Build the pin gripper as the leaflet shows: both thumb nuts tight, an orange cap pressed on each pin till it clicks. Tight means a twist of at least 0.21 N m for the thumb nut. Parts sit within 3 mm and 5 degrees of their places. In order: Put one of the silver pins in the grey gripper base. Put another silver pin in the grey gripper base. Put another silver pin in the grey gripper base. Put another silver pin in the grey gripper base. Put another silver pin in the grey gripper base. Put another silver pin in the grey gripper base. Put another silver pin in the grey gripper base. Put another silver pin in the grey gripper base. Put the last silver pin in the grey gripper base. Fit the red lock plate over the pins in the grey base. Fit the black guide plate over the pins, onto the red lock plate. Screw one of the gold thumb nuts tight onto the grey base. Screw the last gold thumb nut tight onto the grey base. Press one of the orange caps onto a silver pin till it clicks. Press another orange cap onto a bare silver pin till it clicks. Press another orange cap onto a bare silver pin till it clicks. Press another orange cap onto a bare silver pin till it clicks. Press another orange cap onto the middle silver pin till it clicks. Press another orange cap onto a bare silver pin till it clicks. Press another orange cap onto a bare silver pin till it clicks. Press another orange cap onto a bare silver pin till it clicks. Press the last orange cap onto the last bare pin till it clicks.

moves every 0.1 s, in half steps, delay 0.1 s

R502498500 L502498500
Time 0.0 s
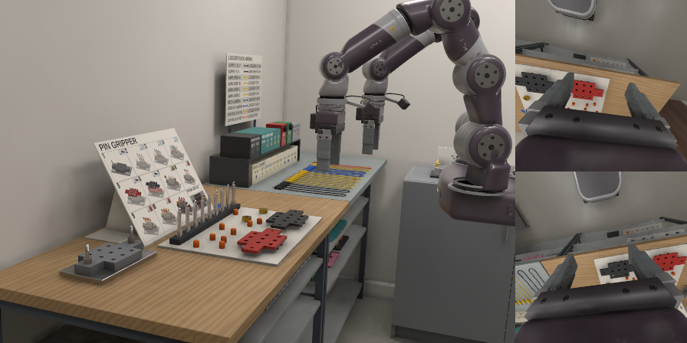C511 R584556634501600500464500407094e642463644 L544556561500600500464500407094e604465560

R502494500 L502494500
R502484502e500486500 L502484502e500486500
R502472502e500470500 L504470502e500470500
R504460500e500460500 L504458500e500460500
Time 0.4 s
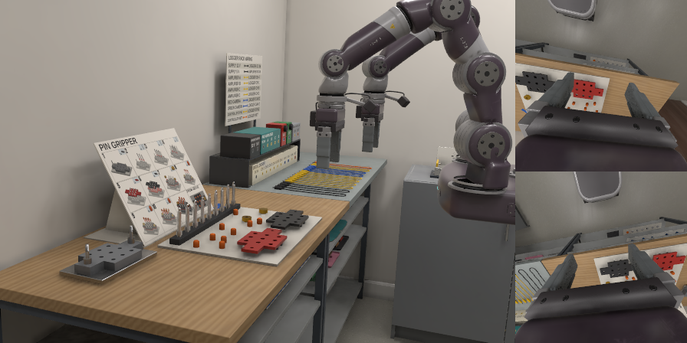C511 R584554635501600500464500407094e643462644 L543553561501600500464500407094e604464560

R504450500e504456500 L502448500e504458500
R502446500e506456501 L502446500e504454500
R502452502e502458500 L504454502e502456500
R502458502e500458500 L502458502e500460500
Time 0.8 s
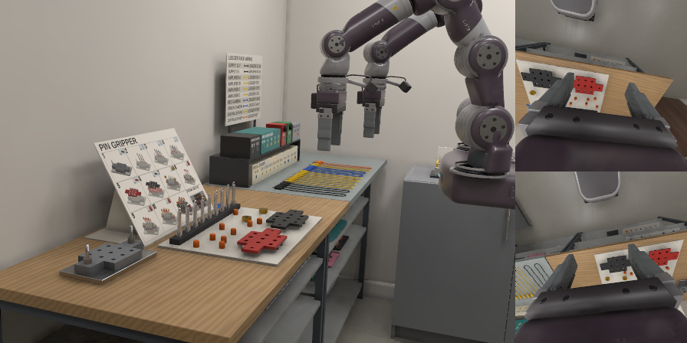C511 R584543634501600500464500407094e643453644 L544543561500600500464500407094e605454560

R502458500e500458500 L502456500e500458500
R502458500e500458500 L502456500e500458500
R504458500e500458500 L504458500e500458500
R504458502e500458500 L504458502e500460500
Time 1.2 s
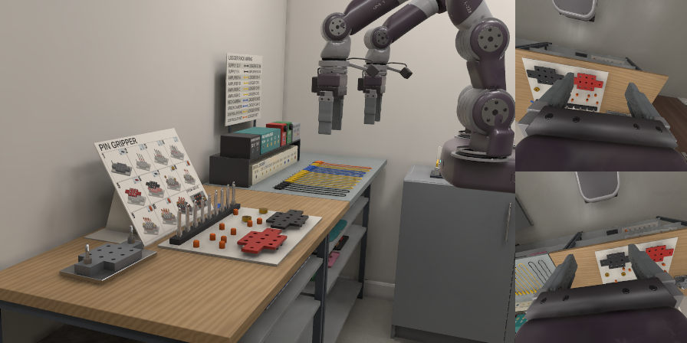C511 R584534634501600500464500407094e643444644 L544534561500600500464500407094e605445560

R502456502e500458500 L502456502e500460500
R502458500e500458500 L502456500e500458500
R502462500e498458500 L502462500e498460500
R502474502e494464499 L502474502e496466500
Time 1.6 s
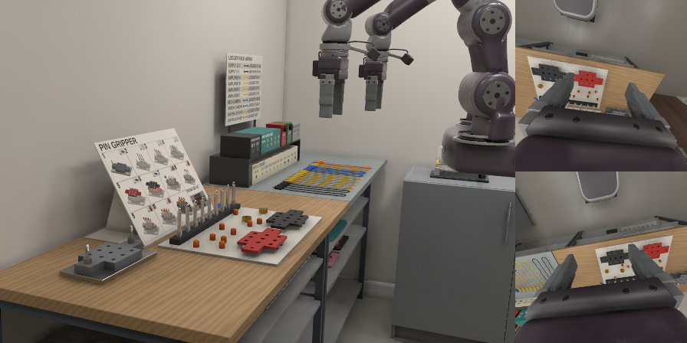C511 R584525634501600500464500407094e643435644 L544524561501600500464500407094e605436560

R502488502
hold
R504498500 L504498500
hold
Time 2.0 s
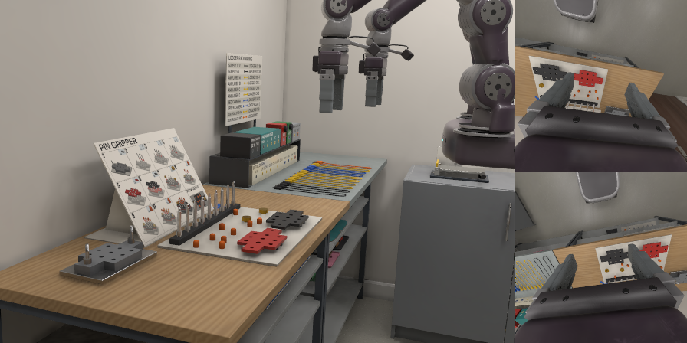C511 R584523635501600500464500407094e642430644 L543523561501600500464500407094e604432560

hold
hold
B502501504
B506503512
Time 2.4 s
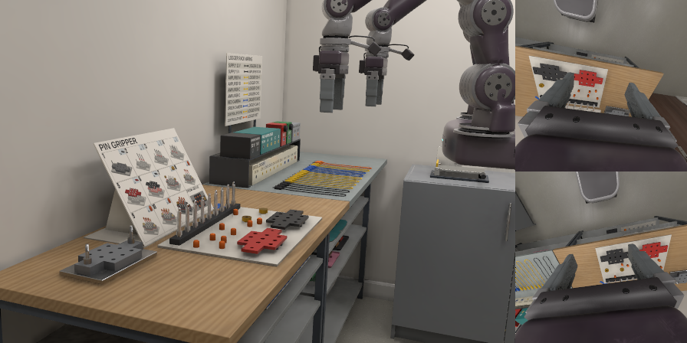C511 R584523634501600500464500407094e642430644 L544523561501600500464500407094e604432560

L500498500 B511506522
B515508531
B519511540
B523513548
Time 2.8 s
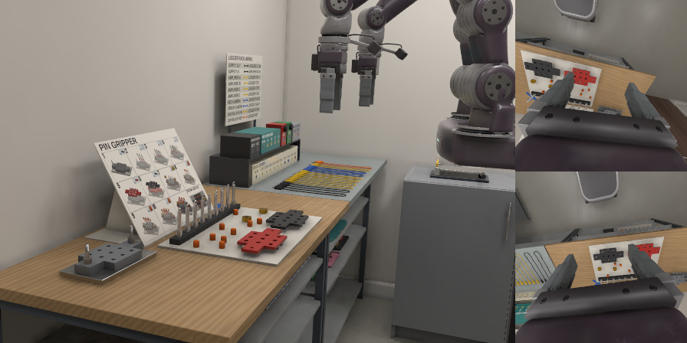C511 R576523628501600500472500404094e635430642 L541522552500600500472500404094e602431556

B526515555
B529517561
B532519568
B534520572
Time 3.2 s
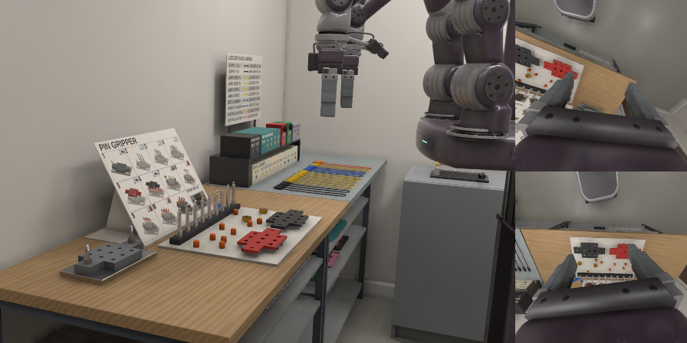C511 R559523609501600500489500401094e615430634 L537522528500600500489500401094e597431544

B536522576
B536522578
B537523581
B538523580
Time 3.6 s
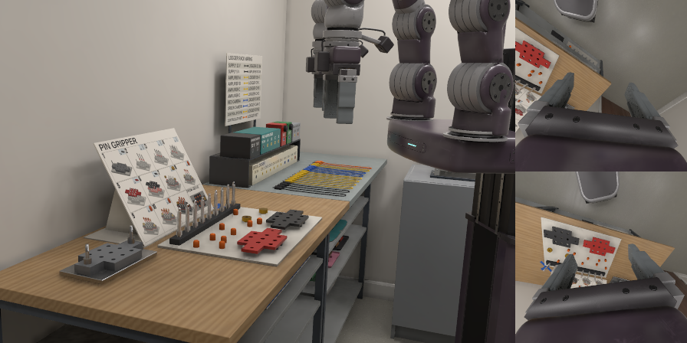C511 R541523580501600500512500401094e591430618 L539523496501600500513500401094e594431526

B538523580
B536522577
B535521575
B533520570
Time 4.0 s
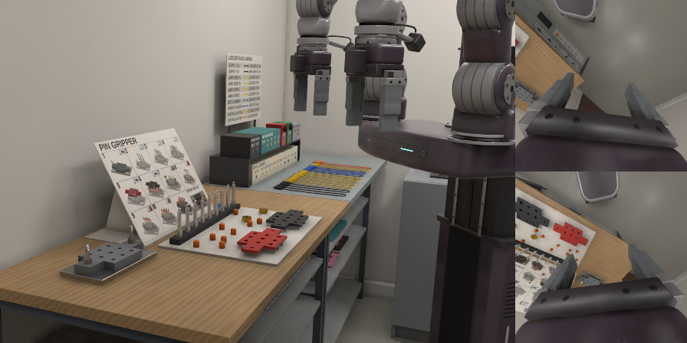C511 R530523547501600500536500407094e569430596 L548523465500600501536500407094e595431507

B531519565
B527516558
B524514552
B521512544
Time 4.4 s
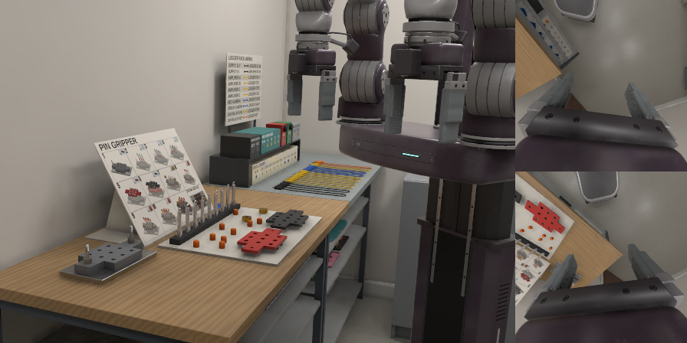C511 R528523519501600501553500415094e556430574 L562523442500600501553501415094e599431492

B517509536
B513507527
B508505517
B504502508
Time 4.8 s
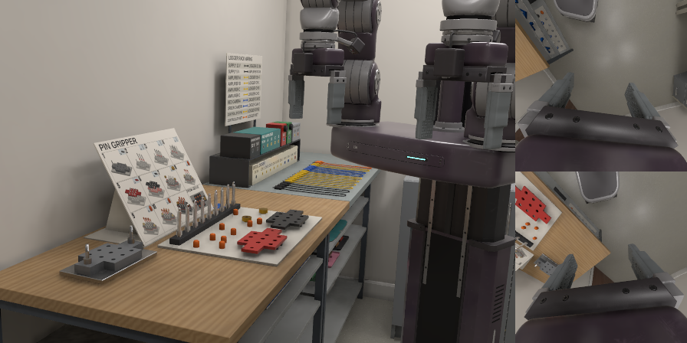C511 R529523505501600501561500421094e551430560 L570523432500600501561500421094e603431484

B507500501
B519499499
B533499499
B544498499
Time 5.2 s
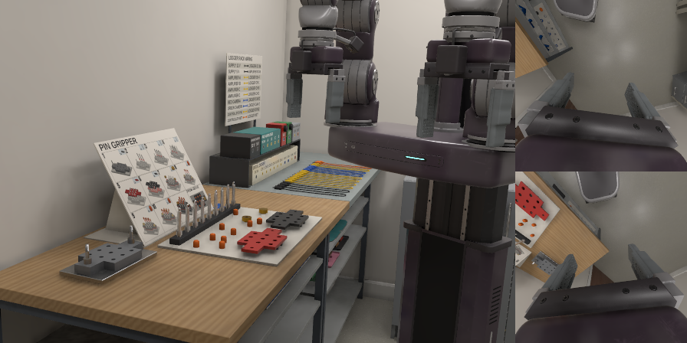C511 R526522502500600500562500421094e548430556 L568522430499600500562500421094e600431481

B550498499
B549499500
B543499500
B533499499
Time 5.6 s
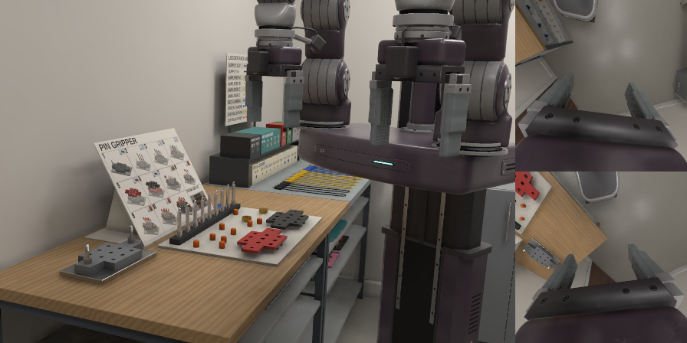C511 R506523487501600501562500421094e531430544 L548523414501600501562500421094e583432468

B518499499
hold
hold
hold
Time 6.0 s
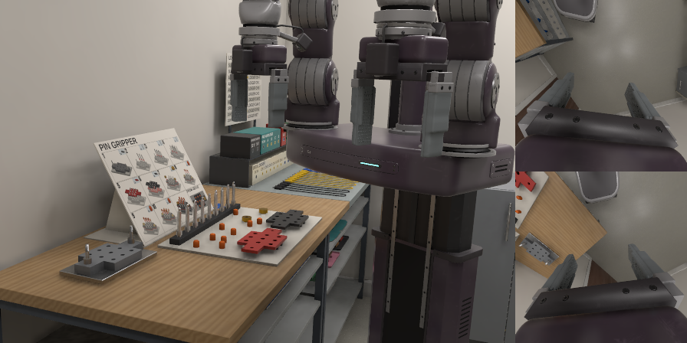C511 R502523485501600500562500421094e524430540 L543522412500600501562500421094e576431464

hold
hold
hold
hold
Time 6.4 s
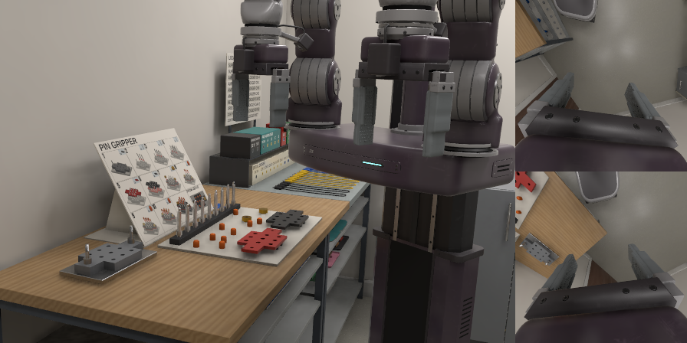C511 R502523484501600501562500421094e524430539 L543523411500600501562500421094e576432463

hold
hold
hold
E494501
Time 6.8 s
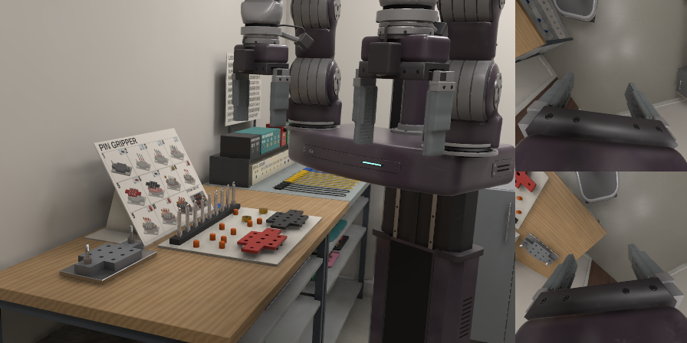C511 R502523485501600500562500421094e524430539 L544522412500600500562500421094e576431463

E475504
E447508
E415512
E386516
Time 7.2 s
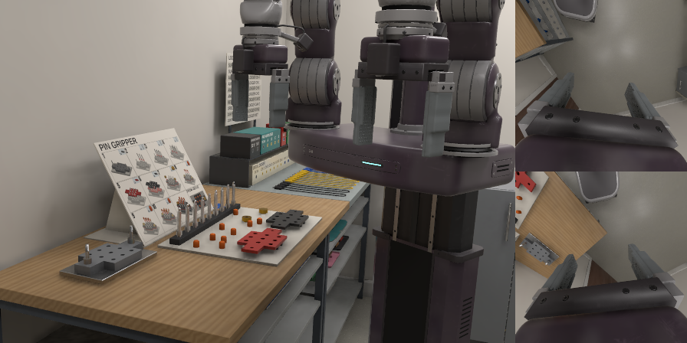C511 R502523484501600500562500421094e524430539 L543522412500600501562500421094e576431463

E364519
E350521
E345522
E349521
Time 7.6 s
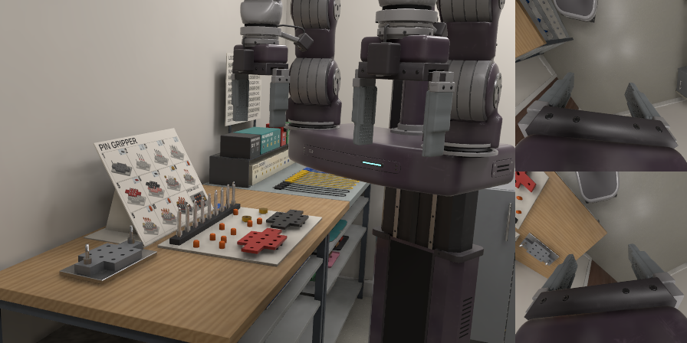C511 R502523484501600500562500421094e524430539 L543522412500600501562500421094e576431463

E363519
E386516
E415512
E449507
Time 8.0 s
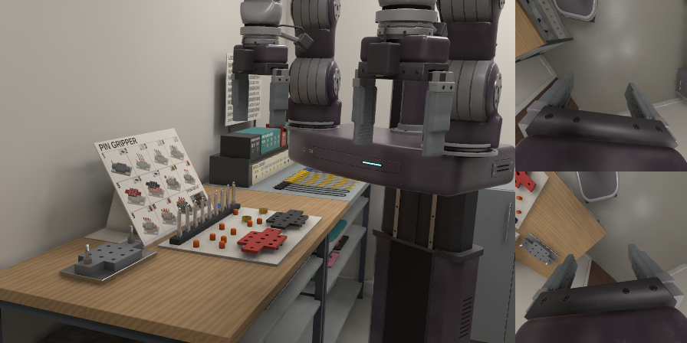C511 R502523484501600500562500421094e524430539 L543522412500600501562500421094e576431463

hold
hold
hold
hold
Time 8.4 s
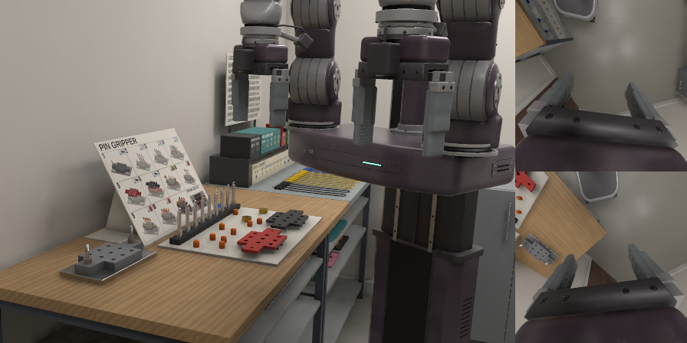C511 R502523484501600500562500421094e524430539 L543522412500600501562500421094e576431463

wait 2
R498498508500502500500
R494498519500504500500
R485498540500510500500
R476498561500516500500
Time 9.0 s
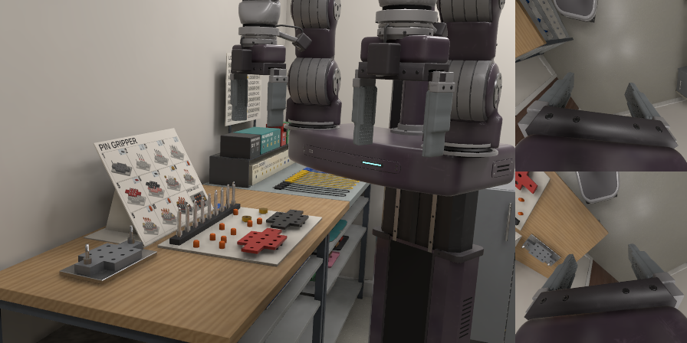C511 R501523487501600500560500420094e524430540 L543522412500600501562500421094e576431463

R467498582500522500500
R461498596501526502500
R457498602501526502500
R457498602501526502460e515486540 Le500502500
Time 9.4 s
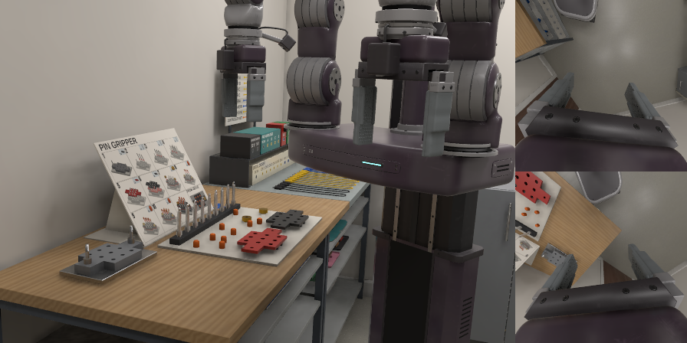C511 R493523505501600499545499411094e526428550 L543522412500600501562500421094e576432463

R458498604503528501460
R458500604503528501460
R457504602503528501466
R457510602504528503500
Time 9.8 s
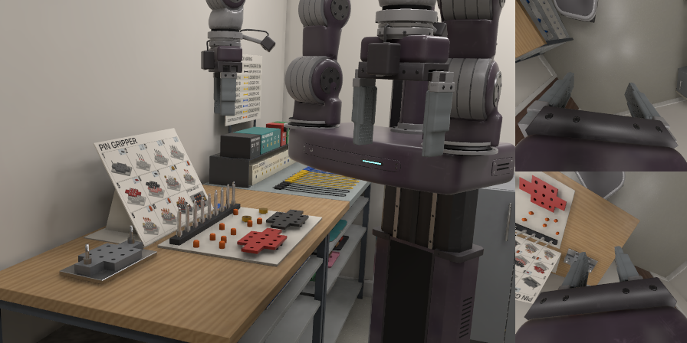C511 R483523527501600498525498403034e529426558 L543522412500600501562500421094e576432463

R460530599505526502500
R461548592505524502500
R464562585504524503500
R467568582504522503500
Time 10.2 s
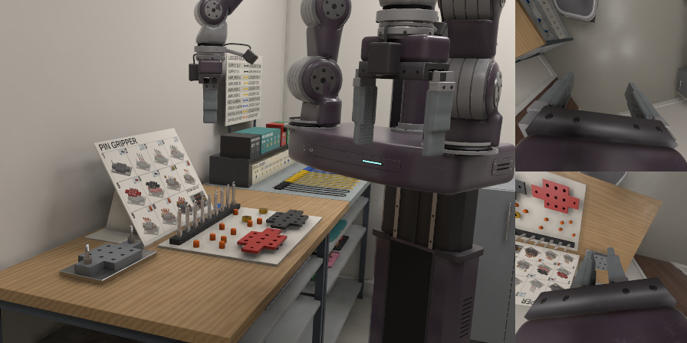C511 R475531546501600499506499400024e525426559 L543522412500600501562500421094e576432463

R467572579503520501500
R467572579503520501500
R467572579504522503500
R467572579502522504500
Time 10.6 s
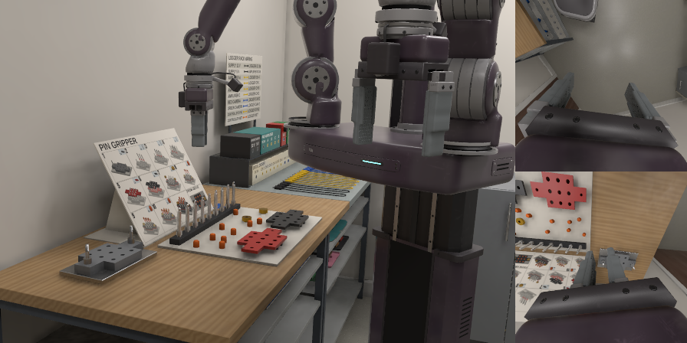C511 R467547563502600499490499401024e508431561 L543522412500600501562500421094e576432463

R469574578502520504500
R472574574504520503500
R472578570504518503500e425556551 Le500502500
R475580563503516501500
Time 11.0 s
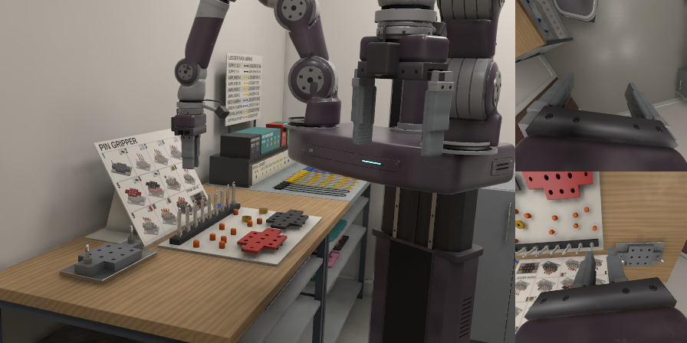C511 R460563579501600499474499403024e491442571 L543522412500600501562500421094e576432463

R480570552501514502500
R488556536502510504500
R494532522504506503500
R498514508
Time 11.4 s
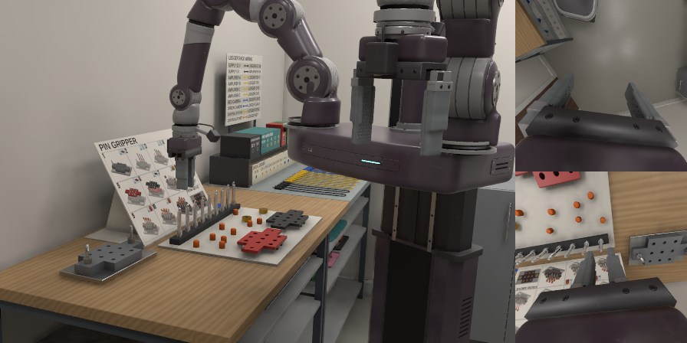C511 R456578589500600499466499406024e479454581 L543522412500600500562500421094e576432463

R501504502
hold
hold
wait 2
R504496500
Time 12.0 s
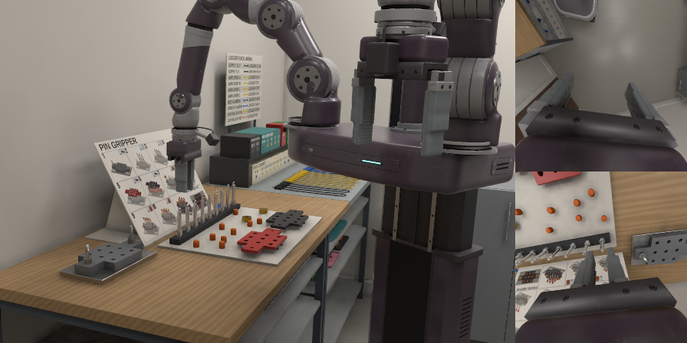C511 R456579590500600500465500406024e477456582 L543522412500600500562500421094e576432463

hold
hold
hold
R501504502
R499510503
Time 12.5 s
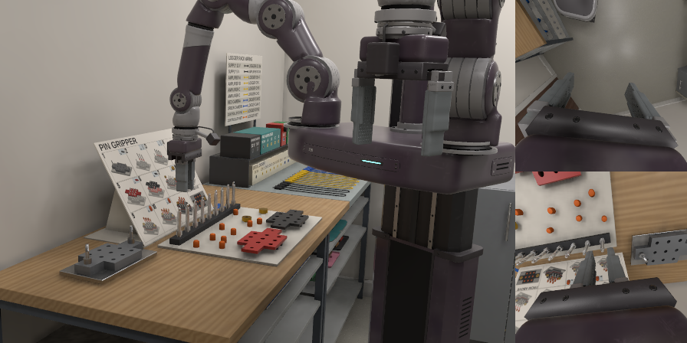C511 R456578590500600500465500406024e478456582 L543522412500600500562500421094e576432463

R493524504
R488536507
R486538508
R489532506
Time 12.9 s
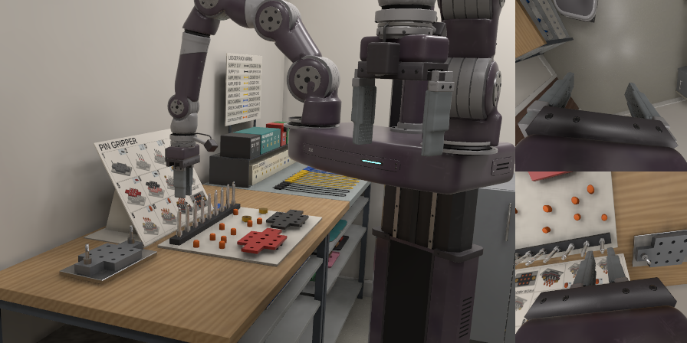C511 R454584591500600500465500406024e474461583 L543522412500600500562500421094e576432463

R495520503
R500508500
hold
hold
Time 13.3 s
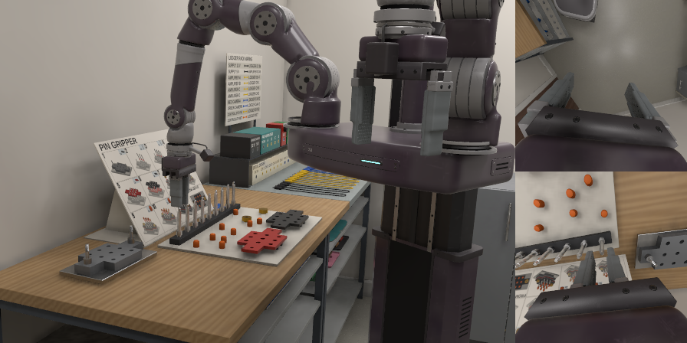C511 R452589592500600500465500406024e472465584 L543522412500600500562500421094e576432463

hold
hold
R502510499
R502522499
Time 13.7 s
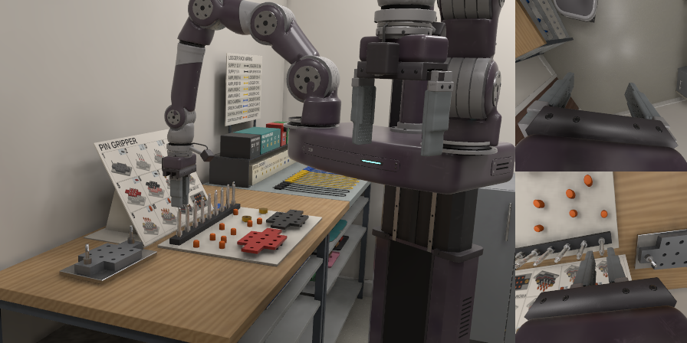C511 R452589591500600500465500406024e472465584 L543522412500600500562500421094e576432463

R500534500
R502542499
R503536501
R503526501
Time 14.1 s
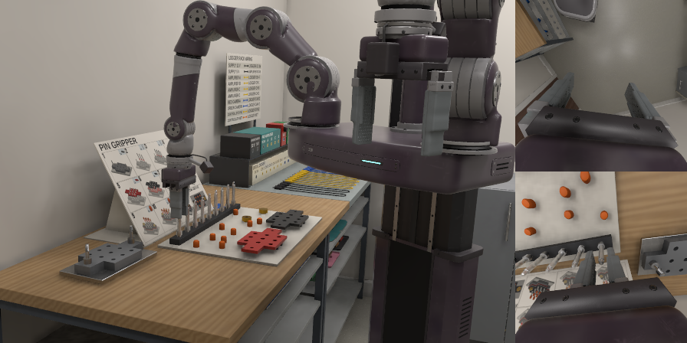C511 R452598591500600500465500406024e469472585 L543522412500600500562500421094e576432463

R502514499
R504504498498500501500
hold
R503496501
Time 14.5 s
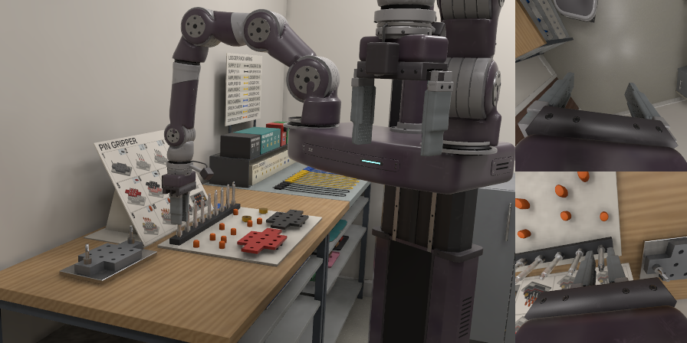C511 R452601591500600500465500406024e467476586 L543522412500600500562500421094e576432463

hold
R503498501500500500476
hold
R502498499
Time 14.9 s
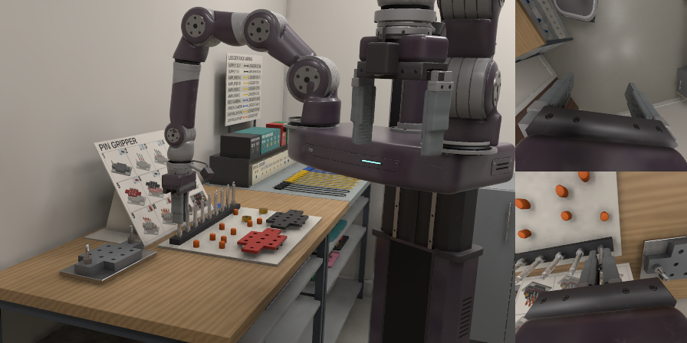C511 R452601591500600499465500406009e467475586 L543522412500600500562500421094e576432463

hold
hold
hold
R503488501
R502476499
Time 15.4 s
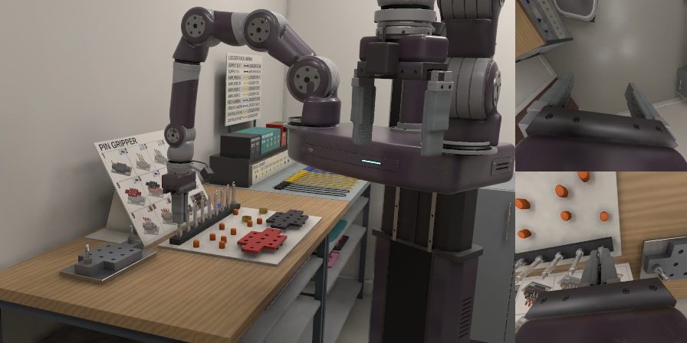C511 R452600591500600499465500406009e467476586 L543522412500600500562500421094e576432463

R498450496
R493426492
R481422478500502500500
R464430463
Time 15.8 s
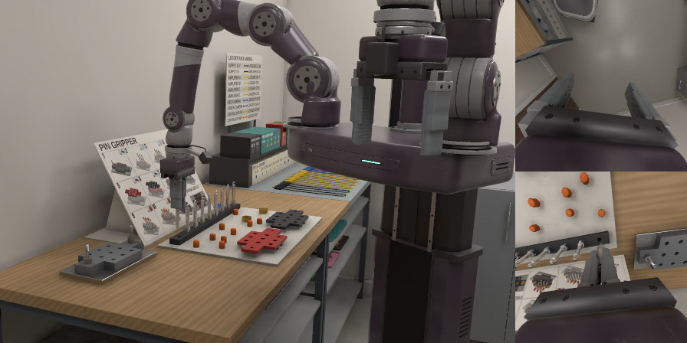C511 R451588590500600500465500406009e471467584 L543522412500600500562500421094e576432463

R446450447
R434470436499502498500
R428484430
R426494426498502501500
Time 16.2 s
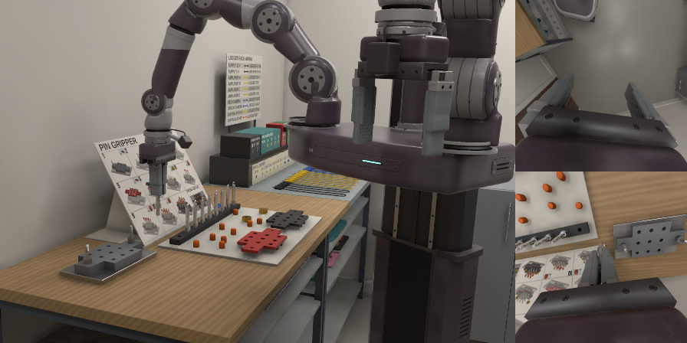C511 R438579578501600500463501407009e471460574 L543522412500600500562500421094e576432463

R426498426499502503500
R427498428499502503500
R431500431499502503500
R432508432
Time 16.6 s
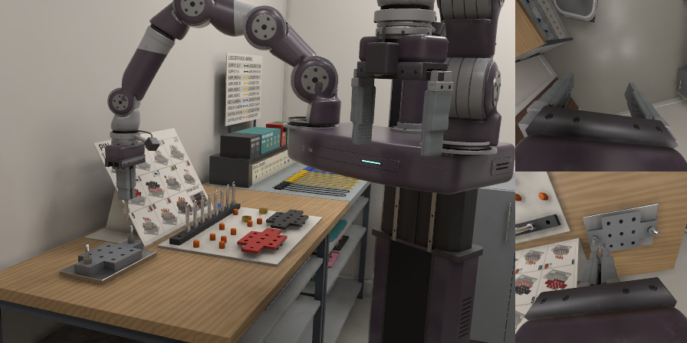C511 R422579562501600500462501408009e465466563 L543522412500600500562500421094e576432463

R440526439498502501500
R450544450
R465548464
R476542477
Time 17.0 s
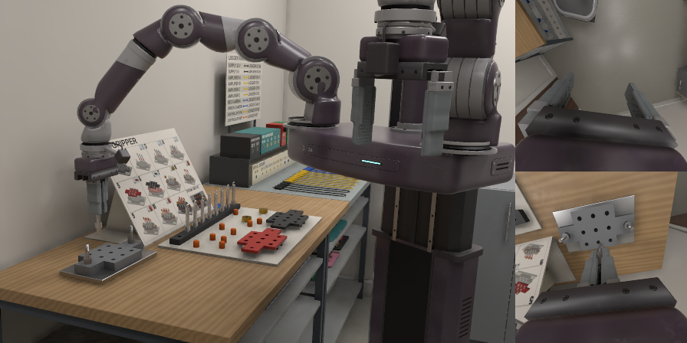C511 R410586550501600500461501408009e459478555 L543522412500600500562500421094e576432463

R489526488499502503500
R497512495
R501504497
hold
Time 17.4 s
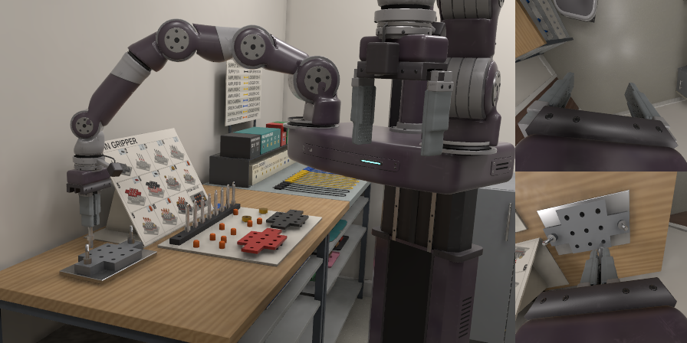C511 R407591548500600500460500408009e456485553 L543522412500600500562500421094e576432463

hold
hold
hold
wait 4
R500506496
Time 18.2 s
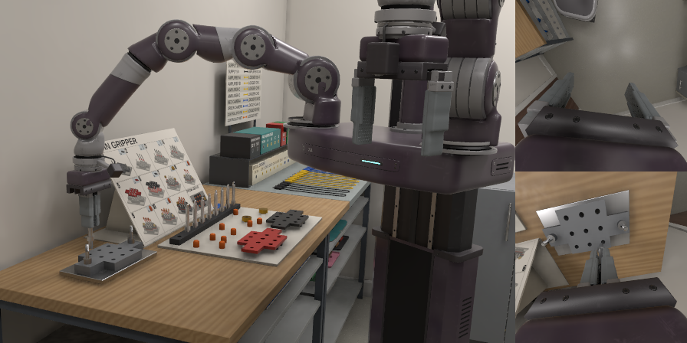C511 R407591548500600500460500408009e456486553 L543522412500600500562500421094e576432463

R498516492
R500524496
R502526499
R503526501
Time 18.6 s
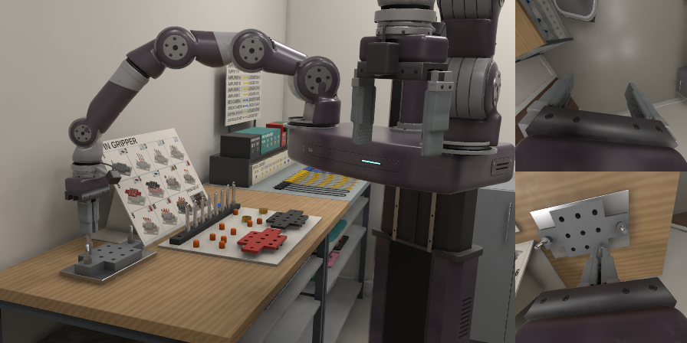C511 R406596546500600500460500408009e456489552 L543522412500600500562500421094e576432463

R503522501
R503510501
hold
hold
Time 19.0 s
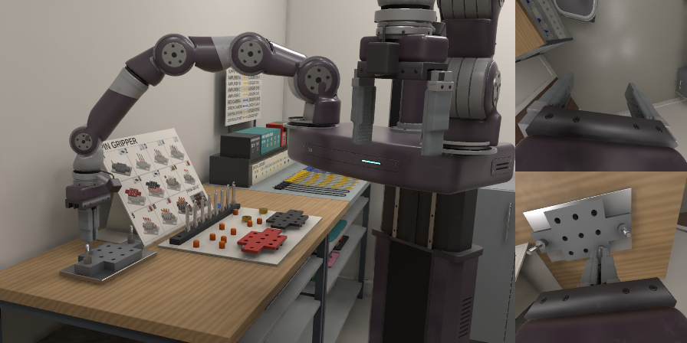C511 R406600546500600500460500408009e455493552 L543522412500600500562500421094e576432463

R503500501500500500513
hold
hold
hold
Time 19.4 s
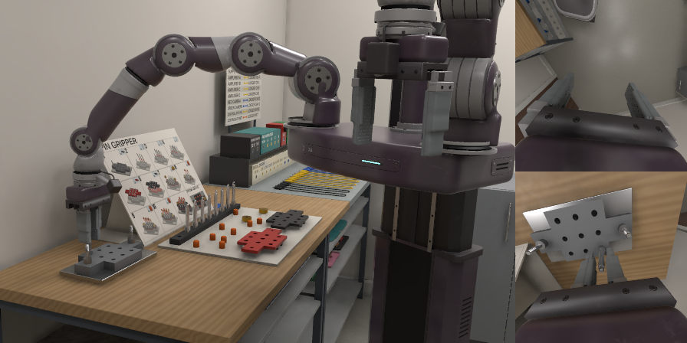C511 R406600547500600500460500408022e455493552 L543522412500600500562500421094e576432463

R502492499
R502482499
R503462501
R503440501
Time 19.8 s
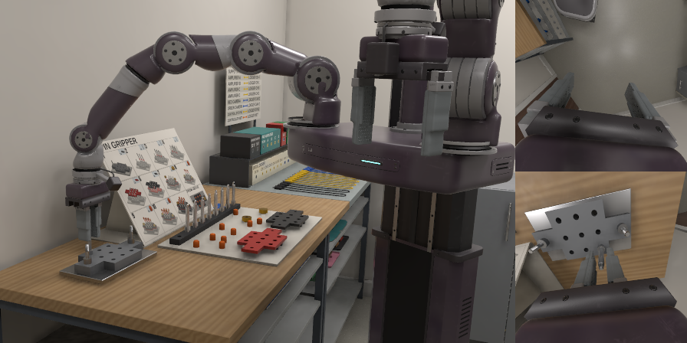C511 R406598546500600500460500408022e455492552 L543522412500600500562500421094e576432463

R509436509
R519446519
R535462536500498500503
R550480555
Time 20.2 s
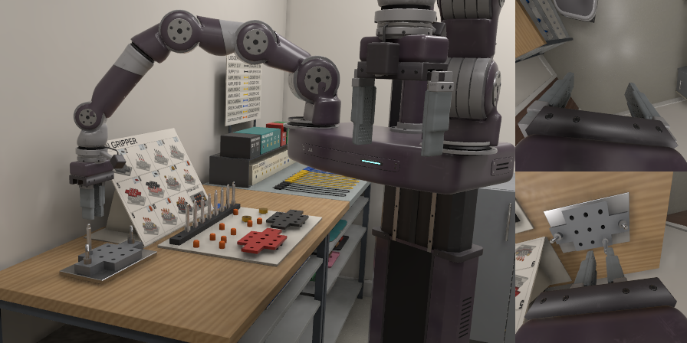C511 R409586549499600500460499408022e458481554 L543522412500600500562500421094e576432463

R562492569499498498500
R570498576
R575498580502498499500
R575498580502498499500
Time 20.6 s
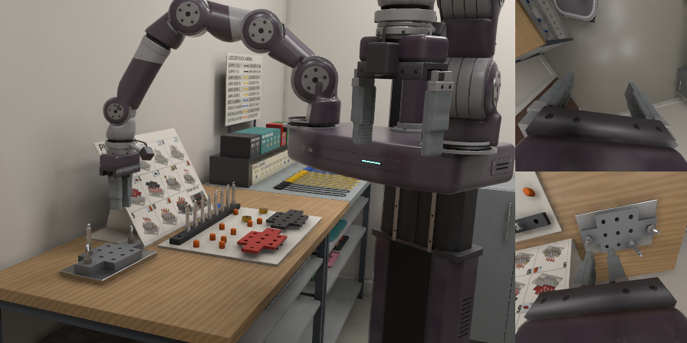C511 R423584565499600499462499408025e462471563 L543522412500600500562500421094e576432463

R573498581
R574498583502498499500
R576500582502496499500
R575500580
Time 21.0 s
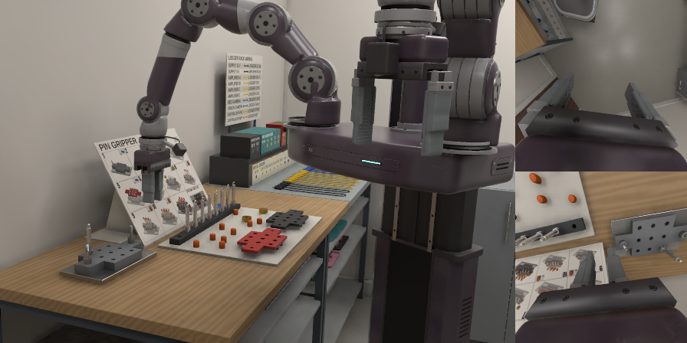C511 R439584583499600499463499407025e468465575 L543522412500600501562500421094e576432463

R569500574501498497500
R560500565
R548508551502498499500
R536520537
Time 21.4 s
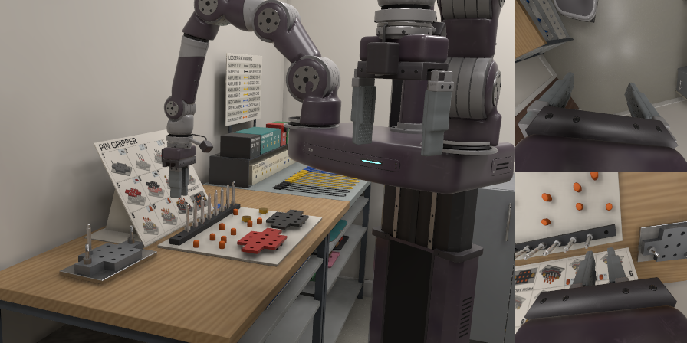C511 R452585598499600499465499406025e475462587 L543522412500600500562500421094e576432463

R521524523
R510518510
R505508504
hold
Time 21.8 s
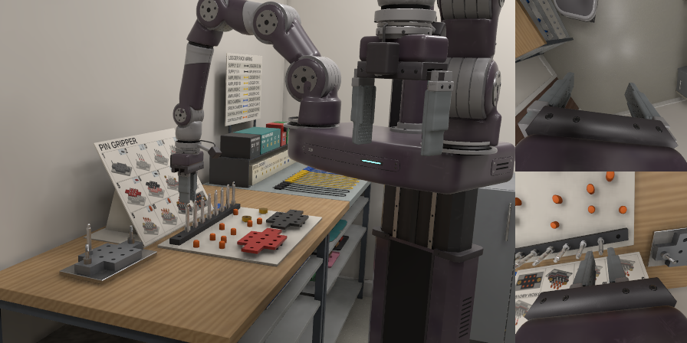C511 R456589602500600499465499406025e476466592 L543522412500600500562500421094e576432463

R503498501
hold
hold
hold
R502510499
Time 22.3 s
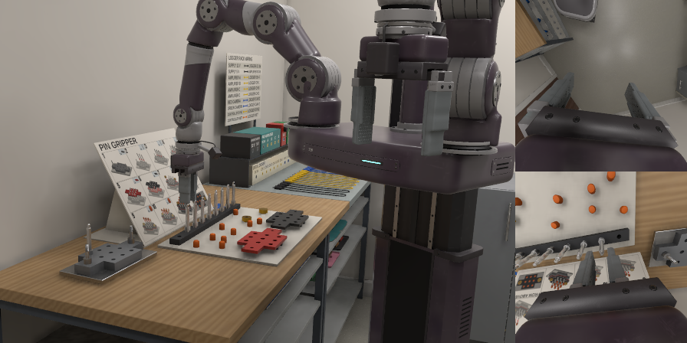C511 R456589602500600500465500406025e476466592 L543522412500600500562500421094e576432463

R502522499
R502534499
R502540499
R502536499
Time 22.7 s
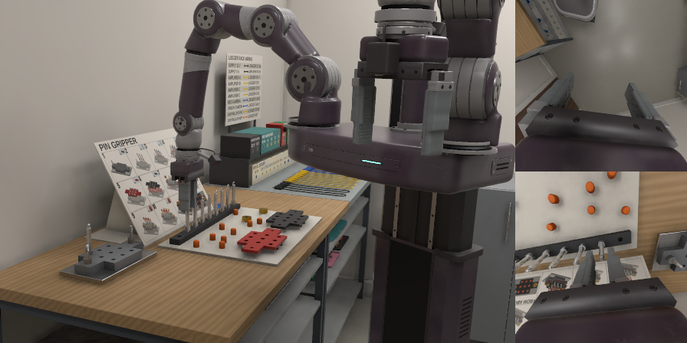C511 R456595602500600500465500406025e474470593 L543522412500600500562500421094e576432463

R503526501
R503512501
R502502499
hold
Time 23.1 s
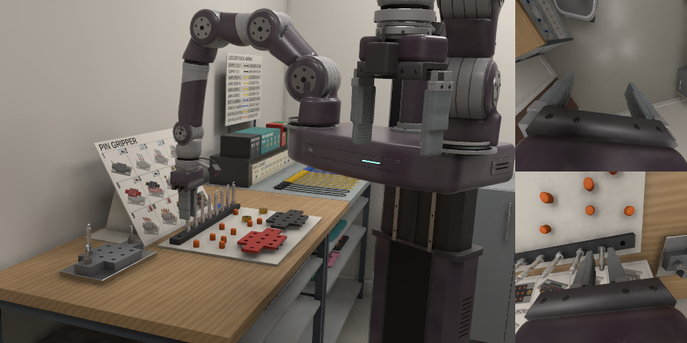C511 R456600602500600500465500406025e472476594 L543522412500600500562500421094e576432463

hold
R503498501500500500475
hold
hold
hold
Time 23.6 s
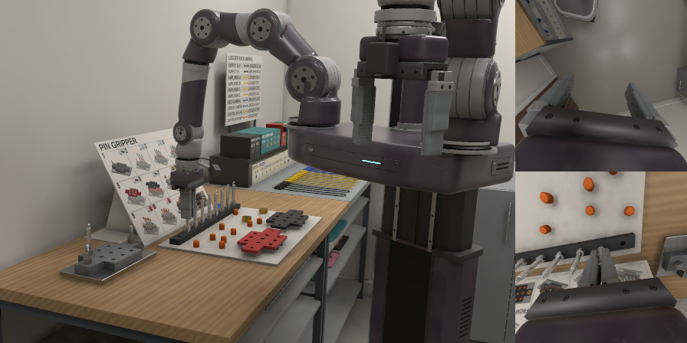C511 R456600602500600500465500406009e472476594 L543522412500600500562500421094e576432463

hold
hold
R502486499
R502470499
R502442499
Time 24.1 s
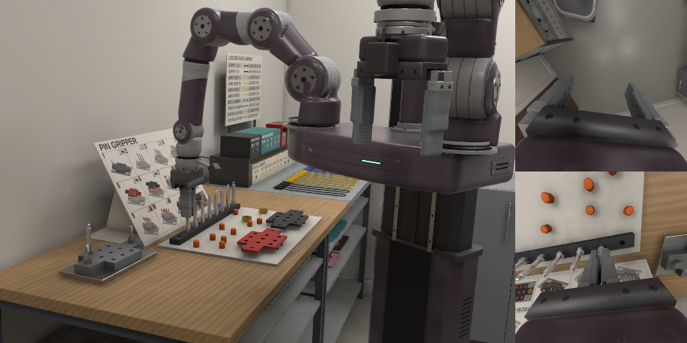C511 R456599602500600500465500406009e472475594 L543522412500600500562500421094e576432463

R498420496
R487418484
R475432470
R455456449500502500500
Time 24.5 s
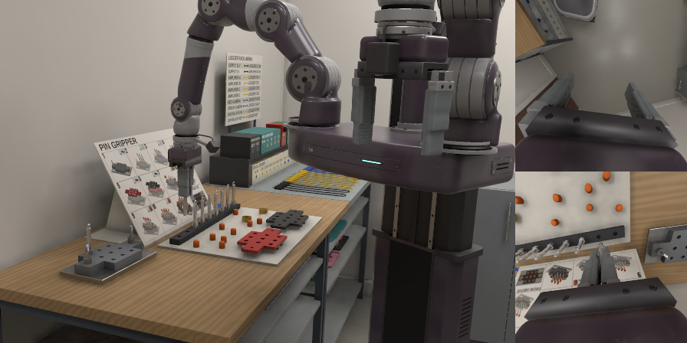C511 R454583600500600500465500406009e477463590 L543522412500600500562500421094e576432463

R437478434
R426490422498502501500
R422496419498502501500
R424498418498502501500
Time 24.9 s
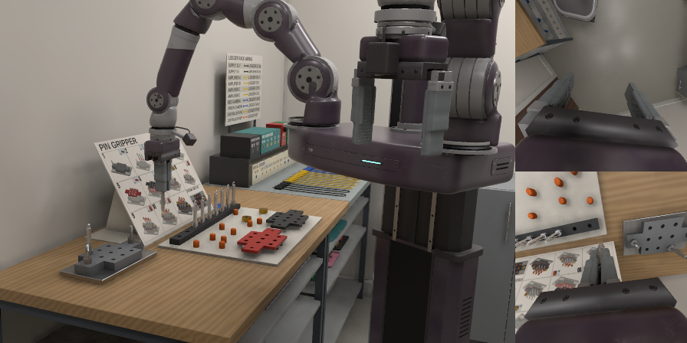C511 R440579585500600501464501407009e473460578 L543522412500600500562500421094e576432463

R423498416498504501500
R424500418
R426504422
R434520429499502503500
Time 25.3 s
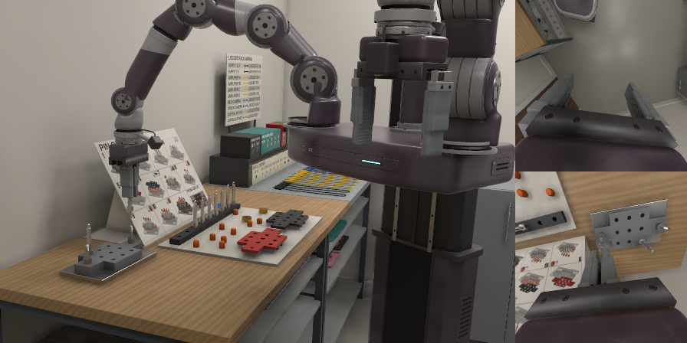C511 R423579568501600501462501408009e466466566 L543522412500600500562500421094e576432463

R444538439
R457548455
R472548470498502501500
R487534484
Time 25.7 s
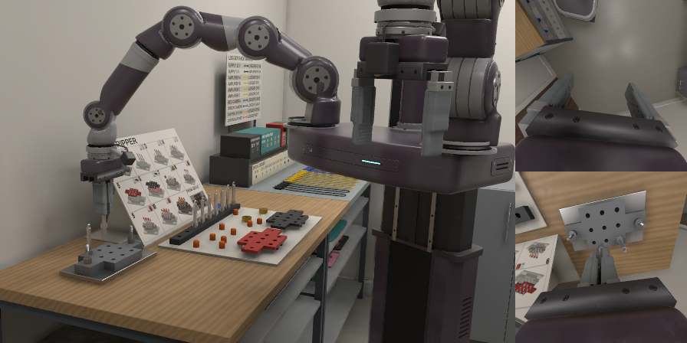C511 R411588556501600501461501408009e459478558 L543522412500600500562500421094e576432463

R497516495
R501504497499500503500
hold
hold
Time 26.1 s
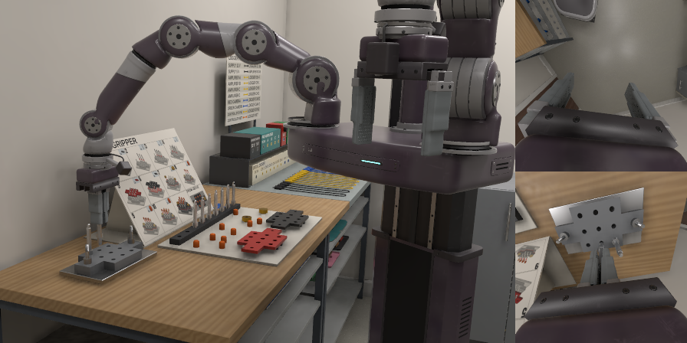C511 R410591554500600500460500408009e457483557 L543522412500600500562500421094e576432463

hold
hold
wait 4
R501508502
R499520503
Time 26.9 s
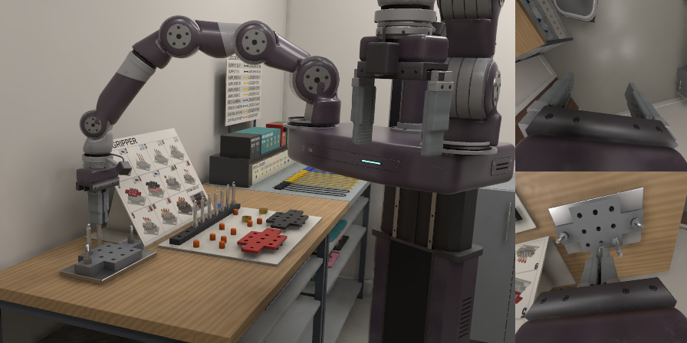C511 R410591554500600500460500408009e457483557 L543522412500600500562500421094e576432463

R499526503
R501528502
R503528501
R503522501
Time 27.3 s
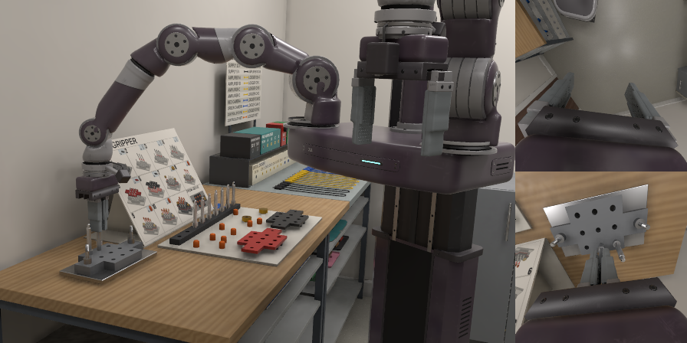C511 R409597554500600500460500408009e456488557 L543522412500600500562500421094e576432463

R503512501
hold
hold
hold
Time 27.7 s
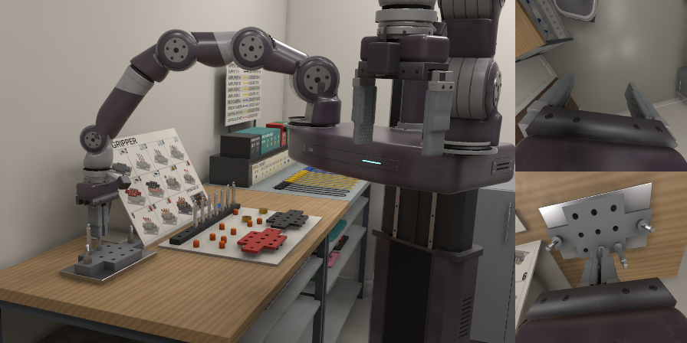C511 R409600554500600500460500408009e456491557 L543522412500600500562500421094e576432463

R503504501500500500513
hold
hold
hold
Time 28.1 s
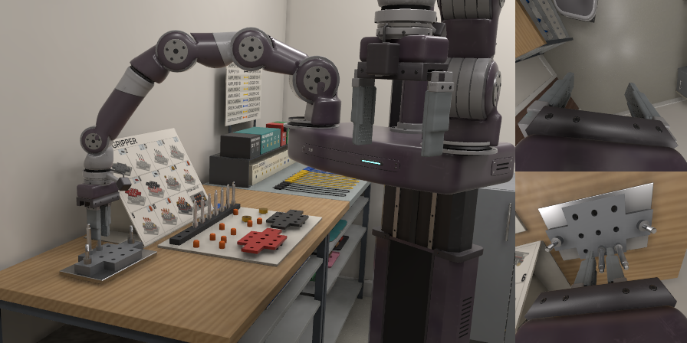C511 R410600554500600500460500408022e456491557 L543522412500600500562500421094e576432463

R503494501
R503484501
R503472501
R503450501
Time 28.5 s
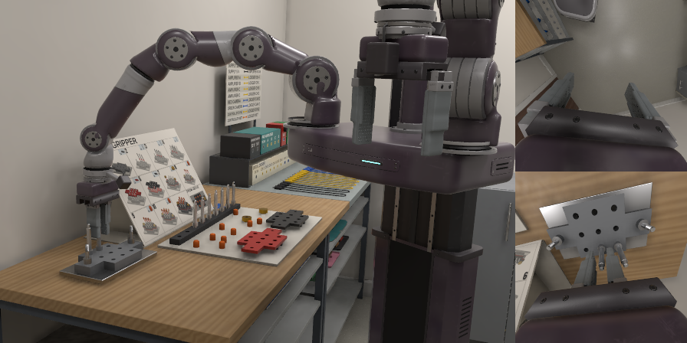C511 R409598555500600500460500408022e456490557 L543522412500600500562500421094e576432463

R506434503
R515438515
R527452529499500498503
R544472549499498498500
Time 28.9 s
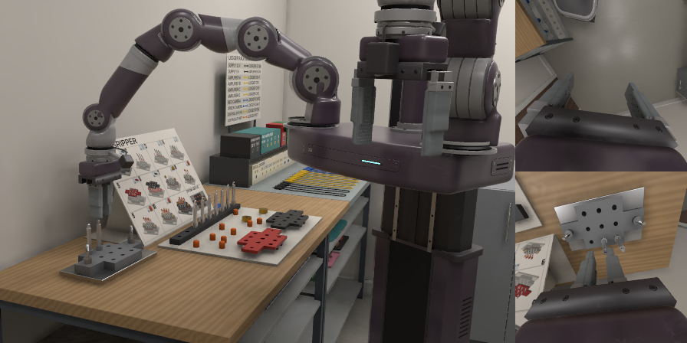C511 R411586557499600500460499408023e459480558 L543522412500600500562500421094e576432463

R561488567
R569496577502498499500
R574498583e519466551 Le499502498
R574498583502498499500
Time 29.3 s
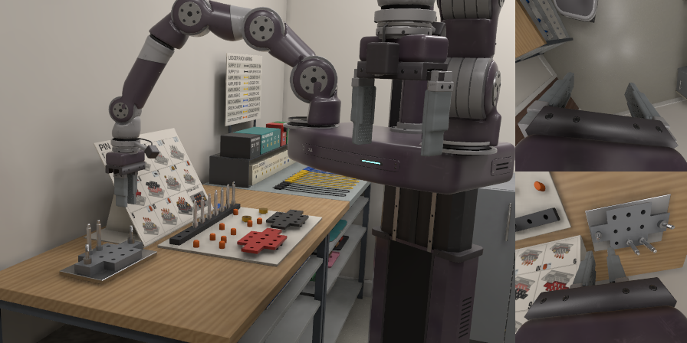C511 R424584572499600500462499408025e464471567 L543522412500600501562500421094e576432463

R575498585
R575500585501498497500
R574498583501496497500
R574498583
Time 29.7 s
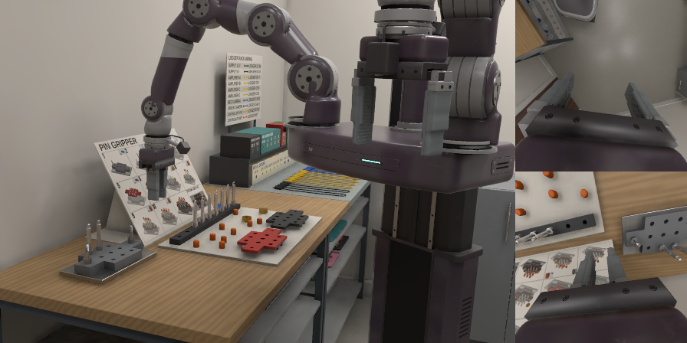C511 R440584590500600500463499407025e469465579 L543522412500600500562500421094e576432463

R573500581502498499500
R568500575
R557502564502498499500
R545514546
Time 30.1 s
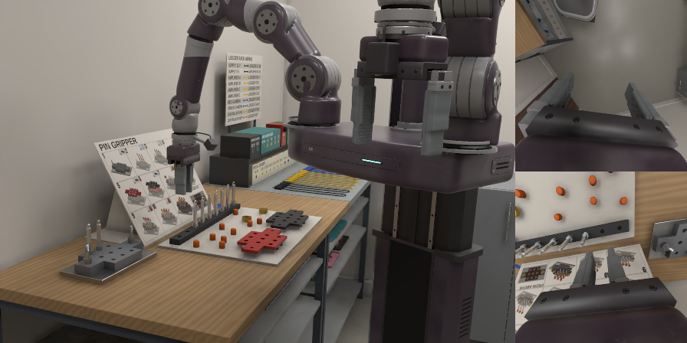C511 R454584607499600500464499407025e477463592 L543522412500600500562500421094e576432463

R530524531
R517522518
R507512508
R504506503
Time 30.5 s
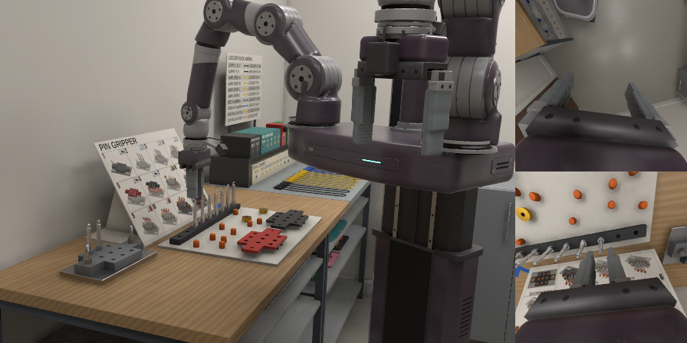C511 R460589613500600500465500406025e479466599 L543522412500600500562500421094e576432463

hold
hold
hold
R502508499
R504522498
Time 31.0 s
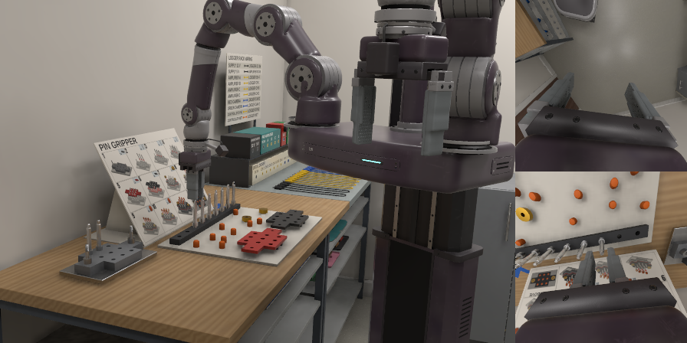C511 R460589613500600500465500406025e479466599 L543522412500600500562500421094e576432463

R504534498
R502540499
R502536499
R502528499
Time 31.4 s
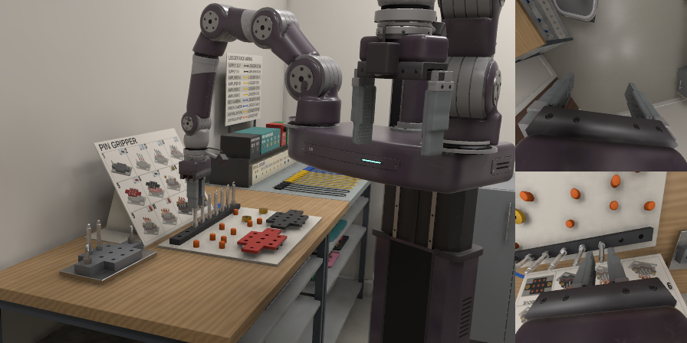C511 R460596613500600500465500406025e477473601 L543522412500600500562500421094e576432463

hold
R504502498
hold
hold
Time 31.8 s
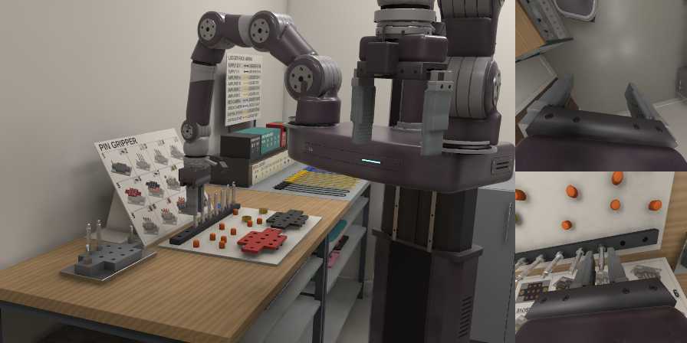C511 R460600613500600500465500406025e476476602 L543522412500600500562500421094e576432463

R502498499498498501475
hold
R502498499500500500500
hold
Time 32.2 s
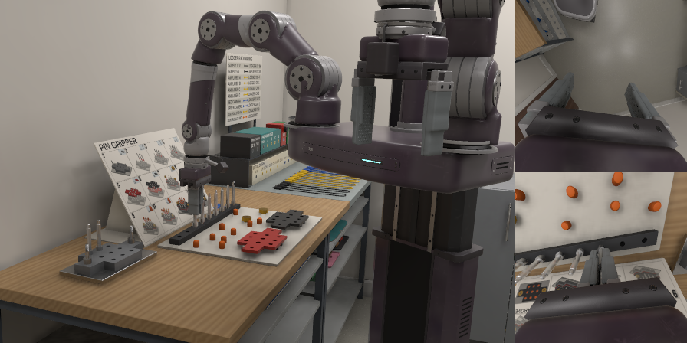C511 R460600613500600499466499406009e476476602 L543522412500600500562500421094e576432463

hold
hold
R501488502
R500474500
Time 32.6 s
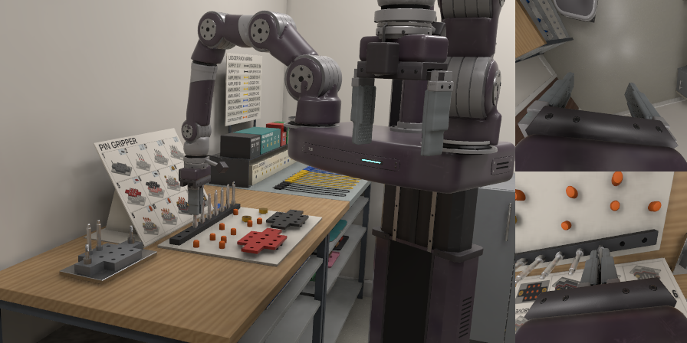C511 R460600613500600500465500406009e476476602 L543522412500600500562500421094e576432463

R500450496
R493428490
R480420476
R467428459500502500500
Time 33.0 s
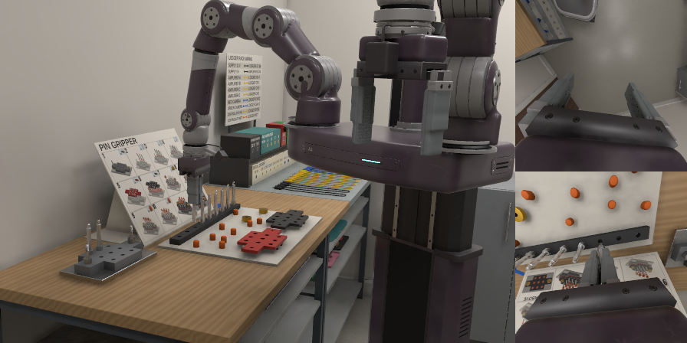C511 R459590612500600500466500406009e478467599 L543522412500600500562500421094e576432463

R450450441
R437470429498502501500
R431486423498502501500
R429494423498502501500
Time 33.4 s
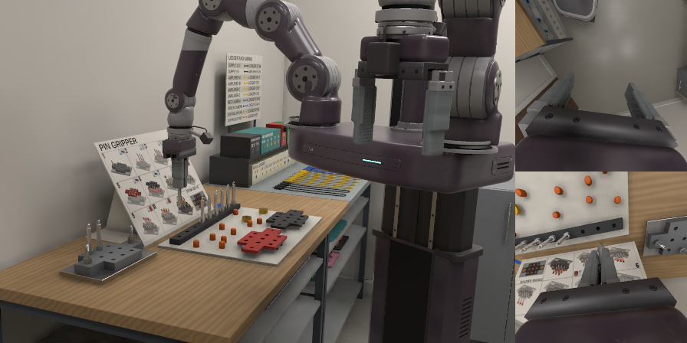C511 R449579600500600501464500407009e476459587 L543522412500600500562500421094e576432463

R431498422498502501500
R430498422498504501500
R431498422
R433500422498502501500
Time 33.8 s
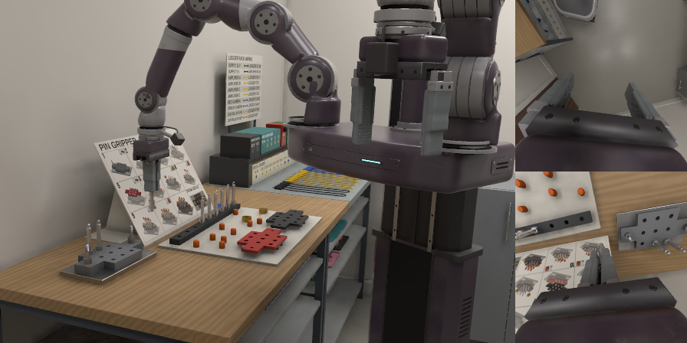C511 R433578584500600501462501407009e469462575 L543522412500600500562500421094e576432463

R436504428
R443508436499502503500
R456526449
R467542461
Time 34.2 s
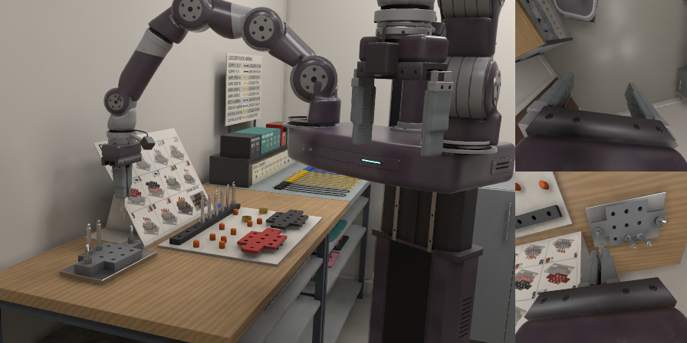C511 R419580568501600500461501408009e463469565 L543522412500600500562500421094e576432463

R480548476
R489542488
R497528495
R501514497
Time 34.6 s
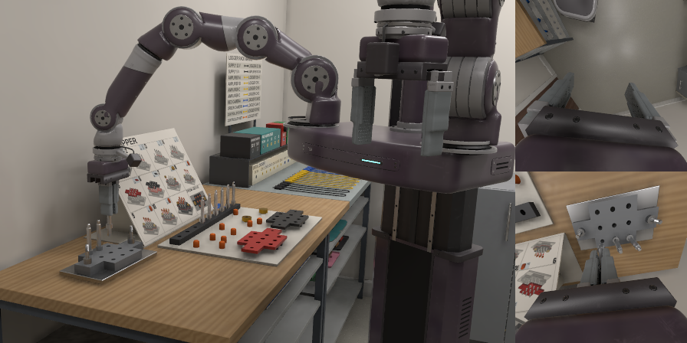C511 R413589562500600500461500408009e459479562 L543522412500600500562500421094e576432463

hold
hold
hold
R503498501500502500500
hold
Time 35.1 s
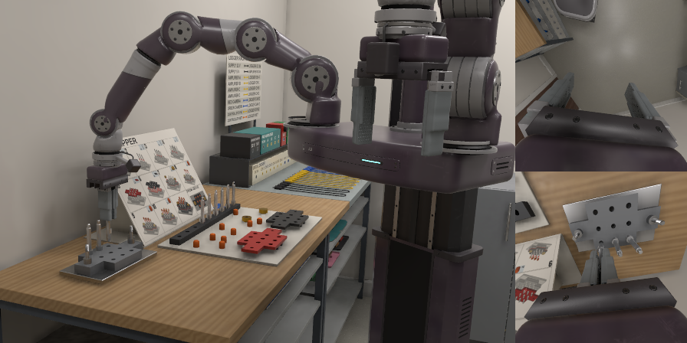C511 R413591562500600500461500408009e458481562 L543522412500600500562500421094e576432463

hold
hold
hold
R502506499
R502518499
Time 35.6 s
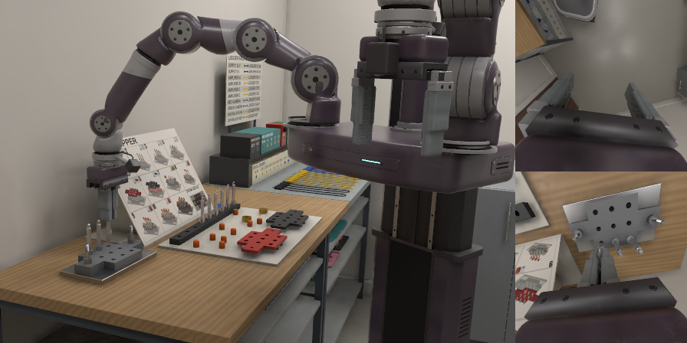C511 R413591562500600500460500408009e458481562 L543522412500600500562500421094e576432463

R501526502
R503528501
R503524501
R504520500
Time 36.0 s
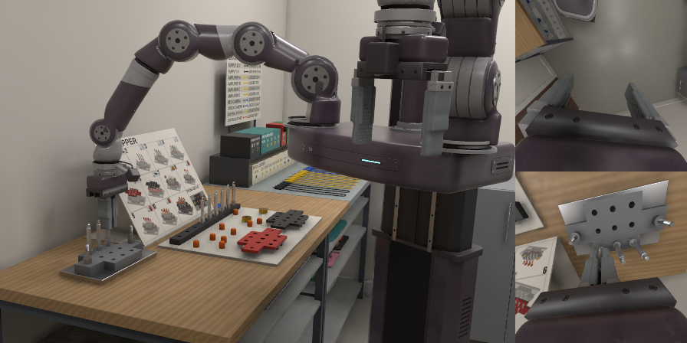C511 R413597562500600500460500408009e457485562 L543522412500600500562500421094e576432463

R502510499
hold
hold
hold
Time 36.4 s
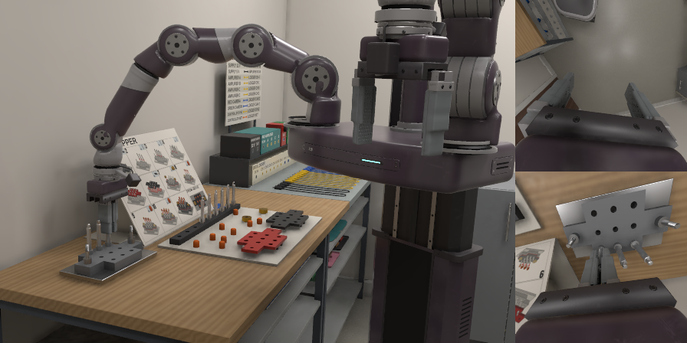C511 R413599562500600500460500408009e456488562 L543522412500600500562500421094e576432463

R503500501500500500513
hold
hold
hold
R502494499
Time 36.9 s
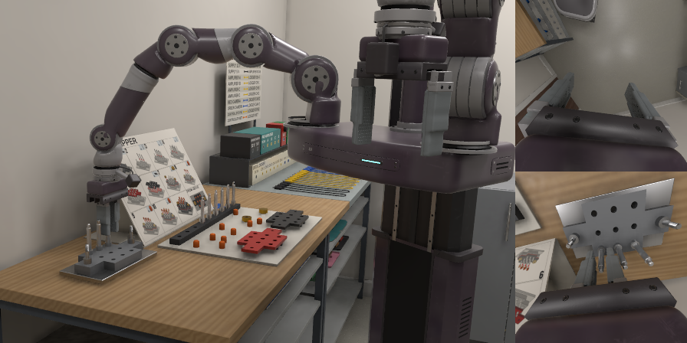C511 R413600562500600500460500408022e456488562 L543522412500600500562500421094e576432463

R502484499
R503472501
R504450503
R507432505
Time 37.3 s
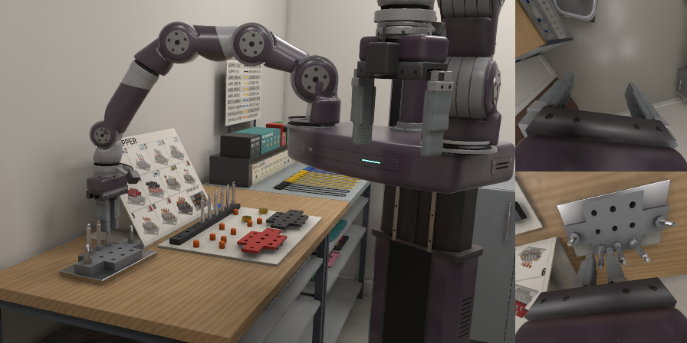C511 R413597562500600500460500408022e457485562 L543522412500600500562500421094e576432463

R517440516
R529456532500498500503
R546476555
R561490572499498498500
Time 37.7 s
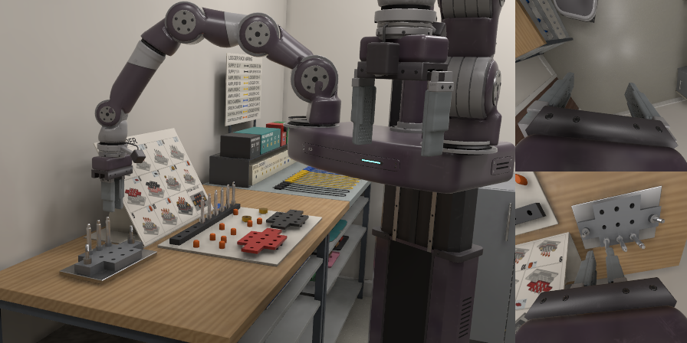C511 R416585566499600500461500408022e461474564 L543522412500600500562500421094e576432463

R570496583
R574498587
R574498587502498499500
R576498586502496499500
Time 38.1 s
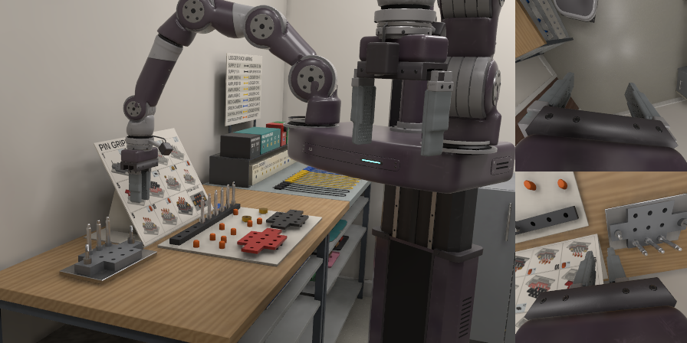C511 R430584583499600499461499408025e467468576 L543522412500600500562500421094e576432463

R576498586
R575498589
R575500589501498497500
R573500585
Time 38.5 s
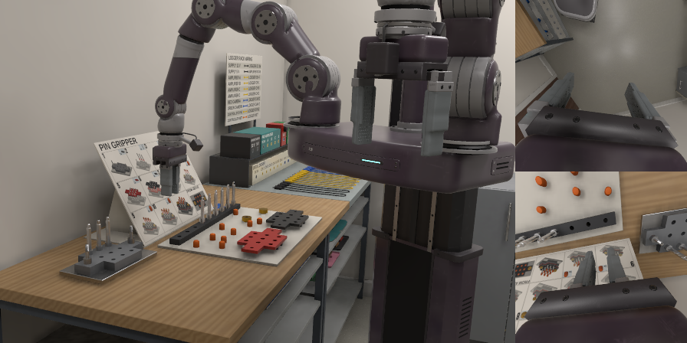C511 R446584602499600499463499407025e474464589 L543522412500600501562500421094e576432463

R567500578502498499500
R557502564
R544512549502498499500
R530524534
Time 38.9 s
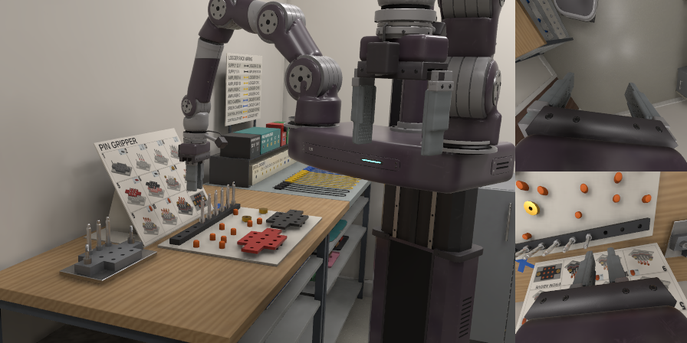C511 R460584619499600499465499406025e483464601 L543522412500600500562500421094e576432463

R515522519
R507512508
R504506500
hold
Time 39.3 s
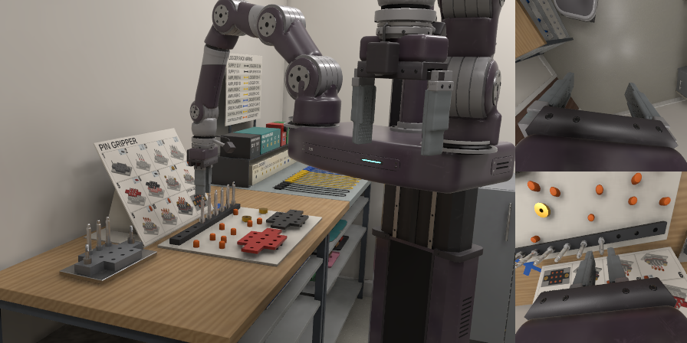C511 R464589624500600499465499406025e484467606 L543522412500600500562500421094e576432463

R502498499
hold
hold
R501510497
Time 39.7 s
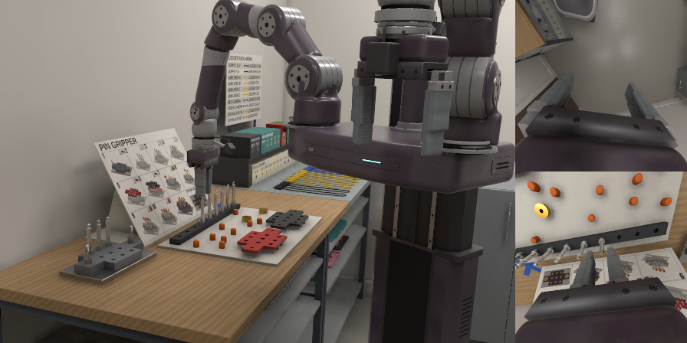C511 R464589624500600500465500406025e484468606 L543522412500600500562500421094e576432463

R499522498
R499534498
R502540499e483534514 Le500502500
R504536498
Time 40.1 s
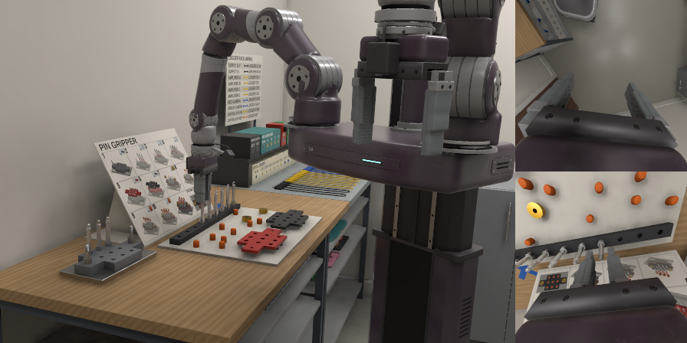C511 R464595623500600500465500406025e482472607 L543522412500600500562500421094e576432463

R502526499
R502514499
hold
hold
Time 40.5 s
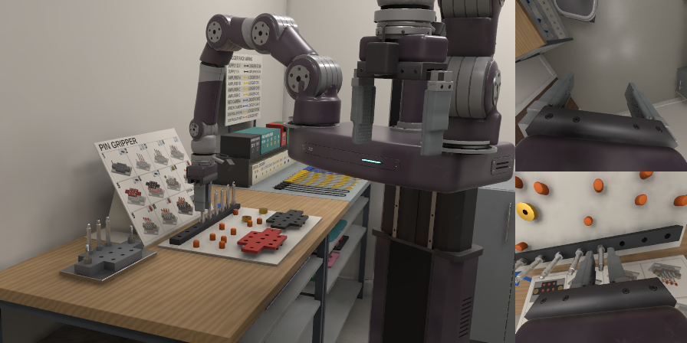C511 R464601623500600500465500406025e480477609 L543522412500600500562500421094e576432463

R502496499500500500475
hold
hold
hold
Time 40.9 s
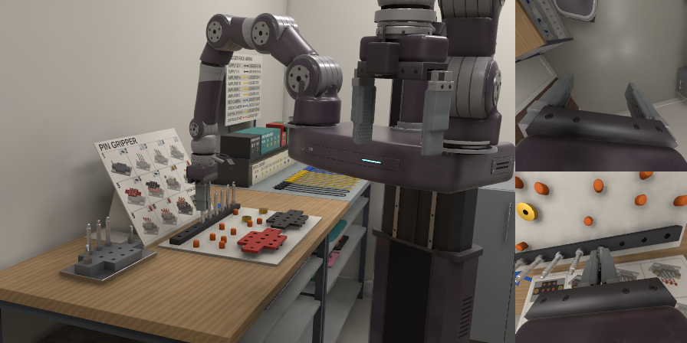C511 R464600623500600500465500406009e480477609 L543522412500600500562500421094e576432463

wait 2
R502488499
R502474499
R502448499
R501426497
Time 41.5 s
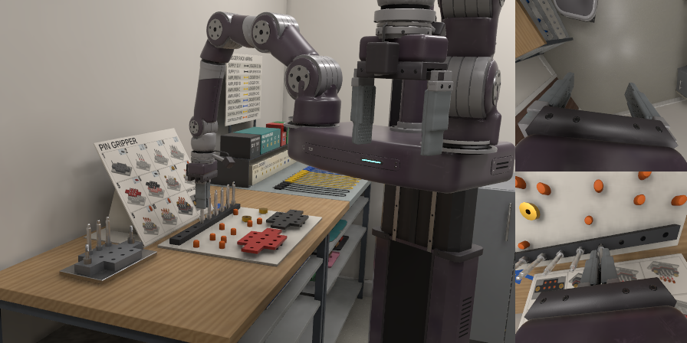C511 R464598623500600500465500406009e481475608 L543522412500600500562500421094e576432463

R495422487
R487430471
R472450452
R459470433500502500500
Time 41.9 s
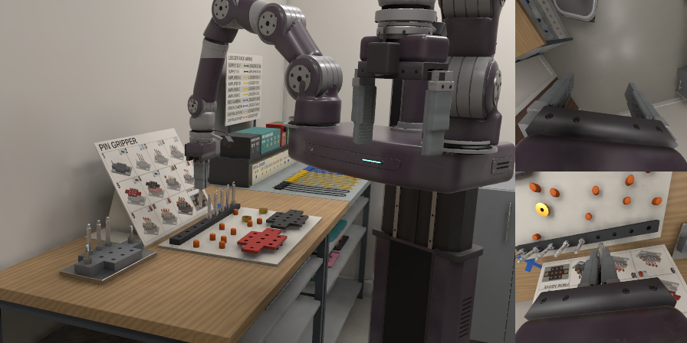C511 R462582620500600500465500406009e484462602 L543522412500600500562500421094e576432463

R451486417
R446496409498502501500
R445498407
R446498409
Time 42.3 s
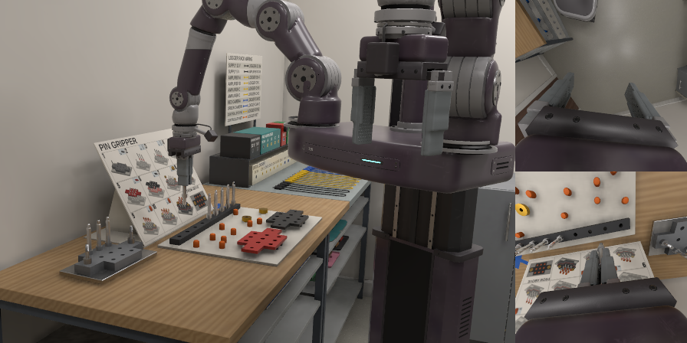C511 R452579604500600501464501407009e478459590 L543522412500600500562500421094e576432463

R444498410498502501500
R446498409
R445500407
R445498407498502501500
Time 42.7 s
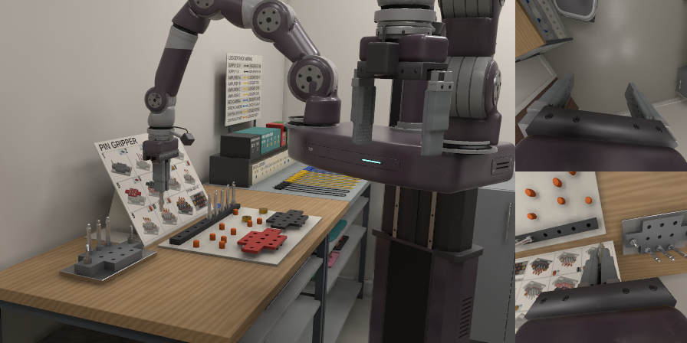C511 R440579584501600501463501407009e471460576 L543522412500600500562500421094e576432463

R446498409
R446500409496502502500
R447502410
R451508413499502503500
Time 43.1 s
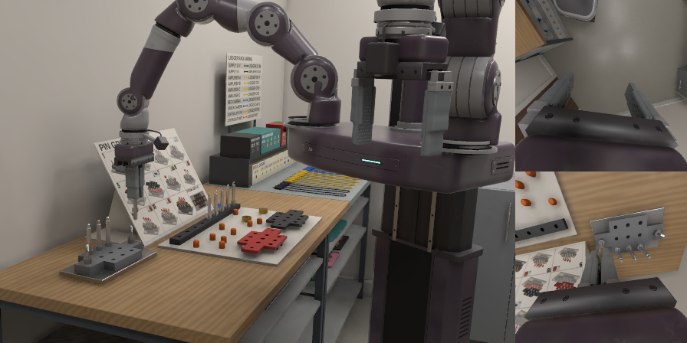C511 R427579565501600500461501408009e466464563 L543522412500600500562500421094e576432463

R456524422
R462542434
R472548452
R482544467
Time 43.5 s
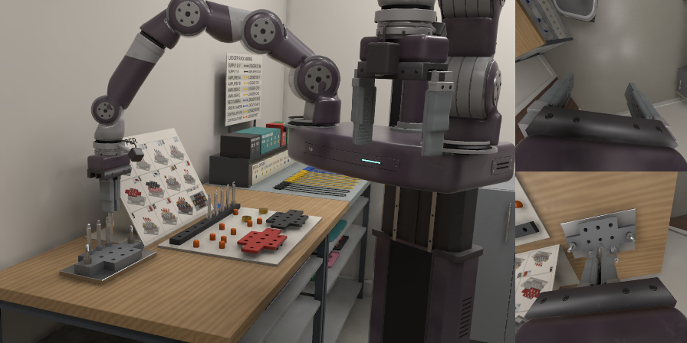C511 R417584548501600501460501408009e461473553 L543522412500600500562500421094e576432464

R491528482498500501500
R496514493
hold
hold
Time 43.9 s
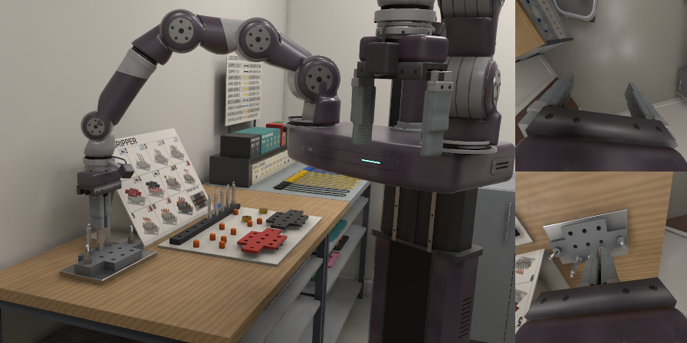C511 R414591543500600500460500408009e459481550 L543522412500600500562500421094e576432464

hold
hold
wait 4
R503508501
R504520503
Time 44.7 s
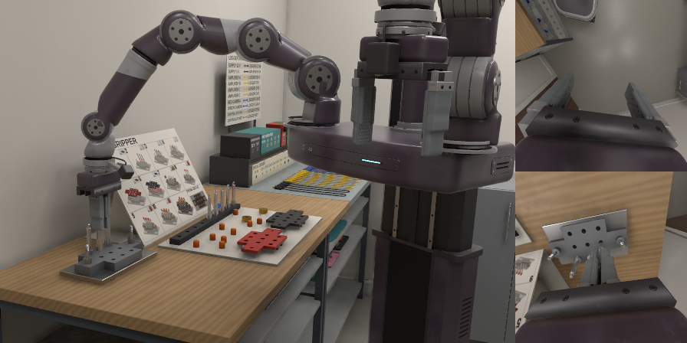C511 R414591543500600500460500408009e459481550 L543522412500600500562500421094e576432464

R503528501
R500528500
R503526501
R503520501
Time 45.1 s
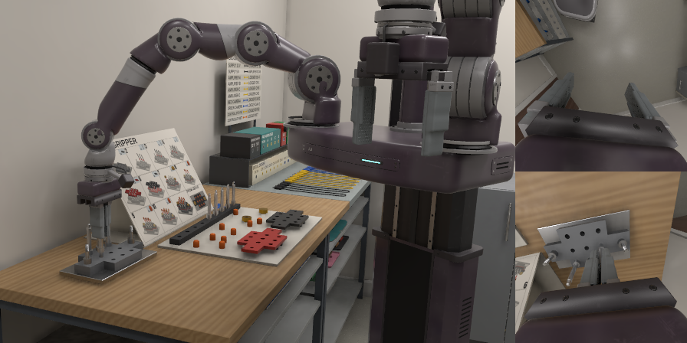C511 R414597543501600500460500408009e457486550 L543522412500600500562500421094e576432464

R503512501
hold
hold
hold
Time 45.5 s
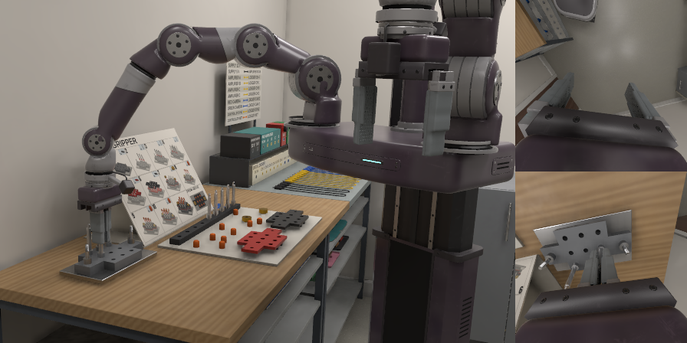C511 R414599543500600500460500408009e457488550 L543522412500600500562500421094e576432463

R503504501500500500513
hold
hold
hold
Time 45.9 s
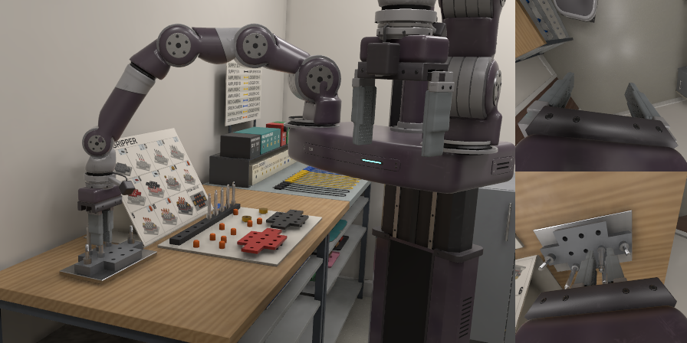C511 R414600543500600500460500408022e457488550 L543522412500600501562500421094e576432463

hold
R503488501
R503474501
R503452501
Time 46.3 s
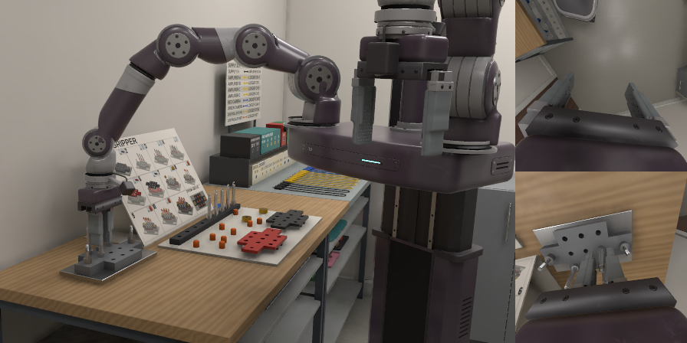C511 R414600543500600500460500408022e457488550 L543522412500600500562500421094e576432464

R504436503
R509438513
R520450528
R531470549
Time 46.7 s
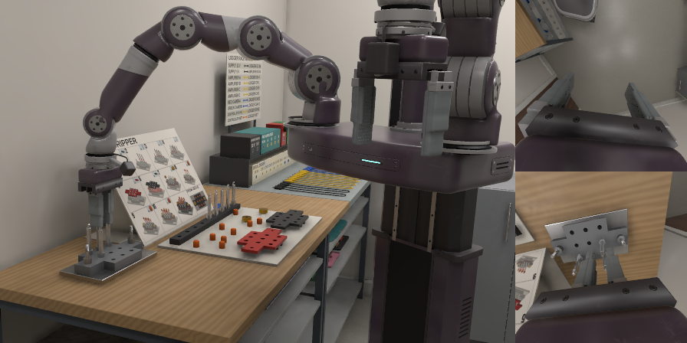C511 R415588544499600500460500408022e460478551 L543522412500600500562500421094e576432464

R541486567499498498503
R548494581
R555498589
R556500592502498499500
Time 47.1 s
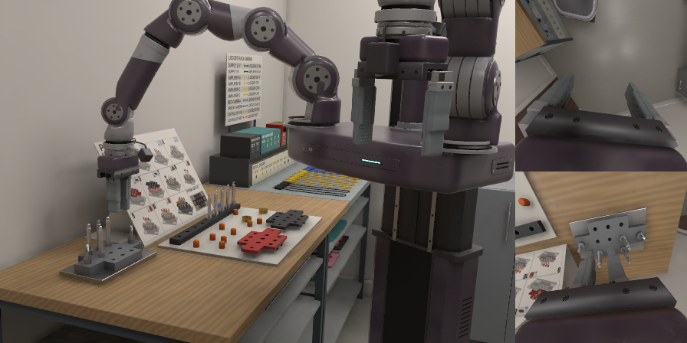C511 R423584558500600499461499408025e463470560 L543522412500600501562500421094e576432463

R557498594
R558498591
R558500591502498499500
R556500592
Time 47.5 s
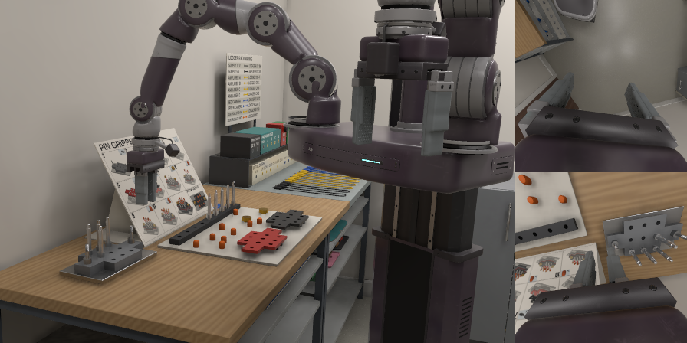C511 R435584578500600499462499408025e468465573 L543522412500600501562500421094e576432463

R556498592502498499500
R556498592
R557498594502498499500
R558500591
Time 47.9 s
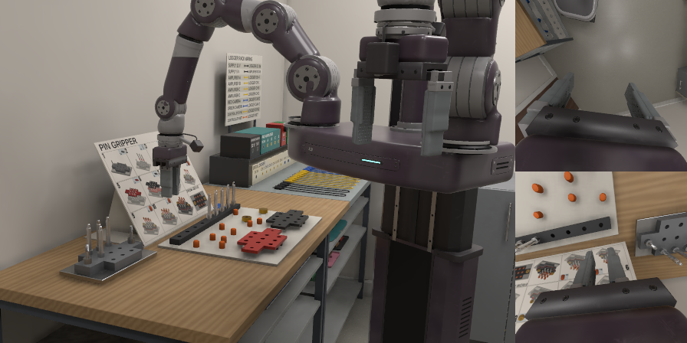C511 R446584598499600499463499407025e474464587 L543522412500600501562500421094e576432463

R558500591
R556498590502498499500
R554498587
R548500576
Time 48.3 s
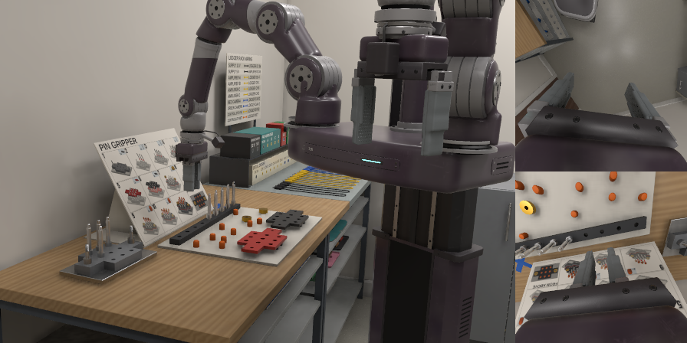C511 R458584618499600499464499407025e482464601 L543522412500600501562500421094e576432463

R541504564
R529516546
R519524531502498499500
R510520515
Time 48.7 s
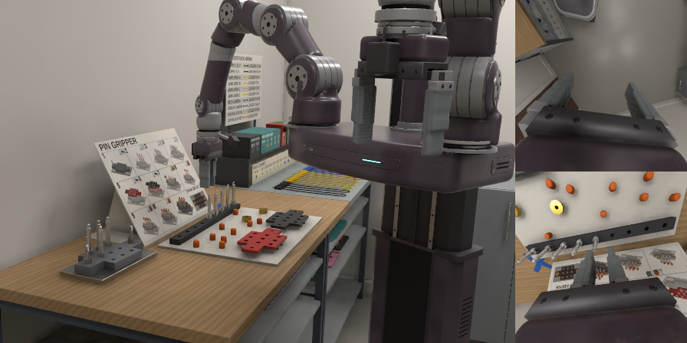C511 R467586632499600499464499407025e488466610 L543522412500600500562500421094e576432463

R506512506
hold
hold
hold
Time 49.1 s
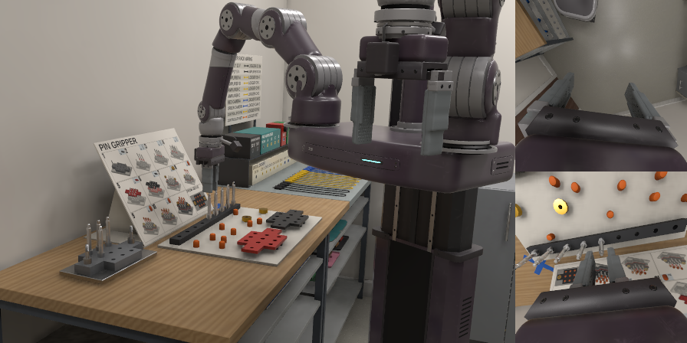C511 R468589634500600500465500406025e488469612 L543522412500600500562500421094e576432463

hold
hold
R501498497
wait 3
R499510498
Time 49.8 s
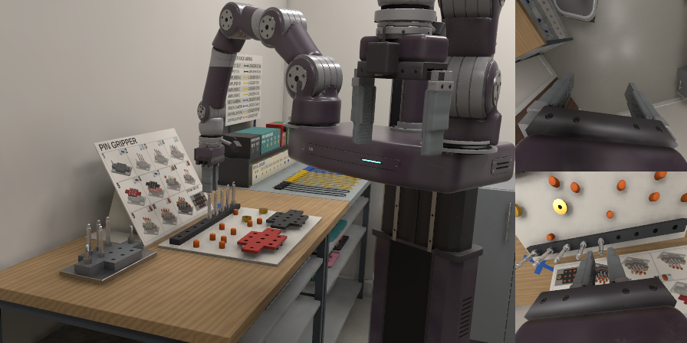C511 R468589634500600500465500406025e488469612 L543522412500600500562500421094e576432463

R499522498
R499534498
R502540499
R504538498
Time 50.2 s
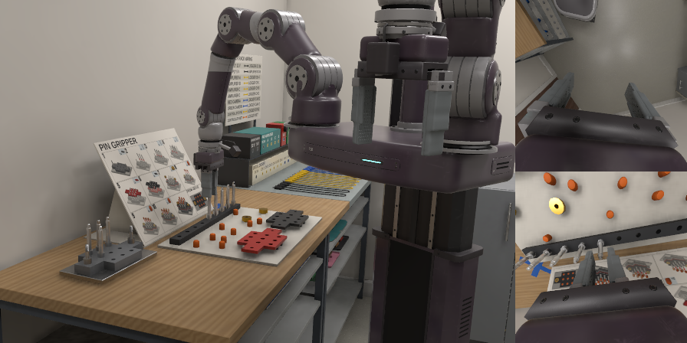C511 R467594634500600500465500406025e487473613 L543522412500600500562500421094e576432463

R502528499
R501512497
hold
R502498499
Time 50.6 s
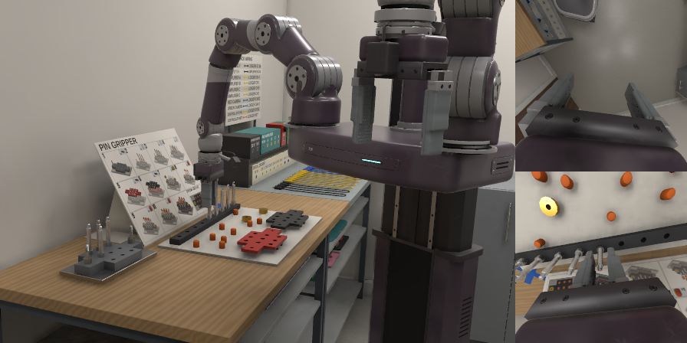C511 R467600634500600500465500406025e485479614 L543522412500600500562500421094e576432463

hold
hold
R502498499500500500475
hold
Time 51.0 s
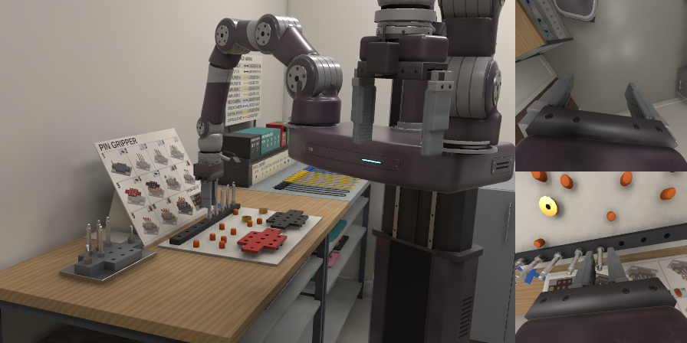C511 R467600634500600500465500406022e485479614 L543522412500600500562500421094e576432463

hold
hold
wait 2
R501488497
R501474497
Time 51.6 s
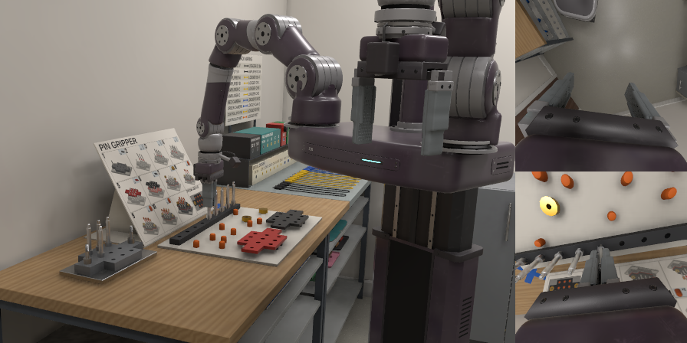C511 R467600634500600500465500406009e485479614 L543522412500600500562500421094e576432463

R501446497
R502422495
R494418485500502500500
R484430470
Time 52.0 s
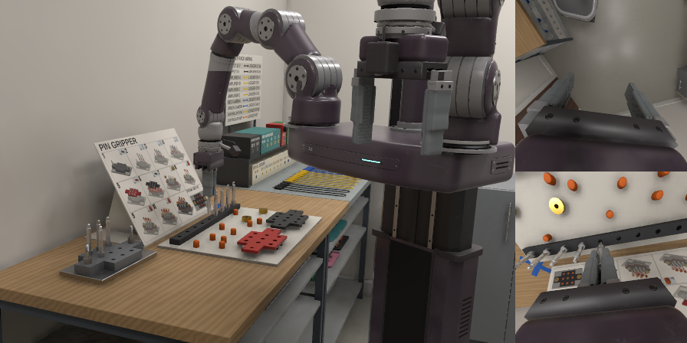C511 R467590633500600500465500406009e488470611 L543522412500600500562500421094e576432463

R471452450
R458474430
R448488417
R446494409498502501500e458490448 Le500502500
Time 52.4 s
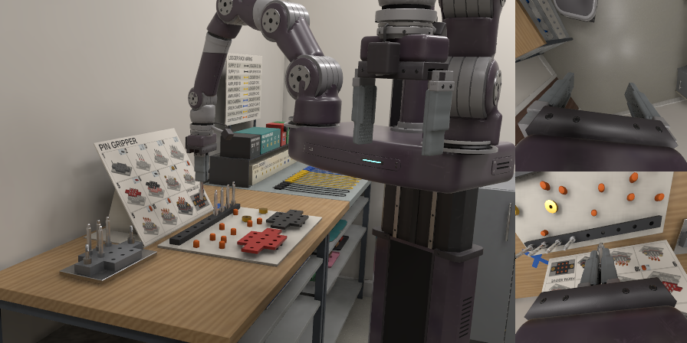C511 R461579623500600501464501407009e486460602 L543522412500600500562500421094e576432463

R446498404
R444500405498502501500
R445500407
R447498406
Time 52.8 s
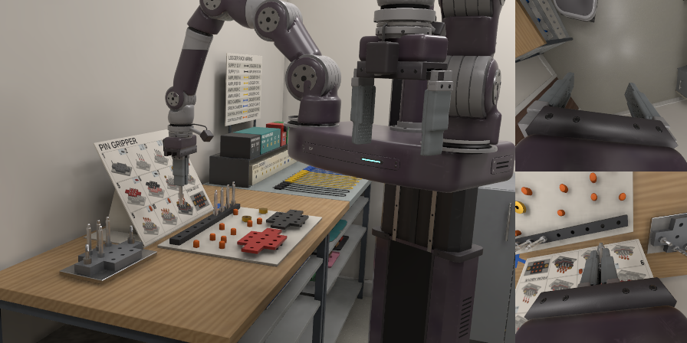C511 R449579603501600501463501407009e477459589 L543522412500600500562500421094e576432463

R447498406499502503500
R444498405
R445498407496502502500
R445500407
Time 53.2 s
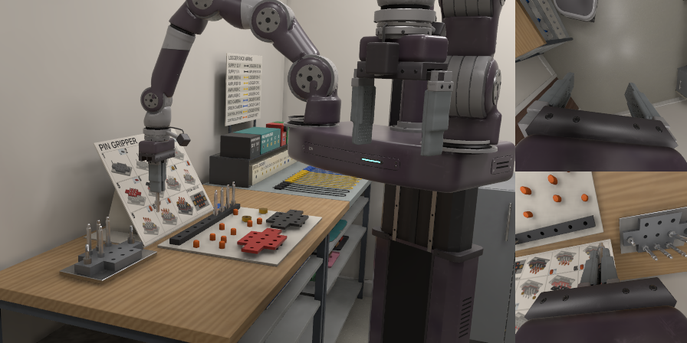C511 R437579583500600501462501407009e470461575 L543522412500600500562500421094e576432464

R446502409498502501500
R447506410
R455524420
R463540431
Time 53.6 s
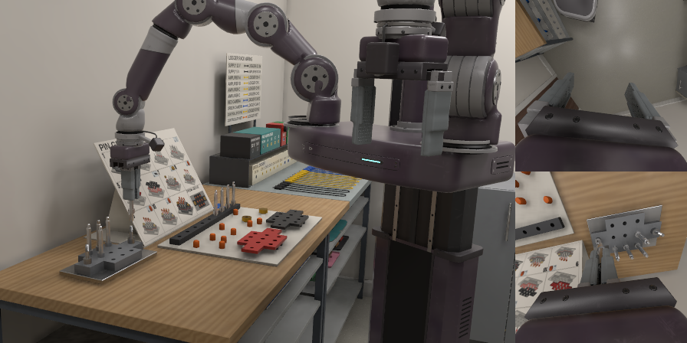C511 R425580563501600501461501408009e465466562 L543522412500600500562500421094e576432464

R471546450497502504500
R480546467
R491530482
R498514492
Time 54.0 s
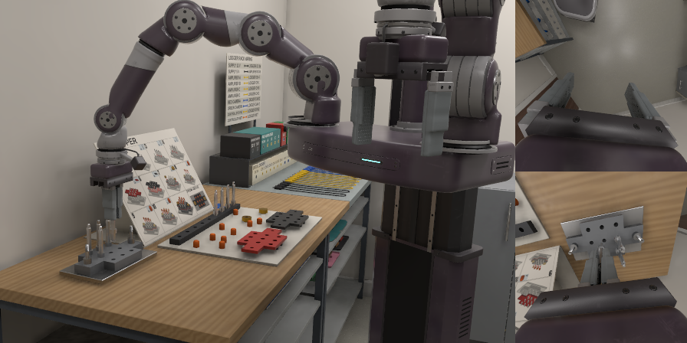C511 R418589552500600500460500408009e460476555 L543522412500600500562500421094e576432464

R501504497500500500500
hold
hold
hold
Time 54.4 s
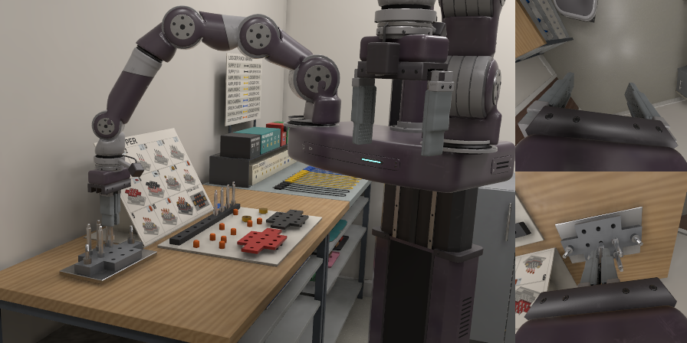C511 R418591551500600500460500408009e459478555 L543522412500600500562500421094e576432464

hold
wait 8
R502508504
R500518504
R501524502
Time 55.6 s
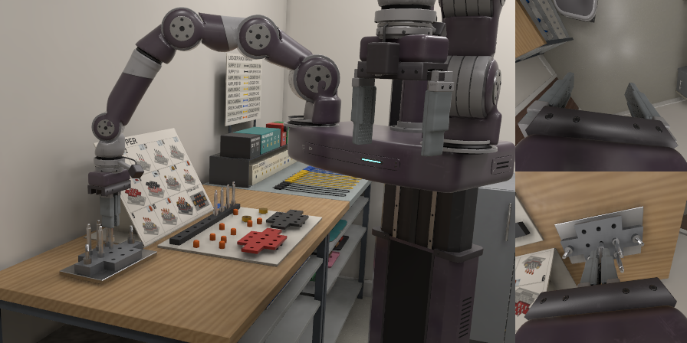C511 R418593551500600500460500408009e459479555 L543522412500600500562500421094e576432464

R502526499
R503526501
R503520501
R503510501
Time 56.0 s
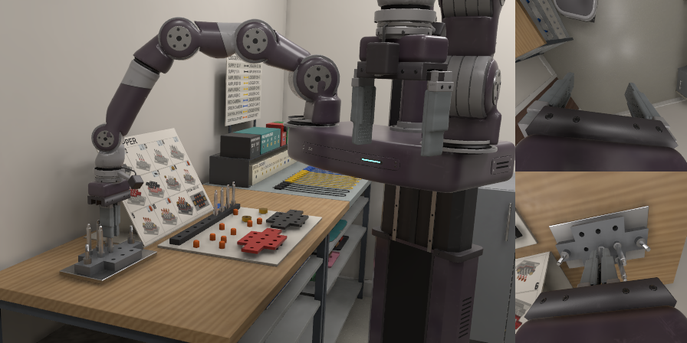C511 R417599551500600500460500408009e458484555 L543522412500600500562500421094e576432464

hold
hold
hold
R503500501500500500513
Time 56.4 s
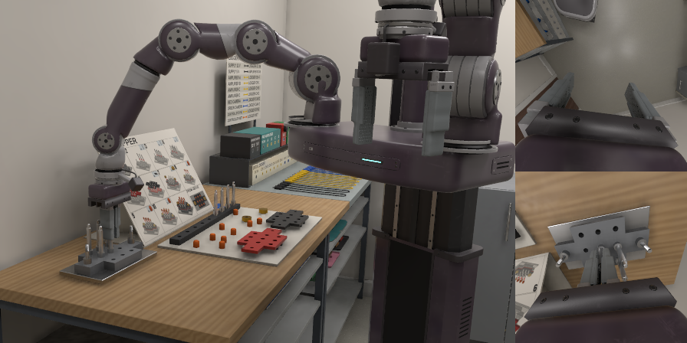C511 R417599551500600500460500408009e457485555 L543522412500600500562500421094e576432464

hold
hold
hold
R503496501
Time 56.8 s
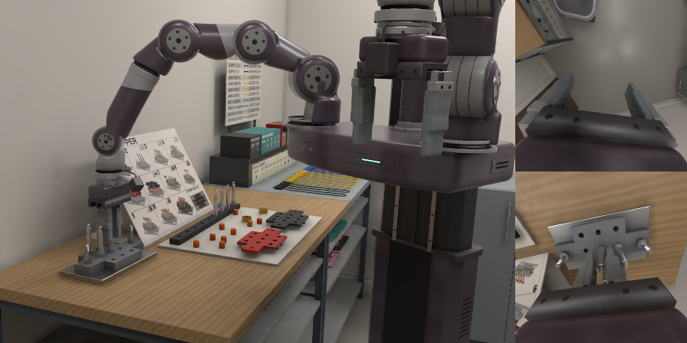C511 R417600551500600500460500408022e457486555 L543522412500600500562500421094e576432464

R503488501
R502474499
R503452501
R505436504
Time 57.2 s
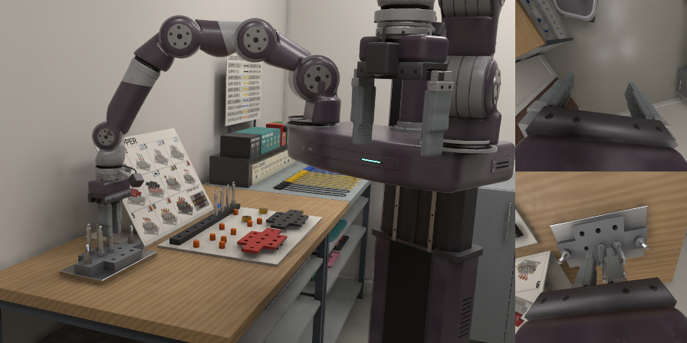C511 R417596551500600500460500408022e458483555 L543522412500600500562500421094e576432464

R510440515
R518452529
R530472552
R542488570500498500503
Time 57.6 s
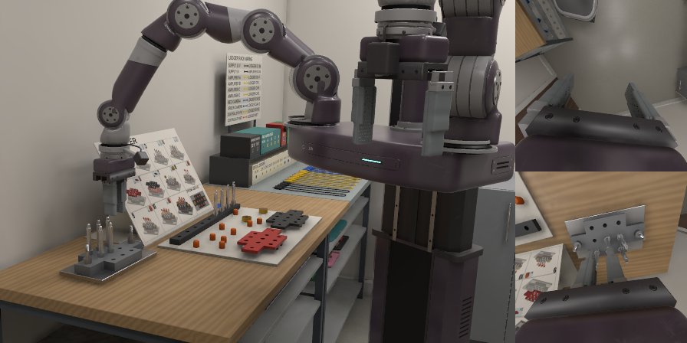C511 R420585556499600500460500408022e462473557 L543522412500600501562500421094e576432464

R550496584
R554498591
R557498594501498497500
R557498594
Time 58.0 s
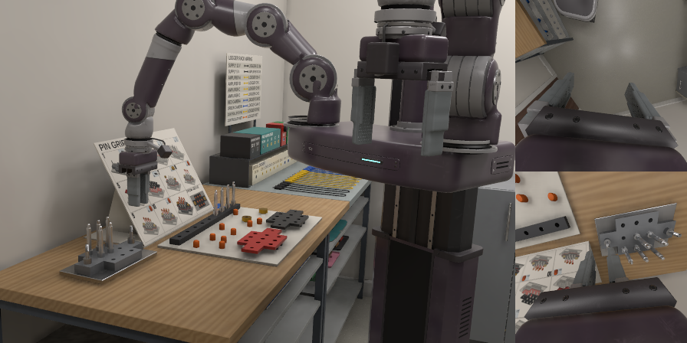C511 R431584574499600499461499408025e466467569 L543522412500600501562500421094e576432464

R557498594502498499500
R555498593
R556498595
R557500594502498499500
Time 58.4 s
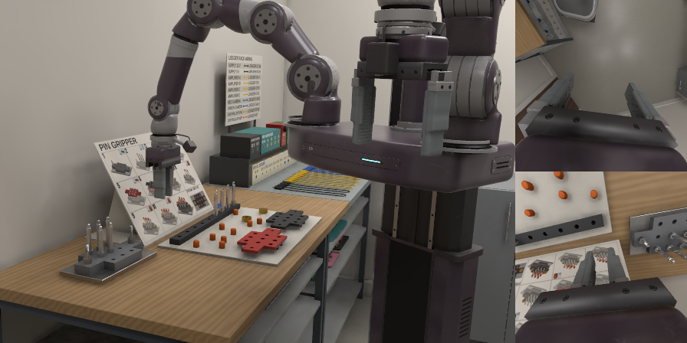C511 R443584595500600499462499407025e471464583 L543522412500600501562500421094e576432463

R557500594
R556498595
R556498595502498499500
R556498592
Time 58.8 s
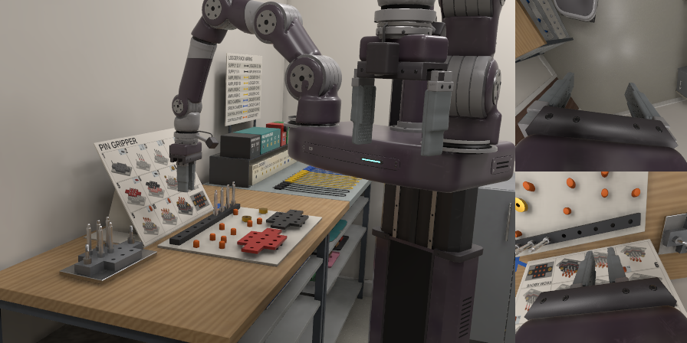C511 R455584615500600499463499407025e479464597 L543522412500600501562500421094e576432463

R556498592
R553498590
R547500579
R541504567502498499500
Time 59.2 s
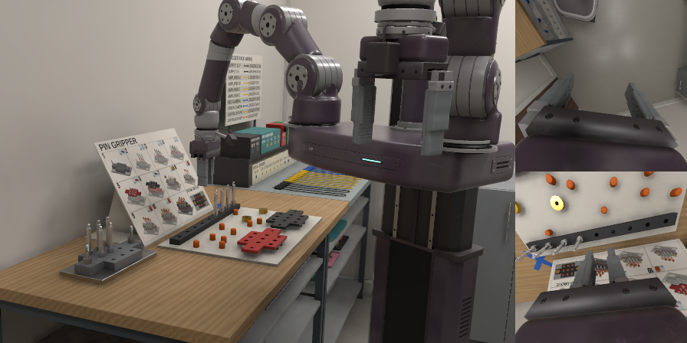C511 R466584635499600499464499407025e488466609 L543522412500600500562500421094e576432463

R531514549
R520522533
R509520518
R504512507
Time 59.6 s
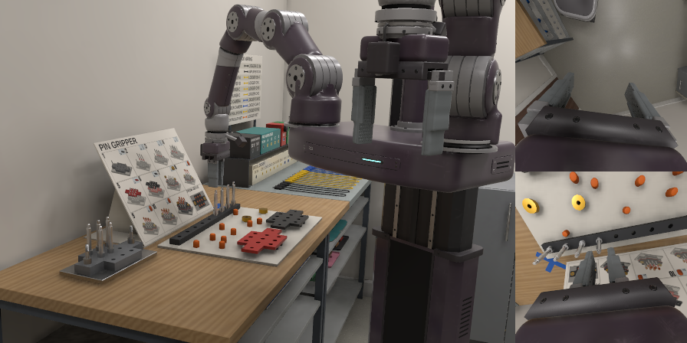C511 R471588644500600499465499406025e492470616 L543522412500600500562500421094e576432463

R503504501
hold
hold
hold
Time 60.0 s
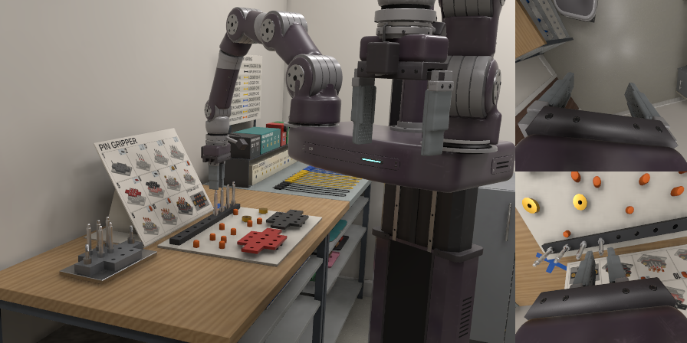C511 R472589645500600499465499406025e492471617 L543522412500600500562500421094e576432463

hold
hold
hold
R501498497
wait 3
R501508497
R501522497
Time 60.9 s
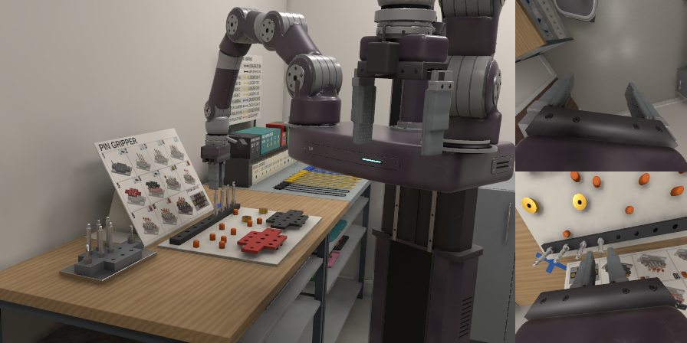C511 R471589645500600500465500406025e492471617 L543522412500600500562500421094e576432463

R501534497
R500540500
R502536499
R502526499
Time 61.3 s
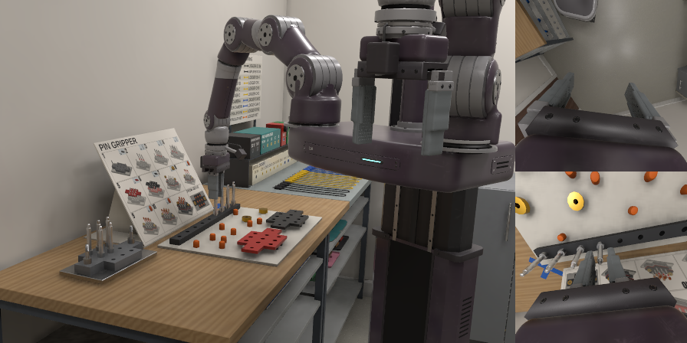C511 R471598644500600499465499406025e491478619 L543522412500600500562500421094e576432463

R503514496
hold
R502498499
hold
R502498499502500499475
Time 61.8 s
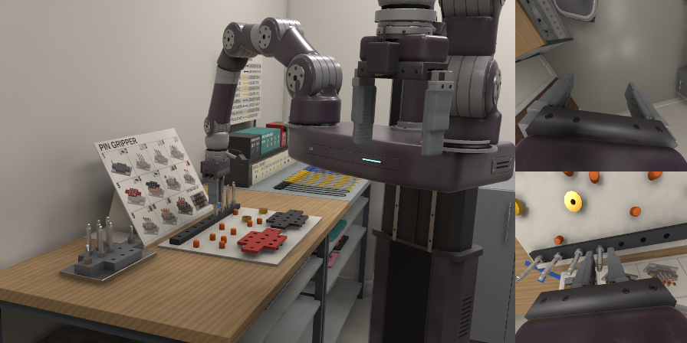C511 R471600644500600499465499406025e490481620 L543522412500600500562500421094e576432463

hold
hold
hold
hold
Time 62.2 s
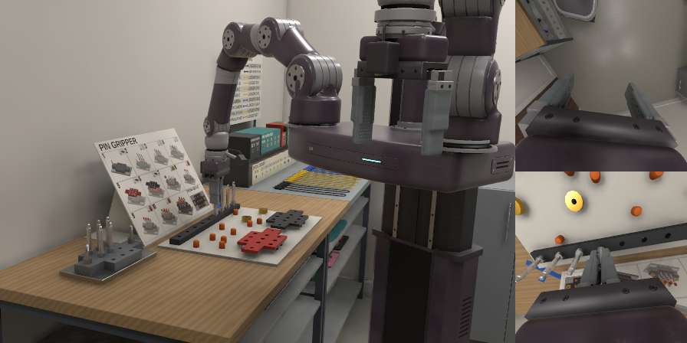C511 R472600644500600500465501406009e490481620 L543522412500600500562500421094e576432463

hold
R502488499
R502474499
R499446498
R500424496
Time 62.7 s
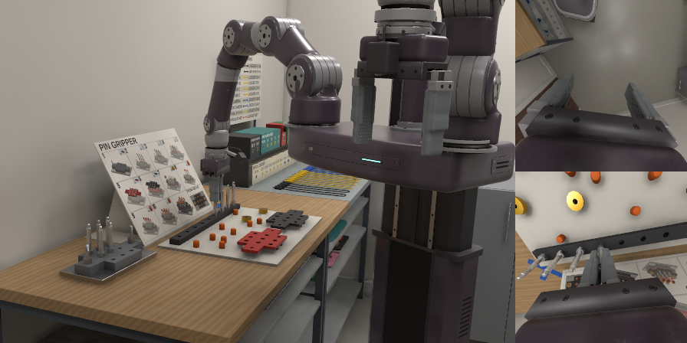C511 R471598645500600500465500406009e490478619 L543522412500600500562500421094e576432463

R494420485
R487432471
R472452452498500501500
R459470431
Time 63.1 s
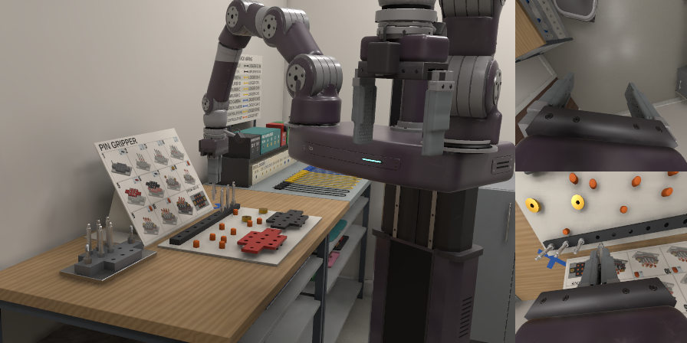C511 R470582641500600501465501406009e492465613 L543522412500600500562500421094e576432463

R451486417
R449496409498502501500
R447498406
R447498406498502501500
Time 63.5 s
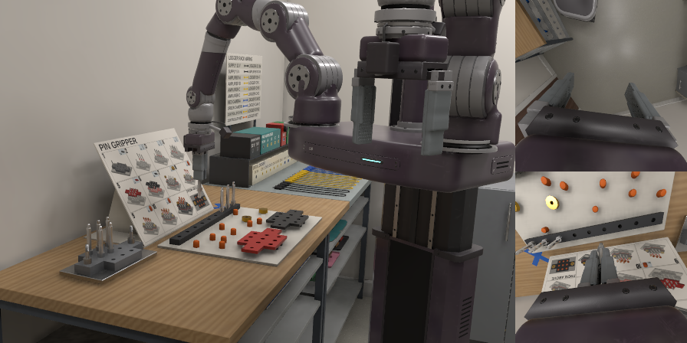C511 R460579625500600501464501407009e485461602 L543522412500600500562500421094e576432464

R447498406
R448498408498502501500
R448498408
R447498406
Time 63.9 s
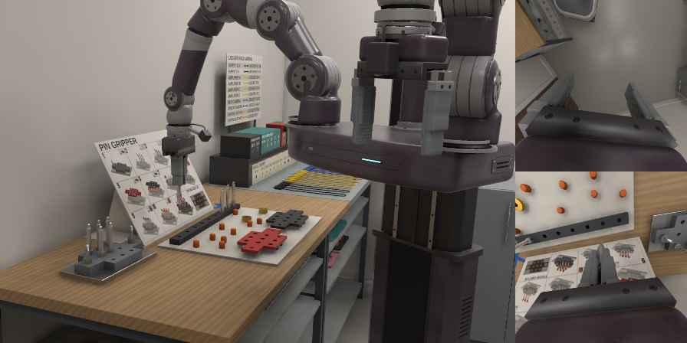C511 R448579604500600501463501407009e477460589 L543522412500600500562500421094e576432464

R447498406498502501500
R447500406
R448500408499502503500
R447498410
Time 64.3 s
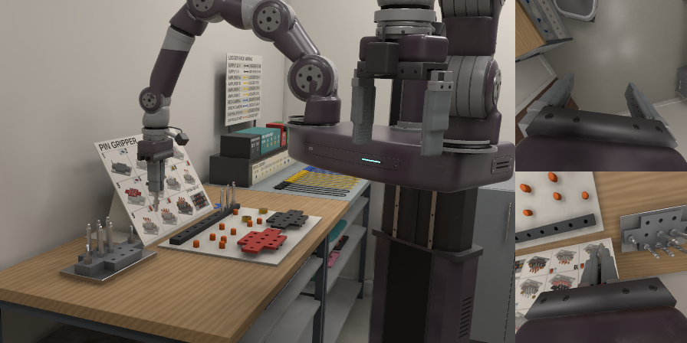C511 R436579584501600501462501408009e471462576 L543522412500600500562500421094e576432464

R452500415498502501500
R456506422
R466524437
R474542452
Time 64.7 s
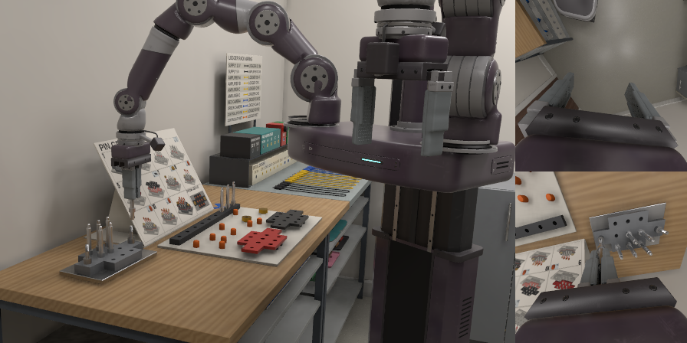C511 R425580566501600501461501408009e466466564 L543522412500600500562500421094e576432464

R484548470
R491544484
R497528495
R500512500
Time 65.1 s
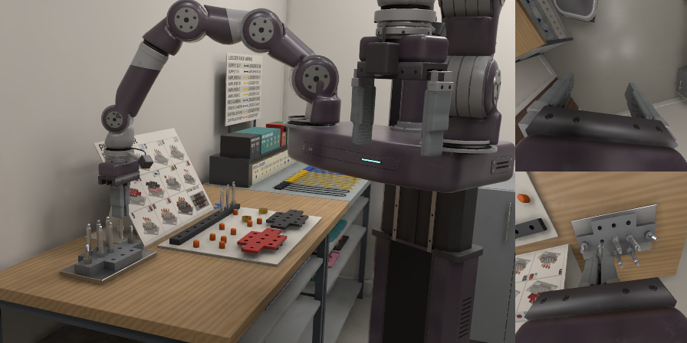C511 R421589559501600501461501408009e461475559 L543522412500600500562500421094e576432464

R503502501
hold
R502498499
hold
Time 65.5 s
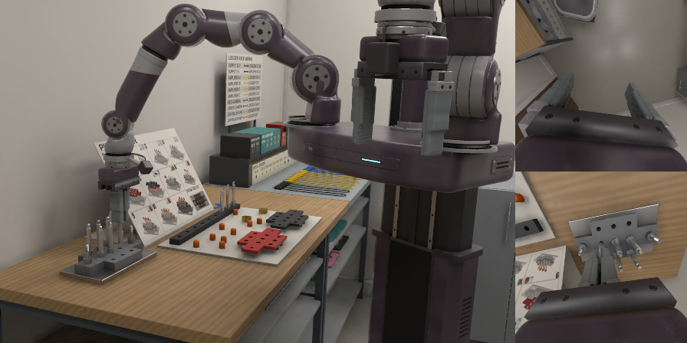C511 R421591558500600500461500408009e461477559 L543522412500600500562500421094e576432464

hold
hold
R504498503
hold
hold
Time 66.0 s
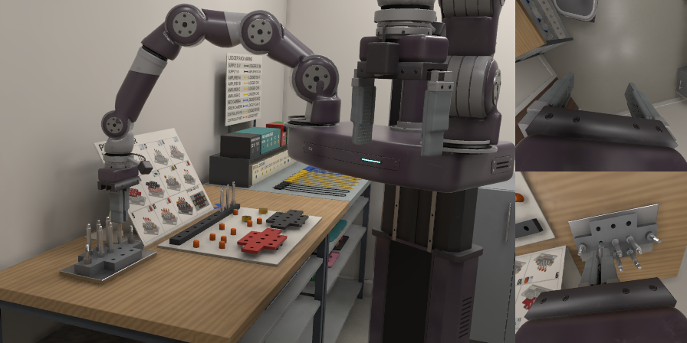C511 R421591559500600500461501408009e461477559 L543522412500600500562500421094e576432464

hold
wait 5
R501508502
R501518502
R500524500
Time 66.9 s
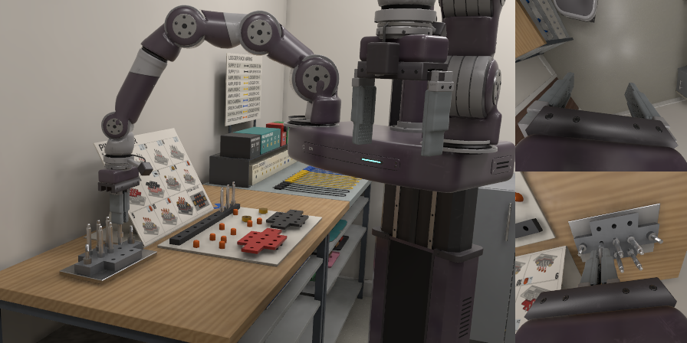C511 R421593559500600500461501408009e460478560 L543522412500600500562500421094e576432464

R500526500
R503526501
R503520501
R503510501
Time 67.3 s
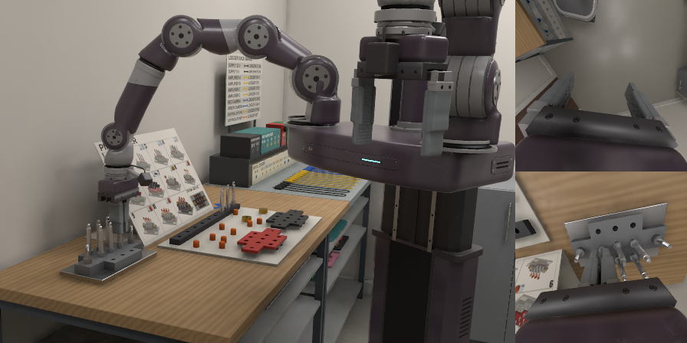C511 R421599559500600500461500408009e459483560 L543522412500600500562500421094e576432464

hold
hold
hold
R503500501500502500513
hold
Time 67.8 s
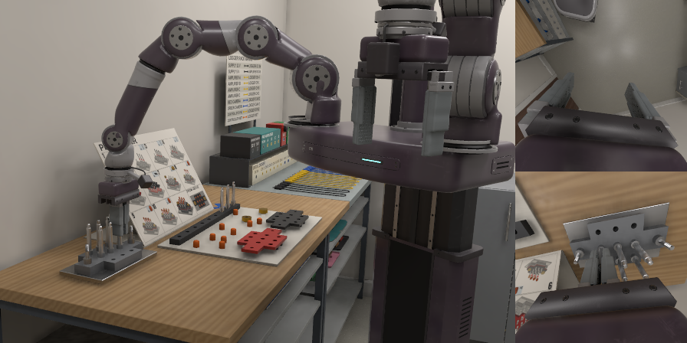C511 R421599559500600500460500408009e459484560 L543522412500600500562500421094e576432464

hold
hold
hold
hold
hold
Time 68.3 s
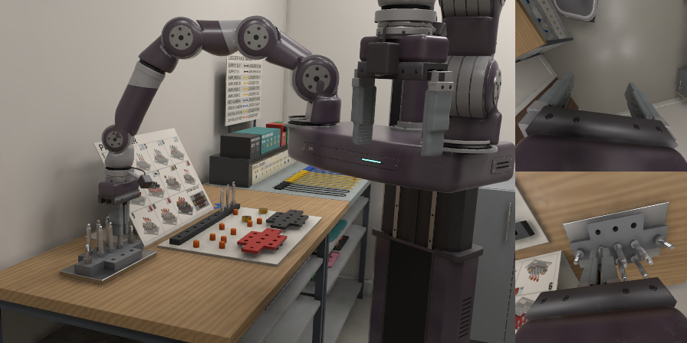C511 R421600559500600500460500408021e459484560 L543522412500600500562500421094e576432464

hold
hold
R502488499
R502474499
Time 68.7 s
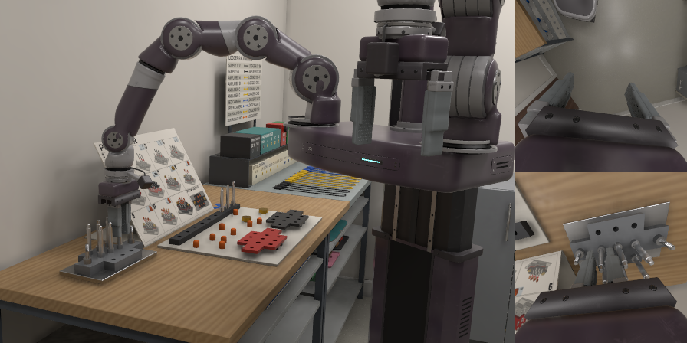C511 R421600559500600500460500408022e459484560 L543522412500600500562500421094e576432464

R503450501
R505434504
R513440516
R522454532
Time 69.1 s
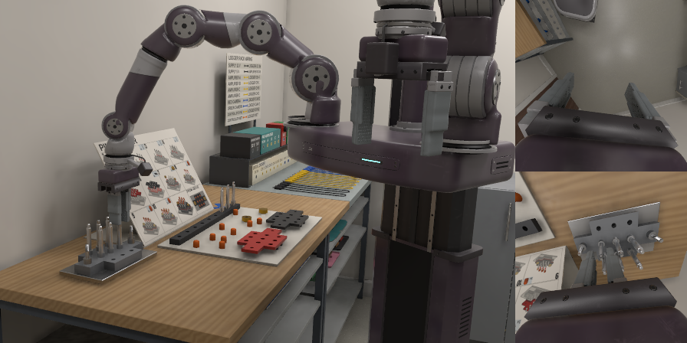C511 R421590559500600500460500408022e461476560 L543522412500600500562500421094e576432464

R532474555500498500500
R543488575499498498503e510474549 Le499502498
R551496586499498498500
R555500593
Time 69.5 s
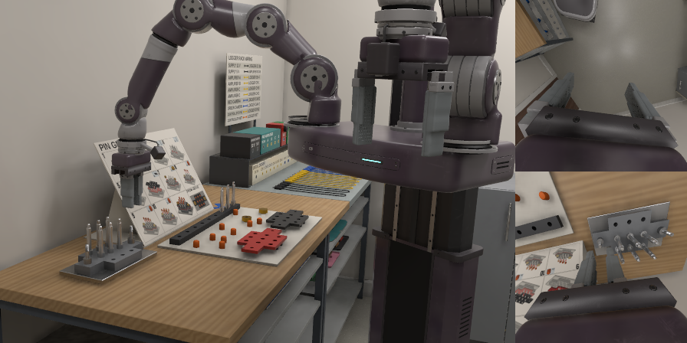C511 R427584570500600500461500408022e465468567 L543522412500600501562500421094e576432464

R557500597
R558498596502498499500
R558498596
R557498597
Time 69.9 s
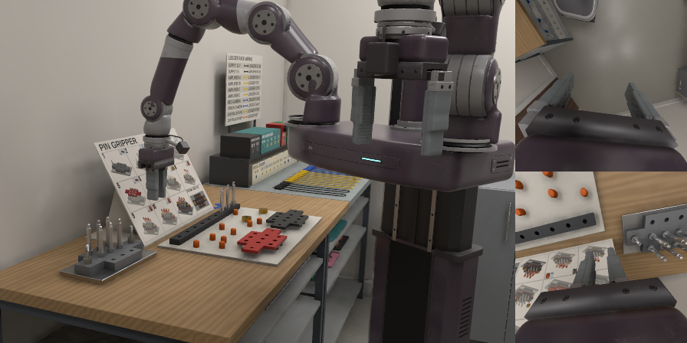C511 R439584591500600499462499408025e470465582 L543522412500600501562500421094e576432463

R557498597
R557498597502498499500
R558500596
R558500596
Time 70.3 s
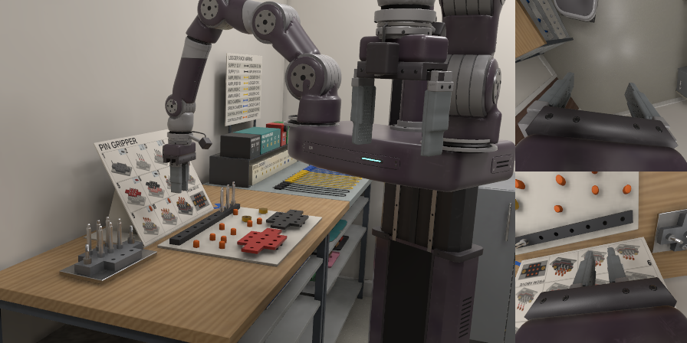C511 R451584612499600499463499407025e477464596 L543522412500600501562500421094e576433463

R557498597502498499500
R556498595
R557498594
R556498592
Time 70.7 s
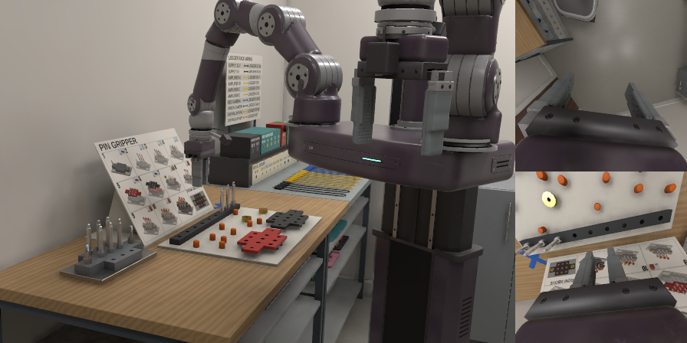C511 R462584632499600499464499407025e486466609 L543522412500600500562500421094e576432463

R549500583
R541504569502498499500
R530514552
R521524534
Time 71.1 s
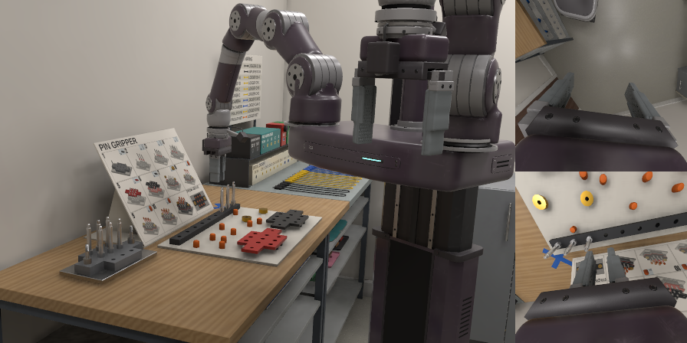C511 R473585650499600499465499406025e495470619 L543522412500600500562500421094e576432463

R512520518
R506512506
hold
R500500500
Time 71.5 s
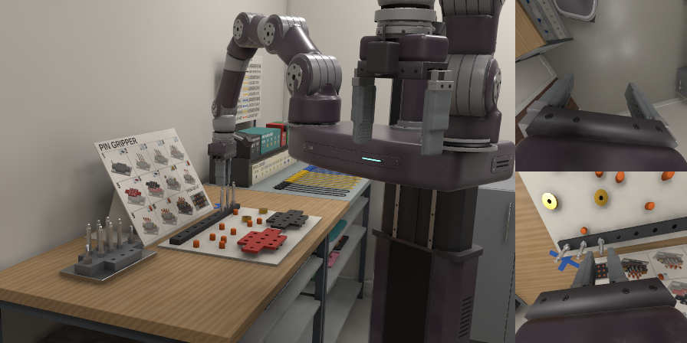C511 R476589655500600499465499406025e496474622 L543522412500600500562500421094e576432463

hold
R502498499
hold
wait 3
R501498497
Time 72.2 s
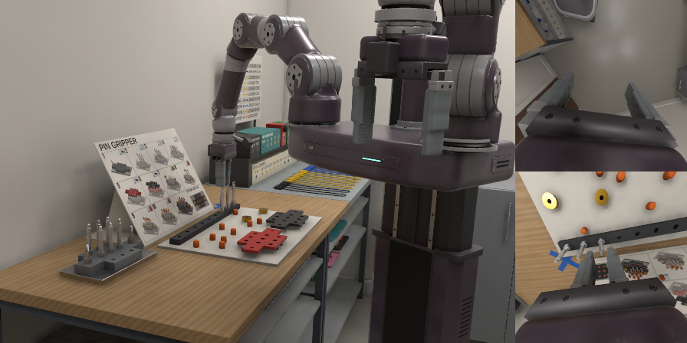C511 R476589656500600500465500406025e496474622 L543522412500600500562500421094e576432463

R500498496
hold
hold
hold
R501510497
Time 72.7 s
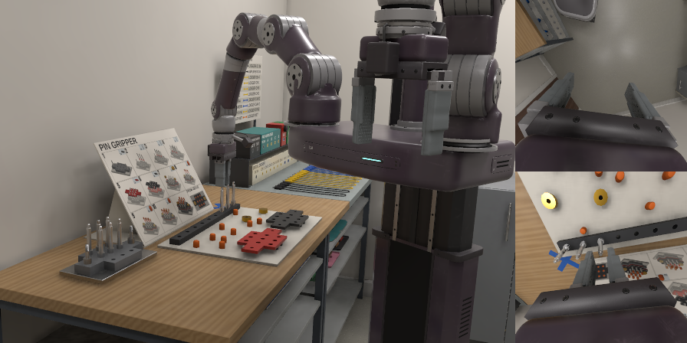C511 R475589655500600500465500406025e496474622 L543522412500600500562500421094e576432463

R499522498
R499534498
R501540497
R502536499
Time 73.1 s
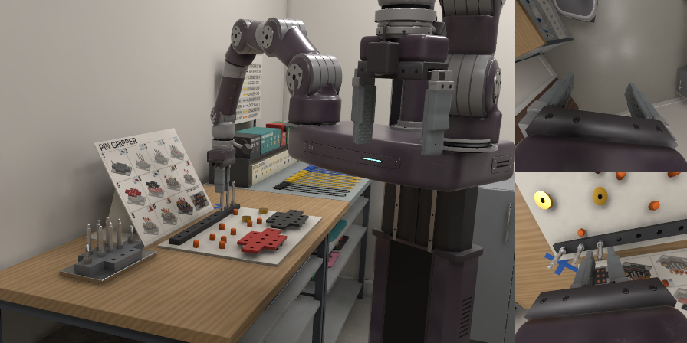C511 R475595655500600499465499406025e495478623 L543522412500600500562500421094e576432463

R502526499
R502514499
hold
hold
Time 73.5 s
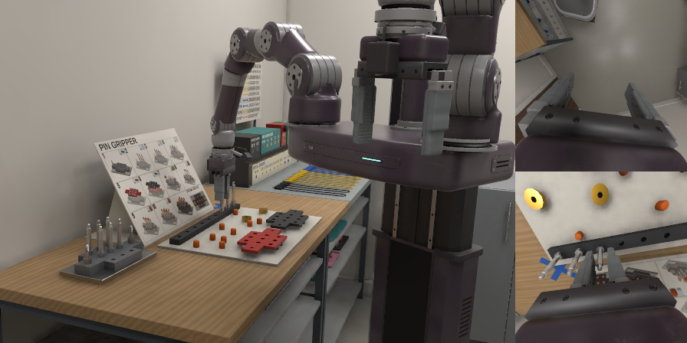C511 R475601655500600499465499406025e494484625 L543522412500600500562500421094e576432463

R501496497502500499475
hold
hold
hold
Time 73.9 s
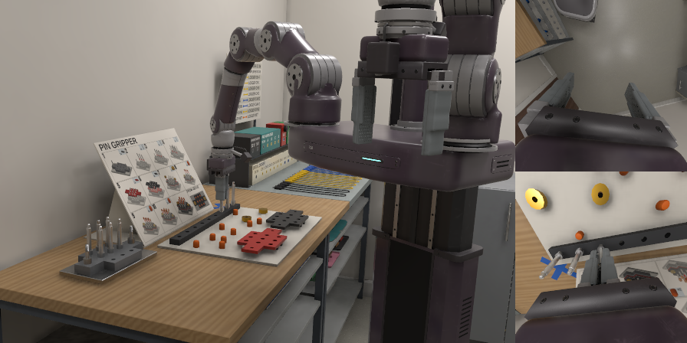C511 R475600655500600500465500406009e494483624 L543522412500600500562500421094e576432463

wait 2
R502488499
R501476497
R501462497
R499456494
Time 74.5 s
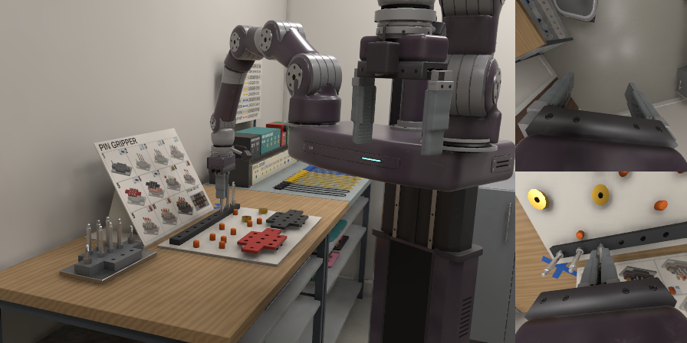C511 R475598655500600500465500406009e494481624 L543522412500600500562500421094e576433463

R492466481
R485482463
R472492440
R463498418
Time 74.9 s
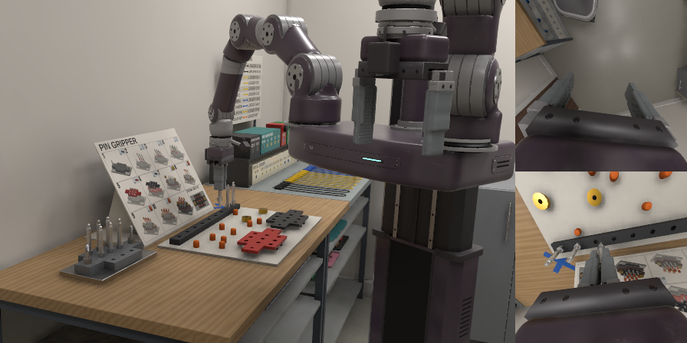C511 R473591651500600501465501406009e493475620 L543522412500600500562500421094e576433463

R457498403498502501500
R454498398
R454498398
R456498397498502501500
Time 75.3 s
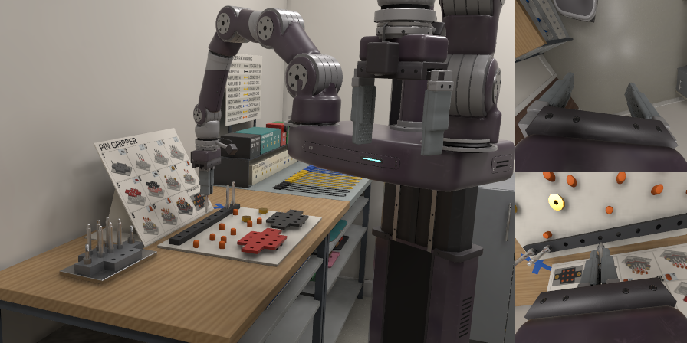C511 R464591632500600501464501407009e485471610 L543522412500600500562500421094e576432463

R454498398
R456500397
R454498398
R453498396498502501500
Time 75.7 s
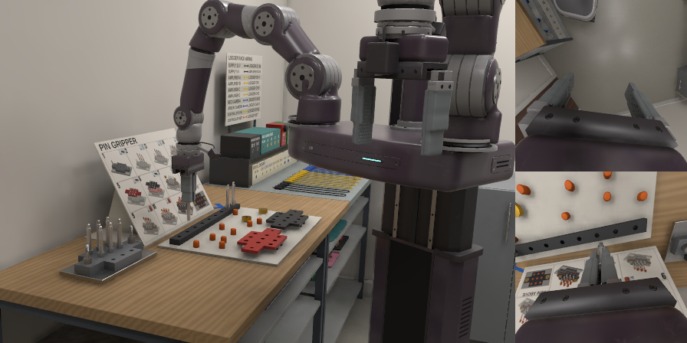C511 R454591609501600501463501407009e475469596 L543522412500600500562500421094e576432464

R455498395
R456498397496502502500
R454498398
R454498398
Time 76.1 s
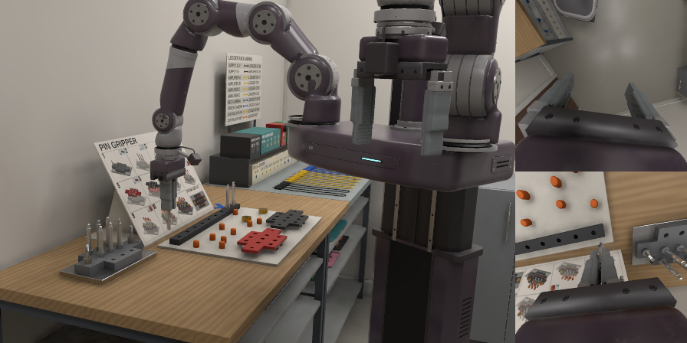C511 R444591587501600501462501407009e468469580 L543522412500600500562500421094e576432464

R454498398498502501500
R454498398
R456498397
R456498401
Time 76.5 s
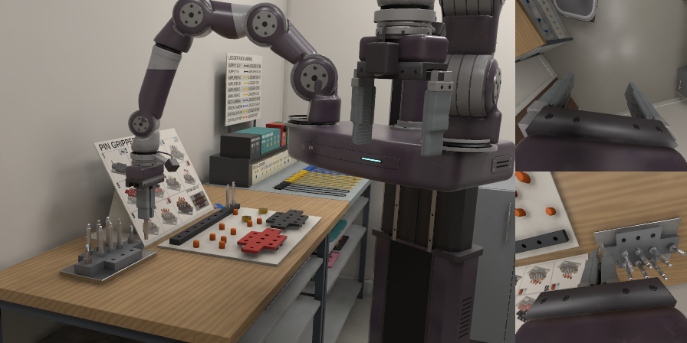C511 R434591565501600501461501408009e464472563 L543522412500600500562500421094e576432464

R462498412498502501500
R465498423
R474498444
R484498461
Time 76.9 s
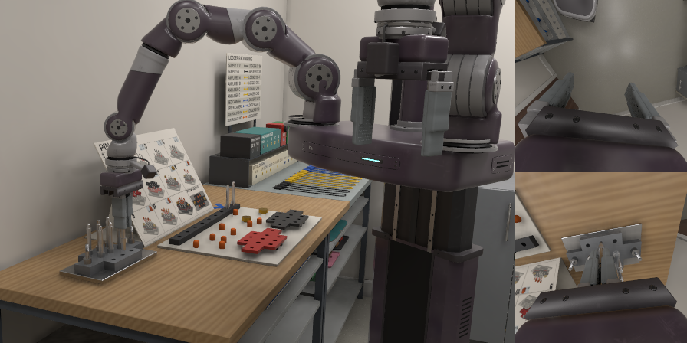C511 R425591545501600501460501408009e462476551 L543522412500600500562500421094e576432464

R490498478
R497498490
hold
hold
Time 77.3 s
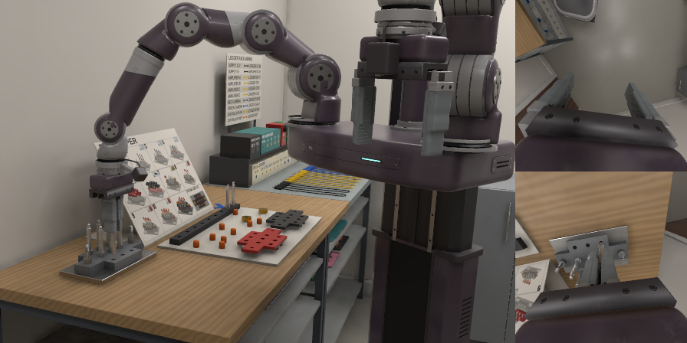C511 R422591539501600500460500408009e461477547 L543522412500600500562500421094e576432464

hold
hold
R501498502
R502498504
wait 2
R503498501
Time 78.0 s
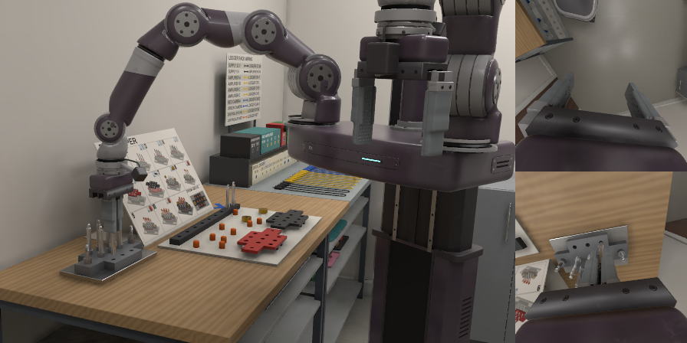C511 R422591540500600500460500408009e461477547 L543522412500600500562500421094e576432464

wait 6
R501508502
R499518503
R499524503
R503528501
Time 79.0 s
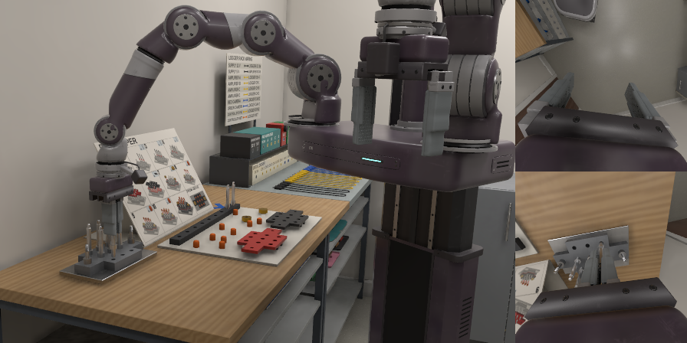C511 R422594540501600500460500408009e461479548 L543522412500600500562500421094e576432464

R503526501
R503520501
R503510501
hold
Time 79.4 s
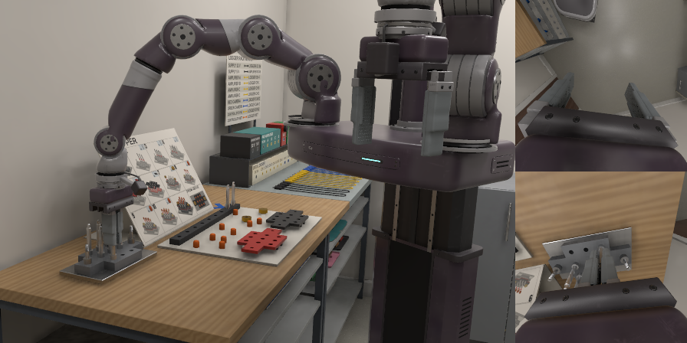C511 R422599540501600500460500408009e459484547 L543522412500600500562500421094e576432464

hold
R503502501500500500500
hold
R503502501500500500513
hold
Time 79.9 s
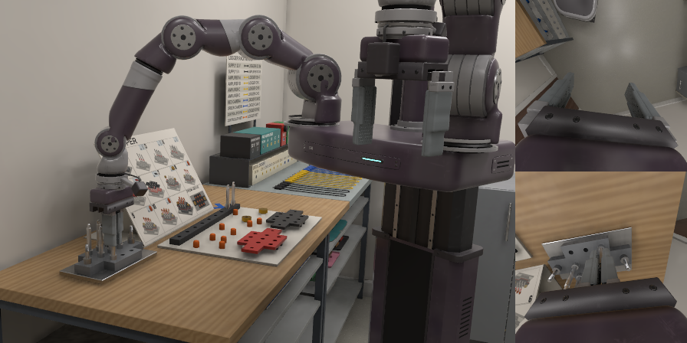C511 R422599540500600500460500408009e459484547 L543522412500600500562500421094e576432464

hold
hold
hold
R503486501
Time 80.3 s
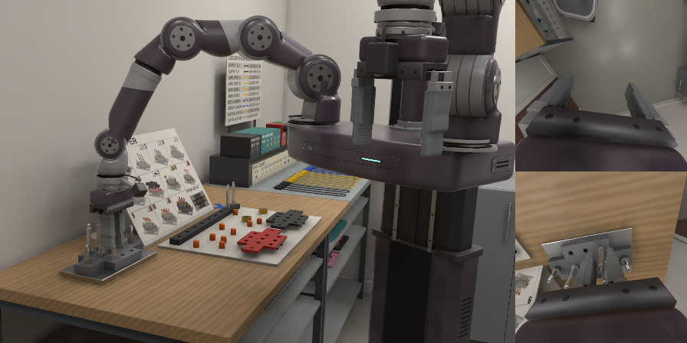C511 R422600540500600500460500408022e459485547 L543522412500600500562500421094e576432464

R503472501
R501450502
R503434505
R509440518
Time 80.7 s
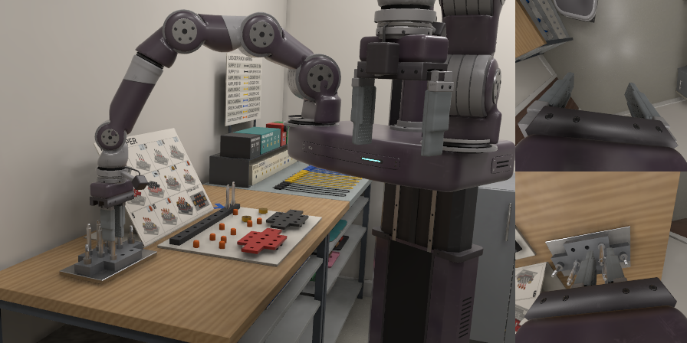C511 R422594540500600500460500408022e461480548 L543522412500600500562500421094e576432464

R519456535
R529474562
R538488584
R544496594
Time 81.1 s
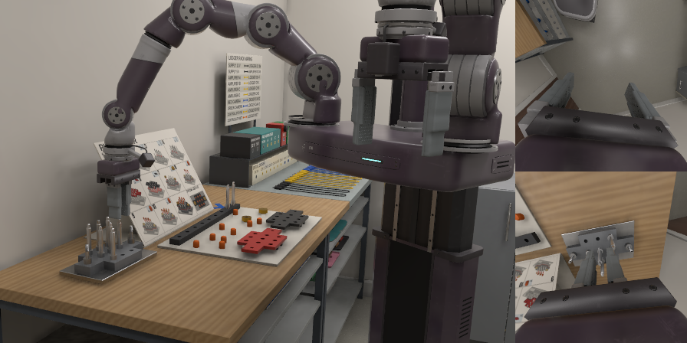C511 R425584548500600500460500408022e464470553 L543522412500600501562500421094e576432464

R548500601500498500503
R549500603
R551498602502498499500
R551498602
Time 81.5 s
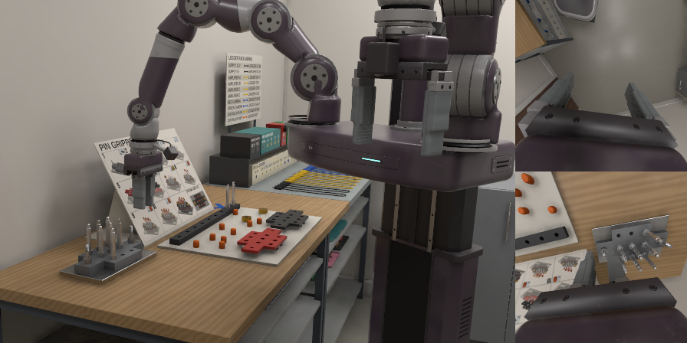C511 R435584569499600499461499408025e468465567 L543522412500600501562500421094e576432464

R549498603
R548498601
R549500603502498499500
R551500602
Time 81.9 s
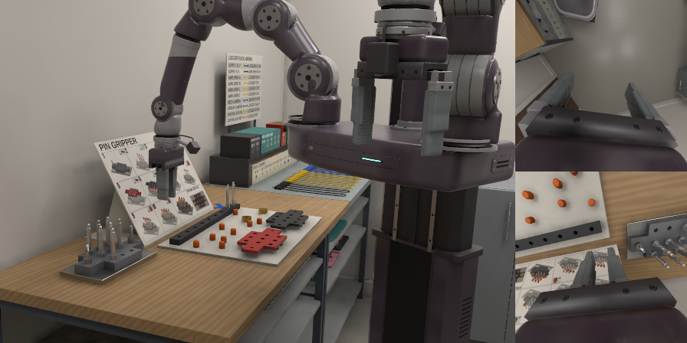C511 R445584591499600499462499408025e473463583 L543522412500600501562500421094e576433463

R551500602
R549498603
R549498603504498498500
R551498602
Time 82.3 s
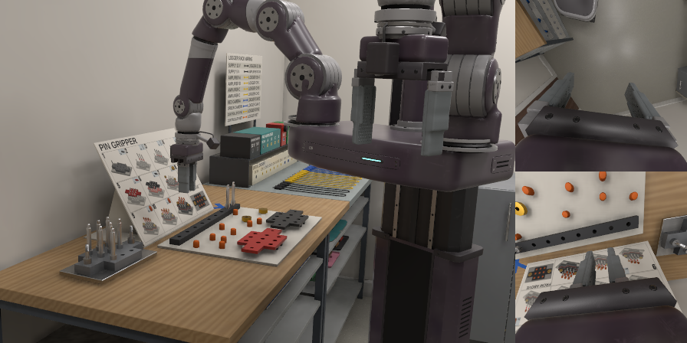C511 R455584614499600499463499407025e480464598 L543522412500600501562500421094e576433463

R551498602
R549500603
R549500603502498499500
R548498601
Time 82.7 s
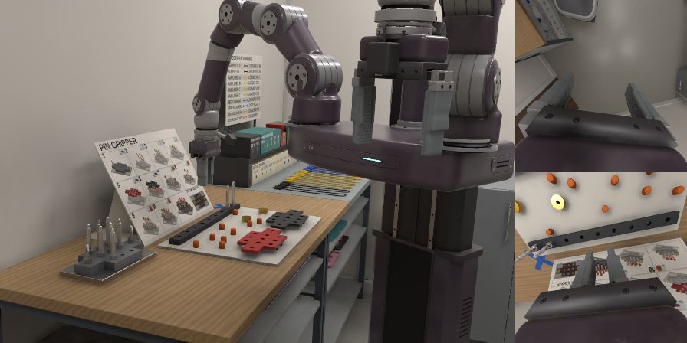C511 R466584636500600499464499407025e489467611 L543522412500600501562500421094e576432463

R548498597
R542500586
R535502574
R528514556502498499500
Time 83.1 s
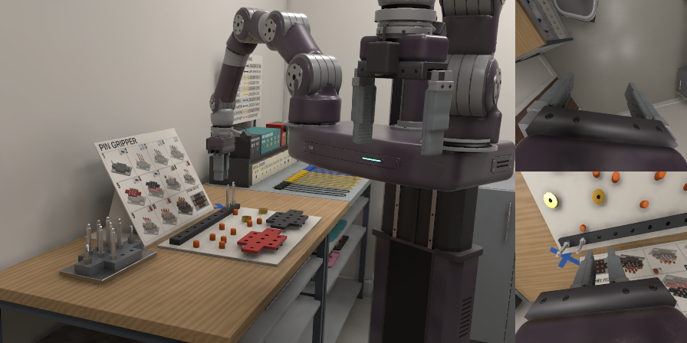C511 R475584657499600499464499407025e497472621 L543522412500600500562500421094e576433463

R520524537
R510522519
R502512508
hold
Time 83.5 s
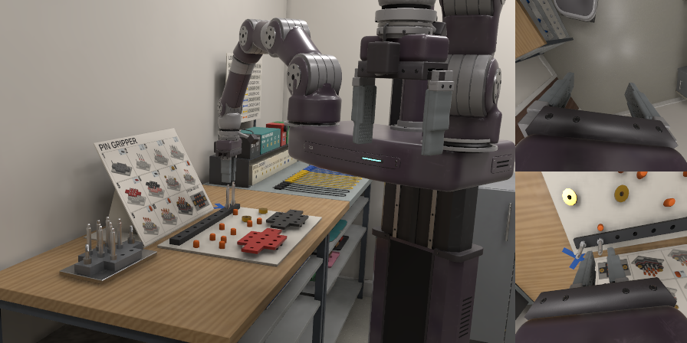C511 R479588666500600499465499406025e500478626 L543522412500600500562500421094e576433463

hold
R501498497
hold
hold
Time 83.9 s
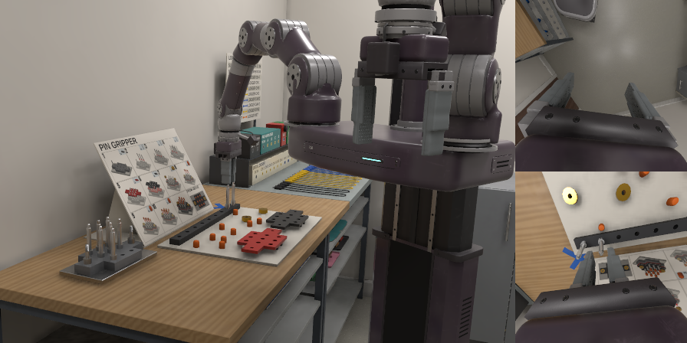C511 R479589666500600500465500406025e500479626 L543522412500600500562500421094e576433463

hold
hold
hold
R501498497
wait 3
R499510498
R499522498
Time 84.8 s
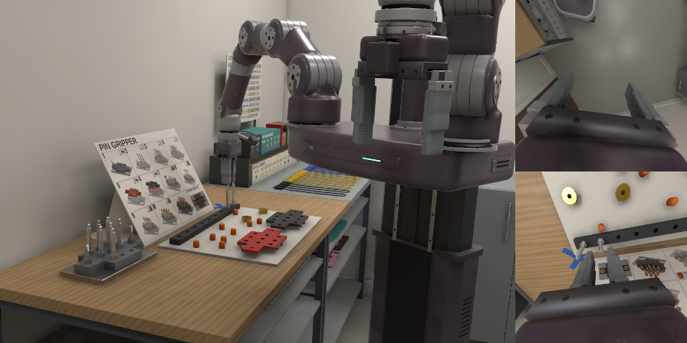C511 R479590666500600500465500406025e500479626 L543522412500600500562500421094e576432463

R501534497
R501540497
R502536499
R502526499e494518510 Le501500502
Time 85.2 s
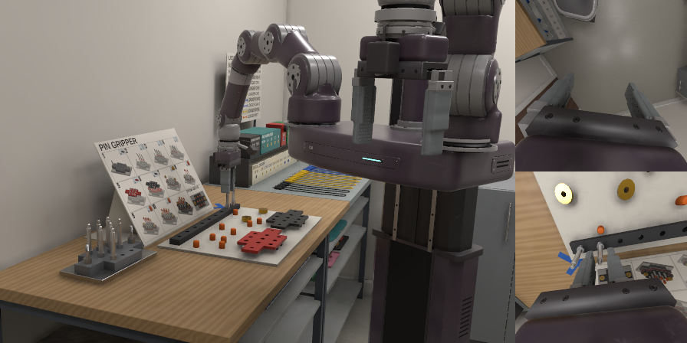C511 R479598666500600499465500406025e499485628 L543522412500600500562500421094e576432463

R502512499
hold
hold
R501498497
hold
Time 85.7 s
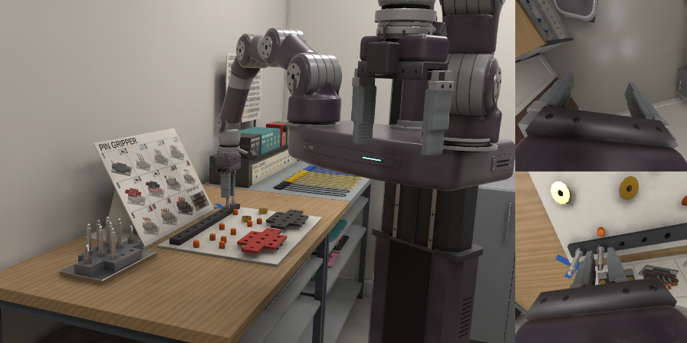C511 R479600666500600500465500406025e498487629 L543522412500600500562500421094e576433463

R501498497500500500475
hold
R502498499
hold
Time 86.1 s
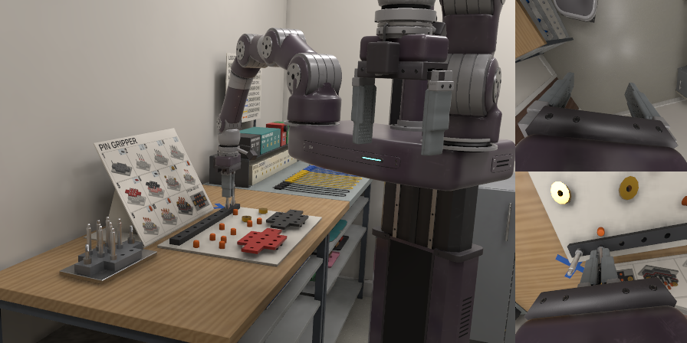C511 R479600666500600500465500406009e498487629 L543522412500600500562500421094e576432463

hold
hold
R501488497
R501476497
R501464497
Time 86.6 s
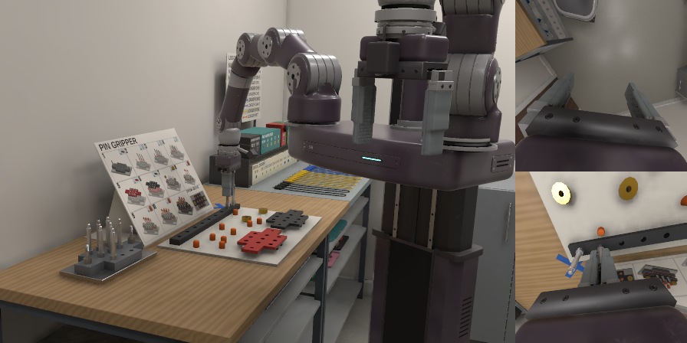C511 R479599666500600500465500406009e498487629 L543522412500600500562500421094e576433463

R500458496
R493466483
R486480469
R476490447
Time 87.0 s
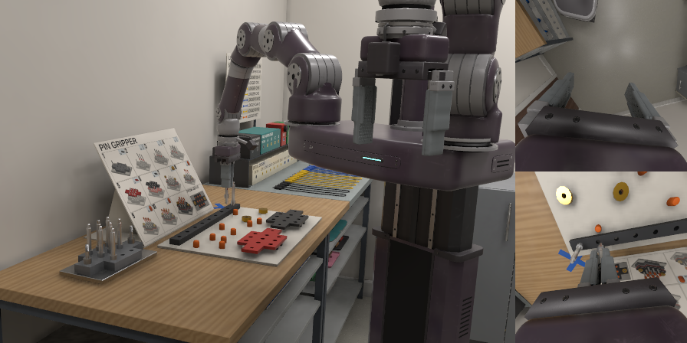C511 R478592664500600500465500406009e498480627 L543522412500600500562500421094e576432463

R467496427500502500500
R462498412
R458498405
R456498401
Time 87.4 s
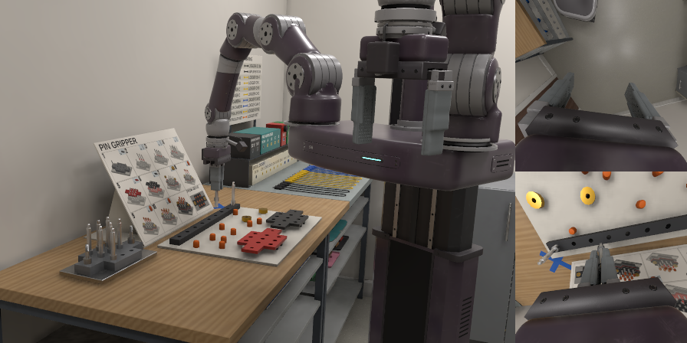C511 R470591647500600501464501407009e492474620 L543522412500600500562500421094e576432463

R456498401498502501500
R458498400
R457498403
R456498401498502501500
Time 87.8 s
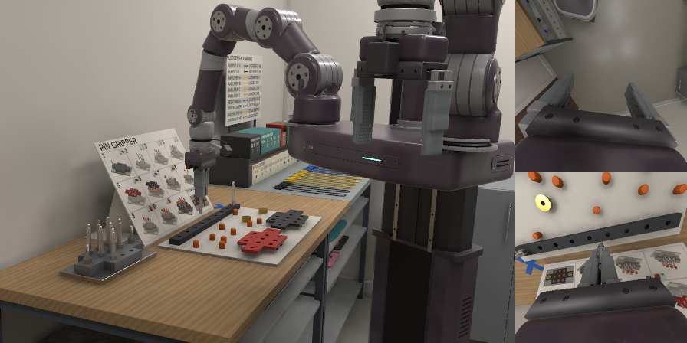C511 R461591626501600501463501407009e483471609 L543522412500600500562500421094e576432464

R456498401
R458498400
R459500402
R457498403496502502500
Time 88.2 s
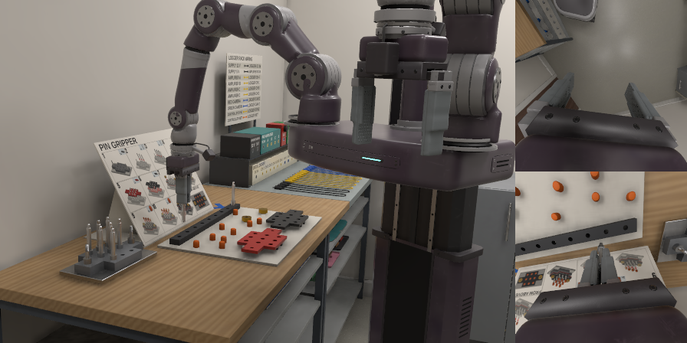C511 R451591604501600501463501407009e474469594 L543522412500600500562500421094e576432464

R456498401
R456498401
R456498401
R457498403499502503500
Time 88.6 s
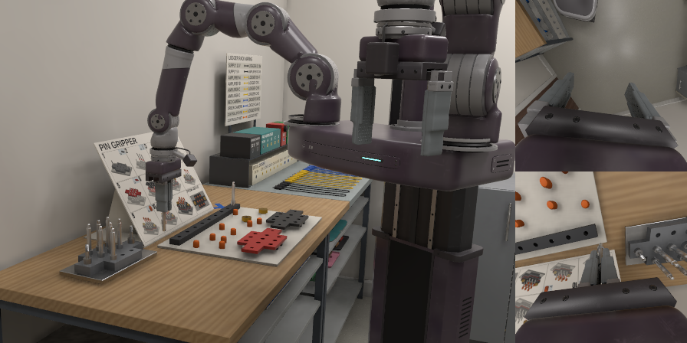C511 R442591583501600500462501408009e467469579 L543522412500600500562500421094e576432464

R457498403
R458498405498502501500
R460498408
R464498420
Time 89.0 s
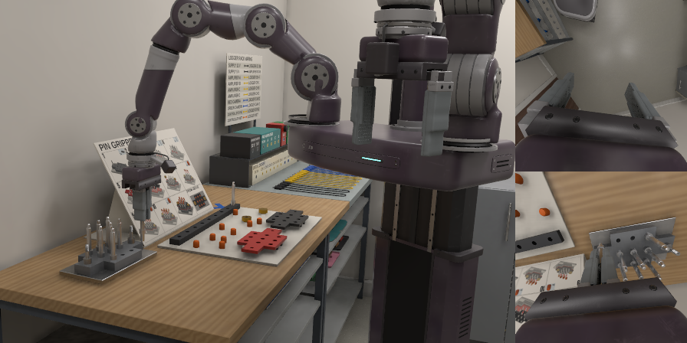C511 R432592562500600501460501408009e463472563 L543522412500600500562500421094e576432464

R472498431
R478498451
R486498469
R493498483
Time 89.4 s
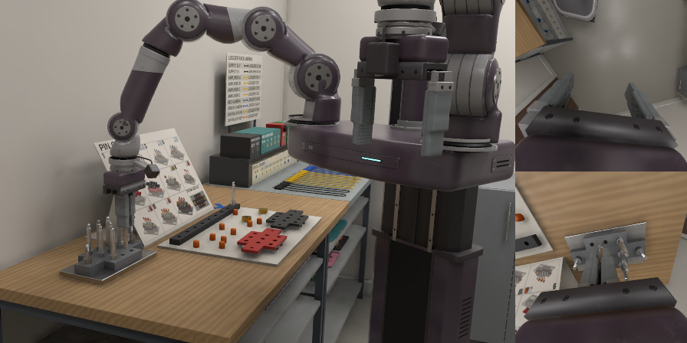C511 R426592549500600501460501408009e462474554 L543522412500600500562500421094e576432464

R499498494
hold
hold
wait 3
R501498502
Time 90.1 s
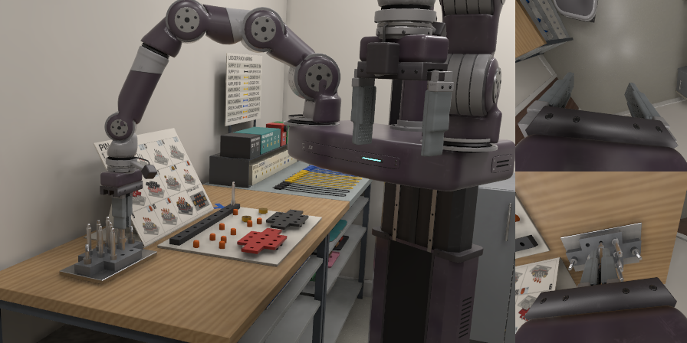C511 R425592547500600500460500408009e462475552 L543522412500600500562500421094e576432464

hold
R503498501500502500500
hold
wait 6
R501506502
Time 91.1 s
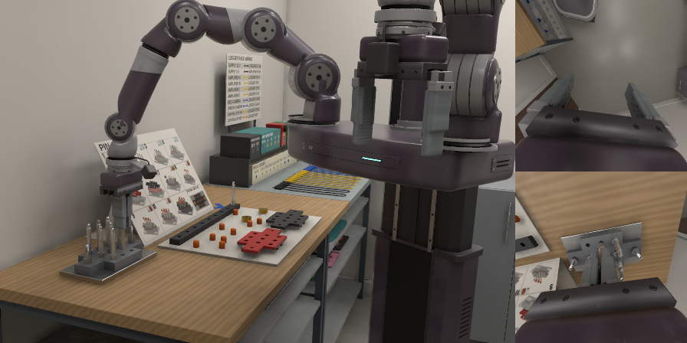C511 R425592548500600500460500409009e462475552 L543522412500600500562500421094e576432464

R501518502
R501524502
R503526501
R503524501
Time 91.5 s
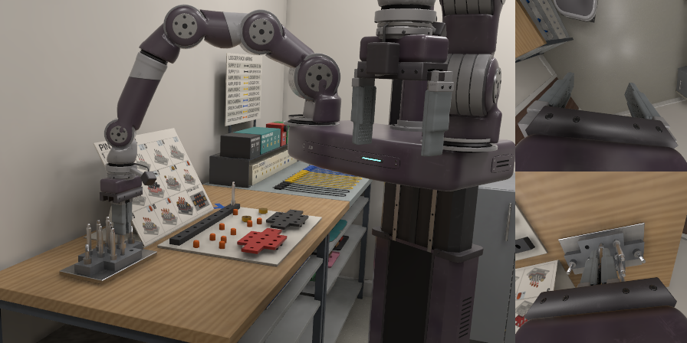C511 R425596548500600500460500408009e460478552 L543522412500600500562500421094e576432464

R503520501
R503510501
R503502501
hold
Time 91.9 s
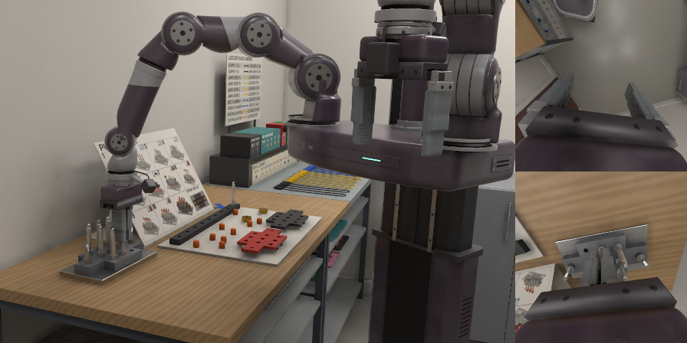C511 R425599548500600500460500409009e459482552 L543522412500600500562500421094e576432464

hold
R503500501500500500513
hold
hold
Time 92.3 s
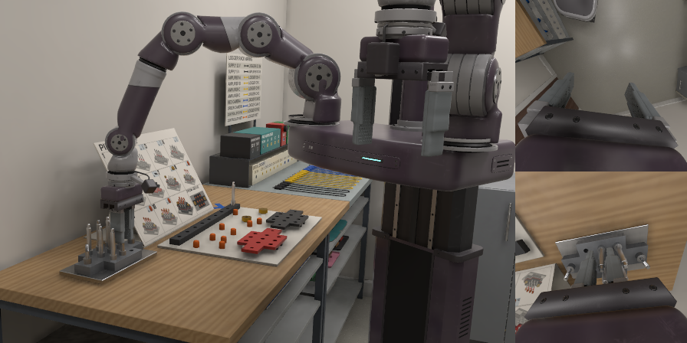C511 R425600548500600500460500409022e459482552 L543522412500600500562500421094e576432464

hold
hold
R502486499
R502472499
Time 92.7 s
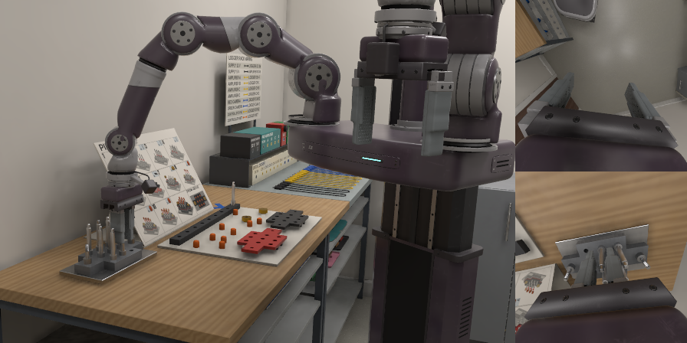C511 R425600548500600500460500409022e459482552 L543522412500600500562500421094e576432464

R503450501
R504434507
R511440521
R519456540
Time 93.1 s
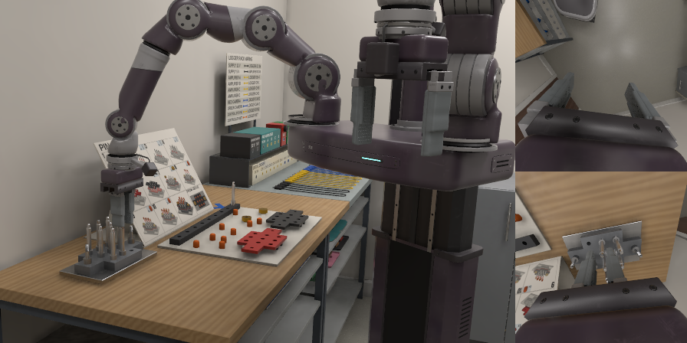C511 R426588549499600500460500408022e462474553 L543522412500600500562500421094e576432464

R530476564500498500500
R538490584
R544496599
R549498603501500497503
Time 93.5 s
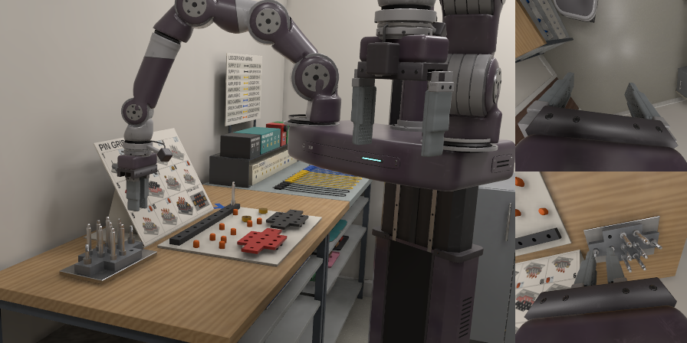C511 R432584564499600500461499408022e466466561 L543522412500600501562500421094e576432464

R550500605502498499500
R550500605502498499500
R547498604
R549498603
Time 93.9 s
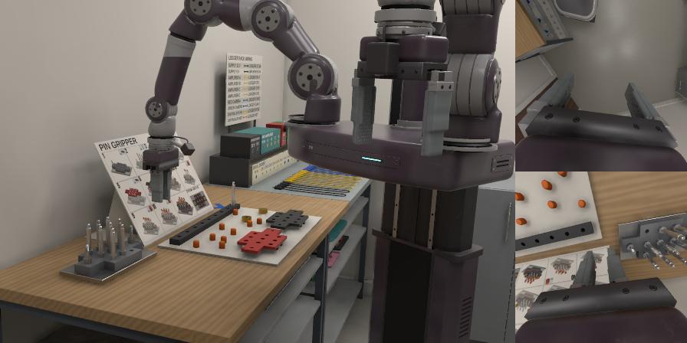C511 R442584586499600499462499408025e470464577 L543522412500600501562500421094e576432463

R550498605502498499500
R551498607
R550498605
R550498605
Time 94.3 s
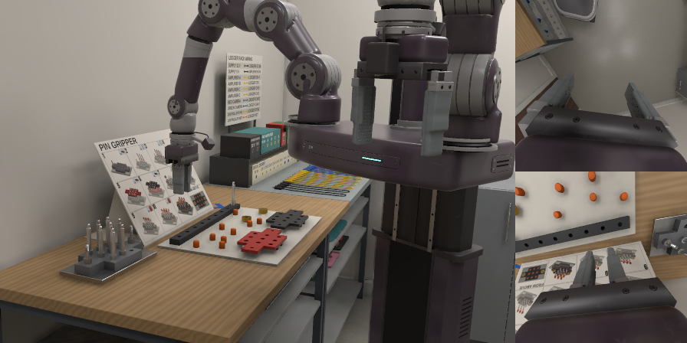C511 R453584609499600499463499407025e477463593 L543522412500600501562500421094e576433463

R550500605
R550500605504498498500
R549498603
R549498603
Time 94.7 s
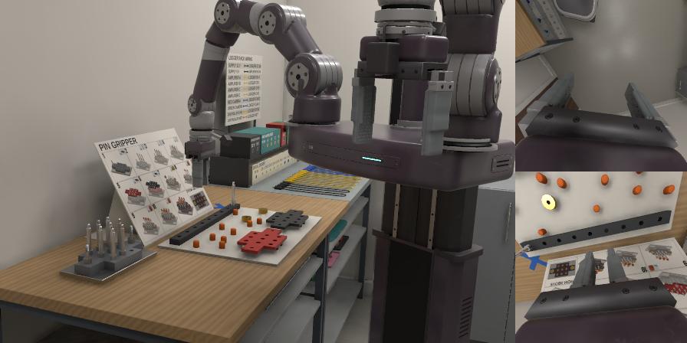C511 R463584632500600499464499407025e485465607 L543522412500600501562500421094e576433463

R550498605
R550498605502498499500
R549498603
R549498599
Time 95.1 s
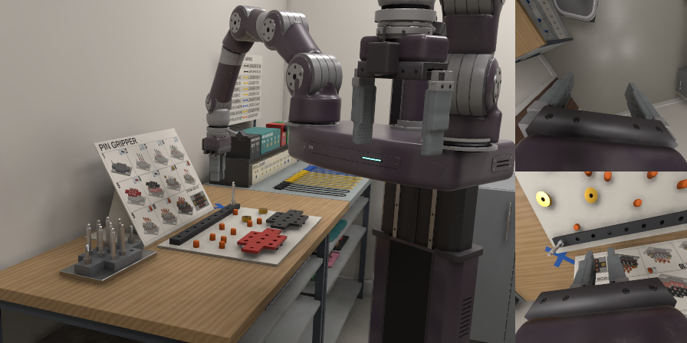C511 R473584654500600499465499406025e494470619 L543522412500600500562500421094e576432463

R544500590
R537502578
R527512558
R518522538503498501500
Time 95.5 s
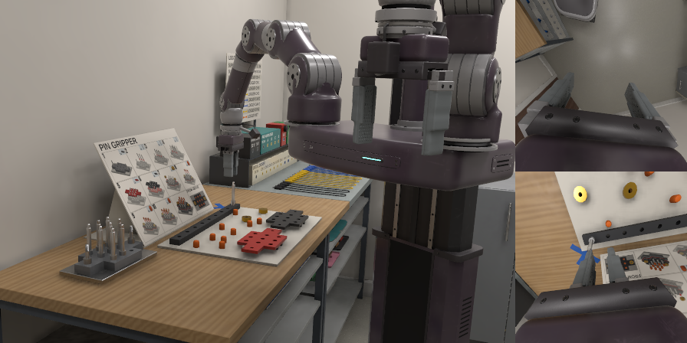C511 R481585673500600499465499406025e502478628 L543522412500600500562500421094e576433463

R511522521
R503514510
hold
hold
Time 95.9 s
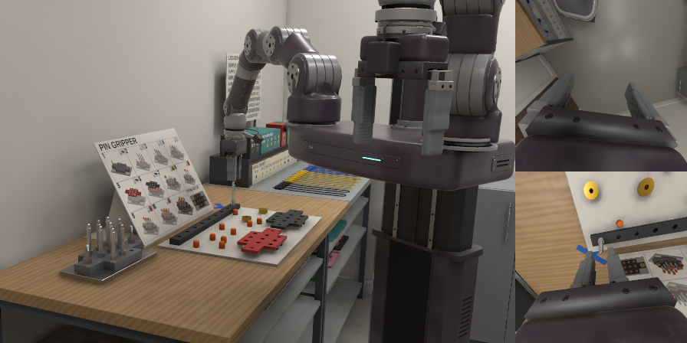C511 R483589677500600500466499406025e503484631 L543522412500600500562500421094e576433463

hold
hold
R502498499
hold
R501498497
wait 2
R501498497
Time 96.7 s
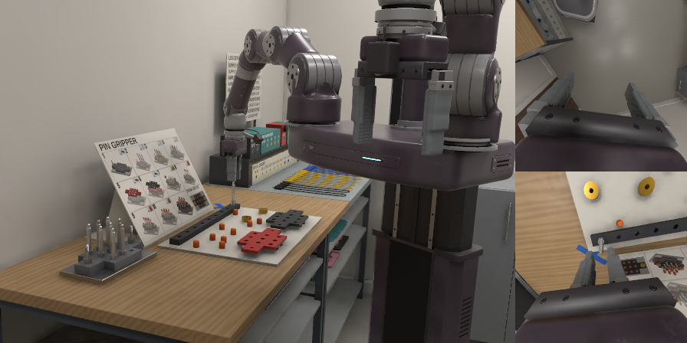C511 R483589677500600500465500406025e503484631 L543522412500600500562500421094e576432463

hold
R502504499
R500514500
R499528498
R501538497
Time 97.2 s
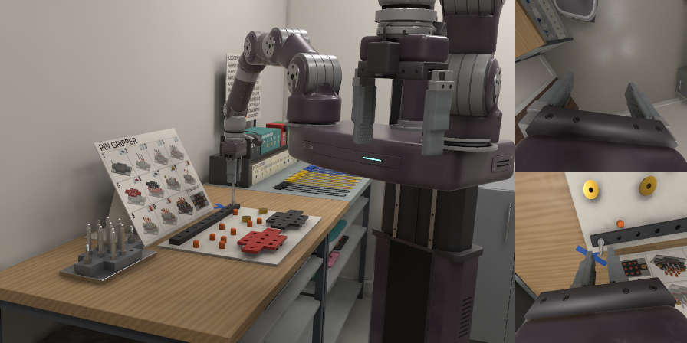C511 R483592677500600500465500406025e503485631 L543522412500600500562500421094e576433463

R502538499
R502532499
R501520497
R501508497
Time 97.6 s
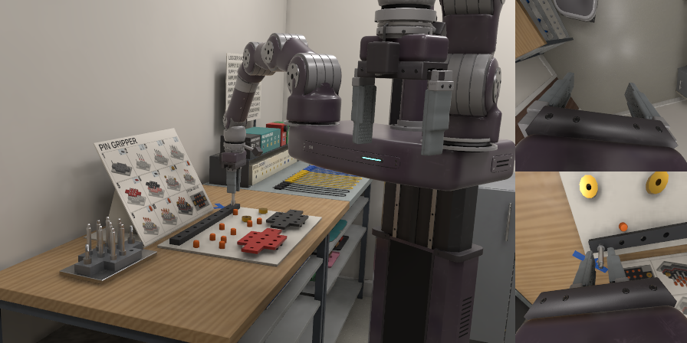C511 R483600677500600500465500406025e503492632 L543522412500600500562500421094e576433463

hold
hold
R500496500500500500475
hold
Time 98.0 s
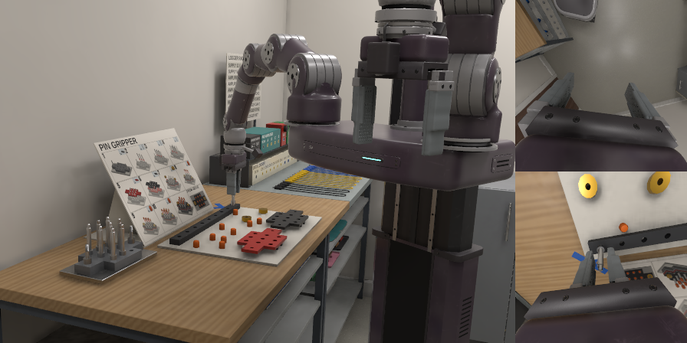C511 R483600677500600500465500406025e502493633 L543522412500600500562500421094e576433463

R501498497
hold
hold
hold
R502488499
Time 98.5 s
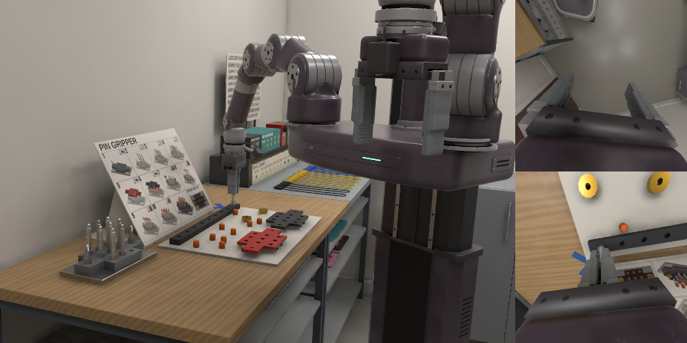C511 R483600677500600500465500406009e502493632 L543522412500600500562500421094e576432463

R502476499
R501464497
R499458494
R493466483
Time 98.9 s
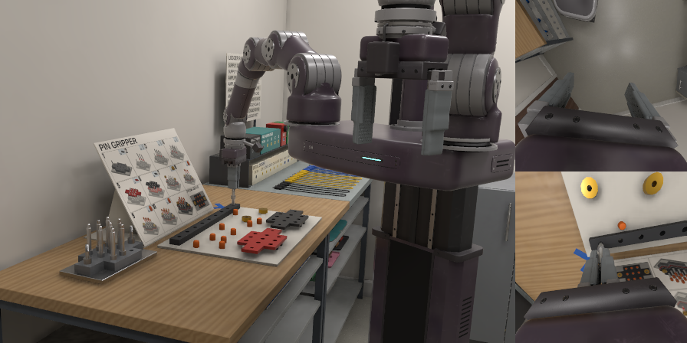C511 R483595677499600500465500406009e503489632 L543522412500600500562500421094e576433463

R486480466
R476492443
R466496425500502500500
R461498410
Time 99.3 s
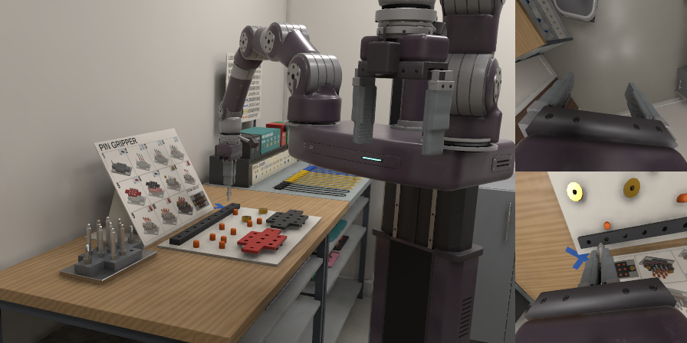C511 R479591668500600500465500406009e500482628 L543522412500600500562500421094e576432463

R456498401
R455498399
R458498400497502499500
R458498400
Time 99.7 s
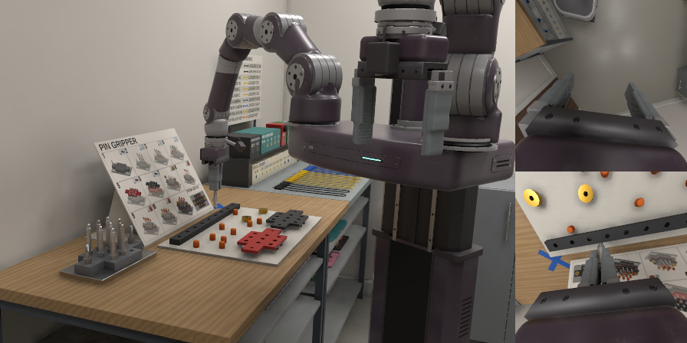C511 R469591647500600501464501407009e492475619 L543522412500600500562500421094e576432463

R458498400
R457498398
R457498398498502501500
R456498401
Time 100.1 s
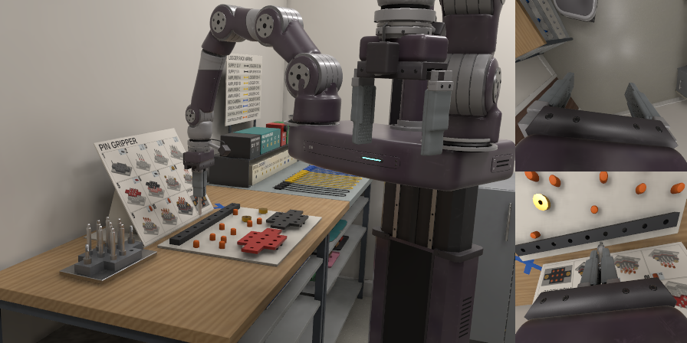C511 R460591625501600501463501407009e483471607 L543522412500600500562500421094e576432464

R457498398
R457498398
R458500400
R456500401497502504500
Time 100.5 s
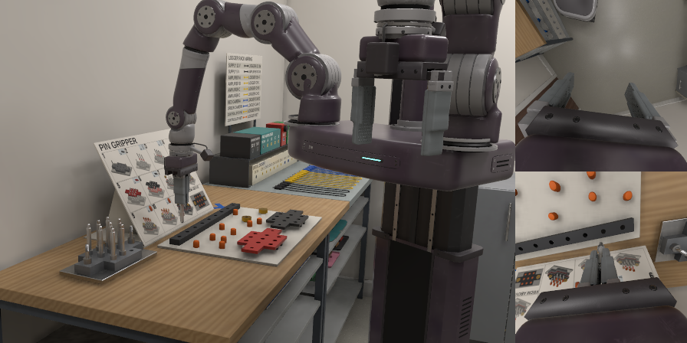C511 R450591603501600501463501407009e474469593 L543522412500600500562500421094e576432464

R456498401
R458498400498502501500
R458498400
R456498401
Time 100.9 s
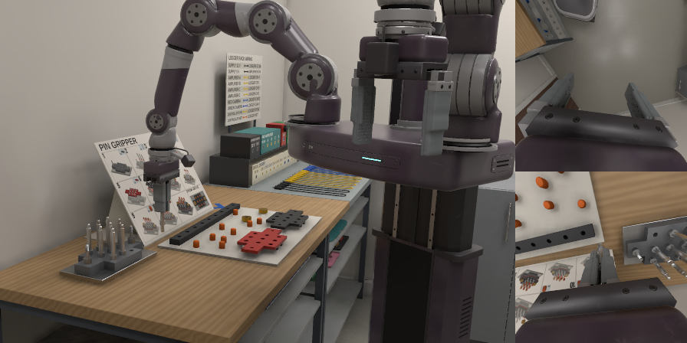C511 R441591582500600501461501408009e468470577 L543522412500600500562500421094e576432464

R458498405
R463498415498502501500
R470498428
R476498447
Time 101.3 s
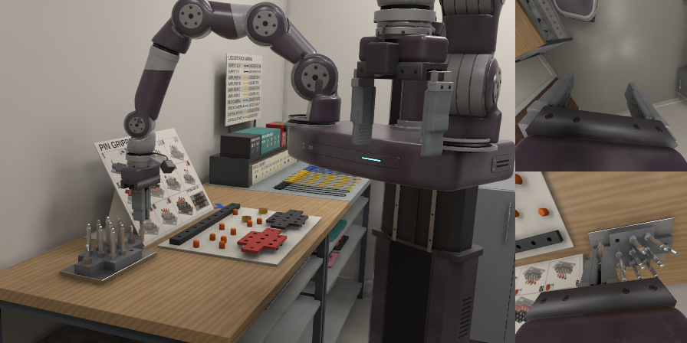C511 R432591562501600501460501408009e464472563 L543522412500600500562500421094e576432464

R486498465
R492498481
R496498493
hold
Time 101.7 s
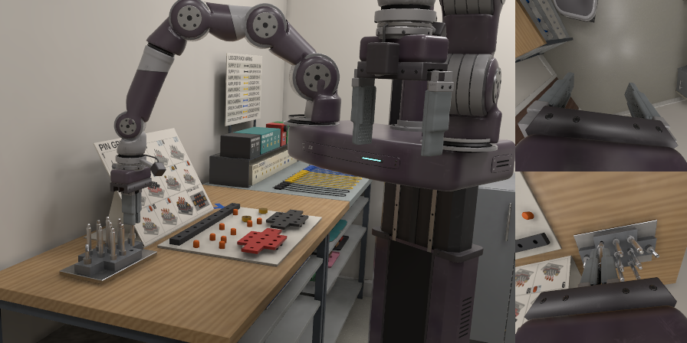C511 R429591555500600500460501408009e463474557 L543522412500600500562500421094e576432464

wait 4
R504498503
hold
hold
hold
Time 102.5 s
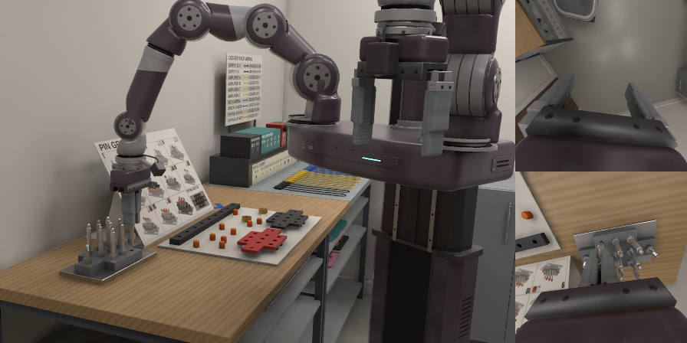C511 R429592555500600500460500408009e463474557 L543522412500600500562500421094e576432464

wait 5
R500508500
R498518501
R498524501
R501526502
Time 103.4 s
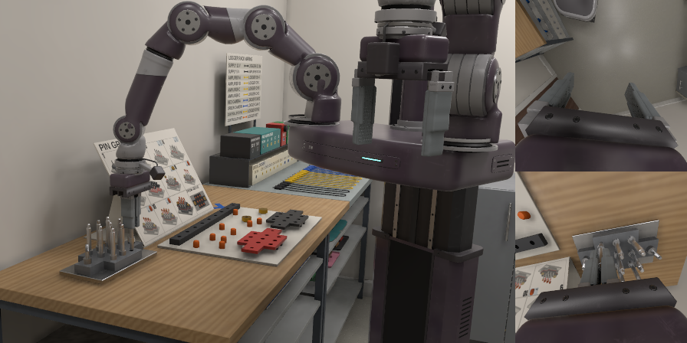C511 R428594555500600500460500408009e462476557 L543522412500600500562500421094e576432464

R503524501
R503520501
R503510501
R503502501
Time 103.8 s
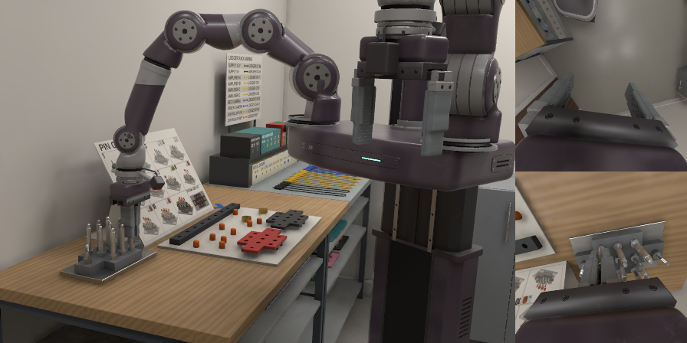C511 R428599556500600500460500408009e461480557 L543522412500600500562500421094e576432464

hold
hold
R503502501500500500513
hold
hold
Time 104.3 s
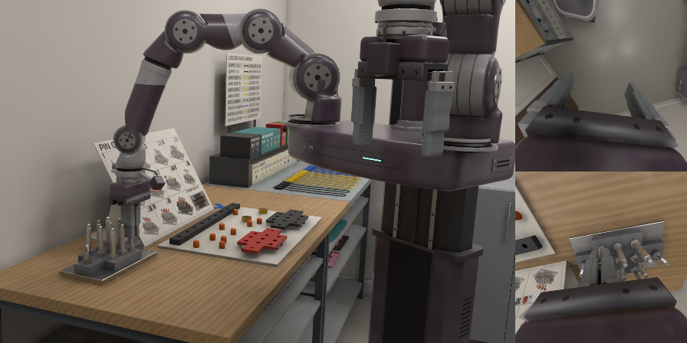C511 R428599556500600500460500408020e461481557 L543522412500600500562500421094e576432464

hold
R503496501
R503486501
R502472499
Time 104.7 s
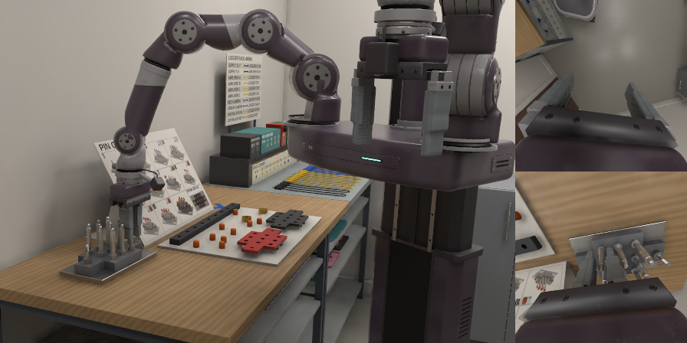C511 R428600556500600500460500408022e461481557 L543522412500600500562500421094e576432464

R503446501
R505424502500502500500
R516424509500508500500
R529436516500514500500
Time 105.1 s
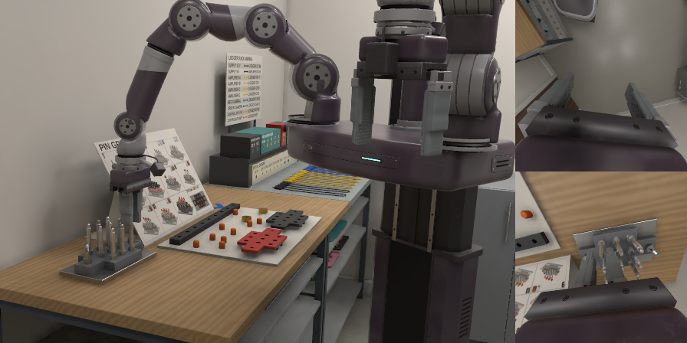C511 R429589556500600500460500408022e464472558 L543522412500600500562500421094e576432464

R546460527499522498500
R563480537499530498500
R573492543499536498500
R577498545500538500534
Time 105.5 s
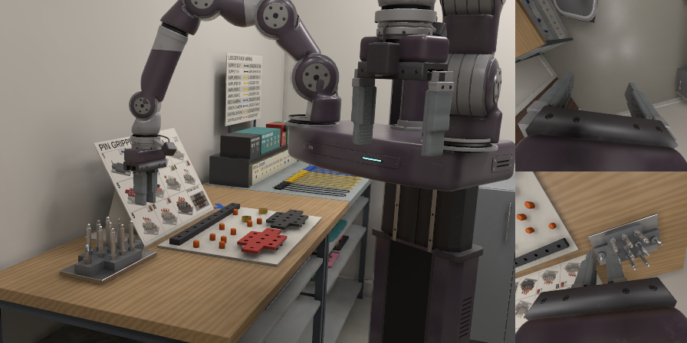C511 R438580561499600500446500416022e471461562 L543522412500600501562500421094e576432464

R579500546500540500500
R579498546501540497500
R577498547501538497500
R577500547500538500500
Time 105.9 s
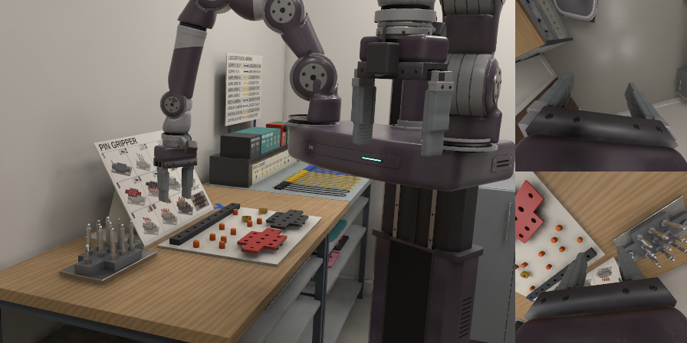C511 R455580571500600500423500436056e476456569 L543522412500600501562500421094e576432463

R579500546500540500500
R579498546502540499500
R579498546502538499500
R579500546500538500500
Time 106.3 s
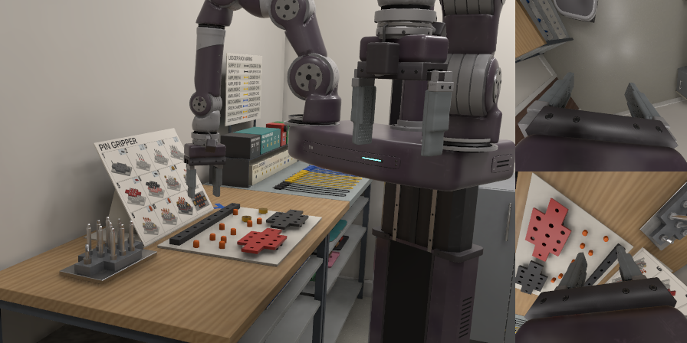C511 R471580581499600500408499461056e483454578 L543522412500600501562500421094e576433463

R577498545500538500500
R577498547499540498500
R577502547500540500500
R577510545502538499500
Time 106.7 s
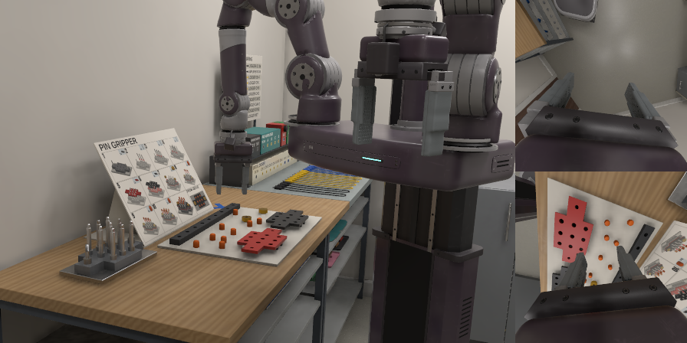C511 R488580591500600500401500490056e492453590 L543522412500600501562500421094e576433463

R577530545501538497500
R574552544501536497500
R564572538502532499500
R554584532502528499500
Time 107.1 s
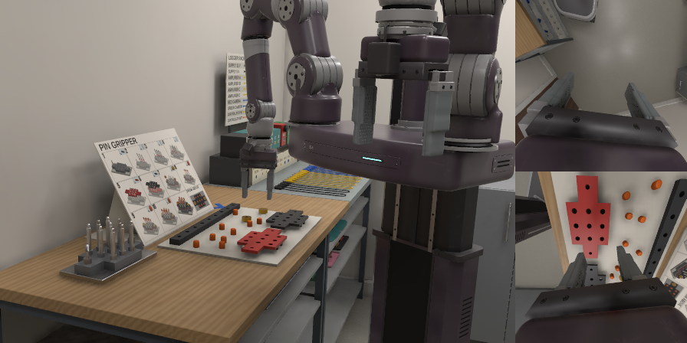C511 R505587601499600499402500518056e503460605 L543522412500600501562500421094e576433463

R543578525504522498500
R529562516504514498500
R515538508502508499500
R506516503
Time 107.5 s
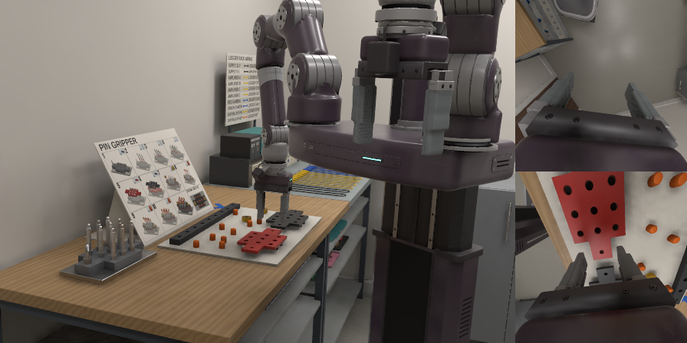C511 R514603607500600499406500534056e510477618 L543522412500600500562500421094e576432463

R503504501
hold
hold
hold
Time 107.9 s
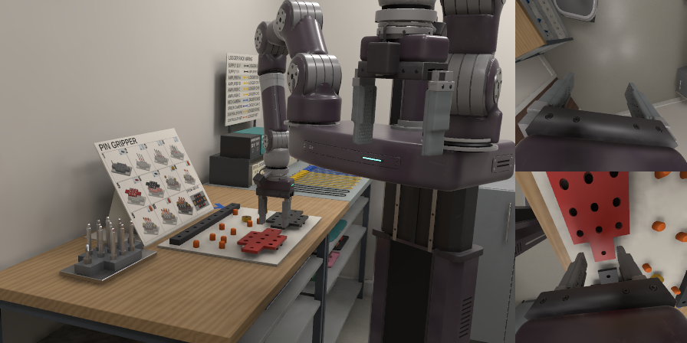C511 R515605607500600500407500536056e510480619 L543522412500600500562500421094e576432463

hold
R499500498
hold
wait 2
R495510496
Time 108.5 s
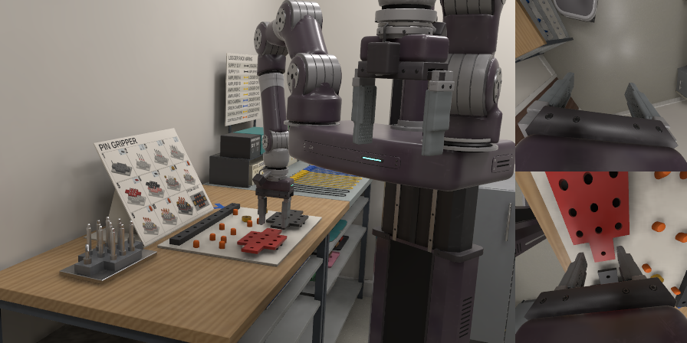C511 R514606607500600500407500536056e510480619 L543522412500600500562500421094e576432463

R489524492500498500500
R493530495
R497528499
R501516497
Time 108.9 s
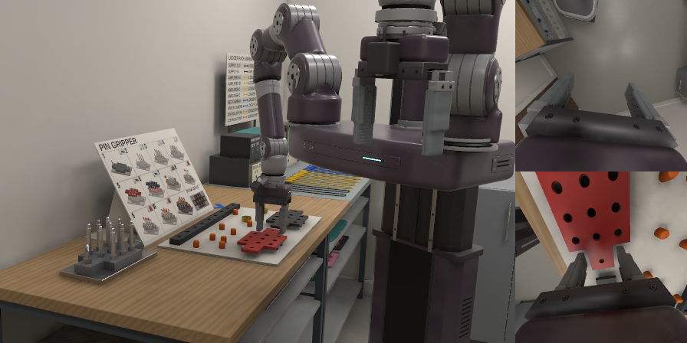C511 R513611606500600500406500535056e507485620 L543522412500600500562500421094e576432463

R501504497
hold
hold
R502498499500500500460
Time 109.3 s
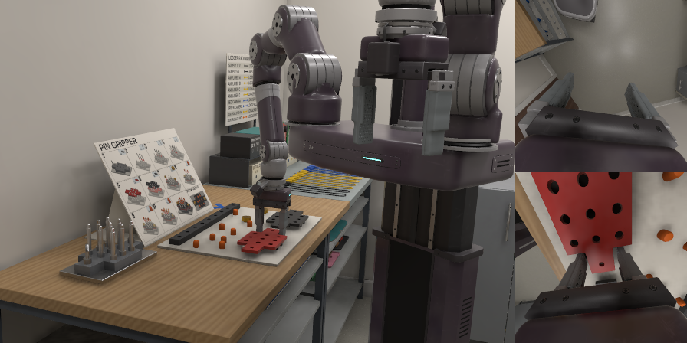C511 R513612606500600500406500535056e507487620 L543522412500600500562500421094e576432463

R502498499500500500460
R500498500500500500460
R500500500500500500490
R502500499500500500490
R502498499500500500490
hold
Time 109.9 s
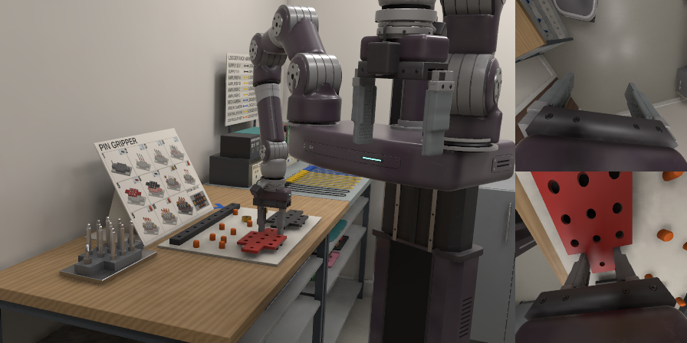C511 R513612606500600500406500535043e507487620 L543522412500600500562500421094e576432463

hold
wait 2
R499488498
R496472497
R484446491
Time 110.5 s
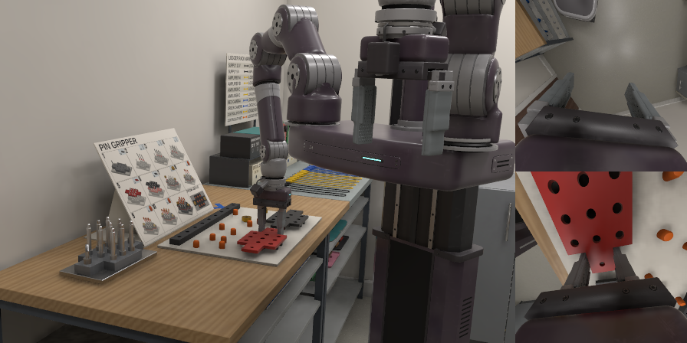C511 R513611606500600500406500535043e507486620 L543522412500600500562500421094e576432463

R467422486
R448414476500502500500
R433420468
R421436463
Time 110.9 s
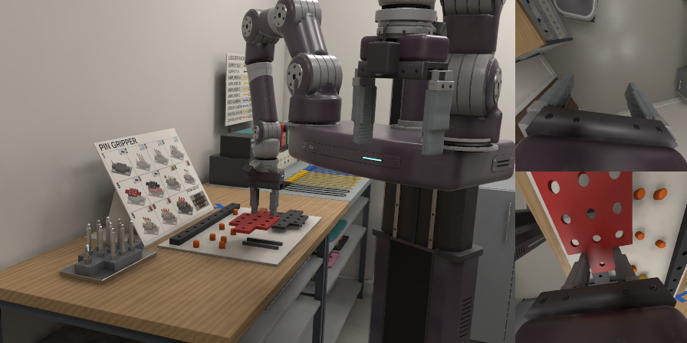C511 R506596603500600501407500536043e501470610 L543522412500600500562500421094e576432464

R410452460
R404470456496502502500
R400486458e439488442 Le501500502
R400494458498502501500e431498451 Le501500502
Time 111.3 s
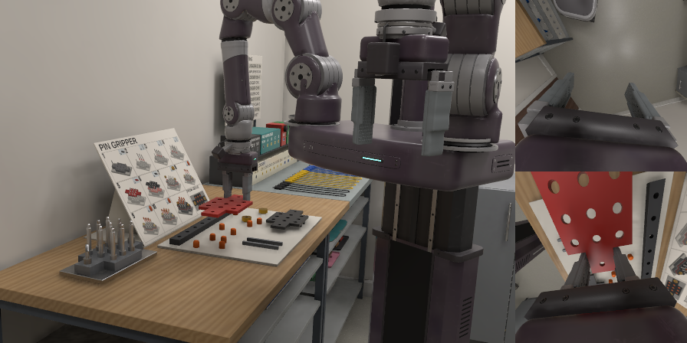C511 R487586594501600501407500537043e489459592 L543522412500600500562500421094e576432464

R400498458
R401500456501502502500
R399498457
R398496455
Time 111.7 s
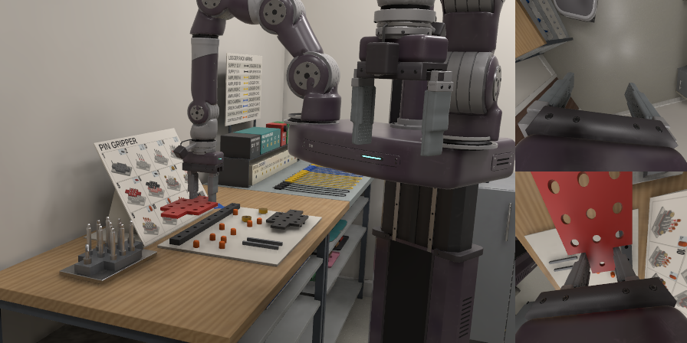C511 R465586585501600500408501538043e476459581 L543522412500600500562500421094e576432463

R400498454499502503500
R400498454
R404498456496502502500
R413498461
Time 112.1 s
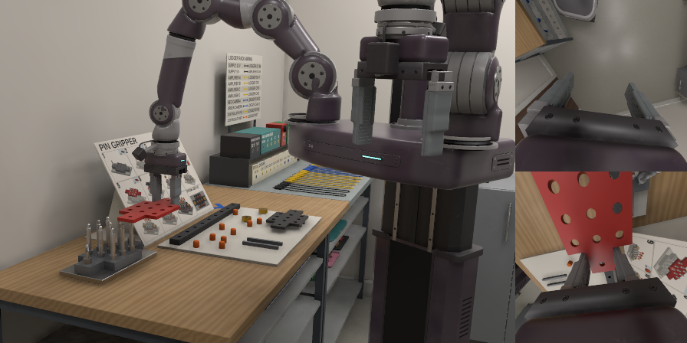C511 R443585575501600501408500539043e468464571 L543522412500600500562500421094e576432464

R428498468
R446502477499502503500
R465508485
R482510492
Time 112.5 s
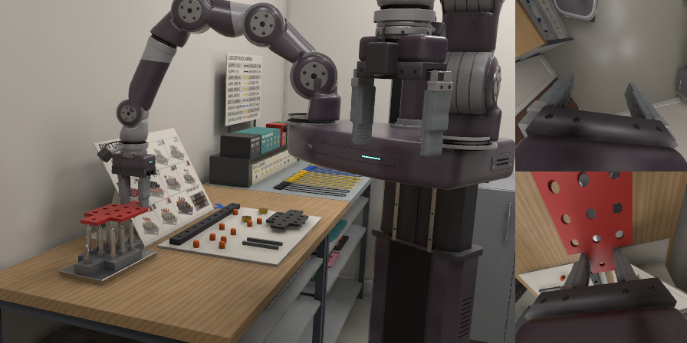C511 R427586568501600500409501540043e463469566 L543522412500600500562500421094e576432464

R494512497
R500514500
R502512499
R502510499
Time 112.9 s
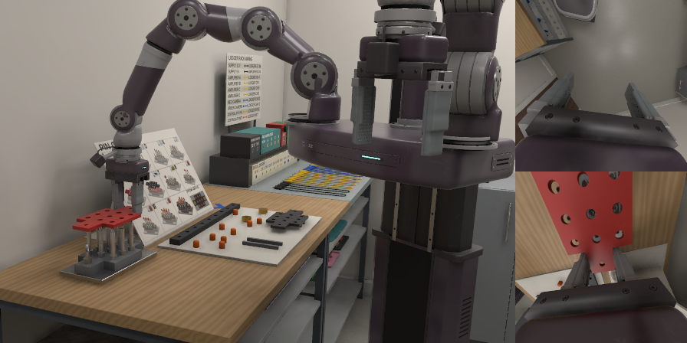C511 R424589567500600500409500541043e461473565 L543522412500600500562500421094e576432464

R502506499
R503502501
hold
hold
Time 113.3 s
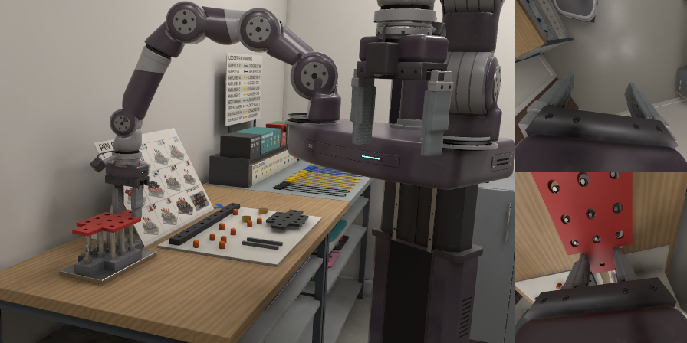C511 R424591567500600500409500541043e461475565 L543522412500600500562500421094e576432464

hold
hold
hold
R504496500
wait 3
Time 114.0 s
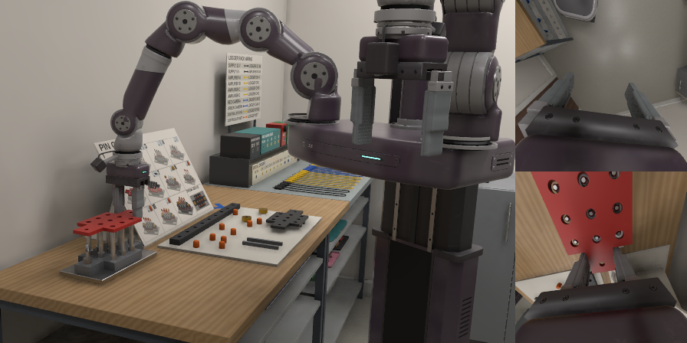C511 R424591567500600500409500541043e461475565 L543522412500600500562500421094e576432464

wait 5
R502504499
R502512499498498501500
R502516499
R503516501
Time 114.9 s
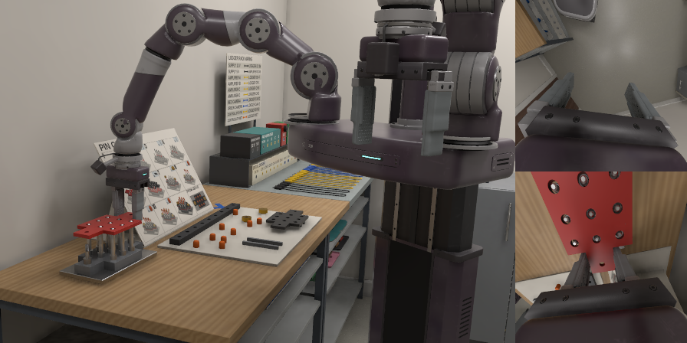C511 R424593567500600500408500540043e460476565 L543522412500600500562500421094e576432464

R502508499
hold
hold
hold
R503506501
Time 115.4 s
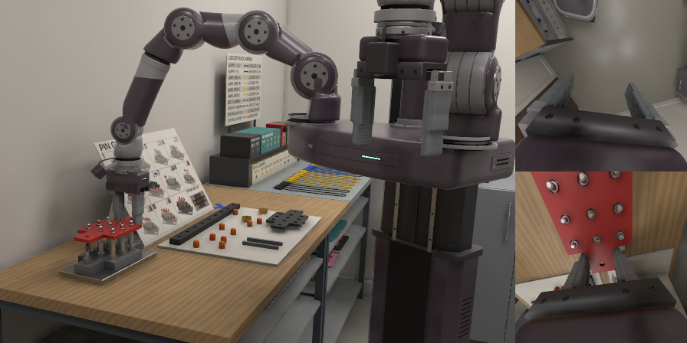C511 R424595567500600500408500540043e460478565 L543522412500600500562500421094e576432464

R503516501
R503522501
R502522499
R502524499
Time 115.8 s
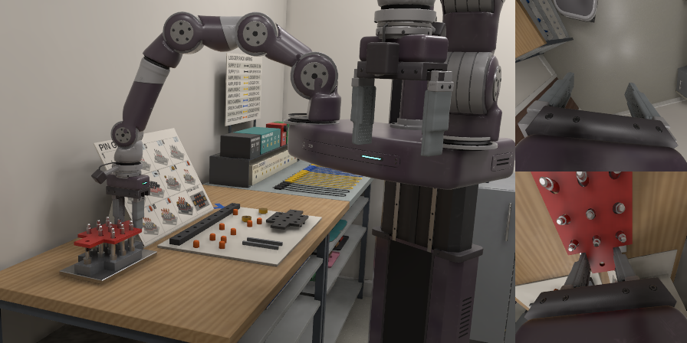C511 R424599567500600500408500540043e459481565 L543522412500600500562500421094e576432464

R502524499
R503520501
R503516501
R502508499
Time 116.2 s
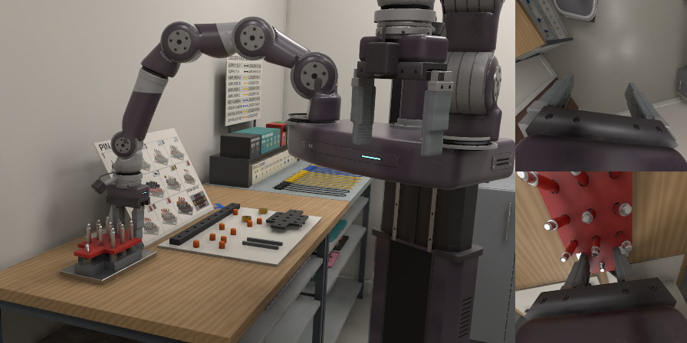C511 R424605567500600500408500540043e458486565 L543522412500600500562500421094e576432464

R502500499
hold
hold
R503500501500500500513
hold
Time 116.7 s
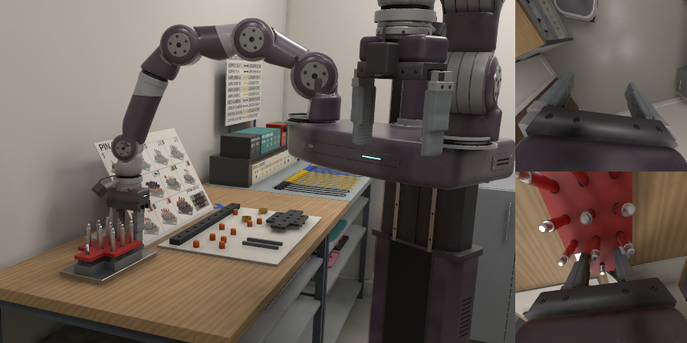C511 R424606567500600500408500540043e457487565 L543522412500600500562500421094e576432464

hold
R502498499
R502492499
R502482499
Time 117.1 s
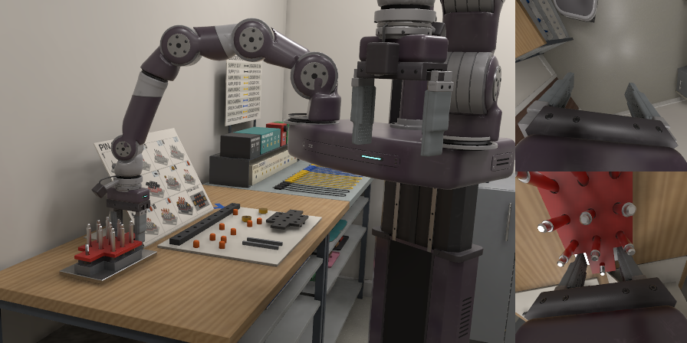C511 R424606567500600500408500540056e457488565 L543522412500600500562500421094e576432464

R505466502500498500500
R509448504500494500500
R523444513500480500500
R543454525502462499500
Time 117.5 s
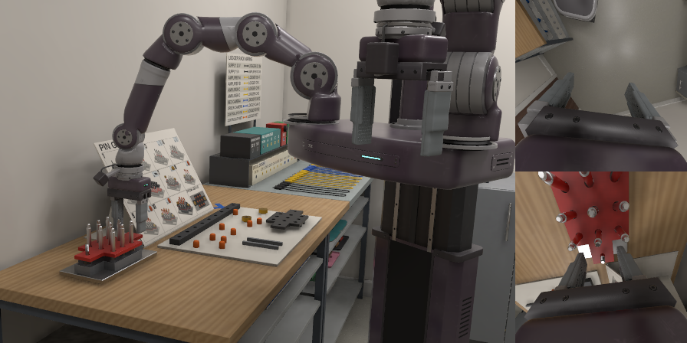C511 R425598568499600500407500536056e459481566 L543522412500600500562500421094e576432464

R563472537502444499500
R577488547500428500500
R588496555499418498500
R591498555501416497500
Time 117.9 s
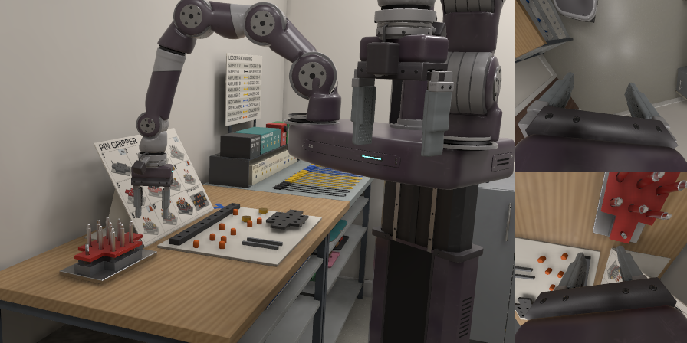C511 R439593576499600500401499490056e464471571 L543522412500600501562500421094e576432464

R593498554502414499500
R596500555502412499500
R594500556502414499500
R594500556501414497500
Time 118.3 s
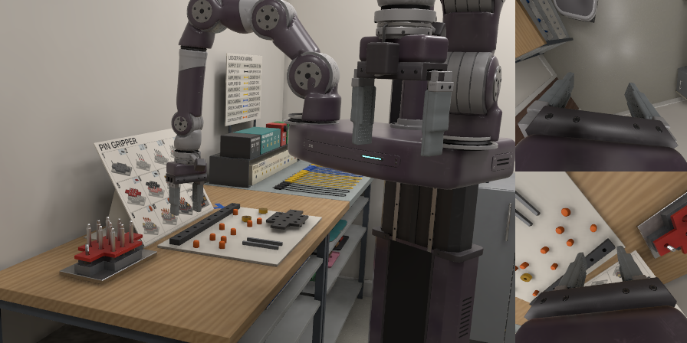C511 R459593588499600500427499431056e471467582 L543522412500600501562500421094e576433463

R594498556501412497500
R590496558502414499500
R593496559502414499500
R593496559501412497500
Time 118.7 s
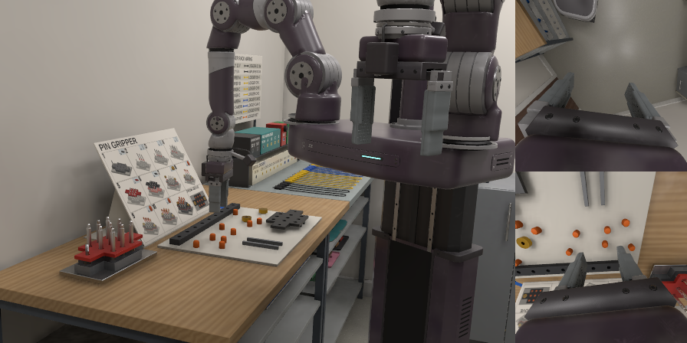C511 R480593600499600499485499401056e484466595 L543522412500600500562500421094e576432463

R592498557503414496500
R593498559504414498500
R592500557504414498500
R591504555504416498500
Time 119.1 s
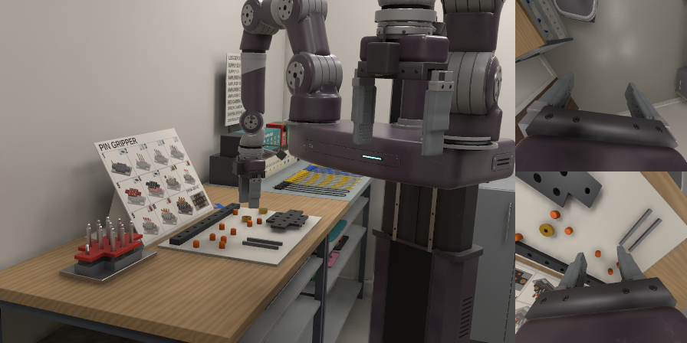C511 R500593613499600499549500413056e502466605 L543522412500600500562500421094e576433463

R583514553504422498500
R574534544503432496500
R557546535503448496500
R539546527502464499500
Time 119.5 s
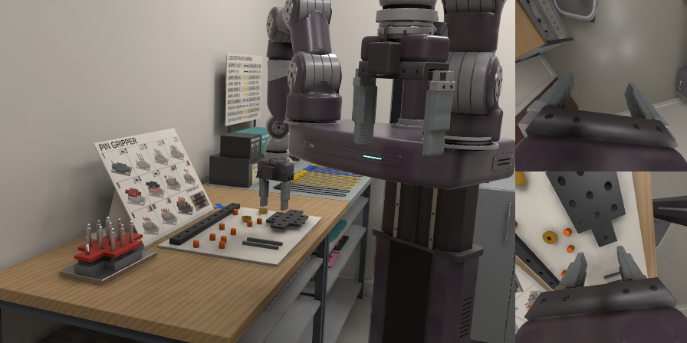C511 R516598623499600499588500452056e518471614 L543522412500600501562500421094e576433463

R525536516502478499500
R513520507502490499500
R505508504
R501502502502500499500
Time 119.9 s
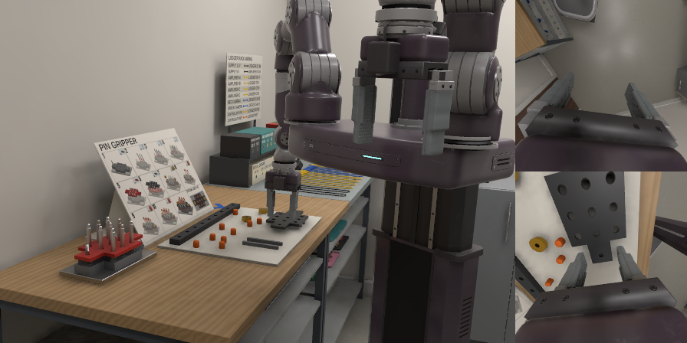C511 R521605626499600499594500465056e523479618 L543522412500600500562500421094e576432463

hold
hold
hold
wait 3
R498500496
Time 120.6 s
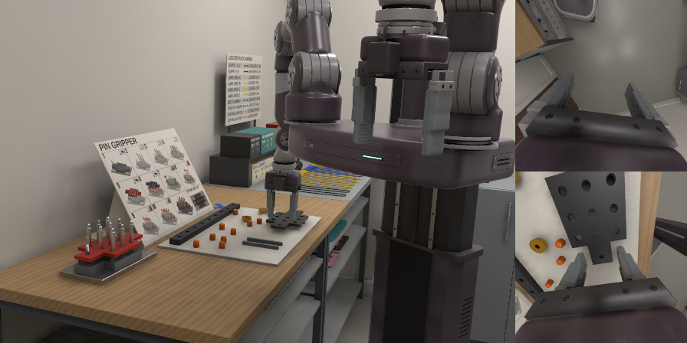C511 R521605626500600500594500465056e523479617 L543522412500600500562500421094e576432463

hold
hold
hold
R499510498
R495522496
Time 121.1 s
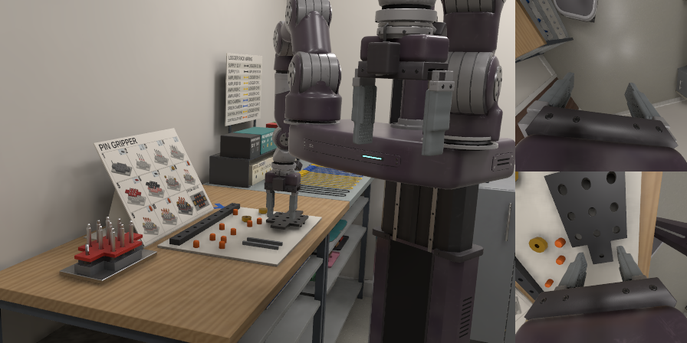C511 R520606626500600500594500465056e522479617 L543522412500600500562500421094e576432463

R496528497
R499526498
R502514499
R500502500
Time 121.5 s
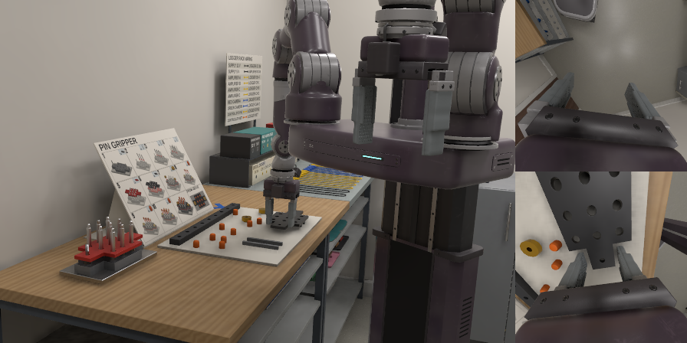C511 R520611625500600500594500465056e522485617 L543522412500600500562500421094e576432463

hold
hold
hold
R502498499500500500460
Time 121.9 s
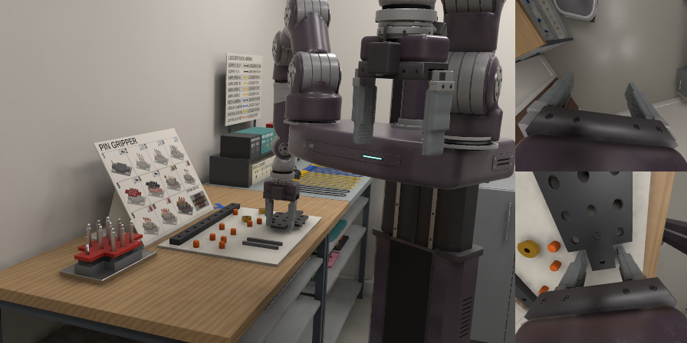C511 R520612625500600500594500465056e522486617 L543522412500600500562500421094e576432463

R502498499500500500460
R500498500500500500460
R500498500502500499490
R500498500502500499490
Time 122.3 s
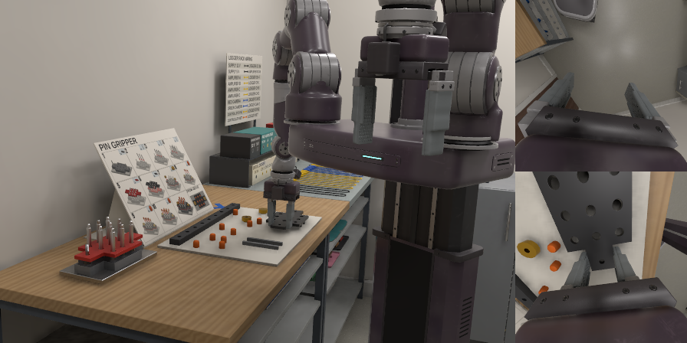C511 R520612625500600500594500465043e522485617 L543522412500600500562500421094e576432463

R500498500500500500490
hold
hold
hold
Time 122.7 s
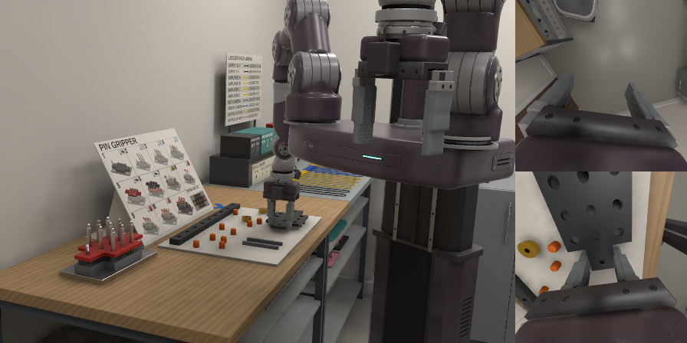C511 R520612625500600500594500465043e522485617 L543522412500600500562500421094e576432463

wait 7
R499488498
R497474495
R487446489
R474422478
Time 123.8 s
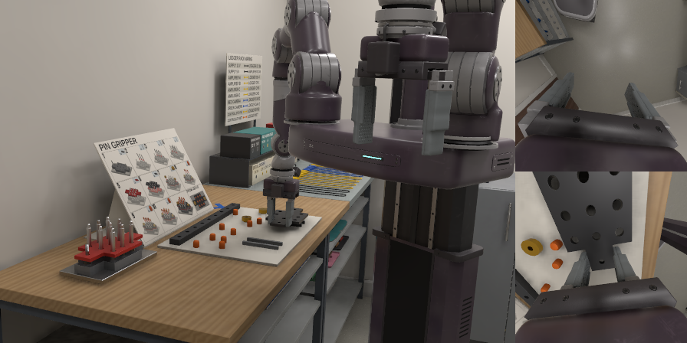C511 R520609625500600500594500465043e522483616 L543522412500600500562500421094e576432463

R458416464
R445422452
R435436442
R426450435498502501500
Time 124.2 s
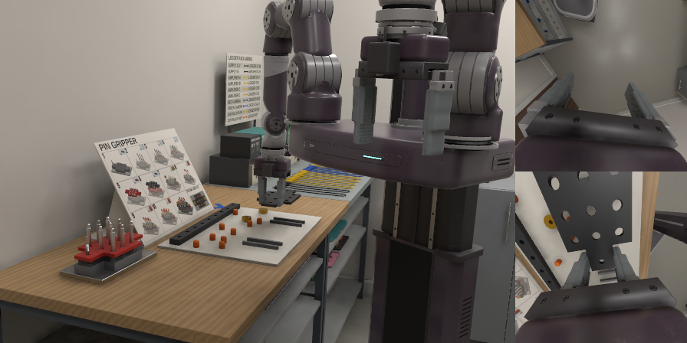C511 R511592618501600501594500465043e514466609 L543522412500600500562500421094e576432464

R420470432
R416486429
R415494427
R415498427
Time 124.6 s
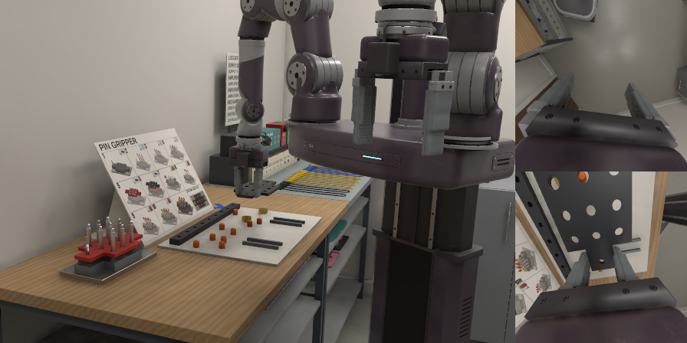C511 R494585604501600501593499464043e500459597 L543522412500600500562500421094e576432464

R415500427497502504500
R416500429
R416498429
R415498430
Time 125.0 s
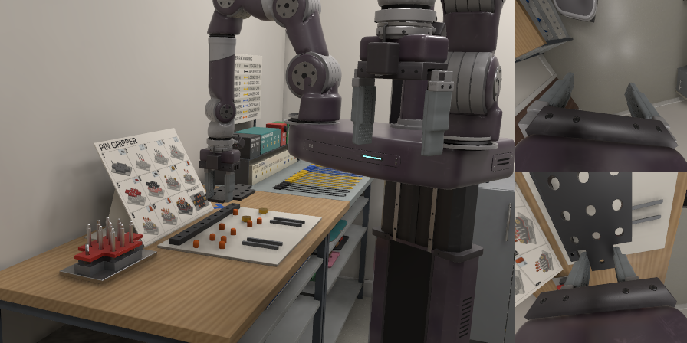C511 R476585589500600501593500463043e484458584 L543522412500600500562500421094e576432464

R416500429
R418502428498502501500e448508437
R416500429
R404496415
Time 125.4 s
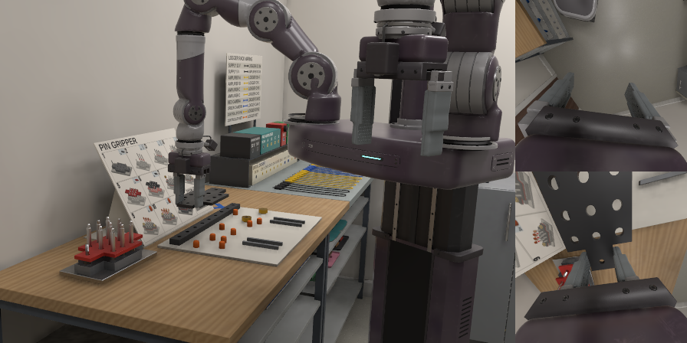C511 R459585575501600501593500462043e469459573 L543522412500600500562500421094e576432464

R406496410
R414498421
R416498429499502503500
R418498433
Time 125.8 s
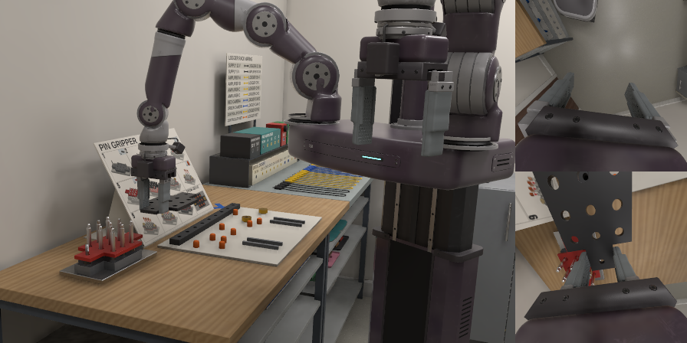C511 R439585558501600500593500462043e465463559 L543522412500600500562500421094e576432464

R422498435
R425498436
R430498442501502502500
R441500450
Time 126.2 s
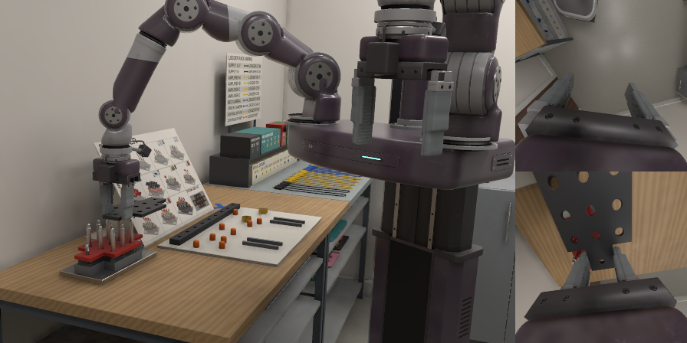C511 R421585543500600500592500461043e461471550 L543522412500600500562500421094e576432464

R458504464
R473508478
R485510490
R496512497
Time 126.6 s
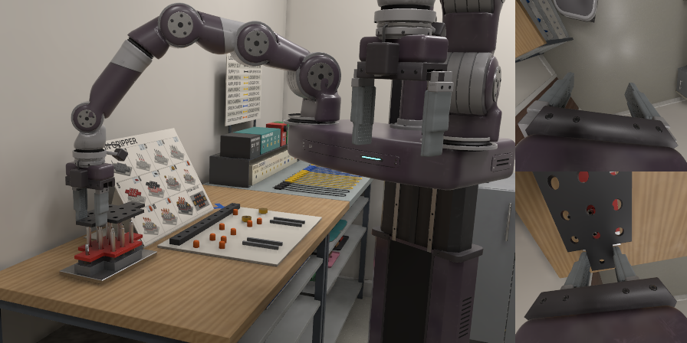C511 R411586534500600500592500461043e458479545 L543522412500600500562500421094e576432464

R500512500
R503514501
R503510501
R503506501
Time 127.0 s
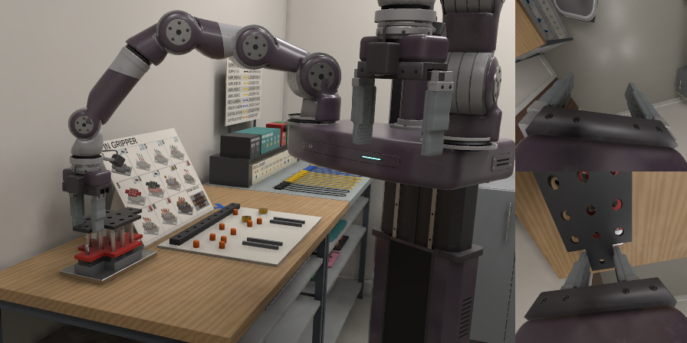C511 R410589534500600500592500461043e457482544 L543522412500600500562500421094e576432464

R503502501
hold
R503498501
hold
hold
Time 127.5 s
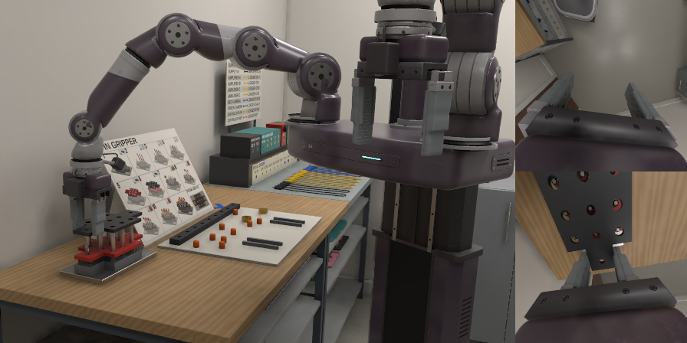C511 R410591534500600500592500461043e457483544 L543522412500600500562500421094e576432464

hold
R504496503
hold
hold
R503496501
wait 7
R501504502
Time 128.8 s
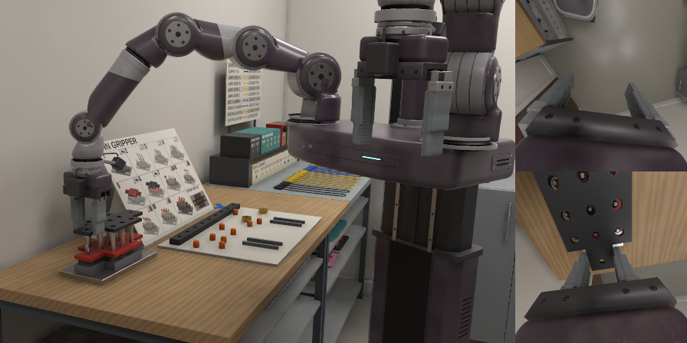C511 R410591534500600500592500461043e457483544 L543522412500600500562500421094e576432464

R502512504500502500500
R502516504
R501516502
R503510501
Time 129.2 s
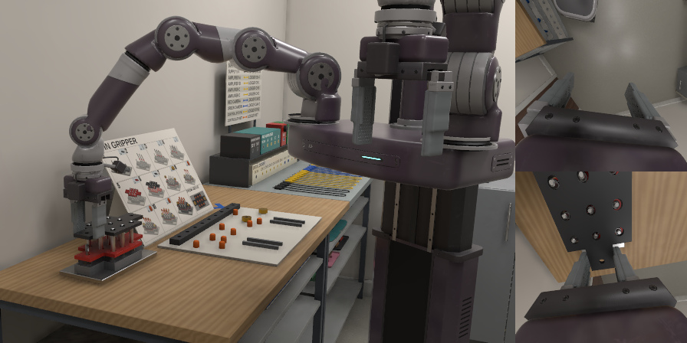C511 R410593534500600500592500460043e457485545 L543522412500600500562500421094e576432464

hold
R503496501
hold
R503498501
R503508501
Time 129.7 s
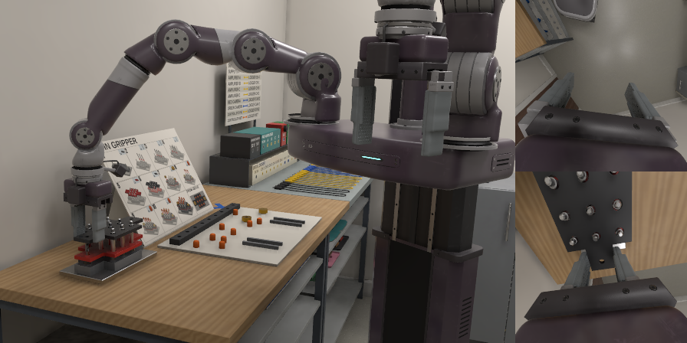C511 R410595534500600500592500460043e456486545 L543522412500600500562500421094e576432464

R503518501
R502524499
R502526499
R501524502
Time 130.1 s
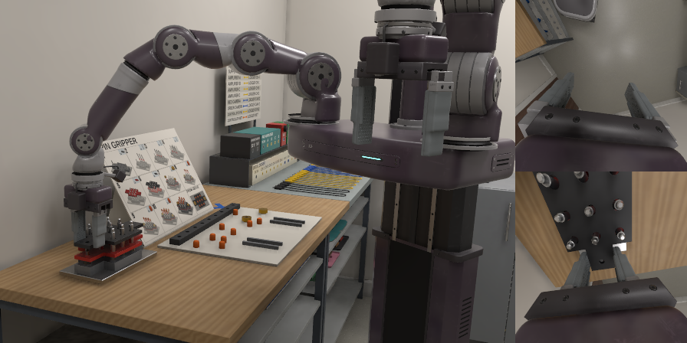C511 R410599534500600500592500460043e456490544 L543522412500600500562500421094e576432464

R503520501
R503510501
hold
hold
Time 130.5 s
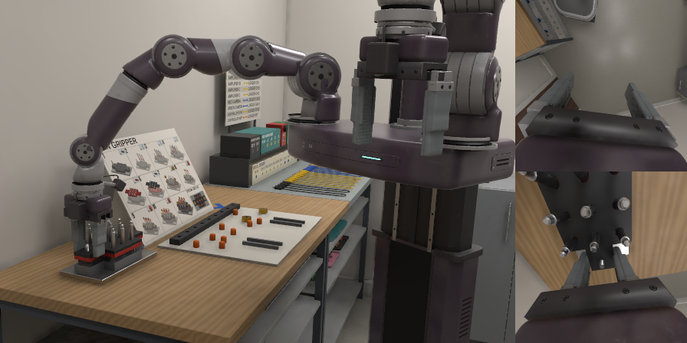C511 R410603534500600500592500460043e455494544 L543522412500600500562500421094e576432464

hold
R503500501500500500513
hold
hold
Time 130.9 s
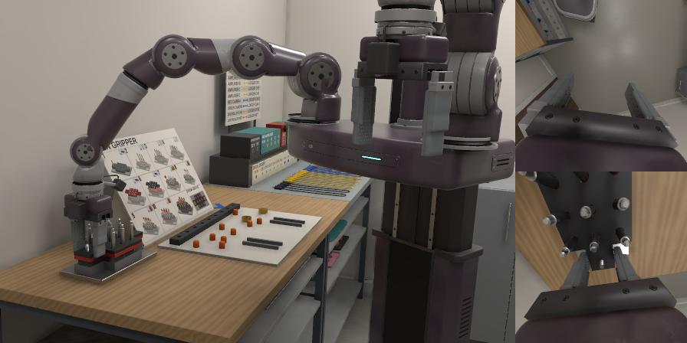C511 R410603534500600500592500460056e455494544 L543522412500600500562500421094e576432464

hold
R503496501
R503486501
R503472501
R506446506
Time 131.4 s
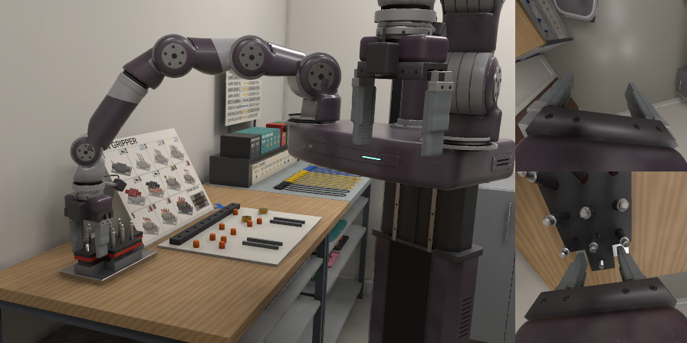C511 R410603534500600500592500460056e455493544 L543522412500600500562500421094e576432464

R511422512
R525418530
R541426551501504497500
R555448568
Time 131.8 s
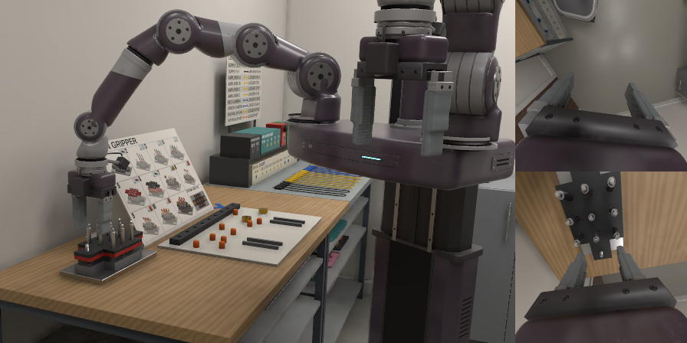C511 R413589538499600500592501460056e458479547 L543522412500600500562500421094e576432464

R564472581499504498500
R567486587500506500500
R570494587502506499486
R572498586501504497500
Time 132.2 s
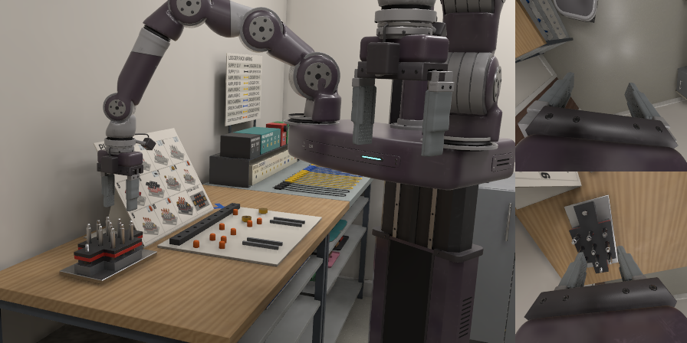C511 R425581554499600500590501456056e463465557 L543522412500600501562500421094e576432464

R572500588501504497500
R571500589502506499500
R570498587502506499500
R572498586501506497500
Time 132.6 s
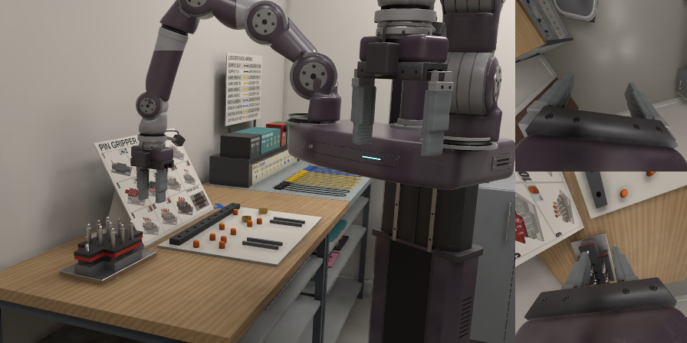C511 R440581573499600500588501453042e468460570 L543522412500600501562500421094e576432464

R572498588501506497500
R571498589502504499500
R571500589502504499500
R570500587502506499500
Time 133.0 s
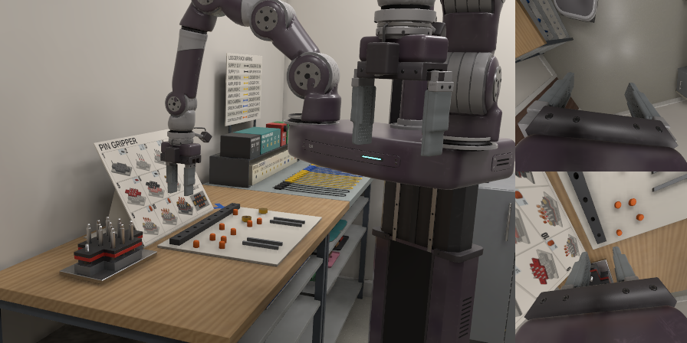C511 R455581592500600499587500450042e474457585 L543522412500600501562500421094e576433463

R572500588502506499500
R572498588502506499500
R572500586502506499500
R570508587
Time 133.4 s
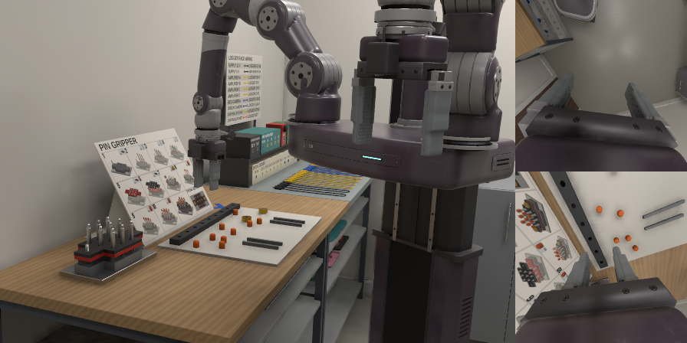C511 R469581611499600499584500446042e484457600 L543522412500600501562500421094e576433463

R569520586502504499500
R565540579502506499500
R559558571502506499500
R552572563
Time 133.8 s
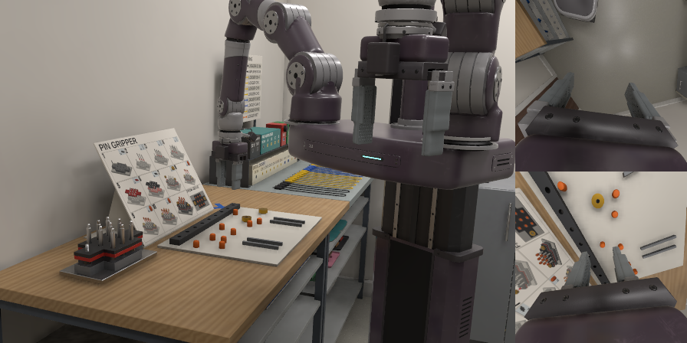C511 R483586629499600499582500443042e495462615 L543522412500600501562500421094e576433463

R546578555502504499500
R537572544
R528556530
R517534516
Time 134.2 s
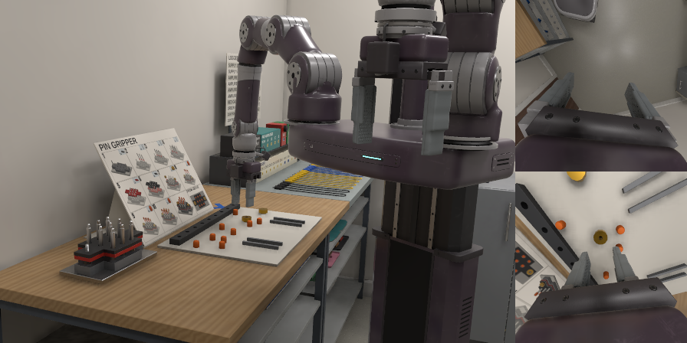C511 R493602641500600499581500441042e501477627 L543522412500600500562500421094e576432463

R507514505
R503504501
hold
hold
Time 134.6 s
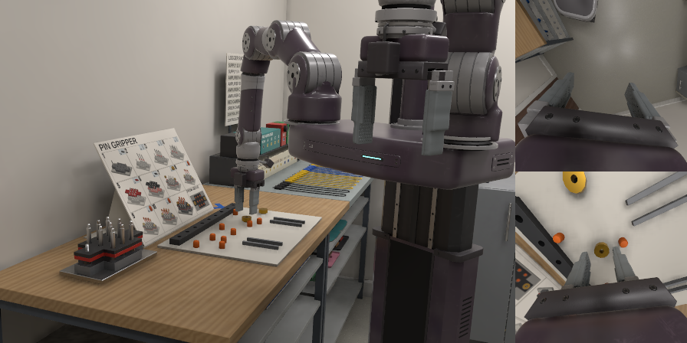C511 R495607644500600500581500441042e502482629 L543522412500600500562500421094e576432463

hold
hold
hold
R501498497
R500498496
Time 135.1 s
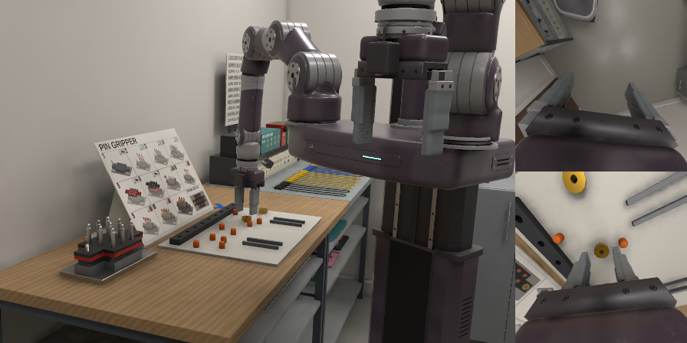C511 R495607644500600500581500441042e502482629 L543522412500600500562500421094e576432463

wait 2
R502498499
R502500499
R502510499
R504522500
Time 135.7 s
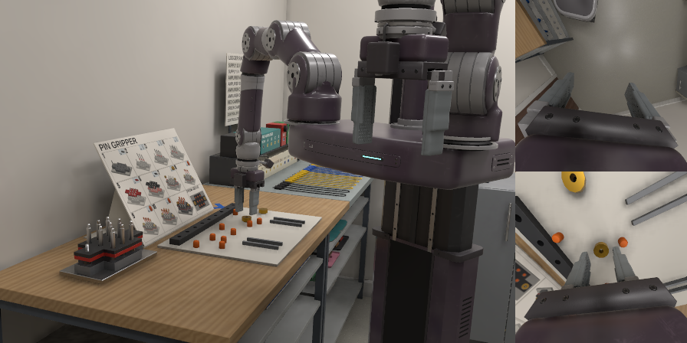C511 R495607643500600500581500441042e502482629 L543522412500600500562500421094e576432463

R504528500
R502526499
R501514497
hold
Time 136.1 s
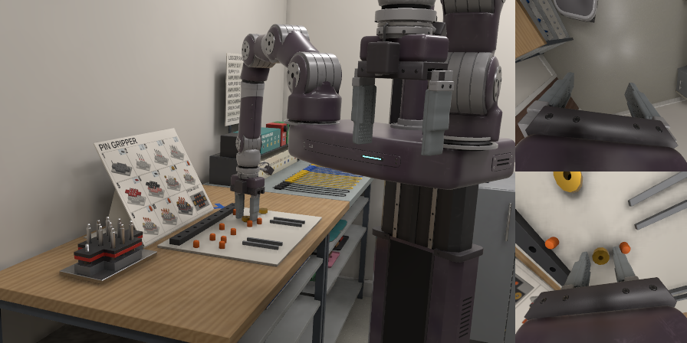C511 R495613644500600499581500441042e502488630 L543522412500600500562500421094e576432463

hold
R502498499502500499460
R500498500502500499460
R500498500500502500460
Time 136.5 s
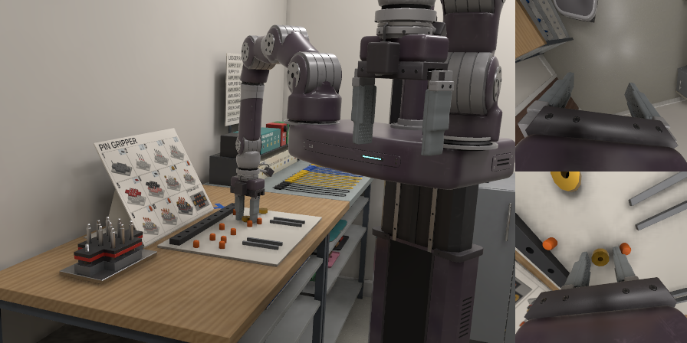C511 R495614643500600500581500441041e501488630 L543522412500600500562500421094e576432463

hold
hold
hold
R501486497
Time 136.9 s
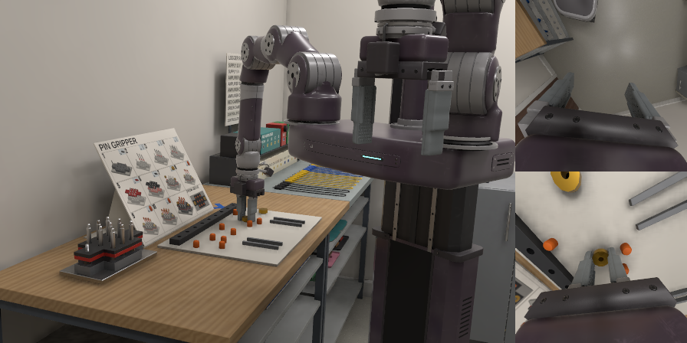C511 R495614644500600500580500440027e501488630 L543522412500600500562500421094e576432463

R497470495500498500500
R486444483500494500500
R474420469500488500500
R457420450500482500500
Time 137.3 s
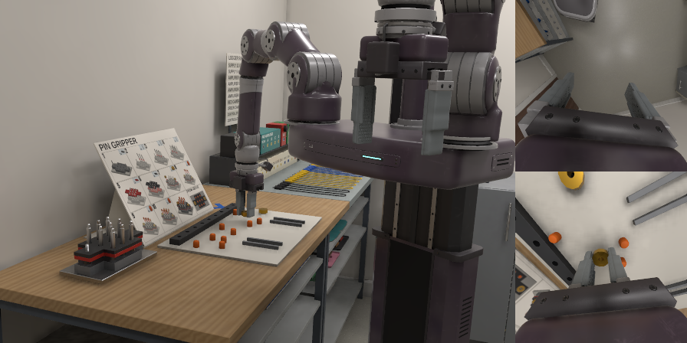C511 R494607642500600500582500442027e501482628 L543522413500600500562500421094e576432463

R441436436498476501500
R431458426497472499500
R424476418497470499500
R420490416498468501500
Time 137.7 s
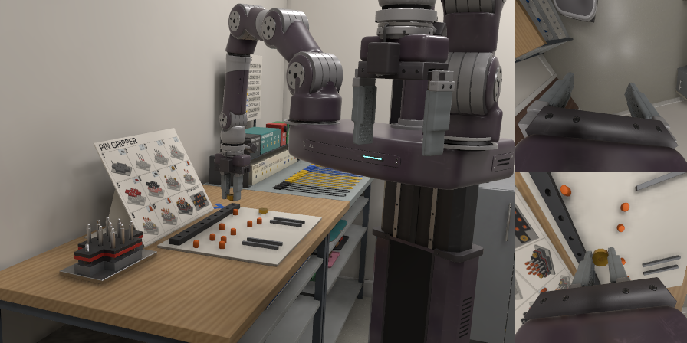C511 R482593630500600501590500456027e492469616 L543522412500600500562500421094e576432463

R420496416498468501500
R422498415498468501500
R422498415499470503500
R423498416499470503500
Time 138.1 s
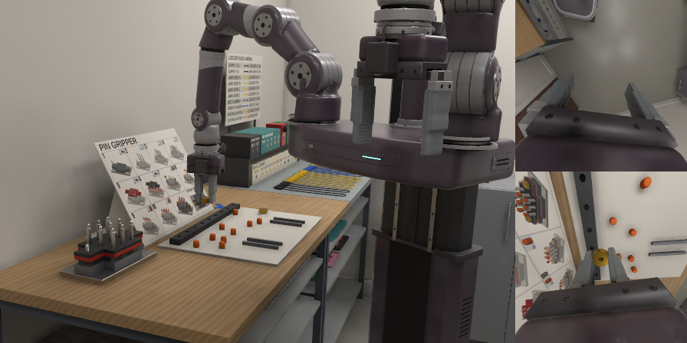C511 R465592612501600500598499479027e478467602 L543522412500600500562500421094e576432464

R423498416498468501500
R423500416498468501500
R422498415498468501500
R423498416498470501500
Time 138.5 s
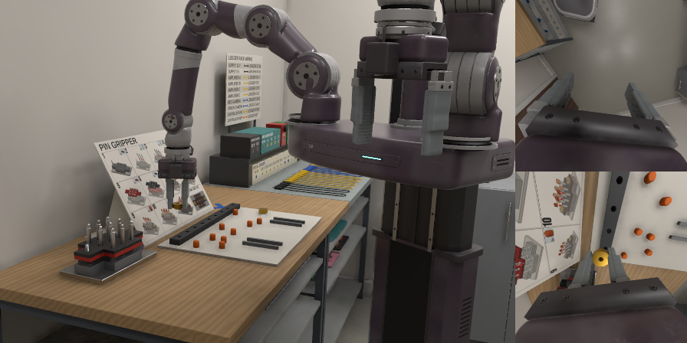C511 R448592594500600501600500502027e468469586 L543522412500600500562500421094e576432464

R427498419498470501500
R436498428499472503500
R444498437499476503500
R457502455498484501500
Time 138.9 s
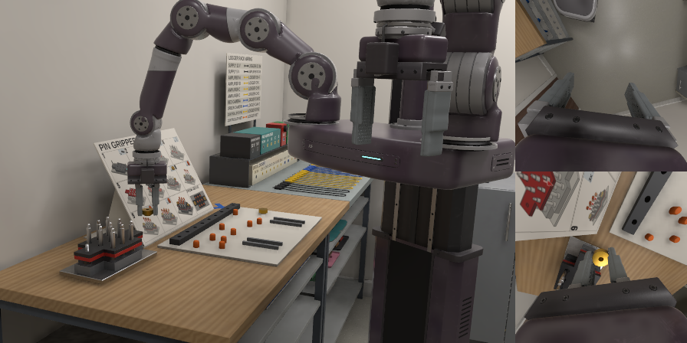C511 R432592577501600501597499524027e462472572 L543522412500600500562500421094e576432464

R472508470498490501500
R487510484499494503500
R496508493
R501504497500498500500
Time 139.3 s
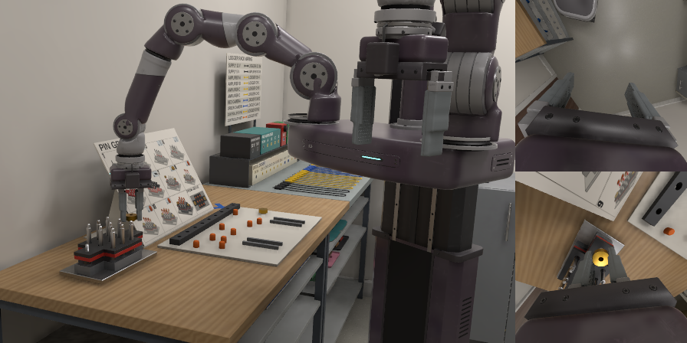C511 R425594570500600500594500533027e459476567 L543522412500600500562500421094e576432464

R502500499
hold
hold
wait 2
R504496503
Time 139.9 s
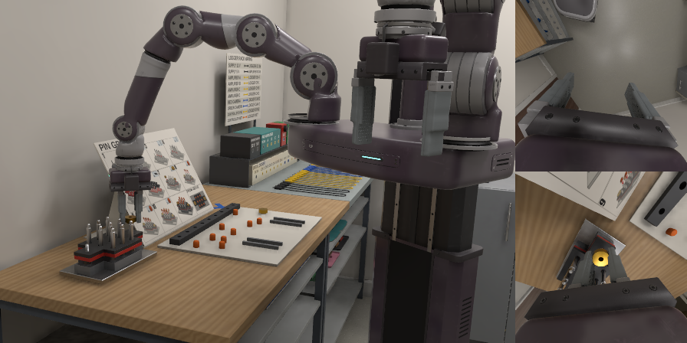C511 R425595569500600500594500534027e459477567 L543522412500600500562500421094e576432464

hold
hold
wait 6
R504504498
R505512497
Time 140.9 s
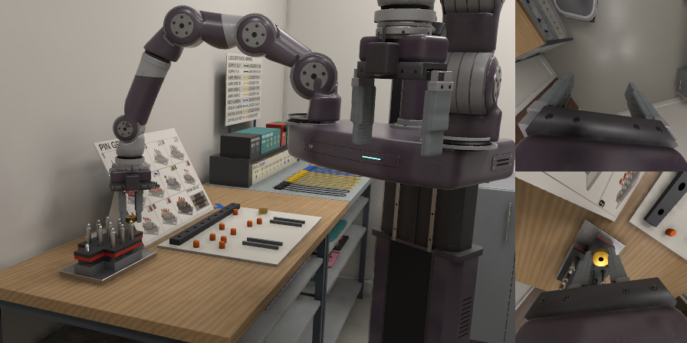C511 R425595570500600500594500534027e459477567 L543522412500600500562500421094e576432464

R504514498
R502510499
R503506501
hold
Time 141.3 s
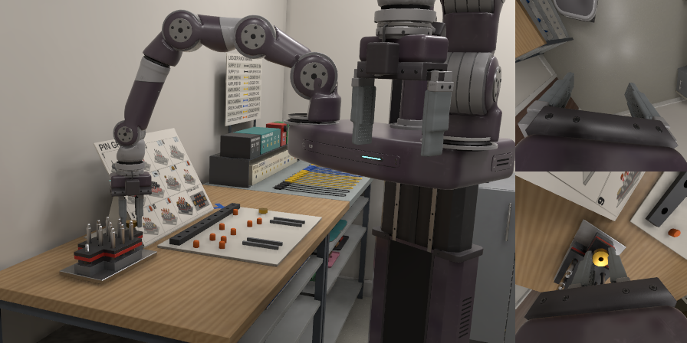C511 R425598569500600500594500534027e458479567 L543522412500600500562500421094e576432464

hold
hold
R503502501
R503506501
R503506501
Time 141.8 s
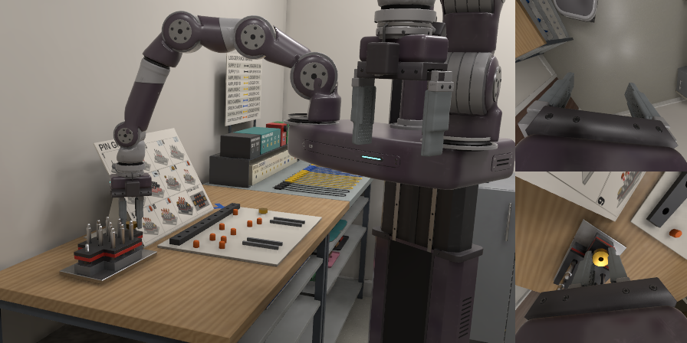C511 R425599569500600500594500534027e458480567 L543522412500600500562500421094e576432464

R503504501
hold
R503500501500504500500
R503500501500524500500
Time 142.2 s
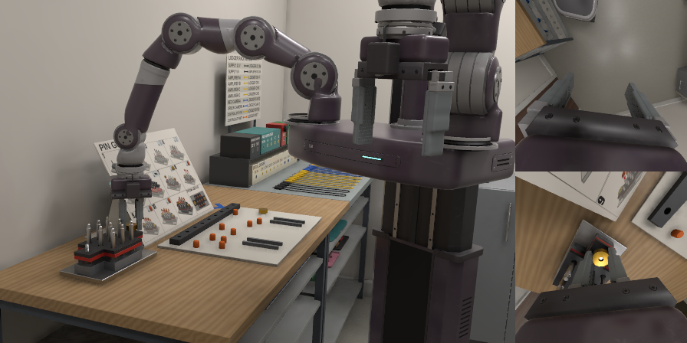C511 R425600569500600500594500534027e458481567 L543522412500600500562500421094e576432464

R503500501500548500500
R503500501500574500500
R503500501500596500500
R503500501500606500500
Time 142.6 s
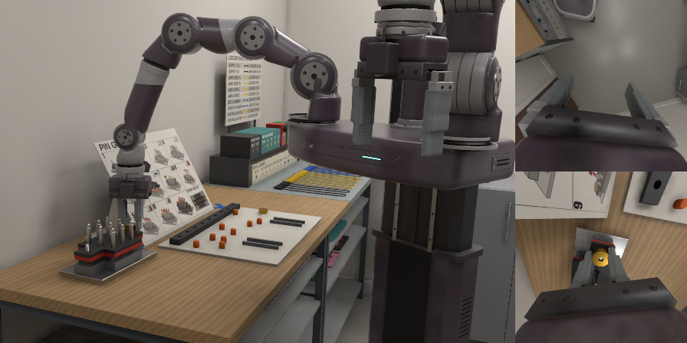C511 R425600569500600500600500490027e458481567 L543522412500600500562500421094e576432464

R503500501498608501500
R503500501499608503500
R504500500501610502500
R504500500500608500500
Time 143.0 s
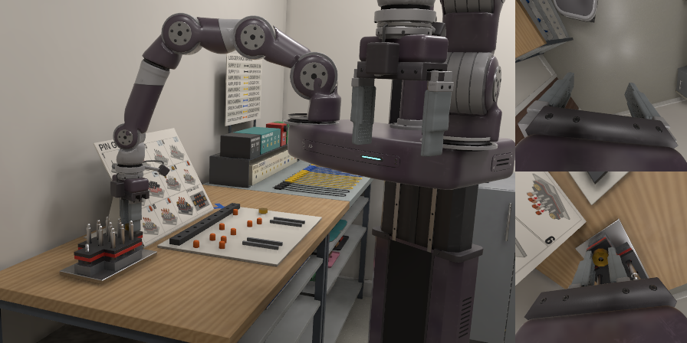C511 R425600569500600500561500421027e458481567 L543522412500600500562500421094e576432464

R504500500500608500500
R504500500500608500500
R504500500498608501500
R504500500498608501500
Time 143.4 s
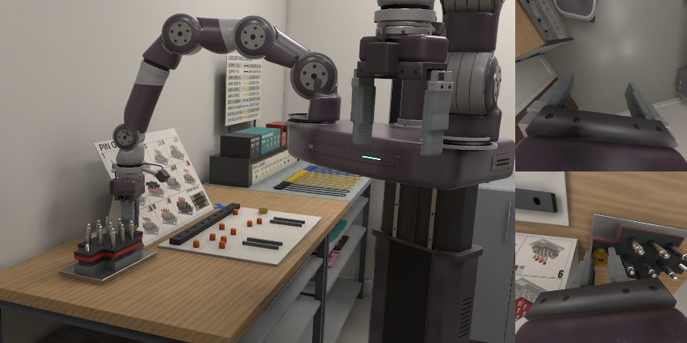C511 R425600569500600500483500401027e458481567 L543522412500600500562500421094e576432464

R504500500500608500500
R505500497500608500500
R505500497499608503500
R504500498499608503500
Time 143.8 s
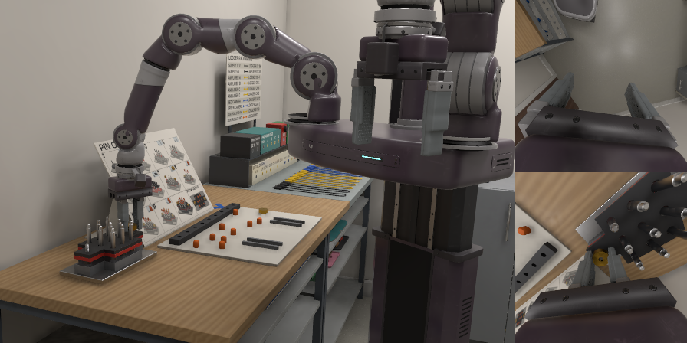C511 R425600570500600500417501445027e458481567 L543522412500600500562500421094e576432464

R504500498498608501500
R504500498498608501500
R503500496499608503500e493498499 Le501500502
R503500496499608503500
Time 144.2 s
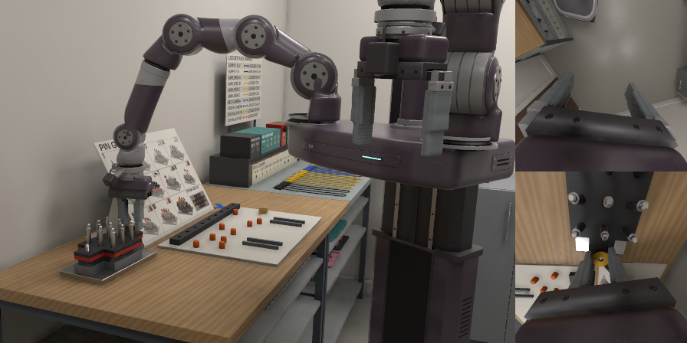C511 R425600570500600500403500523027e458482567 L543522412500600500562500421094e576432464

R503500496499608503500
R501498497499608503500
R501498497499604503500
R501498497499586503500
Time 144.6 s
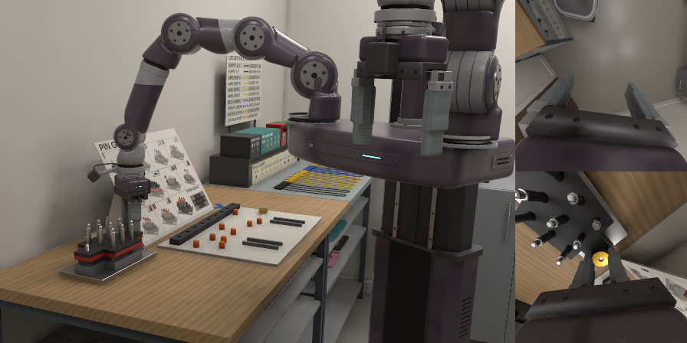C511 R425600570501600500450500587027e458481567 L543522412500600500562500421094e576432463

R501498497499562503500
R502498499501532502500
R502498499500510500500
hold
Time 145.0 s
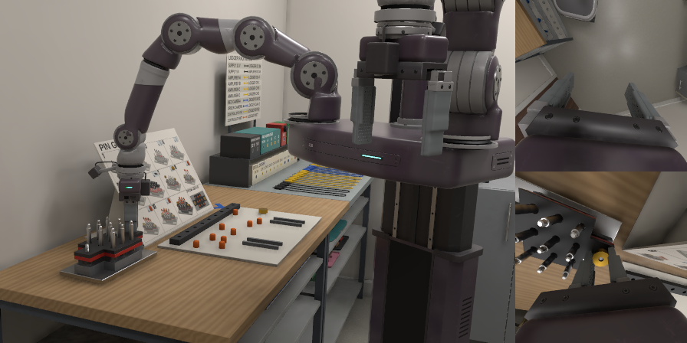C511 R425600569500600500486500599027e458481567 L543522412500600500562500421094e576432463

hold
R502498499500478500511
R502498499500454500500
R502498499500428500500
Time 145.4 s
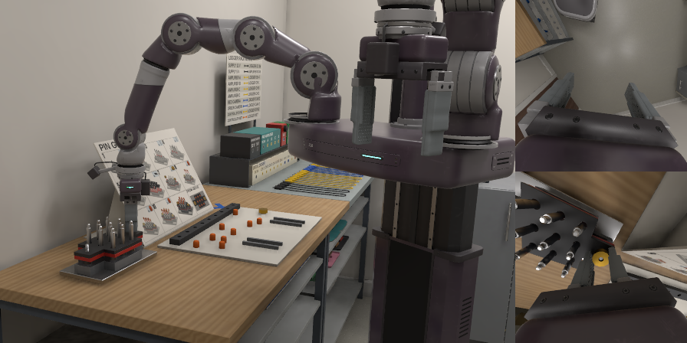C511 R425600569500600500475500597038e458481567 L543522412500600500562500421094e576432463

R502498499500408500500
R503498501500400500500
R503498501500398500500
R503498501500396500500
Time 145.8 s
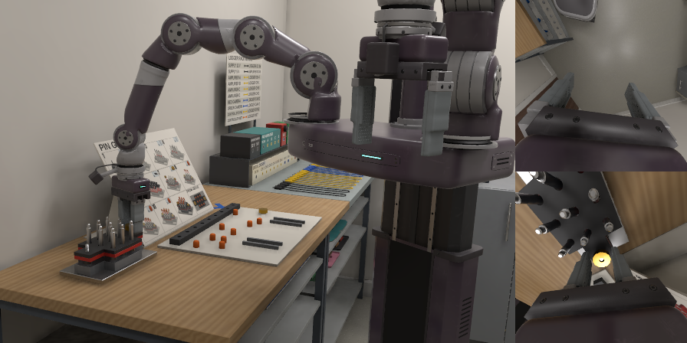C511 R425600569500600500419500558038e458481567 L543522412500600500562500421094e576432464

R502498499500398500500
R502498499500398500500
R500498500500398500500
R501498502500398500500
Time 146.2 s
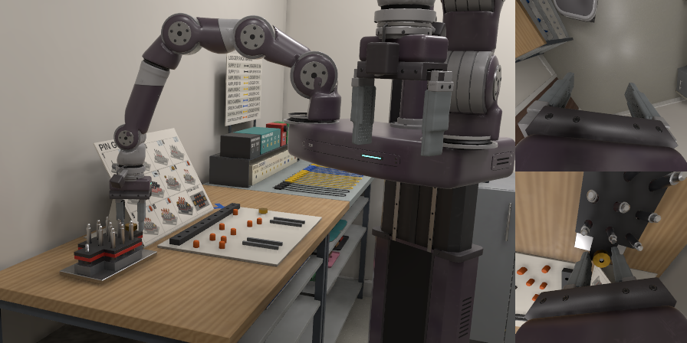C511 R425600569500600500401500484038e458481567 L543522412500600500562500421094e576432464

R503498501500398500500
R503498501500398500500
R502498499502398499500
R502498499502396499500
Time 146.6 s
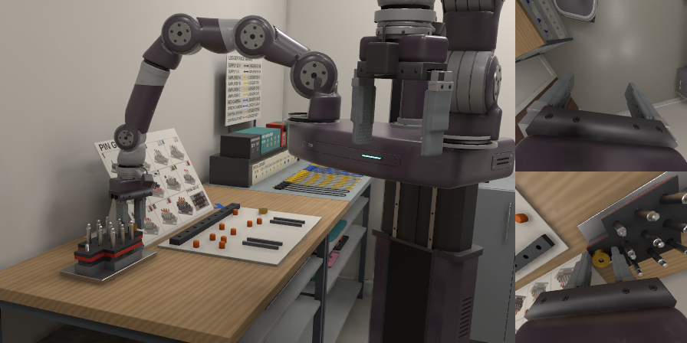C511 R425600569500600500441500419038e458481567 L543522412500600500562500421094e576432464

R504498500500396500500
R503498501500398500500
R503496501502398499500
R502496499502398499500
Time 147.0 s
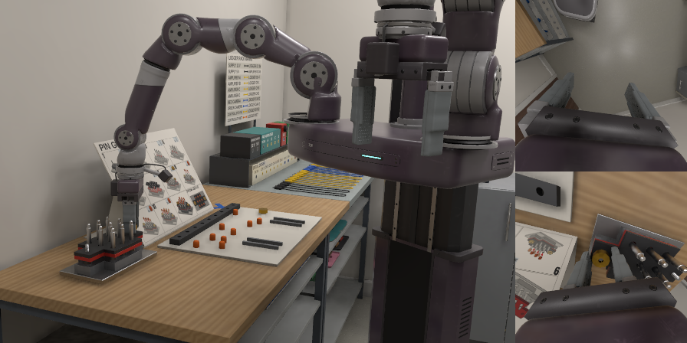C511 R425600569500600500516500401038e458481567 L543522412500600500562500421094e576432464

R502498499500398500500
R503498501500398500500
R503498501500398500500
R503498501502396499500
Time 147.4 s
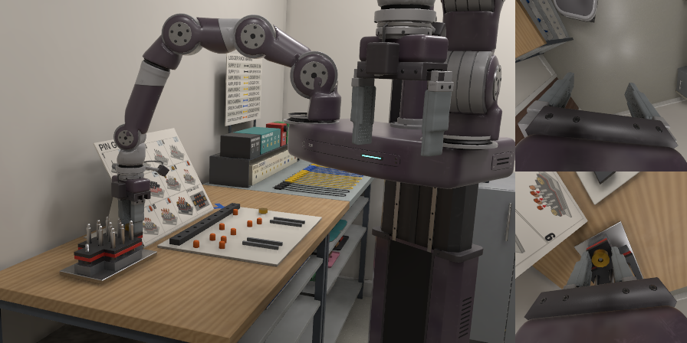C511 R425600569500600500581500442038e458481567 L543522412500600500562500421094e576432464

R503498501502402499500
R502498499500420500500
R502498499500442500500
R503498501500468500500
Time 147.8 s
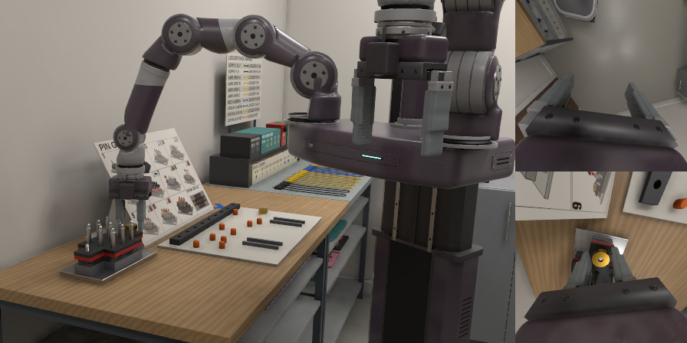C511 R425600569500600500600500505038e458482567 L543522412500600500562500421094e576432464

R503496501500494500462
R503496501501522502500
R502498499501546502500
R502498499498572501500
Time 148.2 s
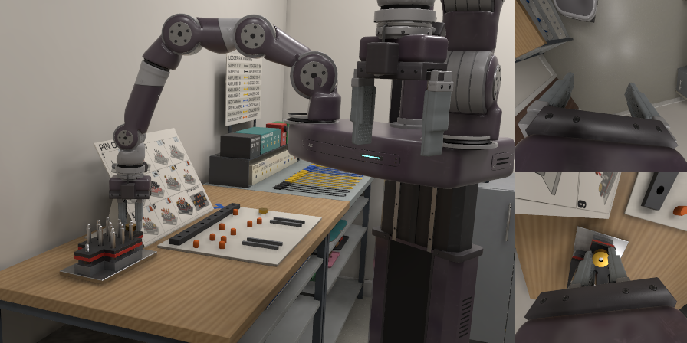C511 R425600569500600501600500502027e458481567 L543522412500600500562500421094e576432464

R502498499498594501500
R503498501501602502500
R503498501501602502500
R503498501499602503500
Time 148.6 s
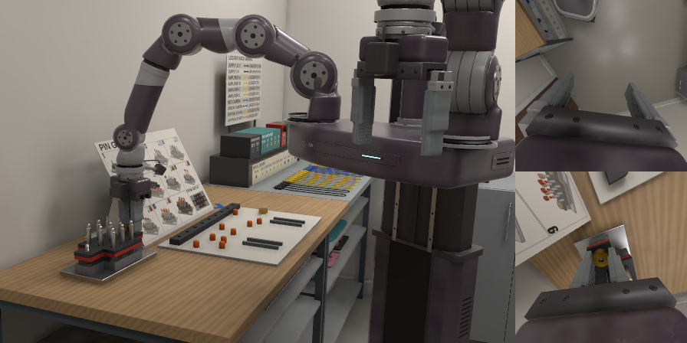C511 R425600569500600500578500437027e458481567 L543522412500600500562500421094e576432464

R502498499499602503500
R504498498500602500500
R504498498500602500500
R504498498498604501500
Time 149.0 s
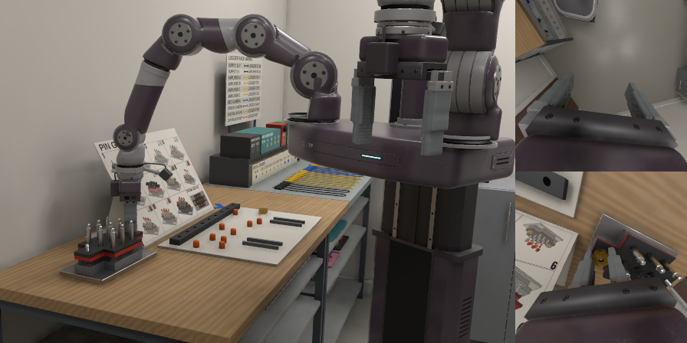C511 R425600569500600500510500401027e458482567 L543522412500600500562500421094e576432464

R504498498498602501500
R504498498500604500500e493496499 Le501500502
R504498498501602502500
R504498498499602503500
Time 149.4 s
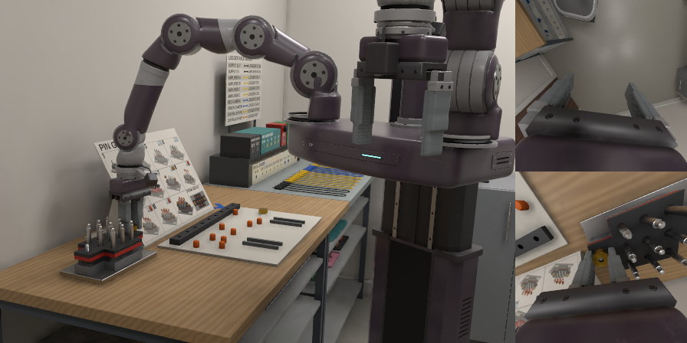C511 R425600569500600500437501422027e458481567 L543522412500600500562500421094e576433464

R504498498498604501500
R504498498498604501500
R504498498498602501500
R504498498499602503500
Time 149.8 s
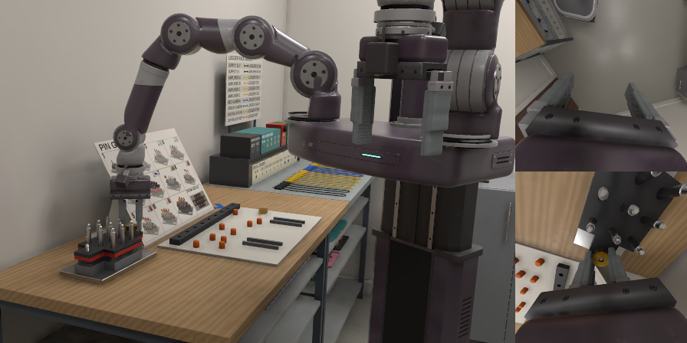C511 R425600570500600500401501490027e458481567 L543522412500600500562500421094e576432464

R504498498499604503500
R502496499498604501500
R502496499498602501500
R502496499501602502500
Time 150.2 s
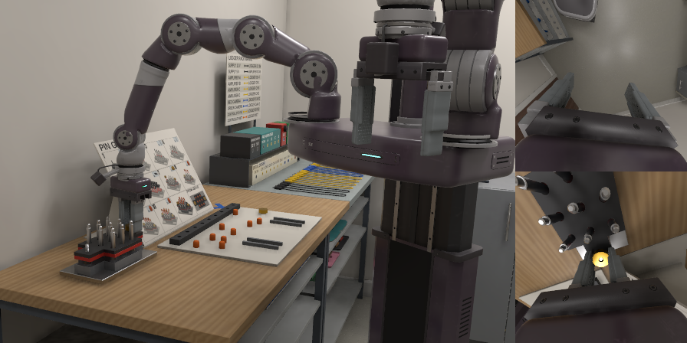C511 R425600569501600500422500563027e458481567 L543522412500600500562500421094e576432464

R502496499501600502500
R502496499499582503500
R502496499501558502500
R502496499501530502500
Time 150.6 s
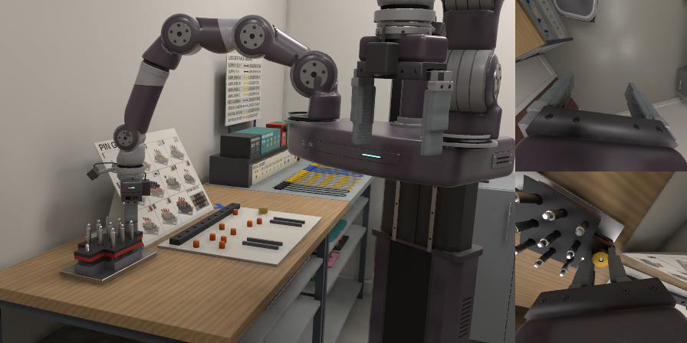C511 R425600569500600500478500598027e458481567 L543522412500600500562500421094e576432464

R502496499501510502500
hold
hold
R502496499500478500511
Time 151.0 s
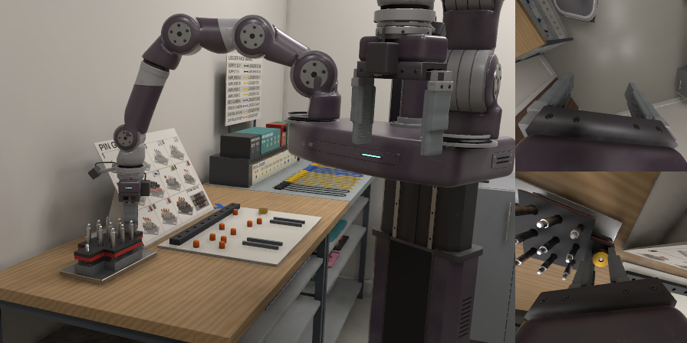C511 R425600569500600500487500599027e458481567 L543522412500600500562500421094e576432464

R502496499500452500500
R504498498501428502500
R503498501501408502500
R503498501500398500500
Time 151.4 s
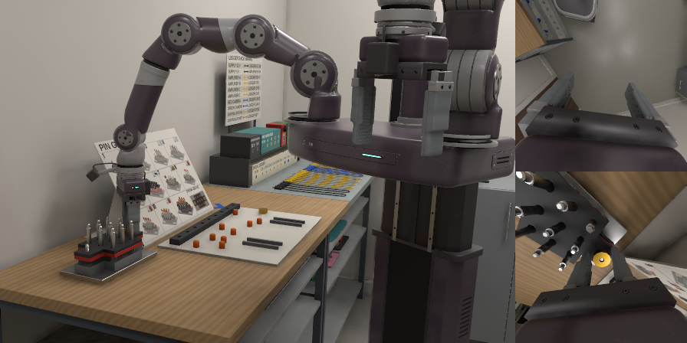C511 R425600569500600500447500585038e458481567 L543522412500600500562500421094e576432464

R503498501500398500500
R503498501500398500500
R502498499500398500500
R502498499502398499500
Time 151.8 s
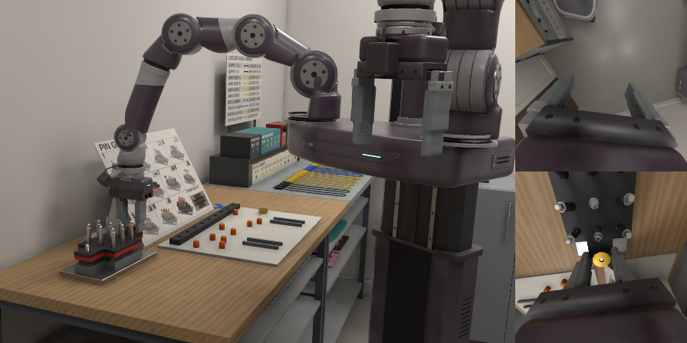C511 R425600569500600500403500523038e458481567 L543522412500600500562500421094e576432464

R503498501502398499500
R503496501500398500500
R503496501500398500500
R503498501500398500500
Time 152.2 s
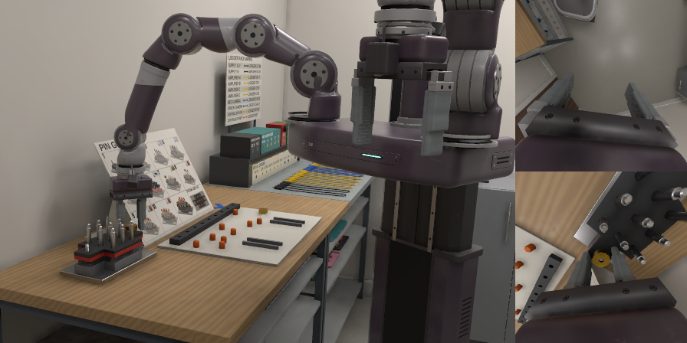C511 R425600569500600500415500447038e458481567 L543522412500600500562500421094e576432464

R502498499500398500500
R502498499502398499500
R500498500502396499500
R503498501500398500500
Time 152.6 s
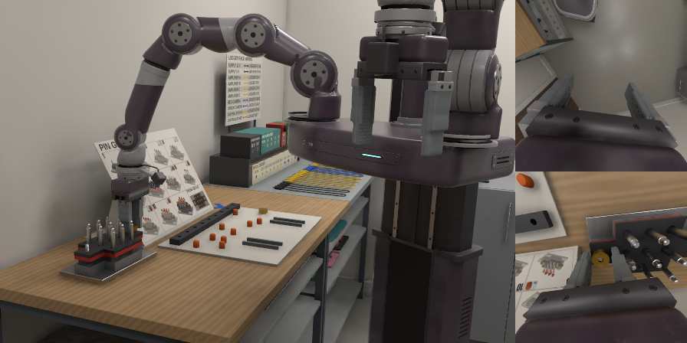C511 R425600569500600500477500403038e458481567 L543522412500600500562500421094e576432464

R503498501500398500500
R503498501502398499500
R502498499502396499500
R502498499500396500500
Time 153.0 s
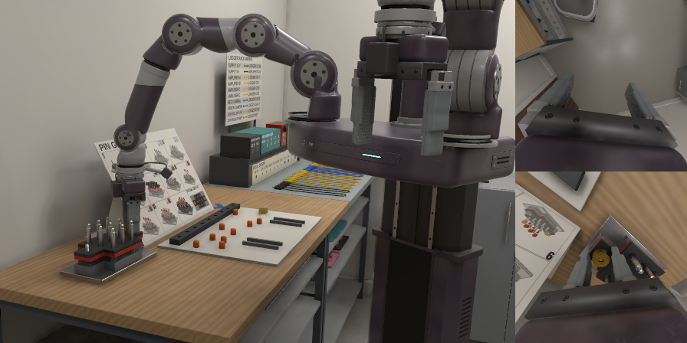C511 R425600569500600500553500415038e458481567 L543522412500600500562500421094e576432464

R503498501500398500500
R503496501500400500500
R503496501500400500500
R503498501500418500500
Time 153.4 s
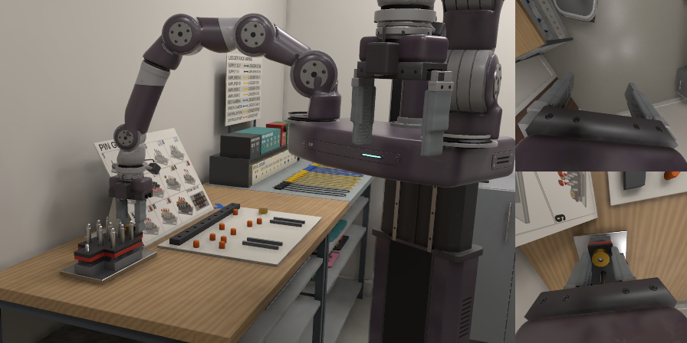C511 R425600569500600500597500477038e458481567 L543522412500600500562500421094e576432464

R502498499502444499500
R502498499501470502500
R502498499501494502462
R503498501500520500500
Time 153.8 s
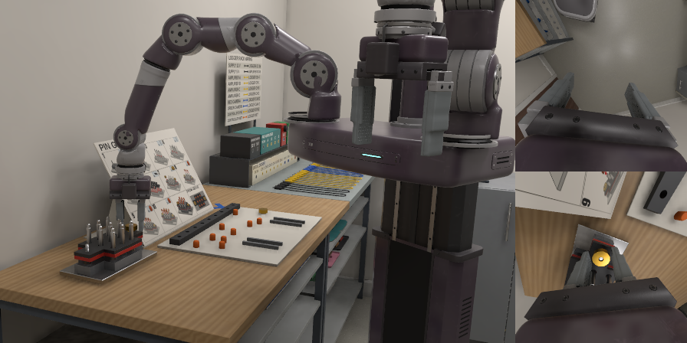C511 R425600569500600500599500513038e458481567 L543522412500600500562500421094e576432464

R503498501500546500500
R503498501500572500500
R503498501498592501500
R503498501498602501500
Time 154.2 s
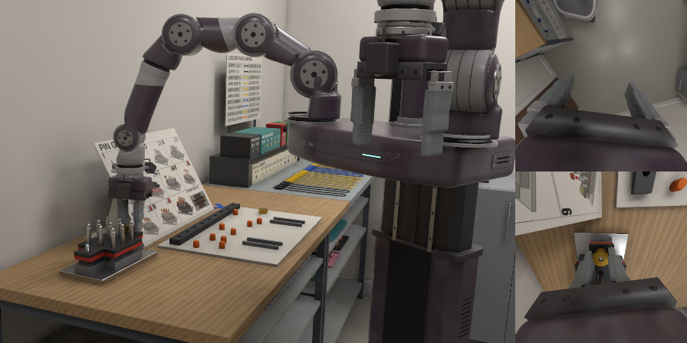C511 R425600569500600500596500472027e458482567 L543522412500600500562500421094e576432464

R503498501500604500500
R503498501500604500500
R504498500500604500500
R504498500500602500500
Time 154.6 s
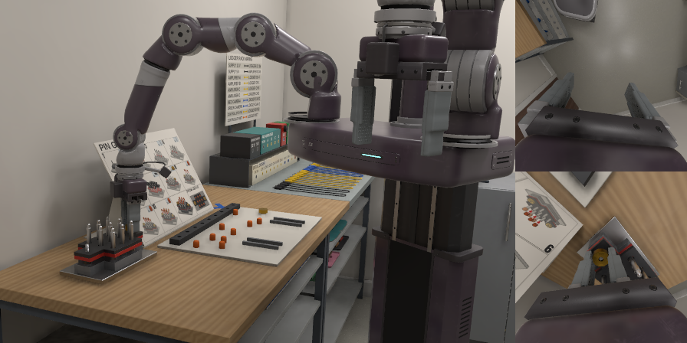C511 R425600569500600500547500412027e458482567 L543522412500600500562500421094e576432464

R504498500498602501500
R504498500498602501500
R504498500500604500500
R504496498500602500500
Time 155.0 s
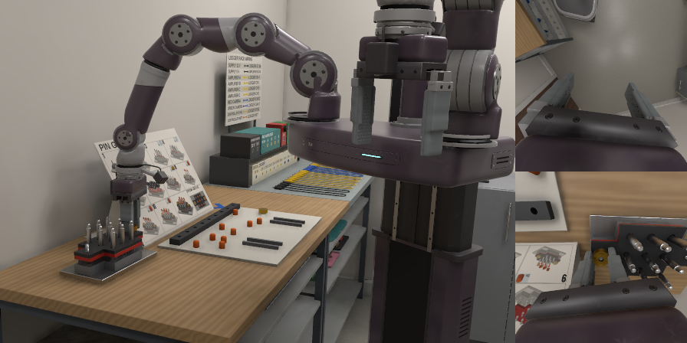C511 R425600569500600500471500404027e459482567 L543522412500600500562500421094e576432464

R504496498498602501500
R504496498498602501500
R504496498501604502500
R504496498501602502500
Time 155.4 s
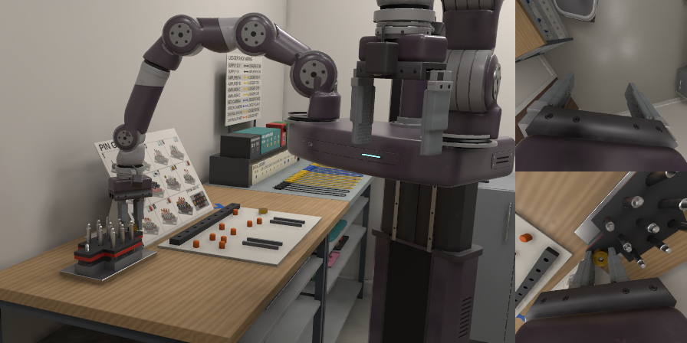C511 R425600570500600500412501453027e459482567 L543522412500600500562500421094e576432464

R504496498498602501500
R503496496499602503500
R503496496499602503500
R503496496499602503500
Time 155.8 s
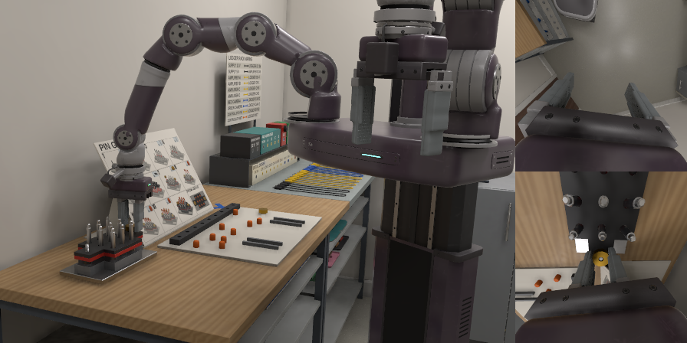C511 R425600570501600501404500529027e459482567 L543522412500600500562500421094e576432464

R501496497499602503500
R501496497499604503500
R501496497499600503500
R501496497501580502500
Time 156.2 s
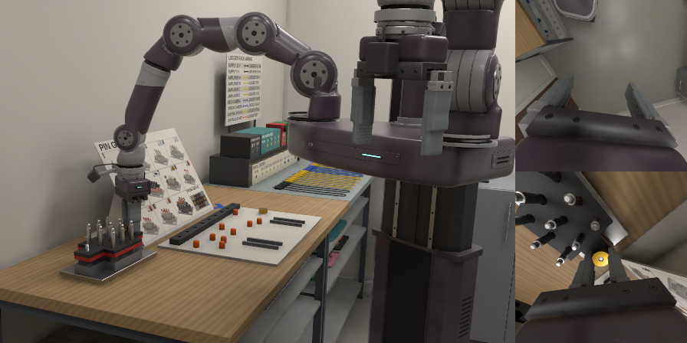C511 R425600570500600500452500588027e459482567 L543522412500600500562500421094e576432464

R501496497501558502500
R501496497501532502500
hold
hold
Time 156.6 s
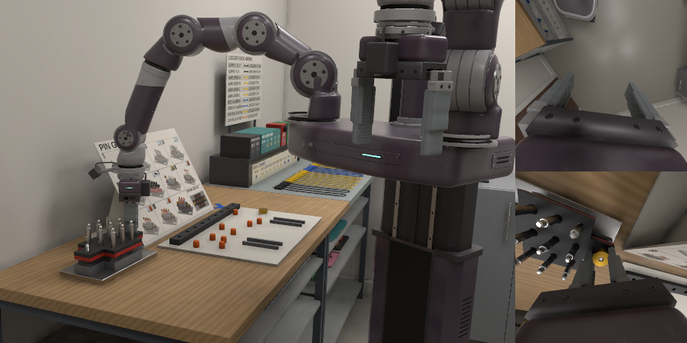C511 R425600569500600500487500599027e459482567 L543522412500600500562500421094e576432464

R502496499500476500511
R502496499500452500500
R500496500501428502500
R500496500501406502500
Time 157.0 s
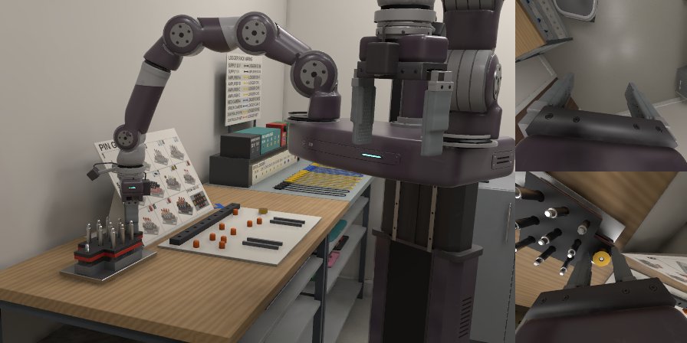C511 R425600569500600500463500593038e459482567 L543522412500600500562500421094e576432464

R502498499500398500500
R503498501500398500500
R503498501500398500500
R503498501500398500500
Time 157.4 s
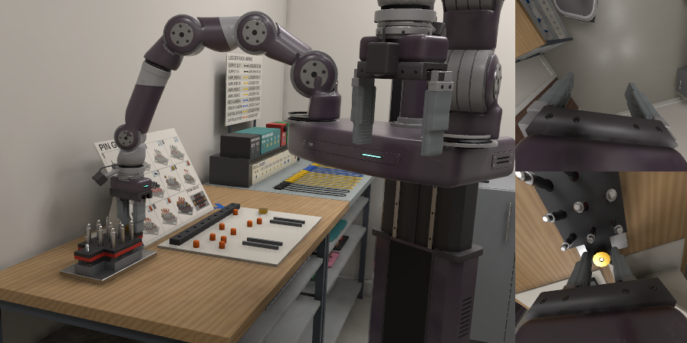C511 R425600569500600500409499542038e459482567 L543522412500600500562500421094e576432464

R502498499502396499500
R502498499502398499500
R503498501499398498500
R503498501499398498500
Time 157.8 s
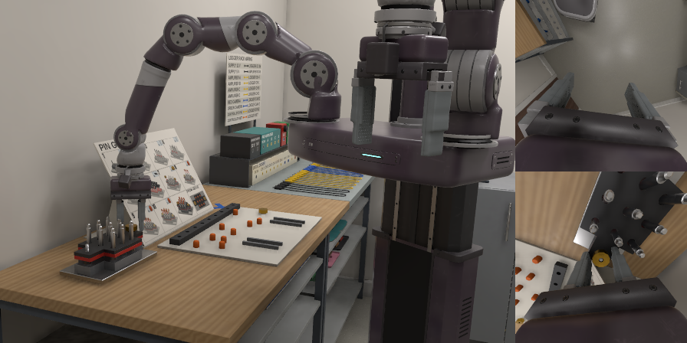C511 R425600569500600500406500465038e459482567 L543522412500600500562500421094e576432464

R503498501500396500500
R502498499500398500500
R502496499500398500500
R502498499500398500500
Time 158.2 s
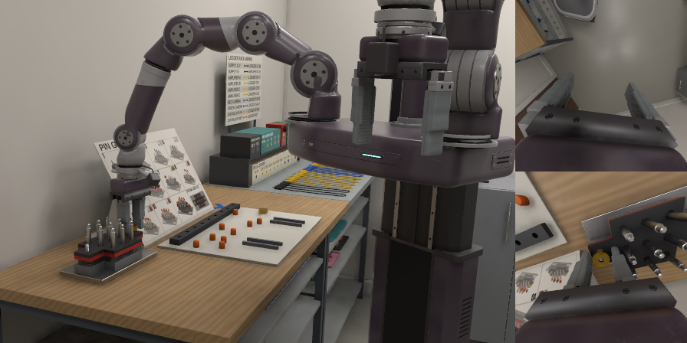C511 R425600569500600500459500409038e459482567 L543522412500600500562500421094e576432464

R503498501500398500500
R503498501502396499500
R503498501503398501500
R503498501500398500500
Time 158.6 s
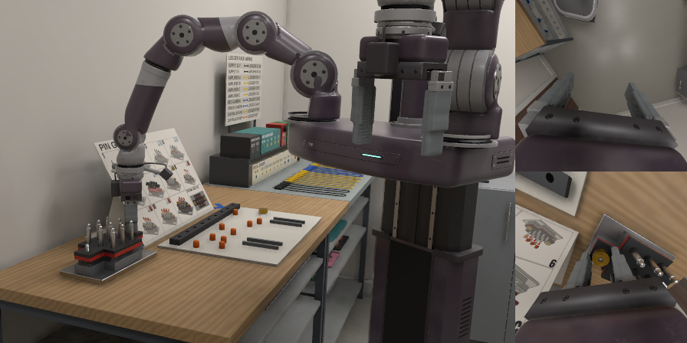C511 R425600569500600500535500407038e459482567 L543522412500600500562500421094e576432464

R502498499500398500500
R502498499500396500500
R503498501500398500500
R503496501500402500500
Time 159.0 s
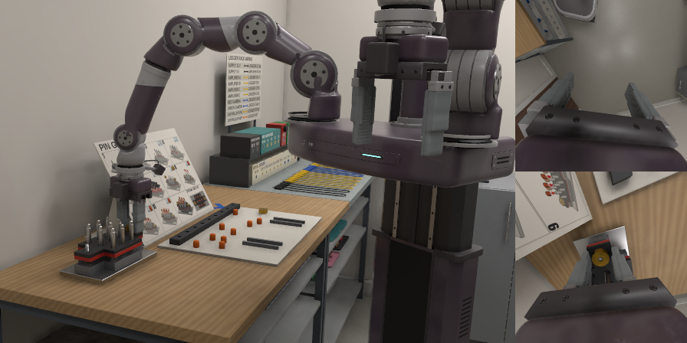C511 R425600569500600500591500459038e459482567 L543522412500600500562500421094e576432464

R503498501500420500500
R502498499500442500500
R502498499501470502500
R503498501501494502462
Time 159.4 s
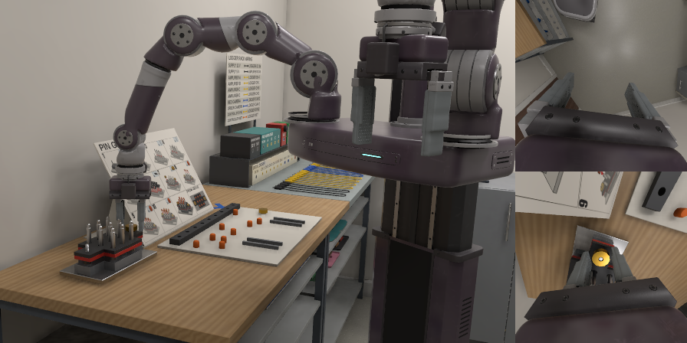C511 R425600569500600500599500512038e459482567 L543522412500600500562500421094e576432464

R503498501500520500500
R503496501500546500500
R503496501500572500500
R503496501500592500500
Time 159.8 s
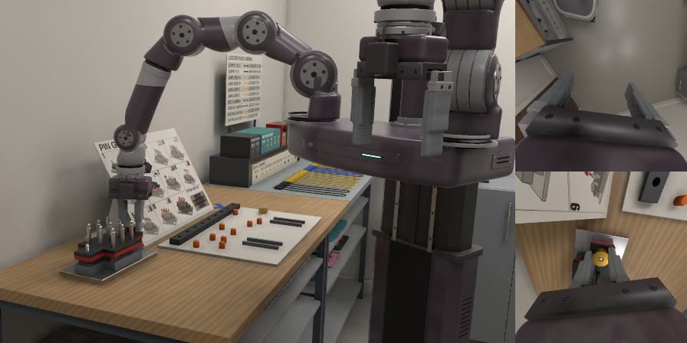C511 R425600569500600500599500489027e459482567 L543522412500600500562500421094e576432464

R503496501500602500500
R503496501500604500500
R503496501500602500500
R503496501498602501500
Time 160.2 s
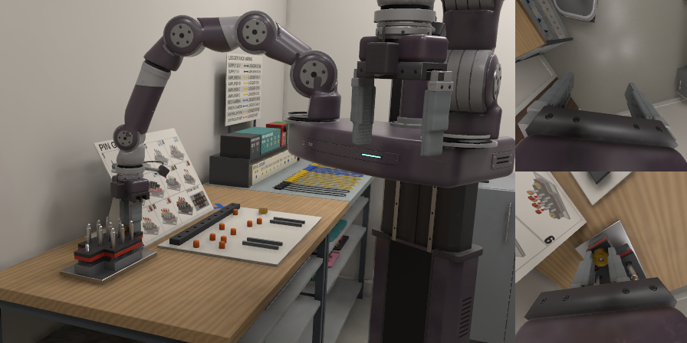C511 R425600569500600500564500423027e459482567 L543522412500600500562500421094e576432464

R504496500499604503500
R504496500501602502500
R504496498500602500500
R504496498498602501500
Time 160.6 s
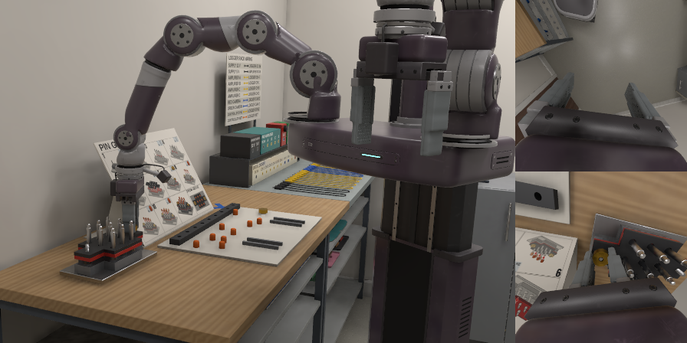C511 R425600569500600500490500400027e459482567 L543522412500600500562500421094e576432464

R504496498498602501500
R504496498498602501500
R504496498498602501500
R504496498498602501500
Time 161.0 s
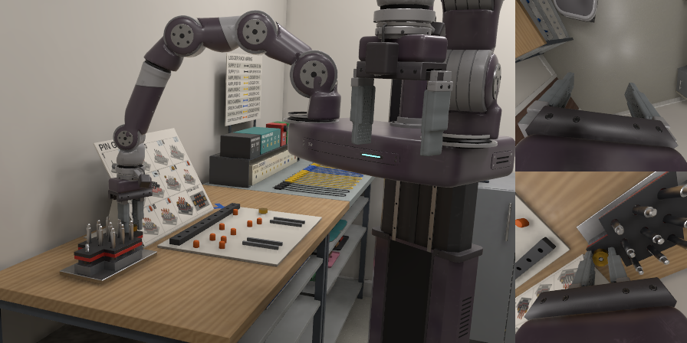C511 R425600570500600500423501436027e459482567 L543522412500600500562500421094e576432464

R504496498499602503500
R504496498499602503500
R504496498499602503500
R504496498499604503500
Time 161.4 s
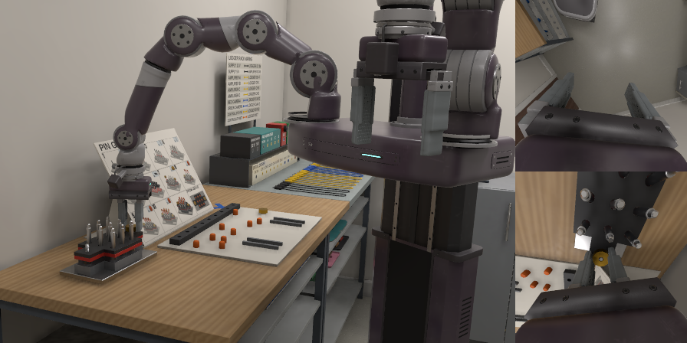C511 R425600570501600500400501509027e459482567 L543522412500600500562500421094e576432464

R502496499499604503500
R501496497499602503500
R501496497499602503500
R501496497499600503500
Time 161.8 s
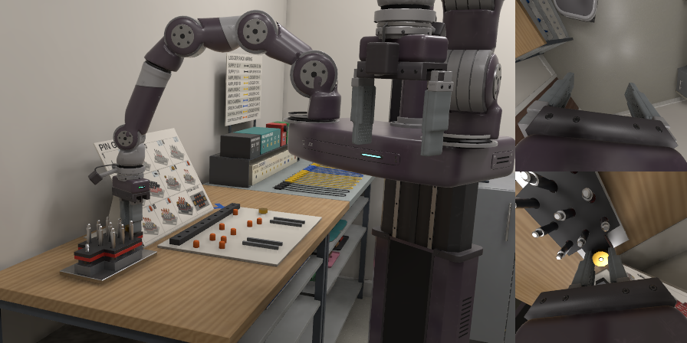C511 R425600570501600500436500577027e460483567 L543522412500600500562500421094e576432464

R502496499501582502500
R502496499501558502500
R502496499501532502500
hold
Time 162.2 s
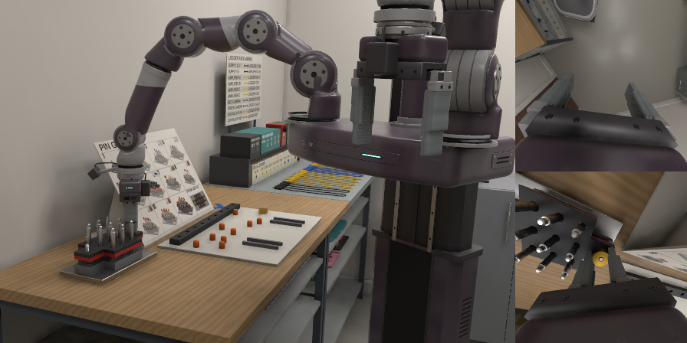C511 R425600569501600500485500599027e460483567 L543522412500600500562500421094e576432464

hold
R502496499501478502511
R502496499501452502500
R502496499500426500500
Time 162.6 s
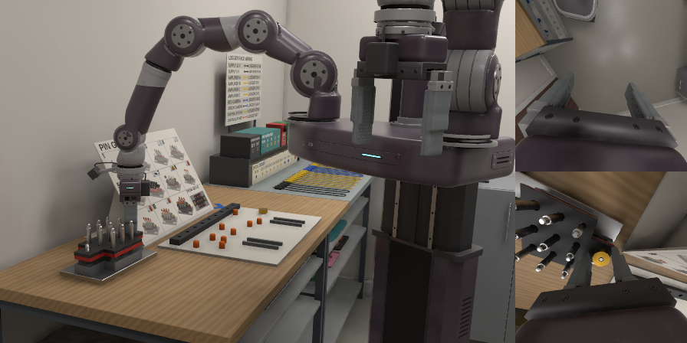C511 R425600569500600500476500597038e460482567 L543522412500600500562500421094e576432464

R502496499500408500500
R503498501500400500500
R503498501500398500500
R503498501500396500500
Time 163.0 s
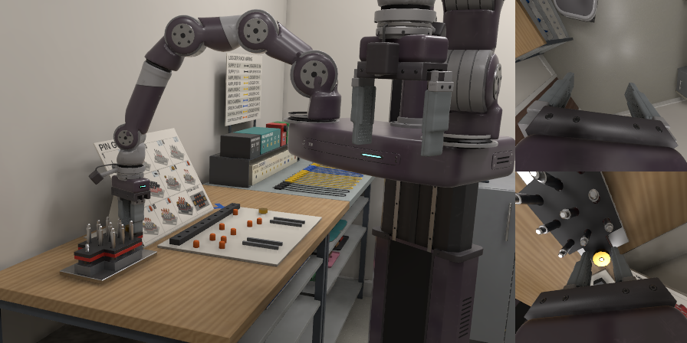C511 R425600569500600500419500559038e460482567 L543522412500600500562500421094e576432464

R503498501500396500500
R503498501500398500500
R502498499500398500500e493498499 Le501500502
R502498499502398499500
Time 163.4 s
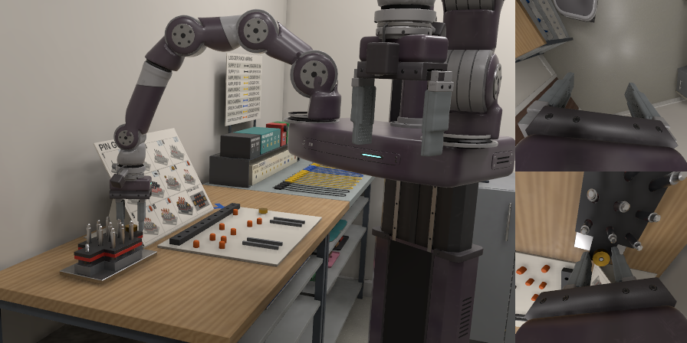C511 R425600569500600500401500484038e460482567 L543522412500600500562500421094e576432464

R503498501502398499500
R503498501500398500500
R502498499500398500500
R502498499500398500500
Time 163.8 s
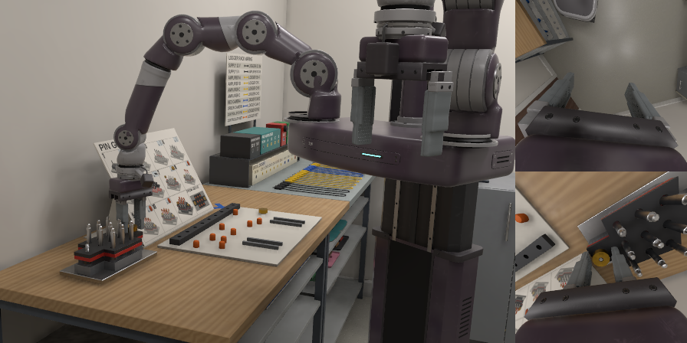C511 R425600569500600500442500419038e459482567 L543522412500600500562500421094e576432464

R503498501500398500500
R503498501502396499500
R503498501502398499500
R502498499500398500500
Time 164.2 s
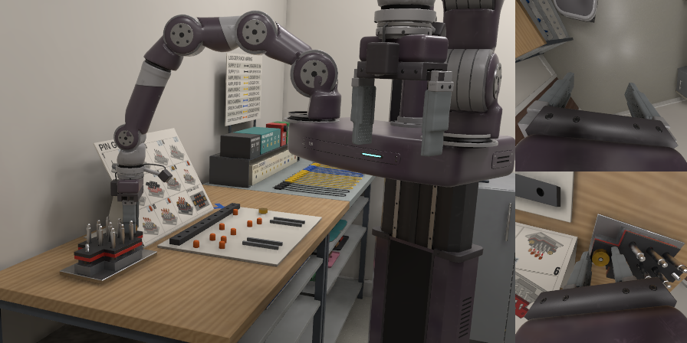C511 R425600569500600500516500401038e459482567 L543522412500600500562500421094e576432464

R503496501500396500500
R503496501500398500500
R503498501500398500500
R502498499502398499500
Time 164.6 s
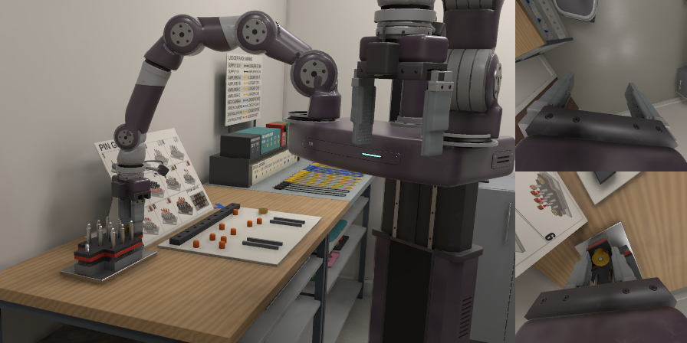C511 R425600569500600500581500442038e459482567 L543522412500600500562500421094e576432464

R502498499502402499500
R502498499500420500500
R503498501500442500500
R503498501500468500500
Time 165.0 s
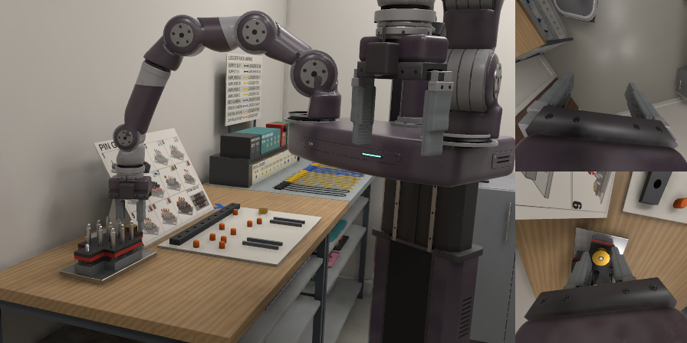C511 R425600569500600500600500505038e459482567 L543522412500600500562500421094e576432464

R503498501501494502462
R503498501501522502500
R503498501500546500500
R503498501498572501500
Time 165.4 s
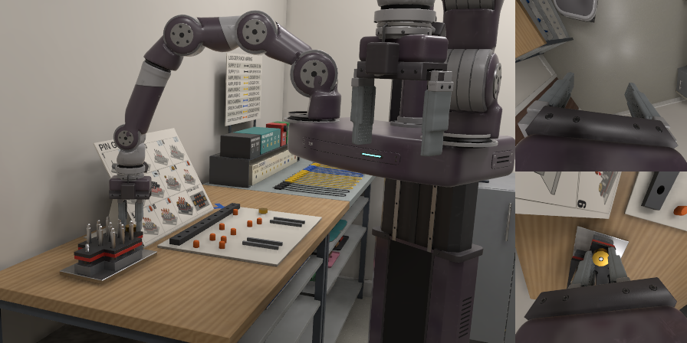C511 R425600569500600500600500502027e459482567 L543522412500600500562500421094e576432464

R503498501498594501500
R503498501500602500500
R503498501500602500500
R503496501500602500500
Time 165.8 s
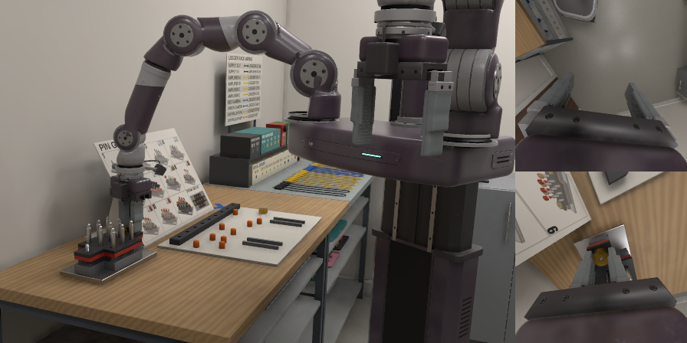C511 R425600569500600500577500437027e459482567 L543522412500600500562500421094e576432464

R502496499500602500500
R502496499498602501500
R504496498499604503500
R504496498501602502500
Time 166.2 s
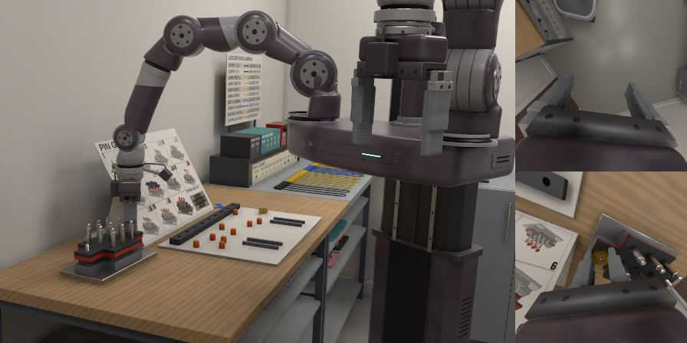C511 R425600569500600500510500401027e459482567 L543522412500600500562500421094e576432464

R504496498498602501500
R504496498498602501500
R504496498498604501500
R504496498498604501500
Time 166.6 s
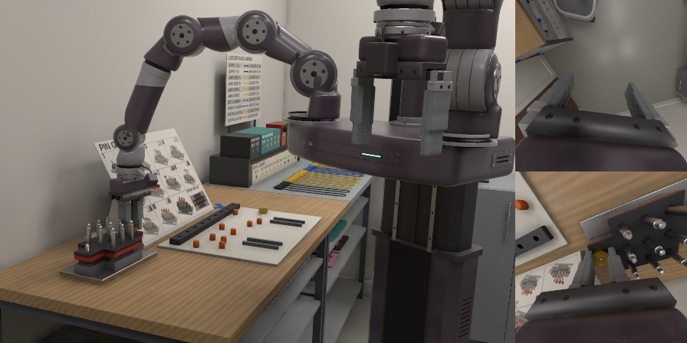C511 R425600569500600500437501422027e459482567 L543522412500600500562500421094e576432464

R504496498499604503500
R504496498499602503500
R504496498499602503500
R504496498499602503500
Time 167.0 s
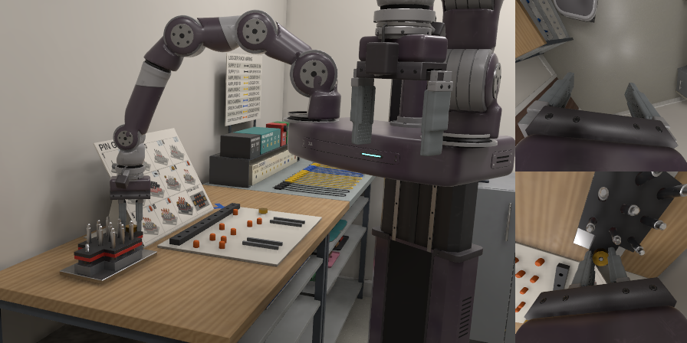C511 R425600570501600501401501489027e459482567 L543522412500600500562500421094e576432464

R502496499499604503500
R502496499499604503500
R502496499499602503500
R502496499499602503500
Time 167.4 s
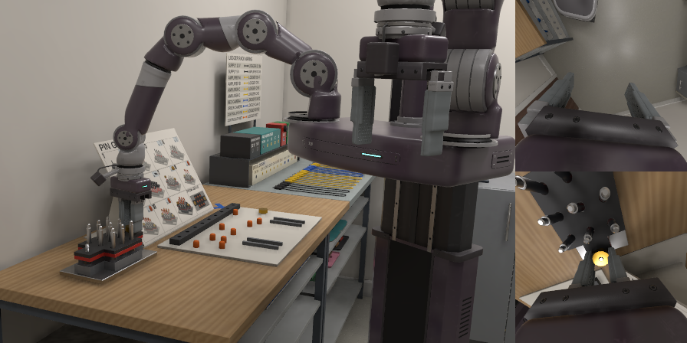C511 R425600570501600500422500563027e459482567 L543522412500600500562500421094e576432464

R502496499499600503500
R502496499501580502500
R502496499501558502500
R502496499501532502500
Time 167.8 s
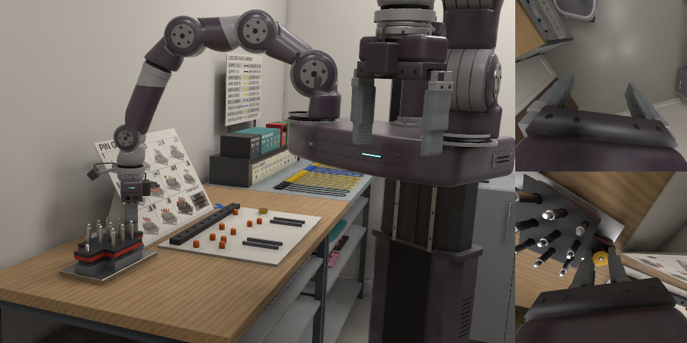C511 R425600569500600500478500598027e460482567 L543522412500600500562500421094e576432464

hold
hold
R502496499500478500511
R502496499500452500500
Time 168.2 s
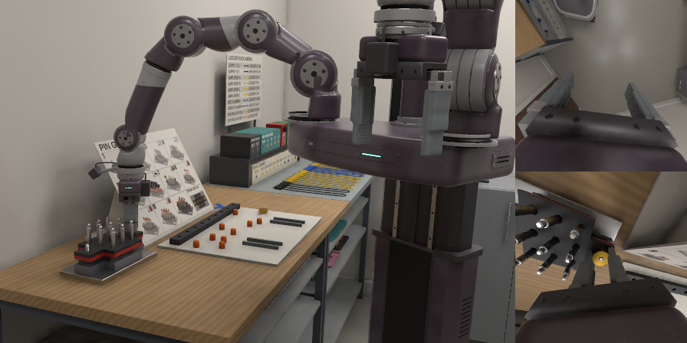C511 R425600569500600500485500599027e460482567 L543522412500600500562500421094e576432464

R502496499500426500500
R503498501500408500500
R503498501500400500500
R503498501500398500500
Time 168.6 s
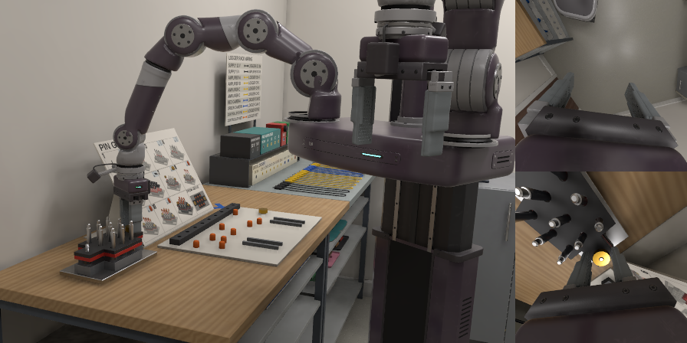C511 R425600569500600500432500573038e460482567 L543522412500600500562500421094e576432464

R502498499500396500500
R502498499500398500500
R503498501500398500500
R503498501500396500500
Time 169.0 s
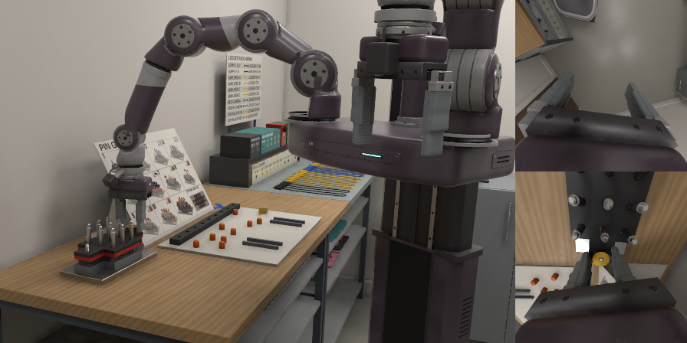C511 R425600569500600500400500504038e460482567 L543522412500600500562500421094e576432464

R503498501500398500500
R503498501500398500500
R503496501500398500500
R502496499502398499500
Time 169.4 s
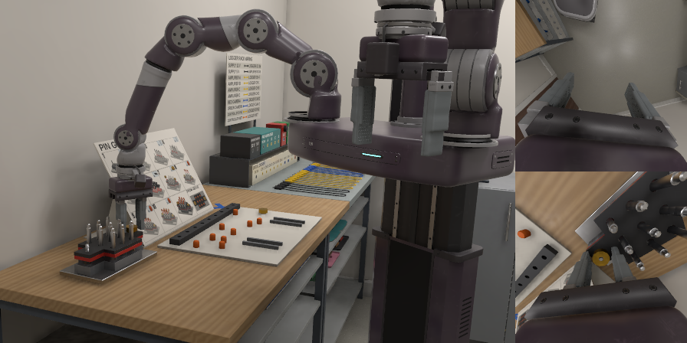C511 R425600569500600500427500432038e460482567 L543522412500600500562500421094e576432464

R502498499502398499500
R502498499500400500500
R503498501500420500500
R503498501500442500500
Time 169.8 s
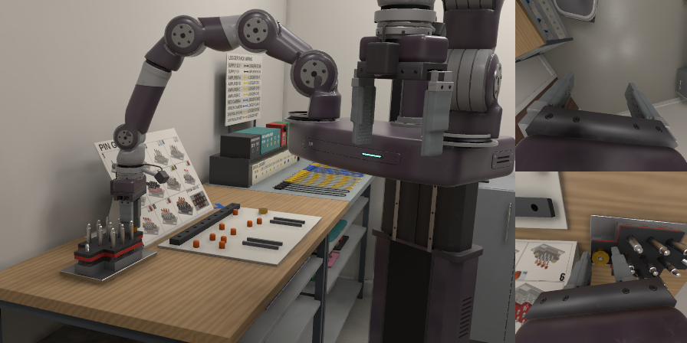C511 R425600569500600500493500400038e460482567 L543522412500600500562500421094e576432464

R503498501500470500500
R503498501500494500462
R502498499500520500500
R502498499500544500500
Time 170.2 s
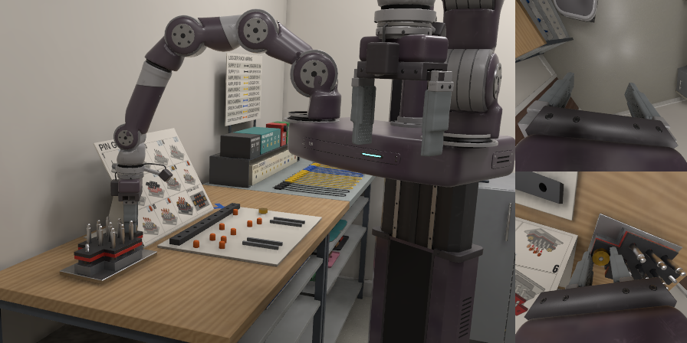C511 R425600569500600500510500401027e460482567 L543522412500600500562500421094e576432464

R502498499500570500500
R502498499500588500500e493496499 Le501500502
R502498499500596500500
R502498499500600500500
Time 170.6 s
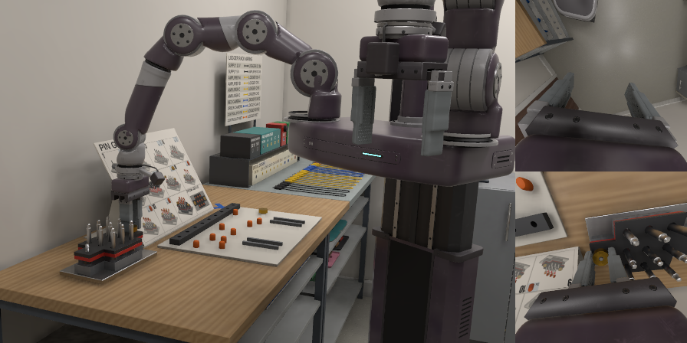C511 R425600569500600500455500410027e459482567 L543522412500600500562500421094e576433464

R502498499501598502500
R502498499501598502500
R502498499498598501500
R502498499498594501500
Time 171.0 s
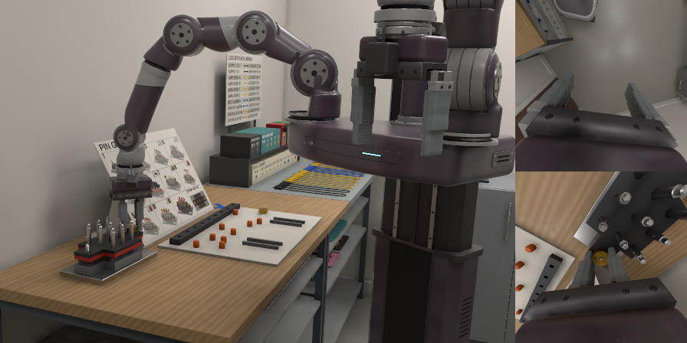C511 R425600569500600500406501465027e459482567 L543522412500600500562500421094e576432463

R502498499499578503500
R502498499501558502500
R502498499500532500500
hold
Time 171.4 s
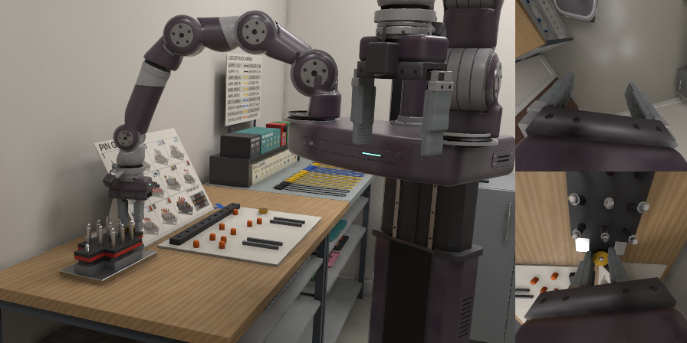C511 R425600569500600501401500515027e459482567 L543522412500600500562500421094e576432463

hold
R502498499498502501511
hold
hold
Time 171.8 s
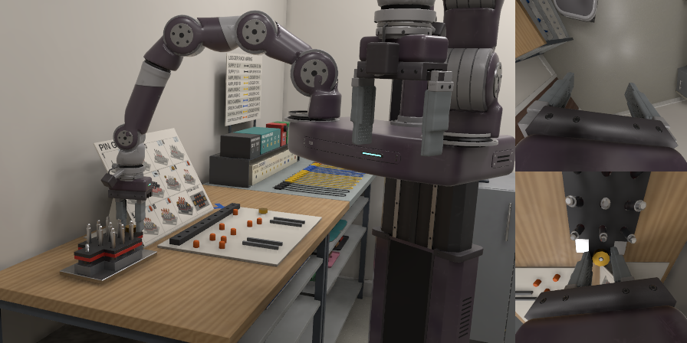C511 R425600569500600500401500517038e459482567 L543522412500600500562500421094e576432463

hold
R503494501
R503486501
R503478501
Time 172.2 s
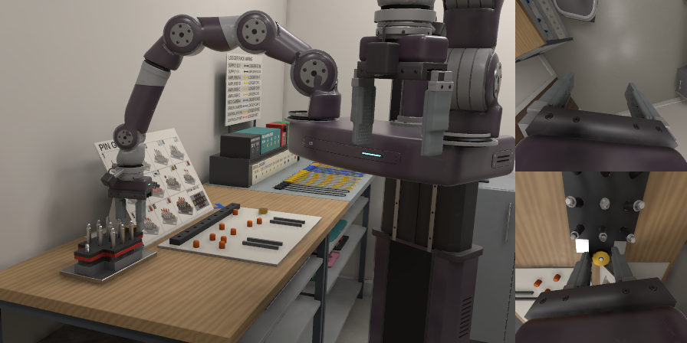C511 R425599569500600500402500518038e459482567 L543522412500600500562500421094e576432464

R507470505
R513464511500498500500
R527474529500492500500
R541486546502486499500
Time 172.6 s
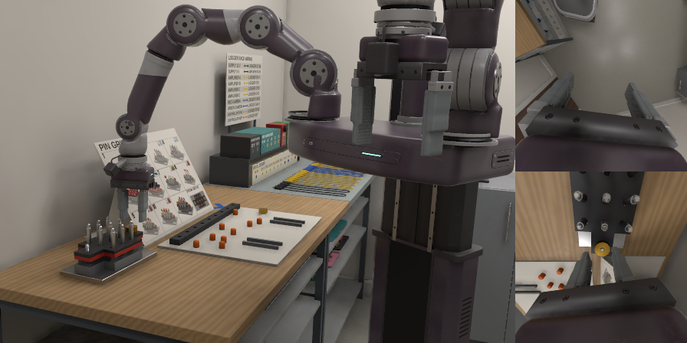C511 R427593571500600500401500516038e461476568 L543522412500600500562500421094e576432464

R555494564502480499500
R566498576500478500500
R570498583500476500500
R572498584502476499504
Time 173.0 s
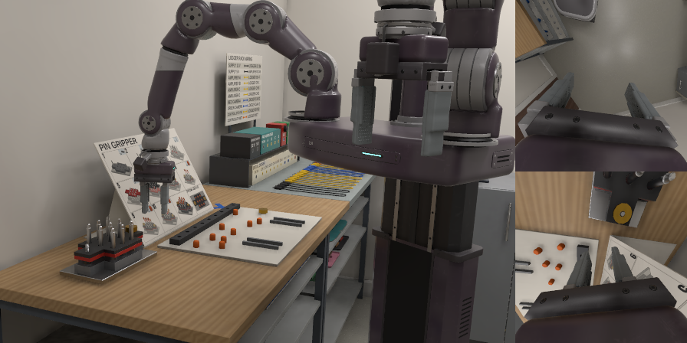C511 R439592586500600500400500501038e465472577 L543522412500600501562500421094e576432464

R574498583502476499500
R572498584502474499500
R573498585501474497500
R573498585501476497500
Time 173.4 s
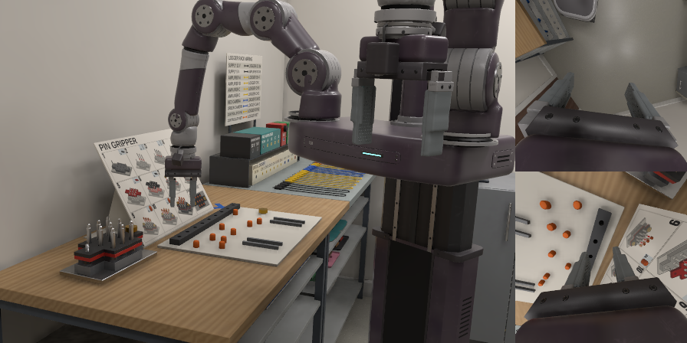C511 R454592604499600500402499482042e473469592 L543522412500600501562500421094e576433463

R572500584502476499500
R572500584502476499500
R572498584502476499500
R572498584502476499500
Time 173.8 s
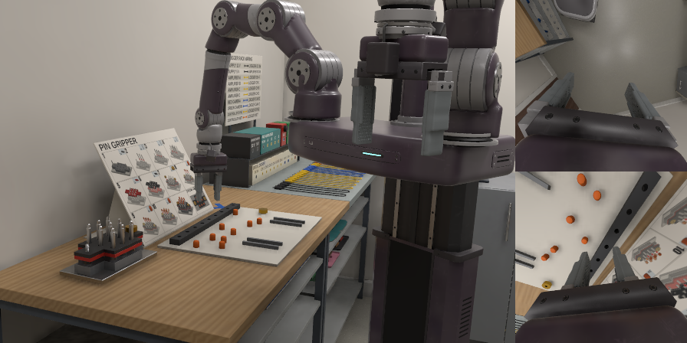C511 R470592623499600499407499464042e484469607 L543522412500600500562500421094e576433463

R572498584502476499500
R572498584502474499500
R571498585503474496500
R573500585503476496500
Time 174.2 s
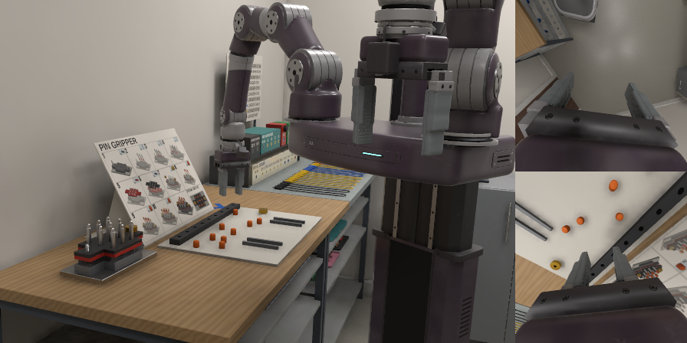C511 R485592641499600499415499447042e497470619 L543522412500600500562500421094e576433463

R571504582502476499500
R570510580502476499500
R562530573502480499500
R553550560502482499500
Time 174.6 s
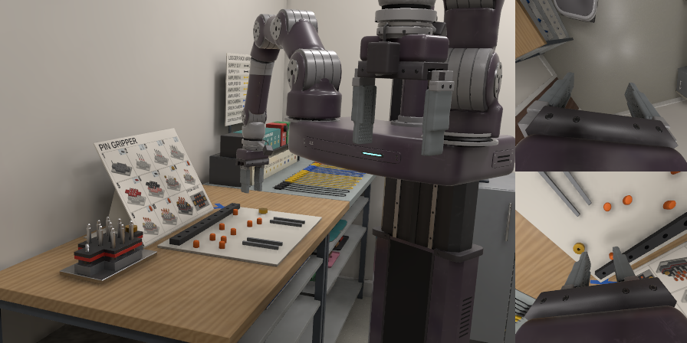C511 R500594659499600499426499433042e509474628 L543522412500600500562500421094e576433463

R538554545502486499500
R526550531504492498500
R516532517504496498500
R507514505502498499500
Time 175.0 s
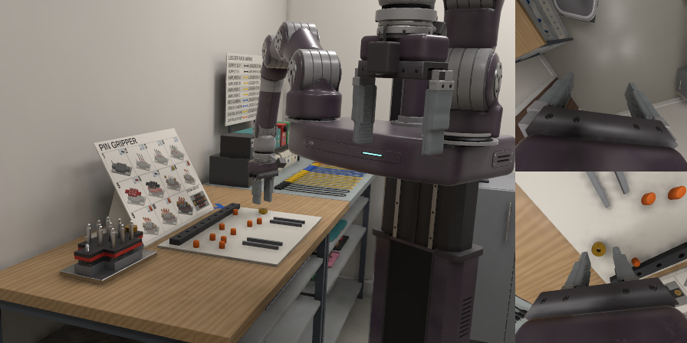C511 R507606668500600499432499427042e515487634 L543522413500600500562500421094e576432463

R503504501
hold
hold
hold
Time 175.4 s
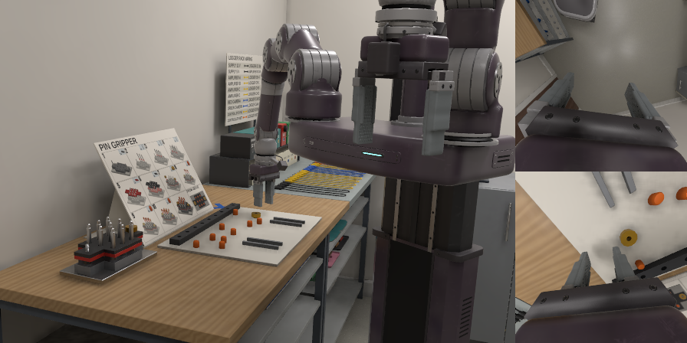C511 R508607668500600500432500426042e516489635 L543522412500600500562500421094e576432463

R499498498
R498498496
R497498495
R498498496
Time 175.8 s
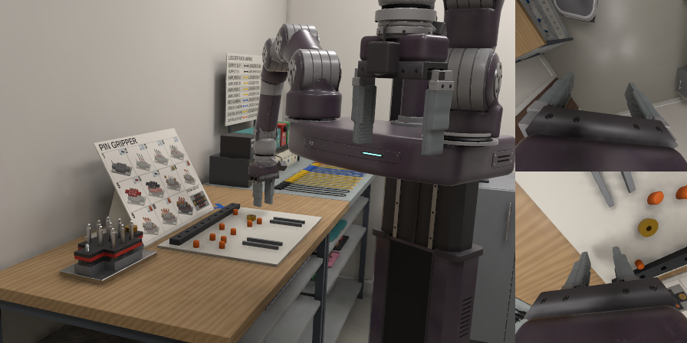C511 R507607668500600500432500426042e516489635 L543522412500600500562500421094e576432463

hold
hold
R498498492500498500500
R492498481500496500500
R484498461500492500500
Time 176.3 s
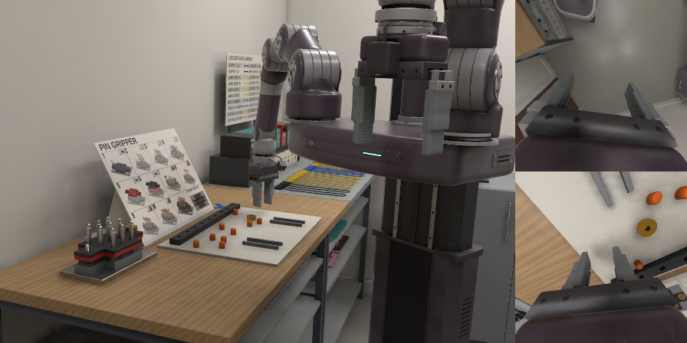C511 R507607667500600500433500426042e515489634 L543522412500600500562500421094e576432463

R476498443500488500500
R470498432500486500500
R472498431500486500500
R478498442500488500500
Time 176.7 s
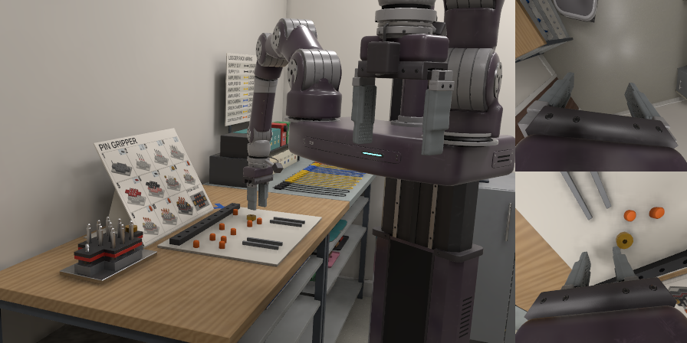C511 R502607657500600500439500421042e510486631 L543522412500600500562500421094e576432463

R484498458500492500500
R489498476498496501500
R496498488498498501500
hold
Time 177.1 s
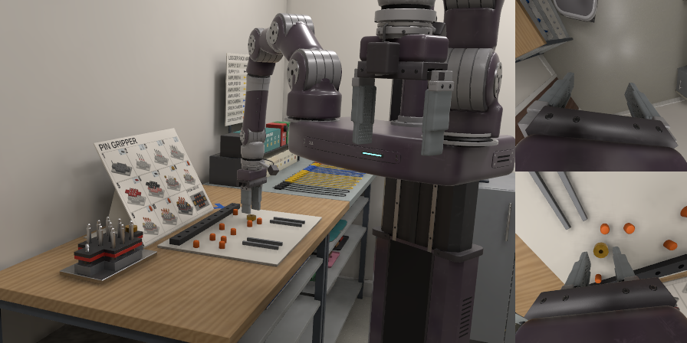C511 R498607647500600500444500417042e506483628 L543522412500600500562500421094e576432464

hold
hold
hold
hold
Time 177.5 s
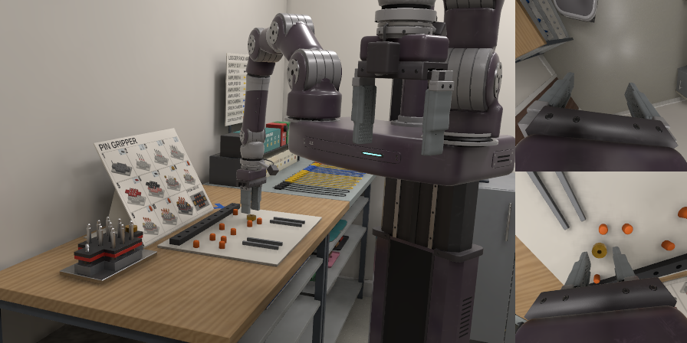C511 R498607647500600500445500417042e506483628 L543522412500600500562500421094e576432463

R502498499
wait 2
R504512500
R507524501
R505528502
R501524502
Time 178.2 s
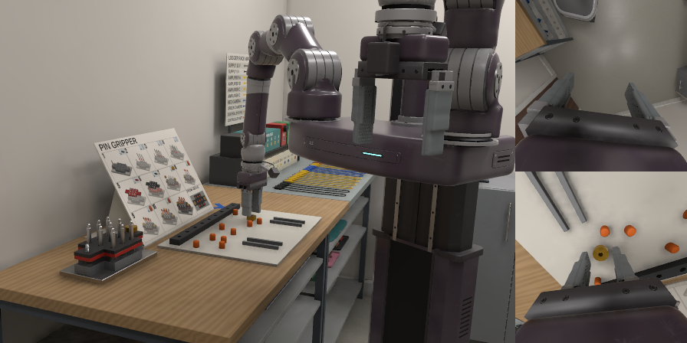C511 R499610647500600500445500417042e506486629 L543522412500600500562500421094e576432463

R501514497
R501504497
hold
hold
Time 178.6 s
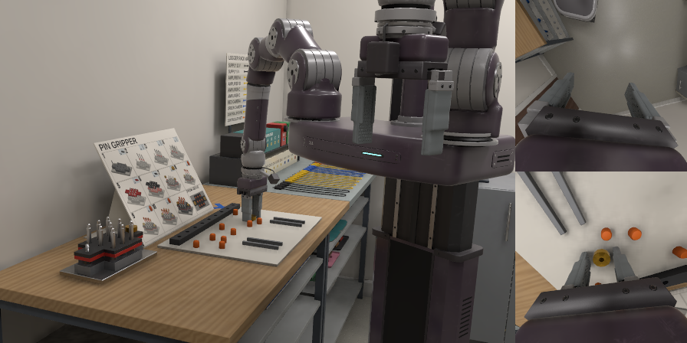C511 R499614647500600500445500417042e506490630 L543522412500600500562500421094e576432463

R502498499500498500460
R502498499500498500460
R502498499500500500471
hold
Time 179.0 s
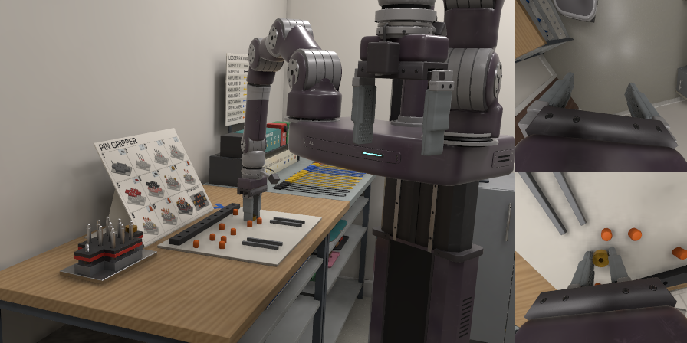C511 R499614647500600500445500416029e506490630 L543522412500600500562500421094e576432463

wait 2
R499488498
R497472495501498502500
R490446485500488500500
R480424472500476500500
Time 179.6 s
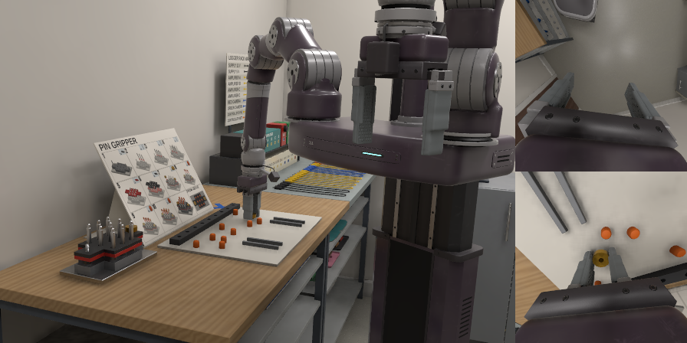C511 R499611647500600500446500416029e506487629 L543522412500600500562500421094e576432463

R469416455500462500500
R458420443499450498500
R451432433497442499500
R445442427497434499500
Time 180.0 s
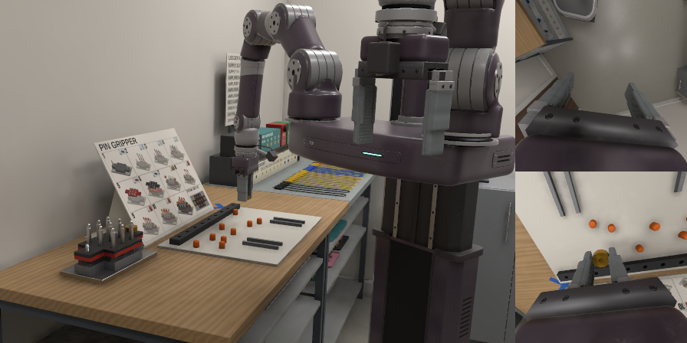C511 R492594639500600501470501405029e501470621 L543522412500600500562500421094e576432463

R439460421497428499500
R437476416498424501500
R435488413498422501500
R435496413498422501500
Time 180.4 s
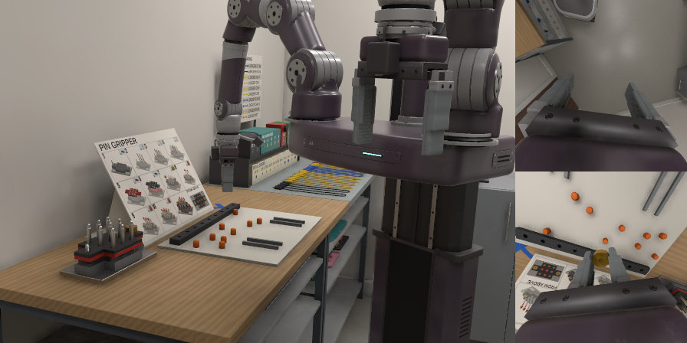C511 R479585622500600501523501403029e492461608 L543522412500600500562500421094e576432464

R435498413498422501500
R433498413498422501500
R434498415500422500500
R436498414498422501500
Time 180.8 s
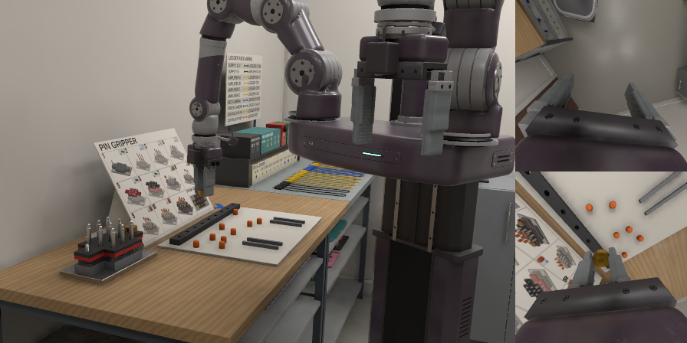C511 R465585604500600501573500432029e481461593 L543522412500600500562500421094e576432464

R435498413498422501500
R435500413498422501500
R435500413498422501500
R436498412498422501500
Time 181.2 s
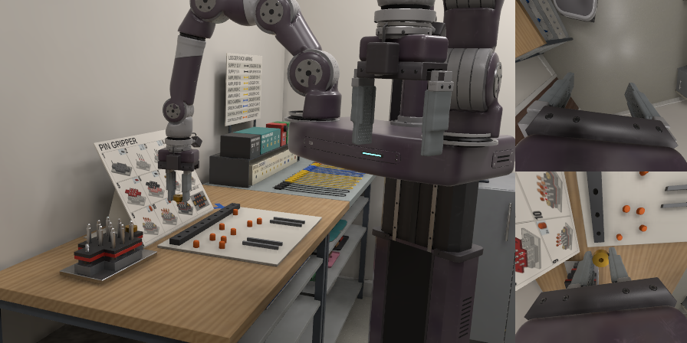C511 R450585585501600501599500484029e472462578 L543522412500600500562500421094e576432464

R436498414498420501500
R436498414498420501500
R436498414498422501500
R436498414498422501500
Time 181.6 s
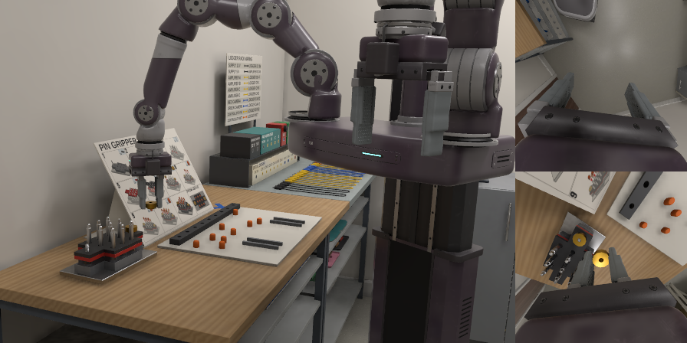C511 R436585566501600501590499543029e466465564 L543522412500600500562500421094e576432464

R436498414498422501500
R436498414498422501500
R440500419498426501500
R444502426498432501500
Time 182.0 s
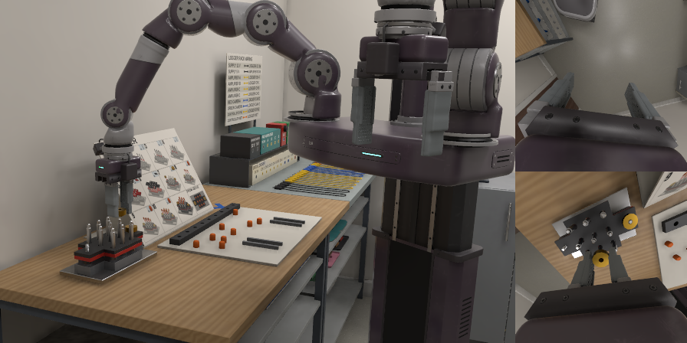C511 R422585548501600501552499586029e462472553 L543522412500600500562500421094e576432464

R454514441499446503500
R466528454499458503500
R479538470498472501500
R490540485498484501500
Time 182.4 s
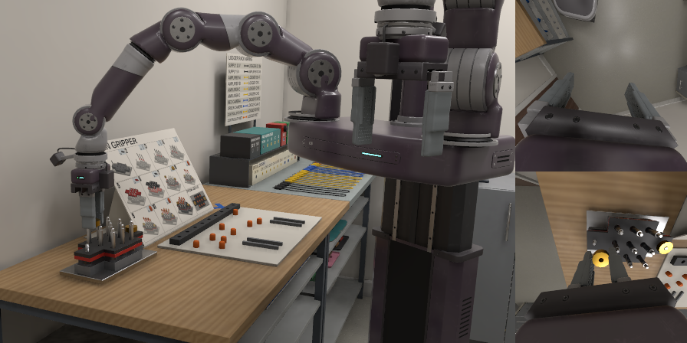C511 R411588534500600501512499599029e459482545 L543522412500600500562500421094e576432464

R494528494
R499512498
R502502499
hold
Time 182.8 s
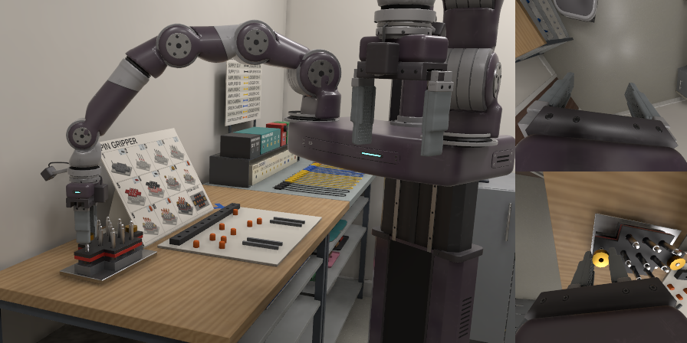C511 R409595532500600500505500600029e458489544 L543522412500600500562500421094e576432464

hold
R503498501
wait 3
R504498503
hold
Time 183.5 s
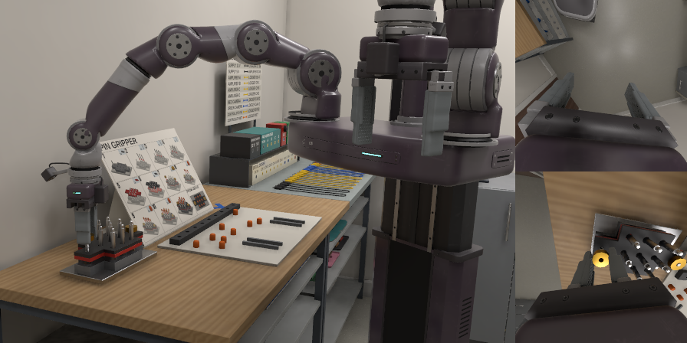C511 R410595532500600500505500600029e458489544 L543522412500600500562500421094e576432464

hold
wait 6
R499502503
R497508504
R499512503
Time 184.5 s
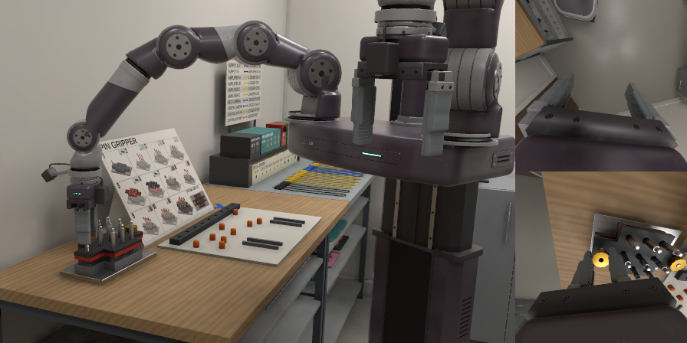C511 R409596533500600500505500600029e457489544 L543522412500600500562500421094e576432464

R500510500
R503506501
hold
hold
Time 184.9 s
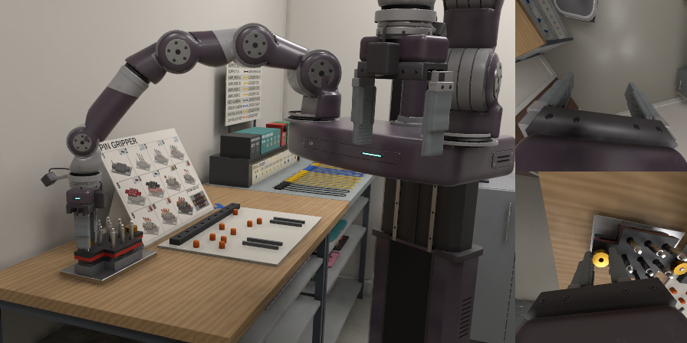C511 R409598533500600500505500600029e457492544 L543522412500600500562500421094e576432464

hold
R500502500
R500506500
R503506501
R503504501
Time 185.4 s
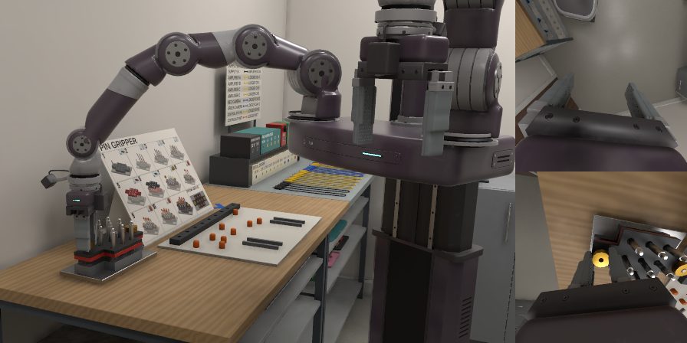C511 R409599533500600500505500600029e457493544 L543522412500600500562500421094e576432464

hold
R501500502500502500500
R501500502500522500500
R501500502501548502500
R501500502501576502500
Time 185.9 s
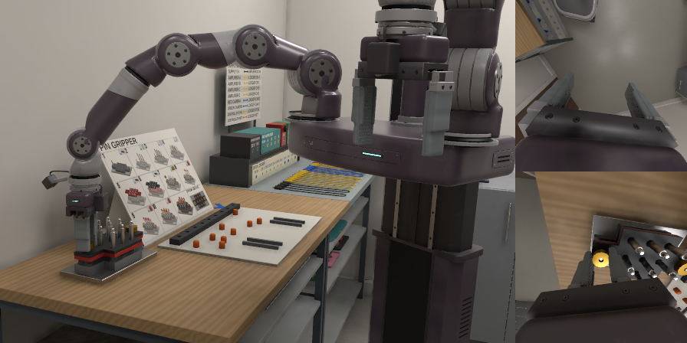C511 R409600533500600500512500599029e457493544 L543522412500600500562500421094e576432464

R501500502500598500500
R501500502500606500500
R501500502498608501500
R501500502498608501500
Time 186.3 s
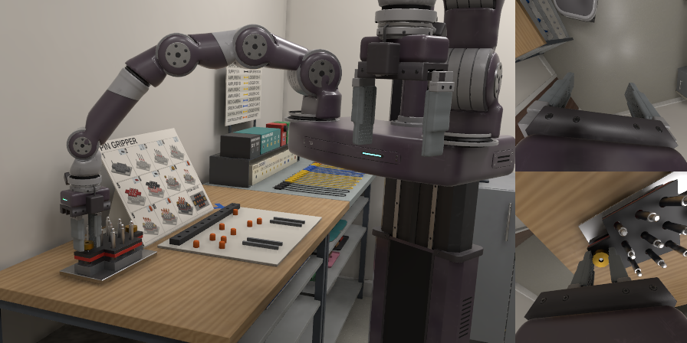C511 R409600533500600500572500569029e457493544 L543522412500600500562500421094e576432464

R500500500500608500500
R500500500501608502500
R500500500499608503500
R500500500498608501500
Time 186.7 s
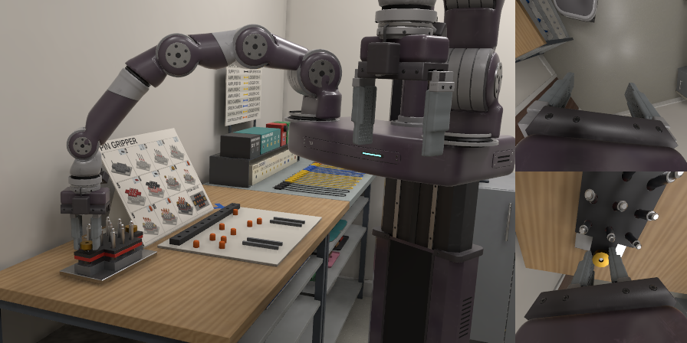C511 R409600533500600501600500494029e457493544 L543522412500600500562500421094e576432464

R500500500498610501500
R500500500499610503500
R498500501499608503500
R498500501498608501500
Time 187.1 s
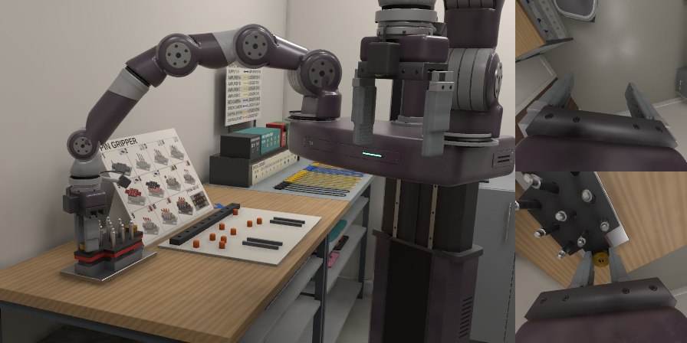C511 R409600533500600500563500422029e457493544 L543522412500600500562500421094e576432464

R498498501498608501500
R498498501499610503500
R498498501499608503500
R498498501499608503500
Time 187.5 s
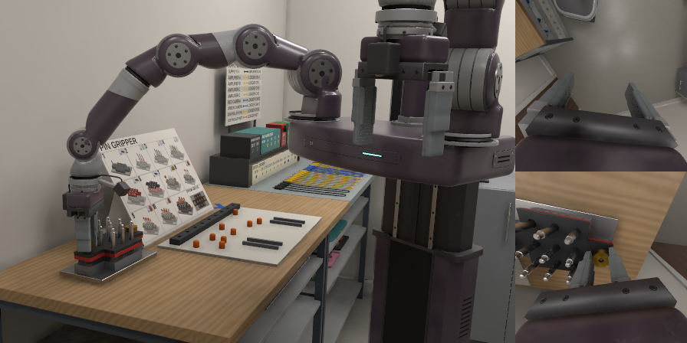C511 R409600533500600500485500401029e457493544 L543522412500600501562500421094e576432464

R499498503498608501500
R499498503499608503500
R499498503499608503500
R499498503499608503500
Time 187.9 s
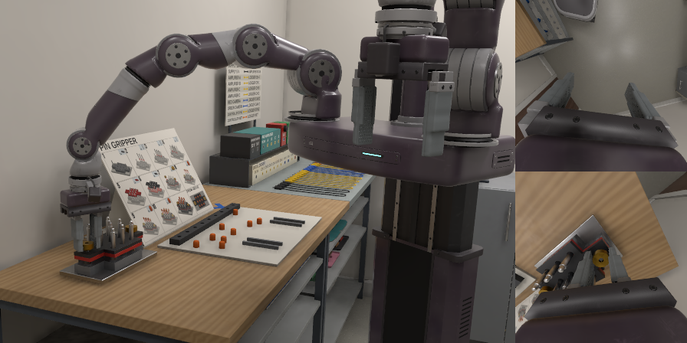C511 R409600533500600500417501444029e457494544 L543522412500600501562500421094e576432464

R499498503499608503500
R499498503499610503500
R499498503499608503500
R501498502499608503500
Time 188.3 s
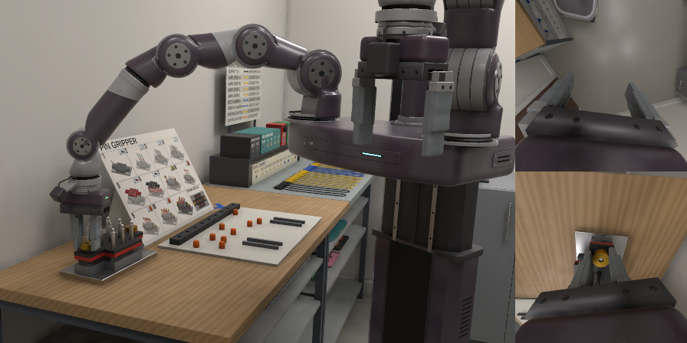C511 R409600533500600500403500523029e457494544 L543522412500600500562500421094e576432464

R501498502501604502500
R501498502501586502500
R501498502501562502500
R501498502500532500500
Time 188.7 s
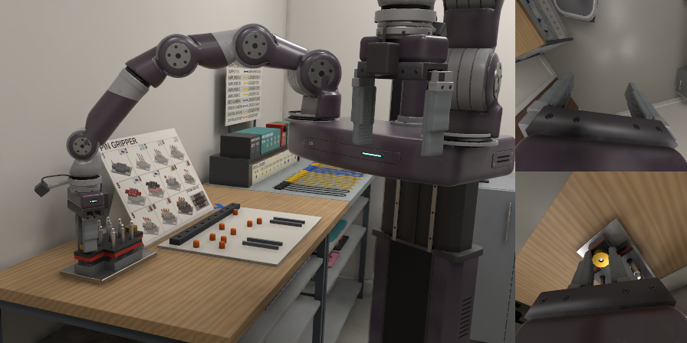C511 R409600533500600500445500583029e457494544 L543522412500600500562500421094e576432464

R501498502500510500500
hold
hold
R501498502501474502510
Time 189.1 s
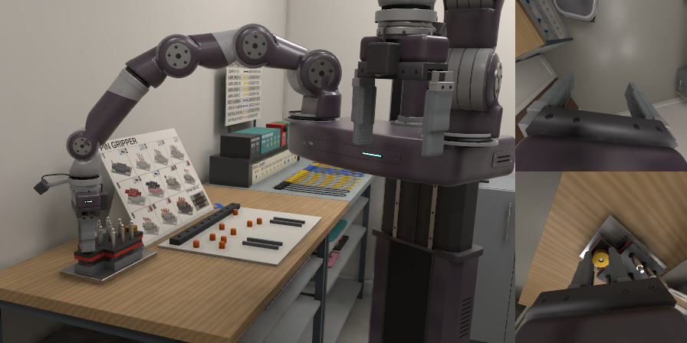C511 R409600533500600500458500591029e457494544 L543522412500600500562500421094e576432464

R501498502501444502509
R503498501500418500500
R503498501502398499500
R503498501502392499500
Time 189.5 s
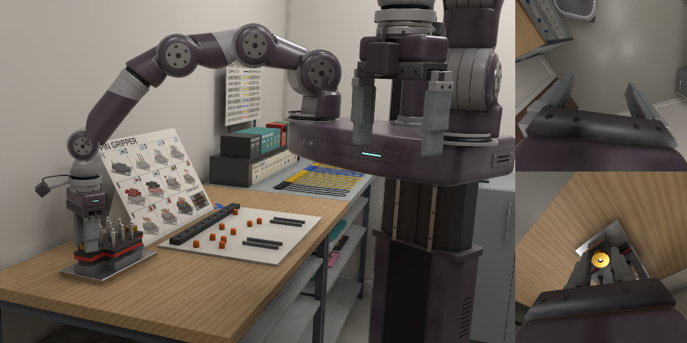C511 R409600533500600500427500569038e457494544 L543522412500600500562500421094e576432464

R503498501500390500500
R503498501500392500500
R503498501502392499500
R503498501501390497500
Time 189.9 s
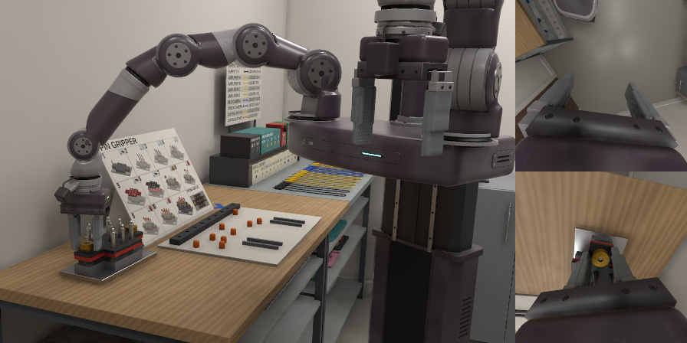C511 R409600533499600500400499492038e457493544 L543522412500600500562500421094e576432464

R500498500499390498500
R500498500500390500500
R503498501500390500500
R503496501500392500500
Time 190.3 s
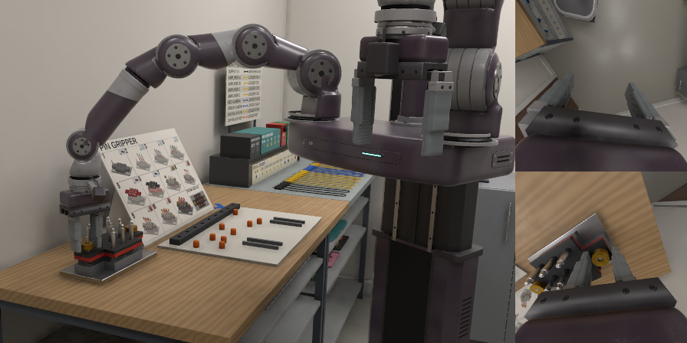C511 R409600533500600500439500421038e457494544 L543522412500600500562500421094e576432464

R503496501502392499500
R503498501502390499500
R503498501500390500500
R503498501500392500500e495496498 Le499502498
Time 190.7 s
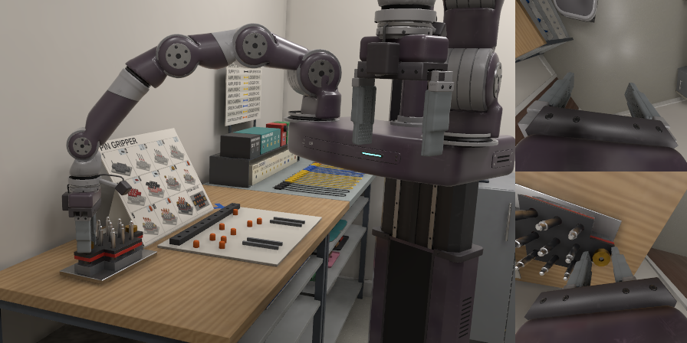C511 R409600533500600500518500402038e457494544 L543522412500600500562500421094e576432464

R502498499500390500500
R502498499500390500500
R503498501502390499500
R501498502503390501500
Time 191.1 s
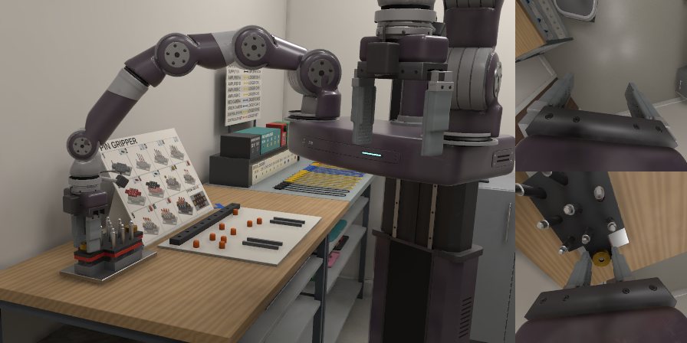C511 R409600533500600500585500447038e457493544 L543522412500600500562500421094e576432464

R501498502500392500500
R503498501500390500500
R503498501500390500500
R502496499500390500500
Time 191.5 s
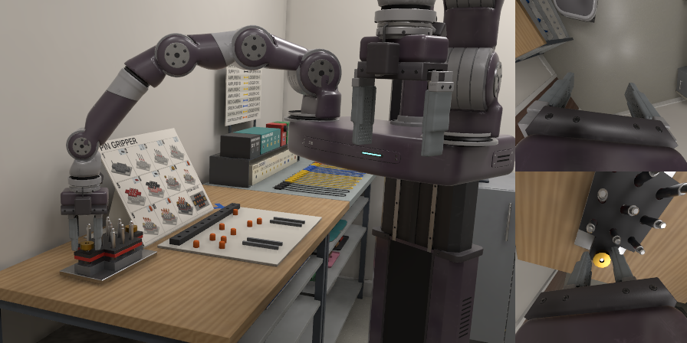C511 R409600533500600500596500528038e457493544 L543522412500600500562500421094e576432464

R502496499500394500500
R503498501500412500500
R503498501500434500500
R503498501501464502500
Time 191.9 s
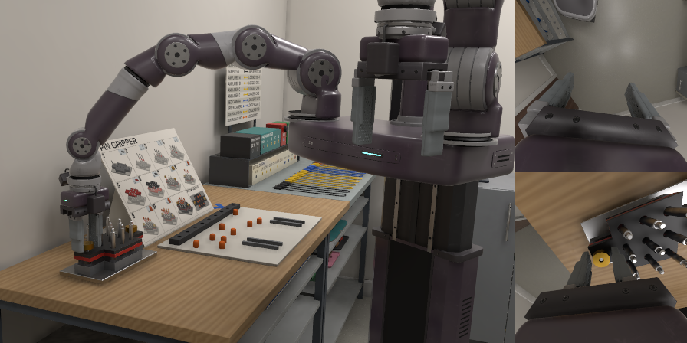C511 R409600533500600500549500587038e457493544 L543522412500600500562500421094e576432464

R501498502501492502462
R503498501500524500500
R503498501500554500500
R503498501498582501500
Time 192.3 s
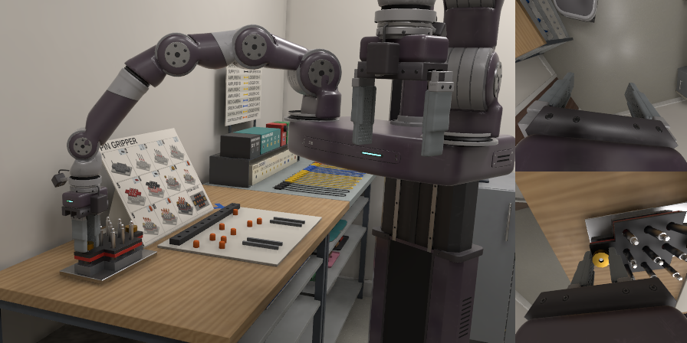C511 R409600533500600500541500591029e457493544 L543522412500600500562500421094e576432464

R503498501498600501500
R501498502500608500500
R500498500500610500500
R500498500498610501500
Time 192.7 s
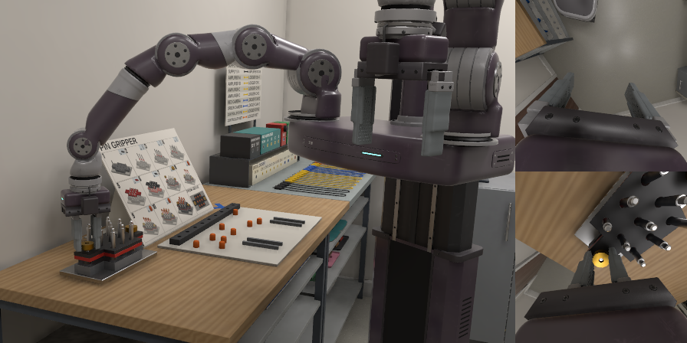C511 R409600533500600500591500542029e457493544 L543522412500600500562500421094e576432464

R500498500498610501500
R500498500498610501500
R500498500499610503500
R500496500499610503500
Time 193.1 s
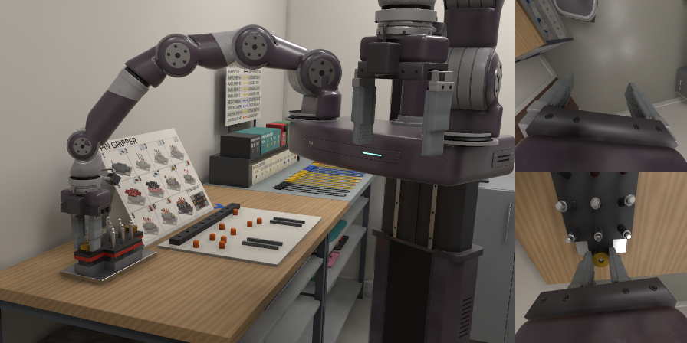C511 R409600533501600500592500461029e457493544 L543522412500600500562500421094e576432464

R500496500499610503500
R498496501498610501500
R498496501498608501500
R498496501501608502500
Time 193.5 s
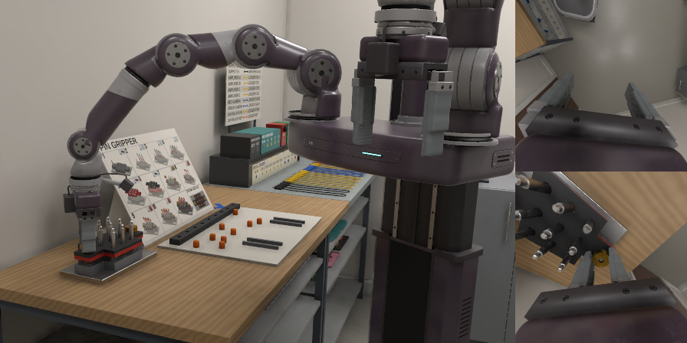C511 R409600533501600500532500405029e457493544 L543522412500600500562500421094e576432464

R498496501501610502500
R498496501499610503500
R498496501499608503500
R499496503499608503500
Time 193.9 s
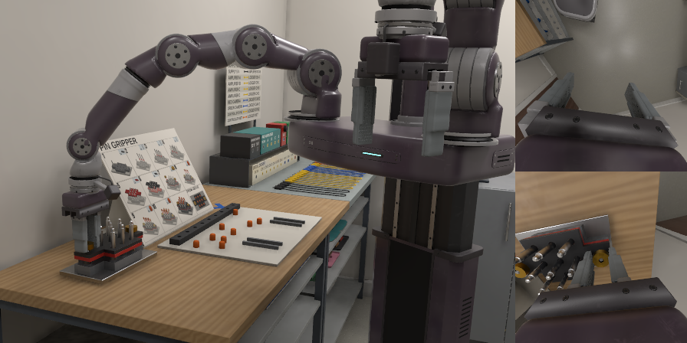C511 R409600533501600500451500413029e457494544 L543522412500600500562500421094e576432464

R499496503499610503500
R499496503499610503500
R499496503499610503500
R499496503501610502500
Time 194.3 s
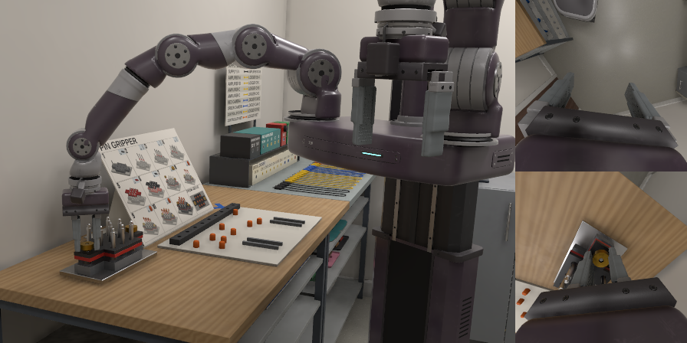C511 R409600533501600500402501478029e457494544 L543522412500600501562500421094e576432464

R499496503501610502500
R499496503499610503500
R501496502499606503500
R501496502501590502500
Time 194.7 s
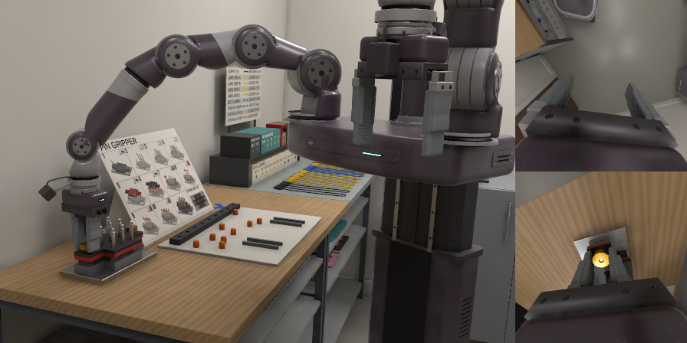C511 R409600533501600500418501558029e457494544 L543522412500600500562500421094e576432464

R501496502501566502500
R501496502501536502500
R501496502500512500500
hold
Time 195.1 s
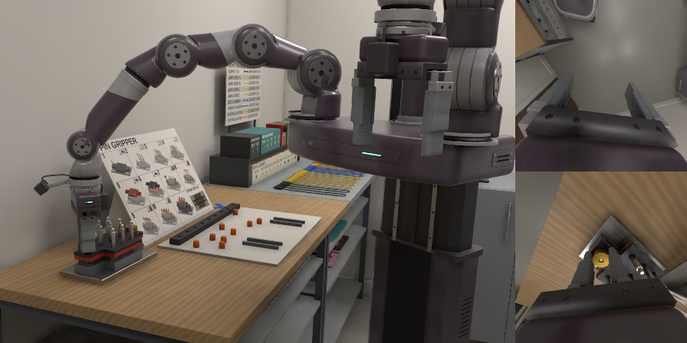C511 R409600533500600500457500590029e457494544 L543522412500600500562500421094e576432464

hold
R501496502501474502510
R501496502501444502509
R501496502502418499500
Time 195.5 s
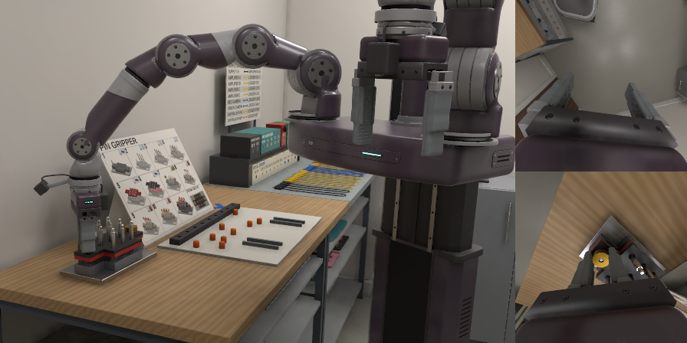C511 R409600533500600500451500587034e457494544 L543522412500600500562500421094e576432464

R503498501502398499500
R503498501500392500500
R503498501500392500500
R503498501500390500500
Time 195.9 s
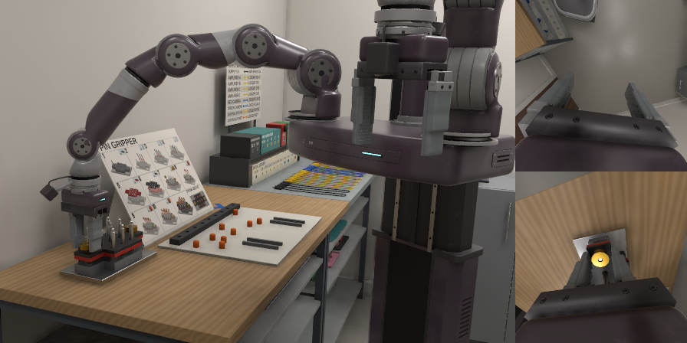C511 R409600533500600500406500534038e457494544 L543522412500600500562500421094e576432464

R503498501502390499500
R503498501502390499500
R503498501500390500500
R503498501500392500500
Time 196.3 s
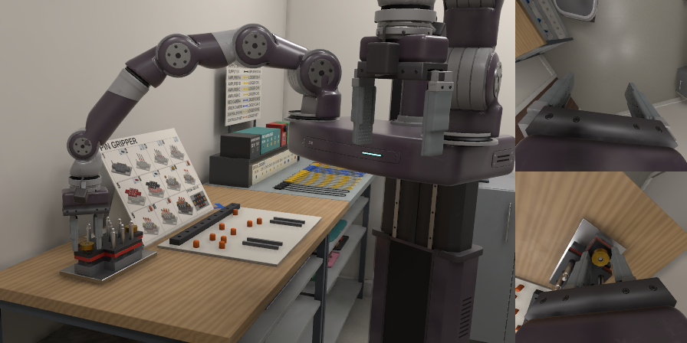C511 R409600533500600500412500452038e457494544 L543522412500600500562500421094e576432464

R503498501502392499500
R502498499502390499500
R502498499502390499500
R503496501502392499500
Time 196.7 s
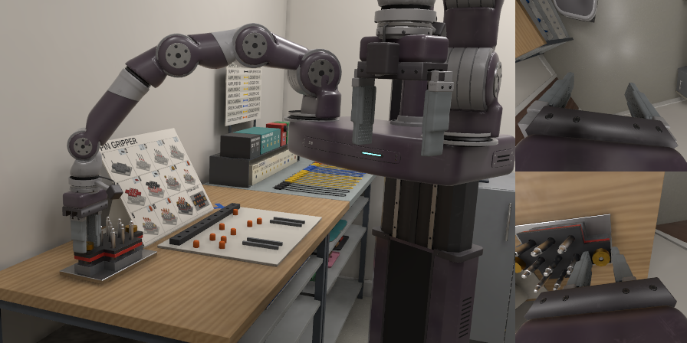C511 R409600533500600500477500403038e457494544 L543522412500600500562500421094e576432464

R503496501500390500500
R503498501499390498500
R503498501502390499500
R501498502502390499500
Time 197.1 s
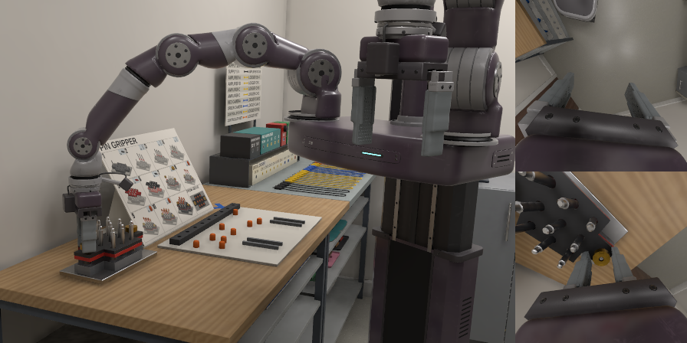C511 R409600533500600500556500417038e457494544 L543522412500600500562500421094e576432464

R503498501500392500500
R503498501500392500500
R503498501500390500500
R502498499500390500500
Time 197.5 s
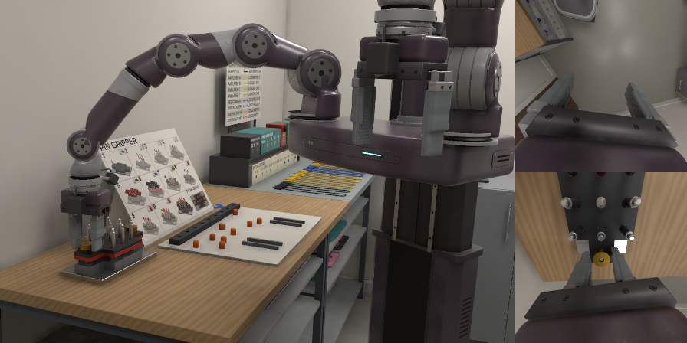C511 R409600533500600500599500487038e457494544 L543522412500600500562500421094e576432464

R502498499500390500500
R503498501501392502500
R501498502501394502500
R501496502502410499500
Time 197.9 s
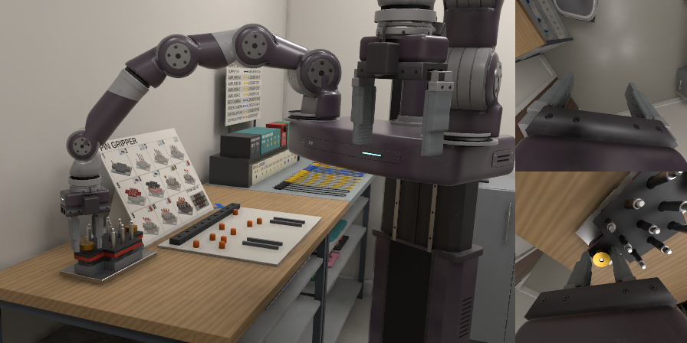C511 R409600533500600500576500565038e457494544 L543522412500600500562500421094e576432464

R503496501502434499500
R502498499500464500500
R503498501498492501462
R503498501498526501500
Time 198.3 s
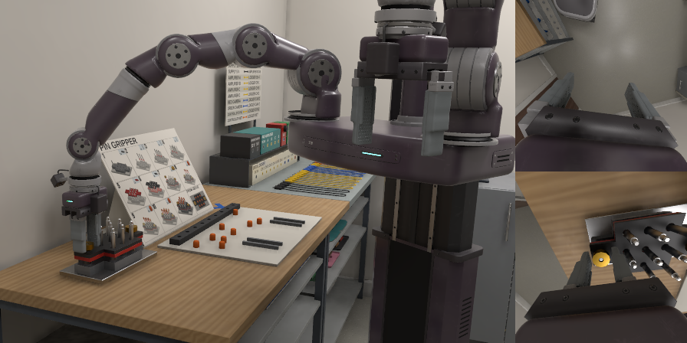C511 R409600533500600501535499594038e457494544 L543522412500600500562500421094e576432464

R503498501500554500500
R503498501500580500500
R503498501500600500500
R502498499500608500500
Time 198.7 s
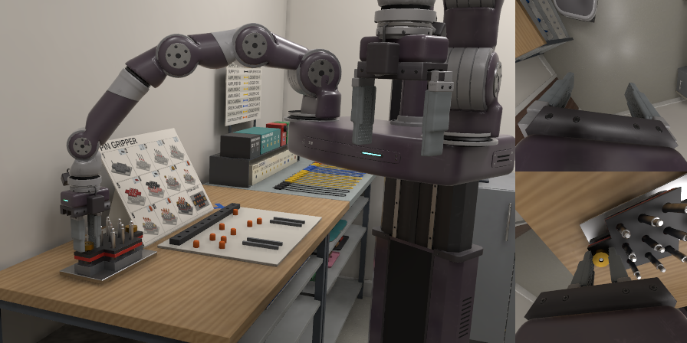C511 R409600533500600500566500575029e457494544 L543522412500600500562500421094e576432464

R502498499498610501500
R500498500498610501500
R500498500500610500500
R500498500501610502500
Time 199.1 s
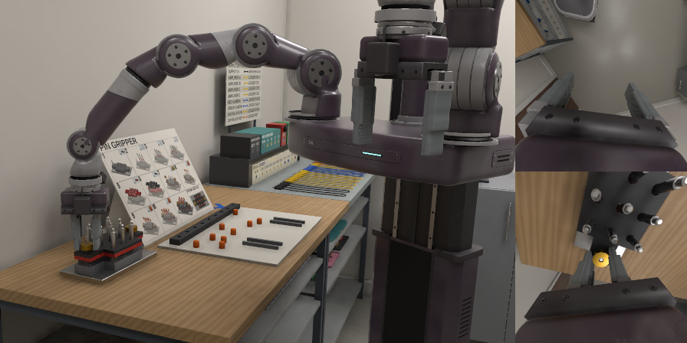C511 R409600533500600500600500501029e457494544 L543522412500600500562500421094e576432464

R500498500499608503500
R500498500499608503500
R500498500499610503500
R498498501499610503500
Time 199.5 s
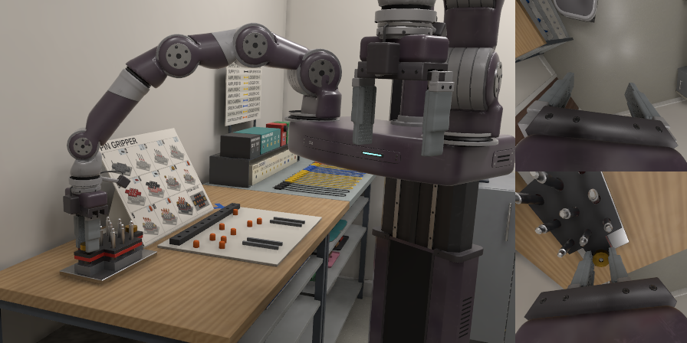C511 R409600533500600500568500427029e457494544 L543522412500600500562500421094e576432464

R498498501499608503500
R498496501499610503500
R498496501498610501500
R498496501498610501500
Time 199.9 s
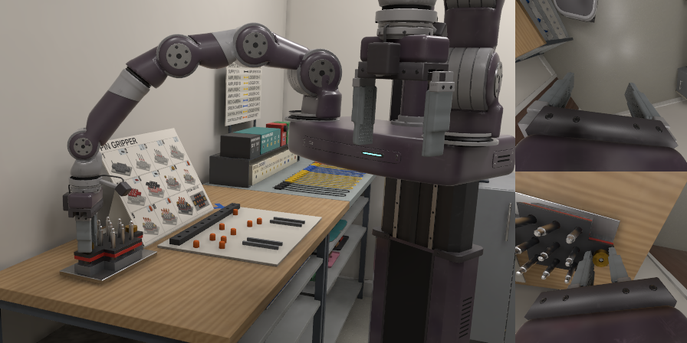C511 R410600533500600500491500400029e457494544 L543522412500600500562500421094e576432464

R498496501499610503500
R499496503499608503500
R499496503499610503500
R499496503499610503500
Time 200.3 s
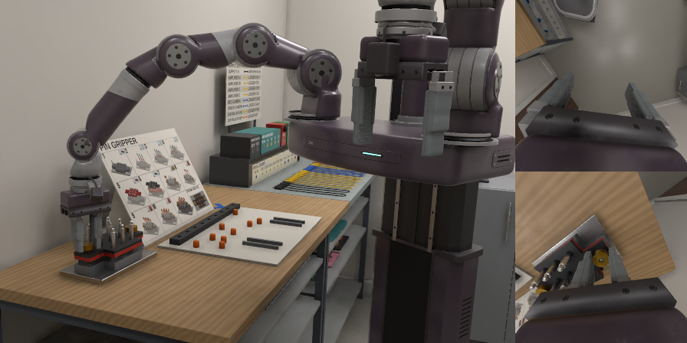C511 R409600533500600500420500440029e457494544 L543522412500600500562500421094e576432464

R499496503499610503500
R499496503499610503500
R499496503500608500500
R499496503500610500500
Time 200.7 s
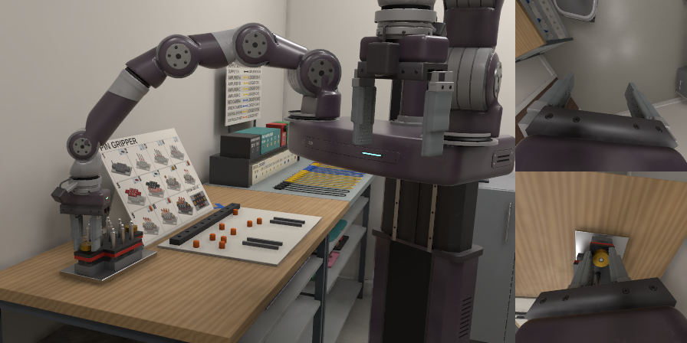C511 R409600533500600500402500520029e457494544 L543522412500600500562500421094e576432464

R501496502501606502500
R501496502501588502500
R501496502501566502500
R502496504501538502500
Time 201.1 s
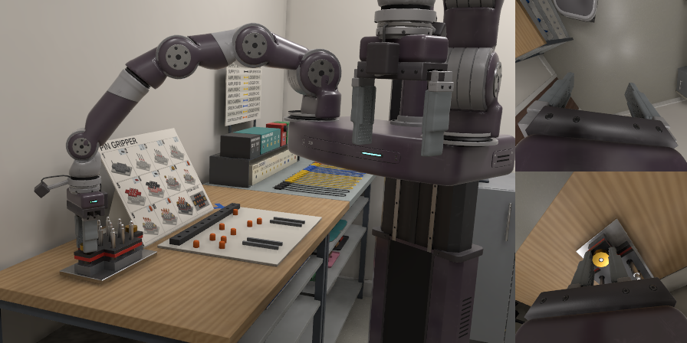C511 R409600533501600500443500582029e457494544 L543522412500600500562500421094e576432464

hold
hold
hold
R501496502500474500510
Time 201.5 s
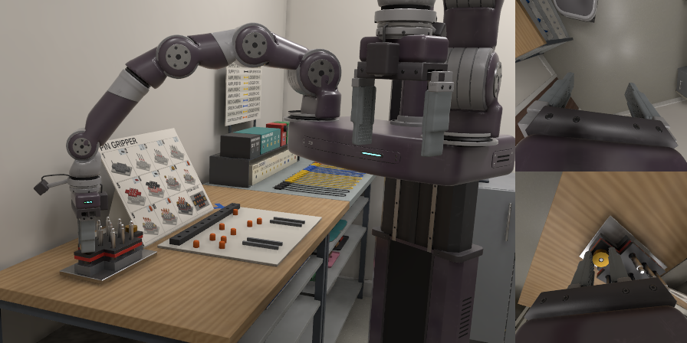C511 R409600533500600500458500591029e457494544 L543522412500600501562500421094e576432464

R501496502500444500509
R503496501501416502500
R503498501501398502500
R503500501502392499500
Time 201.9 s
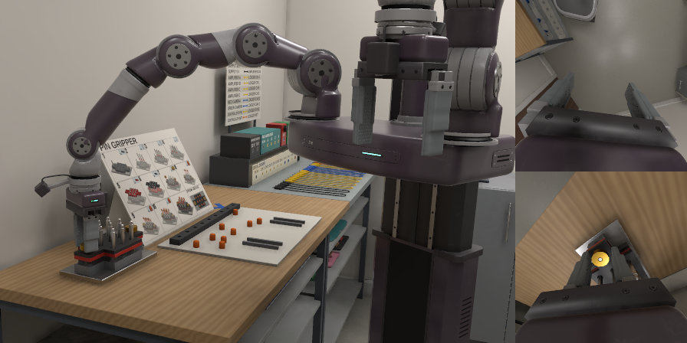C511 R409600533500600500427500569038e457494544 L543522412500600500562500421094e576432464

R503500501502392499500
R503498501500390500500
R503496501500390500500
R503498501502390499500
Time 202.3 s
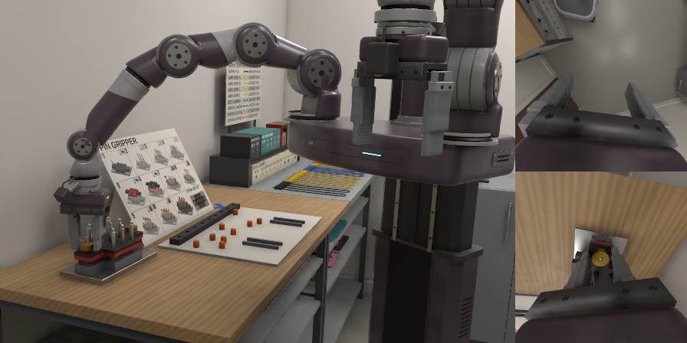C511 R409600533500600500400500492038e457494544 L543522412500600500562500421094e576432464

R503498501502390499500
R502498499499390498500
R500498500499392498500
R501498502502390499500
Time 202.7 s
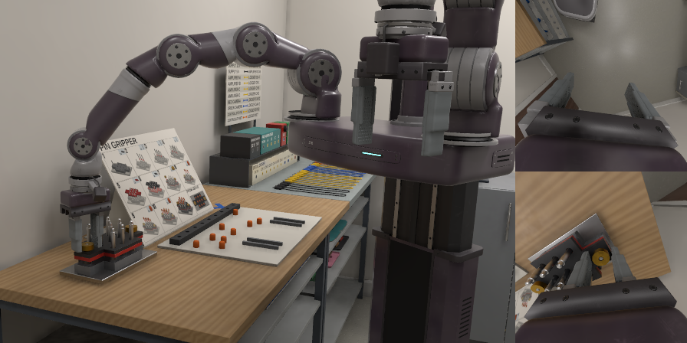C511 R409600533500600500439500421038e457494544 L543522412500600500562500421094e576432464

R503498501502390499500
R504498500500392500500
R503498501500390500500
R501496502500390500500
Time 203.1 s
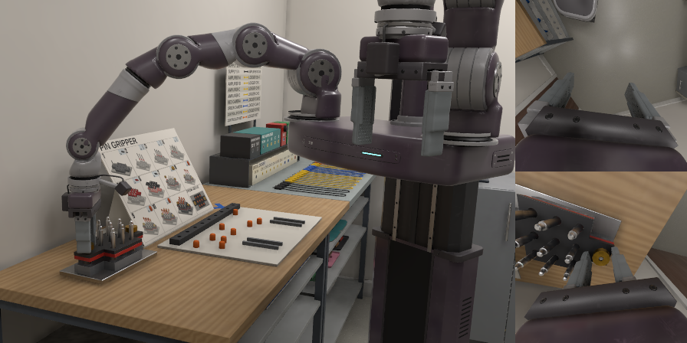C511 R409600533500600500518500402038e457494544 L543522412500600500562500421094e576432464

R503498501500390500500
R503498501502392499500
R502498499502392499500
R502498499500390500500
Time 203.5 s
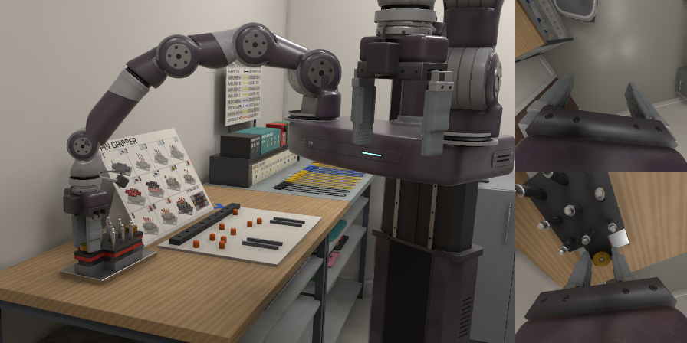C511 R409600533500600500585500448038e457494544 L543522412500600500562500421094e576432464

R503498501500390500500
R503496501500392500500
R503496501500392500500
R501498502500390500500
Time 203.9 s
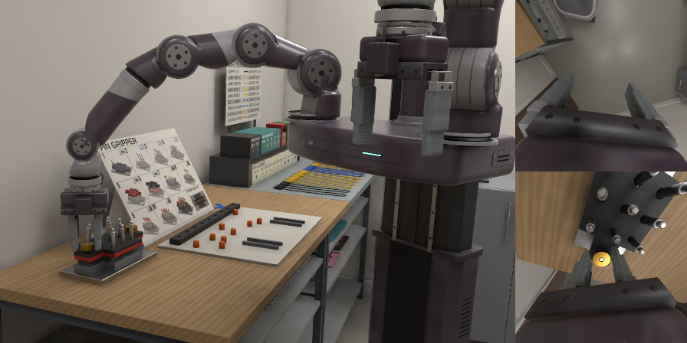C511 R409600533500600500596500528038e457494544 L543522412500600500562500421094e576432464

R501498502500392500500
R503498501501410502500
R503498501501434502500
R502498499500464500500
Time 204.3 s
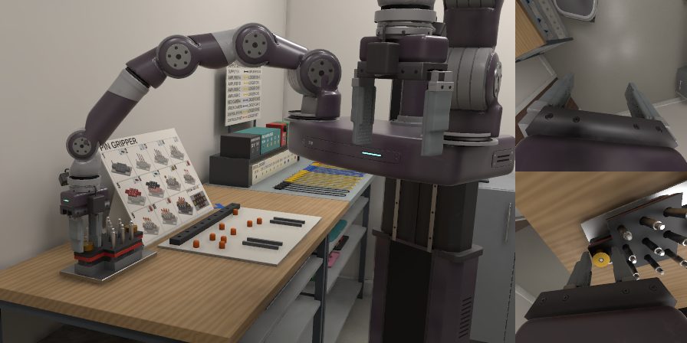C511 R409600533500600500549500587038e457494544 L543522412500600500562500421094e576432464

R502498499500494500462
R503498501500526500500
R503498501500554500500
R501498502498580501500
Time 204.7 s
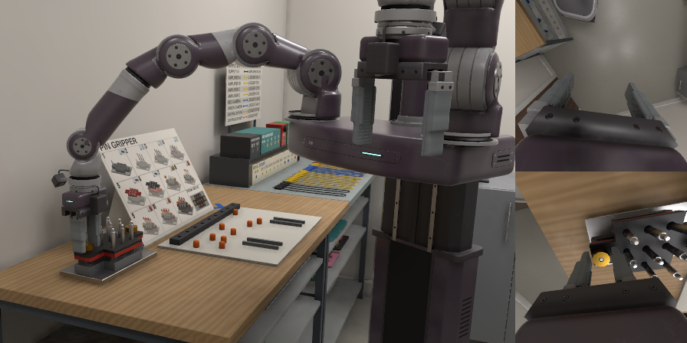C511 R409600533500600500542500591038e457494544 L543522412500600500562500421094e576432464

R503498501498600501500
R502498499500608500500
R502498499500608500500
R502496499500610500500
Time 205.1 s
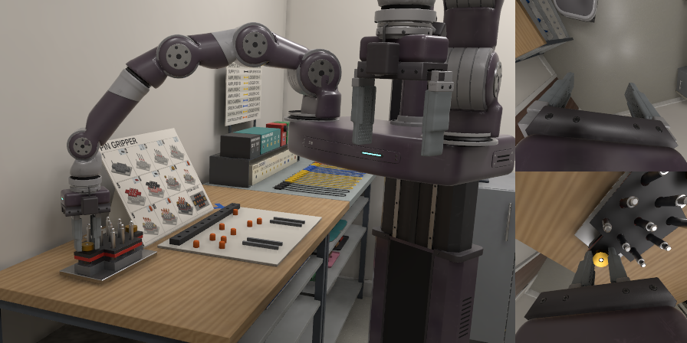C511 R409600533500600500591500542027e457494544 L543522412500600500562500421094e576432464

R502496499500610500500
R500496500499608503500
R500496500499610503500
R499496498499610503500
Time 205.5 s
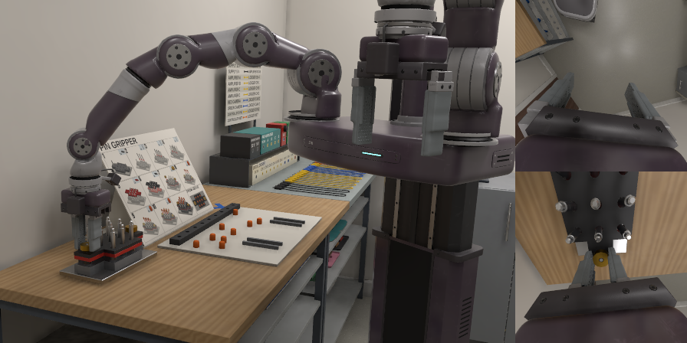C511 R409600533500600500592500460027e457494544 L543522412500600500562500421094e576432464

R499496498499608503500
R497496499499610503500
R498496501499610503500
R498496501499608503500
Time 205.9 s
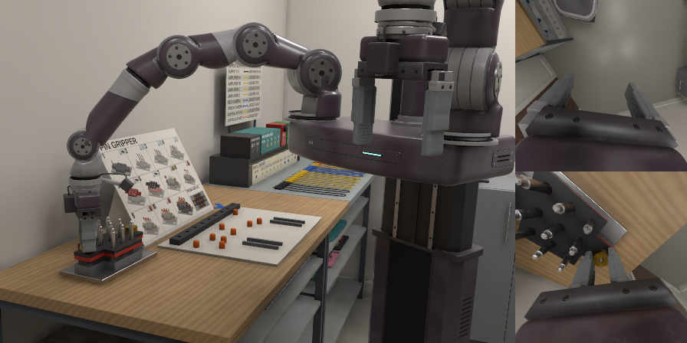C511 R410600533501600500532500405027e457494544 L543522412500600500562500421094e576432464

R498496501499610503500
R498496501499610503500
R496496502501610502500
R497496504501610502500
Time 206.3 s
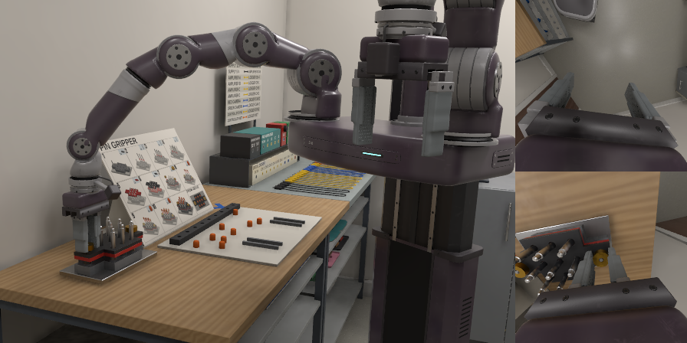C511 R410600533501600500451500413027e457494544 L543522412500600500562500421094e576432464

R497496504501610502500
R499496503501608502500
R499496503501608502500
R500496504501610502500
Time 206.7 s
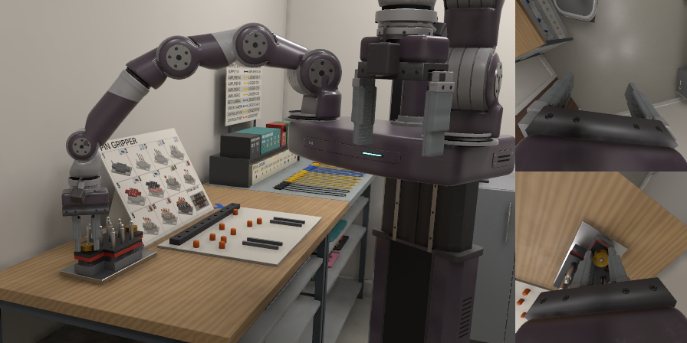C511 R409600532501600500403501478027e457494544 L543522412500600501562500421094e576432464

R500496504501610502500
R500496504501610502500
R502496504501606502500
R502496504501590502500
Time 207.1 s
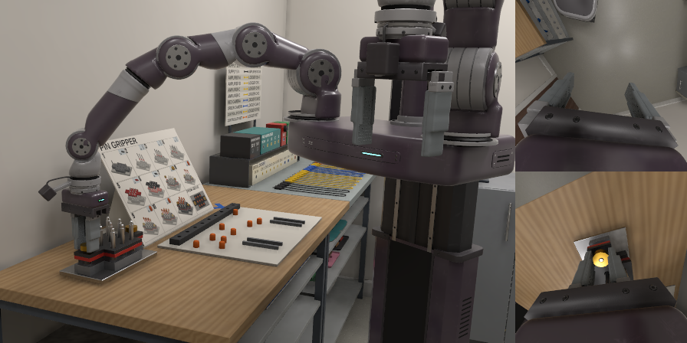C511 R409600532501600499418501558027e457494544 L543522412500600501562500421094e576432464

R502496504501566502500
R502496504501538502500
hold
hold
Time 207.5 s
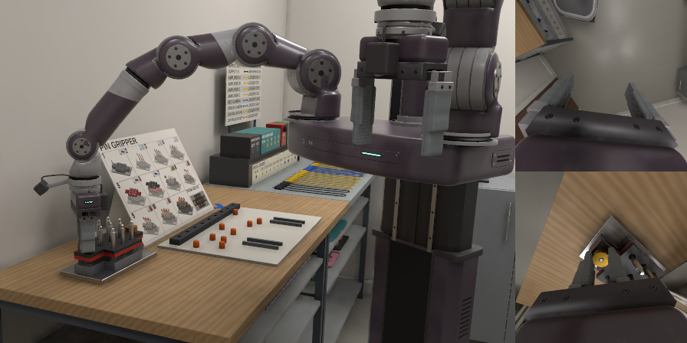C511 R409600533500600499457501590027e457494544 L543522412500600500562500421094e576432464

hold
R502496504503478501511
R502496504503452501500
R504496503501426502500
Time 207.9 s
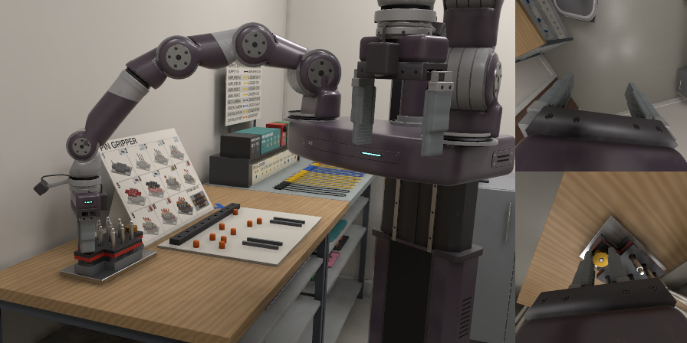C511 R409600533500600500453500588032e457494544 L543522412500600500562500421094e576432464

R503498501500406500500
R502498499502398499500
R502498499502396499500
R503498501500396500500
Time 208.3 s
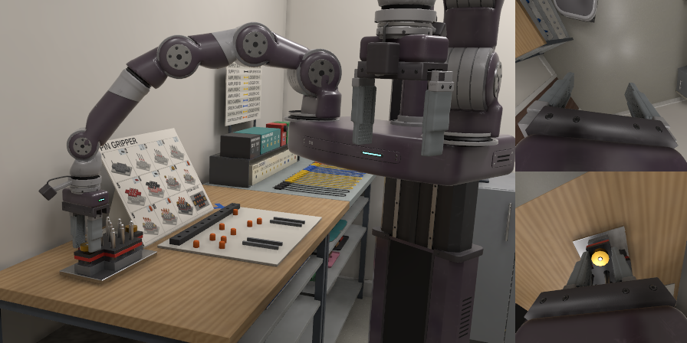C511 R409600533500600500409500541038e458494544 L543522412500600500562500421094e576432464

R501498502500398500500
R501496502500400500500
R503496501500398500500
R503498501500396500500
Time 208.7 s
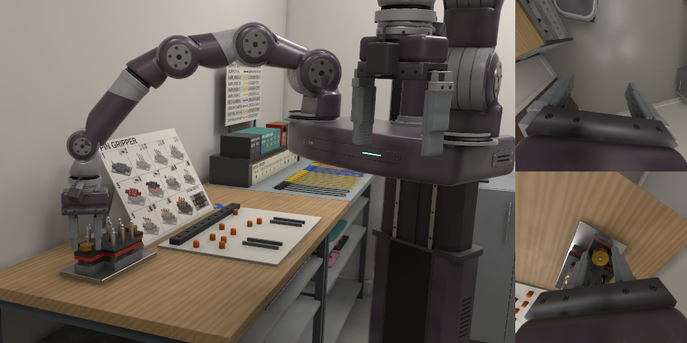C511 R409600533500600500407500464038e458494544 L543522412500600500562500421094e576432464

R503498501502398499500
R503498501502398499500
R502498499500398500500
R502498499500398500500
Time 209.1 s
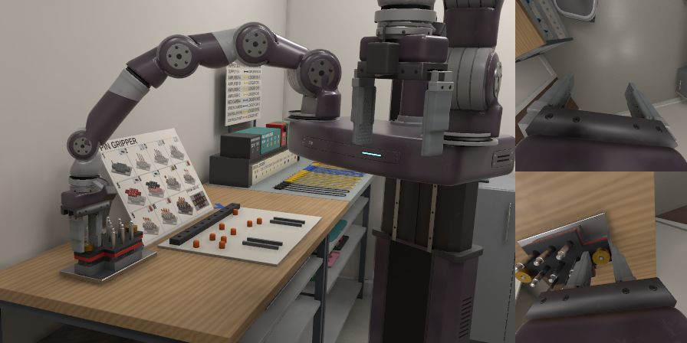C511 R409600533500600500459500409038e458494544 L543522412500600500562500421094e576432464

R503498501502396499500
R503498501502396499500
R503498501500398500500
R503498501500398500500
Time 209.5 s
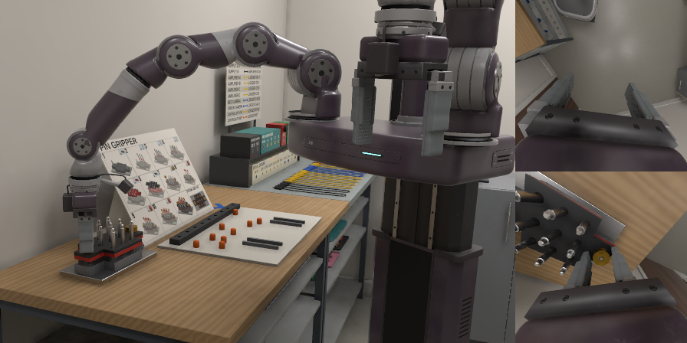C511 R409600533500600500536500407038e458494544 L543522412500600500562500421094e576432464

R501498502502398499500
R500498500502398499500
R502498499500398500500
R503496501500396500500
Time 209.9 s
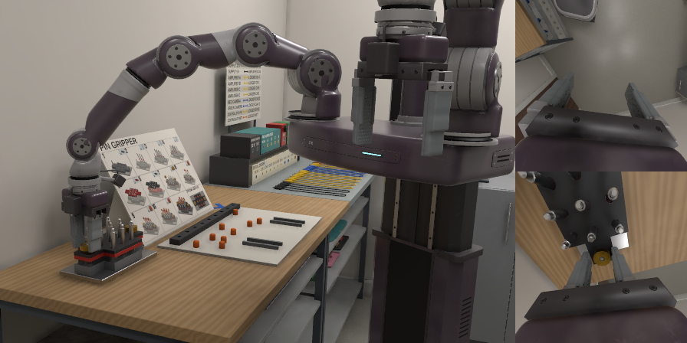C511 R409600533500600500591500459038e457494544 L543522412500600500562500421094e576432464

R503496501500402500500
R503498501500420500500
R503498501500442500500
R503498501500470500500
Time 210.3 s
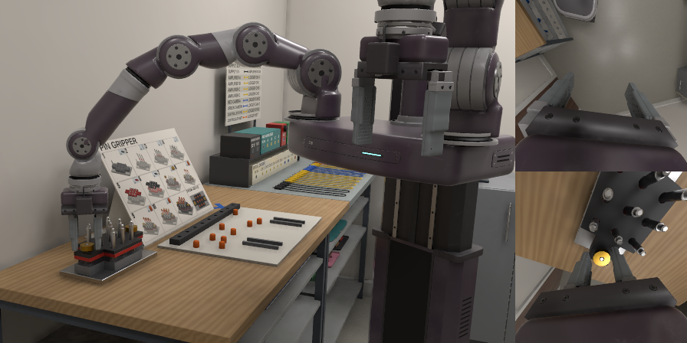C511 R409600533500600500596500529038e457494544 L543522412500600500562500421094e576432464

R503498501500496500462
R503498501501522502500
R500498500501550502500
R500498500500578500500
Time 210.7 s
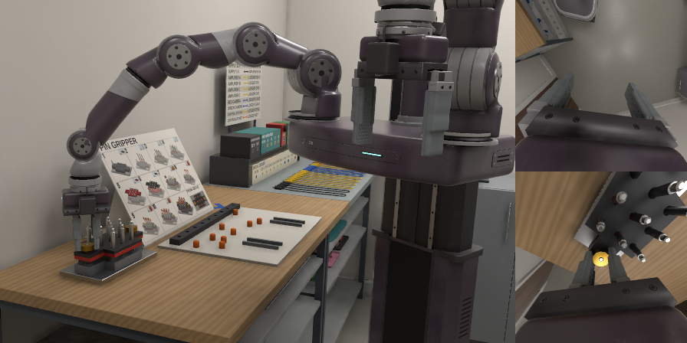C511 R409600533500600500593500536027e458494544 L543522412500600500562500421094e576432464

R500498500498600501500
R500498500498608501500
R500498500498610501500
R500498500499610503500
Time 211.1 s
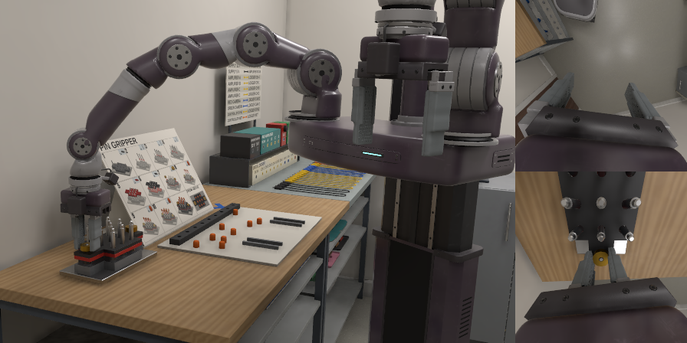C511 R409600533500600500595500467027e458494544 L543522412500600500562500421094e576432464

R500498500499610503500
R500498500499610503500
R498498501499608503500
R498496501498610501500
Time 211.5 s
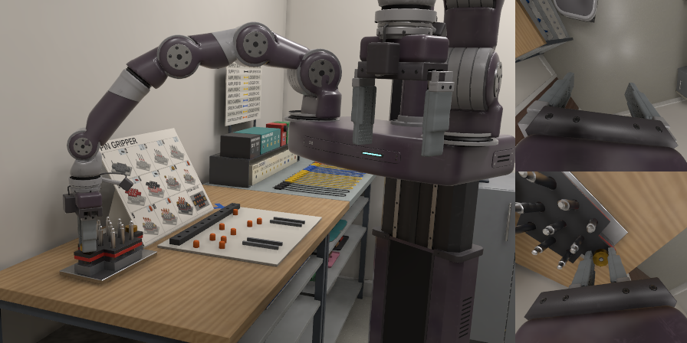C511 R409600533500600500539500408027e458494544 L543522412500600500562500421094e576432464

R498496501498610501500
R498496501499610503500
R498496501499610503500
R499496503499610503500
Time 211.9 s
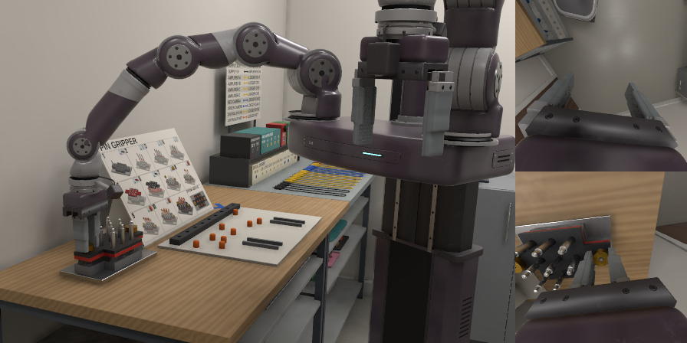C511 R409600533501600500458501409027e458494544 L543522412500600500562500421094e576432464

R499496503499606503500
R499496503499586503500
R499496503499562503500
R499496503499534503500
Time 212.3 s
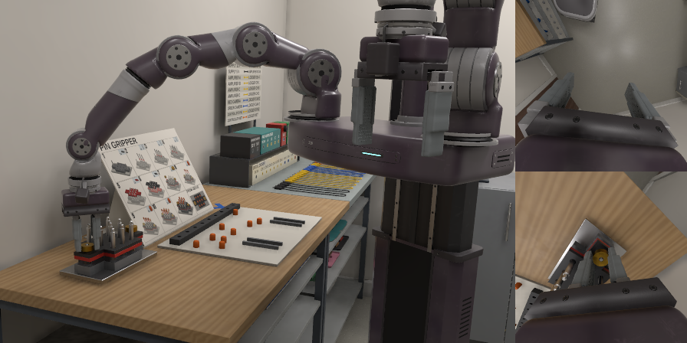C511 R409600533501600500407501464027e458494544 L543522412500600501562500421094e576432464

R499496503501512502500
hold
hold
R499496503501524502500
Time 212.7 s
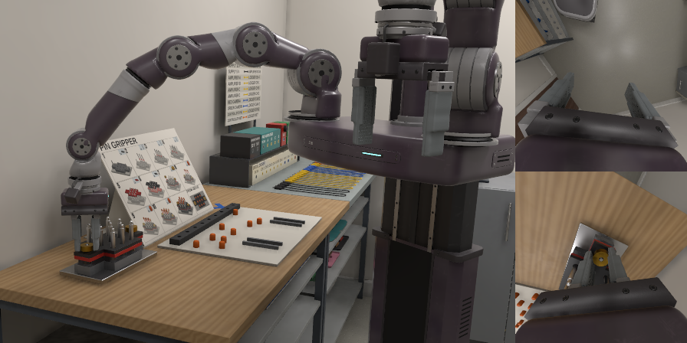C511 R409600533501600500402501479027e458494544 L543522412500600500562500421094e576432464

R499496503501546502500
R499496503501554502500
R500496504501552502500
R500496504501534502500
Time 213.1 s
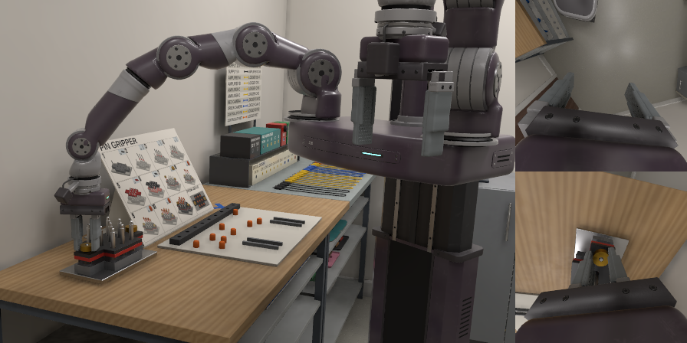C511 R409600533501600500400501506027e458495544 L543522412500600500562500421094e576432464

hold
hold
R501496502501510502500
R501496502501518502500
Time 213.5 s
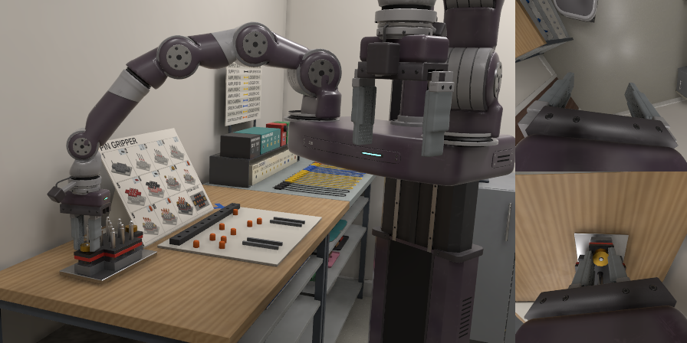C511 R409600533500600500402500519027e458494544 L543522412500600501562500421094e576432464

R501496502500520500500
R501496502500518500500
R500496500500512500500
hold
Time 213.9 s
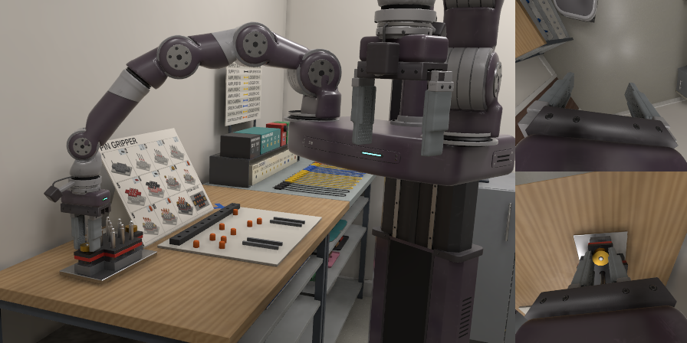C511 R409600533501600500405500531028e458494544 L543522412500600500562500421094e576432464

hold
R500496500499502503510
hold
hold
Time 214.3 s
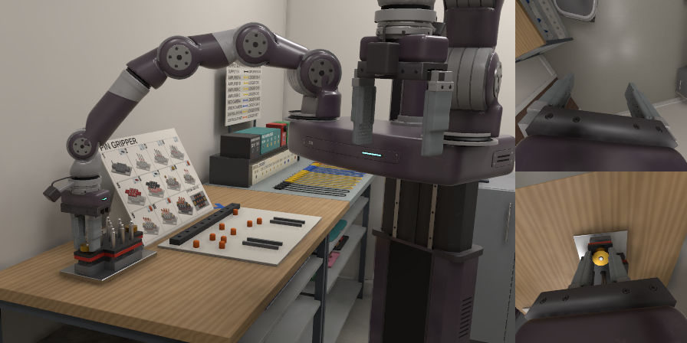C511 R409600533500600500406500533030e458494544 L543522412500600500562500421094e576432464

hold
hold
R503490501
R503476501
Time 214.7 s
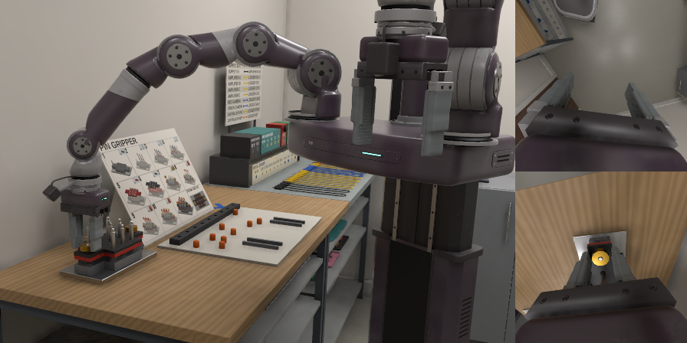C511 R409600533500600500406500534038e458494544 L543522412500600500562500421094e576432464

R506454503500498500500
R512440509500492500500
R527442524500480500500
R543454538501468497490
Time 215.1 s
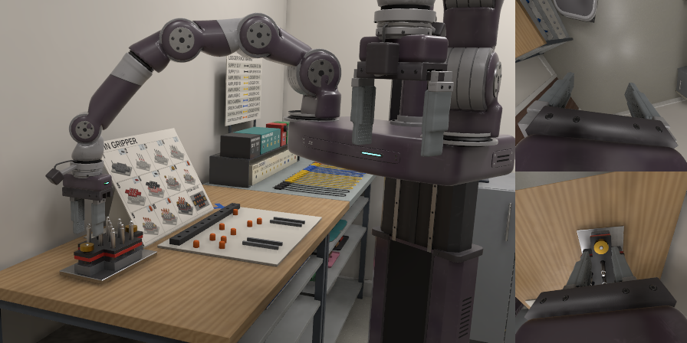C511 R411590534499600500404499529038e459486545 L543522412500600500562500421094e576432464

R560472552501456497500
R573486563501444497500
R578496569501440497500
R581498570502438499500
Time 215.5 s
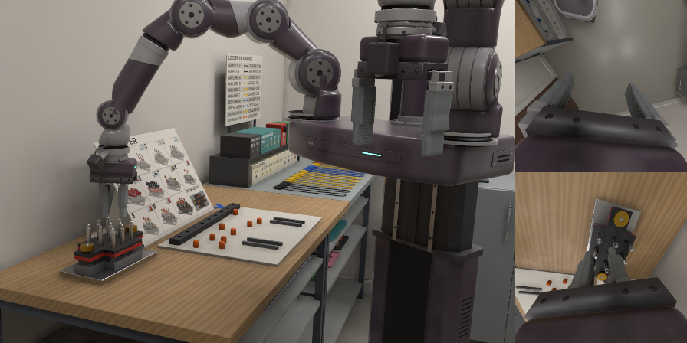C511 R424585546500600500400500493028e464472551 L543522412500600501562500421094e576432464

R582498572502438499500
R582500572501438497500
R582504572501438497500
R581512570502438499500
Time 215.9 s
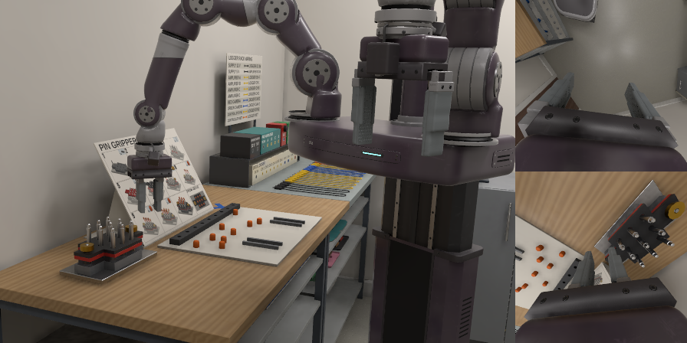C511 R441585562499600500414499449028e469465560 L543522412500600501562500421094e576432464

R576530566502442499500
R569548561501446497500
R561564554501454497500
R552572547502462499500e497562545
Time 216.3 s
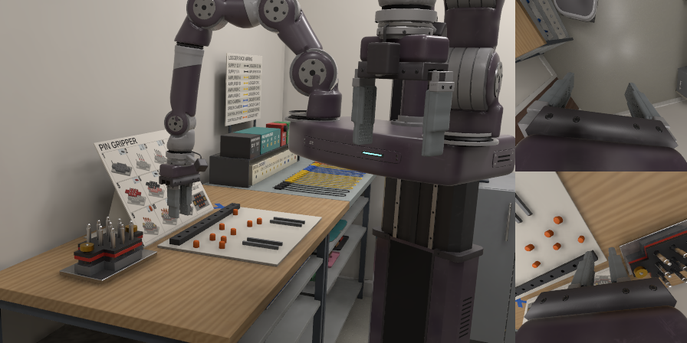C511 R456593575500600500443500418028e472467571 L543522412500600501562500421094e576433463

R541566535500470500500e506560536
R528548523500480500500e516548521 Le500498500
R514526513501490502500
R506510506501496502500
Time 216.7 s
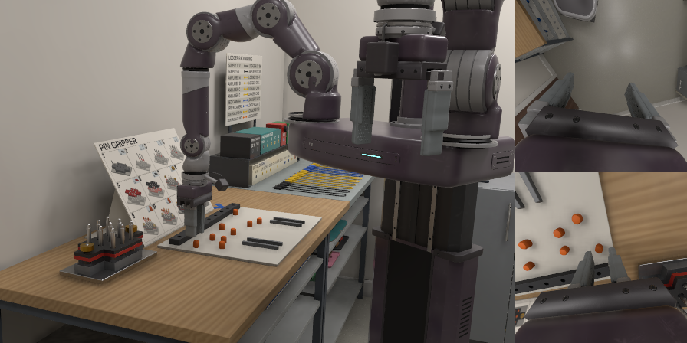C511 R464606582500600500460500409028e471479579 L543522412500600500562500421094e576432463

R502502504
R503500501
hold
R500498500
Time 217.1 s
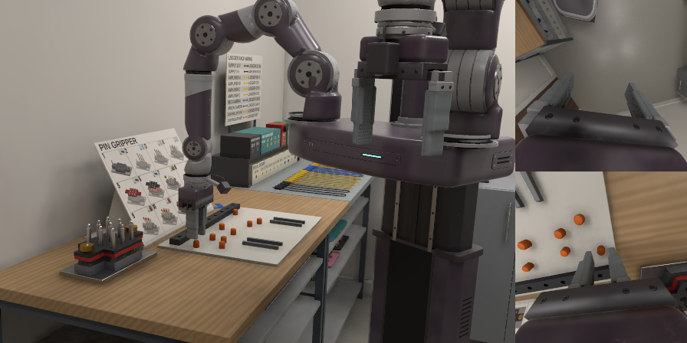C511 R464607582500600500461500408028e473481580 L543522412500600500562500421094e576432463

hold
hold
R503510501
R503524501
R503530501
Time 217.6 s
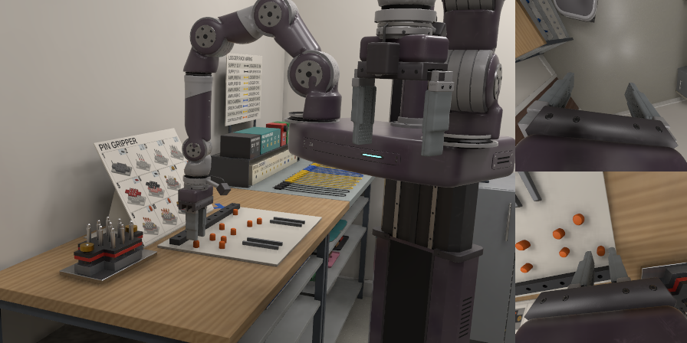C511 R464609582500600500460500408028e473482580 L543522412500600500562500421094e576432463

R503526501
R503514501
hold
R502498499
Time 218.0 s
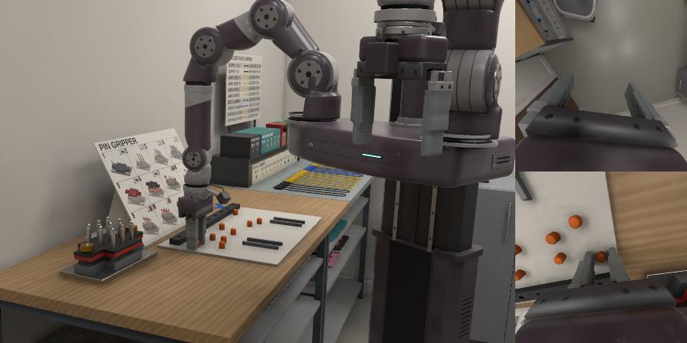C511 R464614583500600500460500408028e473487580 L543522412500600500562500421094e576432463

hold
hold
R503498501500498500472
hold
hold
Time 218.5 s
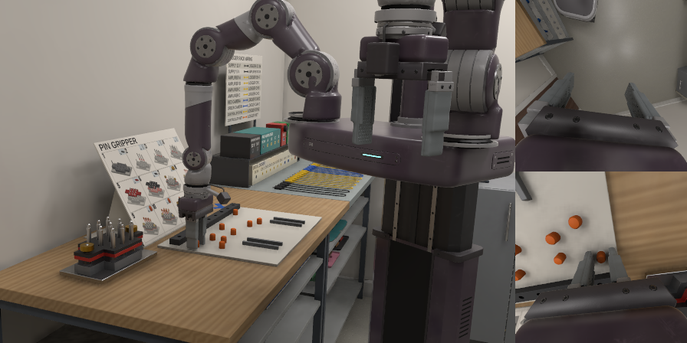C511 R464614582500600500461500408020e473487580 L543522412500600500562500421094e576432463

hold
R500498500
hold
hold
hold
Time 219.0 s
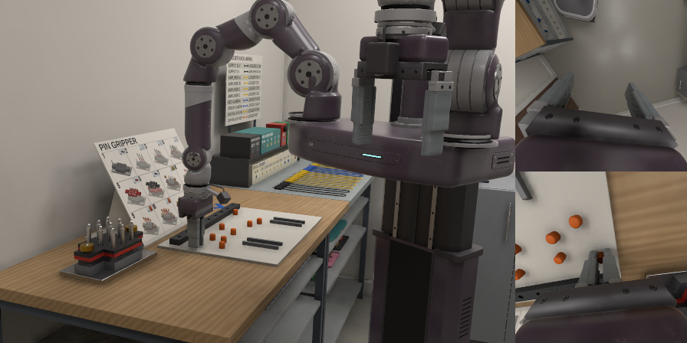C511 R464614582500600500461500408013e473487580 L543522412500600500562500421094e576432463

R502488499
R499474498
R489448492e481450494 Le499500498
R475426484e465428489 Le500502500
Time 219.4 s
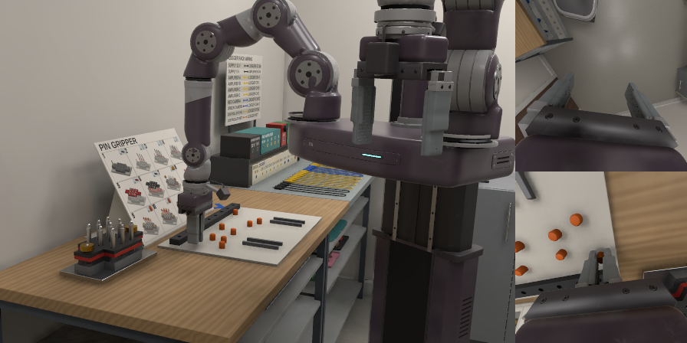C511 R463610582500600500461500408013e473485579 L543522412500600500562500421094e576432463

R458420473
R446424463
R435432455
R426442451
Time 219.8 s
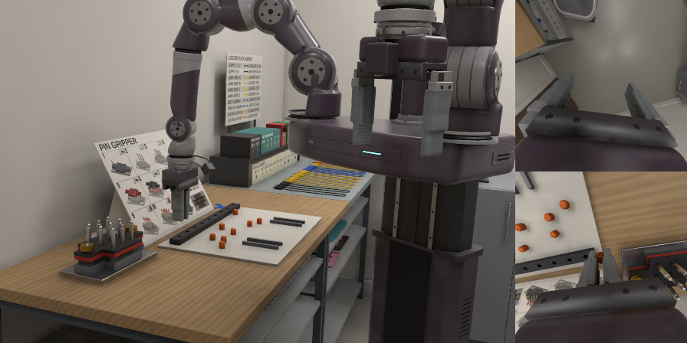C511 R453593576500600501461500408013e470469574 L543522412500600500562500421094e576432463

R420458448
R414474446
R412490445
R412496445
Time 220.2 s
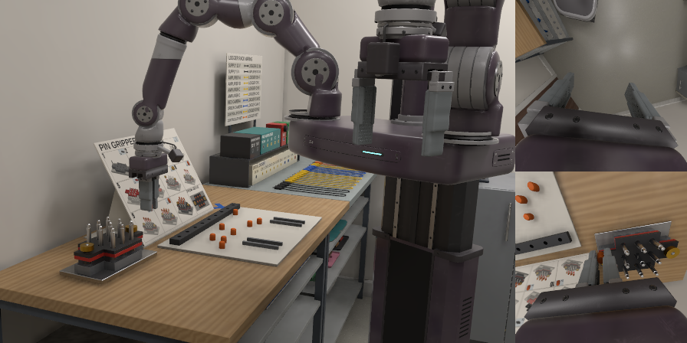C511 R435585564500600501461501408013e467465564 L543522412500600500562500421094e576432463

R413498444
R417498447
R425498454
R438500461
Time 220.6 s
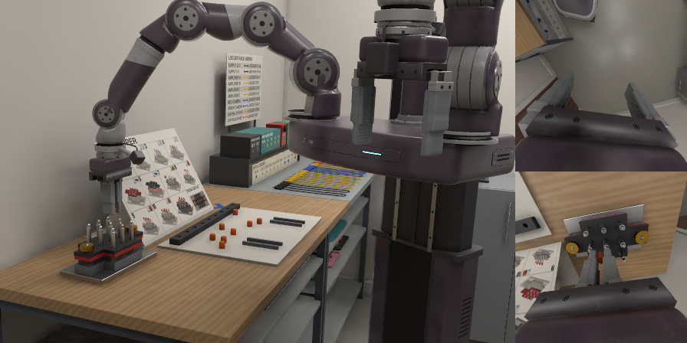C511 R416585553501600500461501408013e461474557 L543522412500600500562500421094e576432464

R455504472
R470508482
R484510491
R495508496
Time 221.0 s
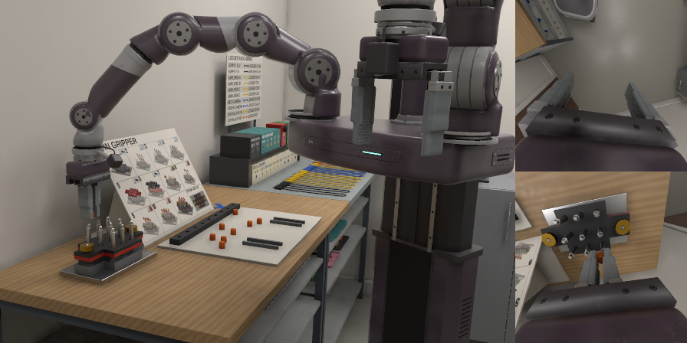C511 R406586547501600500461500408013e458482553 L543522412500600500562500421094e576432464

hold
R503500501
hold
hold
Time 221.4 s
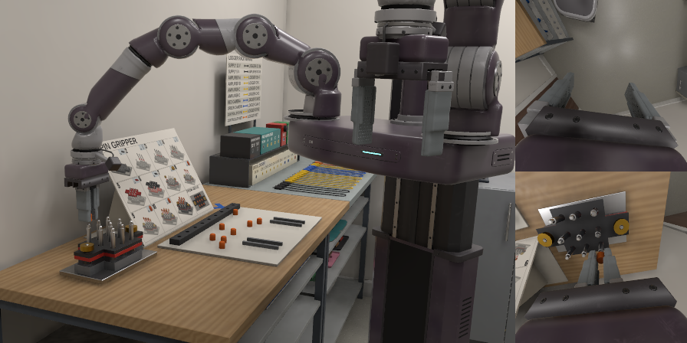C511 R406588547500600500461500408015e457484553 L543522412500600500562500421094e576432464

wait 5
R502504499
R502512499
R503518501
R503520501
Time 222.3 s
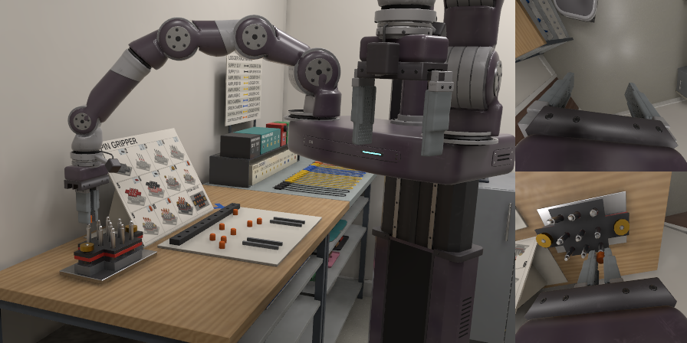C511 R406589547500600500461500408015e457485553 L543522412500600500562500421094e576432464

R503518501
R504516500
hold
R504516500
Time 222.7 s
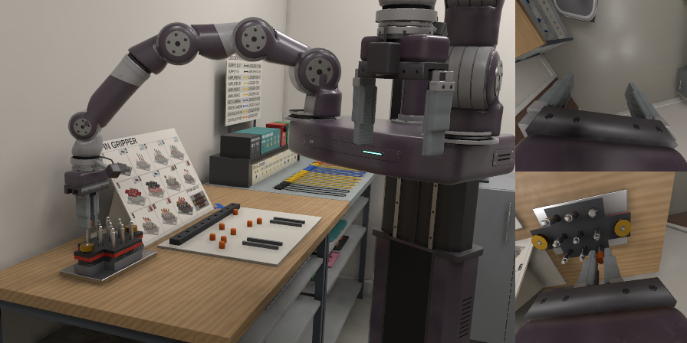C511 R406592546499600500461500408015e456487553 L544522412500600500562500421094e576432464

hold
hold
R504508503
R505502502
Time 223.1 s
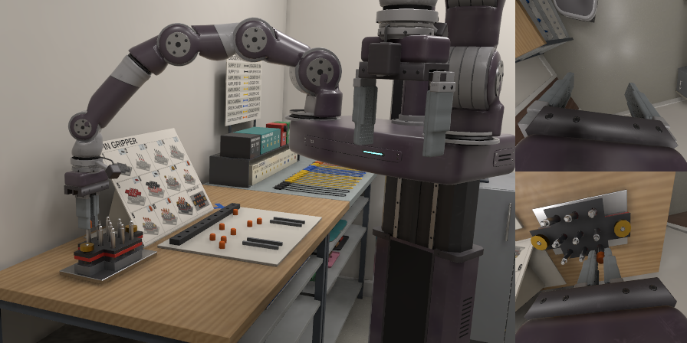C511 R406592546500600500461500408015e456488552 L543522412500600500562500421094e576432463

R504496503
R503492501
R503490501500502500500
hold
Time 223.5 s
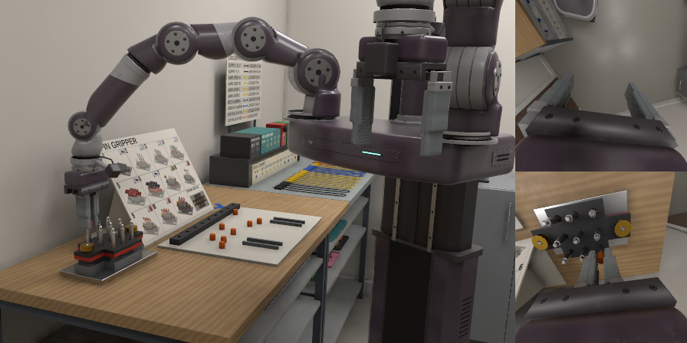C511 R406591546500600500461500408015e457487553 L543522412500600500562500421094e576432464

hold
R503498501
R503500501500500500510
R504500500500500500507
hold
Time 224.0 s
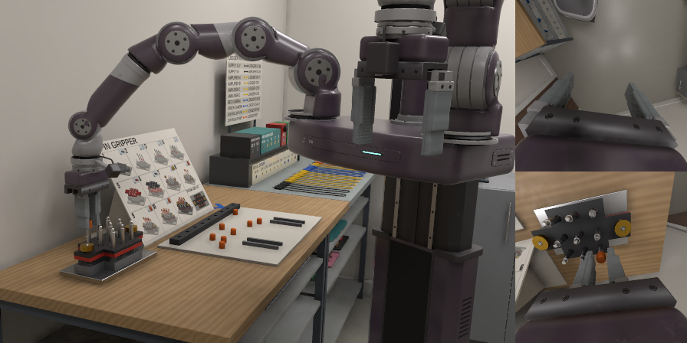C511 R406591547500600500461500408024e457487553 L543522412500600500562500421094e576432464

hold
hold
R503488501
R503476501
R508466502
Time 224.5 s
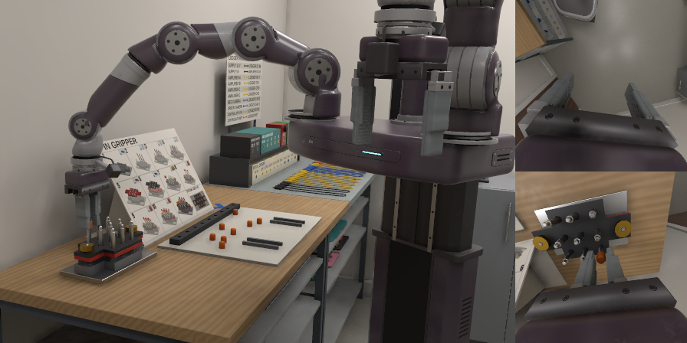C511 R406591547500600500461500408022e457486553 L543522412500600500562500421094e576432464

R520464507
R539474518
R564488529500500500506
R582494538
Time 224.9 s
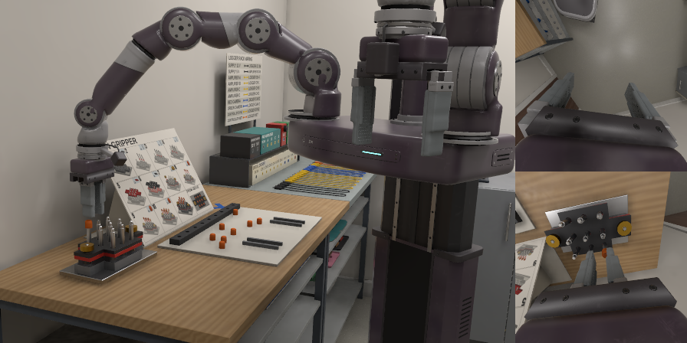C511 R410585549500600500461500408022e459478554 L543522412500600500562500421094e576432464

R596496544
R603498547
R605500548501500497500
R605500548
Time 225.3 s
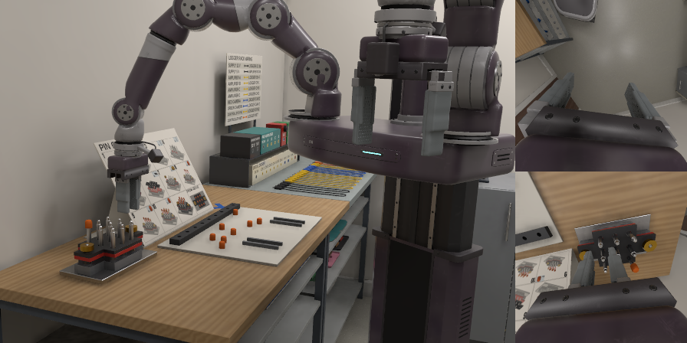C511 R430584558499600500461499408028e466467559 L543522412500600500562500421094e576432464

R605500548
R605500548
R603504549
R597522545
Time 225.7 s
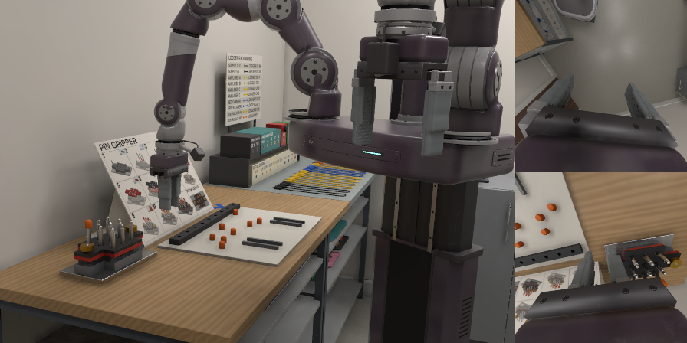C511 R452584568499600500461500408028e473460567 L543522412500600501562500421094e576432463

R591540542e523530542
R582560538
R570574533
R554570525
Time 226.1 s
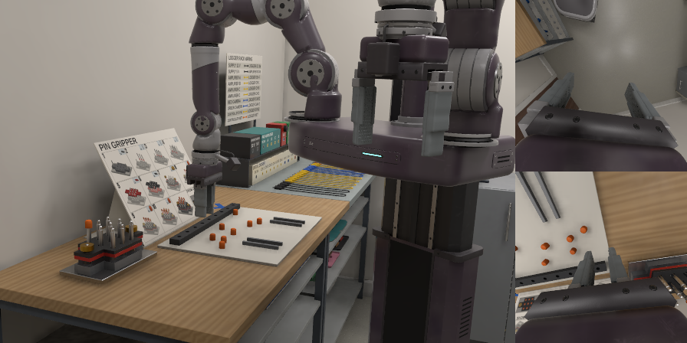C511 R472593577500600500461500408028e477466576 L543522412500600501562500421094e576433463

R542562518
R524540510
R512520505
hold
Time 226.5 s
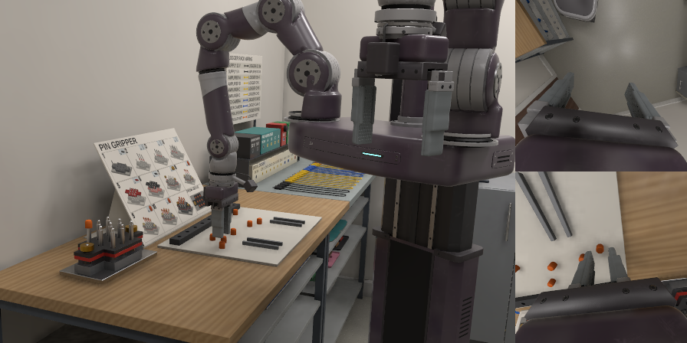C511 R480606582500600500461500408028e477479583 L543522412500600500562500421094e576432463

hold
hold
hold
R502512499
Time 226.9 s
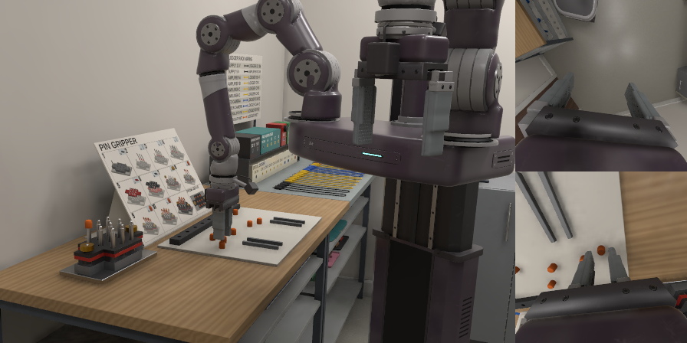C511 R481607582500600500461500408028e476480584 L543522412500600500562500421094e576432463

R502524499
R503528501
R503526501
R502516499
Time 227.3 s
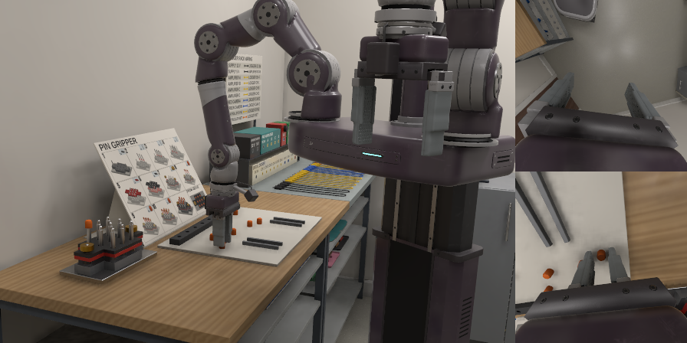C511 R481612582500600500461500408028e475485584 L543522412500600500562500421094e576432463

hold
hold
R501498502498498501472
hold
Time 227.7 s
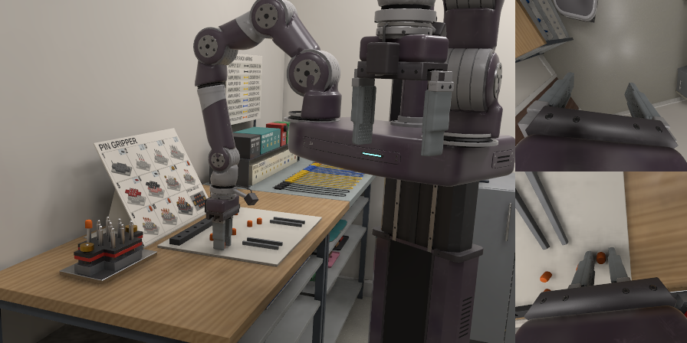C511 R481614582500600500461500408028e475487584 L543522412500600500562500421094e576432463

R503498501500500500500
R502498499
hold
hold
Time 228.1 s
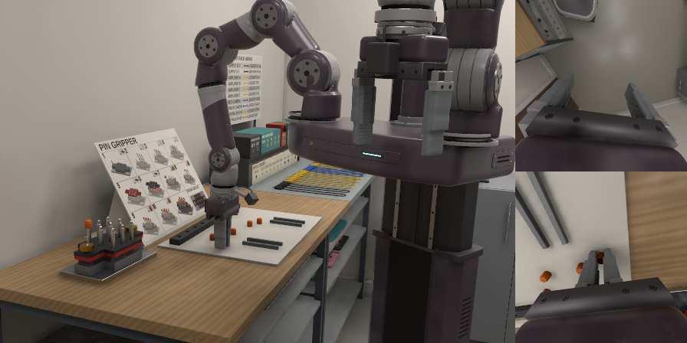C511 R481614582500600500461500408014e475487585 L543522412500600500562500421094e576432463

hold
hold
R500490500
R497476499
R488450495
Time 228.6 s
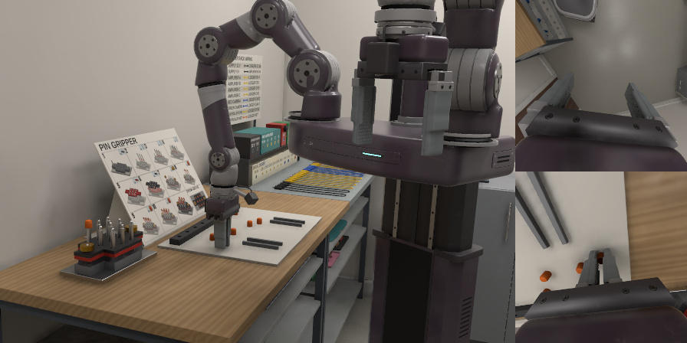C511 R481613582500600500461500408013e475486584 L543522412500600500562500421094e576432463

R475428488
R458420482
R440422478e497426461 Le500498500
R428432473
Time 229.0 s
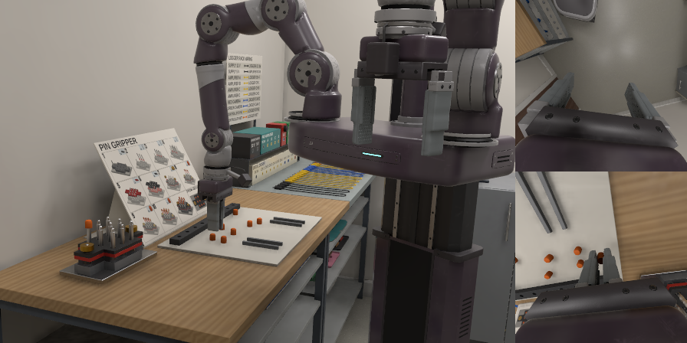C511 R475599579500600500461500408013e477472579 L543522412500600500562500421094e576432463

R420442470
R415458469
R408472463
R405486463
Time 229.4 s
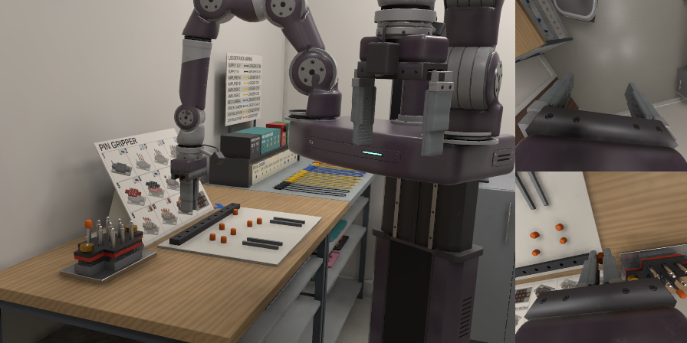C511 R458587573500600500461500408013e475462570 L543522412500600500562500421094e576432463

R405496463
R405498463
R403498464
R407498466
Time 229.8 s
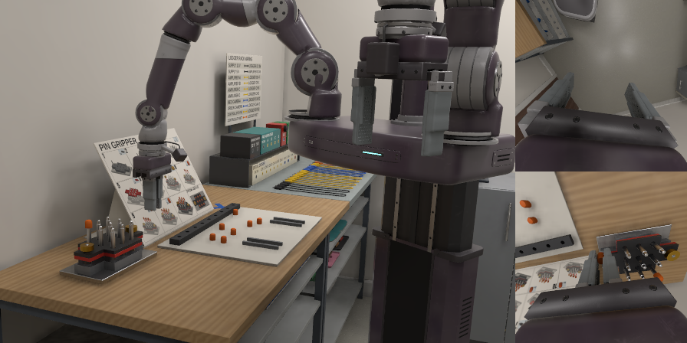C511 R437585565501600500461500408013e469466564 L543522412500600500562500421094e576432463

R412498468
R422498469
R437500475
R454504482
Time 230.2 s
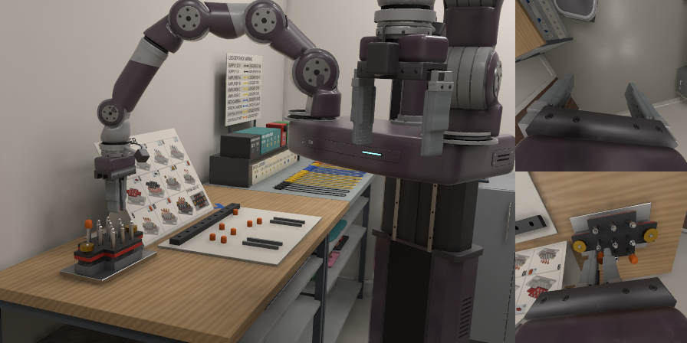C511 R418585557501600500461500408013e462475559 L543522412500600500562500421094e576432464

R471508488
R486510494
R495508498501500502500
R500504500
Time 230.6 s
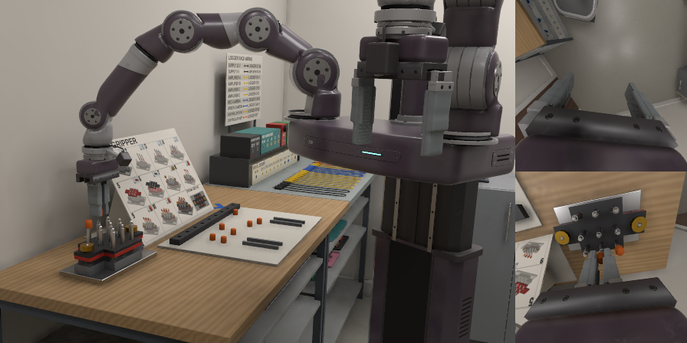C511 R410587554501600500461500408014e459481557 L543522412500600500562500421094e576432464

hold
hold
hold
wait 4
R504506500
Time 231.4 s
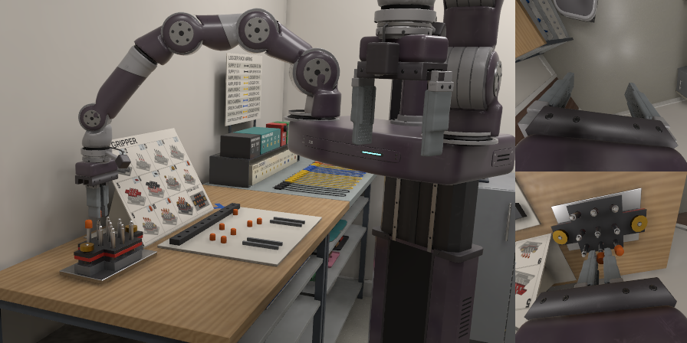C511 R409588554500600500461500408015e459482557 L543522412500600500562500421094e576432464

R504514500
R504518498
R502518499
R503518501
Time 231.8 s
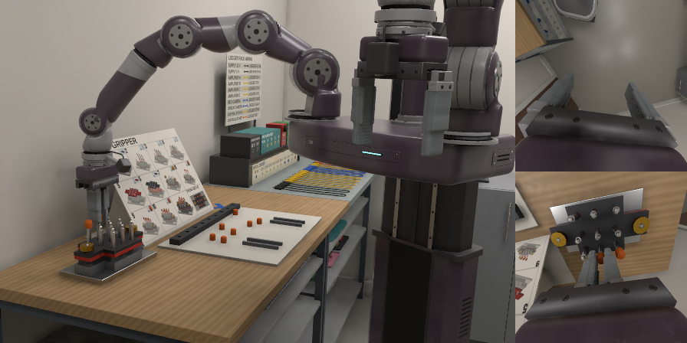C511 R410590554500600500461500408015e458484557 L543522412500600500562500421094e576432464

R505516502
R505518502
hold
hold
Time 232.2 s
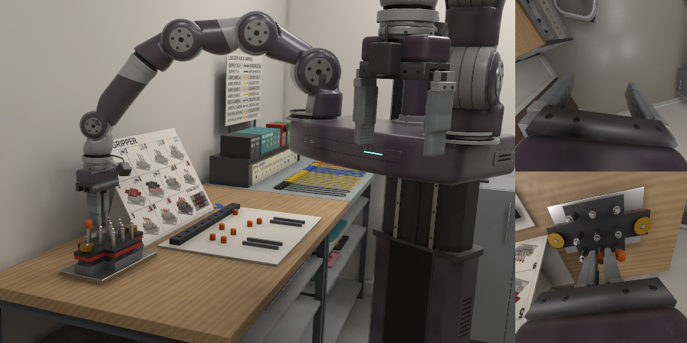C511 R409592554499600500461500408015e458485557 L544522412500600500562500421094e576432463

hold
R505508502
R507502501
R505496502
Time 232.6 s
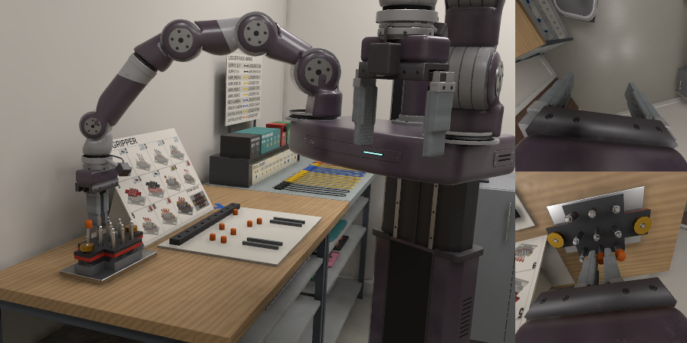C511 R409592554499600500461500408015e458485557 L543522412500600501562500421094e576432463

R505490502
R504490500
R504492500
hold
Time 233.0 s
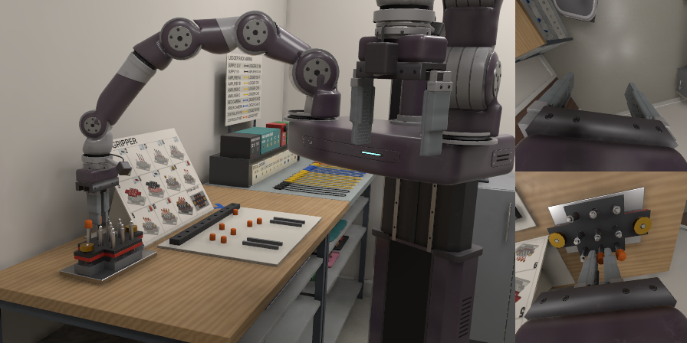C511 R410591554500600500461500408015e458484557 L543522412500600500562500421094e576432464

hold
R503496501
R503500501500500500510
R504500500500500500507
hold
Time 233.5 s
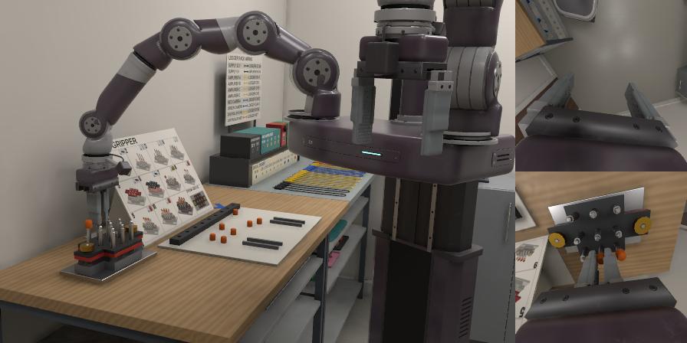C511 R410591554500600500461500408023e458484557 L543522412500600500562500421094e576432464

R502500499
R502498499
R503488501
R503478501
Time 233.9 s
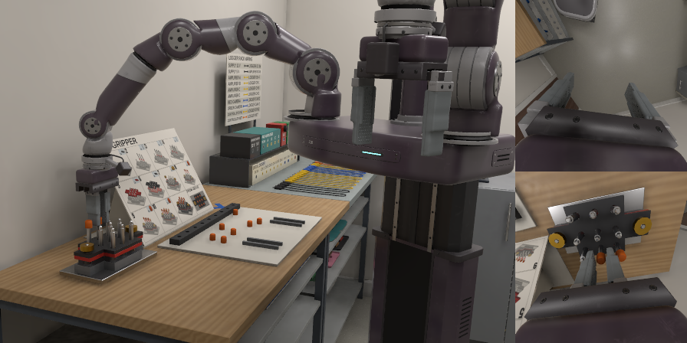C511 R410592554500600500461500408022e458485557 L543522412500600500562500421094e576432464

R506468503
R515464508
R531474520
R550486534500502500506
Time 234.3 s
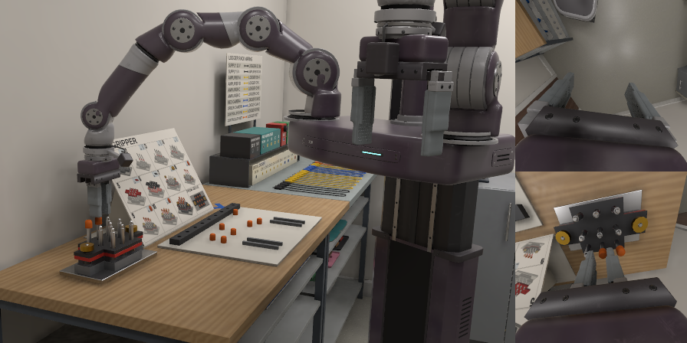C511 R411586555500600500461500408022e460479558 L543522412500600500562500421094e576432464

R570494546
R584496555
R589498559
R589498559
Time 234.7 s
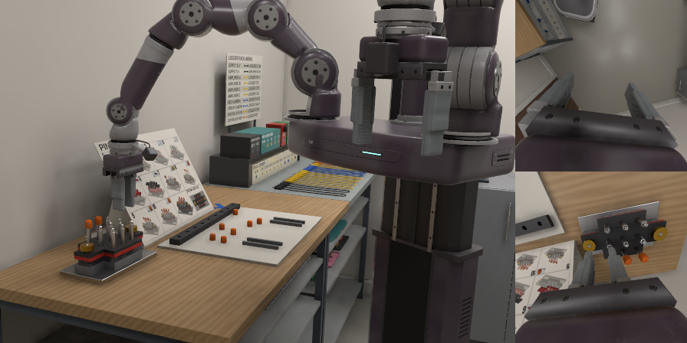C511 R425584565499600500461500408028e465470564 L543522412500600500562500421094e576432464

R590498558
R591500560
R591504560
R590510561
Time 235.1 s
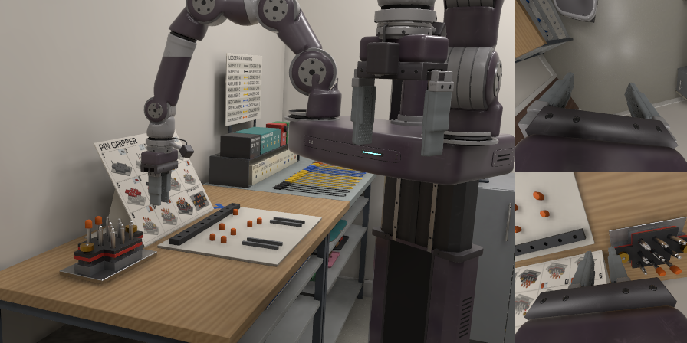C511 R444584578499600500460499408028e472463573 L543522412500600501562500421094e576432463

R585528556
R579548553
R570564546e512554552
R560574540
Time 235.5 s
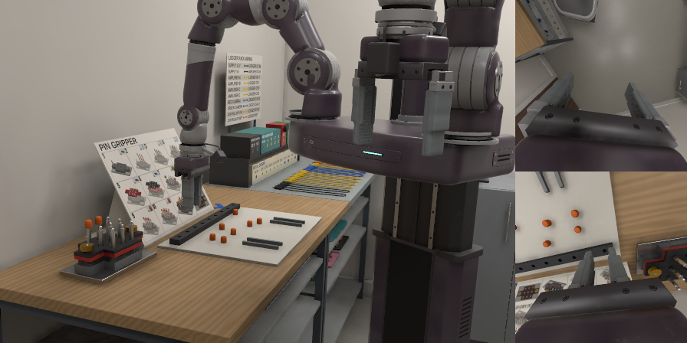C511 R462590590499600500460499408028e477465584 L543522412500600501562500421094e576432463

R547568532
R532554521
R518534513
R509514504
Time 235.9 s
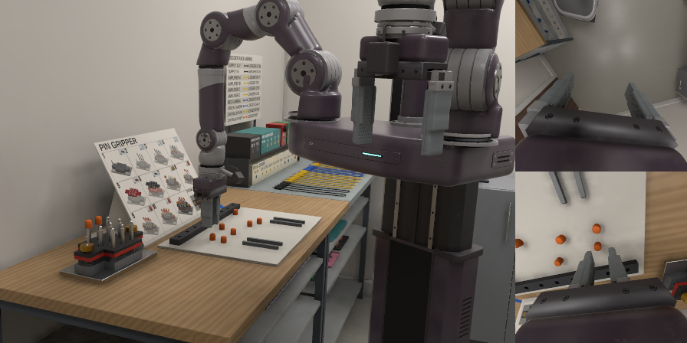C511 R472605597500600500460500408028e478478594 L543522412500600500562500421094e576432463

R503502501
hold
hold
hold
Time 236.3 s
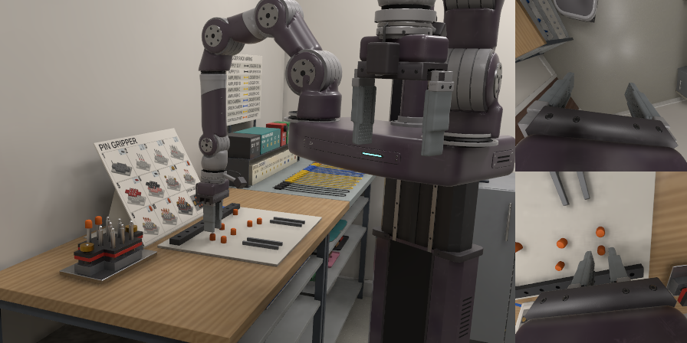C511 R473607598500600500460500408028e479480595 L543522412500600500562500421094e576432463

hold
R502500499
hold
hold
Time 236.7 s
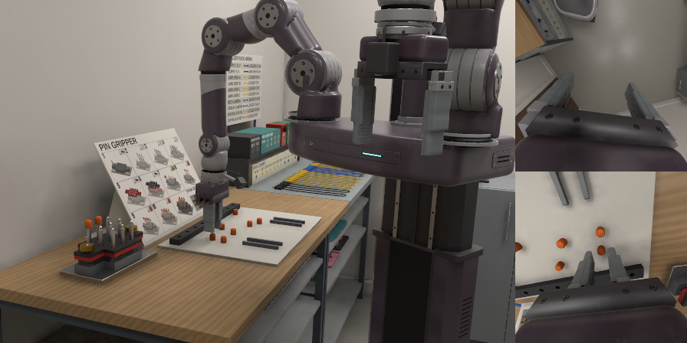C511 R473607598500600500460500408028e479481595 L543522412500600500562500421094e576432463

hold
R502510499e489512506
R501524497e482524509
R502530499
R504526498
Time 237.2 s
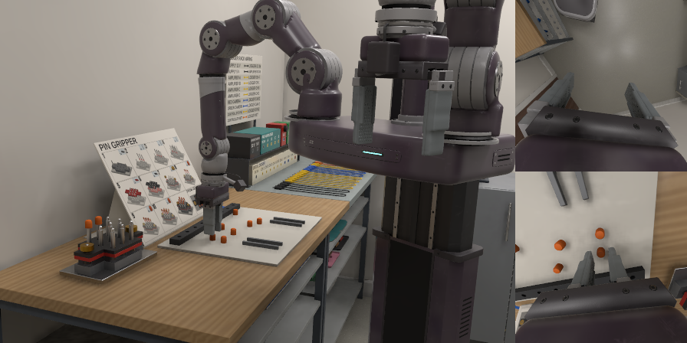C511 R473610597500600500460500408028e477483596 L543522412500600500562500421094e576432463

R504514498
R502502499
hold
R503498501500500500472
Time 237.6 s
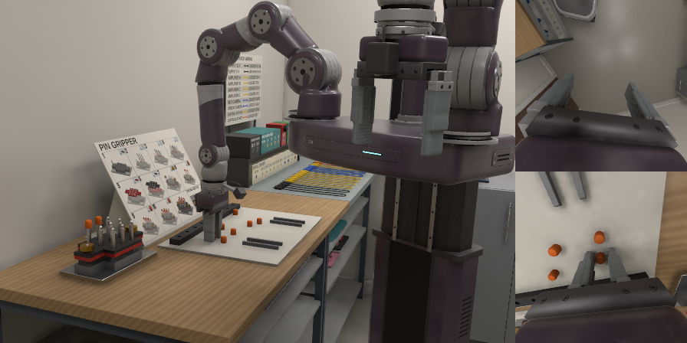C511 R473614597500600500460500408028e476487596 L543522412500600500562500421094e576432463

hold
hold
hold
hold
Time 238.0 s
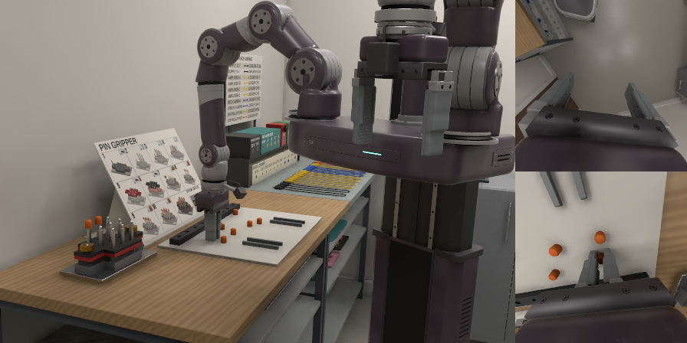C511 R474614597500600500460500408013e476487596 L543522412500600500562500421094e576432463

hold
R499488498
R496472497
R486446491
R473424483e486426478 Le500502500
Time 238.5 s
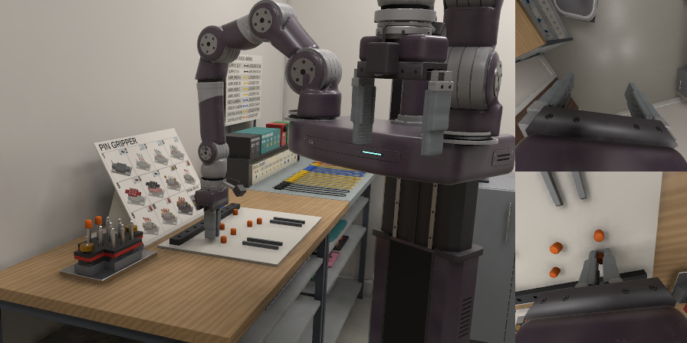C511 R473611597500600500460500408013e476484595 L543522412500600500562500421094e576432463

R457416471
R442422463
R430432458e500448441
R421442454
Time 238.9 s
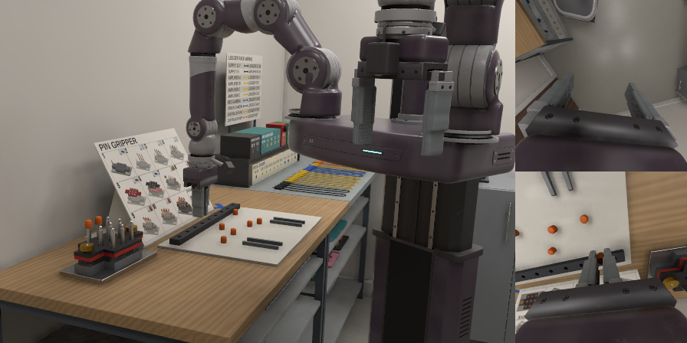C511 R464594592500600500460500408013e474468587 L543522412500600500562500421094e576432463

R413460449
R410478446
R407492446
R406498444
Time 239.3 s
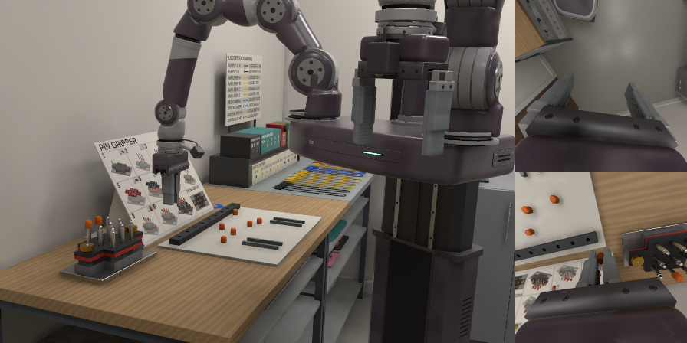C511 R445585581501600501460501408013e471464575 L543522412500600500562500421094e576432464

R407498446
R412498447
R423498453
R436498462
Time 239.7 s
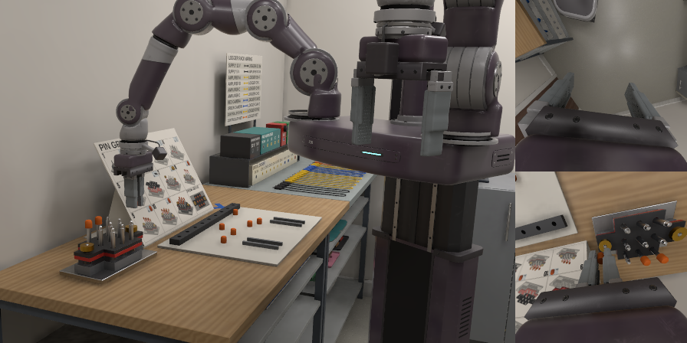C511 R425585569501600500460501408013e464471566 L543522412500600500562500421094e576432464

R453504471
R469508480
R484510491
R494508497
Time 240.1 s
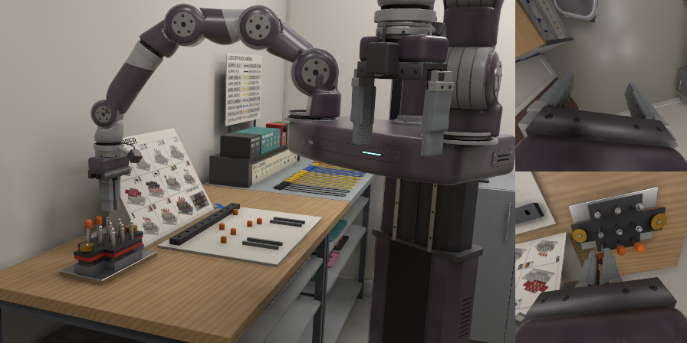C511 R414586563501600500461500408013e460477562 L543522412500600500562500421094e576432464

hold
R502500499
hold
hold
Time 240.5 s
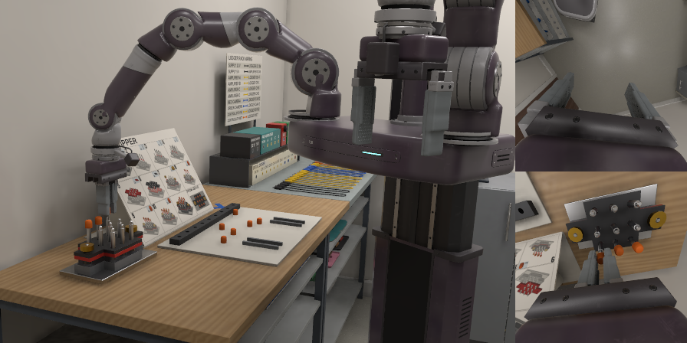C511 R413588562500600500461500408014e459479562 L543522412500600500562500421094e576432464

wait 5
R504504500
R507512501
R505518502
R503518501
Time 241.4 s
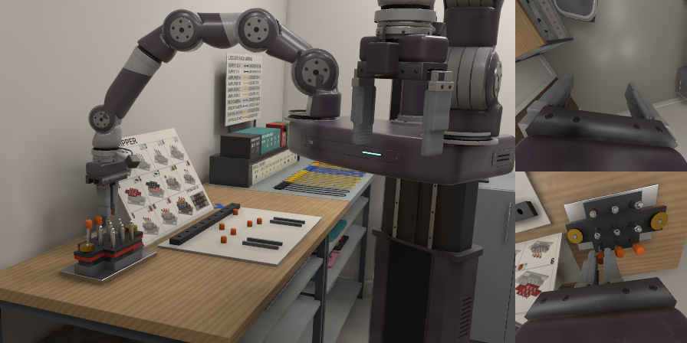C511 R413589562500600500461500408015e459480562 L543522412500600500562500421094e576432464

R503518501
R503516501
R504516500
hold
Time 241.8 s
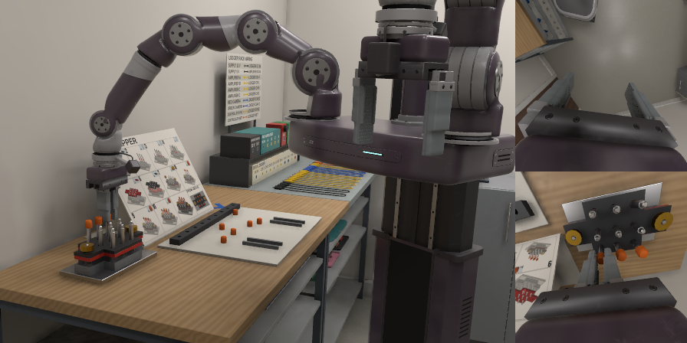C511 R413592562500600500461500408015e458482562 L544522412500600500562500421094e576432464

hold
hold
R505508502
R505502502
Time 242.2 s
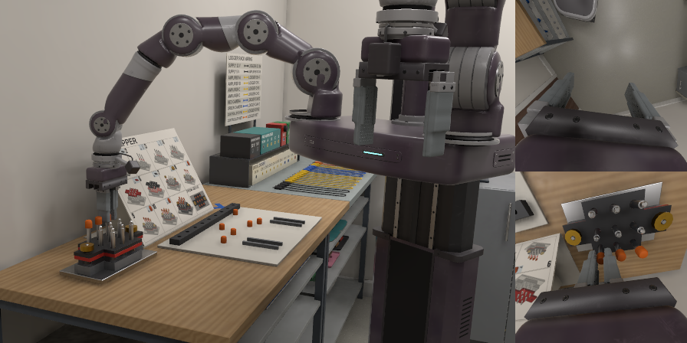C511 R413592562499600500461500408015e458483562 L543522412500600501562500421094e576432463

R505496502
R504492500
R504490500
hold
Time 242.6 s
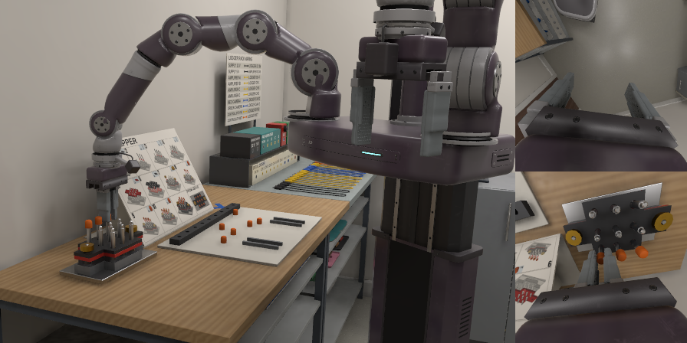C511 R413592562500600500461500408015e459482562 L543522412500600500562500421094e576433464

hold
R503498501
R503500501500500500510
R504500500500500500507
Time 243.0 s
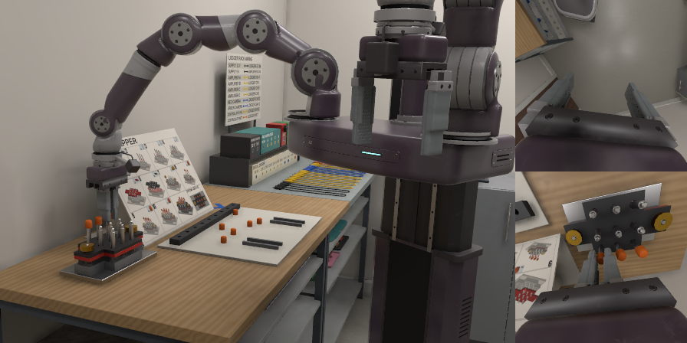C511 R413592562500600500461500408015e459481562 L543522412500600500562500421094e576432464

hold
hold
hold
R502490499
R503478501
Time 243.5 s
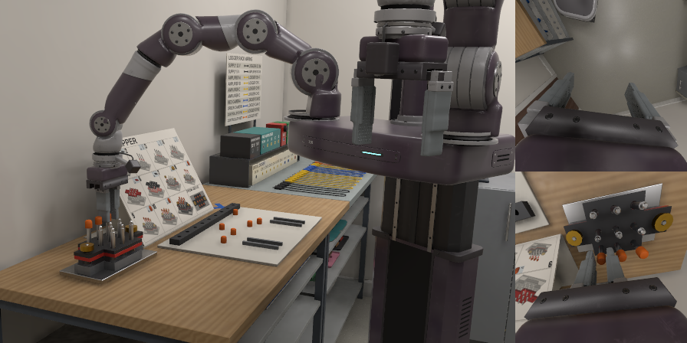C511 R413592562500600500461500408022e459482562 L543522412500600500562500421094e576432464

R508462502
R514454506
R533460514
R555476522500500500506
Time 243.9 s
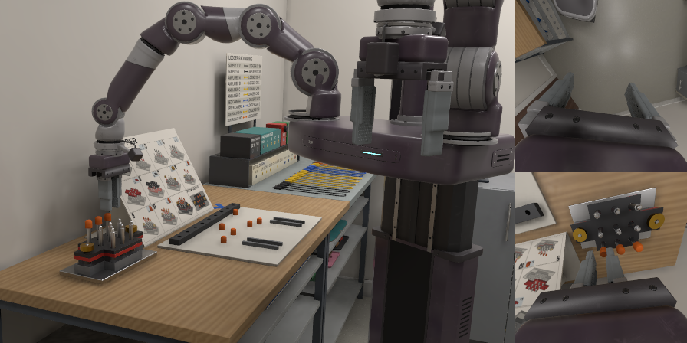C511 R415584563500600500461500408022e461475562 L543522412500600500562500421094e576432464

R574488533
R589496538
R597498541
R598498543
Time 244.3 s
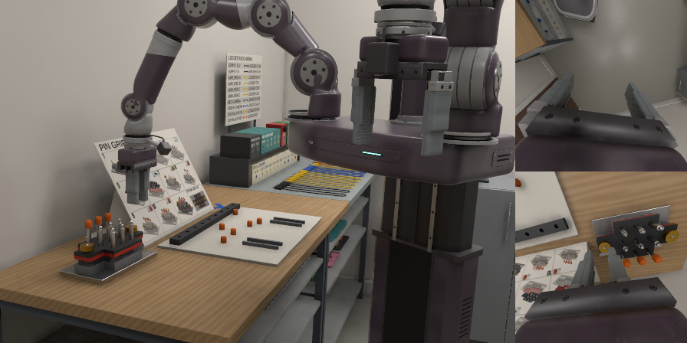C511 R432582571499600500461499408028e467466567 L543522412500600500562500421094e576432464

R599498544
R599502544
R598510543
R597520541
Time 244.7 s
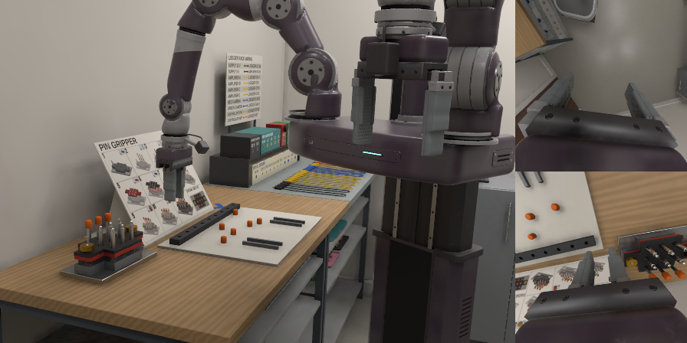C511 R453582580499600500461499408028e475459574 L543522412500600501562500421094e576432463

R589540538
R581558536
R572570532
R564576527
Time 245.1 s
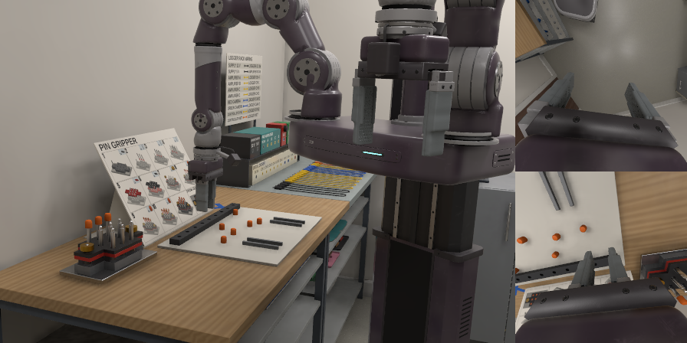C511 R472592588500600500460500408028e478464584 L543522412500600501562500421094e576432463

R548568522
R535554515
R520532507
R510514501
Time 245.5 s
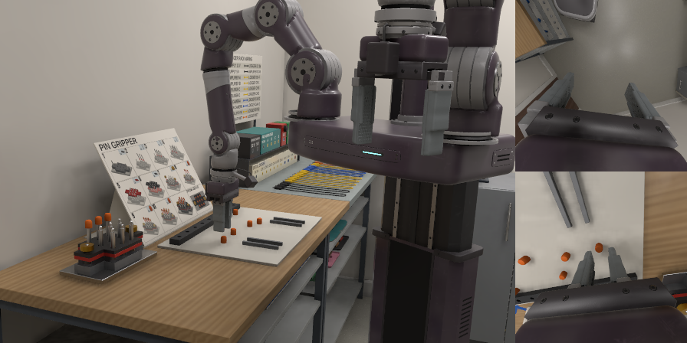C511 R481606592500600499461499408028e478478594 L543522412500600500562500421094e576432463

R504504500
hold
hold
hold
R501512502500498500500
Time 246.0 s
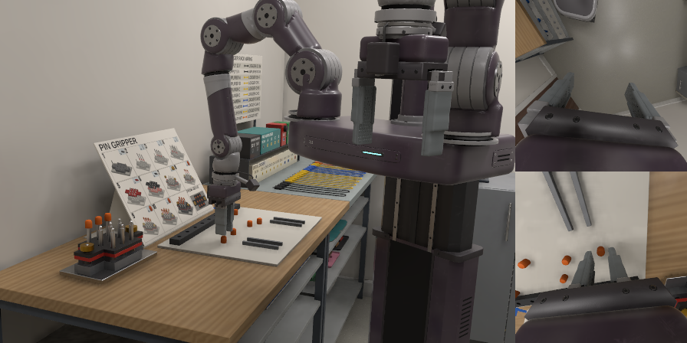C511 R482607593500600500460500408028e478480595 L543522412500600500562500421094e576432463

R503524501
R503528501
R500526500
R500514500
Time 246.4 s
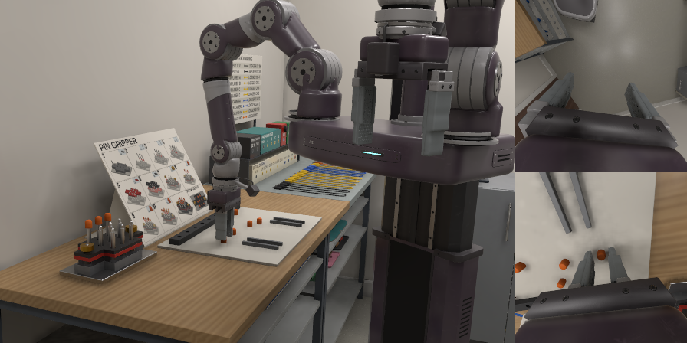C511 R482612593500600500461500408028e477485596 L543522412500600500562500421094e576432463

hold
hold
R502498499500500500472
hold
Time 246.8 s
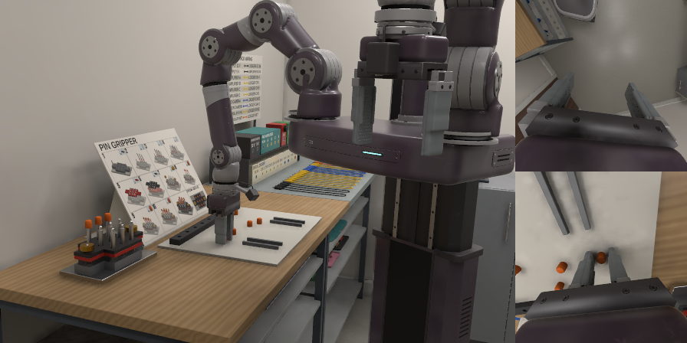C511 R482614593500600500461500408028e477487596 L543522412500600500562500421094e576432463

hold
hold
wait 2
R502488499
R498472496
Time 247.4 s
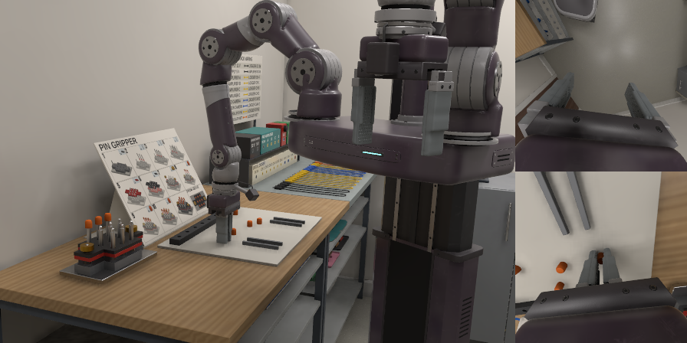C511 R481614593500600500461500408013e477487596 L543522412500600500562500421094e576432463

R487446489
R473422480
R457416466
R445422457e487424441 Le501500502
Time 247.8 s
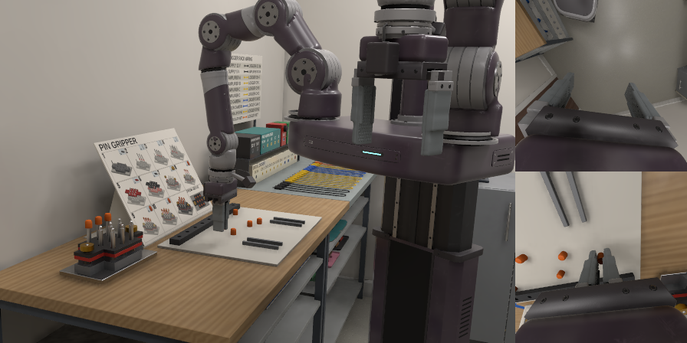C511 R478602591500600500461500408013e477476591 L543522412500600500562500421094e576432463

R434432449
R427446444
R418462440
R413478436
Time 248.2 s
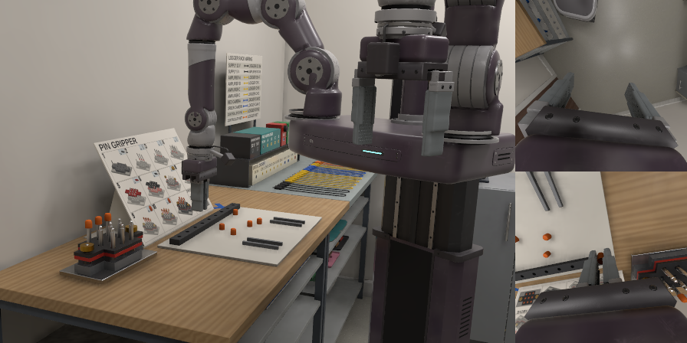C511 R464588580500600500461500408013e475462577 L543522412500600500562500421094e576432463

R412490434
R412496434
R412498434
R412500434
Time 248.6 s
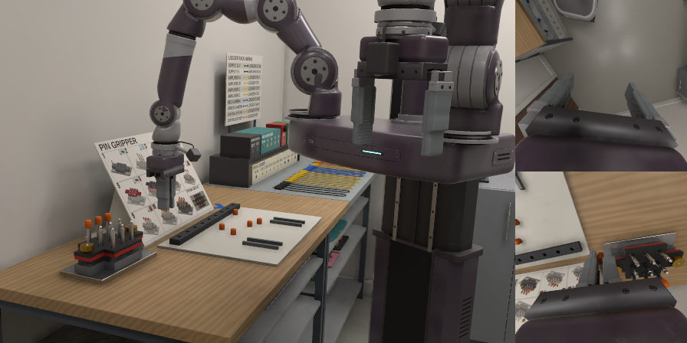C511 R445585566501600501461501408013e469463565 L543522412500600500562500421094e576432464

R415500435
R418498437
R427498444
R437500454
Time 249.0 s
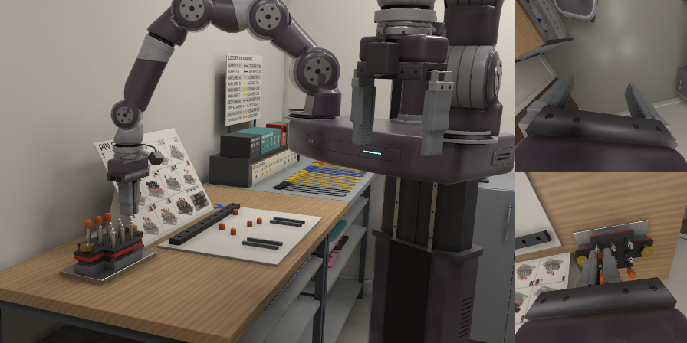C511 R426585552501600500461501408013e464470555 L543522412500600500562500421094e576432464

R455504467
R470508478
R484510488
R495508496
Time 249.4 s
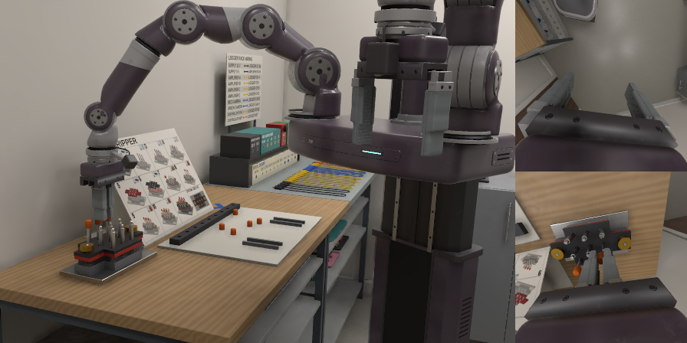C511 R415586544501600500461500408013e460477551 L543522412500600500562500421094e576432464

R499502498
R502500499
hold
hold
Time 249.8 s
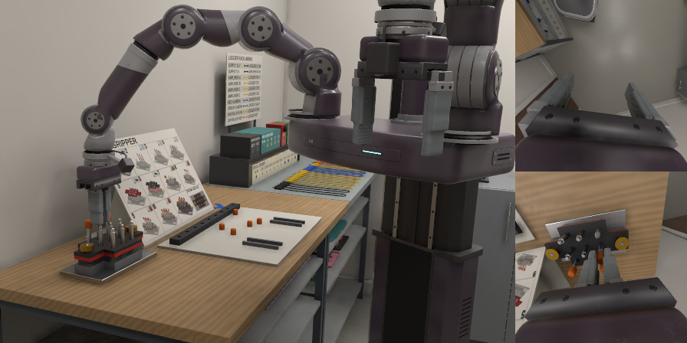C511 R414588543500600500461500408014e460478550 L543522412500600500562500421094e576432464

R503498501
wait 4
R503506501
R504514500
R503518501
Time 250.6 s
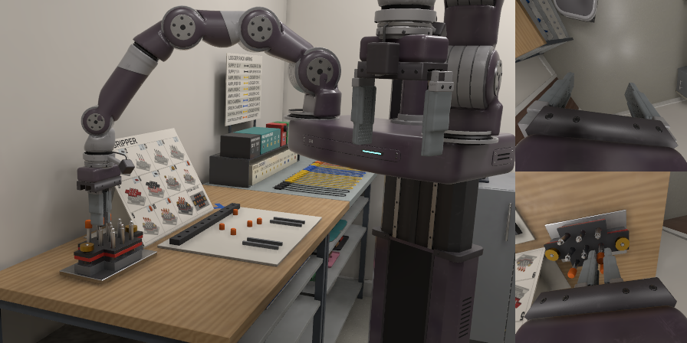C511 R414589543500600500461500408015e459479550 L543522412500600500562500421094e576432464

R503518501
R503518501
R504516500
R505518502
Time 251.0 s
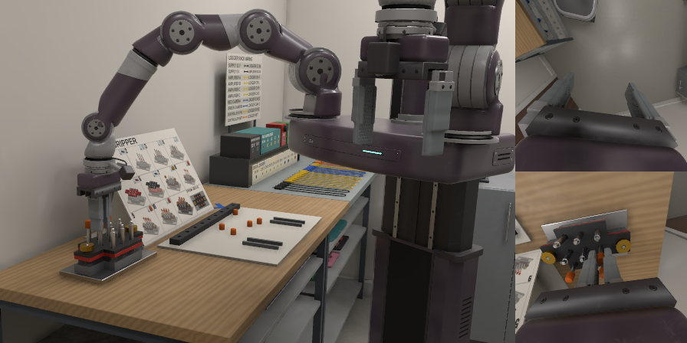C511 R414592543500600500461500408015e459482550 L543522412500600500562500421094e576432464

hold
hold
hold
R505508502
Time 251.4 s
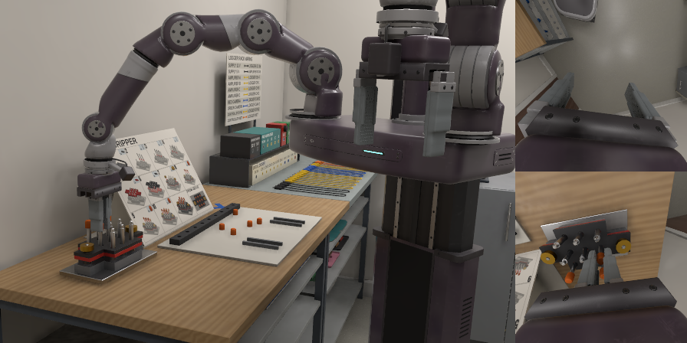C511 R414592543499600500461500408015e459482550 L544522412500600501562500421094e576432463

R505502502
R505496502
R505492502
R503490501
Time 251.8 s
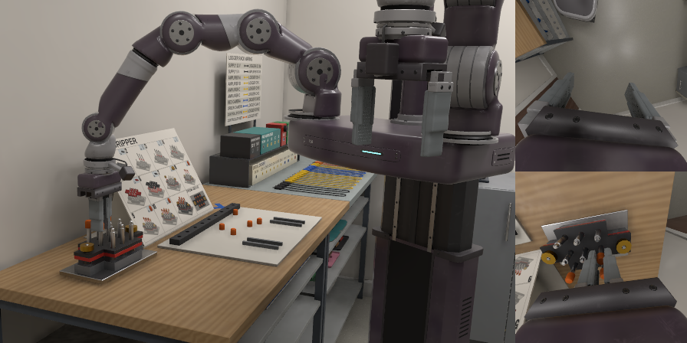C511 R414592543500600500461500408015e459482550 L543522412500600500562500421094e576433463

hold
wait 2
R503498501
R503500501500500500510
R504502500500500500507
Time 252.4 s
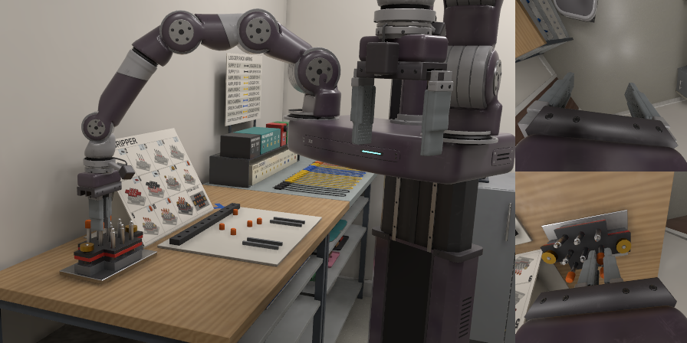C511 R414591543500600500461500408015e459481550 L543522412500600500562500421094e576432464

hold
hold
R503496501
R503488501
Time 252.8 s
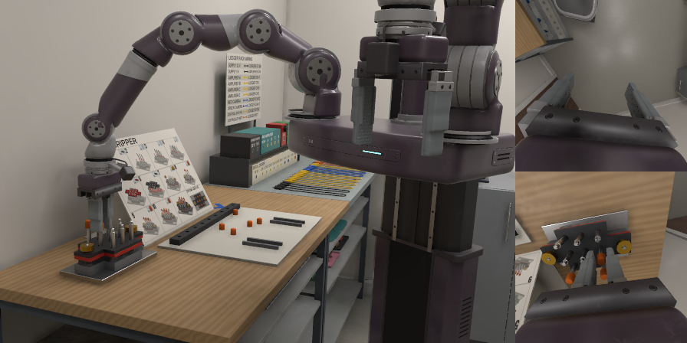C511 R414592543500600500461500408022e459482550 L543522412500600500562500421094e576432464

R503478501
R506468503
R512464509
R527474524
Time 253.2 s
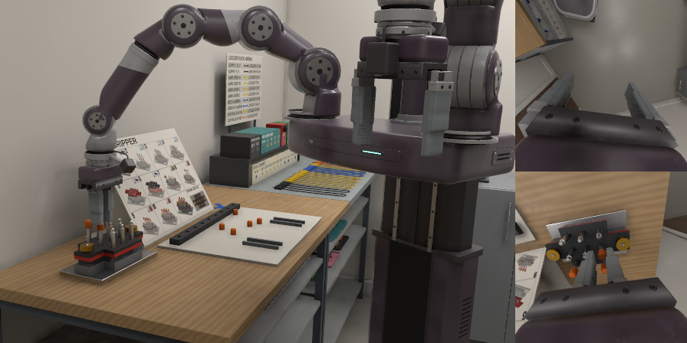C511 R415587544500600500461500408022e460478551 L543522412500600500562500421094e576432464

R544486540
R562494555
R573498568502500499506
R579498571
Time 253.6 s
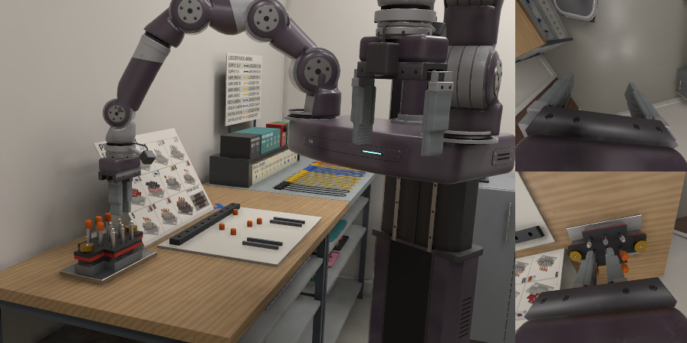C511 R425584554500600500461499408022e463470556 L543522412500600501562500421094e576432464

R579498571
R580498573
R581498575
R580500573
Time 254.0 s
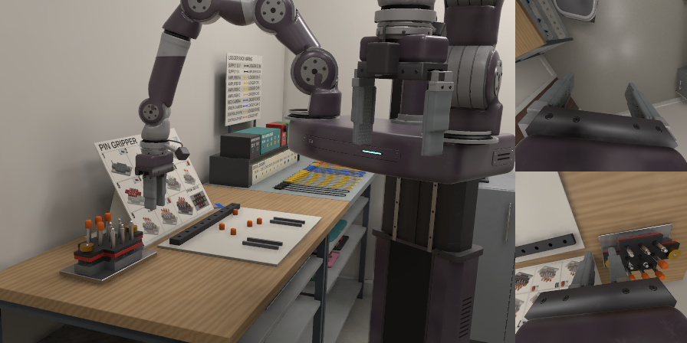C511 R442584569500600500461500408028e469463566 L543522412500600501562500421094e576432464

R580500573
R581498575
R581500575
R580502573
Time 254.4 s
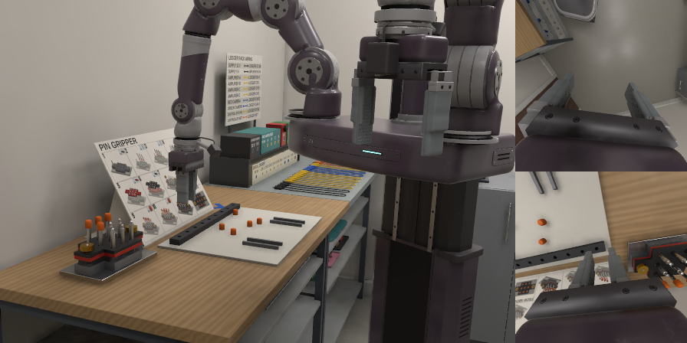C511 R460584585500600500461500408028e475460579 L543522412500600501562500421094e576433463

R579510571
R575528571e544524565
R567546566500502500500
R558562557
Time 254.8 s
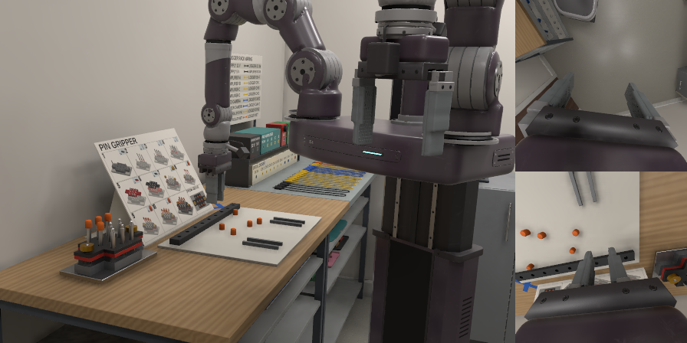C511 R477589600500600500461500408028e483462594 L543522412500600500562500421094e576432463

R549570549e532570551
R534564538
R523552526
R514532513
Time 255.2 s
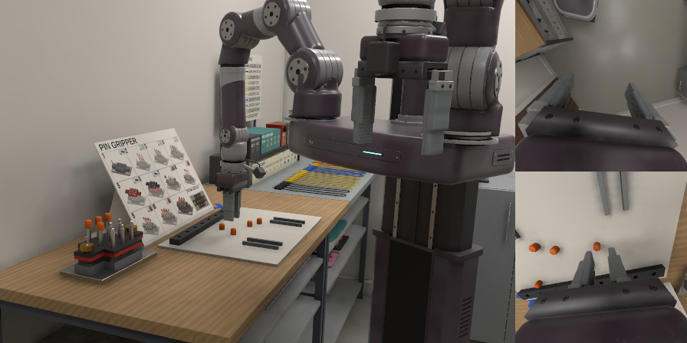C511 R486604610500600499461499408028e489476607 L543522412500600500562500421094e576432463

R506514506
hold
hold
hold
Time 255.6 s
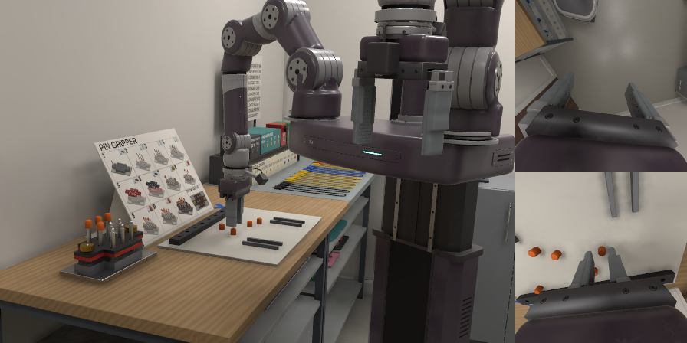C511 R487607611500600500460500408028e490480609 L543522412500600500562500421094e576432463

R500512500
R500524500
R502528499
R502526499
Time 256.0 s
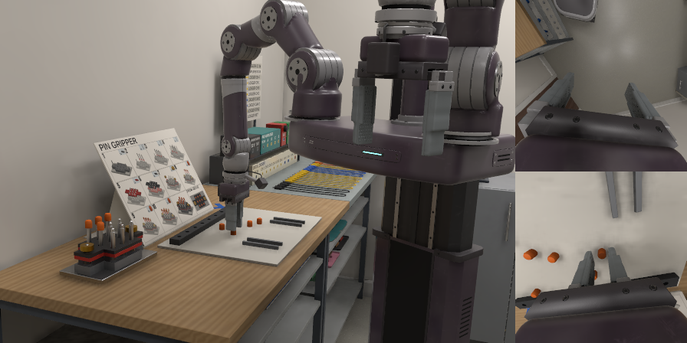C511 R487611611500600500461500408028e489483609 L543522412500600500562500421094e576432463

R501516497
hold
R502498499
R502498499500500500472
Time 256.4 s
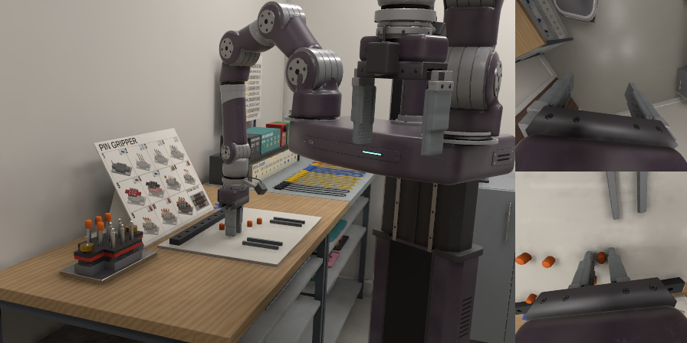C511 R487614611500600500461500408028e489487610 L543522412500600500562500421094e576432463

R502498499
hold
hold
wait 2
R502488499
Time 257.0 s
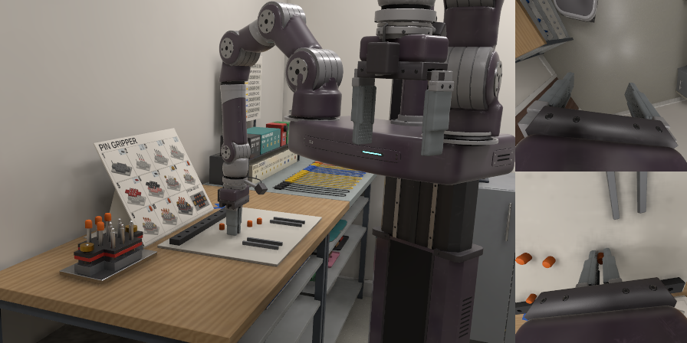C511 R487614611500600500461500408013e489487610 L543522412500600500562500421094e576432463

R498474496
R489448488
R477426478
R463418465e473422462 Le500502500
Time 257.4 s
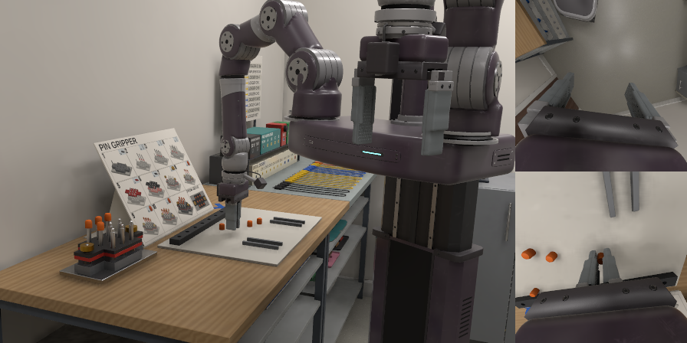C511 R486608610500600500460500408013e488481607 L543522412500600500562500421094e576432463

R449422455
R440434448
R432444441
R426460435
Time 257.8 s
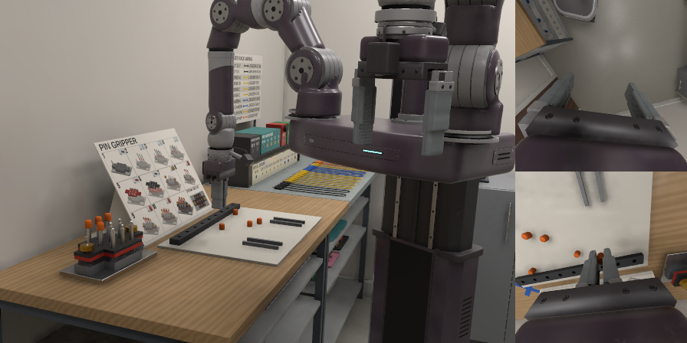C511 R475591601500600500460500408013e483465596 L543522412500600500562500421094e576432463

R421474433
R419486430
R419494430
R419498430
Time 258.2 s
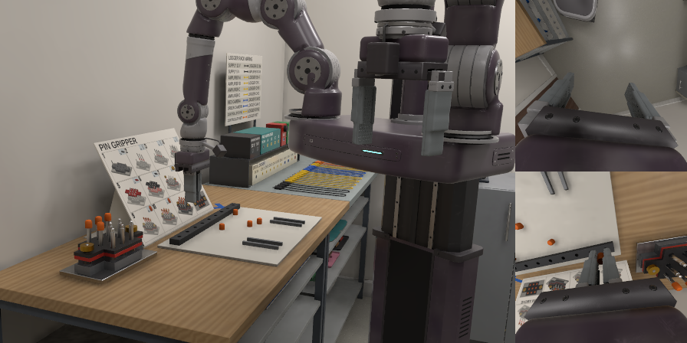C511 R459585587501600501460501408013e475461581 L543522412500600500562500421094e576432463

R418500428
R420500427
R421498429
R422498431
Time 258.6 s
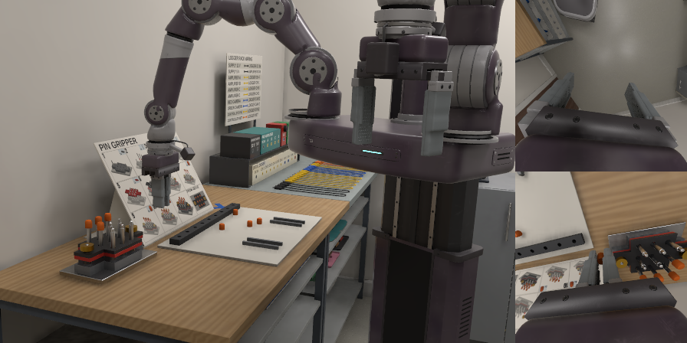C511 R441585571501600501460501408013e468464568 L543522412500600500562500421094e576432463

R424498434
R432498441
R444500451
R459504461
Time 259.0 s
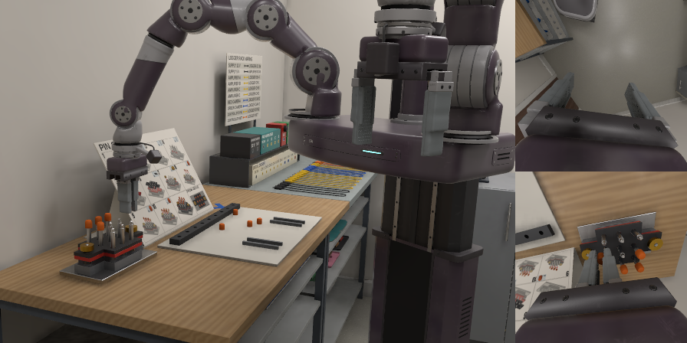C511 R425585557501600501460501408013e463470559 L543522412500600500562500421094e576432464

R472508474
R486510487
R495508496
R499504498
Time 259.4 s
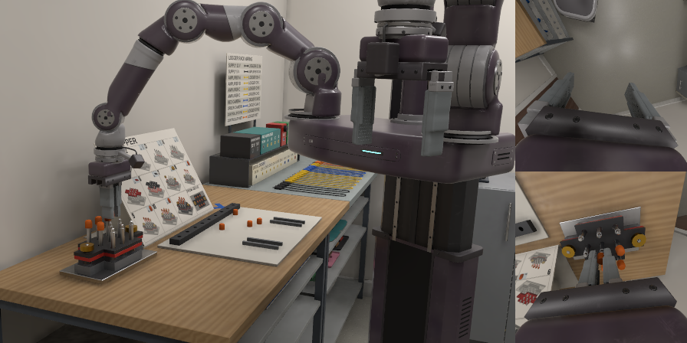C511 R418587551500600500461500408013e461475555 L543522412500600500562500421094e576432464

hold
hold
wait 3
R503496501
hold
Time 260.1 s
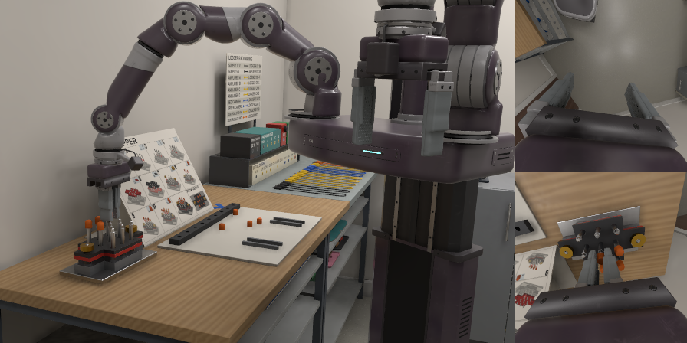C511 R417588551500600500461500408014e460476555 L543522412500600500562500421094e576432464

hold
hold
R503498501
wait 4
R504506500
R504514500
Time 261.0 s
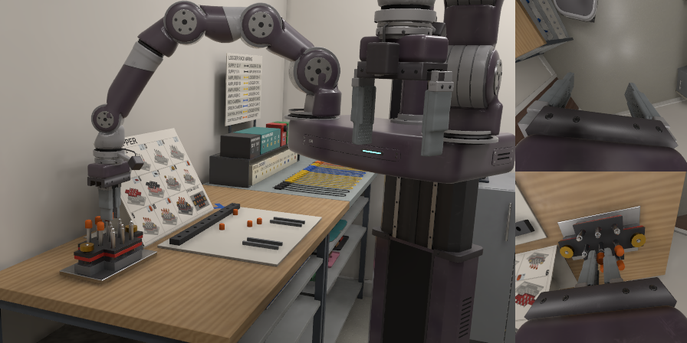C511 R417588551500600500461500408015e460476555 L543522412500600500562500421094e576432464

R504518498
R502518499
R503518501
R503514501
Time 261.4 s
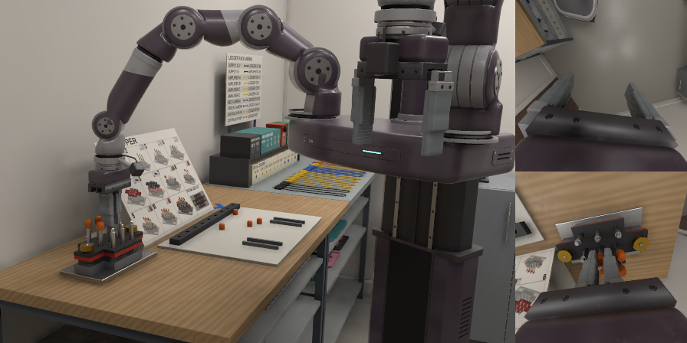C511 R418592551500600500461500408015e460479555 L543522412500600500562500421094e576432464

R505516502
hold
hold
R505508502
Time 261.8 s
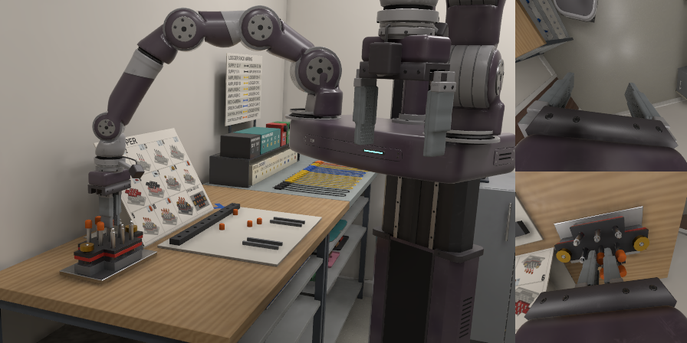C511 R418592551499600500461500408015e459480555 L544522412500600501562500421094e576432463

R505502502
R504496500
R504492500
R503490501
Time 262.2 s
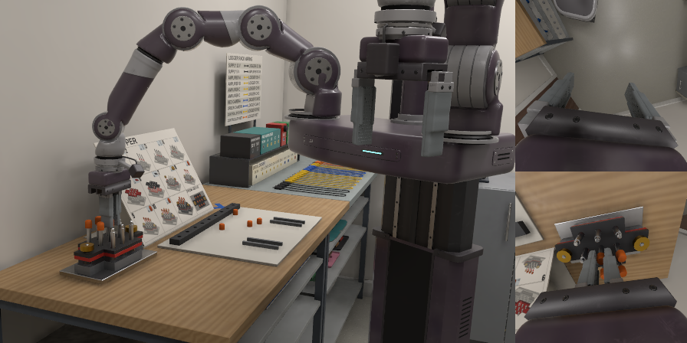C511 R418592551500600500461500408015e460479555 L543522412500600500562500421094e576432463

hold
hold
R504498500
R504500500500500500510
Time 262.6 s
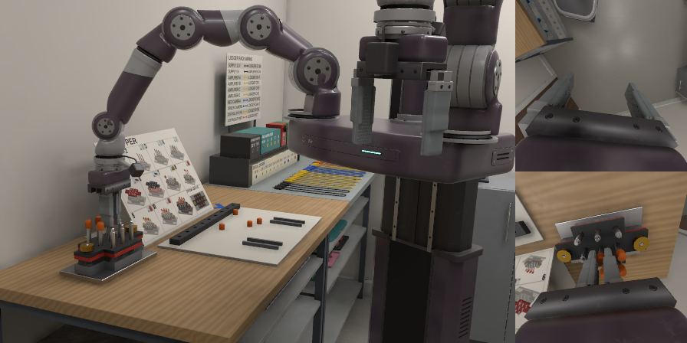C511 R418592551500600500461500408015e460479555 L543522412500600500562500421094e576432464

R504502500500500500507
hold
hold
R500496500
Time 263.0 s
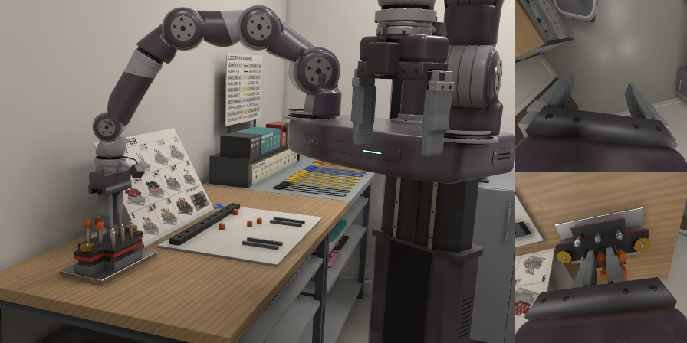C511 R418592551500600500461500408022e460479555 L543522412500600500562500421094e576432464

R501486502
R504474503
R507456505
R514444513
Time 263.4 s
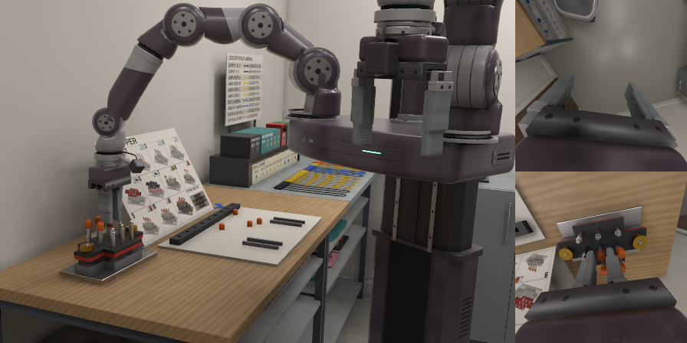C511 R418588551500600500461500408022e460477555 L543522412500600500562500421094e576432464

R529452532
R546468552
R562484569
R570494580502500499506
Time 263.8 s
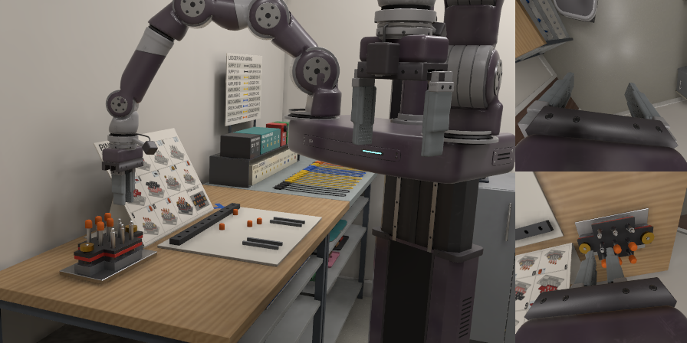C511 R425579560499600500461499408022e465466559 L543522412500600501562500421094e576432464

R575500585
R575500585
R576498586
R576498586
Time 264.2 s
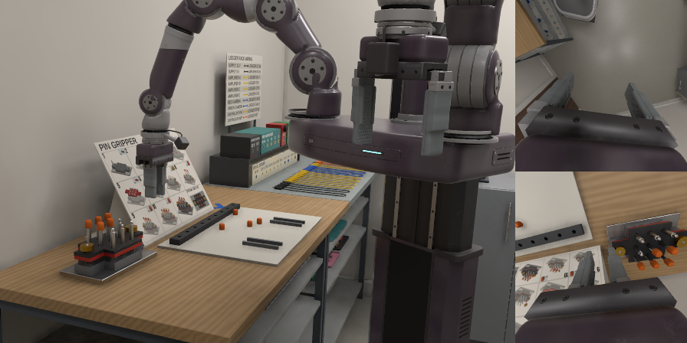C511 R441579578499600500461500408028e471460571 L543522412500600501562500421094e576432463

R576500586
R577502588
R574508587
R572520584
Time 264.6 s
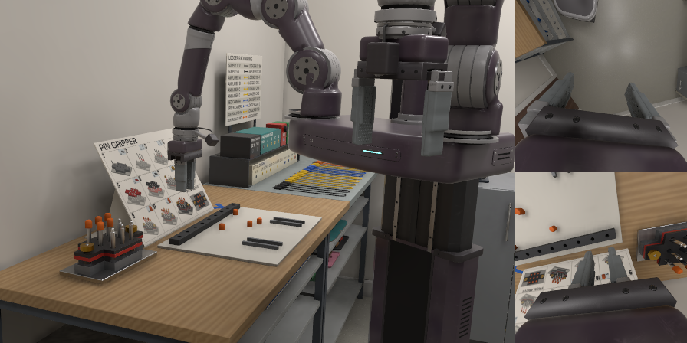C511 R457580597499600500461499408028e478457585 L543522412500600501562500421094e576432463

R569542578
R563562571
R556576563
R550582555
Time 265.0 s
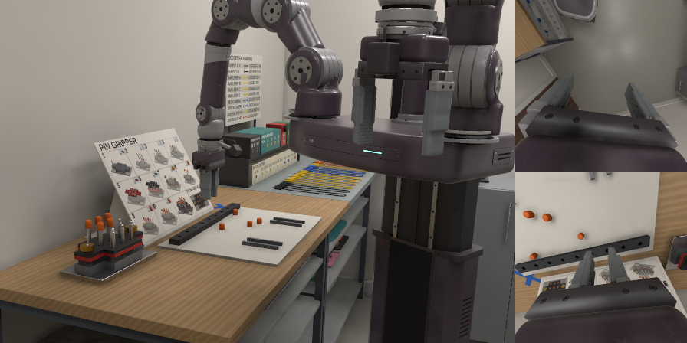C511 R471590613500600500461499408028e484464600 L543522412500600501562500421094e576432463

R539574543
R529562532
R517538518
R508518507
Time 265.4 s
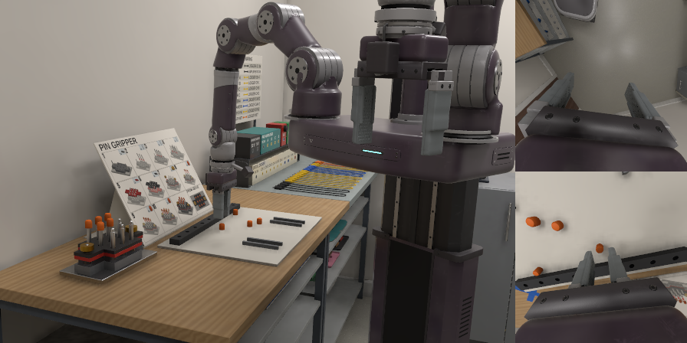C511 R478606622500600500461500408028e486479612 L543522412500600500562500421094e576432463

hold
hold
hold
hold
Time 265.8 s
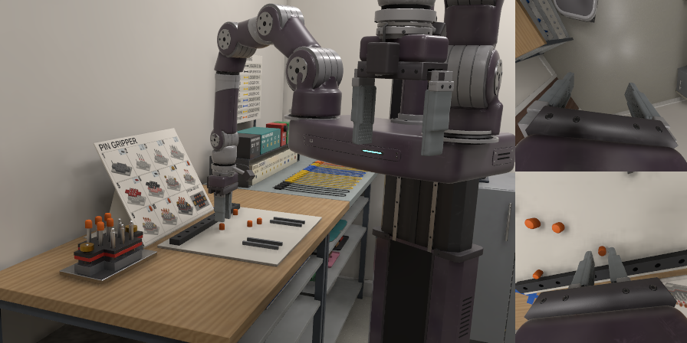C511 R478607622500600500460500408028e487481613 L543522412500600500562500421094e576432463

hold
hold
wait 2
R499512498
R498524496
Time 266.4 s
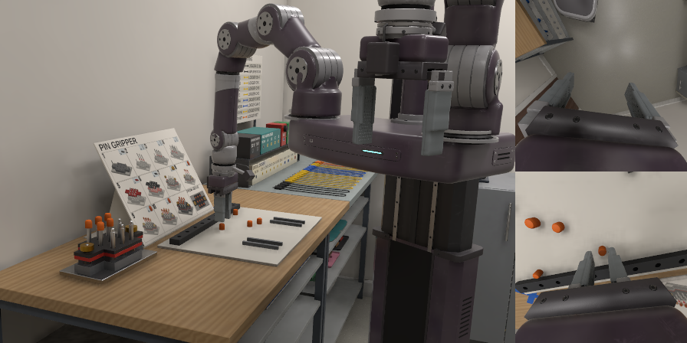C511 R478607622500600500461500408028e487481613 L543522412500600500562500421094e576432463

R498528496
R500526500
R502514499
R502502499
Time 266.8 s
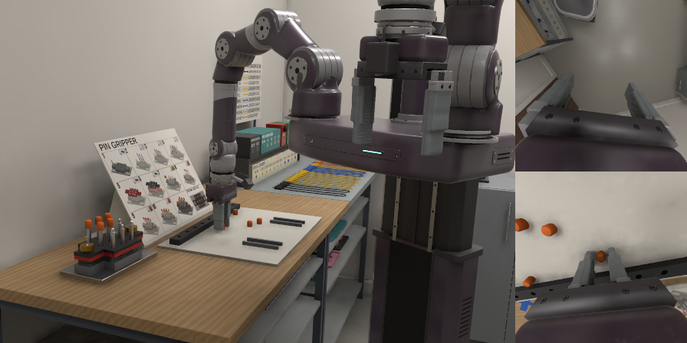C511 R478614622500600500461500408028e486487614 L543522412500600500562500421094e576432463

hold
R504498498
R504498498500500500472
hold
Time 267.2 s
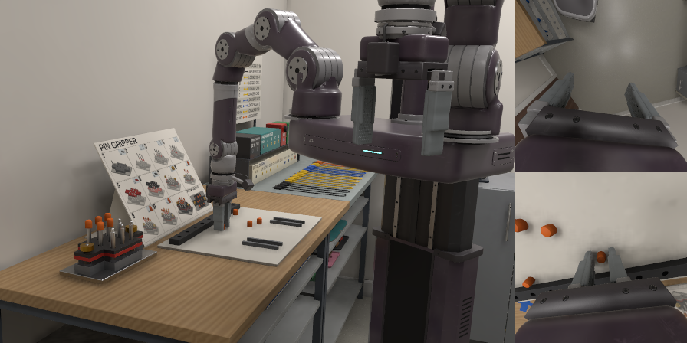C511 R478614622500600500461500408027e486488614 L543522412500600500562500421094e576432463

hold
hold
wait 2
R499488498
R497472495
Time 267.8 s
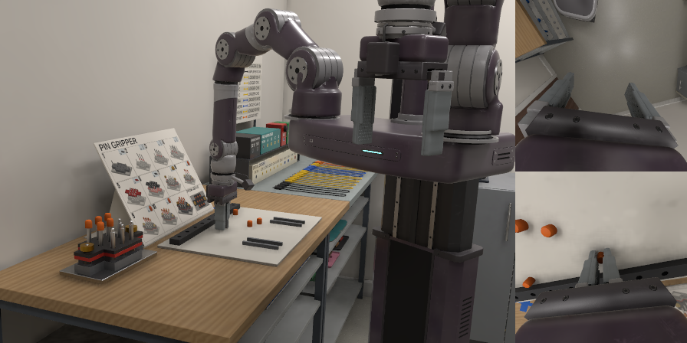C511 R478613622500600500461500408013e486488614 L543522412500600500562500421094e576432463

R490444485
R479422473
R463416456
R452420444
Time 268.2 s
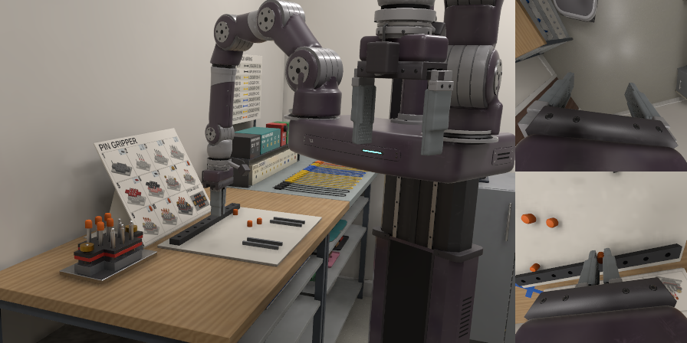C511 R474600618500600501460501408013e485477609 L543522412500600500562500421094e576432463

R443432436
R436444428
R431462423
R429480418
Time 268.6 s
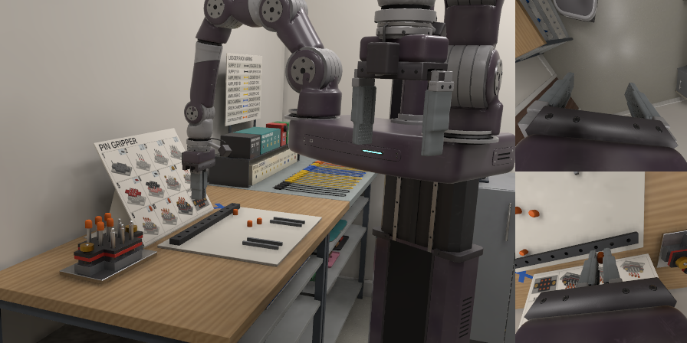C511 R461586604500600501460501408013e480464594 L543522412500600500562500421094e576432463

R425492415
R425496415
R425498415
R428498416
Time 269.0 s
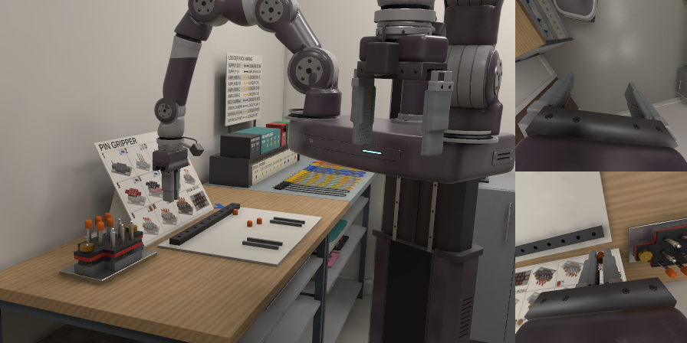C511 R445585586501600501461502408013e472463580 L543522412500600500562500421094e576432463

R428498416
R429498418
R436498428
R446500438
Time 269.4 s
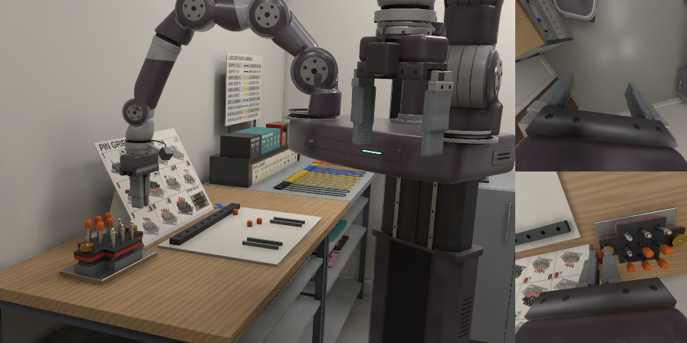C511 R429585568501600501461501408013e466468567 L543522412500600500562500421094e576432463

R459504454
R472508470
R486508483
R496508493
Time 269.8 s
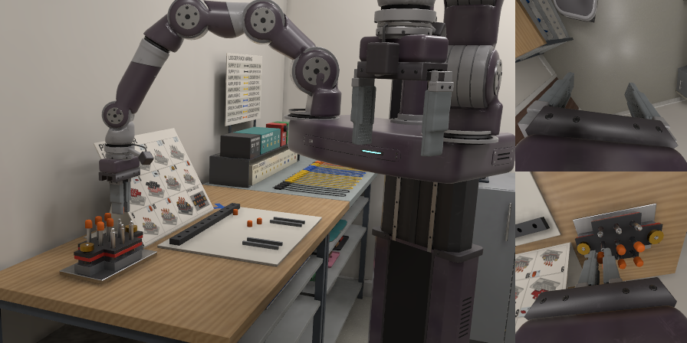C511 R421586559501600501461501408013e462473560 L543522412500600500562500421094e576432464

hold
R501500502
hold
hold
hold
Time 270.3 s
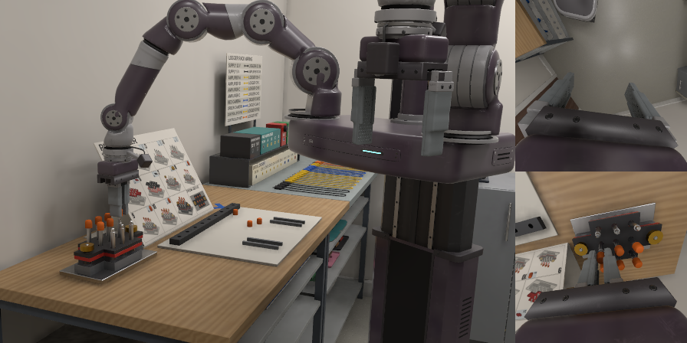C511 R421588559500600500461500408015e462474560 L543522412500600500562500421094e576432464

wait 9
R504504500
R504512500
R504518500
R504520500
R503518501
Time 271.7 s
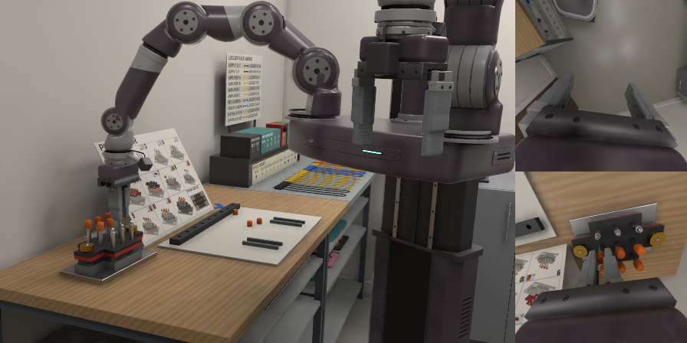C511 R421590559500600500461501408015e461476560 L543522412500600500562500421094e576432464

R503514501
R504516500
hold
hold
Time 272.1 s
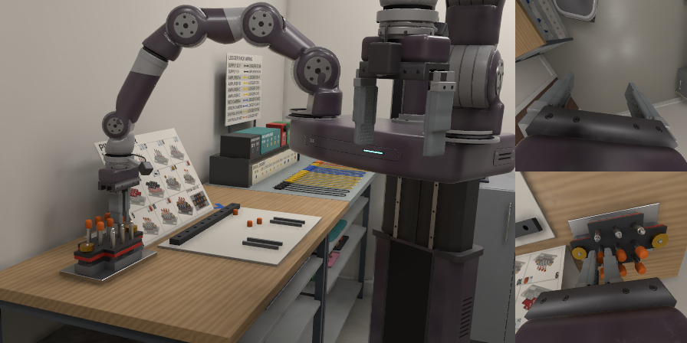C511 R421592559499600501461500408015e460478560 L544522412500600500562500421094e576432463

R504508503
R505502502
R504496500
R503490501
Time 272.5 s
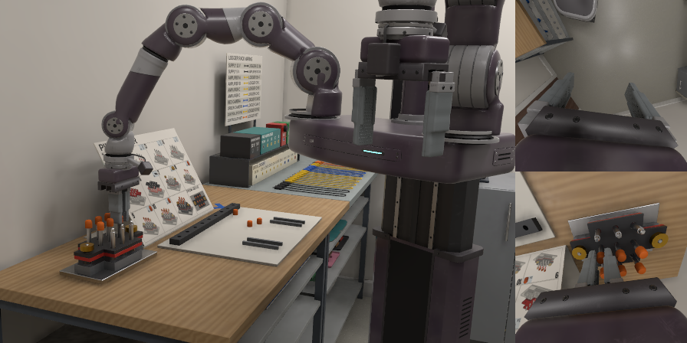C511 R421592559500600500461500408015e461477560 L543522412500600501562500421094e576432463

hold
hold
hold
R504496500
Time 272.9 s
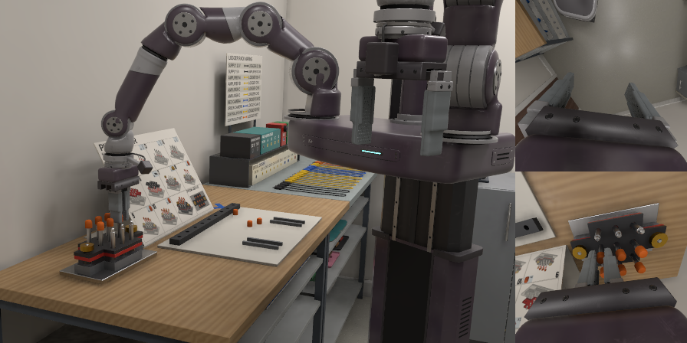C511 R421591559500600500461500408015e461477560 L543522412500600500562500421094e576432464

R504500500500500500510
R503500501500500500507
R503500501
hold
R502498499
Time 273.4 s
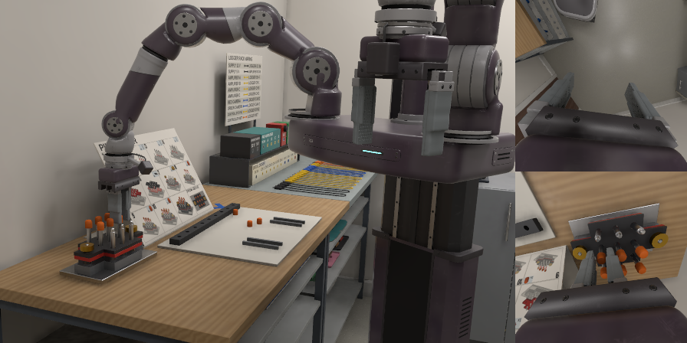C511 R421592559500600500461500408022e461477560 L543522412500600500562500421094e576432464

R502488499
R503476501
R507466505
R516464512
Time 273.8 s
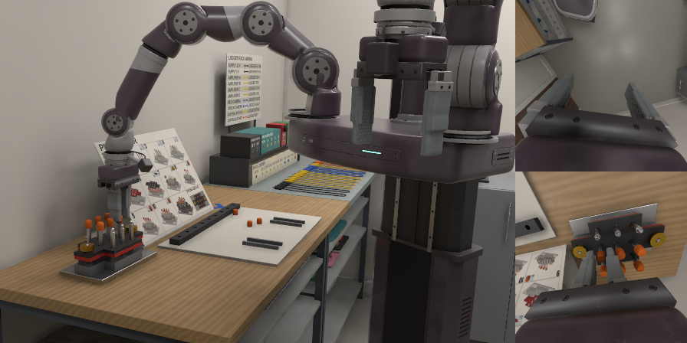C511 R421589559500600500461500408022e461475560 L543522412500600500562500421094e576432464

R531474529
R550488546
R566496560
R576498570500500500506
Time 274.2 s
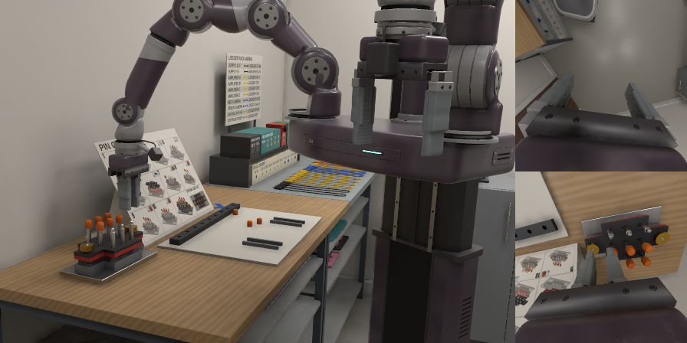C511 R427584565500600500461500408022e465468564 L543522412500600501562500421094e576432464

R582498576
R583498578
R585498577
R585500577
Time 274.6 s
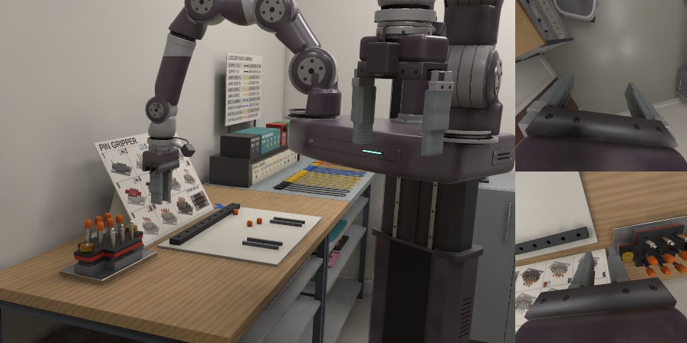C511 R444584581499600500461499408028e471463575 L543522412500600500562500421094e576432463

R584500575
R585500577
R583498578
R583500578
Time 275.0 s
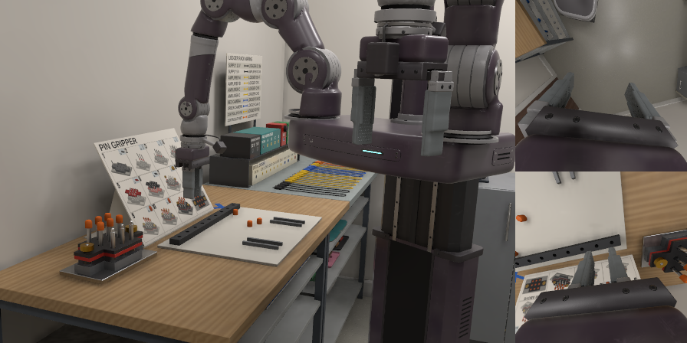C511 R462584598499600500461499408028e480460589 L543522412500600501562500421094e576432463

R585502577
R585506577
R581522575
R575544568
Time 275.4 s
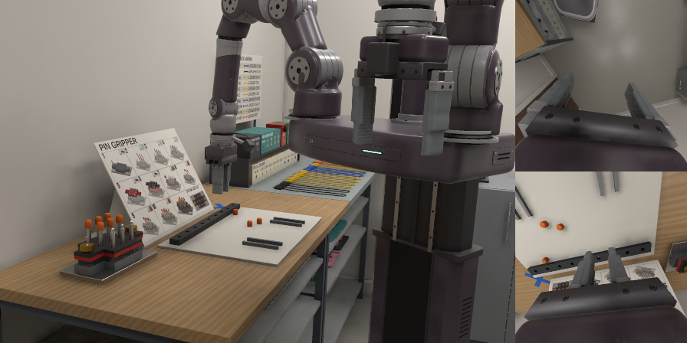C511 R480585614499600499461499408028e492460603 L543522412500600501562500421094e576432463

R567564561
R558576553
R543574538
R530560527502500499500
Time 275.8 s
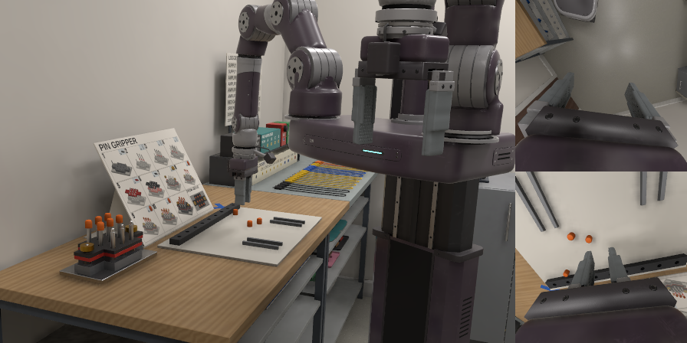C511 R494598628499600499461499408028e501472617 L543522412500600501562500421094e576432463

R521538514
R509518504
hold
hold
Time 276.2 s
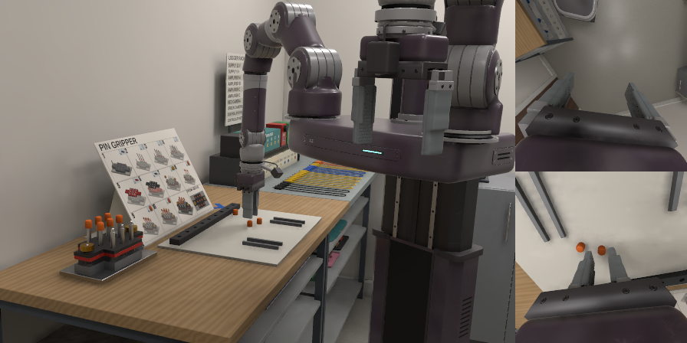C511 R498607632500600499461499408028e503481622 L543522412500600500562500421094e576432463

hold
hold
hold
hold
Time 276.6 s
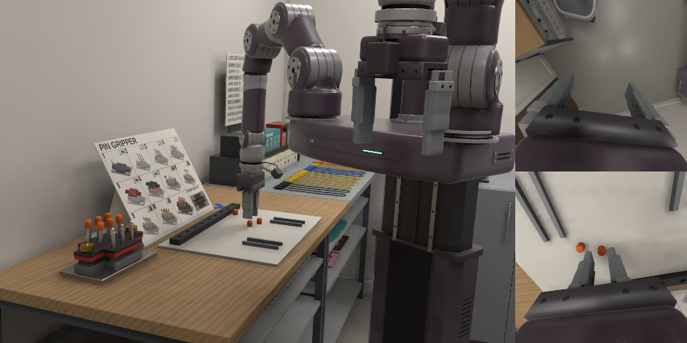C511 R498607632500600500461500408028e503481622 L543522412500600500562500421094e576432463

R501500497
hold
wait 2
R499510498
R499524498
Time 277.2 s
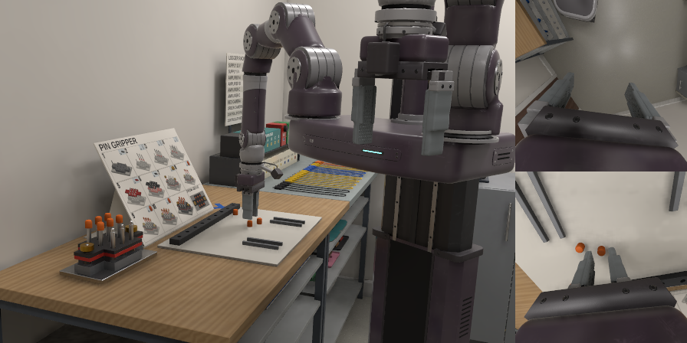C511 R498607631500600500461500408028e503481622 L543522412500600500562500421094e576432463

R501528497
R501524497
R502514499
hold
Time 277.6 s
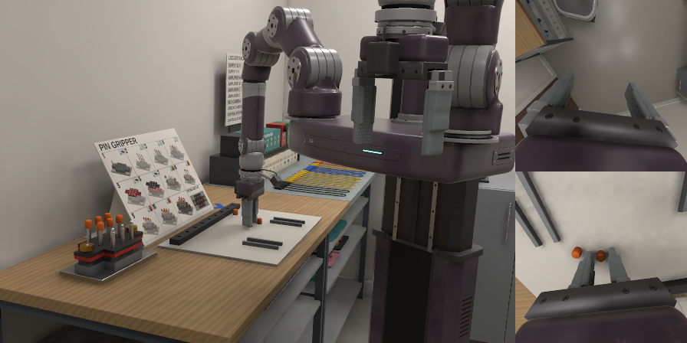C511 R498613631500600500461500408028e502487623 L543522412500600500562500421094e576432463

hold
hold
R499498498500500500472
hold
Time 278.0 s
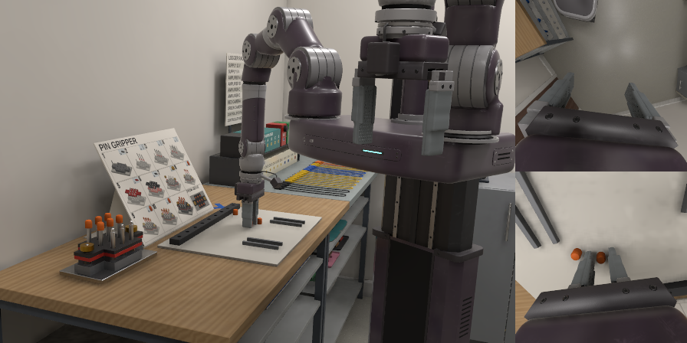C511 R498614631500600500461500408025e502487623 L543522412500600500562500421094e576432463

hold
R502500499
hold
hold
hold
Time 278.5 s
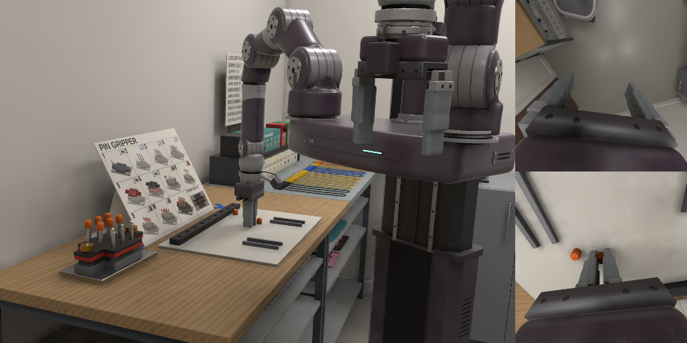C511 R498614631500600500461500408013e502488623 L543522412500600500562500421094e576432463

R501488497
R497472495
R490446485
R479424473
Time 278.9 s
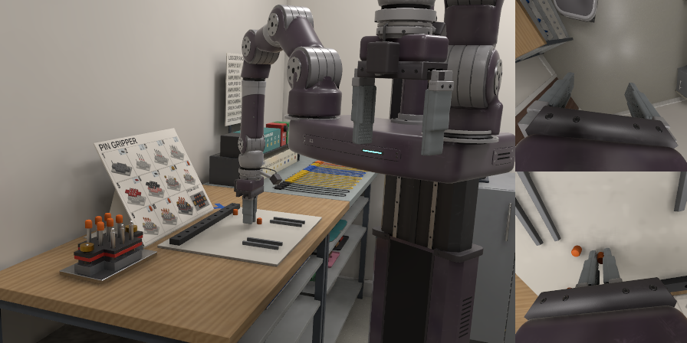C511 R497610631500600500461500408013e502485622 L543522412500600500562500421094e576432463

R466416457
R456420444
R447432435e467436431
R441444428
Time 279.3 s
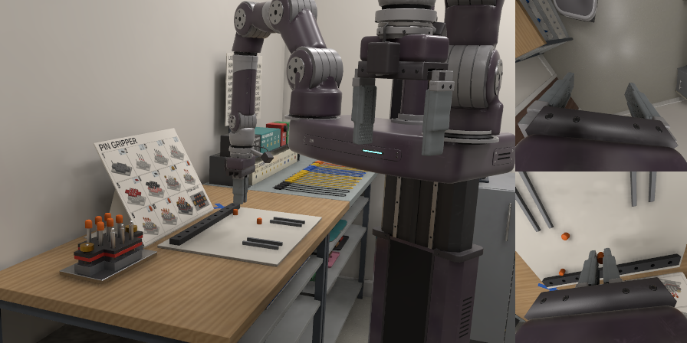C511 R489592621500600500461500408013e497468613 L543522412500600500562500421094e576432463

R437462420
R432478416
R429490415
R430496413
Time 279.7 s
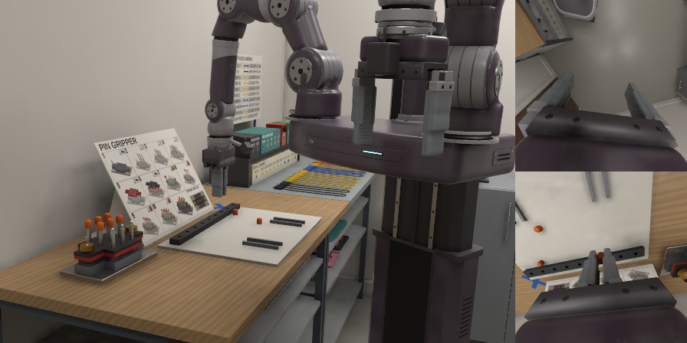C511 R475585604501600501461501408013e488460597 L543522412500600500562500421094e576432464

R430500413
R431500414
R432500412
R431498414
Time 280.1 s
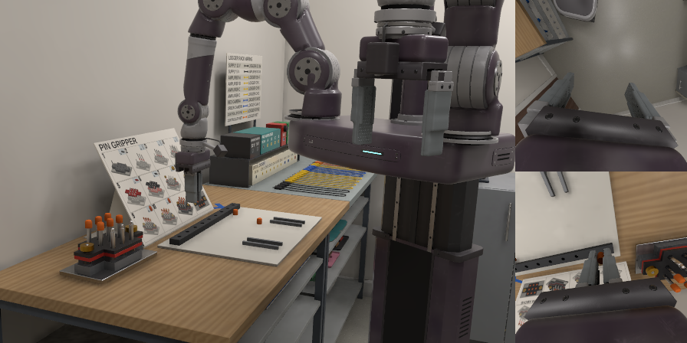C511 R460585585501600501461501408013e478461581 L543522412500600500562500421094e576432464

R433498413
R431498414
R431498414
R431498414
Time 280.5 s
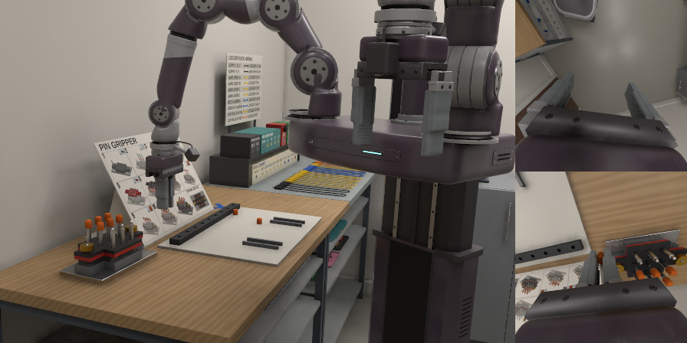C511 R444585567501600501461501408013e471463567 L543522412500600500562500421094e576432464

R434500415
R436500419
R442498427
R451498438
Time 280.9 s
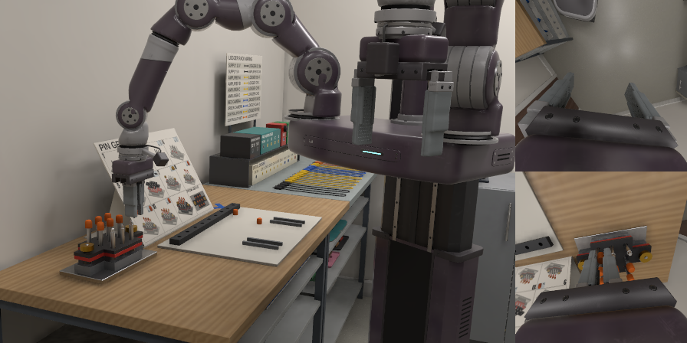C511 R430585549501600501461501408013e466468555 L543522412500600500562500421094e576432464

R464504454
R476508468499500503500
R486510483
R496510493
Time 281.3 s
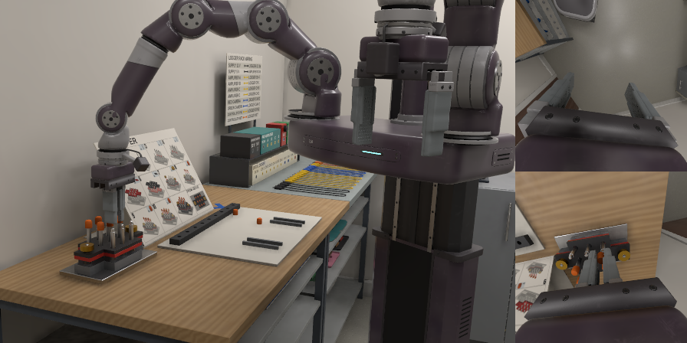C511 R422587540500600500461500408013e464473548 L543522412500600500562500421094e576432464

hold
hold
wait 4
R504498503
hold
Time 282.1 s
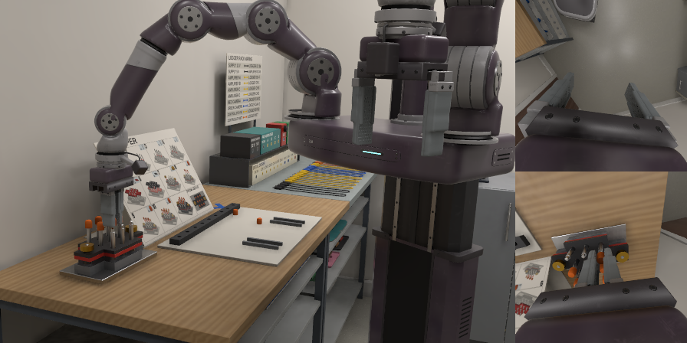C511 R422588540500600500461500408015e463475548 L543522412500600500562500421094e576432464

hold
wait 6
R500506500
R497514499
R500518500
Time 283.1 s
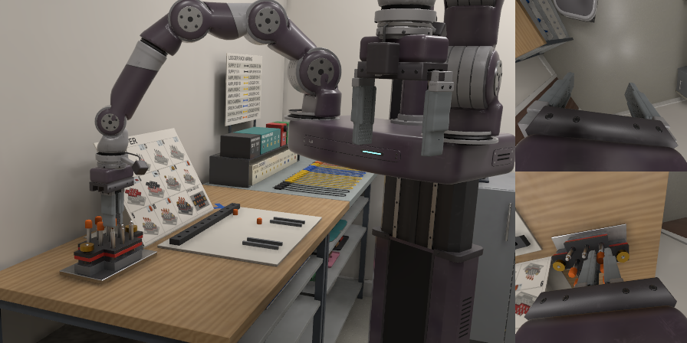C511 R422588540500600500461500408015e463475548 L543522412500600500562500421094e576432464

R502518499
R503518501
R503516501
R504518503
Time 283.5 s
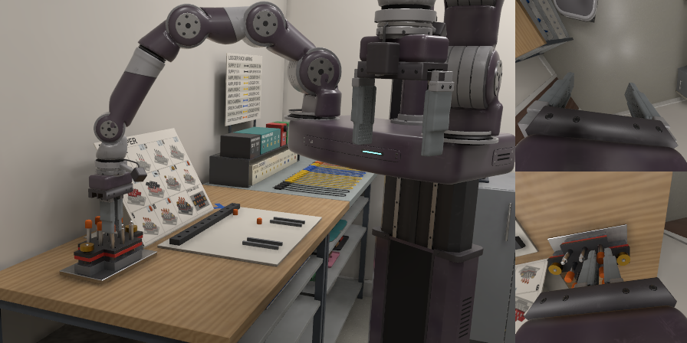C511 R421592540500600500461500408015e462478548 L543522412500600500562500421094e576432464

hold
hold
hold
R505508502
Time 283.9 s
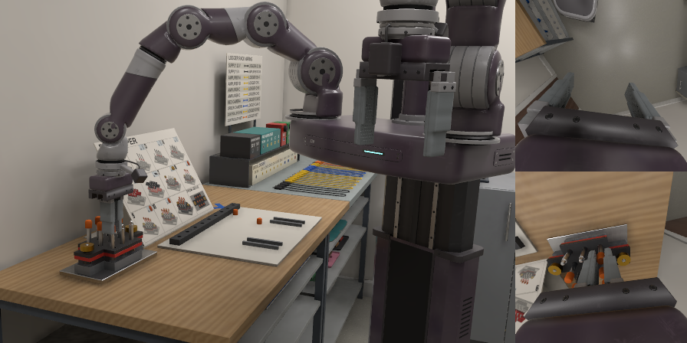C511 R421592540499600500461500408015e462479548 L544522412500600501562500421094e576432463

R505502502
R503496501
R503490501
hold
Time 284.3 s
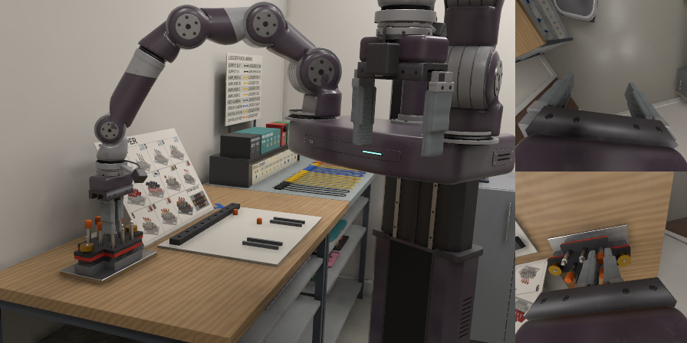C511 R422592540500600500461500408015e462479547 L543522412500600501562500421094e576433463

hold
R503496501
R502500499500500500510
R502500499500500500507
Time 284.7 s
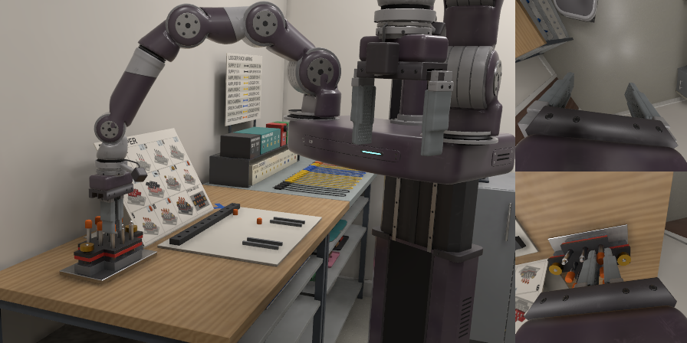C511 R422592540500600500461500408015e462478548 L543522412500600500562500421094e576432464

hold
hold
R503498501
R503488501
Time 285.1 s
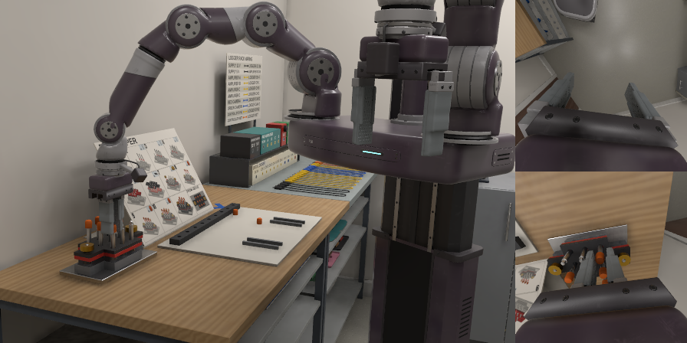C511 R422592540500600500461500408022e462478548 L543522412500600500562500421094e576432464

R504478503
R507468505
R514464513
R528474530
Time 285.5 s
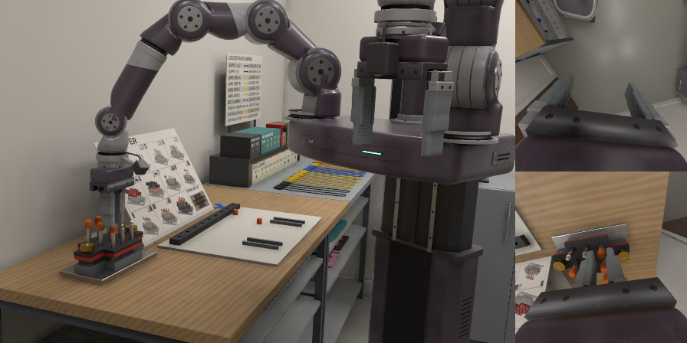C511 R422587540500600500461500408022e463475548 L543522412500600500562500421094e576432464

R543488550
R557494567
R568498579
R572498584
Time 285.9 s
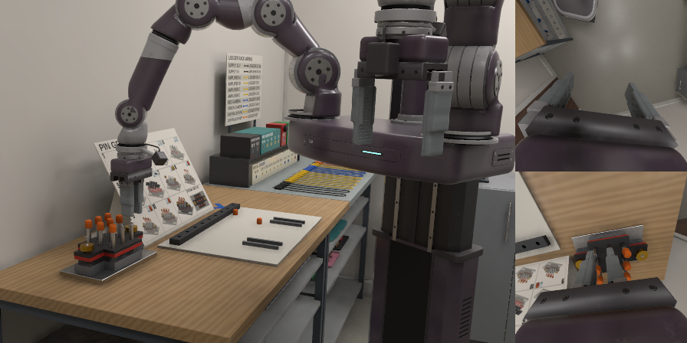C511 R432584552499600500461500408022e467468554 L543522412500600501562500421094e576432464

R573498585501500497506
R573498585
R573500585
R573500585
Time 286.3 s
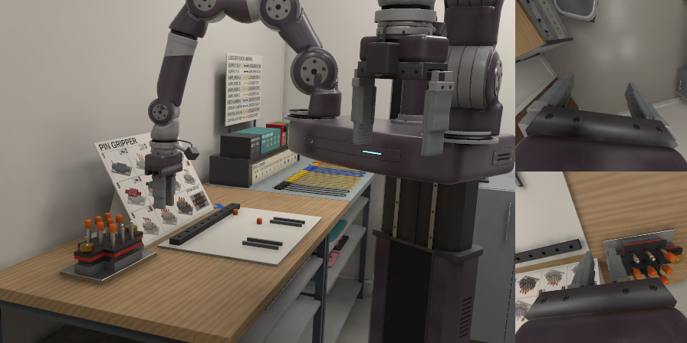C511 R448584571500600499461499408028e472462567 L543522412500600501562500421094e576432464

R574500587
R573498585
R576498586
R574498587
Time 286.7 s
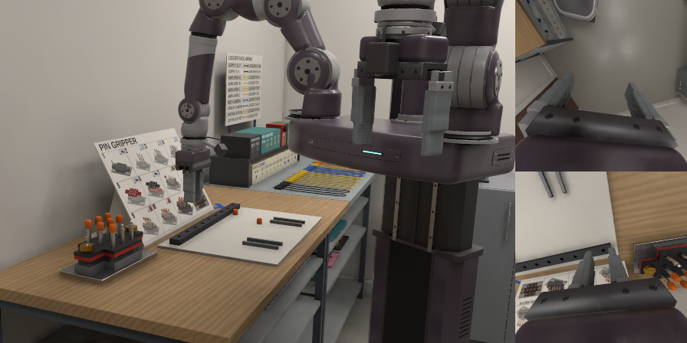C511 R463584589500600499461499408028e478460581 L543522412500600501562500421094e576433463

R574500587
R574500587
R573500585
R573500585
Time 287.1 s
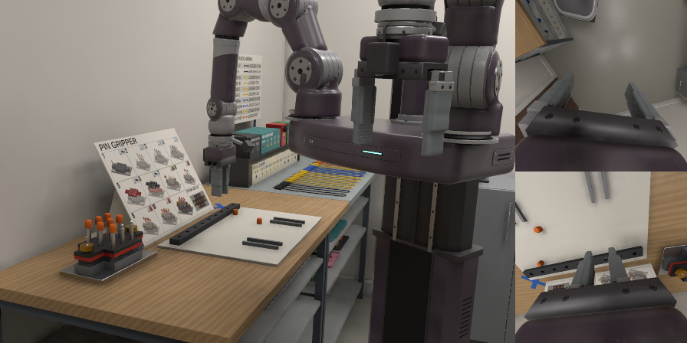C511 R479585608500600499461499408028e488459597 L543522412500600501562500421094e576433463

R573506585
R570524583
R565544579e550548559
R559562568e544564556
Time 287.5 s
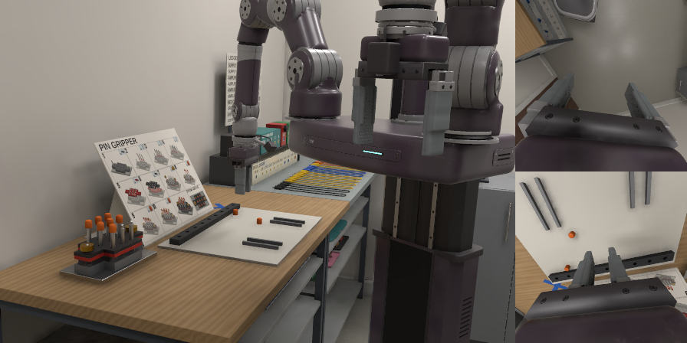C511 R494588626500600499461499408028e501462612 L543522412500600501562500421094e576433463

R551574557e535574552
R538570545e526570540 Le500498500
R526556531
R517534518
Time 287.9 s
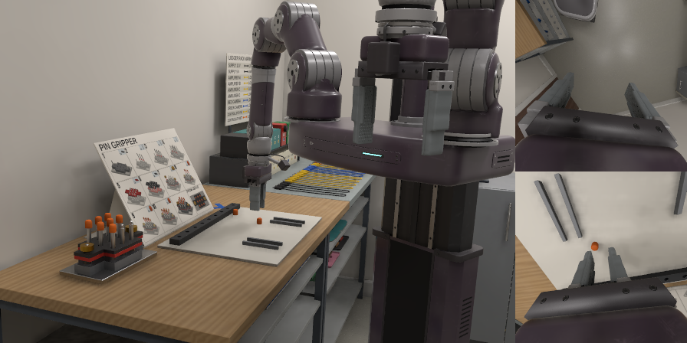C511 R504603637500600499461499408028e509477623 L543522412500600500562500421094e576432463

R508516507
hold
R500500500
hold
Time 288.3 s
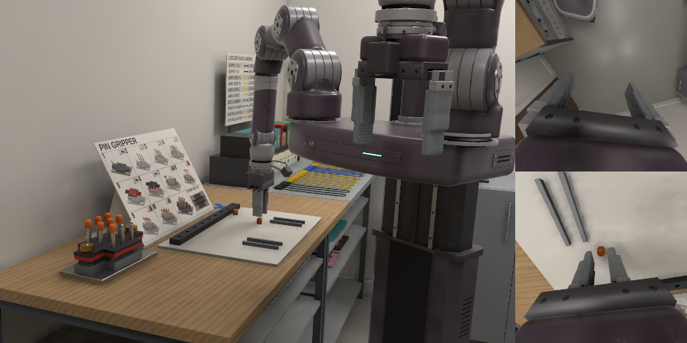C511 R505607639500600500461500408028e510482625 L543522412500600500562500421094e576432463

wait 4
R501498497
hold
hold
hold
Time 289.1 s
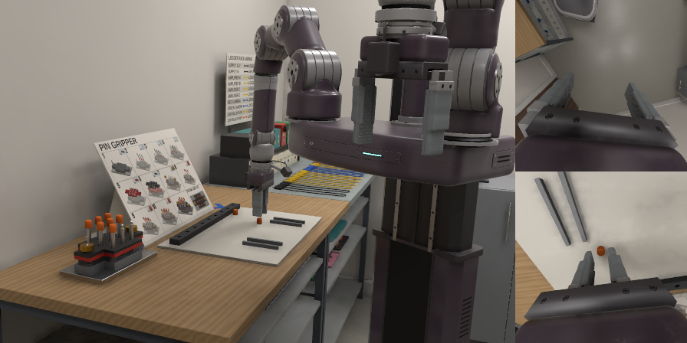C511 R505607639500600500461500408028e510482625 L543522412500600500562500421094e576432463

R499512498
R499524498
R500528500
R500526500
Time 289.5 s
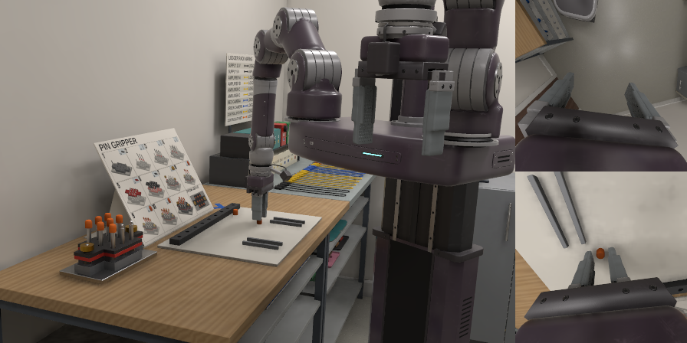C511 R505611639500600500461500408028e510485626 L543522412500600500562500421094e576432463

R500514500
R501502497
hold
R502498499501500502472
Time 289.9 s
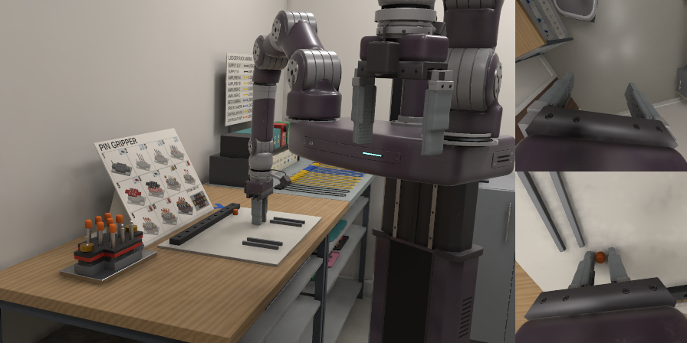C511 R505614639500600500461500408028e509488626 L543522412500600500562500421094e576432463

hold
R502498499500500500500
hold
hold
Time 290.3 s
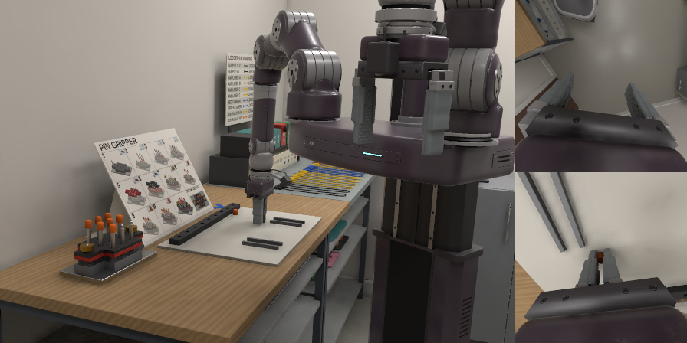C511 R505614639500600500461500408013e510488626 L543522412500600500562500421094e576432463

R499498498
hold
hold
hold
R501488497
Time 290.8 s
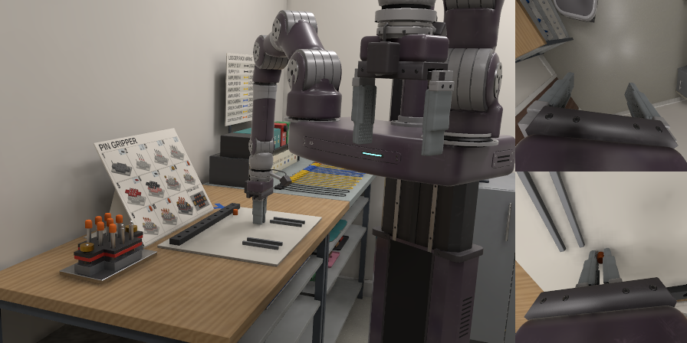C511 R505614639500600500461500408013e509488626 L543522412500600500562500421094e576432463

R497472495
R490446485
R479422473
R465414455
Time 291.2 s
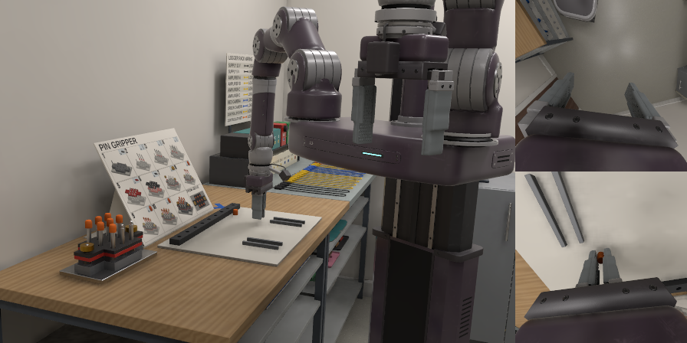C511 R504607638500600500461500408013e509482624 L543522412500600500562500421094e576432463

R453420441
R443432433
R436446428
R432464421
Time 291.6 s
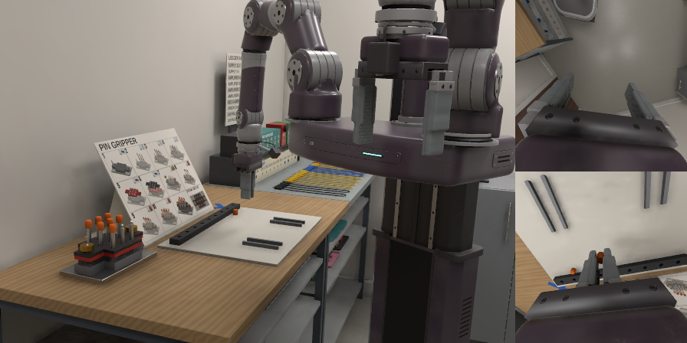C511 R494590626500600501461501408013e502465613 L543522412500600500562500421094e576432463

R430480417
R427492415
R426498413
R428498412
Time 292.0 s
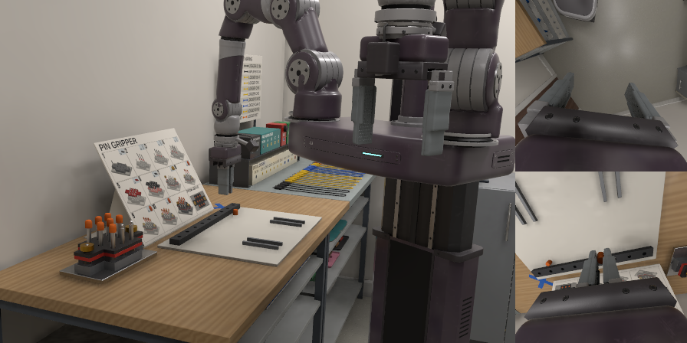C511 R479585609500600501461501408013e490460599 L543522412500600500562500421094e576432463

R428498414
R428500414
R428500414
R428500414
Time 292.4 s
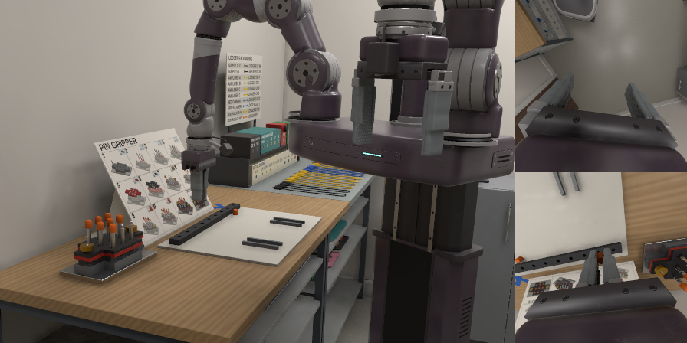C511 R463585591501600501461501408013e479461583 L543522412500600500562500421094e576432463

R428498414
R429498415
R429500415
R429500415
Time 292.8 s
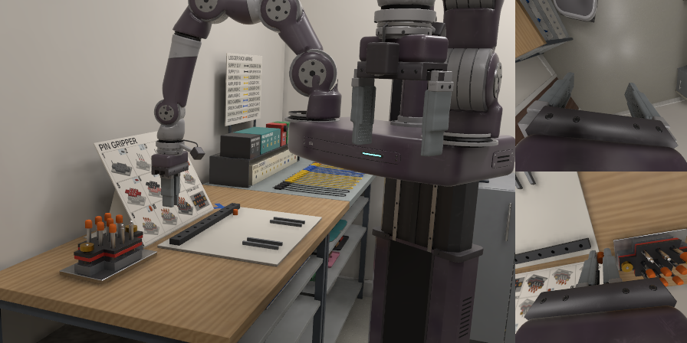C511 R447585572501600501461501408013e472463569 L543522412500600500562500421094e576432463

R431498419
R439498428
R449500439
R461504453
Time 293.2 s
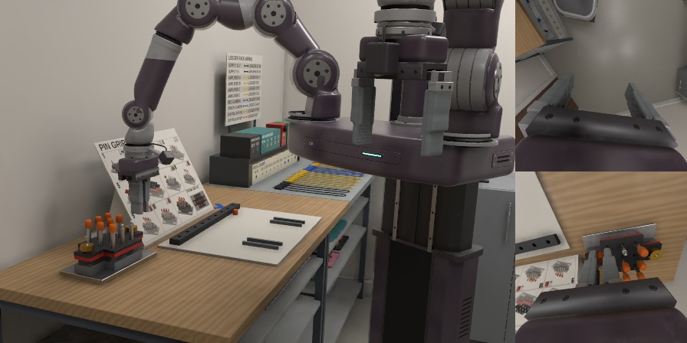C511 R432585555501600501461501408013e467468557 L543522412500600500562500421094e576432463

R474508469
R487510484
R494508494
R499504498
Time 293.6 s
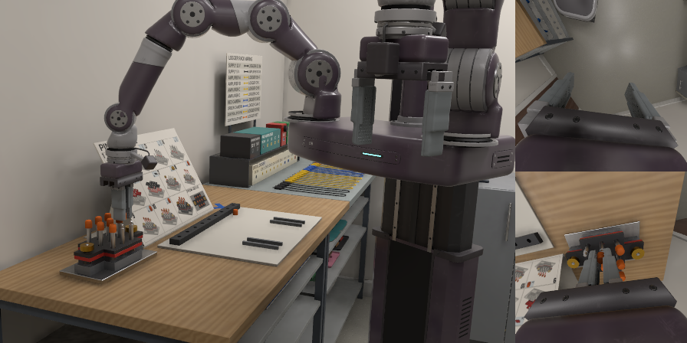C511 R425587548501600500461501408013e464472553 L543522412500600500562500421094e576432464

R502500499
hold
hold
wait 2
R504498503
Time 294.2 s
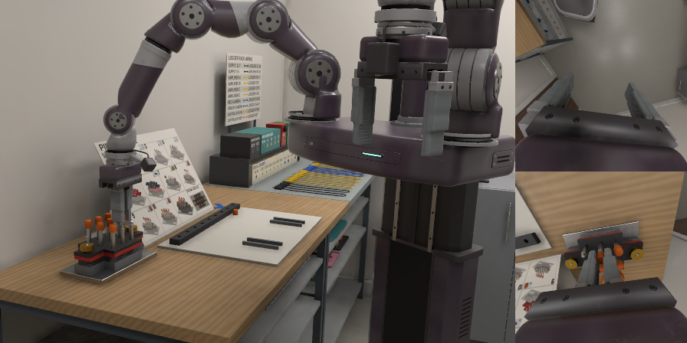C511 R425588547500600500461500408015e464473552 L543522412500600500562500421094e576432463

hold
hold
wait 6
R503506501
R503514501
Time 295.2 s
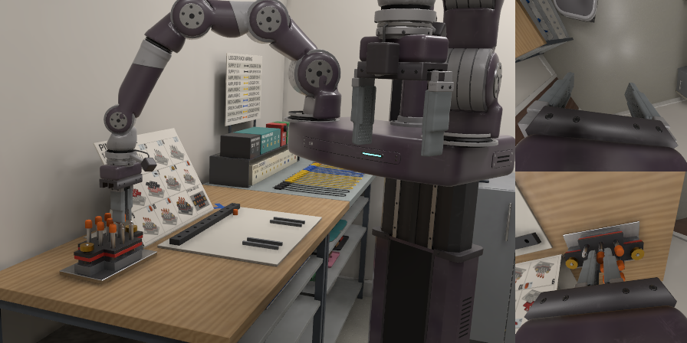C511 R425588548500600500461500408015e464473553 L543522412500600500562500421094e576432463

R503518501
R503518501
R503518501
R503516501
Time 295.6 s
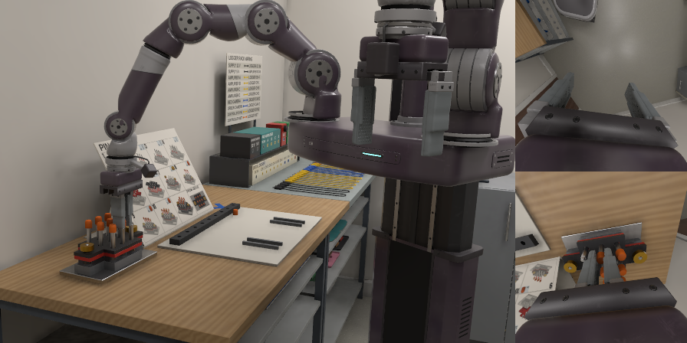C511 R425592548500600500461500408015e463476553 L543522412500600500562500421094e576432463

hold
hold
R503514501
hold
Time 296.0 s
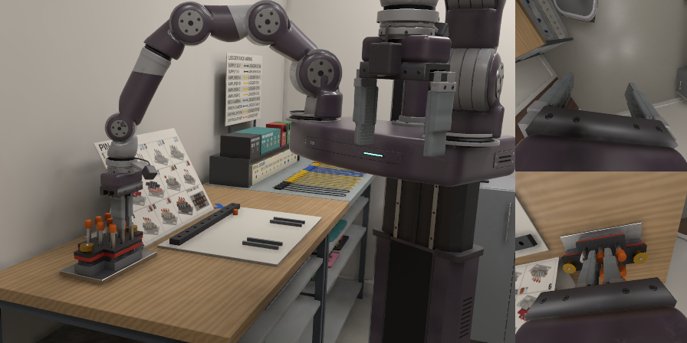C511 R425592548499600500461500408015e463477552 L544522412500600501562500421094e576432463

hold
R505508502
R505502502
R504496503
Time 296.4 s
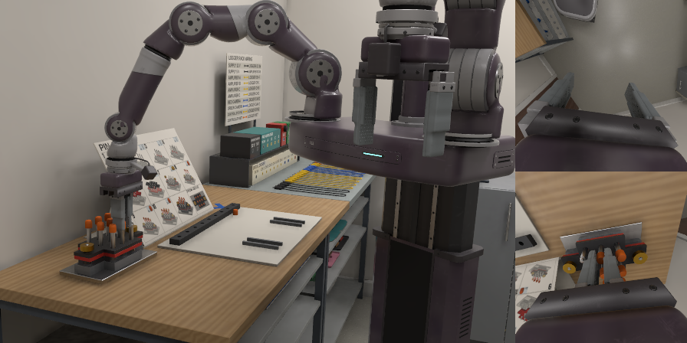C511 R425592548500600500461500408015e463477552 L543522412500600501562500421094e576432463

R503490501
R503490501
hold
hold
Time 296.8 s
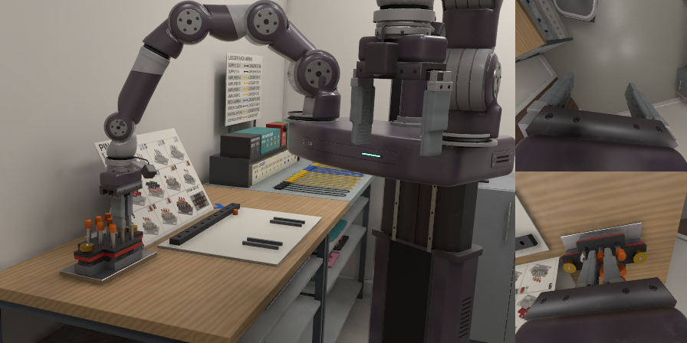C511 R425591548500600500461500408015e463476553 L543522412500600500562500421094e576432464

hold
R503496501
R503500501500500500510
R503500501500500500507
hold
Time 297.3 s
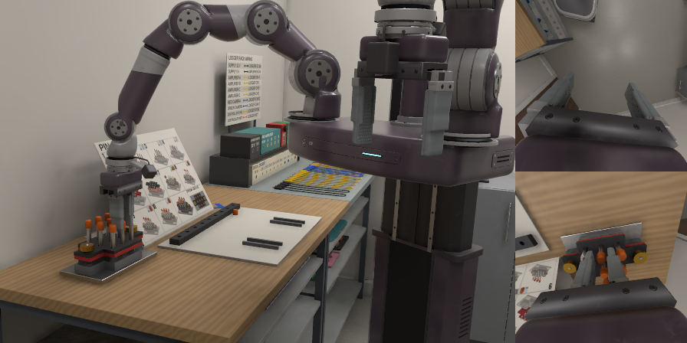C511 R425592548500600500461500408025e463476553 L543522412500600500562500421094e576432464

R502490499
R503478501
R506468506
R511464517
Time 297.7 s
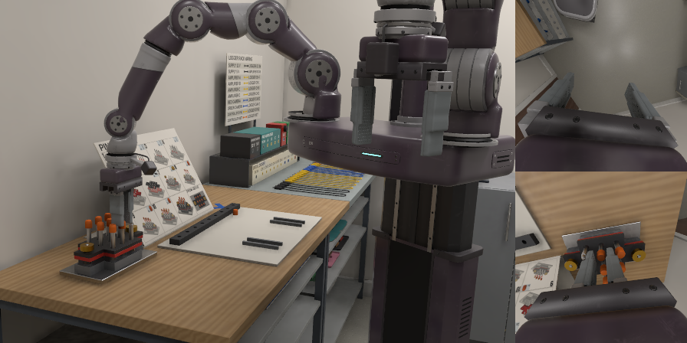C511 R425589548500600500461500408022e464474553 L543522412500600500562500421094e576432463

R522474536
R533488557
R543494577
R550498589
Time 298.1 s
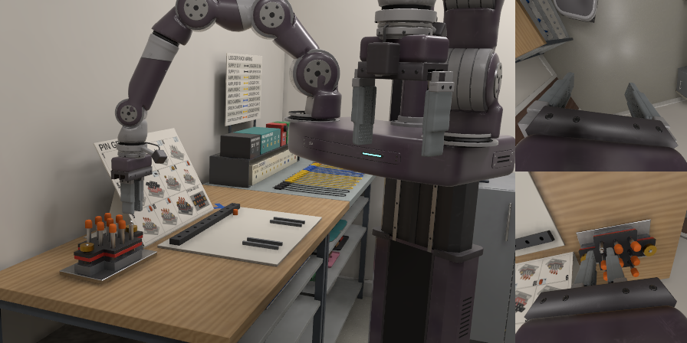C511 R431584557500600500461500408022e466468558 L543522412500600501562500421094e576432463

R554500596
R553498599502500499506
R555498598
R556498599
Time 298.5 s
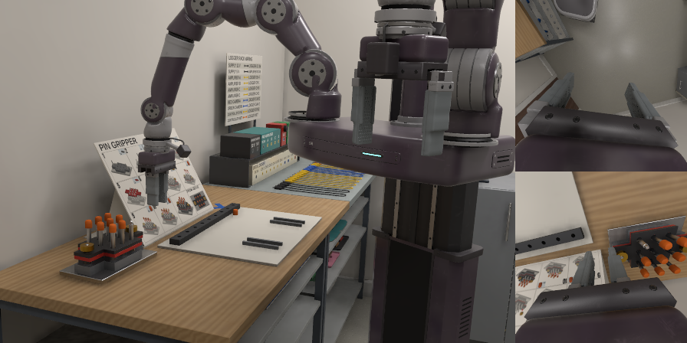C511 R442584578500600499461499408028e471464571 L543522412500600501562500421094e576432463

R555500598
R555500598
R556498599
R556498599
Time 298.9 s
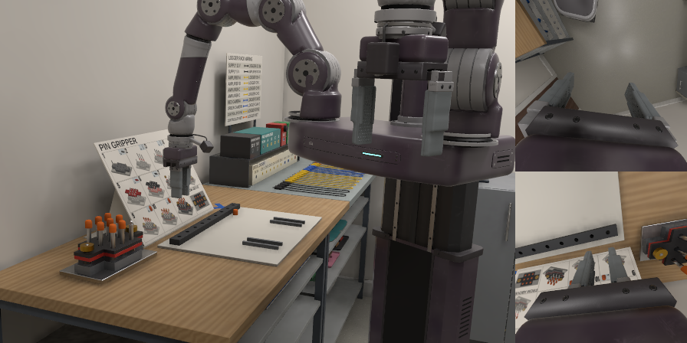C511 R453584600500600499461499408028e477463586 L543522412500600501562500421094e576432463

R556498599
R556500599
R556500599
R556498599
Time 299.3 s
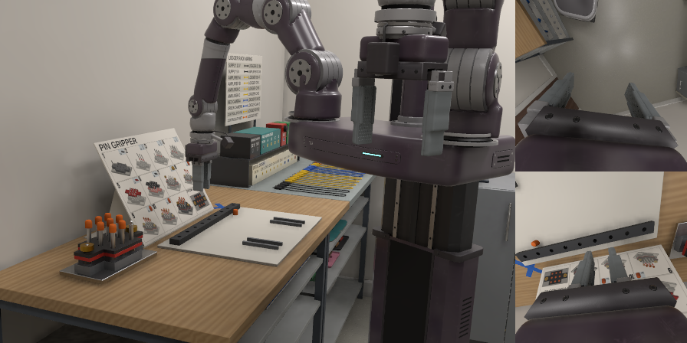C511 R465584621500600499461499408028e485464601 L543522412500600501562500421094e576432463

R557500597
R554506596
R553524594
R549544587
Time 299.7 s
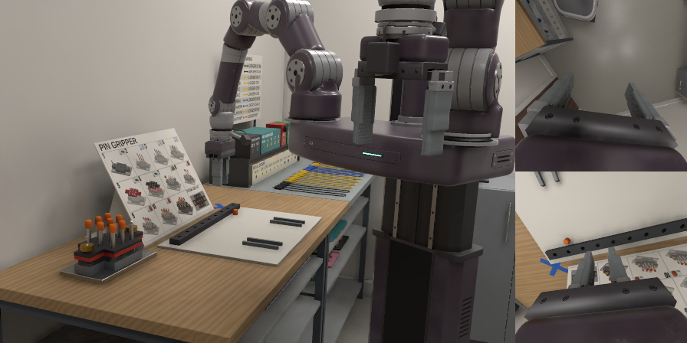C511 R476586642499600499461499408028e495467614 L543522412500600501562500421094e576432463

R542564577
R536574567
R529570550
R521558534
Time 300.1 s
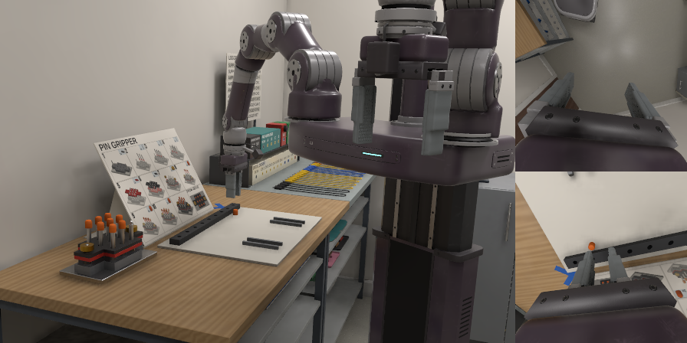C511 R485600658500600499461499408028e501481625 L543522412500600500562500421094e576432463

R512536518
R505516509
hold
hold
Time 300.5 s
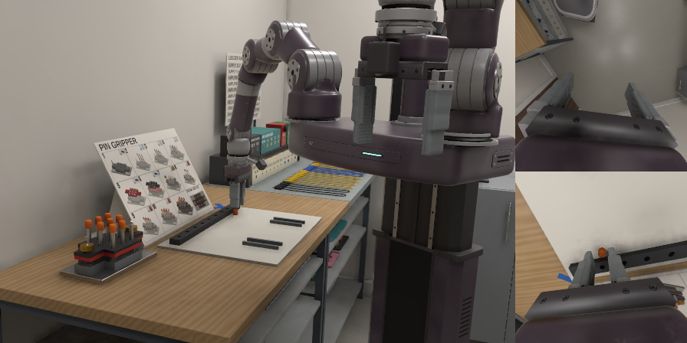C511 R487607662500600499461499408028e502491629 L543522412500600500562500421094e576432463

hold
hold
hold
R501498497
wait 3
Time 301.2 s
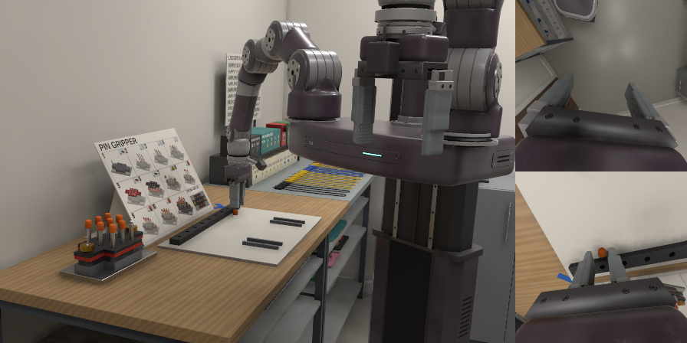C511 R487607662500600500461500408028e502491629 L543522412500600500562500421094e576432463

R498512496
R495524496
R498528496
R502524499
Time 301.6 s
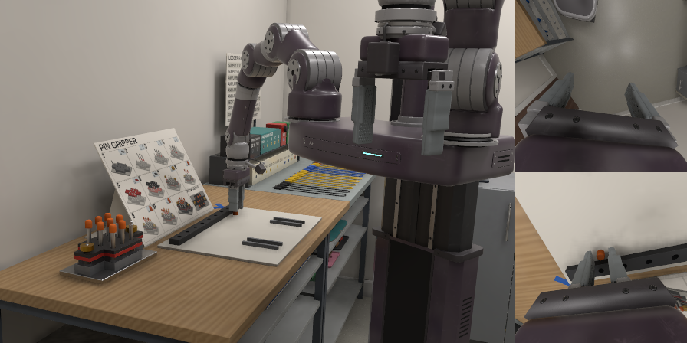C511 R486611662500600500461500408028e502494629 L543522412500600500562500421094e576432463

R503514496
hold
hold
R500498500
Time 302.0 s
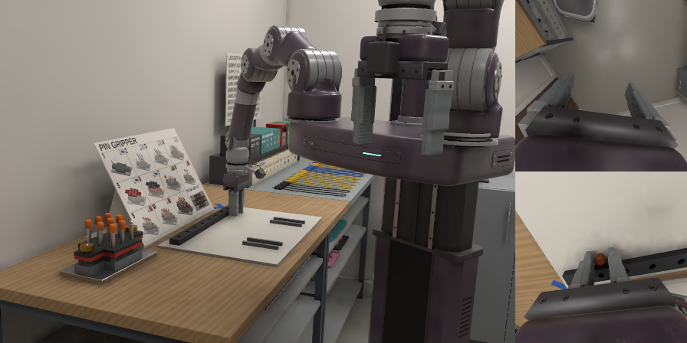C511 R486614662500600500461500408028e502497629 L543522412500600500562500421094e576432463

R500500500500500500472
hold
hold
hold
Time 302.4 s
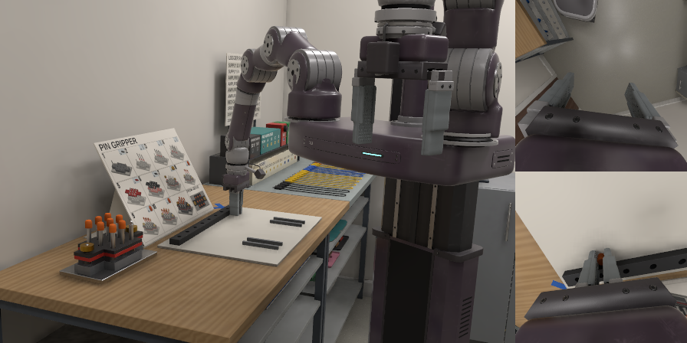C511 R486614662500600500461500408013e502497629 L543522412500600500562500421094e576432463

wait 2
R501486497
R499472494
R492446481
R485422467
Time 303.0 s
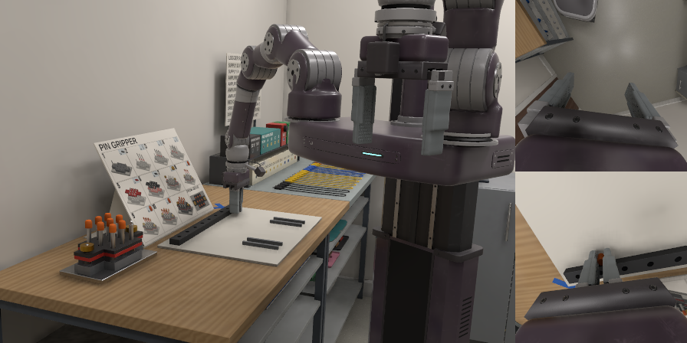C511 R486611661500600500461500408013e501494629 L543522412500600500562500421094e576432463

R473412451
R467418434
R460432422
R454444415
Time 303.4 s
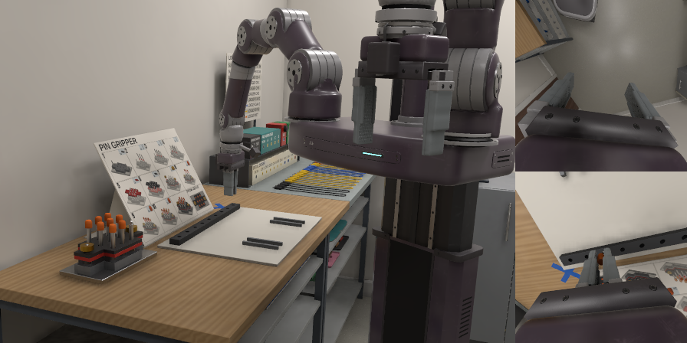C511 R481594651500600501461501408013e498476621 L543522412500600500562500421094e576432463

R451462408
R449480405
R449492400
R449496400
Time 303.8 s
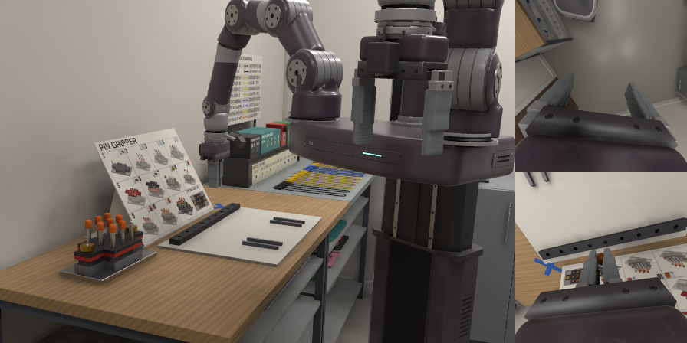C511 R470585632500600501461501408013e490466609 L543522412500600500562500421094e576432463

R448498399
R447498401
R449500400
R449498400
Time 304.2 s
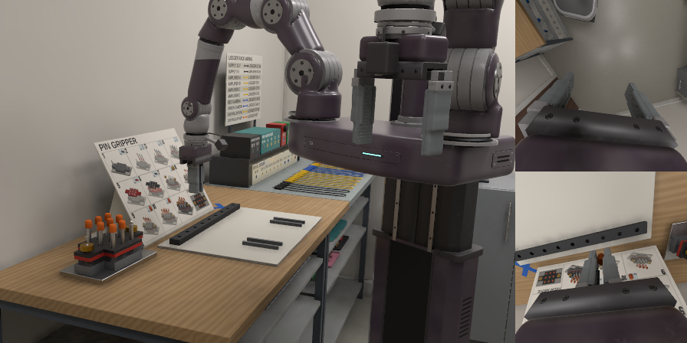C511 R459585611501600501461501408013e481464595 L543522412500600500562500421094e576432463

R449498400
R449498400
R449498400
R450498402
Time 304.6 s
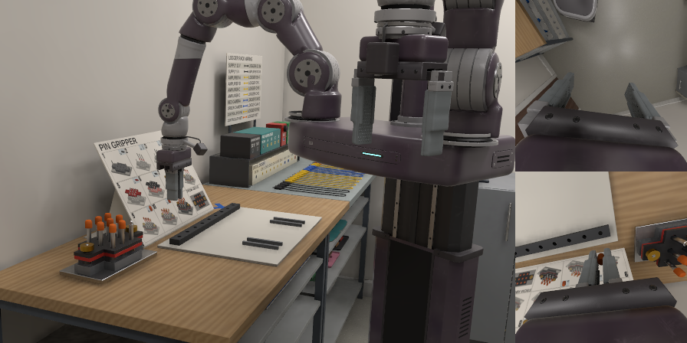C511 R447585589501600501461501408013e474464580 L543522412500600500562500421094e576432463

R450498402
R452500406
R458500414
R465498426
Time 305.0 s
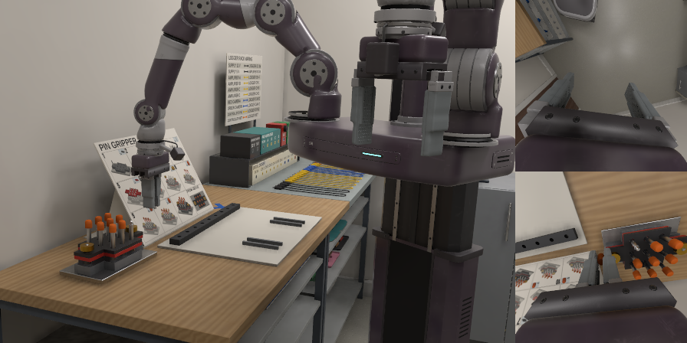C511 R436585569501600501461501408013e468467566 L543522412500600500562500421094e576432463

R472502444
R480508463
R491510480499500503500
R498508492
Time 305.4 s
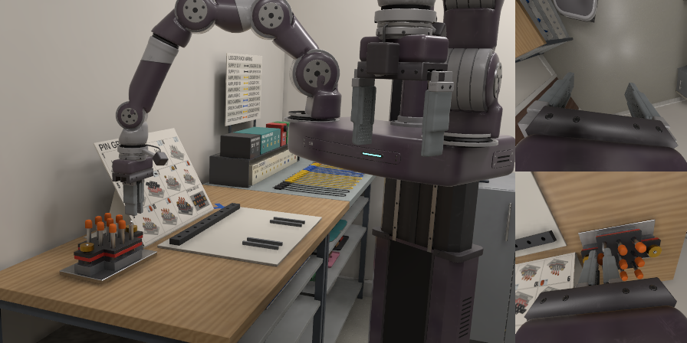C511 R430586556501600501461501408013e466470558 L543522412500600500562500421094e576432463

R501504497
hold
hold
hold
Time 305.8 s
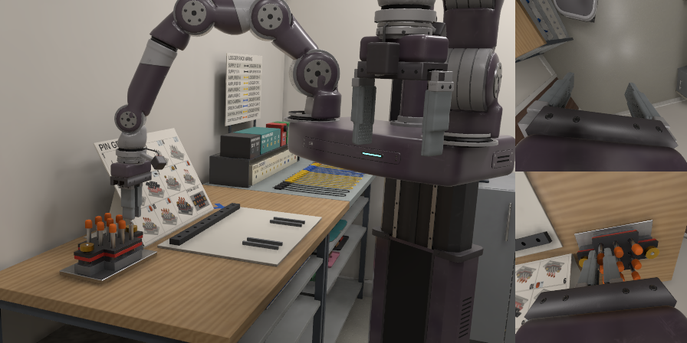C511 R429588555500600500461500408014e465471557 L543522412500600500562500421094e576432463

hold
R501498502
R502498504
R504498503
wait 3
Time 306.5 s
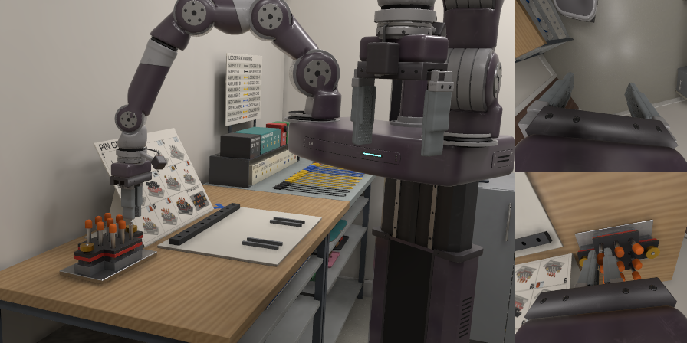C511 R429588555500600500461500408015e465471557 L543522412500600500562500421094e576432463

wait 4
R503506501
R503514501
R502518499
R502518499
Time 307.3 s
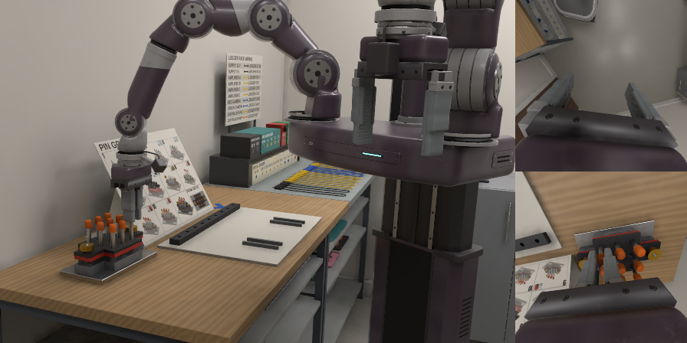C511 R429590555500600500461500408015e465472557 L543522412500600500562500421094e576432463

R503518501
R503516501
hold
R505514502499500498500
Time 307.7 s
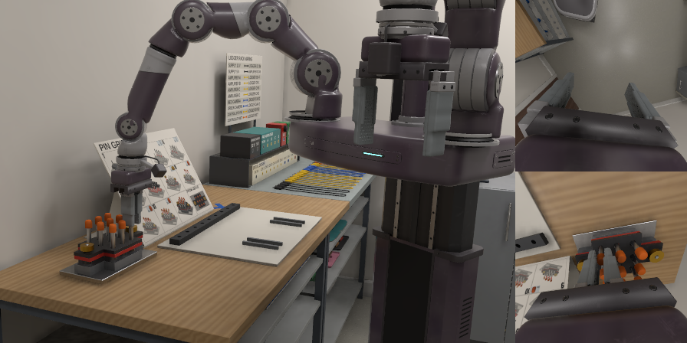C511 R429592555499600501461500408015e464475557 L544522412500600500562500421094e576432463

R503514501
hold
hold
R505508502
R505502502
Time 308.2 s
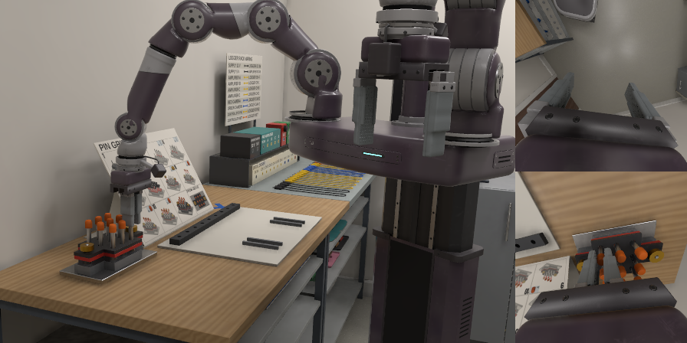C511 R429592555499600500461500408015e464475557 L543522412500600501562500421094e576432463

R505496502
R503492501
R503490501
hold
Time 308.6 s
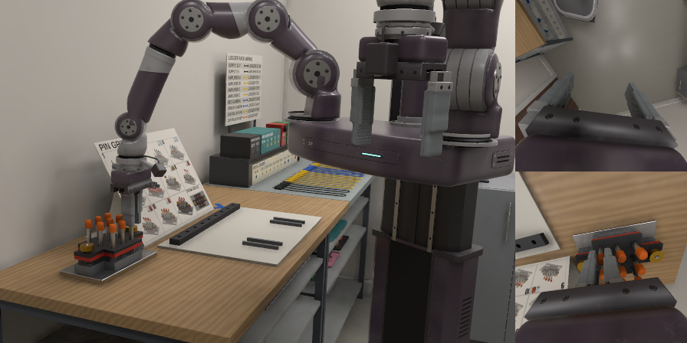C511 R429592555500600500461500408015e464474557 L543522412500600500562500421094e576432463

hold
R504498500
R504500500500500500510
R503500501500500500507
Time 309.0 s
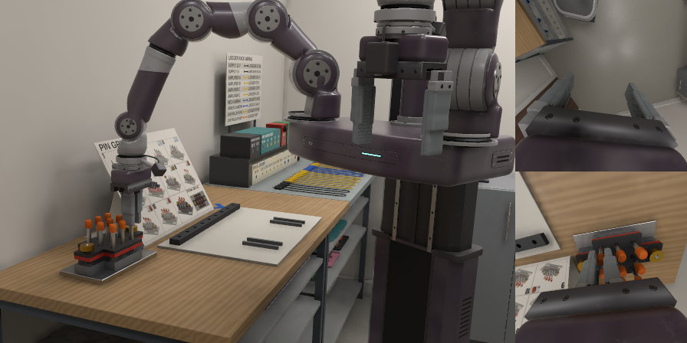C511 R429592555500600500461500408017e464474557 L543522412500600500562500421094e576432464

R502498499
R502482499
R503460501
R505432497
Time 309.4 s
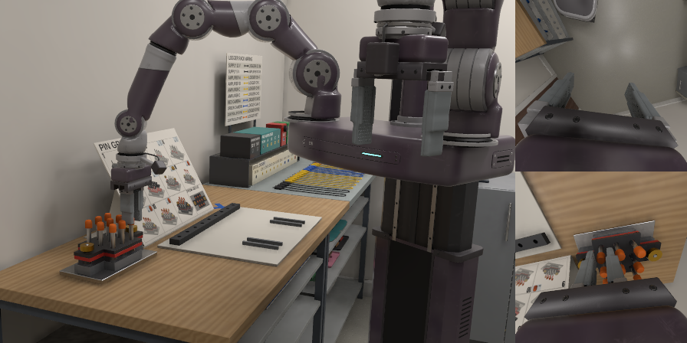C511 R429589555500600500461500408022e465473557 L543522412500600500562500421094e576432463

R509412488500500500540
R521412464500500500540
R530426443500500500540
R529446448499500498533
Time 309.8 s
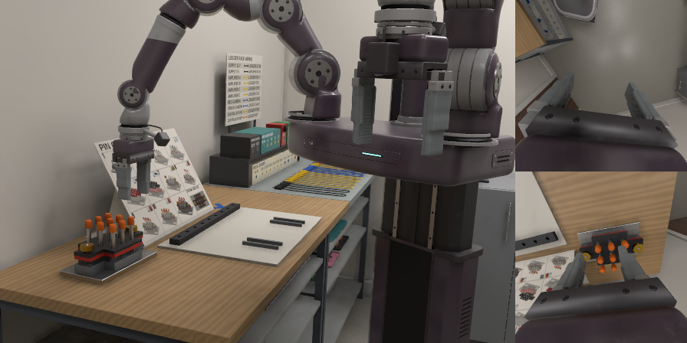C511 R432572550499600500461500408073e472460555 L543522412500600500562500421094e576432463

R521464464
R511482483
R504494495
hold
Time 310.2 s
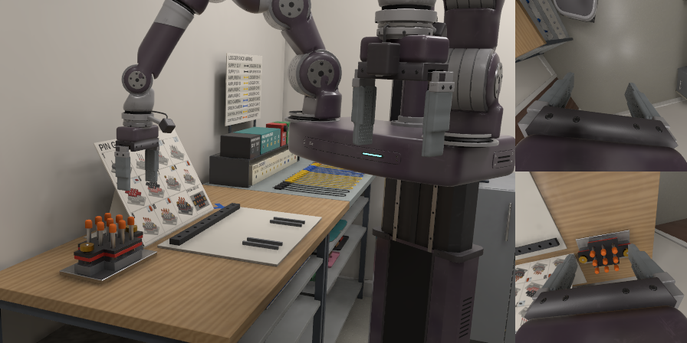C511 R436566543500600500461500408094e477453551 L543522412500600501562500421094e576432463

hold
hold
hold
hold
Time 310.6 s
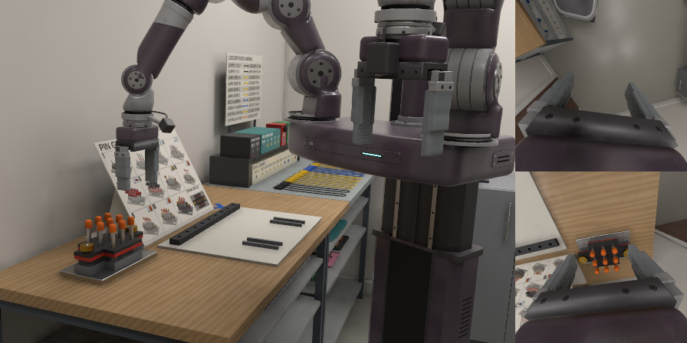C511 R436566543500600500461500408094e477453551 L543522412500600500562500421094e576432463

hold
hold
hold
hold
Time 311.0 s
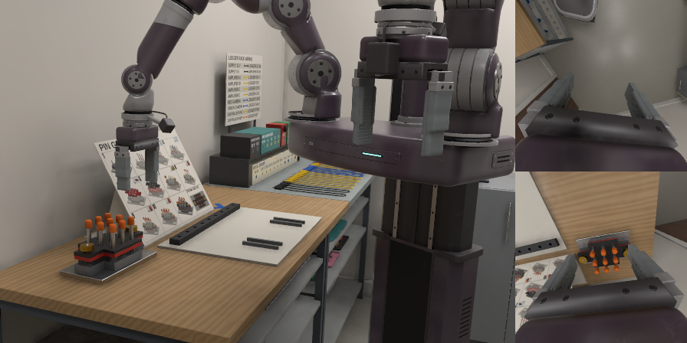C511 R436566543500600500461500408094e477453551 L543522412500600500562500421094e576432463

done
